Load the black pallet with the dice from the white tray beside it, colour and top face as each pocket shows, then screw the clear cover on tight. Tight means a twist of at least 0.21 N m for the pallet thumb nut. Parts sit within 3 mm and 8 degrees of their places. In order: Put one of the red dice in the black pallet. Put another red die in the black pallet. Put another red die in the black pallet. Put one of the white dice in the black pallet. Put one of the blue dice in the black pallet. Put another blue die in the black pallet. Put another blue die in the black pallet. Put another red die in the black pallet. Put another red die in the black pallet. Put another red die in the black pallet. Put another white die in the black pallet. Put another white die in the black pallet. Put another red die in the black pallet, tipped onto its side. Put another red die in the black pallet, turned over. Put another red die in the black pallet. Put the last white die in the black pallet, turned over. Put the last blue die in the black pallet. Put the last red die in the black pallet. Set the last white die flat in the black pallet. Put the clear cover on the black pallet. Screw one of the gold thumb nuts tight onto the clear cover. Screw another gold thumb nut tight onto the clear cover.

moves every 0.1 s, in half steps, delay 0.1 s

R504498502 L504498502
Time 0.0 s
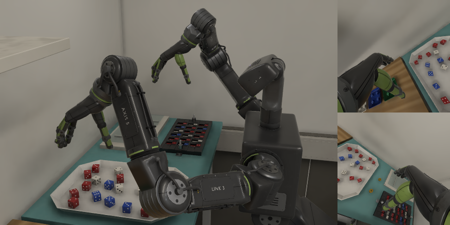C520 R500581550500600500403500524096t515488623i521606624m504606625r487607622l472604602e543574607 L446597460500600500597500476096t515512623i521394624m504394625r487393622l472396602e496610418

Rm500498500
Ri498500500m500481499r500489501l500498501
Ri496500500m500456485r500458494l502476507 L501496502
Ri495500500m502445462r502436467l506446496
Rm502458456r503448447l507439468
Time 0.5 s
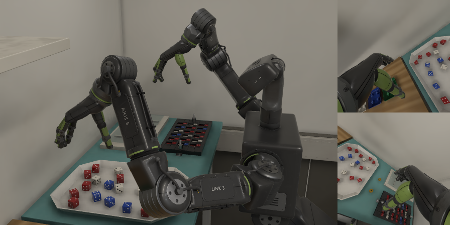C520 R500581550500600500403500524081t515488623i517606624m504562610r488563614l474578609e543574607 L446597459500600500597500476096t515512623i521394624m504394625r487393622l472396602e496610419

Ri498500500m502482468r502476456l504462454
Rl502488463
Rm500499494l500500483
Rm500500496r500501495l501500494
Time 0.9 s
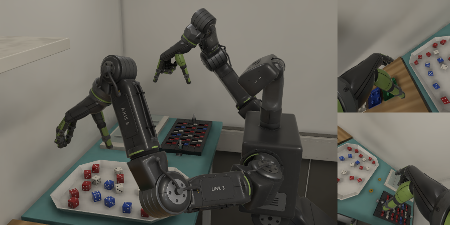C520 R500581550500600500403500524072t515488623i516605624m506544578r490539570l479539562e543574607 L446597460500600500597500476096t515512623i521394624m504394625r487393622l472396602e496610419

Rr500501496 B498502504
B494507515
B488514529
B482520543
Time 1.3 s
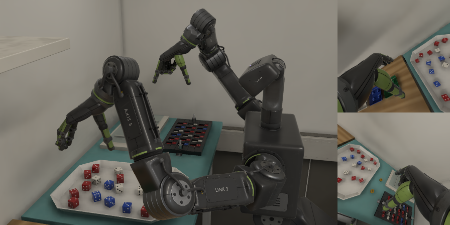C520 R500582545501600499402501519072t515488623i516605624m506544575r490540567l479539559e540574601 L450597451501600500598499481096t515512623i521394624m504394625r487393622l472396602e502609411

L507498490 B477525554
B472529564
B470532569
B469532571
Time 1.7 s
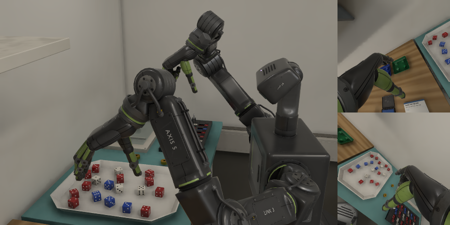C520 R505581513500600500400500500072t515488623i516605624m506544575r490540567l479539559e534574577 L474597412500600500600500500096t515512623i521394624m504394625r487393622l472396602e532610383

B469532571
B471530567
B475527559
B479523549
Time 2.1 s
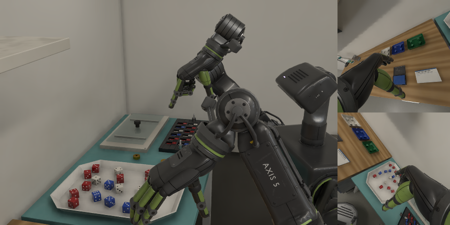C520 R517581481500600500402500480072t515488623i516605624m506544575r490540567l479539559e531574551 L507597376500600501598500520096t515512623i521394624m504394625r487393622l472396602e569610360

B484517538
B490511524
B496504510
hold
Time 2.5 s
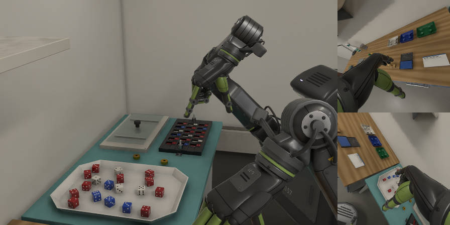C520 R524581470500600500404500472072t515488623i516605624m506544575r490540567l479539559e532574541 L522597364500600501596500528096t515512623i521394624m504394625r487393622l472396602e585609354

hold
hold
hold
hold
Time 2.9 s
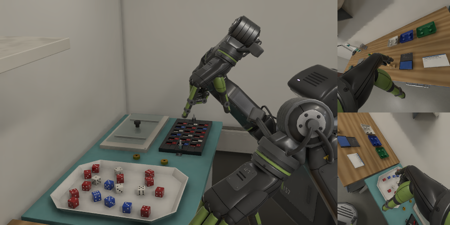C520 R523581470500600500404500472072t515488623i516605624m506544575r490540567l479539559e532574540 L521597365500600500596500528096t515512623i521394624m504394625r487393622l472396602e585610354

hold
hold
hold
L501496502
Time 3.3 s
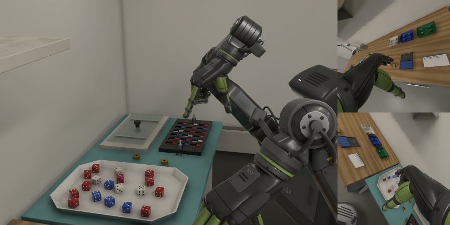C520 R523581470500600500404500472072t515488623i516605624m506544575r490540567l479539559e532574540 L521597365500600500596500528096t515512623i521394624m504394625r487393622l472396602e585610354

L503492500
R503500500e497494502 L502486503e500490500
Re493488505 L501482504e502484499
Re491486509 L501478504e502480499
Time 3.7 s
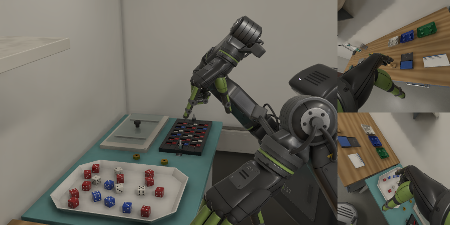C520 R523581470500600500404500472072t515488623i516605624m506544575r490540567l479539559e531572541 L521595365500600500596500528096t515512623i521394624m504394625r487393622l472396602e585607354

R501500504e491486509 L502474503e502476499
Re489484508 L502468503e500470500
Re489482508 L502464503e500468500
Re489480508 L502462503e500464500
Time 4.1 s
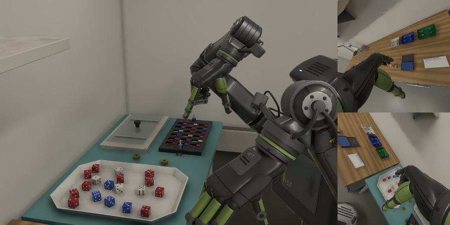C520 R523581470500600500404500472072t515488623i516605624m506544575r490540567l479539559e529569543 L521589365500600500596500528096t515512623i521394624m504394625r487393622l472396602e585601354

Re487478509 L502458503e500462500
Re487476509 L502456503e500458500
Re487476509 L502456503e500458500
Re489476508 L501456502e500458500
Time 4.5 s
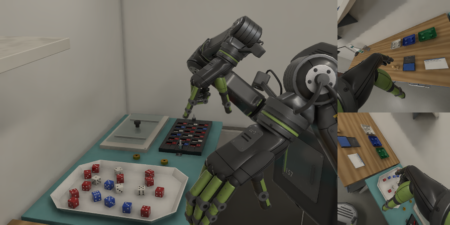C520 R523582470500600500404500472072t515488623i516605624m506544575r490540567l479539559e526564545 L521580365500600500596500528096t515512623i521394624m504394625r487393622l472396602e585592354

Re489476508 L501454502e500458500
Re489476508 L501456504e500458500
Re490476507 L501458504e500460500
Re489478505 L502460503e500462500
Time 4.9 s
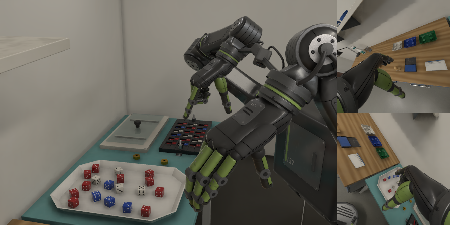C520 R523582470500600500404500472072t515488623i516605624m506544575r490540567l479539559e524558546 L521570365500600500596500528096t515512623i521394624m504394625r487393622l472396602e585583354

Re491478504 L502462503e500464500
R502498503e492480503 L502464503e500468500
Re492484503 L502468503e500472500
Re494486502 L502474503e500476500
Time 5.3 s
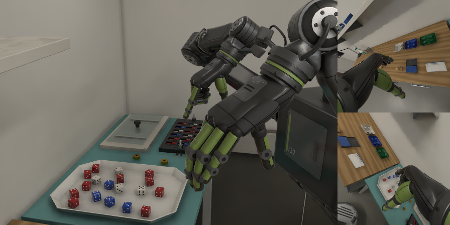C520 R523581470500600500404500472072t515488623i516605624m506544575r490540567l479539559e522554547 L521563365500600500596500528096t515512623i521394624m504394625r487393622l472396602e585575354

Re496488501 L502480503e500482500
R502496503 L501484502e498486501
L501488502
hold
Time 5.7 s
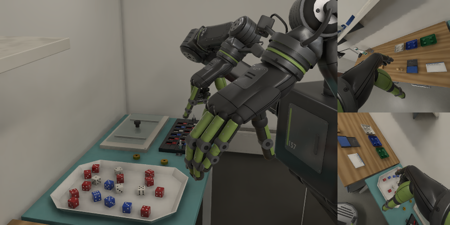C520 R523582470500600500404500472072t515488623i516605624m506544575r490540567l479539559e522552548 L521560364500600501596500528096t515512623i521394624m504394625r487393622l472396602e585572354

hold
R500498503t500501500i500499500
R494504502500502500500t500504501i500496501m500500499r500500499e500496503
R487514502500506500500e502496506 L502496503
R478526503500508500500e504496509
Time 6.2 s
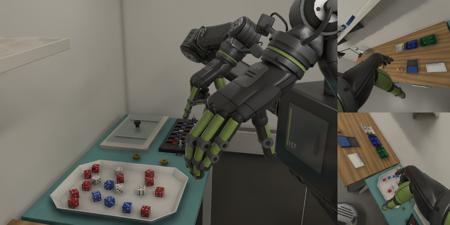C520 R521583470500600500403501474068t515491624i516602625m506544574r490540566l479539559e522551548 L521560365500600500596500528096t515512623i521394624m504394625r487393622l472396602e585572354

R469538505500512500500t500505501i500495501e503500510
R457548506498516501500t500510502i500490502e495512506
R449558504498520501500t500506500i499493500e486526500
R444564503500520500500t500504500
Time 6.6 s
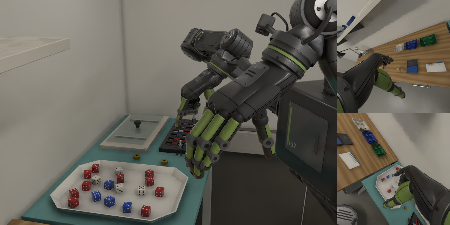C520 R513592471500600500401500484057t515497625i516595626m506544574r490540566l479539559e521554549 L521560365500600500596500528096t515512623i521394624m504394625r487393622l472396602e585572354

R439568504500522500500t500506499i500498499
R441570503498522501500t500503500i500495500
R444570503500522503500t500509500i500494500
R446566504500522503500t500504500i500494500
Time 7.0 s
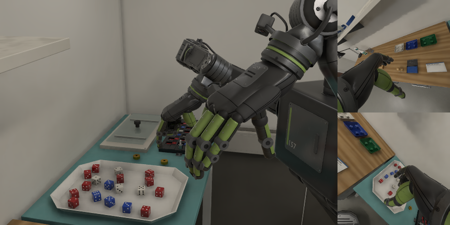C520 R500608471501600500400501500049t515503625i515590625m506544574r490540566l479539559e516562547 L521560364500600500596500528096t515512623i521394624m504394625r487393622l472396602e585572354

R452562505498520501500t500509500i500495500
R460552502500516500500t500503500i500494500
R467540502501514502500t500503500i500494500
R478526501500510503500t500503500
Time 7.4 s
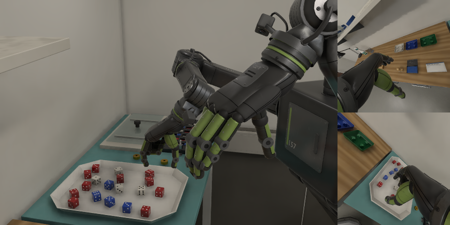C520 R489621471501600500401501514038t515510625i515583625m506544574r490540566l479539559e513569544 L521560365500600500596500528096t515512623i521394624m504394625r487393622l472396602e585572354

R487516499498506501500
R494506502t500503500i500499500
Rt500503500i500495500
Rt500513498i501484498m500500498r500500498l500501498
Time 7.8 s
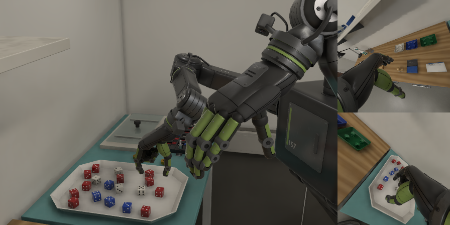C520 R486625471500600500402500518034t515513625i515580625m506544574r490540566l479539559e513570543 L521560364500600500596500528096t515512623i521394624m504394625r487393622l472396602e585572354

Rt500504500i500495500m500499500r500500499l500501500
Rt500498500i500505500m500500501r500500501l500500501
Rr500500501
R502496503m500500501
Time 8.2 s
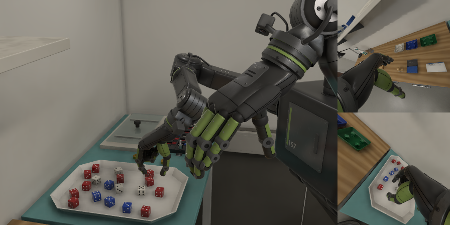C520 R486625471500600500402500518027t515517624i515576625m506544574r490540566l479539559e513570543 L521560364500600500596500528096t515512623i521394624m504394625r487393622l472396602e585572354

hold
R502496503
hold
R502498503
hold
R501502504
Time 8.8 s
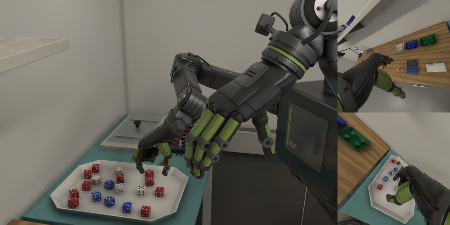C520 R487624471500600500402500518032t515515624i515579625m506543574r490540566l479539560e513570544 L521560364500600500596500528096t515512623i521394624m504394625r487393622l472396602e585572354

R498510504500502500500
R495524503t500501500i500499500
R491538501500502500500
R488550501500504500500t500506500i500497500
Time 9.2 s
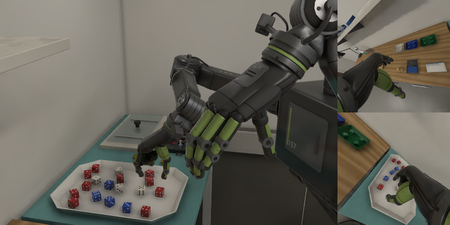C520 R485631471500600500402500520031t515515624i515578625m506543574r490540566l479539560e512573543 L521560364500600500596500528096t515512623i521394624m504394625r487393622l472396602e585572354

R486562500500506500500t501516498i501486499m500500498r500500498l500500498
R483560500498506501500t500506500i500495500m500500499r500500499l501500500
R487550502498504501500t501518496i502482496m500500498r500500498l500500498
R491536504500504500500t499493501i499505501m500500501r500500501l500500501
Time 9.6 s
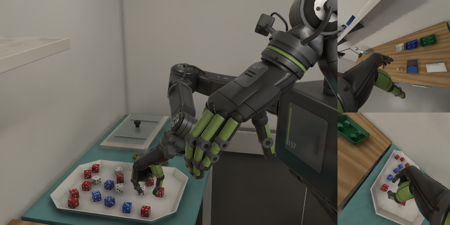C520 R482643471500600500403500524014t516527624i516568624m506543573r490540565l479539559e510579541 L521560364500600500596500528096t515512623i521394624m504394625r487393622l472396602e585572354

R496524505i499506501l500500501
R498512504
R501504504
hold
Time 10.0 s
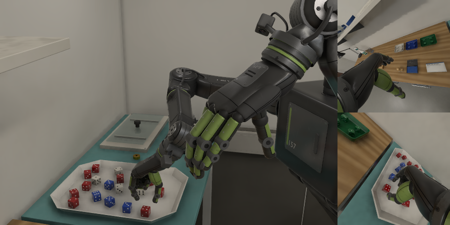C520 R481646471500600500403500525025t515519625i515574625m506543574r490540566l479539560e510581541 L521560364500600500596500528096t515512623i521394624m504394625r487393622l472396602e585572354

hold
hold
R500506503t501501500i500499500
R498514501498502501500t501502500i499500500
R498522501t501510499i501492499m500500499r500500499l500500499
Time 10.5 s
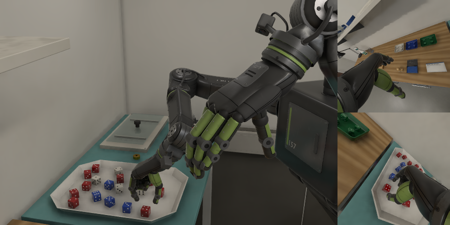C520 R481648471500600500403500525024t515520625i515574625m506543574r490540566l479539560e510583540 L521560364500600500596500528096t515512623i521394624m504394625r487393622l472396602e585572354

R497526502t500502500i500497500m500500501r500500501l501500500
R498524501t500511498i501489498m500500499r500500499l500500499
R500518500t499497500i499502500m500500501r500500501l500500501
R501512502
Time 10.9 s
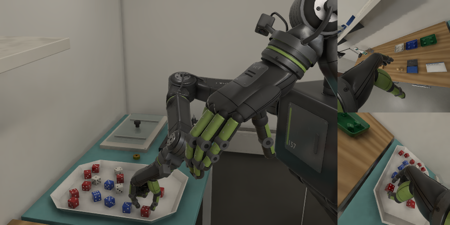C520 R480654471500600500403500525012t515528623i516566624m506543573r490540566l478539559e509585539 L521560364500600500596500528096t515512623i521394624m504394625r487393622l472396602e585572354

R500510503t500494501i499505501
R500506503
R501502502l501500500
hold
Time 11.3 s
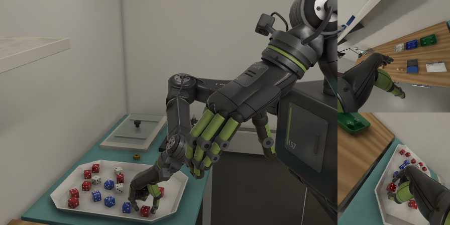C520 R480655471500600500403500525020t515522624i515571625m506543574r490540567l478539560e509586539 L521560364500600500596500528096t515512623i521394624m504394625r487393622l472396602e585572354

hold
Rt500506500i500495500
hold
Ri500495500
Rt500505500i500495500
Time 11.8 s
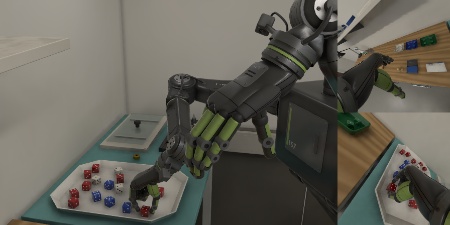C520 R480655471500600500403500525013t515527624i515567625m506543574r490540567l479539560e509586539 L521560364500600500596500528096t515512623i521394624m504394625r487393622l472396602e585572354

Rt500504500i500495500
Rt500504500i500495500
Rt500503499i500496499r500500499l500500499
Rt500509497i501491497m500500497r500500497l500500498
Rt501514495i502486495l500500497
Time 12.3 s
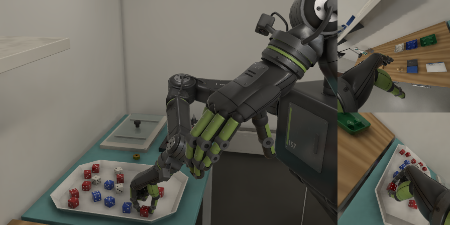C520 R480655471500600500403500525010t515529624i515564625m506543574r490540566l479539559e509586539 L521560364500600500596500528096t515512623i521394624m504394625r487393622l472396602e585572354

Rm500500497r500500497
Rt501515496i502486496m500500497r500500497l501501497
Rm500500497r500500497
Rm500500497r500500497l501501498
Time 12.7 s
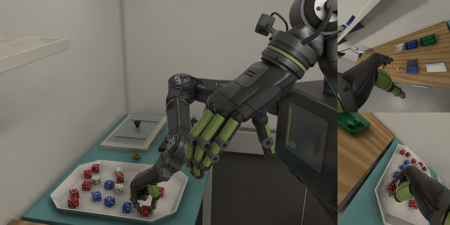C520 R480655471500600500403500525009t515530624i515563625m506543570r490540562l479540556e509586539 L521560364500600500596500528096t515512623i521394624m504394625r487393622l472396602e585572354

Rm500500497r500500497l500500498
hold
R502496503m500500497r500501497l500500498
R502486503
R502474503m500500497l500501498
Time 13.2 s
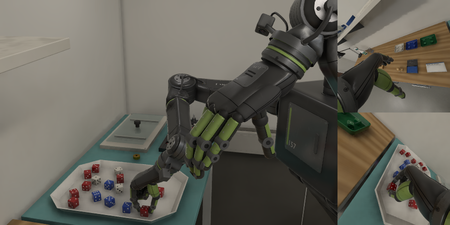C520 R480655471500600500403500525009t515530624i515564625m506544566r490540558l479540553e509586540 L521560364500600500596500528096t515512623i521394624m504394625r487393622l472396602e585572354

R502458503e503472500
R505446507t502514496m500501498r500501499
R506442515
R507446527
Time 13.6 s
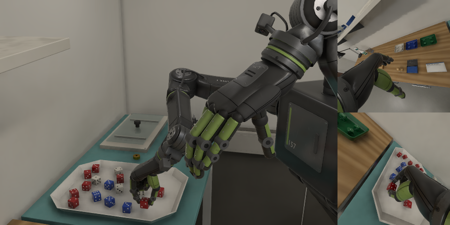C520 R480646472500600499403500525009t515530624i515564625m506544563r490541557l478541552e510579542 L521560364500600500596500528096t515512623i521394624m504394625r487393622l472396602e585572354

R514456544r499501499l500501499
R521472564
R527488579
R532498590
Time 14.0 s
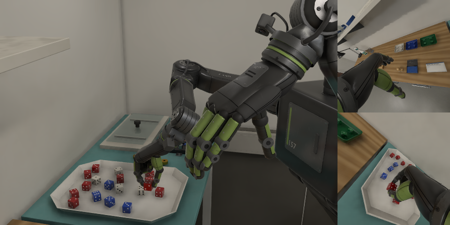C520 R484638483500600499403500525009t515530624i515564625m506545563r490542556l478542551e514576555 L521560364500600501596500528096t515512623i521394624m504394625r487393622l472396602e585572354

R536500595
R537496596503500500500
R535496598
R535498598500498500500
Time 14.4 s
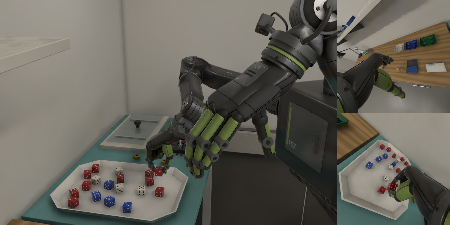C520 R491637503499600500403499525009t515530624i515564625m506545563r490542556l478542551e525579576 L521560365500600500596500528096t515512623i521394624m504394625r487393622l472396602e585572354

R537500596
R537500596
R533498597
R533496597502500499500
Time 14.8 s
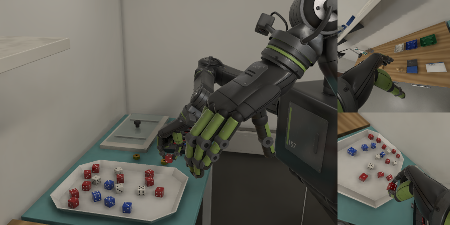C520 R499638525499600499403499524009t515530624i515564625m506545563r490542556l478542551e546586596 L521560365500600500596500528096t515512623i521394624m504394625r487393622l472396602e585572354

R533496597
R523498574
R511500536
hold
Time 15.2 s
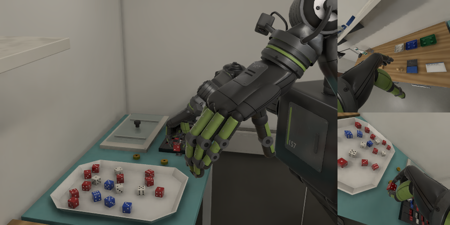C520 R505637543499600500403499524009t515530624i515564625m506545563r490542556l478542551e566593605 L521559365500600500596500528096t515512623i521394624m504394625r487393622l472396602e585572354

R499498498
hold
hold
hold
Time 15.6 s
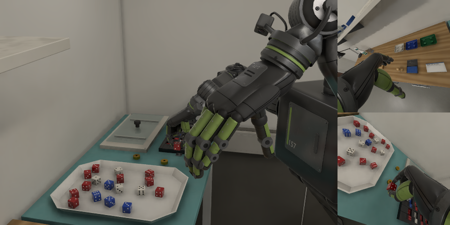C520 R505638543499600500403499524009t515530624i515564625m506545563r490542556l478542551e566593605 L521560365500600500596500528096t515512623i521394624m504394625r487393622l472396602e585572354

hold
R502498499
hold
hold
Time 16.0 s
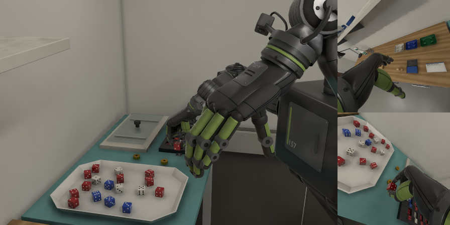C520 R505638543499600500403499524009t515530624i515564625m506545563r490542556l478542551e566593605 L521560365500600500596500528096t515512623i521394624m504394625r487393622l472396602e585572354

hold
R504498509
R508496521500498500500
R513494535e549524510
R515494546e561532510
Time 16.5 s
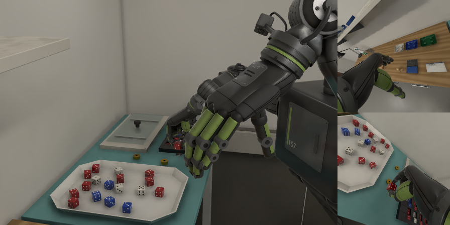C520 R506637546500600500403499524009t515530624i515564625m506545563r490542556l478542551e572595606 L521560365500600500596500528096t515512623i521394624m504394625r487393622l472396602e585572354

R522498558e580538509
R526500570501498502500e597540505
R533498580e605542496
R535496583e607540488
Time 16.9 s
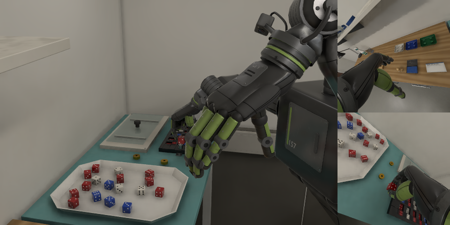C520 R510637560499600500403499523009t515530624i515564625m506545563r490542556l478542551e592604607 L521560365500600500596500528096t515512623i521394624m504394625r487393622l472396602e585572354

R537498579e598536479
R537502572e589528476
R530512560500498500500e568520478
R521522544e549514482
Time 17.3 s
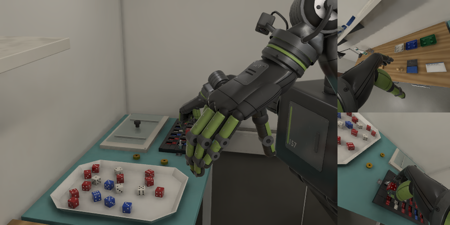C520 R519638578498600500402498522009t515530624i515563625m506545563r490542556l478542551e612611602 L521560365500600500596500528096t515512623i521394624m504394625r487393622l472396602e585572354

R511530529e532510487
R504534517503500500500e522508489
R501536509e516508491
R501536504
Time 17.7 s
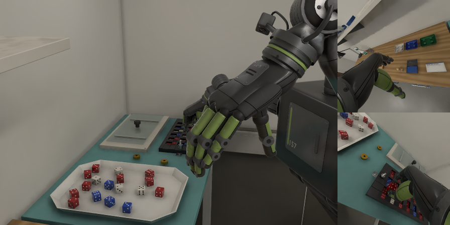C520 R521645582499600501402498522009t515530624i515563625m506545563r490542556l478542551e617613599 L521559365500600500596500528096t515512623i521394624m504394625r487393622l472396602e585572354

R500530500
R502520499e504490502
R502508499
hold
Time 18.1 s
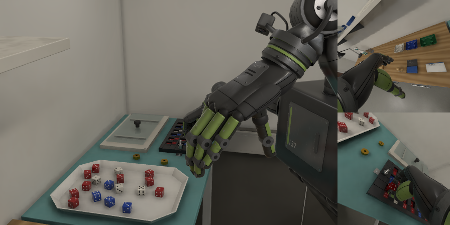C520 R521651583499600501402498522009t515530624i515563625m506545563r490542556l478542551e618612599 L521560365500600500596500528096t515512623i521394624m504394625r487393622l472396602e585572354

hold
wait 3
R499500498
R497500500
hold
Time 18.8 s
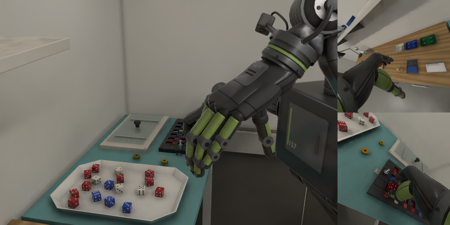C520 R521651583498600501402498522009t515530624i515563625m506545563r490542556l478542551e618612599 L521560365500600500596500528096t515512623i521394624m504394625r487393622l472396602e585572354

hold
hold
R502502499497500500500e503492500
R503504500e506486501
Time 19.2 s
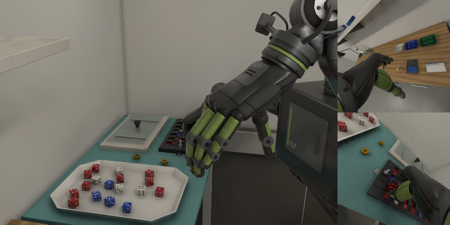C520 R521651583499600500402499522009t515530624i515563625m506545563r490542556l478542551e618611599 L521560365500600500596500528096t515512623i521394624m504394625r487393622l472396602e585572354

hold
hold
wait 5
Rt500514496r500501500
R502500499
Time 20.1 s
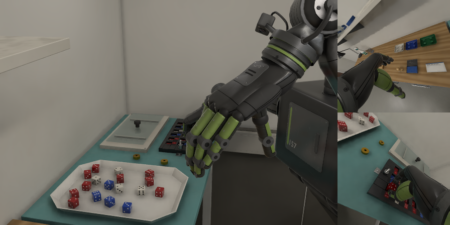C520 R521652583499600500402499522009t515530624i515563625m506545563r490542556l478542551e618610599 L521560365500600500596500528096t515512623i521394624m504394625r487393622l472396602e585572354

R502504499
R502506499
R503506500e501488502
R503506500e500482503
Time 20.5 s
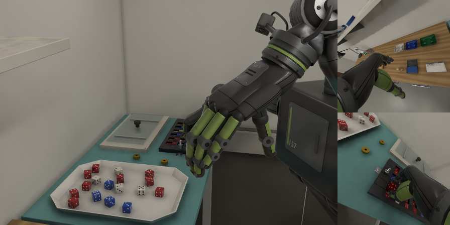C520 R521653583499600500402499522009t514530624i515564625m506545563r490543556l478542551e619609599 L521560365500600500596500528096t515512623i521394624m504394625r487393622l472396602e585572354

R502504499e498482504
R500504497e498486504
hold
hold
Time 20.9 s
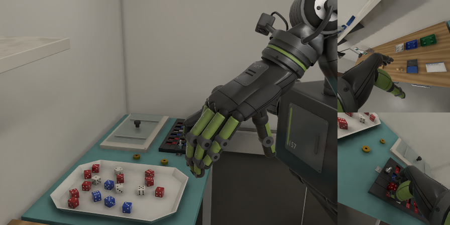C520 R521654583499600500402499522009t514530624i515564625m506545563r490543556l478542551e619606600 L521560365500600500596500528096t515512623i521394624m504394625r487393622l472396602e585572354

hold
Rt502511497i502488496
Rt501504499i501495499
Rt500499500i500501500
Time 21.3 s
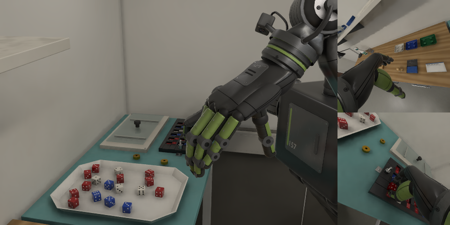C520 R521654583499600500402499522009t515530624i515564625m506545563r490543556l478542551e619606600 L521560365500600500596500528096t515512623i521394624m504394625r487393622l472396602e585572354

Rt500497500i500503500
R500498500t500495500i500505500
hold
Rm500500502r500499501l500499501
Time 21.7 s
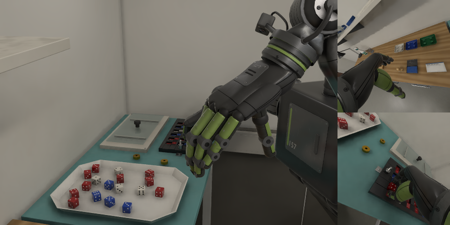C520 R521654583499600500402499522016t515525624i515569626m506545563r490543556l478542551e619606600 L521560365500600500596500528096t515512623i521394624m504394625r487393622l472396602e585572354

Rm500499506r500499502
Rm500498507r500498506l501498505
Rm500499507r500499504l501499504
Rm500500502l501499506
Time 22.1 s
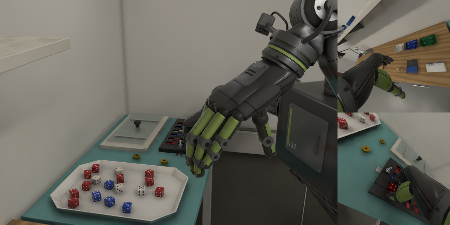C520 R521654583499600500402499522017t515524624i515570626m506543570r490541561l478540555e619606600 L521560365500600500596500528096t515512623i521394624m504394625r487393622l472396602e585572354

Rm500500502r500498503
Rm500500502r500498503l500499504
Rr500499503l500500502
R502490499m500500502r500500502l500500501
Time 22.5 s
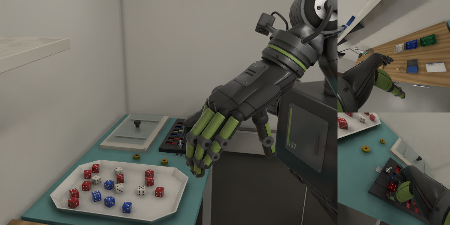C520 R521654583499600500402499522017t515524624i515570626m507543572r490539564l478539559e619606600 L521560365500600500596500528096t515512623i521394624m504394625r487393622l472396602e585572354

R502476499m500501502
R502460499r500501501
R498448497r500501501e491492504
R486444483e469494512
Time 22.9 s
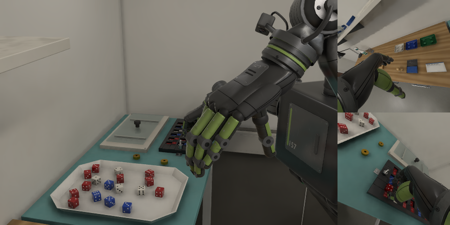C520 R521646582499600500402499522017t515524624i515570626m507543574r490540565l478539559e618605601 L521559365500600500596500528096t515512623i521394624m504394625r487393622l472396602e585572354

R469446470t500499500e444490521
R450464454e415484526
R434482439502502499500e389478527
R427494429e375474521
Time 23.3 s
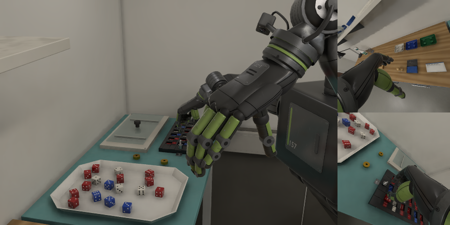C520 R511638573499600500403499522018t515524624i515570626m507543574r490540566l478539559e601601606 L521559365500600500596500528096t515512623i521394624m504394625r487393622l472396602e585572354

R426496427500502500500i500501500e372470510
R431496424
R439496421500502500500
R450496413
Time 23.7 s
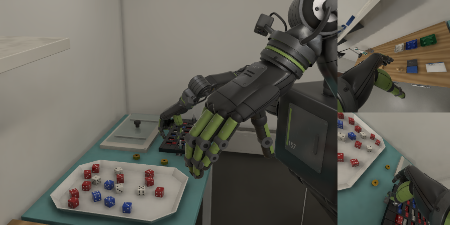C520 R495638557500600500403500524019t515524624i515571626m507544574r490540566l478539559e572594606 L521560365500600500596500528096t515512623i521394624m504394625r487393622l472396602e585572354

R461502400500502500500
R471502398e387470453
R481498398498502501500e396470444
R491496398e404474438
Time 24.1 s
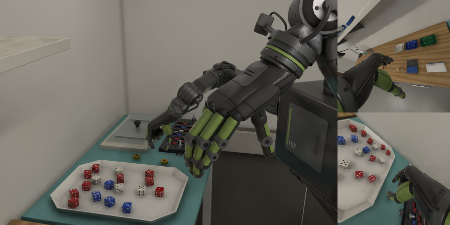C520 R487638534500600500403500525019t515524624i515571626m507544574r490540566l478539559e547588597 L521560365500600500596500528096t515512623i521394624m504394625r487393622l472396602e585572354

R504498399500502500500t501499500e410478432
R511498399
R514496399500502500500t500499500
R512500410
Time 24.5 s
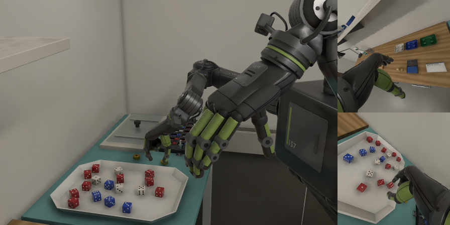C520 R488638511500600500404500527019t515523624i515571626m507544574r490540566l478539559e528584580 L521560365500600500596500528096t515512623i521394624m504394625r487393622l472396602e585572354

R507508424
R507518444
R505526462
R505532479
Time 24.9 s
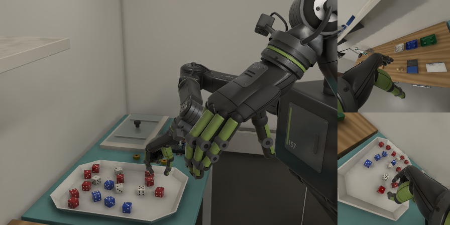C520 R489642498500600501404500527020t515523624i515571626m507544574r490540566l478539559e519584567 L521560364500600500596500528096t515512623i521394624m504394625r487393622l472396602e585572354

R503536490498502501500
R503534498
R503528500e497508495
R501516502
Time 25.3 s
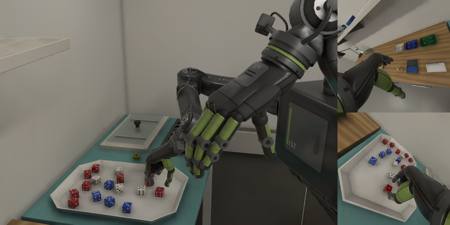C520 R490650496500600500404500528020t515523624i515571626m507544574r490540566l478539559e517588565 L521560365500600500596500528096t515512623i521394624m504394625r487393622l472396602e585572353

hold
hold
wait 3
R502496503
hold
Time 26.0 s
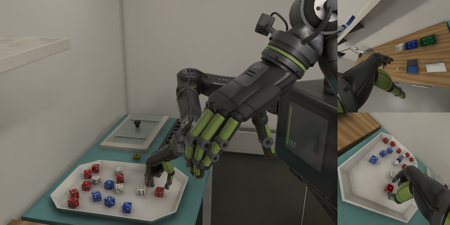C520 R490651496500600500404500528020t515523624i515571626m507544574r490540566l478539559e517587565 L521560365500600500596500528096t515512623i521394624m504394625r487393622l472396602e585572353

hold
hold
R502506503
R503512505
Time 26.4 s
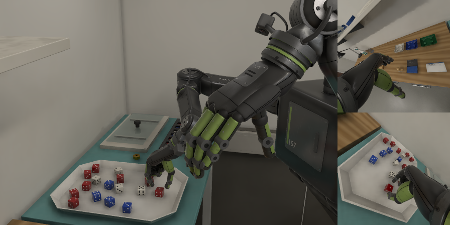C520 R490652497500600500404500528020t515523624i515571626m507544574r490540566l478539559e517588565 L521560365500600500596500528096t515512623i521394624m504394625r487393622l472396602e585572353

R503512505500500497500
R502512503
R501510502
R503508500
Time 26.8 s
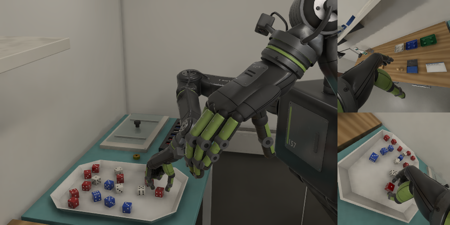C520 R490654497501600500404501528020t515523624i515571626m507544574r490540566l478539559e517589565 L521560365500600500596500528096t515512623i521394624m504394625r487393622l472396602e585572353

R503504500
hold
hold
Rt500504500i500494500
hold
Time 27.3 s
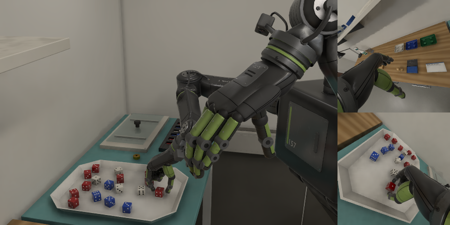C520 R490655497501600500404501528019t515523624i515570626m507544574r490540566l478539559e517590565 L521560365500600500596500528096t515512623i521394624m504394625r487393622l472396602e585572353

Rt500504500i500494500
Rt500504500i500494500
Ri500494500
Rt500499500i500498499
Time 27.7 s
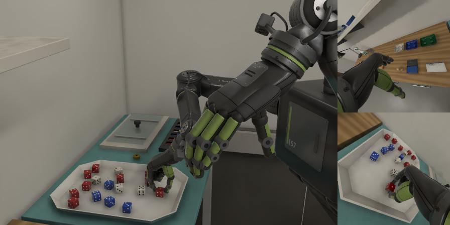C520 R490655497501600500404501528012t515527624i515563626m507544574r490540566l478539559e517590565 L521560365500600500596500528096t515512623i521394624m504394625r487393622l472396602e585572353

R501498502t500505499i501494498m500500499
Rt501511497i502489496m500500497r500500497l500500497
Rt501516496i502487496l501500497
Ri502487496m500500497r500500497
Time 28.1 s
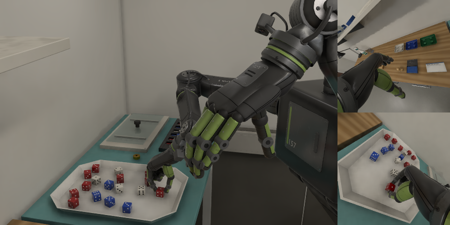C520 R490655497501600500404501528010t515528624i516562625m507544572r490540564l479539557e517589565 L521560365500600500596500528096t515512623i521394624m504394625r487393622l472396602e585572353

Ri502486496m500500497r500500497l501501498
Rm500500497l501501498
Rt502514496m500500497r500500497l500500498
R501496502m500500497r500500497l500500498
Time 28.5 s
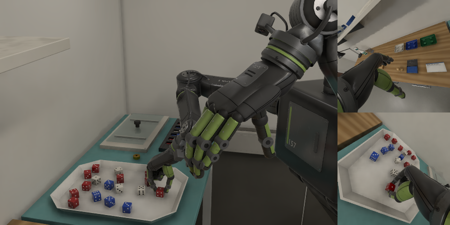C520 R490655497501600500404501528010t515528624i516562626m507544569r490540561l479540555e517590565 L521560365500600500596500528096t515512623i521394624m504394625r487393622l472396602e585572353

R501486502
R500472500m500500497r500501497l500501498
R503458500
R505448504m500500497l500501498
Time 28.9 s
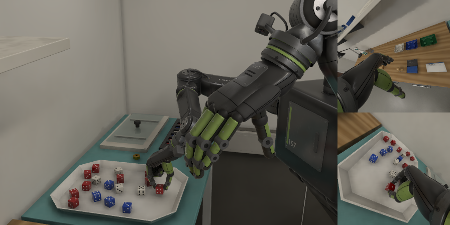C520 R490648497501600500404501528010t515528624i515562626m507544565r490541557l479541552e518587566 L521560365500600500596500528096t515512623i521394624m504394625r487393622l472396602e585572353

R503442515
R504444529m500501498r500501499l500501499
R507458554500498500500
R511476578
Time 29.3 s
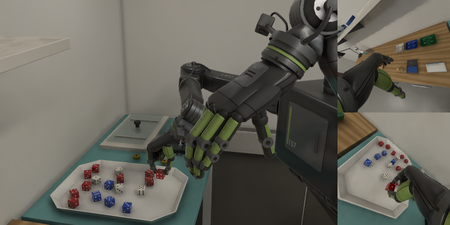C520 R491638506501600500404501527010t515528624i515562626m507545563r490542556l478542551e523583573 L521560364500600501596500528096t515512623i521394624m504394625r487393622l472396602e585572353

R514488596r499502499
R516494602
R517498603
R517498603
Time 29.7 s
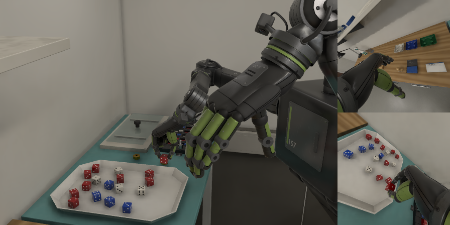C520 R494637525501600500404501527010t515528624i515562626m507545563r490543556l478542551e541586592 L521560365500600500596500528096t515512623i521394624m504394625r487393622l472396602e585572353

R520496604
R524496603500498500500
R525498600e619536546
R527500599e615538531
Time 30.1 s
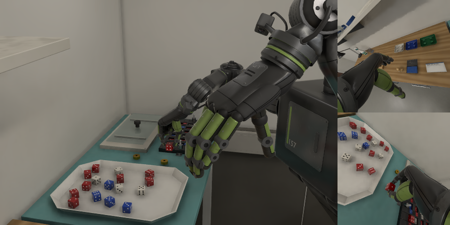C520 R499637548501600500403501526010t515528624i515562626m507545563r490543556l478542551e567592605 L521560365500600500596500528096t515512623i521394624m504394625r487393622l472396602e585572354

R531498598502500499500e617536522
R537496596e613532510
R537498594e609530501
R539500593e600528492
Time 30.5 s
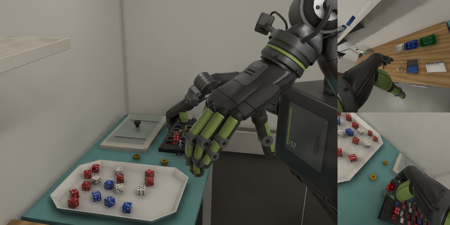C520 R507637569501600500403501526010t515528624i515562626m507545563r490543556l478542551e592600607 L521560365500600500596500528096t515512623i521394624m504394625r487393622l472396602e585572354

R539498593e591524487
R540498594e583522482
R542498593500498500500e574518479
R543500587e563514477
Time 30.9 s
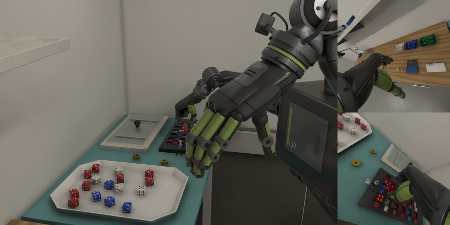C520 R515637590501600500403501525010t515528624i515562626m507545563r490543556l478542551e611605603 L521559365500600500596500528096t515512623i521394624m504394625r487393622l472396602e585572354

R542502583e554512479
R539502578502500499500e542508483
R534502569e530506486
R529500558e522504489
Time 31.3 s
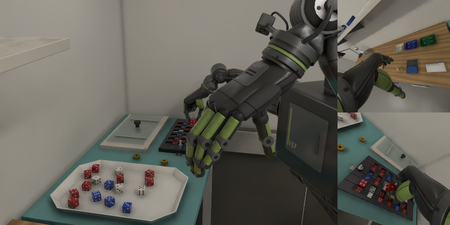C520 R524638607502600500403502525010t515528624i515562626m507545563r490543556l478542551e620607599 L521560365500600500596500528096t515512623i521394624m504394625r487393622l472396602e585572354

R521508544e519496492
R516518533e522458497
R510530520500498500500e523440498
R507538510e512454499
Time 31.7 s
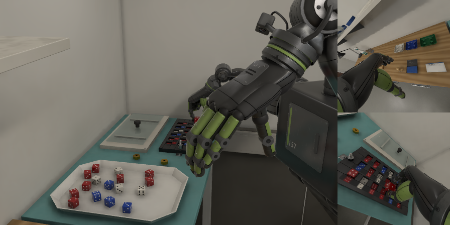C520 R528642615502600500403502524010t515528624i515562626m507545563r490543556l478542551e625600598 L521559365500600500596500528096t515512623i521394624m504394625r487393622l472396602e585572354

R504536502e506480498
R503532500
R500522500
R500514500
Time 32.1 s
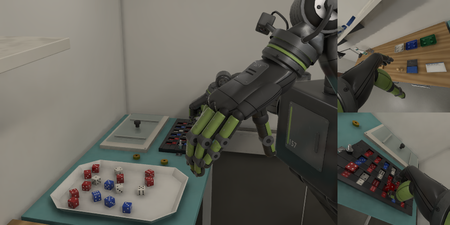C520 R529649616502600500403502524010t515528624i515562626m507545563r490543556l478542551e626598598 L521559365500600500596500528096t515512623i521394624m504394625r487393622l472396602e585572353

R500506497
R500500497
hold
hold
hold
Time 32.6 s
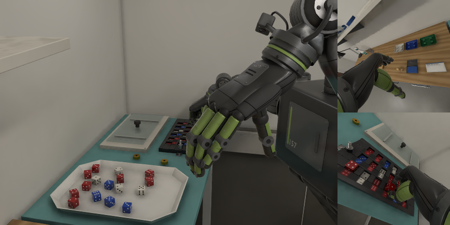C520 R529650616502600500403502524010t515528624i515562626m507545563r490543556l478542551e626598598 L521559365500600500596500528096t515512623i521394624m504394625r487393622l472396602e585572353

hold
R498498497
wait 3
R502500499
R500502497500500503500
R499504498e504494499
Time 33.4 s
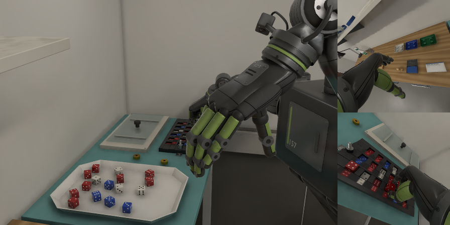C520 R529651616501600500403501524010t515528624i515562626m507545563r490543556l478542551e626598598 L521559365500600500596500528096t515512623i521394624m504394625r487393622l472396602e585572354

R500504500e501484502
R500504500e501486502
R500506500e498490501
R502510499e498490501
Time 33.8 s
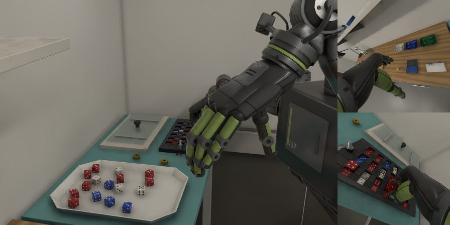C520 R529652616500600500403500524010t515528624i515562626m507545563r490543556l478542551e626596598 L521560365500600500596500528096t515512623i521394624m504394625r487393622l472396602e585572354

R499510498e497488502
Re502492499
hold
R502498499
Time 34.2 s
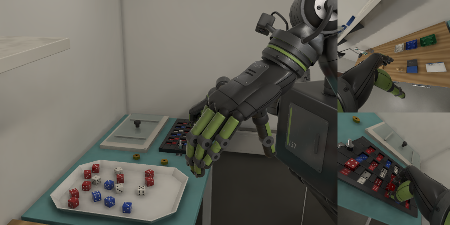C520 R528654616500600500403500524010t515528624i515562626m507545563r490543556l478542551e626594598 L521559365500600500596500528096t515512623i521394624m504394625r487393622l472396602e585572354

hold
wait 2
Rt501507499i501493498
Rt500499500i500499500
Rt500498500i500502500
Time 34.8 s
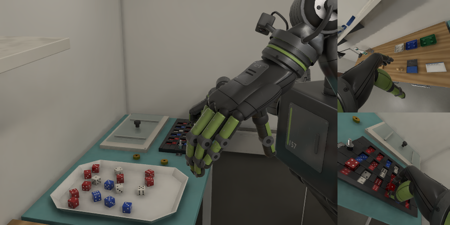C520 R529654616500600500403500524012t515527624i515562626m507545563r490543556l478542551e626594598 L521559365500600500596500528096t515512623i521394624m504394625r487393622l472396602e585572354

Rt500496500i500504500
Rt500495500i500508500m500500502r500499502l500499501
Ri500507500m500500504r501496503l501498505
Rt500499500i500504500m500500506r500499505l500499503
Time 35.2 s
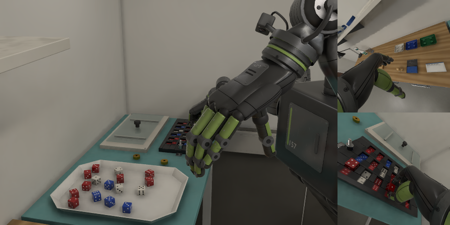C520 R529654616500600500403500524021t515522624i515570626m507545566r490541558l478540554e626594598 L521559365500600500596500528096t515512623i521394624m504394625r487393622l472396602e585572354

Rt500502500m499500506r500499503l501499506
Rt500502500m499500506r500500506l500499504
Rm500499504r500499505
Rm500499504r500500504l500500502
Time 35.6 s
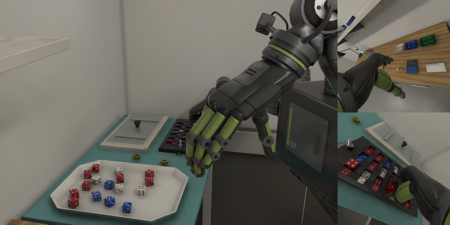C520 R529654616500600500403500524019t515524624i516570626m506544572r490540564l478539558e626594598 L521559365500600500596500528096t515512623i521394624m504394625r487393622l472396602e585572354

Rm500500502r500500502l501500501
Rm500500501
R499492498
R502480499
R503464498
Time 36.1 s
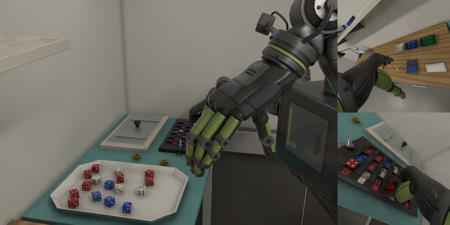C520 R528653616500600500403500524018t515524624i516570626m506544574r490540566l479539559e626593598 L521559365500600500596500528096t515512623i521394624m504394625r487393622l472396602e585572354

R502452496
R494448485
R482450468500504500500
R470462448500508500500e478490511
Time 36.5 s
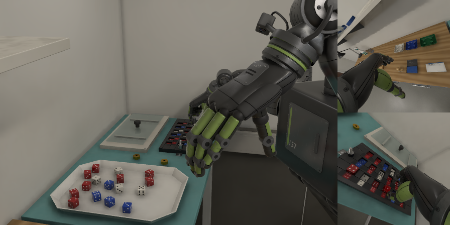C520 R528643614500600500403500525018t515524624i516570626m506544574r490540566l479539559e626589598 L521559365500600500596500528096t515512623i521394624m504394625r487393622l472396602e585572354

R459480429500512500500e466496517
R454490415500514500500e452494522
R452492409500516500500e435496527
R451496407498516501500t500499500e421502527
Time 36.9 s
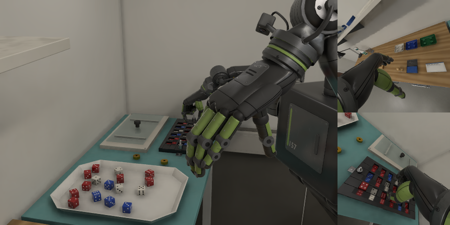C520 R519639597501600500406500534018t515524624i516570626m506544574r490540566l479539559e615588603 L521560365500600500596500528096t515512623i521394624m504394625r487393622l472396602e585572354

R450502410498514501500e410502525
R452504409500514500500e396506523
R453498406500516500500e380506514
R454498405500516500500
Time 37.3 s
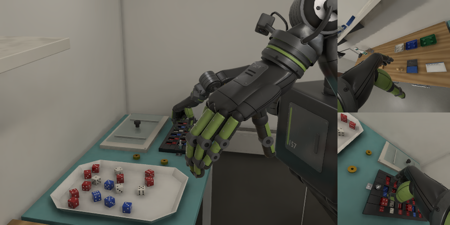C520 R506639575500600500411500546019t515523624i516570626m506544574r490540566l479539559e592589608 L521559365500600500596500528096t515512623i521394624m504394625r487393622l472396602e585572354

R455502407500516500500
R454498405500514500500
R451496404500514500500
R451494407500516500500i499501499
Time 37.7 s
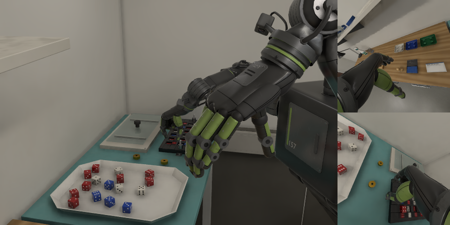C520 R497639557500600500416500554019t515523624i516570626m506544574r490540566l479539559e561592603 L521560365500600500596500528096t515512623i521394624m504394625r487393622l472396602e585572354

R450494413498514501500
R455496419498512501500i500501500e397502438
R462500426500512500500
R469502436500510500500
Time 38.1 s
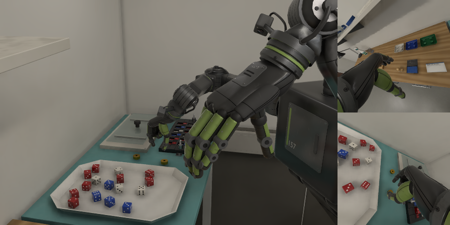C520 R485638536500600500423500564020t515523624i515572625m506544574r490540566l479539559e537593590 L521560365500600500596500528096t515512623i521394624m504394625r487393622l472396602e585572354

R477510447500510500500
R482520461
R487530475501502502500
R494532485
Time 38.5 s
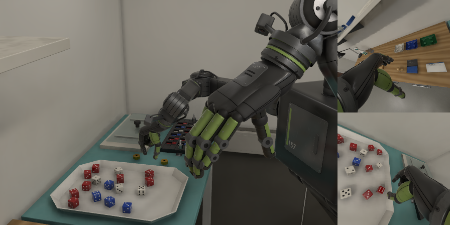C520 R480642527500600500426500568020t515523624i515572626m506544574r490540566l479539559e528595581 L521560365500600500596500528096t515512623i521394624m504394625r487393622l472396602e585572354

R500532493498500501500
R503530498
R503520500
R503510500
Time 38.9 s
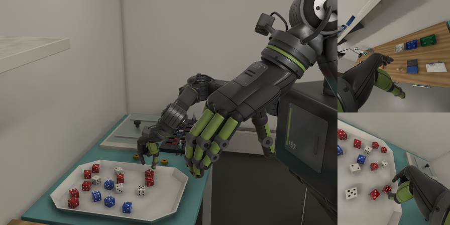C520 R480649526500600500426500568020t515523624i515572626m506544574r490540566l479539559e527598580 L521560365500600500596500528096t515512623i521394624m504394625r487393622l472396602e585572354

hold
hold
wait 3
R504498502
hold
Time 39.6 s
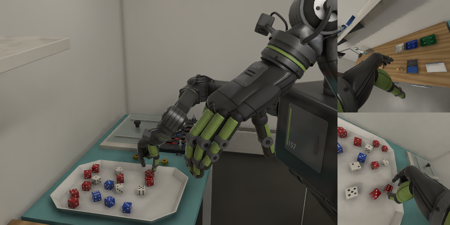C520 R480650526499600500426500568020t515523624i515572626m506544574r490540566l479539559e528598580 L521560365500600500596500528096t515512623i521394624m504394625r487393622l472396602e585572354

hold
hold
R502506499502502499500
R502512496
R502516496
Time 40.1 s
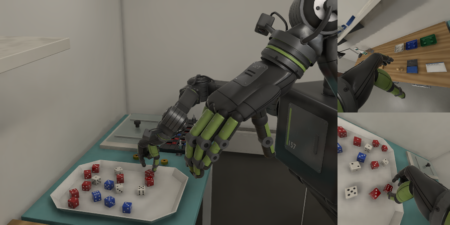C520 R480652525500600500427500568020t515523624i515572626m506544574r490540566l479539559e527598579 L521560365500600500596500528096t515512623i521394624m504394625r487393622l472396602e585572354

R502516499
R501512502
R501508502
hold
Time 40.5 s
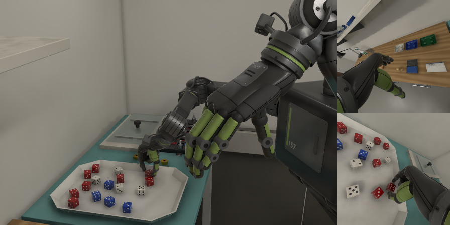C520 R480655525500600500427500568020t515523624i515572626m506544574r490540566l479539559e527600579 L521560365500600500596500528096t515512623i521394624m504394625r487393622l472396602e585572354

R501500502
Rt500505500i500494500
hold
Ri500494500
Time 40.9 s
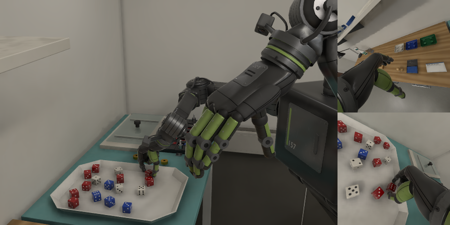C520 R480655525500600500427500568016t515525624i515569626m506544574r490540566l479539559e527600579 L521560365500600500596500528096t515512623i521394624m504394625r487393622l472396602e585572354

Rt500504500i500494500
Rt500504500i500494500
Rt500499500i500498499
Rt501505499i501494498
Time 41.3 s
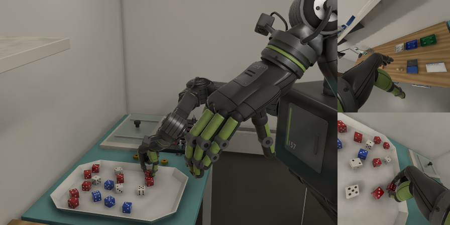C520 R480655525500600500427500568011t515528625i515564626m506544574r490540566l479539559e527600579 L521560365500600500596500528096t515512623i521394624m504394625r487393622l472396602e585572354

Rt501511497i502489496m500500497r500500497l500500498
Rt501516496i502486496
Rm500500497r500500497l501500497
Rt501515496m500500497r500500497
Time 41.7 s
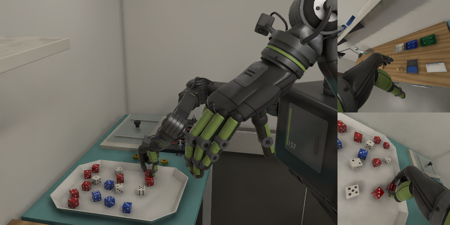C520 R480655525500600500427500568010t515529624i516563625m506544571r490540563l479539557e527600579 L521560365500600500596500528096t515512623i521394624m504394625r487393622l472396602e585572354

Rm500500497l501500498
Rm500500497r500500497l500500498
R503496500
R503488500m500500497r500501497l500500498
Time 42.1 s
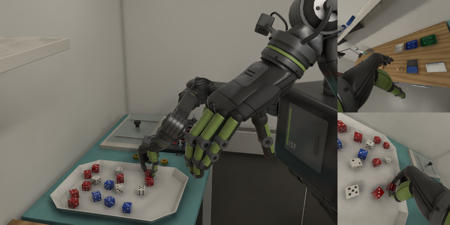C520 R480655525500600500427500568010t515529624i516563625m507544568r490540560l479540555e527600579 L521560365500600500596500528096t515512623i521394624m504394625r487393622l472396602e585572354

R503476500
R503456500m500500497r500501498l500501498
R505442504
R509438513m500501498r500501498
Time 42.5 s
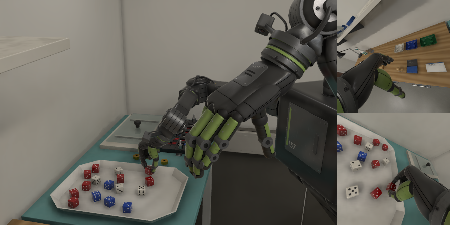C520 R480648525500600500427500568010t515529624i516563625m507544565r490541558l479540553e527597580 L521560365500600500596500528096t515512623i521394624m504394625r487393622l472396602e585572354

R514444527500498500500
R528456549499492498500t502514496m500501499r499501499l500501499
R542470569499486498500
R547482582500484500500
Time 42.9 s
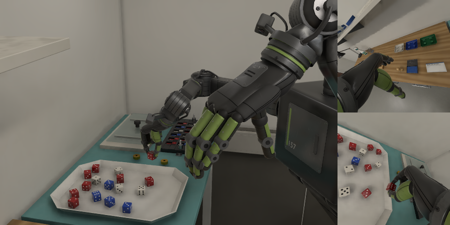C520 R485638533500600500424500565010t515529624i516563625m507545563r490542556l478541552e537593590 L521560365500600500596500528096t515512623i521394624m504394625r487393622l472396602e585572354

R551494589500484500500
R551498589500484500500
R552498586500484497500
R552502586500484497500
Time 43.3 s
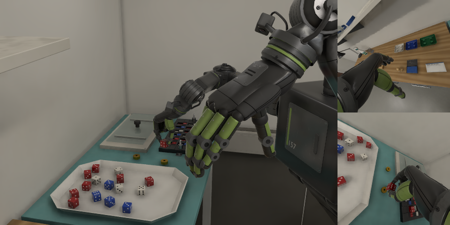C520 R496637553500600500417500555010t515529624i516563625m507545563r490542556l478541551e563591604 L521560365500600500596500528096t515512623i521394624m504394625r487393622l472396602e585572354

R553504588500484500500
R557500587500484500500e648494517
R560496587500484500500e647498503
R558498589500484500500e639498489
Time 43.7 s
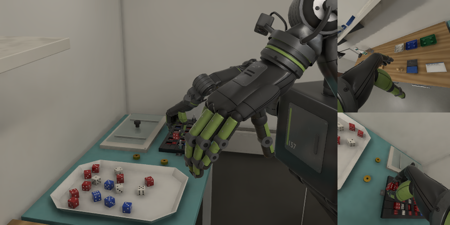C520 R508637572501600500410501544010t515529624i516563625m507545563r490542556l478541551e595590608 L521560365500600500596500528096t515512623i521394624m504394625r487393622l472396602e585572354

R554500586500484500500e624496478
R548502581500486500500e599498473
R539498575500486500500e573500475
R532498568500486500500e555500478
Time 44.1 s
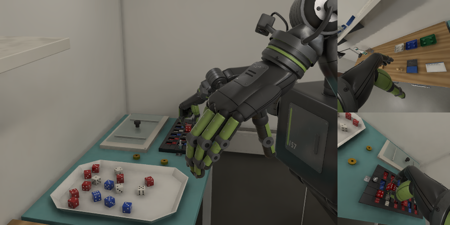C520 R519637590501600500406501534010t515529624i516563625m507545563r490542556l478541551e617589602 L521559365500600500596500528096t515512623i521394624m504394625r487393622l472396602e585572354

R526502557500488500500e539502482
R523512545502492499500
R519522533502494499500
R511532519
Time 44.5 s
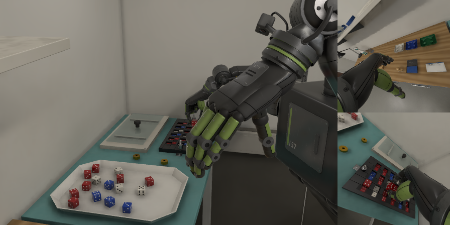C520 R525640603501600500403501525010t515529624i516563625m507545563r490542556l478541551e624590599 L521559365500600500596500528096t515512623i521394624m504394625r487393622l472396602e585572354

R504540509
R502538503500500500500
R502530499e501512502
R502522499e500512500
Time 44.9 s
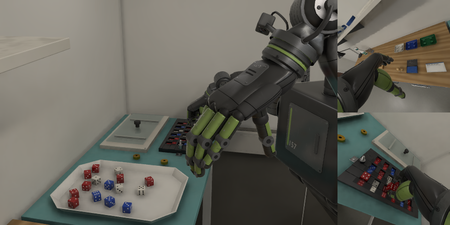C520 R526648604502600500403501525010t515529624i516563625m507545563r490542556l478541551e625591599 L521559365500600500596500528096t515512623i521394624m504394625r487393622l472396602e585572354

R500514500
hold
hold
R500498497
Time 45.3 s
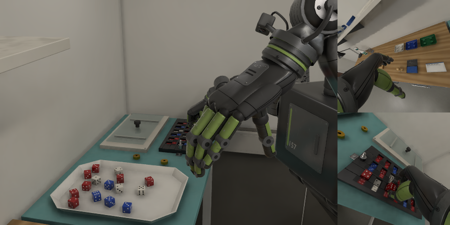C520 R526651605501600500403501525010t515529624i516563625m507545563r490542556l478541551e625592599 L521559365500600500596500528096t515512623i521394624m504394625r487393622l472396602e585572354

hold
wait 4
R499500498
hold
R499498498
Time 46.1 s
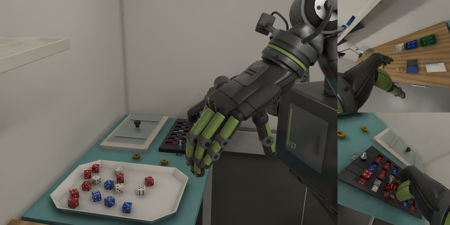C520 R526651604501600500403501525010t515529624i516563625m507545563r490542556l478541551e624592599 L521560365500600500596500528096t515512623i521394624m504394625r487393622l472396602e585572354

hold
hold
R502500499500498500500
R502502499
R500502500501498502500
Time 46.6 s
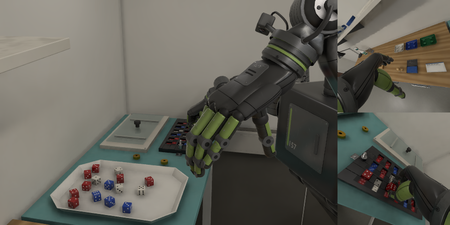C520 R526651604501600500403501524010t515529624i516563625m507545563r490542556l478541551e625592599 L521560365500600500596500528096t515512623i521394624m504394625r487393622l472396602e585572354

R499502498e500490500
R499504498e497482502
R499508498e492482503
R499508498e494482502
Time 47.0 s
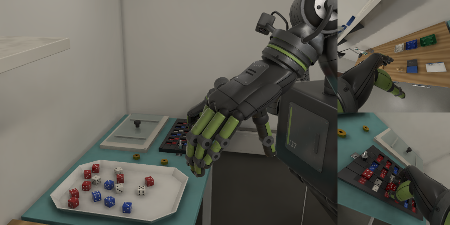C520 R526652604501600501403500524010t515529624i516563625m507545563r490542556l478541551e624589599 L521559365500600500596500528096t515512623i521394624m504394625r487393622l472396602e585572353

R499508498e497486502
Re498492501
hold
hold
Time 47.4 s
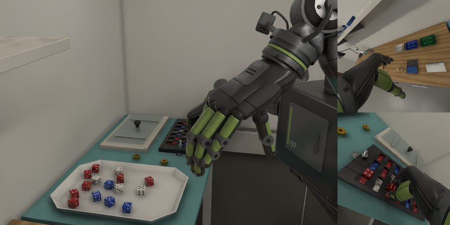C520 R526654604501600501403501524010t515529624i516563625m507545563r490542556l478541551e623587600 L521560365500600500596500528096t515512623i521394624m504394625r487393622l472396602e585572354

hold
hold
Rt500511497i501490497r500501500
Rt500504499i500496499
Rt500499500i500501500r500499500
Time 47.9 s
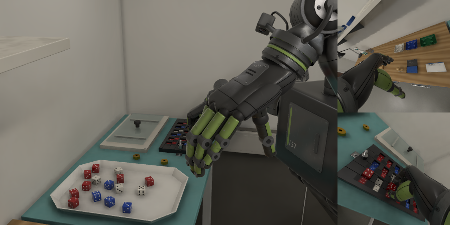C520 R526654604501600501403500524010t515529624i515563625m507545563r490543556l478541551e623587600 L521559365500600500596500528096t515512623i521394624m504394625r487393622l472396602e585572354

Rt500497500i500503500r500499500
Rt500495500i500505500
Rt500495500i500506500m500498503r500500503l500499501
Rt500497500i500504500m500499504r500499504l501498505
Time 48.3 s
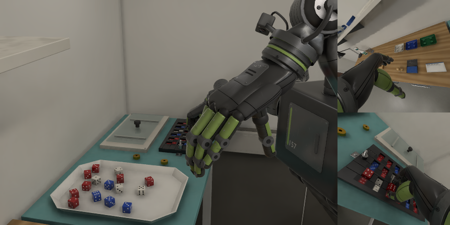C520 R526654604501600501403500524018t515524624i515568626m507545564r490541557l478541551e623587600 L521560365500600500596500528096t515512623i521394624m504394625r487393622l472396602e585572354

Rt500499500m500498507r500499508l500499504
Rt500501500m500499507l500499503
Rm499500506l500500502
Rm500500502r500500502
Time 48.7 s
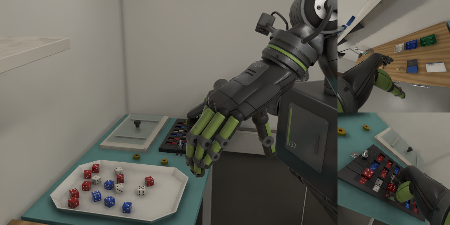C520 R526654604501600501403500524018t515524624i515570626m507543572r490540564l478539556e623587600 L521560365500600500596500528096t515512623i521394624m504394625r487393622l472396602e585572354

Rm500500502l501500502
Rm500500502r500500501
R502496499l500500502
R500488500
R500476500
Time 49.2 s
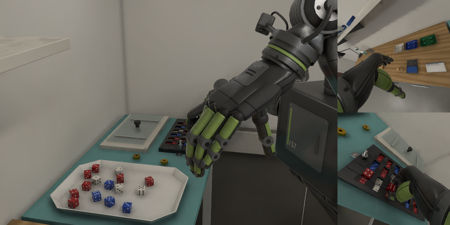C520 R526653604501600501403500524018t515524624i515570626m506543574r490540566l478539559e623587599 L521560365500600500596500528096t515512623i521394624m504394625r487393622l472396602e585572354

R500458497
R497446492
R488446479500498500500
R478454462500494500500e481496508
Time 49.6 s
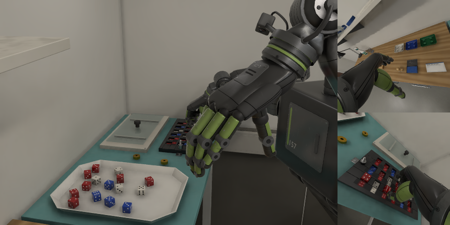C520 R525642602500600501403500523018t515524624i515570626m506543574r490540566l478540559e623583599 L521559365500600500596500528096t515512623i521394624m504394625r487393622l472396602e585572354

R461474439500490500500e461504518
R449490426500490500500t500499500e441504525
R446498418500490500500e430506526
R447498415498488501500e423508523
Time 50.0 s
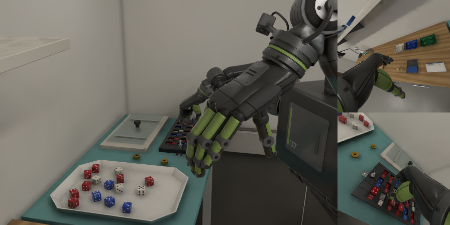C520 R515639587500600501401500516018t515523624i515570626m506543574r490540566l478540559e612584604 L521560365500600500596500528096t515512623i521394624m504394625r487393622l472396602e585572354

R443498413498488501500e412510521
R440496413500488500500e400510518
R440498413500488500500e394514510
R440498413500488500500
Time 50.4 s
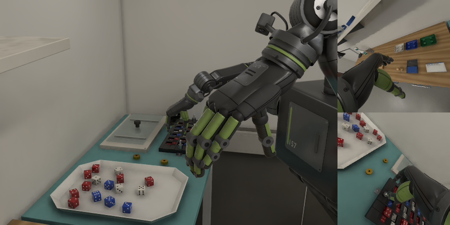C520 R501639568500600500400500506019t515523624i515570626m506543574r490540566l478540559e590587608 L521559365500600500596500528096t515512623i521394624m504394625r487393622l472396602e585572354

R442500411500488500500
R443498413500488503500
R446498414498488501500
R448496414500488500500
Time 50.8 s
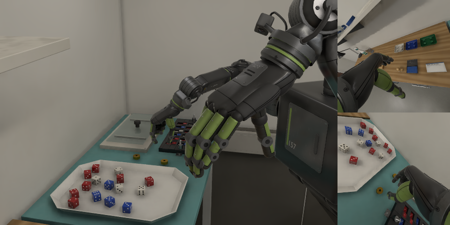C520 R488639549500600500400500497019t515523624i515570626m506543574r490540566l478540559e566591605 L521560365500600500596500528096t515512623i521394624m504394625r487393622l472396602e585572354

R446496414501488502500
R443494413500488503500i500501500e404512455
R444494415498488501500e410506449
R446496418500490500500
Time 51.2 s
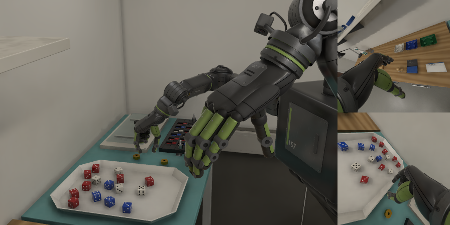C520 R473639528501600500401501487019t515523624i515571626m506543574r490540566l478540559e545594595 L521560365500600500596500528096t515512623i521394624m504394625r487393622l472396602e585572354

R449498421501490502500
R450498427500488503500
R458500434498490501500
R464502440498492501500t500499500
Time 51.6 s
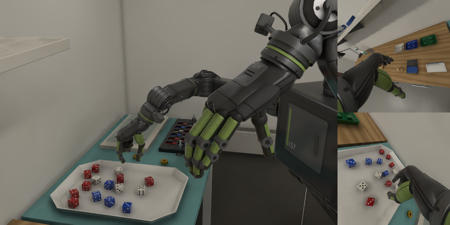C520 R463639514501600500402501480019t515523624i515571626m506543574r490540566l478540559e530595583 L521560365500600500596500528096t515512623i521394624m504394625r487393622l472396602e585572354

R469506446500492503500
R473514455501492502500
R481524470
R489532481
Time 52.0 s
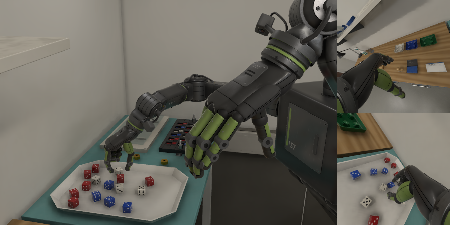C520 R457643503500600501403500475020t515522624i515571626m506543574r490540566l478540559e523597574 L521560365500600500596500528096t515512623i521394624m504394625r487393622l472396602e585572354

R497534492498500501500
R503530498
R504522499
R503512500
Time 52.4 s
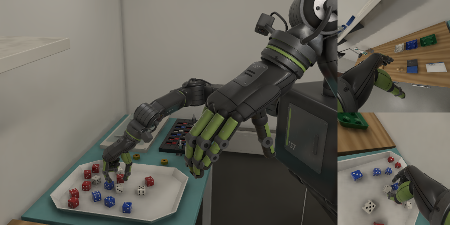C520 R456650502500600500403500475020t515522624i515571626m506543574r490540566l478540559e523600573 L521560365500600500596500528096t515512623i521394624m504394625r487393622l472396602e585572354

R501504502
R501500502
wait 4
R504498502
hold
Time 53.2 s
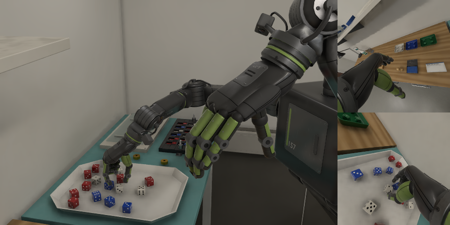C520 R456650502500600500403500475020t515522624i515571626m506543574r490540566l478540559e523600573 L521560365500600500596500528096t515512623i521394624m504394625r487393622l472396602e585572354

hold
hold
R504502502
R506510501
R506516501
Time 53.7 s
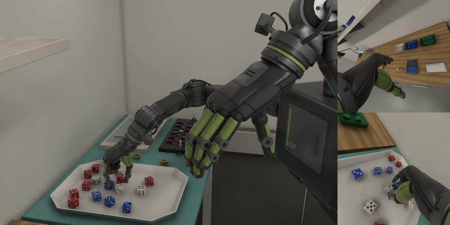C520 R457651502500600500403500475020t515522624i515571626m506543574r490540566l478540559e523601574 L521560365500600500596500528096t515512623i521394624m504394625r487393622l472396602e585572354

R503516500
R501512502
R501508502
R501504502
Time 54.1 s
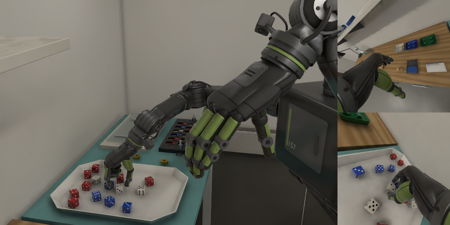C520 R457655502500600500403500475020t515522624i515571626m506543574r490540566l478540559e523602574 L521560365500600500596500528096t515512623i521394624m504394625r487393622l472396602e585572354

hold
hold
Rt500505500i499494500
hold
Rt500505500i500494500
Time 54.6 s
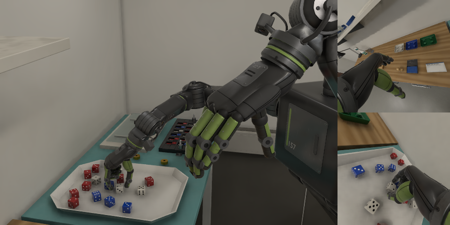C520 R457655503500600500403500475017t515524624i515569626m506543574r490540566l478540559e523602574 L521560365500600500596500528096t515512623i521394624m504394625r487393622l472396602e585572354

Rt500504500i501493500
Rt500504500i501494500
Rt501500500i500498499
R503498500t501506499i501494498m500500499
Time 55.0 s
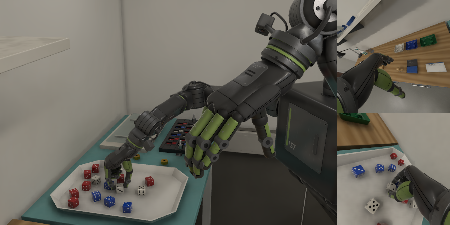C520 R457655502500600500403500475011t515527625i515564626m506543574r490540566l478540559e523602573 L521560365500600500596500528096t515512623i521394624m504394625r487393622l472396602e585572354

Rt501512497i501489496m500500497r500500497l501500498
Rt501515496i502486496
Rm500500497r500500497l501501497
Rt501515496i502485496m500500497r500500497
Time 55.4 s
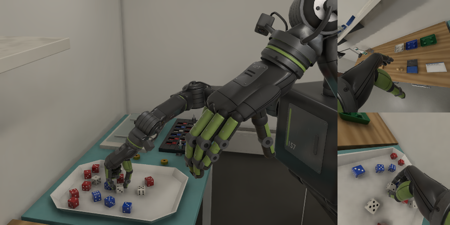C520 R457655502500600500403500475009t515529624i515562625m506543572r490540563l479540557e523602574 L521560365500600500596500528096t515512623i521394624m504394625r487393622l472396602e585572354

Rm500500497l500500498
Rm500500497r500500497l500500498
R501496502
R502486499m500500497r500501497l500501498
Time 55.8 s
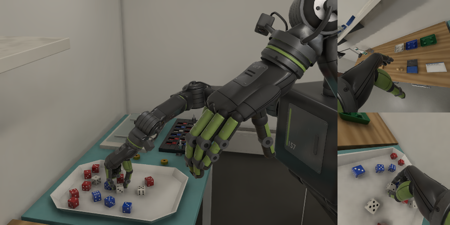C520 R457655502500600500403500475009t515528624i515562626m507544568r490540560l479540554e523602574 L521560365500600500596500528096t515512623i521394624m504394625r487393622l472396602e585572354

R502472499
R502456499
R502444503m500500497r500501498l500501498
R509440513
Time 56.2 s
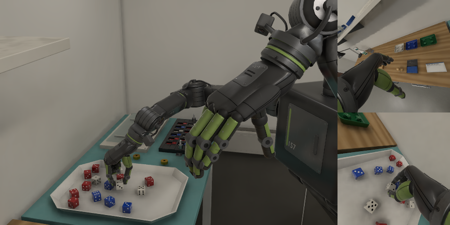C520 R457648502500600500403500475010t515528624i515562626m507544566r490541558l479541553e523599574 L521560365500600500596500528096t515512623i521394624m504394625r487393622l472396602e585572354

R519444526500502500500
R533458546500506500500m500501499r500501499
R544472562499510498500
R555486574499514498500
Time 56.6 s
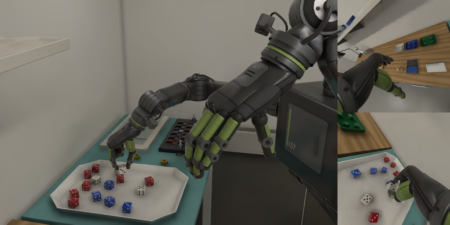C520 R463638512500600500402500479010t515528624i515562626m507544563r490542556l478542551e529596582 L521560365500600500596500528096t515512623i521394624m504394625r487393622l472396602e585572354

R563494581500514500500
R564498582502512499500
R564500582500512497500
R561502582500512497500
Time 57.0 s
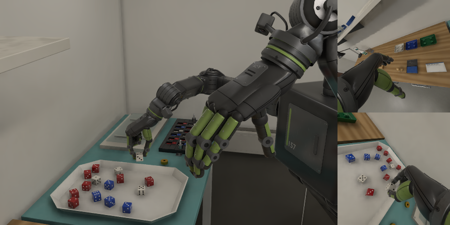C520 R477637529500600500401500489010t515528624i515562626m507545563r490542556l478542551e546594596 L521560365500600500596500528096t515512623i521394624m504394625r487393622l472396602e585572354

R558502584502512499500
R559502586502512499500
R558500584500512500500
R559496583500512500500
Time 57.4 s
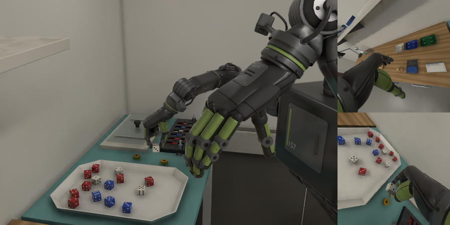C520 R489638546500600500400500497010t515529624i515562626m507545563r490542556l478542551e567591605 L521560365500600500596500528096t515512623i521394624m504394625r487393622l472396602e585572354

R561494582500514497500
R561496579500514497500
R560496577500512500500e606488503
R560494580500512500500e608492496
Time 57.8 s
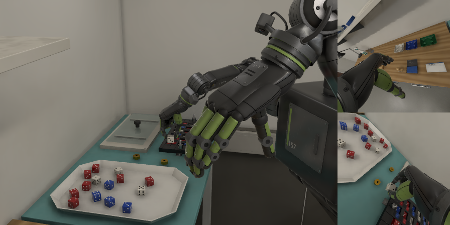C520 R502637564501600500400501508010t515529624i515562626m507545563r490542556l478542551e591587608 L521560365500600500596500528096t515512623i521394624m504394625r487393622l472396602e585572354

R558494581500512500500e601490487
R555498574502510499500e592492484
R550498567502510499500
R545500559499510498500
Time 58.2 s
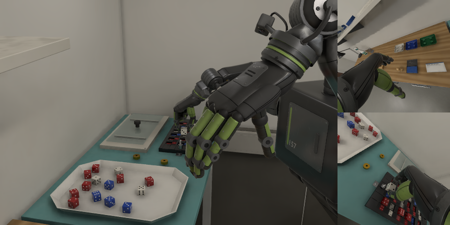C520 R514637581501600500401500516010t515529624i515562626m507545563r490542556l478542551e612585604 L521559365500600500596500528096t515512623i521394624m504394625r487393622l472396602e585572353

R539508551499510498500
R529516541502508499500
R522524531
R513532522500502500500e517508493
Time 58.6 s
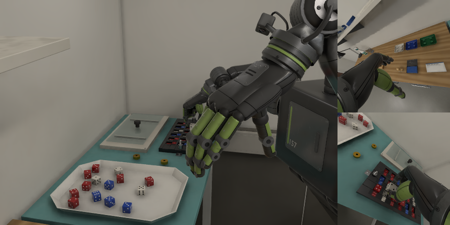C520 R522640591501600500403501522010t515529624i515562626m507545563r490542556l478542551e621584601 L521560365500600500596500528096t515512623i521394624m504394625r487393622l472396602e585572353

R508536514e508514497
R503534505
R501528502
R500522500
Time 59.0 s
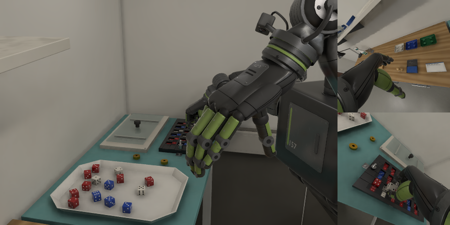C520 R524647594501600500403501523010t515529624i515562626m507545563r490542556l478542551e621586600 L521559365500600500596500528096t515512623i521394624m504394625r487393622l472396602e585572354

R500512500
R500504500
hold
R500498497
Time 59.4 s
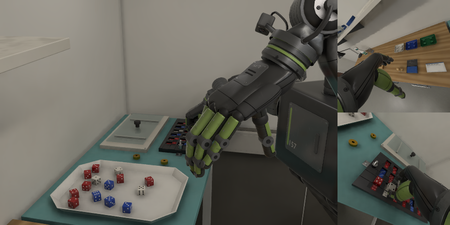C520 R524650594501600500403501523010t515529624i515562626m507545563r490542556l478542551e621586600 L521560365500600500596500528096t515512623i521394624m504394625r487393622l472396602e585572354

hold
hold
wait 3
R499500498
hold
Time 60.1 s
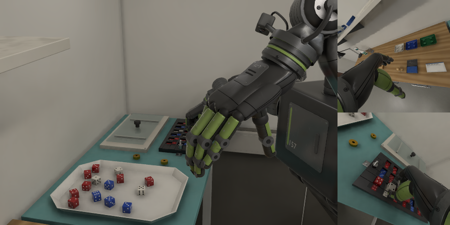C520 R524650594501600500403501523010t515529624i515562626m507545563r490542556l478542551e621586601 L521560365500600500596500528096t515512623i521394624m504394625r487393622l472396602e585572354

hold
hold
R499500498501500502500
R499504498500502503500
R499506498500502503500
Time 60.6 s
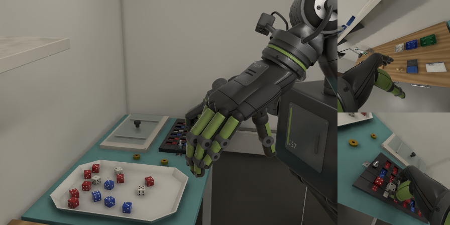C520 R524651594500600500403500524010t515529624i515562626m507545563r490542556l478542551e621587601 L521560365500600500596500528096t515512623i521394624m504394625r487393622l472396602e585572354

R498508497
R498508497
R500506500
R500508500
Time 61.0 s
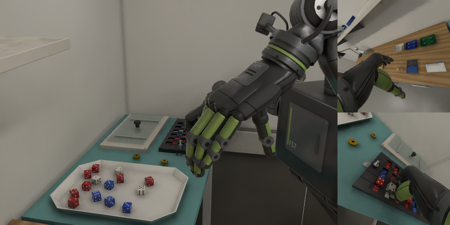C520 R523653594500600500403500524010t515529624i515562626m507545563r490542556l478542551e621588601 L521559365500600500596500528096t515512623i521394624m504394625r487393622l472396602e585572354

R502508499
R502508499
hold
hold
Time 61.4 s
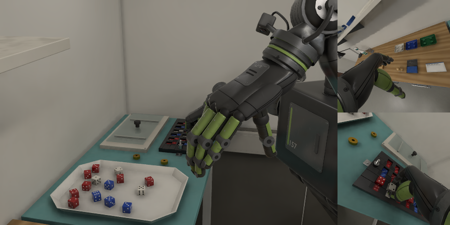C520 R523654594500600500403500524010t515528624i515562626m507545563r490542556l478542551e620588601 L521560365500600500596500528096t515512623i521394624m504394625r487393622l472396602e585572354

hold
hold
Rt501508498i501493498
Rt500499500i500499500
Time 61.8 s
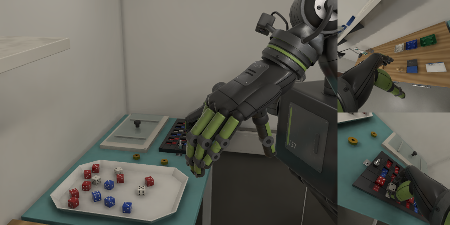C520 R523654594500600500403500524010t515528624i515562626m507545563r490542556l478542551e620588601 L521560365500600500596500528096t515512623i521394624m504394625r487393622l472396602e585572354

Rt500498500i500502500
Rt500496500i500504500
Rt500494500i500508500m500500502r500499502l500499501
Ri500507500m500499505r500497503l501498505
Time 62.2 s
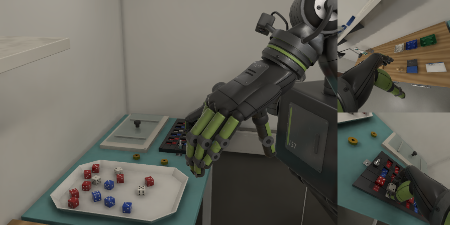C520 R523654594500600500403500524017t514524625i515567626m507545563r490542556l478542551e620588601 L521560365500600500596500528096t515512623i521394624m504394625r487393622l472396602e585572354

Rt501499500i500504500m500499504r500498506l500499503
Ri500500499m500499507r500499504l501498504
Rm500500506r500500503l501498503
Rt500501500m499500506r500500502
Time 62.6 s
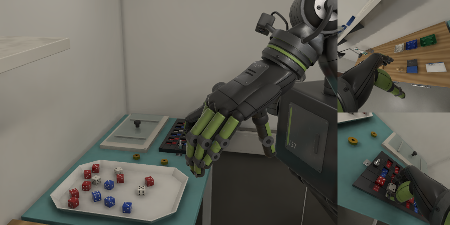C520 R523654594500600500403500524019t515523625i515570625m507543571r490540562l479539556e620588601 L521560365500600500596500528096t515512623i521394624m504394625r487393622l472396602e585572354

Rt500501500m499500502r500500502l500500502
Rm500500501r500500502
Rm500500501r500500502l500500501
R499492498r500500502l500500501
R499482498l500500501e504502499
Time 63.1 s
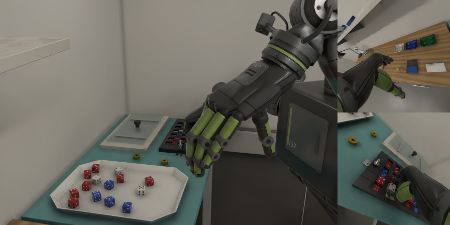C520 R523654594500600500403500524018t515524625i515570625m506543574r490540565l479539559e620588601 L521560365500600500596500528096t515512623i521394624m504394625r487393622l472396602e585572354

R499468498e506496498
R499454498e505490497
R496448491
R488446477
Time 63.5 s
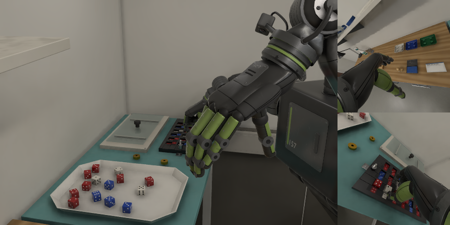C520 R523645593500600500403500524018t515524625i515570625m506543574r490540566l479539559e621586600 L521560365500600500596500528096t515512623i521394624m504394625r487393622l472396602e585572354

R476458456
R461478435
R451492422500498500500e421510527
R450496413e408516526
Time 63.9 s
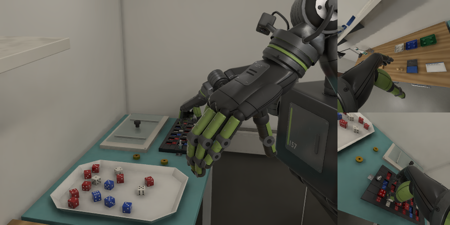C520 R515639580500600500403500523018t515524625i515570625m506543574r490540566l479539559e609586605 L521560365500600500596500528096t515512623i521394624m504394625r487393622l472396602e585572354

R450496410500498500500
R448496410
R450496406500498500500
R453492403
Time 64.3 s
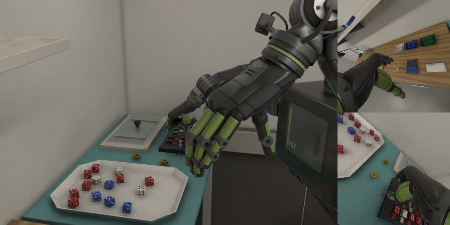C520 R502638557500600500402500522018t515524625i515570625m506543574r490540566l479539559e583589608 L521560365500600500596500528096t515512623i521394624m504394625r487393622l472396602e585572354

R454494405500498500500
R455498407
R459500409500498500500t500499500
R461498407e388510450
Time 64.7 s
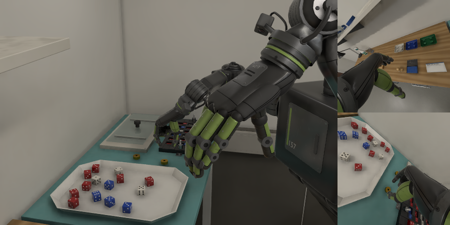C520 R493638539500600500402500521018t515524625i515570625m506543574r490540566l479539559e555593601 L521560365500600500596500528096t515512623i521394624m504394625r487393622l472396602e585572354

R463496406
R464496408501498502500
R465498410i500501500
R466498411498498501500
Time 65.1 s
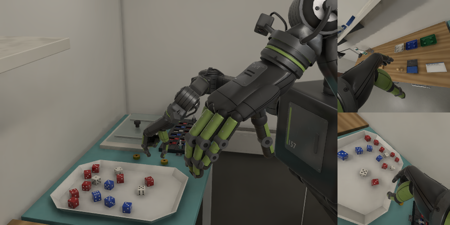C520 R484638519500600501402500520019t515523625i515570625m506543574r490540566l479539559e533594586 L521560365500600500596500528096t515512623i521394624m504394625r487393622l472396602e585572354

R464498408
R464500405500498500500
R464502408e443498413
R466502418500498503500
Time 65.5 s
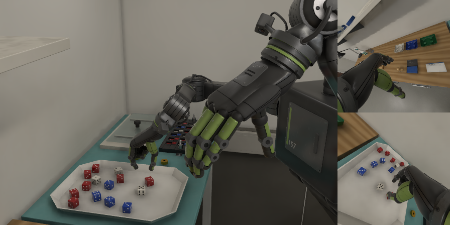C520 R475639498501600500402501519019t515523625i515571625m506543574r490540566l479539559e519595568 L521560365500600500596500528096t515512623i521394624m504394625r487393622l472396602e585572354

R470502428
R474500433498498501500
R477502443
R481508452
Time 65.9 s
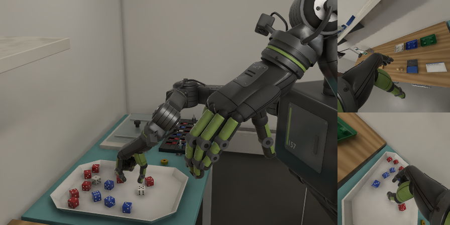C520 R468639483500600500402500518020t515523625i515571625m506543574r490540566l479539559e512596553 L521560365500600500596500528096t515512623i521394624m504394625r487393622l472396602e585572354

R486520463
R491530477
R496534488
R500534497
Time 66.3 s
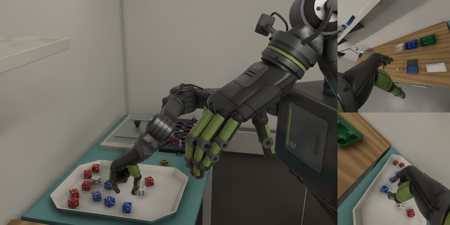C520 R466647476500600500402500518020t515523625i515571625m506543574r490540566l479539559e511598547 L521560364500600500596500528096t515512623i521394624m504394625r487393622l472396602e585572354

R501526502
R502516503
R504508502
hold
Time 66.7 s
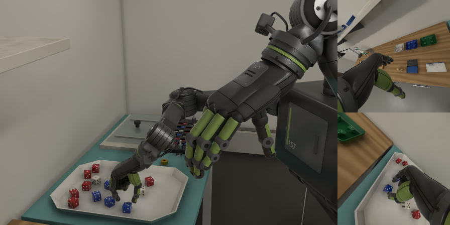C520 R466650476500600500402500518020t515523625i515571625m506543574r490540566l479539559e511601547 L521560365500600500596500528096t515512623i521394624m504394625r487393622l472396602e585572354

hold
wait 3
R502498506
hold
hold
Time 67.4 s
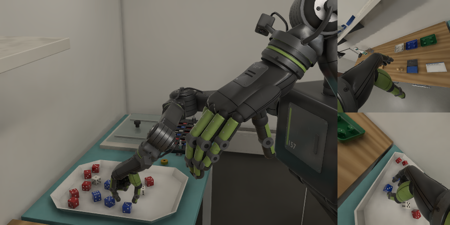C520 R466650477500600500402500518020t515523625i515571625m506543574r490540566l479539559e511601547 L521560364500600500596500528096t515512623i521394624m504394625r487393622l472396602e585572354

hold
R501504502
R503510500500498500500
R501516502
R501516502
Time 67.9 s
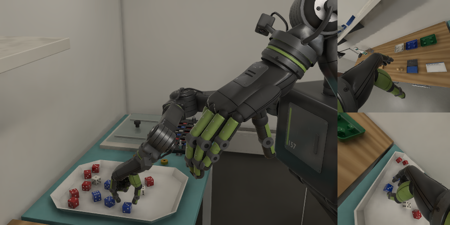C520 R466652476500600500401500517020t515523625i515571625m506543574r490540566l479539559e511602547 L521560364500600500596500528096t515512623i521394624m504394625r487393622l472396602e585572354

R501514502
R501510502
hold
hold
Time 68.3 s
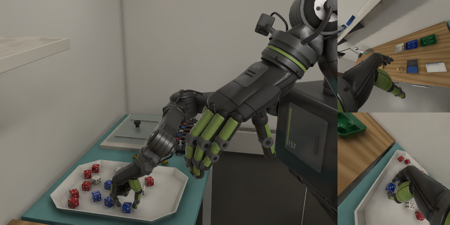C520 R466655477500600500401500517020t515523625i515571625m506543574r490540566l479539559e511603547 L521560365500600500596500528096t515512623i521394624m504394625r487393622l472396602e585572354

Rt500506500i500496500
hold
Ri500496500
Rt500505500i500496500
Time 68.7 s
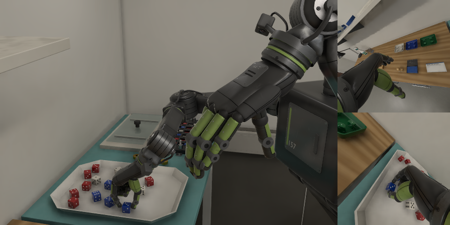C520 R466655476500600500401500517013t515528625i516568625m506543574r490540566l479539559e511603547 L521560365500600500596500528096t515512623i521394624m504394625r487393622l472396602e585572354

Rt500504500i500496500
Rt500504500i500496500
Rt500503499i500497499
Rt501508497i501492497m500500498r500501498l500501499
Rt501513496i502487496m500500497r500500497l501500497
Rt501514495i502487496m500500497
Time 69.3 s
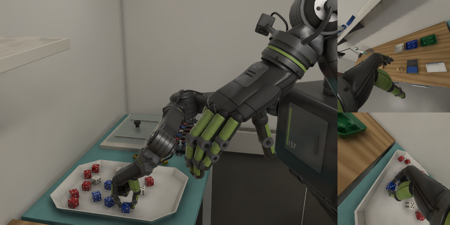C520 R466655476500600500401500517009t515531624i516565625m506543573r490540565l479539559e511603547 L521560365500600500596500528096t515512623i521394624m504394625r487393622l472396602e585572354

Rm500500497r500500497l501500497
Rt501513496m500500497r500500497
Rm500500497l500500498
Rm500500497r500500497l500500498
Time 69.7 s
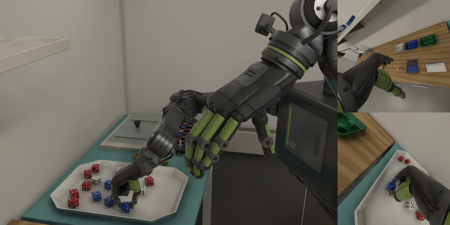C520 R466655476500600500401500517008t515531624i516565625m506543569r491540561l479539555e511603547 L521560365500600500596500528096t515512623i521394624m504394625r487393622l472396602e585572354

hold
R503496500m500500497r500501497l500501498
R503486500
R503474500m500500497r499501498l500501498
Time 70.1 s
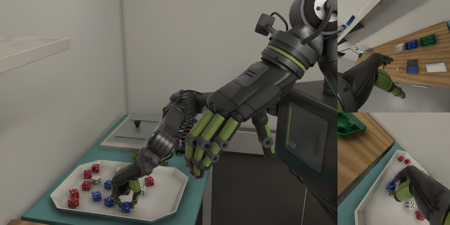C520 R466653476500600500401500517008t515531624i516565625m506543565r491541558l479540552e511602547 L521560365500600500596500528096t515512623i521394624m504394625r487393622l472396602e585572354

R501456502
R501444504
R506438515m500501499r500502499l500501499
R514444530
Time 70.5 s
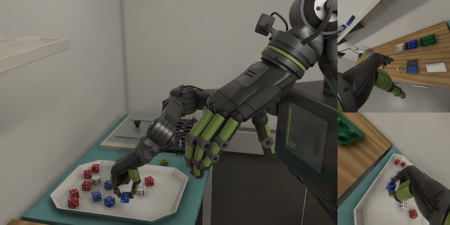C520 R467642478500600500401500517008t515531624i516565625m506544563r490542556l478541551e511597549 L521560364500600500596500528096t515512623i521394624m504394625r487393622l472396602e585572354

R521458554502502499500
R526474575
R535486590500502500500
R541494599
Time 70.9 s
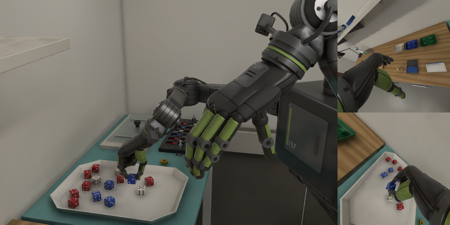C520 R472637492499600500402499518009t515531624i516565625m506544563r490543556l478541551e516594563 L521560364500600501596500528096t515512623i521394624m504394625r487393622l472396602e585572354

R543500602499502498500
R540504601
R538502598502502499500
R534498596
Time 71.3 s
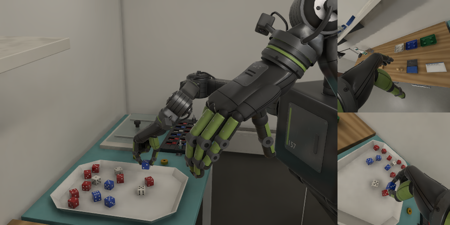C520 R481637514500600500402500519009t515531624i516565625m506544563r490543556l478541551e530594583 L521560365500600500596500528096t515512623i521394624m504394625r487393622l472396602e585572354

R533496594500502500500
R533496594
R535498598502502499500
R538498601502504499500
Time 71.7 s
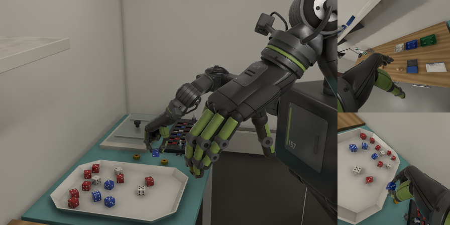C520 R489637536500600500402500521008t515531624i516565625m506544563r490543556l478541551e550592598 L521560365500600500596500528096t515512623i521394624m504394625r487393622l472396602e585572354

R539496600
R543496597
R541500599500502500500
R537502596
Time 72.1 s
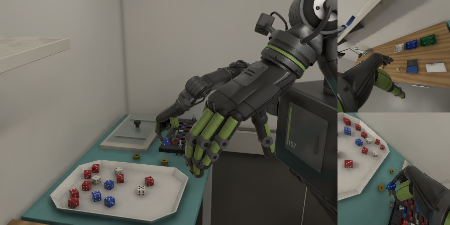C520 R498637558500600500403500522008t515531624i516565625m506544563r490543556l478541551e576589607 L521560365500600500596500528096t515512623i521394624m504394625r487393622l472396602e585572354

R532500593500502500500e602494508
R532498586500502500500e589498500
R531498574500502500500e575496495
R527502565500502500500e563494495
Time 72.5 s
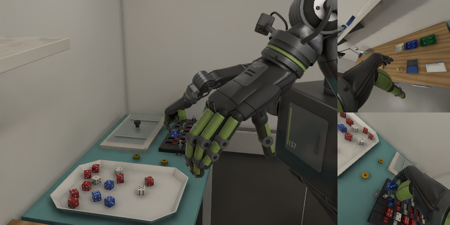C520 R505637577500600500403500524008t515531624i516565625m506544563r490543556l478541551e596588607 L521560365500600500596500528096t515512623i521394624m504394625r487393622l472396602e585572354

R521512554e544498493
R515520541
R509532526
R503534515
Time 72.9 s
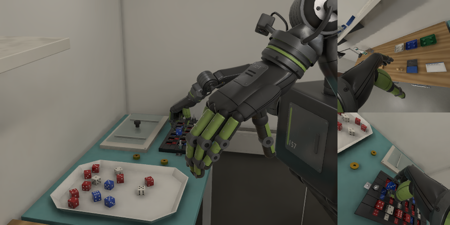C520 R508642586500600500403500524008t515531624i516565625m506544563r490543556l478541551e604587606 L521560365500600500596500528096t515512623i521394624m504394625r487393622l472396602e585572354

R502536506t502513497m500501499
R503532500
R500522497
R500512497
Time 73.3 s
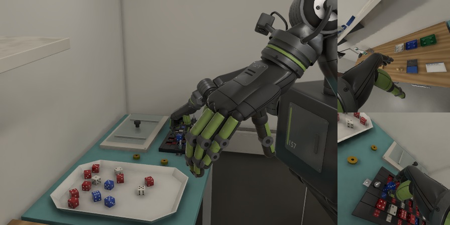C520 R508649587500600500403500524009t516531624i516565625m506545562r490543556l478541551e603587606 L521560365500600500596500528096t515512623i521394624m504394625r487393622l472396602e585572354

R502504499
R502500499
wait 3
R500498497
R499498496
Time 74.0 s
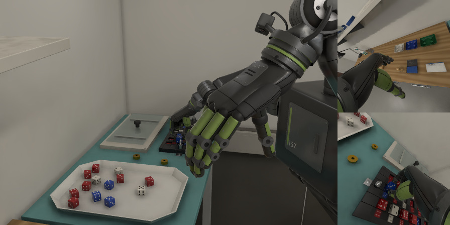C520 R508650587500600500403500524009t516531624i516565625m506545562r490543556l478541551e603587606 L521560365500600500596500528096t515512623i521394624m504394625r487393622l472396602e585572354

hold
hold
hold
R502502499
R502506499
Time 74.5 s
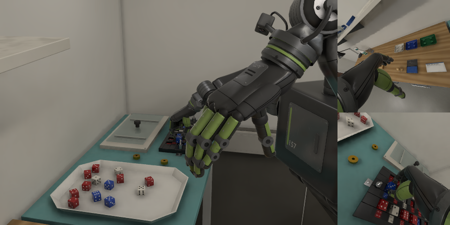C520 R508651586500600500403500524009t516531624i516565625m506545562r490543556l478541551e603587606 L521560365500600500596500528096t515512623i521394624m504394625r487393622l472396602e585572354

R500506500499500498500
R500504500
R500506500
R500508500
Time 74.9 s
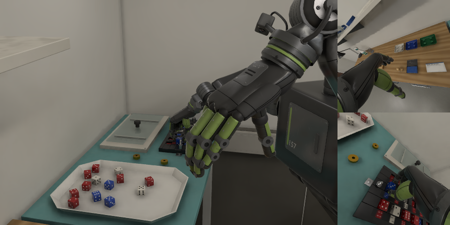C520 R508652586501600500403501524009t516531624i516565625m506545562r490543556l478541551e602587607 L521560365500600500596500528096t515512623i521394624m504394625r487393622l472396602e585572354

R502508499
R502510499e498506501
Re497508500
hold
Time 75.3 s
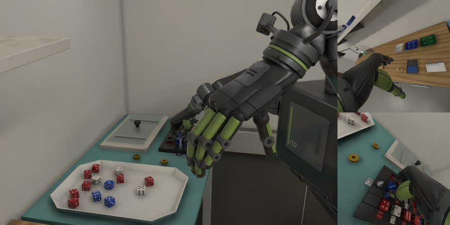C520 R508653586500600500403500524009t516530625i516564624m506545562r490543556l478541551e602587607 L521559365500600500596500528096t515512623i521394624m504394625r487393622l472396602e585572354

R500508500
hold
Ri501490498
hold
hold
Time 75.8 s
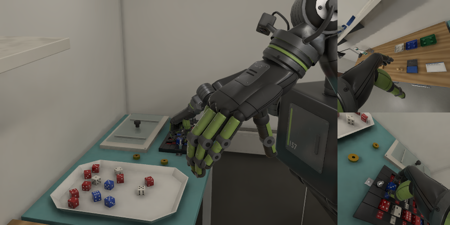C520 R508653586500600500403500524010t515530625i516564625m506545562r490543556l478541551e602588607 L521560365500600500596500528096t515512623i521394624m504394625r487393622l472396602e585572354

R500502500
R502496499
R502494499t502515495
R504492499
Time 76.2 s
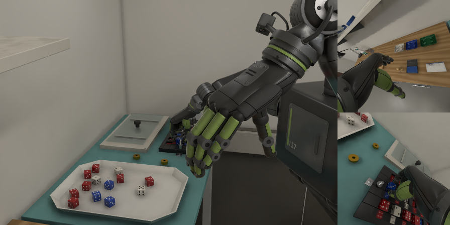C520 R508652586501600500403501524009t516532624i515566625m506545562r490543556l478541551e602588607 L521560365500600500596500528096t515512623i521394624m504394625r487393622l472396602e585572354

R506490498t502513496i502487496
R508492497501498502500
hold
hold
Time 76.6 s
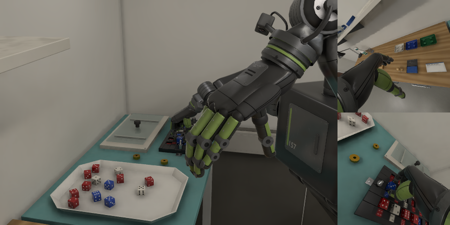C520 R509651586500600500403500523009t516532624i515565625m506545562r490543556l478541551e603587606 L521560365500600500596500528096t515512623i521394624m504394625r487393622l472396602e585572354

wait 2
R503498500500498497500
hold
R503498500500498500500
R501500502500498500500t500512496
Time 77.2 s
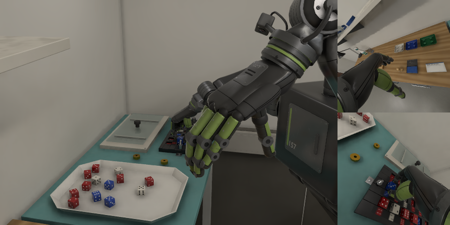C520 R509651586501600500403501522009t516532624i515565625m506545562r490543556l478541551e603587606 L521560365500600500596500528096t515512623i521394624m504394625r487393622l472396602e585572354

R501500502500498500500
R502500499500496500500
hold
R503498500499498498500
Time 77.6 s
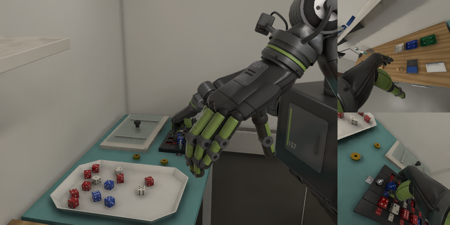C520 R509652586501600500402501520009t516531624i516565625m506545562r490543556l478541551e604587606 L521560365500600500596500528096t515512623i521394624m504394625r487393622l472396602e585572354

R503500500499498498500
R502500499500498500500
R502500499500498500500
R502502499
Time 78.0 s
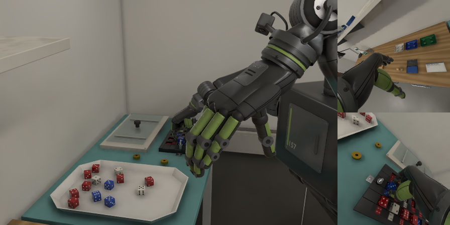C520 R510652586502600500402502519009t516531624i516565625m506545562r490543556l478541551e604586606 L521560365500600500596500528096t515512623i521394624m504394625r487393622l472396602e585572354

R502506499
R502508499
R503506500
R503504500
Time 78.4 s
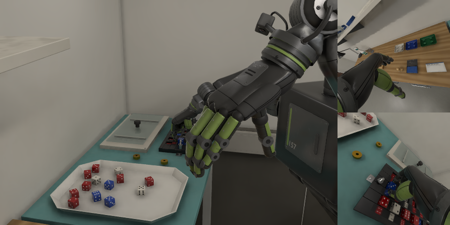C520 R510653586502600500402502518009t516532624i515566625m506545562r490543556l478541551e603586606 L521560365500600500596500528096t515512623i521394624m504394625r487393622l472396602e585572354

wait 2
R502500499
R502498499
R500498497503502500500
hold
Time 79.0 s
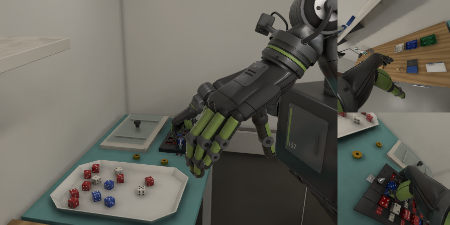C520 R510653586502600500402502519009t516532624i515566625m506545562r490543556l478541551e603586606 L521560365500600500596500528096t515512623i521394624m504394625r487393622l472396602e585572354

R500500497501502502500
R499502498
R500504500
R501502502
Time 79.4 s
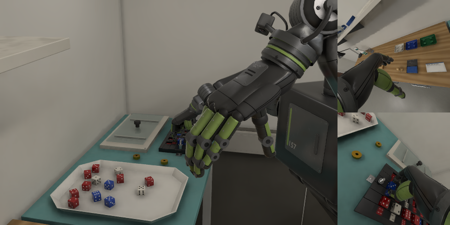C520 R509654586501600501402501520009t516532624i515566625m506545562r490543556l478541551e603587606 L521560365500600500596500528096t515512623i521394624m504394625r487393622l472396602e585572354

Rt500511497i502486496
hold
hold
Rt500506498i501493498
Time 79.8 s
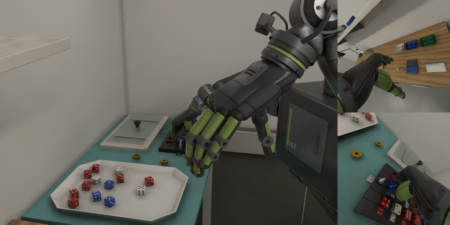C520 R509654586501600501402501520009t515531624i516565625m506545562r490543556l478541551e603587606 L521560365500600500596500528096t515512623i521394624m504394625r487393622l472396602e585572354

Rt500501500i500501500
Rt500498500i500503500
Rt500496500i500504500
Ri500503500
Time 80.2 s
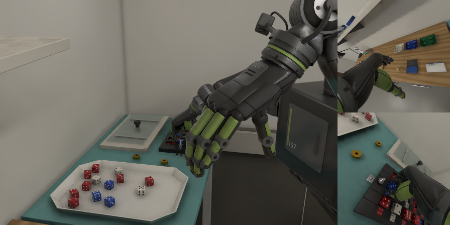C520 R510654586501600501402501520013t515529624i515569625m506545562r490543556l478541551e603587606 L521560365500600500596500528096t515512623i521394624m504394625r487393622l472396602e585572354

Rt500496500m500500501r500500501l500500501
Rt500497500i499500500m500499505r500500503l500499503
Rt500497500m500499506r500499503l501497504
Rm500500506r500498507l501498505
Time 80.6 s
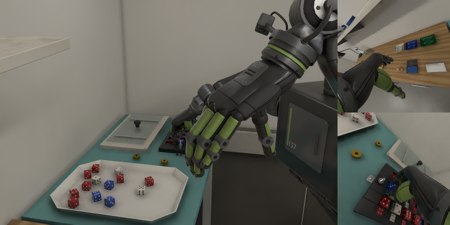C520 R510654586501600501402501520017t515525624i515570625m506544566r490542558l478540553e603587606 L521560365500600500596500528096t515512623i521394624m504394625r487393622l472396602e585572354

Rm500501504r500499504l500499503
Rt500499500m500501503r500500504l500500502
Rm500500502r500500502l500500502
Rm500500502
R502494499m500500502r500500502l500500502
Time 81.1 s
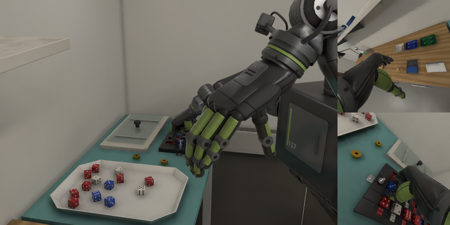C520 R510654586501600501402501520019t515524624i515570625m506545571r490541564l479539557e603587606 L521560365500600500596500528096t515512623i521394624m504394625r487393622l472396602e585572354

R500484497r500500502l500500502
R502470496m500500502r500499501e506504498
R502454496r500499501e512502499
R496446491m500499501
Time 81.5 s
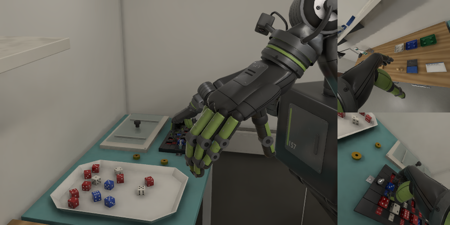C520 R510650586501600501402501520019t515524624i515570625m506545573r490540566l478539559e605587606 L521560365500600500596500528096t515512623i521394624m504394625r487393622l472396602e585572354

R485446479500504500500m500499501
R471460459500510500500
R458474441500516500500
R450488427500520500500
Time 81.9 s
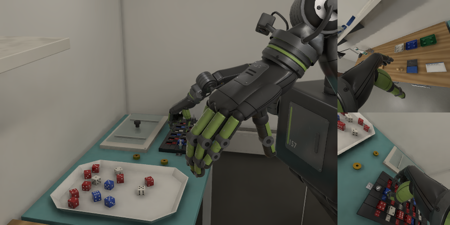C520 R505640580501600501403501525018t515524624i515570625m507544574r490540566l478539560e594587608 L521560365500600500596500528096t515512623i521394624m504394625r487393622l472396602e585572354

R446494418500522500500
R442496416500522500500t500499500i500501500
R442498419500522500500
R442498419500522500500
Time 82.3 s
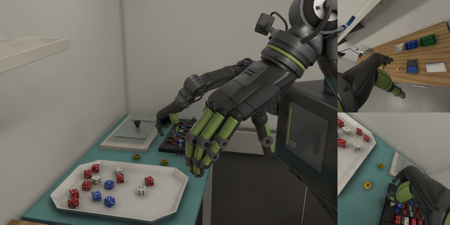C520 R492639562501600500409501541019t515524624i515570625m507544574r490540566l478539560e566590605 L521560365500600500596500528096t515512623i521394624m504394625r487393622l472396602e585572354

R439494418501522502500
R441494417501522502500
R446496414500522500500e388512425
R448496414501522502500e399504420
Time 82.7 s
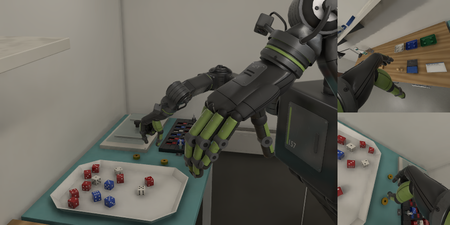C520 R478638544501600500417501556019t515523624i515571625m507544574r490540566l478539560e539594591 L521560365500600500596500528096t515512623i521394624m504394625r487393622l472396602e585572353

R447494420501522502500
R448496424498522501500
R445498424500522503500
R444500422501520502500
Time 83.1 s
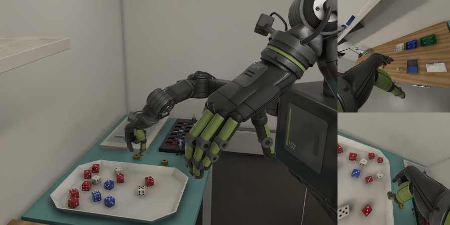C520 R466638526501600500428501569019t515523624i515571625m507544574r490540566l478539560e521595572 L521560365500600500596500528096t515512623i521394624m504394625r487393622l472396602e585572354

R445496419500520500500e446484396
R446496421498520501500e454480395
R449498428500520503500
R455500437500518503500
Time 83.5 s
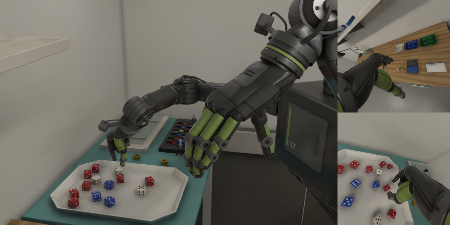C520 R453638509501600500440501580019t515523624i515571625m507544574r490540566l478539560e511592549 L521560365500600500596500528096t515512623i521394624m504394625r487393622l472396602e585572354

R459498439500516503500
R464504447501514502500
R470514458501514502500
R477524472498510501500
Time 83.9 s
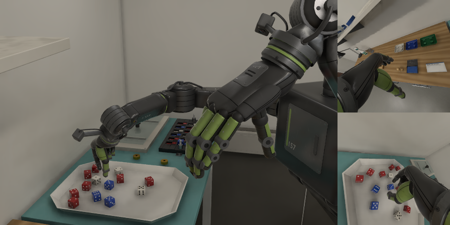C520 R444639496501600501450500587019t515523624i515571625m507544574r490540566l478539560e508592528 L521560364500600500596500528096t515512623i521394624m504394625r487393622l472396602e585572354

R487532482498504501500
R494534492
R499532498
R503526500
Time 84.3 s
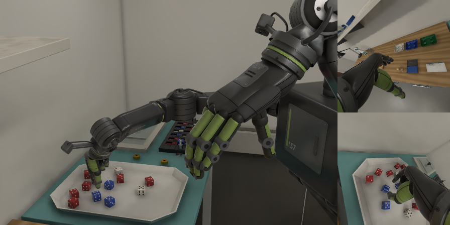C520 R441646491501600500453500588019t515523624i515571625m507544574r490540566l478539560e509596522 L521560364500600500596500528096t515512623i521394624m504394625r487393622l472396602e585572354

R501516502
R501508502
hold
hold
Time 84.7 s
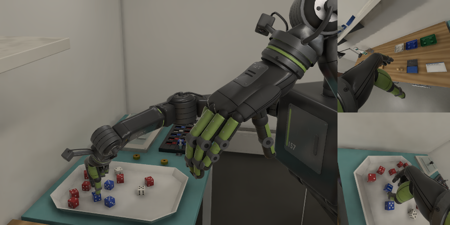C520 R441650491500600500453500588019t515523624i515571625m507544574r490540566l478539560e509597522 L521560364500600500596500528096t515512623i521394624m504394625r487393622l472396602e585572354

hold
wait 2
R503498505
hold
R502498506
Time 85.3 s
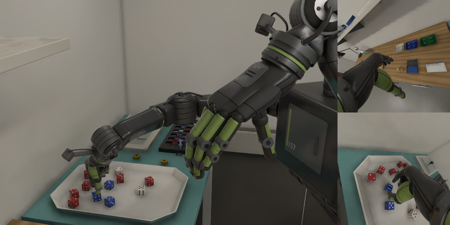C520 R441650491500600500453500588019t515523624i515571625m507544574r490540566l478539560e509597523 L521560364500600500596500528096t515512623i521394624m504394625r487393622l472396602e585572354

hold
R502498503
hold
R502506503
R502514506
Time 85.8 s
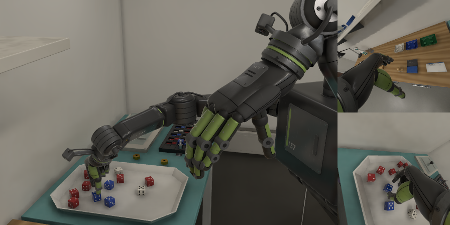C520 R441650492500600500453500588019t515523624i515571625m507544574r490540566l478539560e509598523 L521560364500600500596500528096t515512623i521394624m504394625r487393622l472396602e585572354

R499518506
R500516503
R501514502
R502512503
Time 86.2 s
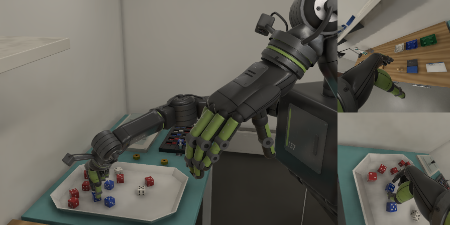C520 R440654492500600500453500588019t515523624i515571625m507544574r490540566l478539560e509599522 L521560364500600500596500528096t515512623i521394624m504394625r487393622l472396602e585572354

hold
R502500503
Rt500503500i500495500
Rt500504500
Ri500495500
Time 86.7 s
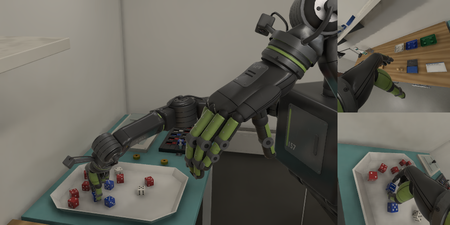C520 R440655492500600500453500588017t515524624i515569625m507544574r490540566l478539560e509600522 L521560364500600500596500528096t515512623i521394624m504394625r487393622l472396602e585572354

Rt500503501i500495500
Rt500503500i500495500
Rt500503500i501495500
Rt500502499i500497499
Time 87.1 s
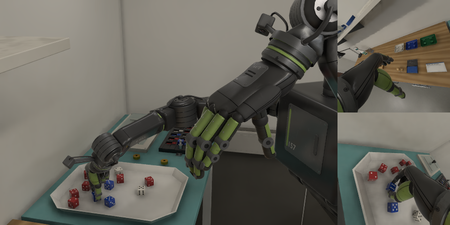C520 R440655492500600500453500588012t515527624i515564626m507544574r490540566l478539560e509600522 L521560364500600500596500528096t515512623i521394624m504394625r487393622l472396602e585572354

Rt500507498i501493497m500500499r500500498l501500499
Rt501513497i502488496m500500497r500500497l501500497
Rt501515496i502487496
Rm500500497r500500497l501500497
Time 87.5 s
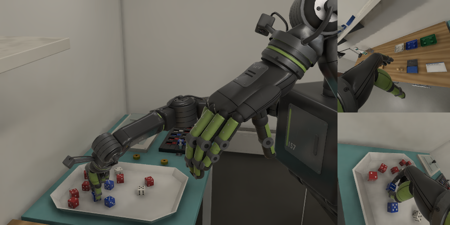C520 R440655492500600500453500588010t515528624i515563625m507544572r490540564l479539558e509600522 L521560364500600500596500528096t515512623i521394624m504394625r487393622l472396602e585572354

Ri502487496m500500497r500500497l501500497
R501488502m500500497
R501476502m500500497r500500497l500500498
R501462502m500500497r500500497l500500498
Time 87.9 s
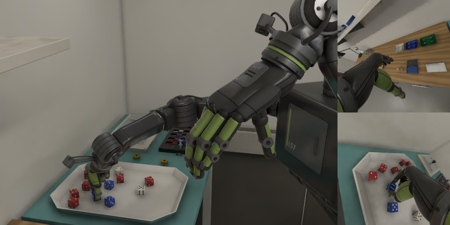C520 R440654492500600500453500588009t515529624i515563625m507544569r491540561l480539555e509599522 L521560364500600500596500528096t515512623i521394624m504394625r487393622l472396602e585572354

R505448504
R509440513m500500497r499501498l500501498
R516440526500502500500
R525450546500506500500
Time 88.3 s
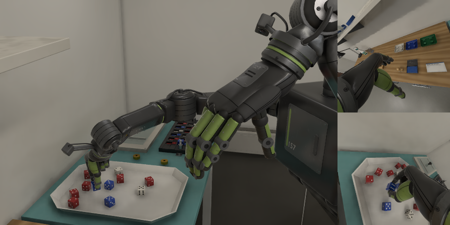C520 R442641494500600500454500589009t515529624i515563625m507544565r490540558l479540552e508593527 L521560364500600501596500528096t515512623i521394624m504394625r487393622l472396602e585572354

R533464563500510500500t502513497m500501498r500501499l500501499
R539484578500514500500e507478579
R541498589500514500500e514464586
R542498593499514498500r500501499l500501499e520462586
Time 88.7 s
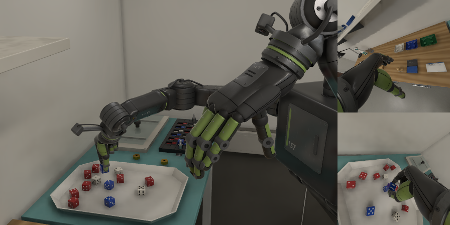C520 R449637508499600500461499592010t515529624i515563625m507545563r490541557l479541551e510587545 L521560365500600500596500528096t515512623i521394624m504394625r487393622l472396602e585572354

R545496598499514498500e524478586
R544492596499514498500e529488582
R546502595500514497500t501513496r500502499
R545498593502514499500
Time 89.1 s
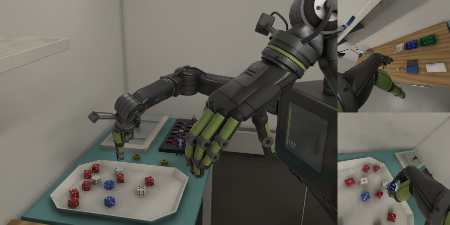C520 R458637529500600500471500596010t515529624i515563625m507545563r490542556l478542551e517584565 L521560365500600500596500528096t515512623i521394624m504394625r487393622l472396602e585572354

R545498593500514500500
R545500593499514498500
R545500593499514498500
R545498593502514499500
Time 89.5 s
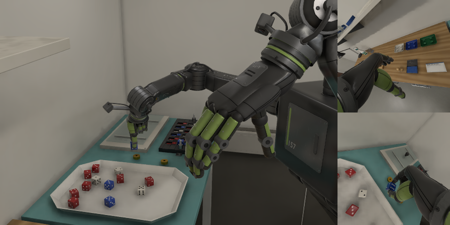C520 R468637549500600499481501598010t515529624i515563625m507545563r490543555l478542550e529586581 L521560365500600500596500528096t515512623i521394624m504394625r487393622l472396602e585572354

R546498595502514499500
R547500594500514500500
R547502590500514500500
R542500590500514500500
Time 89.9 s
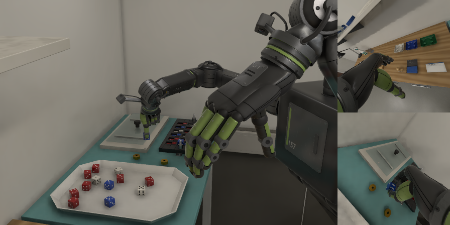C520 R478637570500600499492501600010t515529624i515563625m507545563r490543555l478542550e543588594 L521560365500600500596500528096t515512623i521394624m504394625r487393622l472396602e585572354

R540496590500514500500
R541496589502514499500
R543500587502514499500
R544502589500514500500
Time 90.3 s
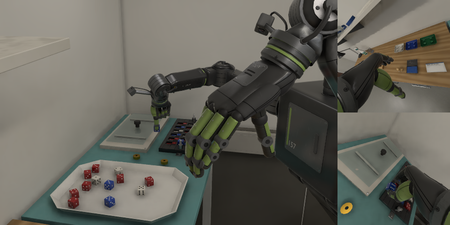C520 R488637590500600499502501600010t515529624i515563625m507545563r490543555l478542550e556591601 L521560365500600500596500528096t515512623i521394624m504394625r487393622l472396602e585572354

R545500591500514500500
R545498593500514500500
R542496593500512500500
R539496585503512500500
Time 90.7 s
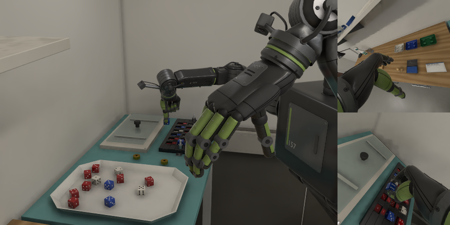C520 R497638611500600499513501599010t515529624i515563625m507545563r490543555l478542550e570593606 L521560365500600500596500528096t515512623i521394624m504394625r487393622l472396602e585572354

R533498574503512500500
R531498564500510500500e530510503
R527500552500508500500e524512503
R523512540501508502500
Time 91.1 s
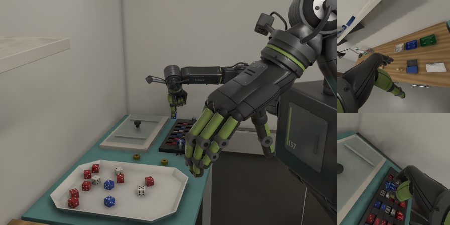C520 R504638627500600499521501598010t515529624i515563625m507545563r490543555l478542550e576595607 L521560365500600500596500528096t515512623i521394624m504394625r487393622l472396602e585572354

R517524530
R511532519502502499500
R506536508
R503536500
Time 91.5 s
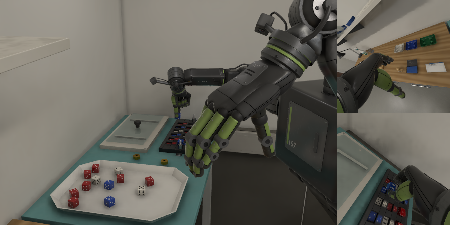C520 R507644633500600499524501597010t515529624i515563625m507545563r490543555l478542550e578595607 L521560365500600500596500528096t515512623i521394624m504394625r487393622l472396602e585572354

R505530497
R505520497
R503512498
hold
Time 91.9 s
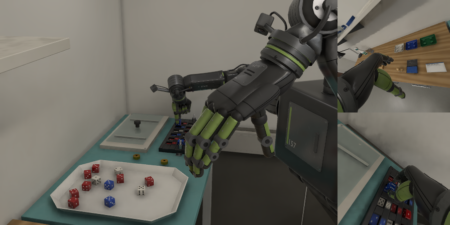C520 R508651633500600499524500597010t515529624i515563625m507545563r490543555l478542550e578595607 L521560365500600500596500528096t515512623i521394624m504394625r487393622l472396602e585572354

hold
hold
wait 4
R502496496
R503496493
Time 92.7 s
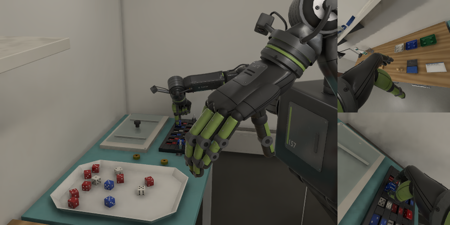C520 R508651633500600499524501597010t515529624i515563625m507545563r490543555l478542550e578595607 L521560365500600500596500528096t515512623i521394624m504394625r487393622l472396602e585572354

hold
hold
R502502499
R500504497
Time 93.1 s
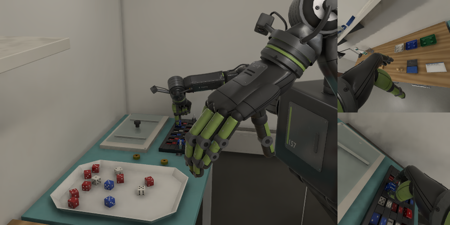C520 R508652632500600499524501597010t515529624i515563625m507545563r490543555l478542550e578595607 L521560365500600500596500528096t515512623i521394624m504394625r487393622l472396602e585572354

R500504497
R502506499
R502506499
R500504500
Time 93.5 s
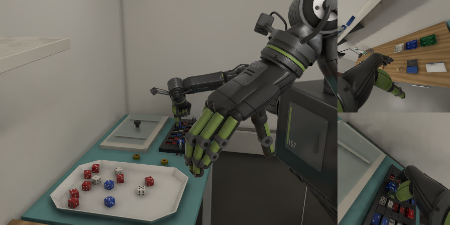C520 R508653632500600499524501597010t515529624i515563625m507545563r490543555l478542550e578595607 L521560365500600500596500528096t515512623i521394624m504394625r487393622l472396602e585572354

hold
R502498499
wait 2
Rt501507498i501493498
Rt500501500i500499500
Rt500498500i500502500
Rt500496500i500504500
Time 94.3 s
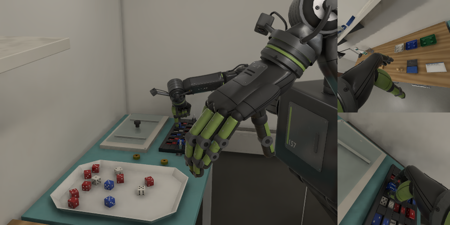C520 R507654632500600499524501597011t515528624i515564625m507545563r490543555l478542550e578595607 L521560365500600500596500528096t515512623i521394624m504394625r487393622l472396602e585572354

Rt500496500i500504500
hold
Ri500503500m500499505r500498504l501498502
Rm500499506l500498505
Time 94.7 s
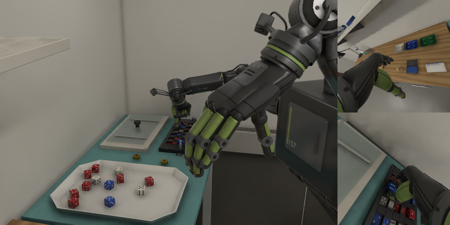C520 R507654632500600499524501597017t515524624i515568625m507545564r490543556l478541551e578595607 L521560365500600500596500528096t515512623i521394624m504394625r487393622l472396602e585572354

Ri500502500m499500506r500498507l500499504
Rm499500506l500499506
Rm500500502r500500502
Rm500500502r500500502l501499504
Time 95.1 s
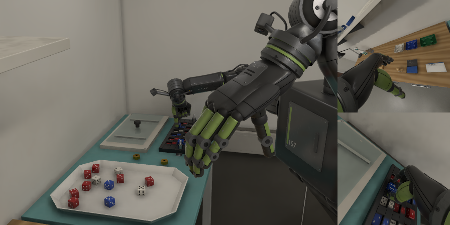C520 R507654632500600499524501597018t515524624i515570625m506544571r490541563l478539557e578595607 L521560365500600500596500528096t515512623i521394624m504394625r487393622l472396602e585572354

Rm500500502r500500502
R502492499
R503480498m500500502r500500502
R503464498m500500502
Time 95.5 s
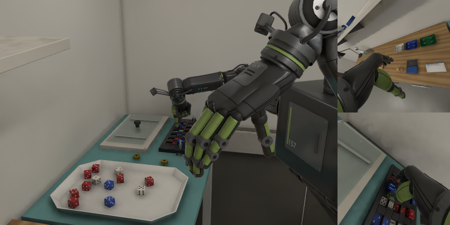C520 R508651632500600499524501597018t515524624i515570625m506544573r490541565l479539559e578595607 L521560365500600500596500528096t515512623i521394624m504394625r487393622l472396602e585572354

R500450497r500499501
R497444485500498500500e497506500
R494446467502494499500
R486458446500488497500
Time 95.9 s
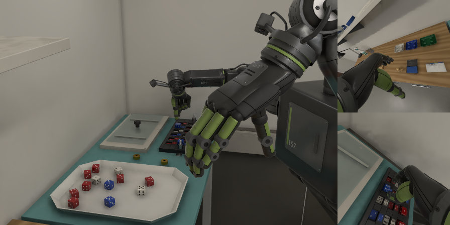C520 R507641629500600500522500598018t515524624i515570625m506543574r490540566l479539559e578595607 L521560365500600500596500528096t515512623i521394624m504394625r487393622l472396602e585572354

R474474425500482497500
R467490413502480496500
R465498407502480496500
R466500401501480494500
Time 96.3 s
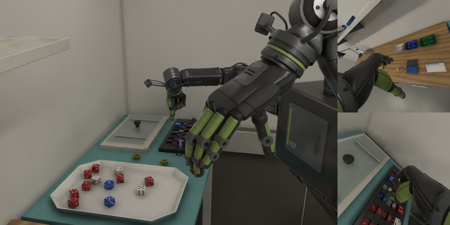C520 R498638608503600502505498600018t515524624i515570625m506543574r490540566l479539559e570593606 L521560365500600500596500528096t515512623i521394624m504394625r487393622l472396602e585572354

R466498397499478496500
R466496397500478497500t500499500
R467496398500478497500
R467496398502478496500e431484468
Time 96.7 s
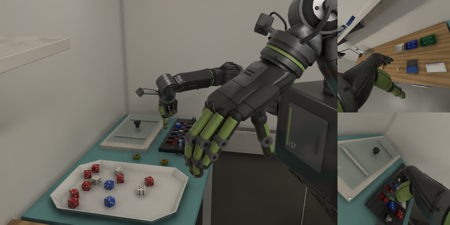C520 R490638586506600503488497599019t515523624i515570625m506543574r490540566l479539559e556591602 L521560365500600500596500528096t515512623i521394624m504394625r487393622l472396602e585572354

R466496401501480494500e430482461
R467496403499480496500e431482458
R467496403500478497500
R467496403500478497500
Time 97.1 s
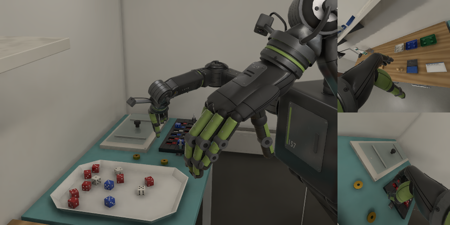C520 R483638567508600505474497597019t515523624i515570625m506543574r490540566l479539559e541587593 L521560365500600500596500528096t515512623i521394624m504394625r487393622l472396602e585572353

R466498401500478497500
R465498400500480497500e436474435
R468498400500480497500e440454427
R469494402500478497500e449448421
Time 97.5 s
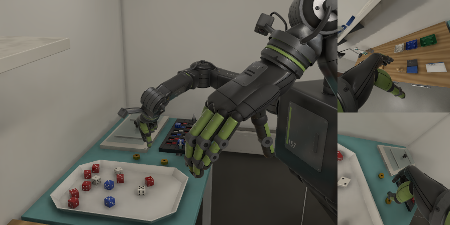C520 R475638545510599508459497591019t515523624i515570625m506543574r490540566l479539559e527581578 L521560365500600500596500528096t515512623i521394624m504394625r487393622l472396602e585572353

R467496403500478497500e453458418
R463498404500478497500e454478415
R461498405500478497500e458492414
R463500404499478496500
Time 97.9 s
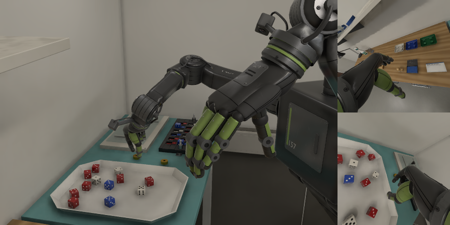C520 R466638523512599511444497583019t515523624i515570625m506543574r490540566l479539559e517575560 L521560365500600500596500528096t515512623i521394624m504394625r487393622l472396602e585572354

R467500403500480497500
R467496403500480497500i500501500
R466496411500480497500
R469498419500480497500
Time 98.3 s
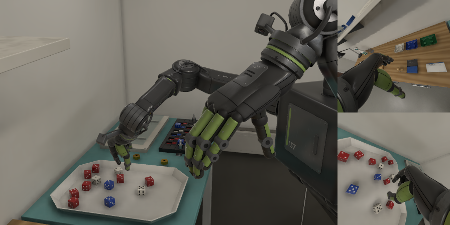C520 R458638502513598513432499574020t515523624i515571625m506544574r490540566l479539559e511576540 L521560365500600500596500528096t515512623i521394624m504394625r487393622l472396602e585572354

R475500427502482499500
R480504438500486500500
R484514450500486500500
R487524465500488500500
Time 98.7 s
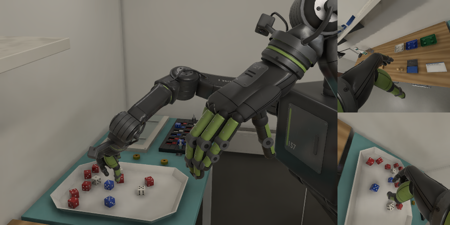C520 R453640486513598516423500564020t515523624i515571625m506544575r490540566l479539559e509579526 L521560364500600500596500528096t515512623i521394624m504394625r487393622l472396602e585572354

R491532477
R497536490
R502534499
R502526503
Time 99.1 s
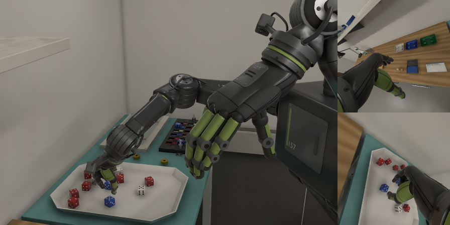C520 R452648484513598516422500563020t515523624i515571625m506544575r490540566l479539559e509583522 L521560364500600500596500528096t515512623i521394624m504394625r487393622l472396602e585572354

R502518503
R501510502
R501502502
hold
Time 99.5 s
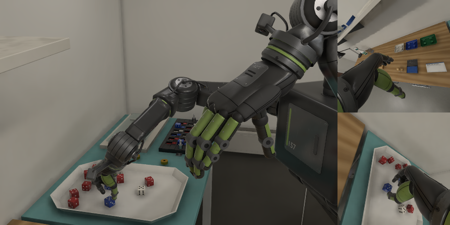C520 R452650484513598516422500563020t515523624i515571625m506544575r490540566l479539559e509585522 L521560364500600500596500528096t515512623i521394624m504394625r487393622l472396602e585572354

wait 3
R502498503
R502498506
R502498506
hold
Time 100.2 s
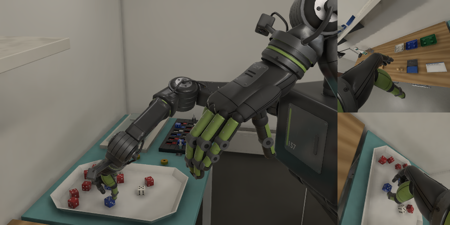C520 R452650484513598516422500563020t515523624i515571625m506544575r490540566l479539559e509585522 L521560364500600500596500528096t515512623i521394624m504394625r487393622l472396602e585572354

hold
R502506503
R502512503499500498500
R502516503
R501516502
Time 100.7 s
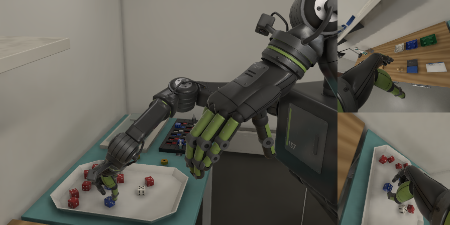C520 R452652484513598516422500563020t515523624i515571625m506544575r490540566l479539559e509586522 L521560364500600500596500528096t515512623i521394624m504394625r487393622l472396602e585572354

R501514502
R501510502
hold
hold
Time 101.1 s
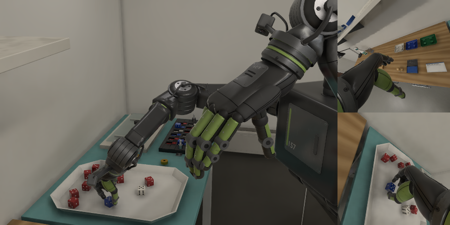C520 R452655484514598516422500563020t515523624i515571625m506544575r490540566l479539559e509588522 L521560364500600500596500528096t515512623i521394624m504394625r487393622l472396602e585572354

Rt500504500i500495500
hold
Rt500504500
Rt500504500i500495500
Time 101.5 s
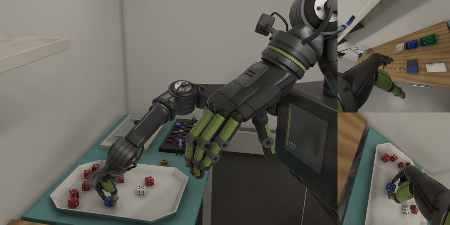C520 R452655484513598516422500563014t515526624i516567625m506544575r490540566l479539559e509588522 L521560364500600500596500528096t515512623i521394624m504394625r487393622l472396602e585572354

Ri500495500
R502498503t500503500i500495500
Rt500502500i500497499
Rt501507498i501493497m500500498r500500499l500501499
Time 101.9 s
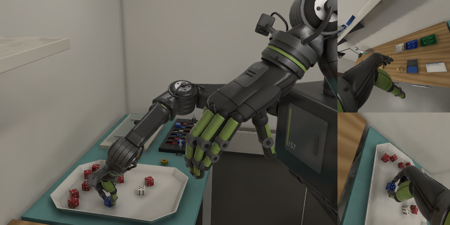C520 R452655484513598516422500563011t515528624i515564626m506544575r490540566l479539559e509587522 L521560364500600500596500528096t515512623i521394624m504394625r487393622l472396602e585572354

Rt501513496i502488496m500500497r500500497l500500497
Rt501514496i502487496
Rt501514496m500500497r500500497l501500497
R501496502m500500497r500500497l501501497
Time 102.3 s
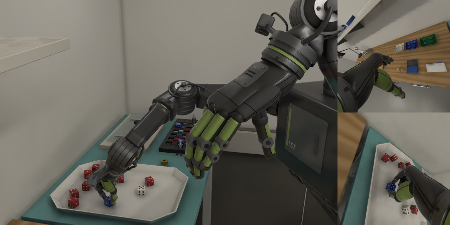C520 R452655484513598516422500563009t515529624i516563625m506544571r491540563l479539556e509588522 L521560364500600500596500528096t515512623i521394624m504394625r487393622l472396602e585572354

R501486502m500500497
R503470500m500500497r500500497l500500498
R500454500m500500497r500500497l500500498
R501444502
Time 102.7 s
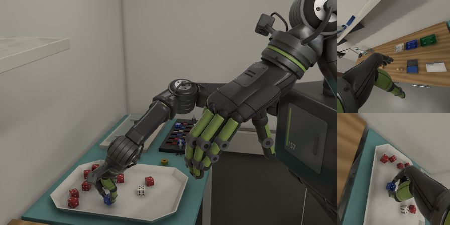C520 R452651484513598516422500563009t515529624i516563625m506544568r491540560l479540554e509585522 L521560364500600500596500528096t515512623i521394624m504394625r487393622l472396602e585572354

R505438514m500500497r499501498l500501498
R513442532
R526456557500498500500m500500497
R539474575500494500500m500501498r500501499l500501499
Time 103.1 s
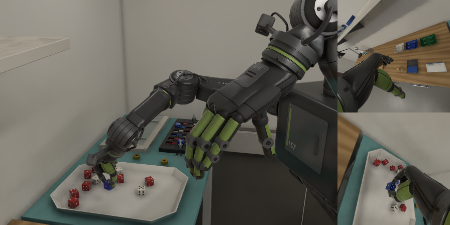C520 R453639488513598516422500563009t515529624i516563625m507544565r490541557l479541552e510577531 L521560364500600501596500528096t515512623i521394624m504394625r487393622l472396602e585572354

R548490588499492498500
R553500592499492498500
R553504592502492499500r500502499
R553502592502492499500
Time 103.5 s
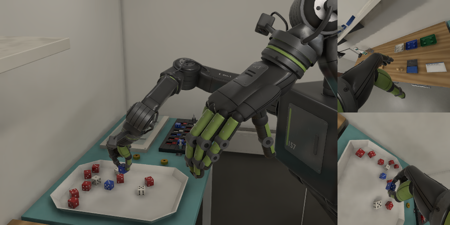C520 R464637507512598516418500558010t515530624i516563625m507545563r490541557l478541551e515574555 L521560365500600500596500528096t515512623i521394624m504394625r487393622l472396602e585572354

R552502590499492498500
R552500593499492498500
R550498594502492499500
R552498593502492499500
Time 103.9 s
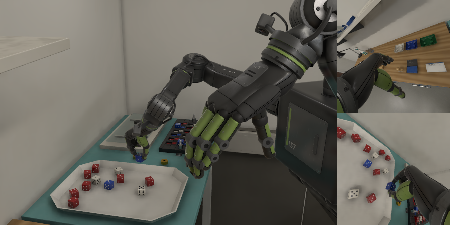C520 R477638530511598517414500552010t515530624i516563625m507545563r490543556l478541551e527576577 L521560365500600500596500528096t515512623i521394624m504394625r487393622l472396602e585572354

R552498590500492497500
R554498589500492497500
R556498588500492500500
R555498591500492500500
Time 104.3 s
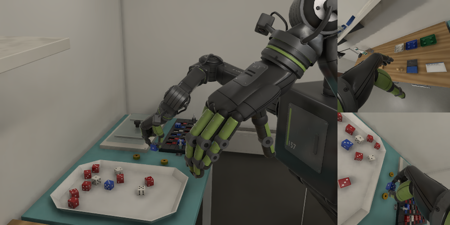C520 R487638547511598518412501547009t515530624i516563625m507545563r490543556l478541551e546584596 L521560365500600500596500528096t515512623i521394624m504394625r487393622l472396602e585572354

R553498595502492499500
R549496596502492499500
R550498594500492500500
R553498592500492500500e623572518
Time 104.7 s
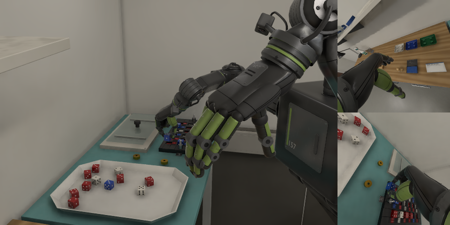C520 R499638568509598518409501541009t515530624i516563625m507545563r490543556l478541551e573598606 L521560365500600500596500528096t515512623i521394624m504394625r487393622l472396602e585572354

R554498589502492499500e616570503
R553500588500492500500e610562493
R555498591500492500500e604552484
R553494592502492499500e593542478
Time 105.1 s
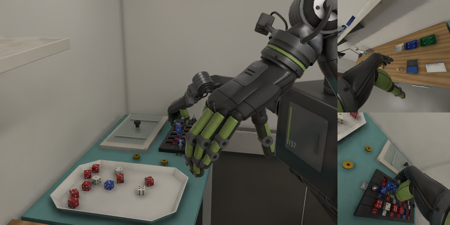C520 R510638588508598518406501535009t515530624i516563625m507545563r490543556l478541551e597612605 L521560365500600500596500528096t515512623i521394624m504394625r487393622l472396602e585572354

R550494590502490499500e579532476
R547498590502492499500e574510479
R546498585502492499500e571476486
R543494577500492500500e567450491
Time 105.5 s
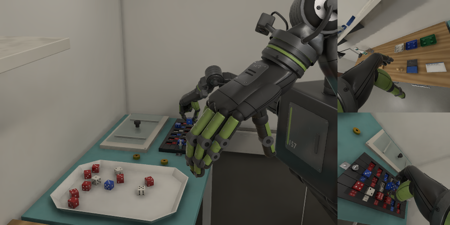C520 R521637608508598519404502529009t515530624i516563625m507545563r490543556l478541551e614613600 L521560365500600500596500528096t515512623i521394624m504394625r487393622l472396602e585572354

R537496565500494500500e554446493
R530504555500496500500e547428493
R524516544501496502500e541400493
R520526532e527386493 Le500498500
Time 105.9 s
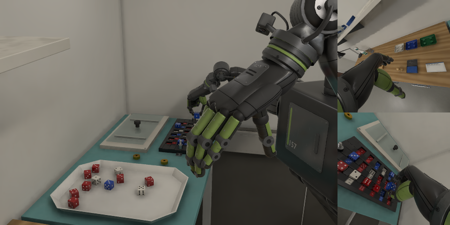C520 R529638622507598519403502525009t515530624i516563625m507545563r490543556l478541551e625596599 L521559365500600500596500528096t515512623i521394624m504394625r487393622l472396602e585572354

R513534518e507418495
R504540509e497456500
R499536506e490472503
R500532503e488474504
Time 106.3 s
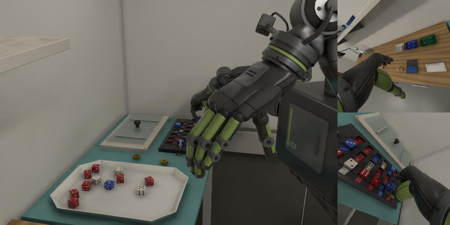C520 R531647627506598520403501524009t515530624i516563625m507545563r490543556l478541551e625583598 L521559365500600500596500528096t515512623i521394624m504394625r487393622l472396602e585572354

R502526499e490482503
R500514497e491486501
R500506497500498500500
hold
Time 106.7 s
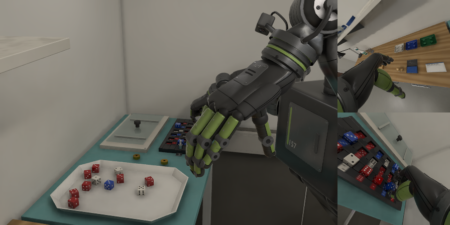C520 R531651627506598520403501523009t515530624i516563625m507545563r490543556l478541551e623580599 L521560365500600500596500528096t515512623i521394624m504394625r487393622l472396602e585572354

R500498500
hold
hold
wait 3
R499498496
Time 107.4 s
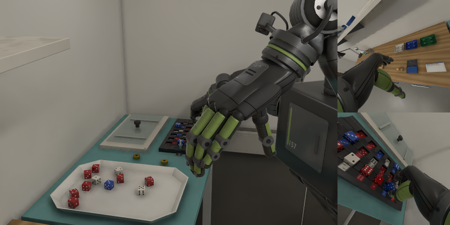C520 R531651627506598520403501523009t515530624i516563625m507545563r490543556l478541551e623580599 L521559365500600500596500528096t515512623i521394624m504394625r487393622l472396602e585572354

R498498494
hold
hold
hold
R500500497e500492500
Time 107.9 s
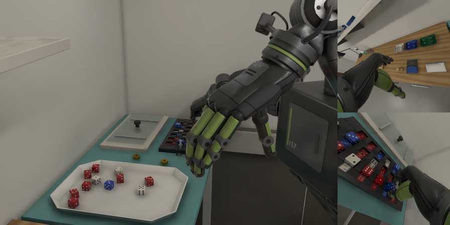C520 R531651626506598520403501523009t515530624i516563625m507545563r490543556l478541551e623580599 L521559365500600500596500528096t515512623i521394624m504394625r487393622l472396602e585572354

R502502496501502502500e497486500
Re494486499
R502504499
R499504498e491488501
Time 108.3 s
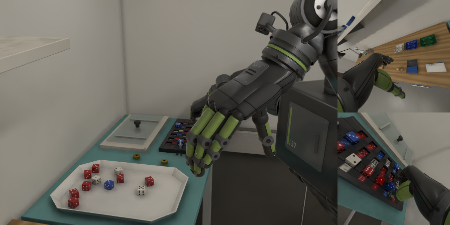C520 R531652626506598520403501524009t515530624i516563625m507545563r490543556l478541551e622578599 L521560365500600500596500528096t515512623i521394624m504394625r487393622l472396602e585572354

R499504498e487482502
R499506498e490484503
R502504499e493488500
R502500499e494492499
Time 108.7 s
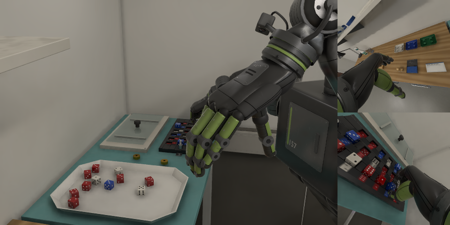C520 R531653626506598520403501524009t515530624i516563625m507545563r490543556l478541551e620574599 L521559365500600500596500528096t515512623i521394624m504394625r487393622l472396602e585572354

hold
hold
hold
Rt502510497i501491497
Rt500503499i500497499
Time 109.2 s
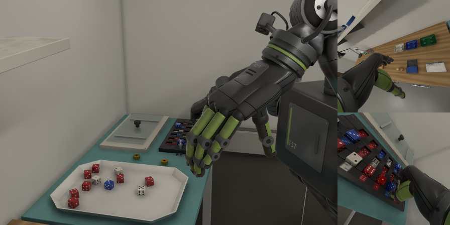C520 R531654626506598520403501524009t515530624i516563625m507545563r490543556l478541551e620574599 L521559365500600500596500528096t515512623i521394624m504394625r487393622l472396602e585572354

Rt500499500i500501500
Rt499497500i500503500
Rt500496500i501504500
Ri500503500
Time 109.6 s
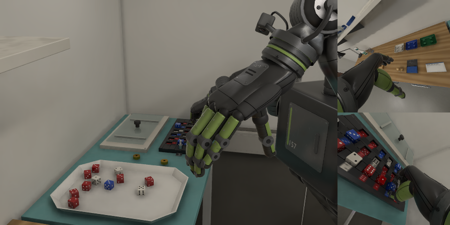C520 R531654626506598520403501524013t515527624i516566625m507545563r490543556l478541551e620574599 L521559365500600500596500528096t515512623i521394624m504394625r487393622l472396602e585572354

Rm500499502r500499502l500499501
Rt500498500i499502500m500499506r500498504l500499503
Rm500498507r500499503l501497504
Rm500499507r500499506l501499505
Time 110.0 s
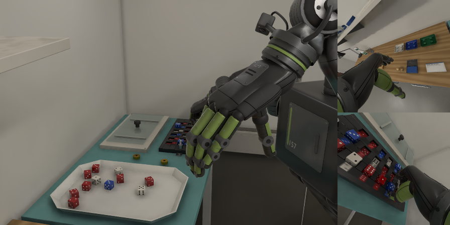C520 R531654626506598520403501524017t515525624i515569625m507544567r490541559l478540553e620574599 L521559365500600500596500528096t515512623i521394624m504394625r487393622l472396602e585572354

Ri500501500m500500502r500499505l500500504
Rm500500502r500500504l500500503
Rm500500502r500500502
Rr500500502l500500502
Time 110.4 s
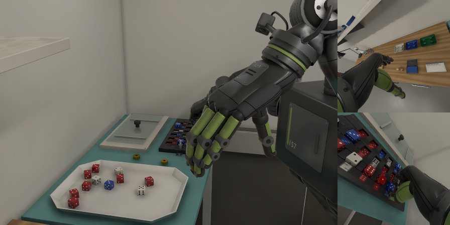C520 R531654626506598520403501524018t515524624i515570625m507543572r490541564l479539558e620574599 L521559365500600500596500528096t515512623i521394624m504394625r487393622l472396602e585572354

R500486497m500500502l500500502
R500472497m500501502e495470493
R498458497e490452490
R493448490
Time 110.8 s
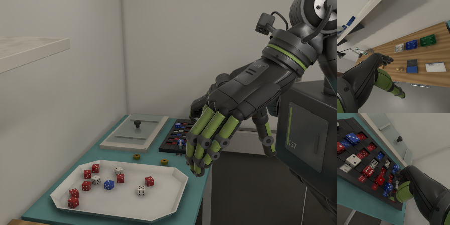C520 R531648626506598520403500524018t515524624i515570625m507543574r490541566l479539560e619568598 L521559365500600500596500528096t515512623i521394624m504394625r487393622l472396602e585572354

R484446477500502500500
R476452463497506502500
R460470447495510503500
R445486436493512505500
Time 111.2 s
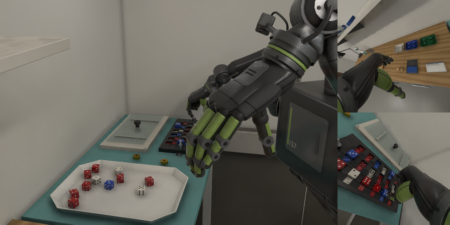C520 R524639616505598518404499529018t515524624i515570625m507544574r490541566l479539560e617564597 L521559365500600500596500528096t515512623i521394624m504394625r487393622l472396602e585572354

R433496427492512506500e451526528
R431498421492512506500e440534530
R433500417492512506500e431534527
R434502412492512506500e420536525
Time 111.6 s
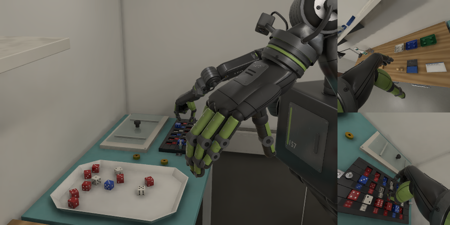C520 R508639598502599511408497538018t515524624i515570625m507544575r490541566l479539560e604571603 L521560365500600500596500528096t515512623i521394624m504394625r487393622l472396602e585572354

R434502412492512506500t500505499i500495499m500500499r500500499l500500499e410540522
R431498417492512506500t500502500i500498500r500499500e403542515
R433500420492512506500t500499501i500501501m499500500l501500500e401546507
R438502424492514506500i500503501r500500501l500500501
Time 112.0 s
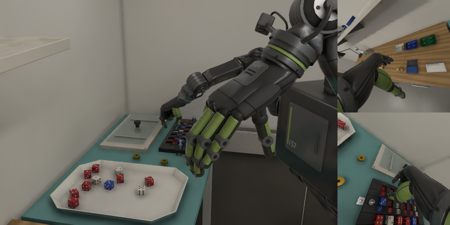C520 R495639582499600505411496546016t515526624i515569625m506543574r490540566l479539559e583580607 L521560365500600500596500528096t515512623i521394624m504394625r487393622l472396602e585572354

R440496423492514506500m500500501
R440492423492512506500t500499500
R438492427492512506500
R436492428493512507500t500499500
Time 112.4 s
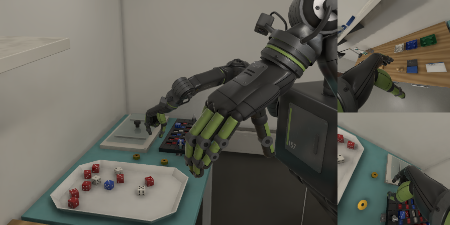C520 R480638565495600499417496555019t515523624i515571626m506543575r490540566l478539560e562592604 L521560365500600500596500528096t515512623i521394624m504394625r487393622l472396602e585572354

R438494424493512507500e407542456
R441494421492512506500e412536450
R440496420492512506500e414534441
R439498418493512507500
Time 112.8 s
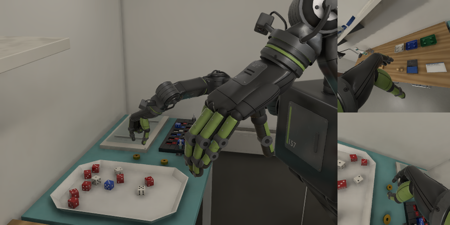C520 R464638546489599493423496564019t515523625i515571626m506543575r490540566l478539560e541600592 L521560365500600500596500528096t515512623i521394624m504394625r487393622l472396602e585572354

R440498415493512507500
R440500415492514506500
R439500418492514506500
R439498421493512507500
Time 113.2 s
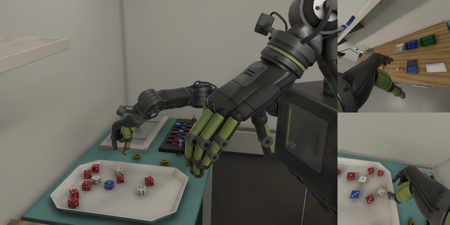C520 R449638527484598489430497572019t515523625i515571626m506543575r490540566l478539560e525606575 L521560365500600500596500528096t515512623i521394624m504394625r487393622l472396602e585572354

R438498424493512507500
R439498425491512509500
R446498428491512509500
R451500432492512506500e468484417
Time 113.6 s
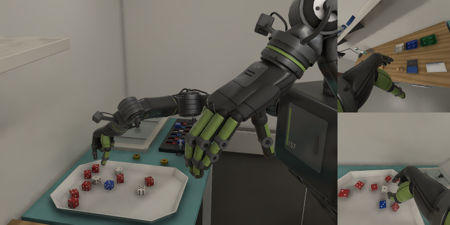C520 R436638511479597485437498578019t515523625i515571626m506543575r490540566l478539560e515607556 L521560365500600500596500528096t515512623i521394624m504394625r487393622l472396602e585572354

R452498436493510505500e475478420
R454496442495508506500
R462508454495508506500
R469518463495508506500
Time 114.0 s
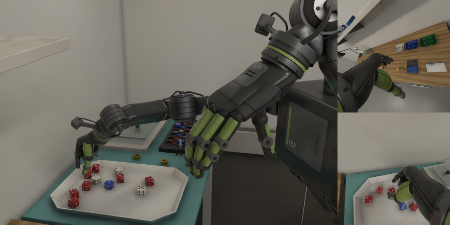C520 R427639499475595483442500582019t515523625i515571626m506543575r490540566l478539560e510603539 L521560364500600500596500528096t515512623i521394624m504394625r487393622l472396602e585572353

R479528478e495498459
R487536489e497500475
R494536499
R500532500
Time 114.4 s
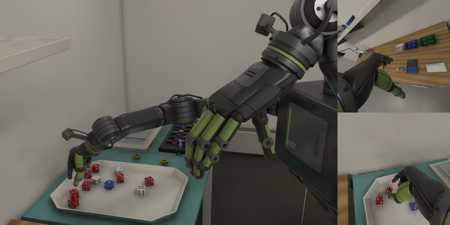C520 R423647495473595482444500583019t515523625i515571626m506543575r490540566l478539560e509604533 L521560364500600501596500528096t515512623i521394624m504394625r487393622l472396602e585572354

R501520502
R501514502
hold
hold
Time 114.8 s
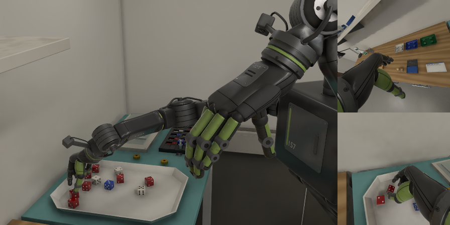C520 R423650495473595482444500583019t515523625i515571626m506543575r490540566l478539560e510606533 L521560365500600500596500528096t515512623i521394624m504394625r487393622l472396602e585572354

hold
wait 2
R503498505
hold
R503498505
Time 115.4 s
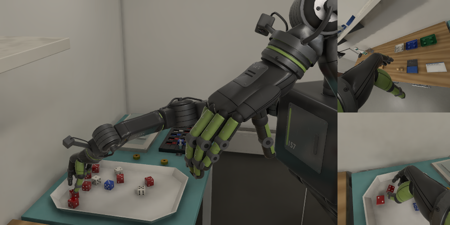C520 R423650496473595482444500583019t515523625i515571626m506543575r490540566l478539560e510606533 L521560365500600500596500528096t515512623i521394624m504394625r487393622l472396602e585572354

hold
hold
R501504502
R500512500497500500500
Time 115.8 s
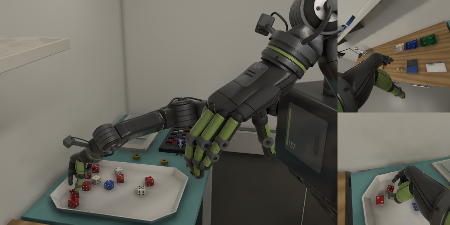C520 R423651496473595482444500583019t515523625i515571626m506543575r490540566l478539560e510606533 L521560365500600500596500528096t515512623i521394624m504394625r487393622l472396602e585572354

R502516499
R503514500
R503512500
R501508502
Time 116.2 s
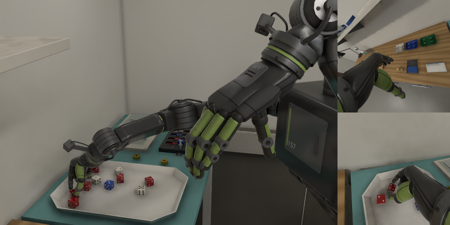C520 R423654495473594481444501583019t515523625i515571626m506543575r490540566l478539560e510607533 L521560365500600500596500528096t515512623i521394624m504394625r487393622l472396602e585572354

R501504502
hold
hold
Rt500506500i499494500
hold
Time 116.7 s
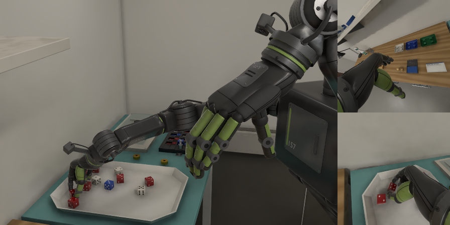C520 R423655495473594481444501583019t515523625i515571626m506543575r490540566l478539560e510608533 L521560365500600500596500528096t515512623i521394624m504394625r487393622l472396602e585572354

Ri500494500
Rt500505500i501493500
Rt500505500i501495500
Rt501505498i501494498m500500499r500500499l501500499
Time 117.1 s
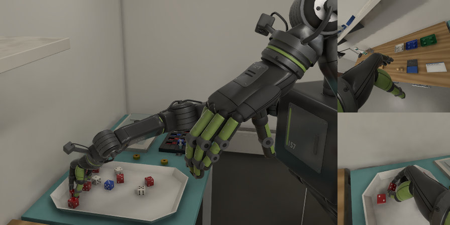C520 R423655495473594481444501583011t515528625i515564626m507543575r490540566l478539560e510608533 L521560365500600500596500528096t515512623i521394624m504394625r487393622l472396602e585572354

Rt501510497i502489496m500500497r500500497l501500497
Rt501515495i502485494
Rm500500497r500500497l501500497
Ri502486496m500500497r500500497l501500497
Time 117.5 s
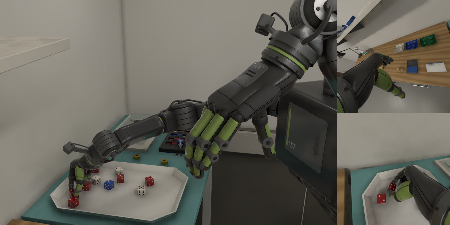C520 R423655495473594481444501583009t515529624i515562625m507544572r490540564l479539557e510608533 L521560365500600500596500528096t515512623i521394624m504394625r487393622l472396602e585572354

Rm500500497
Rm500500497r500500497l500500498
Rm500500497r500500497l500500498
R502496503
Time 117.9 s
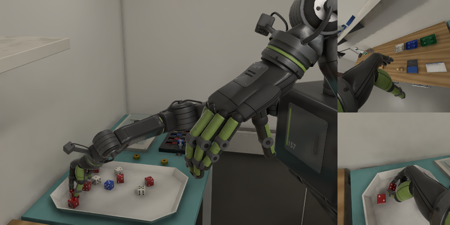C520 R423655495473594481444501583009t515529624i516563626m507544568r491540560l479539554e510608533 L521560365500600500596500528096t515512623i521394624m504394625r487393622l472396602e585572354

R502486503t502514496m500500497r499501497l500501498
R502472503
R503458500m500500497
R504450502m500501498r500501499l500501499
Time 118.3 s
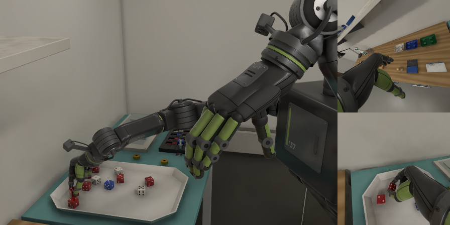C520 R423651496473594481444501583009t515529624i516563626m507544565r490541557l479540552e510605533 L521560365500600500596500528096t515512623i521394624m504394625r487393622l472396602e585572354

R510442510
R517442520500502500500
R528454539500506500500m500501499r500502499l500501499
R541470557500512500500
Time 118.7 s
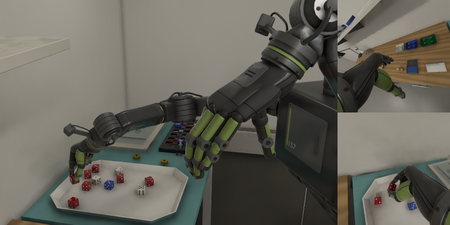C520 R425639498472594482445500583010t515529624i516563626m507545563r490541557l478541551e510601540 L521560364500600500596500528096t515512623i521394624m504394625r487393622l472396602e585572354

R551482574499514498500
R559492583499514498500
R564498587500516500500
R565502584500516500500
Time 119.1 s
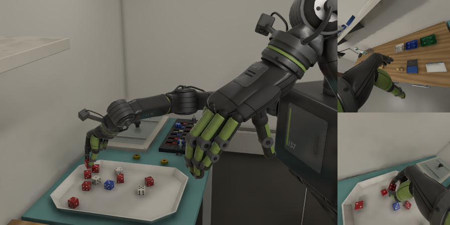C520 R437636514471594484454500589010t515529624i516563626m507546563r490543556l478542550e515601559 L521560365500600500596500528096t515512623i521394624m504394625r487393622l472396602e585572354

R562502583499514498500e535492576
R560502580500514497500
R561500582500516497500
R564498587499516498500
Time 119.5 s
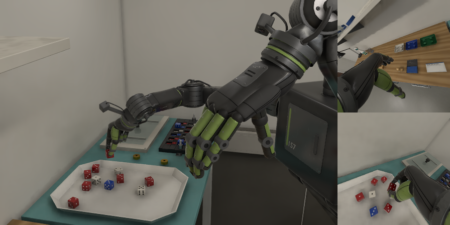C520 R452636535469594488466500594010t515529624i516563626m507546563r490543556l478542550e524600575 L521560365500600500596500528096t515512623i521394624m504394625r487393622l472396602e585572354

R561500589499516498500
R557502590499516498500
R557502583499514498500
R556498578500514500500
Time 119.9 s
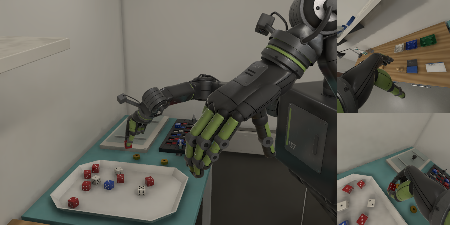C520 R463637552468594491476501597010t515529624i516563626m507546563r490543556l478542550e537598590 L521560365500600500596500528096t515512623i521394624m504394625r487393622l472396602e585572354

R556498575502514499500
R559498576502516499500
R560498580500516500500
R561500582499514498500
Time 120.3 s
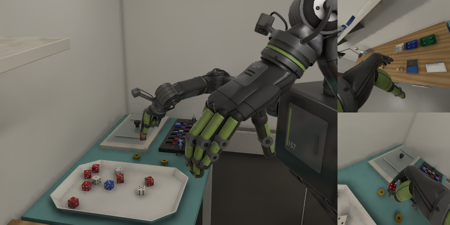C520 R476637569467594495487501599010t515529624i516563626m507546563r490543556l478542550e553595600 L521560365500600500596500528096t515512623i521394624m504394625r487393622l472396602e585572354

R561498582499514498500
R561496582500516500500
R558494581500516500500
R554492579500514500500
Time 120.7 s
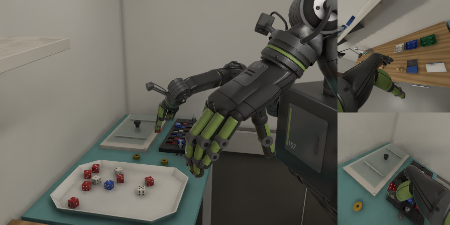C520 R489637588467594498499502600010t515529624i516563626m507546563r490543556l478542550e571588606 L521560365500600500596500528096t515512623i521394624m504394625r487393622l472396602e585572354

R557494580500514500500t503514496
R561496579500516500500
R561498579500516500500
R557500580500514500500
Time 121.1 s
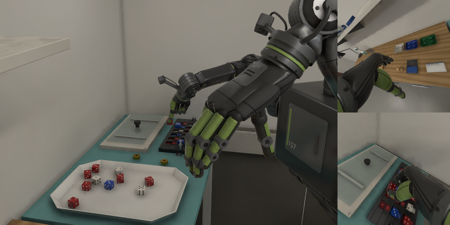C520 R502636605467594501510502599010t517529624i516563626m507546563r490543556l478542550e588582607 L521560365500600500596500528096t515512623i521394624m504394625r487393622l472396602e585572354

R552500573502512499500
R548500564502512499500
R544504555500512500500
R538508546500510500500
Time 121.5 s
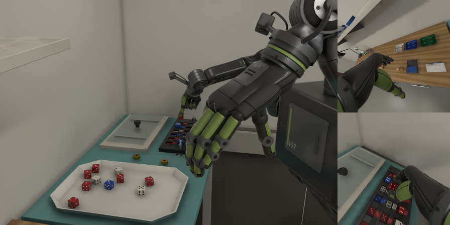C520 R513637621467594505520502598010t517529624i516563626m507546563r490543556l478542550e599578606 L521560365500600500596500528096t515512623i521394624m504394625r487393622l472396602e585572354

R530514535500508500500
R522522524e514504500
R513532515500502500500
R507536510
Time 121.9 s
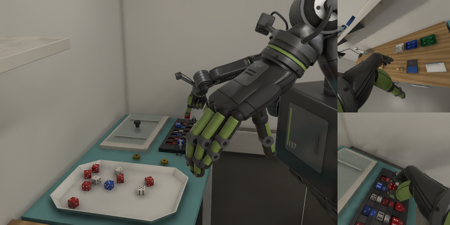C520 R519642628467594506524502597010t517529624i516563626m507546563r490543556l478542550e603577605 L521559365500600500596500528096t515512623i521394624m504394625r487393622l472396602e585572354

R503536505t500514496
R500530500
R500520497
R503510498
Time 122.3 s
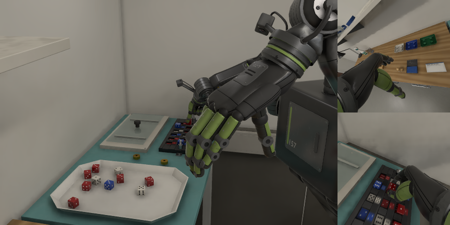C520 R520650630467594506524502597010t516529624i516563626m507546563r490543556l478542550e601578606 L521560365500600500596500528096t515512623i521394624m504394625r487393622l472396602e585572354

R503504498
hold
hold
hold
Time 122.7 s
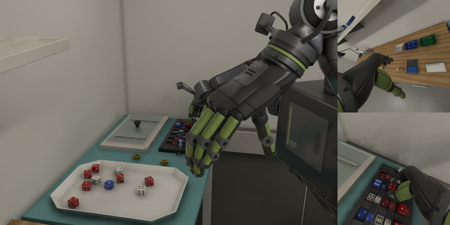C520 R520651629468594506525502597010t516529624i516563626m507546563r490543556l478542550e601578606 L521560365500600500596500528096t515512623i521394624m504394625r487393622l472396602e585572354

hold
hold
hold
R499498496
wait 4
R500498500502500499500
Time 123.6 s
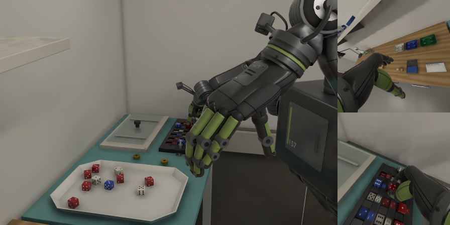C520 R520651629468594506525502597010t516529624i516563626m507546563r490543556l478542550e600578606 L521560365500600500596500528096t515512623i521394624m504394625r487393622l472396602e585572354

hold
R500500497503498498500
hold
hold
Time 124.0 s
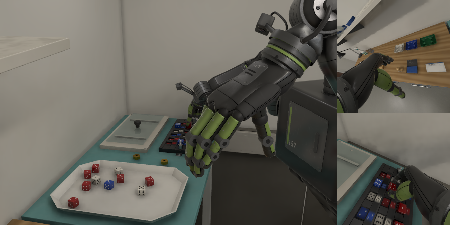C520 R520651629469595507524500597010t516529624i516563626m507546563r490543556l478542550e600578606 L521560365500600500596500528096t515512623i521394624m504394625r487393622l472396602e585572354

R502498499502500499500
R500500500
R499500498502500499500
R502502499502498499500
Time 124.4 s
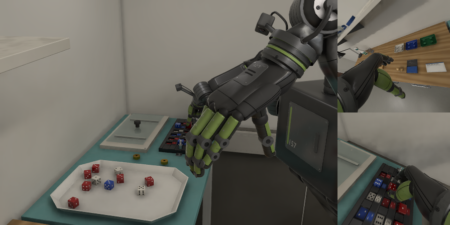C520 R519652629470595508524499597010t516529624i516563626m507546563r490543556l478542550e599578606 L521560365500600500596500528096t515512623i521394624m504394625r487393622l472396602e585572354

R503502498
R503504498
R502506499
R502506499
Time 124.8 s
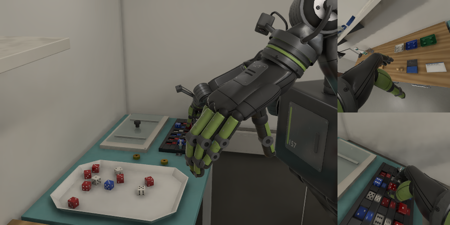C520 R520653629470595509523498597010t516529624i516563626m507546563r490543556l478542550e599578606 L521560365500600500596500528096t515512623i521394624m504394625r487393622l472396602e585572354

hold
hold
hold
Rt500507499i501492498
Rt500499500i500499500
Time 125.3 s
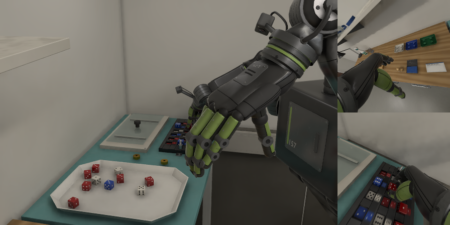C520 R520654629470595508523499597010t516529624i516563626m507546563r490543556l478542550e598578606 L521560365500600500596500528096t515512623i521394624m504394625r487393622l472396602e585572354

Rt500498500i500502500
Rt500496500i500504500
Rt500494500i500507500m500500502r500499502l500499501
Rm500498507r500497503l501498505
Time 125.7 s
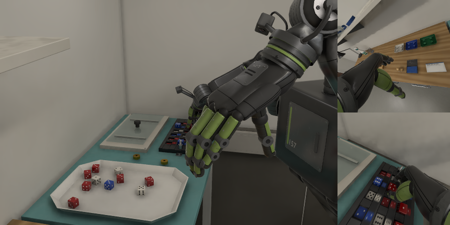C520 R520654629470595508523499597017t516525624i516567626m507546563r490543556l478542551e598578606 L521560365500600500596500528096t515512623i521394624m504394625r487393622l472396602e585572354

Rt499498500m500498507r500499505l500499504
Ri499500499m499499508r500499503l501498504
Rr499501505l500499504
Rm500499503r500499505l501499504
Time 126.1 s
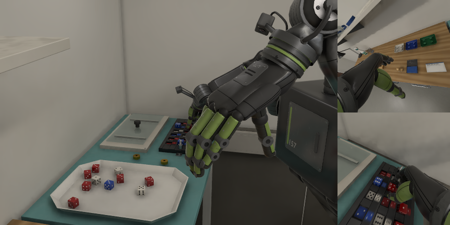C520 R520654629470595508523499597019t515523624i515570625m506544572r490541561l479539556e598578606 L521560365500600500596500528096t515512623i521394624m504394625r487393622l472396602e585572354

Rm500500502r500499505l500500503
hold
Rl500500501
R502492499
R499482498
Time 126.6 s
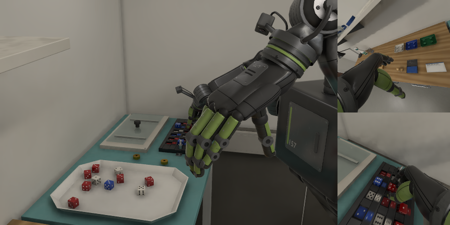C520 R520653629470595508523499597019t515523624i515570625m506543574r490540566l479539559e599578606 L521560365500600500596500528096t515512623i521394624m504394625r487393622l472396602e585572354

R499466498e512502499
R502448499e518500497
R497442490e512496496
R487448475502496499500e499498498
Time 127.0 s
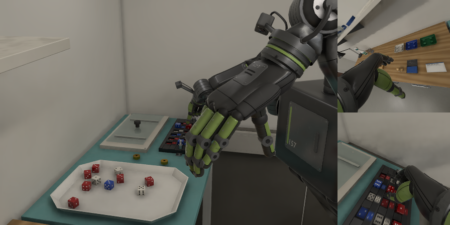C520 R520645629470595509523498597019t515523624i515570625m506543574r490540566l479539559e601577606 L521559365500600500596500528096t515512623i521394624m504394625r487393622l472396602e585572354

R473462458502490496500
R459478439502482496500
R450490423502478496500
R445494416502478496500
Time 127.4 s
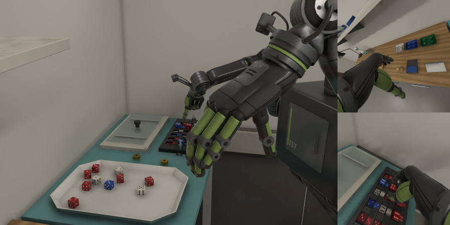C520 R513638618471596507513497599019t515523624i515570625m506543574r490540566l479539559e594578607 L521559365500600500596500528096t515512623i521394624m504394625r487393622l472396602e585572354

R443496413501480494500
R442498411501478494500
R443502413504478495500
R444504415504478495500
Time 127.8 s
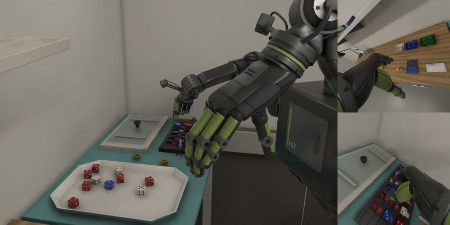C520 R499638599475597504496495600019t515523624i515570625m506543574r490540566l479539559e577584607 L521560365500600500596500528096t515512623i521394624m504394625r487393622l472396602e585572354

R447504415501478494500
R448500414501478494500
R450496413502478496500
R451494414502480496500
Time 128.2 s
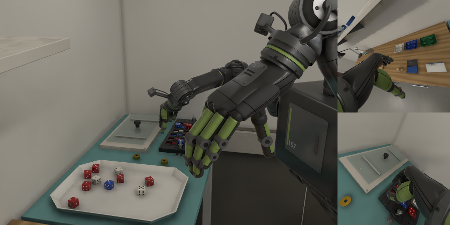C520 R487639580479598502479494598019t515523624i515570625m506543574r490540566l479539559e559593603 L521560365500600500596500528096t515512623i521394624m504394625r487393622l472396602e585572354

R453496413502480496500e422526463
R449498411502478496500
R447496412502478496500i500501500
R450498416501478494500
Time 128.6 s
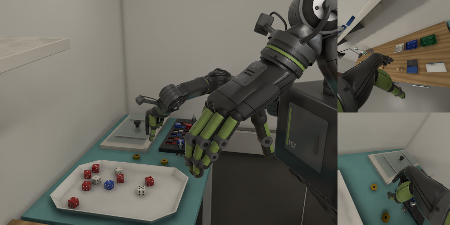C520 R475639560482598500464493593019t515523624i515570625m506543574r490540566l479539559e542599593 L521560365500600500596500528096t515512623i521394624m504394625r487393622l472396602e585572354

R448496417502478496500
R447500415502478496500i500499500
R444500412502478496500i500499500
R446496414502478496500e445494434
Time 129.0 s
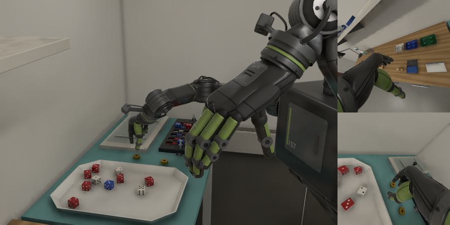C520 R463639542487599499448494585020t515523624i515571625m506543574r490540566l479539559e527602579 L521560365500600500596500528096t515512623i521394624m504394625r487393622l472396602e585572354

R448492417501478494500e451482434
R449490418499478496500
R451492417500480497500
R447496415502480496500
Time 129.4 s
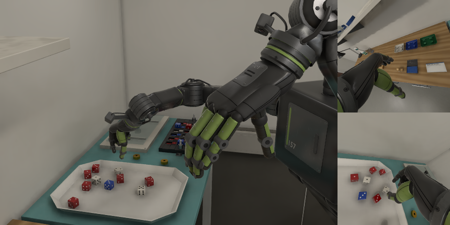C520 R451638523492600498435496576019t515523624i515571625m506543574r490540566l479539559e517599564 L521560365500600500596500528096t515512623i521394624m504394625r487393622l472396602e585572354

R447500415502478496500
R450502420500478497500
R453502423500478497500
R454500425500480497500
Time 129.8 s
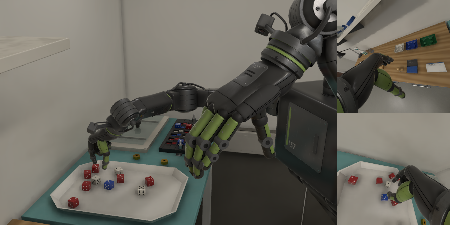C520 R438638502497600499422498562019t515523624i515571625m506543574r490540566l479539559e510597545 L521560365500600500596500528096t515512623i521394624m504394625r487393622l472396602e585572354

R457498430502482499500
R461498439502484499500
R467502450500486497500
R474512460500488497500
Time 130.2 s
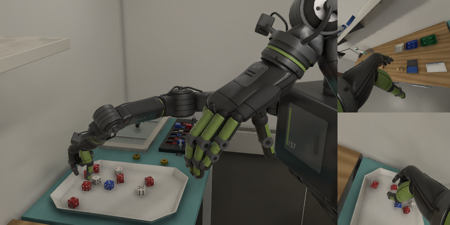C520 R428639488500600500414500552019t515523624i515571625m506543574r490540566l479539559e508595527 L521560364500600500596500528096t515512623i521394624m504394625r487393622l472396602e585572354

R483524473500490500500
R491534484
R495536493
R497532500
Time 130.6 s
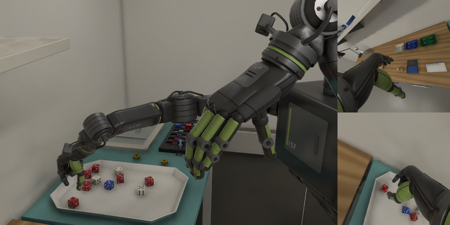C520 R426644483500600500412500548019t515523624i515571625m506543574r490540566l479539559e509597518 L521560364500600500596500528096t515512623i521394624m504394625r487393622l472396602e585572354

R500524503
R502518506
R503508505
R502502503
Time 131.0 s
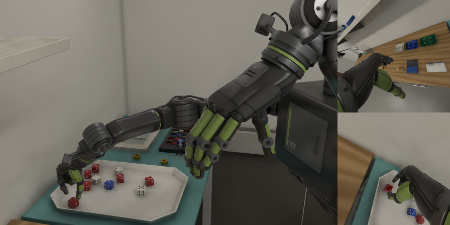C520 R425650483500600500412500548019t515523624i515571625m506543574r490540566l479539559e509599518 L521560364500600500596500528096t515512623i521394624m504394625r487393622l472396602e585572354

hold
hold
hold
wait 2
R505498507
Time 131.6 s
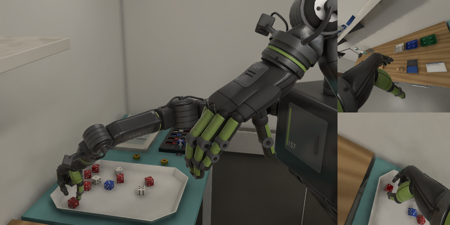C520 R425650483500600500412500548019t515523624i515571625m506543574r490540566l479539559e509600518 L521560364500600500596500528096t515512623i521394624m504394625r487393622l472396602e585572354

hold
R505498507
hold
hold
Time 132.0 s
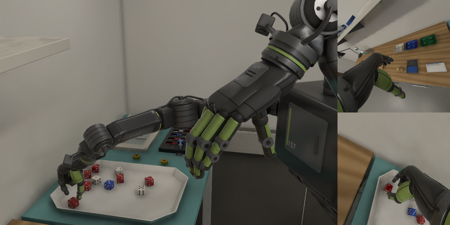C520 R425650484500600500412500548019t515523624i515571625m506543574r490540566l479539559e509600519 L521560364500600500596500528096t515512623i521394624m504394625r487393622l472396602e585572354

R501506502
R498514501
R500518503
R500518503
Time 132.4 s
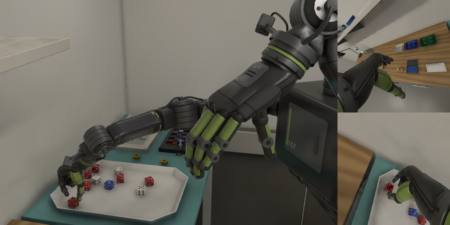C520 R425652483500600500412500548019t515523624i515571625m506543574r490540566l479539559e510601518 L521560364500600500596500528096t515512623i521394624m504394625r487393622l472396602e585572354

R501514502500500500500
R502510503
hold
hold
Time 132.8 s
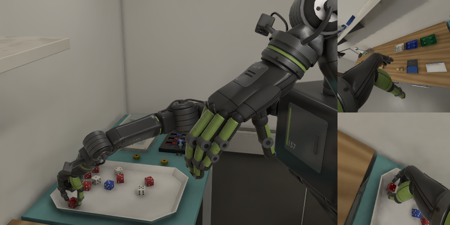C520 R424656483500600500412500548019t515523624i515571625m506543574r490540566l479539559e510602517 L521560364500600500596500528096t515512623i521394624m504394625r487393622l472396602e585572354

Rt500505500i500496500
hold
Rt500505500i500496500
Rt500505500i500496500
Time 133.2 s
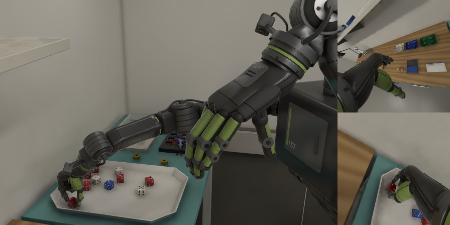C520 R424656483500600500412500548013t515527624i515568625m506543574r490540566l479539559e510602517 L521560364500600500596500528096t515512623i521394624m504394625r487393622l472396602e585572354

Rt500504500i500496500
Rt500504500i500496500
Rt500503499i500497499
Rt500508498i501492498m500500498r500500498l500500498
Rt501513496i502487496m500500497r500500497l501500497
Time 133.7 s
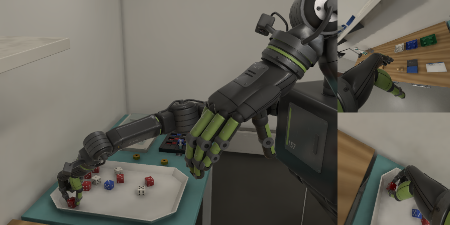C520 R424656483500600500412500548010t515530625i515566625m506543574r490540566l479539559e510602517 L521560364500600500596500528096t515512623i521394624m504394625r487393622l472396602e585572354

Rt501514496i502487496m500500497
R504498502t501514496i502486496m500500497r500500497l501501497
Rm500500497r500500497
Rm500500497l500500498
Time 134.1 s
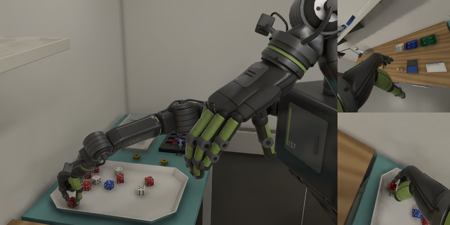C520 R425656483500600500412500548008t515531624i515565625m506544570r490540562l479540556e510602517 L521560364500600500596500528096t515512623i521394624m504394625r487393622l472396602e585572354

Rm500500497r500500497l500500498
hold
R502496503t502514496m500500497r500501497l500501498
R502486503
R502474503m500500497r500501498l500501498
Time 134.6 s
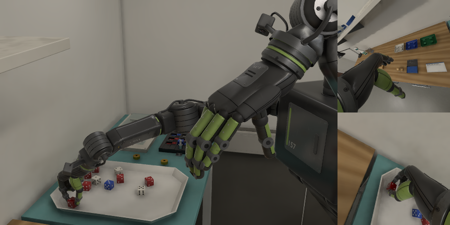C520 R425655483500600500412500548009t515531624i515564625m506544566r490540558l479540553e510602517 L521560364500600500596500528096t515512623i521394624m504394625r487393622l472396602e585572354

R504458502
R508446504
R511440512m500501499r499501499l500501499
R513442522
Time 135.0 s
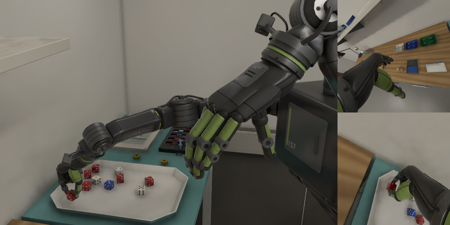C520 R425646484500600500412500548009t515531624i515564625m506544563r490541557l479541551e509597521 L521560364500600500596500528096t515512623i521394624m504394625r487393622l472396602e585572354

R523454543499498498500
R535470559499496498500r500502499
R545486573500496500500e507512603
R554496582500496500500e516520609
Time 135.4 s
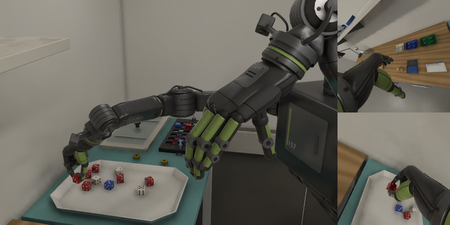C520 R432637495499600500411500546009t515531624i515564625m506545563r490543556l478542551e509596540 L521560365500600500596500528096t515512623i521394624m504394625r487393622l472396602e585572353

R557498587500496497500
R557498587500496497500
R558496584499494498500
R560498585499494498500
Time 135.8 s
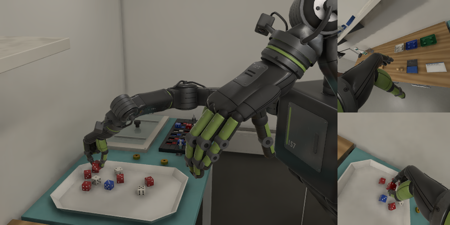C520 R443637512499600500410499543009t515531624i515564625m506545563r490543556l478542551e517597563 L521560365500600500596500528096t515512623i521394624m504394625r487393622l472396602e585572353

R560500585
R559500586502496499500
R559500586500494497500
R558496584499494498500
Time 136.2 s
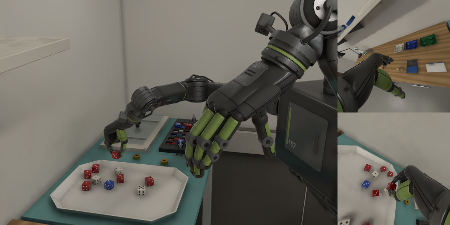C520 R456637530500600500408499540009t515531624i515564625m506545563r490543556l478542551e530597583 L521560365500600500596500528096t515512623i521394624m504394625r487393622l472396602e585572353

R557496583500496500500
R558498584502496499500
R559500583499496498500
R561500582499496498500
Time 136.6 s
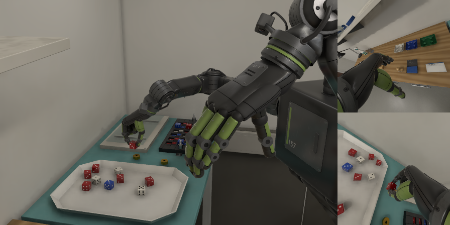C520 R469637549500600500407500537009t515531624i515564625m506545563r490543556l478542551e548594597 L521560365500600500596500528096t515512623i521394624m504394625r487393622l472396602e585572353

R562498583500496500500
R563496588500494500500
R559496586
R555496584500496500500e597482522
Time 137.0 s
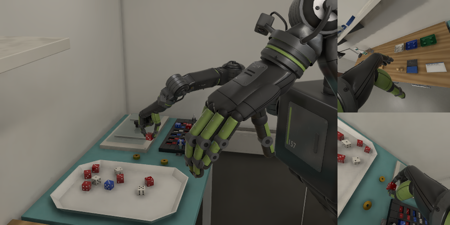C520 R483637568500600500406500534009t515531624i515564625m506545563r490543556l478542551e571588606 L521560365500600500596500528096t515512623i521394624m504394625r487393622l472396602e585572354

R555498584502496499500
R556496585500496500500
R559496583500496500500
R562496583500496500500
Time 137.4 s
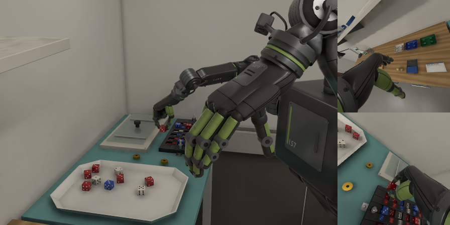C520 R495636586500600500405500530009t515531624i515564625m506545563r490543556l478542551e592584608 L521560365500600500596500528096t515512623i521394624m504394625r487393622l472396602e585572353

R559500579500496500500
R552502576500496500500e565494488
R548502571500496500500e557500487
R547502565500496500500e548502488
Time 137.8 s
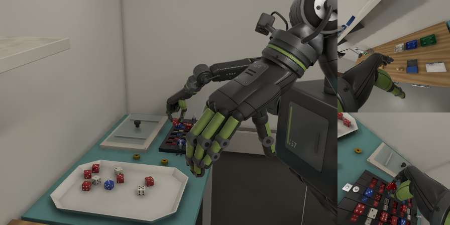C520 R507637604500600500404500527009t515531624i515564625m506545563r490543556l478542551e608582605 L521560365500600500596500528096t515512623i521394624m504394625r487393622l472396602e585572354

R541504557502496499500e539502489
R534508547
R524520534500498500500
R516526523500498500500
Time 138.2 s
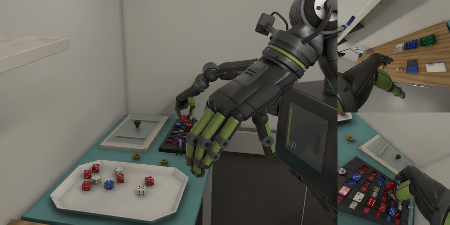C520 R516639616500600501403500525009t515531624i515564625m506545563r490543556l478542551e615583603 L521560365500600500596500528096t515512623i521394624m504394625r487393622l472396602e585572354

R508534511
R503538505
R500534500
R499528498
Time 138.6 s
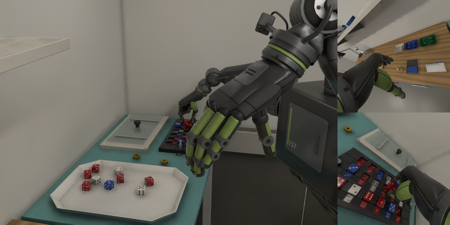C520 R517647618500600500403500524009t515531624i515564625m506545563r490543556l478542551e614584603 L521559365500600500596500528096t515512623i521394624m504394625r487393622l472396602e585572354

R500518497
R502512499e503510500
hold
R502500499
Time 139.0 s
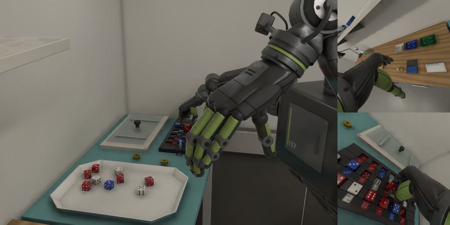C520 R517651619500600501403500524009t515531624i515564625m506545563r490543556l478542551e614586603 L521559365500600500596500528096t515512623i521394624m504394625r487393622l472396602e585572354

hold
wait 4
R499498496
hold
hold
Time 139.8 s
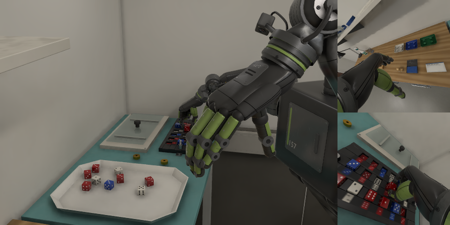C520 R517651618500600501403500524009t515531624i515564625m506545563r490543556l478542551e614585603 L521560365500600500596500528096t515512623i521394624m504394625r487393622l472396602e585572354

hold
R499498498
R498500497500498500500
hold
R500500500501498502500
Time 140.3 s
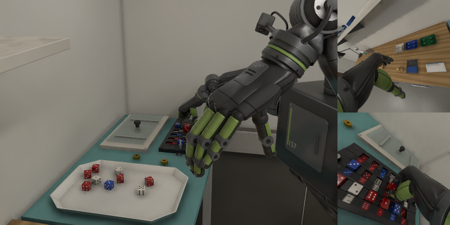C520 R517652618500600501403500524009t515531624i515564625m506545563r490543556l478542551e614585603 L521559365500600500596500528096t515512623i521394624m504394625r487393622l472396602e585572354

R500502500
R500506500
R500506497
R502506499
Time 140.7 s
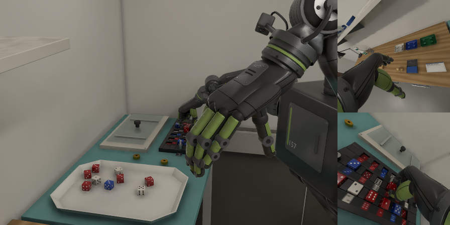C520 R517653618500600501403499523009t515531624i515564625m506545563r490543556l478542551e613586603 L521559365500600500596500528096t515512623i521394624m504394625r487393622l472396602e585572354

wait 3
Rt500507498i501493498
Rt500501500i500499500
Rt500498500i500502500
Rt500496500i500504500
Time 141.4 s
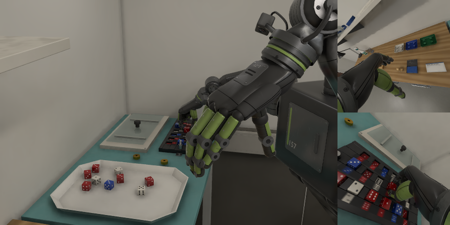C520 R517654618499600501403499523011t515529625i515566625m506545563r490543556l478542551e613586603 L521559365500600500596500528096t515512623i521394624m504394625r487393622l472396602e585572354

Rt500493500i500505500m500500502r500499502l500499501
Ri500505500m500499506r500496504l500498505
R500498497t500497500i500502500r500499505l500499504
Rm500500506r500499503l501498504
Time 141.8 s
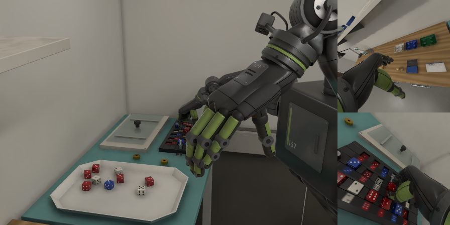C520 R517654618499600501403499523019t515523625i515571625m506544567r490541559l478540553e613586603 L521560365500600500596500528096t515512623i521394624m504394625r487393622l472396602e585572354

Rm500500506r500501505l501499504
Rm500500502l501499504
Rm500500502
Rm500500502r500500502l500500502
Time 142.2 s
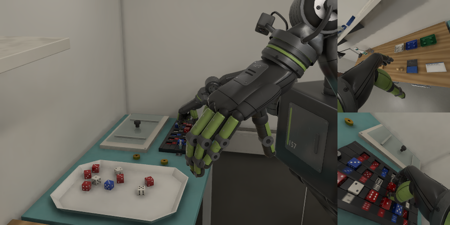C520 R517654618499600501403499523019t515523624i515571625m507544572r490541564l479539558e613586603 L521560365500600500596500528096t515512623i521394624m504394625r487393622l472396602e585572354

hold
R500492500r500499501
R500480500r500499501
R500466500
R498452497
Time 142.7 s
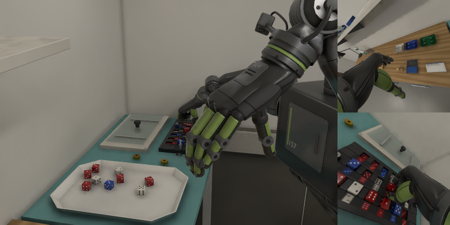C520 R517651618499600501403499523019t515523624i515571625m507543574r490540566l479539560e614585603 L521559365500600500596500528096t515512623i521394624m504394625r487393622l472396602e585572354

R490446490
R477448477502498499500e486496505
R460460462502496499500
R447476447504496499500
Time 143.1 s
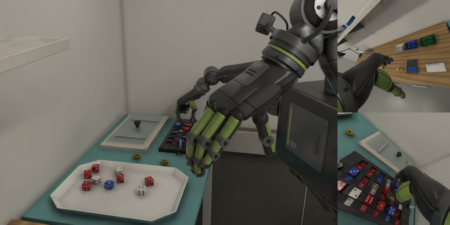C520 R513640615500600502402499522019t515523624i515571625m507543574r490540566l479539560e611583604 L521559365500600500596500528096t515512623i521394624m504394625r487393622l472396602e585572353

R435490433507494500500
R426494427507494500500e420510515
R424496424507496500500
R427494425507496500500
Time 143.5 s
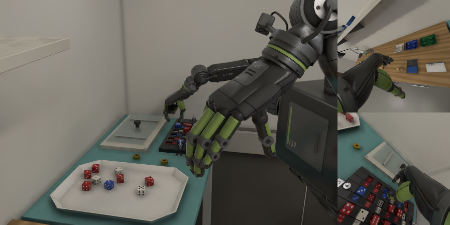C520 R498638601500600506402499518019t515523624i515571625m507543574r490540566l479539560e594584607 L521559365500600500596500528096t515512623i521394624m504394625r487393622l472396602e585572353

R431494424507494500500
R434496424507494500500
R433498427507494500500
R430496430506496498500
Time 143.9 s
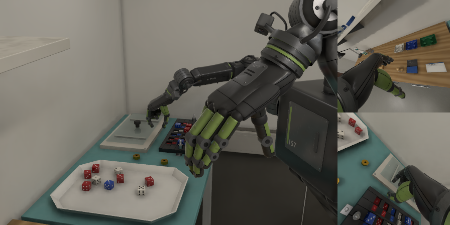C520 R482638585501599512401499514019t515523624i515571625m507543574r490540566l479539560e574588607 L521560365500600500596500528096t515512623i521394624m504394625r487393622l472396602e585572353

R428496431507496500500t500499500
R432496428507494500500
R432496426507494500500
R428494424506494501500
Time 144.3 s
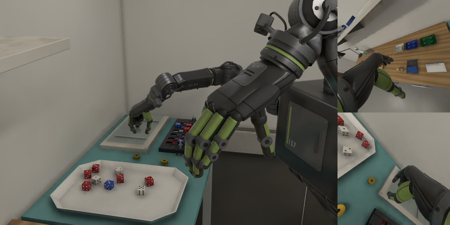C520 R466638569502599517401500510020t515523624i515571625m507543574r490540566l479539560e552593599 L521560365500600500596500528096t515512623i521394624m504394625r487393622l472396602e585572353

R429498425506494501500
R430502427507494500500
R434502429508496501500i500501500
R438500431508496501500
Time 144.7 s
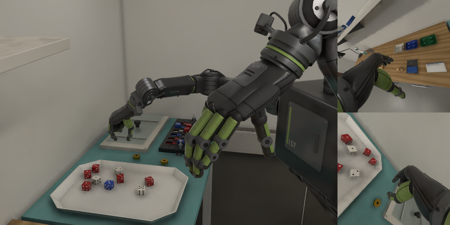C520 R449638553502598521400500506020t515523624i515571625m507543574r490540566l479539560e533597586 L521560365500600500596500528096t515512623i521394624m504394625r487393622l472396602e585572353

R445498436506496501500
R452498446506496501500e451496439
R459504456506496501500
R467512464503496500500i500499500
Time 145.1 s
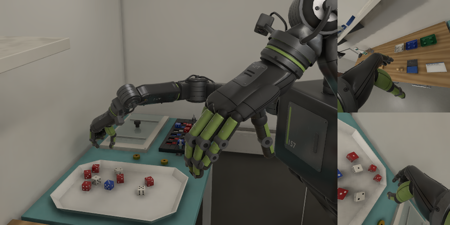C520 R437639540501597526400500503020t515523624i515572625m507544574r490540566l479539560e521597572 L521560365500600500596500528096t515512623i521394624m504394625r487393622l472396602e585572353

R477522475501496502500
R487532485501498502500
R494536492
R498534497
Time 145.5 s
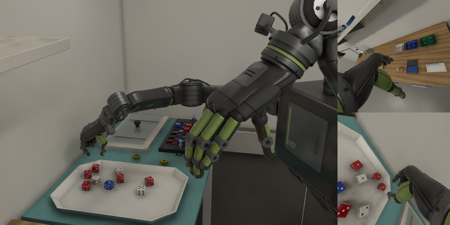C520 R432645535501596527400501501020t515523624i515571625m507544574r490540566l479539560e519600567 L521560365500600500596500528096t515512623i521394624m504394625r487393622l472396602e585572354

R500526500
R502516503
R504506502
R503500500
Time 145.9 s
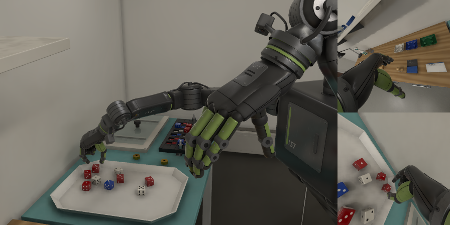C520 R431650535501596527400500501020t515523624i515571625m507544574r490540566l479539560e519602567 L521560365500600500596500528096t515512623i521394624m504394625r487393622l472396602e585572353

hold
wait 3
R504496502
hold
hold
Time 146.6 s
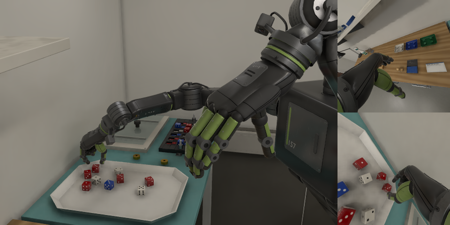C520 R432650535501596527400500501020t515523624i515571625m507544574r490540566l479539560e519602567 L521560365500600500596500528096t515512623i521394624m504394625r487393622l472396602e585572354

hold
R501506502
R501514502
R501516502
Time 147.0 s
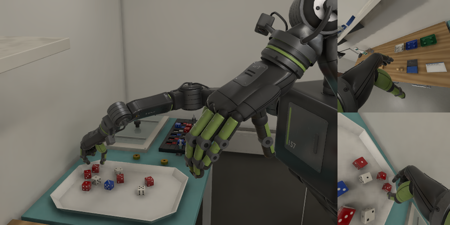C520 R432652536501596527400500501020t515523624i515571625m507544574r490540566l479539560e519602567 L521560365500600500596500528096t515512623i521394624m504394625r487393622l472396602e585572354

R501516502
R501514502
R503510500
hold
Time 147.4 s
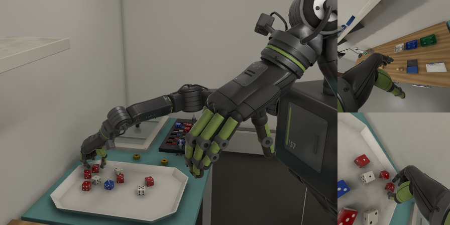C520 R431655536501596527400500501020t515523624i515571625m507544574r490540566l479539560e519604566 L521560365500600500596500528096t515512623i521394624m504394625r487393622l472396602e585572354

hold
Rt500505500i500496500
hold
Rt500505500i500495500
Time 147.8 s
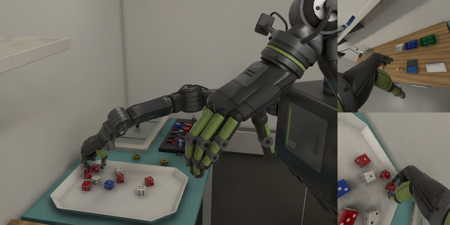C520 R432655536501596527400500501015t515526624i515568625m507544574r490540566l479539560e519604567 L521560365500600500596500528096t515512623i521394624m504394625r487393622l472396602e585572354

Rt500505500i500495500
Rt500504500i500495500
Rt500504500i500495500
Rt500504499i500495499
Rt501510497i501491497m500500497r500500497l500500498
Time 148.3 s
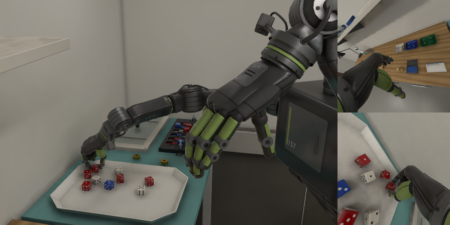C520 R432655536500596527400500501010t515529625i515565626m507544574r490540566l479539560e519604567 L521560365500600500596500528096t515512623i521394624m504394625r487393622l472396602e585572354

Rt501514495i502486495l501500497
Rm500500497r500500497
Rt501515496i502486496m500500497r500500497l501501497
Rm500500497r500500497
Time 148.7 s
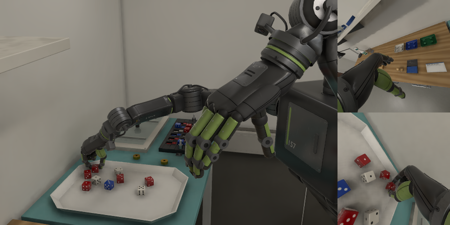C520 R431655536501596527400500501009t515530624i515563625m507544571r490540563l479539557e519604567 L521560365500600500596500528096t515512623i521394624m504394625r487393622l472396602e585572354

Rm500500497r500500497l500500498
R501496502m500500497r500500497l500500498
R503486500
R503474500m500500497r500501497l500501498
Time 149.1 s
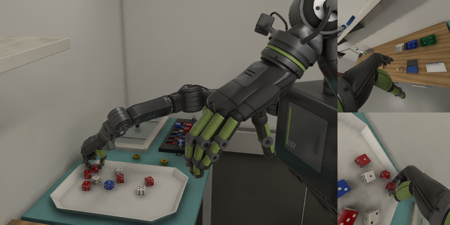C520 R431655536501596527400500501009t515530624i515564625m507544567r490540559l479540554e519603567 L521560365500600500596500528096t515512623i521394624m504394625r487393622l472396602e585572354

R503458500
R504444502m500500497l500501498
R509436509
R519438516500502500500i503485495m500501498r499501499l500501499
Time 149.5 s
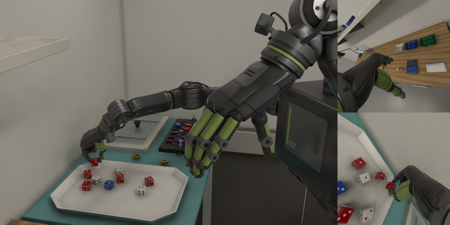C520 R432645536500596527400500501009t515530624i515564625m507544564r490541557l479541552e519599568 L521560365500600500596500528096t515512623i521394624m504394625r487393622l472396602e585572354

R536452533
R550468550500504500500
R561484565r500502499
R570496573500504500500
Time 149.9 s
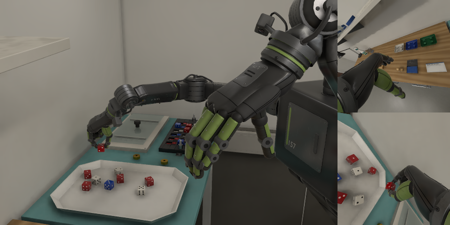C520 R440636544500596527400499503009t515530624i516564625m507545563r490542556l478542551e527596580 L521560365500600500596500528096t515512623i521394624m504394625r487393622l472396602e585572353

R573500575500506500500
R576500571
R576500569500504497500
R574498570500504497500
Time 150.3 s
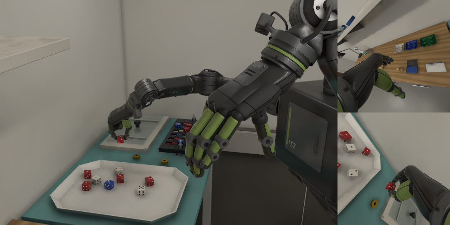C520 R457637561501596528400499506009t515530624i516564625m507545563r490543556l478542551e544595595 L521560365500600500596500528096t515512623i521394624m504394625r487393622l472396602e585572354

R573496571499504498500
R573494571499506498500
R572494574500506500500
R573496575500504500500
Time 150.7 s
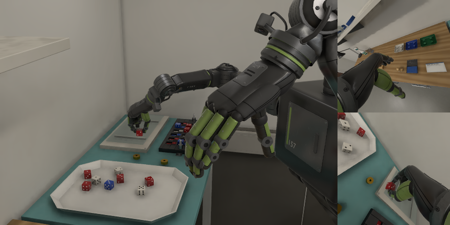C520 R475636578502596527401499511009t515530624i516564625m507545563r490543556l478542551e563591604 L521560365500600500596500528096t515512623i521394624m504394625r487393622l472396602e585572354

R575500574500504500500
R574504570499504498500e593484517
R570500568500504500500
R568496564500504500500
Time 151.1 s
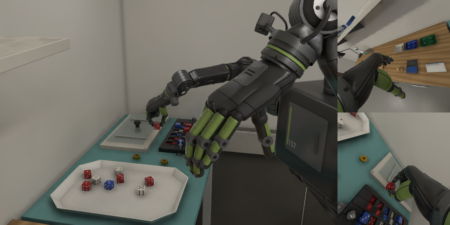C520 R489637593503596527401499513009t515530624i516564625m507545563r490543556l478542551e584586608 L521560365500600500596500528096t515512623i521394624m504394625r487393622l472396602e585572354

R570498568500504497500
R573498571500504500500
R572494574500504500500e587490487
R572490574500506500500e579494483
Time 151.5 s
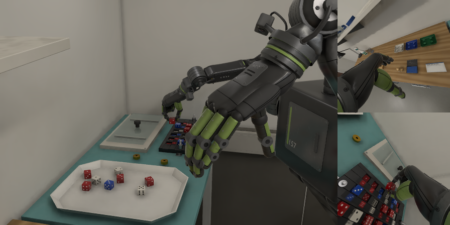C520 R505637608504596527401499516009t515530624i516564625m507545563r490543556l478542551e604583606 L521560365500600500596500528096t515512623i521394624m504394625r487393622l472396602e585572354

R571496572e574494479
R570500568500504500500e565494478
R566502561500504500500e556496479
R558502557500504500500
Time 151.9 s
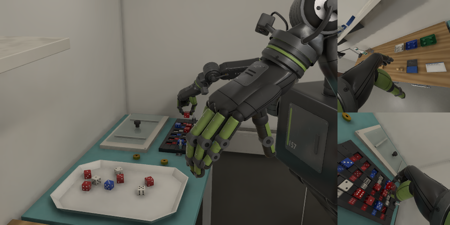C520 R521636623505596527402499520009t515530624i516564625m507545563r490543556l478542551e619581601 L521559365500600500596500528096t515512623i521394624m504394625r487393622l472396602e585572354

R542504541t502515496i501486496e527474483
R530504528502502499500e508440484
R524504520e488404479
R523506518500502500500e461374474
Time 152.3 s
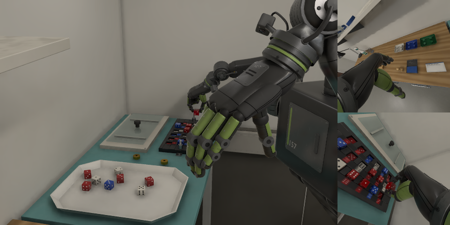C520 R529637632505596527402499521009t515531624i515564625m507545563r490543556l478542551e621569597 L521559365500600500596500528096t515512623i521394624m504394625r487393622l472396602e585572354

R521516522500502500500e447392477
R518524522e465454493
R511536512e487504507
R508540504
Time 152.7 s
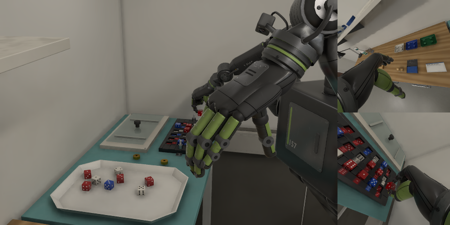C520 R534642637506596527403500522009t515531624i515564625m507545563r490543556l478542551e614556595 L521560365500600500596500528096t515512623i521394624m504394625r487393622l472396602e585572354

R504538502
R502530499e487508509
R500520497e486500505
R500508497e491498501
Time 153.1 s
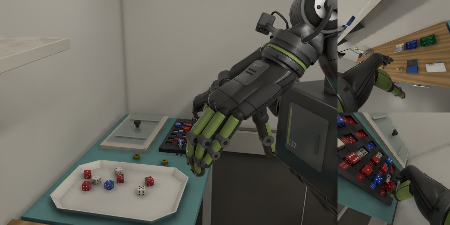C520 R534650637506596527402500522009t515531624i515564625m507545563r490543556l478542551e611558597 L521559365500600500596500528096t515512623i521394624m504394625r487393622l472396602e585572354

R500502497e496500501
hold
hold
R500498500
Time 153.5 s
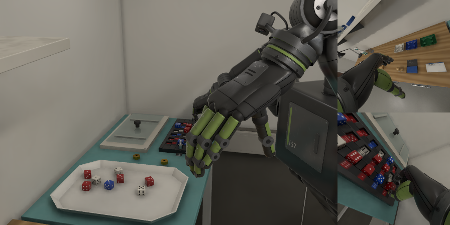C520 R534651637506596527402500522009t515531624i515564625m507545563r490543556l478542551e610558597 L521559365500600500596500528096t515512623i521394624m504394625r487393622l472396602e585572354

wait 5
R500498497
hold
R499498498
hold
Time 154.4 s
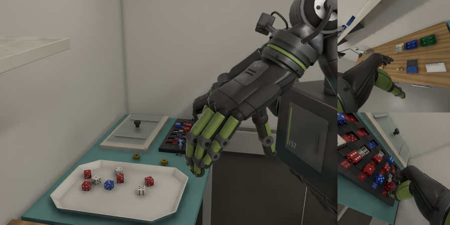C520 R534651637506596527402500522009t515531624i515564625m507545563r490543556l478542551e610558597 L521559365500600500596500528096t515512623i521394624m504394625r487393622l472396602e585572354

hold
R500500497
R501502494e493496500
R501504494
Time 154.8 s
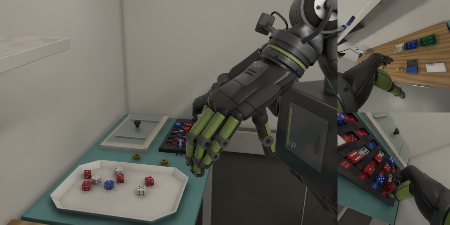C520 R534652637506596527402500522009t515531624i515564625m507545563r490543556l478542551e610558597 L521559365500600500596500528096t515512623i521394624m504394625r487393622l472396602e585572354

R500506497
R499506498e492500503
R500504500
R502502499
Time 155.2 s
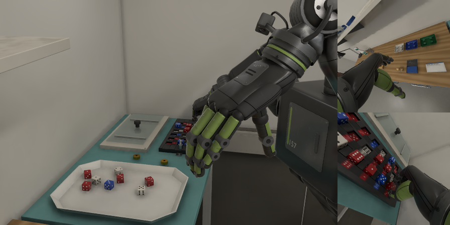C520 R534654636506596527402500522009t515531624i515564625m507545563r490543556l478542551e609558598 L521559365500600500596500528096t515512623i521394624m504394625r487393622l472396602e585572354

hold
hold
Rt501514496
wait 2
Rt500507498i501492498
Rt501500500i500499500
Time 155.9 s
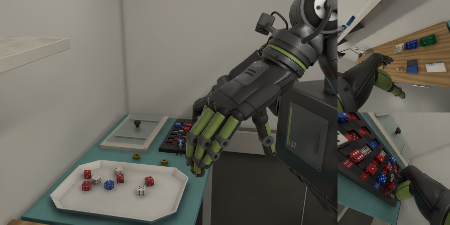C520 R534654636506596527402500522009t515530624i515564625m507545563r490543556l478542551e609559598 L521560365500600500596500528096t515512623i521394624m504394625r487393622l472396602e585572354

Rt500498500i500502500
Rt500496500i500504500
Rt500494500i500506500m500500502r500499502l500499501
Rm500499507r500496503l500499504
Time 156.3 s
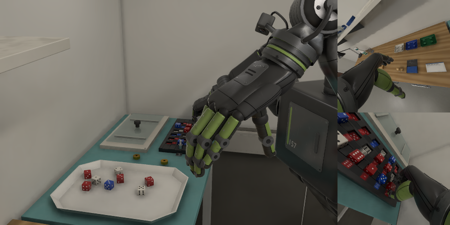C520 R534654636506596527402500522014t515527625i515567626m507545563r490543556l478542551e609559598 L521559365500600500596500528096t515512623i521394624m504394625r487393622l472396602e585572354

Rt500497500i500502500m500498508r500499505l500499503
Rm499499507r500499503l501499505
Rm499500505r500501505l500500503
Rm500500502r500499505l500500503
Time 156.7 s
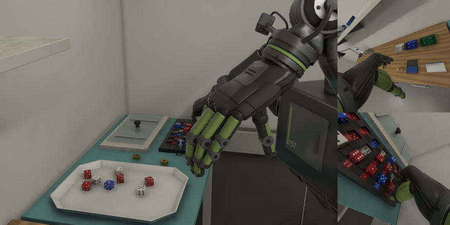C520 R534654636506596527402500522019t515523625i515571626m506543572r490541561l478540556e609558598 L521559365500600500596500528096t515512623i521394624m504394625r487393622l472396602e585572354

Rm500500502r500499505l500500502
Rr500500502
Rr500500501
R499492498m500501501l501499501
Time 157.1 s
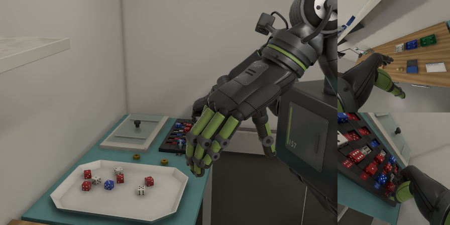C520 R534654636506596527402500522019t515523625i515571626m506543573r490540565l478540558e609558598 L521559365500600500596500528096t515512623i521394624m504394625r487393622l472396602e585572354

R499480498e479468488
R499464498e458438476
R498450497
R491446487
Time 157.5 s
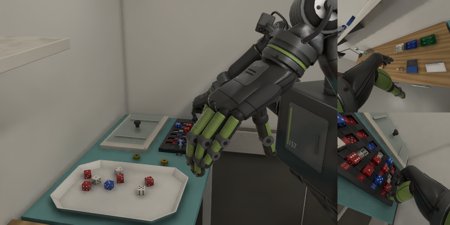C520 R534645636506596527403500522019t515523625i515571626m506544574r490540566l479539559e601547593 L521559365500600500596500528096t515512623i521394624m504394625r487393622l472396602e585572354

R480450472498500501500
R466462456498504501500e497478482
R450478437498506501500e547530518
R440488427500506500500e544558537
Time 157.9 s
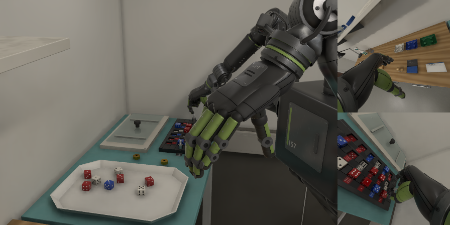C520 R524638625506596526403499525019t515523625i515571626m506544574r490540566l479539559e600542590 L521560365500600500596500528096t515512623i521394624m504394625r487393622l472396602e585572354

R437496422500506500500e505554538
R433498420500508500500e474542533
R433498417500508500500
R438500417500506500500
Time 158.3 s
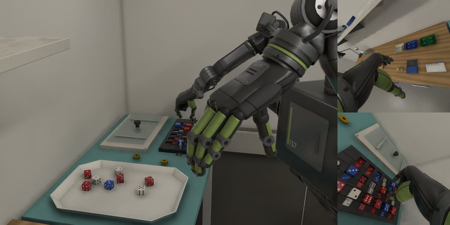C520 R511638610508596526405499530019t515523625i515571626m506544574r490540566l479539559e596552597 L521560365500600500596500528096t515512623i521394624m504394625r487393622l472396602e585572354

R439500418500506500500
R439500418498508501500
R439498418498508501500
R439496418500506500500
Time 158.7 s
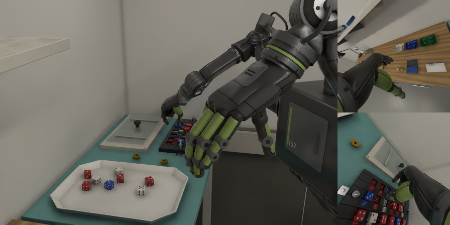C520 R497638591509597524406499535019t515523625i515571626m506544574r490540566l479539559e581563602 L521560365500600500596500528096t515512623i521394624m504394625r487393622l472396602e585572354

R435498416500506500500
R435502419500506500500
R442504429500506500500e404674485
R444502432500508500500e405664457
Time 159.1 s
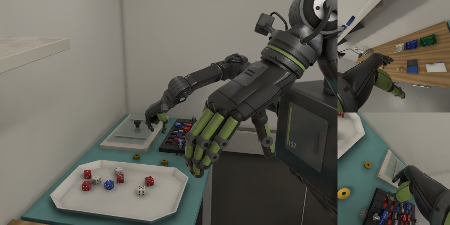C520 R483639574510597523408500540019t515523625i515571626m506544574r490540566l479539559e560593603 L521560365500600500596500528096t515512623i521394624m504394625r487393622l472396602e585572354

R440498423500508500500e397628431
R438500417500506500500e400580422
R434498414501506502500e407536421
R433494417501506502500e414502424
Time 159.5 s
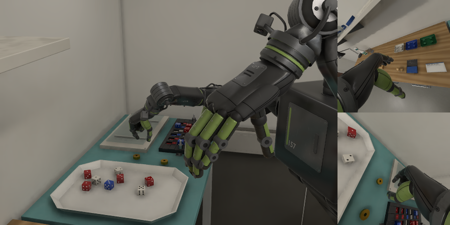C520 R469639557512597522411501545019t515523625i515571626m506544574r490540566l479539559e538612587 L521560365500600500596500528096t515512623i521394624m504394625r487393622l472396602e585572354

R437494419501506502500e423484427
R441494421500506503500e432474428
R442496419498508501500e437466425
R443498420498506501500e443462420
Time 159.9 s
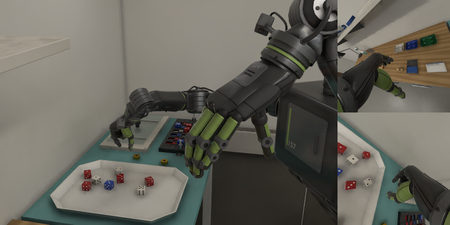C520 R453639537513597521414501551019t515523625i515571626m506544574r490540566l479539559e522607571 L521560365500600500596500528096t515512623i521394624m504394625r487393622l472396602e585572354

R443496427500506503500e451458422
R448496434500506503500e459460421
R454498442498506501500
R458500449498504501500
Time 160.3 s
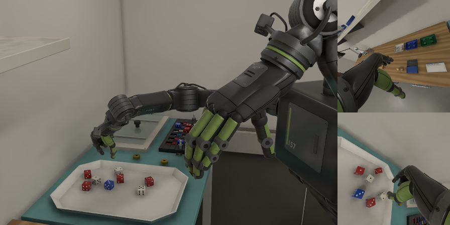C520 R442638524514597520416500554019t515523625i515571626m506544574r490540566l479539559e513599553 L521560365500600500596500528096t515512623i521394624m504394625r487393622l472396602e585572353

R467512457498504501500
R474520467
R483532480
R493538490501500502500
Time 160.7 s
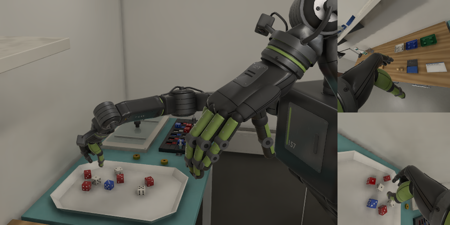C520 R435644516514597520417501556019t515523625i515571626m506544574r490540566l479539559e510600541 L521560364500600500596500528096t515512623i521394624m504394625r487393622l472396602e585572353

R498536497
R502528499
R503518500
R501508502
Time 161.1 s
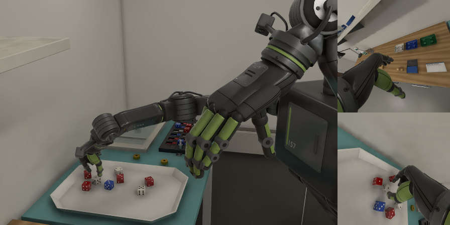C520 R435650515514597520417500556019t515523625i515571626m506544574r490540566l479539559e510603540 L521560365500600500596500528096t515512623i521394624m504394625r487393622l472396602e585572353

hold
R502500503
hold
hold
hold
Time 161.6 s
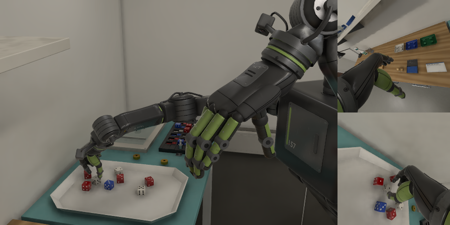C520 R435650515513597520417500556019t515523625i515571626m506544574r490540566l479539559e510603540 L521560365500600500596500528096t515512623i521394624m504394625r487393622l472396602e585572353

hold
hold
R502498503
R503498505
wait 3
R504504499
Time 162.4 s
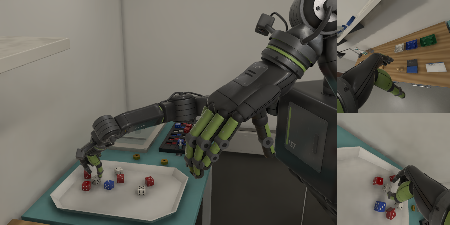C520 R435651516513597520417500556019t515523625i515571626m506544574r490540566l479539559e510603541 L521560365500600500596500528096t515512623i521394624m504394625r487393622l472396602e585572353

R507512500
R507516500
R504516502
R503514500
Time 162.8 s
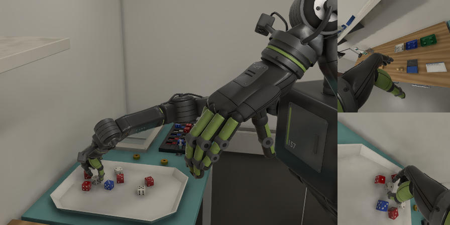C520 R436654516513597520417500556019t515523625i515571626m506544574r490540566l479539559e510605541 L521560365500600500596500528096t515512623i521394624m504394625r487393622l472396602e585572353

R503510500
R504504502
R504500502
hold
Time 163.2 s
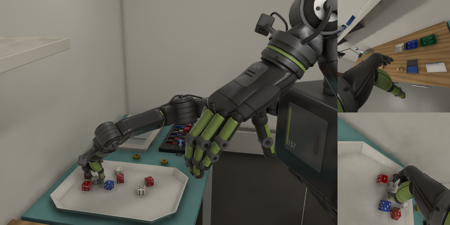C520 R436656515513597520417500556019t515523625i515571626m506544574r490540566l479539559e511606541 L521560365500600500596500528096t515512623i521394624m504394625r487393622l472396602e585572353

Rt500505500i500494500
hold
Rt500505500i500494500
Rt500505500i501493500
Rt500505500i501493500
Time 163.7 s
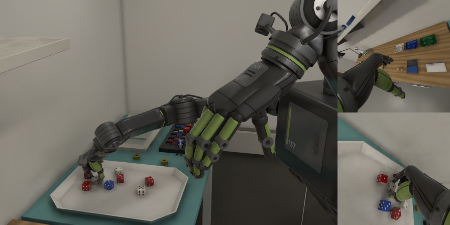C520 R436656515513597520417500556012t515528625i515565626m506544574r490540566l479539559e511606541 L521560365500600500596500528096t515512623i521394624m504394625r487393622l472396602e585572353

Rt500503499i501495499
Rt500509497i501490496m500500498r500500498l500500498
Rt501515495i502486494m500500497r500500497
Rm500500497l501500497
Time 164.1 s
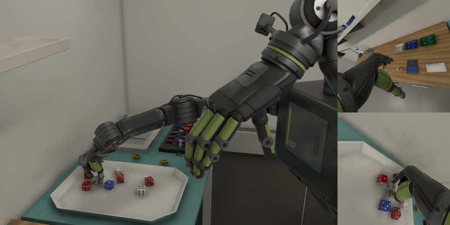C520 R436656515513597520417500556010t515528624i516562626m506544573r490540565l479539558e511606541 L521560365500600500596500528096t515512623i521394624m504394625r487393622l472396602e585572353

Rt501516496i502486496m500500497r500500497
Rm500500497r500500497l501501498
Rm500500497l500500498
Rm500500497r500500497l500500498
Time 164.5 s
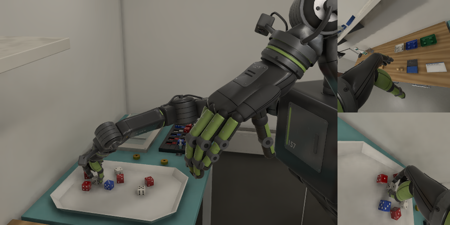C520 R436656515513597520417500556009t515529624i515563626m507544569r490540561l479540555e511606541 L521560365500600500596500528096t515512623i521394624m504394625r487393622l472396602e585572353

R501496502
R503484500m500500497r500501497l500501498
R503472500
R502456503m500500497r500501498l500501498
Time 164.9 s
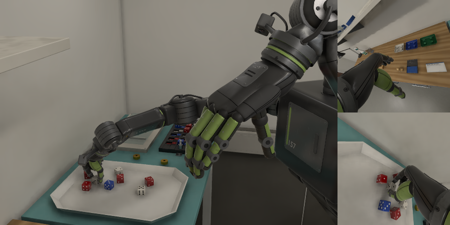C520 R436654515513597520417500556009t515529624i515563626m507544566r490540558l479540553e510604541 L521560365500600500596500528096t515512623i521394624m504394625r487393622l472396602e585572353

R503442508
R510438515
R519442526t502514496m500501498r499501499l500501499
R531456547499498498500e513476560
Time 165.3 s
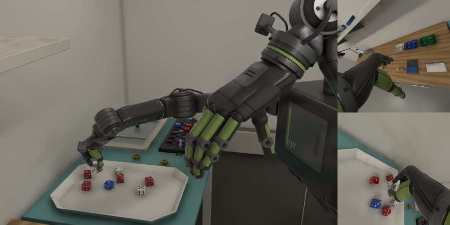C520 R438641518513597520417500556009t515529624i515563626m507545564r490541557l479541551e511599546 L521560364500600500596500528096t515512623i521394624m504394625r487393622l472396602e585572353

R545472566499494498500
R554486579499494498500r500502499
R559496586499494498500
R561498589500494500500
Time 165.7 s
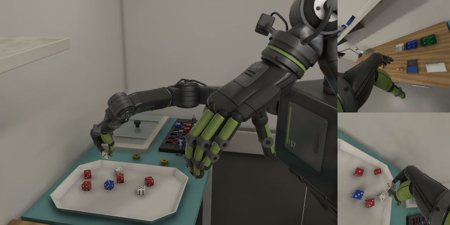C520 R447637532513597520415500553010t516529624i515563626m507545562r490543556l478542551e518597567 L521560365500600500596500528096t515512623i521394624m504394625r487393622l472396602e585572353

R561500589500494500500
R562500591499494498500
R563500592500494497500
R563496588500494497500
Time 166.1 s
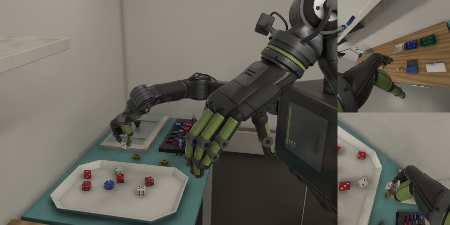C520 R461637552511597521412500548010t516529624i515563626m507545562r490543556l478542551e534596587 L521560365500600500596500528096t515512623i521394624m504394625r487393622l472396602e585572353

R560494587500494500500
R558494589500494500500
R557494590499494498500
R558496589499494498500
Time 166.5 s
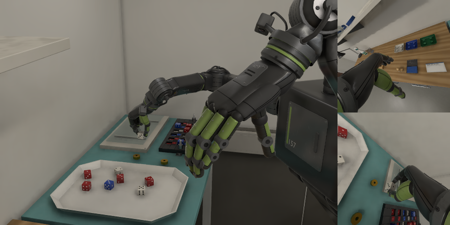C520 R474637571511597521410500544010t516529624i515563626m507545562r490543556l478542551e554592600 L521560365500600500596500528096t515512623i521394624m504394625r487393622l472396602e585572353

R559500583500494500500
R560500580500494500500
R560498580500494500500e596482520
R559498583500494500500e596482515
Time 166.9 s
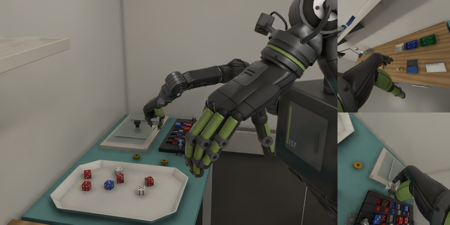C520 R487637590510597522408501540010t516529624i515563626m507545562r490543556l478542551e576587607 L521560365500600500596500528096t515512623i521394624m504394625r487393622l472396602e585572354

R562498586500494500500e593482507
R559496586500494500500
R560498585500494500500
R562498583500494500500
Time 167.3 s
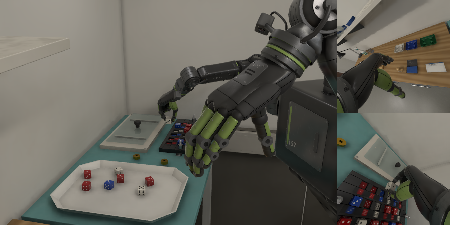C520 R500637609509597522406501535010t516529624i515563626m507545562r490543556l478542551e596583607 L521560365500600500596500528096t515512623i521394624m504394625r487393622l472396602e585572353

R561502582500494500500
R557500580500496500500e560496487
R551496574500496500500e548502488
R543498563500496500500e537502490
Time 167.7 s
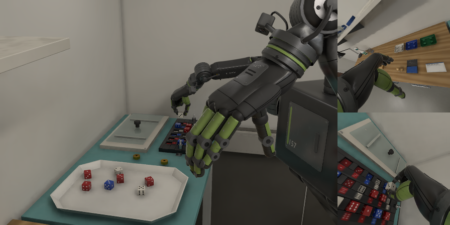C520 R513637627508597522405501531010t516529624i515563626m507545562r490543556l478542551e609581604 L521560365500600500596500528096t515512623i521394624m504394625r487393622l472396602e585572354

R536502553502496499500
R526512540502496499500
R521524529e509494496
R514534517e503494498
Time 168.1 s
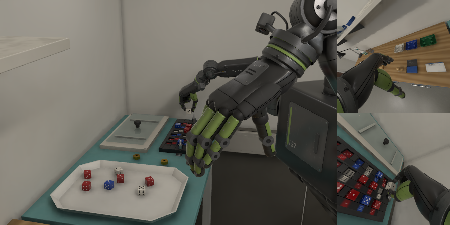C520 R520640638508597523404501528010t516529624i515563626m507545562r490543556l478542551e613581603 L521559365500600500596500528096t515512623i521394624m504394625r487393622l472396602e585572354

R507540507
R502536503501500502500
R500530500
R500522497
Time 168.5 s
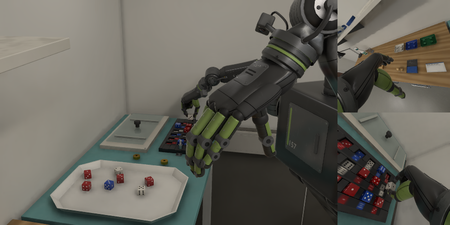C520 R522648640508597523404501528010t516529624i515563626m507545562r490543556l478542551e612582603 L521559365500600500596500528096t515512623i521394624m504394625r487393622l472396602e585572354

R499512496
R499504496
hold
hold
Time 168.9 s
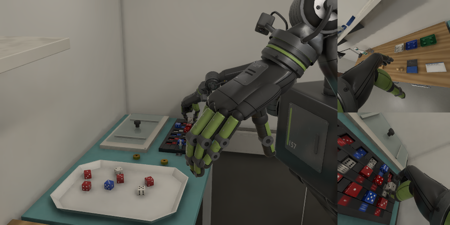C520 R522651640507597523404501528010t516529624i515563626m507545562r490543556l478542551e612582604 L521559365500600500596500528096t515512623i521394624m504394625r487393622l472396602e585572354

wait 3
Rt500515496
R499498496
hold
hold
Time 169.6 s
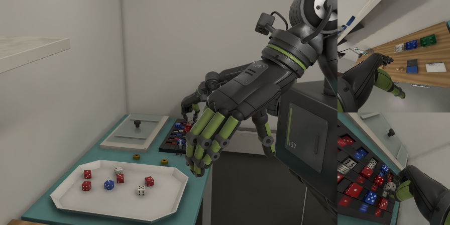C520 R522651640507597523404500528010t515530624i515563626m507545562r490543556l478542551e611582604 L521559365500600500596500528096t515512623i521394624m504394625r487393622l472396602e585572354

hold
R502498499500498500500
R502500499
R502500499498498501500
R502500499498496501500
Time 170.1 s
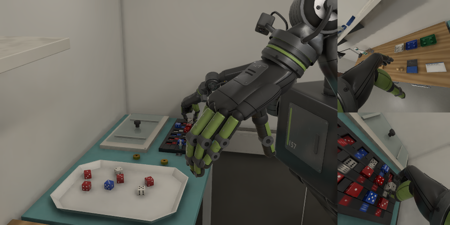C520 R522651640507597523404500527010t515530624i515563626m507545562r490543556l478542551e612582604 L521559365500600500596500528096t515512623i521394624m504394625r487393622l472396602e585572354

hold
R503500498500498500500
R502504499
R500508497
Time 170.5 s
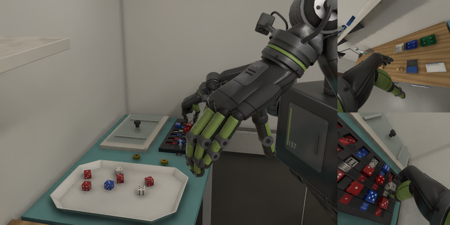C520 R522653640506597523403500525010t515530624i515563626m507545562r490543556l478542551e612582604 L521559365500600500596500528096t515512623i521394624m504394625r487393622l472396602e585572354

R500508497
R499506498
R499504498
R500500497
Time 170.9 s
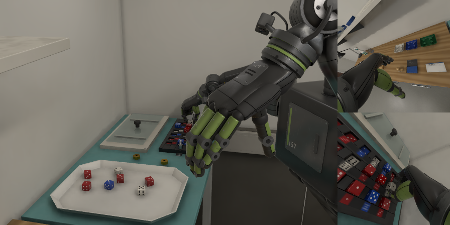C520 R522654640506597523403500525010t515530624i515563626m507545562r490543556l478542551e611582604 L521559365500600500596500528096t515512623i521394624m504394625r487393622l472396602e585572354

hold
hold
Rt502511497i502489497
Rt501504499i501496499
Rt500499500i500501500
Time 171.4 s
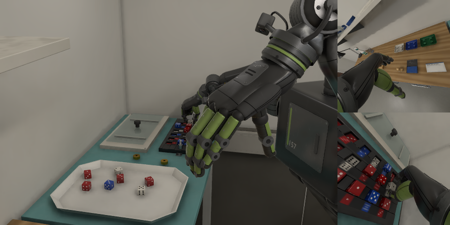C520 R522654640506597523403500525010t515529624i515563626m507545562r490543556l478542551e611582604 L521559365500600500596500528096t515512623i521394624m504394625r487393622l472396602e585572354

Rt499497500i499503500
Rt499495500i499505500
Rt500494500i500508500m500499505r500498504l500499504
Rt500496500i500508500m500499504l500499503
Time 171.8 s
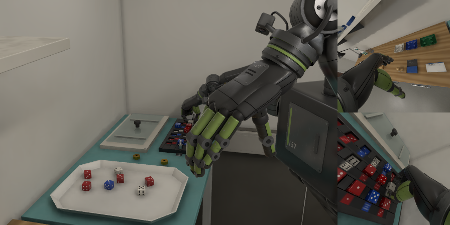C520 R522654639506597523403500525017t515524625i515567626m507545563r490543556l478541551e611582604 L521559365500600500596500528096t515512623i521394624m504394625r487393622l472396602e585572354

Rt500499500m500499507r500498507l501498506
Ri500504500m499500506r500500504l500500503
Rm499500506r500500504l500500503
Rm500500502r500500502l500500502
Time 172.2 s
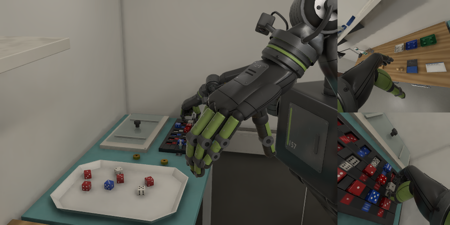C520 R522654639506597523403500525021t515523625i515573625m506544571r490541563l478540557e611582604 L521559365500600500596500528096t515512623i521394624m504394625r487393622l472396602e585572354

Ri500500499m500500502r500500502
Rt501505499i501496499m500500502r500499502l501499502
Rt501509498i501491499m500500499r500500499l501500499
Rt501510498i501491499m500500497r500500497l501500497
R500496500t501509498i501491499l501500497
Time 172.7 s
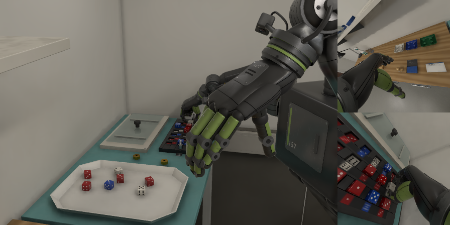C520 R522654639506597523403500525011t515529623i516567624m506544571r490541564l479540557e611582604 L521559365500600500596500528096t515512623i521394624m504394625r487393622l472396602e585572354

R502486499t500493501i499504501m500500502r500500502l500500502
R500474497t499491501i498506501m500499503r500500502l500500502
R500462497t499490501i498506501r500500502e498460494
R503452498t500497500i500502500m500500502r500500502l500500502e486420488
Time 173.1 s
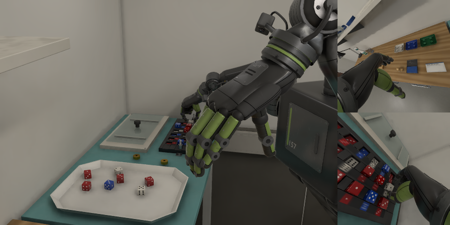C520 R522650639506597523403500525020t515522624i515571625m506543573r490541565l479539558e611578603 L521559365500600500596500528096t515512623i521394624m504394625r487393622l472396602e585572354

R498450487t500501500i500499500e484416484
R491450467498498501500e493446487
R484460443497496502500e501474492
R477476423496496501500e498486494
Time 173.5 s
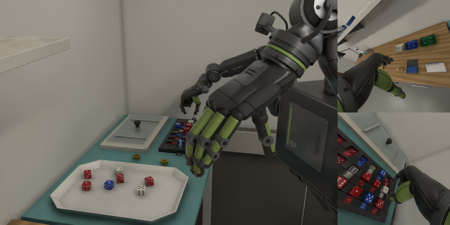C520 R520640633505597522403500524019t515523624i515571625m506543574r490541566l479539560e610565600 L521559365500600500596500528096t515512623i521394624m504394625r487393622l472396602e585572354

R471488408496494501500e490492500
R467492403496494501500e483498504
R466496401494494499500e476504507
R465502400494494499500e468512510
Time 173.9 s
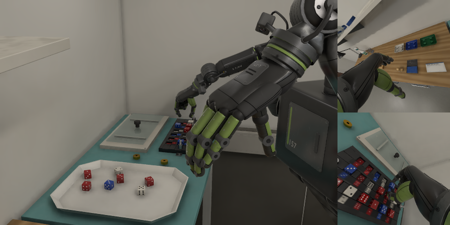C520 R513638612504598518402501520019t515523624i515571625m506543574r490541566l479539560e606565601 L521560365500600500596500528096t515512623i521394624m504394625r487393622l472396602e585572354

R467500398496494501500e465516513
R473496397496494501500e462518515
R473496397494494502500e454522515
R471498400494496502500e443528513
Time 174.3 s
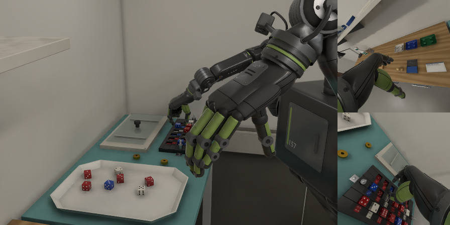C520 R505638586502599515401500515019t515523624i515571625m506543574r490541566l479539560e597569604 L521559365500600500596500528096t515512623i521394624m504394625r487393622l472396602e585572354

R469498402494494499500e435536512
R467498403494494499500
R467500403496494501500
R466500401496494501500
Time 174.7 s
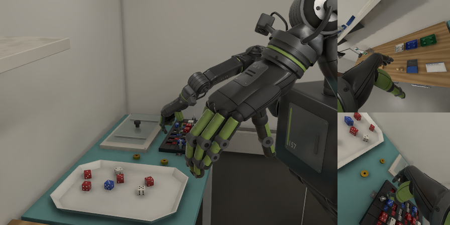C520 R497638565502599511401501511019t515523624i515571625m506543574r490541566l479539560e581578606 L521560365500600500596500528096t515512623i521394624m504394625r487393622l472396602e585572354

R468500400496494501500
R471498398494494502500
R474496398494494502500
R472498399496494501500
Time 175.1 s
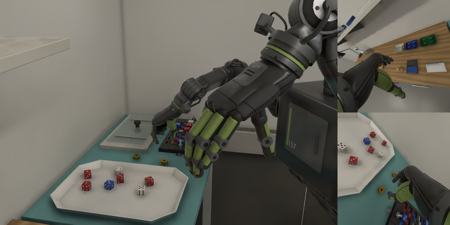C520 R491638545501600507400501507019t515523624i515571625m506543574r490541566l479539560e559593603 L521560365500600500596500528096t515512623i521394624m504394625r487393622l472396602e585572354

R470498403496494501500t500499500i500501500e403560447
R470498403496494501500
R470498406496496501500
R474500408496496501500
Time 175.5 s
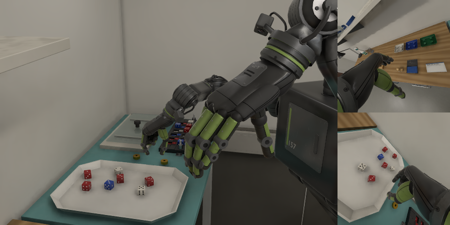C520 R483638523501600504400501503020t515522624i515572625m506543574r490541566l479539560e539605590 L521560365500600500596500528096t515512623i521394624m504394625r487393622l472396602e585572354

R476498414496494501500i500499500
R479498422496494501500
R480502434496496501500
R483510448497496502500
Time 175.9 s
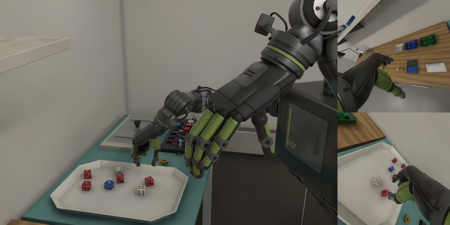C520 R477639506501600501400501499020t515522624i515571626m506543574r490541566l479539560e527610576 L521560365500600500596500528096t515512623i521394624m504394625r487393622l472396602e585572354

R488520462497498502500
R494532475
R497538485
R498536494
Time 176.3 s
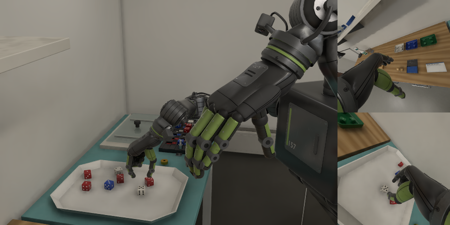C520 R475645499500600500400500498020t515522624i515571626m506543574r490541566l479539560e524614571 L521560365500600500596500528096t515512623i521394624m504394625r487393622l472396602e585572354

R502528499
R501516502
R501510502
hold
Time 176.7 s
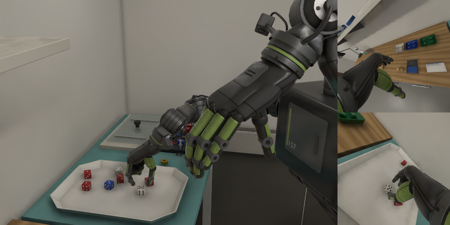C520 R475651499500600500400500498020t515522624i515571626m506543574r490541566l479539560e525616571 L521560365500600500596500528096t515512623i521394624m504394625r487393622l472396602e585572354

hold
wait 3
R502498503
hold
R502498503
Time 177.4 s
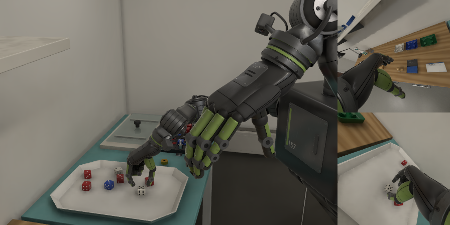C520 R475651499500600500400500498020t515522624i515571626m506543574r490541566l479539560e525616571 L521560365500600500596500528096t515512623i521394624m504394625r487393622l472396602e585572354

hold
hold
R501504502500498500500
R501510502
R501514502
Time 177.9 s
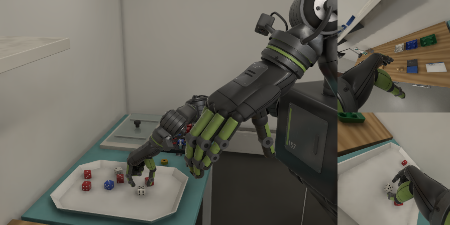C520 R475652499500600500400500497020t515522624i515571626m506543574r490541566l479539560e526616572 L521560365500600500596500528096t515512623i521394624m504394625r487393622l472396602e585572354

R501514502
R503512500
R503508500
hold
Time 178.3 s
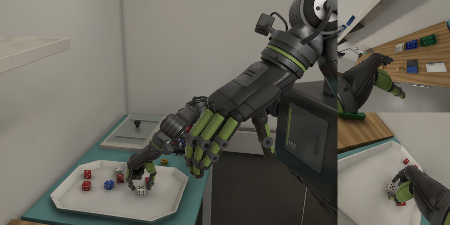C520 R475655499500600500400500497020t515522624i515571626m506543574r490541566l479539560e526617572 L521560365500600500596500528096t515512623i521394624m504394625r487393622l472396602e585572354

R503500500
Rt500504500i500495500
hold
Rt500504500i500494500
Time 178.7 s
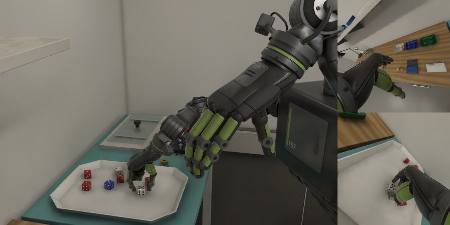C520 R475655499500600500400500497016t515525624i515568626m506543574r490541566l479539560e526618572 L521560365500600500596500528096t515512623i521394624m504394625r487393622l472396602e585572354

Rt500504500i500494500
Ri500494500
Rt500503500i501494500
Ri500495498r500500499l500500499
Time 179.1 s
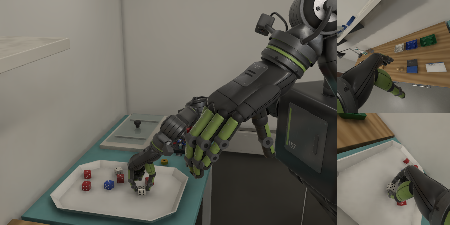C520 R475655499500600500400500497011t515527624i515563626m506543574r490541566l479539560e526618572 L521560365500600500596500528096t515512623i521394624m504394625r487393622l472396602e585572354

R501498502t501509498i502491497m500500497r500500497l500500498
Rt501514496i502487495l500500497
Rt501515496m500500497r500500497
Rt501516496i502486496m500500497r500500497l501501497
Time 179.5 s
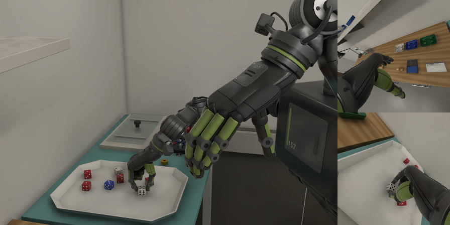C520 R475655499500600500400500497010t515528624i516562625m506543572r490541563l479539557e526617572 L521560365500600500596500528096t515512623i521394624m504394625r487393622l472396602e585572354

Rm500500497r500500497
Rm500500497r500500497l501501498
Rt502514496m500500497r500500497l500500498
hold
R501496502m500500497r500501497l500500498
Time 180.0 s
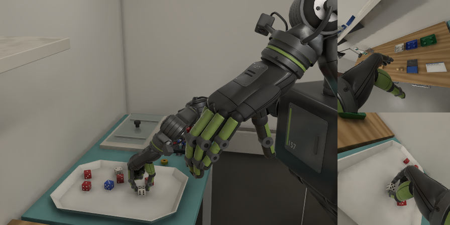C520 R475655499500600500400500497010t515528624i516562626m507544567r490541559l479540554e526617572 L521560365500600500596500528096t515512623i521394624m504394625r487393622l472396602e585572354

R501486502
R501474502m500500497l500501498
R503458500
R503446500m500501498r499501499
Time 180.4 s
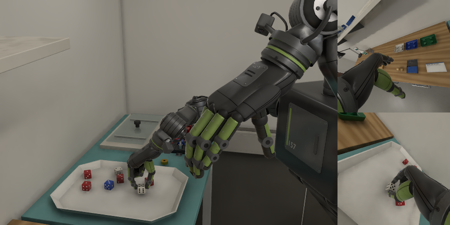C520 R475650499500600500400500497010t515529624i516562626m507544564r490542557l479541552e525615572 L521560365500600500596500528096t515512623i521394624m504394625r487393622l472396602e585572354

R504440512
R507442527
R512456551500504500500
R516472574500506500500
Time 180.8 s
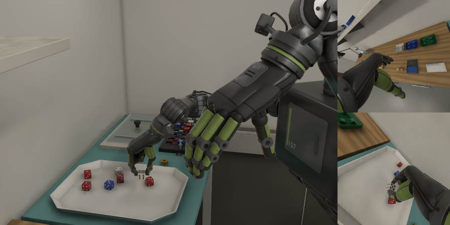C520 R476639503500600500400500498010t515529624i516562626m507545563r490542557l478541551e527610576 L521560365500600500596500528096t515512623i521394624m504394625r487393622l472396602e585572354

R521486591500506500500
R527492599500506500500
R527496603500508500500
R524498606499508498500
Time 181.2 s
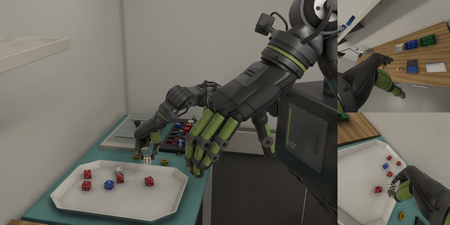C520 R481636523500600500400500503010t515529624i516562626m507545563r490542557l478541551e542603592 L521560365500600500596500528096t515512623i521394624m504394625r487393622l472396602e585572354

R524496603499506498500
R526496602502506499500
R525498600502508499500
R525500600500508500500
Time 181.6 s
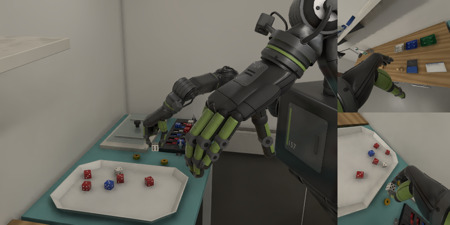C520 R486636546500600500400500508010t515529624i516562626m507545563r490542557l478541551e563590604 L521560365500600500596500528096t515512623i521394624m504394625r487393622l472396602e585572354

R526500602500506500500
R526500602500506500500
R527498599500508500500
R527496596500508500500
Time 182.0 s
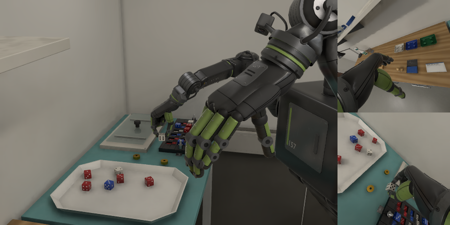C520 R492637569501600500401501514010t515529624i516562626m507545563r490542557l478541551e582576606 L521560365500600500596500528096t515512623i521394624m504394625r487393622l472396602e585572354

R527496599500506500500
R526496602500506500500
R525496600502508499500e545482495
R525496597502508499500e537492496
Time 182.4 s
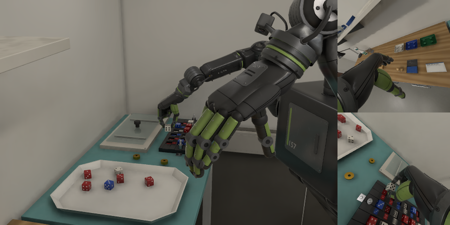C520 R497637591501600500402501519010t515529624i516562626m507545563r490542557l478541551e594569605 L521560365500600500596500528096t515512623i521394624m504394625r487393622l472396602e585572354

R521496591500506500500
R517498582500506500500
R515502573500506500500
R514506561502504499500
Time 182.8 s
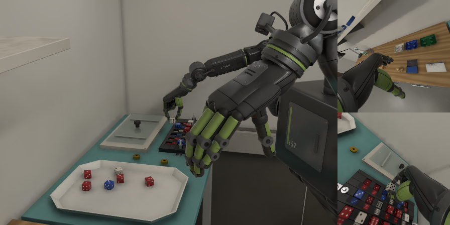C520 R502636610501600500403501524010t515529624i516562626m507545563r490542557l478541551e599569604 L521560365500600500596500528096t515512623i521394624m504394625r487393622l472396602e585572354

R514514547502504499500
R510524535
R506532523501502502500
R504536509
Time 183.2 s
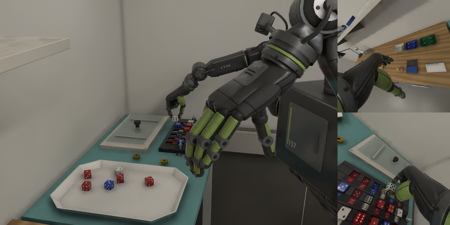C520 R504641621501600500403501526010t515529624i516562626m507545563r490542557l478541551e599571604 L521560365500600500596500528096t515512623i521394624m504394625r487393622l472396602e585572354

R502534503
R503530500
R503522498
R503512498
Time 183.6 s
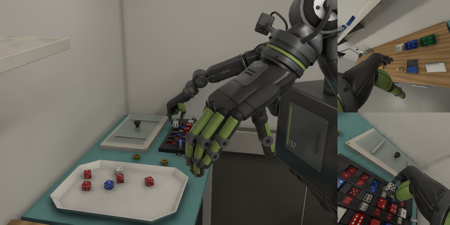C520 R505649622501600500404501526010t515529624i516562626m507545563r490542557l478541551e597572605 L521560365500600500596500528096t515512623i521394624m504394625r487393622l472396602e585572354

R502504499
hold
R500498497
hold
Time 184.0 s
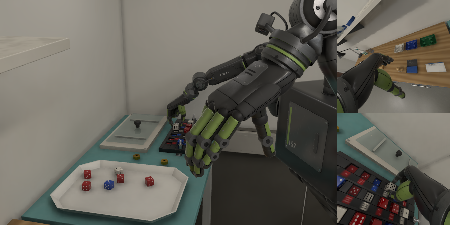C520 R505650622501600500404501526010t515529624i516562626m507545563r490542557l478541551e597572605 L521560365500600500596500528096t515512623i521394624m504394625r487393622l472396602e585572354

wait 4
R500496497
hold
Rt503514496r500501499
hold
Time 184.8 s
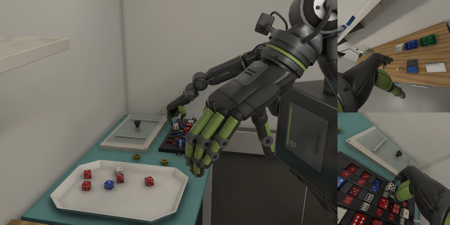C520 R505650621501600500404501526010t516529624i516562626m507545563r490542556l478541551e597572605 L521560365500600500596500528096t515512623i521394624m504394625r487393622l472396602e585572354

hold
R502498499
R502500499498498501500
R500504500
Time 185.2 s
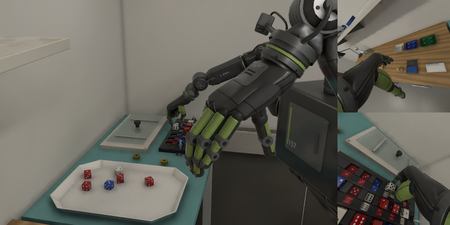C520 R505651621501600499403501526010t517529624i516562626m507545563r490543556l478541551e597572605 L521560365500600500596500528096t515512623i521394624m504394625r487393622l472396602e585572354

R499504498501498502500
R499504498
R502506499
R502506499e501510502
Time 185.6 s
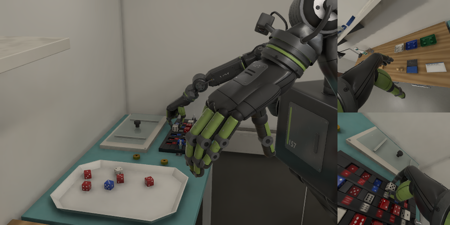C520 R504652621500600500403500525010t517529624i516562626m507545563r490543556l478541551e596572605 L521560365500600500596500528096t515512623i521394624m504394625r487393622l472396602e585572354

R502506499t500514496e501510502
Re498504501
hold
hold
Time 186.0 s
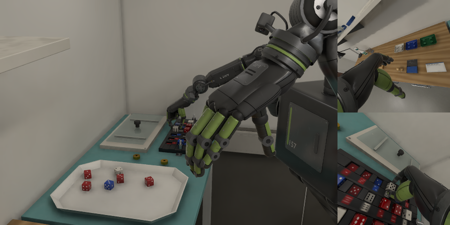C520 R504653621500600500403500525010t516529624i516562626m507545563r490543556l478541551e596574605 L521560365500600500596500528096t515512623i521394624m504394625r487393622l472396602e585572354

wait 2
Rt501507498i501492498
Rt500499500i500499500
Rt500498500i500502500
Rt500496500i500504500
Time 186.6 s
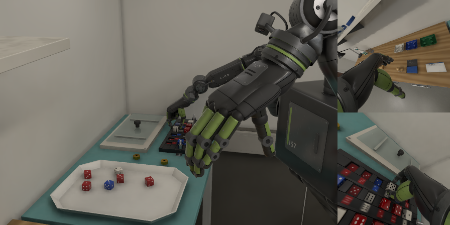C520 R504653621500600500403500525012t516527624i516563626m507545563r490543556l478541551e596574606 L521560365500600500596500528096t515512623i521394624m504394625r487393622l472396602e585572354

R502498499t500494500i500509499m500500502r500499502l500499502
Ri499507499m500500504r500497503l500499504
Rt499499500i499504500m500500506r500498506l500499503
Rm500500506r500499504l501499505
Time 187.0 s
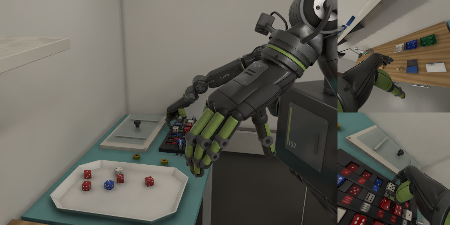C520 R504653621500600500403500525021t516522624i515571625m507545566r490541558l478540554e596574606 L521560365500600500596500528096t515512623i521394624m504394625r487393622l472396602e585572354

Ri500499500m500500506
Rm500499504r500500502l501499504
Rm500499504r500500502l500500502
Rm500500502r500500502l500500502
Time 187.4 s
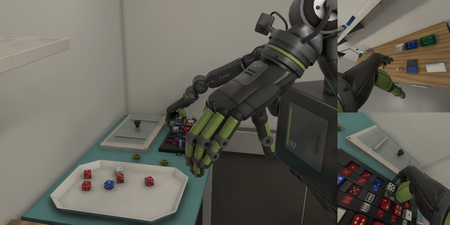C520 R504653621500600500403500525019t515523624i515570625m507543574r490540564l479539559e596574606 L521560365500600500596500528096t515512623i521394624m504394625r487393622l472396602e585572354

Rr500500502
R502492499r500500502
R500484497
R499468498r500500501
R497452500
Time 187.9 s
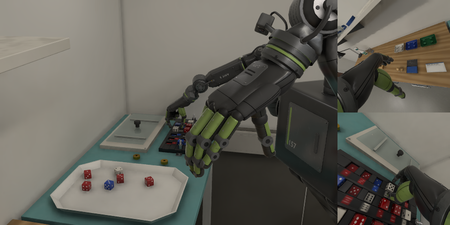C520 R504650621500600500403500525019t515523624i515570625m507544574r490540566l479539560e597573605 L521560365500600500596500528096t515512623i521394624m504394625r487393622l472396602e585572354

R493444493
R488446479498502501500
R479456464495508506500
R467470450491516509500
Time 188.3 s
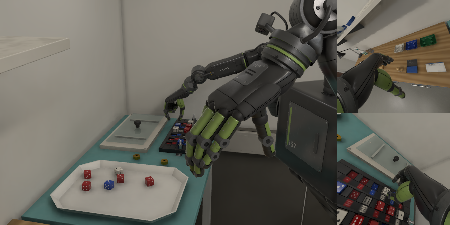C520 R502640619499600499404499526019t515523624i515570625m507544574r490540566l479539560e598571604 L521559365500600500596500528096t515512623i521394624m504394625r487393622l472396602e585572354

R456486438488522511500
R448498427488524514500e465514506
R441500421486526515500e458528510
R440496420486526515500e450536509
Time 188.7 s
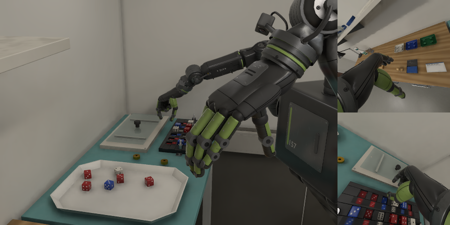C520 R491638604489599492410494542019t515523624i515570625m507544574r490540566l479539560e590573606 L521560365500600500596500528096t515512623i521394624m504394625r487393622l472396602e585572354

R439494421486526515500
R443500423485526513500
R441500424485526513500
R440502423488524514500
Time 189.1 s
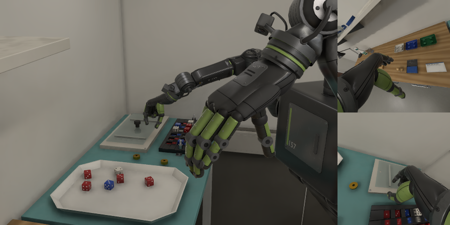C520 R475638585475595484422490562019t515523624i515570625m507544574r490540566l479539560e576582607 L521560365500600500596500528096t515512623i521394624m504394625r487393622l472396602e585572354

R441500421488524514500
R442498419486526515500
R442496416486526515500
R442496416488524514500
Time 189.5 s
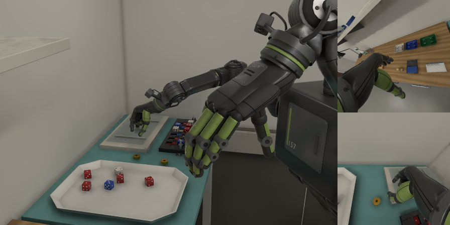C520 R462638569463591481435490575019t515523624i515570625m507544574r490540566l479539560e558594602 L521560365500600500596500528096t515512623i521394624m504394625r487393622l472396602e585572354

R443500417488524514500e410548449
R445500419488526514500e414544441
R443498420488526514500
R445500419487524512500
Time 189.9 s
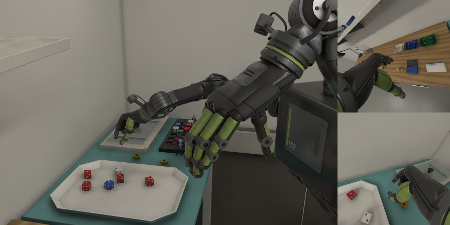C520 R448638551450585480451492587019t515523624i515570625m507544574r490540566l479539560e538605589 L521560365500600500596500528096t515512623i521394624m504394625r487393622l472396602e585572354

R448498424488522514500
R454498432489522513500
R460500440491520511500
R464504450490516510500e460506437
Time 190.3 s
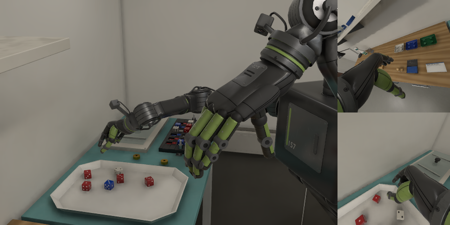C520 R436638535440578482468496595019t515523624i515570625m507544574r490540566l479539560e525611573 L521560365500600500596500528096t515512623i521394624m504394625r487393622l472396602e585572354

R471512459491514509500e468494452
R479518471495510506500e476490463
R489528481498506504500e485494476
R494534492e492494486
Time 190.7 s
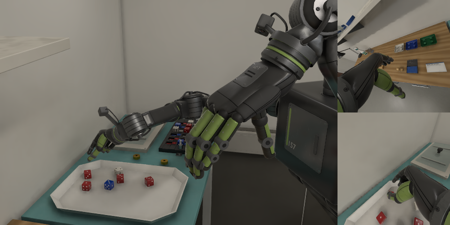C520 R429641527434574485477500597019t515523624i515570625m507544574r490540566l479539560e519609564 L521560365500600500596500528096t515512623i521394624m504394625r487393622l472396602e585572354

R499540498e497502492
R498532501
R501526502
R503516500
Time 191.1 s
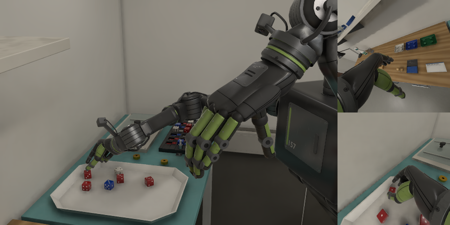C520 R428650527433573485478500597019t515523624i515570625m507544574r490540566l479539560e519611563 L521560365500600500596500528096t515512623i521394624m504394625r487393622l472396602e585572354

R504508499e499496498
R504502499
hold
hold
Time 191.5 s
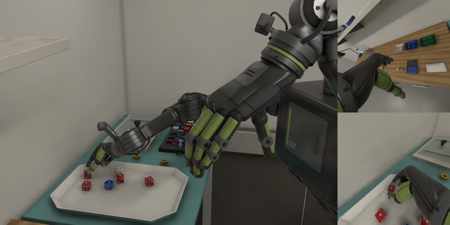C520 R429651526433573485477500597019t515523624i515570625m507544574r490540566l479539560e519610563 L521560365500600500596500528096t515512623i521394624m504394625r487393622l472396602e585572354

hold
hold
hold
R502498503
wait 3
R501500502498498501500
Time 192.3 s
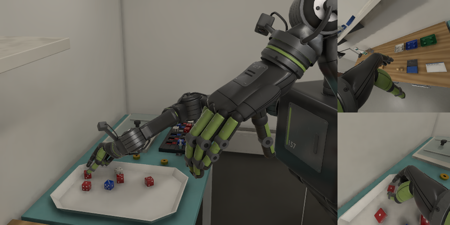C520 R429652527434573485477500597019t515523624i515570625m507544574r490540566l479539560e519610564 L521560365500600500596500528096t515512623i521394624m504394625r487393622l472396602e585572354

R501504502498496501500
R501506502500494500500
R501506502500494500500
R502508503
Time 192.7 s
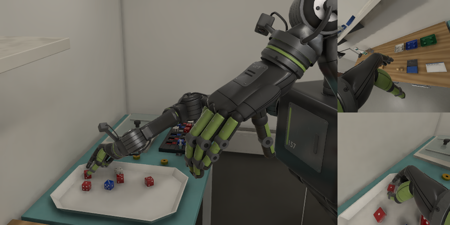C520 R428653527434573482474500596019t515523624i515570625m507544574r490540566l479539560e520611565 L521560365500600500596500528096t515512623i521394624m504394625r487393622l472396602e585572354

R504510502
R503510500
R502508499
hold
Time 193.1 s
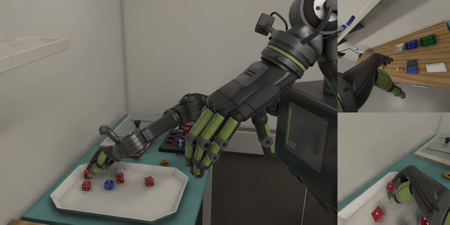C520 R429656527434573482473500596019t515523624i515570625m507544574r490540566l479539560e520612565 L521560365500600500596500528096t515512623i521394624m504394625r487393622l472396602e585572354

hold
Rt500505500i500495500
hold
Ri500495500
R501498502t500504500i500495500
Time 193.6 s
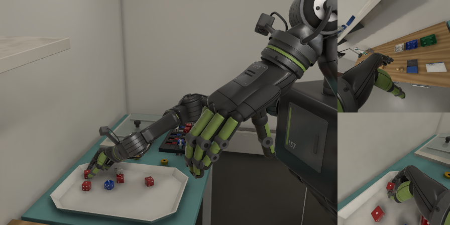C520 R429656526434573482473500596013t515527624i515566625m507544574r490540566l479539560e520612565 L521560365500600500596500528096t515512623i521394624m504394625r487393622l472396602e585572354

Rt500504500i500495500
Rt499500500i500499500
Rt500505498i501494498m500500499r500500499l500500499
Rt501511497i502489497m500500497r500500497l500500497
Rt501515496i502486496l501500497
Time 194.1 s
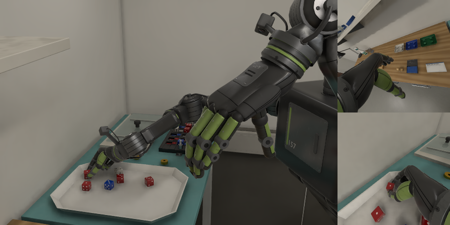C520 R429656527434573482473500596011t515528624i515564625m507544574r490540565l478539559e520612565 L521560365500600500596500528096t515512623i521394624m504394625r487393622l472396602e585572354

Ri502487496m500500497r500500497
Rt501515496i502486496m500500497r500500497l501501498
Rm500500497l501500498
Rm500500497r500500497l500500498
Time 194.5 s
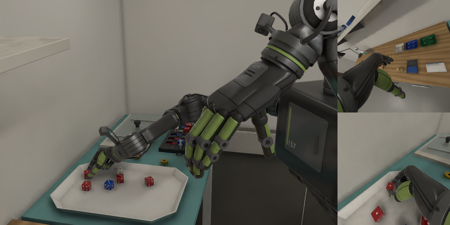C520 R429656527434573482473500596009t515529624i515563625m507544569r490540561l479540556e520612565 L521560365500600500596500528096t515512623i521394624m504394625r487393622l472396602e585572354

R503496500m500500497l500500498
R503486500t502514496m500500497r500501497l500500498
R501472502
R501456502m500500497r500501498l500501498
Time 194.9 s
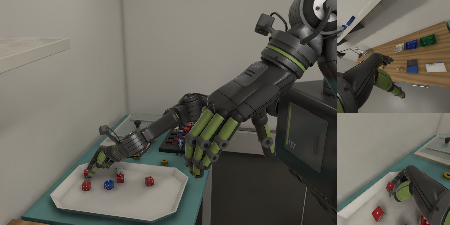C520 R429653527434573482473500596009t515529624i515563626m507544566r490541558l479540553e520611565 L521560365500600500596500528096t515512623i521394624m504394625r487393622l472396602e585572354

R503444500
R508438504
R514438510m499501499r500501499l500501499
R520450518505496494500
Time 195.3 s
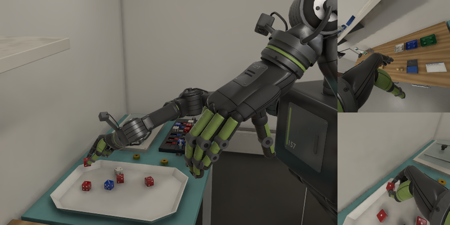C520 R430641528434573482473500596010t515529624i515563626m507545563r490541557l478541552e520606568 L521560365500600500596500528096t515512623i521394624m504394625r487393622l472396602e585572354

R525464524511490487500
R532474531516488484500r499501499
R540484535522486482500
R545490542522484479500
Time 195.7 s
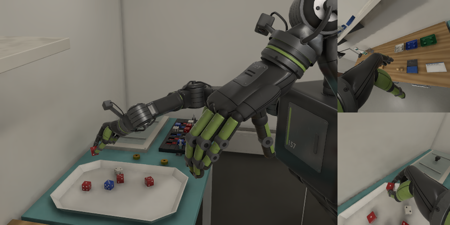C520 R439635535446583486463491592010t515529624i515563626m506545563r490543556l478542551e524601575 L521560365500600500596500528096t515512623i521394624m504394625r487393622l472396602e585572354

R549496548522486479500
R553498546522486479500
R553502543522484479500
R552502542522484479500
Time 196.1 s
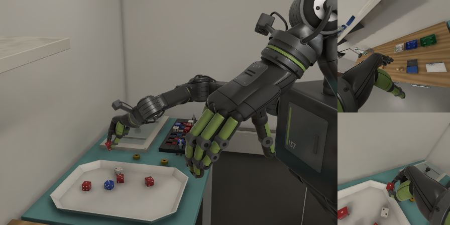C520 R449636544460591495452484586010t515529624i515563626m506545563r490543556l478542551e531598583 L521560365500600500596500528096t515512623i521394624m504394625r487393622l472396602e585572354

R553500540524486478500
R553496540522486479500
R552494542522484479500
R552494542522484479500
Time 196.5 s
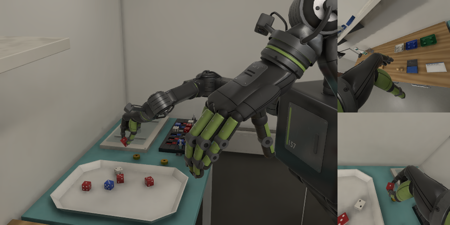C520 R461636554475596507439479577010t515529624i515563626m506545563r490543556l478542551e538595590 L521560365500600500596500528096t515512623i521394624m504394625r487393622l472396602e585572354

R553496543522486479500
R554498545524486478500
R553498543523484477500
R552498542521484478500
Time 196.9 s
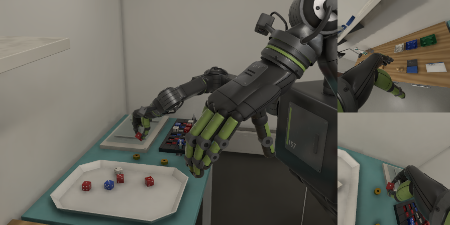C520 R473636564489597522427478565010t515529624i515563626m506545563r490543556l478542551e546594596 L521560365500600500596500528096t515512623i521394624m504394625r487393622l472396602e585572354

R552498542522486479500
R553496540522486479500
R555496539522486479500
R555500539522484479500
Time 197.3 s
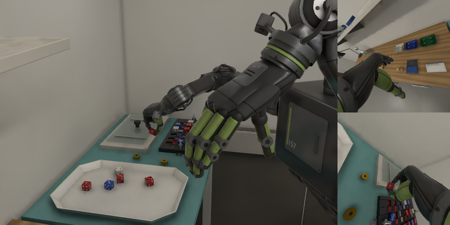C520 R485635573501593537417480553010t515529624i515563626m506545563r490543556l478542551e555592601 L521560365500600500596500528096t515512623i521394624m504394625r487393622l472396602e585572354

R555502542522484479500
R553502543522486479500
R553500543522486479500
R550498543522486479500
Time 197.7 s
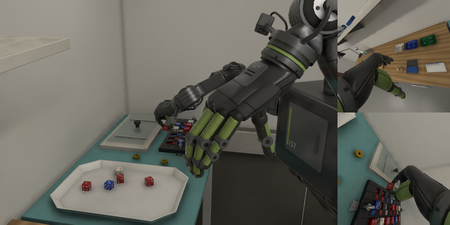C520 R497636584510584553409486539010t515529624i515563626m506545563r490543556l478542551e566591605 L521560365500600500596500528096t515512623i521394624m504394625r487393622l472396602e585572354

R546500541520486480500
R542502534519488482500e541498510
R539502526517490486500e537500508
R530504521515490487500
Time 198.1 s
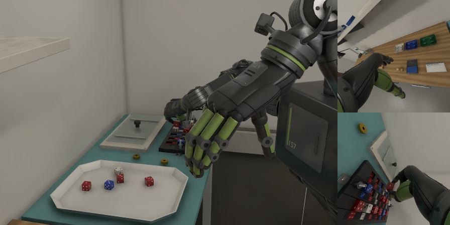C520 R507636592515574566404494529010t515529624i515563626m506545563r490543556l478542551e576590607 L521560365500600500596500528096t515512623i521394624m504394625r487393622l472396602e585572354

R524510517512492489500
R521522512507496493500
R517530510503498498500
R512538506
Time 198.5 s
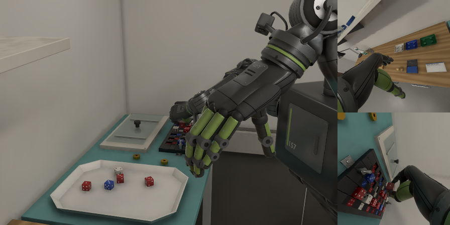C520 R511641595517568571403498524010t515529624i515563626m506545563r490543556l478542551e580588607 L521560365500600500596500528096t515512623i521394624m504394625r487393622l472396602e585572354

R506542501
R500538500
R500532500
R500522500
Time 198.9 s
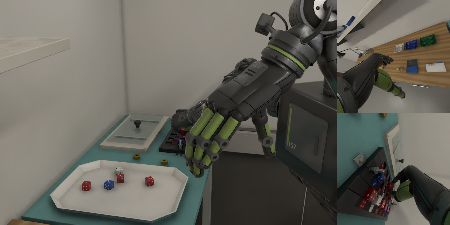C520 R512649596517568571403498525010t515529624i515563626m506545563r490543556l478542551e577588607 L521560365500600500596500528096t515512623i521394624m504394625r487393622l472396602e585572354

R499512498
R500504497
R502500499
hold
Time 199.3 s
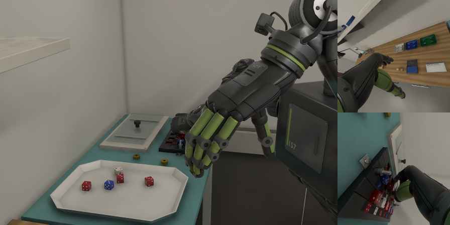C520 R511651595517569571403498524010t515529624i515563626m506545563r490543556l478542551e576589607 L521560365500600500596500528096t515512623i521394624m504394625r487393622l472396602e585572354

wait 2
R502498499
R502498499499498498500
R500500497
R500500497500498500500
R500502497
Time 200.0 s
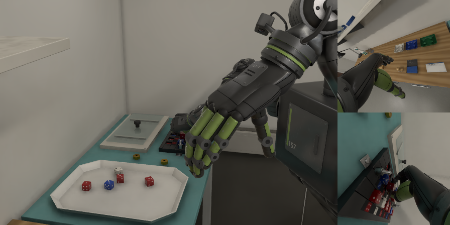C520 R511652595516569571403499523010t515529624i515563626m506545563r490543556l478542551e576589607 L521560365500600500596500528096t515512623i521394624m504394625r487393622l472396602e585572354

R502500499500498500500
hold
R502498499
hold
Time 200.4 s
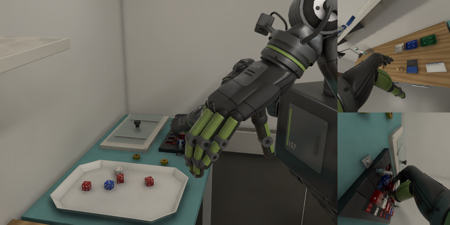C520 R511652595516569571403499522010t515529624i515563626m506545563r490543556l478542551e576589607 L521560365500600500596500528096t515512623i521394624m504394625r487393622l472396602e585572354

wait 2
R502500499
R502504496
R502506499
R502506499
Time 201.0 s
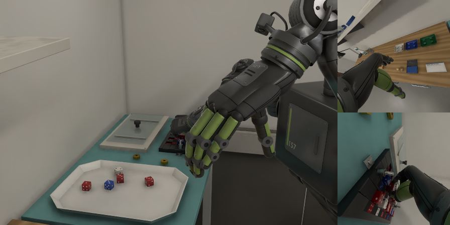C520 R511653595516569571403499522010t515529624i515563626m506545563r490543556l478542551e575589607 L521560365500600500596500528096t515512623i521394624m504394625r487393622l472396602e585572354

R502504499
R502504499
hold
hold
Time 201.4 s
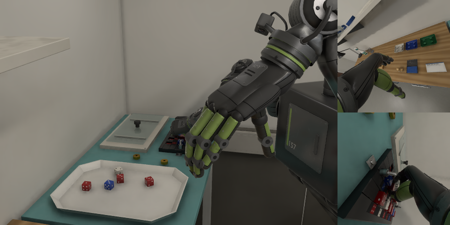C520 R511655595516569571403499522010t515529624i515563626m506545563r490543556l478542551e575589607 L521560365500600500596500528096t515512623i521394624m504394625r487393622l472396602e585572354

hold
Rt501507498i501493498
Rt501500500i500499500
Rt500498500i500502500
Rt500496500i500504500
Rt500494500i500507500m500500502r500499502l500499501
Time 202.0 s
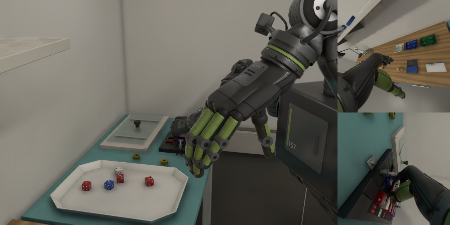C520 R511655595516569571403499522015t516526624i515566626m506545563r490543556l478542551e575589607 L521560365500600500596500528096t515512623i521394624m504394625r487393622l472396602e585572354

Ri500506500m500498506r501497503l500500503
Rt500498500i500503500m500499504r500498506l500499503
Rm500499508r500499504l501498506
R502498499m500500503r500500503
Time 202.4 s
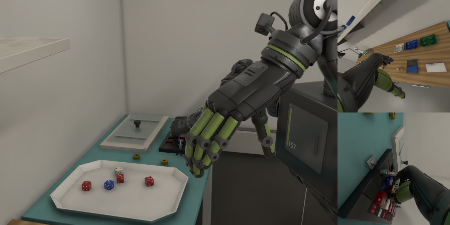C520 R511655595516569571403499522020t516523624i515571626m506544568r490540561l478540555e575589607 L521560365500600500596500528096t515512623i521394624m504394625r487393622l472396602e585572354

Rr500500502l500500503
Rt499500500m500500502r500500502l500500502
Rr500500502
Rr500500502
R502492499m500500502r500500502l501500501
R503482498r500500502
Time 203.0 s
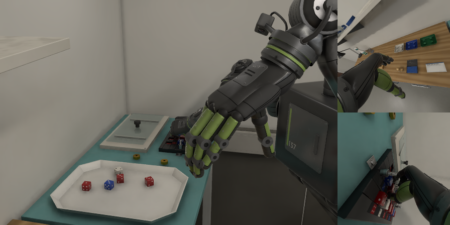C520 R511654594516569571403499522019t515523624i515571626m506543573r490540565l478539559e575589607 L521560365500600500596500528096t515512623i521394624m504394625r487393622l472396602e585572354

R504466499
R503450500
R499442496e514504502
R493440487502500499500
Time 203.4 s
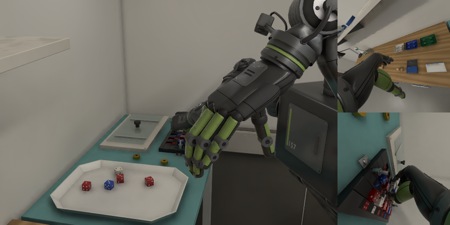C520 R511646594516569571403499522019t515523624i515571626m506543574r490540566l479539560e578589607 L521560365500600500596500528096t515512623i521394624m504394625r487393622l472396602e585572354

R490448483498502504500
R488462479489506508500
R484474474482510513500
R479482471480512517500
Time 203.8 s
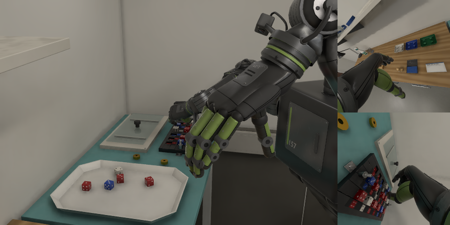C520 R508636589514575565404495526019t515523624i515571626m506543574r490540566l479539560e576589607 L521560365500600500596500528096t515512623i521394624m504394625r487393622l472396602e585572354

R474488464477512519500
R471494457477512519500
R470498455477514519500
R473500453474514519500
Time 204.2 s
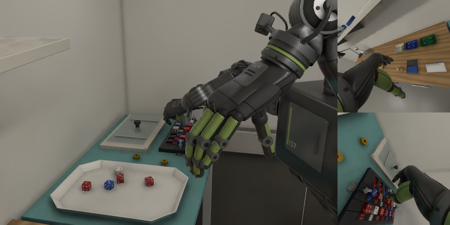C520 R502635581509585552407488536019t515523624i515571626m506543574r490540566l479539560e569591606 L521560365500600500596500528096t515512623i521394624m504394625r487393622l472396602e585572354

R476496453474512519500
R476494456477512519500
R477494455477512519500
R479494454475512520500
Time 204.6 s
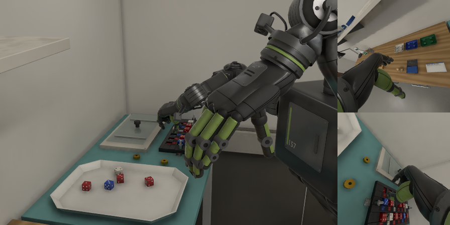C520 R495635570500594534414483548019t515523624i515571626m506543574r490540566l479539560e562591604 L521560365500600500596500528096t515512623i521394624m504394625r487393622l472396602e585572354

R479494454474512519500
R482496454476512517500
R485498454477512519500
R489498454475512520500
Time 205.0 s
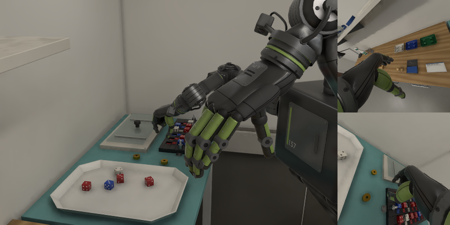C520 R490635559489598517421481559019t515523624i515571626m506543574r490540566l479539560e556592601 L521560365500600500596500528096t515512623i521394624m504394625r487393622l472396602e585572354

R494500450474512519500
R496500449476512517500
R496500446477514519500
R496498449477514519500
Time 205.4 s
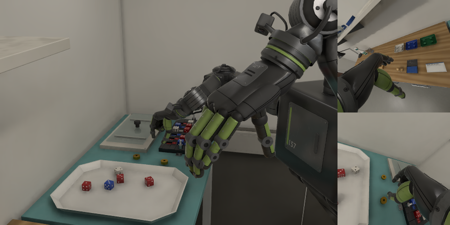C520 R487635547475597500431482570019t515523624i515571626m506543574r490540566l479539560e550593598 L521560365500600500596500528096t515512623i521394624m504394625r487393622l472396602e585572354

R496498449474512519500
R497498448474512519500e469502480
R499496447477512519500
R498496445477512519500
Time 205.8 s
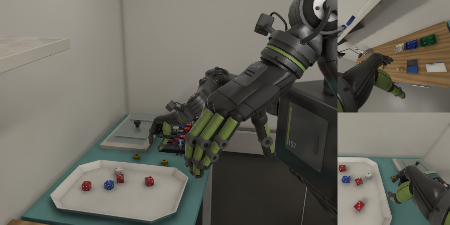C520 R485635535460591485440486579019t515523624i515571626m506543574r490540566l479539560e542594594 L521559365500600500596500528096t515512623i521394624m504394625r487393622l472396602e585572353

R498500445476512517500
R497500448476512517500
R499502454480512517500
R499506461482510516500
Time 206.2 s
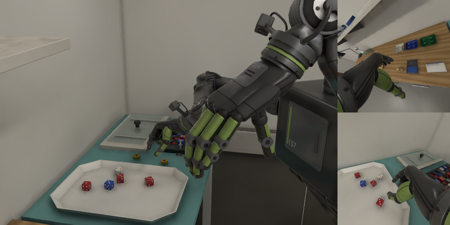C520 R484635523446580475450494586019t515523624i515571626m506543574r490540566l479539560e534599586 L521560365500600500596500528096t515512623i521394624m504394625r487393622l472396602e585572353

R499510471482508513500
R500510480485506510500
R501516484490504507500
R501528484495502503500e486512483
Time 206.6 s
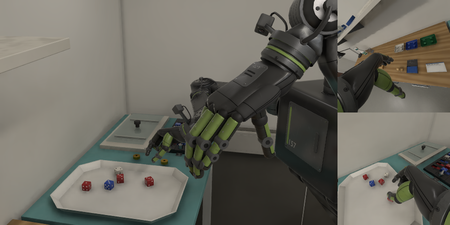C520 R483637516438572469455499589019t515523624i515571626m506543574r490540566l479539560e531603582 L521560365500600500596500528096t515512623i521394624m504394625r487393622l472396602e585572353

R501536487
R500540493
R499538498
R502536503
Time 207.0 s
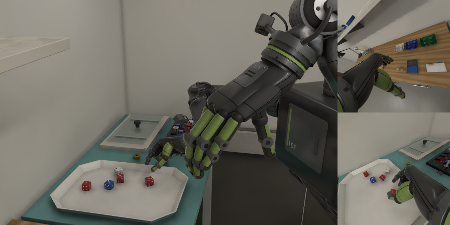C520 R482647514437571469456500590019t515523624i515571626m506543574r490540566l479539560e529606580 L521560365500600500596500528096t515512623i521394624m504394625r487393622l472396602e585572354

R504526502
R501516502
R501508502
hold
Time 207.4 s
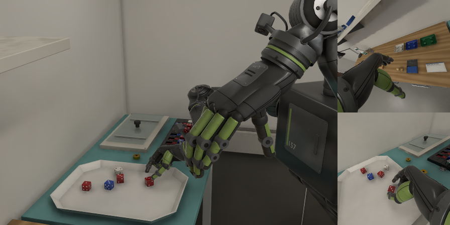C520 R482651514437571468455500590019t515523624i515571626m506543574r490540566l479539560e529608580 L521560365500600500596500528096t515512623i521394624m504394625r487393622l472396602e585572354

hold
hold
R502506499e494492495
R502514499e490486490
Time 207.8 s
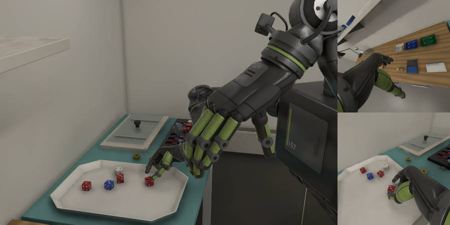C520 R482652514437571468456500590019t515523624i515571626m506543574r490540566l479539560e529607580 L521560365500600500596500528096t515512623i521394624m504394625r487393622l472396602e585572354

R503516500e490486490
R501516502e491486491
R502514503500502500500e491490491
R504508502e493492493
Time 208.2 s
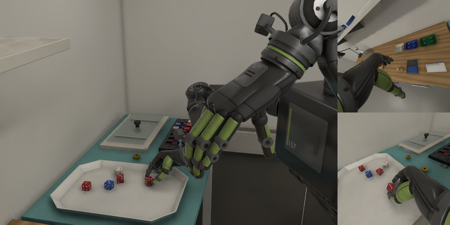C520 R482656514436571469456500590019t515523624i515571626m506543574r490540566l479539560e527604578 L521560365500600500596500528096t515512623i521394624m504394625r487393622l472396602e585572354

R503504500
hold
hold
Rt500505500i499494500
hold
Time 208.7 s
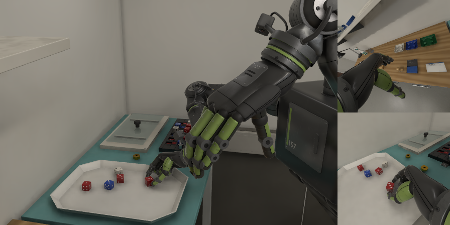C520 R483656514436571469456500590018t515524624i515570626m506543574r490540566l479539560e526604578 L521560365500600500596500528096t515512623i521394624m504394625r487393622l472396602e585572354

Ri500493500
Rt500504500i501493499
Rt500504500i501493499
Rt500502500i500496499
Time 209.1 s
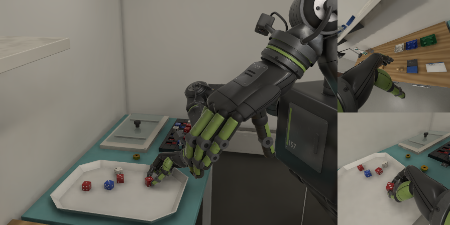C520 R483656514437571469456500590011t515527625i515563626m506543574r490540566l479539560e526604578 L521560365500600500596500528096t515512623i521394624m504394625r487393622l472396602e585572354

Rt501508498i501492498m500500499r500500498l500500498
Rt501513496i502487496m500500497r500500497
Rt501515495i502486495l501500497
Rt501515496i502484495m500500497r500500497
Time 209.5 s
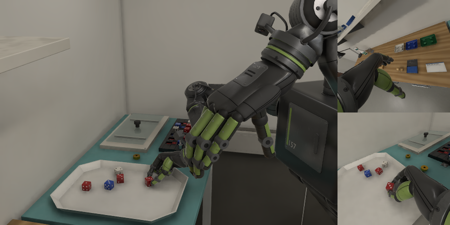C520 R483656514437571469456500590009t515529624i515562625m506543571r490540563l479539557e526604578 L521560365500600500596500528096t515512623i521394624m504394625r487393622l472396602e585572354

Rm500500497r500500497l501500497
Rm500500497
Rm500500497r500500497l500500498
R501496502m500500497r500501497l500500498
R503486500
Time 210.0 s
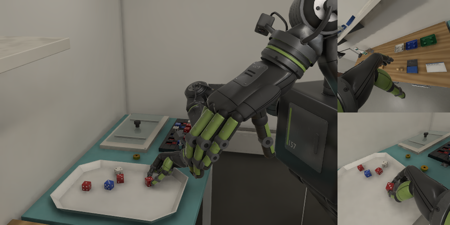C520 R483656514437571469456500590010t515528624i515562626m506544568r490540560l479539555e527604578 L521560365500600500596500528096t515512623i521394624m504394625r487393622l472396602e585572354

R503474500m500500497r500501498l500501498
R503460500
R501448502
R501438504m500501498r499501499l500501499
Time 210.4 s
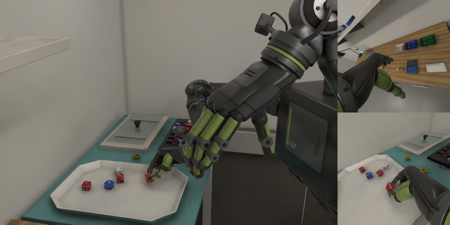C520 R483650514437571469456500590010t515528624i515562626m507544565r490541558l479540552e527601579 L521560365500600500596500528096t515512623i521394624m504394625r487393622l472396602e585572354

R499438513
R500448524505496497500
R501460539510494493500t502515496r500501499l500501499
R501472556516492488500
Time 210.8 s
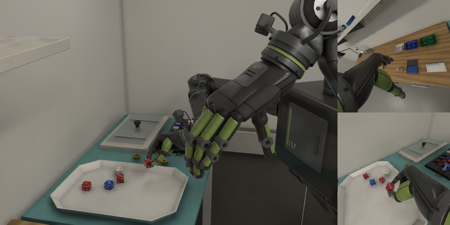C520 R483637519439574470454498589010t515528624i515562626m507545563r490542557l478541552e532595585 L521560365500600500596500528096t515512623i521394624m504394625r487393622l472396602e585572354

R498482570521488485500
R498490580524488483500
R499496584523488481500
R496496587523488481500
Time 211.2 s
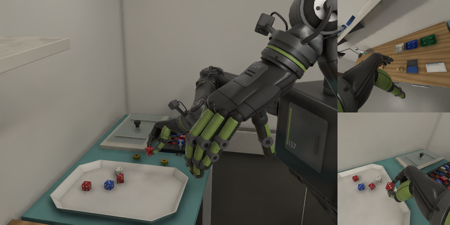C520 R483635534451584478447491584010t515528624i515562626m507545563r490542556l478542551e546592596 L521560365500600500596500528096t515512623i521394624m504394625r487393622l472396602e585572354

R496494587526486481500
R496494584526486481500
R499496582524488483500
R503498584524488483500
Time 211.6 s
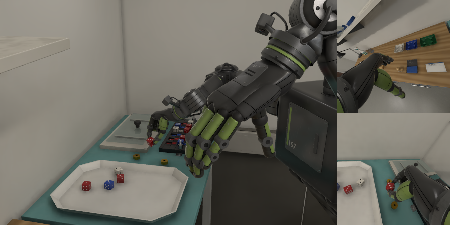C520 R482635554466593490437485576010t515528624i515562626m507545563r490542556l478542551e560592603 L521560365500600500596500528096t515512623i521394624m504394625r487393622l472396602e585572354

R506498584524488483500
R509498585523488481500
R512498585525488480500
R515496580526486481500e541506510
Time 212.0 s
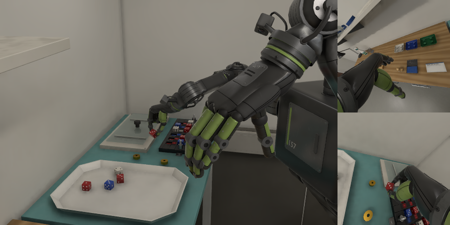C520 R484635573480598505427482566010t515528624i515562626m507545563r490542556l478542551e571592606 L521560365500600500596500528096t515512623i521394624m504394625r487393622l472396602e585572354

R519496578524486483500e540506508
R520496579524488483500e538504505
R520496579526488481500e535502504
R523498577526488481500e535502504
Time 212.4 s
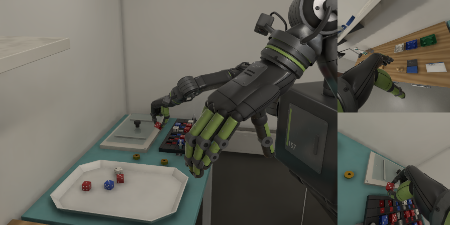C520 R488635592493597522419482555010t515528624i515562626m507545563r490542556l478542551e579593607 L521560365500600500596500528096t515512623i521394624m504394625r487393622l472396602e585572354

R528500573524488483500e537500503
R533500574523486481500e541498503
R536498578523486481500e543496501
R539500578526488481500e542496500
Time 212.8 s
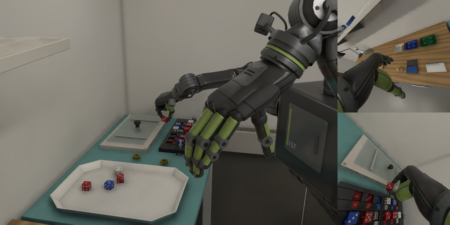C520 R495635609504592539411486543010t515528624i515562626m507545563r490542556l478542551e588593608 L521560365500600500596500528096t515512623i521394624m504394625r487393622l472396602e585572354

R539502575526488481500
R537502572523488484500
R533500567521488485500
R529500561521490485500
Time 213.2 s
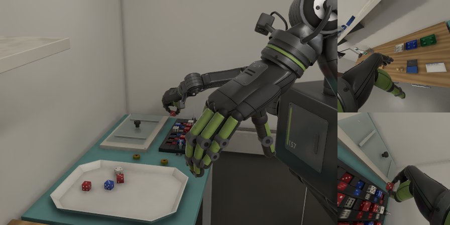C520 R504636629513581557405492531010t515528624i515562626m507545563r490542556l478542551e596590607 L521560365500600500596500528096t515512623i521394624m504394625r487393622l472396602e585572354

R523500553518492487500e516496498
R518506539515492487500
R513514528513492491500
R512524521508496494500e502480499
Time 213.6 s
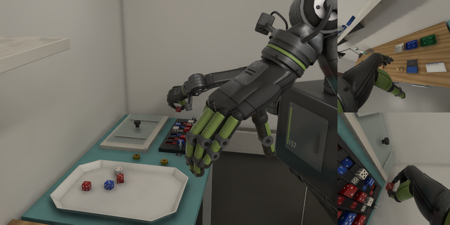C520 R508637638516573567403498525010t515528624i515562626m507545563r490542556l478542551e599589607 L521559365500600500596500528096t515512623i521394624m504394625r487393622l472396602e585572354

R510530517
R504536509
R501538504
R503536500
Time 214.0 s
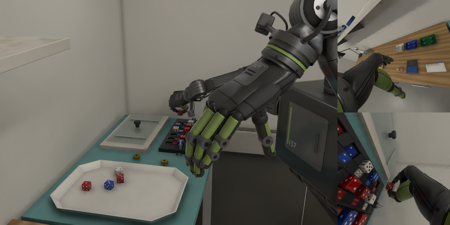C520 R510645641516571569403499524010t515528624i515562626m507545563r490542556l478542551e598587607 L521560365500600500596500528096t515512623i521394624m504394625r487393622l472396602e585572354

R503530498
R503520498
R502512499
hold
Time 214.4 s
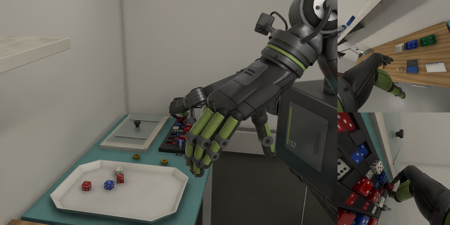C520 R510651642516571569403499524010t515528624i515562626m507545563r490542556l478542551e596587607 L521560365500600500596500528096t515512623i521394624m504394625r487393622l472396602e585572354

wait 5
R500498497
hold
hold
R500496497
hold
hold
R500500497
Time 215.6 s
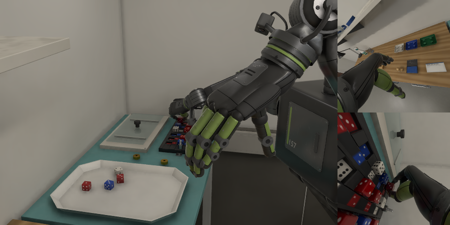C520 R510651641516571568403499524010t515528624i515562626m507545563r490542556l478542551e596587607 L521560365500600500596500528096t515512623i521394624m504394625r487393622l472396602e585572354

R498500497
R496500498499498498500
R497500500
hold
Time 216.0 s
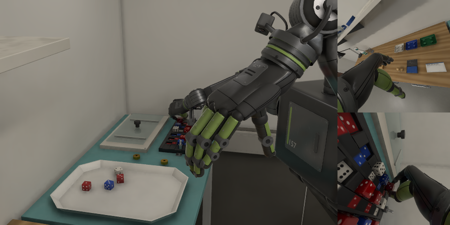C520 R509652641516571568403500524010t515528624i515562626m507545563r490542556l478542551e595587608 L521560365500600500596500528096t515512623i521394624m504394625r487393622l472396602e585572354

Rt501516496i502486496r500501500
hold
hold
hold
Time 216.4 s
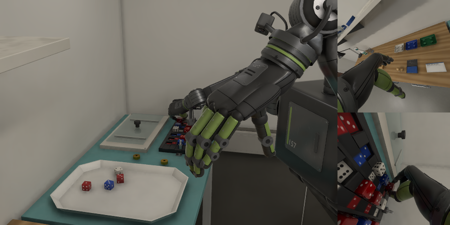C520 R509652641516571568403500523009t515529624i515563626m507545563r490543556l478542551e595587608 L521560365500600500596500528096t515512623i521394624m504394625r487393622l472396602e585572354

R503500498502500499500
R503502498
R503504498
R502506499
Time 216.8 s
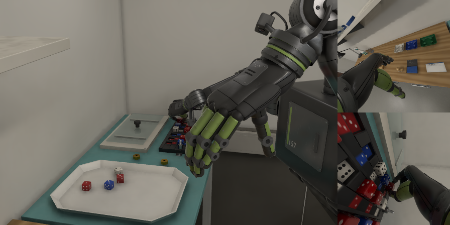C520 R509653641517571569403500523009t515529624i515563626m507545563r490543556l478542551e595587608 L521560365500600500596500528096t515512623i521394624m504394625r487393622l472396602e585572354

R502506499
R502504499e503508500
hold
hold
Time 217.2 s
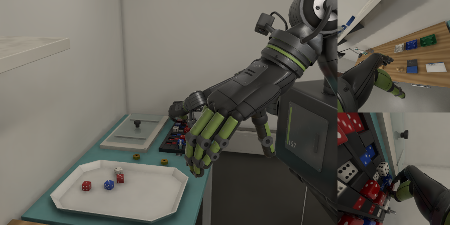C520 R509654641517571569403500523009t515529624i515563626m507545563r490543556l478542551e595588608 L521560365500600500596500528096t515512623i521394624m504394625r487393622l472396602e585572354

hold
R502498499t500511497i502488497
Rt500504499i501496499
Rt500499500i500501500
Rt500497500i499503500
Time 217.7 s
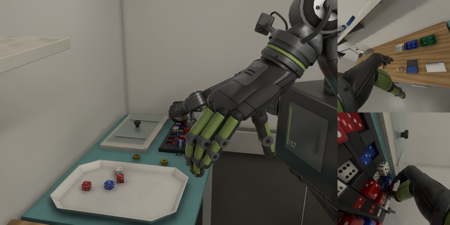C520 R509654641517571569403500523010t515529624i515564626m507545563r490543556l478542551e595588608 L521560365500600500596500528096t515512623i521394624m504394625r487393622l472396602e585572354

Rt500495500i499505500
Rt500493500i500508499m500500502r500498503l501498502
Rt500496500i500505499m500499507r500498506l500499503
Rt500499500m500500506r500499504l501498506
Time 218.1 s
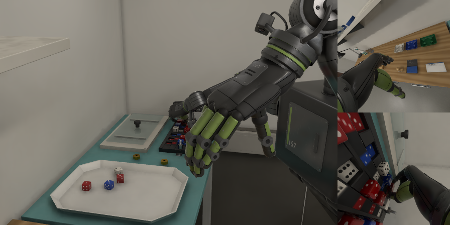C520 R509654641517571569403500523020t515523624i515570626m507545564r490542558l478541552e595588608 L521560365500600500596500528096t515512623i521394624m504394625r487393622l472396602e585572354

Rm500500506r500500503l500499504
Ri500499500m500500505r500500502
Rm500499504l500500502
Rm500500502r500500502
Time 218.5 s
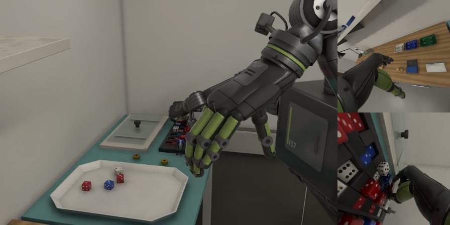C520 R509654641517571569403500523020t515523624i515571625m507544572r490541562l478540557e595588608 L521560365500600500596500528096t515512623i521394624m504394625r487393622l472396602e585572354

Rm500500502r500500502
R502496499r500500502l500500502
R502486499r500500502
R502472499
R500456497r500499501
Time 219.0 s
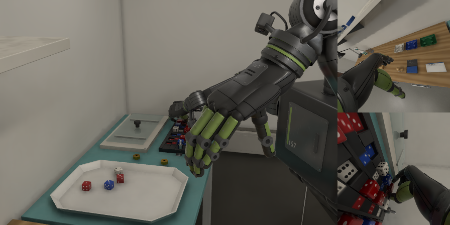C520 R509653641517571569403500523019t515523624i515571625m507543574r490541565l478540559e596588608 L521560365500600500596500528096t515512623i521394624m504394625r487393622l472396602e585572354

R497444492
R491444477498498501500
R485448459496498501500e500502500
R475464437490496500500e487508502
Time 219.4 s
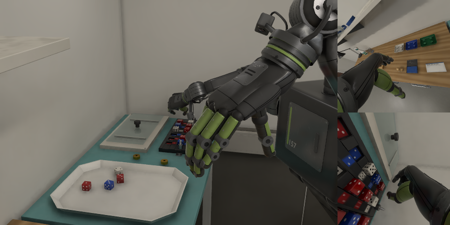C520 R508642638516572568403500523019t515523624i515571625m507543574r490540566l478540560e597587607 L521559365500600500596500528096t515512623i521394624m504394625r487393622l472396602e585572354

R467480420483492500500e472508503
R464490412483492500500e465506503
R463494406483492500500e457508501
R461498405481492501500
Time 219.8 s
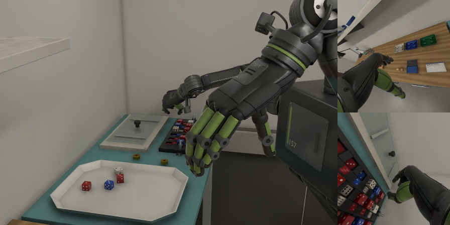C520 R500638620512579560401502517019t515523624i515571625m507543574r490540566l478540560e590588608 L521559365500600500596500528096t515512623i521394624m504394625r487393622l472396602e585572354

R460496406481494501500
R460496406483494500500
R461498407483492500500
R461500407481492501500
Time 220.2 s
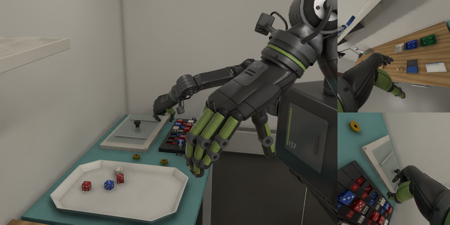C520 R489638596508587548401504510019t515523624i515571625m507543574r490540566l478540560e577590607 L521560365500600500596500528096t515512623i521394624m504394625r487393622l472396602e585572354

R461500405481492501500
R461500405482492503500
R460502406482492503500
R461500407481492501500
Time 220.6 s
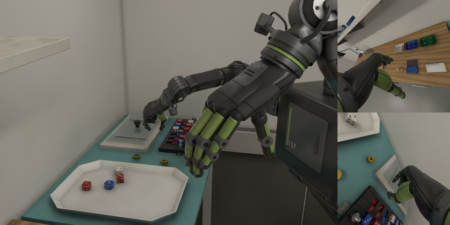C520 R481639577505593537400503505019t515523624i515571625m507543574r490540566l478540560e563592604 L521560365500600500596500528096t515512623i521394624m504394625r487393622l472396602e585572354

R464496408483492500500
R465494407483492500500e437502471
R464494405481494501500e439498470
R464494405482492503500e440498467
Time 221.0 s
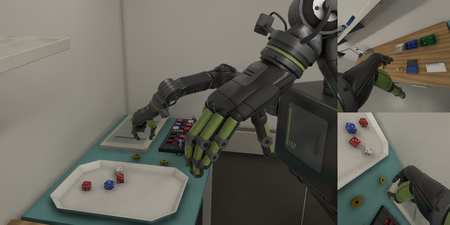C520 R472639556503597524400504498019t515523624i515571625m507543574r490540566l478540560e549592598 L521559365500600500596500528096t515512623i521394624m504394625r487393622l472396602e585572353

R464496408482492503500
R463494414482492503500
R466496421484494502500
R470498428486494500500
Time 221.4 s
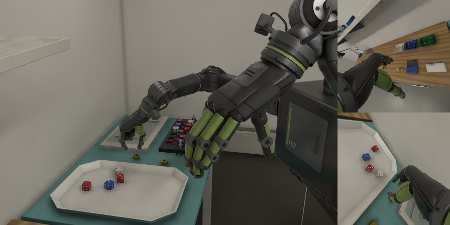C520 R463639536501599512400502492019t515523624i515571625m507543574r490540566l478540560e537593589 L521560365500600500596500528096t515512623i521394624m504394625r487393622l472396602e585572354

R475500434486494500500
R482508444487494502500
R485516454490496503500
R490526468494498502500
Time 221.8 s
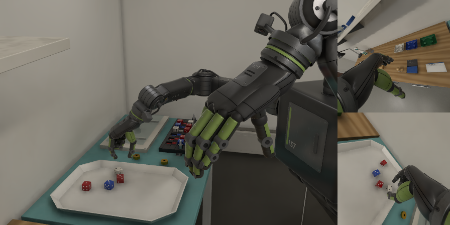C520 R457640522500600502401501488019t515523624i515571625m507543574r490540566l478540560e530595583 L521560365500600500596500528096t515512623i521394624m504394625r487393622l472396602e585572354

R494532482
R498534494
R502530499
R503522500
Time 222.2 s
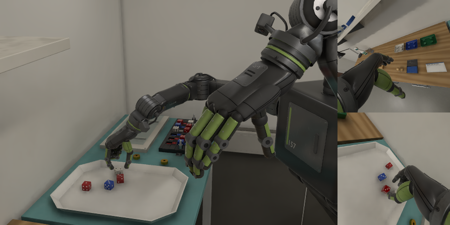C520 R455648518500600500401500488019t515523624i515571625m507543574r490540566l478540560e529598581 L521560365500600500596500528096t515512623i521394624m504394625r487393622l472396602e585572354

R503514500
hold
R503500500
hold
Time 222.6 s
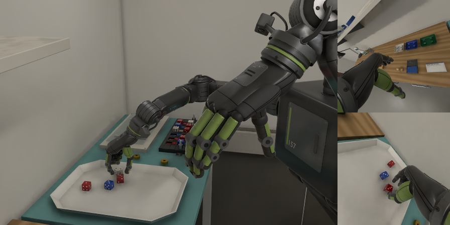C520 R456651518500600500401500488019t515523624i515571625m507543574r490540566l478540560e529598581 L521560365500600500596500528096t515512623i521394624m504394625r487393622l472396602e585572354

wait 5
R504498502
hold
hold
hold
R500504500
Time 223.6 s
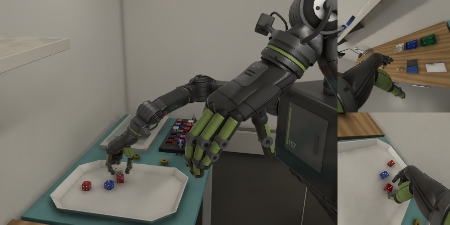C520 R456651518500600500401500488019t515523624i515571625m507543574r490540566l478540560e529598582 L521560365500600500596500528096t515512623i521394624m504394625r487393622l472396602e585572354

R500510500
R503512500
R501512502
R501510502
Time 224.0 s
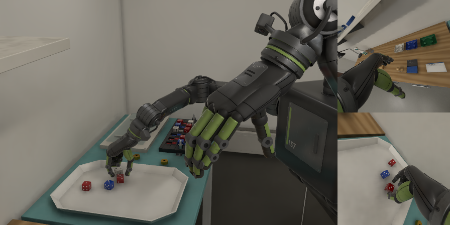C520 R456654518500600500401500488019t515523624i515571625m507543574r490540566l478540560e529599581 L521560365500600500596500528096t515512623i521394624m504394625r487393622l472396602e585572354

R502506499
R502502499
hold
Rt500505500i500495500
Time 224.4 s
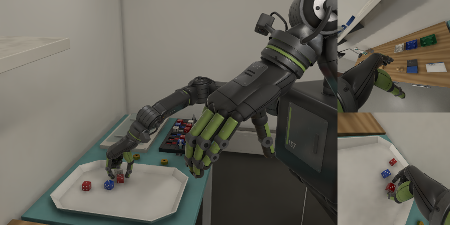C520 R456655518500600500401500488019t515523624i515571625m507543574r490540566l478540560e529600581 L521560365500600500596500528096t515512623i521394624m504394625r487393622l472396602e585572354

hold
Rt500505500i500495500
Rt500505500i500495500
Rt500505500i501495500
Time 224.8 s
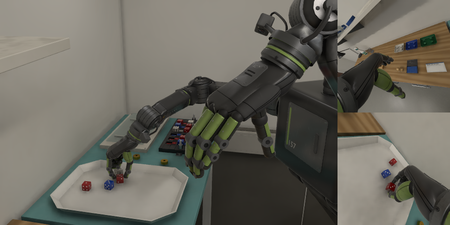C520 R456655518500600500401500488011t515528625i515566626m507543575r490540566l478540560e529600581 L521560365500600500596500528096t515512623i521394624m504394625r487393622l472396602e585572354

Rt500501500i500498500
Rt500505498i501494498m500500499r500500499l501500499
Rt501511496i502489496m500500497r500500497l501500497
Rt501515495i502486495
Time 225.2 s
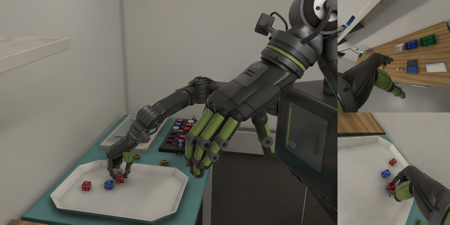C520 R456655518500600500401500488010t515529624i515564625m507544574r490540565l479540559e529600581 L521560365500600500596500528096t515512623i521394624m504394625r487393622l472396602e585572354

Ri502487496m500500497r500500497
Rm500500497r500500497l500500498
Rm500500497l501500498
Rm500500497r500500497l501501498
R503496500m500500497r500500497l500501498
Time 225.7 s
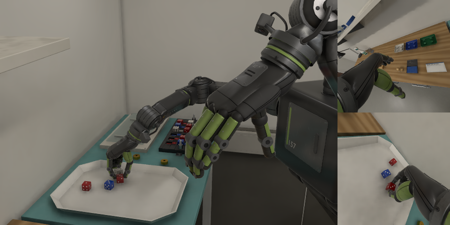C520 R456655518500600500401500488009t515530624i516564625m507544569r490540560l479540555e529600581 L521560365500600500596500528096t515512623i521394624m504394625r487393622l472396602e585572354

R503486500
R503474500t502513497m500500497r500501498l500500498
R504458499
R504444499m500500497r500501498l500501498
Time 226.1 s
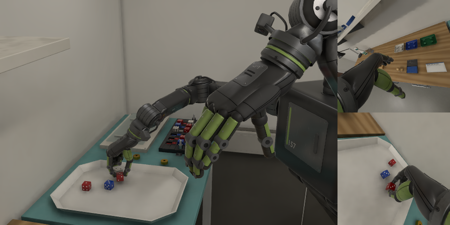C520 R456651518500600500401500488009t515530624i516564625m507544566r490540558l479541553e529598582 L521560365500600500596500528096t515512623i521394624m504394625r487393622l472396602e585572354

R507438510
R513442528
R526458553499506498500m500501499r499502499
R538476571500510497500
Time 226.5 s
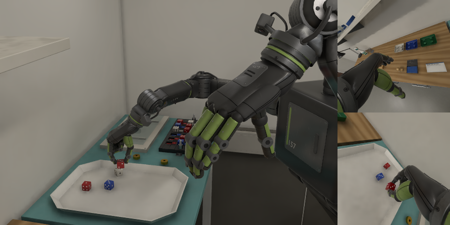C520 R459638524500600500401500489009t516530624i516564625m507544563r490541556l478542551e533595586 L521560365500600500596500528096t515512623i521394624m504394625r487393622l472396602e585572354

R546488585500512500500
R551498589500512500500
R551502592500512500500
R548502591500512500500
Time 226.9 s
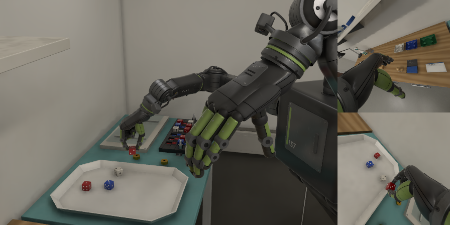C520 R469637544500600500400500499009t516530624i516564625m507545563r490543556l478542551e550593598 L521560365500600500596500528096t515512623i521394624m504394625r487393622l472396602e585572354

R547500594502512499500
R549498596502512499500
R552496593500512500500
R554494589500512500500e588494523
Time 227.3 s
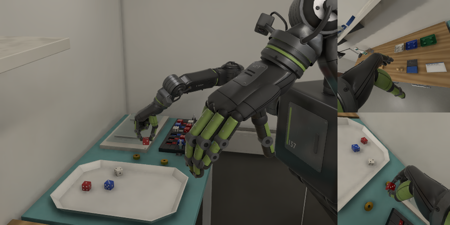C520 R479638562500600500400500507009t516530624i516564625m507545563r490543556l478542551e569590606 L521560365500600500596500528096t515512623i521394624m504394625r487393622l472396602e585572354

R554496589500512500500e585498516
R552498586500512500500e584496511
R545496581500512500500e572494505
R541498574502512499500
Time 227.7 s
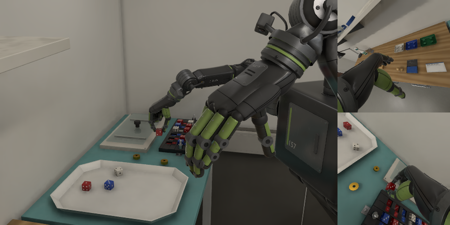C520 R490637581499600500401499516009t516530624i516564625m507545563r490543556l478542551e587589608 L521559365500600500596500528096t515512623i521394624m504394625r487393622l472396602e585572354

R537500565502510499500
R532502558500508500500
R527512547500506500500
R520526535503506500500
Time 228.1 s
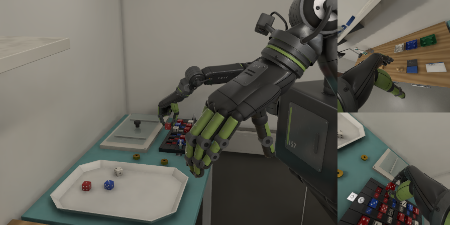C520 R498638596499600500403499523009t516530624i516564625m507545563r490543556l478542551e597588607 L521560365500600500596500528096t515512623i521394624m504394625r487393622l472396602e585572354

R512536521
R508540511500500500500e507506500
R503536505
R500528500
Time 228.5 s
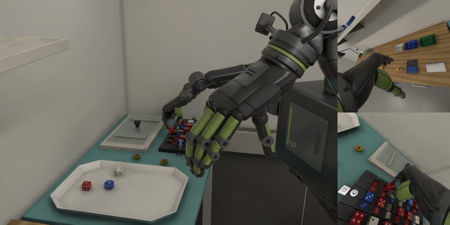C520 R500647600499600501403499525009t516530624i516564625m507545563r490543556l478542551e599588607 L521560365500600500596500528096t515512623i521394624m504394625r487393622l472396602e585572354

R499520498
R500510500
R502504499
hold
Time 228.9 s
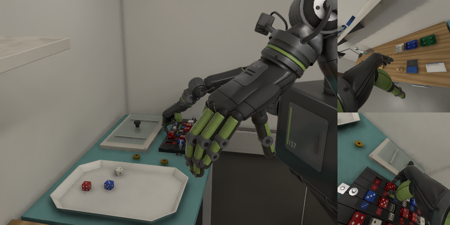C520 R500651600500600501403499525009t516530624i516564625m507545563r490543556l478542551e598588607 L521560365500600500596500528096t515512623i521394624m504394625r487393622l472396602e585572354

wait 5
R500498497
hold
hold
hold
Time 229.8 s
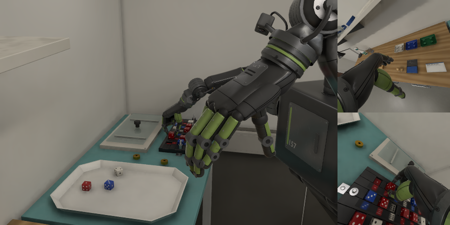C520 R500651600500600501403499525009t516530624i516564625m507545563r490543556l478542551e598588607 L521560365500600500596500528096t515512623i521394624m504394625r487393622l472396602e585572354

R499500498
R499502498
R500504500
R500506500
R500506500
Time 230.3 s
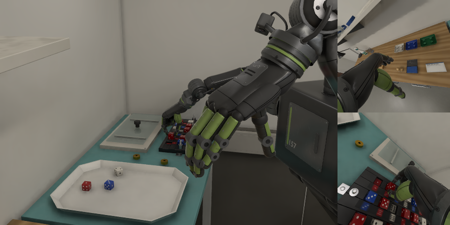C520 R499652600499600501403499525009t516530624i516564625m507545563r490543556l478542551e597588607 L521560365500600500596500528096t515512623i521394624m504394625r487393622l472396602e585572354

R502504499
R502502499
hold
hold
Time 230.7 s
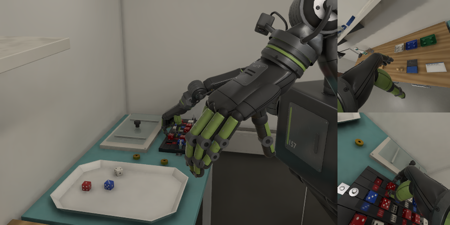C520 R499653600500600501403499525009t516530624i516564625m507545563r490543556l478542551e597588607 L521560365500600500596500528096t515512623i521394624m504394625r487393622l472396602e585572354

hold
Rt501507498i501493498
Rt500501500i500499500
Rt500498500i500502500
Rt500496500i500504500
Rt500496500i500504500
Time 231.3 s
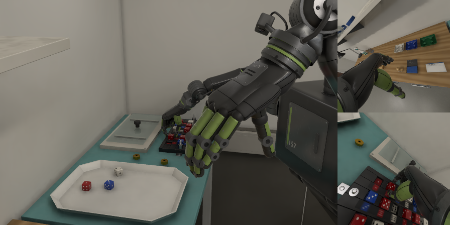C520 R499653600500600501403499525012t516528624i515565625m507545563r490543556l478542551e597588607 L521560365500600500596500528096t515512623i521394624m504394625r487393622l472396602e585572354

hold
Rt500497500i500502500m500499505r500500503l500499501
Rm500498507r500499504l501498505
Ri500501500m499498508r500498507l500499504
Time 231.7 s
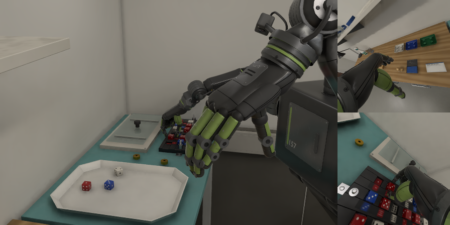C520 R499653600500600501403499525017t515524624i515569625m507544565r490542557l478541552e597588607 L521560365500600500596500528096t515512623i521394624m504394625r487393622l472396602e585572354

Rm499500506r500499504l500499503
Rm499501504r500501503l500500502
Rm500500502r500500502
Rm500500502r500500502l500500502
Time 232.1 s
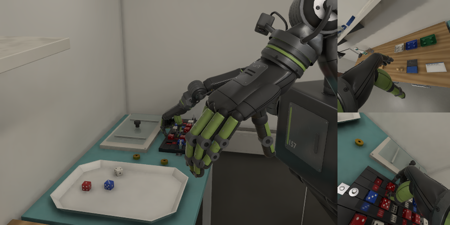C520 R499653600500600501403499525018t515523624i516570625m506543573r490542563l478540556e597588607 L521560365500600500596500528096t515512623i521394624m504394625r487393622l472396602e585572354

hold
Rm500501501r500500502l500500502
R500492497
R500480497r500499501l501500501
R502466499r500499501
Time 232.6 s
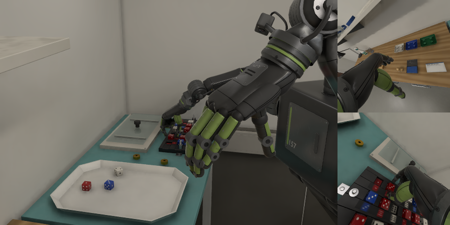C520 R499652600499600501403499525019t515523624i516570625m506544574r490541566l478540559e597588607 L521560365500600500596500528096t515512623i521394624m504394625r487393622l472396602e585572354

R502450499l501499501e509500499
R496444488500496500500e500504500
R487450472500492500500e487506502
R475462454501486502500
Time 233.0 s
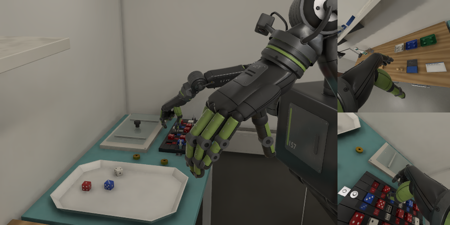C520 R498641597499600501402499522019t515523624i516570625m506544574r490540566l479539560e597589607 L521559365500600500596500528096t515512623i521394624m504394625r487393622l472396602e585572354

R462478436503478500500
R451488424504474499500i500501500
R445492416503472500500
R446494414503470500500
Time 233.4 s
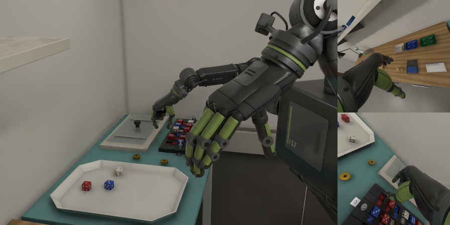C520 R486638579499600503400499500019t515523624i516571625m506544574r490540566l479539560e584589608 L521560365500600500596500528096t515512623i521394624m504394625r487393622l472396602e585572353

R449496411503470500500
R449496411503472500500i499500500
R447496415503472500500
R445498416501470502500
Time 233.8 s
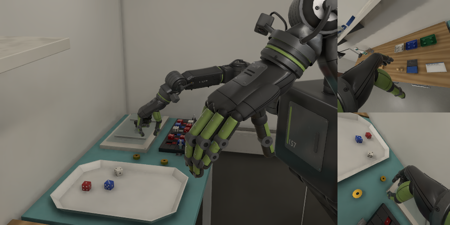C520 R475637563498600505402499481019t515523624i515571625m506544574r490540566l479539560e565590605 L521560365500600500596500528096t515512623i521394624m504394625r487393622l472396602e585572353

R446500414501470502500
R451500414503472500500t500499500
R455500419503474500500
R456498428501476502500
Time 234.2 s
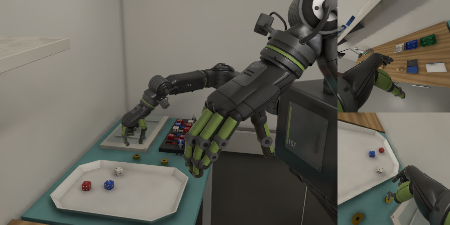C520 R463638544497600506408500460020t515523624i515571625m506544574r490540566l479539560e547592597 L521560365500600500596500528096t515512623i521394624m504394625r487393622l472396602e585572353

R459498436501478502500
R466502446501480502500
R475512459501484502500e464492474
R485524472501490502500e476486480
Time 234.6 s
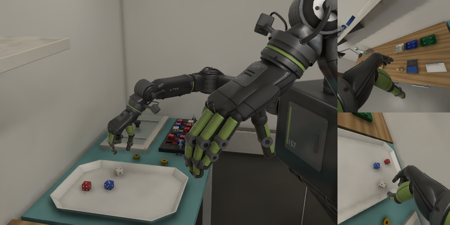C520 R455640532496600507416501446020t515522624i515571625m506544574r490540566l479539560e537593589 L521560365500600500596500528096t515512623i521394624m504394625r487393622l472396602e585572353

R489530481e482496486
R495534489500498503500
R499534496
R503526500
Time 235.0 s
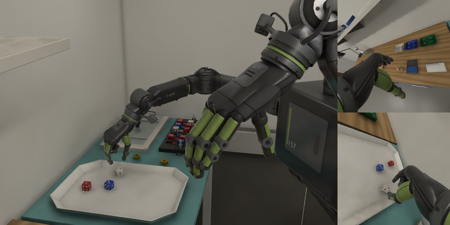C520 R453648529495600507417500444020t515522624i515571625m506544574r490540566l479539560e534593587 L521560365500600500596500528096t515512623i521394624m504394625r487393622l472396602e585572354

R503518500
R503508500
hold
hold
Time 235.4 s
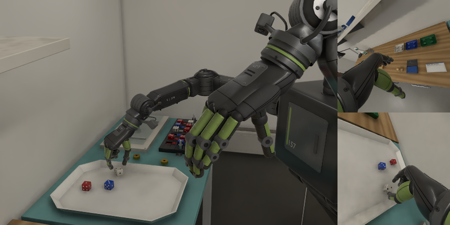C520 R453650529495600507417500444020t515522624i515571625m506544574r490540566l479539560e534594587 L521560365500600500596500528096t515512623i521394624m504394625r487393622l472396602e585572354

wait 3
R502498503
hold
R503498500
hold
hold
R503504500
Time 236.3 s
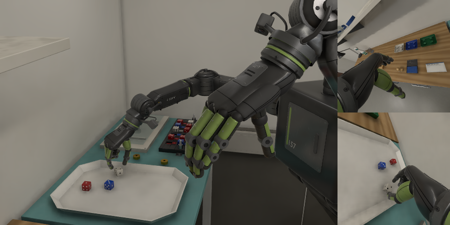C520 R453650530495600507417499444020t515522624i515571625m506544574r490540566l479539560e534594587 L521560365500600500596500528096t515512623i521394624m504394625r487393622l472396602e585572354

R503512500499500498500
R502516499
R503514498
R503512498
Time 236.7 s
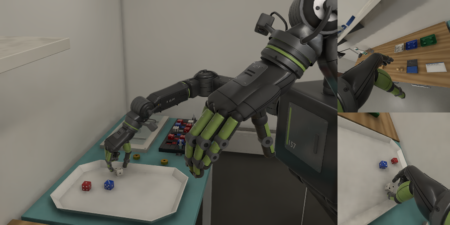C520 R453654529496600506417500444020t515522624i515571625m506544574r490540566l479539560e534595587 L521560365500600500596500528096t515512623i521394624m504394625r487393622l472396602e585572354

R502510499
hold
hold
R503498500t500505500i500495500
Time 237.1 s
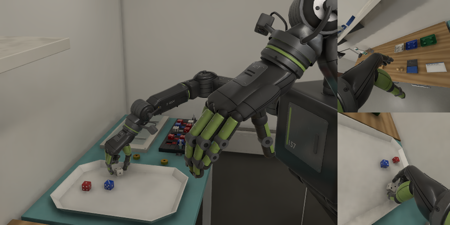C520 R453655529496600507417500444020t515522624i515571625m506544574r490540566l479539560e534596587 L521560365500600500596500528096t515512623i521394624m504394625r487393622l472396602e585572354

hold
Rt500505500i500494500
Rt499504500i500494500
Rt499504500i500494500
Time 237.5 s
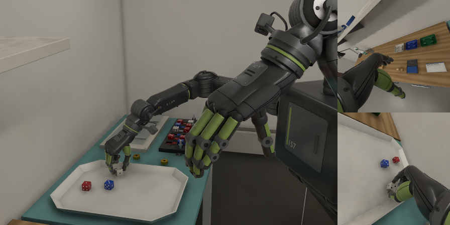C520 R453655529496600506417500444011t515528624i515565626m506544574r490540566l479539560e534596587 L521560365500600500596500528096t515512623i521394624m504394625r487393622l472396602e585572354

Rt500501500i500499500
Rt501505498i501494498m500500499r500500499l500500499
Rt502510497i502489496m500500497r500500497l500500498
Rt501514496i502485495l501500497
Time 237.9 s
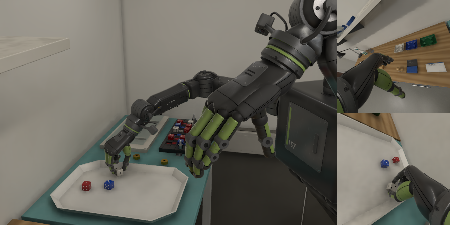C520 R453655529496600507417500444010t515528624i515563625m506544573r490540565l479539559e534596587 L521560365500600500596500528096t515512623i521394624m504394625r487393622l472396602e585572354

Rt501514496i502487496m500500497r500500497
Rt501515496m500500497r500500497l501501497
Rm500500497r500500497
Rt501514496m500500497r500500497l500500498
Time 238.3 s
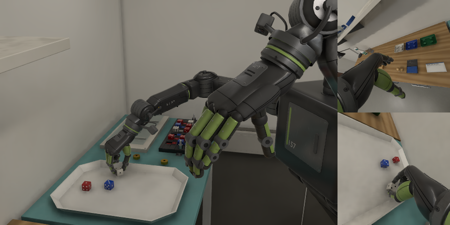C520 R453655529496600506417500444009t515529624i515563625m506544569r490540561l479540555e534596587 L521560365500600500596500528096t515512623i521394624m504394625r487393622l472396602e585572354

R502496499m500500497r500500497l500500498
R503490498
R505484497500502500500m500500497r500501497l500501498
R507486495502508499500
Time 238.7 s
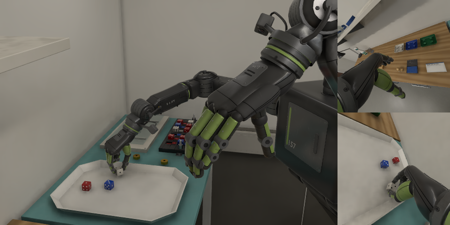C520 R453654529496600506417500445009t515529624i515563625m506544566r490540559l479540553e534595587 L521560365500600500596500528096t515512623i521394624m504394625r487393622l472396602e585572354

R505492494502516499500m500500497l500501498
R504496492501522502500
R506498491501524502500m500501498r500501499l500501499
R508498487500528500500
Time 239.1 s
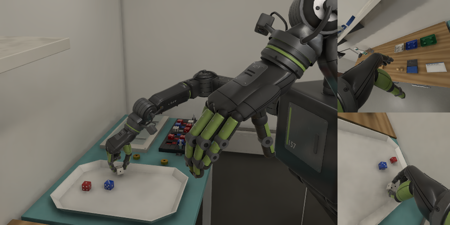C520 R454653527497600508409500458010t515529624i515563625m507544563r490541557l479541551e533595586 L521560365500600500596500528096t515512623i521394624m504394625r487393622l472396602e585572354

R508498484500530500500
R508498484500530500500r499501499
R508496484500530500500
R508496484500532500500
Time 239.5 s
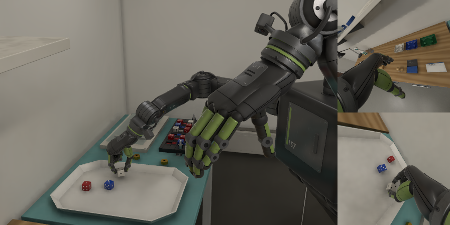C520 R456653524499600508402500480010t515529624i515563625m507545563r490542556l478541551e530595583 L521560365500600500596500528096t515512623i521394624m504394625r487393622l472396602e585572354

R510498486500532500500
R510498486500530500500e481498477
R507498485500530500500e477494475
R507498485501530502500
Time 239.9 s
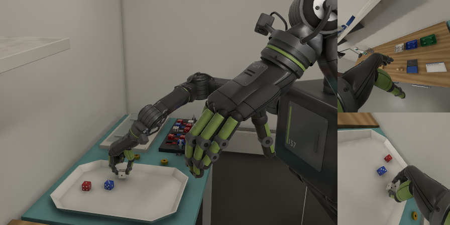C520 R457653521500600508400500504010t515529624i515563625m507545563r489542556l478541551e526595579 L521559365500600500596500528096t515512623i521394624m504394625r487393622l472396602e585572354

R511500487502530499500
R507492485500528500500
R508498487500526500500
R508500487500524500500
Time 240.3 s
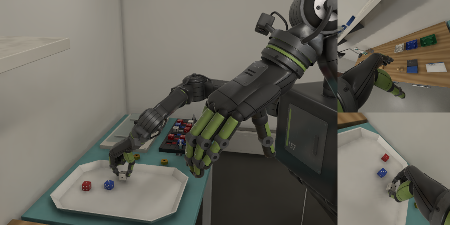C520 R459653518502600508403500526010t515529624i515563625m507545563r489542556l478541551e522595573 L521560365500600500596500528096t515512623i521394624m504394625r487393622l472396602e585572354

R505498489500522500500
R504498492502518499500
R505498494502514499500
R505498497500512500500
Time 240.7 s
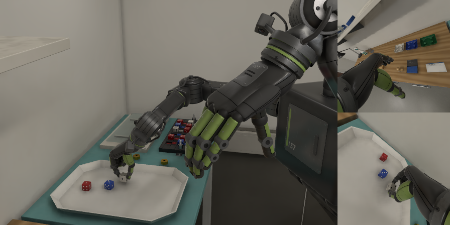C520 R459653515504600508408500539010t515529624i515563625m507545563r489542556l478541551e519596569 L521560365500600500596500528096t515512623i521394624m504394625r487393622l472396602e585572354

R504498499500510500500
R504502499500506500500
R503504498
R503506498500502500500
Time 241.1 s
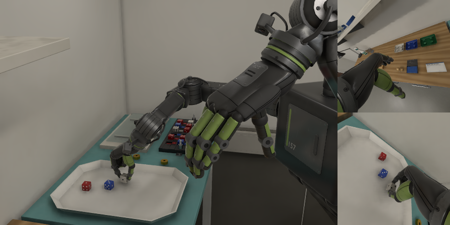C520 R460654515504600508410500544010t515529624i515563625m507545563r489542556l478541551e518596567 L521560365500600500596500528096t515512623i521394624m504394625r487393622l472396602e585572354

R503506500
R503504500
hold
Rt502514496r500501500
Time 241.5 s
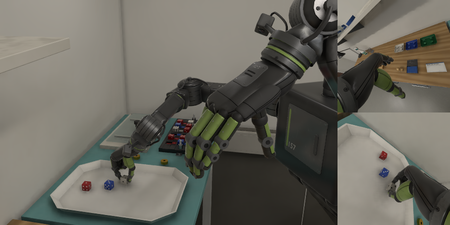C520 R460655515504600508411500545010t515529624i515563625m507545563r489542556l478541551e518597567 L521560365500600500596500528096t515512623i521394624m504394625r487393622l472396602e585572354

hold
Rt501510497i501490497
Rt500503499i500497499
Rt500499500i500501500r500499500
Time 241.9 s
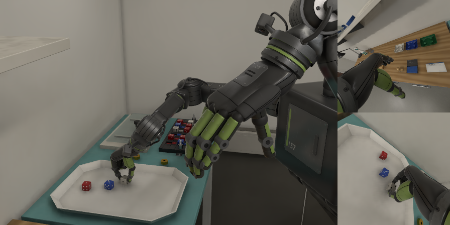C520 R460655515504600508411500545011t516529624i515563625m507545563r490543556l478541551e518597567 L521560365500600500596500528096t515512623i521394624m504394625r487393622l472396602e585572354

Rt500497500i500503500
Rt500495500i500505500
Rt500494500i500507500m500498503r500498503l500500503
Rt500496500i500505500m500499506r500499506l500499503
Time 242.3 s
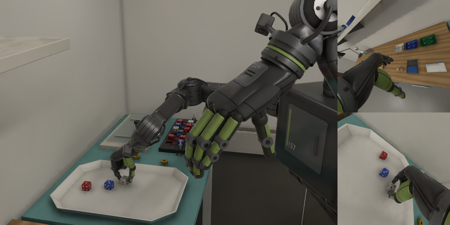C520 R460655515504600508410500545018t515524624i515569625m507545563r490541557l478541552e518597567 L521560365500600500596500528096t515512623i521394624m504394625r487393622l472396602e585572354

Rl501498506
Rm500500506r500500503
Rm500500506r500500502l500500503
Rr500500502l500500502
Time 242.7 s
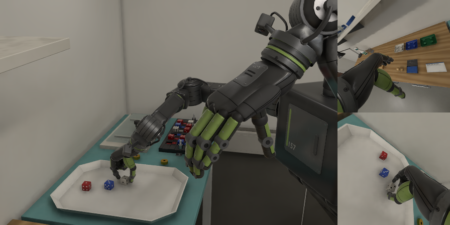C520 R460655515504600508410500545020t515522624i515571625m507543571r490540563l479539557e518597567 L521560365500600500596500528096t515512623i521394624m504394625r487393622l472396602e585572354

Rr500500502l500500502
Rr500500502
Rr500500502
R502498503497500502500
R502500503493500505500
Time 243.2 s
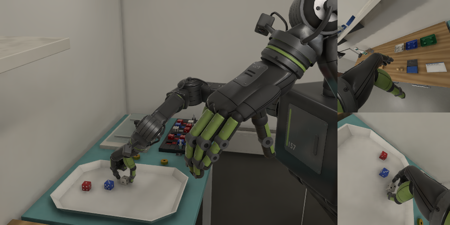C520 R460655515504600507410500545021t515522624i515571625m507544574r490540565l479539559e519597567 L521560365500600500596500528096t515512623i521394624m504394625r487393622l472396602e585572354

R504500502489500505500
R505498504486500508500
R505498507480502510500
R505498507477502512500
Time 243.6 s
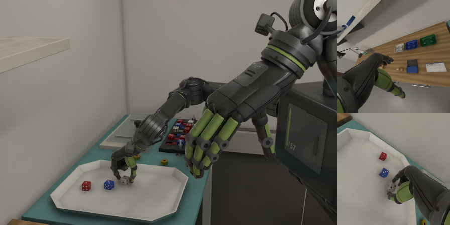C520 R460655515499600498411500545021t515522624i515571625m507544574r490541566l479539559e522598573 L521560365500600500596500528096t515512623i521394624m504394625r487393622l472396602e585572354

R505498507473502514500
R505500507473502514500
R505500507473502514500
R505500507472502515500
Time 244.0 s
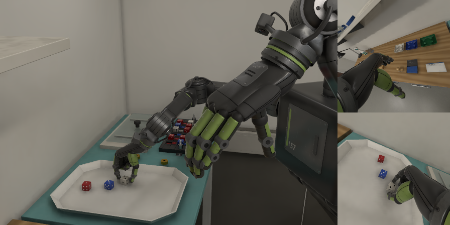C520 R460655515487596476411499546021t515522624i515571625m507544574r490541566l479539559e529600581 L521560365500600500596500528096t515512623i521394624m504394625r487393622l472396602e585572354

R506500508472502515500
R506500508472502513500
R506500505474500511500
R506502505475500513500
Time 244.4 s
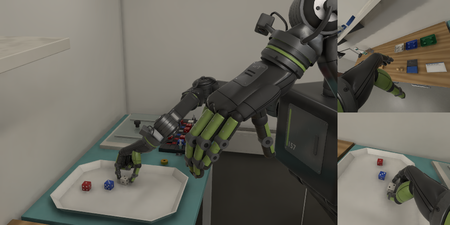C520 R461655516478589459412500548021t515522624i515571625m507544574r490541566l479539559e536601588 L521560365500600500596500528096t515512623i521394624m504394625r487393622l472396602e585572354

R505502507478502513500
R503502505481502511500
R504500502483502507500
R504500502486502508500
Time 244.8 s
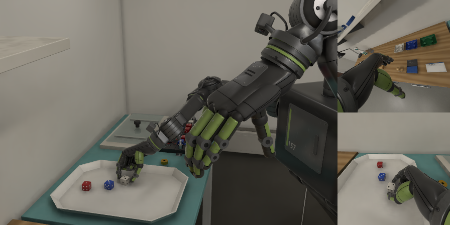C520 R461656516469578445413500549021t515522624i515571625m507544574r490541566l479539559e541603592 L521560365500600500596500528096t515512623i521394624m504394625r487393622l472396602e585572354

R504500502487500507500
R504500502491500504500
R501498502495500503500
R501498502497500502500
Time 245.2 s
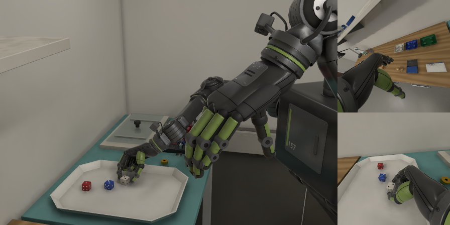C520 R461656517467573440413500549021t515522624i515571625m507544574r490541566l479539559e543603593 L521560365500600500596500528096t515512623i521394624m504394625r487393622l472396602e585572354

hold
hold
hold
Rt500504500i500496500
hold
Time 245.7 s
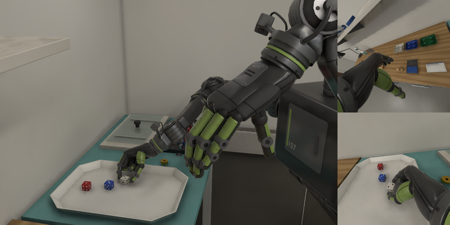C520 R461656517466572439413500549020t515522624i515571625m507544574r490541566l479539559e543603593 L521560365500600500596500528096t515512623i521394624m504394625r487393622l472396602e585572354

Ri500496500
Rt500503500i500495500
Rt500503500
Ri500495500
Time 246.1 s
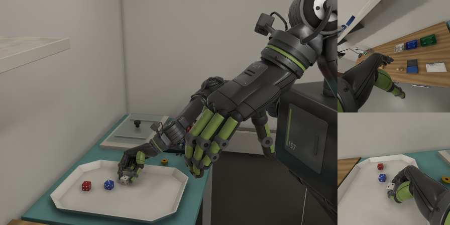C520 R461656517466572439413500549013t515527624i515565625m507544574r490541566l479539559e543603593 L521560365500600500596500528096t515512623i521394624m504394625r487393622l472396602e585572354

Rt499503500i500495500
Rt500501500i500497499
Rt500507499i501493498m500500499r500500499l500500499
Rt501512497i502489496m500500497r500500497l501500497
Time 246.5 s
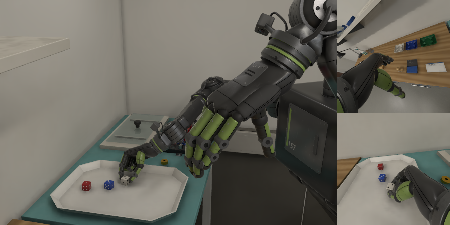C520 R461656517466572439413500549011t515527624i515563625m507544573r490541565l478539559e543603593 L521560365500600500596500528096t515512623i521394624m504394625r487393622l472396602e585572354

Rt501514496i502488496
Rt501515496i502486496m500500497r500500497
Rm500500497r500500497l500500498
Rm500500497l500500498
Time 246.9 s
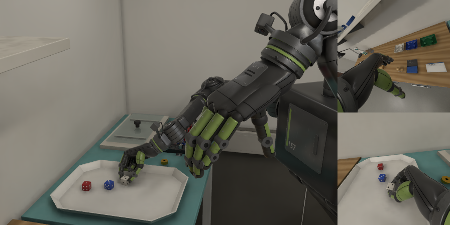C520 R461656517466572439413500549010t515529624i515562625m507544570r490540562l479540556e543603593 L521560365500600500596500528096t515512623i521394624m504394625r487393622l472396602e585572354

Rm500500497r500500497l500500498
R502492499m500500497r500501497l500501498
R502482499
R502464499m500500497r500501497l500501498
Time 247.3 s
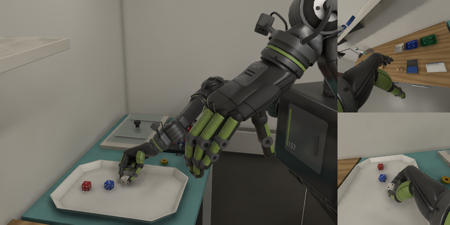C520 R461653516466572439413500549010t515528624i515562625m507544566r490541558l479541553e543603593 L521560365500600500596500528096t515512623i521394624m504394625r487393622l472396602e585572354

R503446500
R503434505
R508432511m500501498r500501499l500501499
R511440519504500499500e517474513
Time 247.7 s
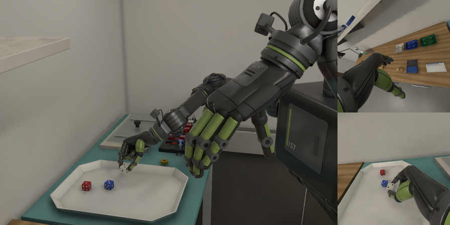C520 R462641518466572439413500549010t515529624i515562625m507544564r490542557l478541552e546599596 L521560365500600500596500528096t515512623i521394624m504394625r487393622l472396602e585572354

R514454527512498496500
R524472537520496490500
R533484553528496487500
R536490560531496488500
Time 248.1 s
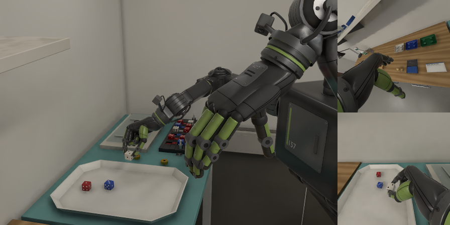C520 R467635527472582450412498547010t515529624i515562625m507545563r490542556l478542551e551594599 L521560365500600500596500528096t515512623i521394624m504394625r487393622l472396602e585572354

R537494562532494490500
R539498561533494488500
R541498561532496487500
R541498561532496487500
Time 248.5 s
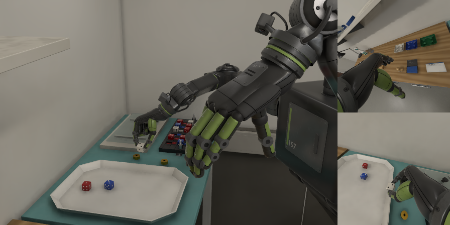C520 R476635541481594471410496543010t515529624i515562625m507545563r490542556l478542551e558592602 L521560365500600500596500528096t515512623i521394624m504394625r487393622l472396602e585572354

R537498562532496487500
R535496563532496487500
R537496562532496487500
R537496559532496487500
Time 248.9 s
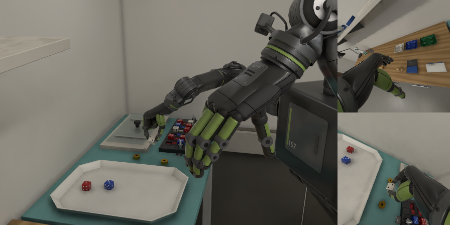C520 R484635556492600494408495539010t515529624i515562625m507545563r490542556l478542551e565591605 L521560365500600500596500528096t515512623i521394624m504394625r487393622l472396602e585572354

R537496559532494487500
R539496561532494490500
R540498563532496490500
R540500563532496487500
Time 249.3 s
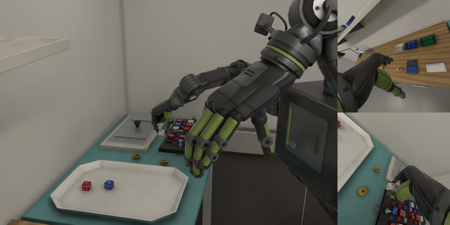C520 R494635572502598522406495533010t515529624i515562625m507545563r490542556l478542551e572589606 L521560365500600500596500528096t515512623i521394624m504394625r487393622l472396602e585572354

R539498561532496487500
R539498561532496487500
R540500563532496487500e533496506
R540500563533496488500e538496505
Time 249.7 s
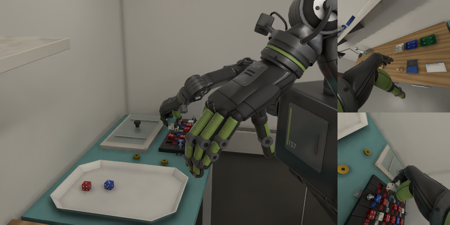C520 R502635585510590542405497530010t515529624i515562625m507545563r490542556l478542551e579588607 L521560365500600500596500528096t515512623i521394624m504394625r487393622l472396602e585572354

R537498559532496490500e537492503
R535500556529496489500
R532500551525496490500
R526506543523498491500
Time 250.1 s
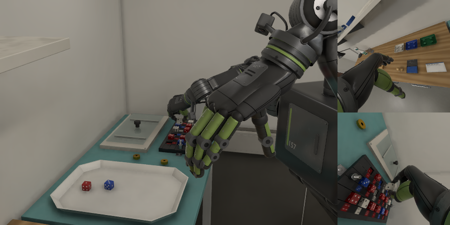C520 R510635599515578561403499526010t515529624i515562625m507545563r490542556l478542551e587585608 L521560365500600500596500528096t515512623i521394624m504394625r487393622l472396602e585572354

R519512530520498493500
R515520521514498495500
R513530518508498497500
R510538515t502514496i502487496r500501499
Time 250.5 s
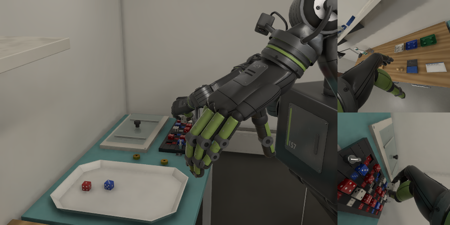C520 R513641605518570570403500524010t515529624i515562625m507545563r490542556l478542551e589583607 L521560365500600500596500528096t515512623i521394624m504394625r487393622l472396602e585572354

R507542507
R504540499
R500538497e484510502
R499528498
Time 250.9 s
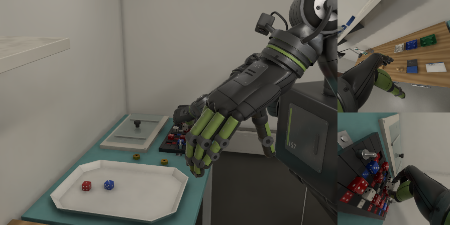C520 R514649606517570570403500524010t516529624i515562625m507545563r490543556l478542551e587584608 L521559365500600500596500528096t515512623i521394624m504394625r487393622l472396602e585572354

R497516500
R500508500
hold
hold
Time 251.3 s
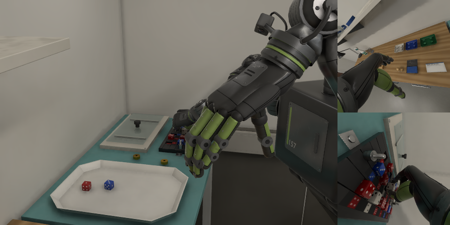C520 R513651606517570570403500524010t516529624i515562625m507545563r490543556l478542551e585584608 L521560365500600500596500528096t515512623i521394624m504394625r487393622l472396602e585572354

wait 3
R502502499
R502504499500498500500
R502504499
R502502499500498497500
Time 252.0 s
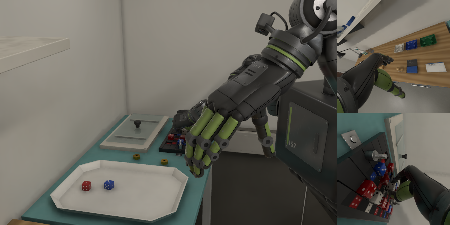C520 R513652606517570570403500523010t516529624i515562625m507545563r490543556l478542551e585584608 L521560365500600500596500528096t515512623i521394624m504394625r487393622l472396602e585572354

hold
R502498499500500500500
hold
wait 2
R502502499
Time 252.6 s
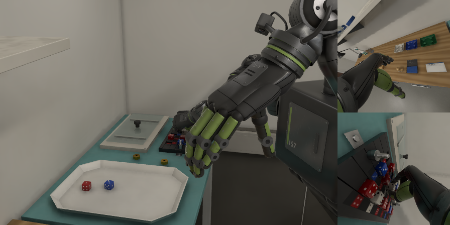C520 R514653606517570570403501523010t516529624i515562625m507545563r490543556l478542551e585584608 L521560365500600500596500528096t515512623i521394624m504394625r487393622l472396602e585572354

R500506497501500502500
R500508497
R499508498
hold
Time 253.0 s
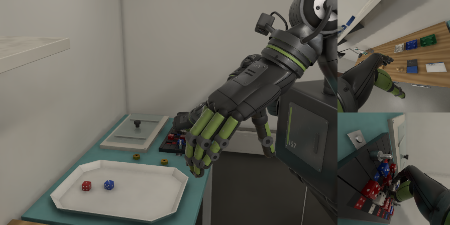C520 R513654605517569570403500523010t516529624i515562625m507545563r490543556l478542551e583585608 L521560365500600500596500528096t515512623i521394624m504394625r487393622l472396602e585572354

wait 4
R502500499
hold
hold
Rt501507498i501493498
Rt500499500i500499500
Rt500498500i500502500
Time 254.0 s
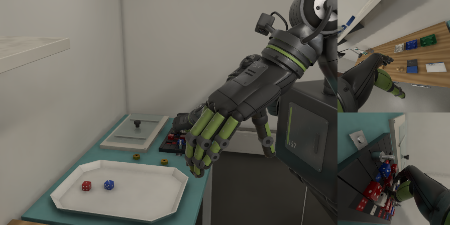C520 R513655605517569570403500523011t515528624i515563625m507545563r490543556l478542551e583585608 L521560365500600500596500528096t515512623i521394624m504394625r487393622l472396602e585572354

Rt500496500i500504500
Rt500495500i500508500m500500502r500499502l500499501
Rt501495500i500508500m500497504r500497503l500500503
Ri500508500m500500505r500498506l500499503
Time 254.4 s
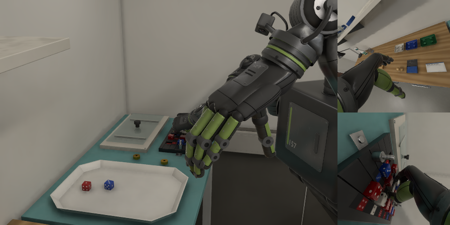C520 R513655605517569570403500523018t515524624i515567625m507545564r490542557l478541552e583585608 L521560365500600500596500528096t515512623i521394624m504394625r487393622l472396602e585572354

Rm499500506r500499504l501497504
Ri500503500m499500506l501498505
Rt501504500i501498500m500499506r500500505l501499505
Rt501509499i501491499m500500502r500500503l500500502
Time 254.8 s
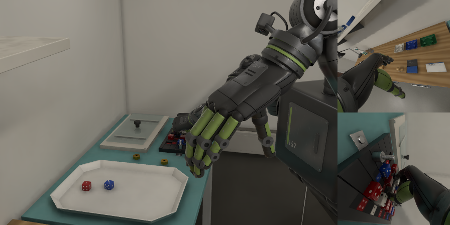C520 R513655605517569570403500523022t515522624i515573625m506544571r490541562l479539557e583585608 L521560365500600500596500528096t515512623i521394624m504394625r487393622l472396602e585572354

Rt502515497i502485497m500500497r500501499l500501498
Rt501513497i501486497m500500497r500500497l501500497
R501494502t501508498i501493498m500500497l501501497
R501482502t500499501i499502501m500500497r500500497l501501498
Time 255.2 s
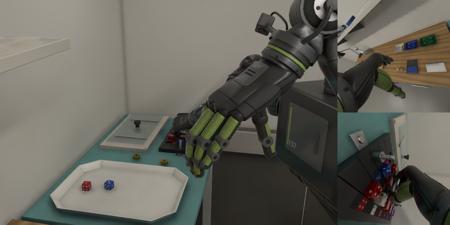C520 R513655605517569570403500523009t515529623i516564624m506543570r490541562l479539556e583585608 L521560365500600500596500528096t515512623i521394624m504394625r487393622l472396602e585572354

R501464502t500496501i499505501
R501448502m500500501r499501500
R498440497t500496500m500500503r500500503l500499502e523500501
R493438487t500497500i500502500m500500506r500499506l500499504e510506500
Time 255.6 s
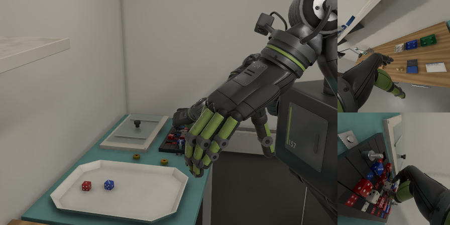C520 R513647606517569570403500523015t515526624i515569625m506543568r490541560l479541555e588584608 L521560365500600500596500528096t515512623i521394624m504394625r487393622l472396602e585572354

R487444478494500502500m500500505r500499505e500508500
R480458468483502504500m500500502r500500502l500499502
R473472455476502507500m500500502r500500501l500500502
R464482442471502508500l500500501
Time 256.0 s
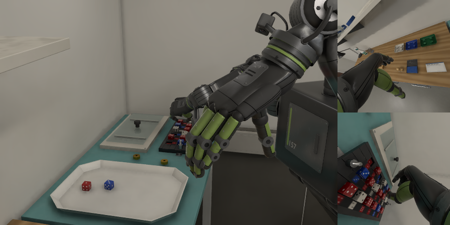C520 R508636598515577562403499524018t515524624i515571625m506543573r490540565l479539559e586586608 L521560365500600500596500528096t515512623i521394624m504394625r487393622l472396602e585572354

R458490434468504510500
R454494432467504512500
R454494432468502510500
R457496433468502510500
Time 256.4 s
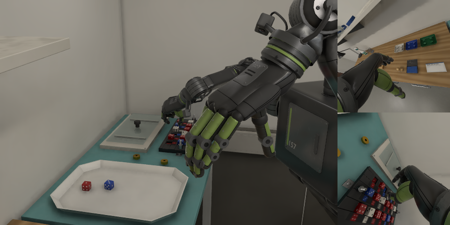C520 R499635585510590543403498526018t515524624i515571625m506543574r490540566l479539560e575589607 L521560365500600500596500528096t515512623i521394624m504394625r487393622l472396602e585572354

R460498433467502512500
R460498433467504512500
R460498433468504510500
R456500431468502510500
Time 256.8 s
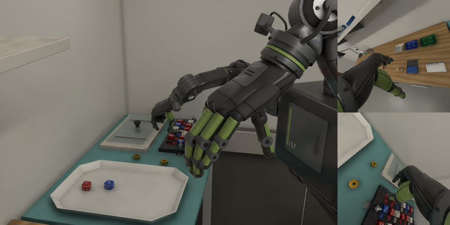C520 R489635569503598520404497529018t515524624i515571625m506543574r490540566l479539560e566591605 L521560365500600500596500528096t515512623i521394624m504394625r487393622l472396602e585572354

R454500432467502512500t500503500i500498500m500501499
R458498434467502512500t500499500i500501500m500501500
R459496436468502510500t501505500i501496500m500500499r500500499
R457496437468502510500t500498500i500501500m500500501r499500500
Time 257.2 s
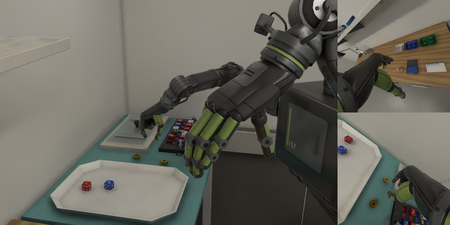C520 R478636553495600495405497531017t515525624i515570625m507544574r490540566l479539560e558592602 L521560365500600500596500528096t515512623i521394624m504394625r487393622l472396602e585572354

R453496435467504512500e467502484
R453498435467504512500e464502484
R455500434467502512500e464506481
R458498431468502510500
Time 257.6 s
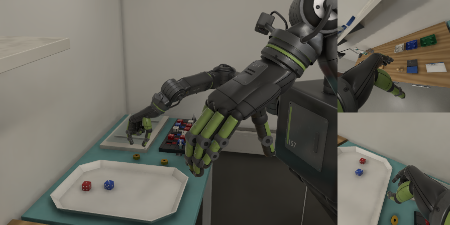C520 R466636536486594468406498535019t515523624i515571625m507544575r490540566l479539560e550593598 L521560365500600500596500528096t515512623i521394624m504394625r487393622l472396602e585572353

R460496433468502510500r501500500
R461500435468504510500
R463500441471504511500
R466502446473502510500
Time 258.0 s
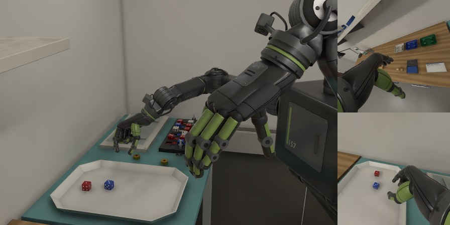C520 R457635522479584449407499537019t515523624i515571625m507544575r490540566l479539560e542597593 L521560365500600500596500528096t515512623i521394624m504394625r487393622l472396602e585572354

R473506455477502509500
R478510466480502507500
R484518474485502506500
R489526481491502504500
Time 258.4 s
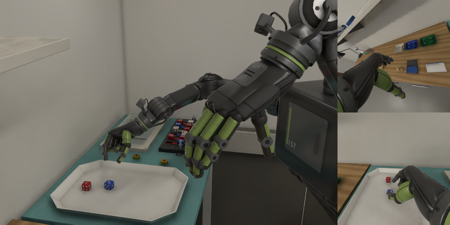C520 R450637512474573436408500538019t515523624i515571625m507544575r491540566l479539560e538601590 L521560365500600500596500528096t515512623i521394624m504394625r487393622l472396602e585572354

R493534487
R499538496
R503538498e497508495
R503534500
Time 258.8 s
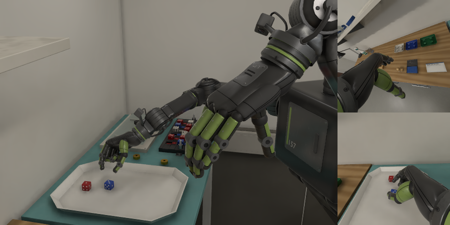C520 R449645510473571435408500539019t515523624i515571625m507544575r491540566l479539560e537604588 L521560365500600500596500528096t515512623i521394624m504394625r487393622l472396602e585572354

R501526502
R501520502
R503510500
hold
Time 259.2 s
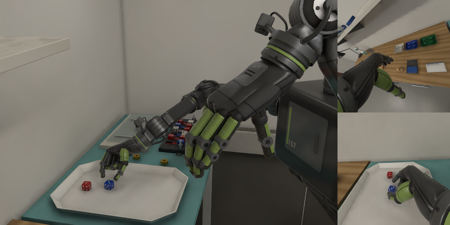C520 R449651510473571435408500539019t515523624i515571625m507544575r491540566l479539560e536605587 L521560365500600500596500528096t515512623i521394624m504394625r487393622l472396602e585572353

hold
hold
hold
R500506500
R498512501498498501500
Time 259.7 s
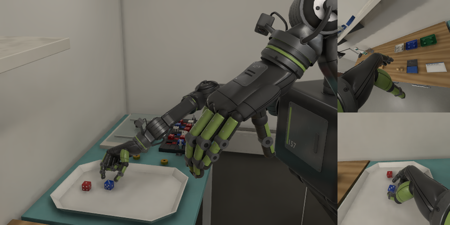C520 R449652510473571435408500539019t515523624i515571625m507544575r491540566l479539560e536606587 L521560365500600500596500528096t515512623i521394624m504394625r487393622l472396602e585572353

R500516503
R501514502500500500500
R500512500
R500510500
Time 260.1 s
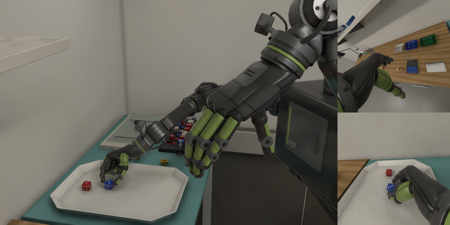C520 R448656510473570434408500538019t515523624i515571625m507544575r491540566l479539560e536607587 L521560365500600500596500528096t515512623i521394624m504394625r487393622l472396602e585572353

hold
hold
hold
Rt500504500i500496500
hold
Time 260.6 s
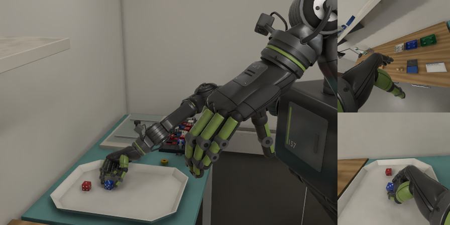C520 R448656510473570434408500538018t515524624i515570625m507544575r491540566l479539560e536607587 L521560365500600500596500528096t515512623i521394624m504394625r487393622l472396602e585572353

hold
R503498500t500503500i500496500
hold
Rt500503500i500496500
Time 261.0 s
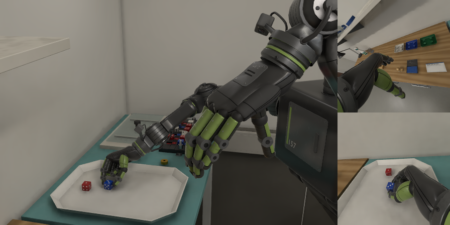C520 R448656510473570434408500538011t515528624i515565625m507544575r491540566l479539560e536607587 L521560365500600500596500528096t515512623i521394624m504394625r487393622l472396602e585572353

Rt500503500i500501500
Ri500496499m500500499
Rt501508498i501491498m500500497r500500497l500500498
Rt501512497i502486496
Rt501512496m500500497l501500497
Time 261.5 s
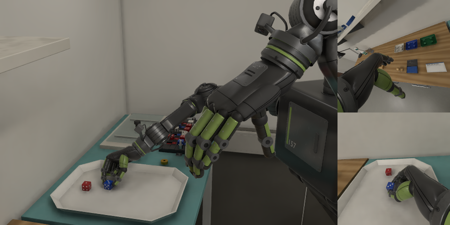C520 R448656510473570434408500538009t515530624i516564625m507544572r491540563l479539558e536607587 L521560365500600500596500528096t515512623i521394624m504394625r487393622l472396602e585572353

Rt501514496i502486496m500500497r500500497
Rm500500497l501501498
Rm500500497r499500497l500500498
Rm500500497r499500497l500500498
R502492499
R503480500i502487496m500500497r500501497l500501498
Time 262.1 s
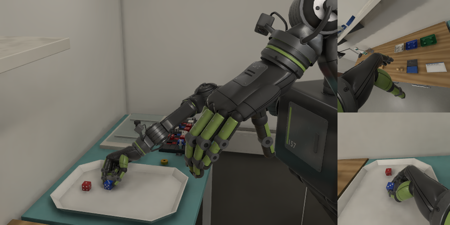C520 R448656510473570434408500538009t515530624i515563625m507544567r490540560l479540554e536607587 L521560365500600500596500528096t515512623i521394624m504394625r487393622l472396602e585572353

R501464502
R504450502m500500497l500501498
R507442503
R506438505m500501498r500501499l500501498
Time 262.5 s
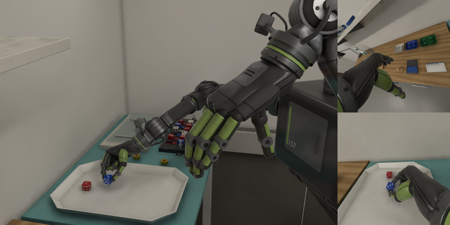C520 R449648510473570434408500538009t515530624i516563625m507544564r490541557l478541552e537604588 L521560365500600500596500528096t515512623i521394624m504394625r487393622l472396602e585572353

R508440511503500500500
R512448521508500497500
R520460532515498494500r500502499
R525474546524498493500
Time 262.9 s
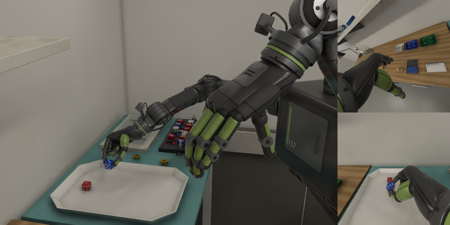C520 R451637514474574438408500538010t515530624i516563625m507545563r490542556l478542551e540598591 L521560365500600500596500528096t515512623i521394624m504394625r487393622l472396602e585572353

R531484557529498492500
R535490563530498491500
R537494569532496490500
R537494569532496490500
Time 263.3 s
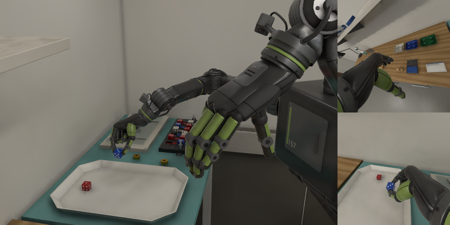C520 R459634530481589458407498536009t515530624i516563625m507545563r490543556l478542551e546594596 L521560365500600500596500528096t515512623i521394624m504394625r487393622l472396602e585572353

R537494569532498490500
R537494572532498490500
R538496574532498490500
R540496573532498490500
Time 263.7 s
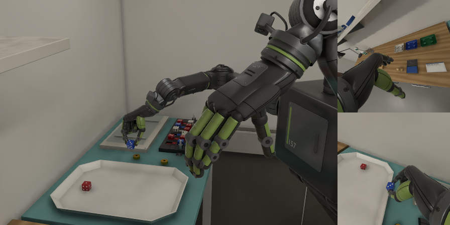C520 R466634545489597477406497534009t515530624i516563625m507545563r490543556l478542551e553592600 L521560365500600500596500528096t515512623i521394624m504394625r487393622l472396602e585572353

R540496570532498490500
R539496568532498490500
R539496565532498490500
R539498565532498490500
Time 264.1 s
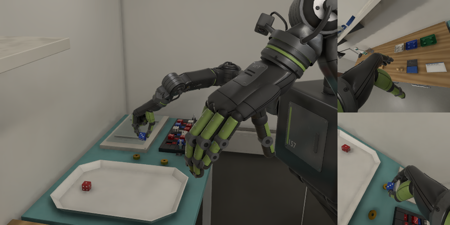C520 R475634561497600501405497532009t515530624i516563625m507545563r490543556l478542551e560591603 L521560365500600500596500528096t515512623i521394624m504394625r487393622l472396602e585572353

R540500567533498491500
R542500566533498491500
R540500567532498490500e530502508
R537498569532498490500e529504509
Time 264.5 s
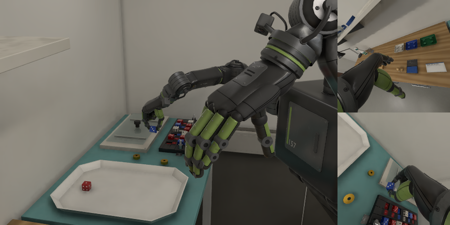C520 R484634577504597525404496529009t515530624i516563625m507545563r490543556l478542551e568590605 L521560365500600500596500528096t515512623i521394624m504394625r487393622l472396602e585572354

R537496572532498490500e533500508
R537498569532498490500
R537504565530498491500
R536506560529498492500
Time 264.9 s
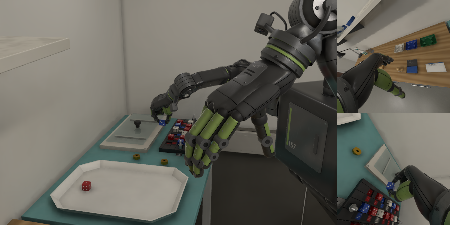C520 R493634593511587548404497527009t515530624i516563625m507545563r490543556l478542551e576589607 L521560365500600500596500528096t515512623i521394624m504394625r487393622l472396602e585572354

R533504553526498491500
R527504542524498493500
R522510534520500493500
R517516524514500495500
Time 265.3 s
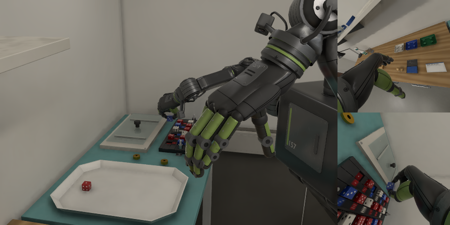C520 R500636606516575565403499525009t515530624i516563625m507545563r490543556l478542551e581587608 L521560365500600500596500528096t515512623i521394624m504394625r487393622l472396602e585572354

R513524518510500497500e506502501
R508534511e501506502
R505538507
R501540502
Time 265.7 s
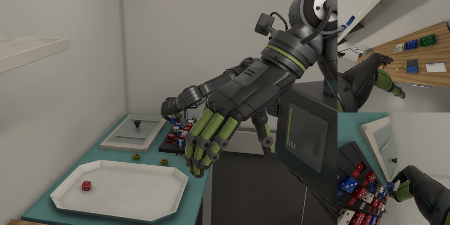C520 R502642609517571568403499525009t515530624i516563625m507545563r490543556l478542551e581587608 L521559365500600500596500528096t515512623i521394624m504394625r487393622l472396602e585572354

R503540498
R503532498
R503524498
R502514499
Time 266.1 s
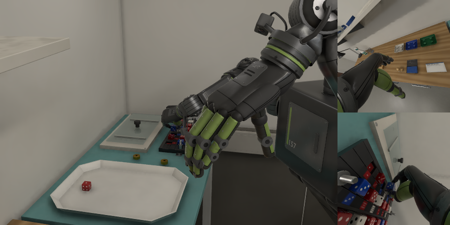C520 R502650609517571568403499525009t515530624i516563625m507545563r490543556l478542551e579588607 L521560365500600500596500528096t515512623i521394624m504394625r487393622l472396602e585572354

R503506500
hold
R502498499
hold
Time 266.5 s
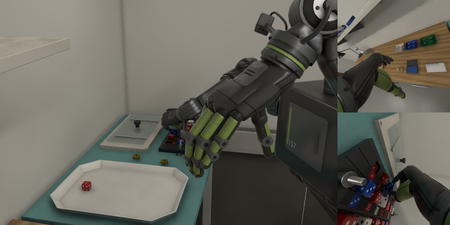C520 R502652609517571568403499525009t515530624i516563625m507545563r490543556l478542551e578588607 L521560365500600500596500528096t515512623i521394624m504394625r487393622l472396602e585572354

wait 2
R502498499499500498500
R502500499
R500500497497500500500
R500502497
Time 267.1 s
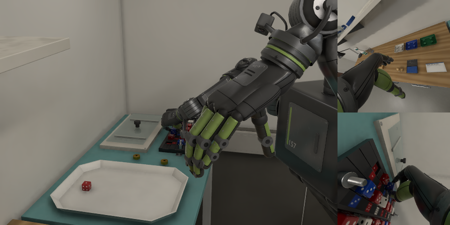C520 R502652609517572567403500525009t515530624i516563625m507545563r490543556l478542551e578588607 L521560365500600500596500528096t515512623i521394624m504394625r487393622l472396602e585572354

R500504500
R501508502
R503508500
R502506499
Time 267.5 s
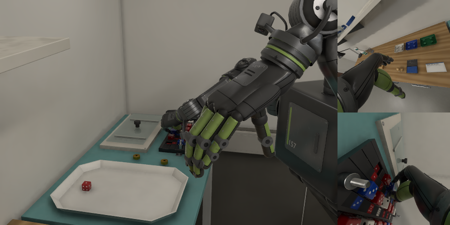C520 R502654609517572567403500525009t515530624i516563625m507545563r490543556l478542551e578588607 L521560365500600500596500528096t515512623i521394624m504394625r487393622l472396602e585572354

R502502499
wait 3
Rt501510497i501490497
Rt500503499i500497499
Rt500499500i500501500
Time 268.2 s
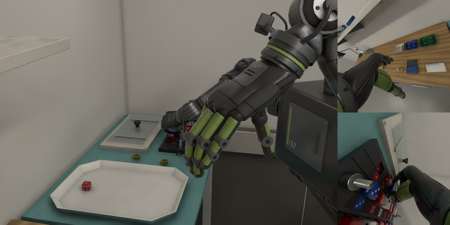C520 R502655609517572567403500525010t515530624i515564625m507545563r490543556l478542551e577588607 L521560365500600500596500528096t515512623i521394624m504394625r487393622l472396602e585572354

Rt500497500i500503500
Rt500495500i500505500
Rt500496500
Rm500499502r500499502l500499501
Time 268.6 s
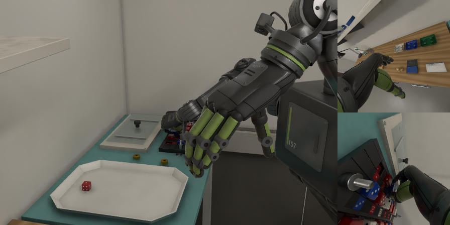C520 R502655609517572567403500525016t515526624i515568625m507545563r490543556l478542551e577588607 L521560365500600500596500528096t515512623i521394624m504394625r487393622l472396602e585572354

Rm500499506r500498504l500499503
Rt500499500i500501500r500497505l501498506
Rm499500506r500499506
Rm499500506r500499504l500499502
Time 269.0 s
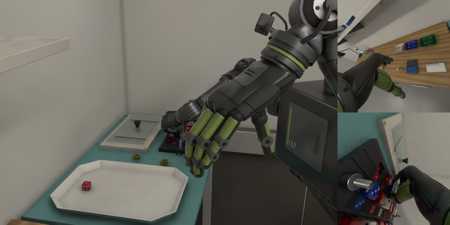C520 R502655609517572567403500525018t515524624i515570625m507544569r490540561l479540556e577588607 L521560365500600500596500528096t515512623i521394624m504394625r487393622l472396602e585572354

Rm500500502r500500504l500500502
Rm500500502
R502496499m500500502l501499502
R502486499r500500501l500500502
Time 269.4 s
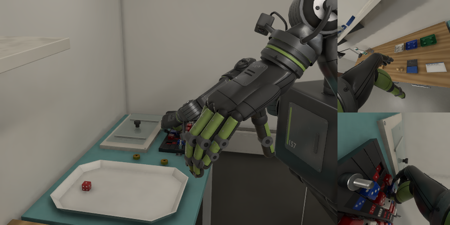C520 R502655609517572567403500525018t515524624i515571625m506543573r490540565l479539558e577588607 L521560365500600500596500528096t515512623i521394624m504394625r487393622l472396602e585572354

R502472499l500500502
R500454497
R498444494
R487444482497500500500
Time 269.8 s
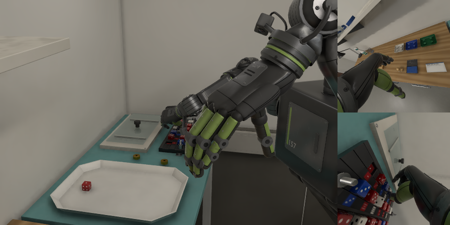C520 R501646608517572567403500525018t515524624i515571625m506543574r490540566l479539560e580587607 L521560365500600500596500528096t515512623i521394624m504394625r487393622l472396602e585572354

R474450467493500500500
R462466446488500501500
R454480429485500503500
R452490419483498504500
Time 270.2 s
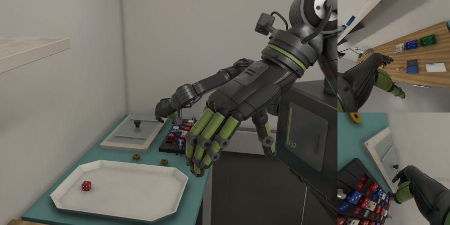C520 R493639597516578560403501525018t515524624i515571625m506543574r490540566l479539560e571589606 L521560365500600500596500528096t515512623i521394624m504394625r487393622l472396602e585572354

R452496416483498504500
R447496420481500504500
R442492419481498504500
R445490416482498506500
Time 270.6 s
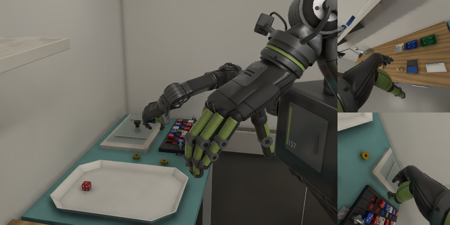C520 R480638579513586549403501524018t515524624i515571625m506543574r490540566l479539560e555593601 L521560365500600500596500528096t515512623i521394624m504394625r487393622l472396602e585572354

R447492412482498506500e429506462
R446496414482498506500e434502459
R443496413482498506500t500499500
R444496415481498504500
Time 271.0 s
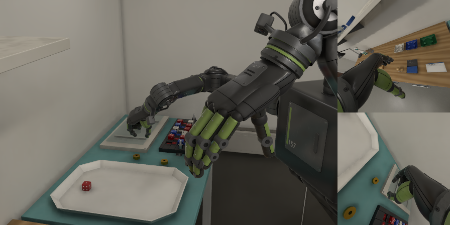C520 R465638557509593535402501522019t515523624i515571625m506543574r490540566l479539560e540594592 L521560365500600500596500528096t515512623i521394624m504394625r487393622l472396602e585572353

R442494416481498504500
R440498415482498506500
R438502417482498506500
R438500417482498506500
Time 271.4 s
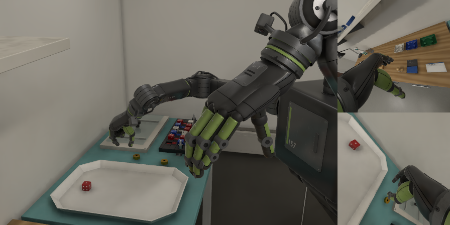C520 R453638540506597523402501521019t515523624i515571625m506543574r490540566l479539560e527596580 L521560365500600500596500528096t515512623i521394624m504394625r487393622l472396602e585572353

R441496417482498506500i500501500
R445496419483498504500
R447498422485498506500
R454498429485498506500
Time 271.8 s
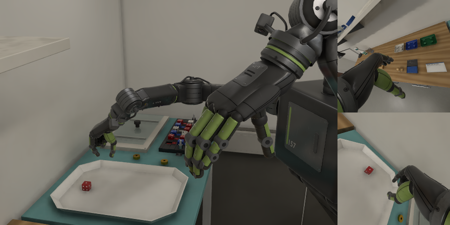C520 R439638521503599511402501519020t515523624i515572625m506543574r490540566l479539560e517597565 L521560365500600500596500528096t515512623i521394624m504394625r487393622l472396602e585572353

R460498437486500505500
R467504450486500505500
R473514463489498505500
R481526477492500503500
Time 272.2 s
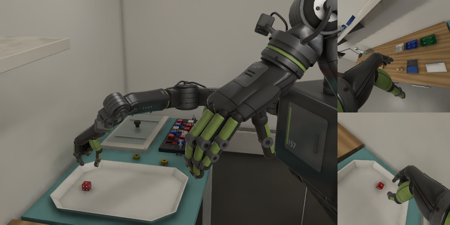C520 R431640509501600501402501519020t515523624i515572625m506543574r490540566l479539560e513599555 L521560365500600500596500528096t515512623i521394624m504394625r487393622l472396602e585572353

R487534485
R494536495
R500532500
R504522502
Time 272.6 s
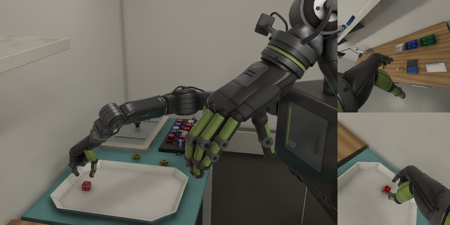C520 R429648507500600499402500519020t515523624i515572625m506543574r490540566l479539560e513602552 L521560365500600500596500528096t515512623i521394624m504394625r487393622l472396602e585572353

R505516504
hold
hold
hold
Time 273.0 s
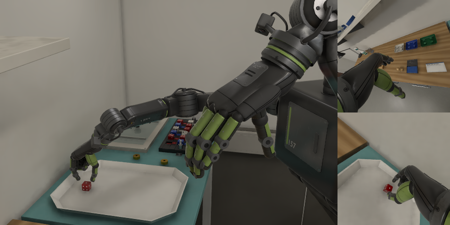C520 R429650507500600499402500519020t515523624i515572625m506543574r490540566l479539560e513603553 L521560365500600500596500528096t515512623i521394624m504394625r487393622l472396602e585572353

R503498500
hold
R503506500
R503514500501500502500
R504518499
R504516499
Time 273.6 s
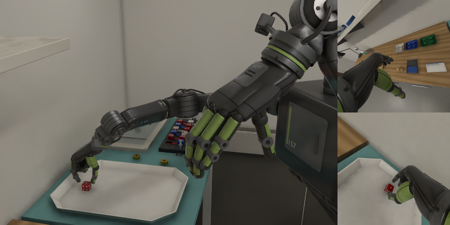C520 R430653507500600500402500519020t515523624i515572625m506543574r490540566l479539560e513604553 L521560365500600500596500528096t515512623i521394624m504394625r487393622l472396602e585572353

R504512499
R504508502
hold
hold
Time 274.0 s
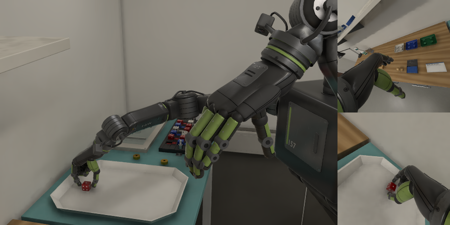C520 R430655507500600500402500519020t515523624i515572625m506543574r490540566l479539560e514605553 L521560365500600500596500528096t515512623i521394624m504394625r487393622l472396602e585572353

Rt501504500i500496500
hold
Rt500504500i500496500
Rt500503500i500495500
R503498500t500503500
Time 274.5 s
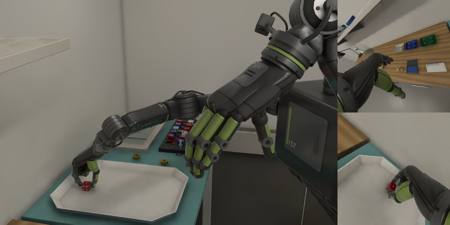C520 R430655507500600500402500519013t515527624i515567625m506543574r490540566l479539560e513605553 L521560365500600500596500528096t515512623i521394624m504394625r487393622l472396602e585572353

Ri500495500
Rt500503500i500497500
Ri500495499
Rt500508498i501491497m500500497r500500498l500500498
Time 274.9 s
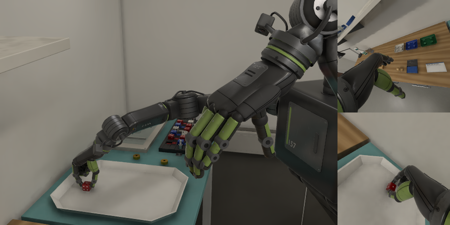C520 R430655507499600500402500519011t515528624i515565626m506543574r490540566l479539560e514605553 L521560365500600500596500528096t515512623i521394624m504394625r487393622l472396602e585572353

Rt501513496i502486495r500500497l501500497
Rm500500497
Rt501515496i502487496m500500497r500500497l501501497
Rm500500497r500500497
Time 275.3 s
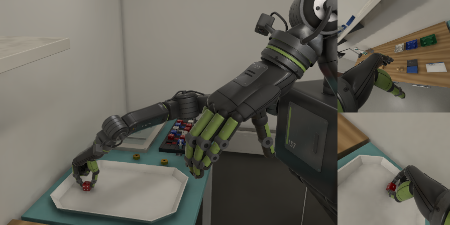C520 R430655507500600500402500519009t515529624i515563625m506544570r491540562l479540556e514605553 L521560365500600500596500528096t515512623i521394624m504394625r487393622l472396602e585572353

Rt501514496m500500497l500500498
Rm500500497r499500497l500500498
hold
Rm500500497r500501497l500501498
hold
R502496503m500500497r500501498l500501498
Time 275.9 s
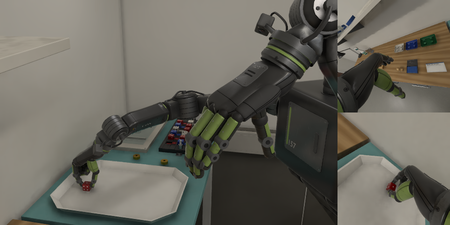C520 R430655507500600500402500519009t515529624i515563625m506544566r490541558l479540553e514605553 L521560365500600500596500528096t515512623i521394624m504394625r487393622l472396602e585572353

hold
hold
Rm500501499r500502499l500501499
hold
R501492502
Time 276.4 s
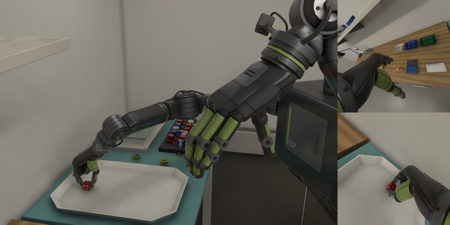C520 R430655507500600500402500519010t515529624i515563625m507545563r490543556l478542551e514605553 L521560365500600500596500528096t515512623i521394624m504394625r487393622l472396602e585572353

R501482502
R501468502
R504454502
R509444506
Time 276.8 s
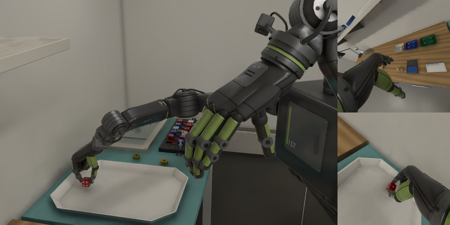C520 R430649507499600500402499519010t515529624i515563625m507545563r490543556l478542551e513603554 L521560365500600500596500528096t515512623i521394624m504394625r487393622l472396602e585572353

R514442512
R521450527
R534460544
R550474563
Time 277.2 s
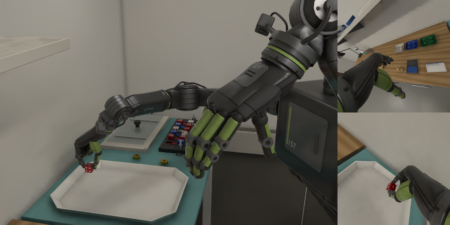C520 R435638512499600500402499519010t515529624i515563625m507545563r490543556l478542551e516598561 L521560364500600500596500528096t515512623i521394624m504394625r487393622l472396602e585572353

R561488575499502498500
R566496578
R563498578
R560496577
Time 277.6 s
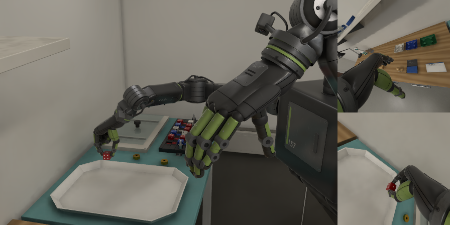C520 R448637529499600500402499520010t515529624i515563625m507545563r490543556l478542551e527598579 L521560365500600500596500528096t515512623i521394624m504394625r487393622l472396602e585572353

R560498577500502497500
R564500580
R567500583
R565500584500502500500
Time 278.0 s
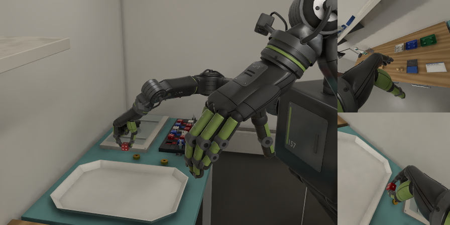C520 R462637547500600500402500521010t515529624i515563625m507545563r490543556l478542551e543595594 L521560365500600500596500528096t515512623i521394624m504394625r487393622l472396602e585572353

R562500583
R561500579
R562498573499502498500
R562498569
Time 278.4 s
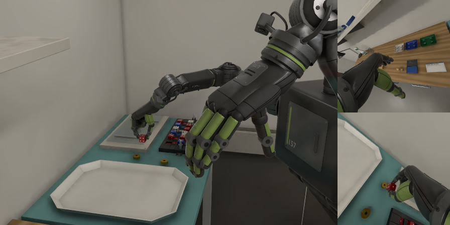C520 R476637564500600500403500522009t515529624i515563625m507545563r490543556l478542551e563590604 L521560365500600500596500528096t515512623i521394624m504394625r487393622l472396602e585572353

R560496570e585482523
R557496570502502499500
R552498566
R546502558
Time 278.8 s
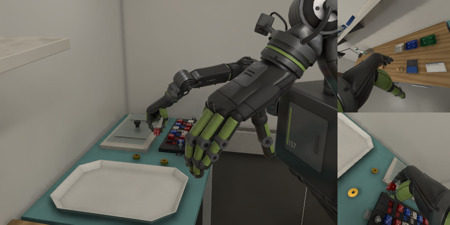C520 R488637579500600500403500524009t515529624i515563625m507545563r490543556l478542551e581586608 L521560365500600500596500528096t515512623i521394624m504394625r487393622l472396602e585572354

R540506553
R532512541499502498500
R524522527
R516532516500500500500
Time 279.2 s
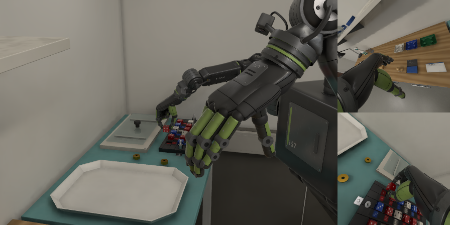C520 R496642589501600500403501524009t515530624i515563625m507545563r490543556l478542551e591583607 L521560365500600500596500528096t515512623i521394624m504394625r487393622l472396602e585572354

R509536509e507504500
R504534502
R503530498
R503524498
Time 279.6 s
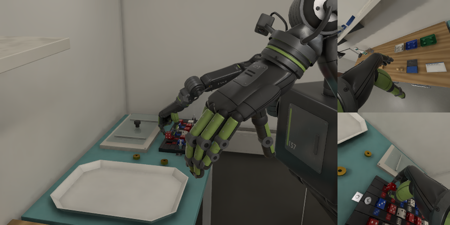C520 R497649590501600499403501524009t515530624i515563625m507545563r490543556l478542551e592584607 L521560365500600500596500528096t515512623i521394624m504394625r487393622l472396602e585572354

R503516498
R504508499
hold
R502498499
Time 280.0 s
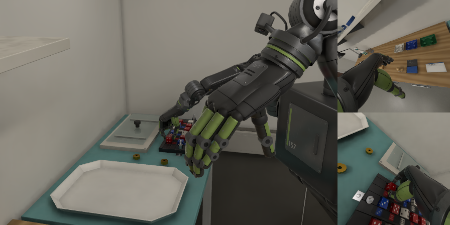C520 R497651590501600500403501524009t515530624i515563625m507545563r490543556l478542551e591583607 L521560365500600500596500528096t515512623i521394624m504394625r487393622l472396602e585572354

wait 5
R500498497
hold
hold
hold
R500500497
R500502497501500502500
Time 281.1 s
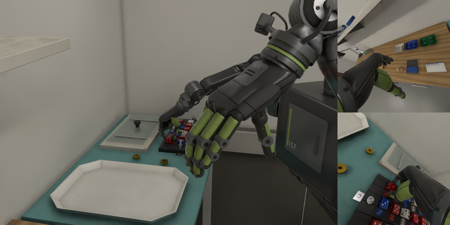C520 R497652589501600500403501524009t515530624i515563625m507545563r490543556l478542551e591584607 L521560365500600500596500528096t515512623i521394624m504394625r487393622l472396602e585572354

R500504497
R502506499
R502508499
R500506497
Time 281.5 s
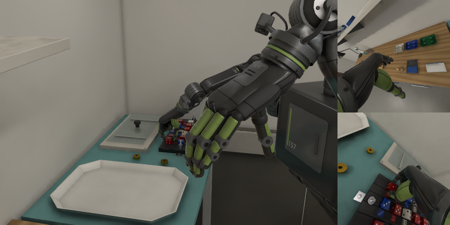C520 R497653589500600500403500524009t515530624i515563625m507545563r490543556l478542551e590584607 L521560365500600500596500528096t515512623i521394624m504394625r487393622l472396602e585572354

hold
R502498499
hold
hold
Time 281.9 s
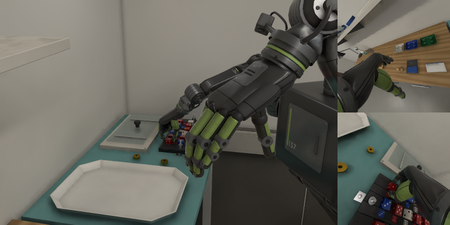C520 R497654589500600500403500524009t515530624i515563625m507545563r490543556l478542551e590584608 L521560365500600500596500528096t515512623i521394624m504394625r487393622l472396602e585572354

R502498499t501507498i501494498
Rt500499500i500499500
Rt500498500i500502500
Rt500496500i500504500
Rt500496500i500504500
Rt500497500
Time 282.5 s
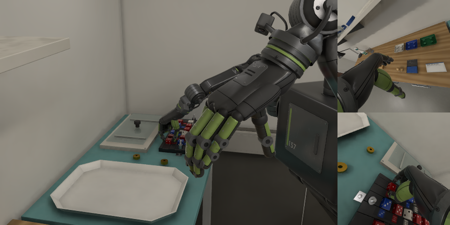C520 R497654589500600500403500524014t515526624i515566625m507545563r490543556l478542551e590584607 L521560365500600500596500528096t515512623i521394624m504394625r487393622l472396602e585572354

Ri500502500m500499505r500498504l500498503
Ri500502500m500499506r500499504l500499503
Rm500501507r500498507l501498506
Rm500500506l500499504
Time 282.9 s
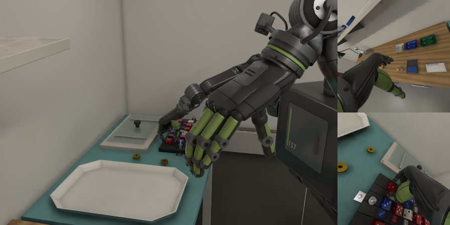C520 R497654589500600500403500524017t515524624i515569625m507544567r490541559l478541553e590584607 L521560365500600500596500528096t515512623i521394624m504394625r487393622l472396602e585572354

Rt500499500m500500502r499500504l500500503
Rm500500502r500500502l500500502
Rm500500502r500500502
R502492499
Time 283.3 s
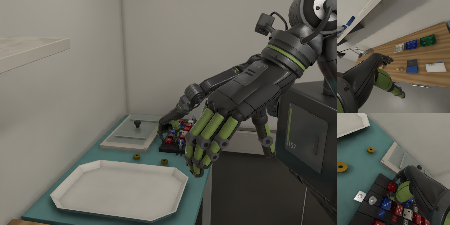C520 R497654589500600500403500524019t515523624i515570625m507544572r490541564l478540558e590584607 L521560365500600500596500528096t515512623i521394624m504394625r487393622l472396602e585572354

R502482499r500500502l501499502
R502466499m500500501
R500452500
R495444506t500499500i499502500e508504501
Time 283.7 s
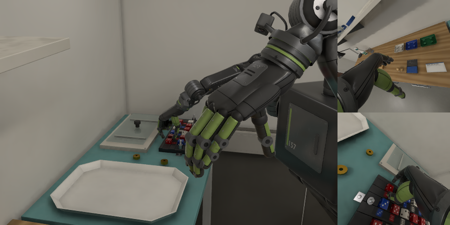C520 R496647589500600500403500524019t515523624i515570625m507544574r490541566l479539560e591583607 L521560365500600500596500528096t515512623i521394624m504394625r487393622l472396602e585572354

R486444518
R470456534500502500500t501494500i500506500
R453476548500504500500t500494500
R441488559t500491500i500509500
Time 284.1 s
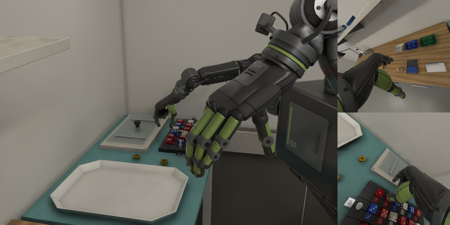C520 R490638596500600500403500526026t515519624i515575625m507544574r490541566l479539560e588584608 L521560365500600500596500528096t515512623i521394624m504394625r487393622l472396602e585572354

R440494565500502500500i500506500
R440494565500504500500t500491500i500509500
R441494562501504502500
R443494558501504502500t500492500i500508500
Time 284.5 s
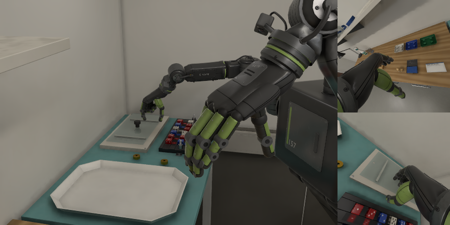C520 R476638611501600499404501528040t515510624i515585625m507544574r490541566l479539560e576587607 L521560365500600500596500528096t515512623i521394624m504394625r487393622l472396602e585572354

R448496552
R454498545501502502500t500494500i500506500
R461498538501504502500
R470498531t500495500i500504500
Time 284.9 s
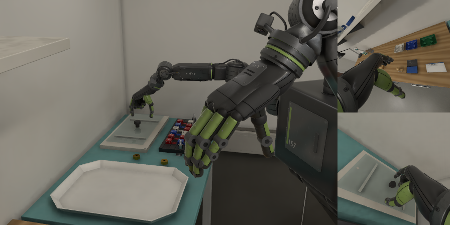C520 R465638621501600499405501530050t515503624i515592625m507544574r490541566l479539560e564590604 L521560365500600500596500528096t515512623i521394624m504394625r487393622l472396602e585572354

R480498524t500497500i500502500
R488496518t500497500i500502500
R491496511
R493498505
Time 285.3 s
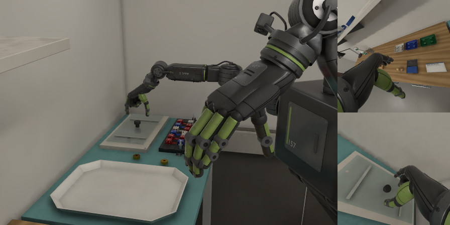C520 R462638626500600499405501530055t515499624i515594625m507544574r490541566l479539560e559592602 L521560365500600500596500528096t515512623i521394624m504394625r487393622l472396602e585572353

R497498500
hold
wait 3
R504496499
hold
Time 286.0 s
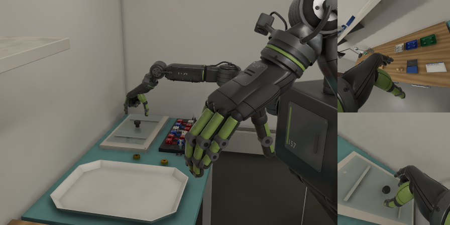C520 R461638626500600499405500530055t515499624i515594625m507544574r490541566l479539560e558592602 L521560365500600500596500528096t515512623i521394624m504394625r487393622l472396602e585572353

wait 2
Rm500500501
Rt500497500i502504500m499501512
Rt500493500i505508500m498509532
Rt500490499i507509499m499537547
Rt501492499i507507499m500559538
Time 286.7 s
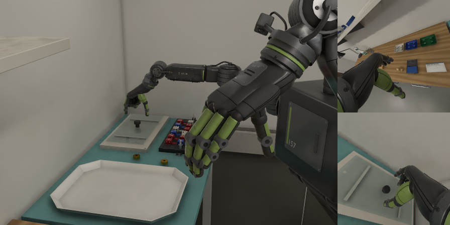C520 R461638626500600499405500530071t515492624i520603625m505553607r490541566l479539560e558592602 L521560365500600500596500528096t515512623i521394624m504394625r487393622l472396602e585572353

Rm502547518
Rm502529502
Rm501511499
hold
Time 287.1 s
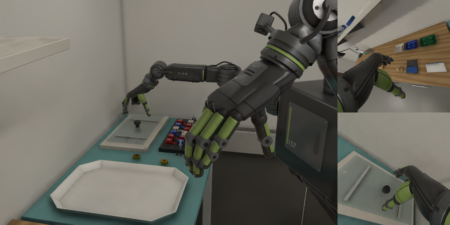C520 R461638626500600499405500530096t515488623i524605625m507604625r490541566l479539560e558592602 L521560365500600500596500528096t515512623i521394624m504394625r487393622l472396602e585572353

Ri500501500m500501500
Ri498501500m499484499
Ri494500500m498454485
Ri492500500m499446465
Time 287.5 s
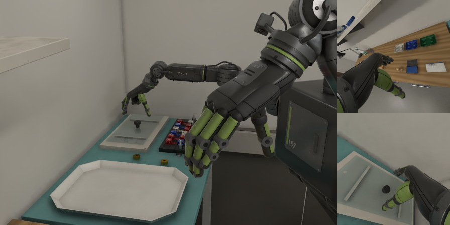C520 R461638626500600499405500530096t516488623i523606624m506596625r490541566l479539560e558592602 L521560365500600500596500528096t515512623i521394624m504394625r487393622l472396602e585572353

Rm501459454
Rm502482464
hold
hold
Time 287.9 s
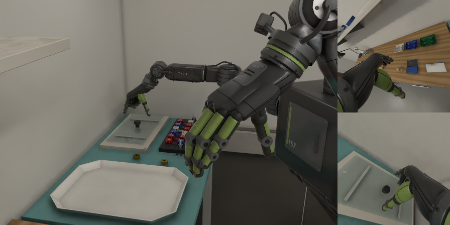C520 R461638626500600499405500530071t516488623i516604624m506545577r490541566l479539560e558592602 L521560365500600500596500528096t515512623i521394624m504394625r487393622l472396602e585572353

hold
R514496495t500501500i499500500
R526496491500500503500t499504501i499496501
R540496487t500505501i500498500
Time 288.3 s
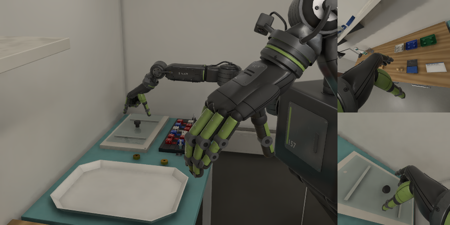C520 R463638625500600499405500530070t516489623i515604624m507544574r490541566l479539560e562591604 L521560365500600500596500528096t515512623i521394624m504394625r487393622l472396602e585572353

R552498480500498503500t499509502i500495502m500500499r500500499l500500499
R567498474498498504500t500507500i500496500m499500500l500500499e577486519
R581498469496498505500t500511500i500488500l500501500e590484516
R590500468496496505500t500510500i500489500l500500501
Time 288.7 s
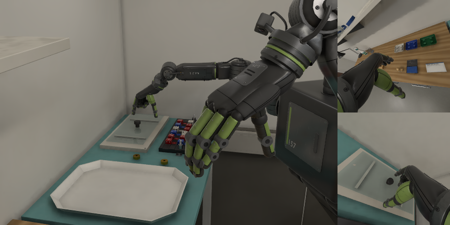C520 R475638621497600499405497530057t515498625i515597626m506544574r490540566l479539559e578587607 L521560365500600500596500528096t515512623i521394624m504394625r487393622l472396602e585572354

R596500469496496505500t500502500i500498500
R594500470495496503500t500508500i500493500m501500498r500500499l500500499
R588496472495496503500t500509500i500489500m501500500r500500501l500500499
R576494475495496503500t500510500i500489500r500500501e580492487
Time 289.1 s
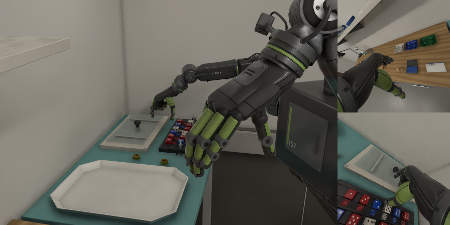C520 R495639614493600497404494527044t515507625i515587626m506544573r490540565l479539559e600582606 L521560365500600500596500528096t515512623i521394624m504394625r487393622l472396602e585572354

R565494478496496505500t500510500i500489500l500500501e571498486
R556504482t500509500e558500485
R548514488497498502500t500509500i500494500
R537522490t500499500
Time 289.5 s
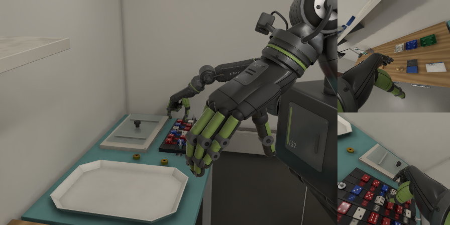C520 R509639609490599495404491525025t515519625i515574626m507544574r490540566l479539560e613581603 L521560365500600500596500528096t515512623i521394624m504394625r487393622l472396602e585572354

R529526492t500503499i500492499m500500499r500500499l500500499
R520530493t500503500i500497500m499500500
R512528496t500506499i500495499
R504520499t500502500i500502500m500500501
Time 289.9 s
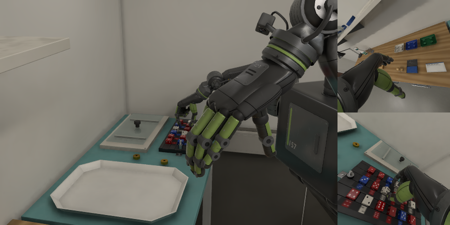C520 R514645608489599493404491525019t515523624i515569625m506544574r490540566l478539559e616581602 L521559365500600500596500528096t515512623i521394624m504394625r487393622l472396602e585572354

R500512500r500500501l501500501
hold
R502500499
hold
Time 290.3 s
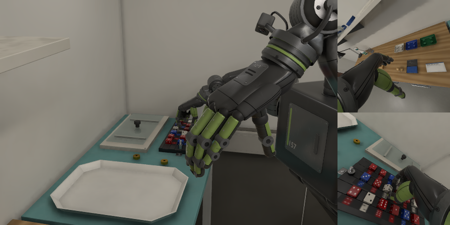C520 R515648608489599493403491525018t515524624i515570625m506544574r490540566l479539560e616582602 L521560365500600500596500528096t515512623i521394624m504394625r487393622l472396602e585572354

hold
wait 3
R497500500
hold
R499498498
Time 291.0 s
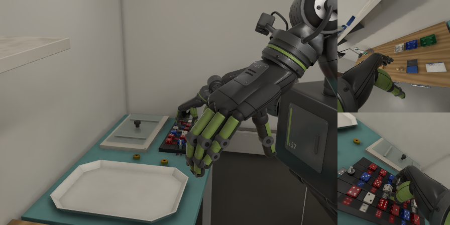C520 R514648608489599493403491525018t515524624i515570625m506544574r490540566l479539560e616582602 L521560365500600500596500528096t515512623i521394624m504394625r487393622l472396602e585572354

hold
hold
R502504499
R502512499
R502514499
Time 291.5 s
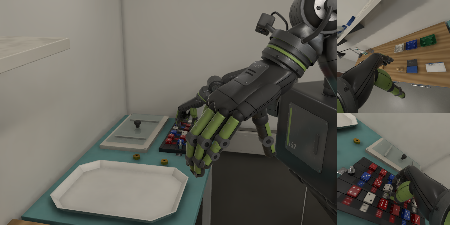C520 R514650608490599493403491525018t515524624i515570625m506544574r490540566l479539560e615582602 L521560365500600500596500528096t515512623i521394624m504394625r487393622l472396602e585572354

R502514499
R502512499
R502510499
hold
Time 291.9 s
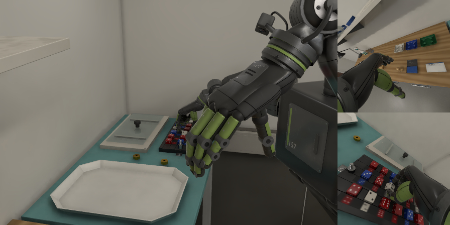C520 R515653608489599493403491525018t515524624i515570625m506544574r490540566l479539560e615582603 L521560365500600500596500528096t515512623i521394624m504394625r487393622l472396602e585572354

hold
hold
Rt500505500i500496500
hold
Ri500496500
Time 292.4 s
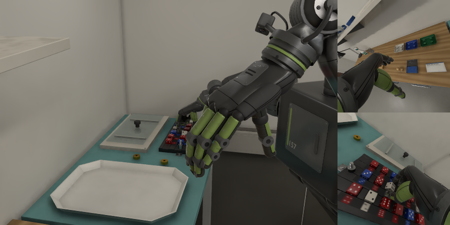C520 R515653608489599493403491525014t515527624i515568625m506544574r490540566l479539560e615582603 L521560365500600500596500528096t515512623i521394624m504394625r487393622l472396602e585572354

Rt500504500i500496500
Rt500504500i500496500
Rt500499500i499500500
Rt500504499i500495499m500500499r500500499l500500499
Rt501510497i502490497m500500497r500500497l500500497
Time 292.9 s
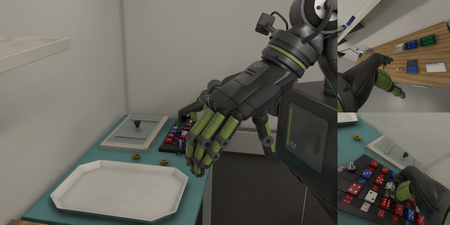C520 R515653608489599493403491525011t515529624i515566626m507544574r490540566l479539560e615582603 L521560365500600500596500528096t515512623i521394624m504394625r487393622l472396602e585572354

Rt501514496i502486496
Rm500500497r500500497l501500497
Rt501514496i502487496m500500497r500500497l501500497
Rm500500497
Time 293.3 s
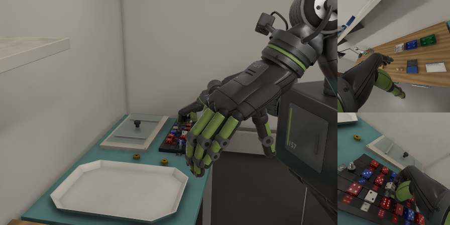C520 R515653608489599493403491525009t515530624i515564625m507544571r490540563l479539556e615582603 L521560365500600500596500528096t515512623i521394624m504394625r487393622l472396602e585572354

Rm500500497r500500497l500500498
Rm500500497r500500497l500500498
hold
R500496497503500500500m500500497r500501497l500501498
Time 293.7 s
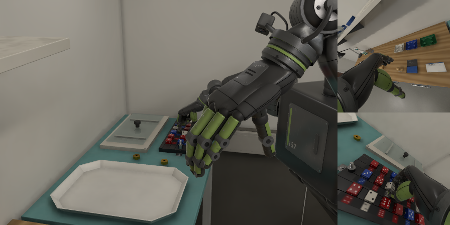C520 R515653608489599494403491525009t515530624i516564625m507544567r491540559l479539553e615582603 L521560365500600500596500528096t515512623i521394624m504394625r487393622l472396602e585572354

R500494497507500500500e503506500
R500492497510500497500m500500497
R499494498512500496500m500501498r499501499l500501499
R499496496517498496500
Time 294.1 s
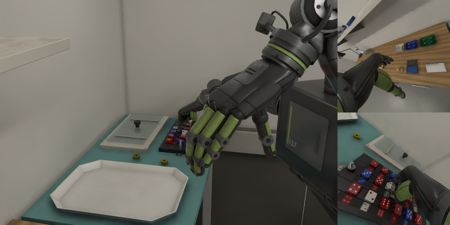C520 R515652608491600500403491524009t515530624i516564625m507544564r490541557l479541552e615583603 L521559365500600500596500528096t515512623i521394624m504394625r487393622l472396602e585572353

R499494496519500496500
R498496494521500495500m500500499r500501499l500501499
R497498492524500493500
R497498492525500494500
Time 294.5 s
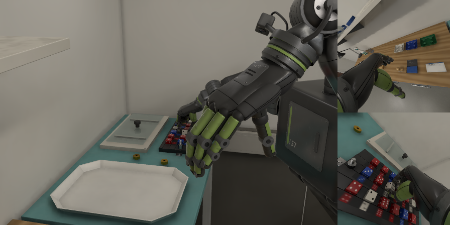C520 R514652608496599517403492522009t515530624i516564625m507545563r490542556l478542551e613584604 L521559365500600500596500528096t515512623i521394624m504394625r487393622l472396602e585572353

R497496492524500495500
R498498494523500494500
R499498496520500493500
R499498496517500496500
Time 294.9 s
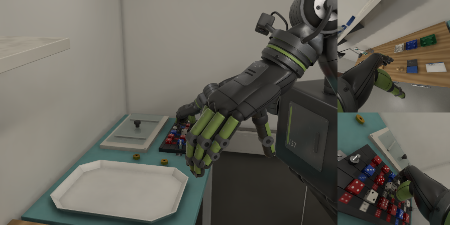C520 R514651607500594533403493521009t515530624i516564625m507545562r490542556l478542551e609585605 L521560365500600500596500528096t515512623i521394624m504394625r487393622l472396602e585572353

R499498496513500498500
R502498496509500499500
R503498498506500498500
hold
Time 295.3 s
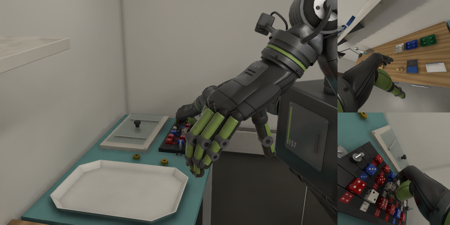C520 R514651607501592540402492521009t515530624i516564625m507545562r490542556l478542551e607585605 L521560365500600500596500528096t515512623i521394624m504394625r487393622l472396602e585572353

R500500497502500499500
hold
hold
hold
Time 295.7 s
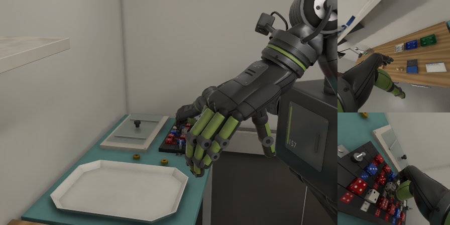C520 R514651607502591541402493521009t515530624i516564625m507545562r490542556l478542551e606585606 L521560365500600500596500528096t515512623i521394624m504394625r487393622l472396602e585572353

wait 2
R502500499500502500500
R503502498
R503504498
R502506499
R500506500e500510500
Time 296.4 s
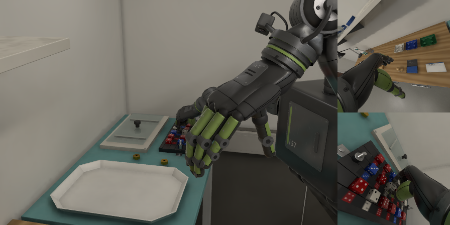C520 R514652607502591540403493521009t515530624i516564625m507545562r490542556l478542551e606585606 L521560365500600500596500528096t515512623i521394624m504394625r487393622l472396602e585572353

hold
hold
hold
hold
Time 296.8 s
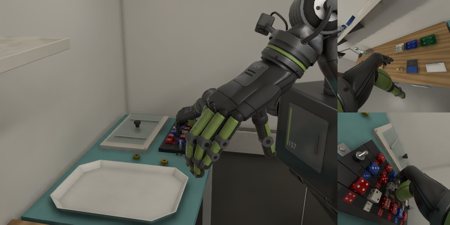C520 R514653607502591540403493521009t515530624i516564625m507545562r490542556l478542551e606586606 L521559365500600500596500528096t515512623i521394624m504394625r487393622l472396602e585572354

Rt502510497i501490497
Rt500503499i500497499
Rt500499500i500501500
Rt499497500i500503500
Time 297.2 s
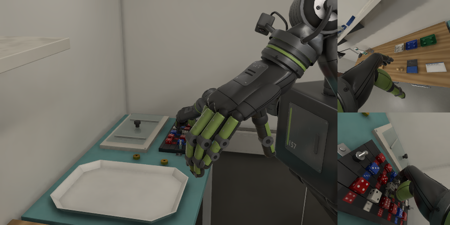C520 R514653607502591540403493521010t515530624i515565625m507545562r490542556l478542551e606586606 L521560365500600500596500528096t515512623i521394624m504394625r487393622l472396602e585572354

Rt500497500i501503500
Ri500502500
Rt500498500m500499503r500499502l500499501
Rt500498500m500499507r500497503l501497503
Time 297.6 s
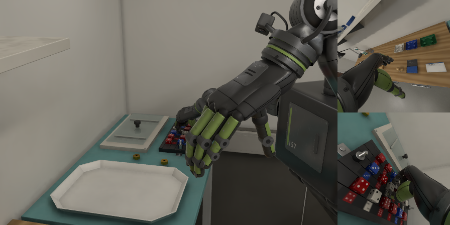C520 R514653607502591540403493521015t515527624i516568625m507545562r490542556l478542551e606586606 L521560365500600500596500528096t515512623i521394624m504394625r487393622l472396602e585572354

Ri500501500m500498507r500498506l500499504
Rm500499507l500499503
Rm499500505r500500503l500499506
Ri499500500r500500502
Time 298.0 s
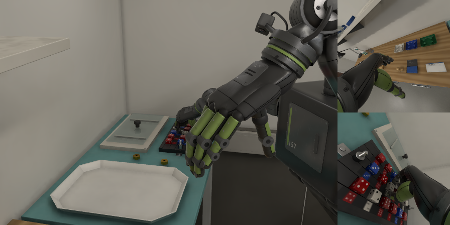C520 R514653607502591540403493521016t515525624i516569625m507543571r490540562l478540555e606586606 L521560365500600500596500528096t515512623i521394624m504394625r487393622l472396602e585572354

Rr500500502
Rm500501501r500500502
R499490498r500500502
R499480498r500500502
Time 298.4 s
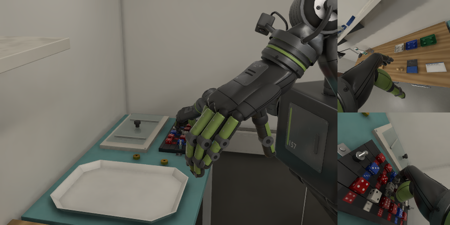C520 R514653607502591540403493521016t515525624i515569625m506543573r490540564l478539559e606586606 L521560365500600500596500528096t515512623i521394624m504394625r487393622l472396602e585572354

R502474499m500500501
R502472499498500501500t500497500i500502500
R500462500496502501500
R495454503491504501500t500493500i500506500
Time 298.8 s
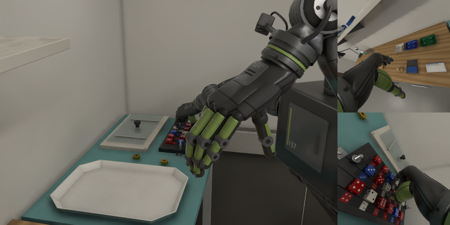C520 R514646607502592539403493522019t515523624i515571625m506543574r490540566l478539559e608584605 L521560365500600500596500528096t515512623i521394624m504394625r487393622l472396602e585572354

R474458511486504500500e488504504
R447466518483504500500t500495500i500506500
R424480525484504502500t500494500i500506500
R413496530484504502500i500505500
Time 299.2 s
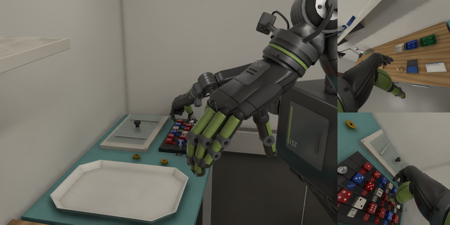C520 R506639609502596529403495525028t515517624i515577625m506543574r490540566l478539559e600585607 L521559365500600500596500528096t515512623i521394624m504394625r487393622l472396602e585572353

R413500533484504502500t500491500i500508500
R419500531485506503500t500495500i500504500e426518503
R422498529485506503500t500491500i500509500e430520498
R425498529485504503500t500496500i500504500
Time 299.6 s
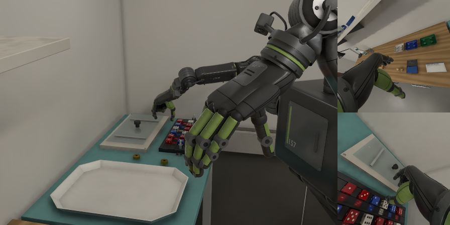C520 R487640616502599517405497530039t515510624i515584625m506543574r490540566l478539559e583588608 L521560365500600500596500528096t515512623i521394624m504394625r487393622l472396602e585572354

R431498527488504504500t500491500i500509500
R437494525488504504500t500495500i500504500
R445496522490502503500t500492500i500508500
R451498518492502503500
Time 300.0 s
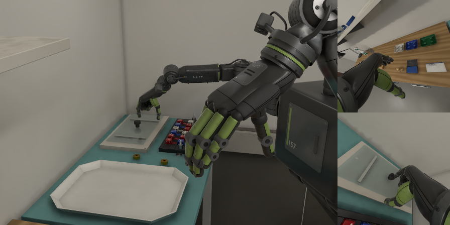C520 R471640622501600506405499532052t515501624i515592625m506543574r490540566l478539559e569591606 L521560365500600500596500528096t515512623i521394624m504394625r487393622l472396602e585572354

R462498515494502502500t500495500i500505500
R471496511496502501500t500496500i500503500
R480496507497502502500
R488496504
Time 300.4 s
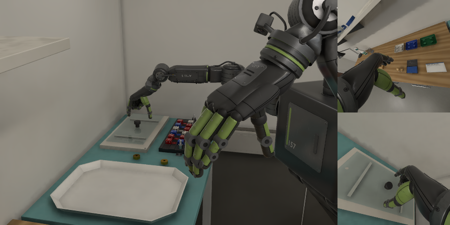C520 R463640625501600501406500534062t515495624i515599625m506543574r490540566l478539559e560592603 L521560365500600500596500528096t515512623i521394624m504394625r487393622l472396602e585572354

R496496501
R500496500500500500500
hold
hold
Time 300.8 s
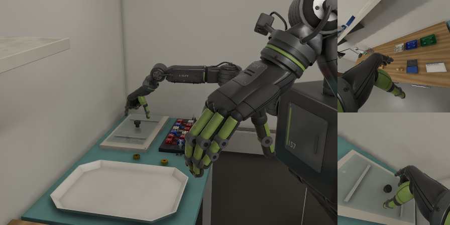C520 R461640626500600500406500534063t514494624i515600625m506543574r490540566l478539559e559592603 L521560365500600500596500528096t515512623i521394624m504394625r487393622l472396602e585572354

hold
hold
hold
R504496499
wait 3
Ri501500500m500500501
Rt501499500i503502500m499501512
Rt501497499i506504499m499512532
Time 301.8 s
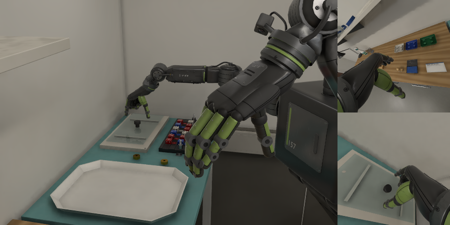C520 R462640626500600500406500534063t515494624i516600625m506543577r490540566l478539559e559592603 L521560365500600500596500528096t515512623i521394624m504394625r487393622l472396602e585572354

Rt500495499i507505499m499542547
Rt500495499i506504499m501554538
Rm501549518
Rm501528502
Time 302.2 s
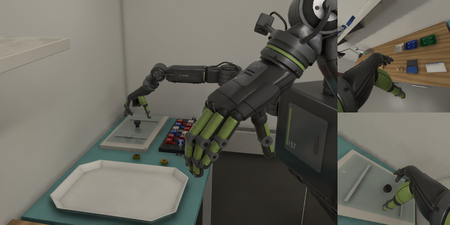C520 R462640626500600500406500534096t515488623i523605625m506594626r490540566l478539559e559592603 L521560365500600500596500528096t515512623i521394624m504394625r487393622l472396602e585572354

hold
hold
R500502497t500504501i500495501m500495500
R500508497t500510501i500489501m500489500
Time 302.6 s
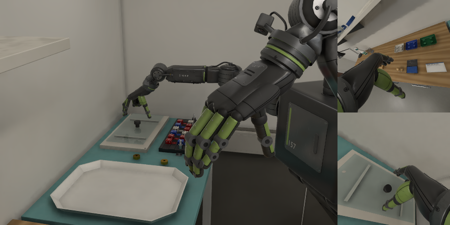C520 R461641626500600500406500534096t515490624i524603625m506603625r490540566l478539559e559592603 L521560365500600500596500528096t515512623i521394624m504394625r487393622l472396602e585572354

R502512499t500515501i500486501m500488500
R502514499t500513500i500488500m500488500
R502514499t500512500i500489500m500488500
R503512500t500513500i500489500m500488500
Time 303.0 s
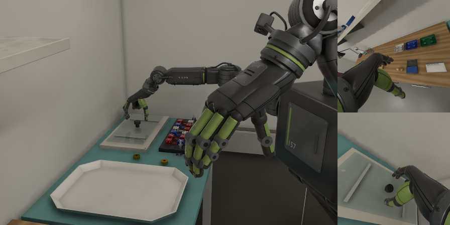C520 R461644626500600500406500534069t515505624i524588626m506589625r490540566l478539559e559592602 L521560365500600500596500528096t515512623i521394624m504394625r487393622l472396602e585572354

R503512500t500507500i500489500m500489500
R502510499t500505500i500496500m500495500
R502508499t500503500i500495500m500495500
R503506500t500503500i500496500m500496500
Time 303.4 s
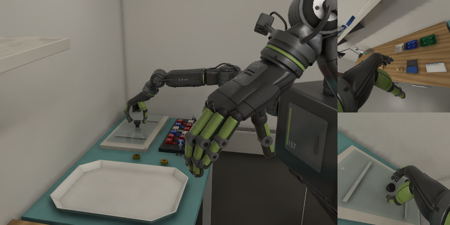C520 R461647626500600500406500534051t515513624i524579626m506579625r490540566l478539559e558593602 L521560365500600500596500528096t515512623i521394624m504394625r487393622l472396602e585572354

Rt500504500
Rt499500500i500499500m501500500
Rt500505500i500497500m500498500
Rt500502500i500500499m500499500
Rt500505499i500497499m500497499
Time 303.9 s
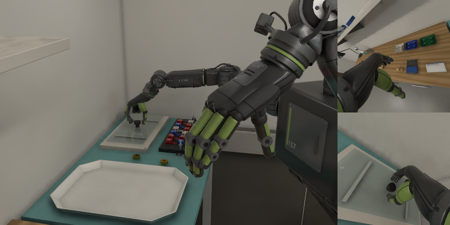C520 R461648626500600500406500534043t515517624i524574626m506576625r490540566l478539559e558593602 L521560365500600500596500528096t515512623i521394624m504394625r487393622l472396602e585572354

Rt500501500i500501500m500501500
Rt500504500i500497500m500495500
Ri500496501m500496501
Rt500504500
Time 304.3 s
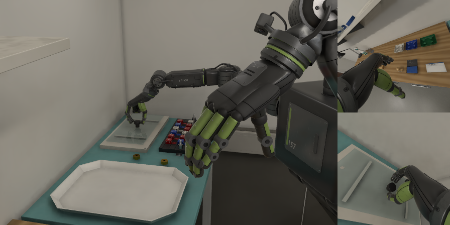C520 R461648626500600500406500534034t515522624i524571626m506571625r490540566l478539559e558593602 L521560365500600500596500528096t515512623i521394624m504394625r487393622l472396602e585572354

Rt500504500i500496500m500495500
Rt500504500i500494500m500494500
Rt500504500i500494500
Rt500504500i500495500m500495500
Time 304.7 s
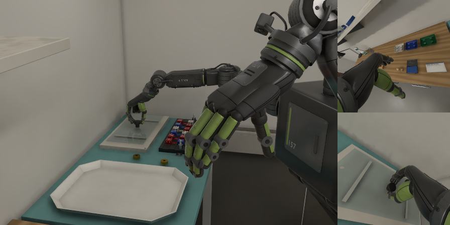C520 R461648626500600500406500534026t515525624i524566626m506566626r490540566l478539559e558593602 L521560365500600500596500528096t515512623i521394624m504394625r487393622l472396602e585572354

Rt500499500i500494500m500494500
Rt500505499i500496499m500497499
Rt501515496i499492498m500494497r500501498l501501498
Rt502526492i498490496m499491495r500500497
Rt503527491i498489496m499490495l501501497
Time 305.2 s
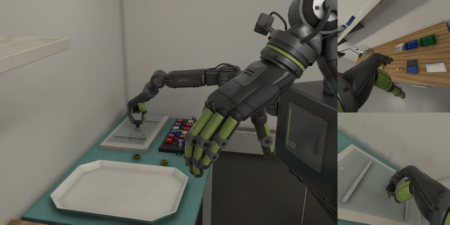C520 R461648626500600500406500534022t515526624i524563626m506563625r490540564l479539558e558593602 L521560365500600500596500528096t515512623i521394624m504394625r487393622l472396602e585572354

Rt503527491i498487495m499488495r500500497
Rm500488495r500500497l500500498
Rr500500497l500500498
Rr500500497l500500498
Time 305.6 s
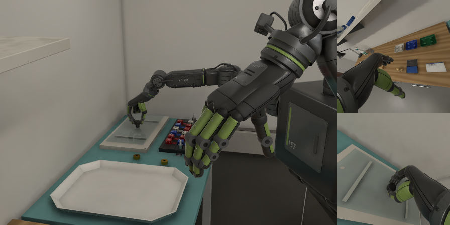C520 R461648626500600500406500534021t515527624i524562625m506563625r490540561l479540555e558593602 L521560365500600500596500528096t515512623i521394624m504394625r487393622l472396602e585572354

hold
Rr500501497l500501498
R502492499
R502486499
R502482496r499501499l500501498
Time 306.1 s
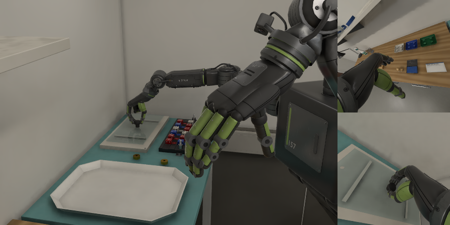C520 R461648626500600500406500534021t515527624i524562625m506563625r490541557l479541553e558593602 L521560365500600500596500528096t515512623i521394624m504394625r487393622l472396602e585572354

R503478498
R502472499
R500466500r500502499
R500468497
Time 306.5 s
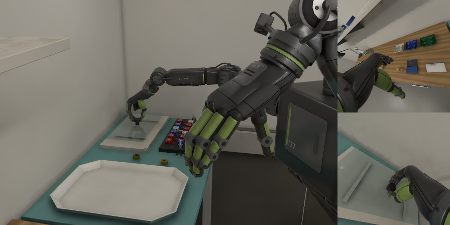C520 R461643626500600500406500534021t515527624i524562625m506563625r490542557l478542551e558592602 L521560365500600500596500528096t515512623i521394624m504394625r487393622l472396602e585572354

R500472497
R500476497
R502482496
R503488498
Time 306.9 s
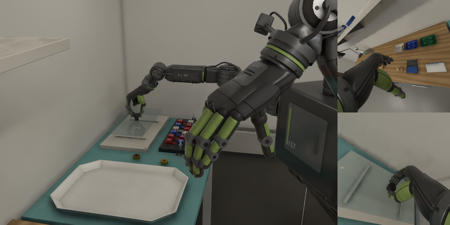C520 R461639626500600500406500534021t515527624i524562625m506563625r490543556l478542551e558592602 L521560365500600500596500528096t515512623i521394624m504394625r487393622l472396602e585572354

hold
hold
hold
R509492496
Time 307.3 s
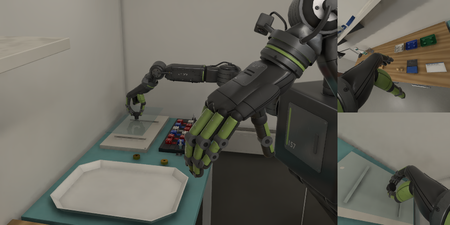C520 R461638626500600500406500534021t515527624i524562625m506563625r490543556l478542551e558592602 L521560365500600500596500528096t515512623i521394624m504394625r487393622l472396602e585572354

R517490496
R524488495
R529486492
R536486492
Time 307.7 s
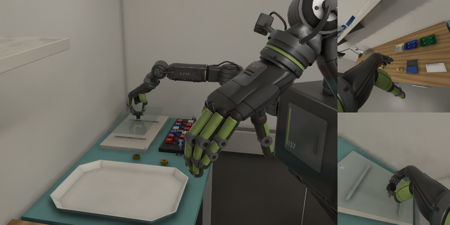C520 R464637625500600500406500534021t515527624i524562625m506563625r490543556l478542551e563591604 L521560365500600500596500528096t515512623i521394624m504394625r487393622l472396602e585572354

R543486491
R549490490
R553494489
R558496488e555498512
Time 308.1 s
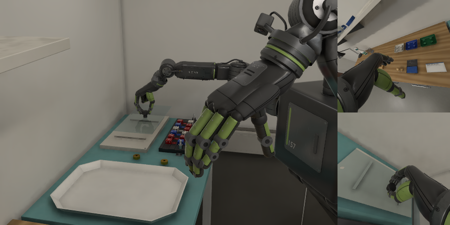C520 R473636623500600500406500534021t515527624i524562625m506563625r490543556l478542551e574589607 L521560365500600500596500528096t515512623i521394624m504394625r487393622l472396602e585572354

R561496486e560500509
R564496483e563498506
R566494482
R566494482
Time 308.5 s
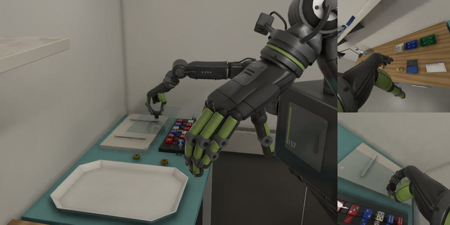C520 R487636620500600500406500534021t515527624i524562625m506563625r490543556l478542551e588589608 L521560365500600500596500528096t515512623i521394624m504394625r487393622l472396602e585572353

R564494483
R560496484
R554496486
R550496487
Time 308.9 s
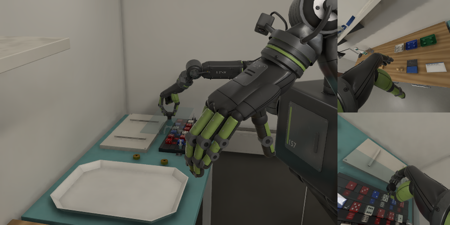C520 R500635617500600500406500534021t515527624i524562625m506563625r490543556l478542551e601587607 L521560365500600500596500528096t515512623i521394624m504394625r487393622l472396602e585572354

R545496487
R539496489e536504492
R532498490
R526498491
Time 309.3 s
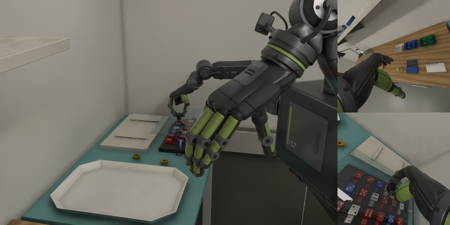C520 R509636614500600500406500534021t515527624i524562625m506563625r490543556l478542551e610587605 L521560365500600500596500528096t515512623i521394624m504394625r487393622l472396602e585572354

R523500494
R521506495
R519510496
R517510496
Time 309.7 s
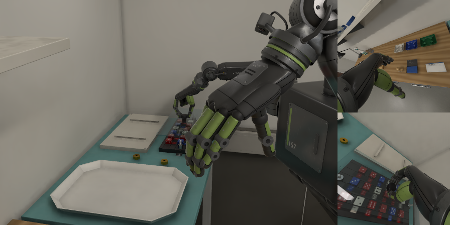C520 R514637613500600500406500534021t515527624i524562625m506563625r490543556l478542551e614587603 L521559365500600500596500528096t515512623i521394624m504394625r487393622l472396602e585572354

R515506494
R511502495
R508500497
R505498497
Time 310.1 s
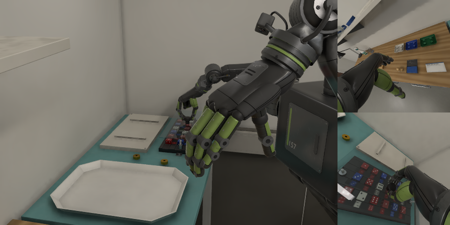C520 R517639613500600500406500534021t515527624i524562625m506563625r490543556l478542551e616587603 L521559365500600500596500528096t515512623i521394624m504394625r487393622l472396602e585572354

hold
hold
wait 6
R500498497
hold
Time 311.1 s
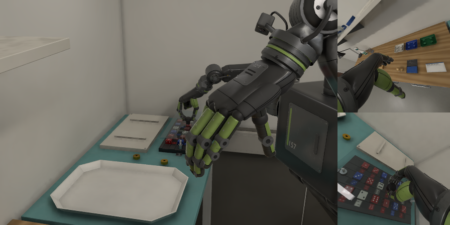C520 R517640612500600500406500534021t515527624i524562625m506563625r490543556l478542551e616587602 L521559365500600500596500528096t515512623i521394624m504394625r487393622l472396602e585572354

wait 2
R499498498
R499500498
R500502497
R502502499
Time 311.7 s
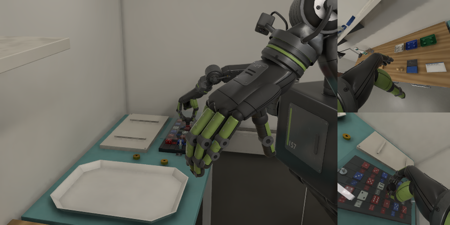C520 R517640612500600500406500534021t515527624i524562625m506563625r490543556l478542551e616587603 L521559365500600500596500528096t515512623i521394624m504394625r487393622l472396602e585572354

R502502499
R502500499
R502500499
R500502497
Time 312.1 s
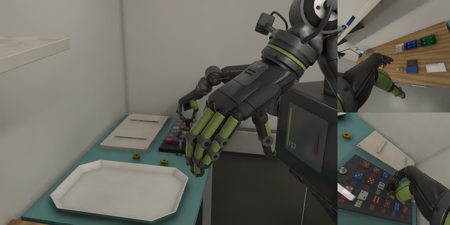C520 R517641612500600500406500534021t515527624i524562625m506563625r490543556l478542551e616587603 L521559365500600500596500528096t515512623i521394624m504394625r487393622l472396602e585572354

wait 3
R502496499
Rt504526491i497486495
R500498500
R500500500
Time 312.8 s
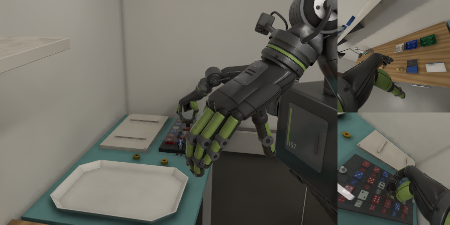C520 R517642612500600500406500534021t515527624i524562625m506563625r490543556l478542551e616587603 L521559365500600500596500528096t515512623i521394624m504394625r487393622l472396602e585572354

R502500499
R503500500e500508500
R502500499
R502500499
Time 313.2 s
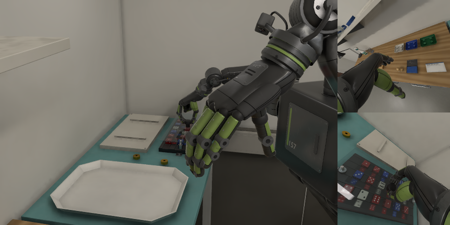C520 R517643613500600500406500534021t515527624i524562625m506563625r490543556l478542551e616588603 L521559365500600500596500528096t515512623i521394624m504394625r487393622l472396602e585572354

hold
hold
hold
R502498499
R502502499
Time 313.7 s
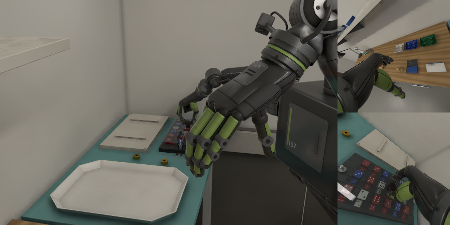C520 R517644613500600500406500534021t515527624i524562625m506563625r490543556l478542551e616588603 L521560365500600500596500528096t515512623i521394624m504394625r487393622l472396602e585572354

R500502497
R500502497
R500504497
R502504499
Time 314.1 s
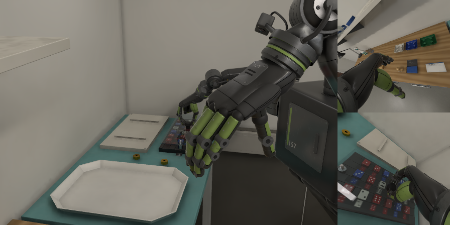C520 R517645613500600500406500534021t516527624i524562625m506563625r490543556l478542551e616588603 L521560365500600500596500528096t515512623i521394624m504394625r487393622l472396602e585572354

R502504499
R502504499
hold
hold
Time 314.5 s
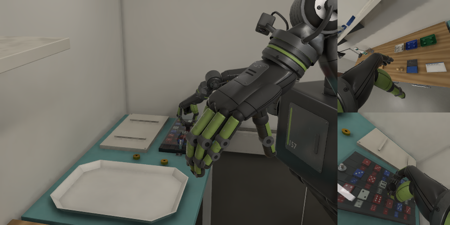C520 R517646613500600500406499534021t515527624i524563625m506563625r490543556l478542551e616588603 L521560365500600500596500528096t515512623i521394624m504394625r487393622l472396602e585572354

hold
R502504499t502514496i499493498m500494498
Rt500501500i500500501m500499500
Rt500498500i500502500m500502500
Rt500496500i500504500m500504500
Rt500491500i500512499m500511500r500499502l500499501
Rt500489500i500514499m500514500r500500504l501497503
Rt500494500i500510500m500509500r500497505l501498505
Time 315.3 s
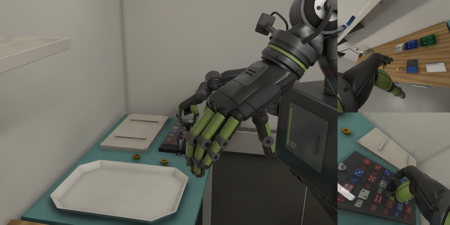C520 R517647613500600500406500534036t515520624i524571625m506571625r490543557l478541551e616589603 L521560365500600500596500528096t515512623i521394624m504394625r487393622l472396602e585572354

Rt500499500i500503500m500503500r500498507
Rl500500502
Rr500500504l500500503
Rr500500502
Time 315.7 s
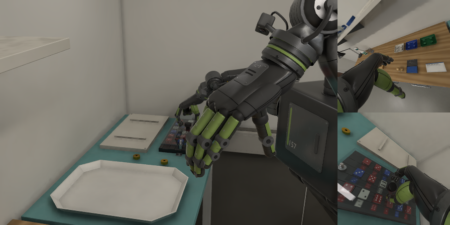C520 R517647613500600500406500534045t515517624i524577625m506577625r490540564l479539556e616589603 L521560365500600500596500528096t515512623i521394624m504394625r487393622l472396602e585572354

Rl500500503
hold
hold
R502488499
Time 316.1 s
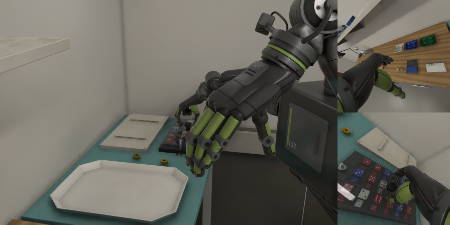C520 R517647613500600500406500534045t515517624i524577625m506577625r490540566l478539559e616589603 L521559365500600500596500528096t515512623i521394624m504394625r487393622l472396602e585572354

R502476499
R498462494
R494458482500498500500t500501500m500499500
R484470460500492500500i500499500e486502505
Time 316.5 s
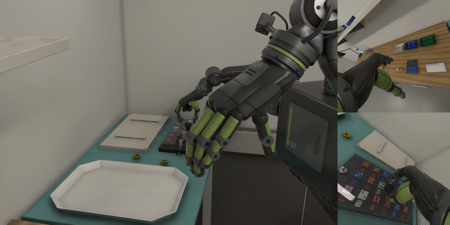C520 R517640611500600500406500533045t515517624i524577625m506577625r490540566l478539559e616587603 L521559365500600500596500528096t515512623i521394624m504394625r487393622l472396602e585572354

R473486438500488500500e473506510
R469496422500484500500e464502511
R467502413500482500500t500501500m500499500e459500512
R468502407500482500500i500499500e452504512
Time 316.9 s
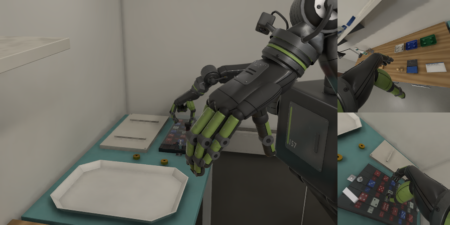C520 R510638595500600500402500522043t515518624i524576625m506576625r490540566l478539559e609588605 L521560365500600500596500528096t515512623i521394624m504394625r487393622l472396602e585572354

R470496406500482500500e448502513
R471496408500482500500e441502510
R469498412500482500500m500499500e435504509
R468502414500482500500
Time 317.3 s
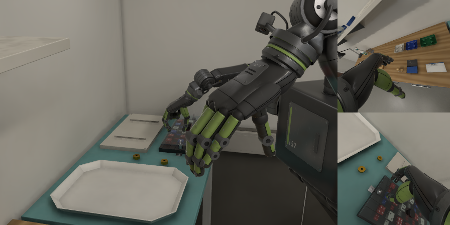C520 R503639575500600500400500509042t515518624i524575625m506575625r490540566l478539559e596589607 L521560365500600500596500528096t515512623i521394624m504394625r487393622l472396602e585572354

R468498417498482501500
R472500427500484500500
R476500436500486500500t500501500
R480506445500488500500i500499500
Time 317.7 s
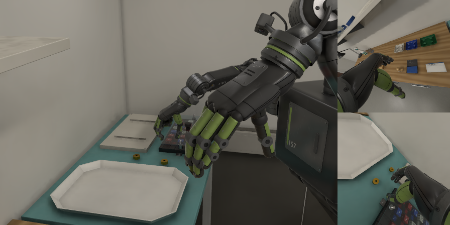C520 R496639559500600500400500496041t515519624i524575625m506574625r490540566l478539559e581589608 L521560365500600500596500528096t515512623i521394624m504394625r487393622l472396602e585572354

R484512457498490501500
R491522470498494501500
R495528479
R498534487
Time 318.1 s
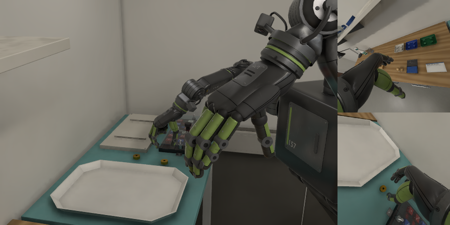C520 R493644551500600500400500491040t516519624i524574625m506574625r490540566l478539559e573590607 L521560365500600500596500528096t515512623i521394624m504394625r487393622l472396602e585572354

R498536494
R500534500
R501530502
R501520502
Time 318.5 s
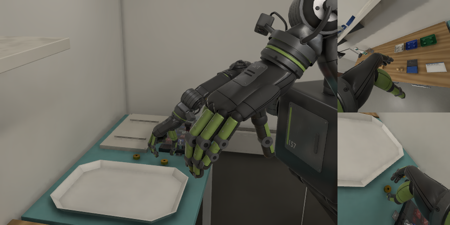C520 R492652550500600500400500491040t516519624i524574625m506574625r490540566l478539559e571590606 L521560365500600500596500528096t515512623i521394624m504394625r487393622l472396602e585572354

R503512500
R503506500
hold
hold
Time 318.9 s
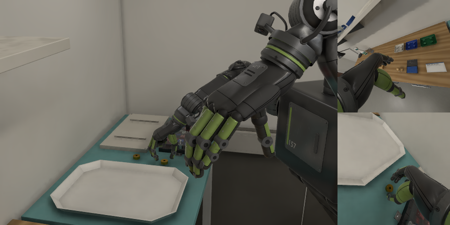C520 R493654551500600500400500491040t516519624i524574625m506574625r490540566l478539559e571590606 L521560365500600500596500528096t515512623i521394624m504394625r487393622l472396602e585572354

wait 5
R503498500
hold
hold
R503504500t500501500m500499500
R503510500500498500500
R503512500t500505499i499497499m500497499
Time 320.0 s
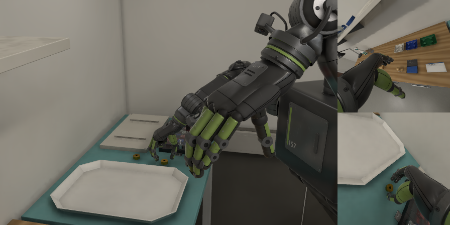C520 R493655551500600500400500491039t516520624i524574625m506573625r490540566l478539559e571590606 L521560365500600500596500528096t515512623i521394624m504394625r487393622l472396602e585572354

R503510500t499501500i500499500m501500500
R503508500
R502506499
Rt500499500
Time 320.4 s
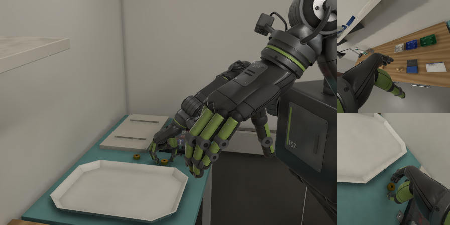C520 R493657551500600500400500491037t515521624i524573625m507573625r490540566l478539559e570590606 L521560365500600500596500528096t515512623i521394624m504394625r487393622l472396602e585572354

R502500499
Rt500504500i500495500m499495500
hold
Rt500504500i500495500m500495500
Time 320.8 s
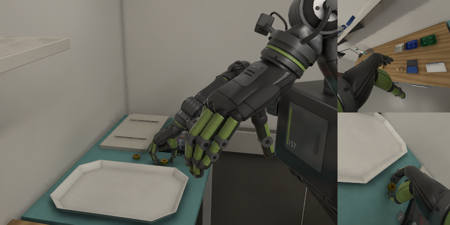C520 R493658551500600500400500490032t515523624i524570625m506570625r490540566l478539559e570590606 L521560365500600500596500528096t515512623i521394624m504394625r487393622l472396602e585572354

Rt500504500i500495500m500495500
Rt500504500i500495500m500495500
Rt500504500i500495500m500495500
Rt500499500i500495500m500498500
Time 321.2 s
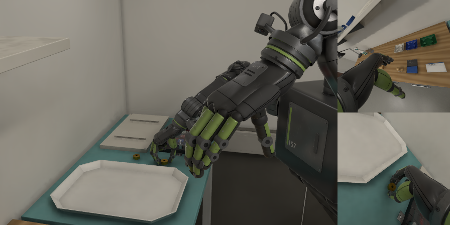C520 R493658551500600500400500490023t515527624i524565625m506565626r490540566l478539559e570590606 L521560365500600500596500528096t515512623i521394624m504394625r487393622l472396602e585572354

Rt500501500i500499500
Rt501509498i499497499m500496498r500500499l501500499
Rt502518495i499495498m500493497r500500497l501500497
Rt501516496
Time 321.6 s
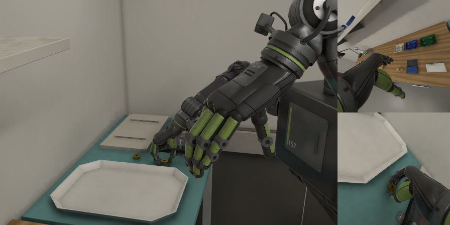C520 R493658551500600500400500490021t515528624i524563625m506564625r490540565l479539558e570590606 L521560365500600500596500528096t515512623i521394624m504394625r487393622l472396602e585572354

Ri499493498m500493497r500500497
Rm499492497r500500497l500500498
Rl500501498
Rr500500497l501501498
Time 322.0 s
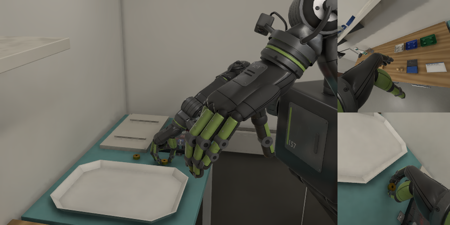C520 R493658551500600500400500491020t515528624i524563625m506564625r490540561l479540555e570590606 L521560365500600500596500528096t515512623i521394624m504394625r487393622l472396602e585572354

R502496499r500501497l500501498
R503486500
R503474500r500501497l500500498
R504460499
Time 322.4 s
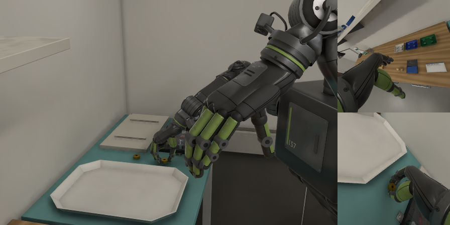C520 R493655551500600500400500490020t515528624i524563625m506564625r490541558l479540553e571590606 L521560365500600500596500528096t515512623i521394624m504394625r487393622l472396602e585572354

R504448499
R507440503r499501499l500501499
R513440511e522504504
R520454528
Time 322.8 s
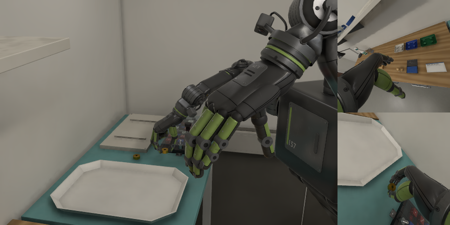C520 R494643552500600500400500491020t515528624i524563625m506564625r490542556l478541551e575590607 L521560365500600500596500528096t515512623i521394624m504394625r487393622l472396602e585572354

R529470543
R533484550
R532494551
R532500551
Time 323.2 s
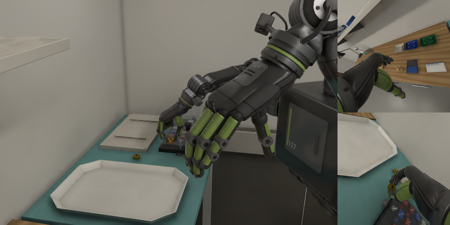C520 R501640564500600500400500490020t515528624i524563625m506564625r490542556l478541551e588588608 L521560365500600500596500528096t515512623i521394624m504394625r487393622l472396602e585572354

R529502551e558500498
R527498545
R524496537
R521502529
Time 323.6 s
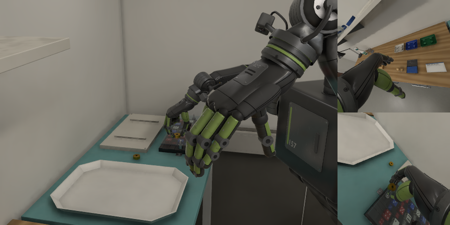C520 R506640572500600500400500490020t515528624i524563625m506564625r490542556l478541551e600588607 L521560365500600500596500528096t515512623i521394624m504394625r487393622l472396602e585572354

R513506522
R509510513
R503512505
R500512500
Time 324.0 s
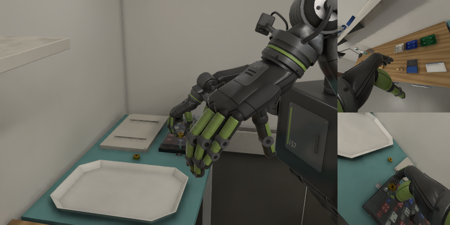C520 R508643576500600500400500490020t515528624i524563625m506564625r490542556l478541551e603587606 L521560365500600500596500528096t515512623i521394624m504394625r487393622l472396602e585572354

R499512498
hold
hold
R502498499
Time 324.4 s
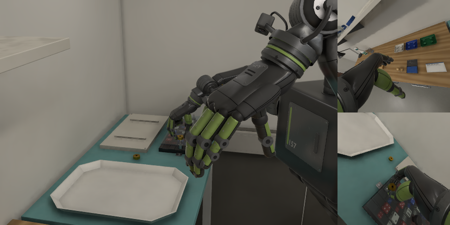C520 R508644575500600500400500490020t515528624i524563625m506564625r490542556l478541551e603587606 L521560365500600500596500528096t515512623i521394624m504394625r487393622l472396602e585572354

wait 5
R503498498
hold
R503500498
hold
R502500499
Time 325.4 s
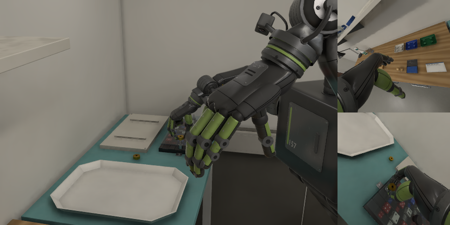C520 R509644575500600500400500490020t515528624i524563625m506564625r490542556l478541551e603587606 L521560365500600500596500528096t515512623i521394624m504394625r487393622l472396602e585572354

R503502500
hold
hold
R502502499
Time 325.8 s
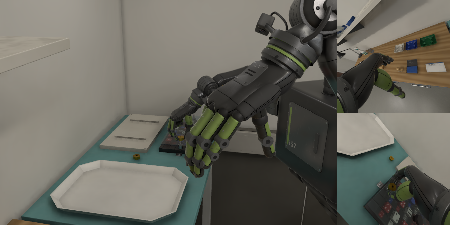C520 R509645575500600500400500490020t515528624i524563625m506564625r490542556l478541551e603587606 L521560365500600500596500528096t515512623i521394624m504394625r487393622l472396602e585572354

hold
Rt500515496r500501499
Rt500514496m500493498
hold
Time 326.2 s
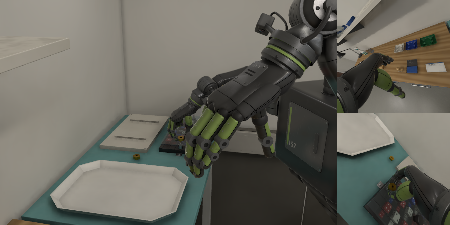C520 R509645575500600500400500491020t515528624i524563625m506564625r490542556l478541551e603587606 L521560365500600500596500528096t515512623i521394624m504394625r487393622l472396602e585572354

hold
hold
R500500500
R500502500
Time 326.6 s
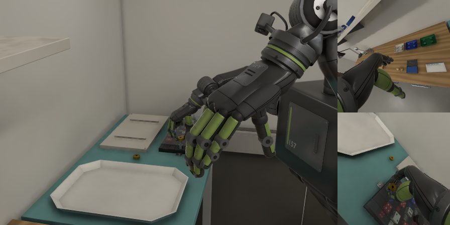C520 R509645575500600500400500490020t514529624i524563625m506565626r490543556l478541551e603587606 L521560365500600500596500528096t515512623i521394624m504394625r487393622l472396602e585572354

R500502500
hold
R499498498
Rt502513497m500492497
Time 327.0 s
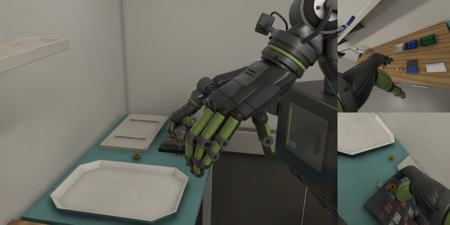C520 R508646575500600500400500491020t514529624i524563625m506565626r490543556l478541551e602587606 L521560365500600500596500528096t515512623i521394624m504394625r487393622l472396602e585572354

hold
hold
R502500499
hold
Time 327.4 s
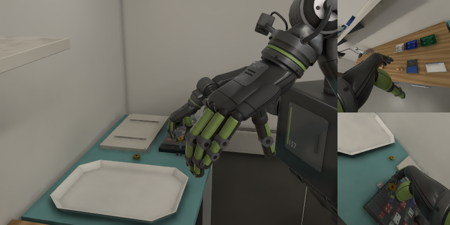C520 R508646575500600500400500491020t514528624i524563625m506564626r490543556l478541551e602587606 L521560365500600500596500528096t515512623i521394624m504394625r487393622l472396602e585572354

R502500499
R502500499
R502502499
R503502498
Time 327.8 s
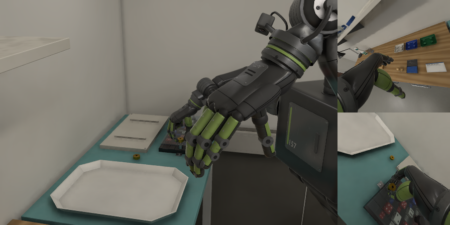C520 R508647575500600500400500490020t514528624i524563625m506564626r490543556l478541551e602587607 L521560365500600500596500528096t515512623i521394624m504394625r487393622l472396602e585572354

hold
Rt503515496m500492497
Rt503514496
hold
Rt503516496i498493498m499491497
Rt503518495i498492498m499490496
Rt503520494i498491497m499489495
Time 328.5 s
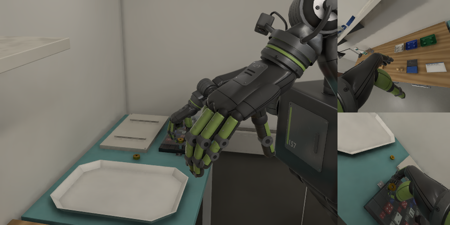C520 R508647575500600500400500490020t515529624i524563625m506564626r490543556l478541551e602587606 L521560365500600500596500528096t515512623i521394624m504394625r487393622l472396602e585572354

R502498499t502513496i499493498m500492497
Rt502515495m500491496
Rt502513496m500492497
R502500499i499494498
R502502499
hold
R502502499t502516496i499493498
R502504499t502518495i499492498m500490496
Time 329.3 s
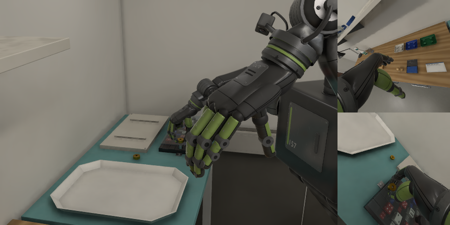C520 R508648575500600500400499491019t515528624i524562625m506564625r490543556l478541551e602587606 L521560365500600500596500528096t515512623i521394624m504394625r487393622l472396602e585572354

Rt503520494i499491497
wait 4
R503502500500506500500
R504502499500512500500
R504502499502522499500e496510501
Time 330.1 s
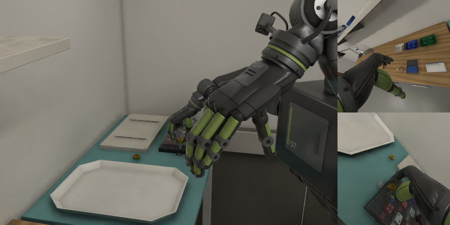C520 R508648575499600500400499495019t515529624i524562625m506564625r490543556l478541551e602587606 L521560365500600500596500528096t515512623i521394624m504394625r487393622l472396602e585572354

R503502500500530497500e490510503
R502502499499540498500e482510503
R502502499500548500500e479510505
R503500500500550500500e471510504
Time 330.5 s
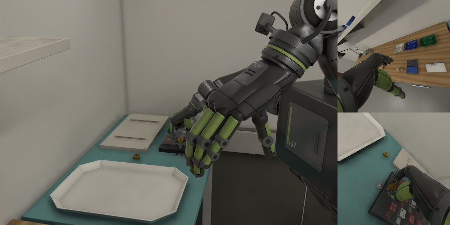C520 R508648575500600500403500523019t515529624i524562625m506564625r490543556l478541551e599589607 L521560365500600500596500528096t515512623i521394624m504394625r487393622l472396602e585572354

R503500500500552500500e461506503
R503500500502552499500e455506505
R503500500502552499500
R503500500500552500500
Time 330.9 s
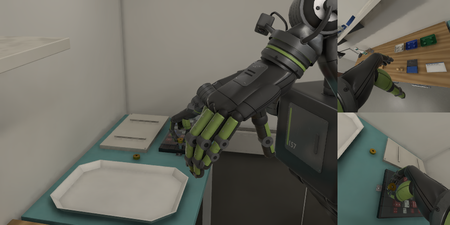C520 R508648575500600500422500562019t515529624i524563625m506564625r490543556l478541551e590591608 L521560365500600500596500528096t515512623i521394624m504394625r487393622l472396602e585572354

R503500500500552500500
R503500500502552499500
R503500500500550497500
R503500500499550498500
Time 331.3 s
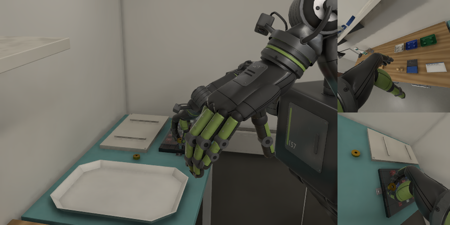C520 R508648575500600500447500585019t516529624i524563625m506564625r490543556l478541551e577591607 L521560365500600500596500528096t515512623i521394624m504394625r487393622l472396602e585572354

R504500499500552500500
R504500499500552500500
R504498499500552500500t501518494m499489495
R504498499502552499500
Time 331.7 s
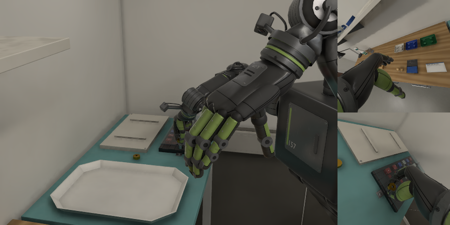C520 R508648576499600500484500599020t516529624i524563625m506564625r490543556l478541551e566592605 L521560365500600500596500528096t515512623i521394624m504394625r487393622l472396602e585572354

R503500498500548497500
R503500498499532498500
R503500498498518501500
R503498498500512500500e490496497
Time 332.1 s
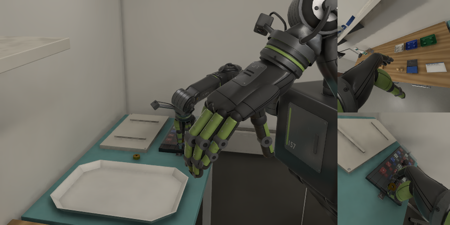C520 R508648576499600500510500599019t516529624i524563625m506564625r490543556l478541551e560592603 L521560365500600500596500528096t515512623i521394624m504394625r487393622l472396602e585572354

R503498498499510498500e490496497
R503500498499510498500e495498496
R503498498500510500500
R503498498500510500500
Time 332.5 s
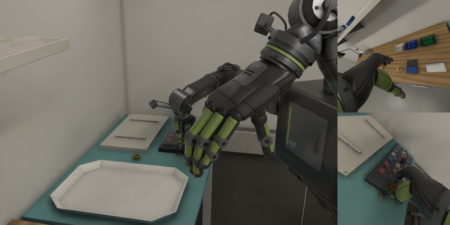C520 R508648576500600500518500598019t516529624i524563625m506564625r490543556l478541551e558591602 L521560365500600500596500528096t515512623i521394624m504394625r487393622l472396602e585572353

R503498498500510500500t500518494m500489496e492480496 Le501500502
R503498498500510500500e492480496 Le501500502
R503498498500514500500e489482495
R504498499500524500500e487482492
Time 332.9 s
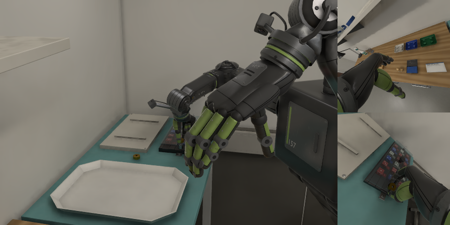C520 R508648576500600501526500596019t515529624i524563625m506564625r490543556l478541551e556588601 L521560365500600500596500528096t515512623i521394624m504394625r487393622l472396602e585572353

R503500498500528500500
R503498498499522498500
R503498498497512500500
hold
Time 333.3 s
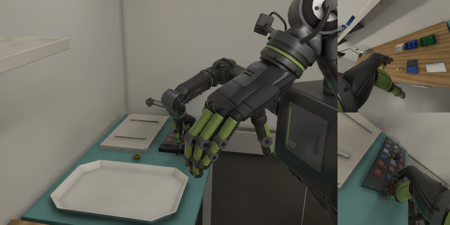C520 R508648576500600501542499591019t515529624i524563625m506564625r490543556l478541551e553586600 L521560365500600500596500528096t515512623i521394624m504394625r487393622l472396602e585572354

hold
hold
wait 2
R503498498500506500500
R502498496500514500500
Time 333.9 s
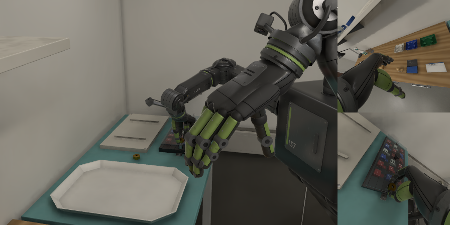C520 R508648576500600501544499590019t515529624i524563625m506564625r490543556l478541551e553586600 L521560365500600500596500528096t515512623i521394624m504394625r487393622l472396602e585572354

R502498496498524501500
R503498498498532501500
R502498496498542501500
R502498496498552501500
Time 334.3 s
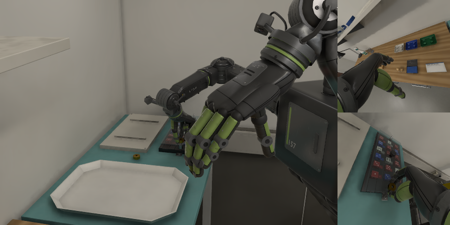C520 R508648576500600501564499577019t515529624i524563625m506564625r490543556l478541551e551585598 L521560365500600500596500528096t515512623i521394624m504394625r487393622l472396602e585572354

R502498496498556501500
R502498496498556501500
R502498496498558501500
R502498496498558501500
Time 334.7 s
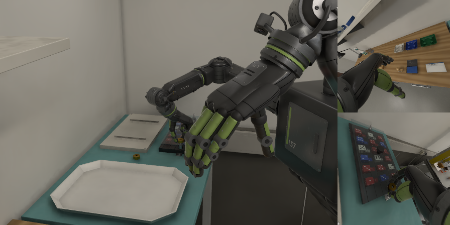C520 R508648576500600501591500543019t515529624i524563625m506564625r490543556l478541551e549584597 L521560365500600500596500528096t515512623i521394624m504394625r487393622l472396602e585572354

R502498496498556501500
R502498496498558501500
R502498496498558501500t499518495
R502498496498558501500
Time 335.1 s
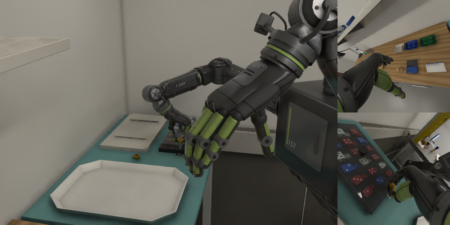C520 R508648576500600501600500500020t515529624i524563625m506564625r490543556l478541551e550586598 L521560365500600500596500528096t515512623i521394624m504394625r487393622l472396602e585572354

R501498494498556501500
R501500494498556501500
R501498494500558503500
R501498494500558503500t501520494i499492498m500490496
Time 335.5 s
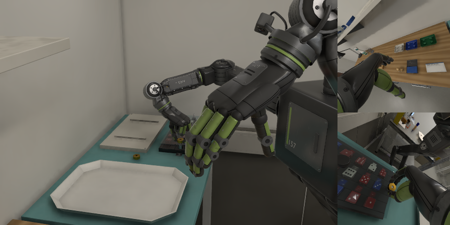C520 R509648576501600501588500453020t514528624i524562625m506564625r490543556l478541551e554588600 L521560365500600500596500528096t515512623i521394624m504394625r487393622l472396602e585572354

R499498496498558501500
R499498496498558501500
R502498496500558503500
R502498496498558504500
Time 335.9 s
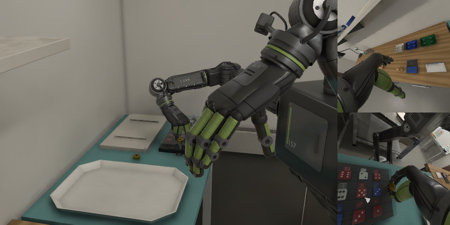C520 R509648576501600501564500423019t514528624i525561625m507563625r490543556l478541551e561592603 L521560365500600500596500528096t515512623i521394624m504394625r487393622l472396602e585572354

R500498497500558503500
R500498497500558503500
R500498497500558503500e551534510
R500498497500558503500
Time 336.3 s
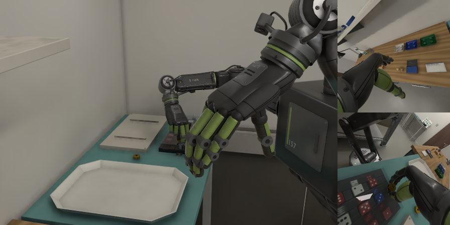C520 R509648575501600501526500403019t513528624i525561625m507564625r490543556l478541551e572598606 L521560365500600500596500528096t515512623i521394624m504394625r487393622l472396602e585572353

R500498497498556501500
R500498497498556501500t503520494
R500498497501558502500
R500498497501558502500e552528500
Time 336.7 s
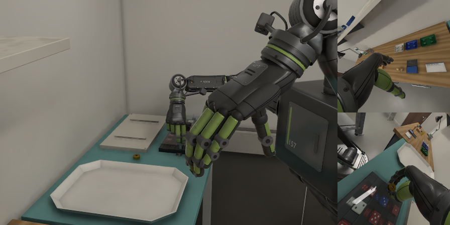C520 R509648575500600500482500402019t513528624i525561625m507564625r490543556l478541551e583603607 L521560365500600500596500528096t515512623i521394624m504394625r487393622l472396602e585572353

R500498500500556500500e549528497
R500498500500556500500e546522496
R499500498500556500500t504520494e546514496
R502498499500554503500e543512494
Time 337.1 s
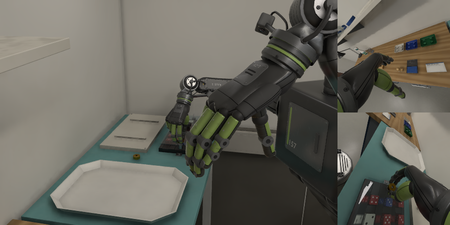C520 R509648575500600500438500421019t514528624i525561625m507564625r490543556l478541551e593608606 L521560365500600500596500528096t515512623i521394624m504394625r487393622l472396602e585572354

R502500499501548502500e537508496
R502500499500540500500e527504496
R502500499500528500500e518502497
R500500500500516500500
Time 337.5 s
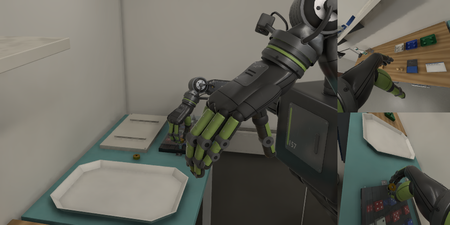C520 R509648575500600500421500439019t514528624i525561625m507564625r490543556l478541551e599609605 L521559365500600500596500528096t515512623i521394624m504394625r487393622l472396602e585572354

R502500499500508500500
hold
hold
Rt505520493i498493497
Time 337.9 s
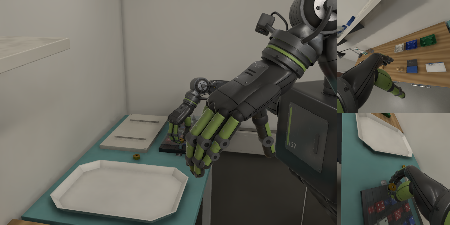C520 R509648575500600500418500442019t514528624i525561625m507564625r490543556l478541551e600609605 L521560365500600500596500528096t515512623i521394624m504394625r487393622l472396602e585572354

hold
hold
hold
Rt502515496i499494498m499492497
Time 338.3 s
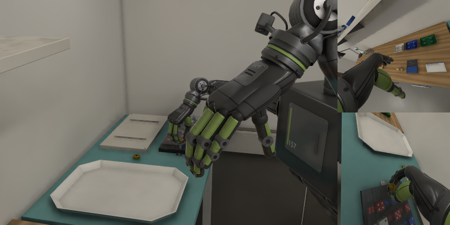C520 R509648575500600500419500442019t516529624i524562625m507564625r490543556l478541551e600609605 L521560365500600500596500528096t515512623i521394624m504394625r487393622l472396602e585572354

Rt500505499i500498499m500497499
Rt500499500i500501500m500501500
Rt500497500i500503500m501503500
Rt500495500i500505500m500505500
Rt500490500i500512500m500512500r500500503l500500503
Rt500492500i500510501m500509500r500499503l500499503
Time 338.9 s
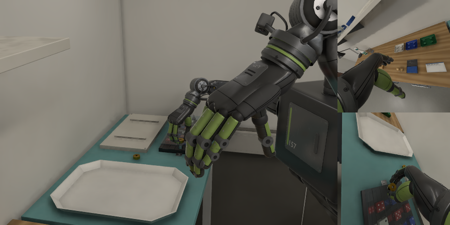C520 R509648575500600500419500442028t516524624i524566625m507568625r490543556l478541551e600609605 L521560365500600500596500528096t515512623i521394624m504394625r487393622l472396602e585572354

Rt500495500r500498507l501498506
Rt500499500r500499503
Ri499500500r500500502l500500503
Rr500500502l500500502
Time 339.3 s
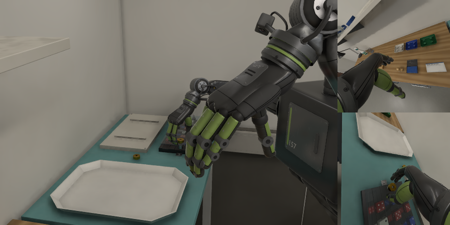C520 R509648575500600500419500442043t515518624i524575626m507576625r490541562l479539557e600609605 L521560365500600500596500528096t515512623i521394624m504394625r487393622l472396602e585572354

R500496500500492500500l500500502
R500496500500482500500r500500502
R500494500500470500500r500500502
R500494500500456500500r500500502e468498503
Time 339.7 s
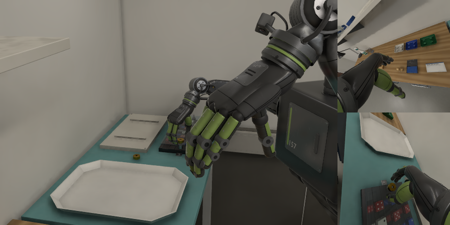C520 R509648575500600500425500434043t515518624i523575626m507576625r490541564l478539559e597608606 L521560365500600500596500528096t515512623i521394624m504394625r487393622l472396602e585572354

R500496500500440500500e456494504
R500498497500428500500r500499501e443484506
R500498497500422500500e435474505
R502496499500416500500e425468502
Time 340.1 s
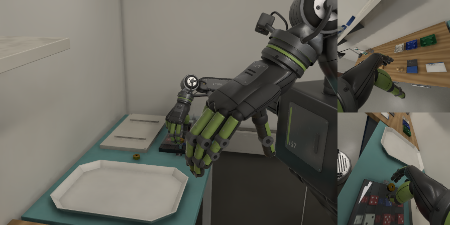C520 R509647575500600500464500407043t515518624i523575626m507576625r490540566l478539559e586605607 L521560365500600500596500528096t515512623i521394624m504394625r487393622l472396602e585572354

R502496499500414500500e423460499
R502498499502414499500
R502498499502414499500
R503498498500414500500
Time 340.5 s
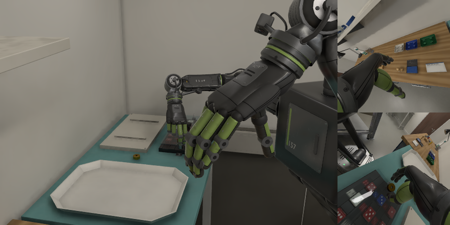C520 R508647575500600500528500404043t515518624i523575626m507576625r490540566l478539559e569596606 L521560365500600500596500528096t515512623i521394624m504394625r487393622l472396602e585572354

R504498499500412500500
R503498500500412500500e440466479
R502498499500414500500e447468477
R500496497501414502500e455474478
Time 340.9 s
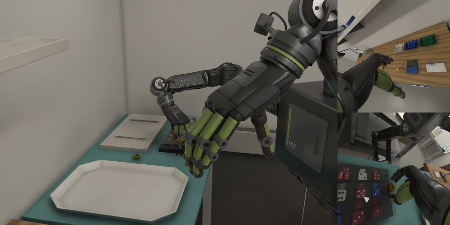C520 R509647575500600500582500443043t515518624i523575626m507576625r490540566l478539559e556589601 L521559365500600500596500528096t515512623i521394624m504394625r487393622l472396602e585572353

R502496499501414502500e464482481
R502496499500414500500
R502498499502414499500
R502498499500414500500e485484489
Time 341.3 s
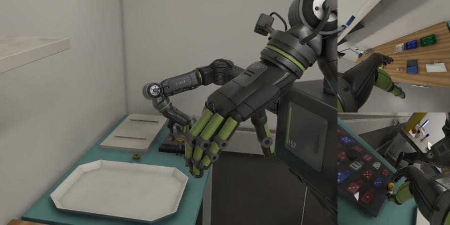C520 R509647575500600500600500505043t515518624i523575626m507576625r490540566l478539559e549586598 L521560365500600500596500528096t515512623i521394624m504394625r487393622l472396602e585572353

R502498499500414500500e494480495
R502496499500414500500e502486499
R503498498500414500500e511496505
R503498500500414500500e521506512
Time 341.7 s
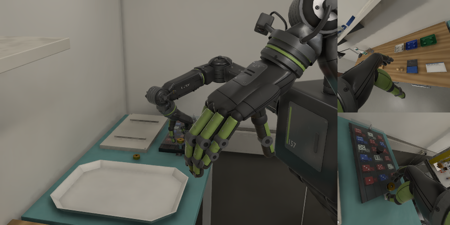C520 R508647575500600500575500566043t515518624i523575626m507576625r490540566l478539559e550584598 L521560365500600500596500528096t515512623i521394624m504394625r487393622l472396602e585572354

R503496500500414500500
R502498499500414500500
R502500499500414500500
R504498499501414502500
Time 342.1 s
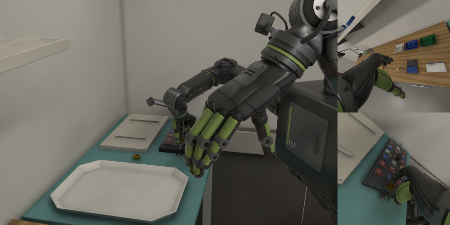C520 R508647575500600500510500599043t515518624i523575626m507576625r490540566l478539559e559590603 L521560365500600500596500528096t515512623i521394624m504394625r487393622l472396602e585572353

R504498499501414502500e576548524 Le498500501
R503498500500414500500e584534521
R502498503500414500500e598532516
R504496502501414502500e605538509
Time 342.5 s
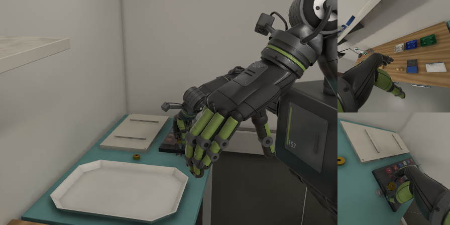C520 R509647575501600500447501585043t515518624i523575626m507576625r490540566l478539559e578599607 L521560365500600500596500528096t515512623i521394624m504394625r487393622l472396602e585572354

R503498500501414502500e604536502
R503500500500414500500i500499500e597532495
R502500499498416501500t500506500i500497500m499497500r500500499e582522491
R500502497498422501500t500502500i500498500r500501500e560512491
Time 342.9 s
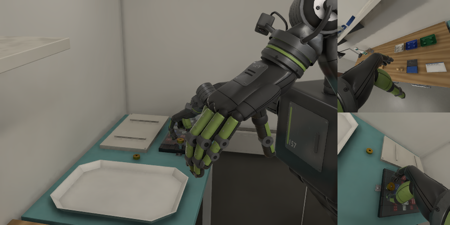C520 R509647575500600501406500535041t516519624i523574626m507575625r490540566l478539559e598605606 L521560365500600500596500528096t515512623i521394624m504394625r487393622l472396602e585572354

R500500500497436500500t500506499i500497499m500497499e540506494
R498498501497450500500t499499500i500499500m501500500r500500501e522500497
R499500498498464501500t500504500i500497500m500498500r500500499e513500498
R500500497498476501500t500510498i500495499m500495499r500500497l501500498
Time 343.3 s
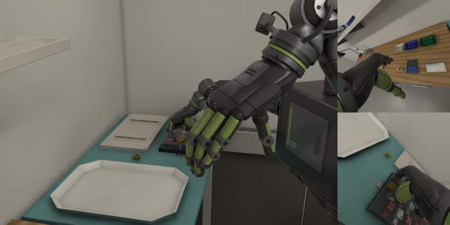C520 R509647576500600500400500498035t515522624i523572625m507573625r490540566l478539559e603606605 L521560365500600500596500528096t515512623i521394624m504394625r487393622l472396602e585572354

Rt500499500i500501500m500499500r500500501l500500501
R502500499500498500500r500500501
Rt499493502
Rt500497501
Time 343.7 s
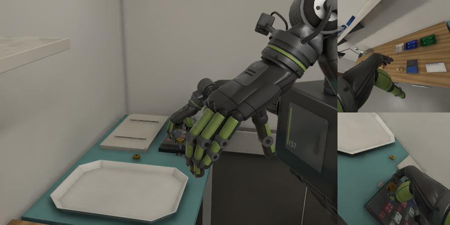C520 R509647575500600500400500491034t515523624i523572625m507571625r490540566l478539560e604606605 L521560365500600500596500528096t515512623i521394624m504394625r487393622l472396602e585572354

R500498500
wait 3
R500500500t500505499i500499500m500499500l501500499
Rt501510498i500496499m500497499r500500498l501500498
R500500500t500505500i500495500m500496500r500500501l501500500
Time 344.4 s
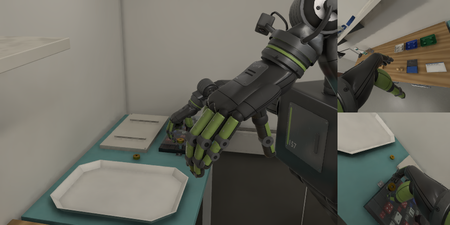C520 R509647575500600500400500491031t515525624i523571625m507571625r490540565l479539559e604606605 L521560365500600500596500528096t515512623i521394624m504394625r487393622l472396602e585572354

Rt500503500m500496500r500500501
Rt499496501i500497501m500497501r500500501
Ri500496500m500496500
Ri500495500m500496500
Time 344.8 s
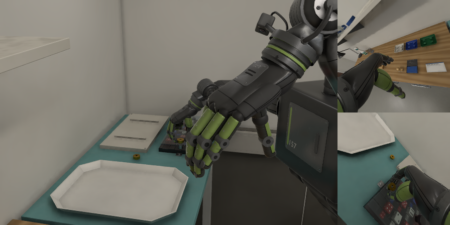C520 R509648576500600500400500491027t515525624i523566626m507566625r490540566l479539560e604605605 L521560365500600500596500528096t515512623i521394624m504394625r487393622l472396602e585572354

Rt500499500i500494500m500495500
Rt500504500i500499500m500499500
Rt501511497i499496498m499497498r500500498l500500498
Rt502518495i499493497m499494496r500500497
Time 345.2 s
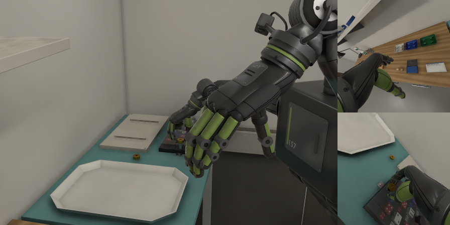C520 R508648575500600500400500491023t515526624i523564626m506564625r490540566l479539559e603605605 L521560365500600500596500528096t515512623i521394624m504394625r487393622l472396602e585572354

Rt502519494i499491497m499491496r500500497l500500497
Ri499490497r500500497
Rt501517495r500500497l501500498
Rr500500497l501500498
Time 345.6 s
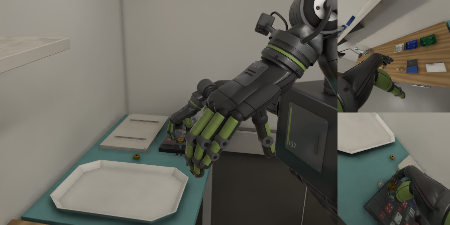C520 R508648575500600500400500491020t516528624i524563625m506564624r490540561l479540556e604605605 L521560365500600500596500528096t515512623i521394624m504394625r487393622l472396602e585572354

Rt500517495r500500497l500500498
hold
R500496500500506500500r500501497l500500498
R500496500500514500500
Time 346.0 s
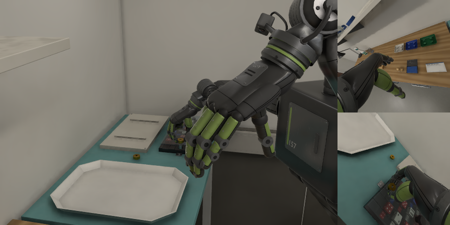C520 R508648575500600500400500493020t515528624i524563625m506564624r490540559l479540554e603605605 L521560365500600500596500528096t515512623i521394624m504394625r487393622l472396602e585572354

R502496499500526500500t500514496i499492498m500493498r500501498l500501498
R502496499500536500500t500511497i499494498m500494498l500501498e490502503
R502498499500546500500r499501499e480504502
R502498499500556500500t502511497l500501499e469500505
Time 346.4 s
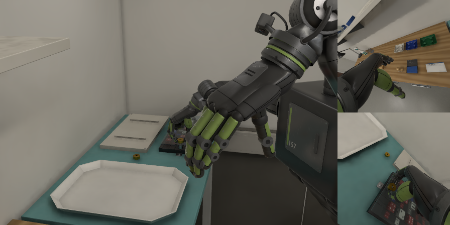C520 R508648575500600500402500519020t514528624i524563625m506564625r490541557l478541552e601606606 L521560365500600500596500528096t515512623i521394624m504394625r487393622l472396602e585572354

R502498499500560500500t502512497r500501499e457492506
R503496500500560500500e449488507
R504496499500560500500t502513497m500493497r500501499e440484506
R503496498502560499500i498493498m500492497e429480504
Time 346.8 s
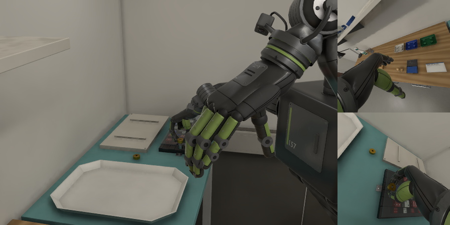C520 R508648575499600500421500561020t514528624i524563625m506565625r490542556l478541551e590604607 L521560365500600500596500528096t515512623i521394624m504394625r487393622l472396602e585572354

R502496499500560500500e426476499
R503498500500562500500t502515496i498491497m500491496
R503498500499562498500
R503498498499560498500
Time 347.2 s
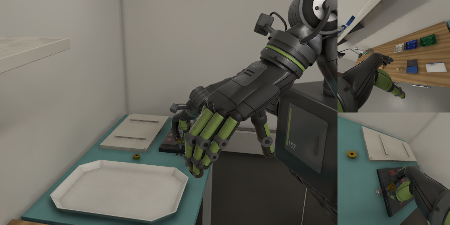C520 R508648576500600500456500590020t515528624i523563625m507564625r490543556l478541551e574598607 L521560365500600500596500528096t515512623i521394624m504394625r487393622l472396602e585572354

R503498498500560500500
R502498499500560500500t502516495
R502498499500550500500t502517495i499491497m499491497
R503496498500538500500
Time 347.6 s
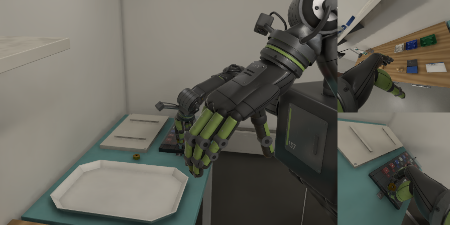C520 R508648576499600500498500600020t514529624i523563625m507564625r490543556l478541551e562593604 L521560365500600500596500528096t515512623i521394624m504394625r487393622l472396602e585572354

R503498498499532498500e473482490
R502498499499534498500e472476488 Le504498499
R502498499500546500500e468470486
R502496499500558500500e466468483 Le494504502
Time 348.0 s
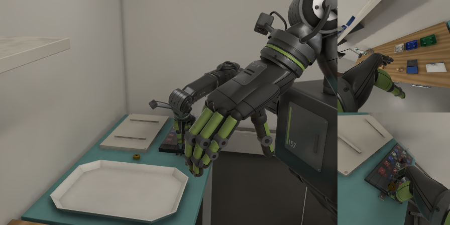C520 R508648576500600500527500596020t514529624i524563625m506564625r490543556l478541551e556588601 L521560365500600500596500528096t515512623i521394624m504394625r487393622l472396602e585572353

R502498499500560500500
R503496498500560500500
R503496498500560500500
R503498498500560500500
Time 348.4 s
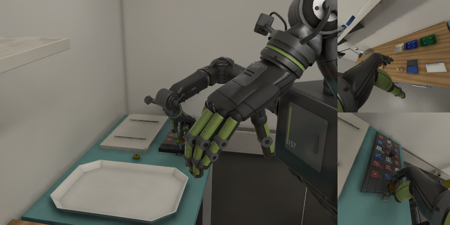C520 R508648576500600500567500574020t514529624i524563625m506564625r490543556l478541551e550584598 L521560365500600500596500528096t515512623i521394624m504394625r487393622l472396602e585572354

R502498496498560501500
R502496496498560501500
R500496497500560500500
R500496497500560500500
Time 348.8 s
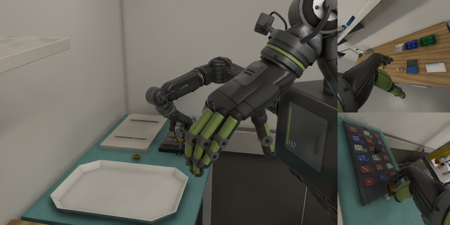C520 R508648576501600500593499536020t515529624i524563625m506564625r490543556l478541551e548584597 L521559365500600500596500528096t515512623i521394624m504394625r487393622l472396602e585572354

R500496497501560502500
R500498497500560503500
R500498497498560501500
R500498497498560501500
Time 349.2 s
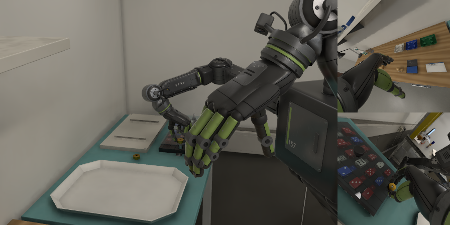C520 R508648576501600500600499490020t515529624i524563625m506564625r490543556l478541551e550586598 L521560365500600500596500528096t515512623i521394624m504394625r487393622l472396602e585572354

R500498497501560502500
R500498497501560502500
R500498497500560503500
R502498499500560503500
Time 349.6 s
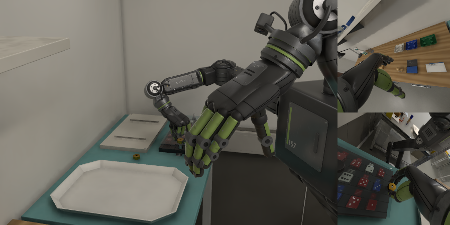C520 R508648576501600501585500447020t515529624i524563625m506564625r490543556l478541551e555589601 L521560365500600500596500528096t515512623i521394624m504394625r487393622l472396602e585572354

R502498499500560503500
R500498497500562503500
R500498497498560501500
R502498499500560500500
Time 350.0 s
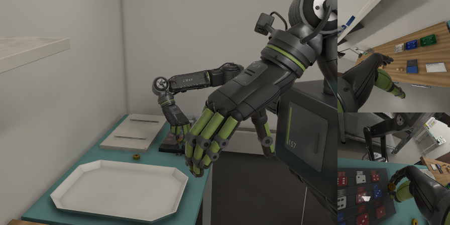C520 R508648576501600500552500415020t515529624i524563625m506564625r490543556l478541551e564593604 L521560365500600500596500528096t515512623i521394624m504394625r487393622l472396602e585572354

R500498497501560502500
R500498497501560502500
R502498499500560503500
R502498499500560503500e556532507
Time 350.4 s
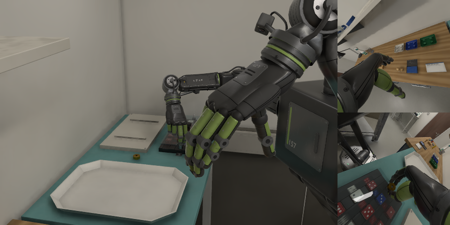C520 R508648576500600500508500400020t515529624i524563625m506564625r490543556l478541551e576599607 L521560365500600500596500528096t515512623i521394624m504394625r487393622l472396602e585572354

R500498497500560500500e554532503
R500498497500562500500e554526500
R500498497500562500500e553520499
R500498497500560500500e552516497
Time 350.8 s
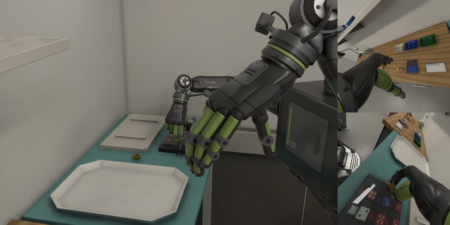C520 R508648575500600500462500408020t515528624i524563625m506564625r490543556l478541551e588604607 L521559365500600500596500528096t515512623i521394624m504394625r487393622l472396602e585572354

R500498497500558500500e546514496
R499498498500556500500e544510496
R500498500501550502500
R502500499501538502500
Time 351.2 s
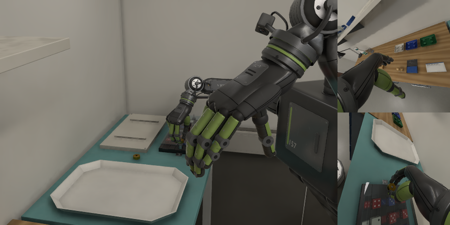C520 R508648575500600500428500431020t515528624i524562625m506563625r490543556l478541551e597606606 L521559365500600500596500528096t515512623i521394624m504394625r487393622l472396602e585572354

R500498500500526500500
R500498500500516500500
R499498498500508500500
hold
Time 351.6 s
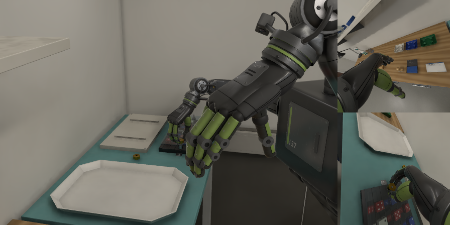C520 R508648575500600500418500442020t514528624i524562625m506563625r490543556l478541551e600606606 L521560365500600500596500528096t515512623i521394624m504394625r487393622l472396602e585572354

hold
Rt501512497i499495499m500494498
Rt500503500i500499500m500499500
Rt500498500i500502500m500502500
Rt500497500i500504500m500504500
R502500499t500494500i500507500m500507500r500500501l500500501
Rt501491499i500510500m500510500r500500503l500500503
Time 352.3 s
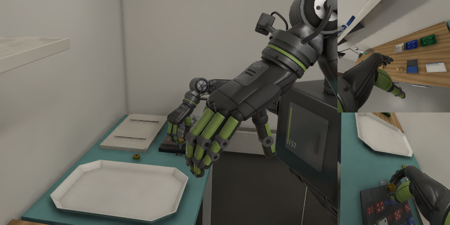C520 R508648575500600500419500442028t514524624i524566625m506568625r490543556l478541551e599606606 L521560365500600500596500528096t515512623i521394624m504394625r487393622l472396602e585572354

Rt501493500i500508500r500499504l500499503
Rt501497500i500505500r500498507l501498505
Rr500499504l501499503
Rr500501503l500500503
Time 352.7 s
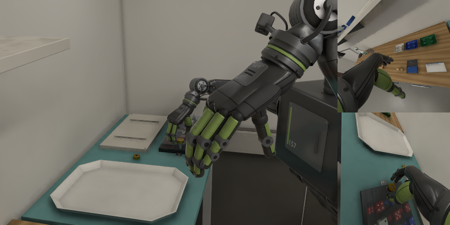C520 R508648575500600500419500442042t515518624i524574625m506575625r490541563l479540556e600606606 L521560365500600500596500528096t515512623i521394624m504394625r487393622l472396602e585572354

R502498499500498500500i500501500r500500502l500500502
R502498499500490500500r500500502
R502496499500480500500l500500501
R500496500500468500500r500499501l500500501e480504502
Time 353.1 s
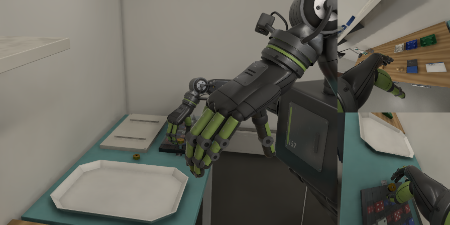C520 R508648575500600500423500436042t515518624i524575625m506575625r490541565l478540558e598606606 L521560365500600500596500528096t515512623i521394624m504394625r487393622l472396602e585572354

R500496500500454500500r500499501e468502503
R502496499500438500500r500499501l501499501e455494505
R500496500500426500500e442484505
R500498500500418500500e431476503
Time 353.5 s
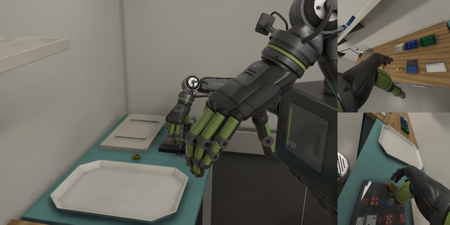C520 R509648575500600500459500409042t515518624i524575625m506575625r490540566l479539559e589605607 L521560365500600500596500528096t515512623i521394624m504394625r487393622l472396602e585572354

R499498498500414500500e421468500
R500498497500414500500
R502496499500414500500
R503498498502412499500
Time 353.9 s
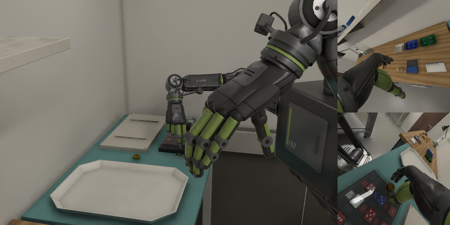C520 R508647575500600500524500403042t515518624i524575625m506575625r490540566l479539559e572597606 L521560365500600500596500528096t515512623i521394624m504394625r487393622l472396602e585572354

R503498498500414500500
R502498499500414500500
R503498500501414502500
R503496500501414502500
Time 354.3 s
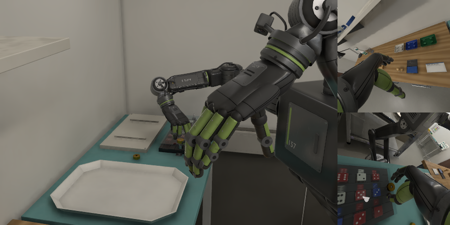C520 R508648575500600500579500438042t515518624i524575625m506575625r490540566l479539559e558591602 L521560365500600500596500528096t515512623i521394624m504394625r487393622l472396602e585572354

R502496499500414500500e457478477
R500496497502412499500
R500496500502412499500
R502498499500414500500e482486488
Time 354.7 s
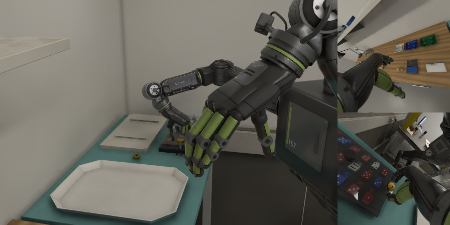C520 R508647576500600500600500501042t515518624i524575625m506575625r490540566l479539559e550587598 L521560365500600500596500528096t515512623i521394624m504394625r487393622l472396602e585572354

R502498499500416500500e489480491
R503498500500414500500e498482497
R503498500500414500500e507490503
R503496498500414500500e516496508
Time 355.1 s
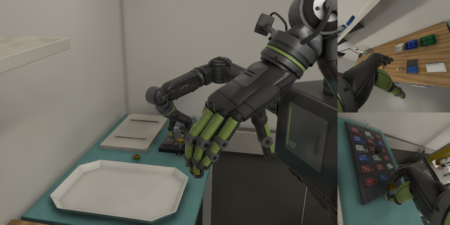C520 R508647576500600500578500562042t515518624i524575625m506575625r490540566l479539559e549584598 L521560365500600500596500528096t515512623i521394624m504394625r487393622l472396602e585572354

R503498498500414500500e522506514
R503498500500414500500
R502498499500414500500
R502500499500414500500
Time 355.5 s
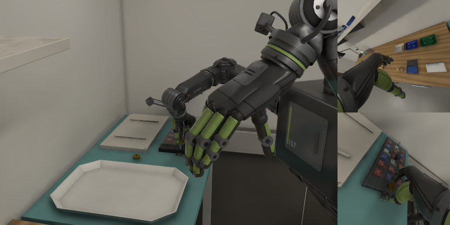C520 R508647575500600500523500597042t515518624i524575625m506575625r490540566l479539559e556588601 L521560365500600500596500528096t515512623i521394624m504394625r487393622l472396602e585572354

R502498499500414500500
R502498499501414502500e576546524 Le501500502
R501498502501414502500
R504498502500414500500
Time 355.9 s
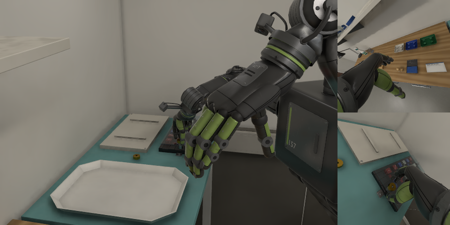C520 R508647575500600500459500591042t515518624i524575625m506575625r490540566l479539559e573598606 L521560365500600500596499528096t515512623i521394624m504394625r487393622l472396602e585572354

R503496500498414501500e603542507
R503498500500412500500e603540500
R502500499500414500500t500502500e591532494
R502502499498418501500t500507499i499497500m500497499r500500499l500500499e576520490
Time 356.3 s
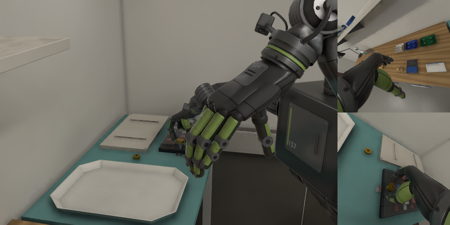C520 R508647575501600501411500546042t515518624i524575625m506575625r490540566l479539559e594605606 L521559365500600500596500528096t515512623i521394624m504394625r487393622l472396602e585572354

R502502499498426501500t500501500i500501500m501500500r500500501l500500501e557512491
R500500497498438501500t500506499i499497500m500497500r500500499l500500499e537506493
R500500497498452501500t500499501i500501501m500501501r500500501l500500501e522502497
R500500500498468501500t500506499i500497500m500498500r500500499l500500499
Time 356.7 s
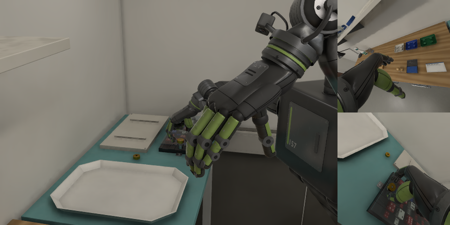C520 R508647575500600501400500500035t515523624i523573625m506573625r490540566l479539559e603607605 L521559365500600500596500528096t515512623i521394624m504394625r487393622l472396602e585572354

R500502500498480501500t500499500i501500500m500499500r500500501l500500501
R500498500498490501500t500498500i500499500
hold
hold
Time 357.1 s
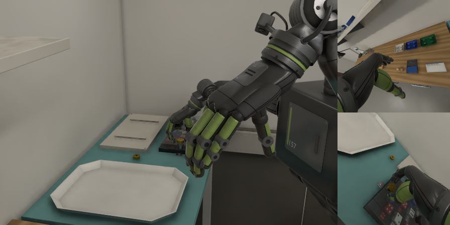C520 R508648575499600500400499491036t515522624i524573625m506572625r490540566l479539560e603607605 L521560365500600500596500528096t515512623i521394624m504394625r487393622l472396602e585572354

Rt500501500i500498500m500498500
Rt500503500m500499500r500500499l500500499
R503500500t500500501
Rt500504500i500497500m500498500
Rt499500500i500499500m500499500
Rt500503500i500498500m500498500r500500501l500500501
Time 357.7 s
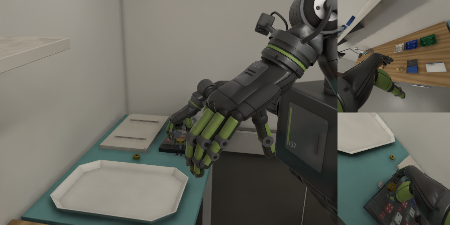C520 R508648575499600500400499491030t515524624i524570625m506570625r490540566l479539559e604607605 L521560365500600500596500528096t515512623i521394624m504394625r487393622l472396602e585572354

Rt500504500i500495500m500496500
hold
Rt500505500i500495500m500496500
Rt500499500i500495500m500496500
Rt500499500i500497500m500496500
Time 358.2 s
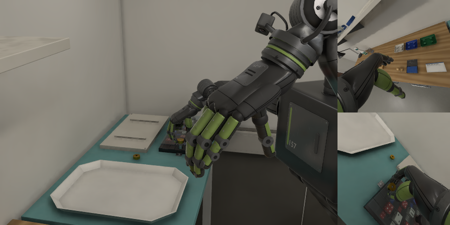C520 R509648575500600500400499491023t515527625i524565626m506566625r490540566l479539560e604607605 L521560365500600500596500528096t515512623i521394624m504394625r487393622l472396602e585572354

R500498500t500506498m500499499r500500499l500500499
Rt501515496i499495498m500496498r500500497l501500498
Rt502522494i499492497m500493497l501500497
Rt502522494i498491497m500492497r500500497
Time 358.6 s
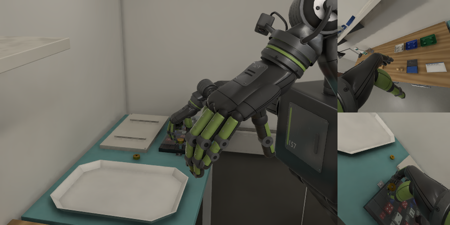C520 R508648575500600500400500491021t515528624i524563626m506565625r490540565l479539559e604607605 L521560365500600500596500528096t515512623i521394624m504394625r487393622l472396602e585572354

Rt501520494i498490497r500500497l501500497
Rm499491497r500500497
Rr500500497l500500498
Rr500500497l500500498
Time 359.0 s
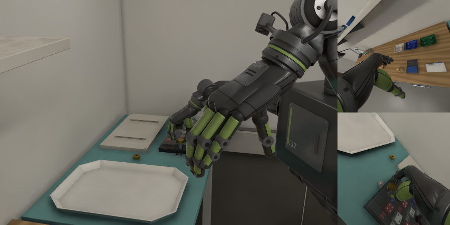C520 R509648575500600500400500491020t516529624i523563625m506565625r490540561l479539555e604607605 L521560365500600500596500528096t515512623i521394624m504394625r487393622l472396602e585572354

R500498500500504500500
R500496500500510500500r500501497l500501498
R500498500500522500500
R500498500500534500500
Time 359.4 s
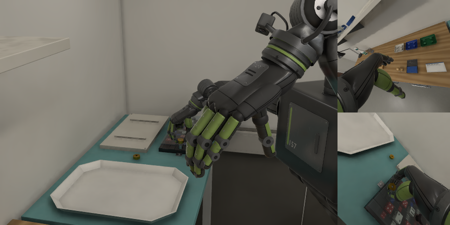C520 R509648575500600500400500497020t515529624i523563625m506565625r490540558l479540553e603606605 L521560365500600500596500528096t515512623i521394624m504394625r487393622l472396602e585572354

R500498500502544499500r499501499l500501499e480504502
R500500500502552499500e469504505
R500498500500558500500e460496506
R501498502500562500500r500501499l500501499e451490508
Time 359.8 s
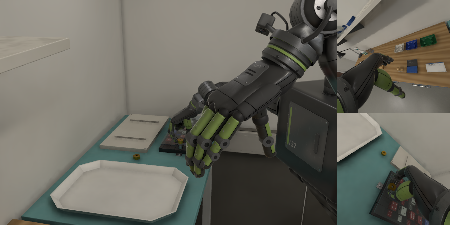C520 R508648575500600500405500532020t515529624i523563625m506565625r490541557l478541552e597606606 L521560365500600500596500528096t515512623i521394624m504394625r487393622l472396602e585572354

R501498502500562500500e441482507
R501498502500560500500e435478505
R501498502500560500500e430476501
R501498502499562498500e424472497
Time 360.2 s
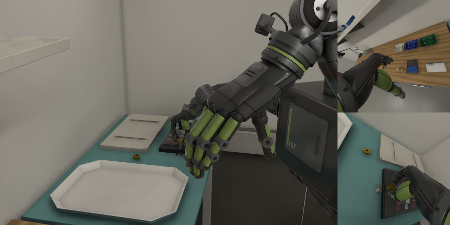C520 R508648575499600500434499575020t515529624i523563625m506565625r490542556l478542551e584602607 L521560365500600500596500528096t515512623i521394624m504394625r487393622l472396602e585572354

R501498502499562498500e425464495
R501498502500560500500
R501498502500560500500
R503498500500562500500
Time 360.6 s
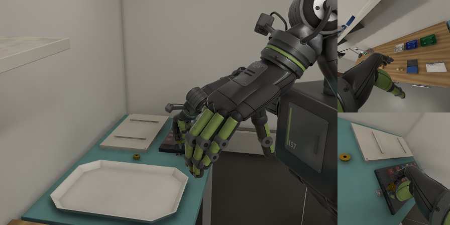C520 R508648575499600500469500595020t515529624i523563625m506564625r490542556l478542551e568595605 L521560365500600500596500528096t515512623i521394624m504394625r487393622l472396602e585572354

R503498500500556497500
R503498500499546498500
R503498500500540500500
R503498500500546500500e468474486 Le498500501
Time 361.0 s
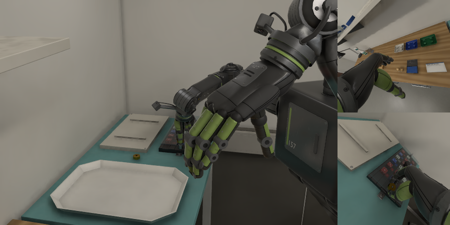C520 R508648576500600500508500600020t515529624i523563625m506565625r490542556l478542551e559591603 L521560365500600500596500528096t515512623i521394624m504394625r487393622l472396602e585572354

R503498500500556500500e464466484
R503498500500562500500e468470483
R503498500500560500500e472478485
R503498500500560500500
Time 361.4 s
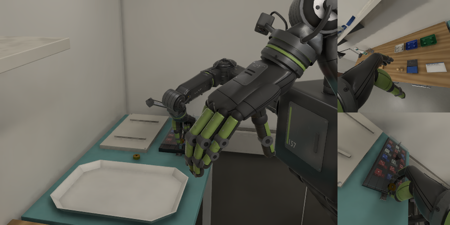C520 R508648576500600501548500588019t514529624i523563625m506565625r490542556l478542551e552585599 L521560365500600500596500528096t515512623i521394624m504394625r487393622l472396602e585572354

R503500500500560500500
R503498498498560501500
R503498498498560501500
R503500498500560500500
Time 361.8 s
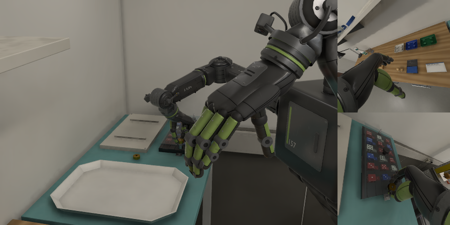C520 R508648576500600500583500556020t515529624i524563625m506565625r490542556l478542551e549584598 L521560365500600500596500528096t515512623i521394624m504394625r487393622l472396602e585572353

R503500498500560500500
R503500498498560501500
R503500498498560501500
R502500499500560500500
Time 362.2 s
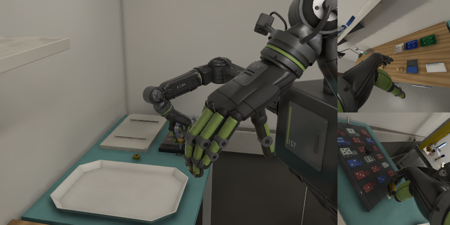C520 R508648576500600500600500508019t515529624i524563625m506564625r490542556l478542551e549585598 L521560365500600500596500528096t515512623i521394624m504394625r487393622l472396602e585572353

R502500499500560500500
R502500499500560503500
R503500498500560503500
R503500498498560501500
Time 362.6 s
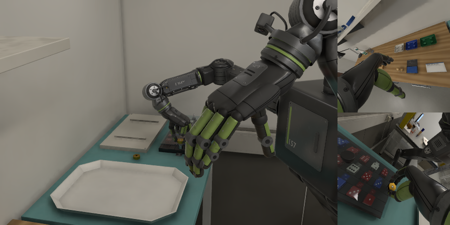C520 R508648576500600501595500468019t515529624i524563625m505564625r490542556l478542551e553588600 L521560365500600500596500528096t515512623i521394624m504394625r487393622l472396602e585572353

R502500496498560501500
R502500496501560502500
R502500496501560502500
R502498496500560503500
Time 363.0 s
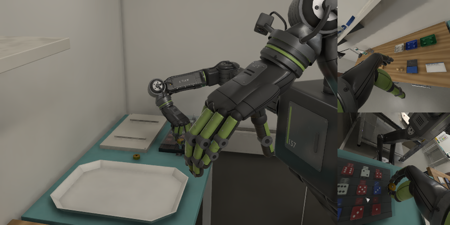C520 R509648576501600501570500429019t515529624i524563625m505564625r490542556l478542551e561591603 L521560365500600500596500528096t515512623i521394624m504394625r487393622l472396602e585572353

R502498496500560503500
R502498499498560501500e551532513
R502498499498560501500
R500498497501560502500t502517495i499492497m501493497r500501499
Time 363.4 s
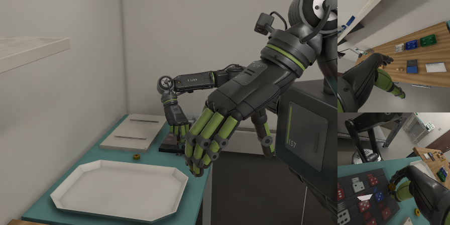C520 R509648576501600500531499405019t515529624i524563625m505564625r490542556l478542551e571597606 L521560365500600500596500528096t515512623i521394624m504394625r487393622l472396602e585572354

R500498497501560502500t502518495i499491497
R500498497501562502500t501514496i499494498m500494497
R502498499501560502500e556530502
R502498499500560500500t502514496e553530499
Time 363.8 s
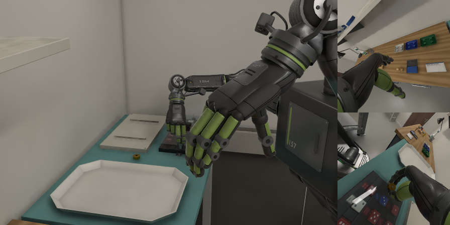C520 R509648576500600501479501402020t514529624i524563625m506565625r490543556l478542551e584603607 L521560365500600500596500528096t515512623i521394624m504394625r487393622l472396602e585572354

R500498497498560501500m500494498e552524497
R499498498498560501500e551516496
R500498500500560500500t502515496e546512496
R500498500500552500500t502514496e539508497
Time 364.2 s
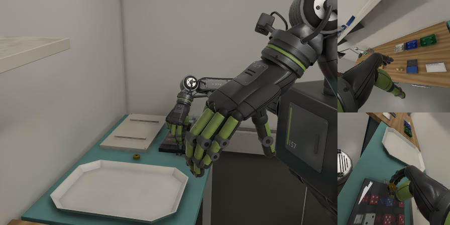C520 R509648576500600500438500422020t515529624i524563625m506565625r490543556l478542551e594607606 L521559365500600500596500528096t515512623i521394624m504394625r487393622l472396602e585572354

R500498500500544500500e531506495
R500498500500534500500
R502498499501522502500
R502498499501512502500
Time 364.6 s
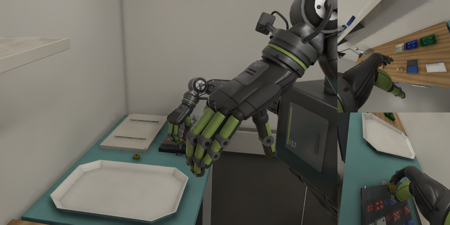C520 R509648576500600500420500440020t515529624i524563625m506565625r490543556l478542551e600607605 L521559365500600500596500528096t515512623i521394624m504394625r487393622l472396602e585572354

R500498500500504500500
hold
hold
Rt501509498i499495499m500496499
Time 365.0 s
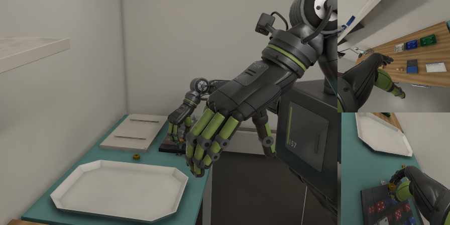C520 R509648576500600500418500442022t515528625i524564626m506565625r490543556l478542551e600607605 L521560365500600500596500528096t515512623i521394624m504394625r487393622l472396602e585572354

Rt500502500i500499500m500499500
Rt500498500i500502500m500502500
Rt500497500i500504500m500504500
R502498499t500494500i500507500m500507500r500500501l500500501
Rt500490500i500511500m500509500r500499503l500498504
R502498499t500492500i500508500m500506500r500497505l500499503
Rt500496500r500498506l501498505
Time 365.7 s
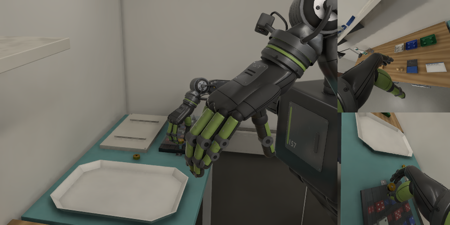C520 R509648576500600500418500442041t515519625i524574625m506575625r490541559l478540554e600607605 L521560365500600500596500528096t515512623i521394624m504394625r487393622l472396602e585572354

Rl501500503
Rl500500503
R502498499500498500500r500500502l500500502
R502498499500490500500r500500502
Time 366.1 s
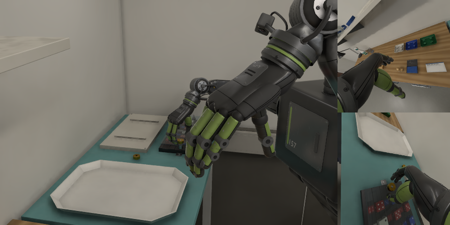C520 R509648576500600500419500442042t515518625i524575625m506575625r490540563l478540557e600607605 L521560365500600500596500528096t515512623i521394624m504394625r487393622l472396602e585572354

R500498500500480500500r500500502
R500496500500466500500r500500502l500500501
R500496500500454500500e466500504
R499496498500440500500l501499501e452496505
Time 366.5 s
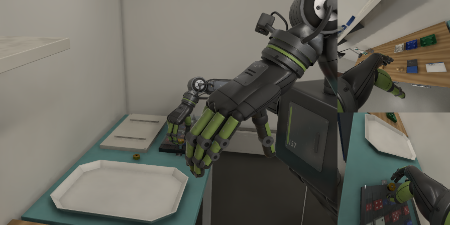C520 R509648576500600500432500427042t515518625i524575625m506575625r490540565l478540559e595607606 L521560365500600500596500528096t515512623i521394624m504394625r487393622l472396602e585572354

R502496499500426500500e442486505
R502496499500418500500e431474503
R502498499500414500500e424468500
R502498499500414500500e422464497
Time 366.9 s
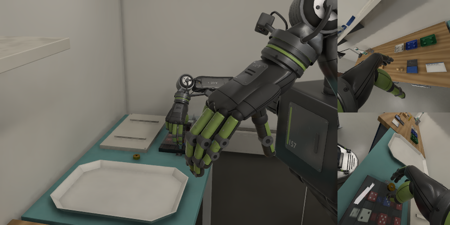C520 R509647576500600500483500402042t515518625i524575625m506575625r490540566l479539559e581602607 L521559365500600500596500528096t515512623i521394624m504394625r487393622l472396602e585572354

R502500499500414500500
R502498499500414500500
R502498499501414502500
R502498499503414500500
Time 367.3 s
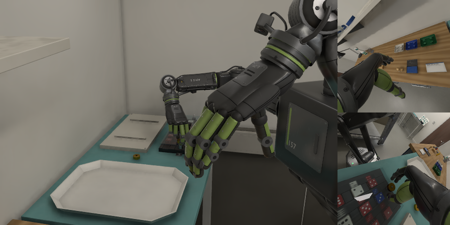C520 R509648576500600500547500412042t515518625i524575625m506575625r490540566l479539559e565594604 L521560365500600500596500528096t515512623i521394624m504394625r487393622l472396602e585572354

R502498499502412499500
R502496499500412500500
R502496499500414500500e460476479
R504496499500414500500e467478482
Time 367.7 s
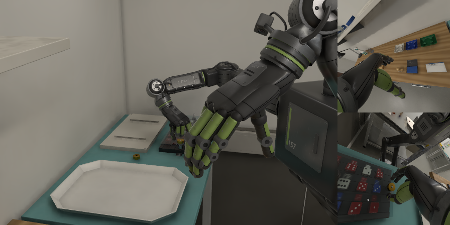C520 R508648576500600500592500460042t515518625i524575625m506575625r490540566l479539559e553589600 L521560365500600500596500528096t515512623i521394624m504394625r487393622l472396602e585572354

R503496498500414500500
R503498498500414500500
R502498499501414502500e489482491
R502500499501414502500e494480495
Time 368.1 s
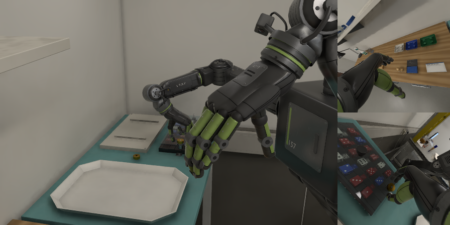C520 R509647576500600500597500525042t515518625i524575625m506575625r490540566l479539559e549585598 L521560365500600500596500528096t515512623i521394624m504394625r487393622l472396602e585572354

R502498499500414500500e503488500
R503498500502414499500e512498506
R503498500500414500500e520508510
R502498499500414500500e532520517
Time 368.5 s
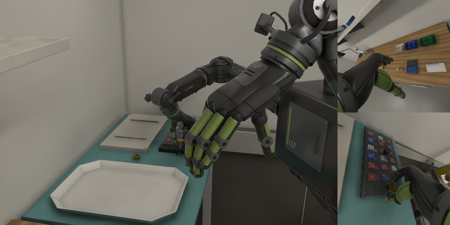C520 R508648576500600500561500580042t515518625i524575625m506575625r490540566l479539559e552585599 L521560365500600500596500528096t515512623i521394624m504394625r487393622l472396602e585572354

R500498497500414500500e540534521
R500498497500414500500e551544523
R502498499500414500500e563542523 Le501498502
R503498500500414500500
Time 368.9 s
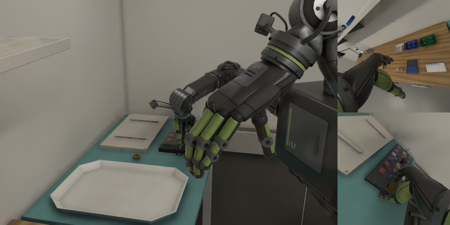C520 R508648575500600499492501600042t515518625i524575625m506575625r490540566l479539559e563593604 L521559365500600500596500528096t515512623i521394624m504394625r487393622l472396602e585572354

R503498505501410502500
R502496503501412502500
R503496500500412500500e603542507
R503498500500412500500e602540498
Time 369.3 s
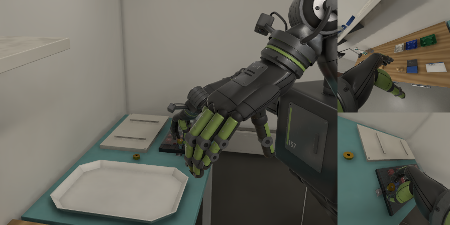C520 R508647576501600500438500578042t515518625i524575625m506575625r490540566l479539559e584602607 L521560365500600500596500528096t515512623i521394624m504394625r487393622l472396602e585572354

R502500499498414501500t500501500i499499500m500499500e593532493
R500500497498420501500e575520491
R499500498498426501500t501503500e556512492
R500500500498438501500t501508499i500496500m500497500r500500499l500501499e537506493
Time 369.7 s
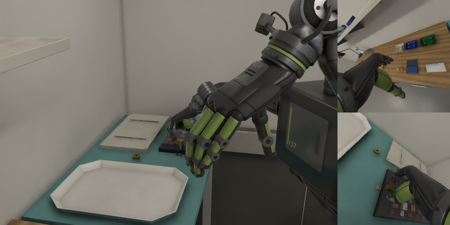C520 R509647576501600501403500526041t515519625i523575625m506574625r490540566l479539559e600606606 L521559365500600500596500528096t515512623i521394624m504394625r487393622l472396602e585572354

R502502499497452502500t500502500i500499500m500499500r500500501l500501500
R500502497498466501500i500498500m500499500
R499502498500480500500r500500501l500500501
R500500500498492501500
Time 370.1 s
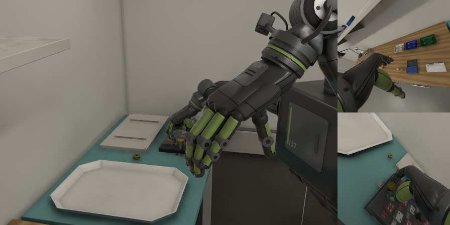C520 R509648576500600501400500493036t515522625i523572625m506573625r490540566l479540559e603606605 L521560365500600500596500528096t515512623i521394624m504394625r487393622l472396602e585572354

R502498499
R502498499499500498500
hold
R502498499500500500500
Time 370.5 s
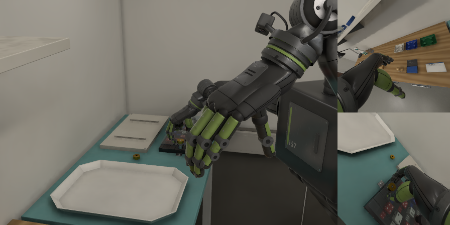C520 R509648576500600500400500491036t515521625i523572625m506573625r490540566l479539560e603606605 L521560365500600500596500528096t515512623i521394624m504394625r487393622l472396602e585572354

R502498499
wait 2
Rt500502500i500499500
R500498497t500507499i500497500m500498500r500500499l500500499
Rt500506500i500495500m500496500l500499500
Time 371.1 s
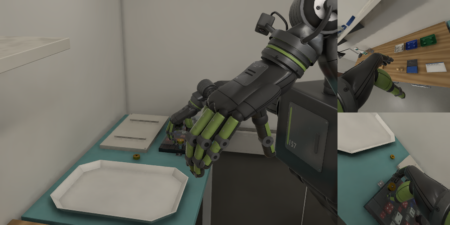C520 R509648575500600500400500491033t515523625i523571625m506572625r490540566l479539560e604606605 L521560365500600500596500528096t515512623i521394624m504394625r487393622l472396602e585572354

Rt500505500i500495500m500495500
Rt500503500i500495500m500495500
Rt500499500i500495500m500495500
R500498500i500495500m500495500l500501500
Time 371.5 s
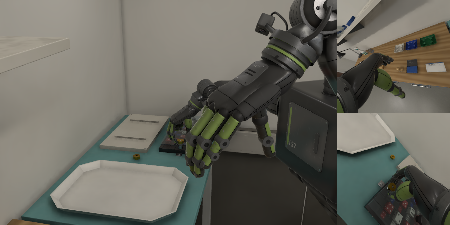C520 R509648575500600500400500491024t515527625i523565626m506566625r490540566l479538560e604606605 L521560365500600500596500528096t515512623i521394624m504394625r487393622l472396602e585572354

Ri500499500m500498500
Rt501508499i500497499m500498499l500501499
Rt501515496i499494497m500495497r500500497l500500497
Rt502520495i499491497m500493497l501500497
Rm500492497r500500497
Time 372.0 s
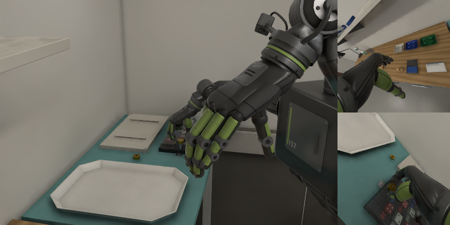C520 R508648575500600500400500491021t515528624i524563625m506565625r490540564l479539558e603606605 L521560365500600500596500528096t515512623i521394624m504394625r487393622l472396602e585572354

Rt501518495i499490498m499491497r500500497l501501498
R500496500500506500500t501518494i498490497l500500498
R500496500500514500500r500500497l500500498
R500498500500526500500t501519494r500500497l500500498e493506500
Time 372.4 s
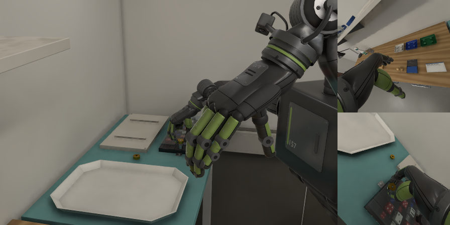C520 R508648575500600500400500496020t515529624i524563625m506564625r490540560l479540555e603606605 L521560365500600500596500528096t515512623i521394624m504394625r487393622l472396602e585572354

R500498500500536500500l500501498e488506501
R500498500500546500500r500501498l500501498e480502502
R500498500500554500500e467496506
R500498500500560500500e456492507
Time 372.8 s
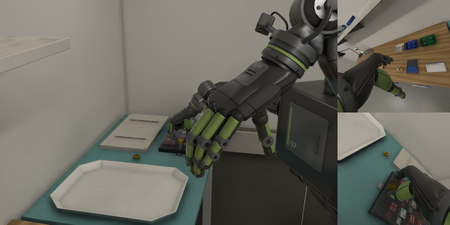C520 R508648575500600499403500524020t515529624i523562625m506564625r490540558l479541553e599606606 L521559365500600500596500528096t515512623i521394624m504394625r487393622l472396602e585572354

R500498500502562499500r499501499l500501499e444488508
R502498499502562499500e436482507
R503498500500560500500
R503498500500560500500r500501499l500500499
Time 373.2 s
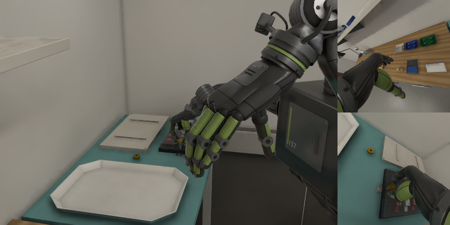C520 R508648575500600500424500565019t515529624i523563625m506564625r490541557l478542552e586603607 L521560365500600500596500528096t515512623i521394624m504394625r487393622l472396602e585572354

R503498500500562500500
R503496500500562500500
R503498500500560500500
R502498499499560498500
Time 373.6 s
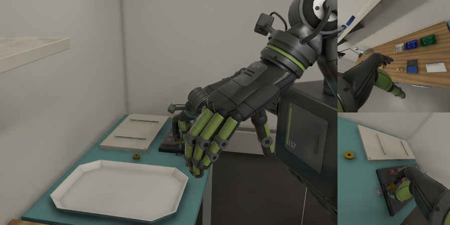C520 R508648575499600500461500592020t515529624i523562625m506564625r490542556l478542551e571596606 L521560365500600500596500528096t515512623i521394624m504394625r487393622l472396602e585572354

R504496499499562498500
R504496499500560500500
R503498498500560500500
R503498498500560500500e454470481 Le498500501
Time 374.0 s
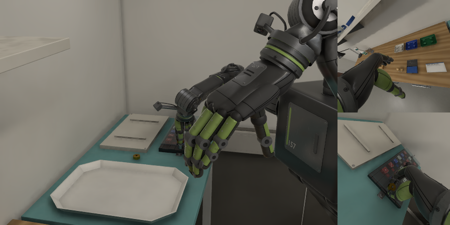C520 R508648576500600500507500600020t515529624i523563625m506564625r490542556l478542551e559591602 L520560365500600500596500528096t515512623i521394624m504394625r487393622l472396602e585572354

R503498498500560500500e460466482
R503498498500562500500e467470482
R503498498499562498500
R503498498498560501500
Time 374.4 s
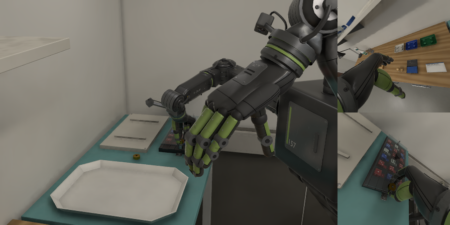C520 R508648576500600501551499586019t515529624i523563625m506565625r490542556l478542551e551585599 L521560365500600500596500528096t515512623i521394624m504394625r487393622l472396602e585572354

R503498498498560501500
R503498498498560501500
R503498498500560500500
R503498498500560500500
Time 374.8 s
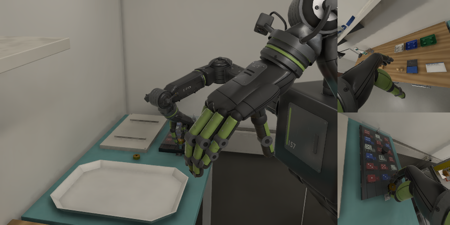C520 R508648576500600501584500554020t515529624i523563625m506565625r490542556l478542551e549585597 L521560365500600500596500528096t515512623i521394624m504394625r487393622l472396602e585572354

R505498497498560501500
R504498495498560501500
R504498495498560501500
R504498495498560501500
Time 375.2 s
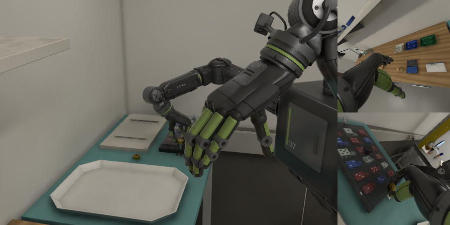C520 R508648576501600501599499510020t516529624i523563625m506564625r490542556l478542551e549586598 L521560365500600500596500528096t515512623i521394624m504394625r487393622l472396602e585572354

R504498495498560501500t499519494r500501500
R502498496500560503500
R502498496500562503500
R502498496500562503500
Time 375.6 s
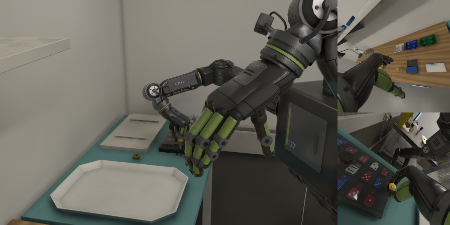C520 R509648576501600501594500465019t515529624i523563625m506564625r490543556l478542551e554588600 L521560365500600500596500528096t515512623i521394624m504394625r487393622l472396602e585572354

R502496496500560503500
R502498496498560501500
R500498497498560501500
R500498497500560503500
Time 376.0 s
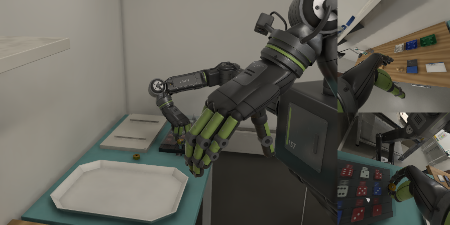C520 R509648576502600500568499427019t515529624i523562625m505564625r490543556l478542551e561592603 L521560365500600500596500528096t515512623i521394624m504394625r487393622l472396602e585572354

R500498497501562504500
R500498497500562503500
R500498497500560503500
R499498496500560503500e557534508
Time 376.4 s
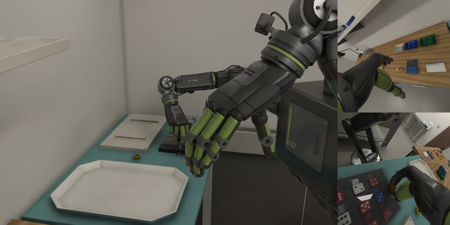C520 R509648576501600500522500402019t514529624i523562625m505564625r490543556l478542551e572597606 L521560365500600500596500528096t515512623i521394624m504394625r487393622l472396602e585572354

R498498497500562503500e558538505
R498498497500562503500e557532504
R499498498501562502500e557528501
R499498498501560502500e553524499
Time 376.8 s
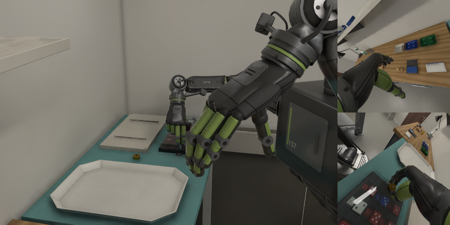C520 R509648575501600500481500402019t514529624i523562625m505564625r490543556l478542551e584605607 L521560365500600500596500528096t515512623i521394624m504394625r487393622l472396602e584572354

R498498497501560502500e552518497
R498498497501560502500e548516495
R497498500501558502500t503520494e545512495
R497498500500550503500e538508495
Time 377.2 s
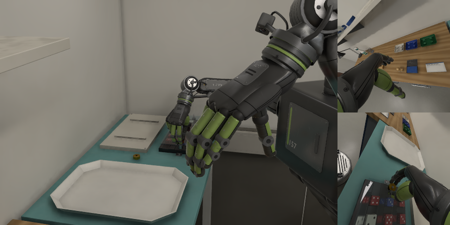C520 R509648575501600500440501420019t513529624i523562625m505564625r490543556l478542551e595608606 L521559365500600500596500528096t515512623i521394624m504394625r487393622l472396602e585572354

R499498498501542502500e529504496
R499498498501530502500
R497498500500518500500
R497498500500508500500
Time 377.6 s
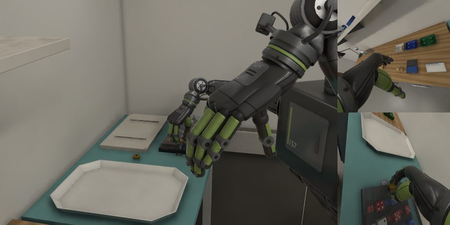C520 R509648575500600500420500440019t513529624i523562625m505564625r490543556l478542551e599608605 L521560365500600500596500528096t515512623i521394624m504394625r487393622l472396602e585572354

hold
R499498498501500502500
hold
hold
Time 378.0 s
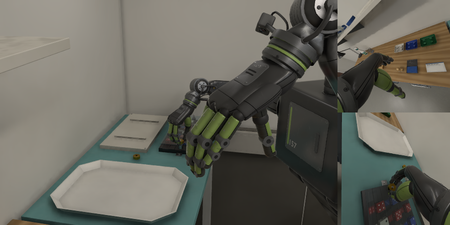C520 R509648575500600500418500442019t513529624i523562625m505564625r490543556l478542551e600608605 L521559365500600500596500528096t515512623i521394624m504394625r487393622l472396602e585572354

Rt502510497i499496499m500496498
Rt499500500i500499500m500499500
Rt500498500i500502500m500502500
Rt500497500i500504500m500504500
Rt501491500i500512500m500511500r500499502l500499501
Rt501491499i500512500r500498504l501497503
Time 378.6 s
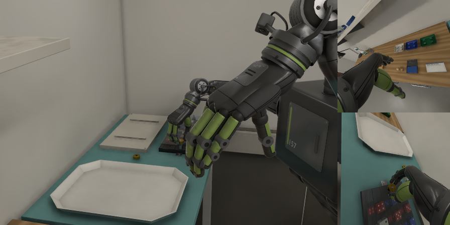C520 R508648575500600500419500442034t514521625i523570625m505571625r490542557l478541551e600608605 L521560365500600500596500528096t515512623i521394624m504394625r487393622l472396602e585572354

Rt501494499m501506500r500499503l501498505
Rt501498500r500499506
Rt501501500l500500502
Rr500499505l500501503
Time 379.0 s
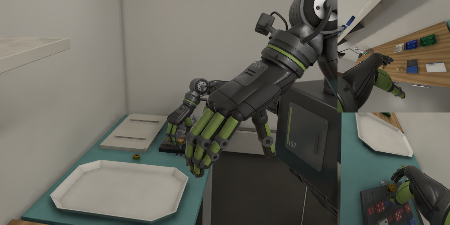C520 R508648575500600500419500442043t515517624i523575625m506575625r490541563l479539556e599608605 L521560365500600500596500528096t515512623i521394624m504394625r487393622l472396602e585572354

R503498500500496500500r500500502
R503498500500488500500r500500502l500500503
R500496500500476500500
R500494500500464500500
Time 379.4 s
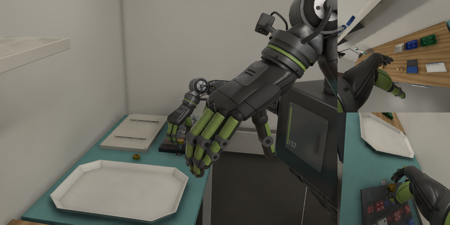C520 R508648575500600500425500434042t515518624i523575625m506575625r490540566l478539559e598608606 L521560365500600500596500528096t515512623i521394624m504394625r487393622l472396602e585572354

R502496499500450500500l501500501e463498504
R502498499500436500500e449494504
R500496500500424500500e437482505
R502496499500418500500e429472504
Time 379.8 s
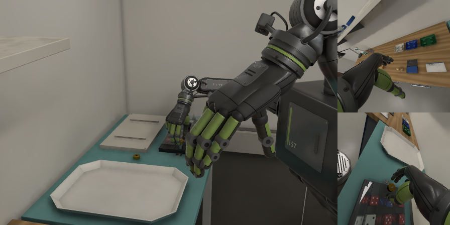C520 R509648575500600500463500407042t515518624i523575625m506575625r490540566l479539560e588606607 L521560365500600500596500528096t515512623i521394624m504394625r487393622l472396602e585572354

R502498499500416500500e424466500
R500500500502414499500
R500498500502414499500
R502498499500414500500
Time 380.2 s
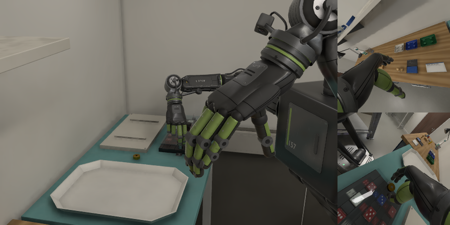C520 R508648575500600500535500406042t515518624i523575625m506575625r490540566l479539560e571597606 L521560365500600500596500528096t515512623i521394624m504394625r487393622l472396602e584572354

R503498498500414500500
R503498498501416502500
R502498499501416502500e445470478
R502496499500414500500e449470477
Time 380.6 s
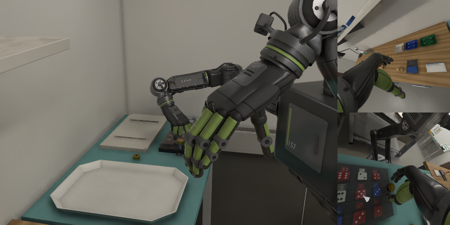C520 R508648575500600500585500447042t515518624i523575625m506575625r490540566l479539560e557590602 L521559365500600500596500528096t515512623i521394624m504394625r487393622l472396602e585572354

R502496499500414500500e458476479
R502498499500414500500
R502496499500414500500
R503496500502414499500
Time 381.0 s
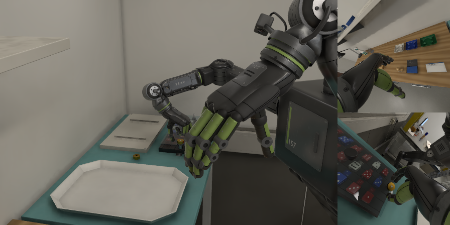C520 R508648575500600500600500503042t515518624i523575625m506575625r490540566l479539560e550587598 L521560365500600500596500528096t515512623i521394624m504394625r487393622l472396602e585572353

R500498500500414500500e489486491
R502498499500416500500e498484497
R502496499501416502500e507490503
R504498499500414500500e516498508
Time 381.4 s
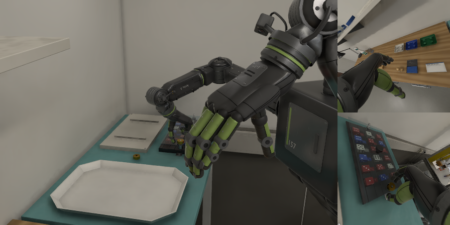C520 R508648575500600500572500570042t515518624i523575625m506575625r490540566l479539560e550584598 L521560365500600500596500528096t515512623i521394624m504394625r487393622l472396602e585572354

R504498499500414500500e524508513
R502498499500416500500
R502498499500416500500
R502498499500414500500
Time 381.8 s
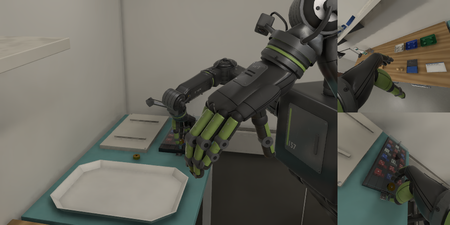C520 R508648575500600500522500597042t515518624i523575625m506575625r490540566l479539560e557589602 L521560365500600500596500528096t515512623i521394624m504394625r487393622l472396602e584572354

R502500499500418500500t500502500i500499500m500499500e561540523 Le498500501
R503500500501422502500t501509499i500496500m500496499r500500498l500500498e567530521
R504500502501430502500t500502500i500499500m500499500r500499500l500499500
R502500499501442502500t500508499i500496500m500496499r500500499l500500499
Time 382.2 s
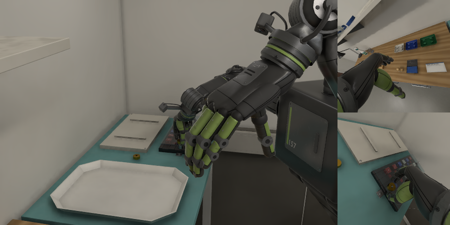C520 R508648575500600500464500593034t516523624i523573625m506572625r490540565l479539559e571596606 L521560365500600500596500528096t515512623i521394624m504394625r487393622l472396602e584572354

R502500499500458500500t500499500i500499500m500500501r500500501l500500501
R502500499500472500500t500507499i500496499m500497499r500501499l500501499
R500500500500484500500t500496501i500501500m500501501r500500501l500500501
R502500499500494500500
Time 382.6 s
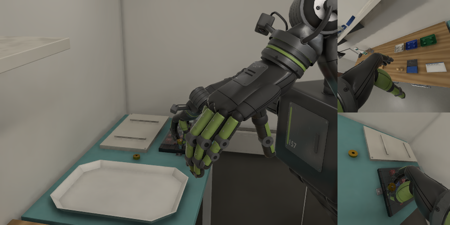C520 R508648575500600500442500582031t515525624i523571625m506571625r490540565l479539559e579599607 L521560365500600500596500528096t515512623i521394624m504394625r487393622l472396602e584572354

hold
hold
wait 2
R501496502t500503500m500498500
Rt500508499i500497500m500496499r500500498l500500498
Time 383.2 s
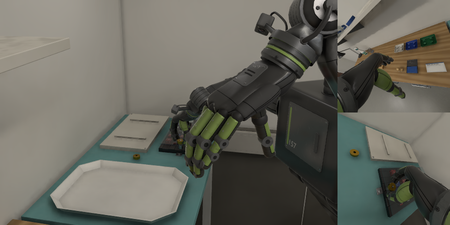C520 R508648575500600500442500582034t515523624i523572625m506571625r490540566l479539560e579599607 L521560365500600500596500528096t515512623i521394624m504394625r487393622l472396602e584572354

Rt500505500m500495500r499500500l501500500
Rt500504500i500496500m500495500r500500501l501500500
Rt500497500i500496500m500496500r500500501l500500501
Rm500495500
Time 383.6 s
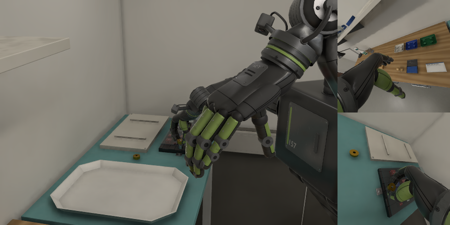C520 R508648575500600500442500582026t515526624i523567625m506566625r490540566l479539560e579599607 L521560365500600500596500528096t515512623i521394624m504394625r487393622l472396602e584572354

Ri500496500m500495500
Ri500496500m500501500
Rm500501499
Ri500496500
Rt500504500i500499500m500496499
Rt501512498i499495498m500492498r500500497l500500498
Rt502519495i499492497m499490497l501500497
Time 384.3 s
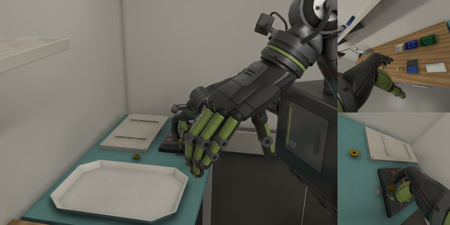C520 R508648576500600500442500582022t515527624i523563625m507564625r490540565l478539559e579599607 L521560365500600500596500528096t515512623i521394624m504394625r487393622l472396602e584572354

Ri499492497m499490496r500500497
R502498499500506500500t501518495i499491497m499489496r500500497l501501497
R503498500500514500500t501517495r500500497
R503498500500526500500r500500497l500500498
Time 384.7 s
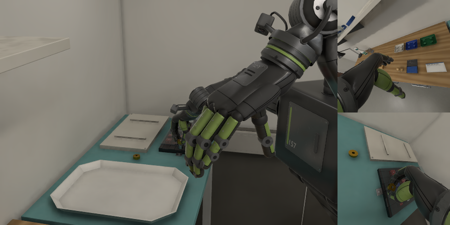C520 R508648576500600500446500584020t515528624i524563625m506563625r490540561l479540556e578599607 L521560365500600500596500528096t515512623i521394624m504394625r487393622l472396602e584572354

R503498498500536500500r500500497l500500498
R503498498500546500500
R502498499500556500500i498492498r500501497l500501498
R502498499500560500500
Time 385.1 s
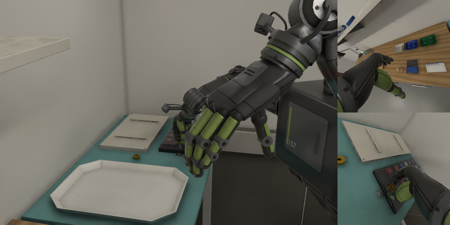C520 R508648576500600500478500598020t515528624i524563625m506563625r490540559l479540553e567594605 L521560365500600500596500528096t515512623i521394624m504394625r487393622l472396602e584572354

R503498498500560500500
R503498498500554500500r500501499l500501498
R502498499500548500500
R502498499500550500500e468474486 Le498500501
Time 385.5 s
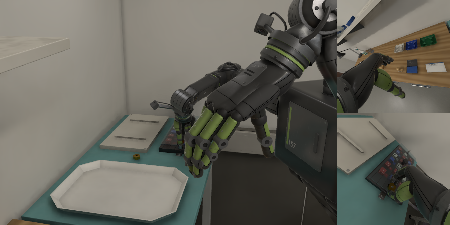C520 R508648576500600500524500597020t515528624i523563625m506563625r490541557l478541551e557590602 L521560365500600500596500528096t515512623i521394624m504394625r487393622l472396602e584572354

R503496500500556500500i499491497r499501499e470468485
R502496499498560501500e474472484
R503498498500560500500
R502498496500560500500
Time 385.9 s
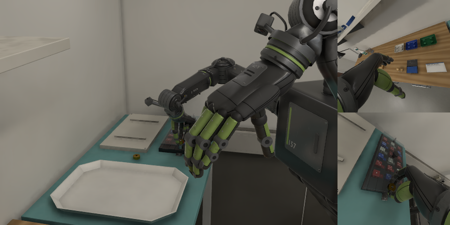C520 R508648576500600501560500580020t515528624i524563625m506563625r490542556l478541551e551585599 L521560365500600500596500528096t515512623i521394624m504394625r487393622l472396602e584573354

R500498497498560501500
R500496497498560501500
R500496497498560501500
R500496497498560501500
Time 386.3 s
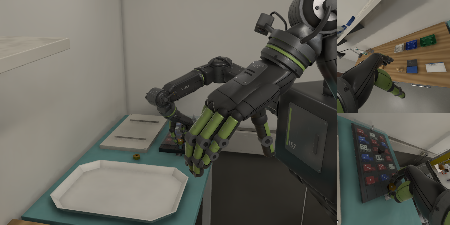C520 R508648576500600500589500545020t516528623i524563625m506563625r490542556l478541551e549584597 L521560365500600500596500528096t515512623i521394624m504394625r487393622l472396602e584573354

R500496497498560501500
R500496497498556501500t500516495r500501500
R500496497501546502500
R500496497501536502500
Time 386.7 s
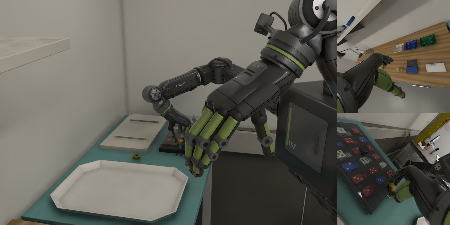C520 R508648576501600501600499505020t516528623i524563625m506563625r490543556l478541551e549585598 L521560365500600500596500528096t515512623i521394624m504394625r487393622l472396602e584573354

R500496497498524501500
R500498497498514501500
R500498497500506503500
hold
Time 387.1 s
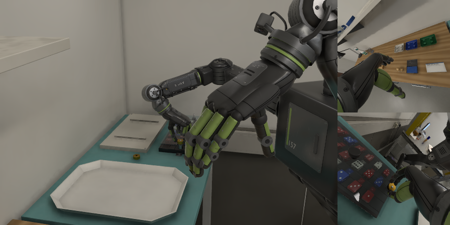C520 R508648576501600501600499491020t516528623i524563625m506563625r490543556l478541551e550586598 L521560365500600500596500528096t515512623i521394624m504394625r487393622l472396602e584573354

hold
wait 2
R500496497498504501500
R500496497498512501500t499516495m500489495
R500498497500520503500
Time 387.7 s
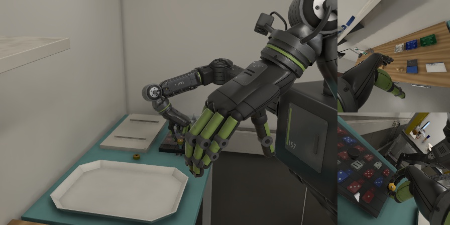C520 R508648576501600500599499488020t516528623i524563625m506563625r490543556l478541551e550586598 L521560365500600500596500528096t515512623i521394624m504394625r487393622l472396602e584573354

R499498498500528503500
R499498498500530500500
R499498498501530502500
R499496498500524503500
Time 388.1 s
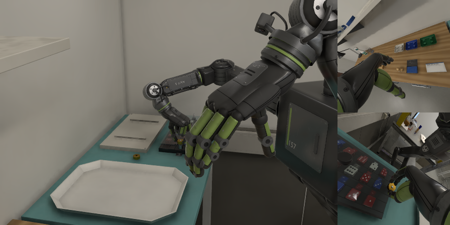C520 R509648576501600501595499468020t515528623i524563625m506563625r490543556l478541551e552587599 L521560365500600500596500528096t515512623i521394624m504394625r487393622l472396602e584573354

R499496498500516503500
hold
R499498498500502503500
hold
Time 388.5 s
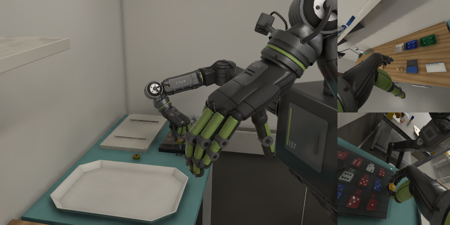C520 R509648576501600501591499458020t515528623i524563625m506563625r490543556l478541551e554588600 L521560365500600500596500528096t515512623i521394624m504394625r487393622l472396602e584573354

hold
hold
R499498498498504501500
R499498498498510501500
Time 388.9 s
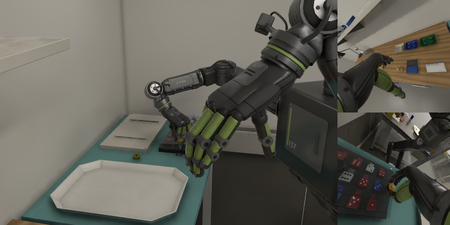C520 R509648576501600500590499456020t515528623i524563625m506563625r490543556l478541551e554588600 L521560365500600500596500528096t515512623i521394624m504394625r487393622l472396602e584573354

R499498498500518503500
R499498498501526502500
R499498498501530502500
R499498498500530503500
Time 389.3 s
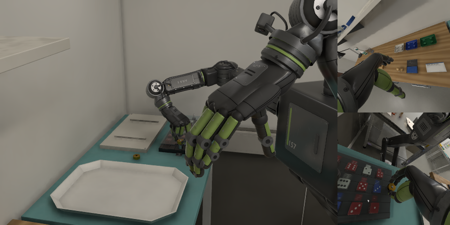C520 R509648576501600500581499441020t515528623i524563625m506563625r490543556l478541551e556590601 L521560365500600500596500528096t515512623i521394624m504394625r487393622l472396602e584573354

R499498498500530503500
R499498498500528503500
R499498498500520503500
R499498498500514503500
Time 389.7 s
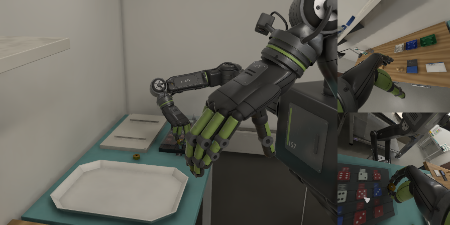C520 R509648576501600500567499426020t515528623i524563625m506563625r490543556l478541551e560592603 L521560365500600500596500528096t515512623i521394624m504394625r487393622l472396602e584573354

hold
R499498498501502502500
hold
hold
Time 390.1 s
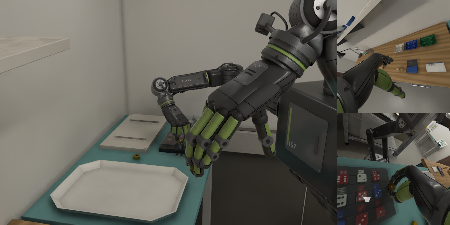C520 R509648576501600500564499423020t514528623i524563625m506563625r490543556l478541551e561592603 L521560365500600500596500528096t515512623i521394624m504394625r487393622l472396602e584573354

hold
R497498500500504503500
R497498500500512503500
R499498498501522502500
R499498498501528502500t501516496m500488495
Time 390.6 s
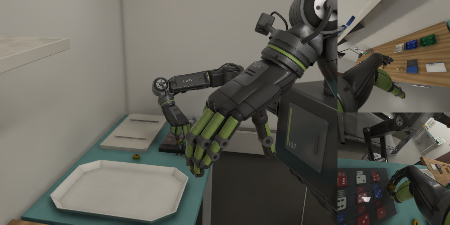C520 R509648576501600500557499418020t514528623i524563625m506563625r490543556l478541551e563593604 L521560365500600500596500528096t515512623i521394624m504394625r487393622l472396602e584573354

R499498498500530503500
R497498500500530503500
R497498500500524503500
R497498500500516503500
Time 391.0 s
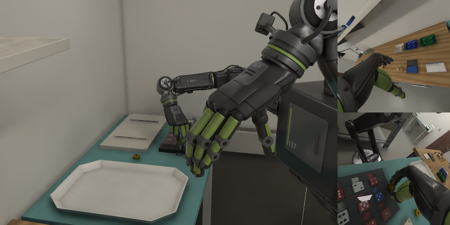C520 R509648575501600500538499408020t514527624i524563625m507563625r490543556l478541551e568596605 L521560365500600500596500528096t515512623i521394624m504394625r487393622l472396602e584573354

R497498500501508502500t503517495m499489495
hold
hold
hold
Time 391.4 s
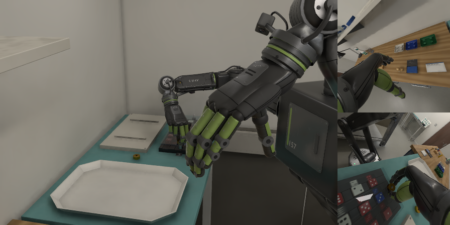C520 R509648575501600500535499406020t514527624i524563625m507563625r490543556l478541551e568596605 L521560365500600500596500528096t515512623i521394624m504394625r487393622l472396602e584573354

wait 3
R498498501501506504500t504517495
R498498501501514504500
R498498501501522502500
R498498501501528502500
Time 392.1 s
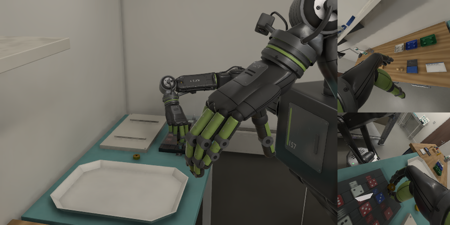C520 R509648575501600500528500404020t515527624i524563625m507563625r490543556l478541551e571597606 L521560365500600500596500528096t515512623i521394624m504394625r487393622l472396602e584573354

R500498500500532503500
R500498500500532503500
R498498501501524502500
R497498500501516502500t505518495i498494498m499488494
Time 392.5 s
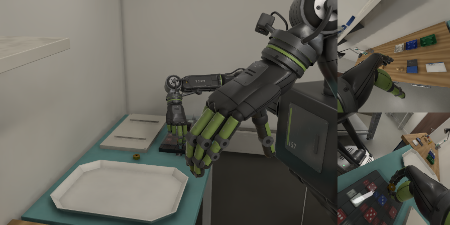C520 R509648575501600499506499400020t514528624i524561624m507563625r490543556l478541551e577600607 L521560365500600500596500528096t515512623i521394624m504394625r487393622l472396602e584573354

hold
hold
hold
R498498501502502503500
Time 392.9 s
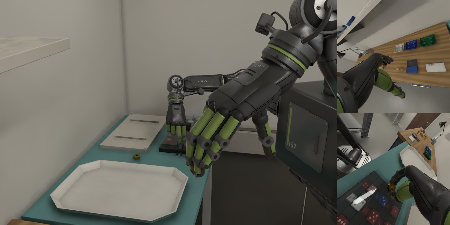C520 R509648575501600500501500400020t514527624i523562624m508563625r490543556l478541551e577600607 L521560365500600500596500528096t515512623i521394624m504394625r487393622l472396602e584573354

hold
hold
hold
R497498502500506503500t507526491i499490497m498484493
R497498502500512503500t507528490i498489497m498483492
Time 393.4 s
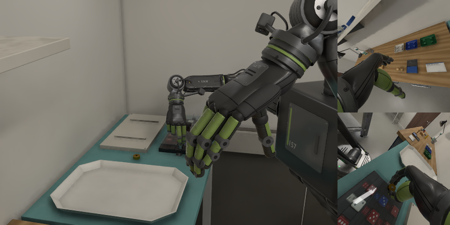C520 R509648575501600500499500400020t514528624i523562625m507563625r490543556l478541551e578601607 L521560365500600500596500528096t515512623i521394624m504394625r487393622l472396602e584573354

R497498502501522502500t507528489e519516499
R498498501501530502500i498489496m498482491
R497498500501532502500
R498498501501532502500
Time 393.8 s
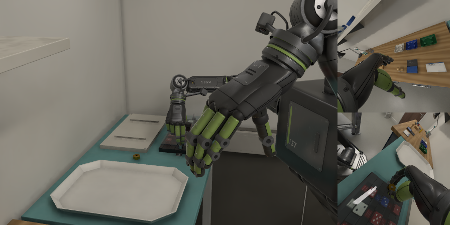C520 R509648575501600499483500401019t515529624i523561625m507564625r490543556l478541551e583604607 L521560365500600500596500528096t515512623i521394624m504394625r487393622l472396602e584572354

R497498502501526504500
R497498502501518504500
hold
R497498502501504502500
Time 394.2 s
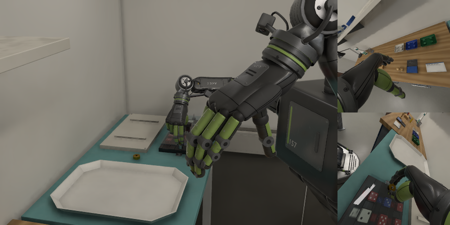C520 R509648575501600499467499405019t514528624i523560624m507564625r490543556l478541551e587605607 L521560365500600500596500528096t515512623i521394624m504394625r487393622l472396602e584572354

hold
hold
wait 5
R497498502502506503500t509537483i497486495m498477488
R497496502502514503500t510539481i497484494m498476487
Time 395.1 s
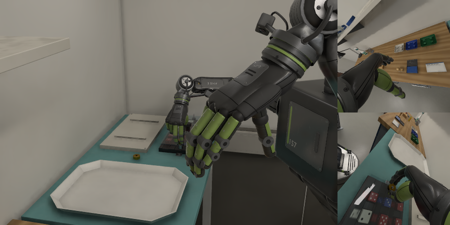C520 R509648575501600499465500406019t514528624i523560625m507563625r490543556l478541551e587605607 L521560365500600500596500528096t515512623i521394624m504394625r487393622l472396602e584572354

R497496502501522502500
R497498502501530502500m498475486e523514498
R497498502501534502500e528516497
R497498502502536503500e529512496
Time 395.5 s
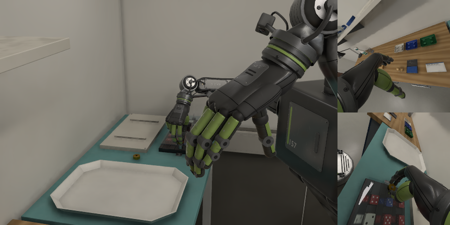C520 R509648575501600499448500415017t513529623i524561625m504562624r490543556l478541551e591607606 L521560365500600500596500528096t515512623i521394624m504394625r487393622l472396602e584573354

R497498502502536503500e529508496
R498502504501536502500i497483493m502478488
R501508504500536500500t505531483i498485493m502483491
R501508504501534502500
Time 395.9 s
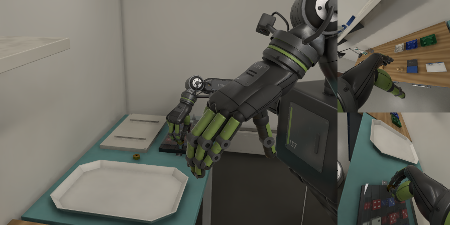C520 R508647575500600499428500431008t513535622i523557624m504560624r490543556l478541551e597608606 L521560365500600500596500528096t515512623i521394624m504394625r487393622l472396602e584572354

R501508504503526500500
R504508502502518499500
hold
hold
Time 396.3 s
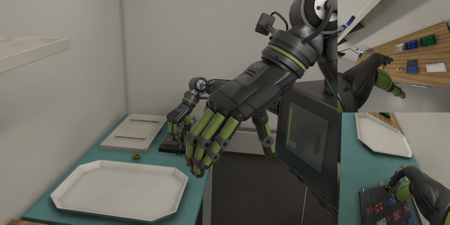C520 R508647575500600499418499442008t513535622i525556623m509561624r490543556l478541551e599608605 L521560365500600500596500528096t515512623i521394624m504394625r487393622l472396602e584572354

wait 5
Rt506528486i496490495m496484492l500500501
Rt504512496i498500499m497495497r500499504l501499503
Rt503492501i500512501m498508500r500498508l501498507
Rt503484503i502518502m500514501r500498505l500498504
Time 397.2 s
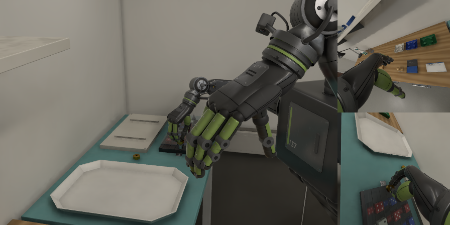C520 R508647575500600499418499442009t512536621i524558623m506562623r490542560l479540554e599608605 L521560365500600500596500528096t515512623i521394624m504394625r487393622l472396602e584572354

Rt504481503i501519502m500515502l500499502
Rt503478503i499511501m500508501r500500502l500500502
Rt504477503i499502501r500500502
Rt504477502i499499500m500499500r500500502
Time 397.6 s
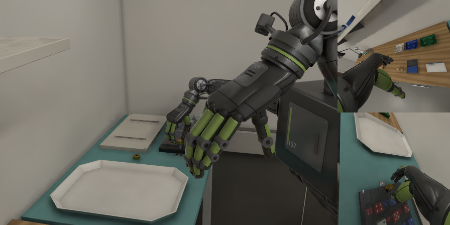C520 R508648575501600499418500442041t515519624i524576625m506575625r490541564l478539558e599608605 L521560365500600500596500528096t515512623i521394624m504394625r487393622l472396602e584572354

R502502503501496502500t501493501r500500502l500500502
R500496500501490502500t498505500
R500496497501482502500t498509500e490506500
R502496499501472502500e484506502
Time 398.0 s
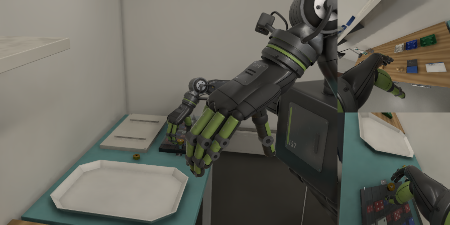C520 R508648576500600500423500436044t515515625i524575625m506574625r490541566l478539559e598608605 L521559365500600500596500528096t515512623i521394624m504394625r487393622l472396602e584572354

R500496500500462500500e475498503 Le504498499
R503498500500452500500t500502500e463492504
R502498499500442500500e456486504
R502498499500438500500e449484504
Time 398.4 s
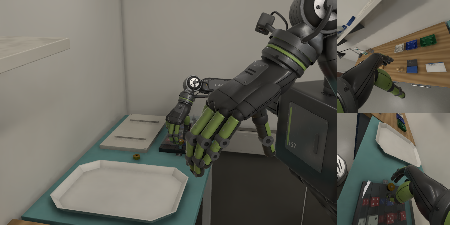C520 R508648576500600500450500413041t515519624i524575625m506574625r490541566l478539560e591607606 L521560365500600500596500528096t515512623i521394624m504394625r487393622l472396602e585572354

R499496498500436500500e444478503
R502498499502436499500e441474500
R502498499500436500500e440472499
R502498499500434500500
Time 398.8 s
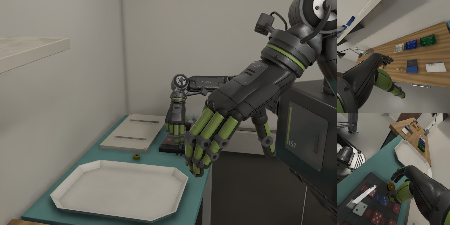C520 R508648576500600500497500400040t515519624i524575625m506574625r490541566l478539560e579601607 L521559365500600500596500528096t515512623i521394624m504394625r487393622l472396602e585572354

R503500500502436499500t500503500i500499500m500499500
R500498500500440500500t500508499i500497500m500496499r500500499l501500498
R502500499500448500500t500503500i500499500m500499500r500499500l501500500
R502500499500458500500t500499500i500499500
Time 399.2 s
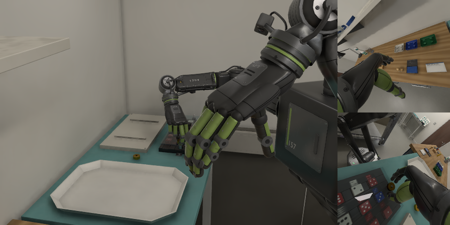C520 R508648576500600500542500409033t516524624i524573625m506572625r490541565l479539559e567595605 L521560365500600500596500528096t515512623i521394624m504394625r487393622l472396602e584572354

R504500499500468500500m500500501l500500501
R504500499501478502500
R504500499501488502500
hold
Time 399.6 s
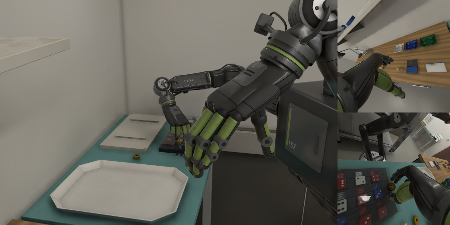C520 R508649576500600500558500418036t515521624i524573625m506572625r490540566l479539559e563593604 L521560365500600500596500528096t515512623i521394624m504394625r487393622l472396602e585572354

hold
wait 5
Rt500504499m500498499
R506496498t501512498i500495499m500494498r500501498l500500498
Rt500504500i500496500m500495500r500501500l500499500
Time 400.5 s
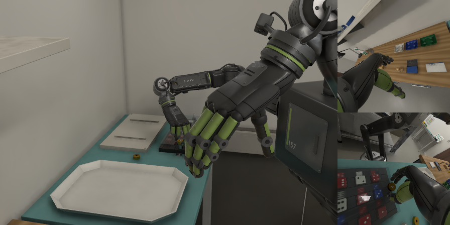C520 R509649576500600500558500418031t516525624i524572625m506570625r490540565l479539559e564593604 L521560365500600500596500528096t515512623i521394624m504394625r487393622l472396602e585572354

Rt499502501r500500501l500500501
Rt499496501i500498501m500497501l500500501
R502498499i500497500m500495500
Rt500497500i500496500m500495500
Ri500495500m500499500
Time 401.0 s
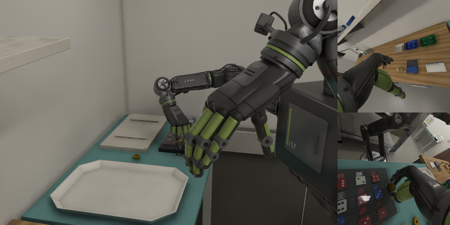C520 R509649576500600500558500418027t515523625i524567625m506565626r490540566l479539560e564593604 L521560365500600500596500528096t515512623i521394624m504394625r487393622l472396602e585572354

Rm500501500
Ri500496500
Rt501509498i499497499m500495498r500500499
Rt502521495i499491497m499489496r500500497l500500498
Rt503531489i498486494m499484493l501500497
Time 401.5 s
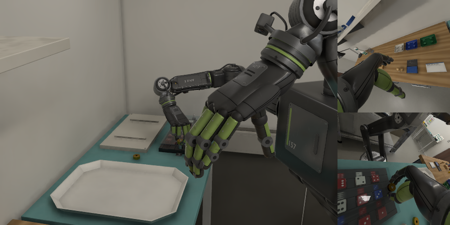C520 R509649576500600500558500418021t515527624i524563625m506563625r490540565l479539559e564593604 L521560365500600500596500528096t515512623i521394624m504394625r487393622l472396602e585572354

Rt503528490i498486495r500500497
Rt502520494i498490497m500489496r500500497l501501497
Rt503523492i498489496m500487494r500500497
Rt504526490i497487495m499485493r500500497l500500498
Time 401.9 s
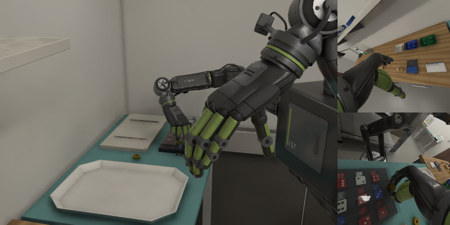C520 R509649576500600500558500418020t514528624i524563625m507563625r490540561l479540555e564593604 L521560365500600500596500528096t515512623i521394624m504394625r487393622l472396602e585572354

Rt504525491m499486494r500500497l500500498
Rt503520494i498490497m499488495l500500498
R502498499500504500500t504523492i498488496m500487494r500501497l500501498
R502498499500512500500t504526490i498486495m500485493l500501498
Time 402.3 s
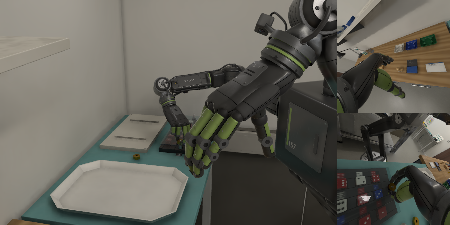C520 R509649576500600500557500418020t514528624i524563625m506563625r490540558l479540553e564594604 L521560365500600500596500528096t515512623i521394624m504394625r487393622l472396602e584572354

R503496500500520500500t505530488i498485494m499484492
R503496500500526500500r500501499l500501499
R502496499500530500500l500501499
R500496497500532500500i497486495m500483492r500502499
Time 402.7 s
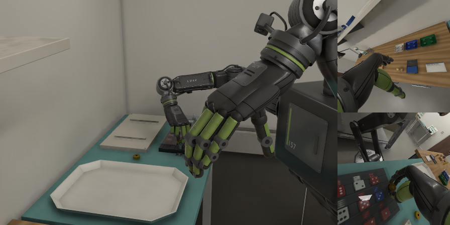C520 R509649576501600500541500409018t515529623i524561624m505564625r490541557l478541551e568595605 L521560365500600500596500528096t515512623i521394624m504394625r487393622l472396602e584572354

R498498497501532502500
R498498497500530503500e525518504
R498498497498522501500e520516503
R496498498500516500500
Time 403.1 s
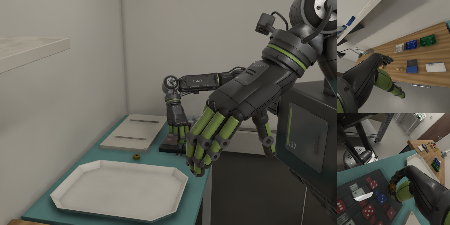C520 R509649576500600500522500402018t512529623i524560624m507564625r490543556l478542551e573598606 L521559365500600500596500528096t515512623i521394624m504394625r487393622l472396602e584572354

Rt508529488i498489496
hold
hold
Rt510529488m498481491
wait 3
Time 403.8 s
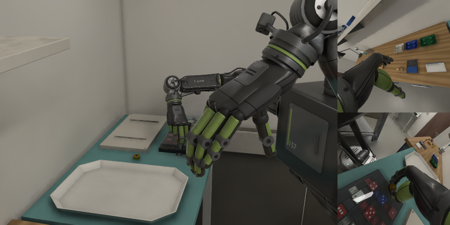C520 R509649576501600500519500402018t513529623i524560624m507564625r490543556l478542551e574599606 L521559365500600500596500528096t515512623i521394624m504394625r487393622l472396602e584572354

Rt505515495i499495498m499490496
Rt499500500i500500501m500499500
Rt500498500i500502500m500502500
Rt500496500i500504500m500504500
Rt500491500i500511500m500509500r500499502l500499501
Rt501491500i500512500r500497503l501497503
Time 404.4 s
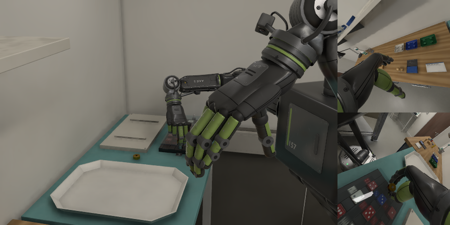C520 R509649575500600500518500402026t513525623i524564625m507568625r490543556l478542551e573599606 L521560365500600500596500528096t515512623i521394624m504394625r487393622l472396602e584572354

Rt502495501r500498506l501498505
Rr500499504
Ri499500501r500500503l500500502
Rr500500502l500500502
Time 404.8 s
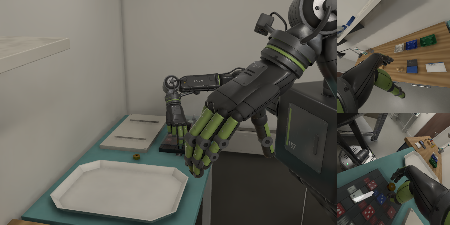C520 R508649575500600500518500402041t515519624i524575625m507575626r490540562l479539556e573599606 L521560365500600500596500528096t515512623i521394624m504394625r487393622l472396602e584572354

Rr500500502
Rr500500502l500500502
Rr500500502l500500502
Rr500500502
Rl500500502
Rt500505499i500497499m499497499
R503498500t501517496i499490498m499491497r500500499l500500499
Rt500505500i500494500m500495500r500500501l501500500
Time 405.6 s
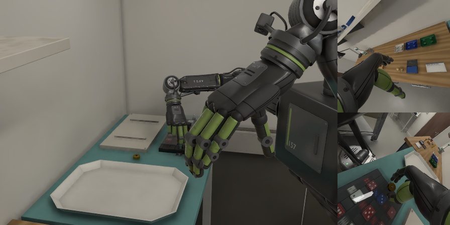C520 R509649576500600500518500402036t515521624i523572625m506573625r490540565l478539560e573599606 L521560365500600500596500528096t515512623i521394624m504394625r487393622l472396602e584572354

Rt500501501m500496501
Rt500494502i501498501m500498502l500500501
Ri501495500m500495500
Ri500494500m500494500
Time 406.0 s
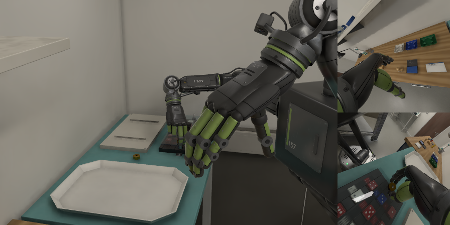C520 R509649576500600500518500402028t515523625i524565626m506566626r490540566l479539560e573599606 L521560365500600500596500528096t515512623i521394624m504394625r487393622l472396602e584572354

Rt500498500i500494500m500494500
Rt501513497i499494498m500495498r500500499l500500499
Rt503531490i498487494m499487493r500500497l500500497
Rt505544480i496480491m499481489l501500497
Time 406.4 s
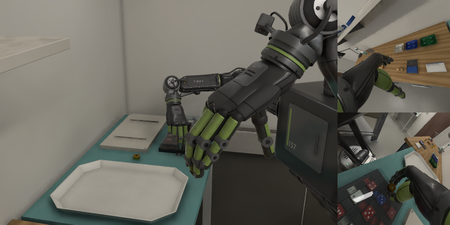C520 R509649575500600500518500402021t515527624i524562626m506563626r490540566l479539559e573599606 L521560365500600500596500528096t515512623i521394624m504394625r487393622l472396602e584572354

Rt505542480i496479491m499480489r500500497
R503496500t505541479i496477490m499479489r500500497l501501498
Rl500500498
Rr500500497l500500498
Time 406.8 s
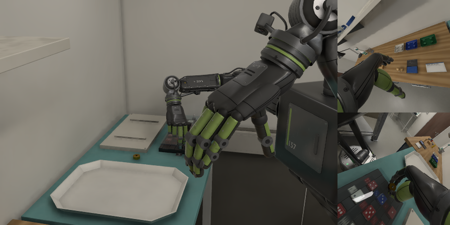C520 R509649576500600500518500402016t514530623i523562625m500561624r491540562l479540556e574599606 L521560365500600500596500528096t515512623i521394624m504394625r487393622l472396602e584572354

Ri497476490r500500497l500500498
hold
R499496498501504502500i499474489r499501497l500501498
R496496498500510503500
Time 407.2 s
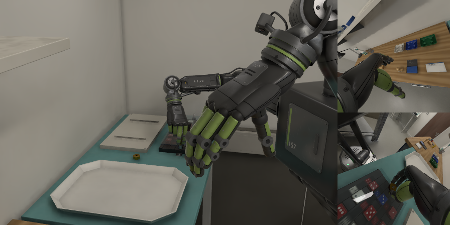C520 R510649576501600500519500402017t512530623i517564625m499561624r491540559l479540554e574599606 L521559365500600500596500528096t515512623i521394624m504394625r487393622l472396602e584572354

R498496497498518501500
R500496497500526500500t506540479i493479490r500501499l500501499
R505496497500530500500
R503496498501532502500i493477489m505483491r500501499l500501499e530520501
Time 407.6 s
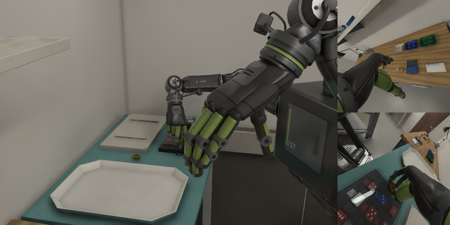C520 R509649576500600500504500400015t513531623i523563626m500559623r490541557l478541552e578601607 L521560365500600500596500528096t515512623i521394624m504394625r487393622l472396602e584572354

R503496498500534500500i500471487r500501499e529522499
R502496499500534500500
R502498499500534500500m505485492r500501499
R504496499500532500500
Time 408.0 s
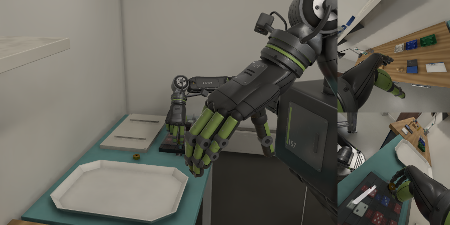C520 R508649576500600500479500402014t510531623i524563625m500557623r490542556l478542551e585604607 L521560365500600500596500528096t515512623i521394624m504394625r487393622l472396602e585572354

R506496498500532500500
R508498497500534500500
R507498500502532499500e530514498
R507496500502532499500t514539480e527514496
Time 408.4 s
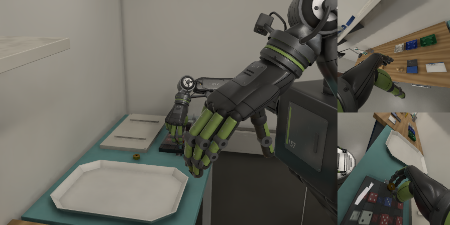C520 R508649576500600499455499411014t506532622i525561625m503560624r490543556l478542551e591607606 L521560365500600500596500528096t515512623i521394624m504394625r487393622l472396602e585572354

R504496499502528499500e523510498
R504496499500520500500t518538481m502482491
R504496502500512500500
Rt521538480
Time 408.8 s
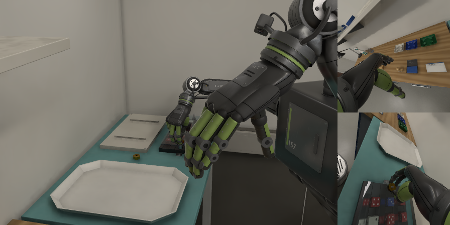C520 R508649575500600499440499420013t503533621i525560625m505561624r490543556l478542551e594608606 L521560365500600500596500528096t515512623i521394624m504394625r487393622l472396602e585572354

Rt522538480i494474487
hold
hold
Rt523539479i494473486
hold
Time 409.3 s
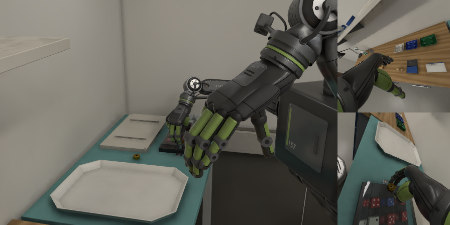C520 R508649576499600499439499421013t506532622i523562625m506560624r490543556l478542551e594608606 L520560365500600500596500528096t515512623i521394624m504394625r487393622l472396602e585572354

Rt523539478m499484492
R513496498502500499500
hold
R512498496i494471485
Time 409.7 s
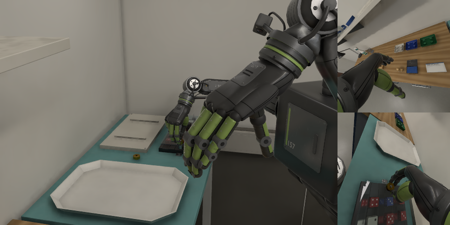C520 R507649576499600499439499421013t508532622i525562625m507560624r490543556l478542551e594608606 L520560365500600500596500528096t515512623i521394624m504394625r487393622l472396602e585572354

Rt512522492i496484494m498492496
Rt499500500i501500500m499500500
Rt500498500i501502500m500502500
Rt501496500i501504500m501504500
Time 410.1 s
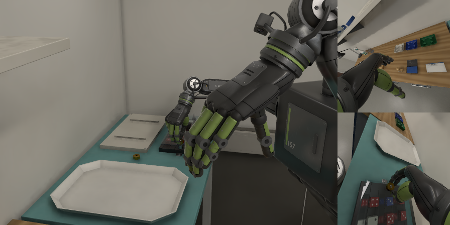C520 R508649576499600499439499421016t506531622i525564626m506561625r490543556l478542551e594608606 L521560365500600500596500528096t515512623i521394624m504394625r487393622l472396602e585572354

Rt504490501i500509500m501509500r500499502l500499501
Rt507487501i499512499m500513499r500497503l500500503
Rt507490502i498508500m499513500r500498506l500499504
R502498499t505496501i498503500m499505500r500499504
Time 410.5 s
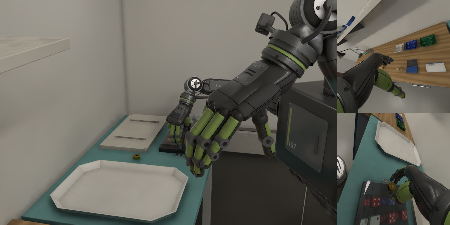C520 R509649576500600500439500421038t511520623i525574625m507573624r490541558l478541553e595608606 L521560365500600500596500528096t515512623i521394624m504394625r487393622l472396602e585572354

Rt502500501i499499500m499500501r500500503l501498505
Rt501502500m500497501r500500502l501498503
Rt501504500m500500501r500500504l501499504
R502498499500496500500t501512498i500495499m500497499r500500502l500500501
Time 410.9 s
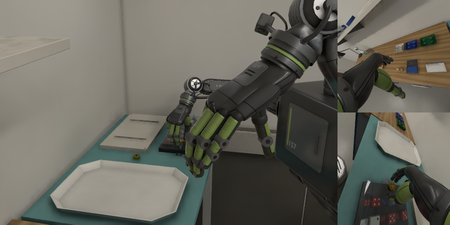C520 R509649576500600500439500421041t515519624i524575625m506575625r490540563l479539558e595608606 L521560365500600500596500528096t515512623i521394624m504394625r487393622l472396602e585572354

R502498499500492500500t500504499i500498500r500500503l500500501
R500498500500492500500t500498501m500499500
Rt500494501i500502501
Rt500496501
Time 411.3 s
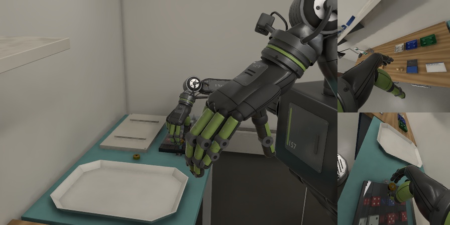C520 R509649576500600500443500418037t515522624i524573625m506574625r490540566l479539559e593607606 L521560365500600500596500528096t515512623i521394624m504394625r487393622l472396602e585572354

hold
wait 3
R500498497t500504499i500498499m500498499
Rt501512498i499494499m500494499r500500498l500500499
Rt500505500i500495500m500495500r499500500l500500501
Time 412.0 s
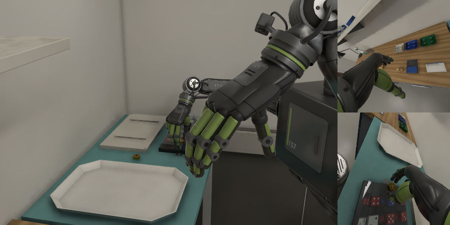C520 R508649576500600500443500418035t515522624i524572625m506573625r490540566l479539559e593607606 L521560365500600500596500528096t515512623i521394624m504394625r487393622l472396602e585572354

Rt500502501m500496501r500500501
Rt499496501i500497501m500496501r500500501
Ri500495500m500495500
Rt500497500i500494500m500494500
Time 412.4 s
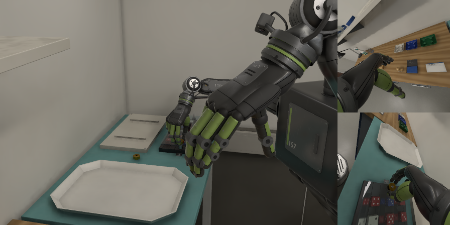C520 R509649576500600500443500418027t515525625i524567626m506567626r490540566l478539560e593607606 L521560365500600500596500528096t515512623i521394624m504394625r487393622l472396602e585572354

Ri500494500m500494500
Rt501508499i500496499m500497499l501500499
Rt502523494i498490496m499491495r500500498l501500498
Rt504536486i497484493m499485491r500500497l501500497
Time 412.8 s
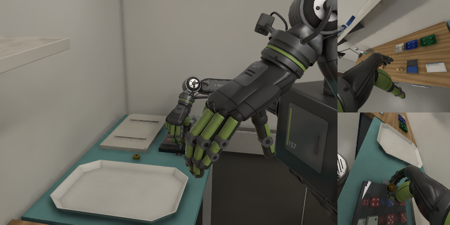C520 R508649575500600500443500418022t515526624i524563626m506563626r490540566l479539560e593607606 L521560365500600500596500528096t515512623i521394624m504394625r487393622l472396602e585572354

R503498500t505539482i497480492m499482490r500500497
Rt505537483i497480492r500500497l501500497
Rt505537483i497479492m499480491r500500497
Rr500500497l500500498
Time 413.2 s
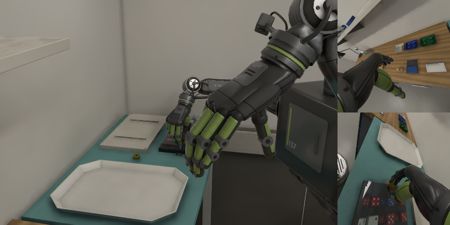C520 R509649576500600500443500418018t515529624i524562625m506563625r490540562l479539556e593607606 L521560365500600500596500528096t515512623i521394624m504394625r487393622l472396602e585572354

Rr500500497l500500498
hold
R502498499500502500500t506538482r500501497l500501498
R502496499500508500500
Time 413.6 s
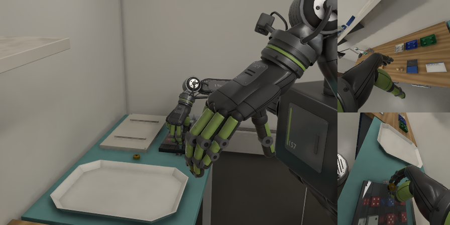C520 R509649575500600500442500418018t514529624i525561625m506562625r490540559l479539554e593607606 L521560365500600500596500528096t515512623i521394624m504394625r487393622l472396602e585572354

R502496499500514500500
R502496499500518500500m500480490r500501499l500501498
R502496499501522502500
R502496499501522502500
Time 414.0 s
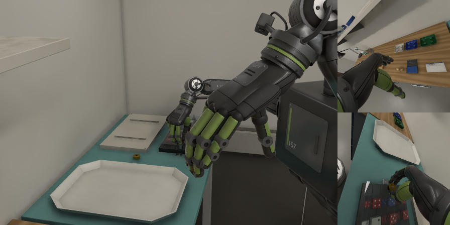C520 R508649575500600500432500426018t513529624i526561625m511563625r490541557l478541551e596608606 L521560365500600500596500528096t515512623i521394624m504394625r487393622l472396602e585572354

R503496498500516500500t509538482m495479489r499501499l500501499
R503496498500510500500e505506497
hold
Rt511539482m493478489r500501499
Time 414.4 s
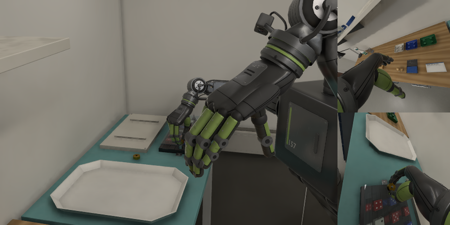C520 R508649575499600500426500432018t512529624i526561625m512563625r490542556l478542551e598608605 L521559365500600500596500528096t515512623i521394624m504394625r487393622l472396602e585572354

hold
Rt512539481
hold
R500496500500502500500
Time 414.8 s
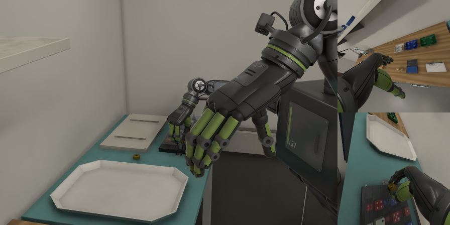C520 R509649575500600500427500432018t512529624i526560625m506563626r490543556l478542550e598608605 L521560365500600500596500528096t515512623i521394624m504394625r487393622l472396602e585572354

Rt514539481
hold
Rt505536482m499478488
hold
Rt502528489i496487495m499483492
Rt501510497i498495498m499494498
Rt500499500i500501500m500501500
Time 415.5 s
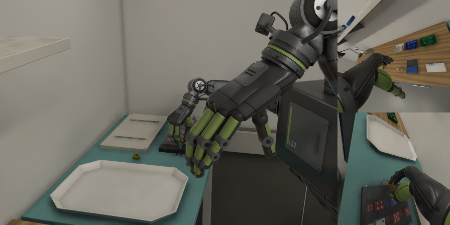C520 R509649575500600500427500432017t520530624i525560625m505563626r490543556l478542550e598608605 L521560365500600500596500528096t515512623i521394624m504394625r487393622l472396602e585572354

Rt501497500i501503500m500503500
R500498503t501496500i501504500m500505500
Rt498489500i501513500m500512499r500500503l500499503
Rt496490500i500515499m500509499r500499503
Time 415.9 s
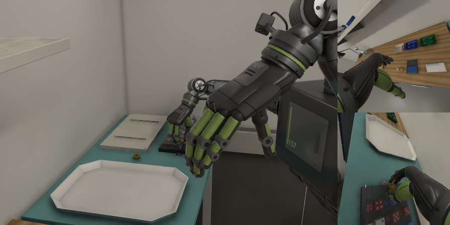C520 R509648575499600500426500433028t521524624i526566625m506570626r490542556l478542551e598608605 L521560365500600500596500528096t515512623i521394624m504394625r487393622l472396602e585572354

Rt495494501i498510500m500505500r500498507l501498506
Ri498502500r500499504l500499503
Rt498501500r500500504l501498503
Rr500500502l501499503
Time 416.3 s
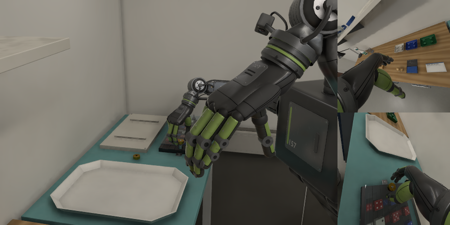C520 R509649575500600500426500433042t516518625i524575625m506575626r490541562l478539556e598608605 L521560365500600500596500528096t515512623i521394624m504394625r487393622l472396602e585572354

Rr500500502
Rr500500502
Rr500500502l500500501
hold
Rr500499501
hold
R502496499
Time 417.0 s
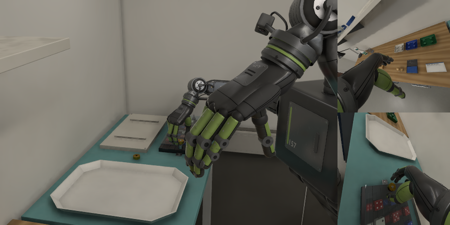C520 R509649575500600500426500433041t515519624i524574625m506575626r490540566l479539559e598608605 L521560365500600500596500528096t515512623i521394624m504394625r487393622l472396602e585572354

R502488499
R500480500500496500500
R498472497502486499500
R493466493500476500500
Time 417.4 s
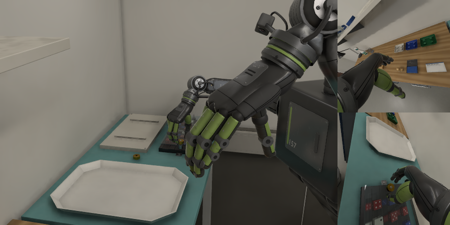C520 R508645575500600500429500429041t515519624i524574625m506575626r490540566l479539559e596607606 L521560365500600500596500528096t515512623i521394624m504394625r487393622l472396602e585572354

R484472492500468500500
R477482492500466500500e447486506
R476490490500466500500e448486503
R479494491500466500500e448482500
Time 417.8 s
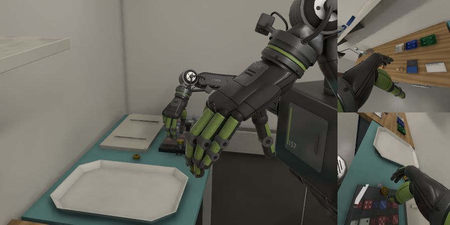C520 R504641574500600500449500414041t515519624i524574625m506575626r490540566l479539559e586604607 L521560365500600500596500528096t515512623i521394624m504394625r487393622l472396602e585572354

R480496492500466500500e450478499
R481500494500466500500
R483500493500466500500
R484500492500466500500
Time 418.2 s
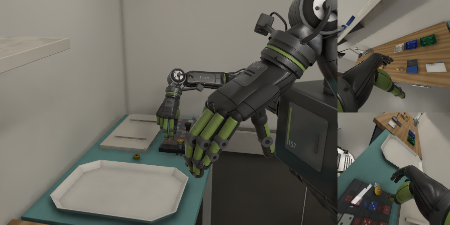C520 R499641572500600500474500404041t515519624i524574625m506575626r490540566l479539559e575599607 L521560365500600500596500528096t515512623i521394624m504394625r487393622l472396602e585572354

R484500492500466500500
R483500493500468500500
R483498493501468502500
R487496495503466500500
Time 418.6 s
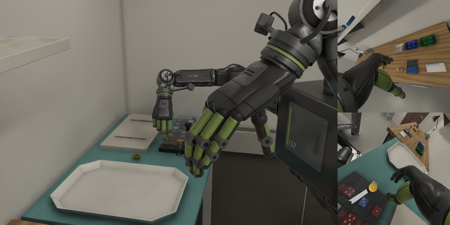C520 R495641571500600500499500400041t515519624i524574625m506575626r490540566l479539559e565593605 L521560365500600500596500528096t515512623i521394624m504394625r487393622l472396602e585572354

R487496495502466499500
R485496493500466500500
R485498493500466500500
R487498495500466500500
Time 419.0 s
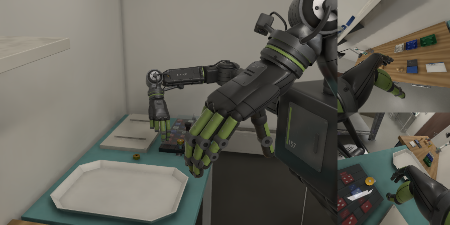C520 R491641570500600500529500404041t515519624i524574625m506575626r490540566l479539559e554588600 L521560365500600500596500528096t515512623i521394624m504394625r487393622l472396602e585572354

R487498495500466500500
R485498493500466500500
R485496493500466500500
R485496493501466502500
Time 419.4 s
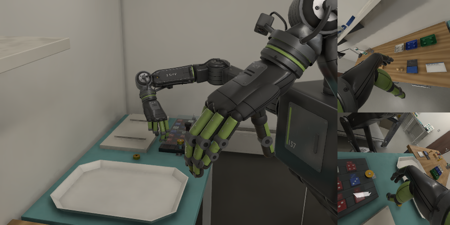C520 R487641569500600499550499413041t515519624i524574625m506575626r490540566l479539559e544585595 L521560365500600500596500528096t515512623i521394624m504394625r487393622l472396602e585572354

R487496495501468502500e458484469
R487496495500466500500
R485494493500466500500
R484498492503466500500
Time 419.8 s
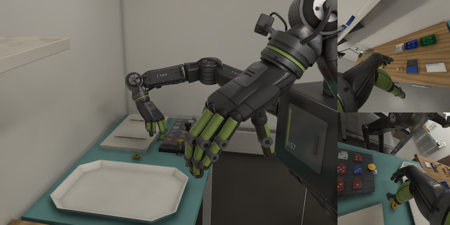C520 R484641567500600499571499429041t515519624i524574625m506575626r490540566l479539559e536583588 L521560365500600500596500528096t515512623i521394624m504394625r487393622l472396602e585572354

R484498494501466502500
R487498495500466500500
R487498495500466500500
R485498493500466500500
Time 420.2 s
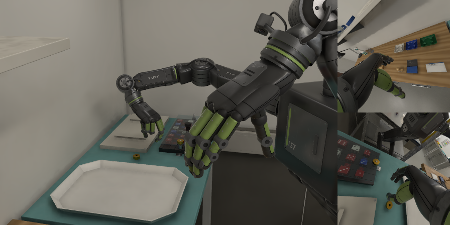C520 R480641566500600500587500450041t515519624i524574625m506575626r490540566l479539559e529582581 L521560365500600500596500528096t515512623i521394624m504394625r487393622l472396602e585572354

R484496494501466502500
R483498497503466500500
R485498496502466499500
R485498493500466500500e476490463
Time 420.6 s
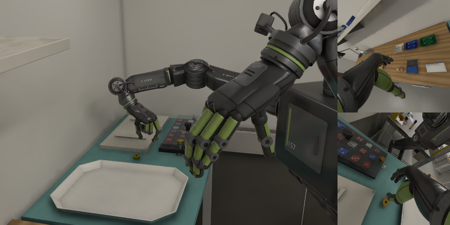C520 R475641565501600500598499478041t515519624i524574625m506575626r490540566l479539559e523582573 L521560365500600500596500528096t515512623i521394624m504394625r487393622l472396602e585572354

R485498493501468502500e478484462
R483498490501468502500e479488461
R484500492500466500500e480498462
R483498493500466500500
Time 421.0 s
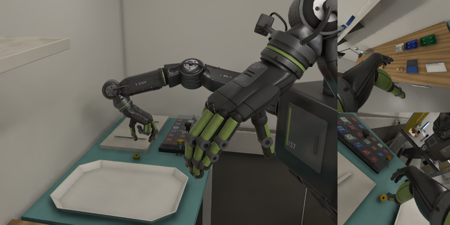C520 R472641564500600500600500500041t515519624i524574625m506575626r490540566l479539559e518579565 L521560365500600500596500528096t515512623i521394624m504394625r487393622l472396602e585572354

R484504492500466500500
R485506489500466500500
R484512492501466502500
R487518495501466502500
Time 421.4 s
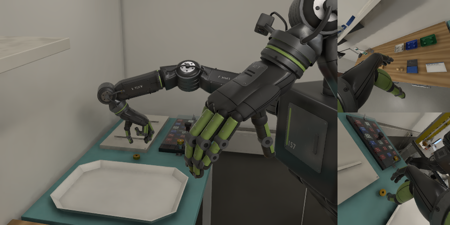C520 R467643562500600500596500526041t515519624i524574625m506575626r490540566l479539559e516580560 L521560365500600500596500528096t515512623i521394624m504394625r487393622l472396602e585572354

R490522497500470500500
R495524496500474500500
R499524498501478502500
R502520499500482500500
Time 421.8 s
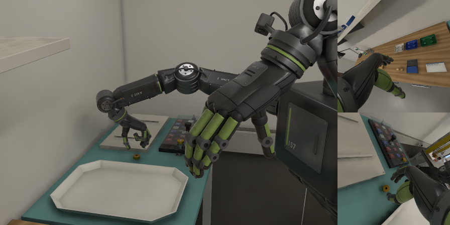C520 R465649561500600500589500546041t515519624i524574625m506575626r490540566l479539559e515582558 L521560365500600500596500528096t515512623i521394624m504394625r487393622l472396602e585572354

R503518500500490500500
R503516500500496500500
R503514500
R503510500
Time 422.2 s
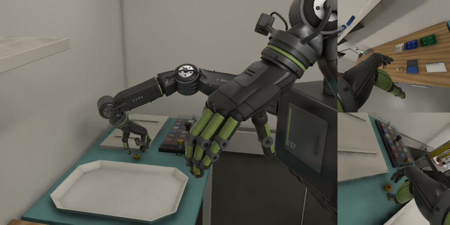C520 R466653561500600500586500550041t515519624i524574625m506575626r490540566l479539559e514583558 L521560365500600500596500528096t515512623i521394624m504394625r487393622l472396602e585572354

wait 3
R503498500
hold
hold
R502502503t500503500i499499500m501498499
R503506505t500507499i499497500m500496499r500500498l500501499
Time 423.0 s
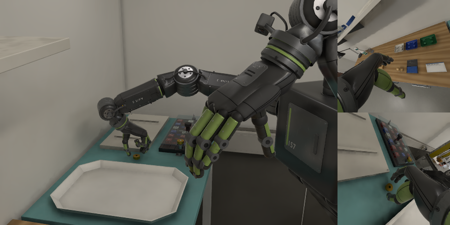C520 R466654561500600500586500550041t515519624i524574625m506575626r490540566l479539559e514584558 L521560365500600500596500528096t515512623i521394624m504394625r487393622l472396602e585572354

R503508505t500503500i499499500m500498499r500501500l500501500
R502508503t499499500m500500501r500500501l500500501
R501508502m500501501r500500501
R502506499i501500500
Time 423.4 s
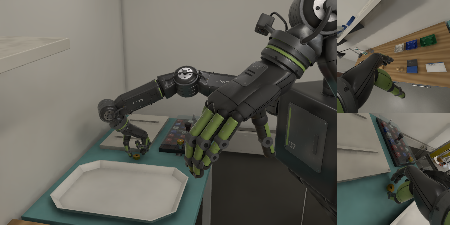C520 R466656562500600500586500550036t515522624i523573625m506573625r490540566l479539559e514585558 L521560365500600500596500528096t515512623i521394624m504394625r487393622l472396602e585572354

R502506499
R503504500
R503502500
hold
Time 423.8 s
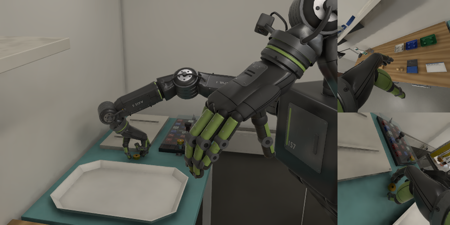C520 R465658562500600500586500550037t515521624i524573625m506573626r490540566l479539560e514586558 L521560365500600500596500528096t515512623i521394624m504394625r487393622l472396602e585572354

hold
Rt500504500i500496500m500494499
hold
Rt500504500i500496500
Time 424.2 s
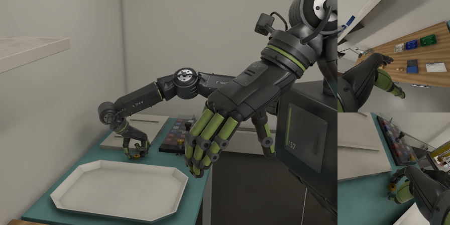C520 R465658562500600500586500550031t515523624i524570625m506569625r490540566l479539560e514586558 L521560365500600500596500528096t515512623i521394624m504394625r487393622l472396602e585572354

Rt500503500i500496500m500496500
Rt500503500i500496500m500496500
Rt500503500i500496500
Rt500503500i500496500
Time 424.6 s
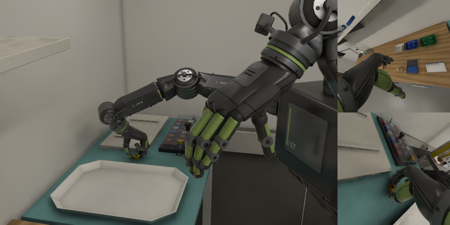C520 R465658562500600500586500550024t515526624i524565625m506565625r490540566l479539560e514586558 L521560365500600500596500528096t515512623i521394624m504394625r487393622l472396602e585572354

Rt500499500i500496500m500501500
Ri500496500
Rt500501500i499500500m500499500
Rt501509498i499498499m500496499r500500499l500500499
Rt501513497i499496498m500494498r500500497l501500497
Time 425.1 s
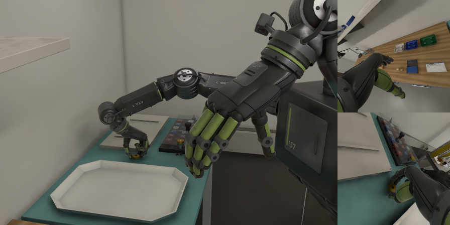C520 R465658562500600500586500550023t515526624i524563625m506565625r490540566l479539560e514586558 L521560365500600500596500528096t515512623i521394624m504394625r487393622l472396602e585572354

Rt501509498i499496499m500496499
R504496499t500510498i499495499m500494498r500500497l501501497
R504488499t501512497i499494498r500500497l501500497
R503478500t501513497m500493497
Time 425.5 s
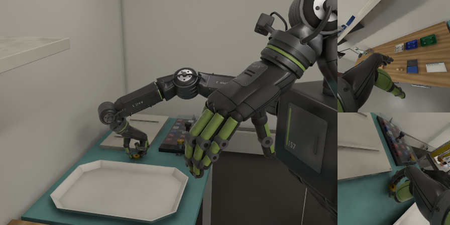C520 R466658562501600500586500550020t515528624i523562625m506564625r490540563l479539556e514586558 L521560365500600500596500528096t515512623i521394624m504394625r487393622l472396602e585572354

R503466500501498502500t501514496i499493498m500492497r500500497l500500498
R504454499500494500500r500500497l500500498
R508442504500488500500t501515496
R512436513500482500500r500501497l500501498e517456520
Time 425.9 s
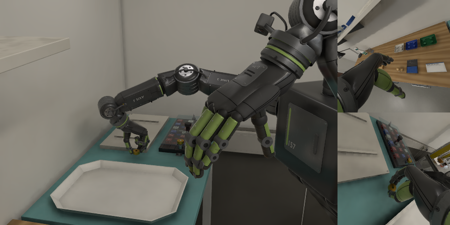C520 R466649562500600500585500553020t515528624i523562625m507564625r490540559l479539553e516580561 L521560365500600500596500528096t515512623i521394624m504394625r487393622l472396602e585572354

R522444531500476500500t501516496i499493498m499491497e528454539
R535456546500472500500t501518494i499492497m499490496
R538476556500468500500t501519494i499491497r499501499l500501499
R537492559499466498500
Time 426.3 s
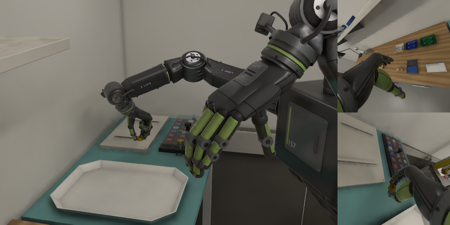C520 R471639570500600500573500569019t515529624i524561625m506564625r490541557l479540552e525571573 L521560365500600500596500528096t515512623i521394624m504394625r487393622l472396602e585572353

R536496553499466498500r499501499e548510564
R532496548500468500500e549518561
R532496548500468500500e551522557
R534496547500466500500e555528556
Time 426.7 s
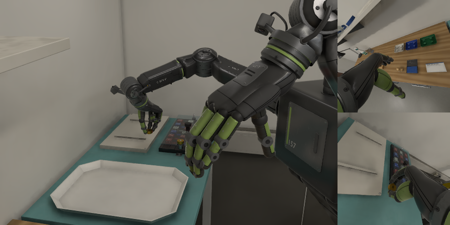C520 R479638582500600499553500585019t515529624i524561625m506564625r490542556l479541551e536575587 L521560365500600500596500528096t515512623i521394624m504394625r487393622l472396602e585572354

R533500546501466502500e557536553
R530502542501466502500e555538546
R530500542502466499500e557544543
R532498541502466499500
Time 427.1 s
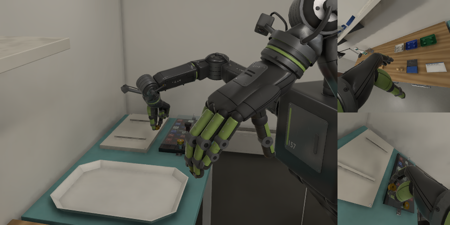C520 R485639592500600500528501596019t515529624i524561625m506564625r490542556l478541551e550583598 L521559365500600500596500528096t515512623i521394624m504394625r487393622l472396602e585572354

R533498540500466500500
R531496540500468500500
R532498541500468500500
R532498541501466502500e568544520
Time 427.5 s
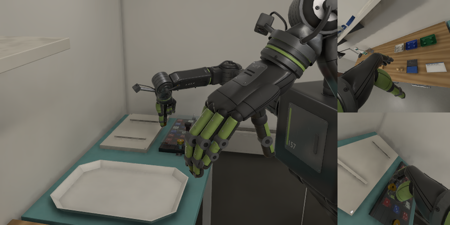C520 R492639601500600500503500600019t515529624i524561625m506564625r490542556l478541551e564594604 L521560365500600500596500528096t515512623i521394624m504394625r487393622l472396602e585572354

R531496540501466502500
R531496540500466500500
R529496541500466500500
R529496543500466500500
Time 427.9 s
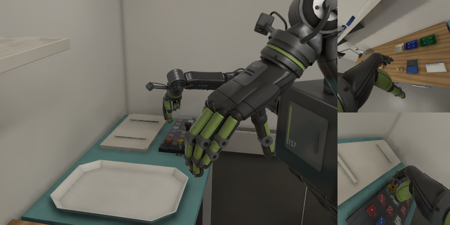C520 R498638610500600499477501597019t515529624i524561625m506564625r490542556l478541551e579603607 L521560365500600500596500528096t515512623i521394624m504394625r487393622l472396602e585572354

R531498544500466500500
R533500543501466502500
R536498543503466500500e560534491
R538496546502466499500e556532489
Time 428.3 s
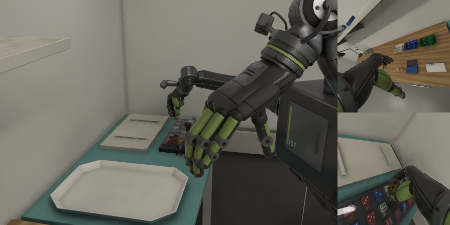C520 R505639620500600500452500588019t515529624i524561625m506564625r490542556l478541551e593610605 L521560365500600500596500528096t515512623i521394624m504394625r487393622l472396602e585572354

R538496549500466500500e552524490
R540496553500466500500e548520488
R541496557500468500500e541516488
R541496557501470502500e535510490
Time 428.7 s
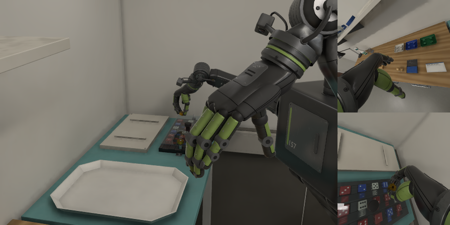C520 R514638632500600500431500573019t515529624i524561625m506564625r490542556l478541551e603615603 L521559365500600500596500528096t515512623i521394624m504394625r487393622l472396602e585572354

R538498554501474502500e526508491
R537498548500480500500e517506496
R531498540500484500500e510502497
R527500535502490499500
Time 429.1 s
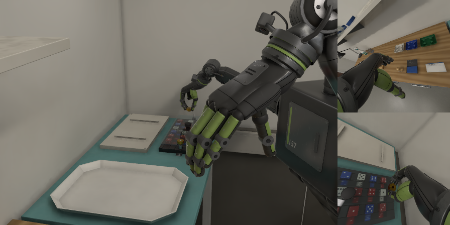C520 R522638643500600500419500559019t515529624i524561625m506564625r490542556l478541551e607616602 L521560365500600500596500528096t515512623i521394624m504394625r487393622l472396602e585572354

R519504526503494500500e513486501
R513510518e518476502
R510512510500500500500e516480501
R506514501e510492500
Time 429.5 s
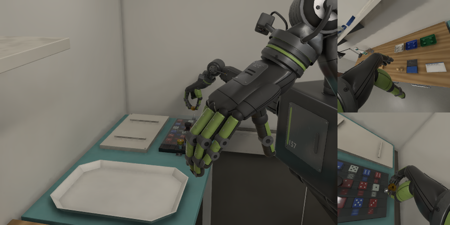C520 R526640649500600500417500556019t515529624i524561625m506564625r490542556l478541551e610612602 L521559365500600500596500528096t515512623i521394624m504394625r487393622l472396602e585572354

R502514499
R500510497
hold
hold
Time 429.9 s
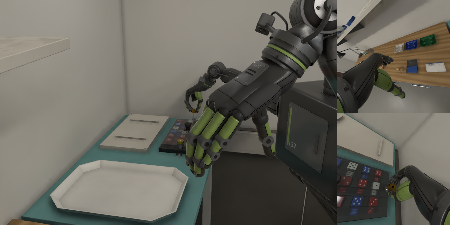C520 R526643649500600500417500556019t515529624i524561625m506564625r490542556l478541551e611613601 L521559365500600500596500528096t515512623i521394624m504394625r487393622l472396602e585572354

hold
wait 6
R498498497
hold
hold
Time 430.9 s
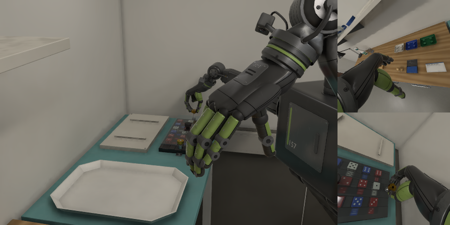C520 R526644649500600500417500556019t515529624i524561625m506564625r490542556l478541551e611613602 L521559365500600500596500528096t515512623i521394624m504394625r487393622l472396602e585572354

hold
Rt500518495i498493498m500489495r500501500l500501500
R502498496
hold
R500500497
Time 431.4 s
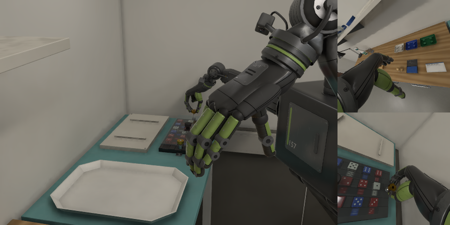C520 R526644649500600500417500556019t514528624i523561625m506564625r490542556l478542551e611613601 L521559365500600500596500528096t515512623i521394624m504394625r487393622l472396602e585572354

R499500496
R500500497
R500500497
R500500497
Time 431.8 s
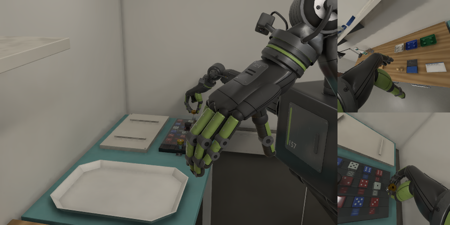C520 R526644649500600500417500556019t514528624i523561625m506564625r490543556l478542551e612613601 L521559365500600500596500528096t515512623i521394624m504394625r487393622l472396602e585572354

R500502497
hold
R502500499t502519494
hold
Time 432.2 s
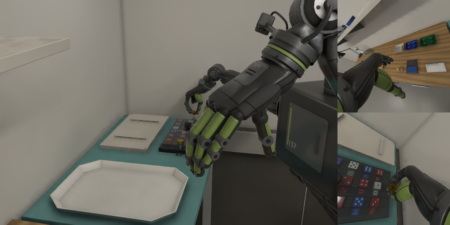C520 R526645649500600500417500556019t514528624i523561625m506564625r490543556l478542551e612613601 L521559365500600500596500528096t515512623i521394624m504394625r487393622l472396602e585572354

R500498497
hold
hold
R500498497
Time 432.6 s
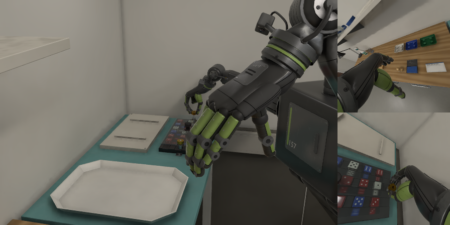C520 R526645649500600500417500556019t514529624i523561625m506564625r490543556l478542551e612613601 L521559365500600500596500528096t515512623i521394624m504394625r487393622l472396602e585572354

R499500498
R499502498
R500502497
R500502497
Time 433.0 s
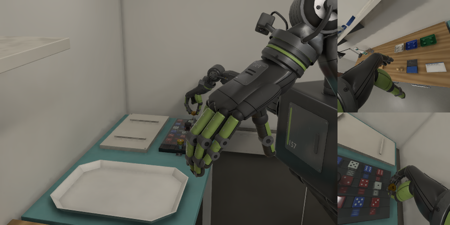C520 R526646649500600500417500556019t514529624i523561625m506564625r490543556l478542551e612613601 L521559365500600500596500528096t515512623i521394624m504394625r487393622l472396602e585572354

R502502499
R502502499
R499502498
R499502498
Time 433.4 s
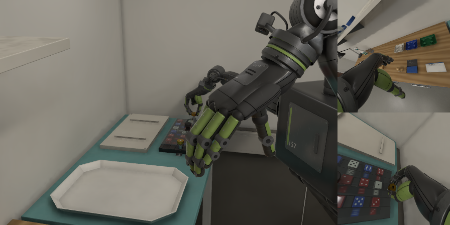C520 R526647649500600500417500556019t514528624i523561625m506564625r490543556l478542551e612613601 L521559365500600500596500528096t515512623i521394624m504394625r487393622l472396602e585572354

hold
R500500497
hold
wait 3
R499500498500506500500
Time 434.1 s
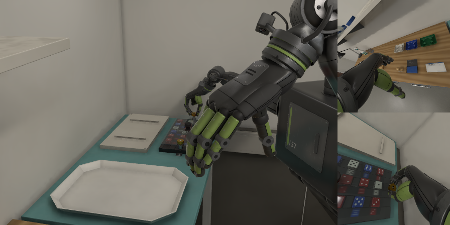C520 R526647649500600500417500556019t514529624i523561625m506564625r490543556l478542551e612613601 L521559365500600500596500528096t515512623i521394624m504394625r487393622l472396602e585572354

R499500498500514500500
R499500498500522500500t503519494e497504500
R499500498500532500500e496504501
R499500498500542500500e492500503
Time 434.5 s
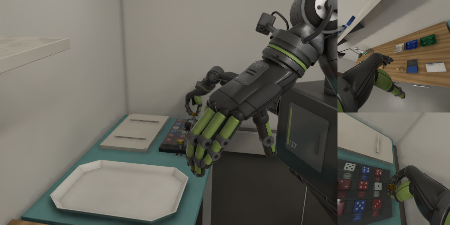C520 R526647649500600500428500569019t514529624i523561625m506564625r490543556l478542551e612614601 L521559365500600500596500528096t515512623i521394624m504394625r487393622l472396602e585572354

R499500498500548500500e486498505
R499498498500552500500e480496507
R499498498500554500500e474494509
R499498498500554500500e470492509
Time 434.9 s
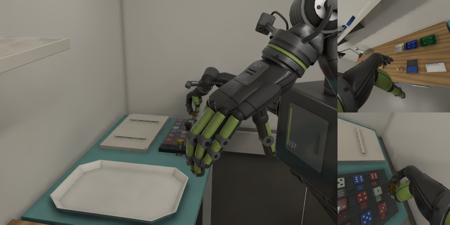C520 R525647649499600500463500593019t514529624i523561625m506564625r490543556l478542551e608613602 L521559365500600500596500528096t515512623i521394624m504394625r487393622l472396602e585572354

R500498500499554498500e465492510
R502500499499554498500e461492511
R502500499500554500500
R502498499500554500500e459472512
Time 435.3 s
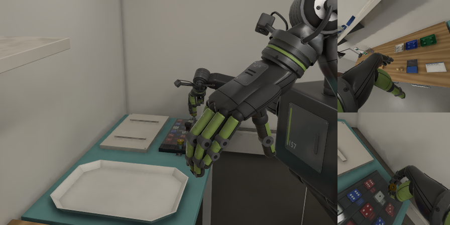C520 R525647650499600500498500600019t514529624i523561625m506564625r490543556l478542551e600611605 L521560365500600500596500528096t515512623i521394624m504394625r487393622l472396602e585572354

R502498499499554498500e458458513
R503500498499554498500e457454511
R503498498500554500500e455458510
R502500496500554500500e453460507
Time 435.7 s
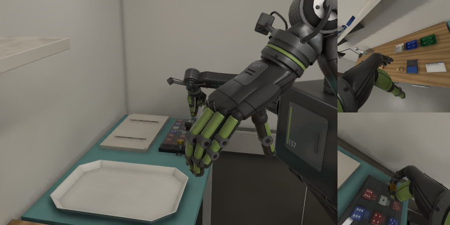C520 R526647650499600500539500592019t515529624i523562625m506564625r490543556l478542551e591602607 L521559365500600500596500528096t515512623i521394624m504394625r487393622l472396602e585572354

R502500496500554500500
R502500496499552498500
R502500496499552498500
R502500496500554500500
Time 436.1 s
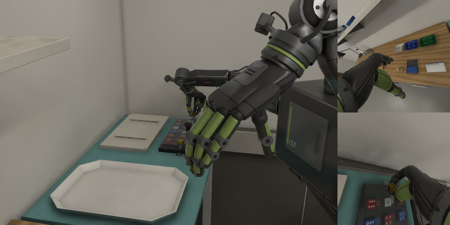C520 R526648650500600500572500569019t516529624i523562625m506564625r490543556l478542551e580597607 L521560365500600500596500528096t515512623i521394624m504394625r487393622l472396602e585572354

R502500496500554500500
R502500496498554501500
R502500496498554501500
R502500496498552501500
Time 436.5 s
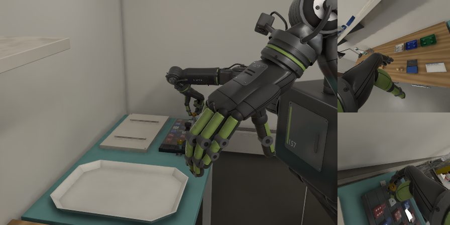C520 R526648650500600501594500534019t516529624i523562625m506564624r490543556l478542551e569594606 L521560365500600500596500528096t515512623i521394624m504394625r487393622l472396602e585572353

R502498496498550501500
R502498496498544501500
R502498496498536501500
R500498497500526500500
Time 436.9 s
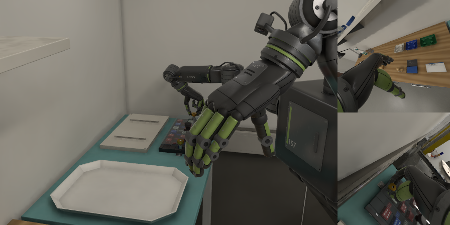C520 R527648650500600500600500501019t516529624i523562625m506564624r490543556l478542551e560591603 L521560365500600500596500528096t515512623i521394624m504394625r487393622l472396602e585572353

R500498497500516500500
hold
Rt499518494
R499498496498500501500
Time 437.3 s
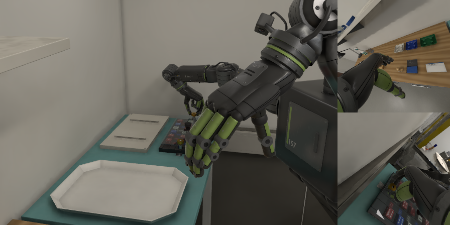C520 R527648650501600501600499493019t516529624i523562625m506564624r490543556l478542551e557591602 L521560365500600500596500528096t515512623i521394624m504394625r487393622l472396602e585572353

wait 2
Rt499514496i500494498m499492497
Rt500505499i500498499m500497499
Rt500499500i500501500m500501500
R500500497t500497500i499503500m500503500
R500500497t500495500i499505500m500505500
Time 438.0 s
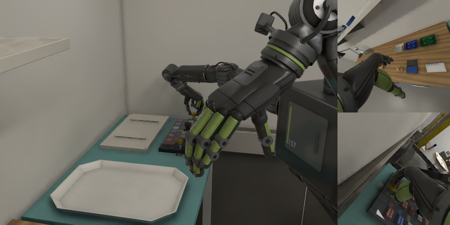C520 R526648650501600501600499492022t516528624i524564625m506566625r490543556l478542551e557591602 L521560365500600500596500528096t515512623i521394624m504394625r487393622l472396602e585572353

Rt499490500i500512500m500510500r500499502l501498502
Rt499493500i500512500m500507500r500498506l500499503
Ri500506500r500500505l501498506
Rr500499503l500499504
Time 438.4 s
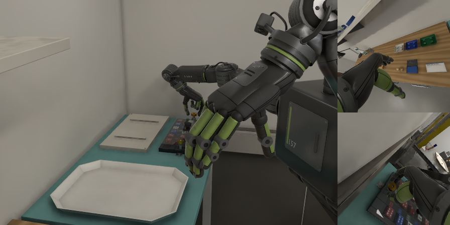C520 R526648650500600500600500493041t515519624i524576625m506574625r490541560l478541553e557591602 L521560365500600500596500528096t515512623i521394624m504394625r487393622l472396602e585572353

Rr500500502
R502496499501498502500i500499500r500500502l500500502
R503494498501492502500r500500502
R504496499500484500500r500500502
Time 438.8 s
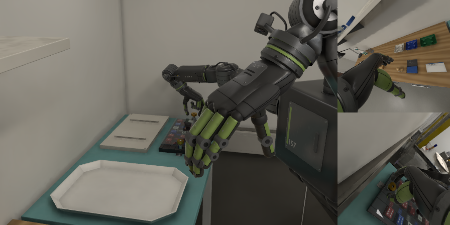C520 R526648650500600501600500495041t515519624i524575625m506574625r490541563l478539557e559591602 L521560365500600500596500528096t515512623i521394624m504394625r487393622l472396602e585572353

R503498498497476500500r500500502l500500501
R502496496500472500500r500500502
R503494498501464502500l500500501
R502494499500448500500r500499501
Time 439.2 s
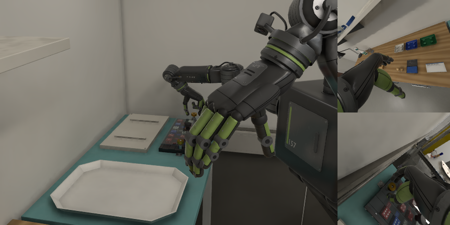C520 R526647649500600500599500514041t515519624i524574625m506574625r490541565l478540559e565593605 L521560365500600500596500528096t515512623i521394624m504394625r487393622l472396602e585572354

R502494499500434500500
R503496498500424500500
R503498498500420500500
R502498496500418500500
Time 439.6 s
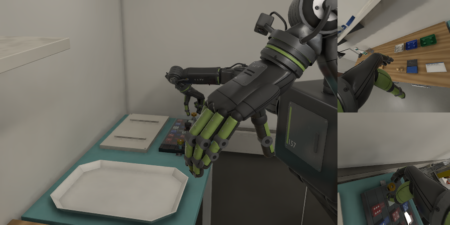C520 R526647649500600500574500568041t515519624i524574625m506574625r490540566l478540559e580595607 L521560365500600500596500528096t515512623i521394624m504394625r487393622l472396602e585572354

R500498497500418500500
R502498499500418500500e576506500
R502498499498418501500e578506496
R502498499500418503500e577506491
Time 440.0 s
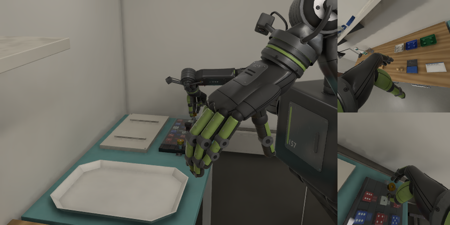C520 R526647649501600500519500598041t515519624i524574625m506574625r490540566l478540559e597596607 L521560365500600500596500528096t515512623i521394624m504394625r487393622l472396602e585572354

R502496499501418502500e572506488
R500496497500420500500e564504486
R500498497498420501500t500501500e554506486
R500500497498424501500t500507500i500497500m500498500r500500499l501500499e547508486
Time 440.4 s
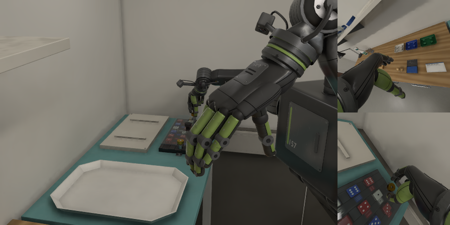C520 R526647649501600500465500594041t515519624i524574625m506574625r490540566l478540559e610597605 L521559365500600500596500528096t515512623i521394624m504394625r487393622l472396602e585572354

R502500499498430501500t500501500i500500501m500501500r501500500l501499500e530506491
R500500500500442500500t500507499i500497500m500497500r500500499l501500500e520506493
R501498502501456502500t500499500i500499500m500500501r500500501l500500501e509508496
R500500500500468503500t500507499i500496499m500497500r500500499l500500499
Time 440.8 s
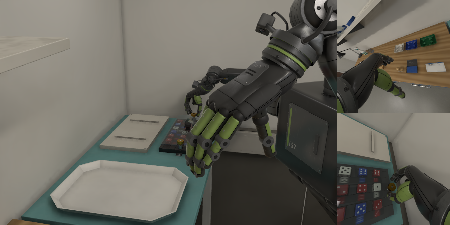C520 R526647649501600500425500566034t515524624i524573626m506573625r490540566l479539559e615598603 L521560365500600500596500528096t515512623i521394624m504394625r487393622l472396602e584572354

R498500497498480501500t500499501i500499500m500501500r500500501l500500501
R500500497500492500500t500498501m500499500
Rl500500501
R500498497500500500500t500498500
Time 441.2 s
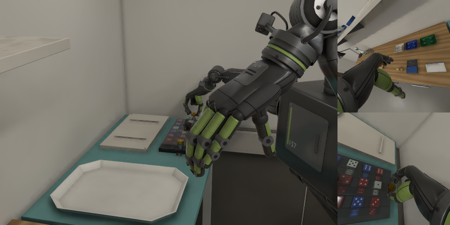C520 R526647649500600500417499556033t515523625i524571625m506572625r490540566l479539560e615599603 L521560365500600500596500528096t515512623i521394624m504394625r487393622l472396602e585572354

R500498497t500506500i500495500m500495500
Rt500506500
Ri500495500m500495500
Rt500500499i500495500m500495500
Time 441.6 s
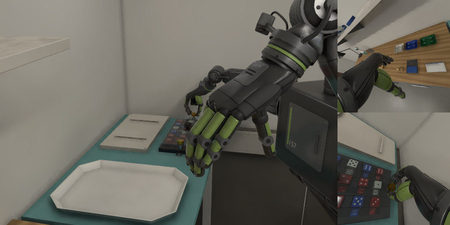C520 R526647649500600500417500556025t515526625i524566625m506567625r490540567l479539560e615599603 L521559365500600500596500528096t515512623i521394624m504394625r487393622l472396602e585572354

Ri500495500m500495500
Ri500495500m500495500
R502498499500502500500t500505499i500498499m500498499r500500499
R500498497500508500500t501514497i499496498m500496498r500500497l500500498
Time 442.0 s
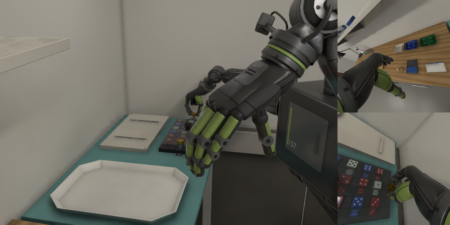C520 R526647649499600500417500556023t515525624i524563626m506564626r490540566l479539560e615598603 L521559365500600500596500528096t515512623i521394624m504394625r487393622l472396602e585572354

R502498496500514500500t502521494i499493497m500493496
R500496497500526500500t501517496m500494497r500500497l501500497
R500496497500536500500t501513497i499494498r500500497e492492503
R500496497502546499500r500500497l501501497e486496505
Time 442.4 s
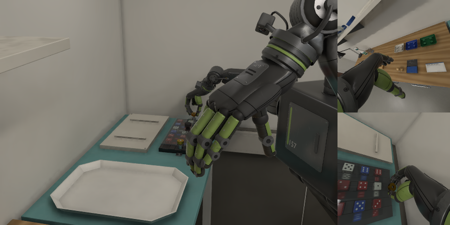C520 R526647649500600500433500574020t514529624i524563625m507565625r490540562l479539557e614597603 L521559365500600500596500528096t515512623i521394624m504394625r487393622l472396602e585572354

R499496498500554500500t502512497m499492497r500500497e479494508
R499496498500558500500r500500497l500500498e474494509
R500496500500558500500t503512497r500500497l500500498e465496510
R502496499500558500500l500500498e461496511
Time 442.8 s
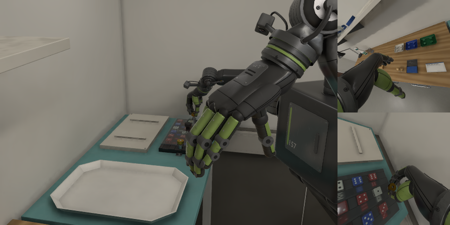C520 R526648649500600500465500594020t515529624i524563625m506565625r490540559l479540554e609596605 L521559365500600500596500528096t515512623i521394624m504394625r487393622l472396602e585572354

R502496499500558500500r500501498l500501498e458496510
R500496497500558500500l500501498e453498509
R502496496500558500500e450496509
R502498496500558500500r499501499l500501499e450498506
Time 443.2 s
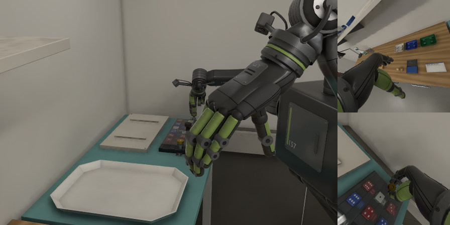C520 R526648649499600500509500600020t515529624i524563625m506564625r490541557l479541552e600595607 L521559365500600500596500528096t515512623i521394624m504394625r487393622l472396602e585572354

R502498496499558498500t502513496i499493498e445500505
R502498496499558498500t501514496r500501499e444496503
R502498496500558500500t501515496i498491498m500491497r500502499e442498502
R502498496500558500500t501517495i498490497m500490496e446498500
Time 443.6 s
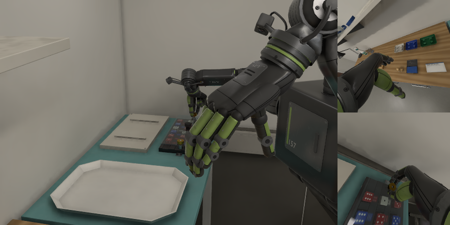C520 R526648650499600500556500583020t516529624i524563625m506565625r490542556l478542551e588595608 L521560365500600500596500528096t515512623i521394624m504394625r487393622l472396602e585572354

R502498496499558498500e443498496
R502496496499558498500
R501496494500558500500
R501498494498558501500
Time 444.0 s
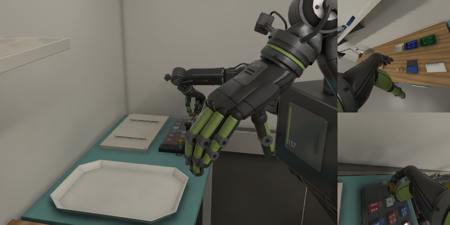C520 R526648650500600501584499555020t516529624i524563625m506565625r490543556l478542551e576594607 L521559365500600500596500528096t515512623i521394624m504394625r487393622l472396602e585572354

R501498494498556501500
R501496494498556501500
R499496496498550501500
R499498496500532500500
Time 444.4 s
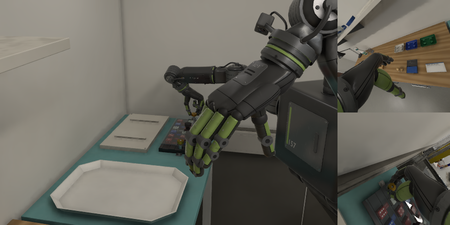C520 R526648650500600500599500516020t516529624i524563625m506565625r490543556l478542551e565592605 L521559365500600500596500528096t515512623i521394624m504394625r487393622l472396602e585572354

R498498494498518501500
R498500494498512501500
R499498496498510501500
R499496496498510501500
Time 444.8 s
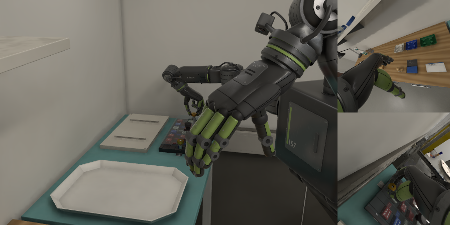C520 R526648650501600500600499504020t517529624i524563625m506564625r490543556l478542551e561592603 L521559365500600500596500528096t515512623i521394624m504394625r487393622l472396602e585572354

R499496496500512503500
R499496496500512503500t499517495
R498496494498512501500
R498496494498508501500
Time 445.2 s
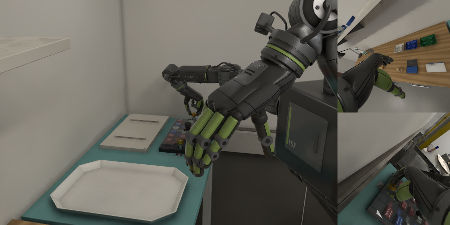C520 R526648650501600500600499494020t516529624i524563625m506564625r490543556l478542551e558592602 L521559365500600500596500528096t515512623i521394624m504394625r487393622l472396602e585572354

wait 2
Rt499514496i499492498m500492497
Rt500505499i499497499m500497499
Rt500499500i500501500m500501500
R499498496t500497500i500503500m500503500
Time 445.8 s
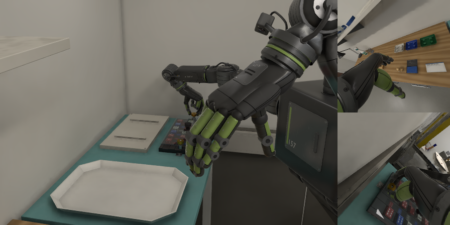C520 R526647649500600500600500492023t517528624i524565626m507566625r490543556l478542551e557592602 L521560365500600500596500528096t515512623i521394624m504394625r487393622l472396602e585572354

Rt499495500i500504500m500505500
Rt499490500i499509500m500509500r500500503l500499503
Rt499493500i499510499m500507500r500499504
Ri499507500r500498507l501498506
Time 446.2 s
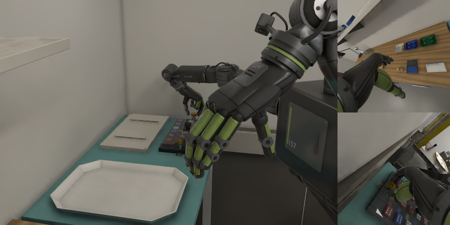C520 R526647649500600500600500493039t516520624i524574625m507574625r490543558l478541553e557592602 L521560365500600500596500528096t515512623i521394624m504394625r487393622l472396602e585572354

Ri500501500r500499504
Rr500500503l500500503
Rr500500502l500500502
R503494498501492502500r500500502l500500502
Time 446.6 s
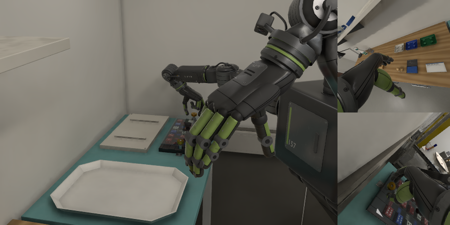C520 R526648649500600500600500493041t516519624i524575625m507575625r490542563l478540558e557592602 L521560365500600500596500528096t515512623i521394624m504394625r487393622l472396602e585572354

R503494498500486500500
R503496500500486500500r500499501
R503496500500488500500r500499501
R502498499500490500500
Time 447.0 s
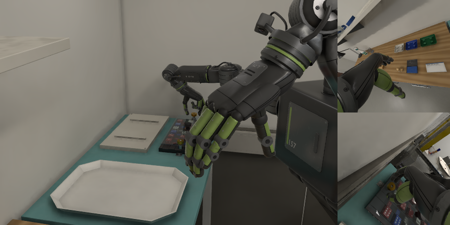C520 R526647649500600500600500503041t515519624i524575625m507575625r490541565l479539559e561592603 L521560365500600500596500528096t515512623i521394624m504394625r487393622l472396602e585572354

hold
R500498497500498500500r500500501
hold
hold
hold
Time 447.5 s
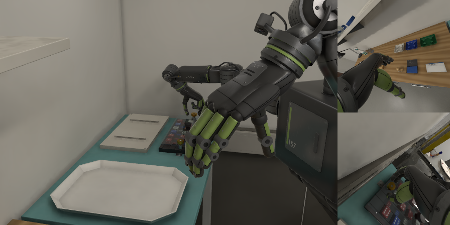C520 R526647649500600500600500506041t515519624i524575625m507575625r490540566l479539559e561592603 L521560365500600500596500528096t515512623i521394624m504394625r487393622l472396602e585572354

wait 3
R503498500
hold
hold
R503496498
hold
hold
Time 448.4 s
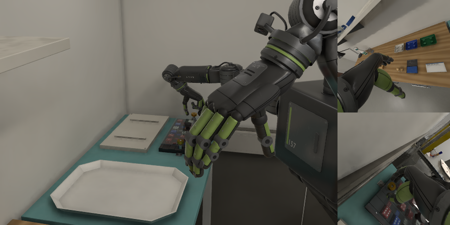C520 R526647649500600500600500506041t515519624i524575625m507575625r490540566l479539559e561592603 L521560365500600500596500528096t515512623i521394624m504394625r487393622l472396602e585572354

hold
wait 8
R502498499500492500500
R502498499500484500500
R503496498500474500500
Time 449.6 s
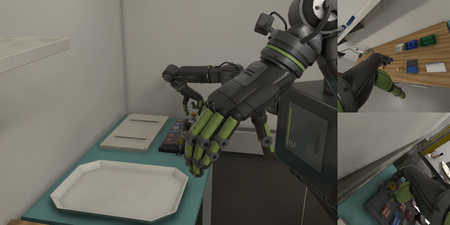C520 R526647649500600500599500512041t515519624i524575625m507575625r490540566l479539559e563592604 L521560365500600500596500528096t515512623i521394624m504394625r487393622l472396602e585572354

R505496497500462500500
R503498498500448500500
R504498499501438502500
R504496499500430500500
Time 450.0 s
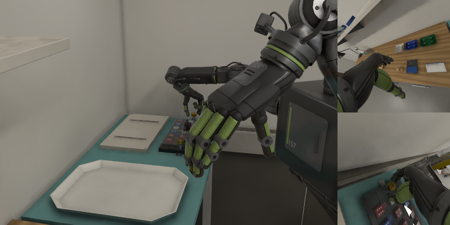C520 R526647649500600500588500548041t515519624i524575625m507575625r490540566l479539559e573593607 L521560365500600500596500528096t515512623i521394624m504394625r487393622l472396602e585572354

R503496500500426500500e567506508
R502498499498426501500e571508506
R502498499498426501500e571504503
R502498499501424502500e573500499
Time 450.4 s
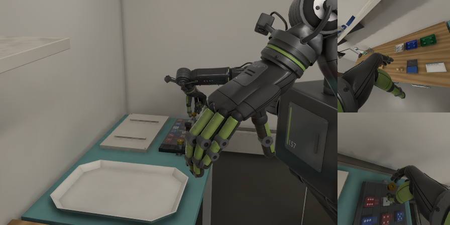C520 R526647649500600499548500588041t515519624i524575625m507575625r490540566l479539559e588594608 L521560365500600500596500528096t515512623i521394624m504394625r487393622l472396602e585572354

R502498496501424502500e571500496
R502498496498424501500e567500494
R500498497500424500500e565502491
R500496497501426502500e562504487
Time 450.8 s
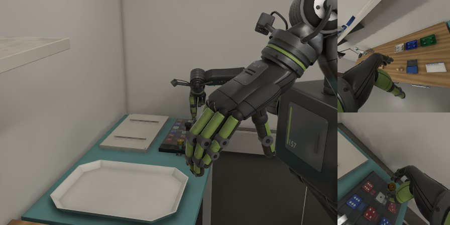C520 R526648649501600500491500600041t515519624i524575625m507575625r490540566l479539559e603594606 L521560365500600500596500528096t515512623i521394624m504394625r487393622l472396602e585572354

R502496499498426501500e552502487
R502498499498428501500e545504487
R502500499501434502500e535506490
R502498499501444502500e524506493
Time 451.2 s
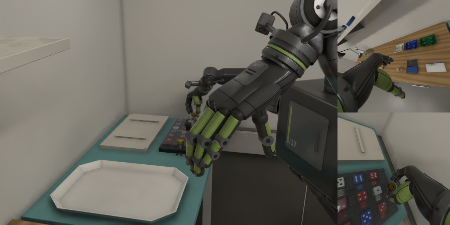C520 R526648649500600500436500577041t515519624i524575625m507575625r490540566l479539559e613594604 L521560365500600500596500528096t515512623i521394624m504394625r487393622l472396602e585572354

R503496500498456501500e514506495
R503496500498468501500
R500500497500480500500
R500500497500490500500
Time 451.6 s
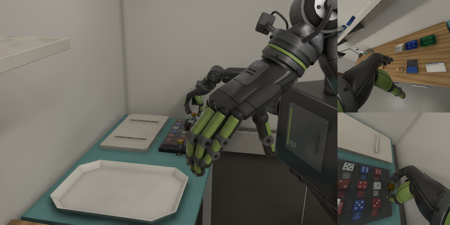C520 R526647649500600500422500562041t515519624i524575625m507575625r490540566l479539559e615595603 L521559365500600500596500528096t515512623i521394624m504394625r487393622l472396602e585572354

hold
hold
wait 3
R498498497
hold
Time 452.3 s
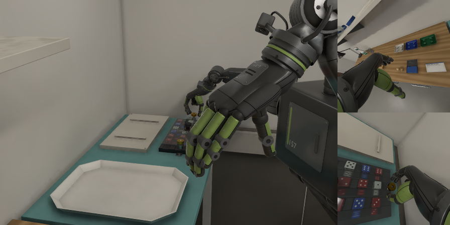C520 R526647649500600500421500561041t515519624i524575625m507575625r490540566l479539559e615595603 L521559365500600500596500528096t515512623i521394624m504394625r487393622l472396602e585572354

hold
hold
R500500497 L500496497
Re500494500 L500490497e500490500
Re500486500 L502480499e502480499
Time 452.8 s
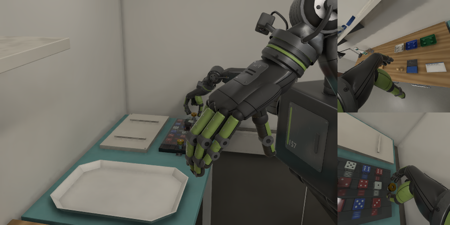C520 R526648649500600499421500561041t515519624i524575625m507575625r490540566l479539559e615595603 L521559365500600500596500528096t515512623i521394624m504394625r487393622l472396602e585571354

Re497478500 L502472499e502472499
Re497478500 L500472497e502470499
Re497478500 L499474496e502472499
R502496499e498482501 L500478497e500478500
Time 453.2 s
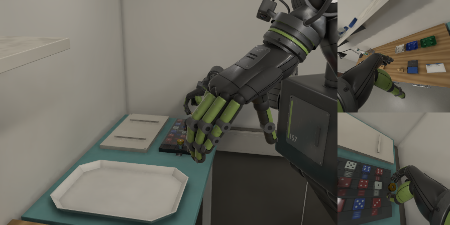C520 R526648649500600499421500561041t515519624i524575625m507575625r490540566l479539559e614590603 L521553365500600500596500528096t515512623i521394624m504394625r487393622l472396602e585565354

L500486497e500488500
hold
hold
hold
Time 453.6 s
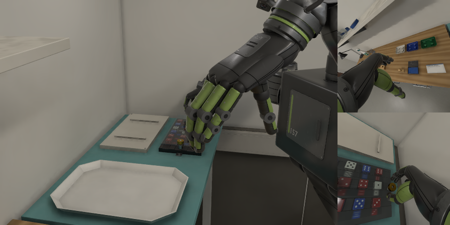C520 R526648649500600500421500561041t515519624i524575625m507575625r490540566l479539559e614589603 L521551365500600500596500528096t515512623i521394624m504394625r487393622l472396602e585563354

Rt500502500i500498500m499499500
R500496500t500508499i500496499m499496499r500500498l500500499
Rt499504500i500495500m500495500r500499500l500499500
Rt499503500i500495500m500495500r500499500
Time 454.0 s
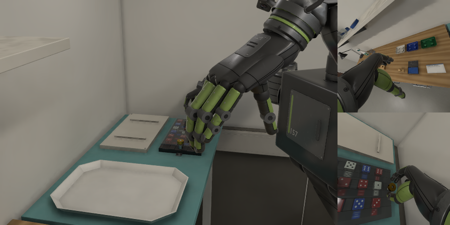C520 R526648649500600499421500561032t515524624i524570625m506571625r490540566l479539559e614589603 L521551365500600500596500528096t515512623i521394624m504394625r487393622l472396602e585563354

Rt500502501m500496501r500500501l500500501
Ri500495500m500495500
Rt500504500i500495500m500495500
Rt500505500i500495500m500494500
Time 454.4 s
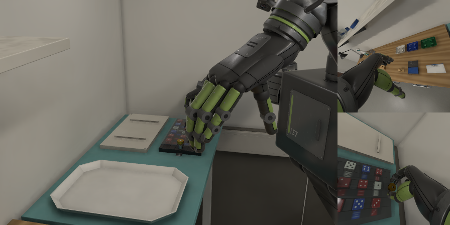C520 R526648649500600499421500561025t515526625i524565625m506566625r490540566l479539560e614589603 L521551365500600500596500528096t515512623i521394624m504394625r487393622l472396602e585563354

Rt500505500i500495500m500495500
Rt500502500i500499500m500499500
Rt501509498i499496499m500496498r500500499l500500499
Rt501517494i499493497m500492496r500500497l501500497
Rt502521493i498491497m500490495
Rr500500497
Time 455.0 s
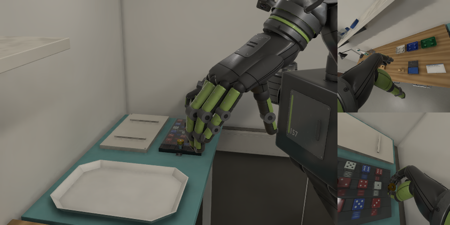C520 R526648649500600499421500561020t516529624i523563625m507564625r490540563l479539557e614589603 L521551365500600500596500528096t515512623i521394624m504394625r487393622l472396602e585563354

Rt501520494i498490497m499489496r500500497l501500497
Rt500517495i499491498m499491497
Rr500500497
R502494499i499492498r500500497l500500498
Rt500515496i499494498m500492497l500500498
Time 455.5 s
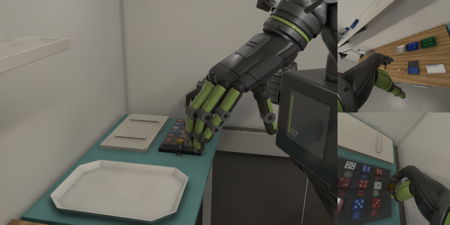C520 R526648649500600499421500561020t515528624i524562626m506564625r490540560l480539555e614589603 L521551365500600500596500528096t515512623i521394624m504394625r487393622l472396602e585563354

Ri499493498r500501497l500500498
Rl500501498
Rt500515496
R502496499500504500500
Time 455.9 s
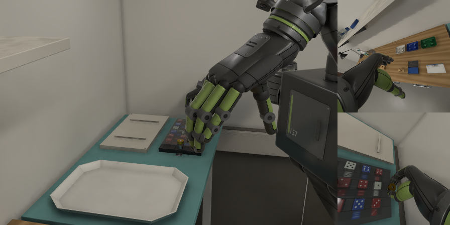C520 R526647649500600499421500561020t515528624i524563626m506564625r490541557l479540552e614589603 L521551365500600500596500528096t515512623i521394624m504394625r487393622l472396602e585563354

R502496499500510500500r499501499l500501499
R502496499502520499500
R502496499502530499500e494500502
R504496499500542500500i499494498r500502499l500501500e494504502
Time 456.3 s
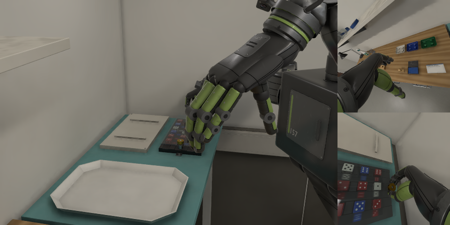C520 R526647649500600500431500572020t515528624i524562625m506564625r490541556l479541551e613588603 L521551365500600500596500528096t515512623i521394624m504394625r487393622l472396602e585563354

R504496499500552500500e482502506
R503496500500558500500e471500508 L503500498
R502498499500560500500t502516496i499493498e465500510
R502496499500560500500e457500511
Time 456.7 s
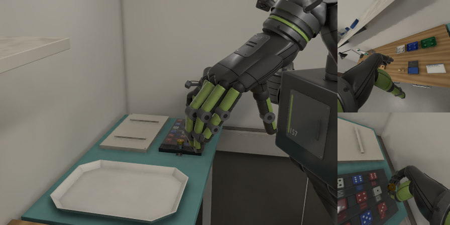C520 R526648649500600500467500594020t515528624i524562625m506564626r490543556l478542551e608588605 L521551365500600500596500528096t515512623i521394624m504394625r487393622l472396602e585563354

R502496499499562498500e451502510
R502498499500562500500t501517495i498492497m499490496e450498509
R502496496502560499500e449498507
R502496496499560498500e443498506
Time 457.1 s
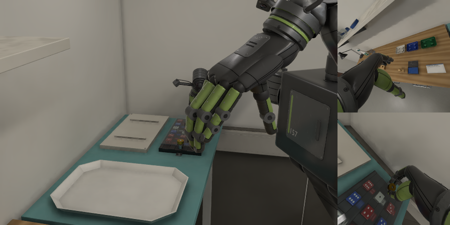C520 R526647650500600500513500599020t515529625i524562625m506564626r490543556l478542551e598588607 L521551365500600500596500528096t515512623i521394624m504394625r487393622l472396602e585563353

R502496496499560498500e442498505
R502496496500560500500t502517495m500490496e442498502
R502496496500562500500t502519494i498491497m500489496e443498499
R502498496500562500500t502520493i498490497
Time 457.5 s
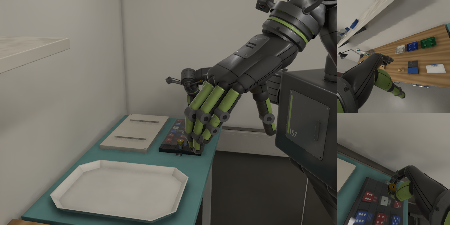C520 R526647650500600500552500586020t515529624i524563625m506564626r490543556l478542551e585588608 L521551365500600500596500528096t515512623i521394624m504394625r487393622l472396602e585563354

R502496496499560498500
R502496496499560498500
R502498496500560500500
R502496496498560501500
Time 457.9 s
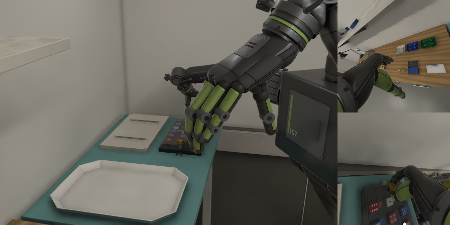C520 R526648650501600500585499553019t516529624i524563625m506564626r490543556l478542551e572586606 L521551365500600500596500528096t515512623i521394624m504394625r487393622l472396602e585563354

R502496496498558501500
R500498497500554500500
R502496496500546500500
R501496494500536503500
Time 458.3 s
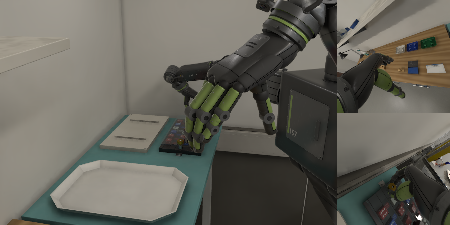C520 R526648650501600500599499512019t516529624i524563625m506564626r490543556l478542551e560584603 L521551365500600500596500528096t515512623i521394624m504394625r487393622l472396602e585563354

R502498496500524503500t500519494m500488495
R502496496498512501500
R502496496498504501500
hold
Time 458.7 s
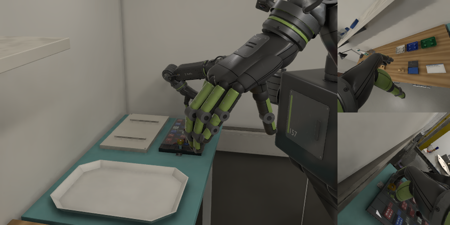C520 R526648650501600500600499496020t516529624i524563625m507564626r490543556l478542551e556584601 L521551365500600500596500528096t515512623i521394624m504394625r487393622l472396602e585563353

hold
Rt500510498i499495499m499494498
Rt501500500i500500501m500499500
Rt500498500i500502500m500502500
R499498496t500496500i500504500m500504500
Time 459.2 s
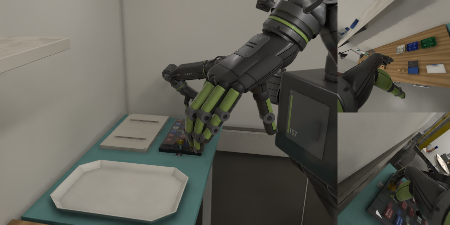C520 R527647650501600500600499496022t516527625i524564626m507565626r490543556l478542551e556584602 L521551365500600500596500528096t515512623i521394624m504394625r487393622l472396602e585563353

Rt499491499i500511499m500511499r500499502l500499501
Ri500511499r500497503l501497503
R503498500t499495500m500506500r500499505l500499504
Ri500502500r500499503l500499503
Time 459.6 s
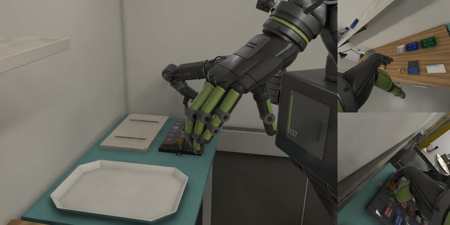C520 R526647649500600500600500497041t516519624i524575625m507575625r490541558l478540553e556584601 L521551365500600500596500528096t515512623i521394624m504394625r487393622l472396602e585563354

R504498499500496500500i500499500r500501505l500501504
R503496498500488500500t500501500r500499505l501499504
R502494499501478502500i500499500m500499500r500499505l501499504
R502494499501466502500
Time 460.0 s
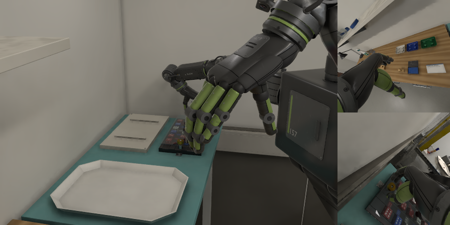C520 R526647649500600500600500503041t515519624i524575625m507575626r490541564l479540558e560584603 L521551365500600500596500528096t515512623i521394624m504394625r487393622l472396602e585563354

R502496499500452500500
R502496499500438500500
R503496498500428500500e570518516
R503496498500424500500e578522513
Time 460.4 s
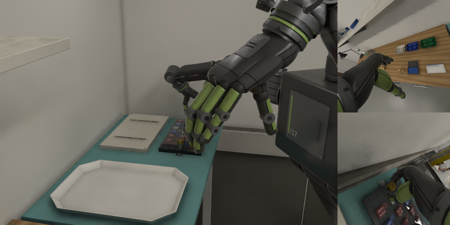C520 R526647650500600500590500543040t515519624i524574625m507574626r490540566l479539559e573586606 L521551365500600500596500528096t515512623i521394624m504394625r487393622l472396602e585563354

R503498498498422501500e576518510
R502498499498420501500e575510505
R503498498501418502500e576508503
R502498496501420502500e578506499
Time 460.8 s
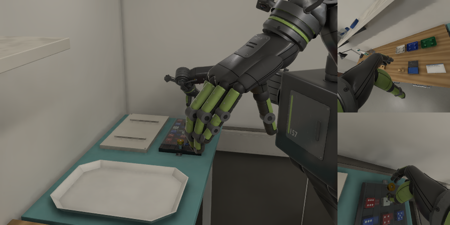C520 R526647649500600499549500587040t515519624i524574625m507574626r490540566l479539559e590589608 L521551365500600500596500528096t515512623i521394624m504394625r487393622l472396602e585563353

R503498498500420500500e577506494
R503496500500420500500e572504490
R503496500498420501500e568500488
R502498499498420501500e564500486
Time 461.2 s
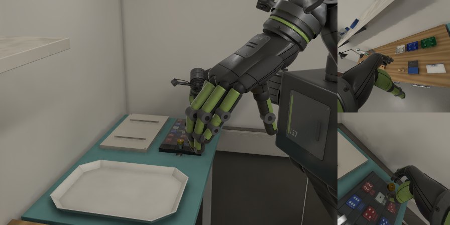C520 R526647649501600500490500599040t515519624i524574625m507574626r490540566l479539559e605589606 L521551365500600500596500528096t515512623i521394624m504394625r487393622l472396602e585563354

R503500498500422503500t500503500i500499500m500498499e552502487
R500498497500426503500t500508499i500497500m499495499r500500498l500500499e541498488
R502500499500434500500t500502499i500499500m500498499r500501500l500500501e524498493
R501500502498446501500t500508498i500496499m500495499r500500498l500500499e514500495
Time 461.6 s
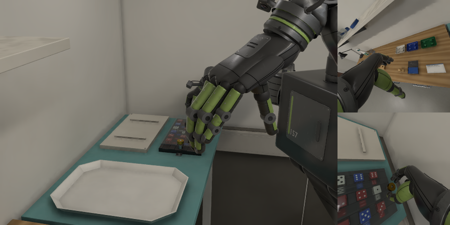C520 R526647649501600500437500577033t515524624i524573625m506571625r490540565l479539559e613589603 L521551365500600500596500528096t515512623i521394624m504394625r487393622l472396602e585563354

R501500502500460503500t500499500i500499500m500500501r500500501l500500501e508504497
R500496500501472502500t500506500i500497500m500497500r500500499l500500499e503506498
R502498499500484500500t500496502i500501501m500502501r500500501l500500501
hold
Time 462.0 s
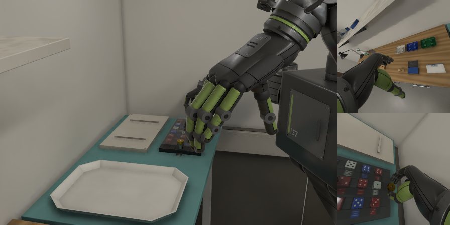C520 R526647649500600500418500557029t516526624i524570625m506569625r490540565l479539559e614590603 L521551365500600500596500528096t515512623i521394624m504394625r487393622l472396602e585563353

R500498497t499495500i500501500
Rt500498500
Rt500506500i500495500m500495500
Rt500505500
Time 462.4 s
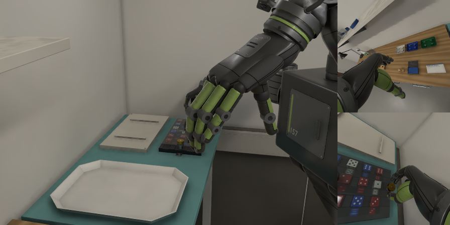C520 R526647649500600500417500556033t515523625i524570625m507570626r490540566l479539560e614590603 L521551365500600500596500528096t515512623i521394624m504394625r487393622l472396602e585563353

Rt500506500m500494500
Rt500505500i500495500m500494500
Rt500501500i500495500m500494500
Ri500495500m500500499
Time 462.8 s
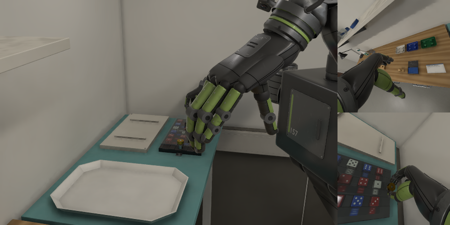C520 R526647649500600500417500556023t515527625i524565626m507565626r490540566l479539560e614590603 L521551365500600500596500528096t515512623i521394624m504394625r487393622l472396602e585563353

R502498499500502500500t500506498i500498499m500497498
R500498497500508500500t501515496i499496498m499494497r500500498l500500498
R502498496500518500500t502521494i499493497m499490497r500500497l501500497
R500498497500530500500t501516496i499494498m499492497
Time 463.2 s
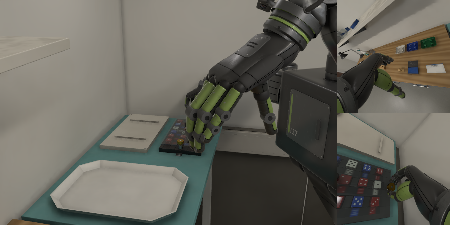C520 R526647649500600500420500560021t515528624i524564625m506564625r490540565l479539559e614589603 L521551365500600500596500528096t515512623i521394624m504394625r487393622l472396602e585563353

R502498499500540500500m500491497r500500497l501501497
R502498499500548500500r500500497e486500505
R502498499500554500500l500500498e482506506
R500496497500558500500r500500497l500500498e471504508
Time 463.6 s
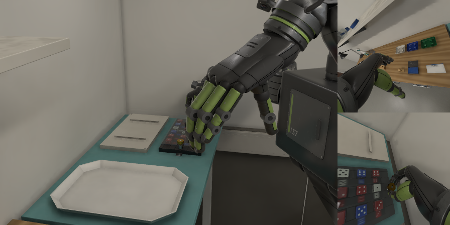C520 R526647649500600500443500582020t515529624i524564625m506565626r490540561l479540555e612589604 L521551365500600500596500528096t515512623i521394624m504394625r487393622l472396602e585563354

R500498497499558498500t502514496l500500498e465500510
R500498497500558500500t502515495i499493498r500501497l500501498e463500510
R500498497502558499500l500501498e455500510
R500498497499558498500t502517495i498492498m499489496e450498509
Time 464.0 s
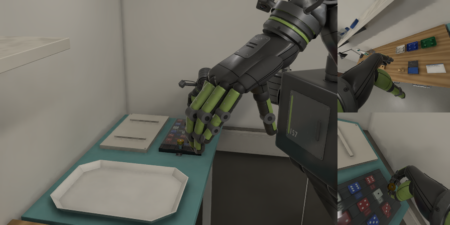C520 R526647649500600500484500599020t515529624i524564625m507565626r490541558l479540553e604589606 L521551365500600500596500528096t515512623i521394624m504394625r487393622l472396602e585563354

R500498497499558498500t502515496i498493498m499490496r499501499l500501498e447500508
R500498497500556500500t502514496i498494498e450498506
R502498496500556500500t502516496i499493498r500501499l500501499e449498504
R500498497500558500500t502518495i499492498m500489496r500501499e445496502
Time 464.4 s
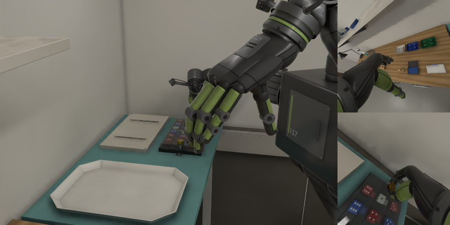C520 R526647649500600500527500596020t515529624i523564625m506564626r490542557l478541551e593589608 L521551365500600500596500528096t515512623i521394624m504394625r487393622l472396602e585563354

R500498497500558500500t502520494i499490497e444498501
R500498497500556500500m500488495r500501499
R502498499499556498500
R502498499499556498500
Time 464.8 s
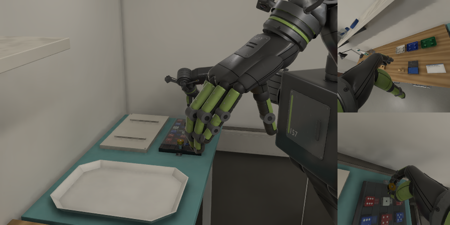C520 R526647649500600500566500575020t516529624i524564625m507565626r490543556l478542551e580587607 L521551365500600500596500528096t515512623i521394624m504394625r487393622l472396602e585563354

R502498499500556500500t501517495i498492498m499490496
R500498497500556500500t501515496i498493498
R500498497500556500500t501517495i498492498
R500498497500556500500t501519494i499491497m500489495
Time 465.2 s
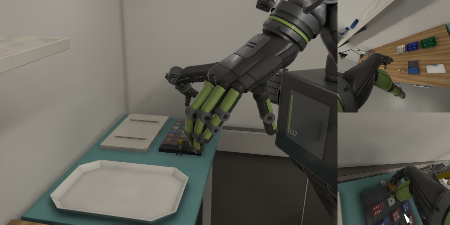C520 R526647650501600500594499535020t516529624i524564625m506564626r490543556l478542551e568585605 L521551365500600500596500528096t515512623i521394624m504394625r487393622l472396602e585563354

R502498496500552500500t501520494i499490497m500488496
R502498496500544500500
R502498496498532501500
R500498497500520503500
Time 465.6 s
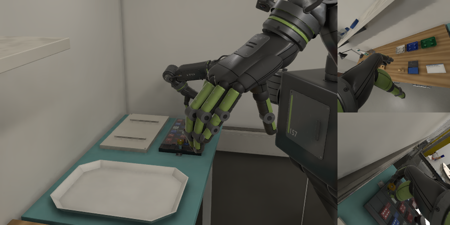C520 R526647650501600500600499504020t516529624i524563625m507564626r490543556l478542551e558584602 L521551365500600500596500528096t515512623i521394624m504394625r487393622l472396602e585563354

R499498496501512502500
hold
hold
hold
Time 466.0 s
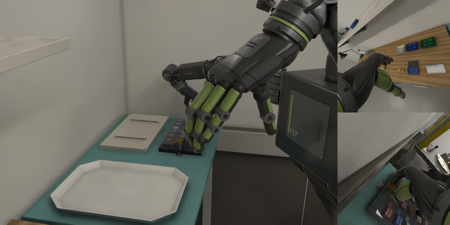C520 R526647650500600500600500496020t516529624i524564625m507565626r490543556l478542551e556584602 L521551365500600500596500528096t515512623i521394624m504394625r487393622l472396602e585563354

Rt500510498i499495499m499494498
Rt500499500i500499500m500499500
Rt500498500i500502500m500502500
R500498497t500496500i500504500m500504500
Rt500491500i500510500m500510499r500499502l500499501
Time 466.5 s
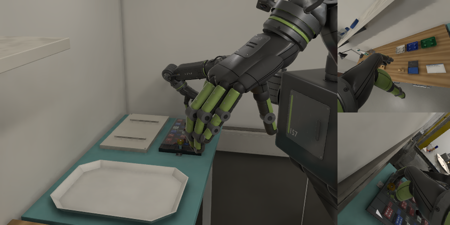C520 R526647649500600500600500496024t516527625i525566626m507567626r490543556l478542551e556584601 L521551365500600500596500528096t515512623i521394624m504394625r487393622l472396602e585563354

Rt499492500i499510500m500510499r500497503l501497503
Ri499507500m500506500r500498506l500499504
Ri499501500m499501500r500499504l500499503
Rr500500503l500499506
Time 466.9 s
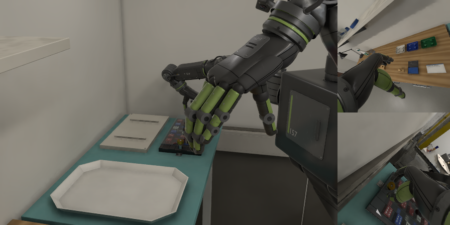C520 R526647649500600500600500496042t515519625i524576626m507576626r490540560l478540554e556584601 L521551365500600500596500528096t515512623i521394624m504394625r487393622l472396602e585563354

Rr500500502
R503496498500496500500m500499500r500500502
R503496498500488500500r500500502
R503496498500478500500r500500502
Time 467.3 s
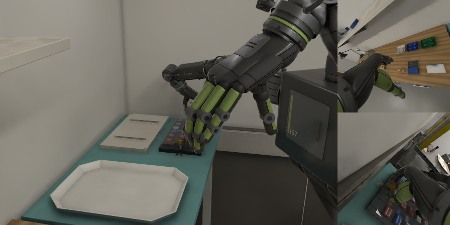C520 R526647649500600500600500501041t515519625i524574626m506575626r490540563l478539559e558584602 L521551365500600500596500528096t515512623i521394624m504394625r487393622l472396602e585563354

R504496499500466500500r500500502
R503496500500452500500r500500502
R502496499498438501500e560516516
R503496498498428501500e570520516
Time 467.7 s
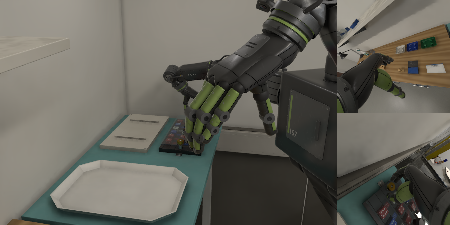C520 R526647649500600499593500536041t515519625i524574626m506575626r490540566l478539559e569585606 L521551365500600500596500528096t515512623i521394624m504394625r487393622l472396602e585563354

R503496498501424502500e574520514
R502498499501422502500
R502498499500420500500
R502498499500420500500
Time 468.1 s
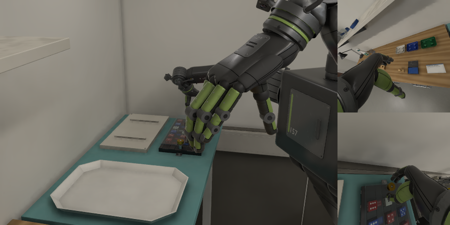C520 R526647649500600500563500578041t515519625i524574626m506575626r490540566l478539559e585589608 L521551365500600500596500528096t515512623i521394624m504394625r487393622l472396602e585563353

R502498499500420500500e579510497
R502496499500418500500e577510494
R502496499500418503500e575506491
R503498498500420503500e568502488
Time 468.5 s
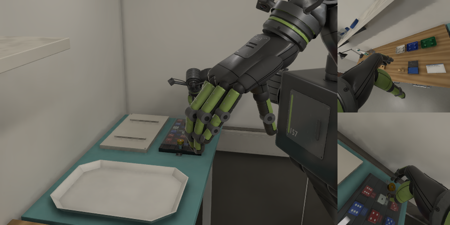C520 R526647649501600500505500600041t515519625i524574626m506575626r490540566l478539559e601590606 L521551365500600500596500528096t515512623i521394624m504394625r487393622l472396602e585563354

R502498496498420501500e560502487
R500500497500422500500t500501500i500499500m500499500e548500488
R502500499501426502500e539500489
R503500500500434503500t500504499i500498499m500498499e529500492
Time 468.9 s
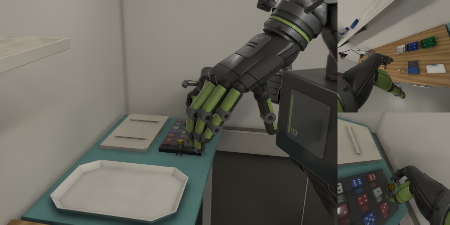C520 R526647649501600500447500585040t515519625i524574626m506574626r490540566l478539559e612590604 L521551365500600500596500528096t515512623i521394624m504394625r487393622l472396602e585563354

R503498500498446501500t501510498i500495499m500495498r500500498l501501499e514502495
R501498502498460501500t500503500i500498500m500498500r499500500l501500500
R500500500498474501500t500508499i500496500m500496500r500500499l500501499
R500500497500484500500t499497501i500501501m500501501r500500501l500500501
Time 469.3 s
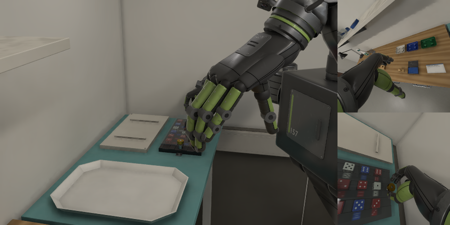C520 R526647649500600500420500560031t516525624i524571625m506571625r490540565l479539559e614590603 L521551365500600500596500528096t515512623i521394624m504394625r487393622l472396602e585563353

Ri500501500
Rt500495500
Rt500497500
Rt500505500i500495500m500495500
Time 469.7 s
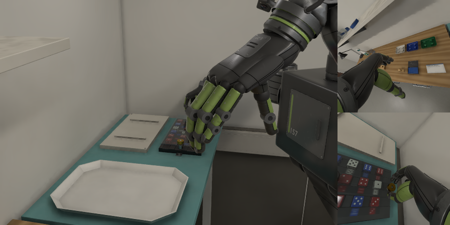C520 R526647649500600500417500556034t515523624i524571625m506571625r490540566l479539560e614590603 L521551365500600500596500528096t515512623i521394624m504394625r487393622l472396602e585563353

Rt500504500i500496500
Rt500504500i500496500m500495500
Rt500504500i500495500m500495500
Rm500495500
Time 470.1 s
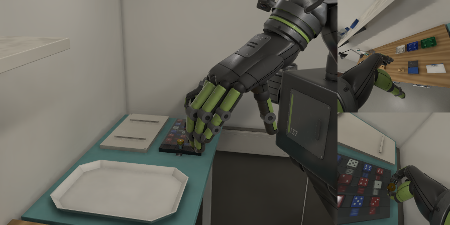C520 R526647649500600500417500556026t515526624i524567625m506566625r490540566l479539560e614590603 L521551365500600500596500528096t515512623i521394624m504394625r487393622l472396602e585563353

Rt500499500i500495500m500498500
R502498499500504500500t500501500i500499500
R502498499500510500500t501509498i499497499m500495498r500500499l500500499
R502498499500518500500t501518496i499494498m500492497r500500497l500500497
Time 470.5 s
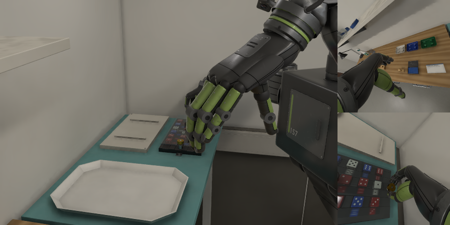C520 R526647649500600500418500558023t515526625i524564626m506564626r490540566l479539560e614590603 L521551365500600500596500528096t515512623i521394624m504394625r487393622l472396602e585563353

R502498496500528500500t502522494i499491497m500490496l501500497
R502498496500540500500t502517495i499493498m499491496r500500497e492498503
R503498498500548500500t502514496r500500497l501501498e488504504
R503498498500554500500t502515496m499489496l501500498e482502506
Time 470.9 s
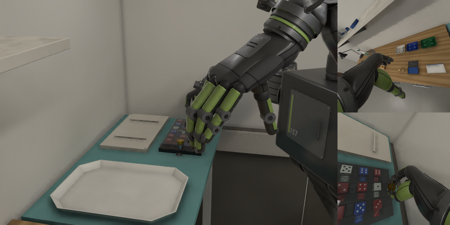C520 R526647649500600500435500576020t515529624i524563625m506565626r490540562l479539557e613589604 L521551365500600500596500528096t515512623i521394624m504394625r487393622l472396602e585563353

R500500497500558500500t502517495i498491498r500500497l500500498e476500507
R500500497500558500500t502519494i498490497m500488495r500500497l500500498e465502510
R503498498499558498500l500500498e463502510
R503500498499558498500r500501497l500501498e455500510
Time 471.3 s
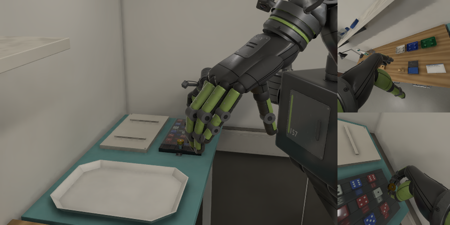C520 R526647649499600500478500598020t515529624i523563626m506564626r490540559l479540553e606590605 L521551365500600500596500528096t515512623i521394624m504394625r487393622l472396602e585563354

R503500498499558498500l500501498e453498509
R503500498499558498500e447498508
R503500498500558497500e447500506
R502500496499556498500r499501499l500501499e446498504
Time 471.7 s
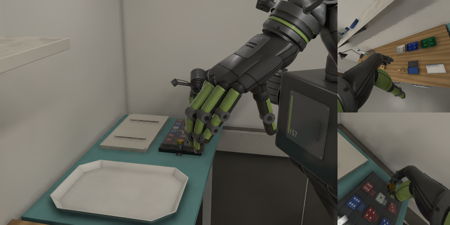C520 R526648649500600500517500599020t515529624i523563625m506564625r490541557l479541552e595589607 L521551365500600500596500528096t515512623i521394624m504394625r487393622l472396602e585563354

R502500496500556500500e448496503
R502500496500558500500e447496501
R505500497499558498500r500502500e443496499
R503500498497558500500e443494496
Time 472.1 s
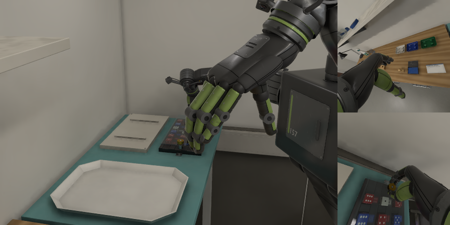C520 R526648650500600501557500582020t516529624i523563625m506564625r490542556l478542551e584589608 L521551365500600500596500528096t515512623i521394624m504394625r487393622l472396602e585563354

R503500498497558500500e445490495
R502500496500556500500
R502498496500556500500
R502498496498556501500
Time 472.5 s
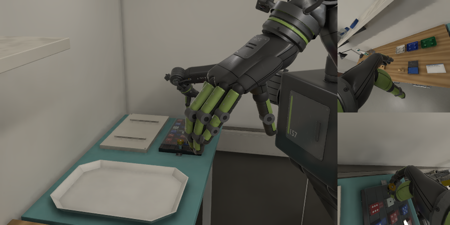C520 R526648650500600501589500545020t516529624i523563625m506564625r490543556l478542551e572586606 L521551365500600500596500528096t515512623i521394624m504394625r487393622l472396602e585564354

R502500496498556501500
R502500496498552501500
R501498494498544501500
R499498496500534500500
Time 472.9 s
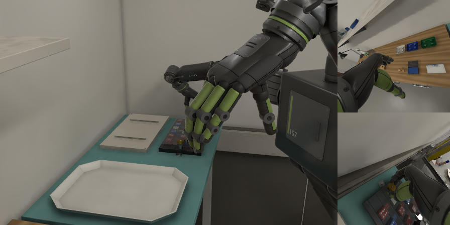C520 R526648650500600500599500512020t516529624i523563625m506564625r490543556l478542551e561584603 L521551365500600500596500528096t515512623i521394624m504394625r487393622l472396602e585564354

R499498496498522501500t499519494m499489496
R501498494498512501500
hold
hold
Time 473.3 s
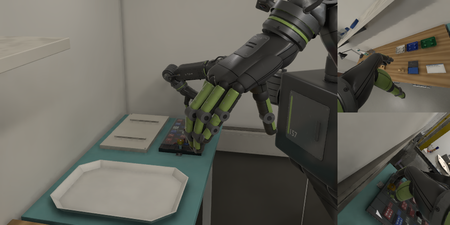C520 R527648650501600501600499496020t516529624i523563625m506563625r490543556l478542551e557584602 L521551365500600500596500528096t515512623i521394624m504394625r487393622l472396602e585564354

Rt499515496i499493498m500492497
Rt500505499i500498499m500497499
Rt500499500i500501500m500501500
Rt500497500i500503500m500503500
Rt500495500i499505500m500505500
Rt499490500i499511500m500510500r500498503l500499504
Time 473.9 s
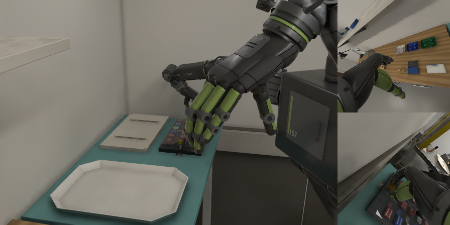C520 R526648649501600500600499496025t517526625i524566625m506566625r490543556l478542551e557584602 L521551365500600500596500528096t515512623i521394624m504394625r487393622l472396602e585564354

Rt499493500i500511500m500508500r500499503l500499503
Rt499496500i500506500r500498506l501498506
Rt499500500i501500500r500499503l500500503
Ri500498500l500500503
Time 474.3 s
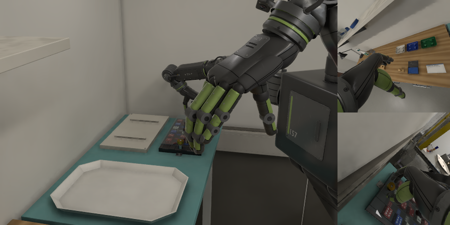C520 R526648649500600500600500497042t515519625i523576625m506574625r490541561l478540556e557584602 L521551365500600500596500528096t515512623i521394624m504394625r487393622l472396602e585563354

Rr500500502l500500502
R502496499500492500500
R503496500500484500500r500500502
R504496499500472500500r500500502l500500501
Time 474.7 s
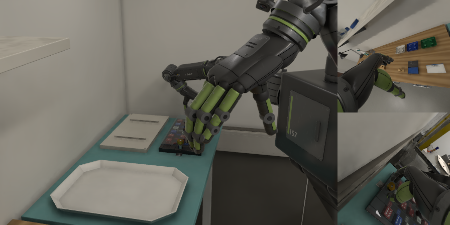C520 R526648649500600500600500501040t515519625i523574625m506575625r490541563l478540558e559584602 L521551365500600500596500528096t515512623i521394624m504394625r487393622l472396602e585563354

R504496499500460500500
R503496498500444503500r500500502
R503496498500432503500r500499501l501499501
R503496498500426500500e571520513
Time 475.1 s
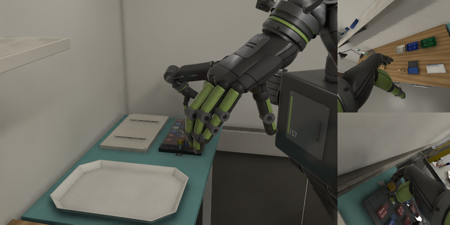C520 R526647649500600500593500536040t515519625i523574625m506575625r490541565l478540559e571586606 L521551365500600500596500528096t515512623i521394624m504394625r487393622l472396602e585563354

R500496497500422500500e571522510
R500498497500420500500e573516506
R503498500500420500500e574510504
R502498499500420503500e576508500
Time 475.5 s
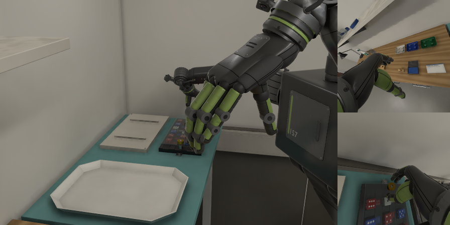C520 R526647649500600500556500583040t515519625i523574625m506575625r490540566l479539560e587589608 L521551365500600500596500528096t515512623i521394624m504394625r487393622l472396602e585563354

R503498498501420502500e578508496
R502498499500420500500e573504492
R502498499500420500500e569504490
R502498499498420501500e565502488
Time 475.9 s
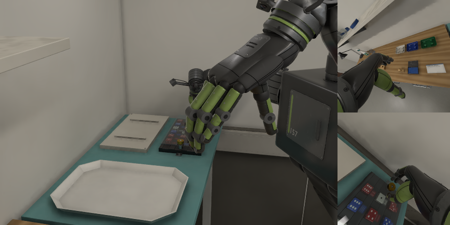C520 R526647649501600500498500600040t515519625i523574625m506575625r490540566l479539560e603590606 L521551365500600500596500528096t515512623i521394624m504394625r487393622l472396602e585563354

R503498498498420501500t500502500i500499500m500499500e558502485
R503496498500424503500t500501500e547498486
R502500499500428503500t500502500e535496490
R503500500500440500500t500506499i500497499m500497499l500500499e518500494
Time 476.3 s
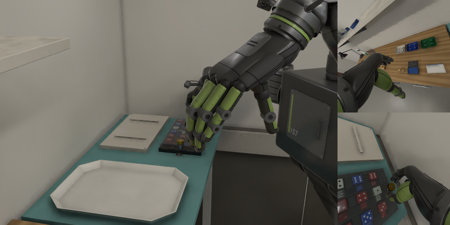C520 R526647649501600500442500581039t515520625i523573625m506574625r490540566l479539560e613590603 L521551365500600500596500528096t515512623i521394624m504394625r487393622l472396602e585563353

R503498500500454500500t500501500i500499500m500499500l500501500e508504497
R499500498500466503500t500506499i500497500m500497499l500500499
R499502498500478503500t500499500i500501500m500501500l500500501
R500498500500490500500i500499500m500499500
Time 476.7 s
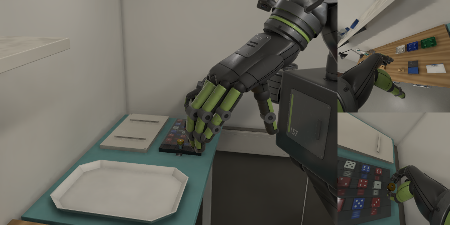C520 R526648649500600500419500558032t515524624i523571625m506572625r490540566l479539559e614591603 L521551365500600500596500528096t515512623i521394624m504394625r487393622l472396602e585563353

hold
hold
Rt500504500i500496500m500496500
Ri500496500m500496500
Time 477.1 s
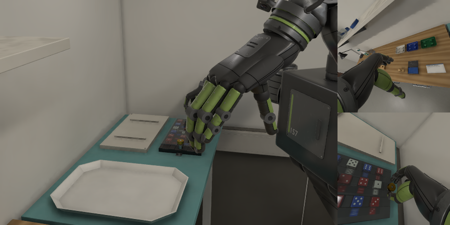C520 R526648649500600500417500556032t515523624i523570625m506571625r490540566l479539560e614591603 L521551365500600500596500528096t515512623i521394624m504394625r487393622l472396602e585563353

Rt500504500i500496500m500496500
Rt500504500i500496500m500496500
Rt500499500i500496500m500496500
Ri500495500m500496500
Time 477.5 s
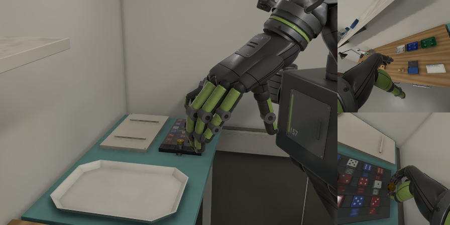C520 R526648649500600500417500556024t515526624i523565625m506565625r490540566l479539560e614591603 L521551365500600500596500528096t515512623i521394624m504394625r487393622l472396602e585563353

Rt500501500i501500500m501500500
R500498497t501509498i500497499m500497499r500500499l500500499
Rt501517496i499494498m500494497r500500497l500500497
Rt502521494i498491497m499491496l501500497
Ri498491497r500500497
R502496499500506500500i499490497m499490496r500500497l501501497
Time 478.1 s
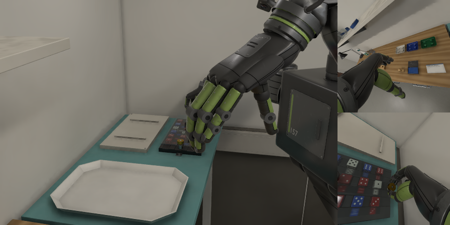C520 R526648649500600500417500556020t515528624i523563625m506564625r490540563l479539557e614591603 L521551365500600500596500528096t515512623i521394624m504394625r487393622l472396602e585563353

R502496499500514500500t501513497i499493498m500493498
R502496499500524500500r500500497
R503496498500534500500r500501497l500500498
R503498498500544500500l500500498e492500503
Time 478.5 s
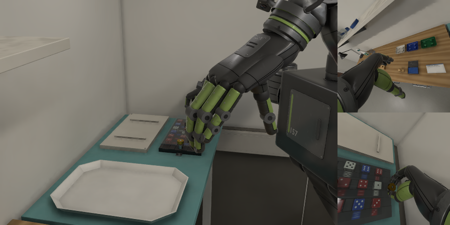C520 R526648649500600500428500570020t515529624i524563625m506565625r490540559l479540554e614589603 L521551365500600500596500528096t515512623i521394624m504394625r487393622l472396602e585563353

R503498498500552500500e486506505
R503496498500556500500t501514496m500492497r500501498l500501498e477504506
R502496499500558500500t502515495i499492497m500491496e471500508
R502498499500558500500t502517495i499490497m499490496e461498511
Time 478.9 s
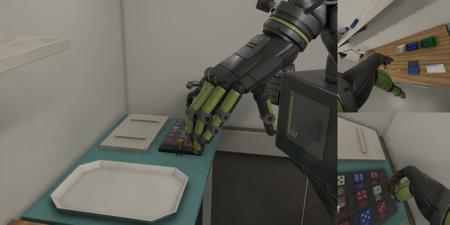C520 R526648649499600500462500593020t515529624i524563625m507564625r490541557l479541552e609590605 L521550365500600500596500528096t515512623i521394624m504394625r487393622l472396602e585563354

R502496499499558498500t502516496i499492498r499501499l500501499e458502510
R502496499499558498500t501512497i499494499m499493498e453500509
R503498498502558499500m500493497r499501499e450498509
R503498498502556499500r500501499e449496507
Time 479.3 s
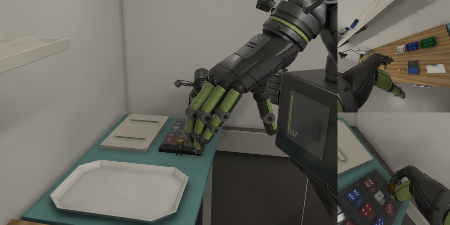C520 R526648649500600499500501600020t515529624i524563625m506564625r490542556l478542551e600590607 L521551365500600500596500528096t515512623i521394624m504394625r487393622l472396602e585563354

R503498498500556500500e447500506
R503498498500558500500t501515496i498492498m500491497r500501500e446496504
R502498496499558498500t501513497i498493498m500492498e447496501
R502498496499556498500t501515496i498492497m500492497e446496500
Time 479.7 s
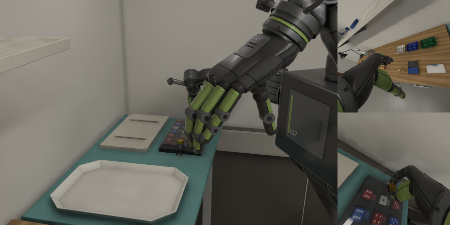C520 R526648649500600500543500590020t515529624i524563626m506565625r490543556l478542551e588589608 L521551365500600500596500528096t515512623i521394624m504394625r487393622l472396602e585563354

R502498496500556500500t501516495i499491497m499490496
R503498498500558500500t501518494i499490497
R503496498500558500500
R502496496498556501500
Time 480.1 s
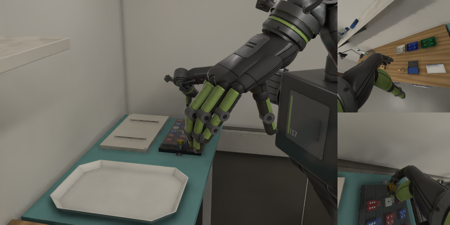C520 R526648650500600500578500563020t515529624i524563625m506564625r490543556l478542551e576587607 L521551365500600500596500528096t515512623i521394624m504394625r487393622l472396602e585563354

R502498496498556501500m500490496
R502498496500556500500
R500498497500554500500
R499498496498548501500
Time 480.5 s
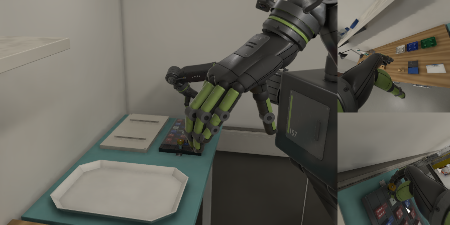C520 R526648650500600501597499525020t515529624i524563625m507564625r490543556l478542551e564585604 L521551365500600500596500528096t515512623i521394624m504394625r487393622l472396602e585563354

R501496494498538501500
R501496494498526501500
R499496496498516501500
R499496496500508503500
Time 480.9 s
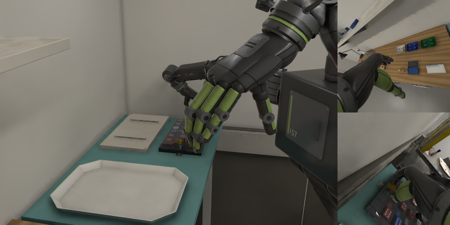C520 R526648650501600500600499499020t515529624i524563625m507564625r490543556l478542551e557584602 L521551365500600500596500528096t515512623i521394624m504394625r487393622l472396602e585563354

hold
hold
hold
Rt501514496i498493498m499492497
Rt500505499i499498499m500497499
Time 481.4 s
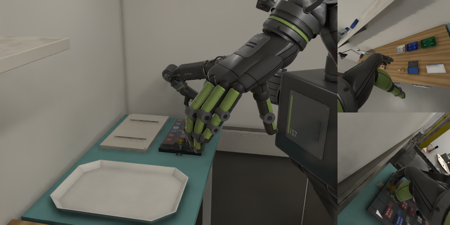C520 R526648650500600500600500496020t515529624i524563625m507564625r490543556l478542551e557584602 L521551365500600500596500528096t515512623i521394624m504394625r487393622l472396602e585564354

Rt500499500i500501500m500501500
Rt500497500i500503500m500503500
Rt500495500i500504500m500505500
Rt499490500i500511500m500510500r500498504l500498504
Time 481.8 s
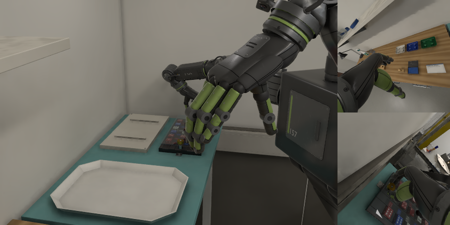C520 R526648649500600500600500496025t516527624i525566626m507567625r490543556l478542551e557584602 L521551365500600500596500528096t515512623i521394624m504394625r487393622l472396602e585563354

Rt499493500i499511499m500507500r500499503l500499503
Ri499507500r500498507l501498506
R504498499500500500500i499500500r500500504l501499504
Ri500498500r500500504l500500503
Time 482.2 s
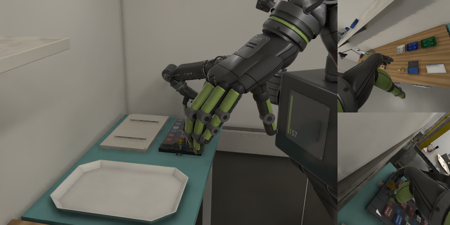C520 R526648649500600500600500497042t515519624i524576625m507575625r490541562l479539557e557584602 L521551365500600500596500528096t515512623i521394624m504394625r487393622l472396602e585563354

R503496498500498500500r500500502l500500502
R502496499500492500500r500500502l500500502
R502498499500484500500
R503498500500472500500r500499501
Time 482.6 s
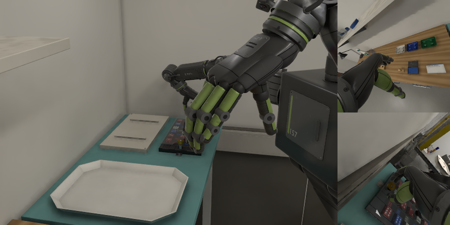C520 R526648649500600500600500503041t515519624i524575625m507575625r490541565l478539559e558584602 L521551365500600500596500528096t515512623i521394624m504394625r487393622l472396602e585563354

R504496499500460500500r500499501
R503496498500446500500
R503494498501432502500r500500501e569520517
R503496498500426503500e573524516
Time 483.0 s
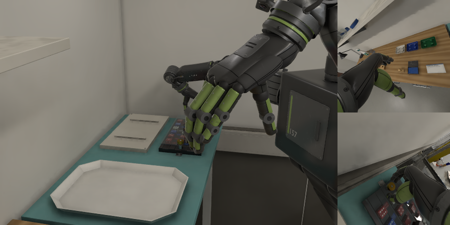C520 R526647649501600500593499536041t515519624i524575625m507575625r490540566l478539559e571586606 L521551365500600500596500528096t515512623i521394624m504394625r487393622l472396602e585563354

R502498496498422501500e574520511
R504498499500420500500e575516508
R502498499500420500500e578512503
R502496499501418502500e576510500
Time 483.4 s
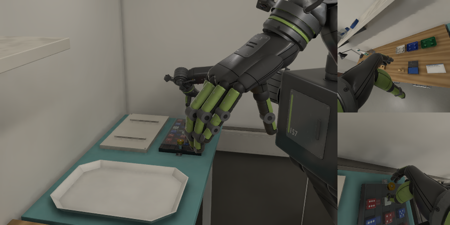C520 R526648649500600499557500583041t515519624i524575625m507575625r490540566l478539559e587590608 L521551365500600500596500528096t515512623i521394624m504394625r487393622l472396602e585564354

R500496497501418502500e574504497
R503498498500420500500e573504492
R502498499498420501500e571504489
R502498499498420501500e567504487
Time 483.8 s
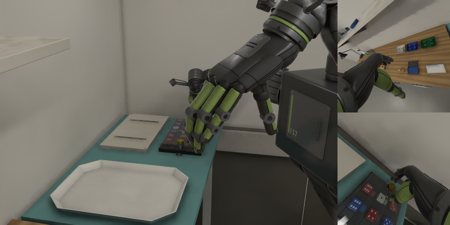C520 R526647649501600500498500600041t515519624i524575625m507575625r490540566l478539559e603591606 L521551365500600500596500528096t515512623i521394624m504394625r487393622l472396602e585563353

R503498500500420500500t500501500m500499500e557502487
R503498500500424503500t501506499i500498500m499497499r500500499e545500487
R502500499500430503500t500503500m500498500r500499500e535498490
R503500500498440501500t501506499i500497500m500497499r500500499e518500494
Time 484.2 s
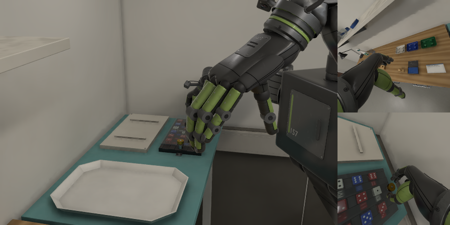C520 R526647649501600500442500581037t515522624i524574625m506573625r490540566l478539559e613591603 L521551365500600500596500528096t515512623i521394624m504394625r487393622l472396602e585563354

R503498500498452501500t500500501m500499500r500500501e508502497
R500498500500466503500t500504500i500498500m500497500r500500499e506502498
R500500497501480502500t500498500i500501500m500501500r500500501e500504500
R502498499500490500500t500499500i500500501m500500501
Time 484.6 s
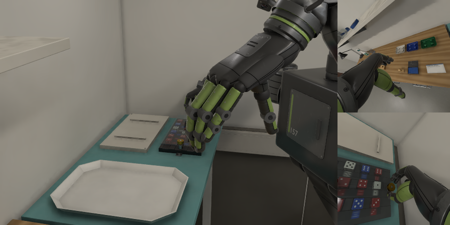C520 R526648649500600500419500558031t515524624i524571625m506571625r490540566l478539559e615591603 L521551365500600500596500528096t515512623i521394624m504394625r487393622l472396602e585563354

Rm500501500
Ri500499500
Rt500504500i500493499m500495500
hold
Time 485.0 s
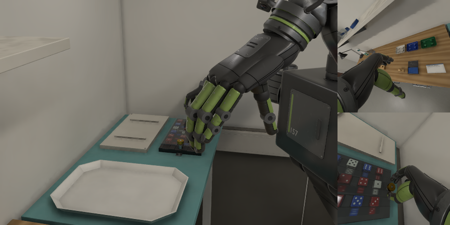C520 R526648649500600500417500556033t515523624i524571626m506571625r490540566l478539559e614591603 L521551365500600500596500528096t515512623i521394624m504394625r487393622l472396602e585563353

Rt500504500m500495500
Rt500504500i500496500m500495500
Rt500499500i500496500m500495500
Ri500501500m500495500
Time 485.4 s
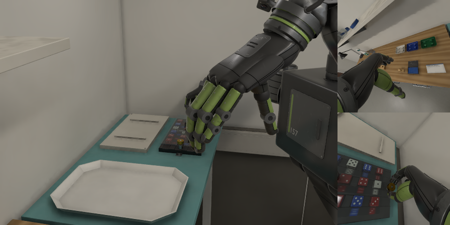C520 R526648649500600500417500556023t515526624i524565625m506565625r490540566l478539559e614591603 L521551365500600500596500528096t515512623i521394624m504394625r487393622l472396602e585563353

Rt500505499i499499500m500498499r500500499
Rt501513497i499495498m500495497r500500497l501500498
Rt501516496i499494498m499494497
R500498497500506500500t501512497m499495497r500500497l501500497
R500498497500514500500t501513497m499494498r500500497
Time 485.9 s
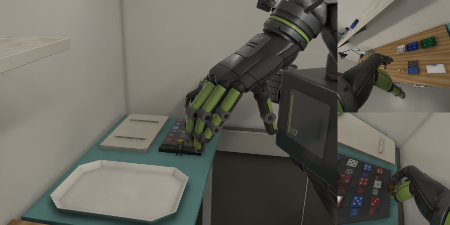C520 R526648649500600500417500556021t515528624i523564625m506564625r490540564l479539558e614591603 L521551365500600500596500528096t515512623i521394624m504394625r487393622l472396602e585563353

R500498497500524500500i499494499r500500497l500500498
R502496499500534500500m500493498r500500497l500500498
R502496499502544499500r500500497l500500498e491500504
R502498499502552499500e482506506
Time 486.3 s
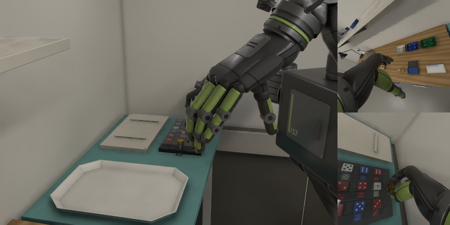C520 R526648649500600499431500573021t515528624i523564625m506564625r490540560l479540555e613590603 L521551365500600500596500528096t515512623i521394624m504394625r487393622l472396602e585563354

R502498499500556500500r500501497l500501498e476504507
R500500500500558500500t501512497l500501498e470498509
R502500499500558500500e463500510
R502498499500558500500t501514496i499493498m500492497r500501499l500501498e460500509
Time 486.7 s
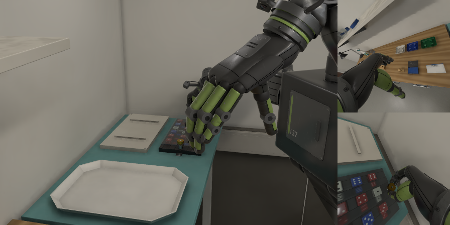C520 R526648649500600500468500595021t515528624i523563625m506564625r490541558l479540552e607591605 L521551365500600500596500528096t515512623i521394624m504394625r487393622l472396602e585563354

R502500499499558498500t502516495i499492497m500491496e455498510
R502498496499558498500t501512497i499494498m500493497l500501499e450500509
R502498496500556500500t502514496i499494498m500492497r499501499e449498507
R500500497500556500500t501516495i499492497m499491496e447496506
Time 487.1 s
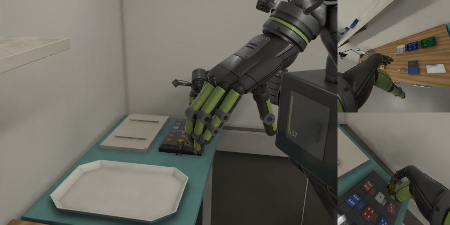C520 R526648649500600500511500599021t515529624i523564625m507565625r490541557l478542551e597590607 L521551365500600500596500528096t515512623i521394624m504394625r487393622l472396602e585563354

R500500497500558500500t501514496i499493498m499491497r500501499e444498503
R500498497500558500500t502516496i499493498r500501499e442496502
R500498497499558498500t502518495i499492498m500490497e443494499
R502498496499556498500t502514496i499493498m500491497
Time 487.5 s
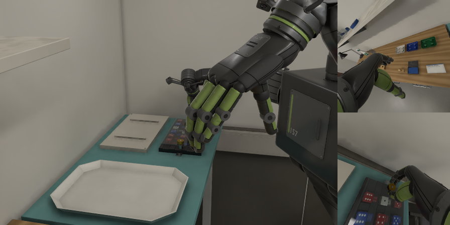C520 R526648650500600500553500585020t515529624i524563625m506564625r490543556l478542551e585589608 L521551365500600500596500528096t515512623i521394624m504394625r487393622l472396602e585563353

R502498496500556500500t502516495i499492497m500490496
R502498496500558500500t502517495i498491497m499489495
R502498496498558501500
R502500496498556501500m499490496
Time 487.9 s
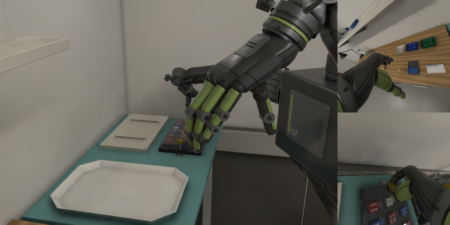C520 R526648649500600500584500554020t516529624i524564625m506564625r490543556l478542551e573587606 L521551365500600500596500528096t515512623i521394624m504394625r487393622l472396602e585563353

R502500496500556500500
R502500496500554500500
R502500496500546500500
R502500496498538501500
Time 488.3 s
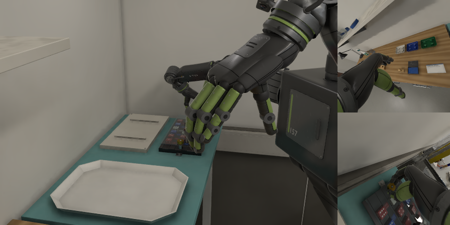C520 R526648649500600500599500515020t516529624i523564625m506564625r490543556l478542551e561584603 L521551365500600500596500528096t515512623i521394624m504394625r487393622l472396602e585563353

R502500496498528501500t499517495
R501498494500518500500
hold
hold
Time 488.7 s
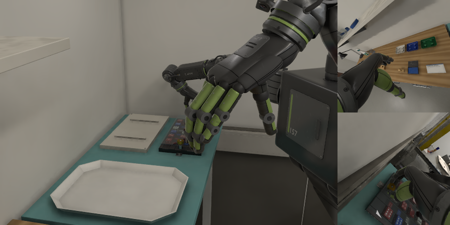C520 R526648649501600501600499496020t516529624i523564625m506564625r490543556l478542551e556583602 L521551365500600500596500528096t515512623i521394624m504394625r487393622l472396602e585563353

hold
Rt499509498i499495499m500495499
Rt499500500i500499500m500499500
Rt500498500i500502500m500502500
Rt500496500i500504500m500504500
Rt500492500i500509500m500510500r500499502l500499501
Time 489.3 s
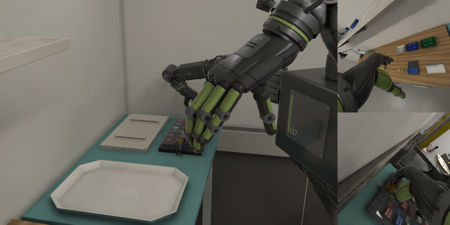C520 R526648649501600500600499496027t516525624i524567625m506567625r490543556l478542551e556583601 L521551365500600500596500528096t515512623i521394624m504394625r487393622l472396602e585563353

Rt499492500i500510500r500498506l501497503
Rt499495500i500506500r500498506l501498505
Rm500501500r500497504
Ri500499500r500500504l500500502
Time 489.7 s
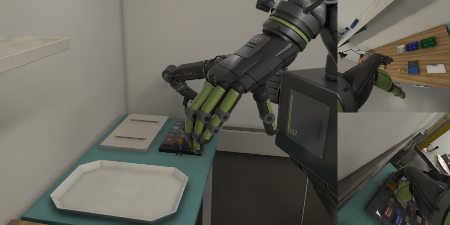C520 R526648649500600500600500497041t515519624i524575625m506575625r490540562l479539555e556583601 L521551365500600500596500528096t515512623i521394624m504394625r487393622l472396602e585563353

Rr500501503l500500503
R504496499498496501500r500501504
R504496499498490501500r500500502l500500503
R503496500500478500500
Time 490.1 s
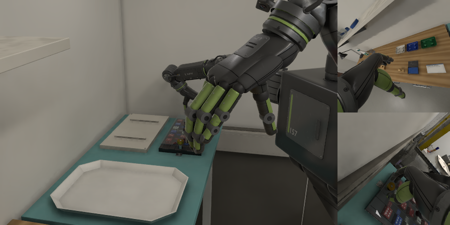C520 R526648649500600499600500500040t515519624i524574625m506574625r490540566l479539558e558583602 L521551365500600500596500528096t515512623i521394624m504394625r487393622l472396602e585563353

R502494499500464500500
R500494497501452502500
R503496498501440502500e564524518
R503498498500430500500
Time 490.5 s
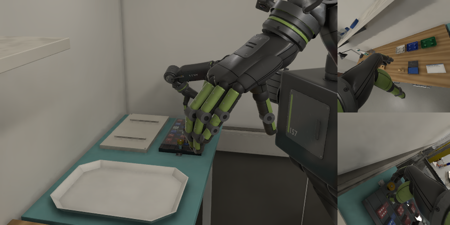C520 R526647649500600500593500536040t515519624i524574625m506574625r490540566l478539559e569586606 L521551365500600500596500528096t515512623i521394624m504394625r487393622l472396602e585563353

R502498499500424500500
R503498500500420500500
R502498499500418500500e580518505
R502498499501420502500e577516501
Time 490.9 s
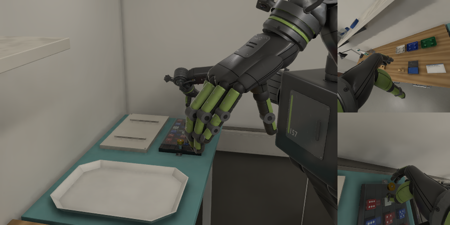C520 R526648649501600500556500583040t515519624i524574625m506574625r490540566l478539559e585590608 L521551365500600500596500528096t515512623i521394624m504394625r487393622l472396602e585563354

R502498499500420503500e575510498
R503498498498420501500e574506494
R503498498500420500500e572506490
R502498499500418500500e568504488
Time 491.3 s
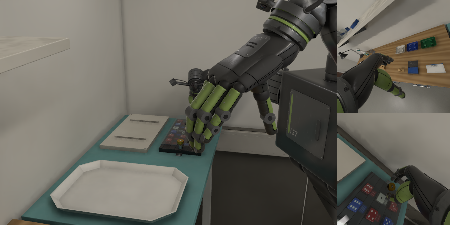C520 R526648649501600500498500600040t515519624i524574625m506574625r490540566l478539559e602591606 L521551365500600500596500528096t515512623i521394624m504394625r487393622l472396602e585563354

R502498499498420501500e564502486
R502498499500422503500t500503500i500499500m500498500e552500487
R503500498500426503500t500508499i500497500m500496499r500500498l501500499e541498488
R502500499498434501500t500503500i500499500m500498500r500500501l501500500e526498491
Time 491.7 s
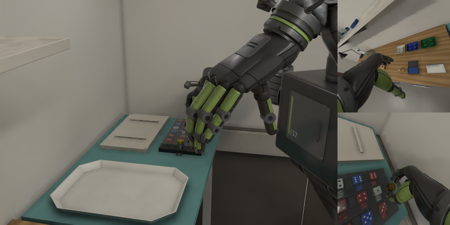C520 R526648649500600500441500581036t515522624i524573625m506572625r490540565l479539559e613591603 L521551365500600500596500528096t515512623i521394624m504394625r487393622l472396602e585563354

R500500500500446500500t500509499i499495500m500495499r500500499l500500499e514500495
R500500500501460502500t500498500i500499500m500500501r500500501l500500501
R500498500500474503500m500501500
R500498500500484500500
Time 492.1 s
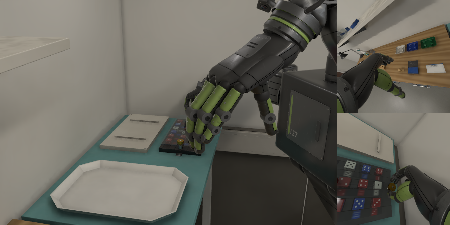C520 R526648649500600500419500558031t515524624i523571625m506570625r490540566l479539559e614592603 L521551365500600500596500528096t515512623i521394624m504394625r487393622l472396602e585563354

R502498499500494500500
hold
R500498497
Rt500504500i500496500m500496500
hold
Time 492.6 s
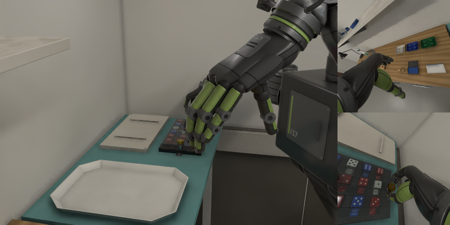C520 R526648649500600500417500556034t515522624i524571625m506571625r490540566l479539559e614592603 L521551365500600500596500528096t515512623i521394624m504394625r487393622l472396602e585563354

Ri500496500m500496500
Rt500503500i500496500m500496500
Ri500496500m500496500
Rt500498500i500496500m500496500
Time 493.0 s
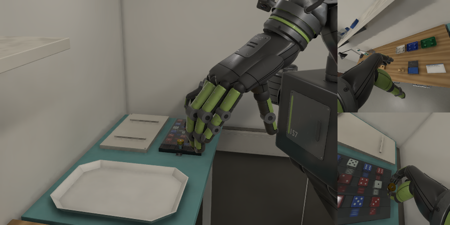C520 R526648649500600500417500556024t515526624i524565625m506565625r490540566l479539559e614592603 L521551365500600500596500528096t515512623i521394624m504394625r487393622l472396602e585563354

Ri500495500m500495500
Rt500504499i500499499m500499499
Rt501512498i499496499m500496498r500500498l500500498
Rt501519495i499493497m500493496r500500497
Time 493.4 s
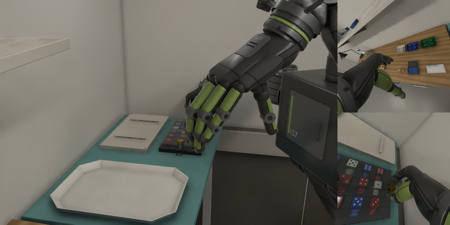C520 R526648649500600500417500556023t515526624i524563625m506564625r490540566l479539559e614592603 L521551365500600500596500528096t515512623i521394624m504394625r487393622l472396602e585563354

R502496499500502500500t501519495i498491498m500491497l501500497
R502496499500508500500t500512497i499493498m500493498r500500497
R502496499500518500500r500500497l501501498
R502496499500530500500l500500498
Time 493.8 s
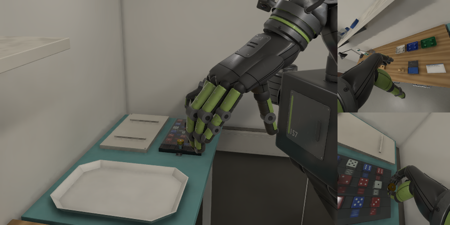C520 R526648649500600500420500560020t515528624i524563625m506564625r490540562l479539556e614591603 L521551365500600500596500528096t515512623i521394624m504394625r487393622l472396602e585563354

R502496499500540500500r500500497l500500498e494498502
R503496498500548500500e488504504
R503496498500554500500t502512497i499494498r500501497l500501498e482502506
R502496499499558498500t502513497m499492497l500501498e471500508
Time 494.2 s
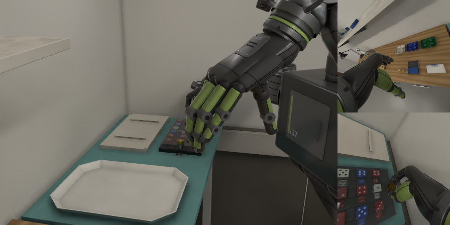C520 R526648649500600500443500582020t514528624i524562625m507564625r490540559l479540554e612591604 L521551365500600500596500528096t515512623i521394624m504394625r487393622l472396602e585563354

R502496499499558498500r500501498l500501498e465500510
R503496498502558499500t502512497l500501498e463500510
R503496498502558499500r499501499e457500509
R503496498500558500500t501513497i498493498l500501499e454496508
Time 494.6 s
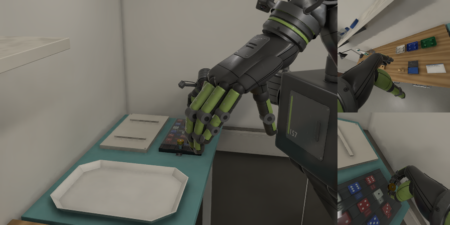C520 R526648649500600500484500599020t516528624i524563625m506564625r490541557l479541551e604591606 L521551365500600500596500528096t515512623i521394624m504394625r487393622l472396602e585563354

R503496498500556500500t501515496i498492497m500491496r500501499e451498508
R503496498500556500500t500512497i499493498m500493497r500501499e449498507
R503496498500558500500t500514496i499492497m500492496e443496506
R503496498499558498500t500512497i499493498m500493497e444496503
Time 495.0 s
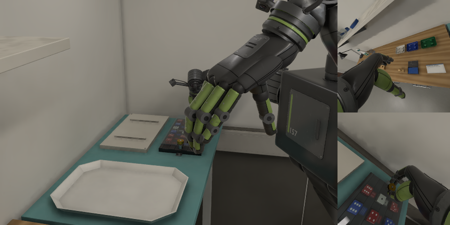C520 R526648650500600500527500596020t516528624i524563625m506564625r490542556l478542551e593590607 L521551365500600500596500528096t515512623i521394624m504394625r487393622l472396602e585563354

R502496496499556498500t501514496m499492497e444496501
R502496496500556500500t501513496
R502496496500558500500t501515496i498492498m499491497
R502496496500558500500t501516495i498491497m500490496
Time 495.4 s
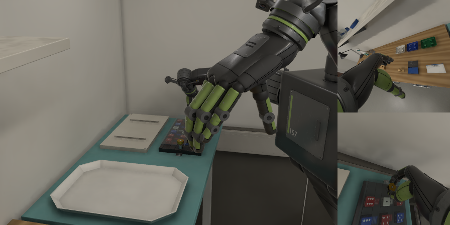C520 R526648650500600500566500575020t516529624i524563625m506564625r490542556l478542551e581589607 L521551365500600500596500528096t515512623i521394624m504394625r487393622l472396602e585563354

R502496496500556500500t501517495i498490497
R502496496500556500500t500517495
R502498496500556500500i499490497
R502498496498556501500
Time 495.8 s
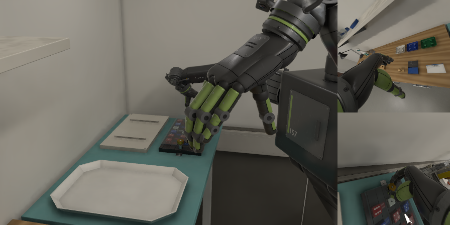C520 R526648650500600500592499540020t516529624i523563625m506564625r490542556l478542551e569586606 L521551365500600500596500528096t515512623i521394624m504394625r487393622l472396602e585563354

R500498497498550501500
R500496497500542500500
R499496496500532500500
R499496496498522501500
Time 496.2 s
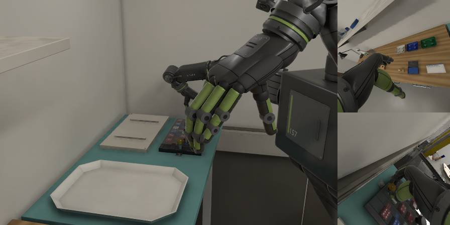C520 R526648650501600500600499505020t515529624i524563625m507564625r490542556l478542551e558584602 L521551365500600500596500528096t515512623i521394624m504394625r487393622l472396602e585563354

R500496497500512503500
hold
hold
Rt501513496i499493498m499492497
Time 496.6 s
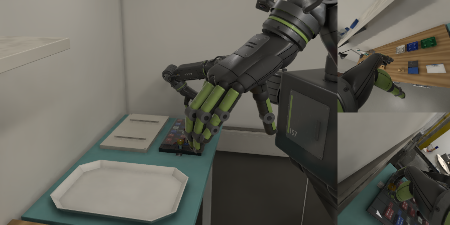C520 R526648650501600500600499496020t515528624i525563625m506564625r490542556l478542551e556584601 L521551365500600500596500528096t515512623i521394624m504394625r487393622l472396602e585563354

Rt500505499i499498499m500497499
Rt500499500i500501500m500501500
Rt500497500i500503500m500503500
Rt500495500i500505500m500505500
R500498497t500490500i500511500m500510500r500500503l500498504
Rt500493500i499511500m500508500r500499504l500499503
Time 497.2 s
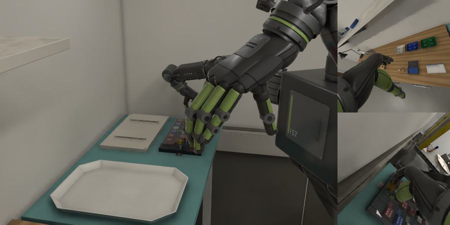C520 R526648649500600500600500497029t515524624i524567625m506569625r490542556l478542551e556584601 L521551365500600500596500528096t515512623i521394624m504394625r487393622l472396602e585563354

Rt500496500i499506500m500504500r500498507l501498506
Ri499501500r500499504l500500503
Ri500498500r500501504l500500503
Rr500500502l500500502
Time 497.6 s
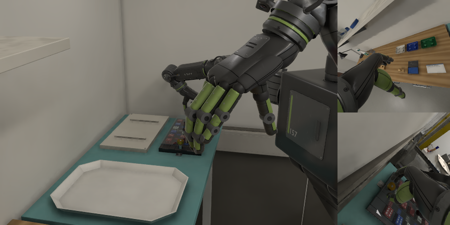C520 R526648649500600500600500497041t515519624i523575625m506575626r490541563l478540557e556584601 L521551365500600500596500528096t515512623i521394624m504394625r487393622l472396602e585563354

R503496498500494500500r500500502
R502496499500484500500
R502496499500470500500r500499501l500500501
R503496498500458500500r500499501
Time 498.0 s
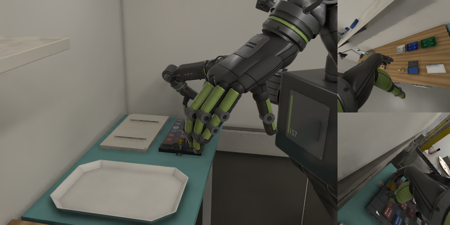C520 R526648649500600500600500506041t515519624i524574625m506575626r490541565l478540558e560584603 L521551365500600500596500528096t515512623i521394624m504394625r487393622l472396602e585563354

R503496498500446500500
R503496498500434500500r500500501l501499501
R503498498498426501500
R504498499498422501500e577520511
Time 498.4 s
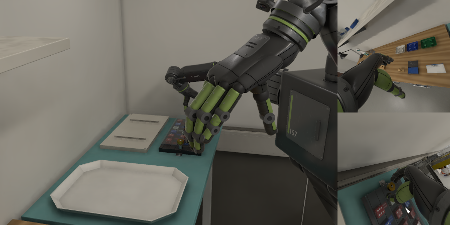C520 R526648649500600500587500549041t515519624i524574625m506575626r490540566l479539559e574586607 L521551365500600500596500528096t515512623i521394624m504394625r487393622l472396602e585563354

R502496499501420502500
R500498497501418502500
R503498498500420500500e579508500
R503496498498420501500e578508496
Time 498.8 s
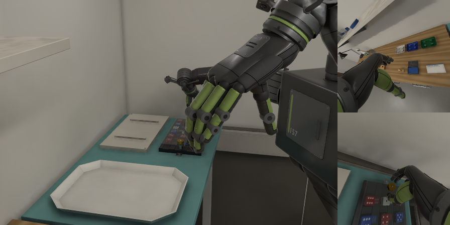C520 R526648649500600500543500591041t515519624i524574625m506575626r490540566l479539560e591589608 L521551365500600500596500528096t515512623i521394624m504394625r487393622l472396602e585563354

R502496499498420501500e573506492
R502496499501420502500e569502490
R502498499501420502500e565502488
R503498498498420501500m500499500e557500487
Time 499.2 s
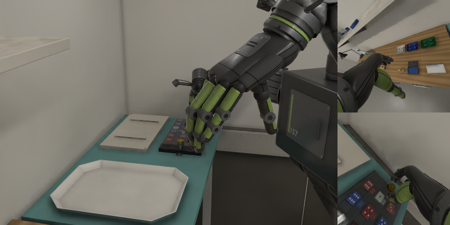C520 R526648649501600500482500598041t515519624i524574625m506575626r490540566l479539560e606590605 L521551365500600500596500528096t515512623i521394624m504394625r487393622l472396602e585564354

R500498497498422501500t500506500i500497500m500497499r500500499l500500499e545498487
R500500497500428503500t500502500i500498500m500498500r500500499l500501500e529498492
R502500499500442503500t500506499i500497499m500497499l500500499e518500494
R502500499501454502500t500499500i499500500m500501500r500500501l500500501e512502496
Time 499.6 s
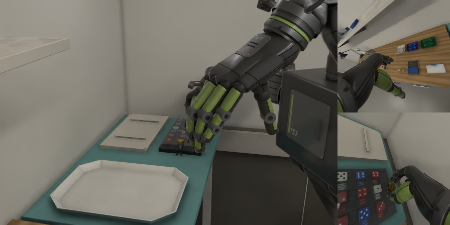C520 R526648649500600500429500570034t515522624i524572625m506572625r490540565l479539559e614589603 L521551365500600500596500528096t515512623i521394624m504394625r487393622l472396602e585563353

R502502499500466500500t500505500i500498500m500498500r500500499l500500499e506506498
R503500500500478500500t501510498i499495499m500495499r500500497l500500498
R500498500t501517496i499491498m499492498l501500497
Rt500496501i500502501m500501501r500500501l500500501
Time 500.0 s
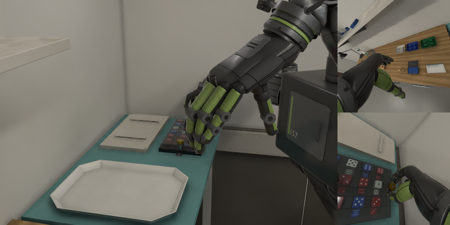C520 R526648649500600500417500556025t516528623i523568624m506569624r490540564l479539558e615590603 L521551365500600500596500528096t515512623i521394624m504394625r487393622l472396602e585564354

Rt499492501m500504501
Rt499497501i501503501m500501501
Rt500510498i500495499m500495499r500500499l500500499
Rt501519496i499490498m500491498r500500497l501500497
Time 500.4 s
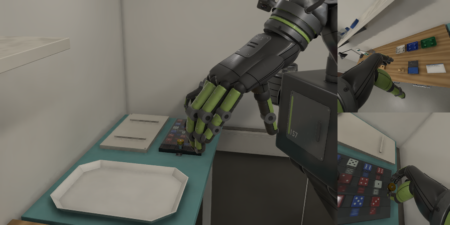C520 R526648649500600500417500556031t515524624i523570626m506569625r490540565l479539559e614590603 L521551365500600500596500528096t515512623i521394624m504394625r487393622l472396602e585564354

Rt500501500i500495500m500496500r500500501l500500501
Rt500497501i501500501m500502501
Rt500505499i500499500m500498500r500500501l500500501
Rt501515496i499496498m500494498r500500497l500500498
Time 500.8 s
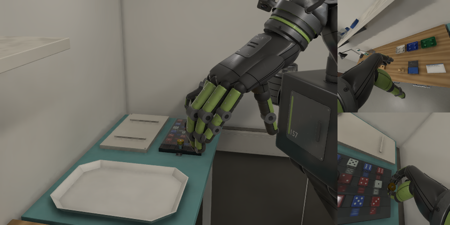C520 R526648649500600500417500556025t515526624i524565625m506566625r490540566l479539560e614590603 L521551365500600500596500528096t515512623i521394624m504394625r487393622l472396602e585564354

Rt501520494i499493497m500491496l501500497
Rr500500497
R499496498500504500500t501519494i499492498m499491497r500500497l501501497
R499496498500512500500
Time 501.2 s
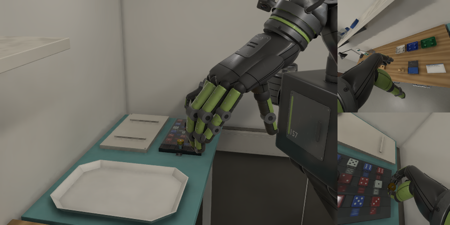C520 R526648649500600500418500557020t516529624i524564624m506565624r490540562l479539557e614590603 L521551365500600500596500528096t515512623i521394624m504394625r487393622l472396602e585564354

R500496500500524500500r500500497l500500498
R500496500500534500500r500501497l500500498
R500496500500544500500e490498503
R502496499500552500500r500501498l500501498e483504504
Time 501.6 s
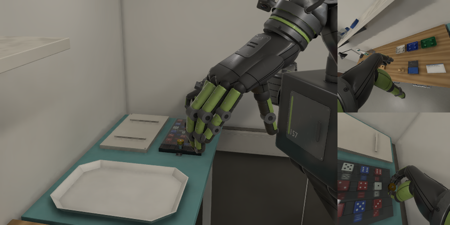C520 R526648649500600500431500572020t515529624i523563625m506565625r490541559l479540554e613589604 L521551365500600500596500528096t515512623i521394624m504394625r487393622l472396602e585563354

R502496499500556500500e477502506
R502496499500558500500e471502508
R502496499500558500500r499501499l500501499e465500510
R503496500500558500500e458500510
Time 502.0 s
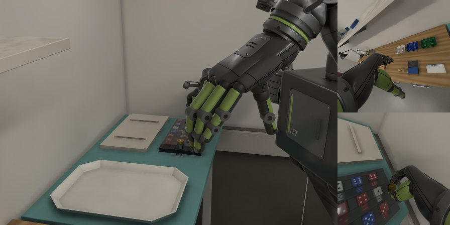C520 R526648649500600500467500595020t515529624i523564625m506565625r490541557l479541552e607589605 L521551365500600500596500528096t515512623i521394624m504394625r487393622l472396602e585563354

R503496500500558500500e453500509
R502498499500558497500i499493498r500501499e451498508
R503498498500558497500e449500507
R503498498500556500500e447500506
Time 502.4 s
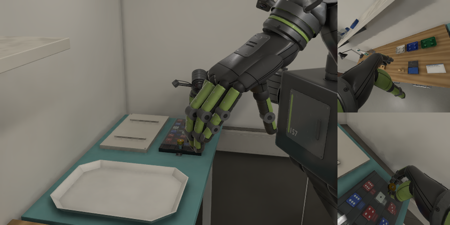C520 R526648649500600500511500599020t515529624i523564625m506565625r490542556l478542552e597589607 L521551365500600500596500528096t515512623i521394624m504394625r487393622l472396602e585563354

R503498498500558500500e446498504
R503498498500558500500e447496501
R503498498499556498500e446496500
R503498498499556498500
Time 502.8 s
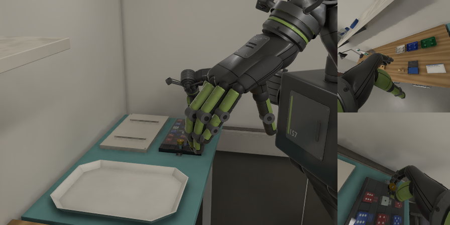C520 R526648649500600500553500585020t516530624i523564625m506565625r490542556l478542551e585588608 L521551365500600500596500528096t515512623i521394624m504394625r487393622l472396602e585563354

R505498497500558500500
R505498497500558500500
R503498498500556500500
R503498498500556500500t500518495m500491496
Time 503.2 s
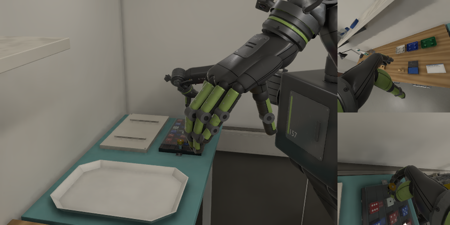C520 R526648650500600500584500554020t516530624i523564625m506565625r490542556l478542551e573586607 L521551365500600500596500528096t515512623i521394624m504394625r487393622l472396602e585564354

R502498496498556501500
R502498496498554501500
R502498496500546500500
R502498496500538500500
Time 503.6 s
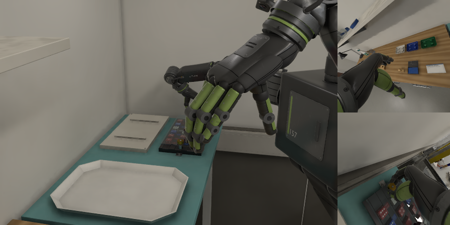C520 R526648650501600500599499512020t516530624i523564625m506565625r490542556l478542551e561585603 L521551365500600500596500528096t515512623i521394624m504394625r487393622l472396602e585564354

R502498496498528501500e462492485
R502498496498518501500
hold
hold
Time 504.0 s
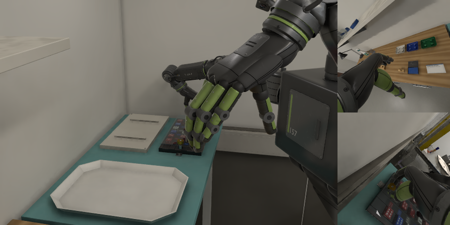C520 R526648650501600500600499496020t516530624i523564625m506565625r490542556l478542551e556584601 L521551365500600500596500528096t515512623i521394624m504394625r487393622l472396602e585563353

Rt499518494
hold
Rt499514496i499495499m500493498
Rt500505499i500498500m500498499
Rt500499500i500501500m500501500
Rt500497500i500503500m500503500
Rt500495500i500505500m500505500
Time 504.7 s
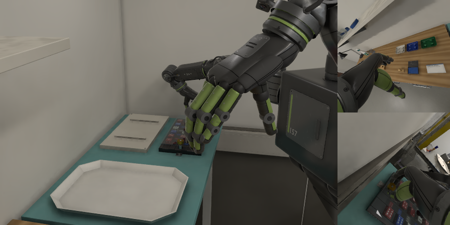C520 R526648649500600500600499496025t516527624i524567625m506567625r490542556l478542551e556584601 L521551365500600500596500528096t515512623i521394624m504394625r487393622l472396602e585563353

R502498499t499490500i500509500m500509500r500500503l500499502
Rt499492500i500508500m500506500r500499504l501498505
Rt499495500i500504500r500498507
Rr500500504l500499502
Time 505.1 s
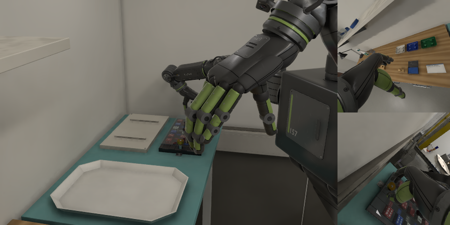C520 R526648649500600500600500497040t515519624i524575625m506574625r490541560l479540555e556584601 L521551365500600500596500528096t515512623i521394624m504394625r487393622l472396602e585563353

Rr500500503l500500502
Rr500500502
R503496498500492500500r500500502
R503494498500484500500r500500502l500500502
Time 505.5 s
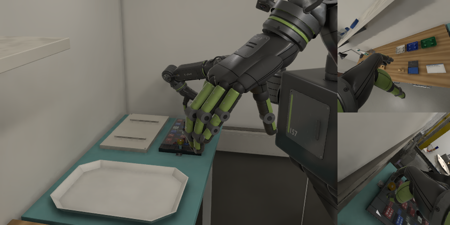C520 R526648649500600500600500499041t515519624i524574625m506574625r490541564l479540557e556584602 L521551365500600500596500528096t515512623i521394624m504394625r487393622l472396602e585563353

R503494498501472502500
R503494498501458502500r500499501
R503496498500444500500r500499501l501500501e557516518
R503496498500434500500e566522517
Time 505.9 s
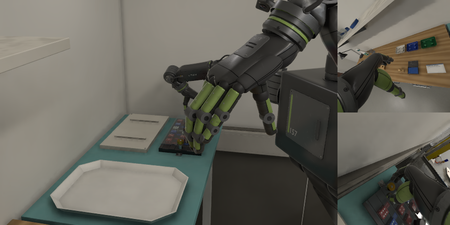C520 R526648649500600500595500530041t515519624i524574625m506574625r490540566l478539559e567585605 L521551365500600500596500528096t515512623i521394624m504394625r487393622l472396602e585563354

R503498498498426501500e572522515
R500498497498422501500e574516511
R500498497500420500500e573514506
R502498499501420502500e578512503
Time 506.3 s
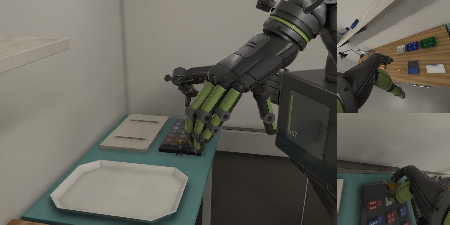C520 R526648649501600499562500578041t515519624i524574625m506574625r490540566l479539559e583589608 L521551365500600500596500528096t515512623i521394624m504394625r487393622l472396602e585563354

R503498498501420502500e579508500
R504498499500420500500e578506496
R503496500500420500500e573504492
R502496499498420501500e569502490
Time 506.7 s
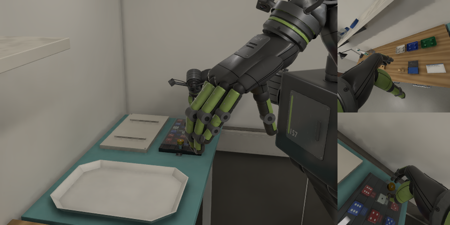C520 R526648649501600500505500600041t515519624i524574625m506574625r490540566l479539559e600590607 L521551365500600500596500528096t515512623i521394624m504394625r487393622l472396602e585563354

R500498497498418501500e567502487
R500498497501420502500t500501500e557500487
R502500499500424503500t500506500i500497500m500498500r500500499l500500499e545498487
R502502499498430501500t500501500i499500500m501500500r499500500l500499500e530498491
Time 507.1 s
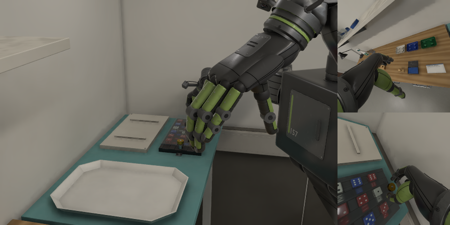C520 R526648649501600500447500585039t515520624i524574625m506574625r490540566l479539559e612590604 L521551365500600500596500528096t515512623i521394624m504394625r487393622l472396602e585563354

R502498499498440501500t500506499i500497499m500497499r500500499l500500499e518498494
R502498499501452502500t499500500i500501500m500501500r500500501l500500501e512502496
R503500500501466502500t500506499i500497500m500497500r501500500l500501500
R503500500498480501500t501512498i499494500m500495499r500500497l500500498
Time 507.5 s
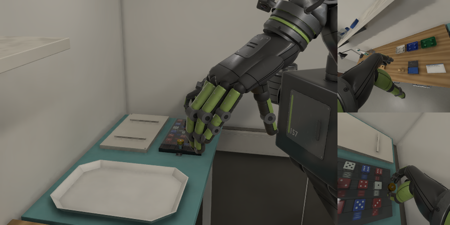C520 R526648649500600500420500560034t515524624i524572625m506573625r490540566l479539559e615590603 L521551365500600500596500528096t515512623i521394624m504394625r487393622l472396602e585563354

R500498500498490501500t502519495i499490498m500491497r500500497
Rt500495501i500501501m500501501r500500501l500499501
Rt499491502i501505501r500500502l500500502
Rt499497501i501502501m500502502r500500502
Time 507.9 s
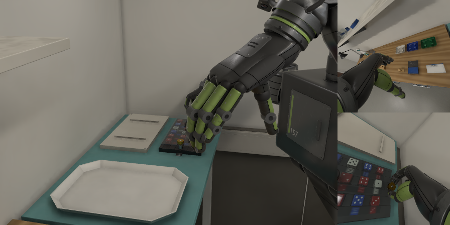C520 R527648649500600500417500556030t515525624i523570626m506570625r490540565l479539559e615590603 L521551365500600500596500528096t515512623i521394624m504394625r487393622l472396602e585563354

Rt500510498i500495499m500495499r500501499l500501499
Rt501520495i499490498m500491497r500500497l501500497
Rt500500501i500495500m500495500r500500501l500500501
Rt500499501i500501501m500501501
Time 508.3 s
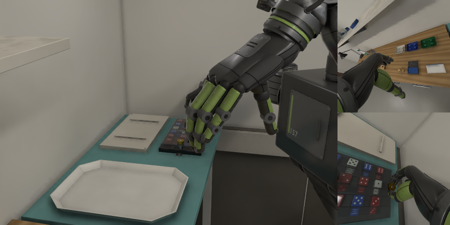C520 R527648649500600500417500556022t515529624i523565625m507566624r490540564l479539558e614591603 L521551365500600500596500528096t515512623i521394624m504394625r487393622l472396602e585563354

Rt500507498i500498499m500498499r500500501l500500501
Rt501517495i499494498m499495498r500500497l500500497
Rt502520494i499492498m499492497l501500497
Rt502518494i499493498r500500497
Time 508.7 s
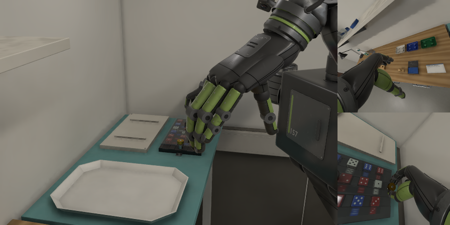C520 R526648649500600499417500556021t515529624i523565625m506565624r490540563l479539557e614591603 L521551365500600500596500528096t515512623i521394624m504394625r487393622l472396602e585563354

R499498498502506499500t501519494i499491497m500491497r500500497l501501498
R499498498500514500500l501500498
R500498500500524500500r500500497l500500498
R500498500500534500500t501513496i499495499m500494498r500500497l500500498e494496502
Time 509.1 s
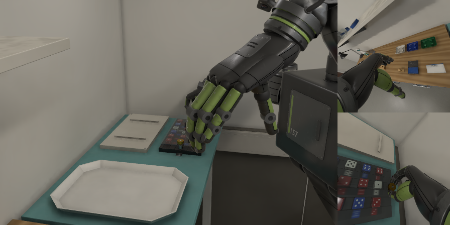C520 R526648649500600500423500564020t515529624i524564624m506565625r490540560l479540555e614589603 L521551365500600500596500528096t515512623i521394624m504394625r487393622l472396602e585563354

R500498500500544500500t502514496l500500498e488500504
R500498500500552500500t502513497r500501498l500501498e482502506
R502498499502556499500t502514496l500501498e476504507
R502498499502558499500t502516495i499494498m500493497r499501499e470502509
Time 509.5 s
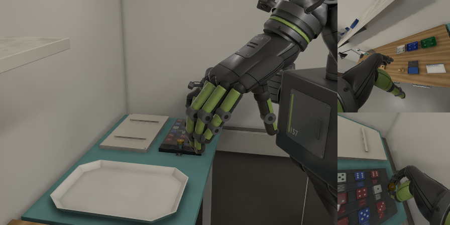C520 R526648649500600500452500588021t515529624i523564625m506565625r491541558l479540552e611590604 L521551365500600500596500528096t515512623i521394624m504394625r487393622l472396602e585563353

R502498499500558500500t502513497i499495499m500494498r499501499l500501499e465500510
R502498499500558500500e460500509
R502498499499558498500r500501499l500501499e453500509
R503500498499556498500r500501499e450498509
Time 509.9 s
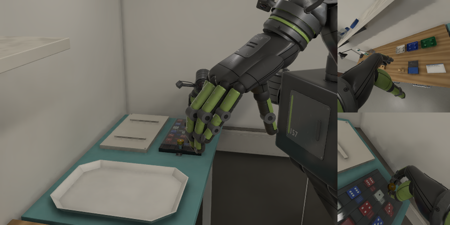C520 R526648649500600500495500600021t515529624i523564625m507565625r490542557l478542551e602590606 L521551365500600500596500528096t515512623i521394624m504394625r487393622l472396602e585563354

R503500498500556500500e449500507
R503498498500558500500t502514496i499493498m499492497r500501499e447498506
R502500499500558500500t501516495i499492498m499491497e446496504
R502500499499558498500t501514496i499493498m499492498e442498502
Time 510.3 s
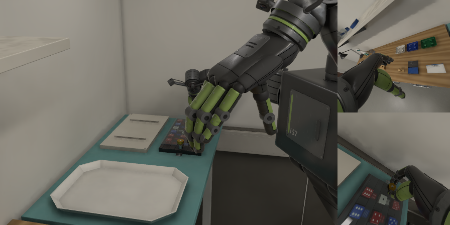C520 R526648649500600500538500592020t515529624i523564625m506565625r490543556l478542551e591589608 L521551365500600500596500528096t515512623i521394624m504394625r487393622l472396602e585563354

R502498499499556498500t501516495i499492498m500492497
R502500499500556500500t501518494i499492497m500491496
R503500498500556500500
R502498496500556500500t502517495i499493498m500492497
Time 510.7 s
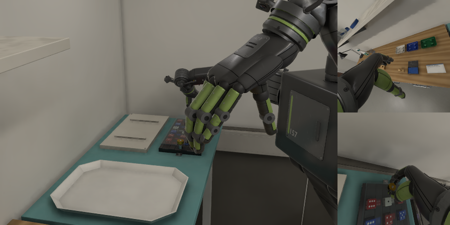C520 R526648649500600500574500568020t515529624i524564625m506565624r490543556l478542551e579588607 L521551365500600500596500528096t515512623i521394624m504394625r487393622l472396602e585563354

R502498499500558500500t502518494i498492498m499491497
R503498498500558500500
R502498496500556500500
R502498496500552500500t501516495i499492498m500492497
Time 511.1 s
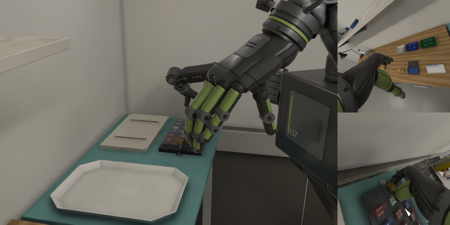C520 R526648650500600500596500530020t516530624i523564625m506565625r490543556l478542551e567585605 L521551365500600500596500528096t515512623i521394624m504394625r487393622l472396602e585563354

R502498496498546501500t500518494i499491497m500491497
R502498496498538501500
R502498496500528500500
R502498496500518500500
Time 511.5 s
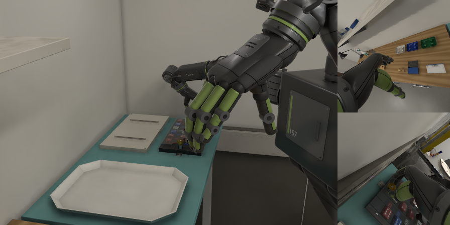C520 R526648650501600500600499500020t516530624i524564625m506565625r490543556l478542551e557584602 L521551365500600500596500528096t515512623i521394624m504394625r487393622l472396602e585563354

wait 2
Rt500514496i499494498m500493497
Rt500505499i500498499m500498499
Rt500499500i500501500m500501500
Rt500497500i500503500m500503500
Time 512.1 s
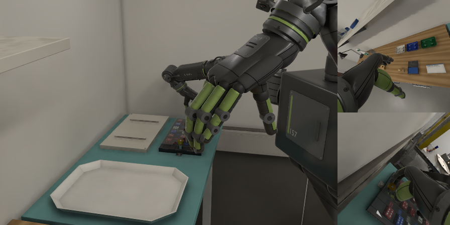C520 R526648649501600500600499496022t516528624i524565625m506566625r490543556l478542551e556584601 L521551365500600500596500528096t515512623i521394624m504394625r487393622l472396602e585563354

Rt500495500i500505500m500505500
Rt499491500i500509500m500509500r500500503l500498504
Rm500506500r500499503l500499503
Rt499495500i500504500r500498507l501498506
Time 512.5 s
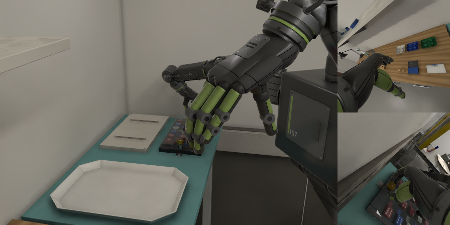C520 R526649649500600500600500497038t515521624i524574625m506574625r490542558l478540553e556584601 L521551365500600500596500528096t515512623i521394624m504394625r487393622l472396602e585563354

Rt500499500r500499503l500499503
Rl500500503
Rr500500502l500500502
R502496499500492500500
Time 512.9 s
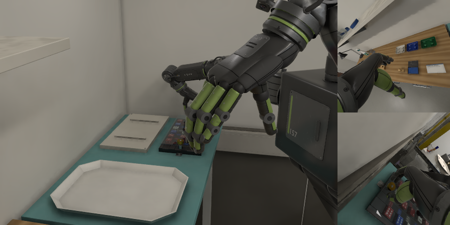C520 R526649649500600500600500498040t515519624i524574625m506574625r490541562l478540558e556584601 L521551365500600500596500528096t515512623i521394624m504394625r487393622l472396602e585563354

R502494499500484500500
R502494499498472501500r500500502l501500501
R504496499498460501500r500500502
R504496499501444502500l500500501
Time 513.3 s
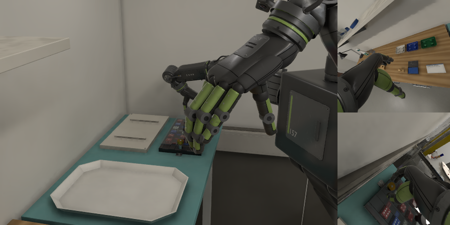C520 R526648649500600499598500518040t515519624i524574625m506574625r490541565l479540559e563584604 L521551365500600500596500528096t515512623i521394624m504394625r487393622l472396602e585563354

R503496498501434502500r500499501e569518517
R502496499500426500500r500499501e574524514
R500498497500420500500
R502498499500420500500
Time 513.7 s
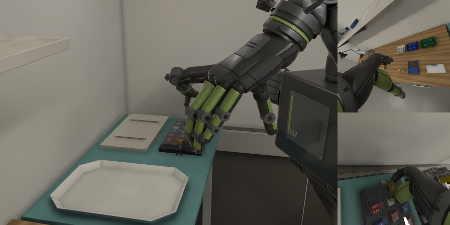C520 R526648649500600500574500568040t515519624i524574625m506574625r490540566l478539559e579589607 L521551365500600500596500528096t515512623i521394624m504394625r487393622l472396602e585563354

R503498498501420502500e577512504
R503498498501420502500e579512500
R502498499498420501500e575508495
R503498500500420500500e573506492
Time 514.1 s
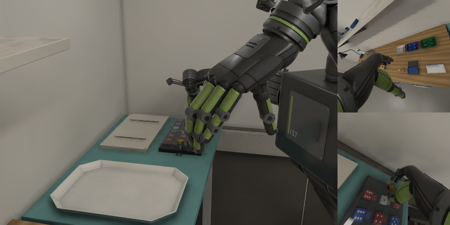C520 R526648649501600500521500598040t515519624i524574625m506574625r490540566l478539559e596591607 L521551365500600500596500528096t515512623i521394624m504394625r487393622l472396602e585563354

R502498499501420502500e571502489
R503500498498418501500e567504487
R502498496498420501500t500501500i500501500e557500487
R503498498500424500500t500506499i499498500m500498500r500501499e545500487
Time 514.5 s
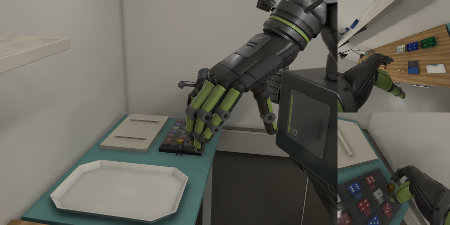C520 R526648649501600500460500592040t515520624i524574625m506574625r490540566l478539559e609591604 L521551365500600500596500528096t515512623i521394624m504394625r487393622l472396602e585563353

R502498499498430501500t500501500m500499500r500501500e533498491
R500500500500440503500t500505499m500498500e518498494
R500498500500452503500t500499501r500500501e508502497
R500498500500466500500t500505500i500499500m500498500r500499500e503502498
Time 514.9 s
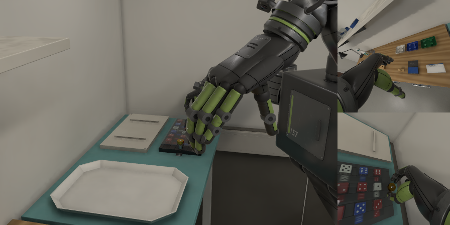C520 R526648649500600500421500561034t515523624i523572625m506572625r490541566l478540559e614590603 L521551365500600500596500528096t515512623i521394624m504394625r487393622l472396602e585563353

R502502499500480500500t500498500i500501500m500501500
R502498499500490500500t500498500i501499500m500500501
hold
hold
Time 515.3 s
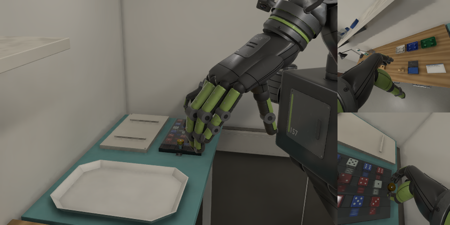C520 R526648649500600500417500556035t515522624i524571625m506572626r490540566l478540559e614591603 L521551365500600500596500528096t515512623i521394624m504394625r487393622l472396602e585563353

R500498497
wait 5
R500498497
hold
hold
Rt500505500i500496500m500494499
hold
Rm500494500
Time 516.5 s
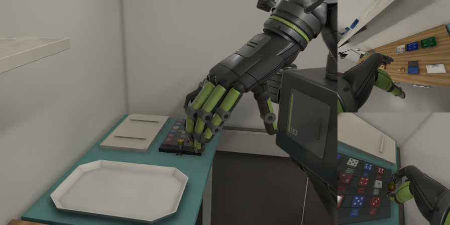C520 R526649649500600500417500556030t515524624i524569625m506569625r490540566l478540559e614591603 L521551365500600500596500528096t515512623i521394624m504394625r487393622l472396602e585563353

Rt500504500i500497500m500495500
Rt500504500i500497500m500495500
Rt500499500i500497501m500500499
Ri500497501m500501500
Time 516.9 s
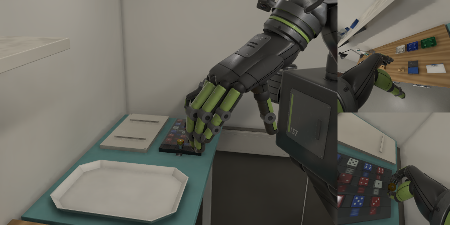C520 R526649649500600500417500556023t515527625i524565625m506565626r490540566l478540559e614591603 L521551365500600500596500528096t515512623i521394624m504394625r487393622l472396602e585563353

Ri500496500
Ri499493500
Rt500507499i499496499m500497499
Rt501515496i498493497m500493497r500501498l501500498
Rt502521494i498490496m499490496r500500497
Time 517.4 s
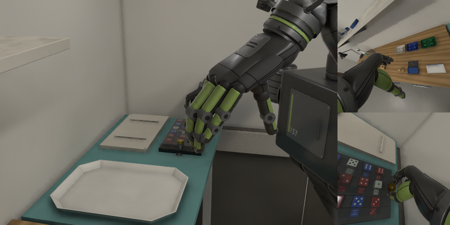C520 R526649649500600500417500556022t515527624i524563626m506565625r490540566l478540559e614591603 L521551365500600500596500528096t515512623i521394624m504394625r487393622l472396602e585563353

R502498499500506500500t502522493i498488496m499490496r500500497l501500497
R502498499500514500500r500500497
R503498500500526500500r500500497l500500498
R503498500500534500500r500500497l500500498
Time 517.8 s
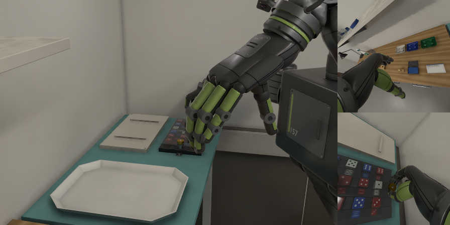C520 R526649649500600500422500562019t515529624i524562625m506564625r490540562l479540556e614590603 L521551365500600500596500528096t515512623i521394624m504394625r487393622l472396602e585563353

R503498500500540500500r500500497l500500498e492500503
R503498500500542500500l500501498e492504503
R503496498500540500500r500501497l500501498e486502505
R502498499502540499500t501520493l500501498e482502506
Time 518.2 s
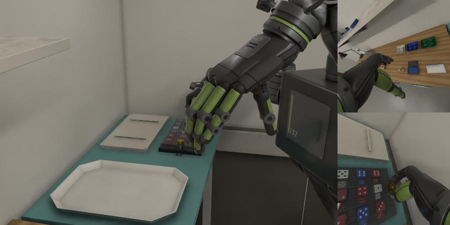C520 R526649649500600499447500585019t515529624i524562626m506564625r490540558l479540553e612590604 L521551365500600500596500528096t515512623i521394624m504394625r487393622l472396602e585564354

R502498499502542499500t501523492i498487495m500488495l500501498e477500506
R503498498500542500500t502521493i498488496m500489496r499501499e475500506
R503498500500542500500t503523492m500488495l500501499e475500506
R504498499499542498500t504526491i497487495m499486494r499502499e470500507
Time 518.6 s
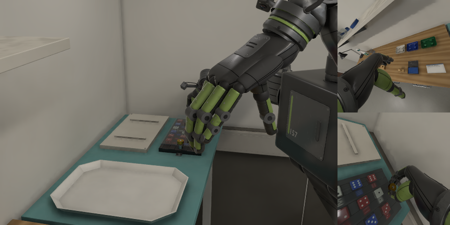C520 R526649649500600500472500596019t513529624i524561625m506564625r490541557l478541551e606590605 L521551365500600500596500528096t515512623i521394624m504394625r487393622l472396602e585563354

R504498499499540498500t505529489i497486495m499485494e470502507
R506498498500538500500m499485493
R507496495500530500500t506529489
R507498495499520498500
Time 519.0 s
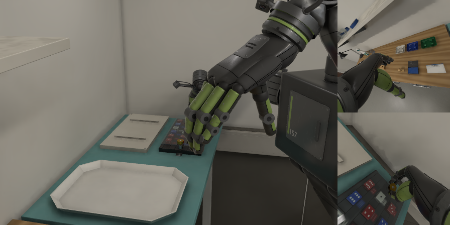C520 R526649649500600500501500600019t513529624i524561625m506565625r490543556l478542551e600590607 L521551365500600500596500528096t515512623i521394624m504394625r487393622l472396602e585563354

hold
hold
hold
Rt508528489i497485494m499483493
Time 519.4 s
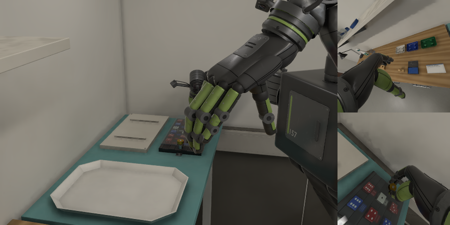C520 R526649649500600500507500600018t512530624i524561625m506565625r490543556l478542551e599590607 L521551365500600500596500528096t515512623i521394624m504394625r487393622l472396602e585564354

hold
hold
hold
R507496495500506500500t508531487i497483493m499482492
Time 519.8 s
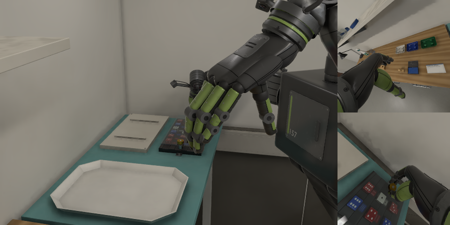C520 R526649649500600500506500600018t514530624i524561625m507565625r490543556l478542551e599590607 L521551365500600500596500528096t515512623i521394624m504394625r487393622l472396602e585564354

R507496495500512500500
R505496497497520500500
R507496495497526500500m498481491
R507496495500530500500e474504501
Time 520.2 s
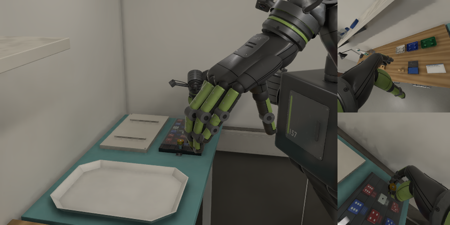C520 R526649649500600500520500598018t514530624i524561625m507565625r490543556l478542551e596589607 L521551365500600500596500528096t515512623i521394624m504394625r487393622l472396602e585564354

R505498494499532498500e471504501
R505498494499532498500e471500501
R508496494497530500500
R508498494497524500500
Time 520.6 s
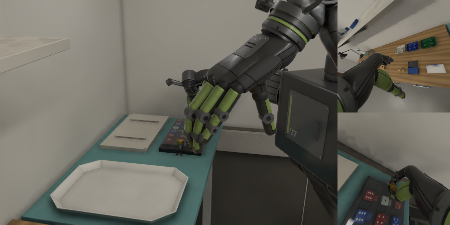C520 R526649650500600500544500590018t514530624i524561625m506565625r490543556l478542551e590590608 L521551365500600500596500528096t515512623i521394624m504394625r487393622l472396602e585564353

R505498494499516498500
hold
Rt509531486
R507498495498502501500
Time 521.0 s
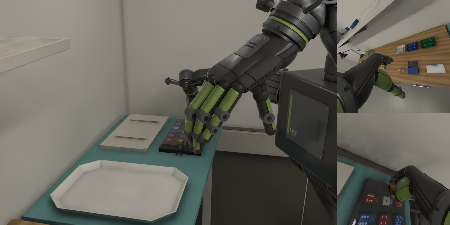C520 R526649650500600501548499588018t513531623i524561625m506565625r490543556l478542551e588589608 L521551365500600500596500528096t515512623i521394624m504394625r487393622l472396602e585563353

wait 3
Rt510531487
hold
hold
R507498495499506498500t511533485i496482493m500480490
R507498495499512498500
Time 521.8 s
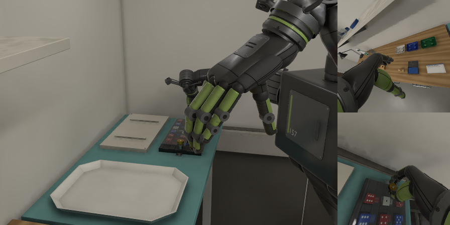C520 R526649649500600501549499587018t513531623i524561625m506565625r490543556l478542551e587589608 L521551365500600500596500528096t515512623i521394624m504394625r487393622l472396602e585563353

R507498495497520500500
R507498495498528501500m498479490
R507498495498532501500
R505498497497532500500t512534484
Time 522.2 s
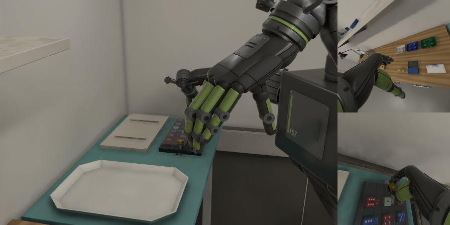C520 R526649650500600501564500577018t513530624i524561625m508565625r490543556l478542551e583589608 L521551365500600500596500528096t515512623i521394624m504394625r487393622l472396602e585563354

R505498497497532500500
R505498494499530498500
R505498494499524498500
R505498494498516501500t515535484
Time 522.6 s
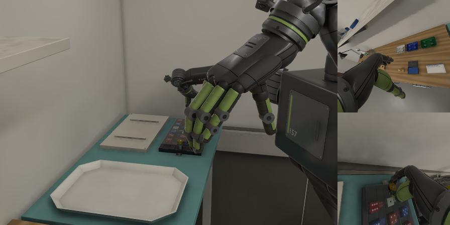C520 R526649650500600501578499562018t511530623i525561625m508565625r490543556l478542551e577587607 L521551365500600500596500528096t515512623i521394624m504394625r487393622l472396602e585563353

R505498494498510501500
hold
Rt517535483m497479489
hold
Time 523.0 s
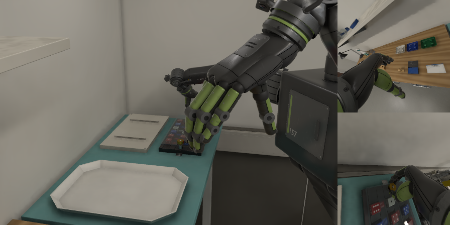C520 R526649650500600501580499560018t511530623i525561625m508565625r490543556l478542551e576587607 L521551365500600500596500528096t515512623i521394624m504394625r487393622l472396602e585563353

hold
Rt518535483
hold
hold
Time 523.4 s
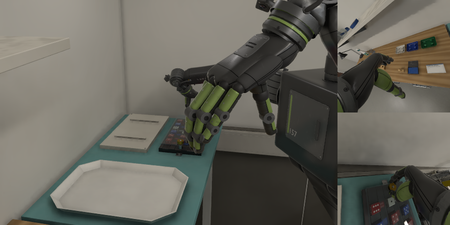C520 R526649650500600501580499560018t512530624i525561625m508565625r490543556l478542551e576587607 L521551365500600500596500528096t515512623i521394624m504394625r487393622l472396602e585563353

Rt510519494i498490497m498489496
Rt488492503i501503501m500501501
Rt487476508i502507501m501508502
Rt486475507i501509501m501510502
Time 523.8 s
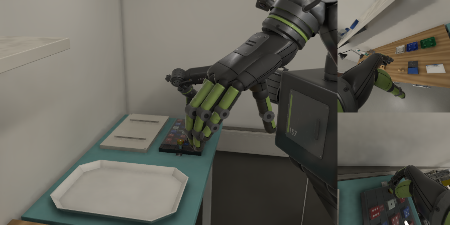C520 R527649651500600502582499558000t530548617i524560625m507563624r490543556l478542551e577587607 L521551366500600500596500528096t515512623i521394624m504394625r487393622l472396602e585564353

Rt485468507i500513501m501513501r500499502l500499501
Rt481462506i500512500m499508500r501497503l500500503
Rt478458506i499508500r500498506l500499503
Rt476455505r500499504l501498506
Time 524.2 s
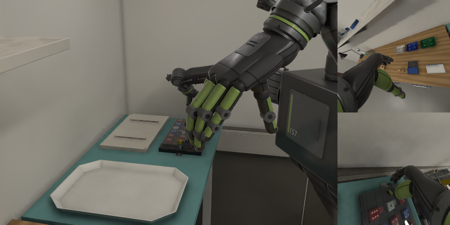C520 R528648652501600502582498557017t529542618i524573625m507574625r490540559l478541553e577587607 L521550366500600500596500528096t515512623i521394624m504394625r487393622l472396602e585564353

Rt474452503r500500503
Rt471451501r500500502l500500503
Rt488487499r500500502l500500502
Rt507515502r500500502
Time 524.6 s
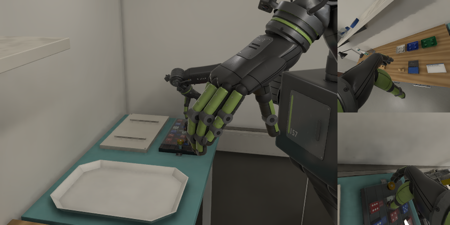C520 R526649648500600501581499559062t503497622i524574625m507574625r490540563l478540558e576587607 L521551364500600501596499528096t515512623i521394624m504394625r487393622l472396602e585563353

Rt512523503r500500502
Rt510517501r500500502
Rt505509500r500500502l501499501
hold
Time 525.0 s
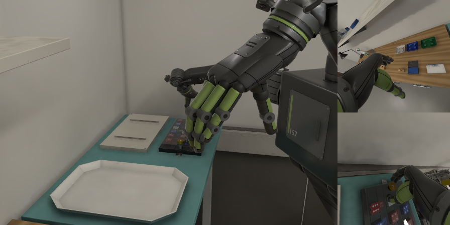C520 R526649649500600500581500559042t514518624i524574625m507574625r490540565l478539559e576587607 L521551365500600500596500528096t515512623i521394624m504394625r487393622l472396602e585563354

hold
hold
Rt500504500i500497500m499497501
R503496500t500509498i500495499m499496499r500500499l500501499
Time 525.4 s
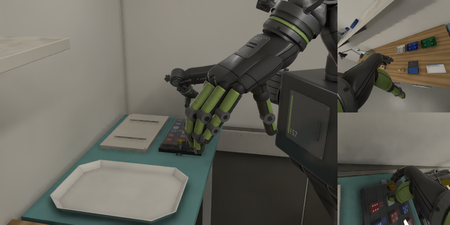C520 R526649649500600500581500559039t515520625i524574626m507574625r490540566l479539560e576587607 L521551365500600500596500528096t515512623i521394624m504394625r487393622l472396602e585563354

Rt500503500i500497500m500497500r500501500l500501500
Rt501511498i499494499m500495499r500500499l500500499
Rt500501501i500497501m500497501r500500501l500500501
Rt500502500i500496500m500496500
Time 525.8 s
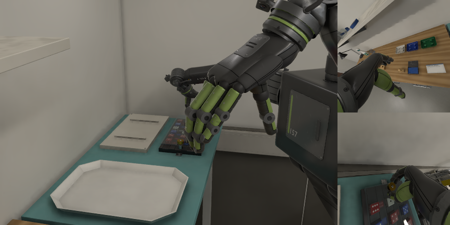C520 R526649649500600500581500559025t516528624i523567625m506568625r490540566l479539559e576587607 L521551365500600500596500528096t515512623i521394624m504394625r487393622l472396602e585563354

R502496499t499496501i501496501m500496501
Ri500494500m500495500
Ri500499500m500495500
Rt501510498i499495498m500497498r500500499l500500499
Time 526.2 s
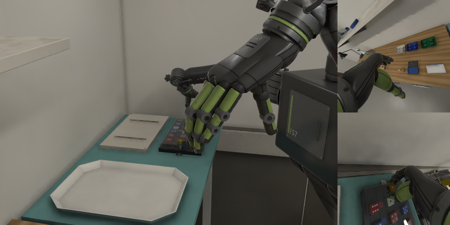C520 R527649649500600500581500559025t515524625i524565626m506565626r490540566l479539560e576587607 L521551365500600500596500528096t515512623i521394624m504394625r487393622l472396602e585563354

Rt502525493i498489496m500491496r500500497l500500497
Rt504536485i498482493m499485492
Rt504535485i497481493m499483492r500500497l501500497
Ri497480493m499482492r500500497l501501497
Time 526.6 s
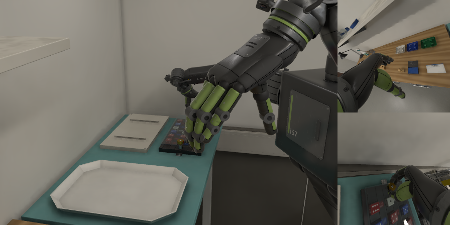C520 R526649649500600500581500559019t515530624i524564625m506564625r490540563l479539557e576587607 L521551365500600500596500528096t515512623i521394624m504394625r487393622l472396602e585563354

Rt504534485r500500497
Rr500500497l500500498
R503494498r500500497l500500498
hold
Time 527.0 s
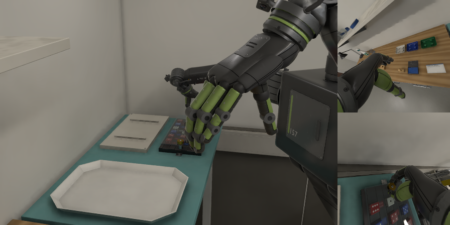C520 R526649649500600500581500559019t515530624i524564626m506564625r490540560l479540554e576587607 L521551365500600500596500528096t515512623i521394624m504394625r487393622l472396602e585563354

Rr500501497l500501498
hold
hold
R502494499500506500500r500501499l500501499
R502494499500512500500
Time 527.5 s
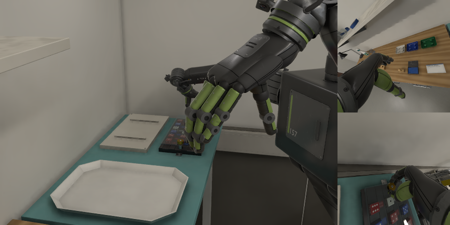C520 R526649649500600500581500558019t515529624i524564626m506564625r490541557l479541552e576587607 L521551365500600500596500528096t515512623i521394624m504394625r487393622l472396602e585563354

R502494499500518500500
R500494497500526500500t503532486i497482493m499484492r499501499l500500499
R500494497500530500500t503524491i497486495m499487494
R500494497500530500500r499501499
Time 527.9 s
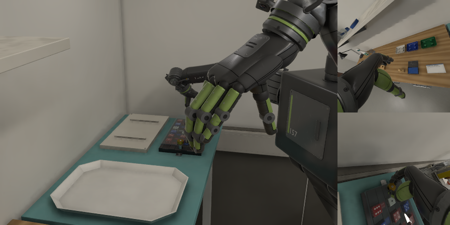C520 R526649649500600500590500544019t513530624i525563625m506564625r490542556l478542551e570586606 L521551365500600500596500528096t515512623i521394624m504394625r487393622l472396602e585563354

R502494496500530500500t506528489i497485494m499485493
R502494496500528500500t508531487i497483493m500483492r500501500
R502494496500522500500t509534485i496481492m500482491
R502492496501516502500t510534485i496482493
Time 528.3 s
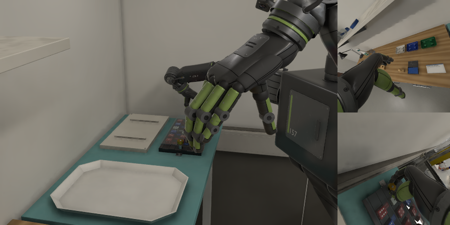C520 R526649650501600500597499524018t511531623i525562625m506564625r490543556l478542551e564584604 L521551365500600500596500528096t515512623i521394624m504394625r487393622l472396602e585563354

Rt511534485m498481491
Rt512534485m498481491
hold
hold
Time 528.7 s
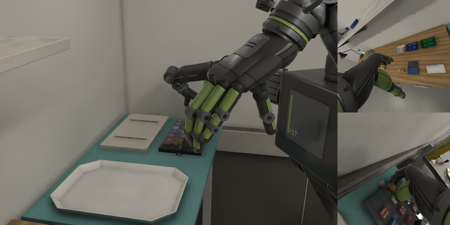C520 R526648650500600501598500520017t510531623i525562625m505564625r490543556l478542551e564584604 L521551365500600500596500528096t515512623i521394624m504394625r487393622l472396602e585563353

Rt513533484i495481492
R502494496
hold
Rt514534484
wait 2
Rt507518494i498490496m500490496
Rt499500500i500499500m500499500
Rt499498500i500502500m500502500
Rt499496500i499504500m500504500
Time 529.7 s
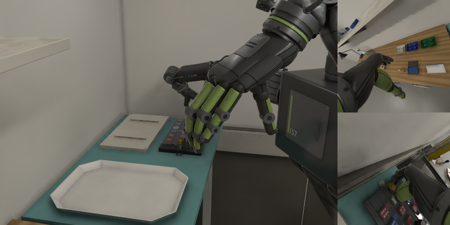C520 R526648650500600501598500520021t511529624i525564626m505566626r490543556l478542551e564584604 L521551365500600500596500528096t515512623i521394624m504394625r487393622l472396602e585563353

Rt501490500i500510500m500510500r500499502l500499501
Rt503489501i499511500m500511500r500497503l501497503
Rt503493501m501505500r500498506l501498505
Rt503498501i499502500r500499504
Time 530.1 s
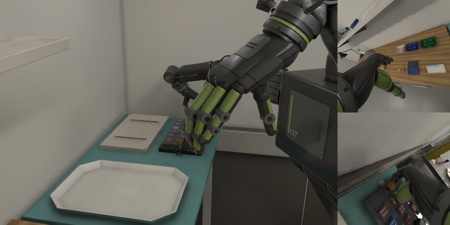C520 R526648649500600500598500519042t513519624i524576626m506576625r490540559l478539554e564584604 L521551365500600500596500528096t515512623i521394624m504394625r487393622l472396602e585563354

Rt502500500l500500502
Rr500500502l500501503
Rr500500502
Rr500500502
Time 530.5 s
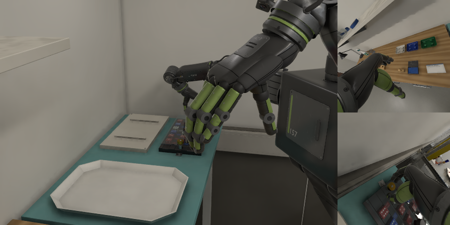C520 R526648649500600500598500519041t515519624i523575626m506574625r490541563l478540558e564584604 L521551365500600500596500528096t515512623i521394624m504394625r487393622l472396602e585563354

Rr500500502l500500501
Rr500500502
Rr500500502l500499501
hold
hold
Rl501500501
hold
R503498498
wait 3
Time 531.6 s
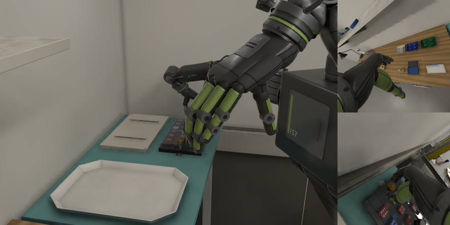C520 R526648649500600500598500519041t515519624i523575626m506574625r490540566l479539560e564584604 L521551365500600500596500528096t515512623i521394624m504394625r487393622l472396602e585563354

R504488499
R503478498500496500500t500497500i500503500m500504500
R502470496498486501500
R504464495500476500500t500495500i500505500m500506500
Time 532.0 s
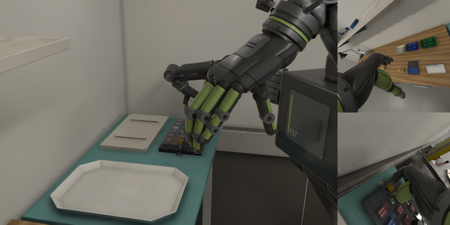C520 R526645649500600500597500524045t515517624i523577626m506577625r490540566l479539560e566585605 L521551365500600500596500528096t515512623i521394624m504394625r487393622l472396602e585563354

R503464490500470500500t500494500i500506500m500506500e535516507
R501470484500468500500
R502476482500466500500t500493500i500506500m500506500
R502480482500466500500
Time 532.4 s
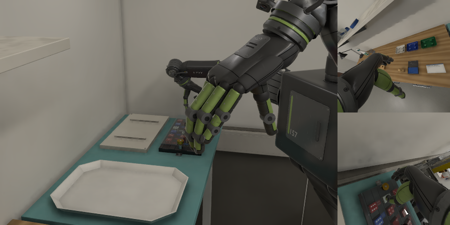C520 R526638646500600500588500547057t515511624i523583626m506583625r490540566l479539560e575588607 L521551365500600500596500528096t515512623i521394624m504394625r487393622l472396602e585563354

R502480479500468500500t500494500i500506500m500506500
R502480479500468500500t500495500i500505500e531494505
R502480482500466500500t500494500i500506500m500505500e528486505
R503480483500466500500t500495500i500505500m500505500e530488503
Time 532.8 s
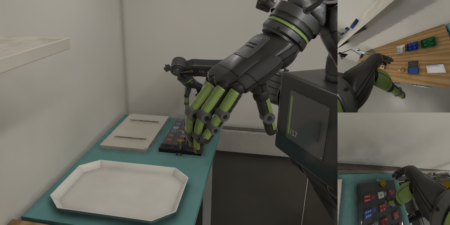C520 R526634642500600500573500568071t515504624i524590626m506590625r490540566l479539560e582587608 L521551365500600500596500528096t515512623i521394624m504394625r487393622l472396602e585563354

R503480483500468500500t500495500i500505500m500505500e531488502
R502480482500468500500t500494500i500505500m500506500e531486502
R502480482500466500500i500504500e531482502
R503482480500466500500t500495500i500505500m500505500e530482501
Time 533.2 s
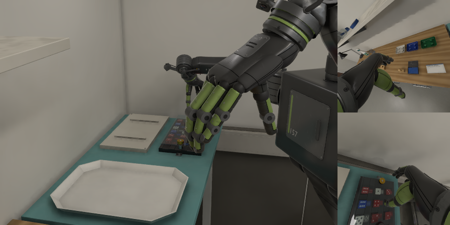C520 R526630638500600500551500586085t515497624i524597626m507597625r490540566l479539560e588584608 L521551365500600500596500528096t515512623i521394624m504394625r487393622l472396602e585563354

R500482480498466501500e530480501 Le500498500
R500482480498468501500t501495500i500505500m500506500e530478498
R502482479500468500500m500504500
R500482480500466500500t500495499i500505499m500506500
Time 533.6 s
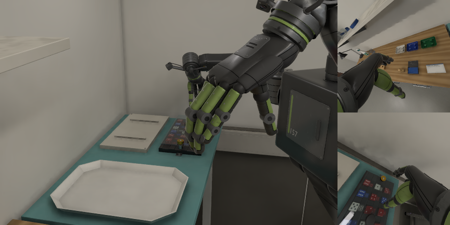C520 R526627634500600500530500595096t515491624i524602625m507602625r490540566l479539560e595580608 L521551365500600500596500528096t515512623i521394624m504394625r487393622l472396602e585563354

R500480480500466500500t500496499
R500478480501468502500
R499478478500470500500
R498478477498472501500
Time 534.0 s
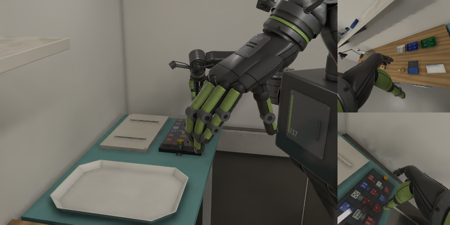C520 R525623630500600500506500600096t515488623i524605625m507606626r490540566l479539560e601578607 L521551365500600500596500528096t515512623i521394624m504394625r487393622l472396602e585563354

R498480477498476501500e518506497
R500482480500482500500
R501486484500488500500
R500488490500492500500
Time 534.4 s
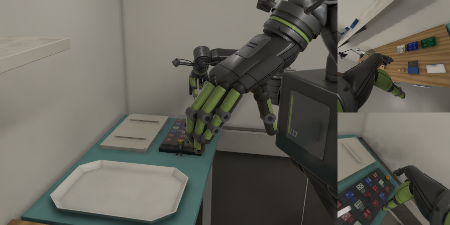C520 R525619626500600500491500600096t515488623i524605625m507606626r490540566l479539560e604579606 L521551365500600500596500528096t515512623i521394624m504394625r487393622l472396602e585563354

hold
hold
R502498499
hold
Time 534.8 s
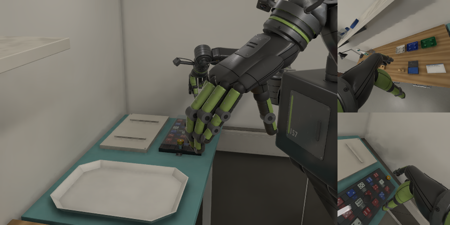C520 R525619625500600500489500599096t515488623i524605625m507606626r490540566l479539560e604579606 L521551365500600500596500528096t515512623i521394624m504394625r487393622l472396602e585563354

hold
hold
hold
hold
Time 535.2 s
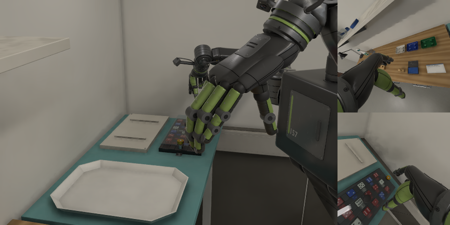C520 R525619625500600500490500599096t515488623i524605625m507606626r490540566l479539560e604579606 L521551365500600500596500528096t515512623i521394624m504394625r487393622l472396602e585563354

hold
hold
hold
hold
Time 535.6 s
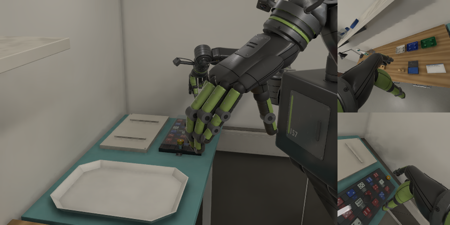C520 R525619625500600500490500599096t515488623i524605625m507606626r490540566l479539560e604579606 L521551365500600500596500528096t515512623i521394624m504394625r487393622l472396602e585563354

done
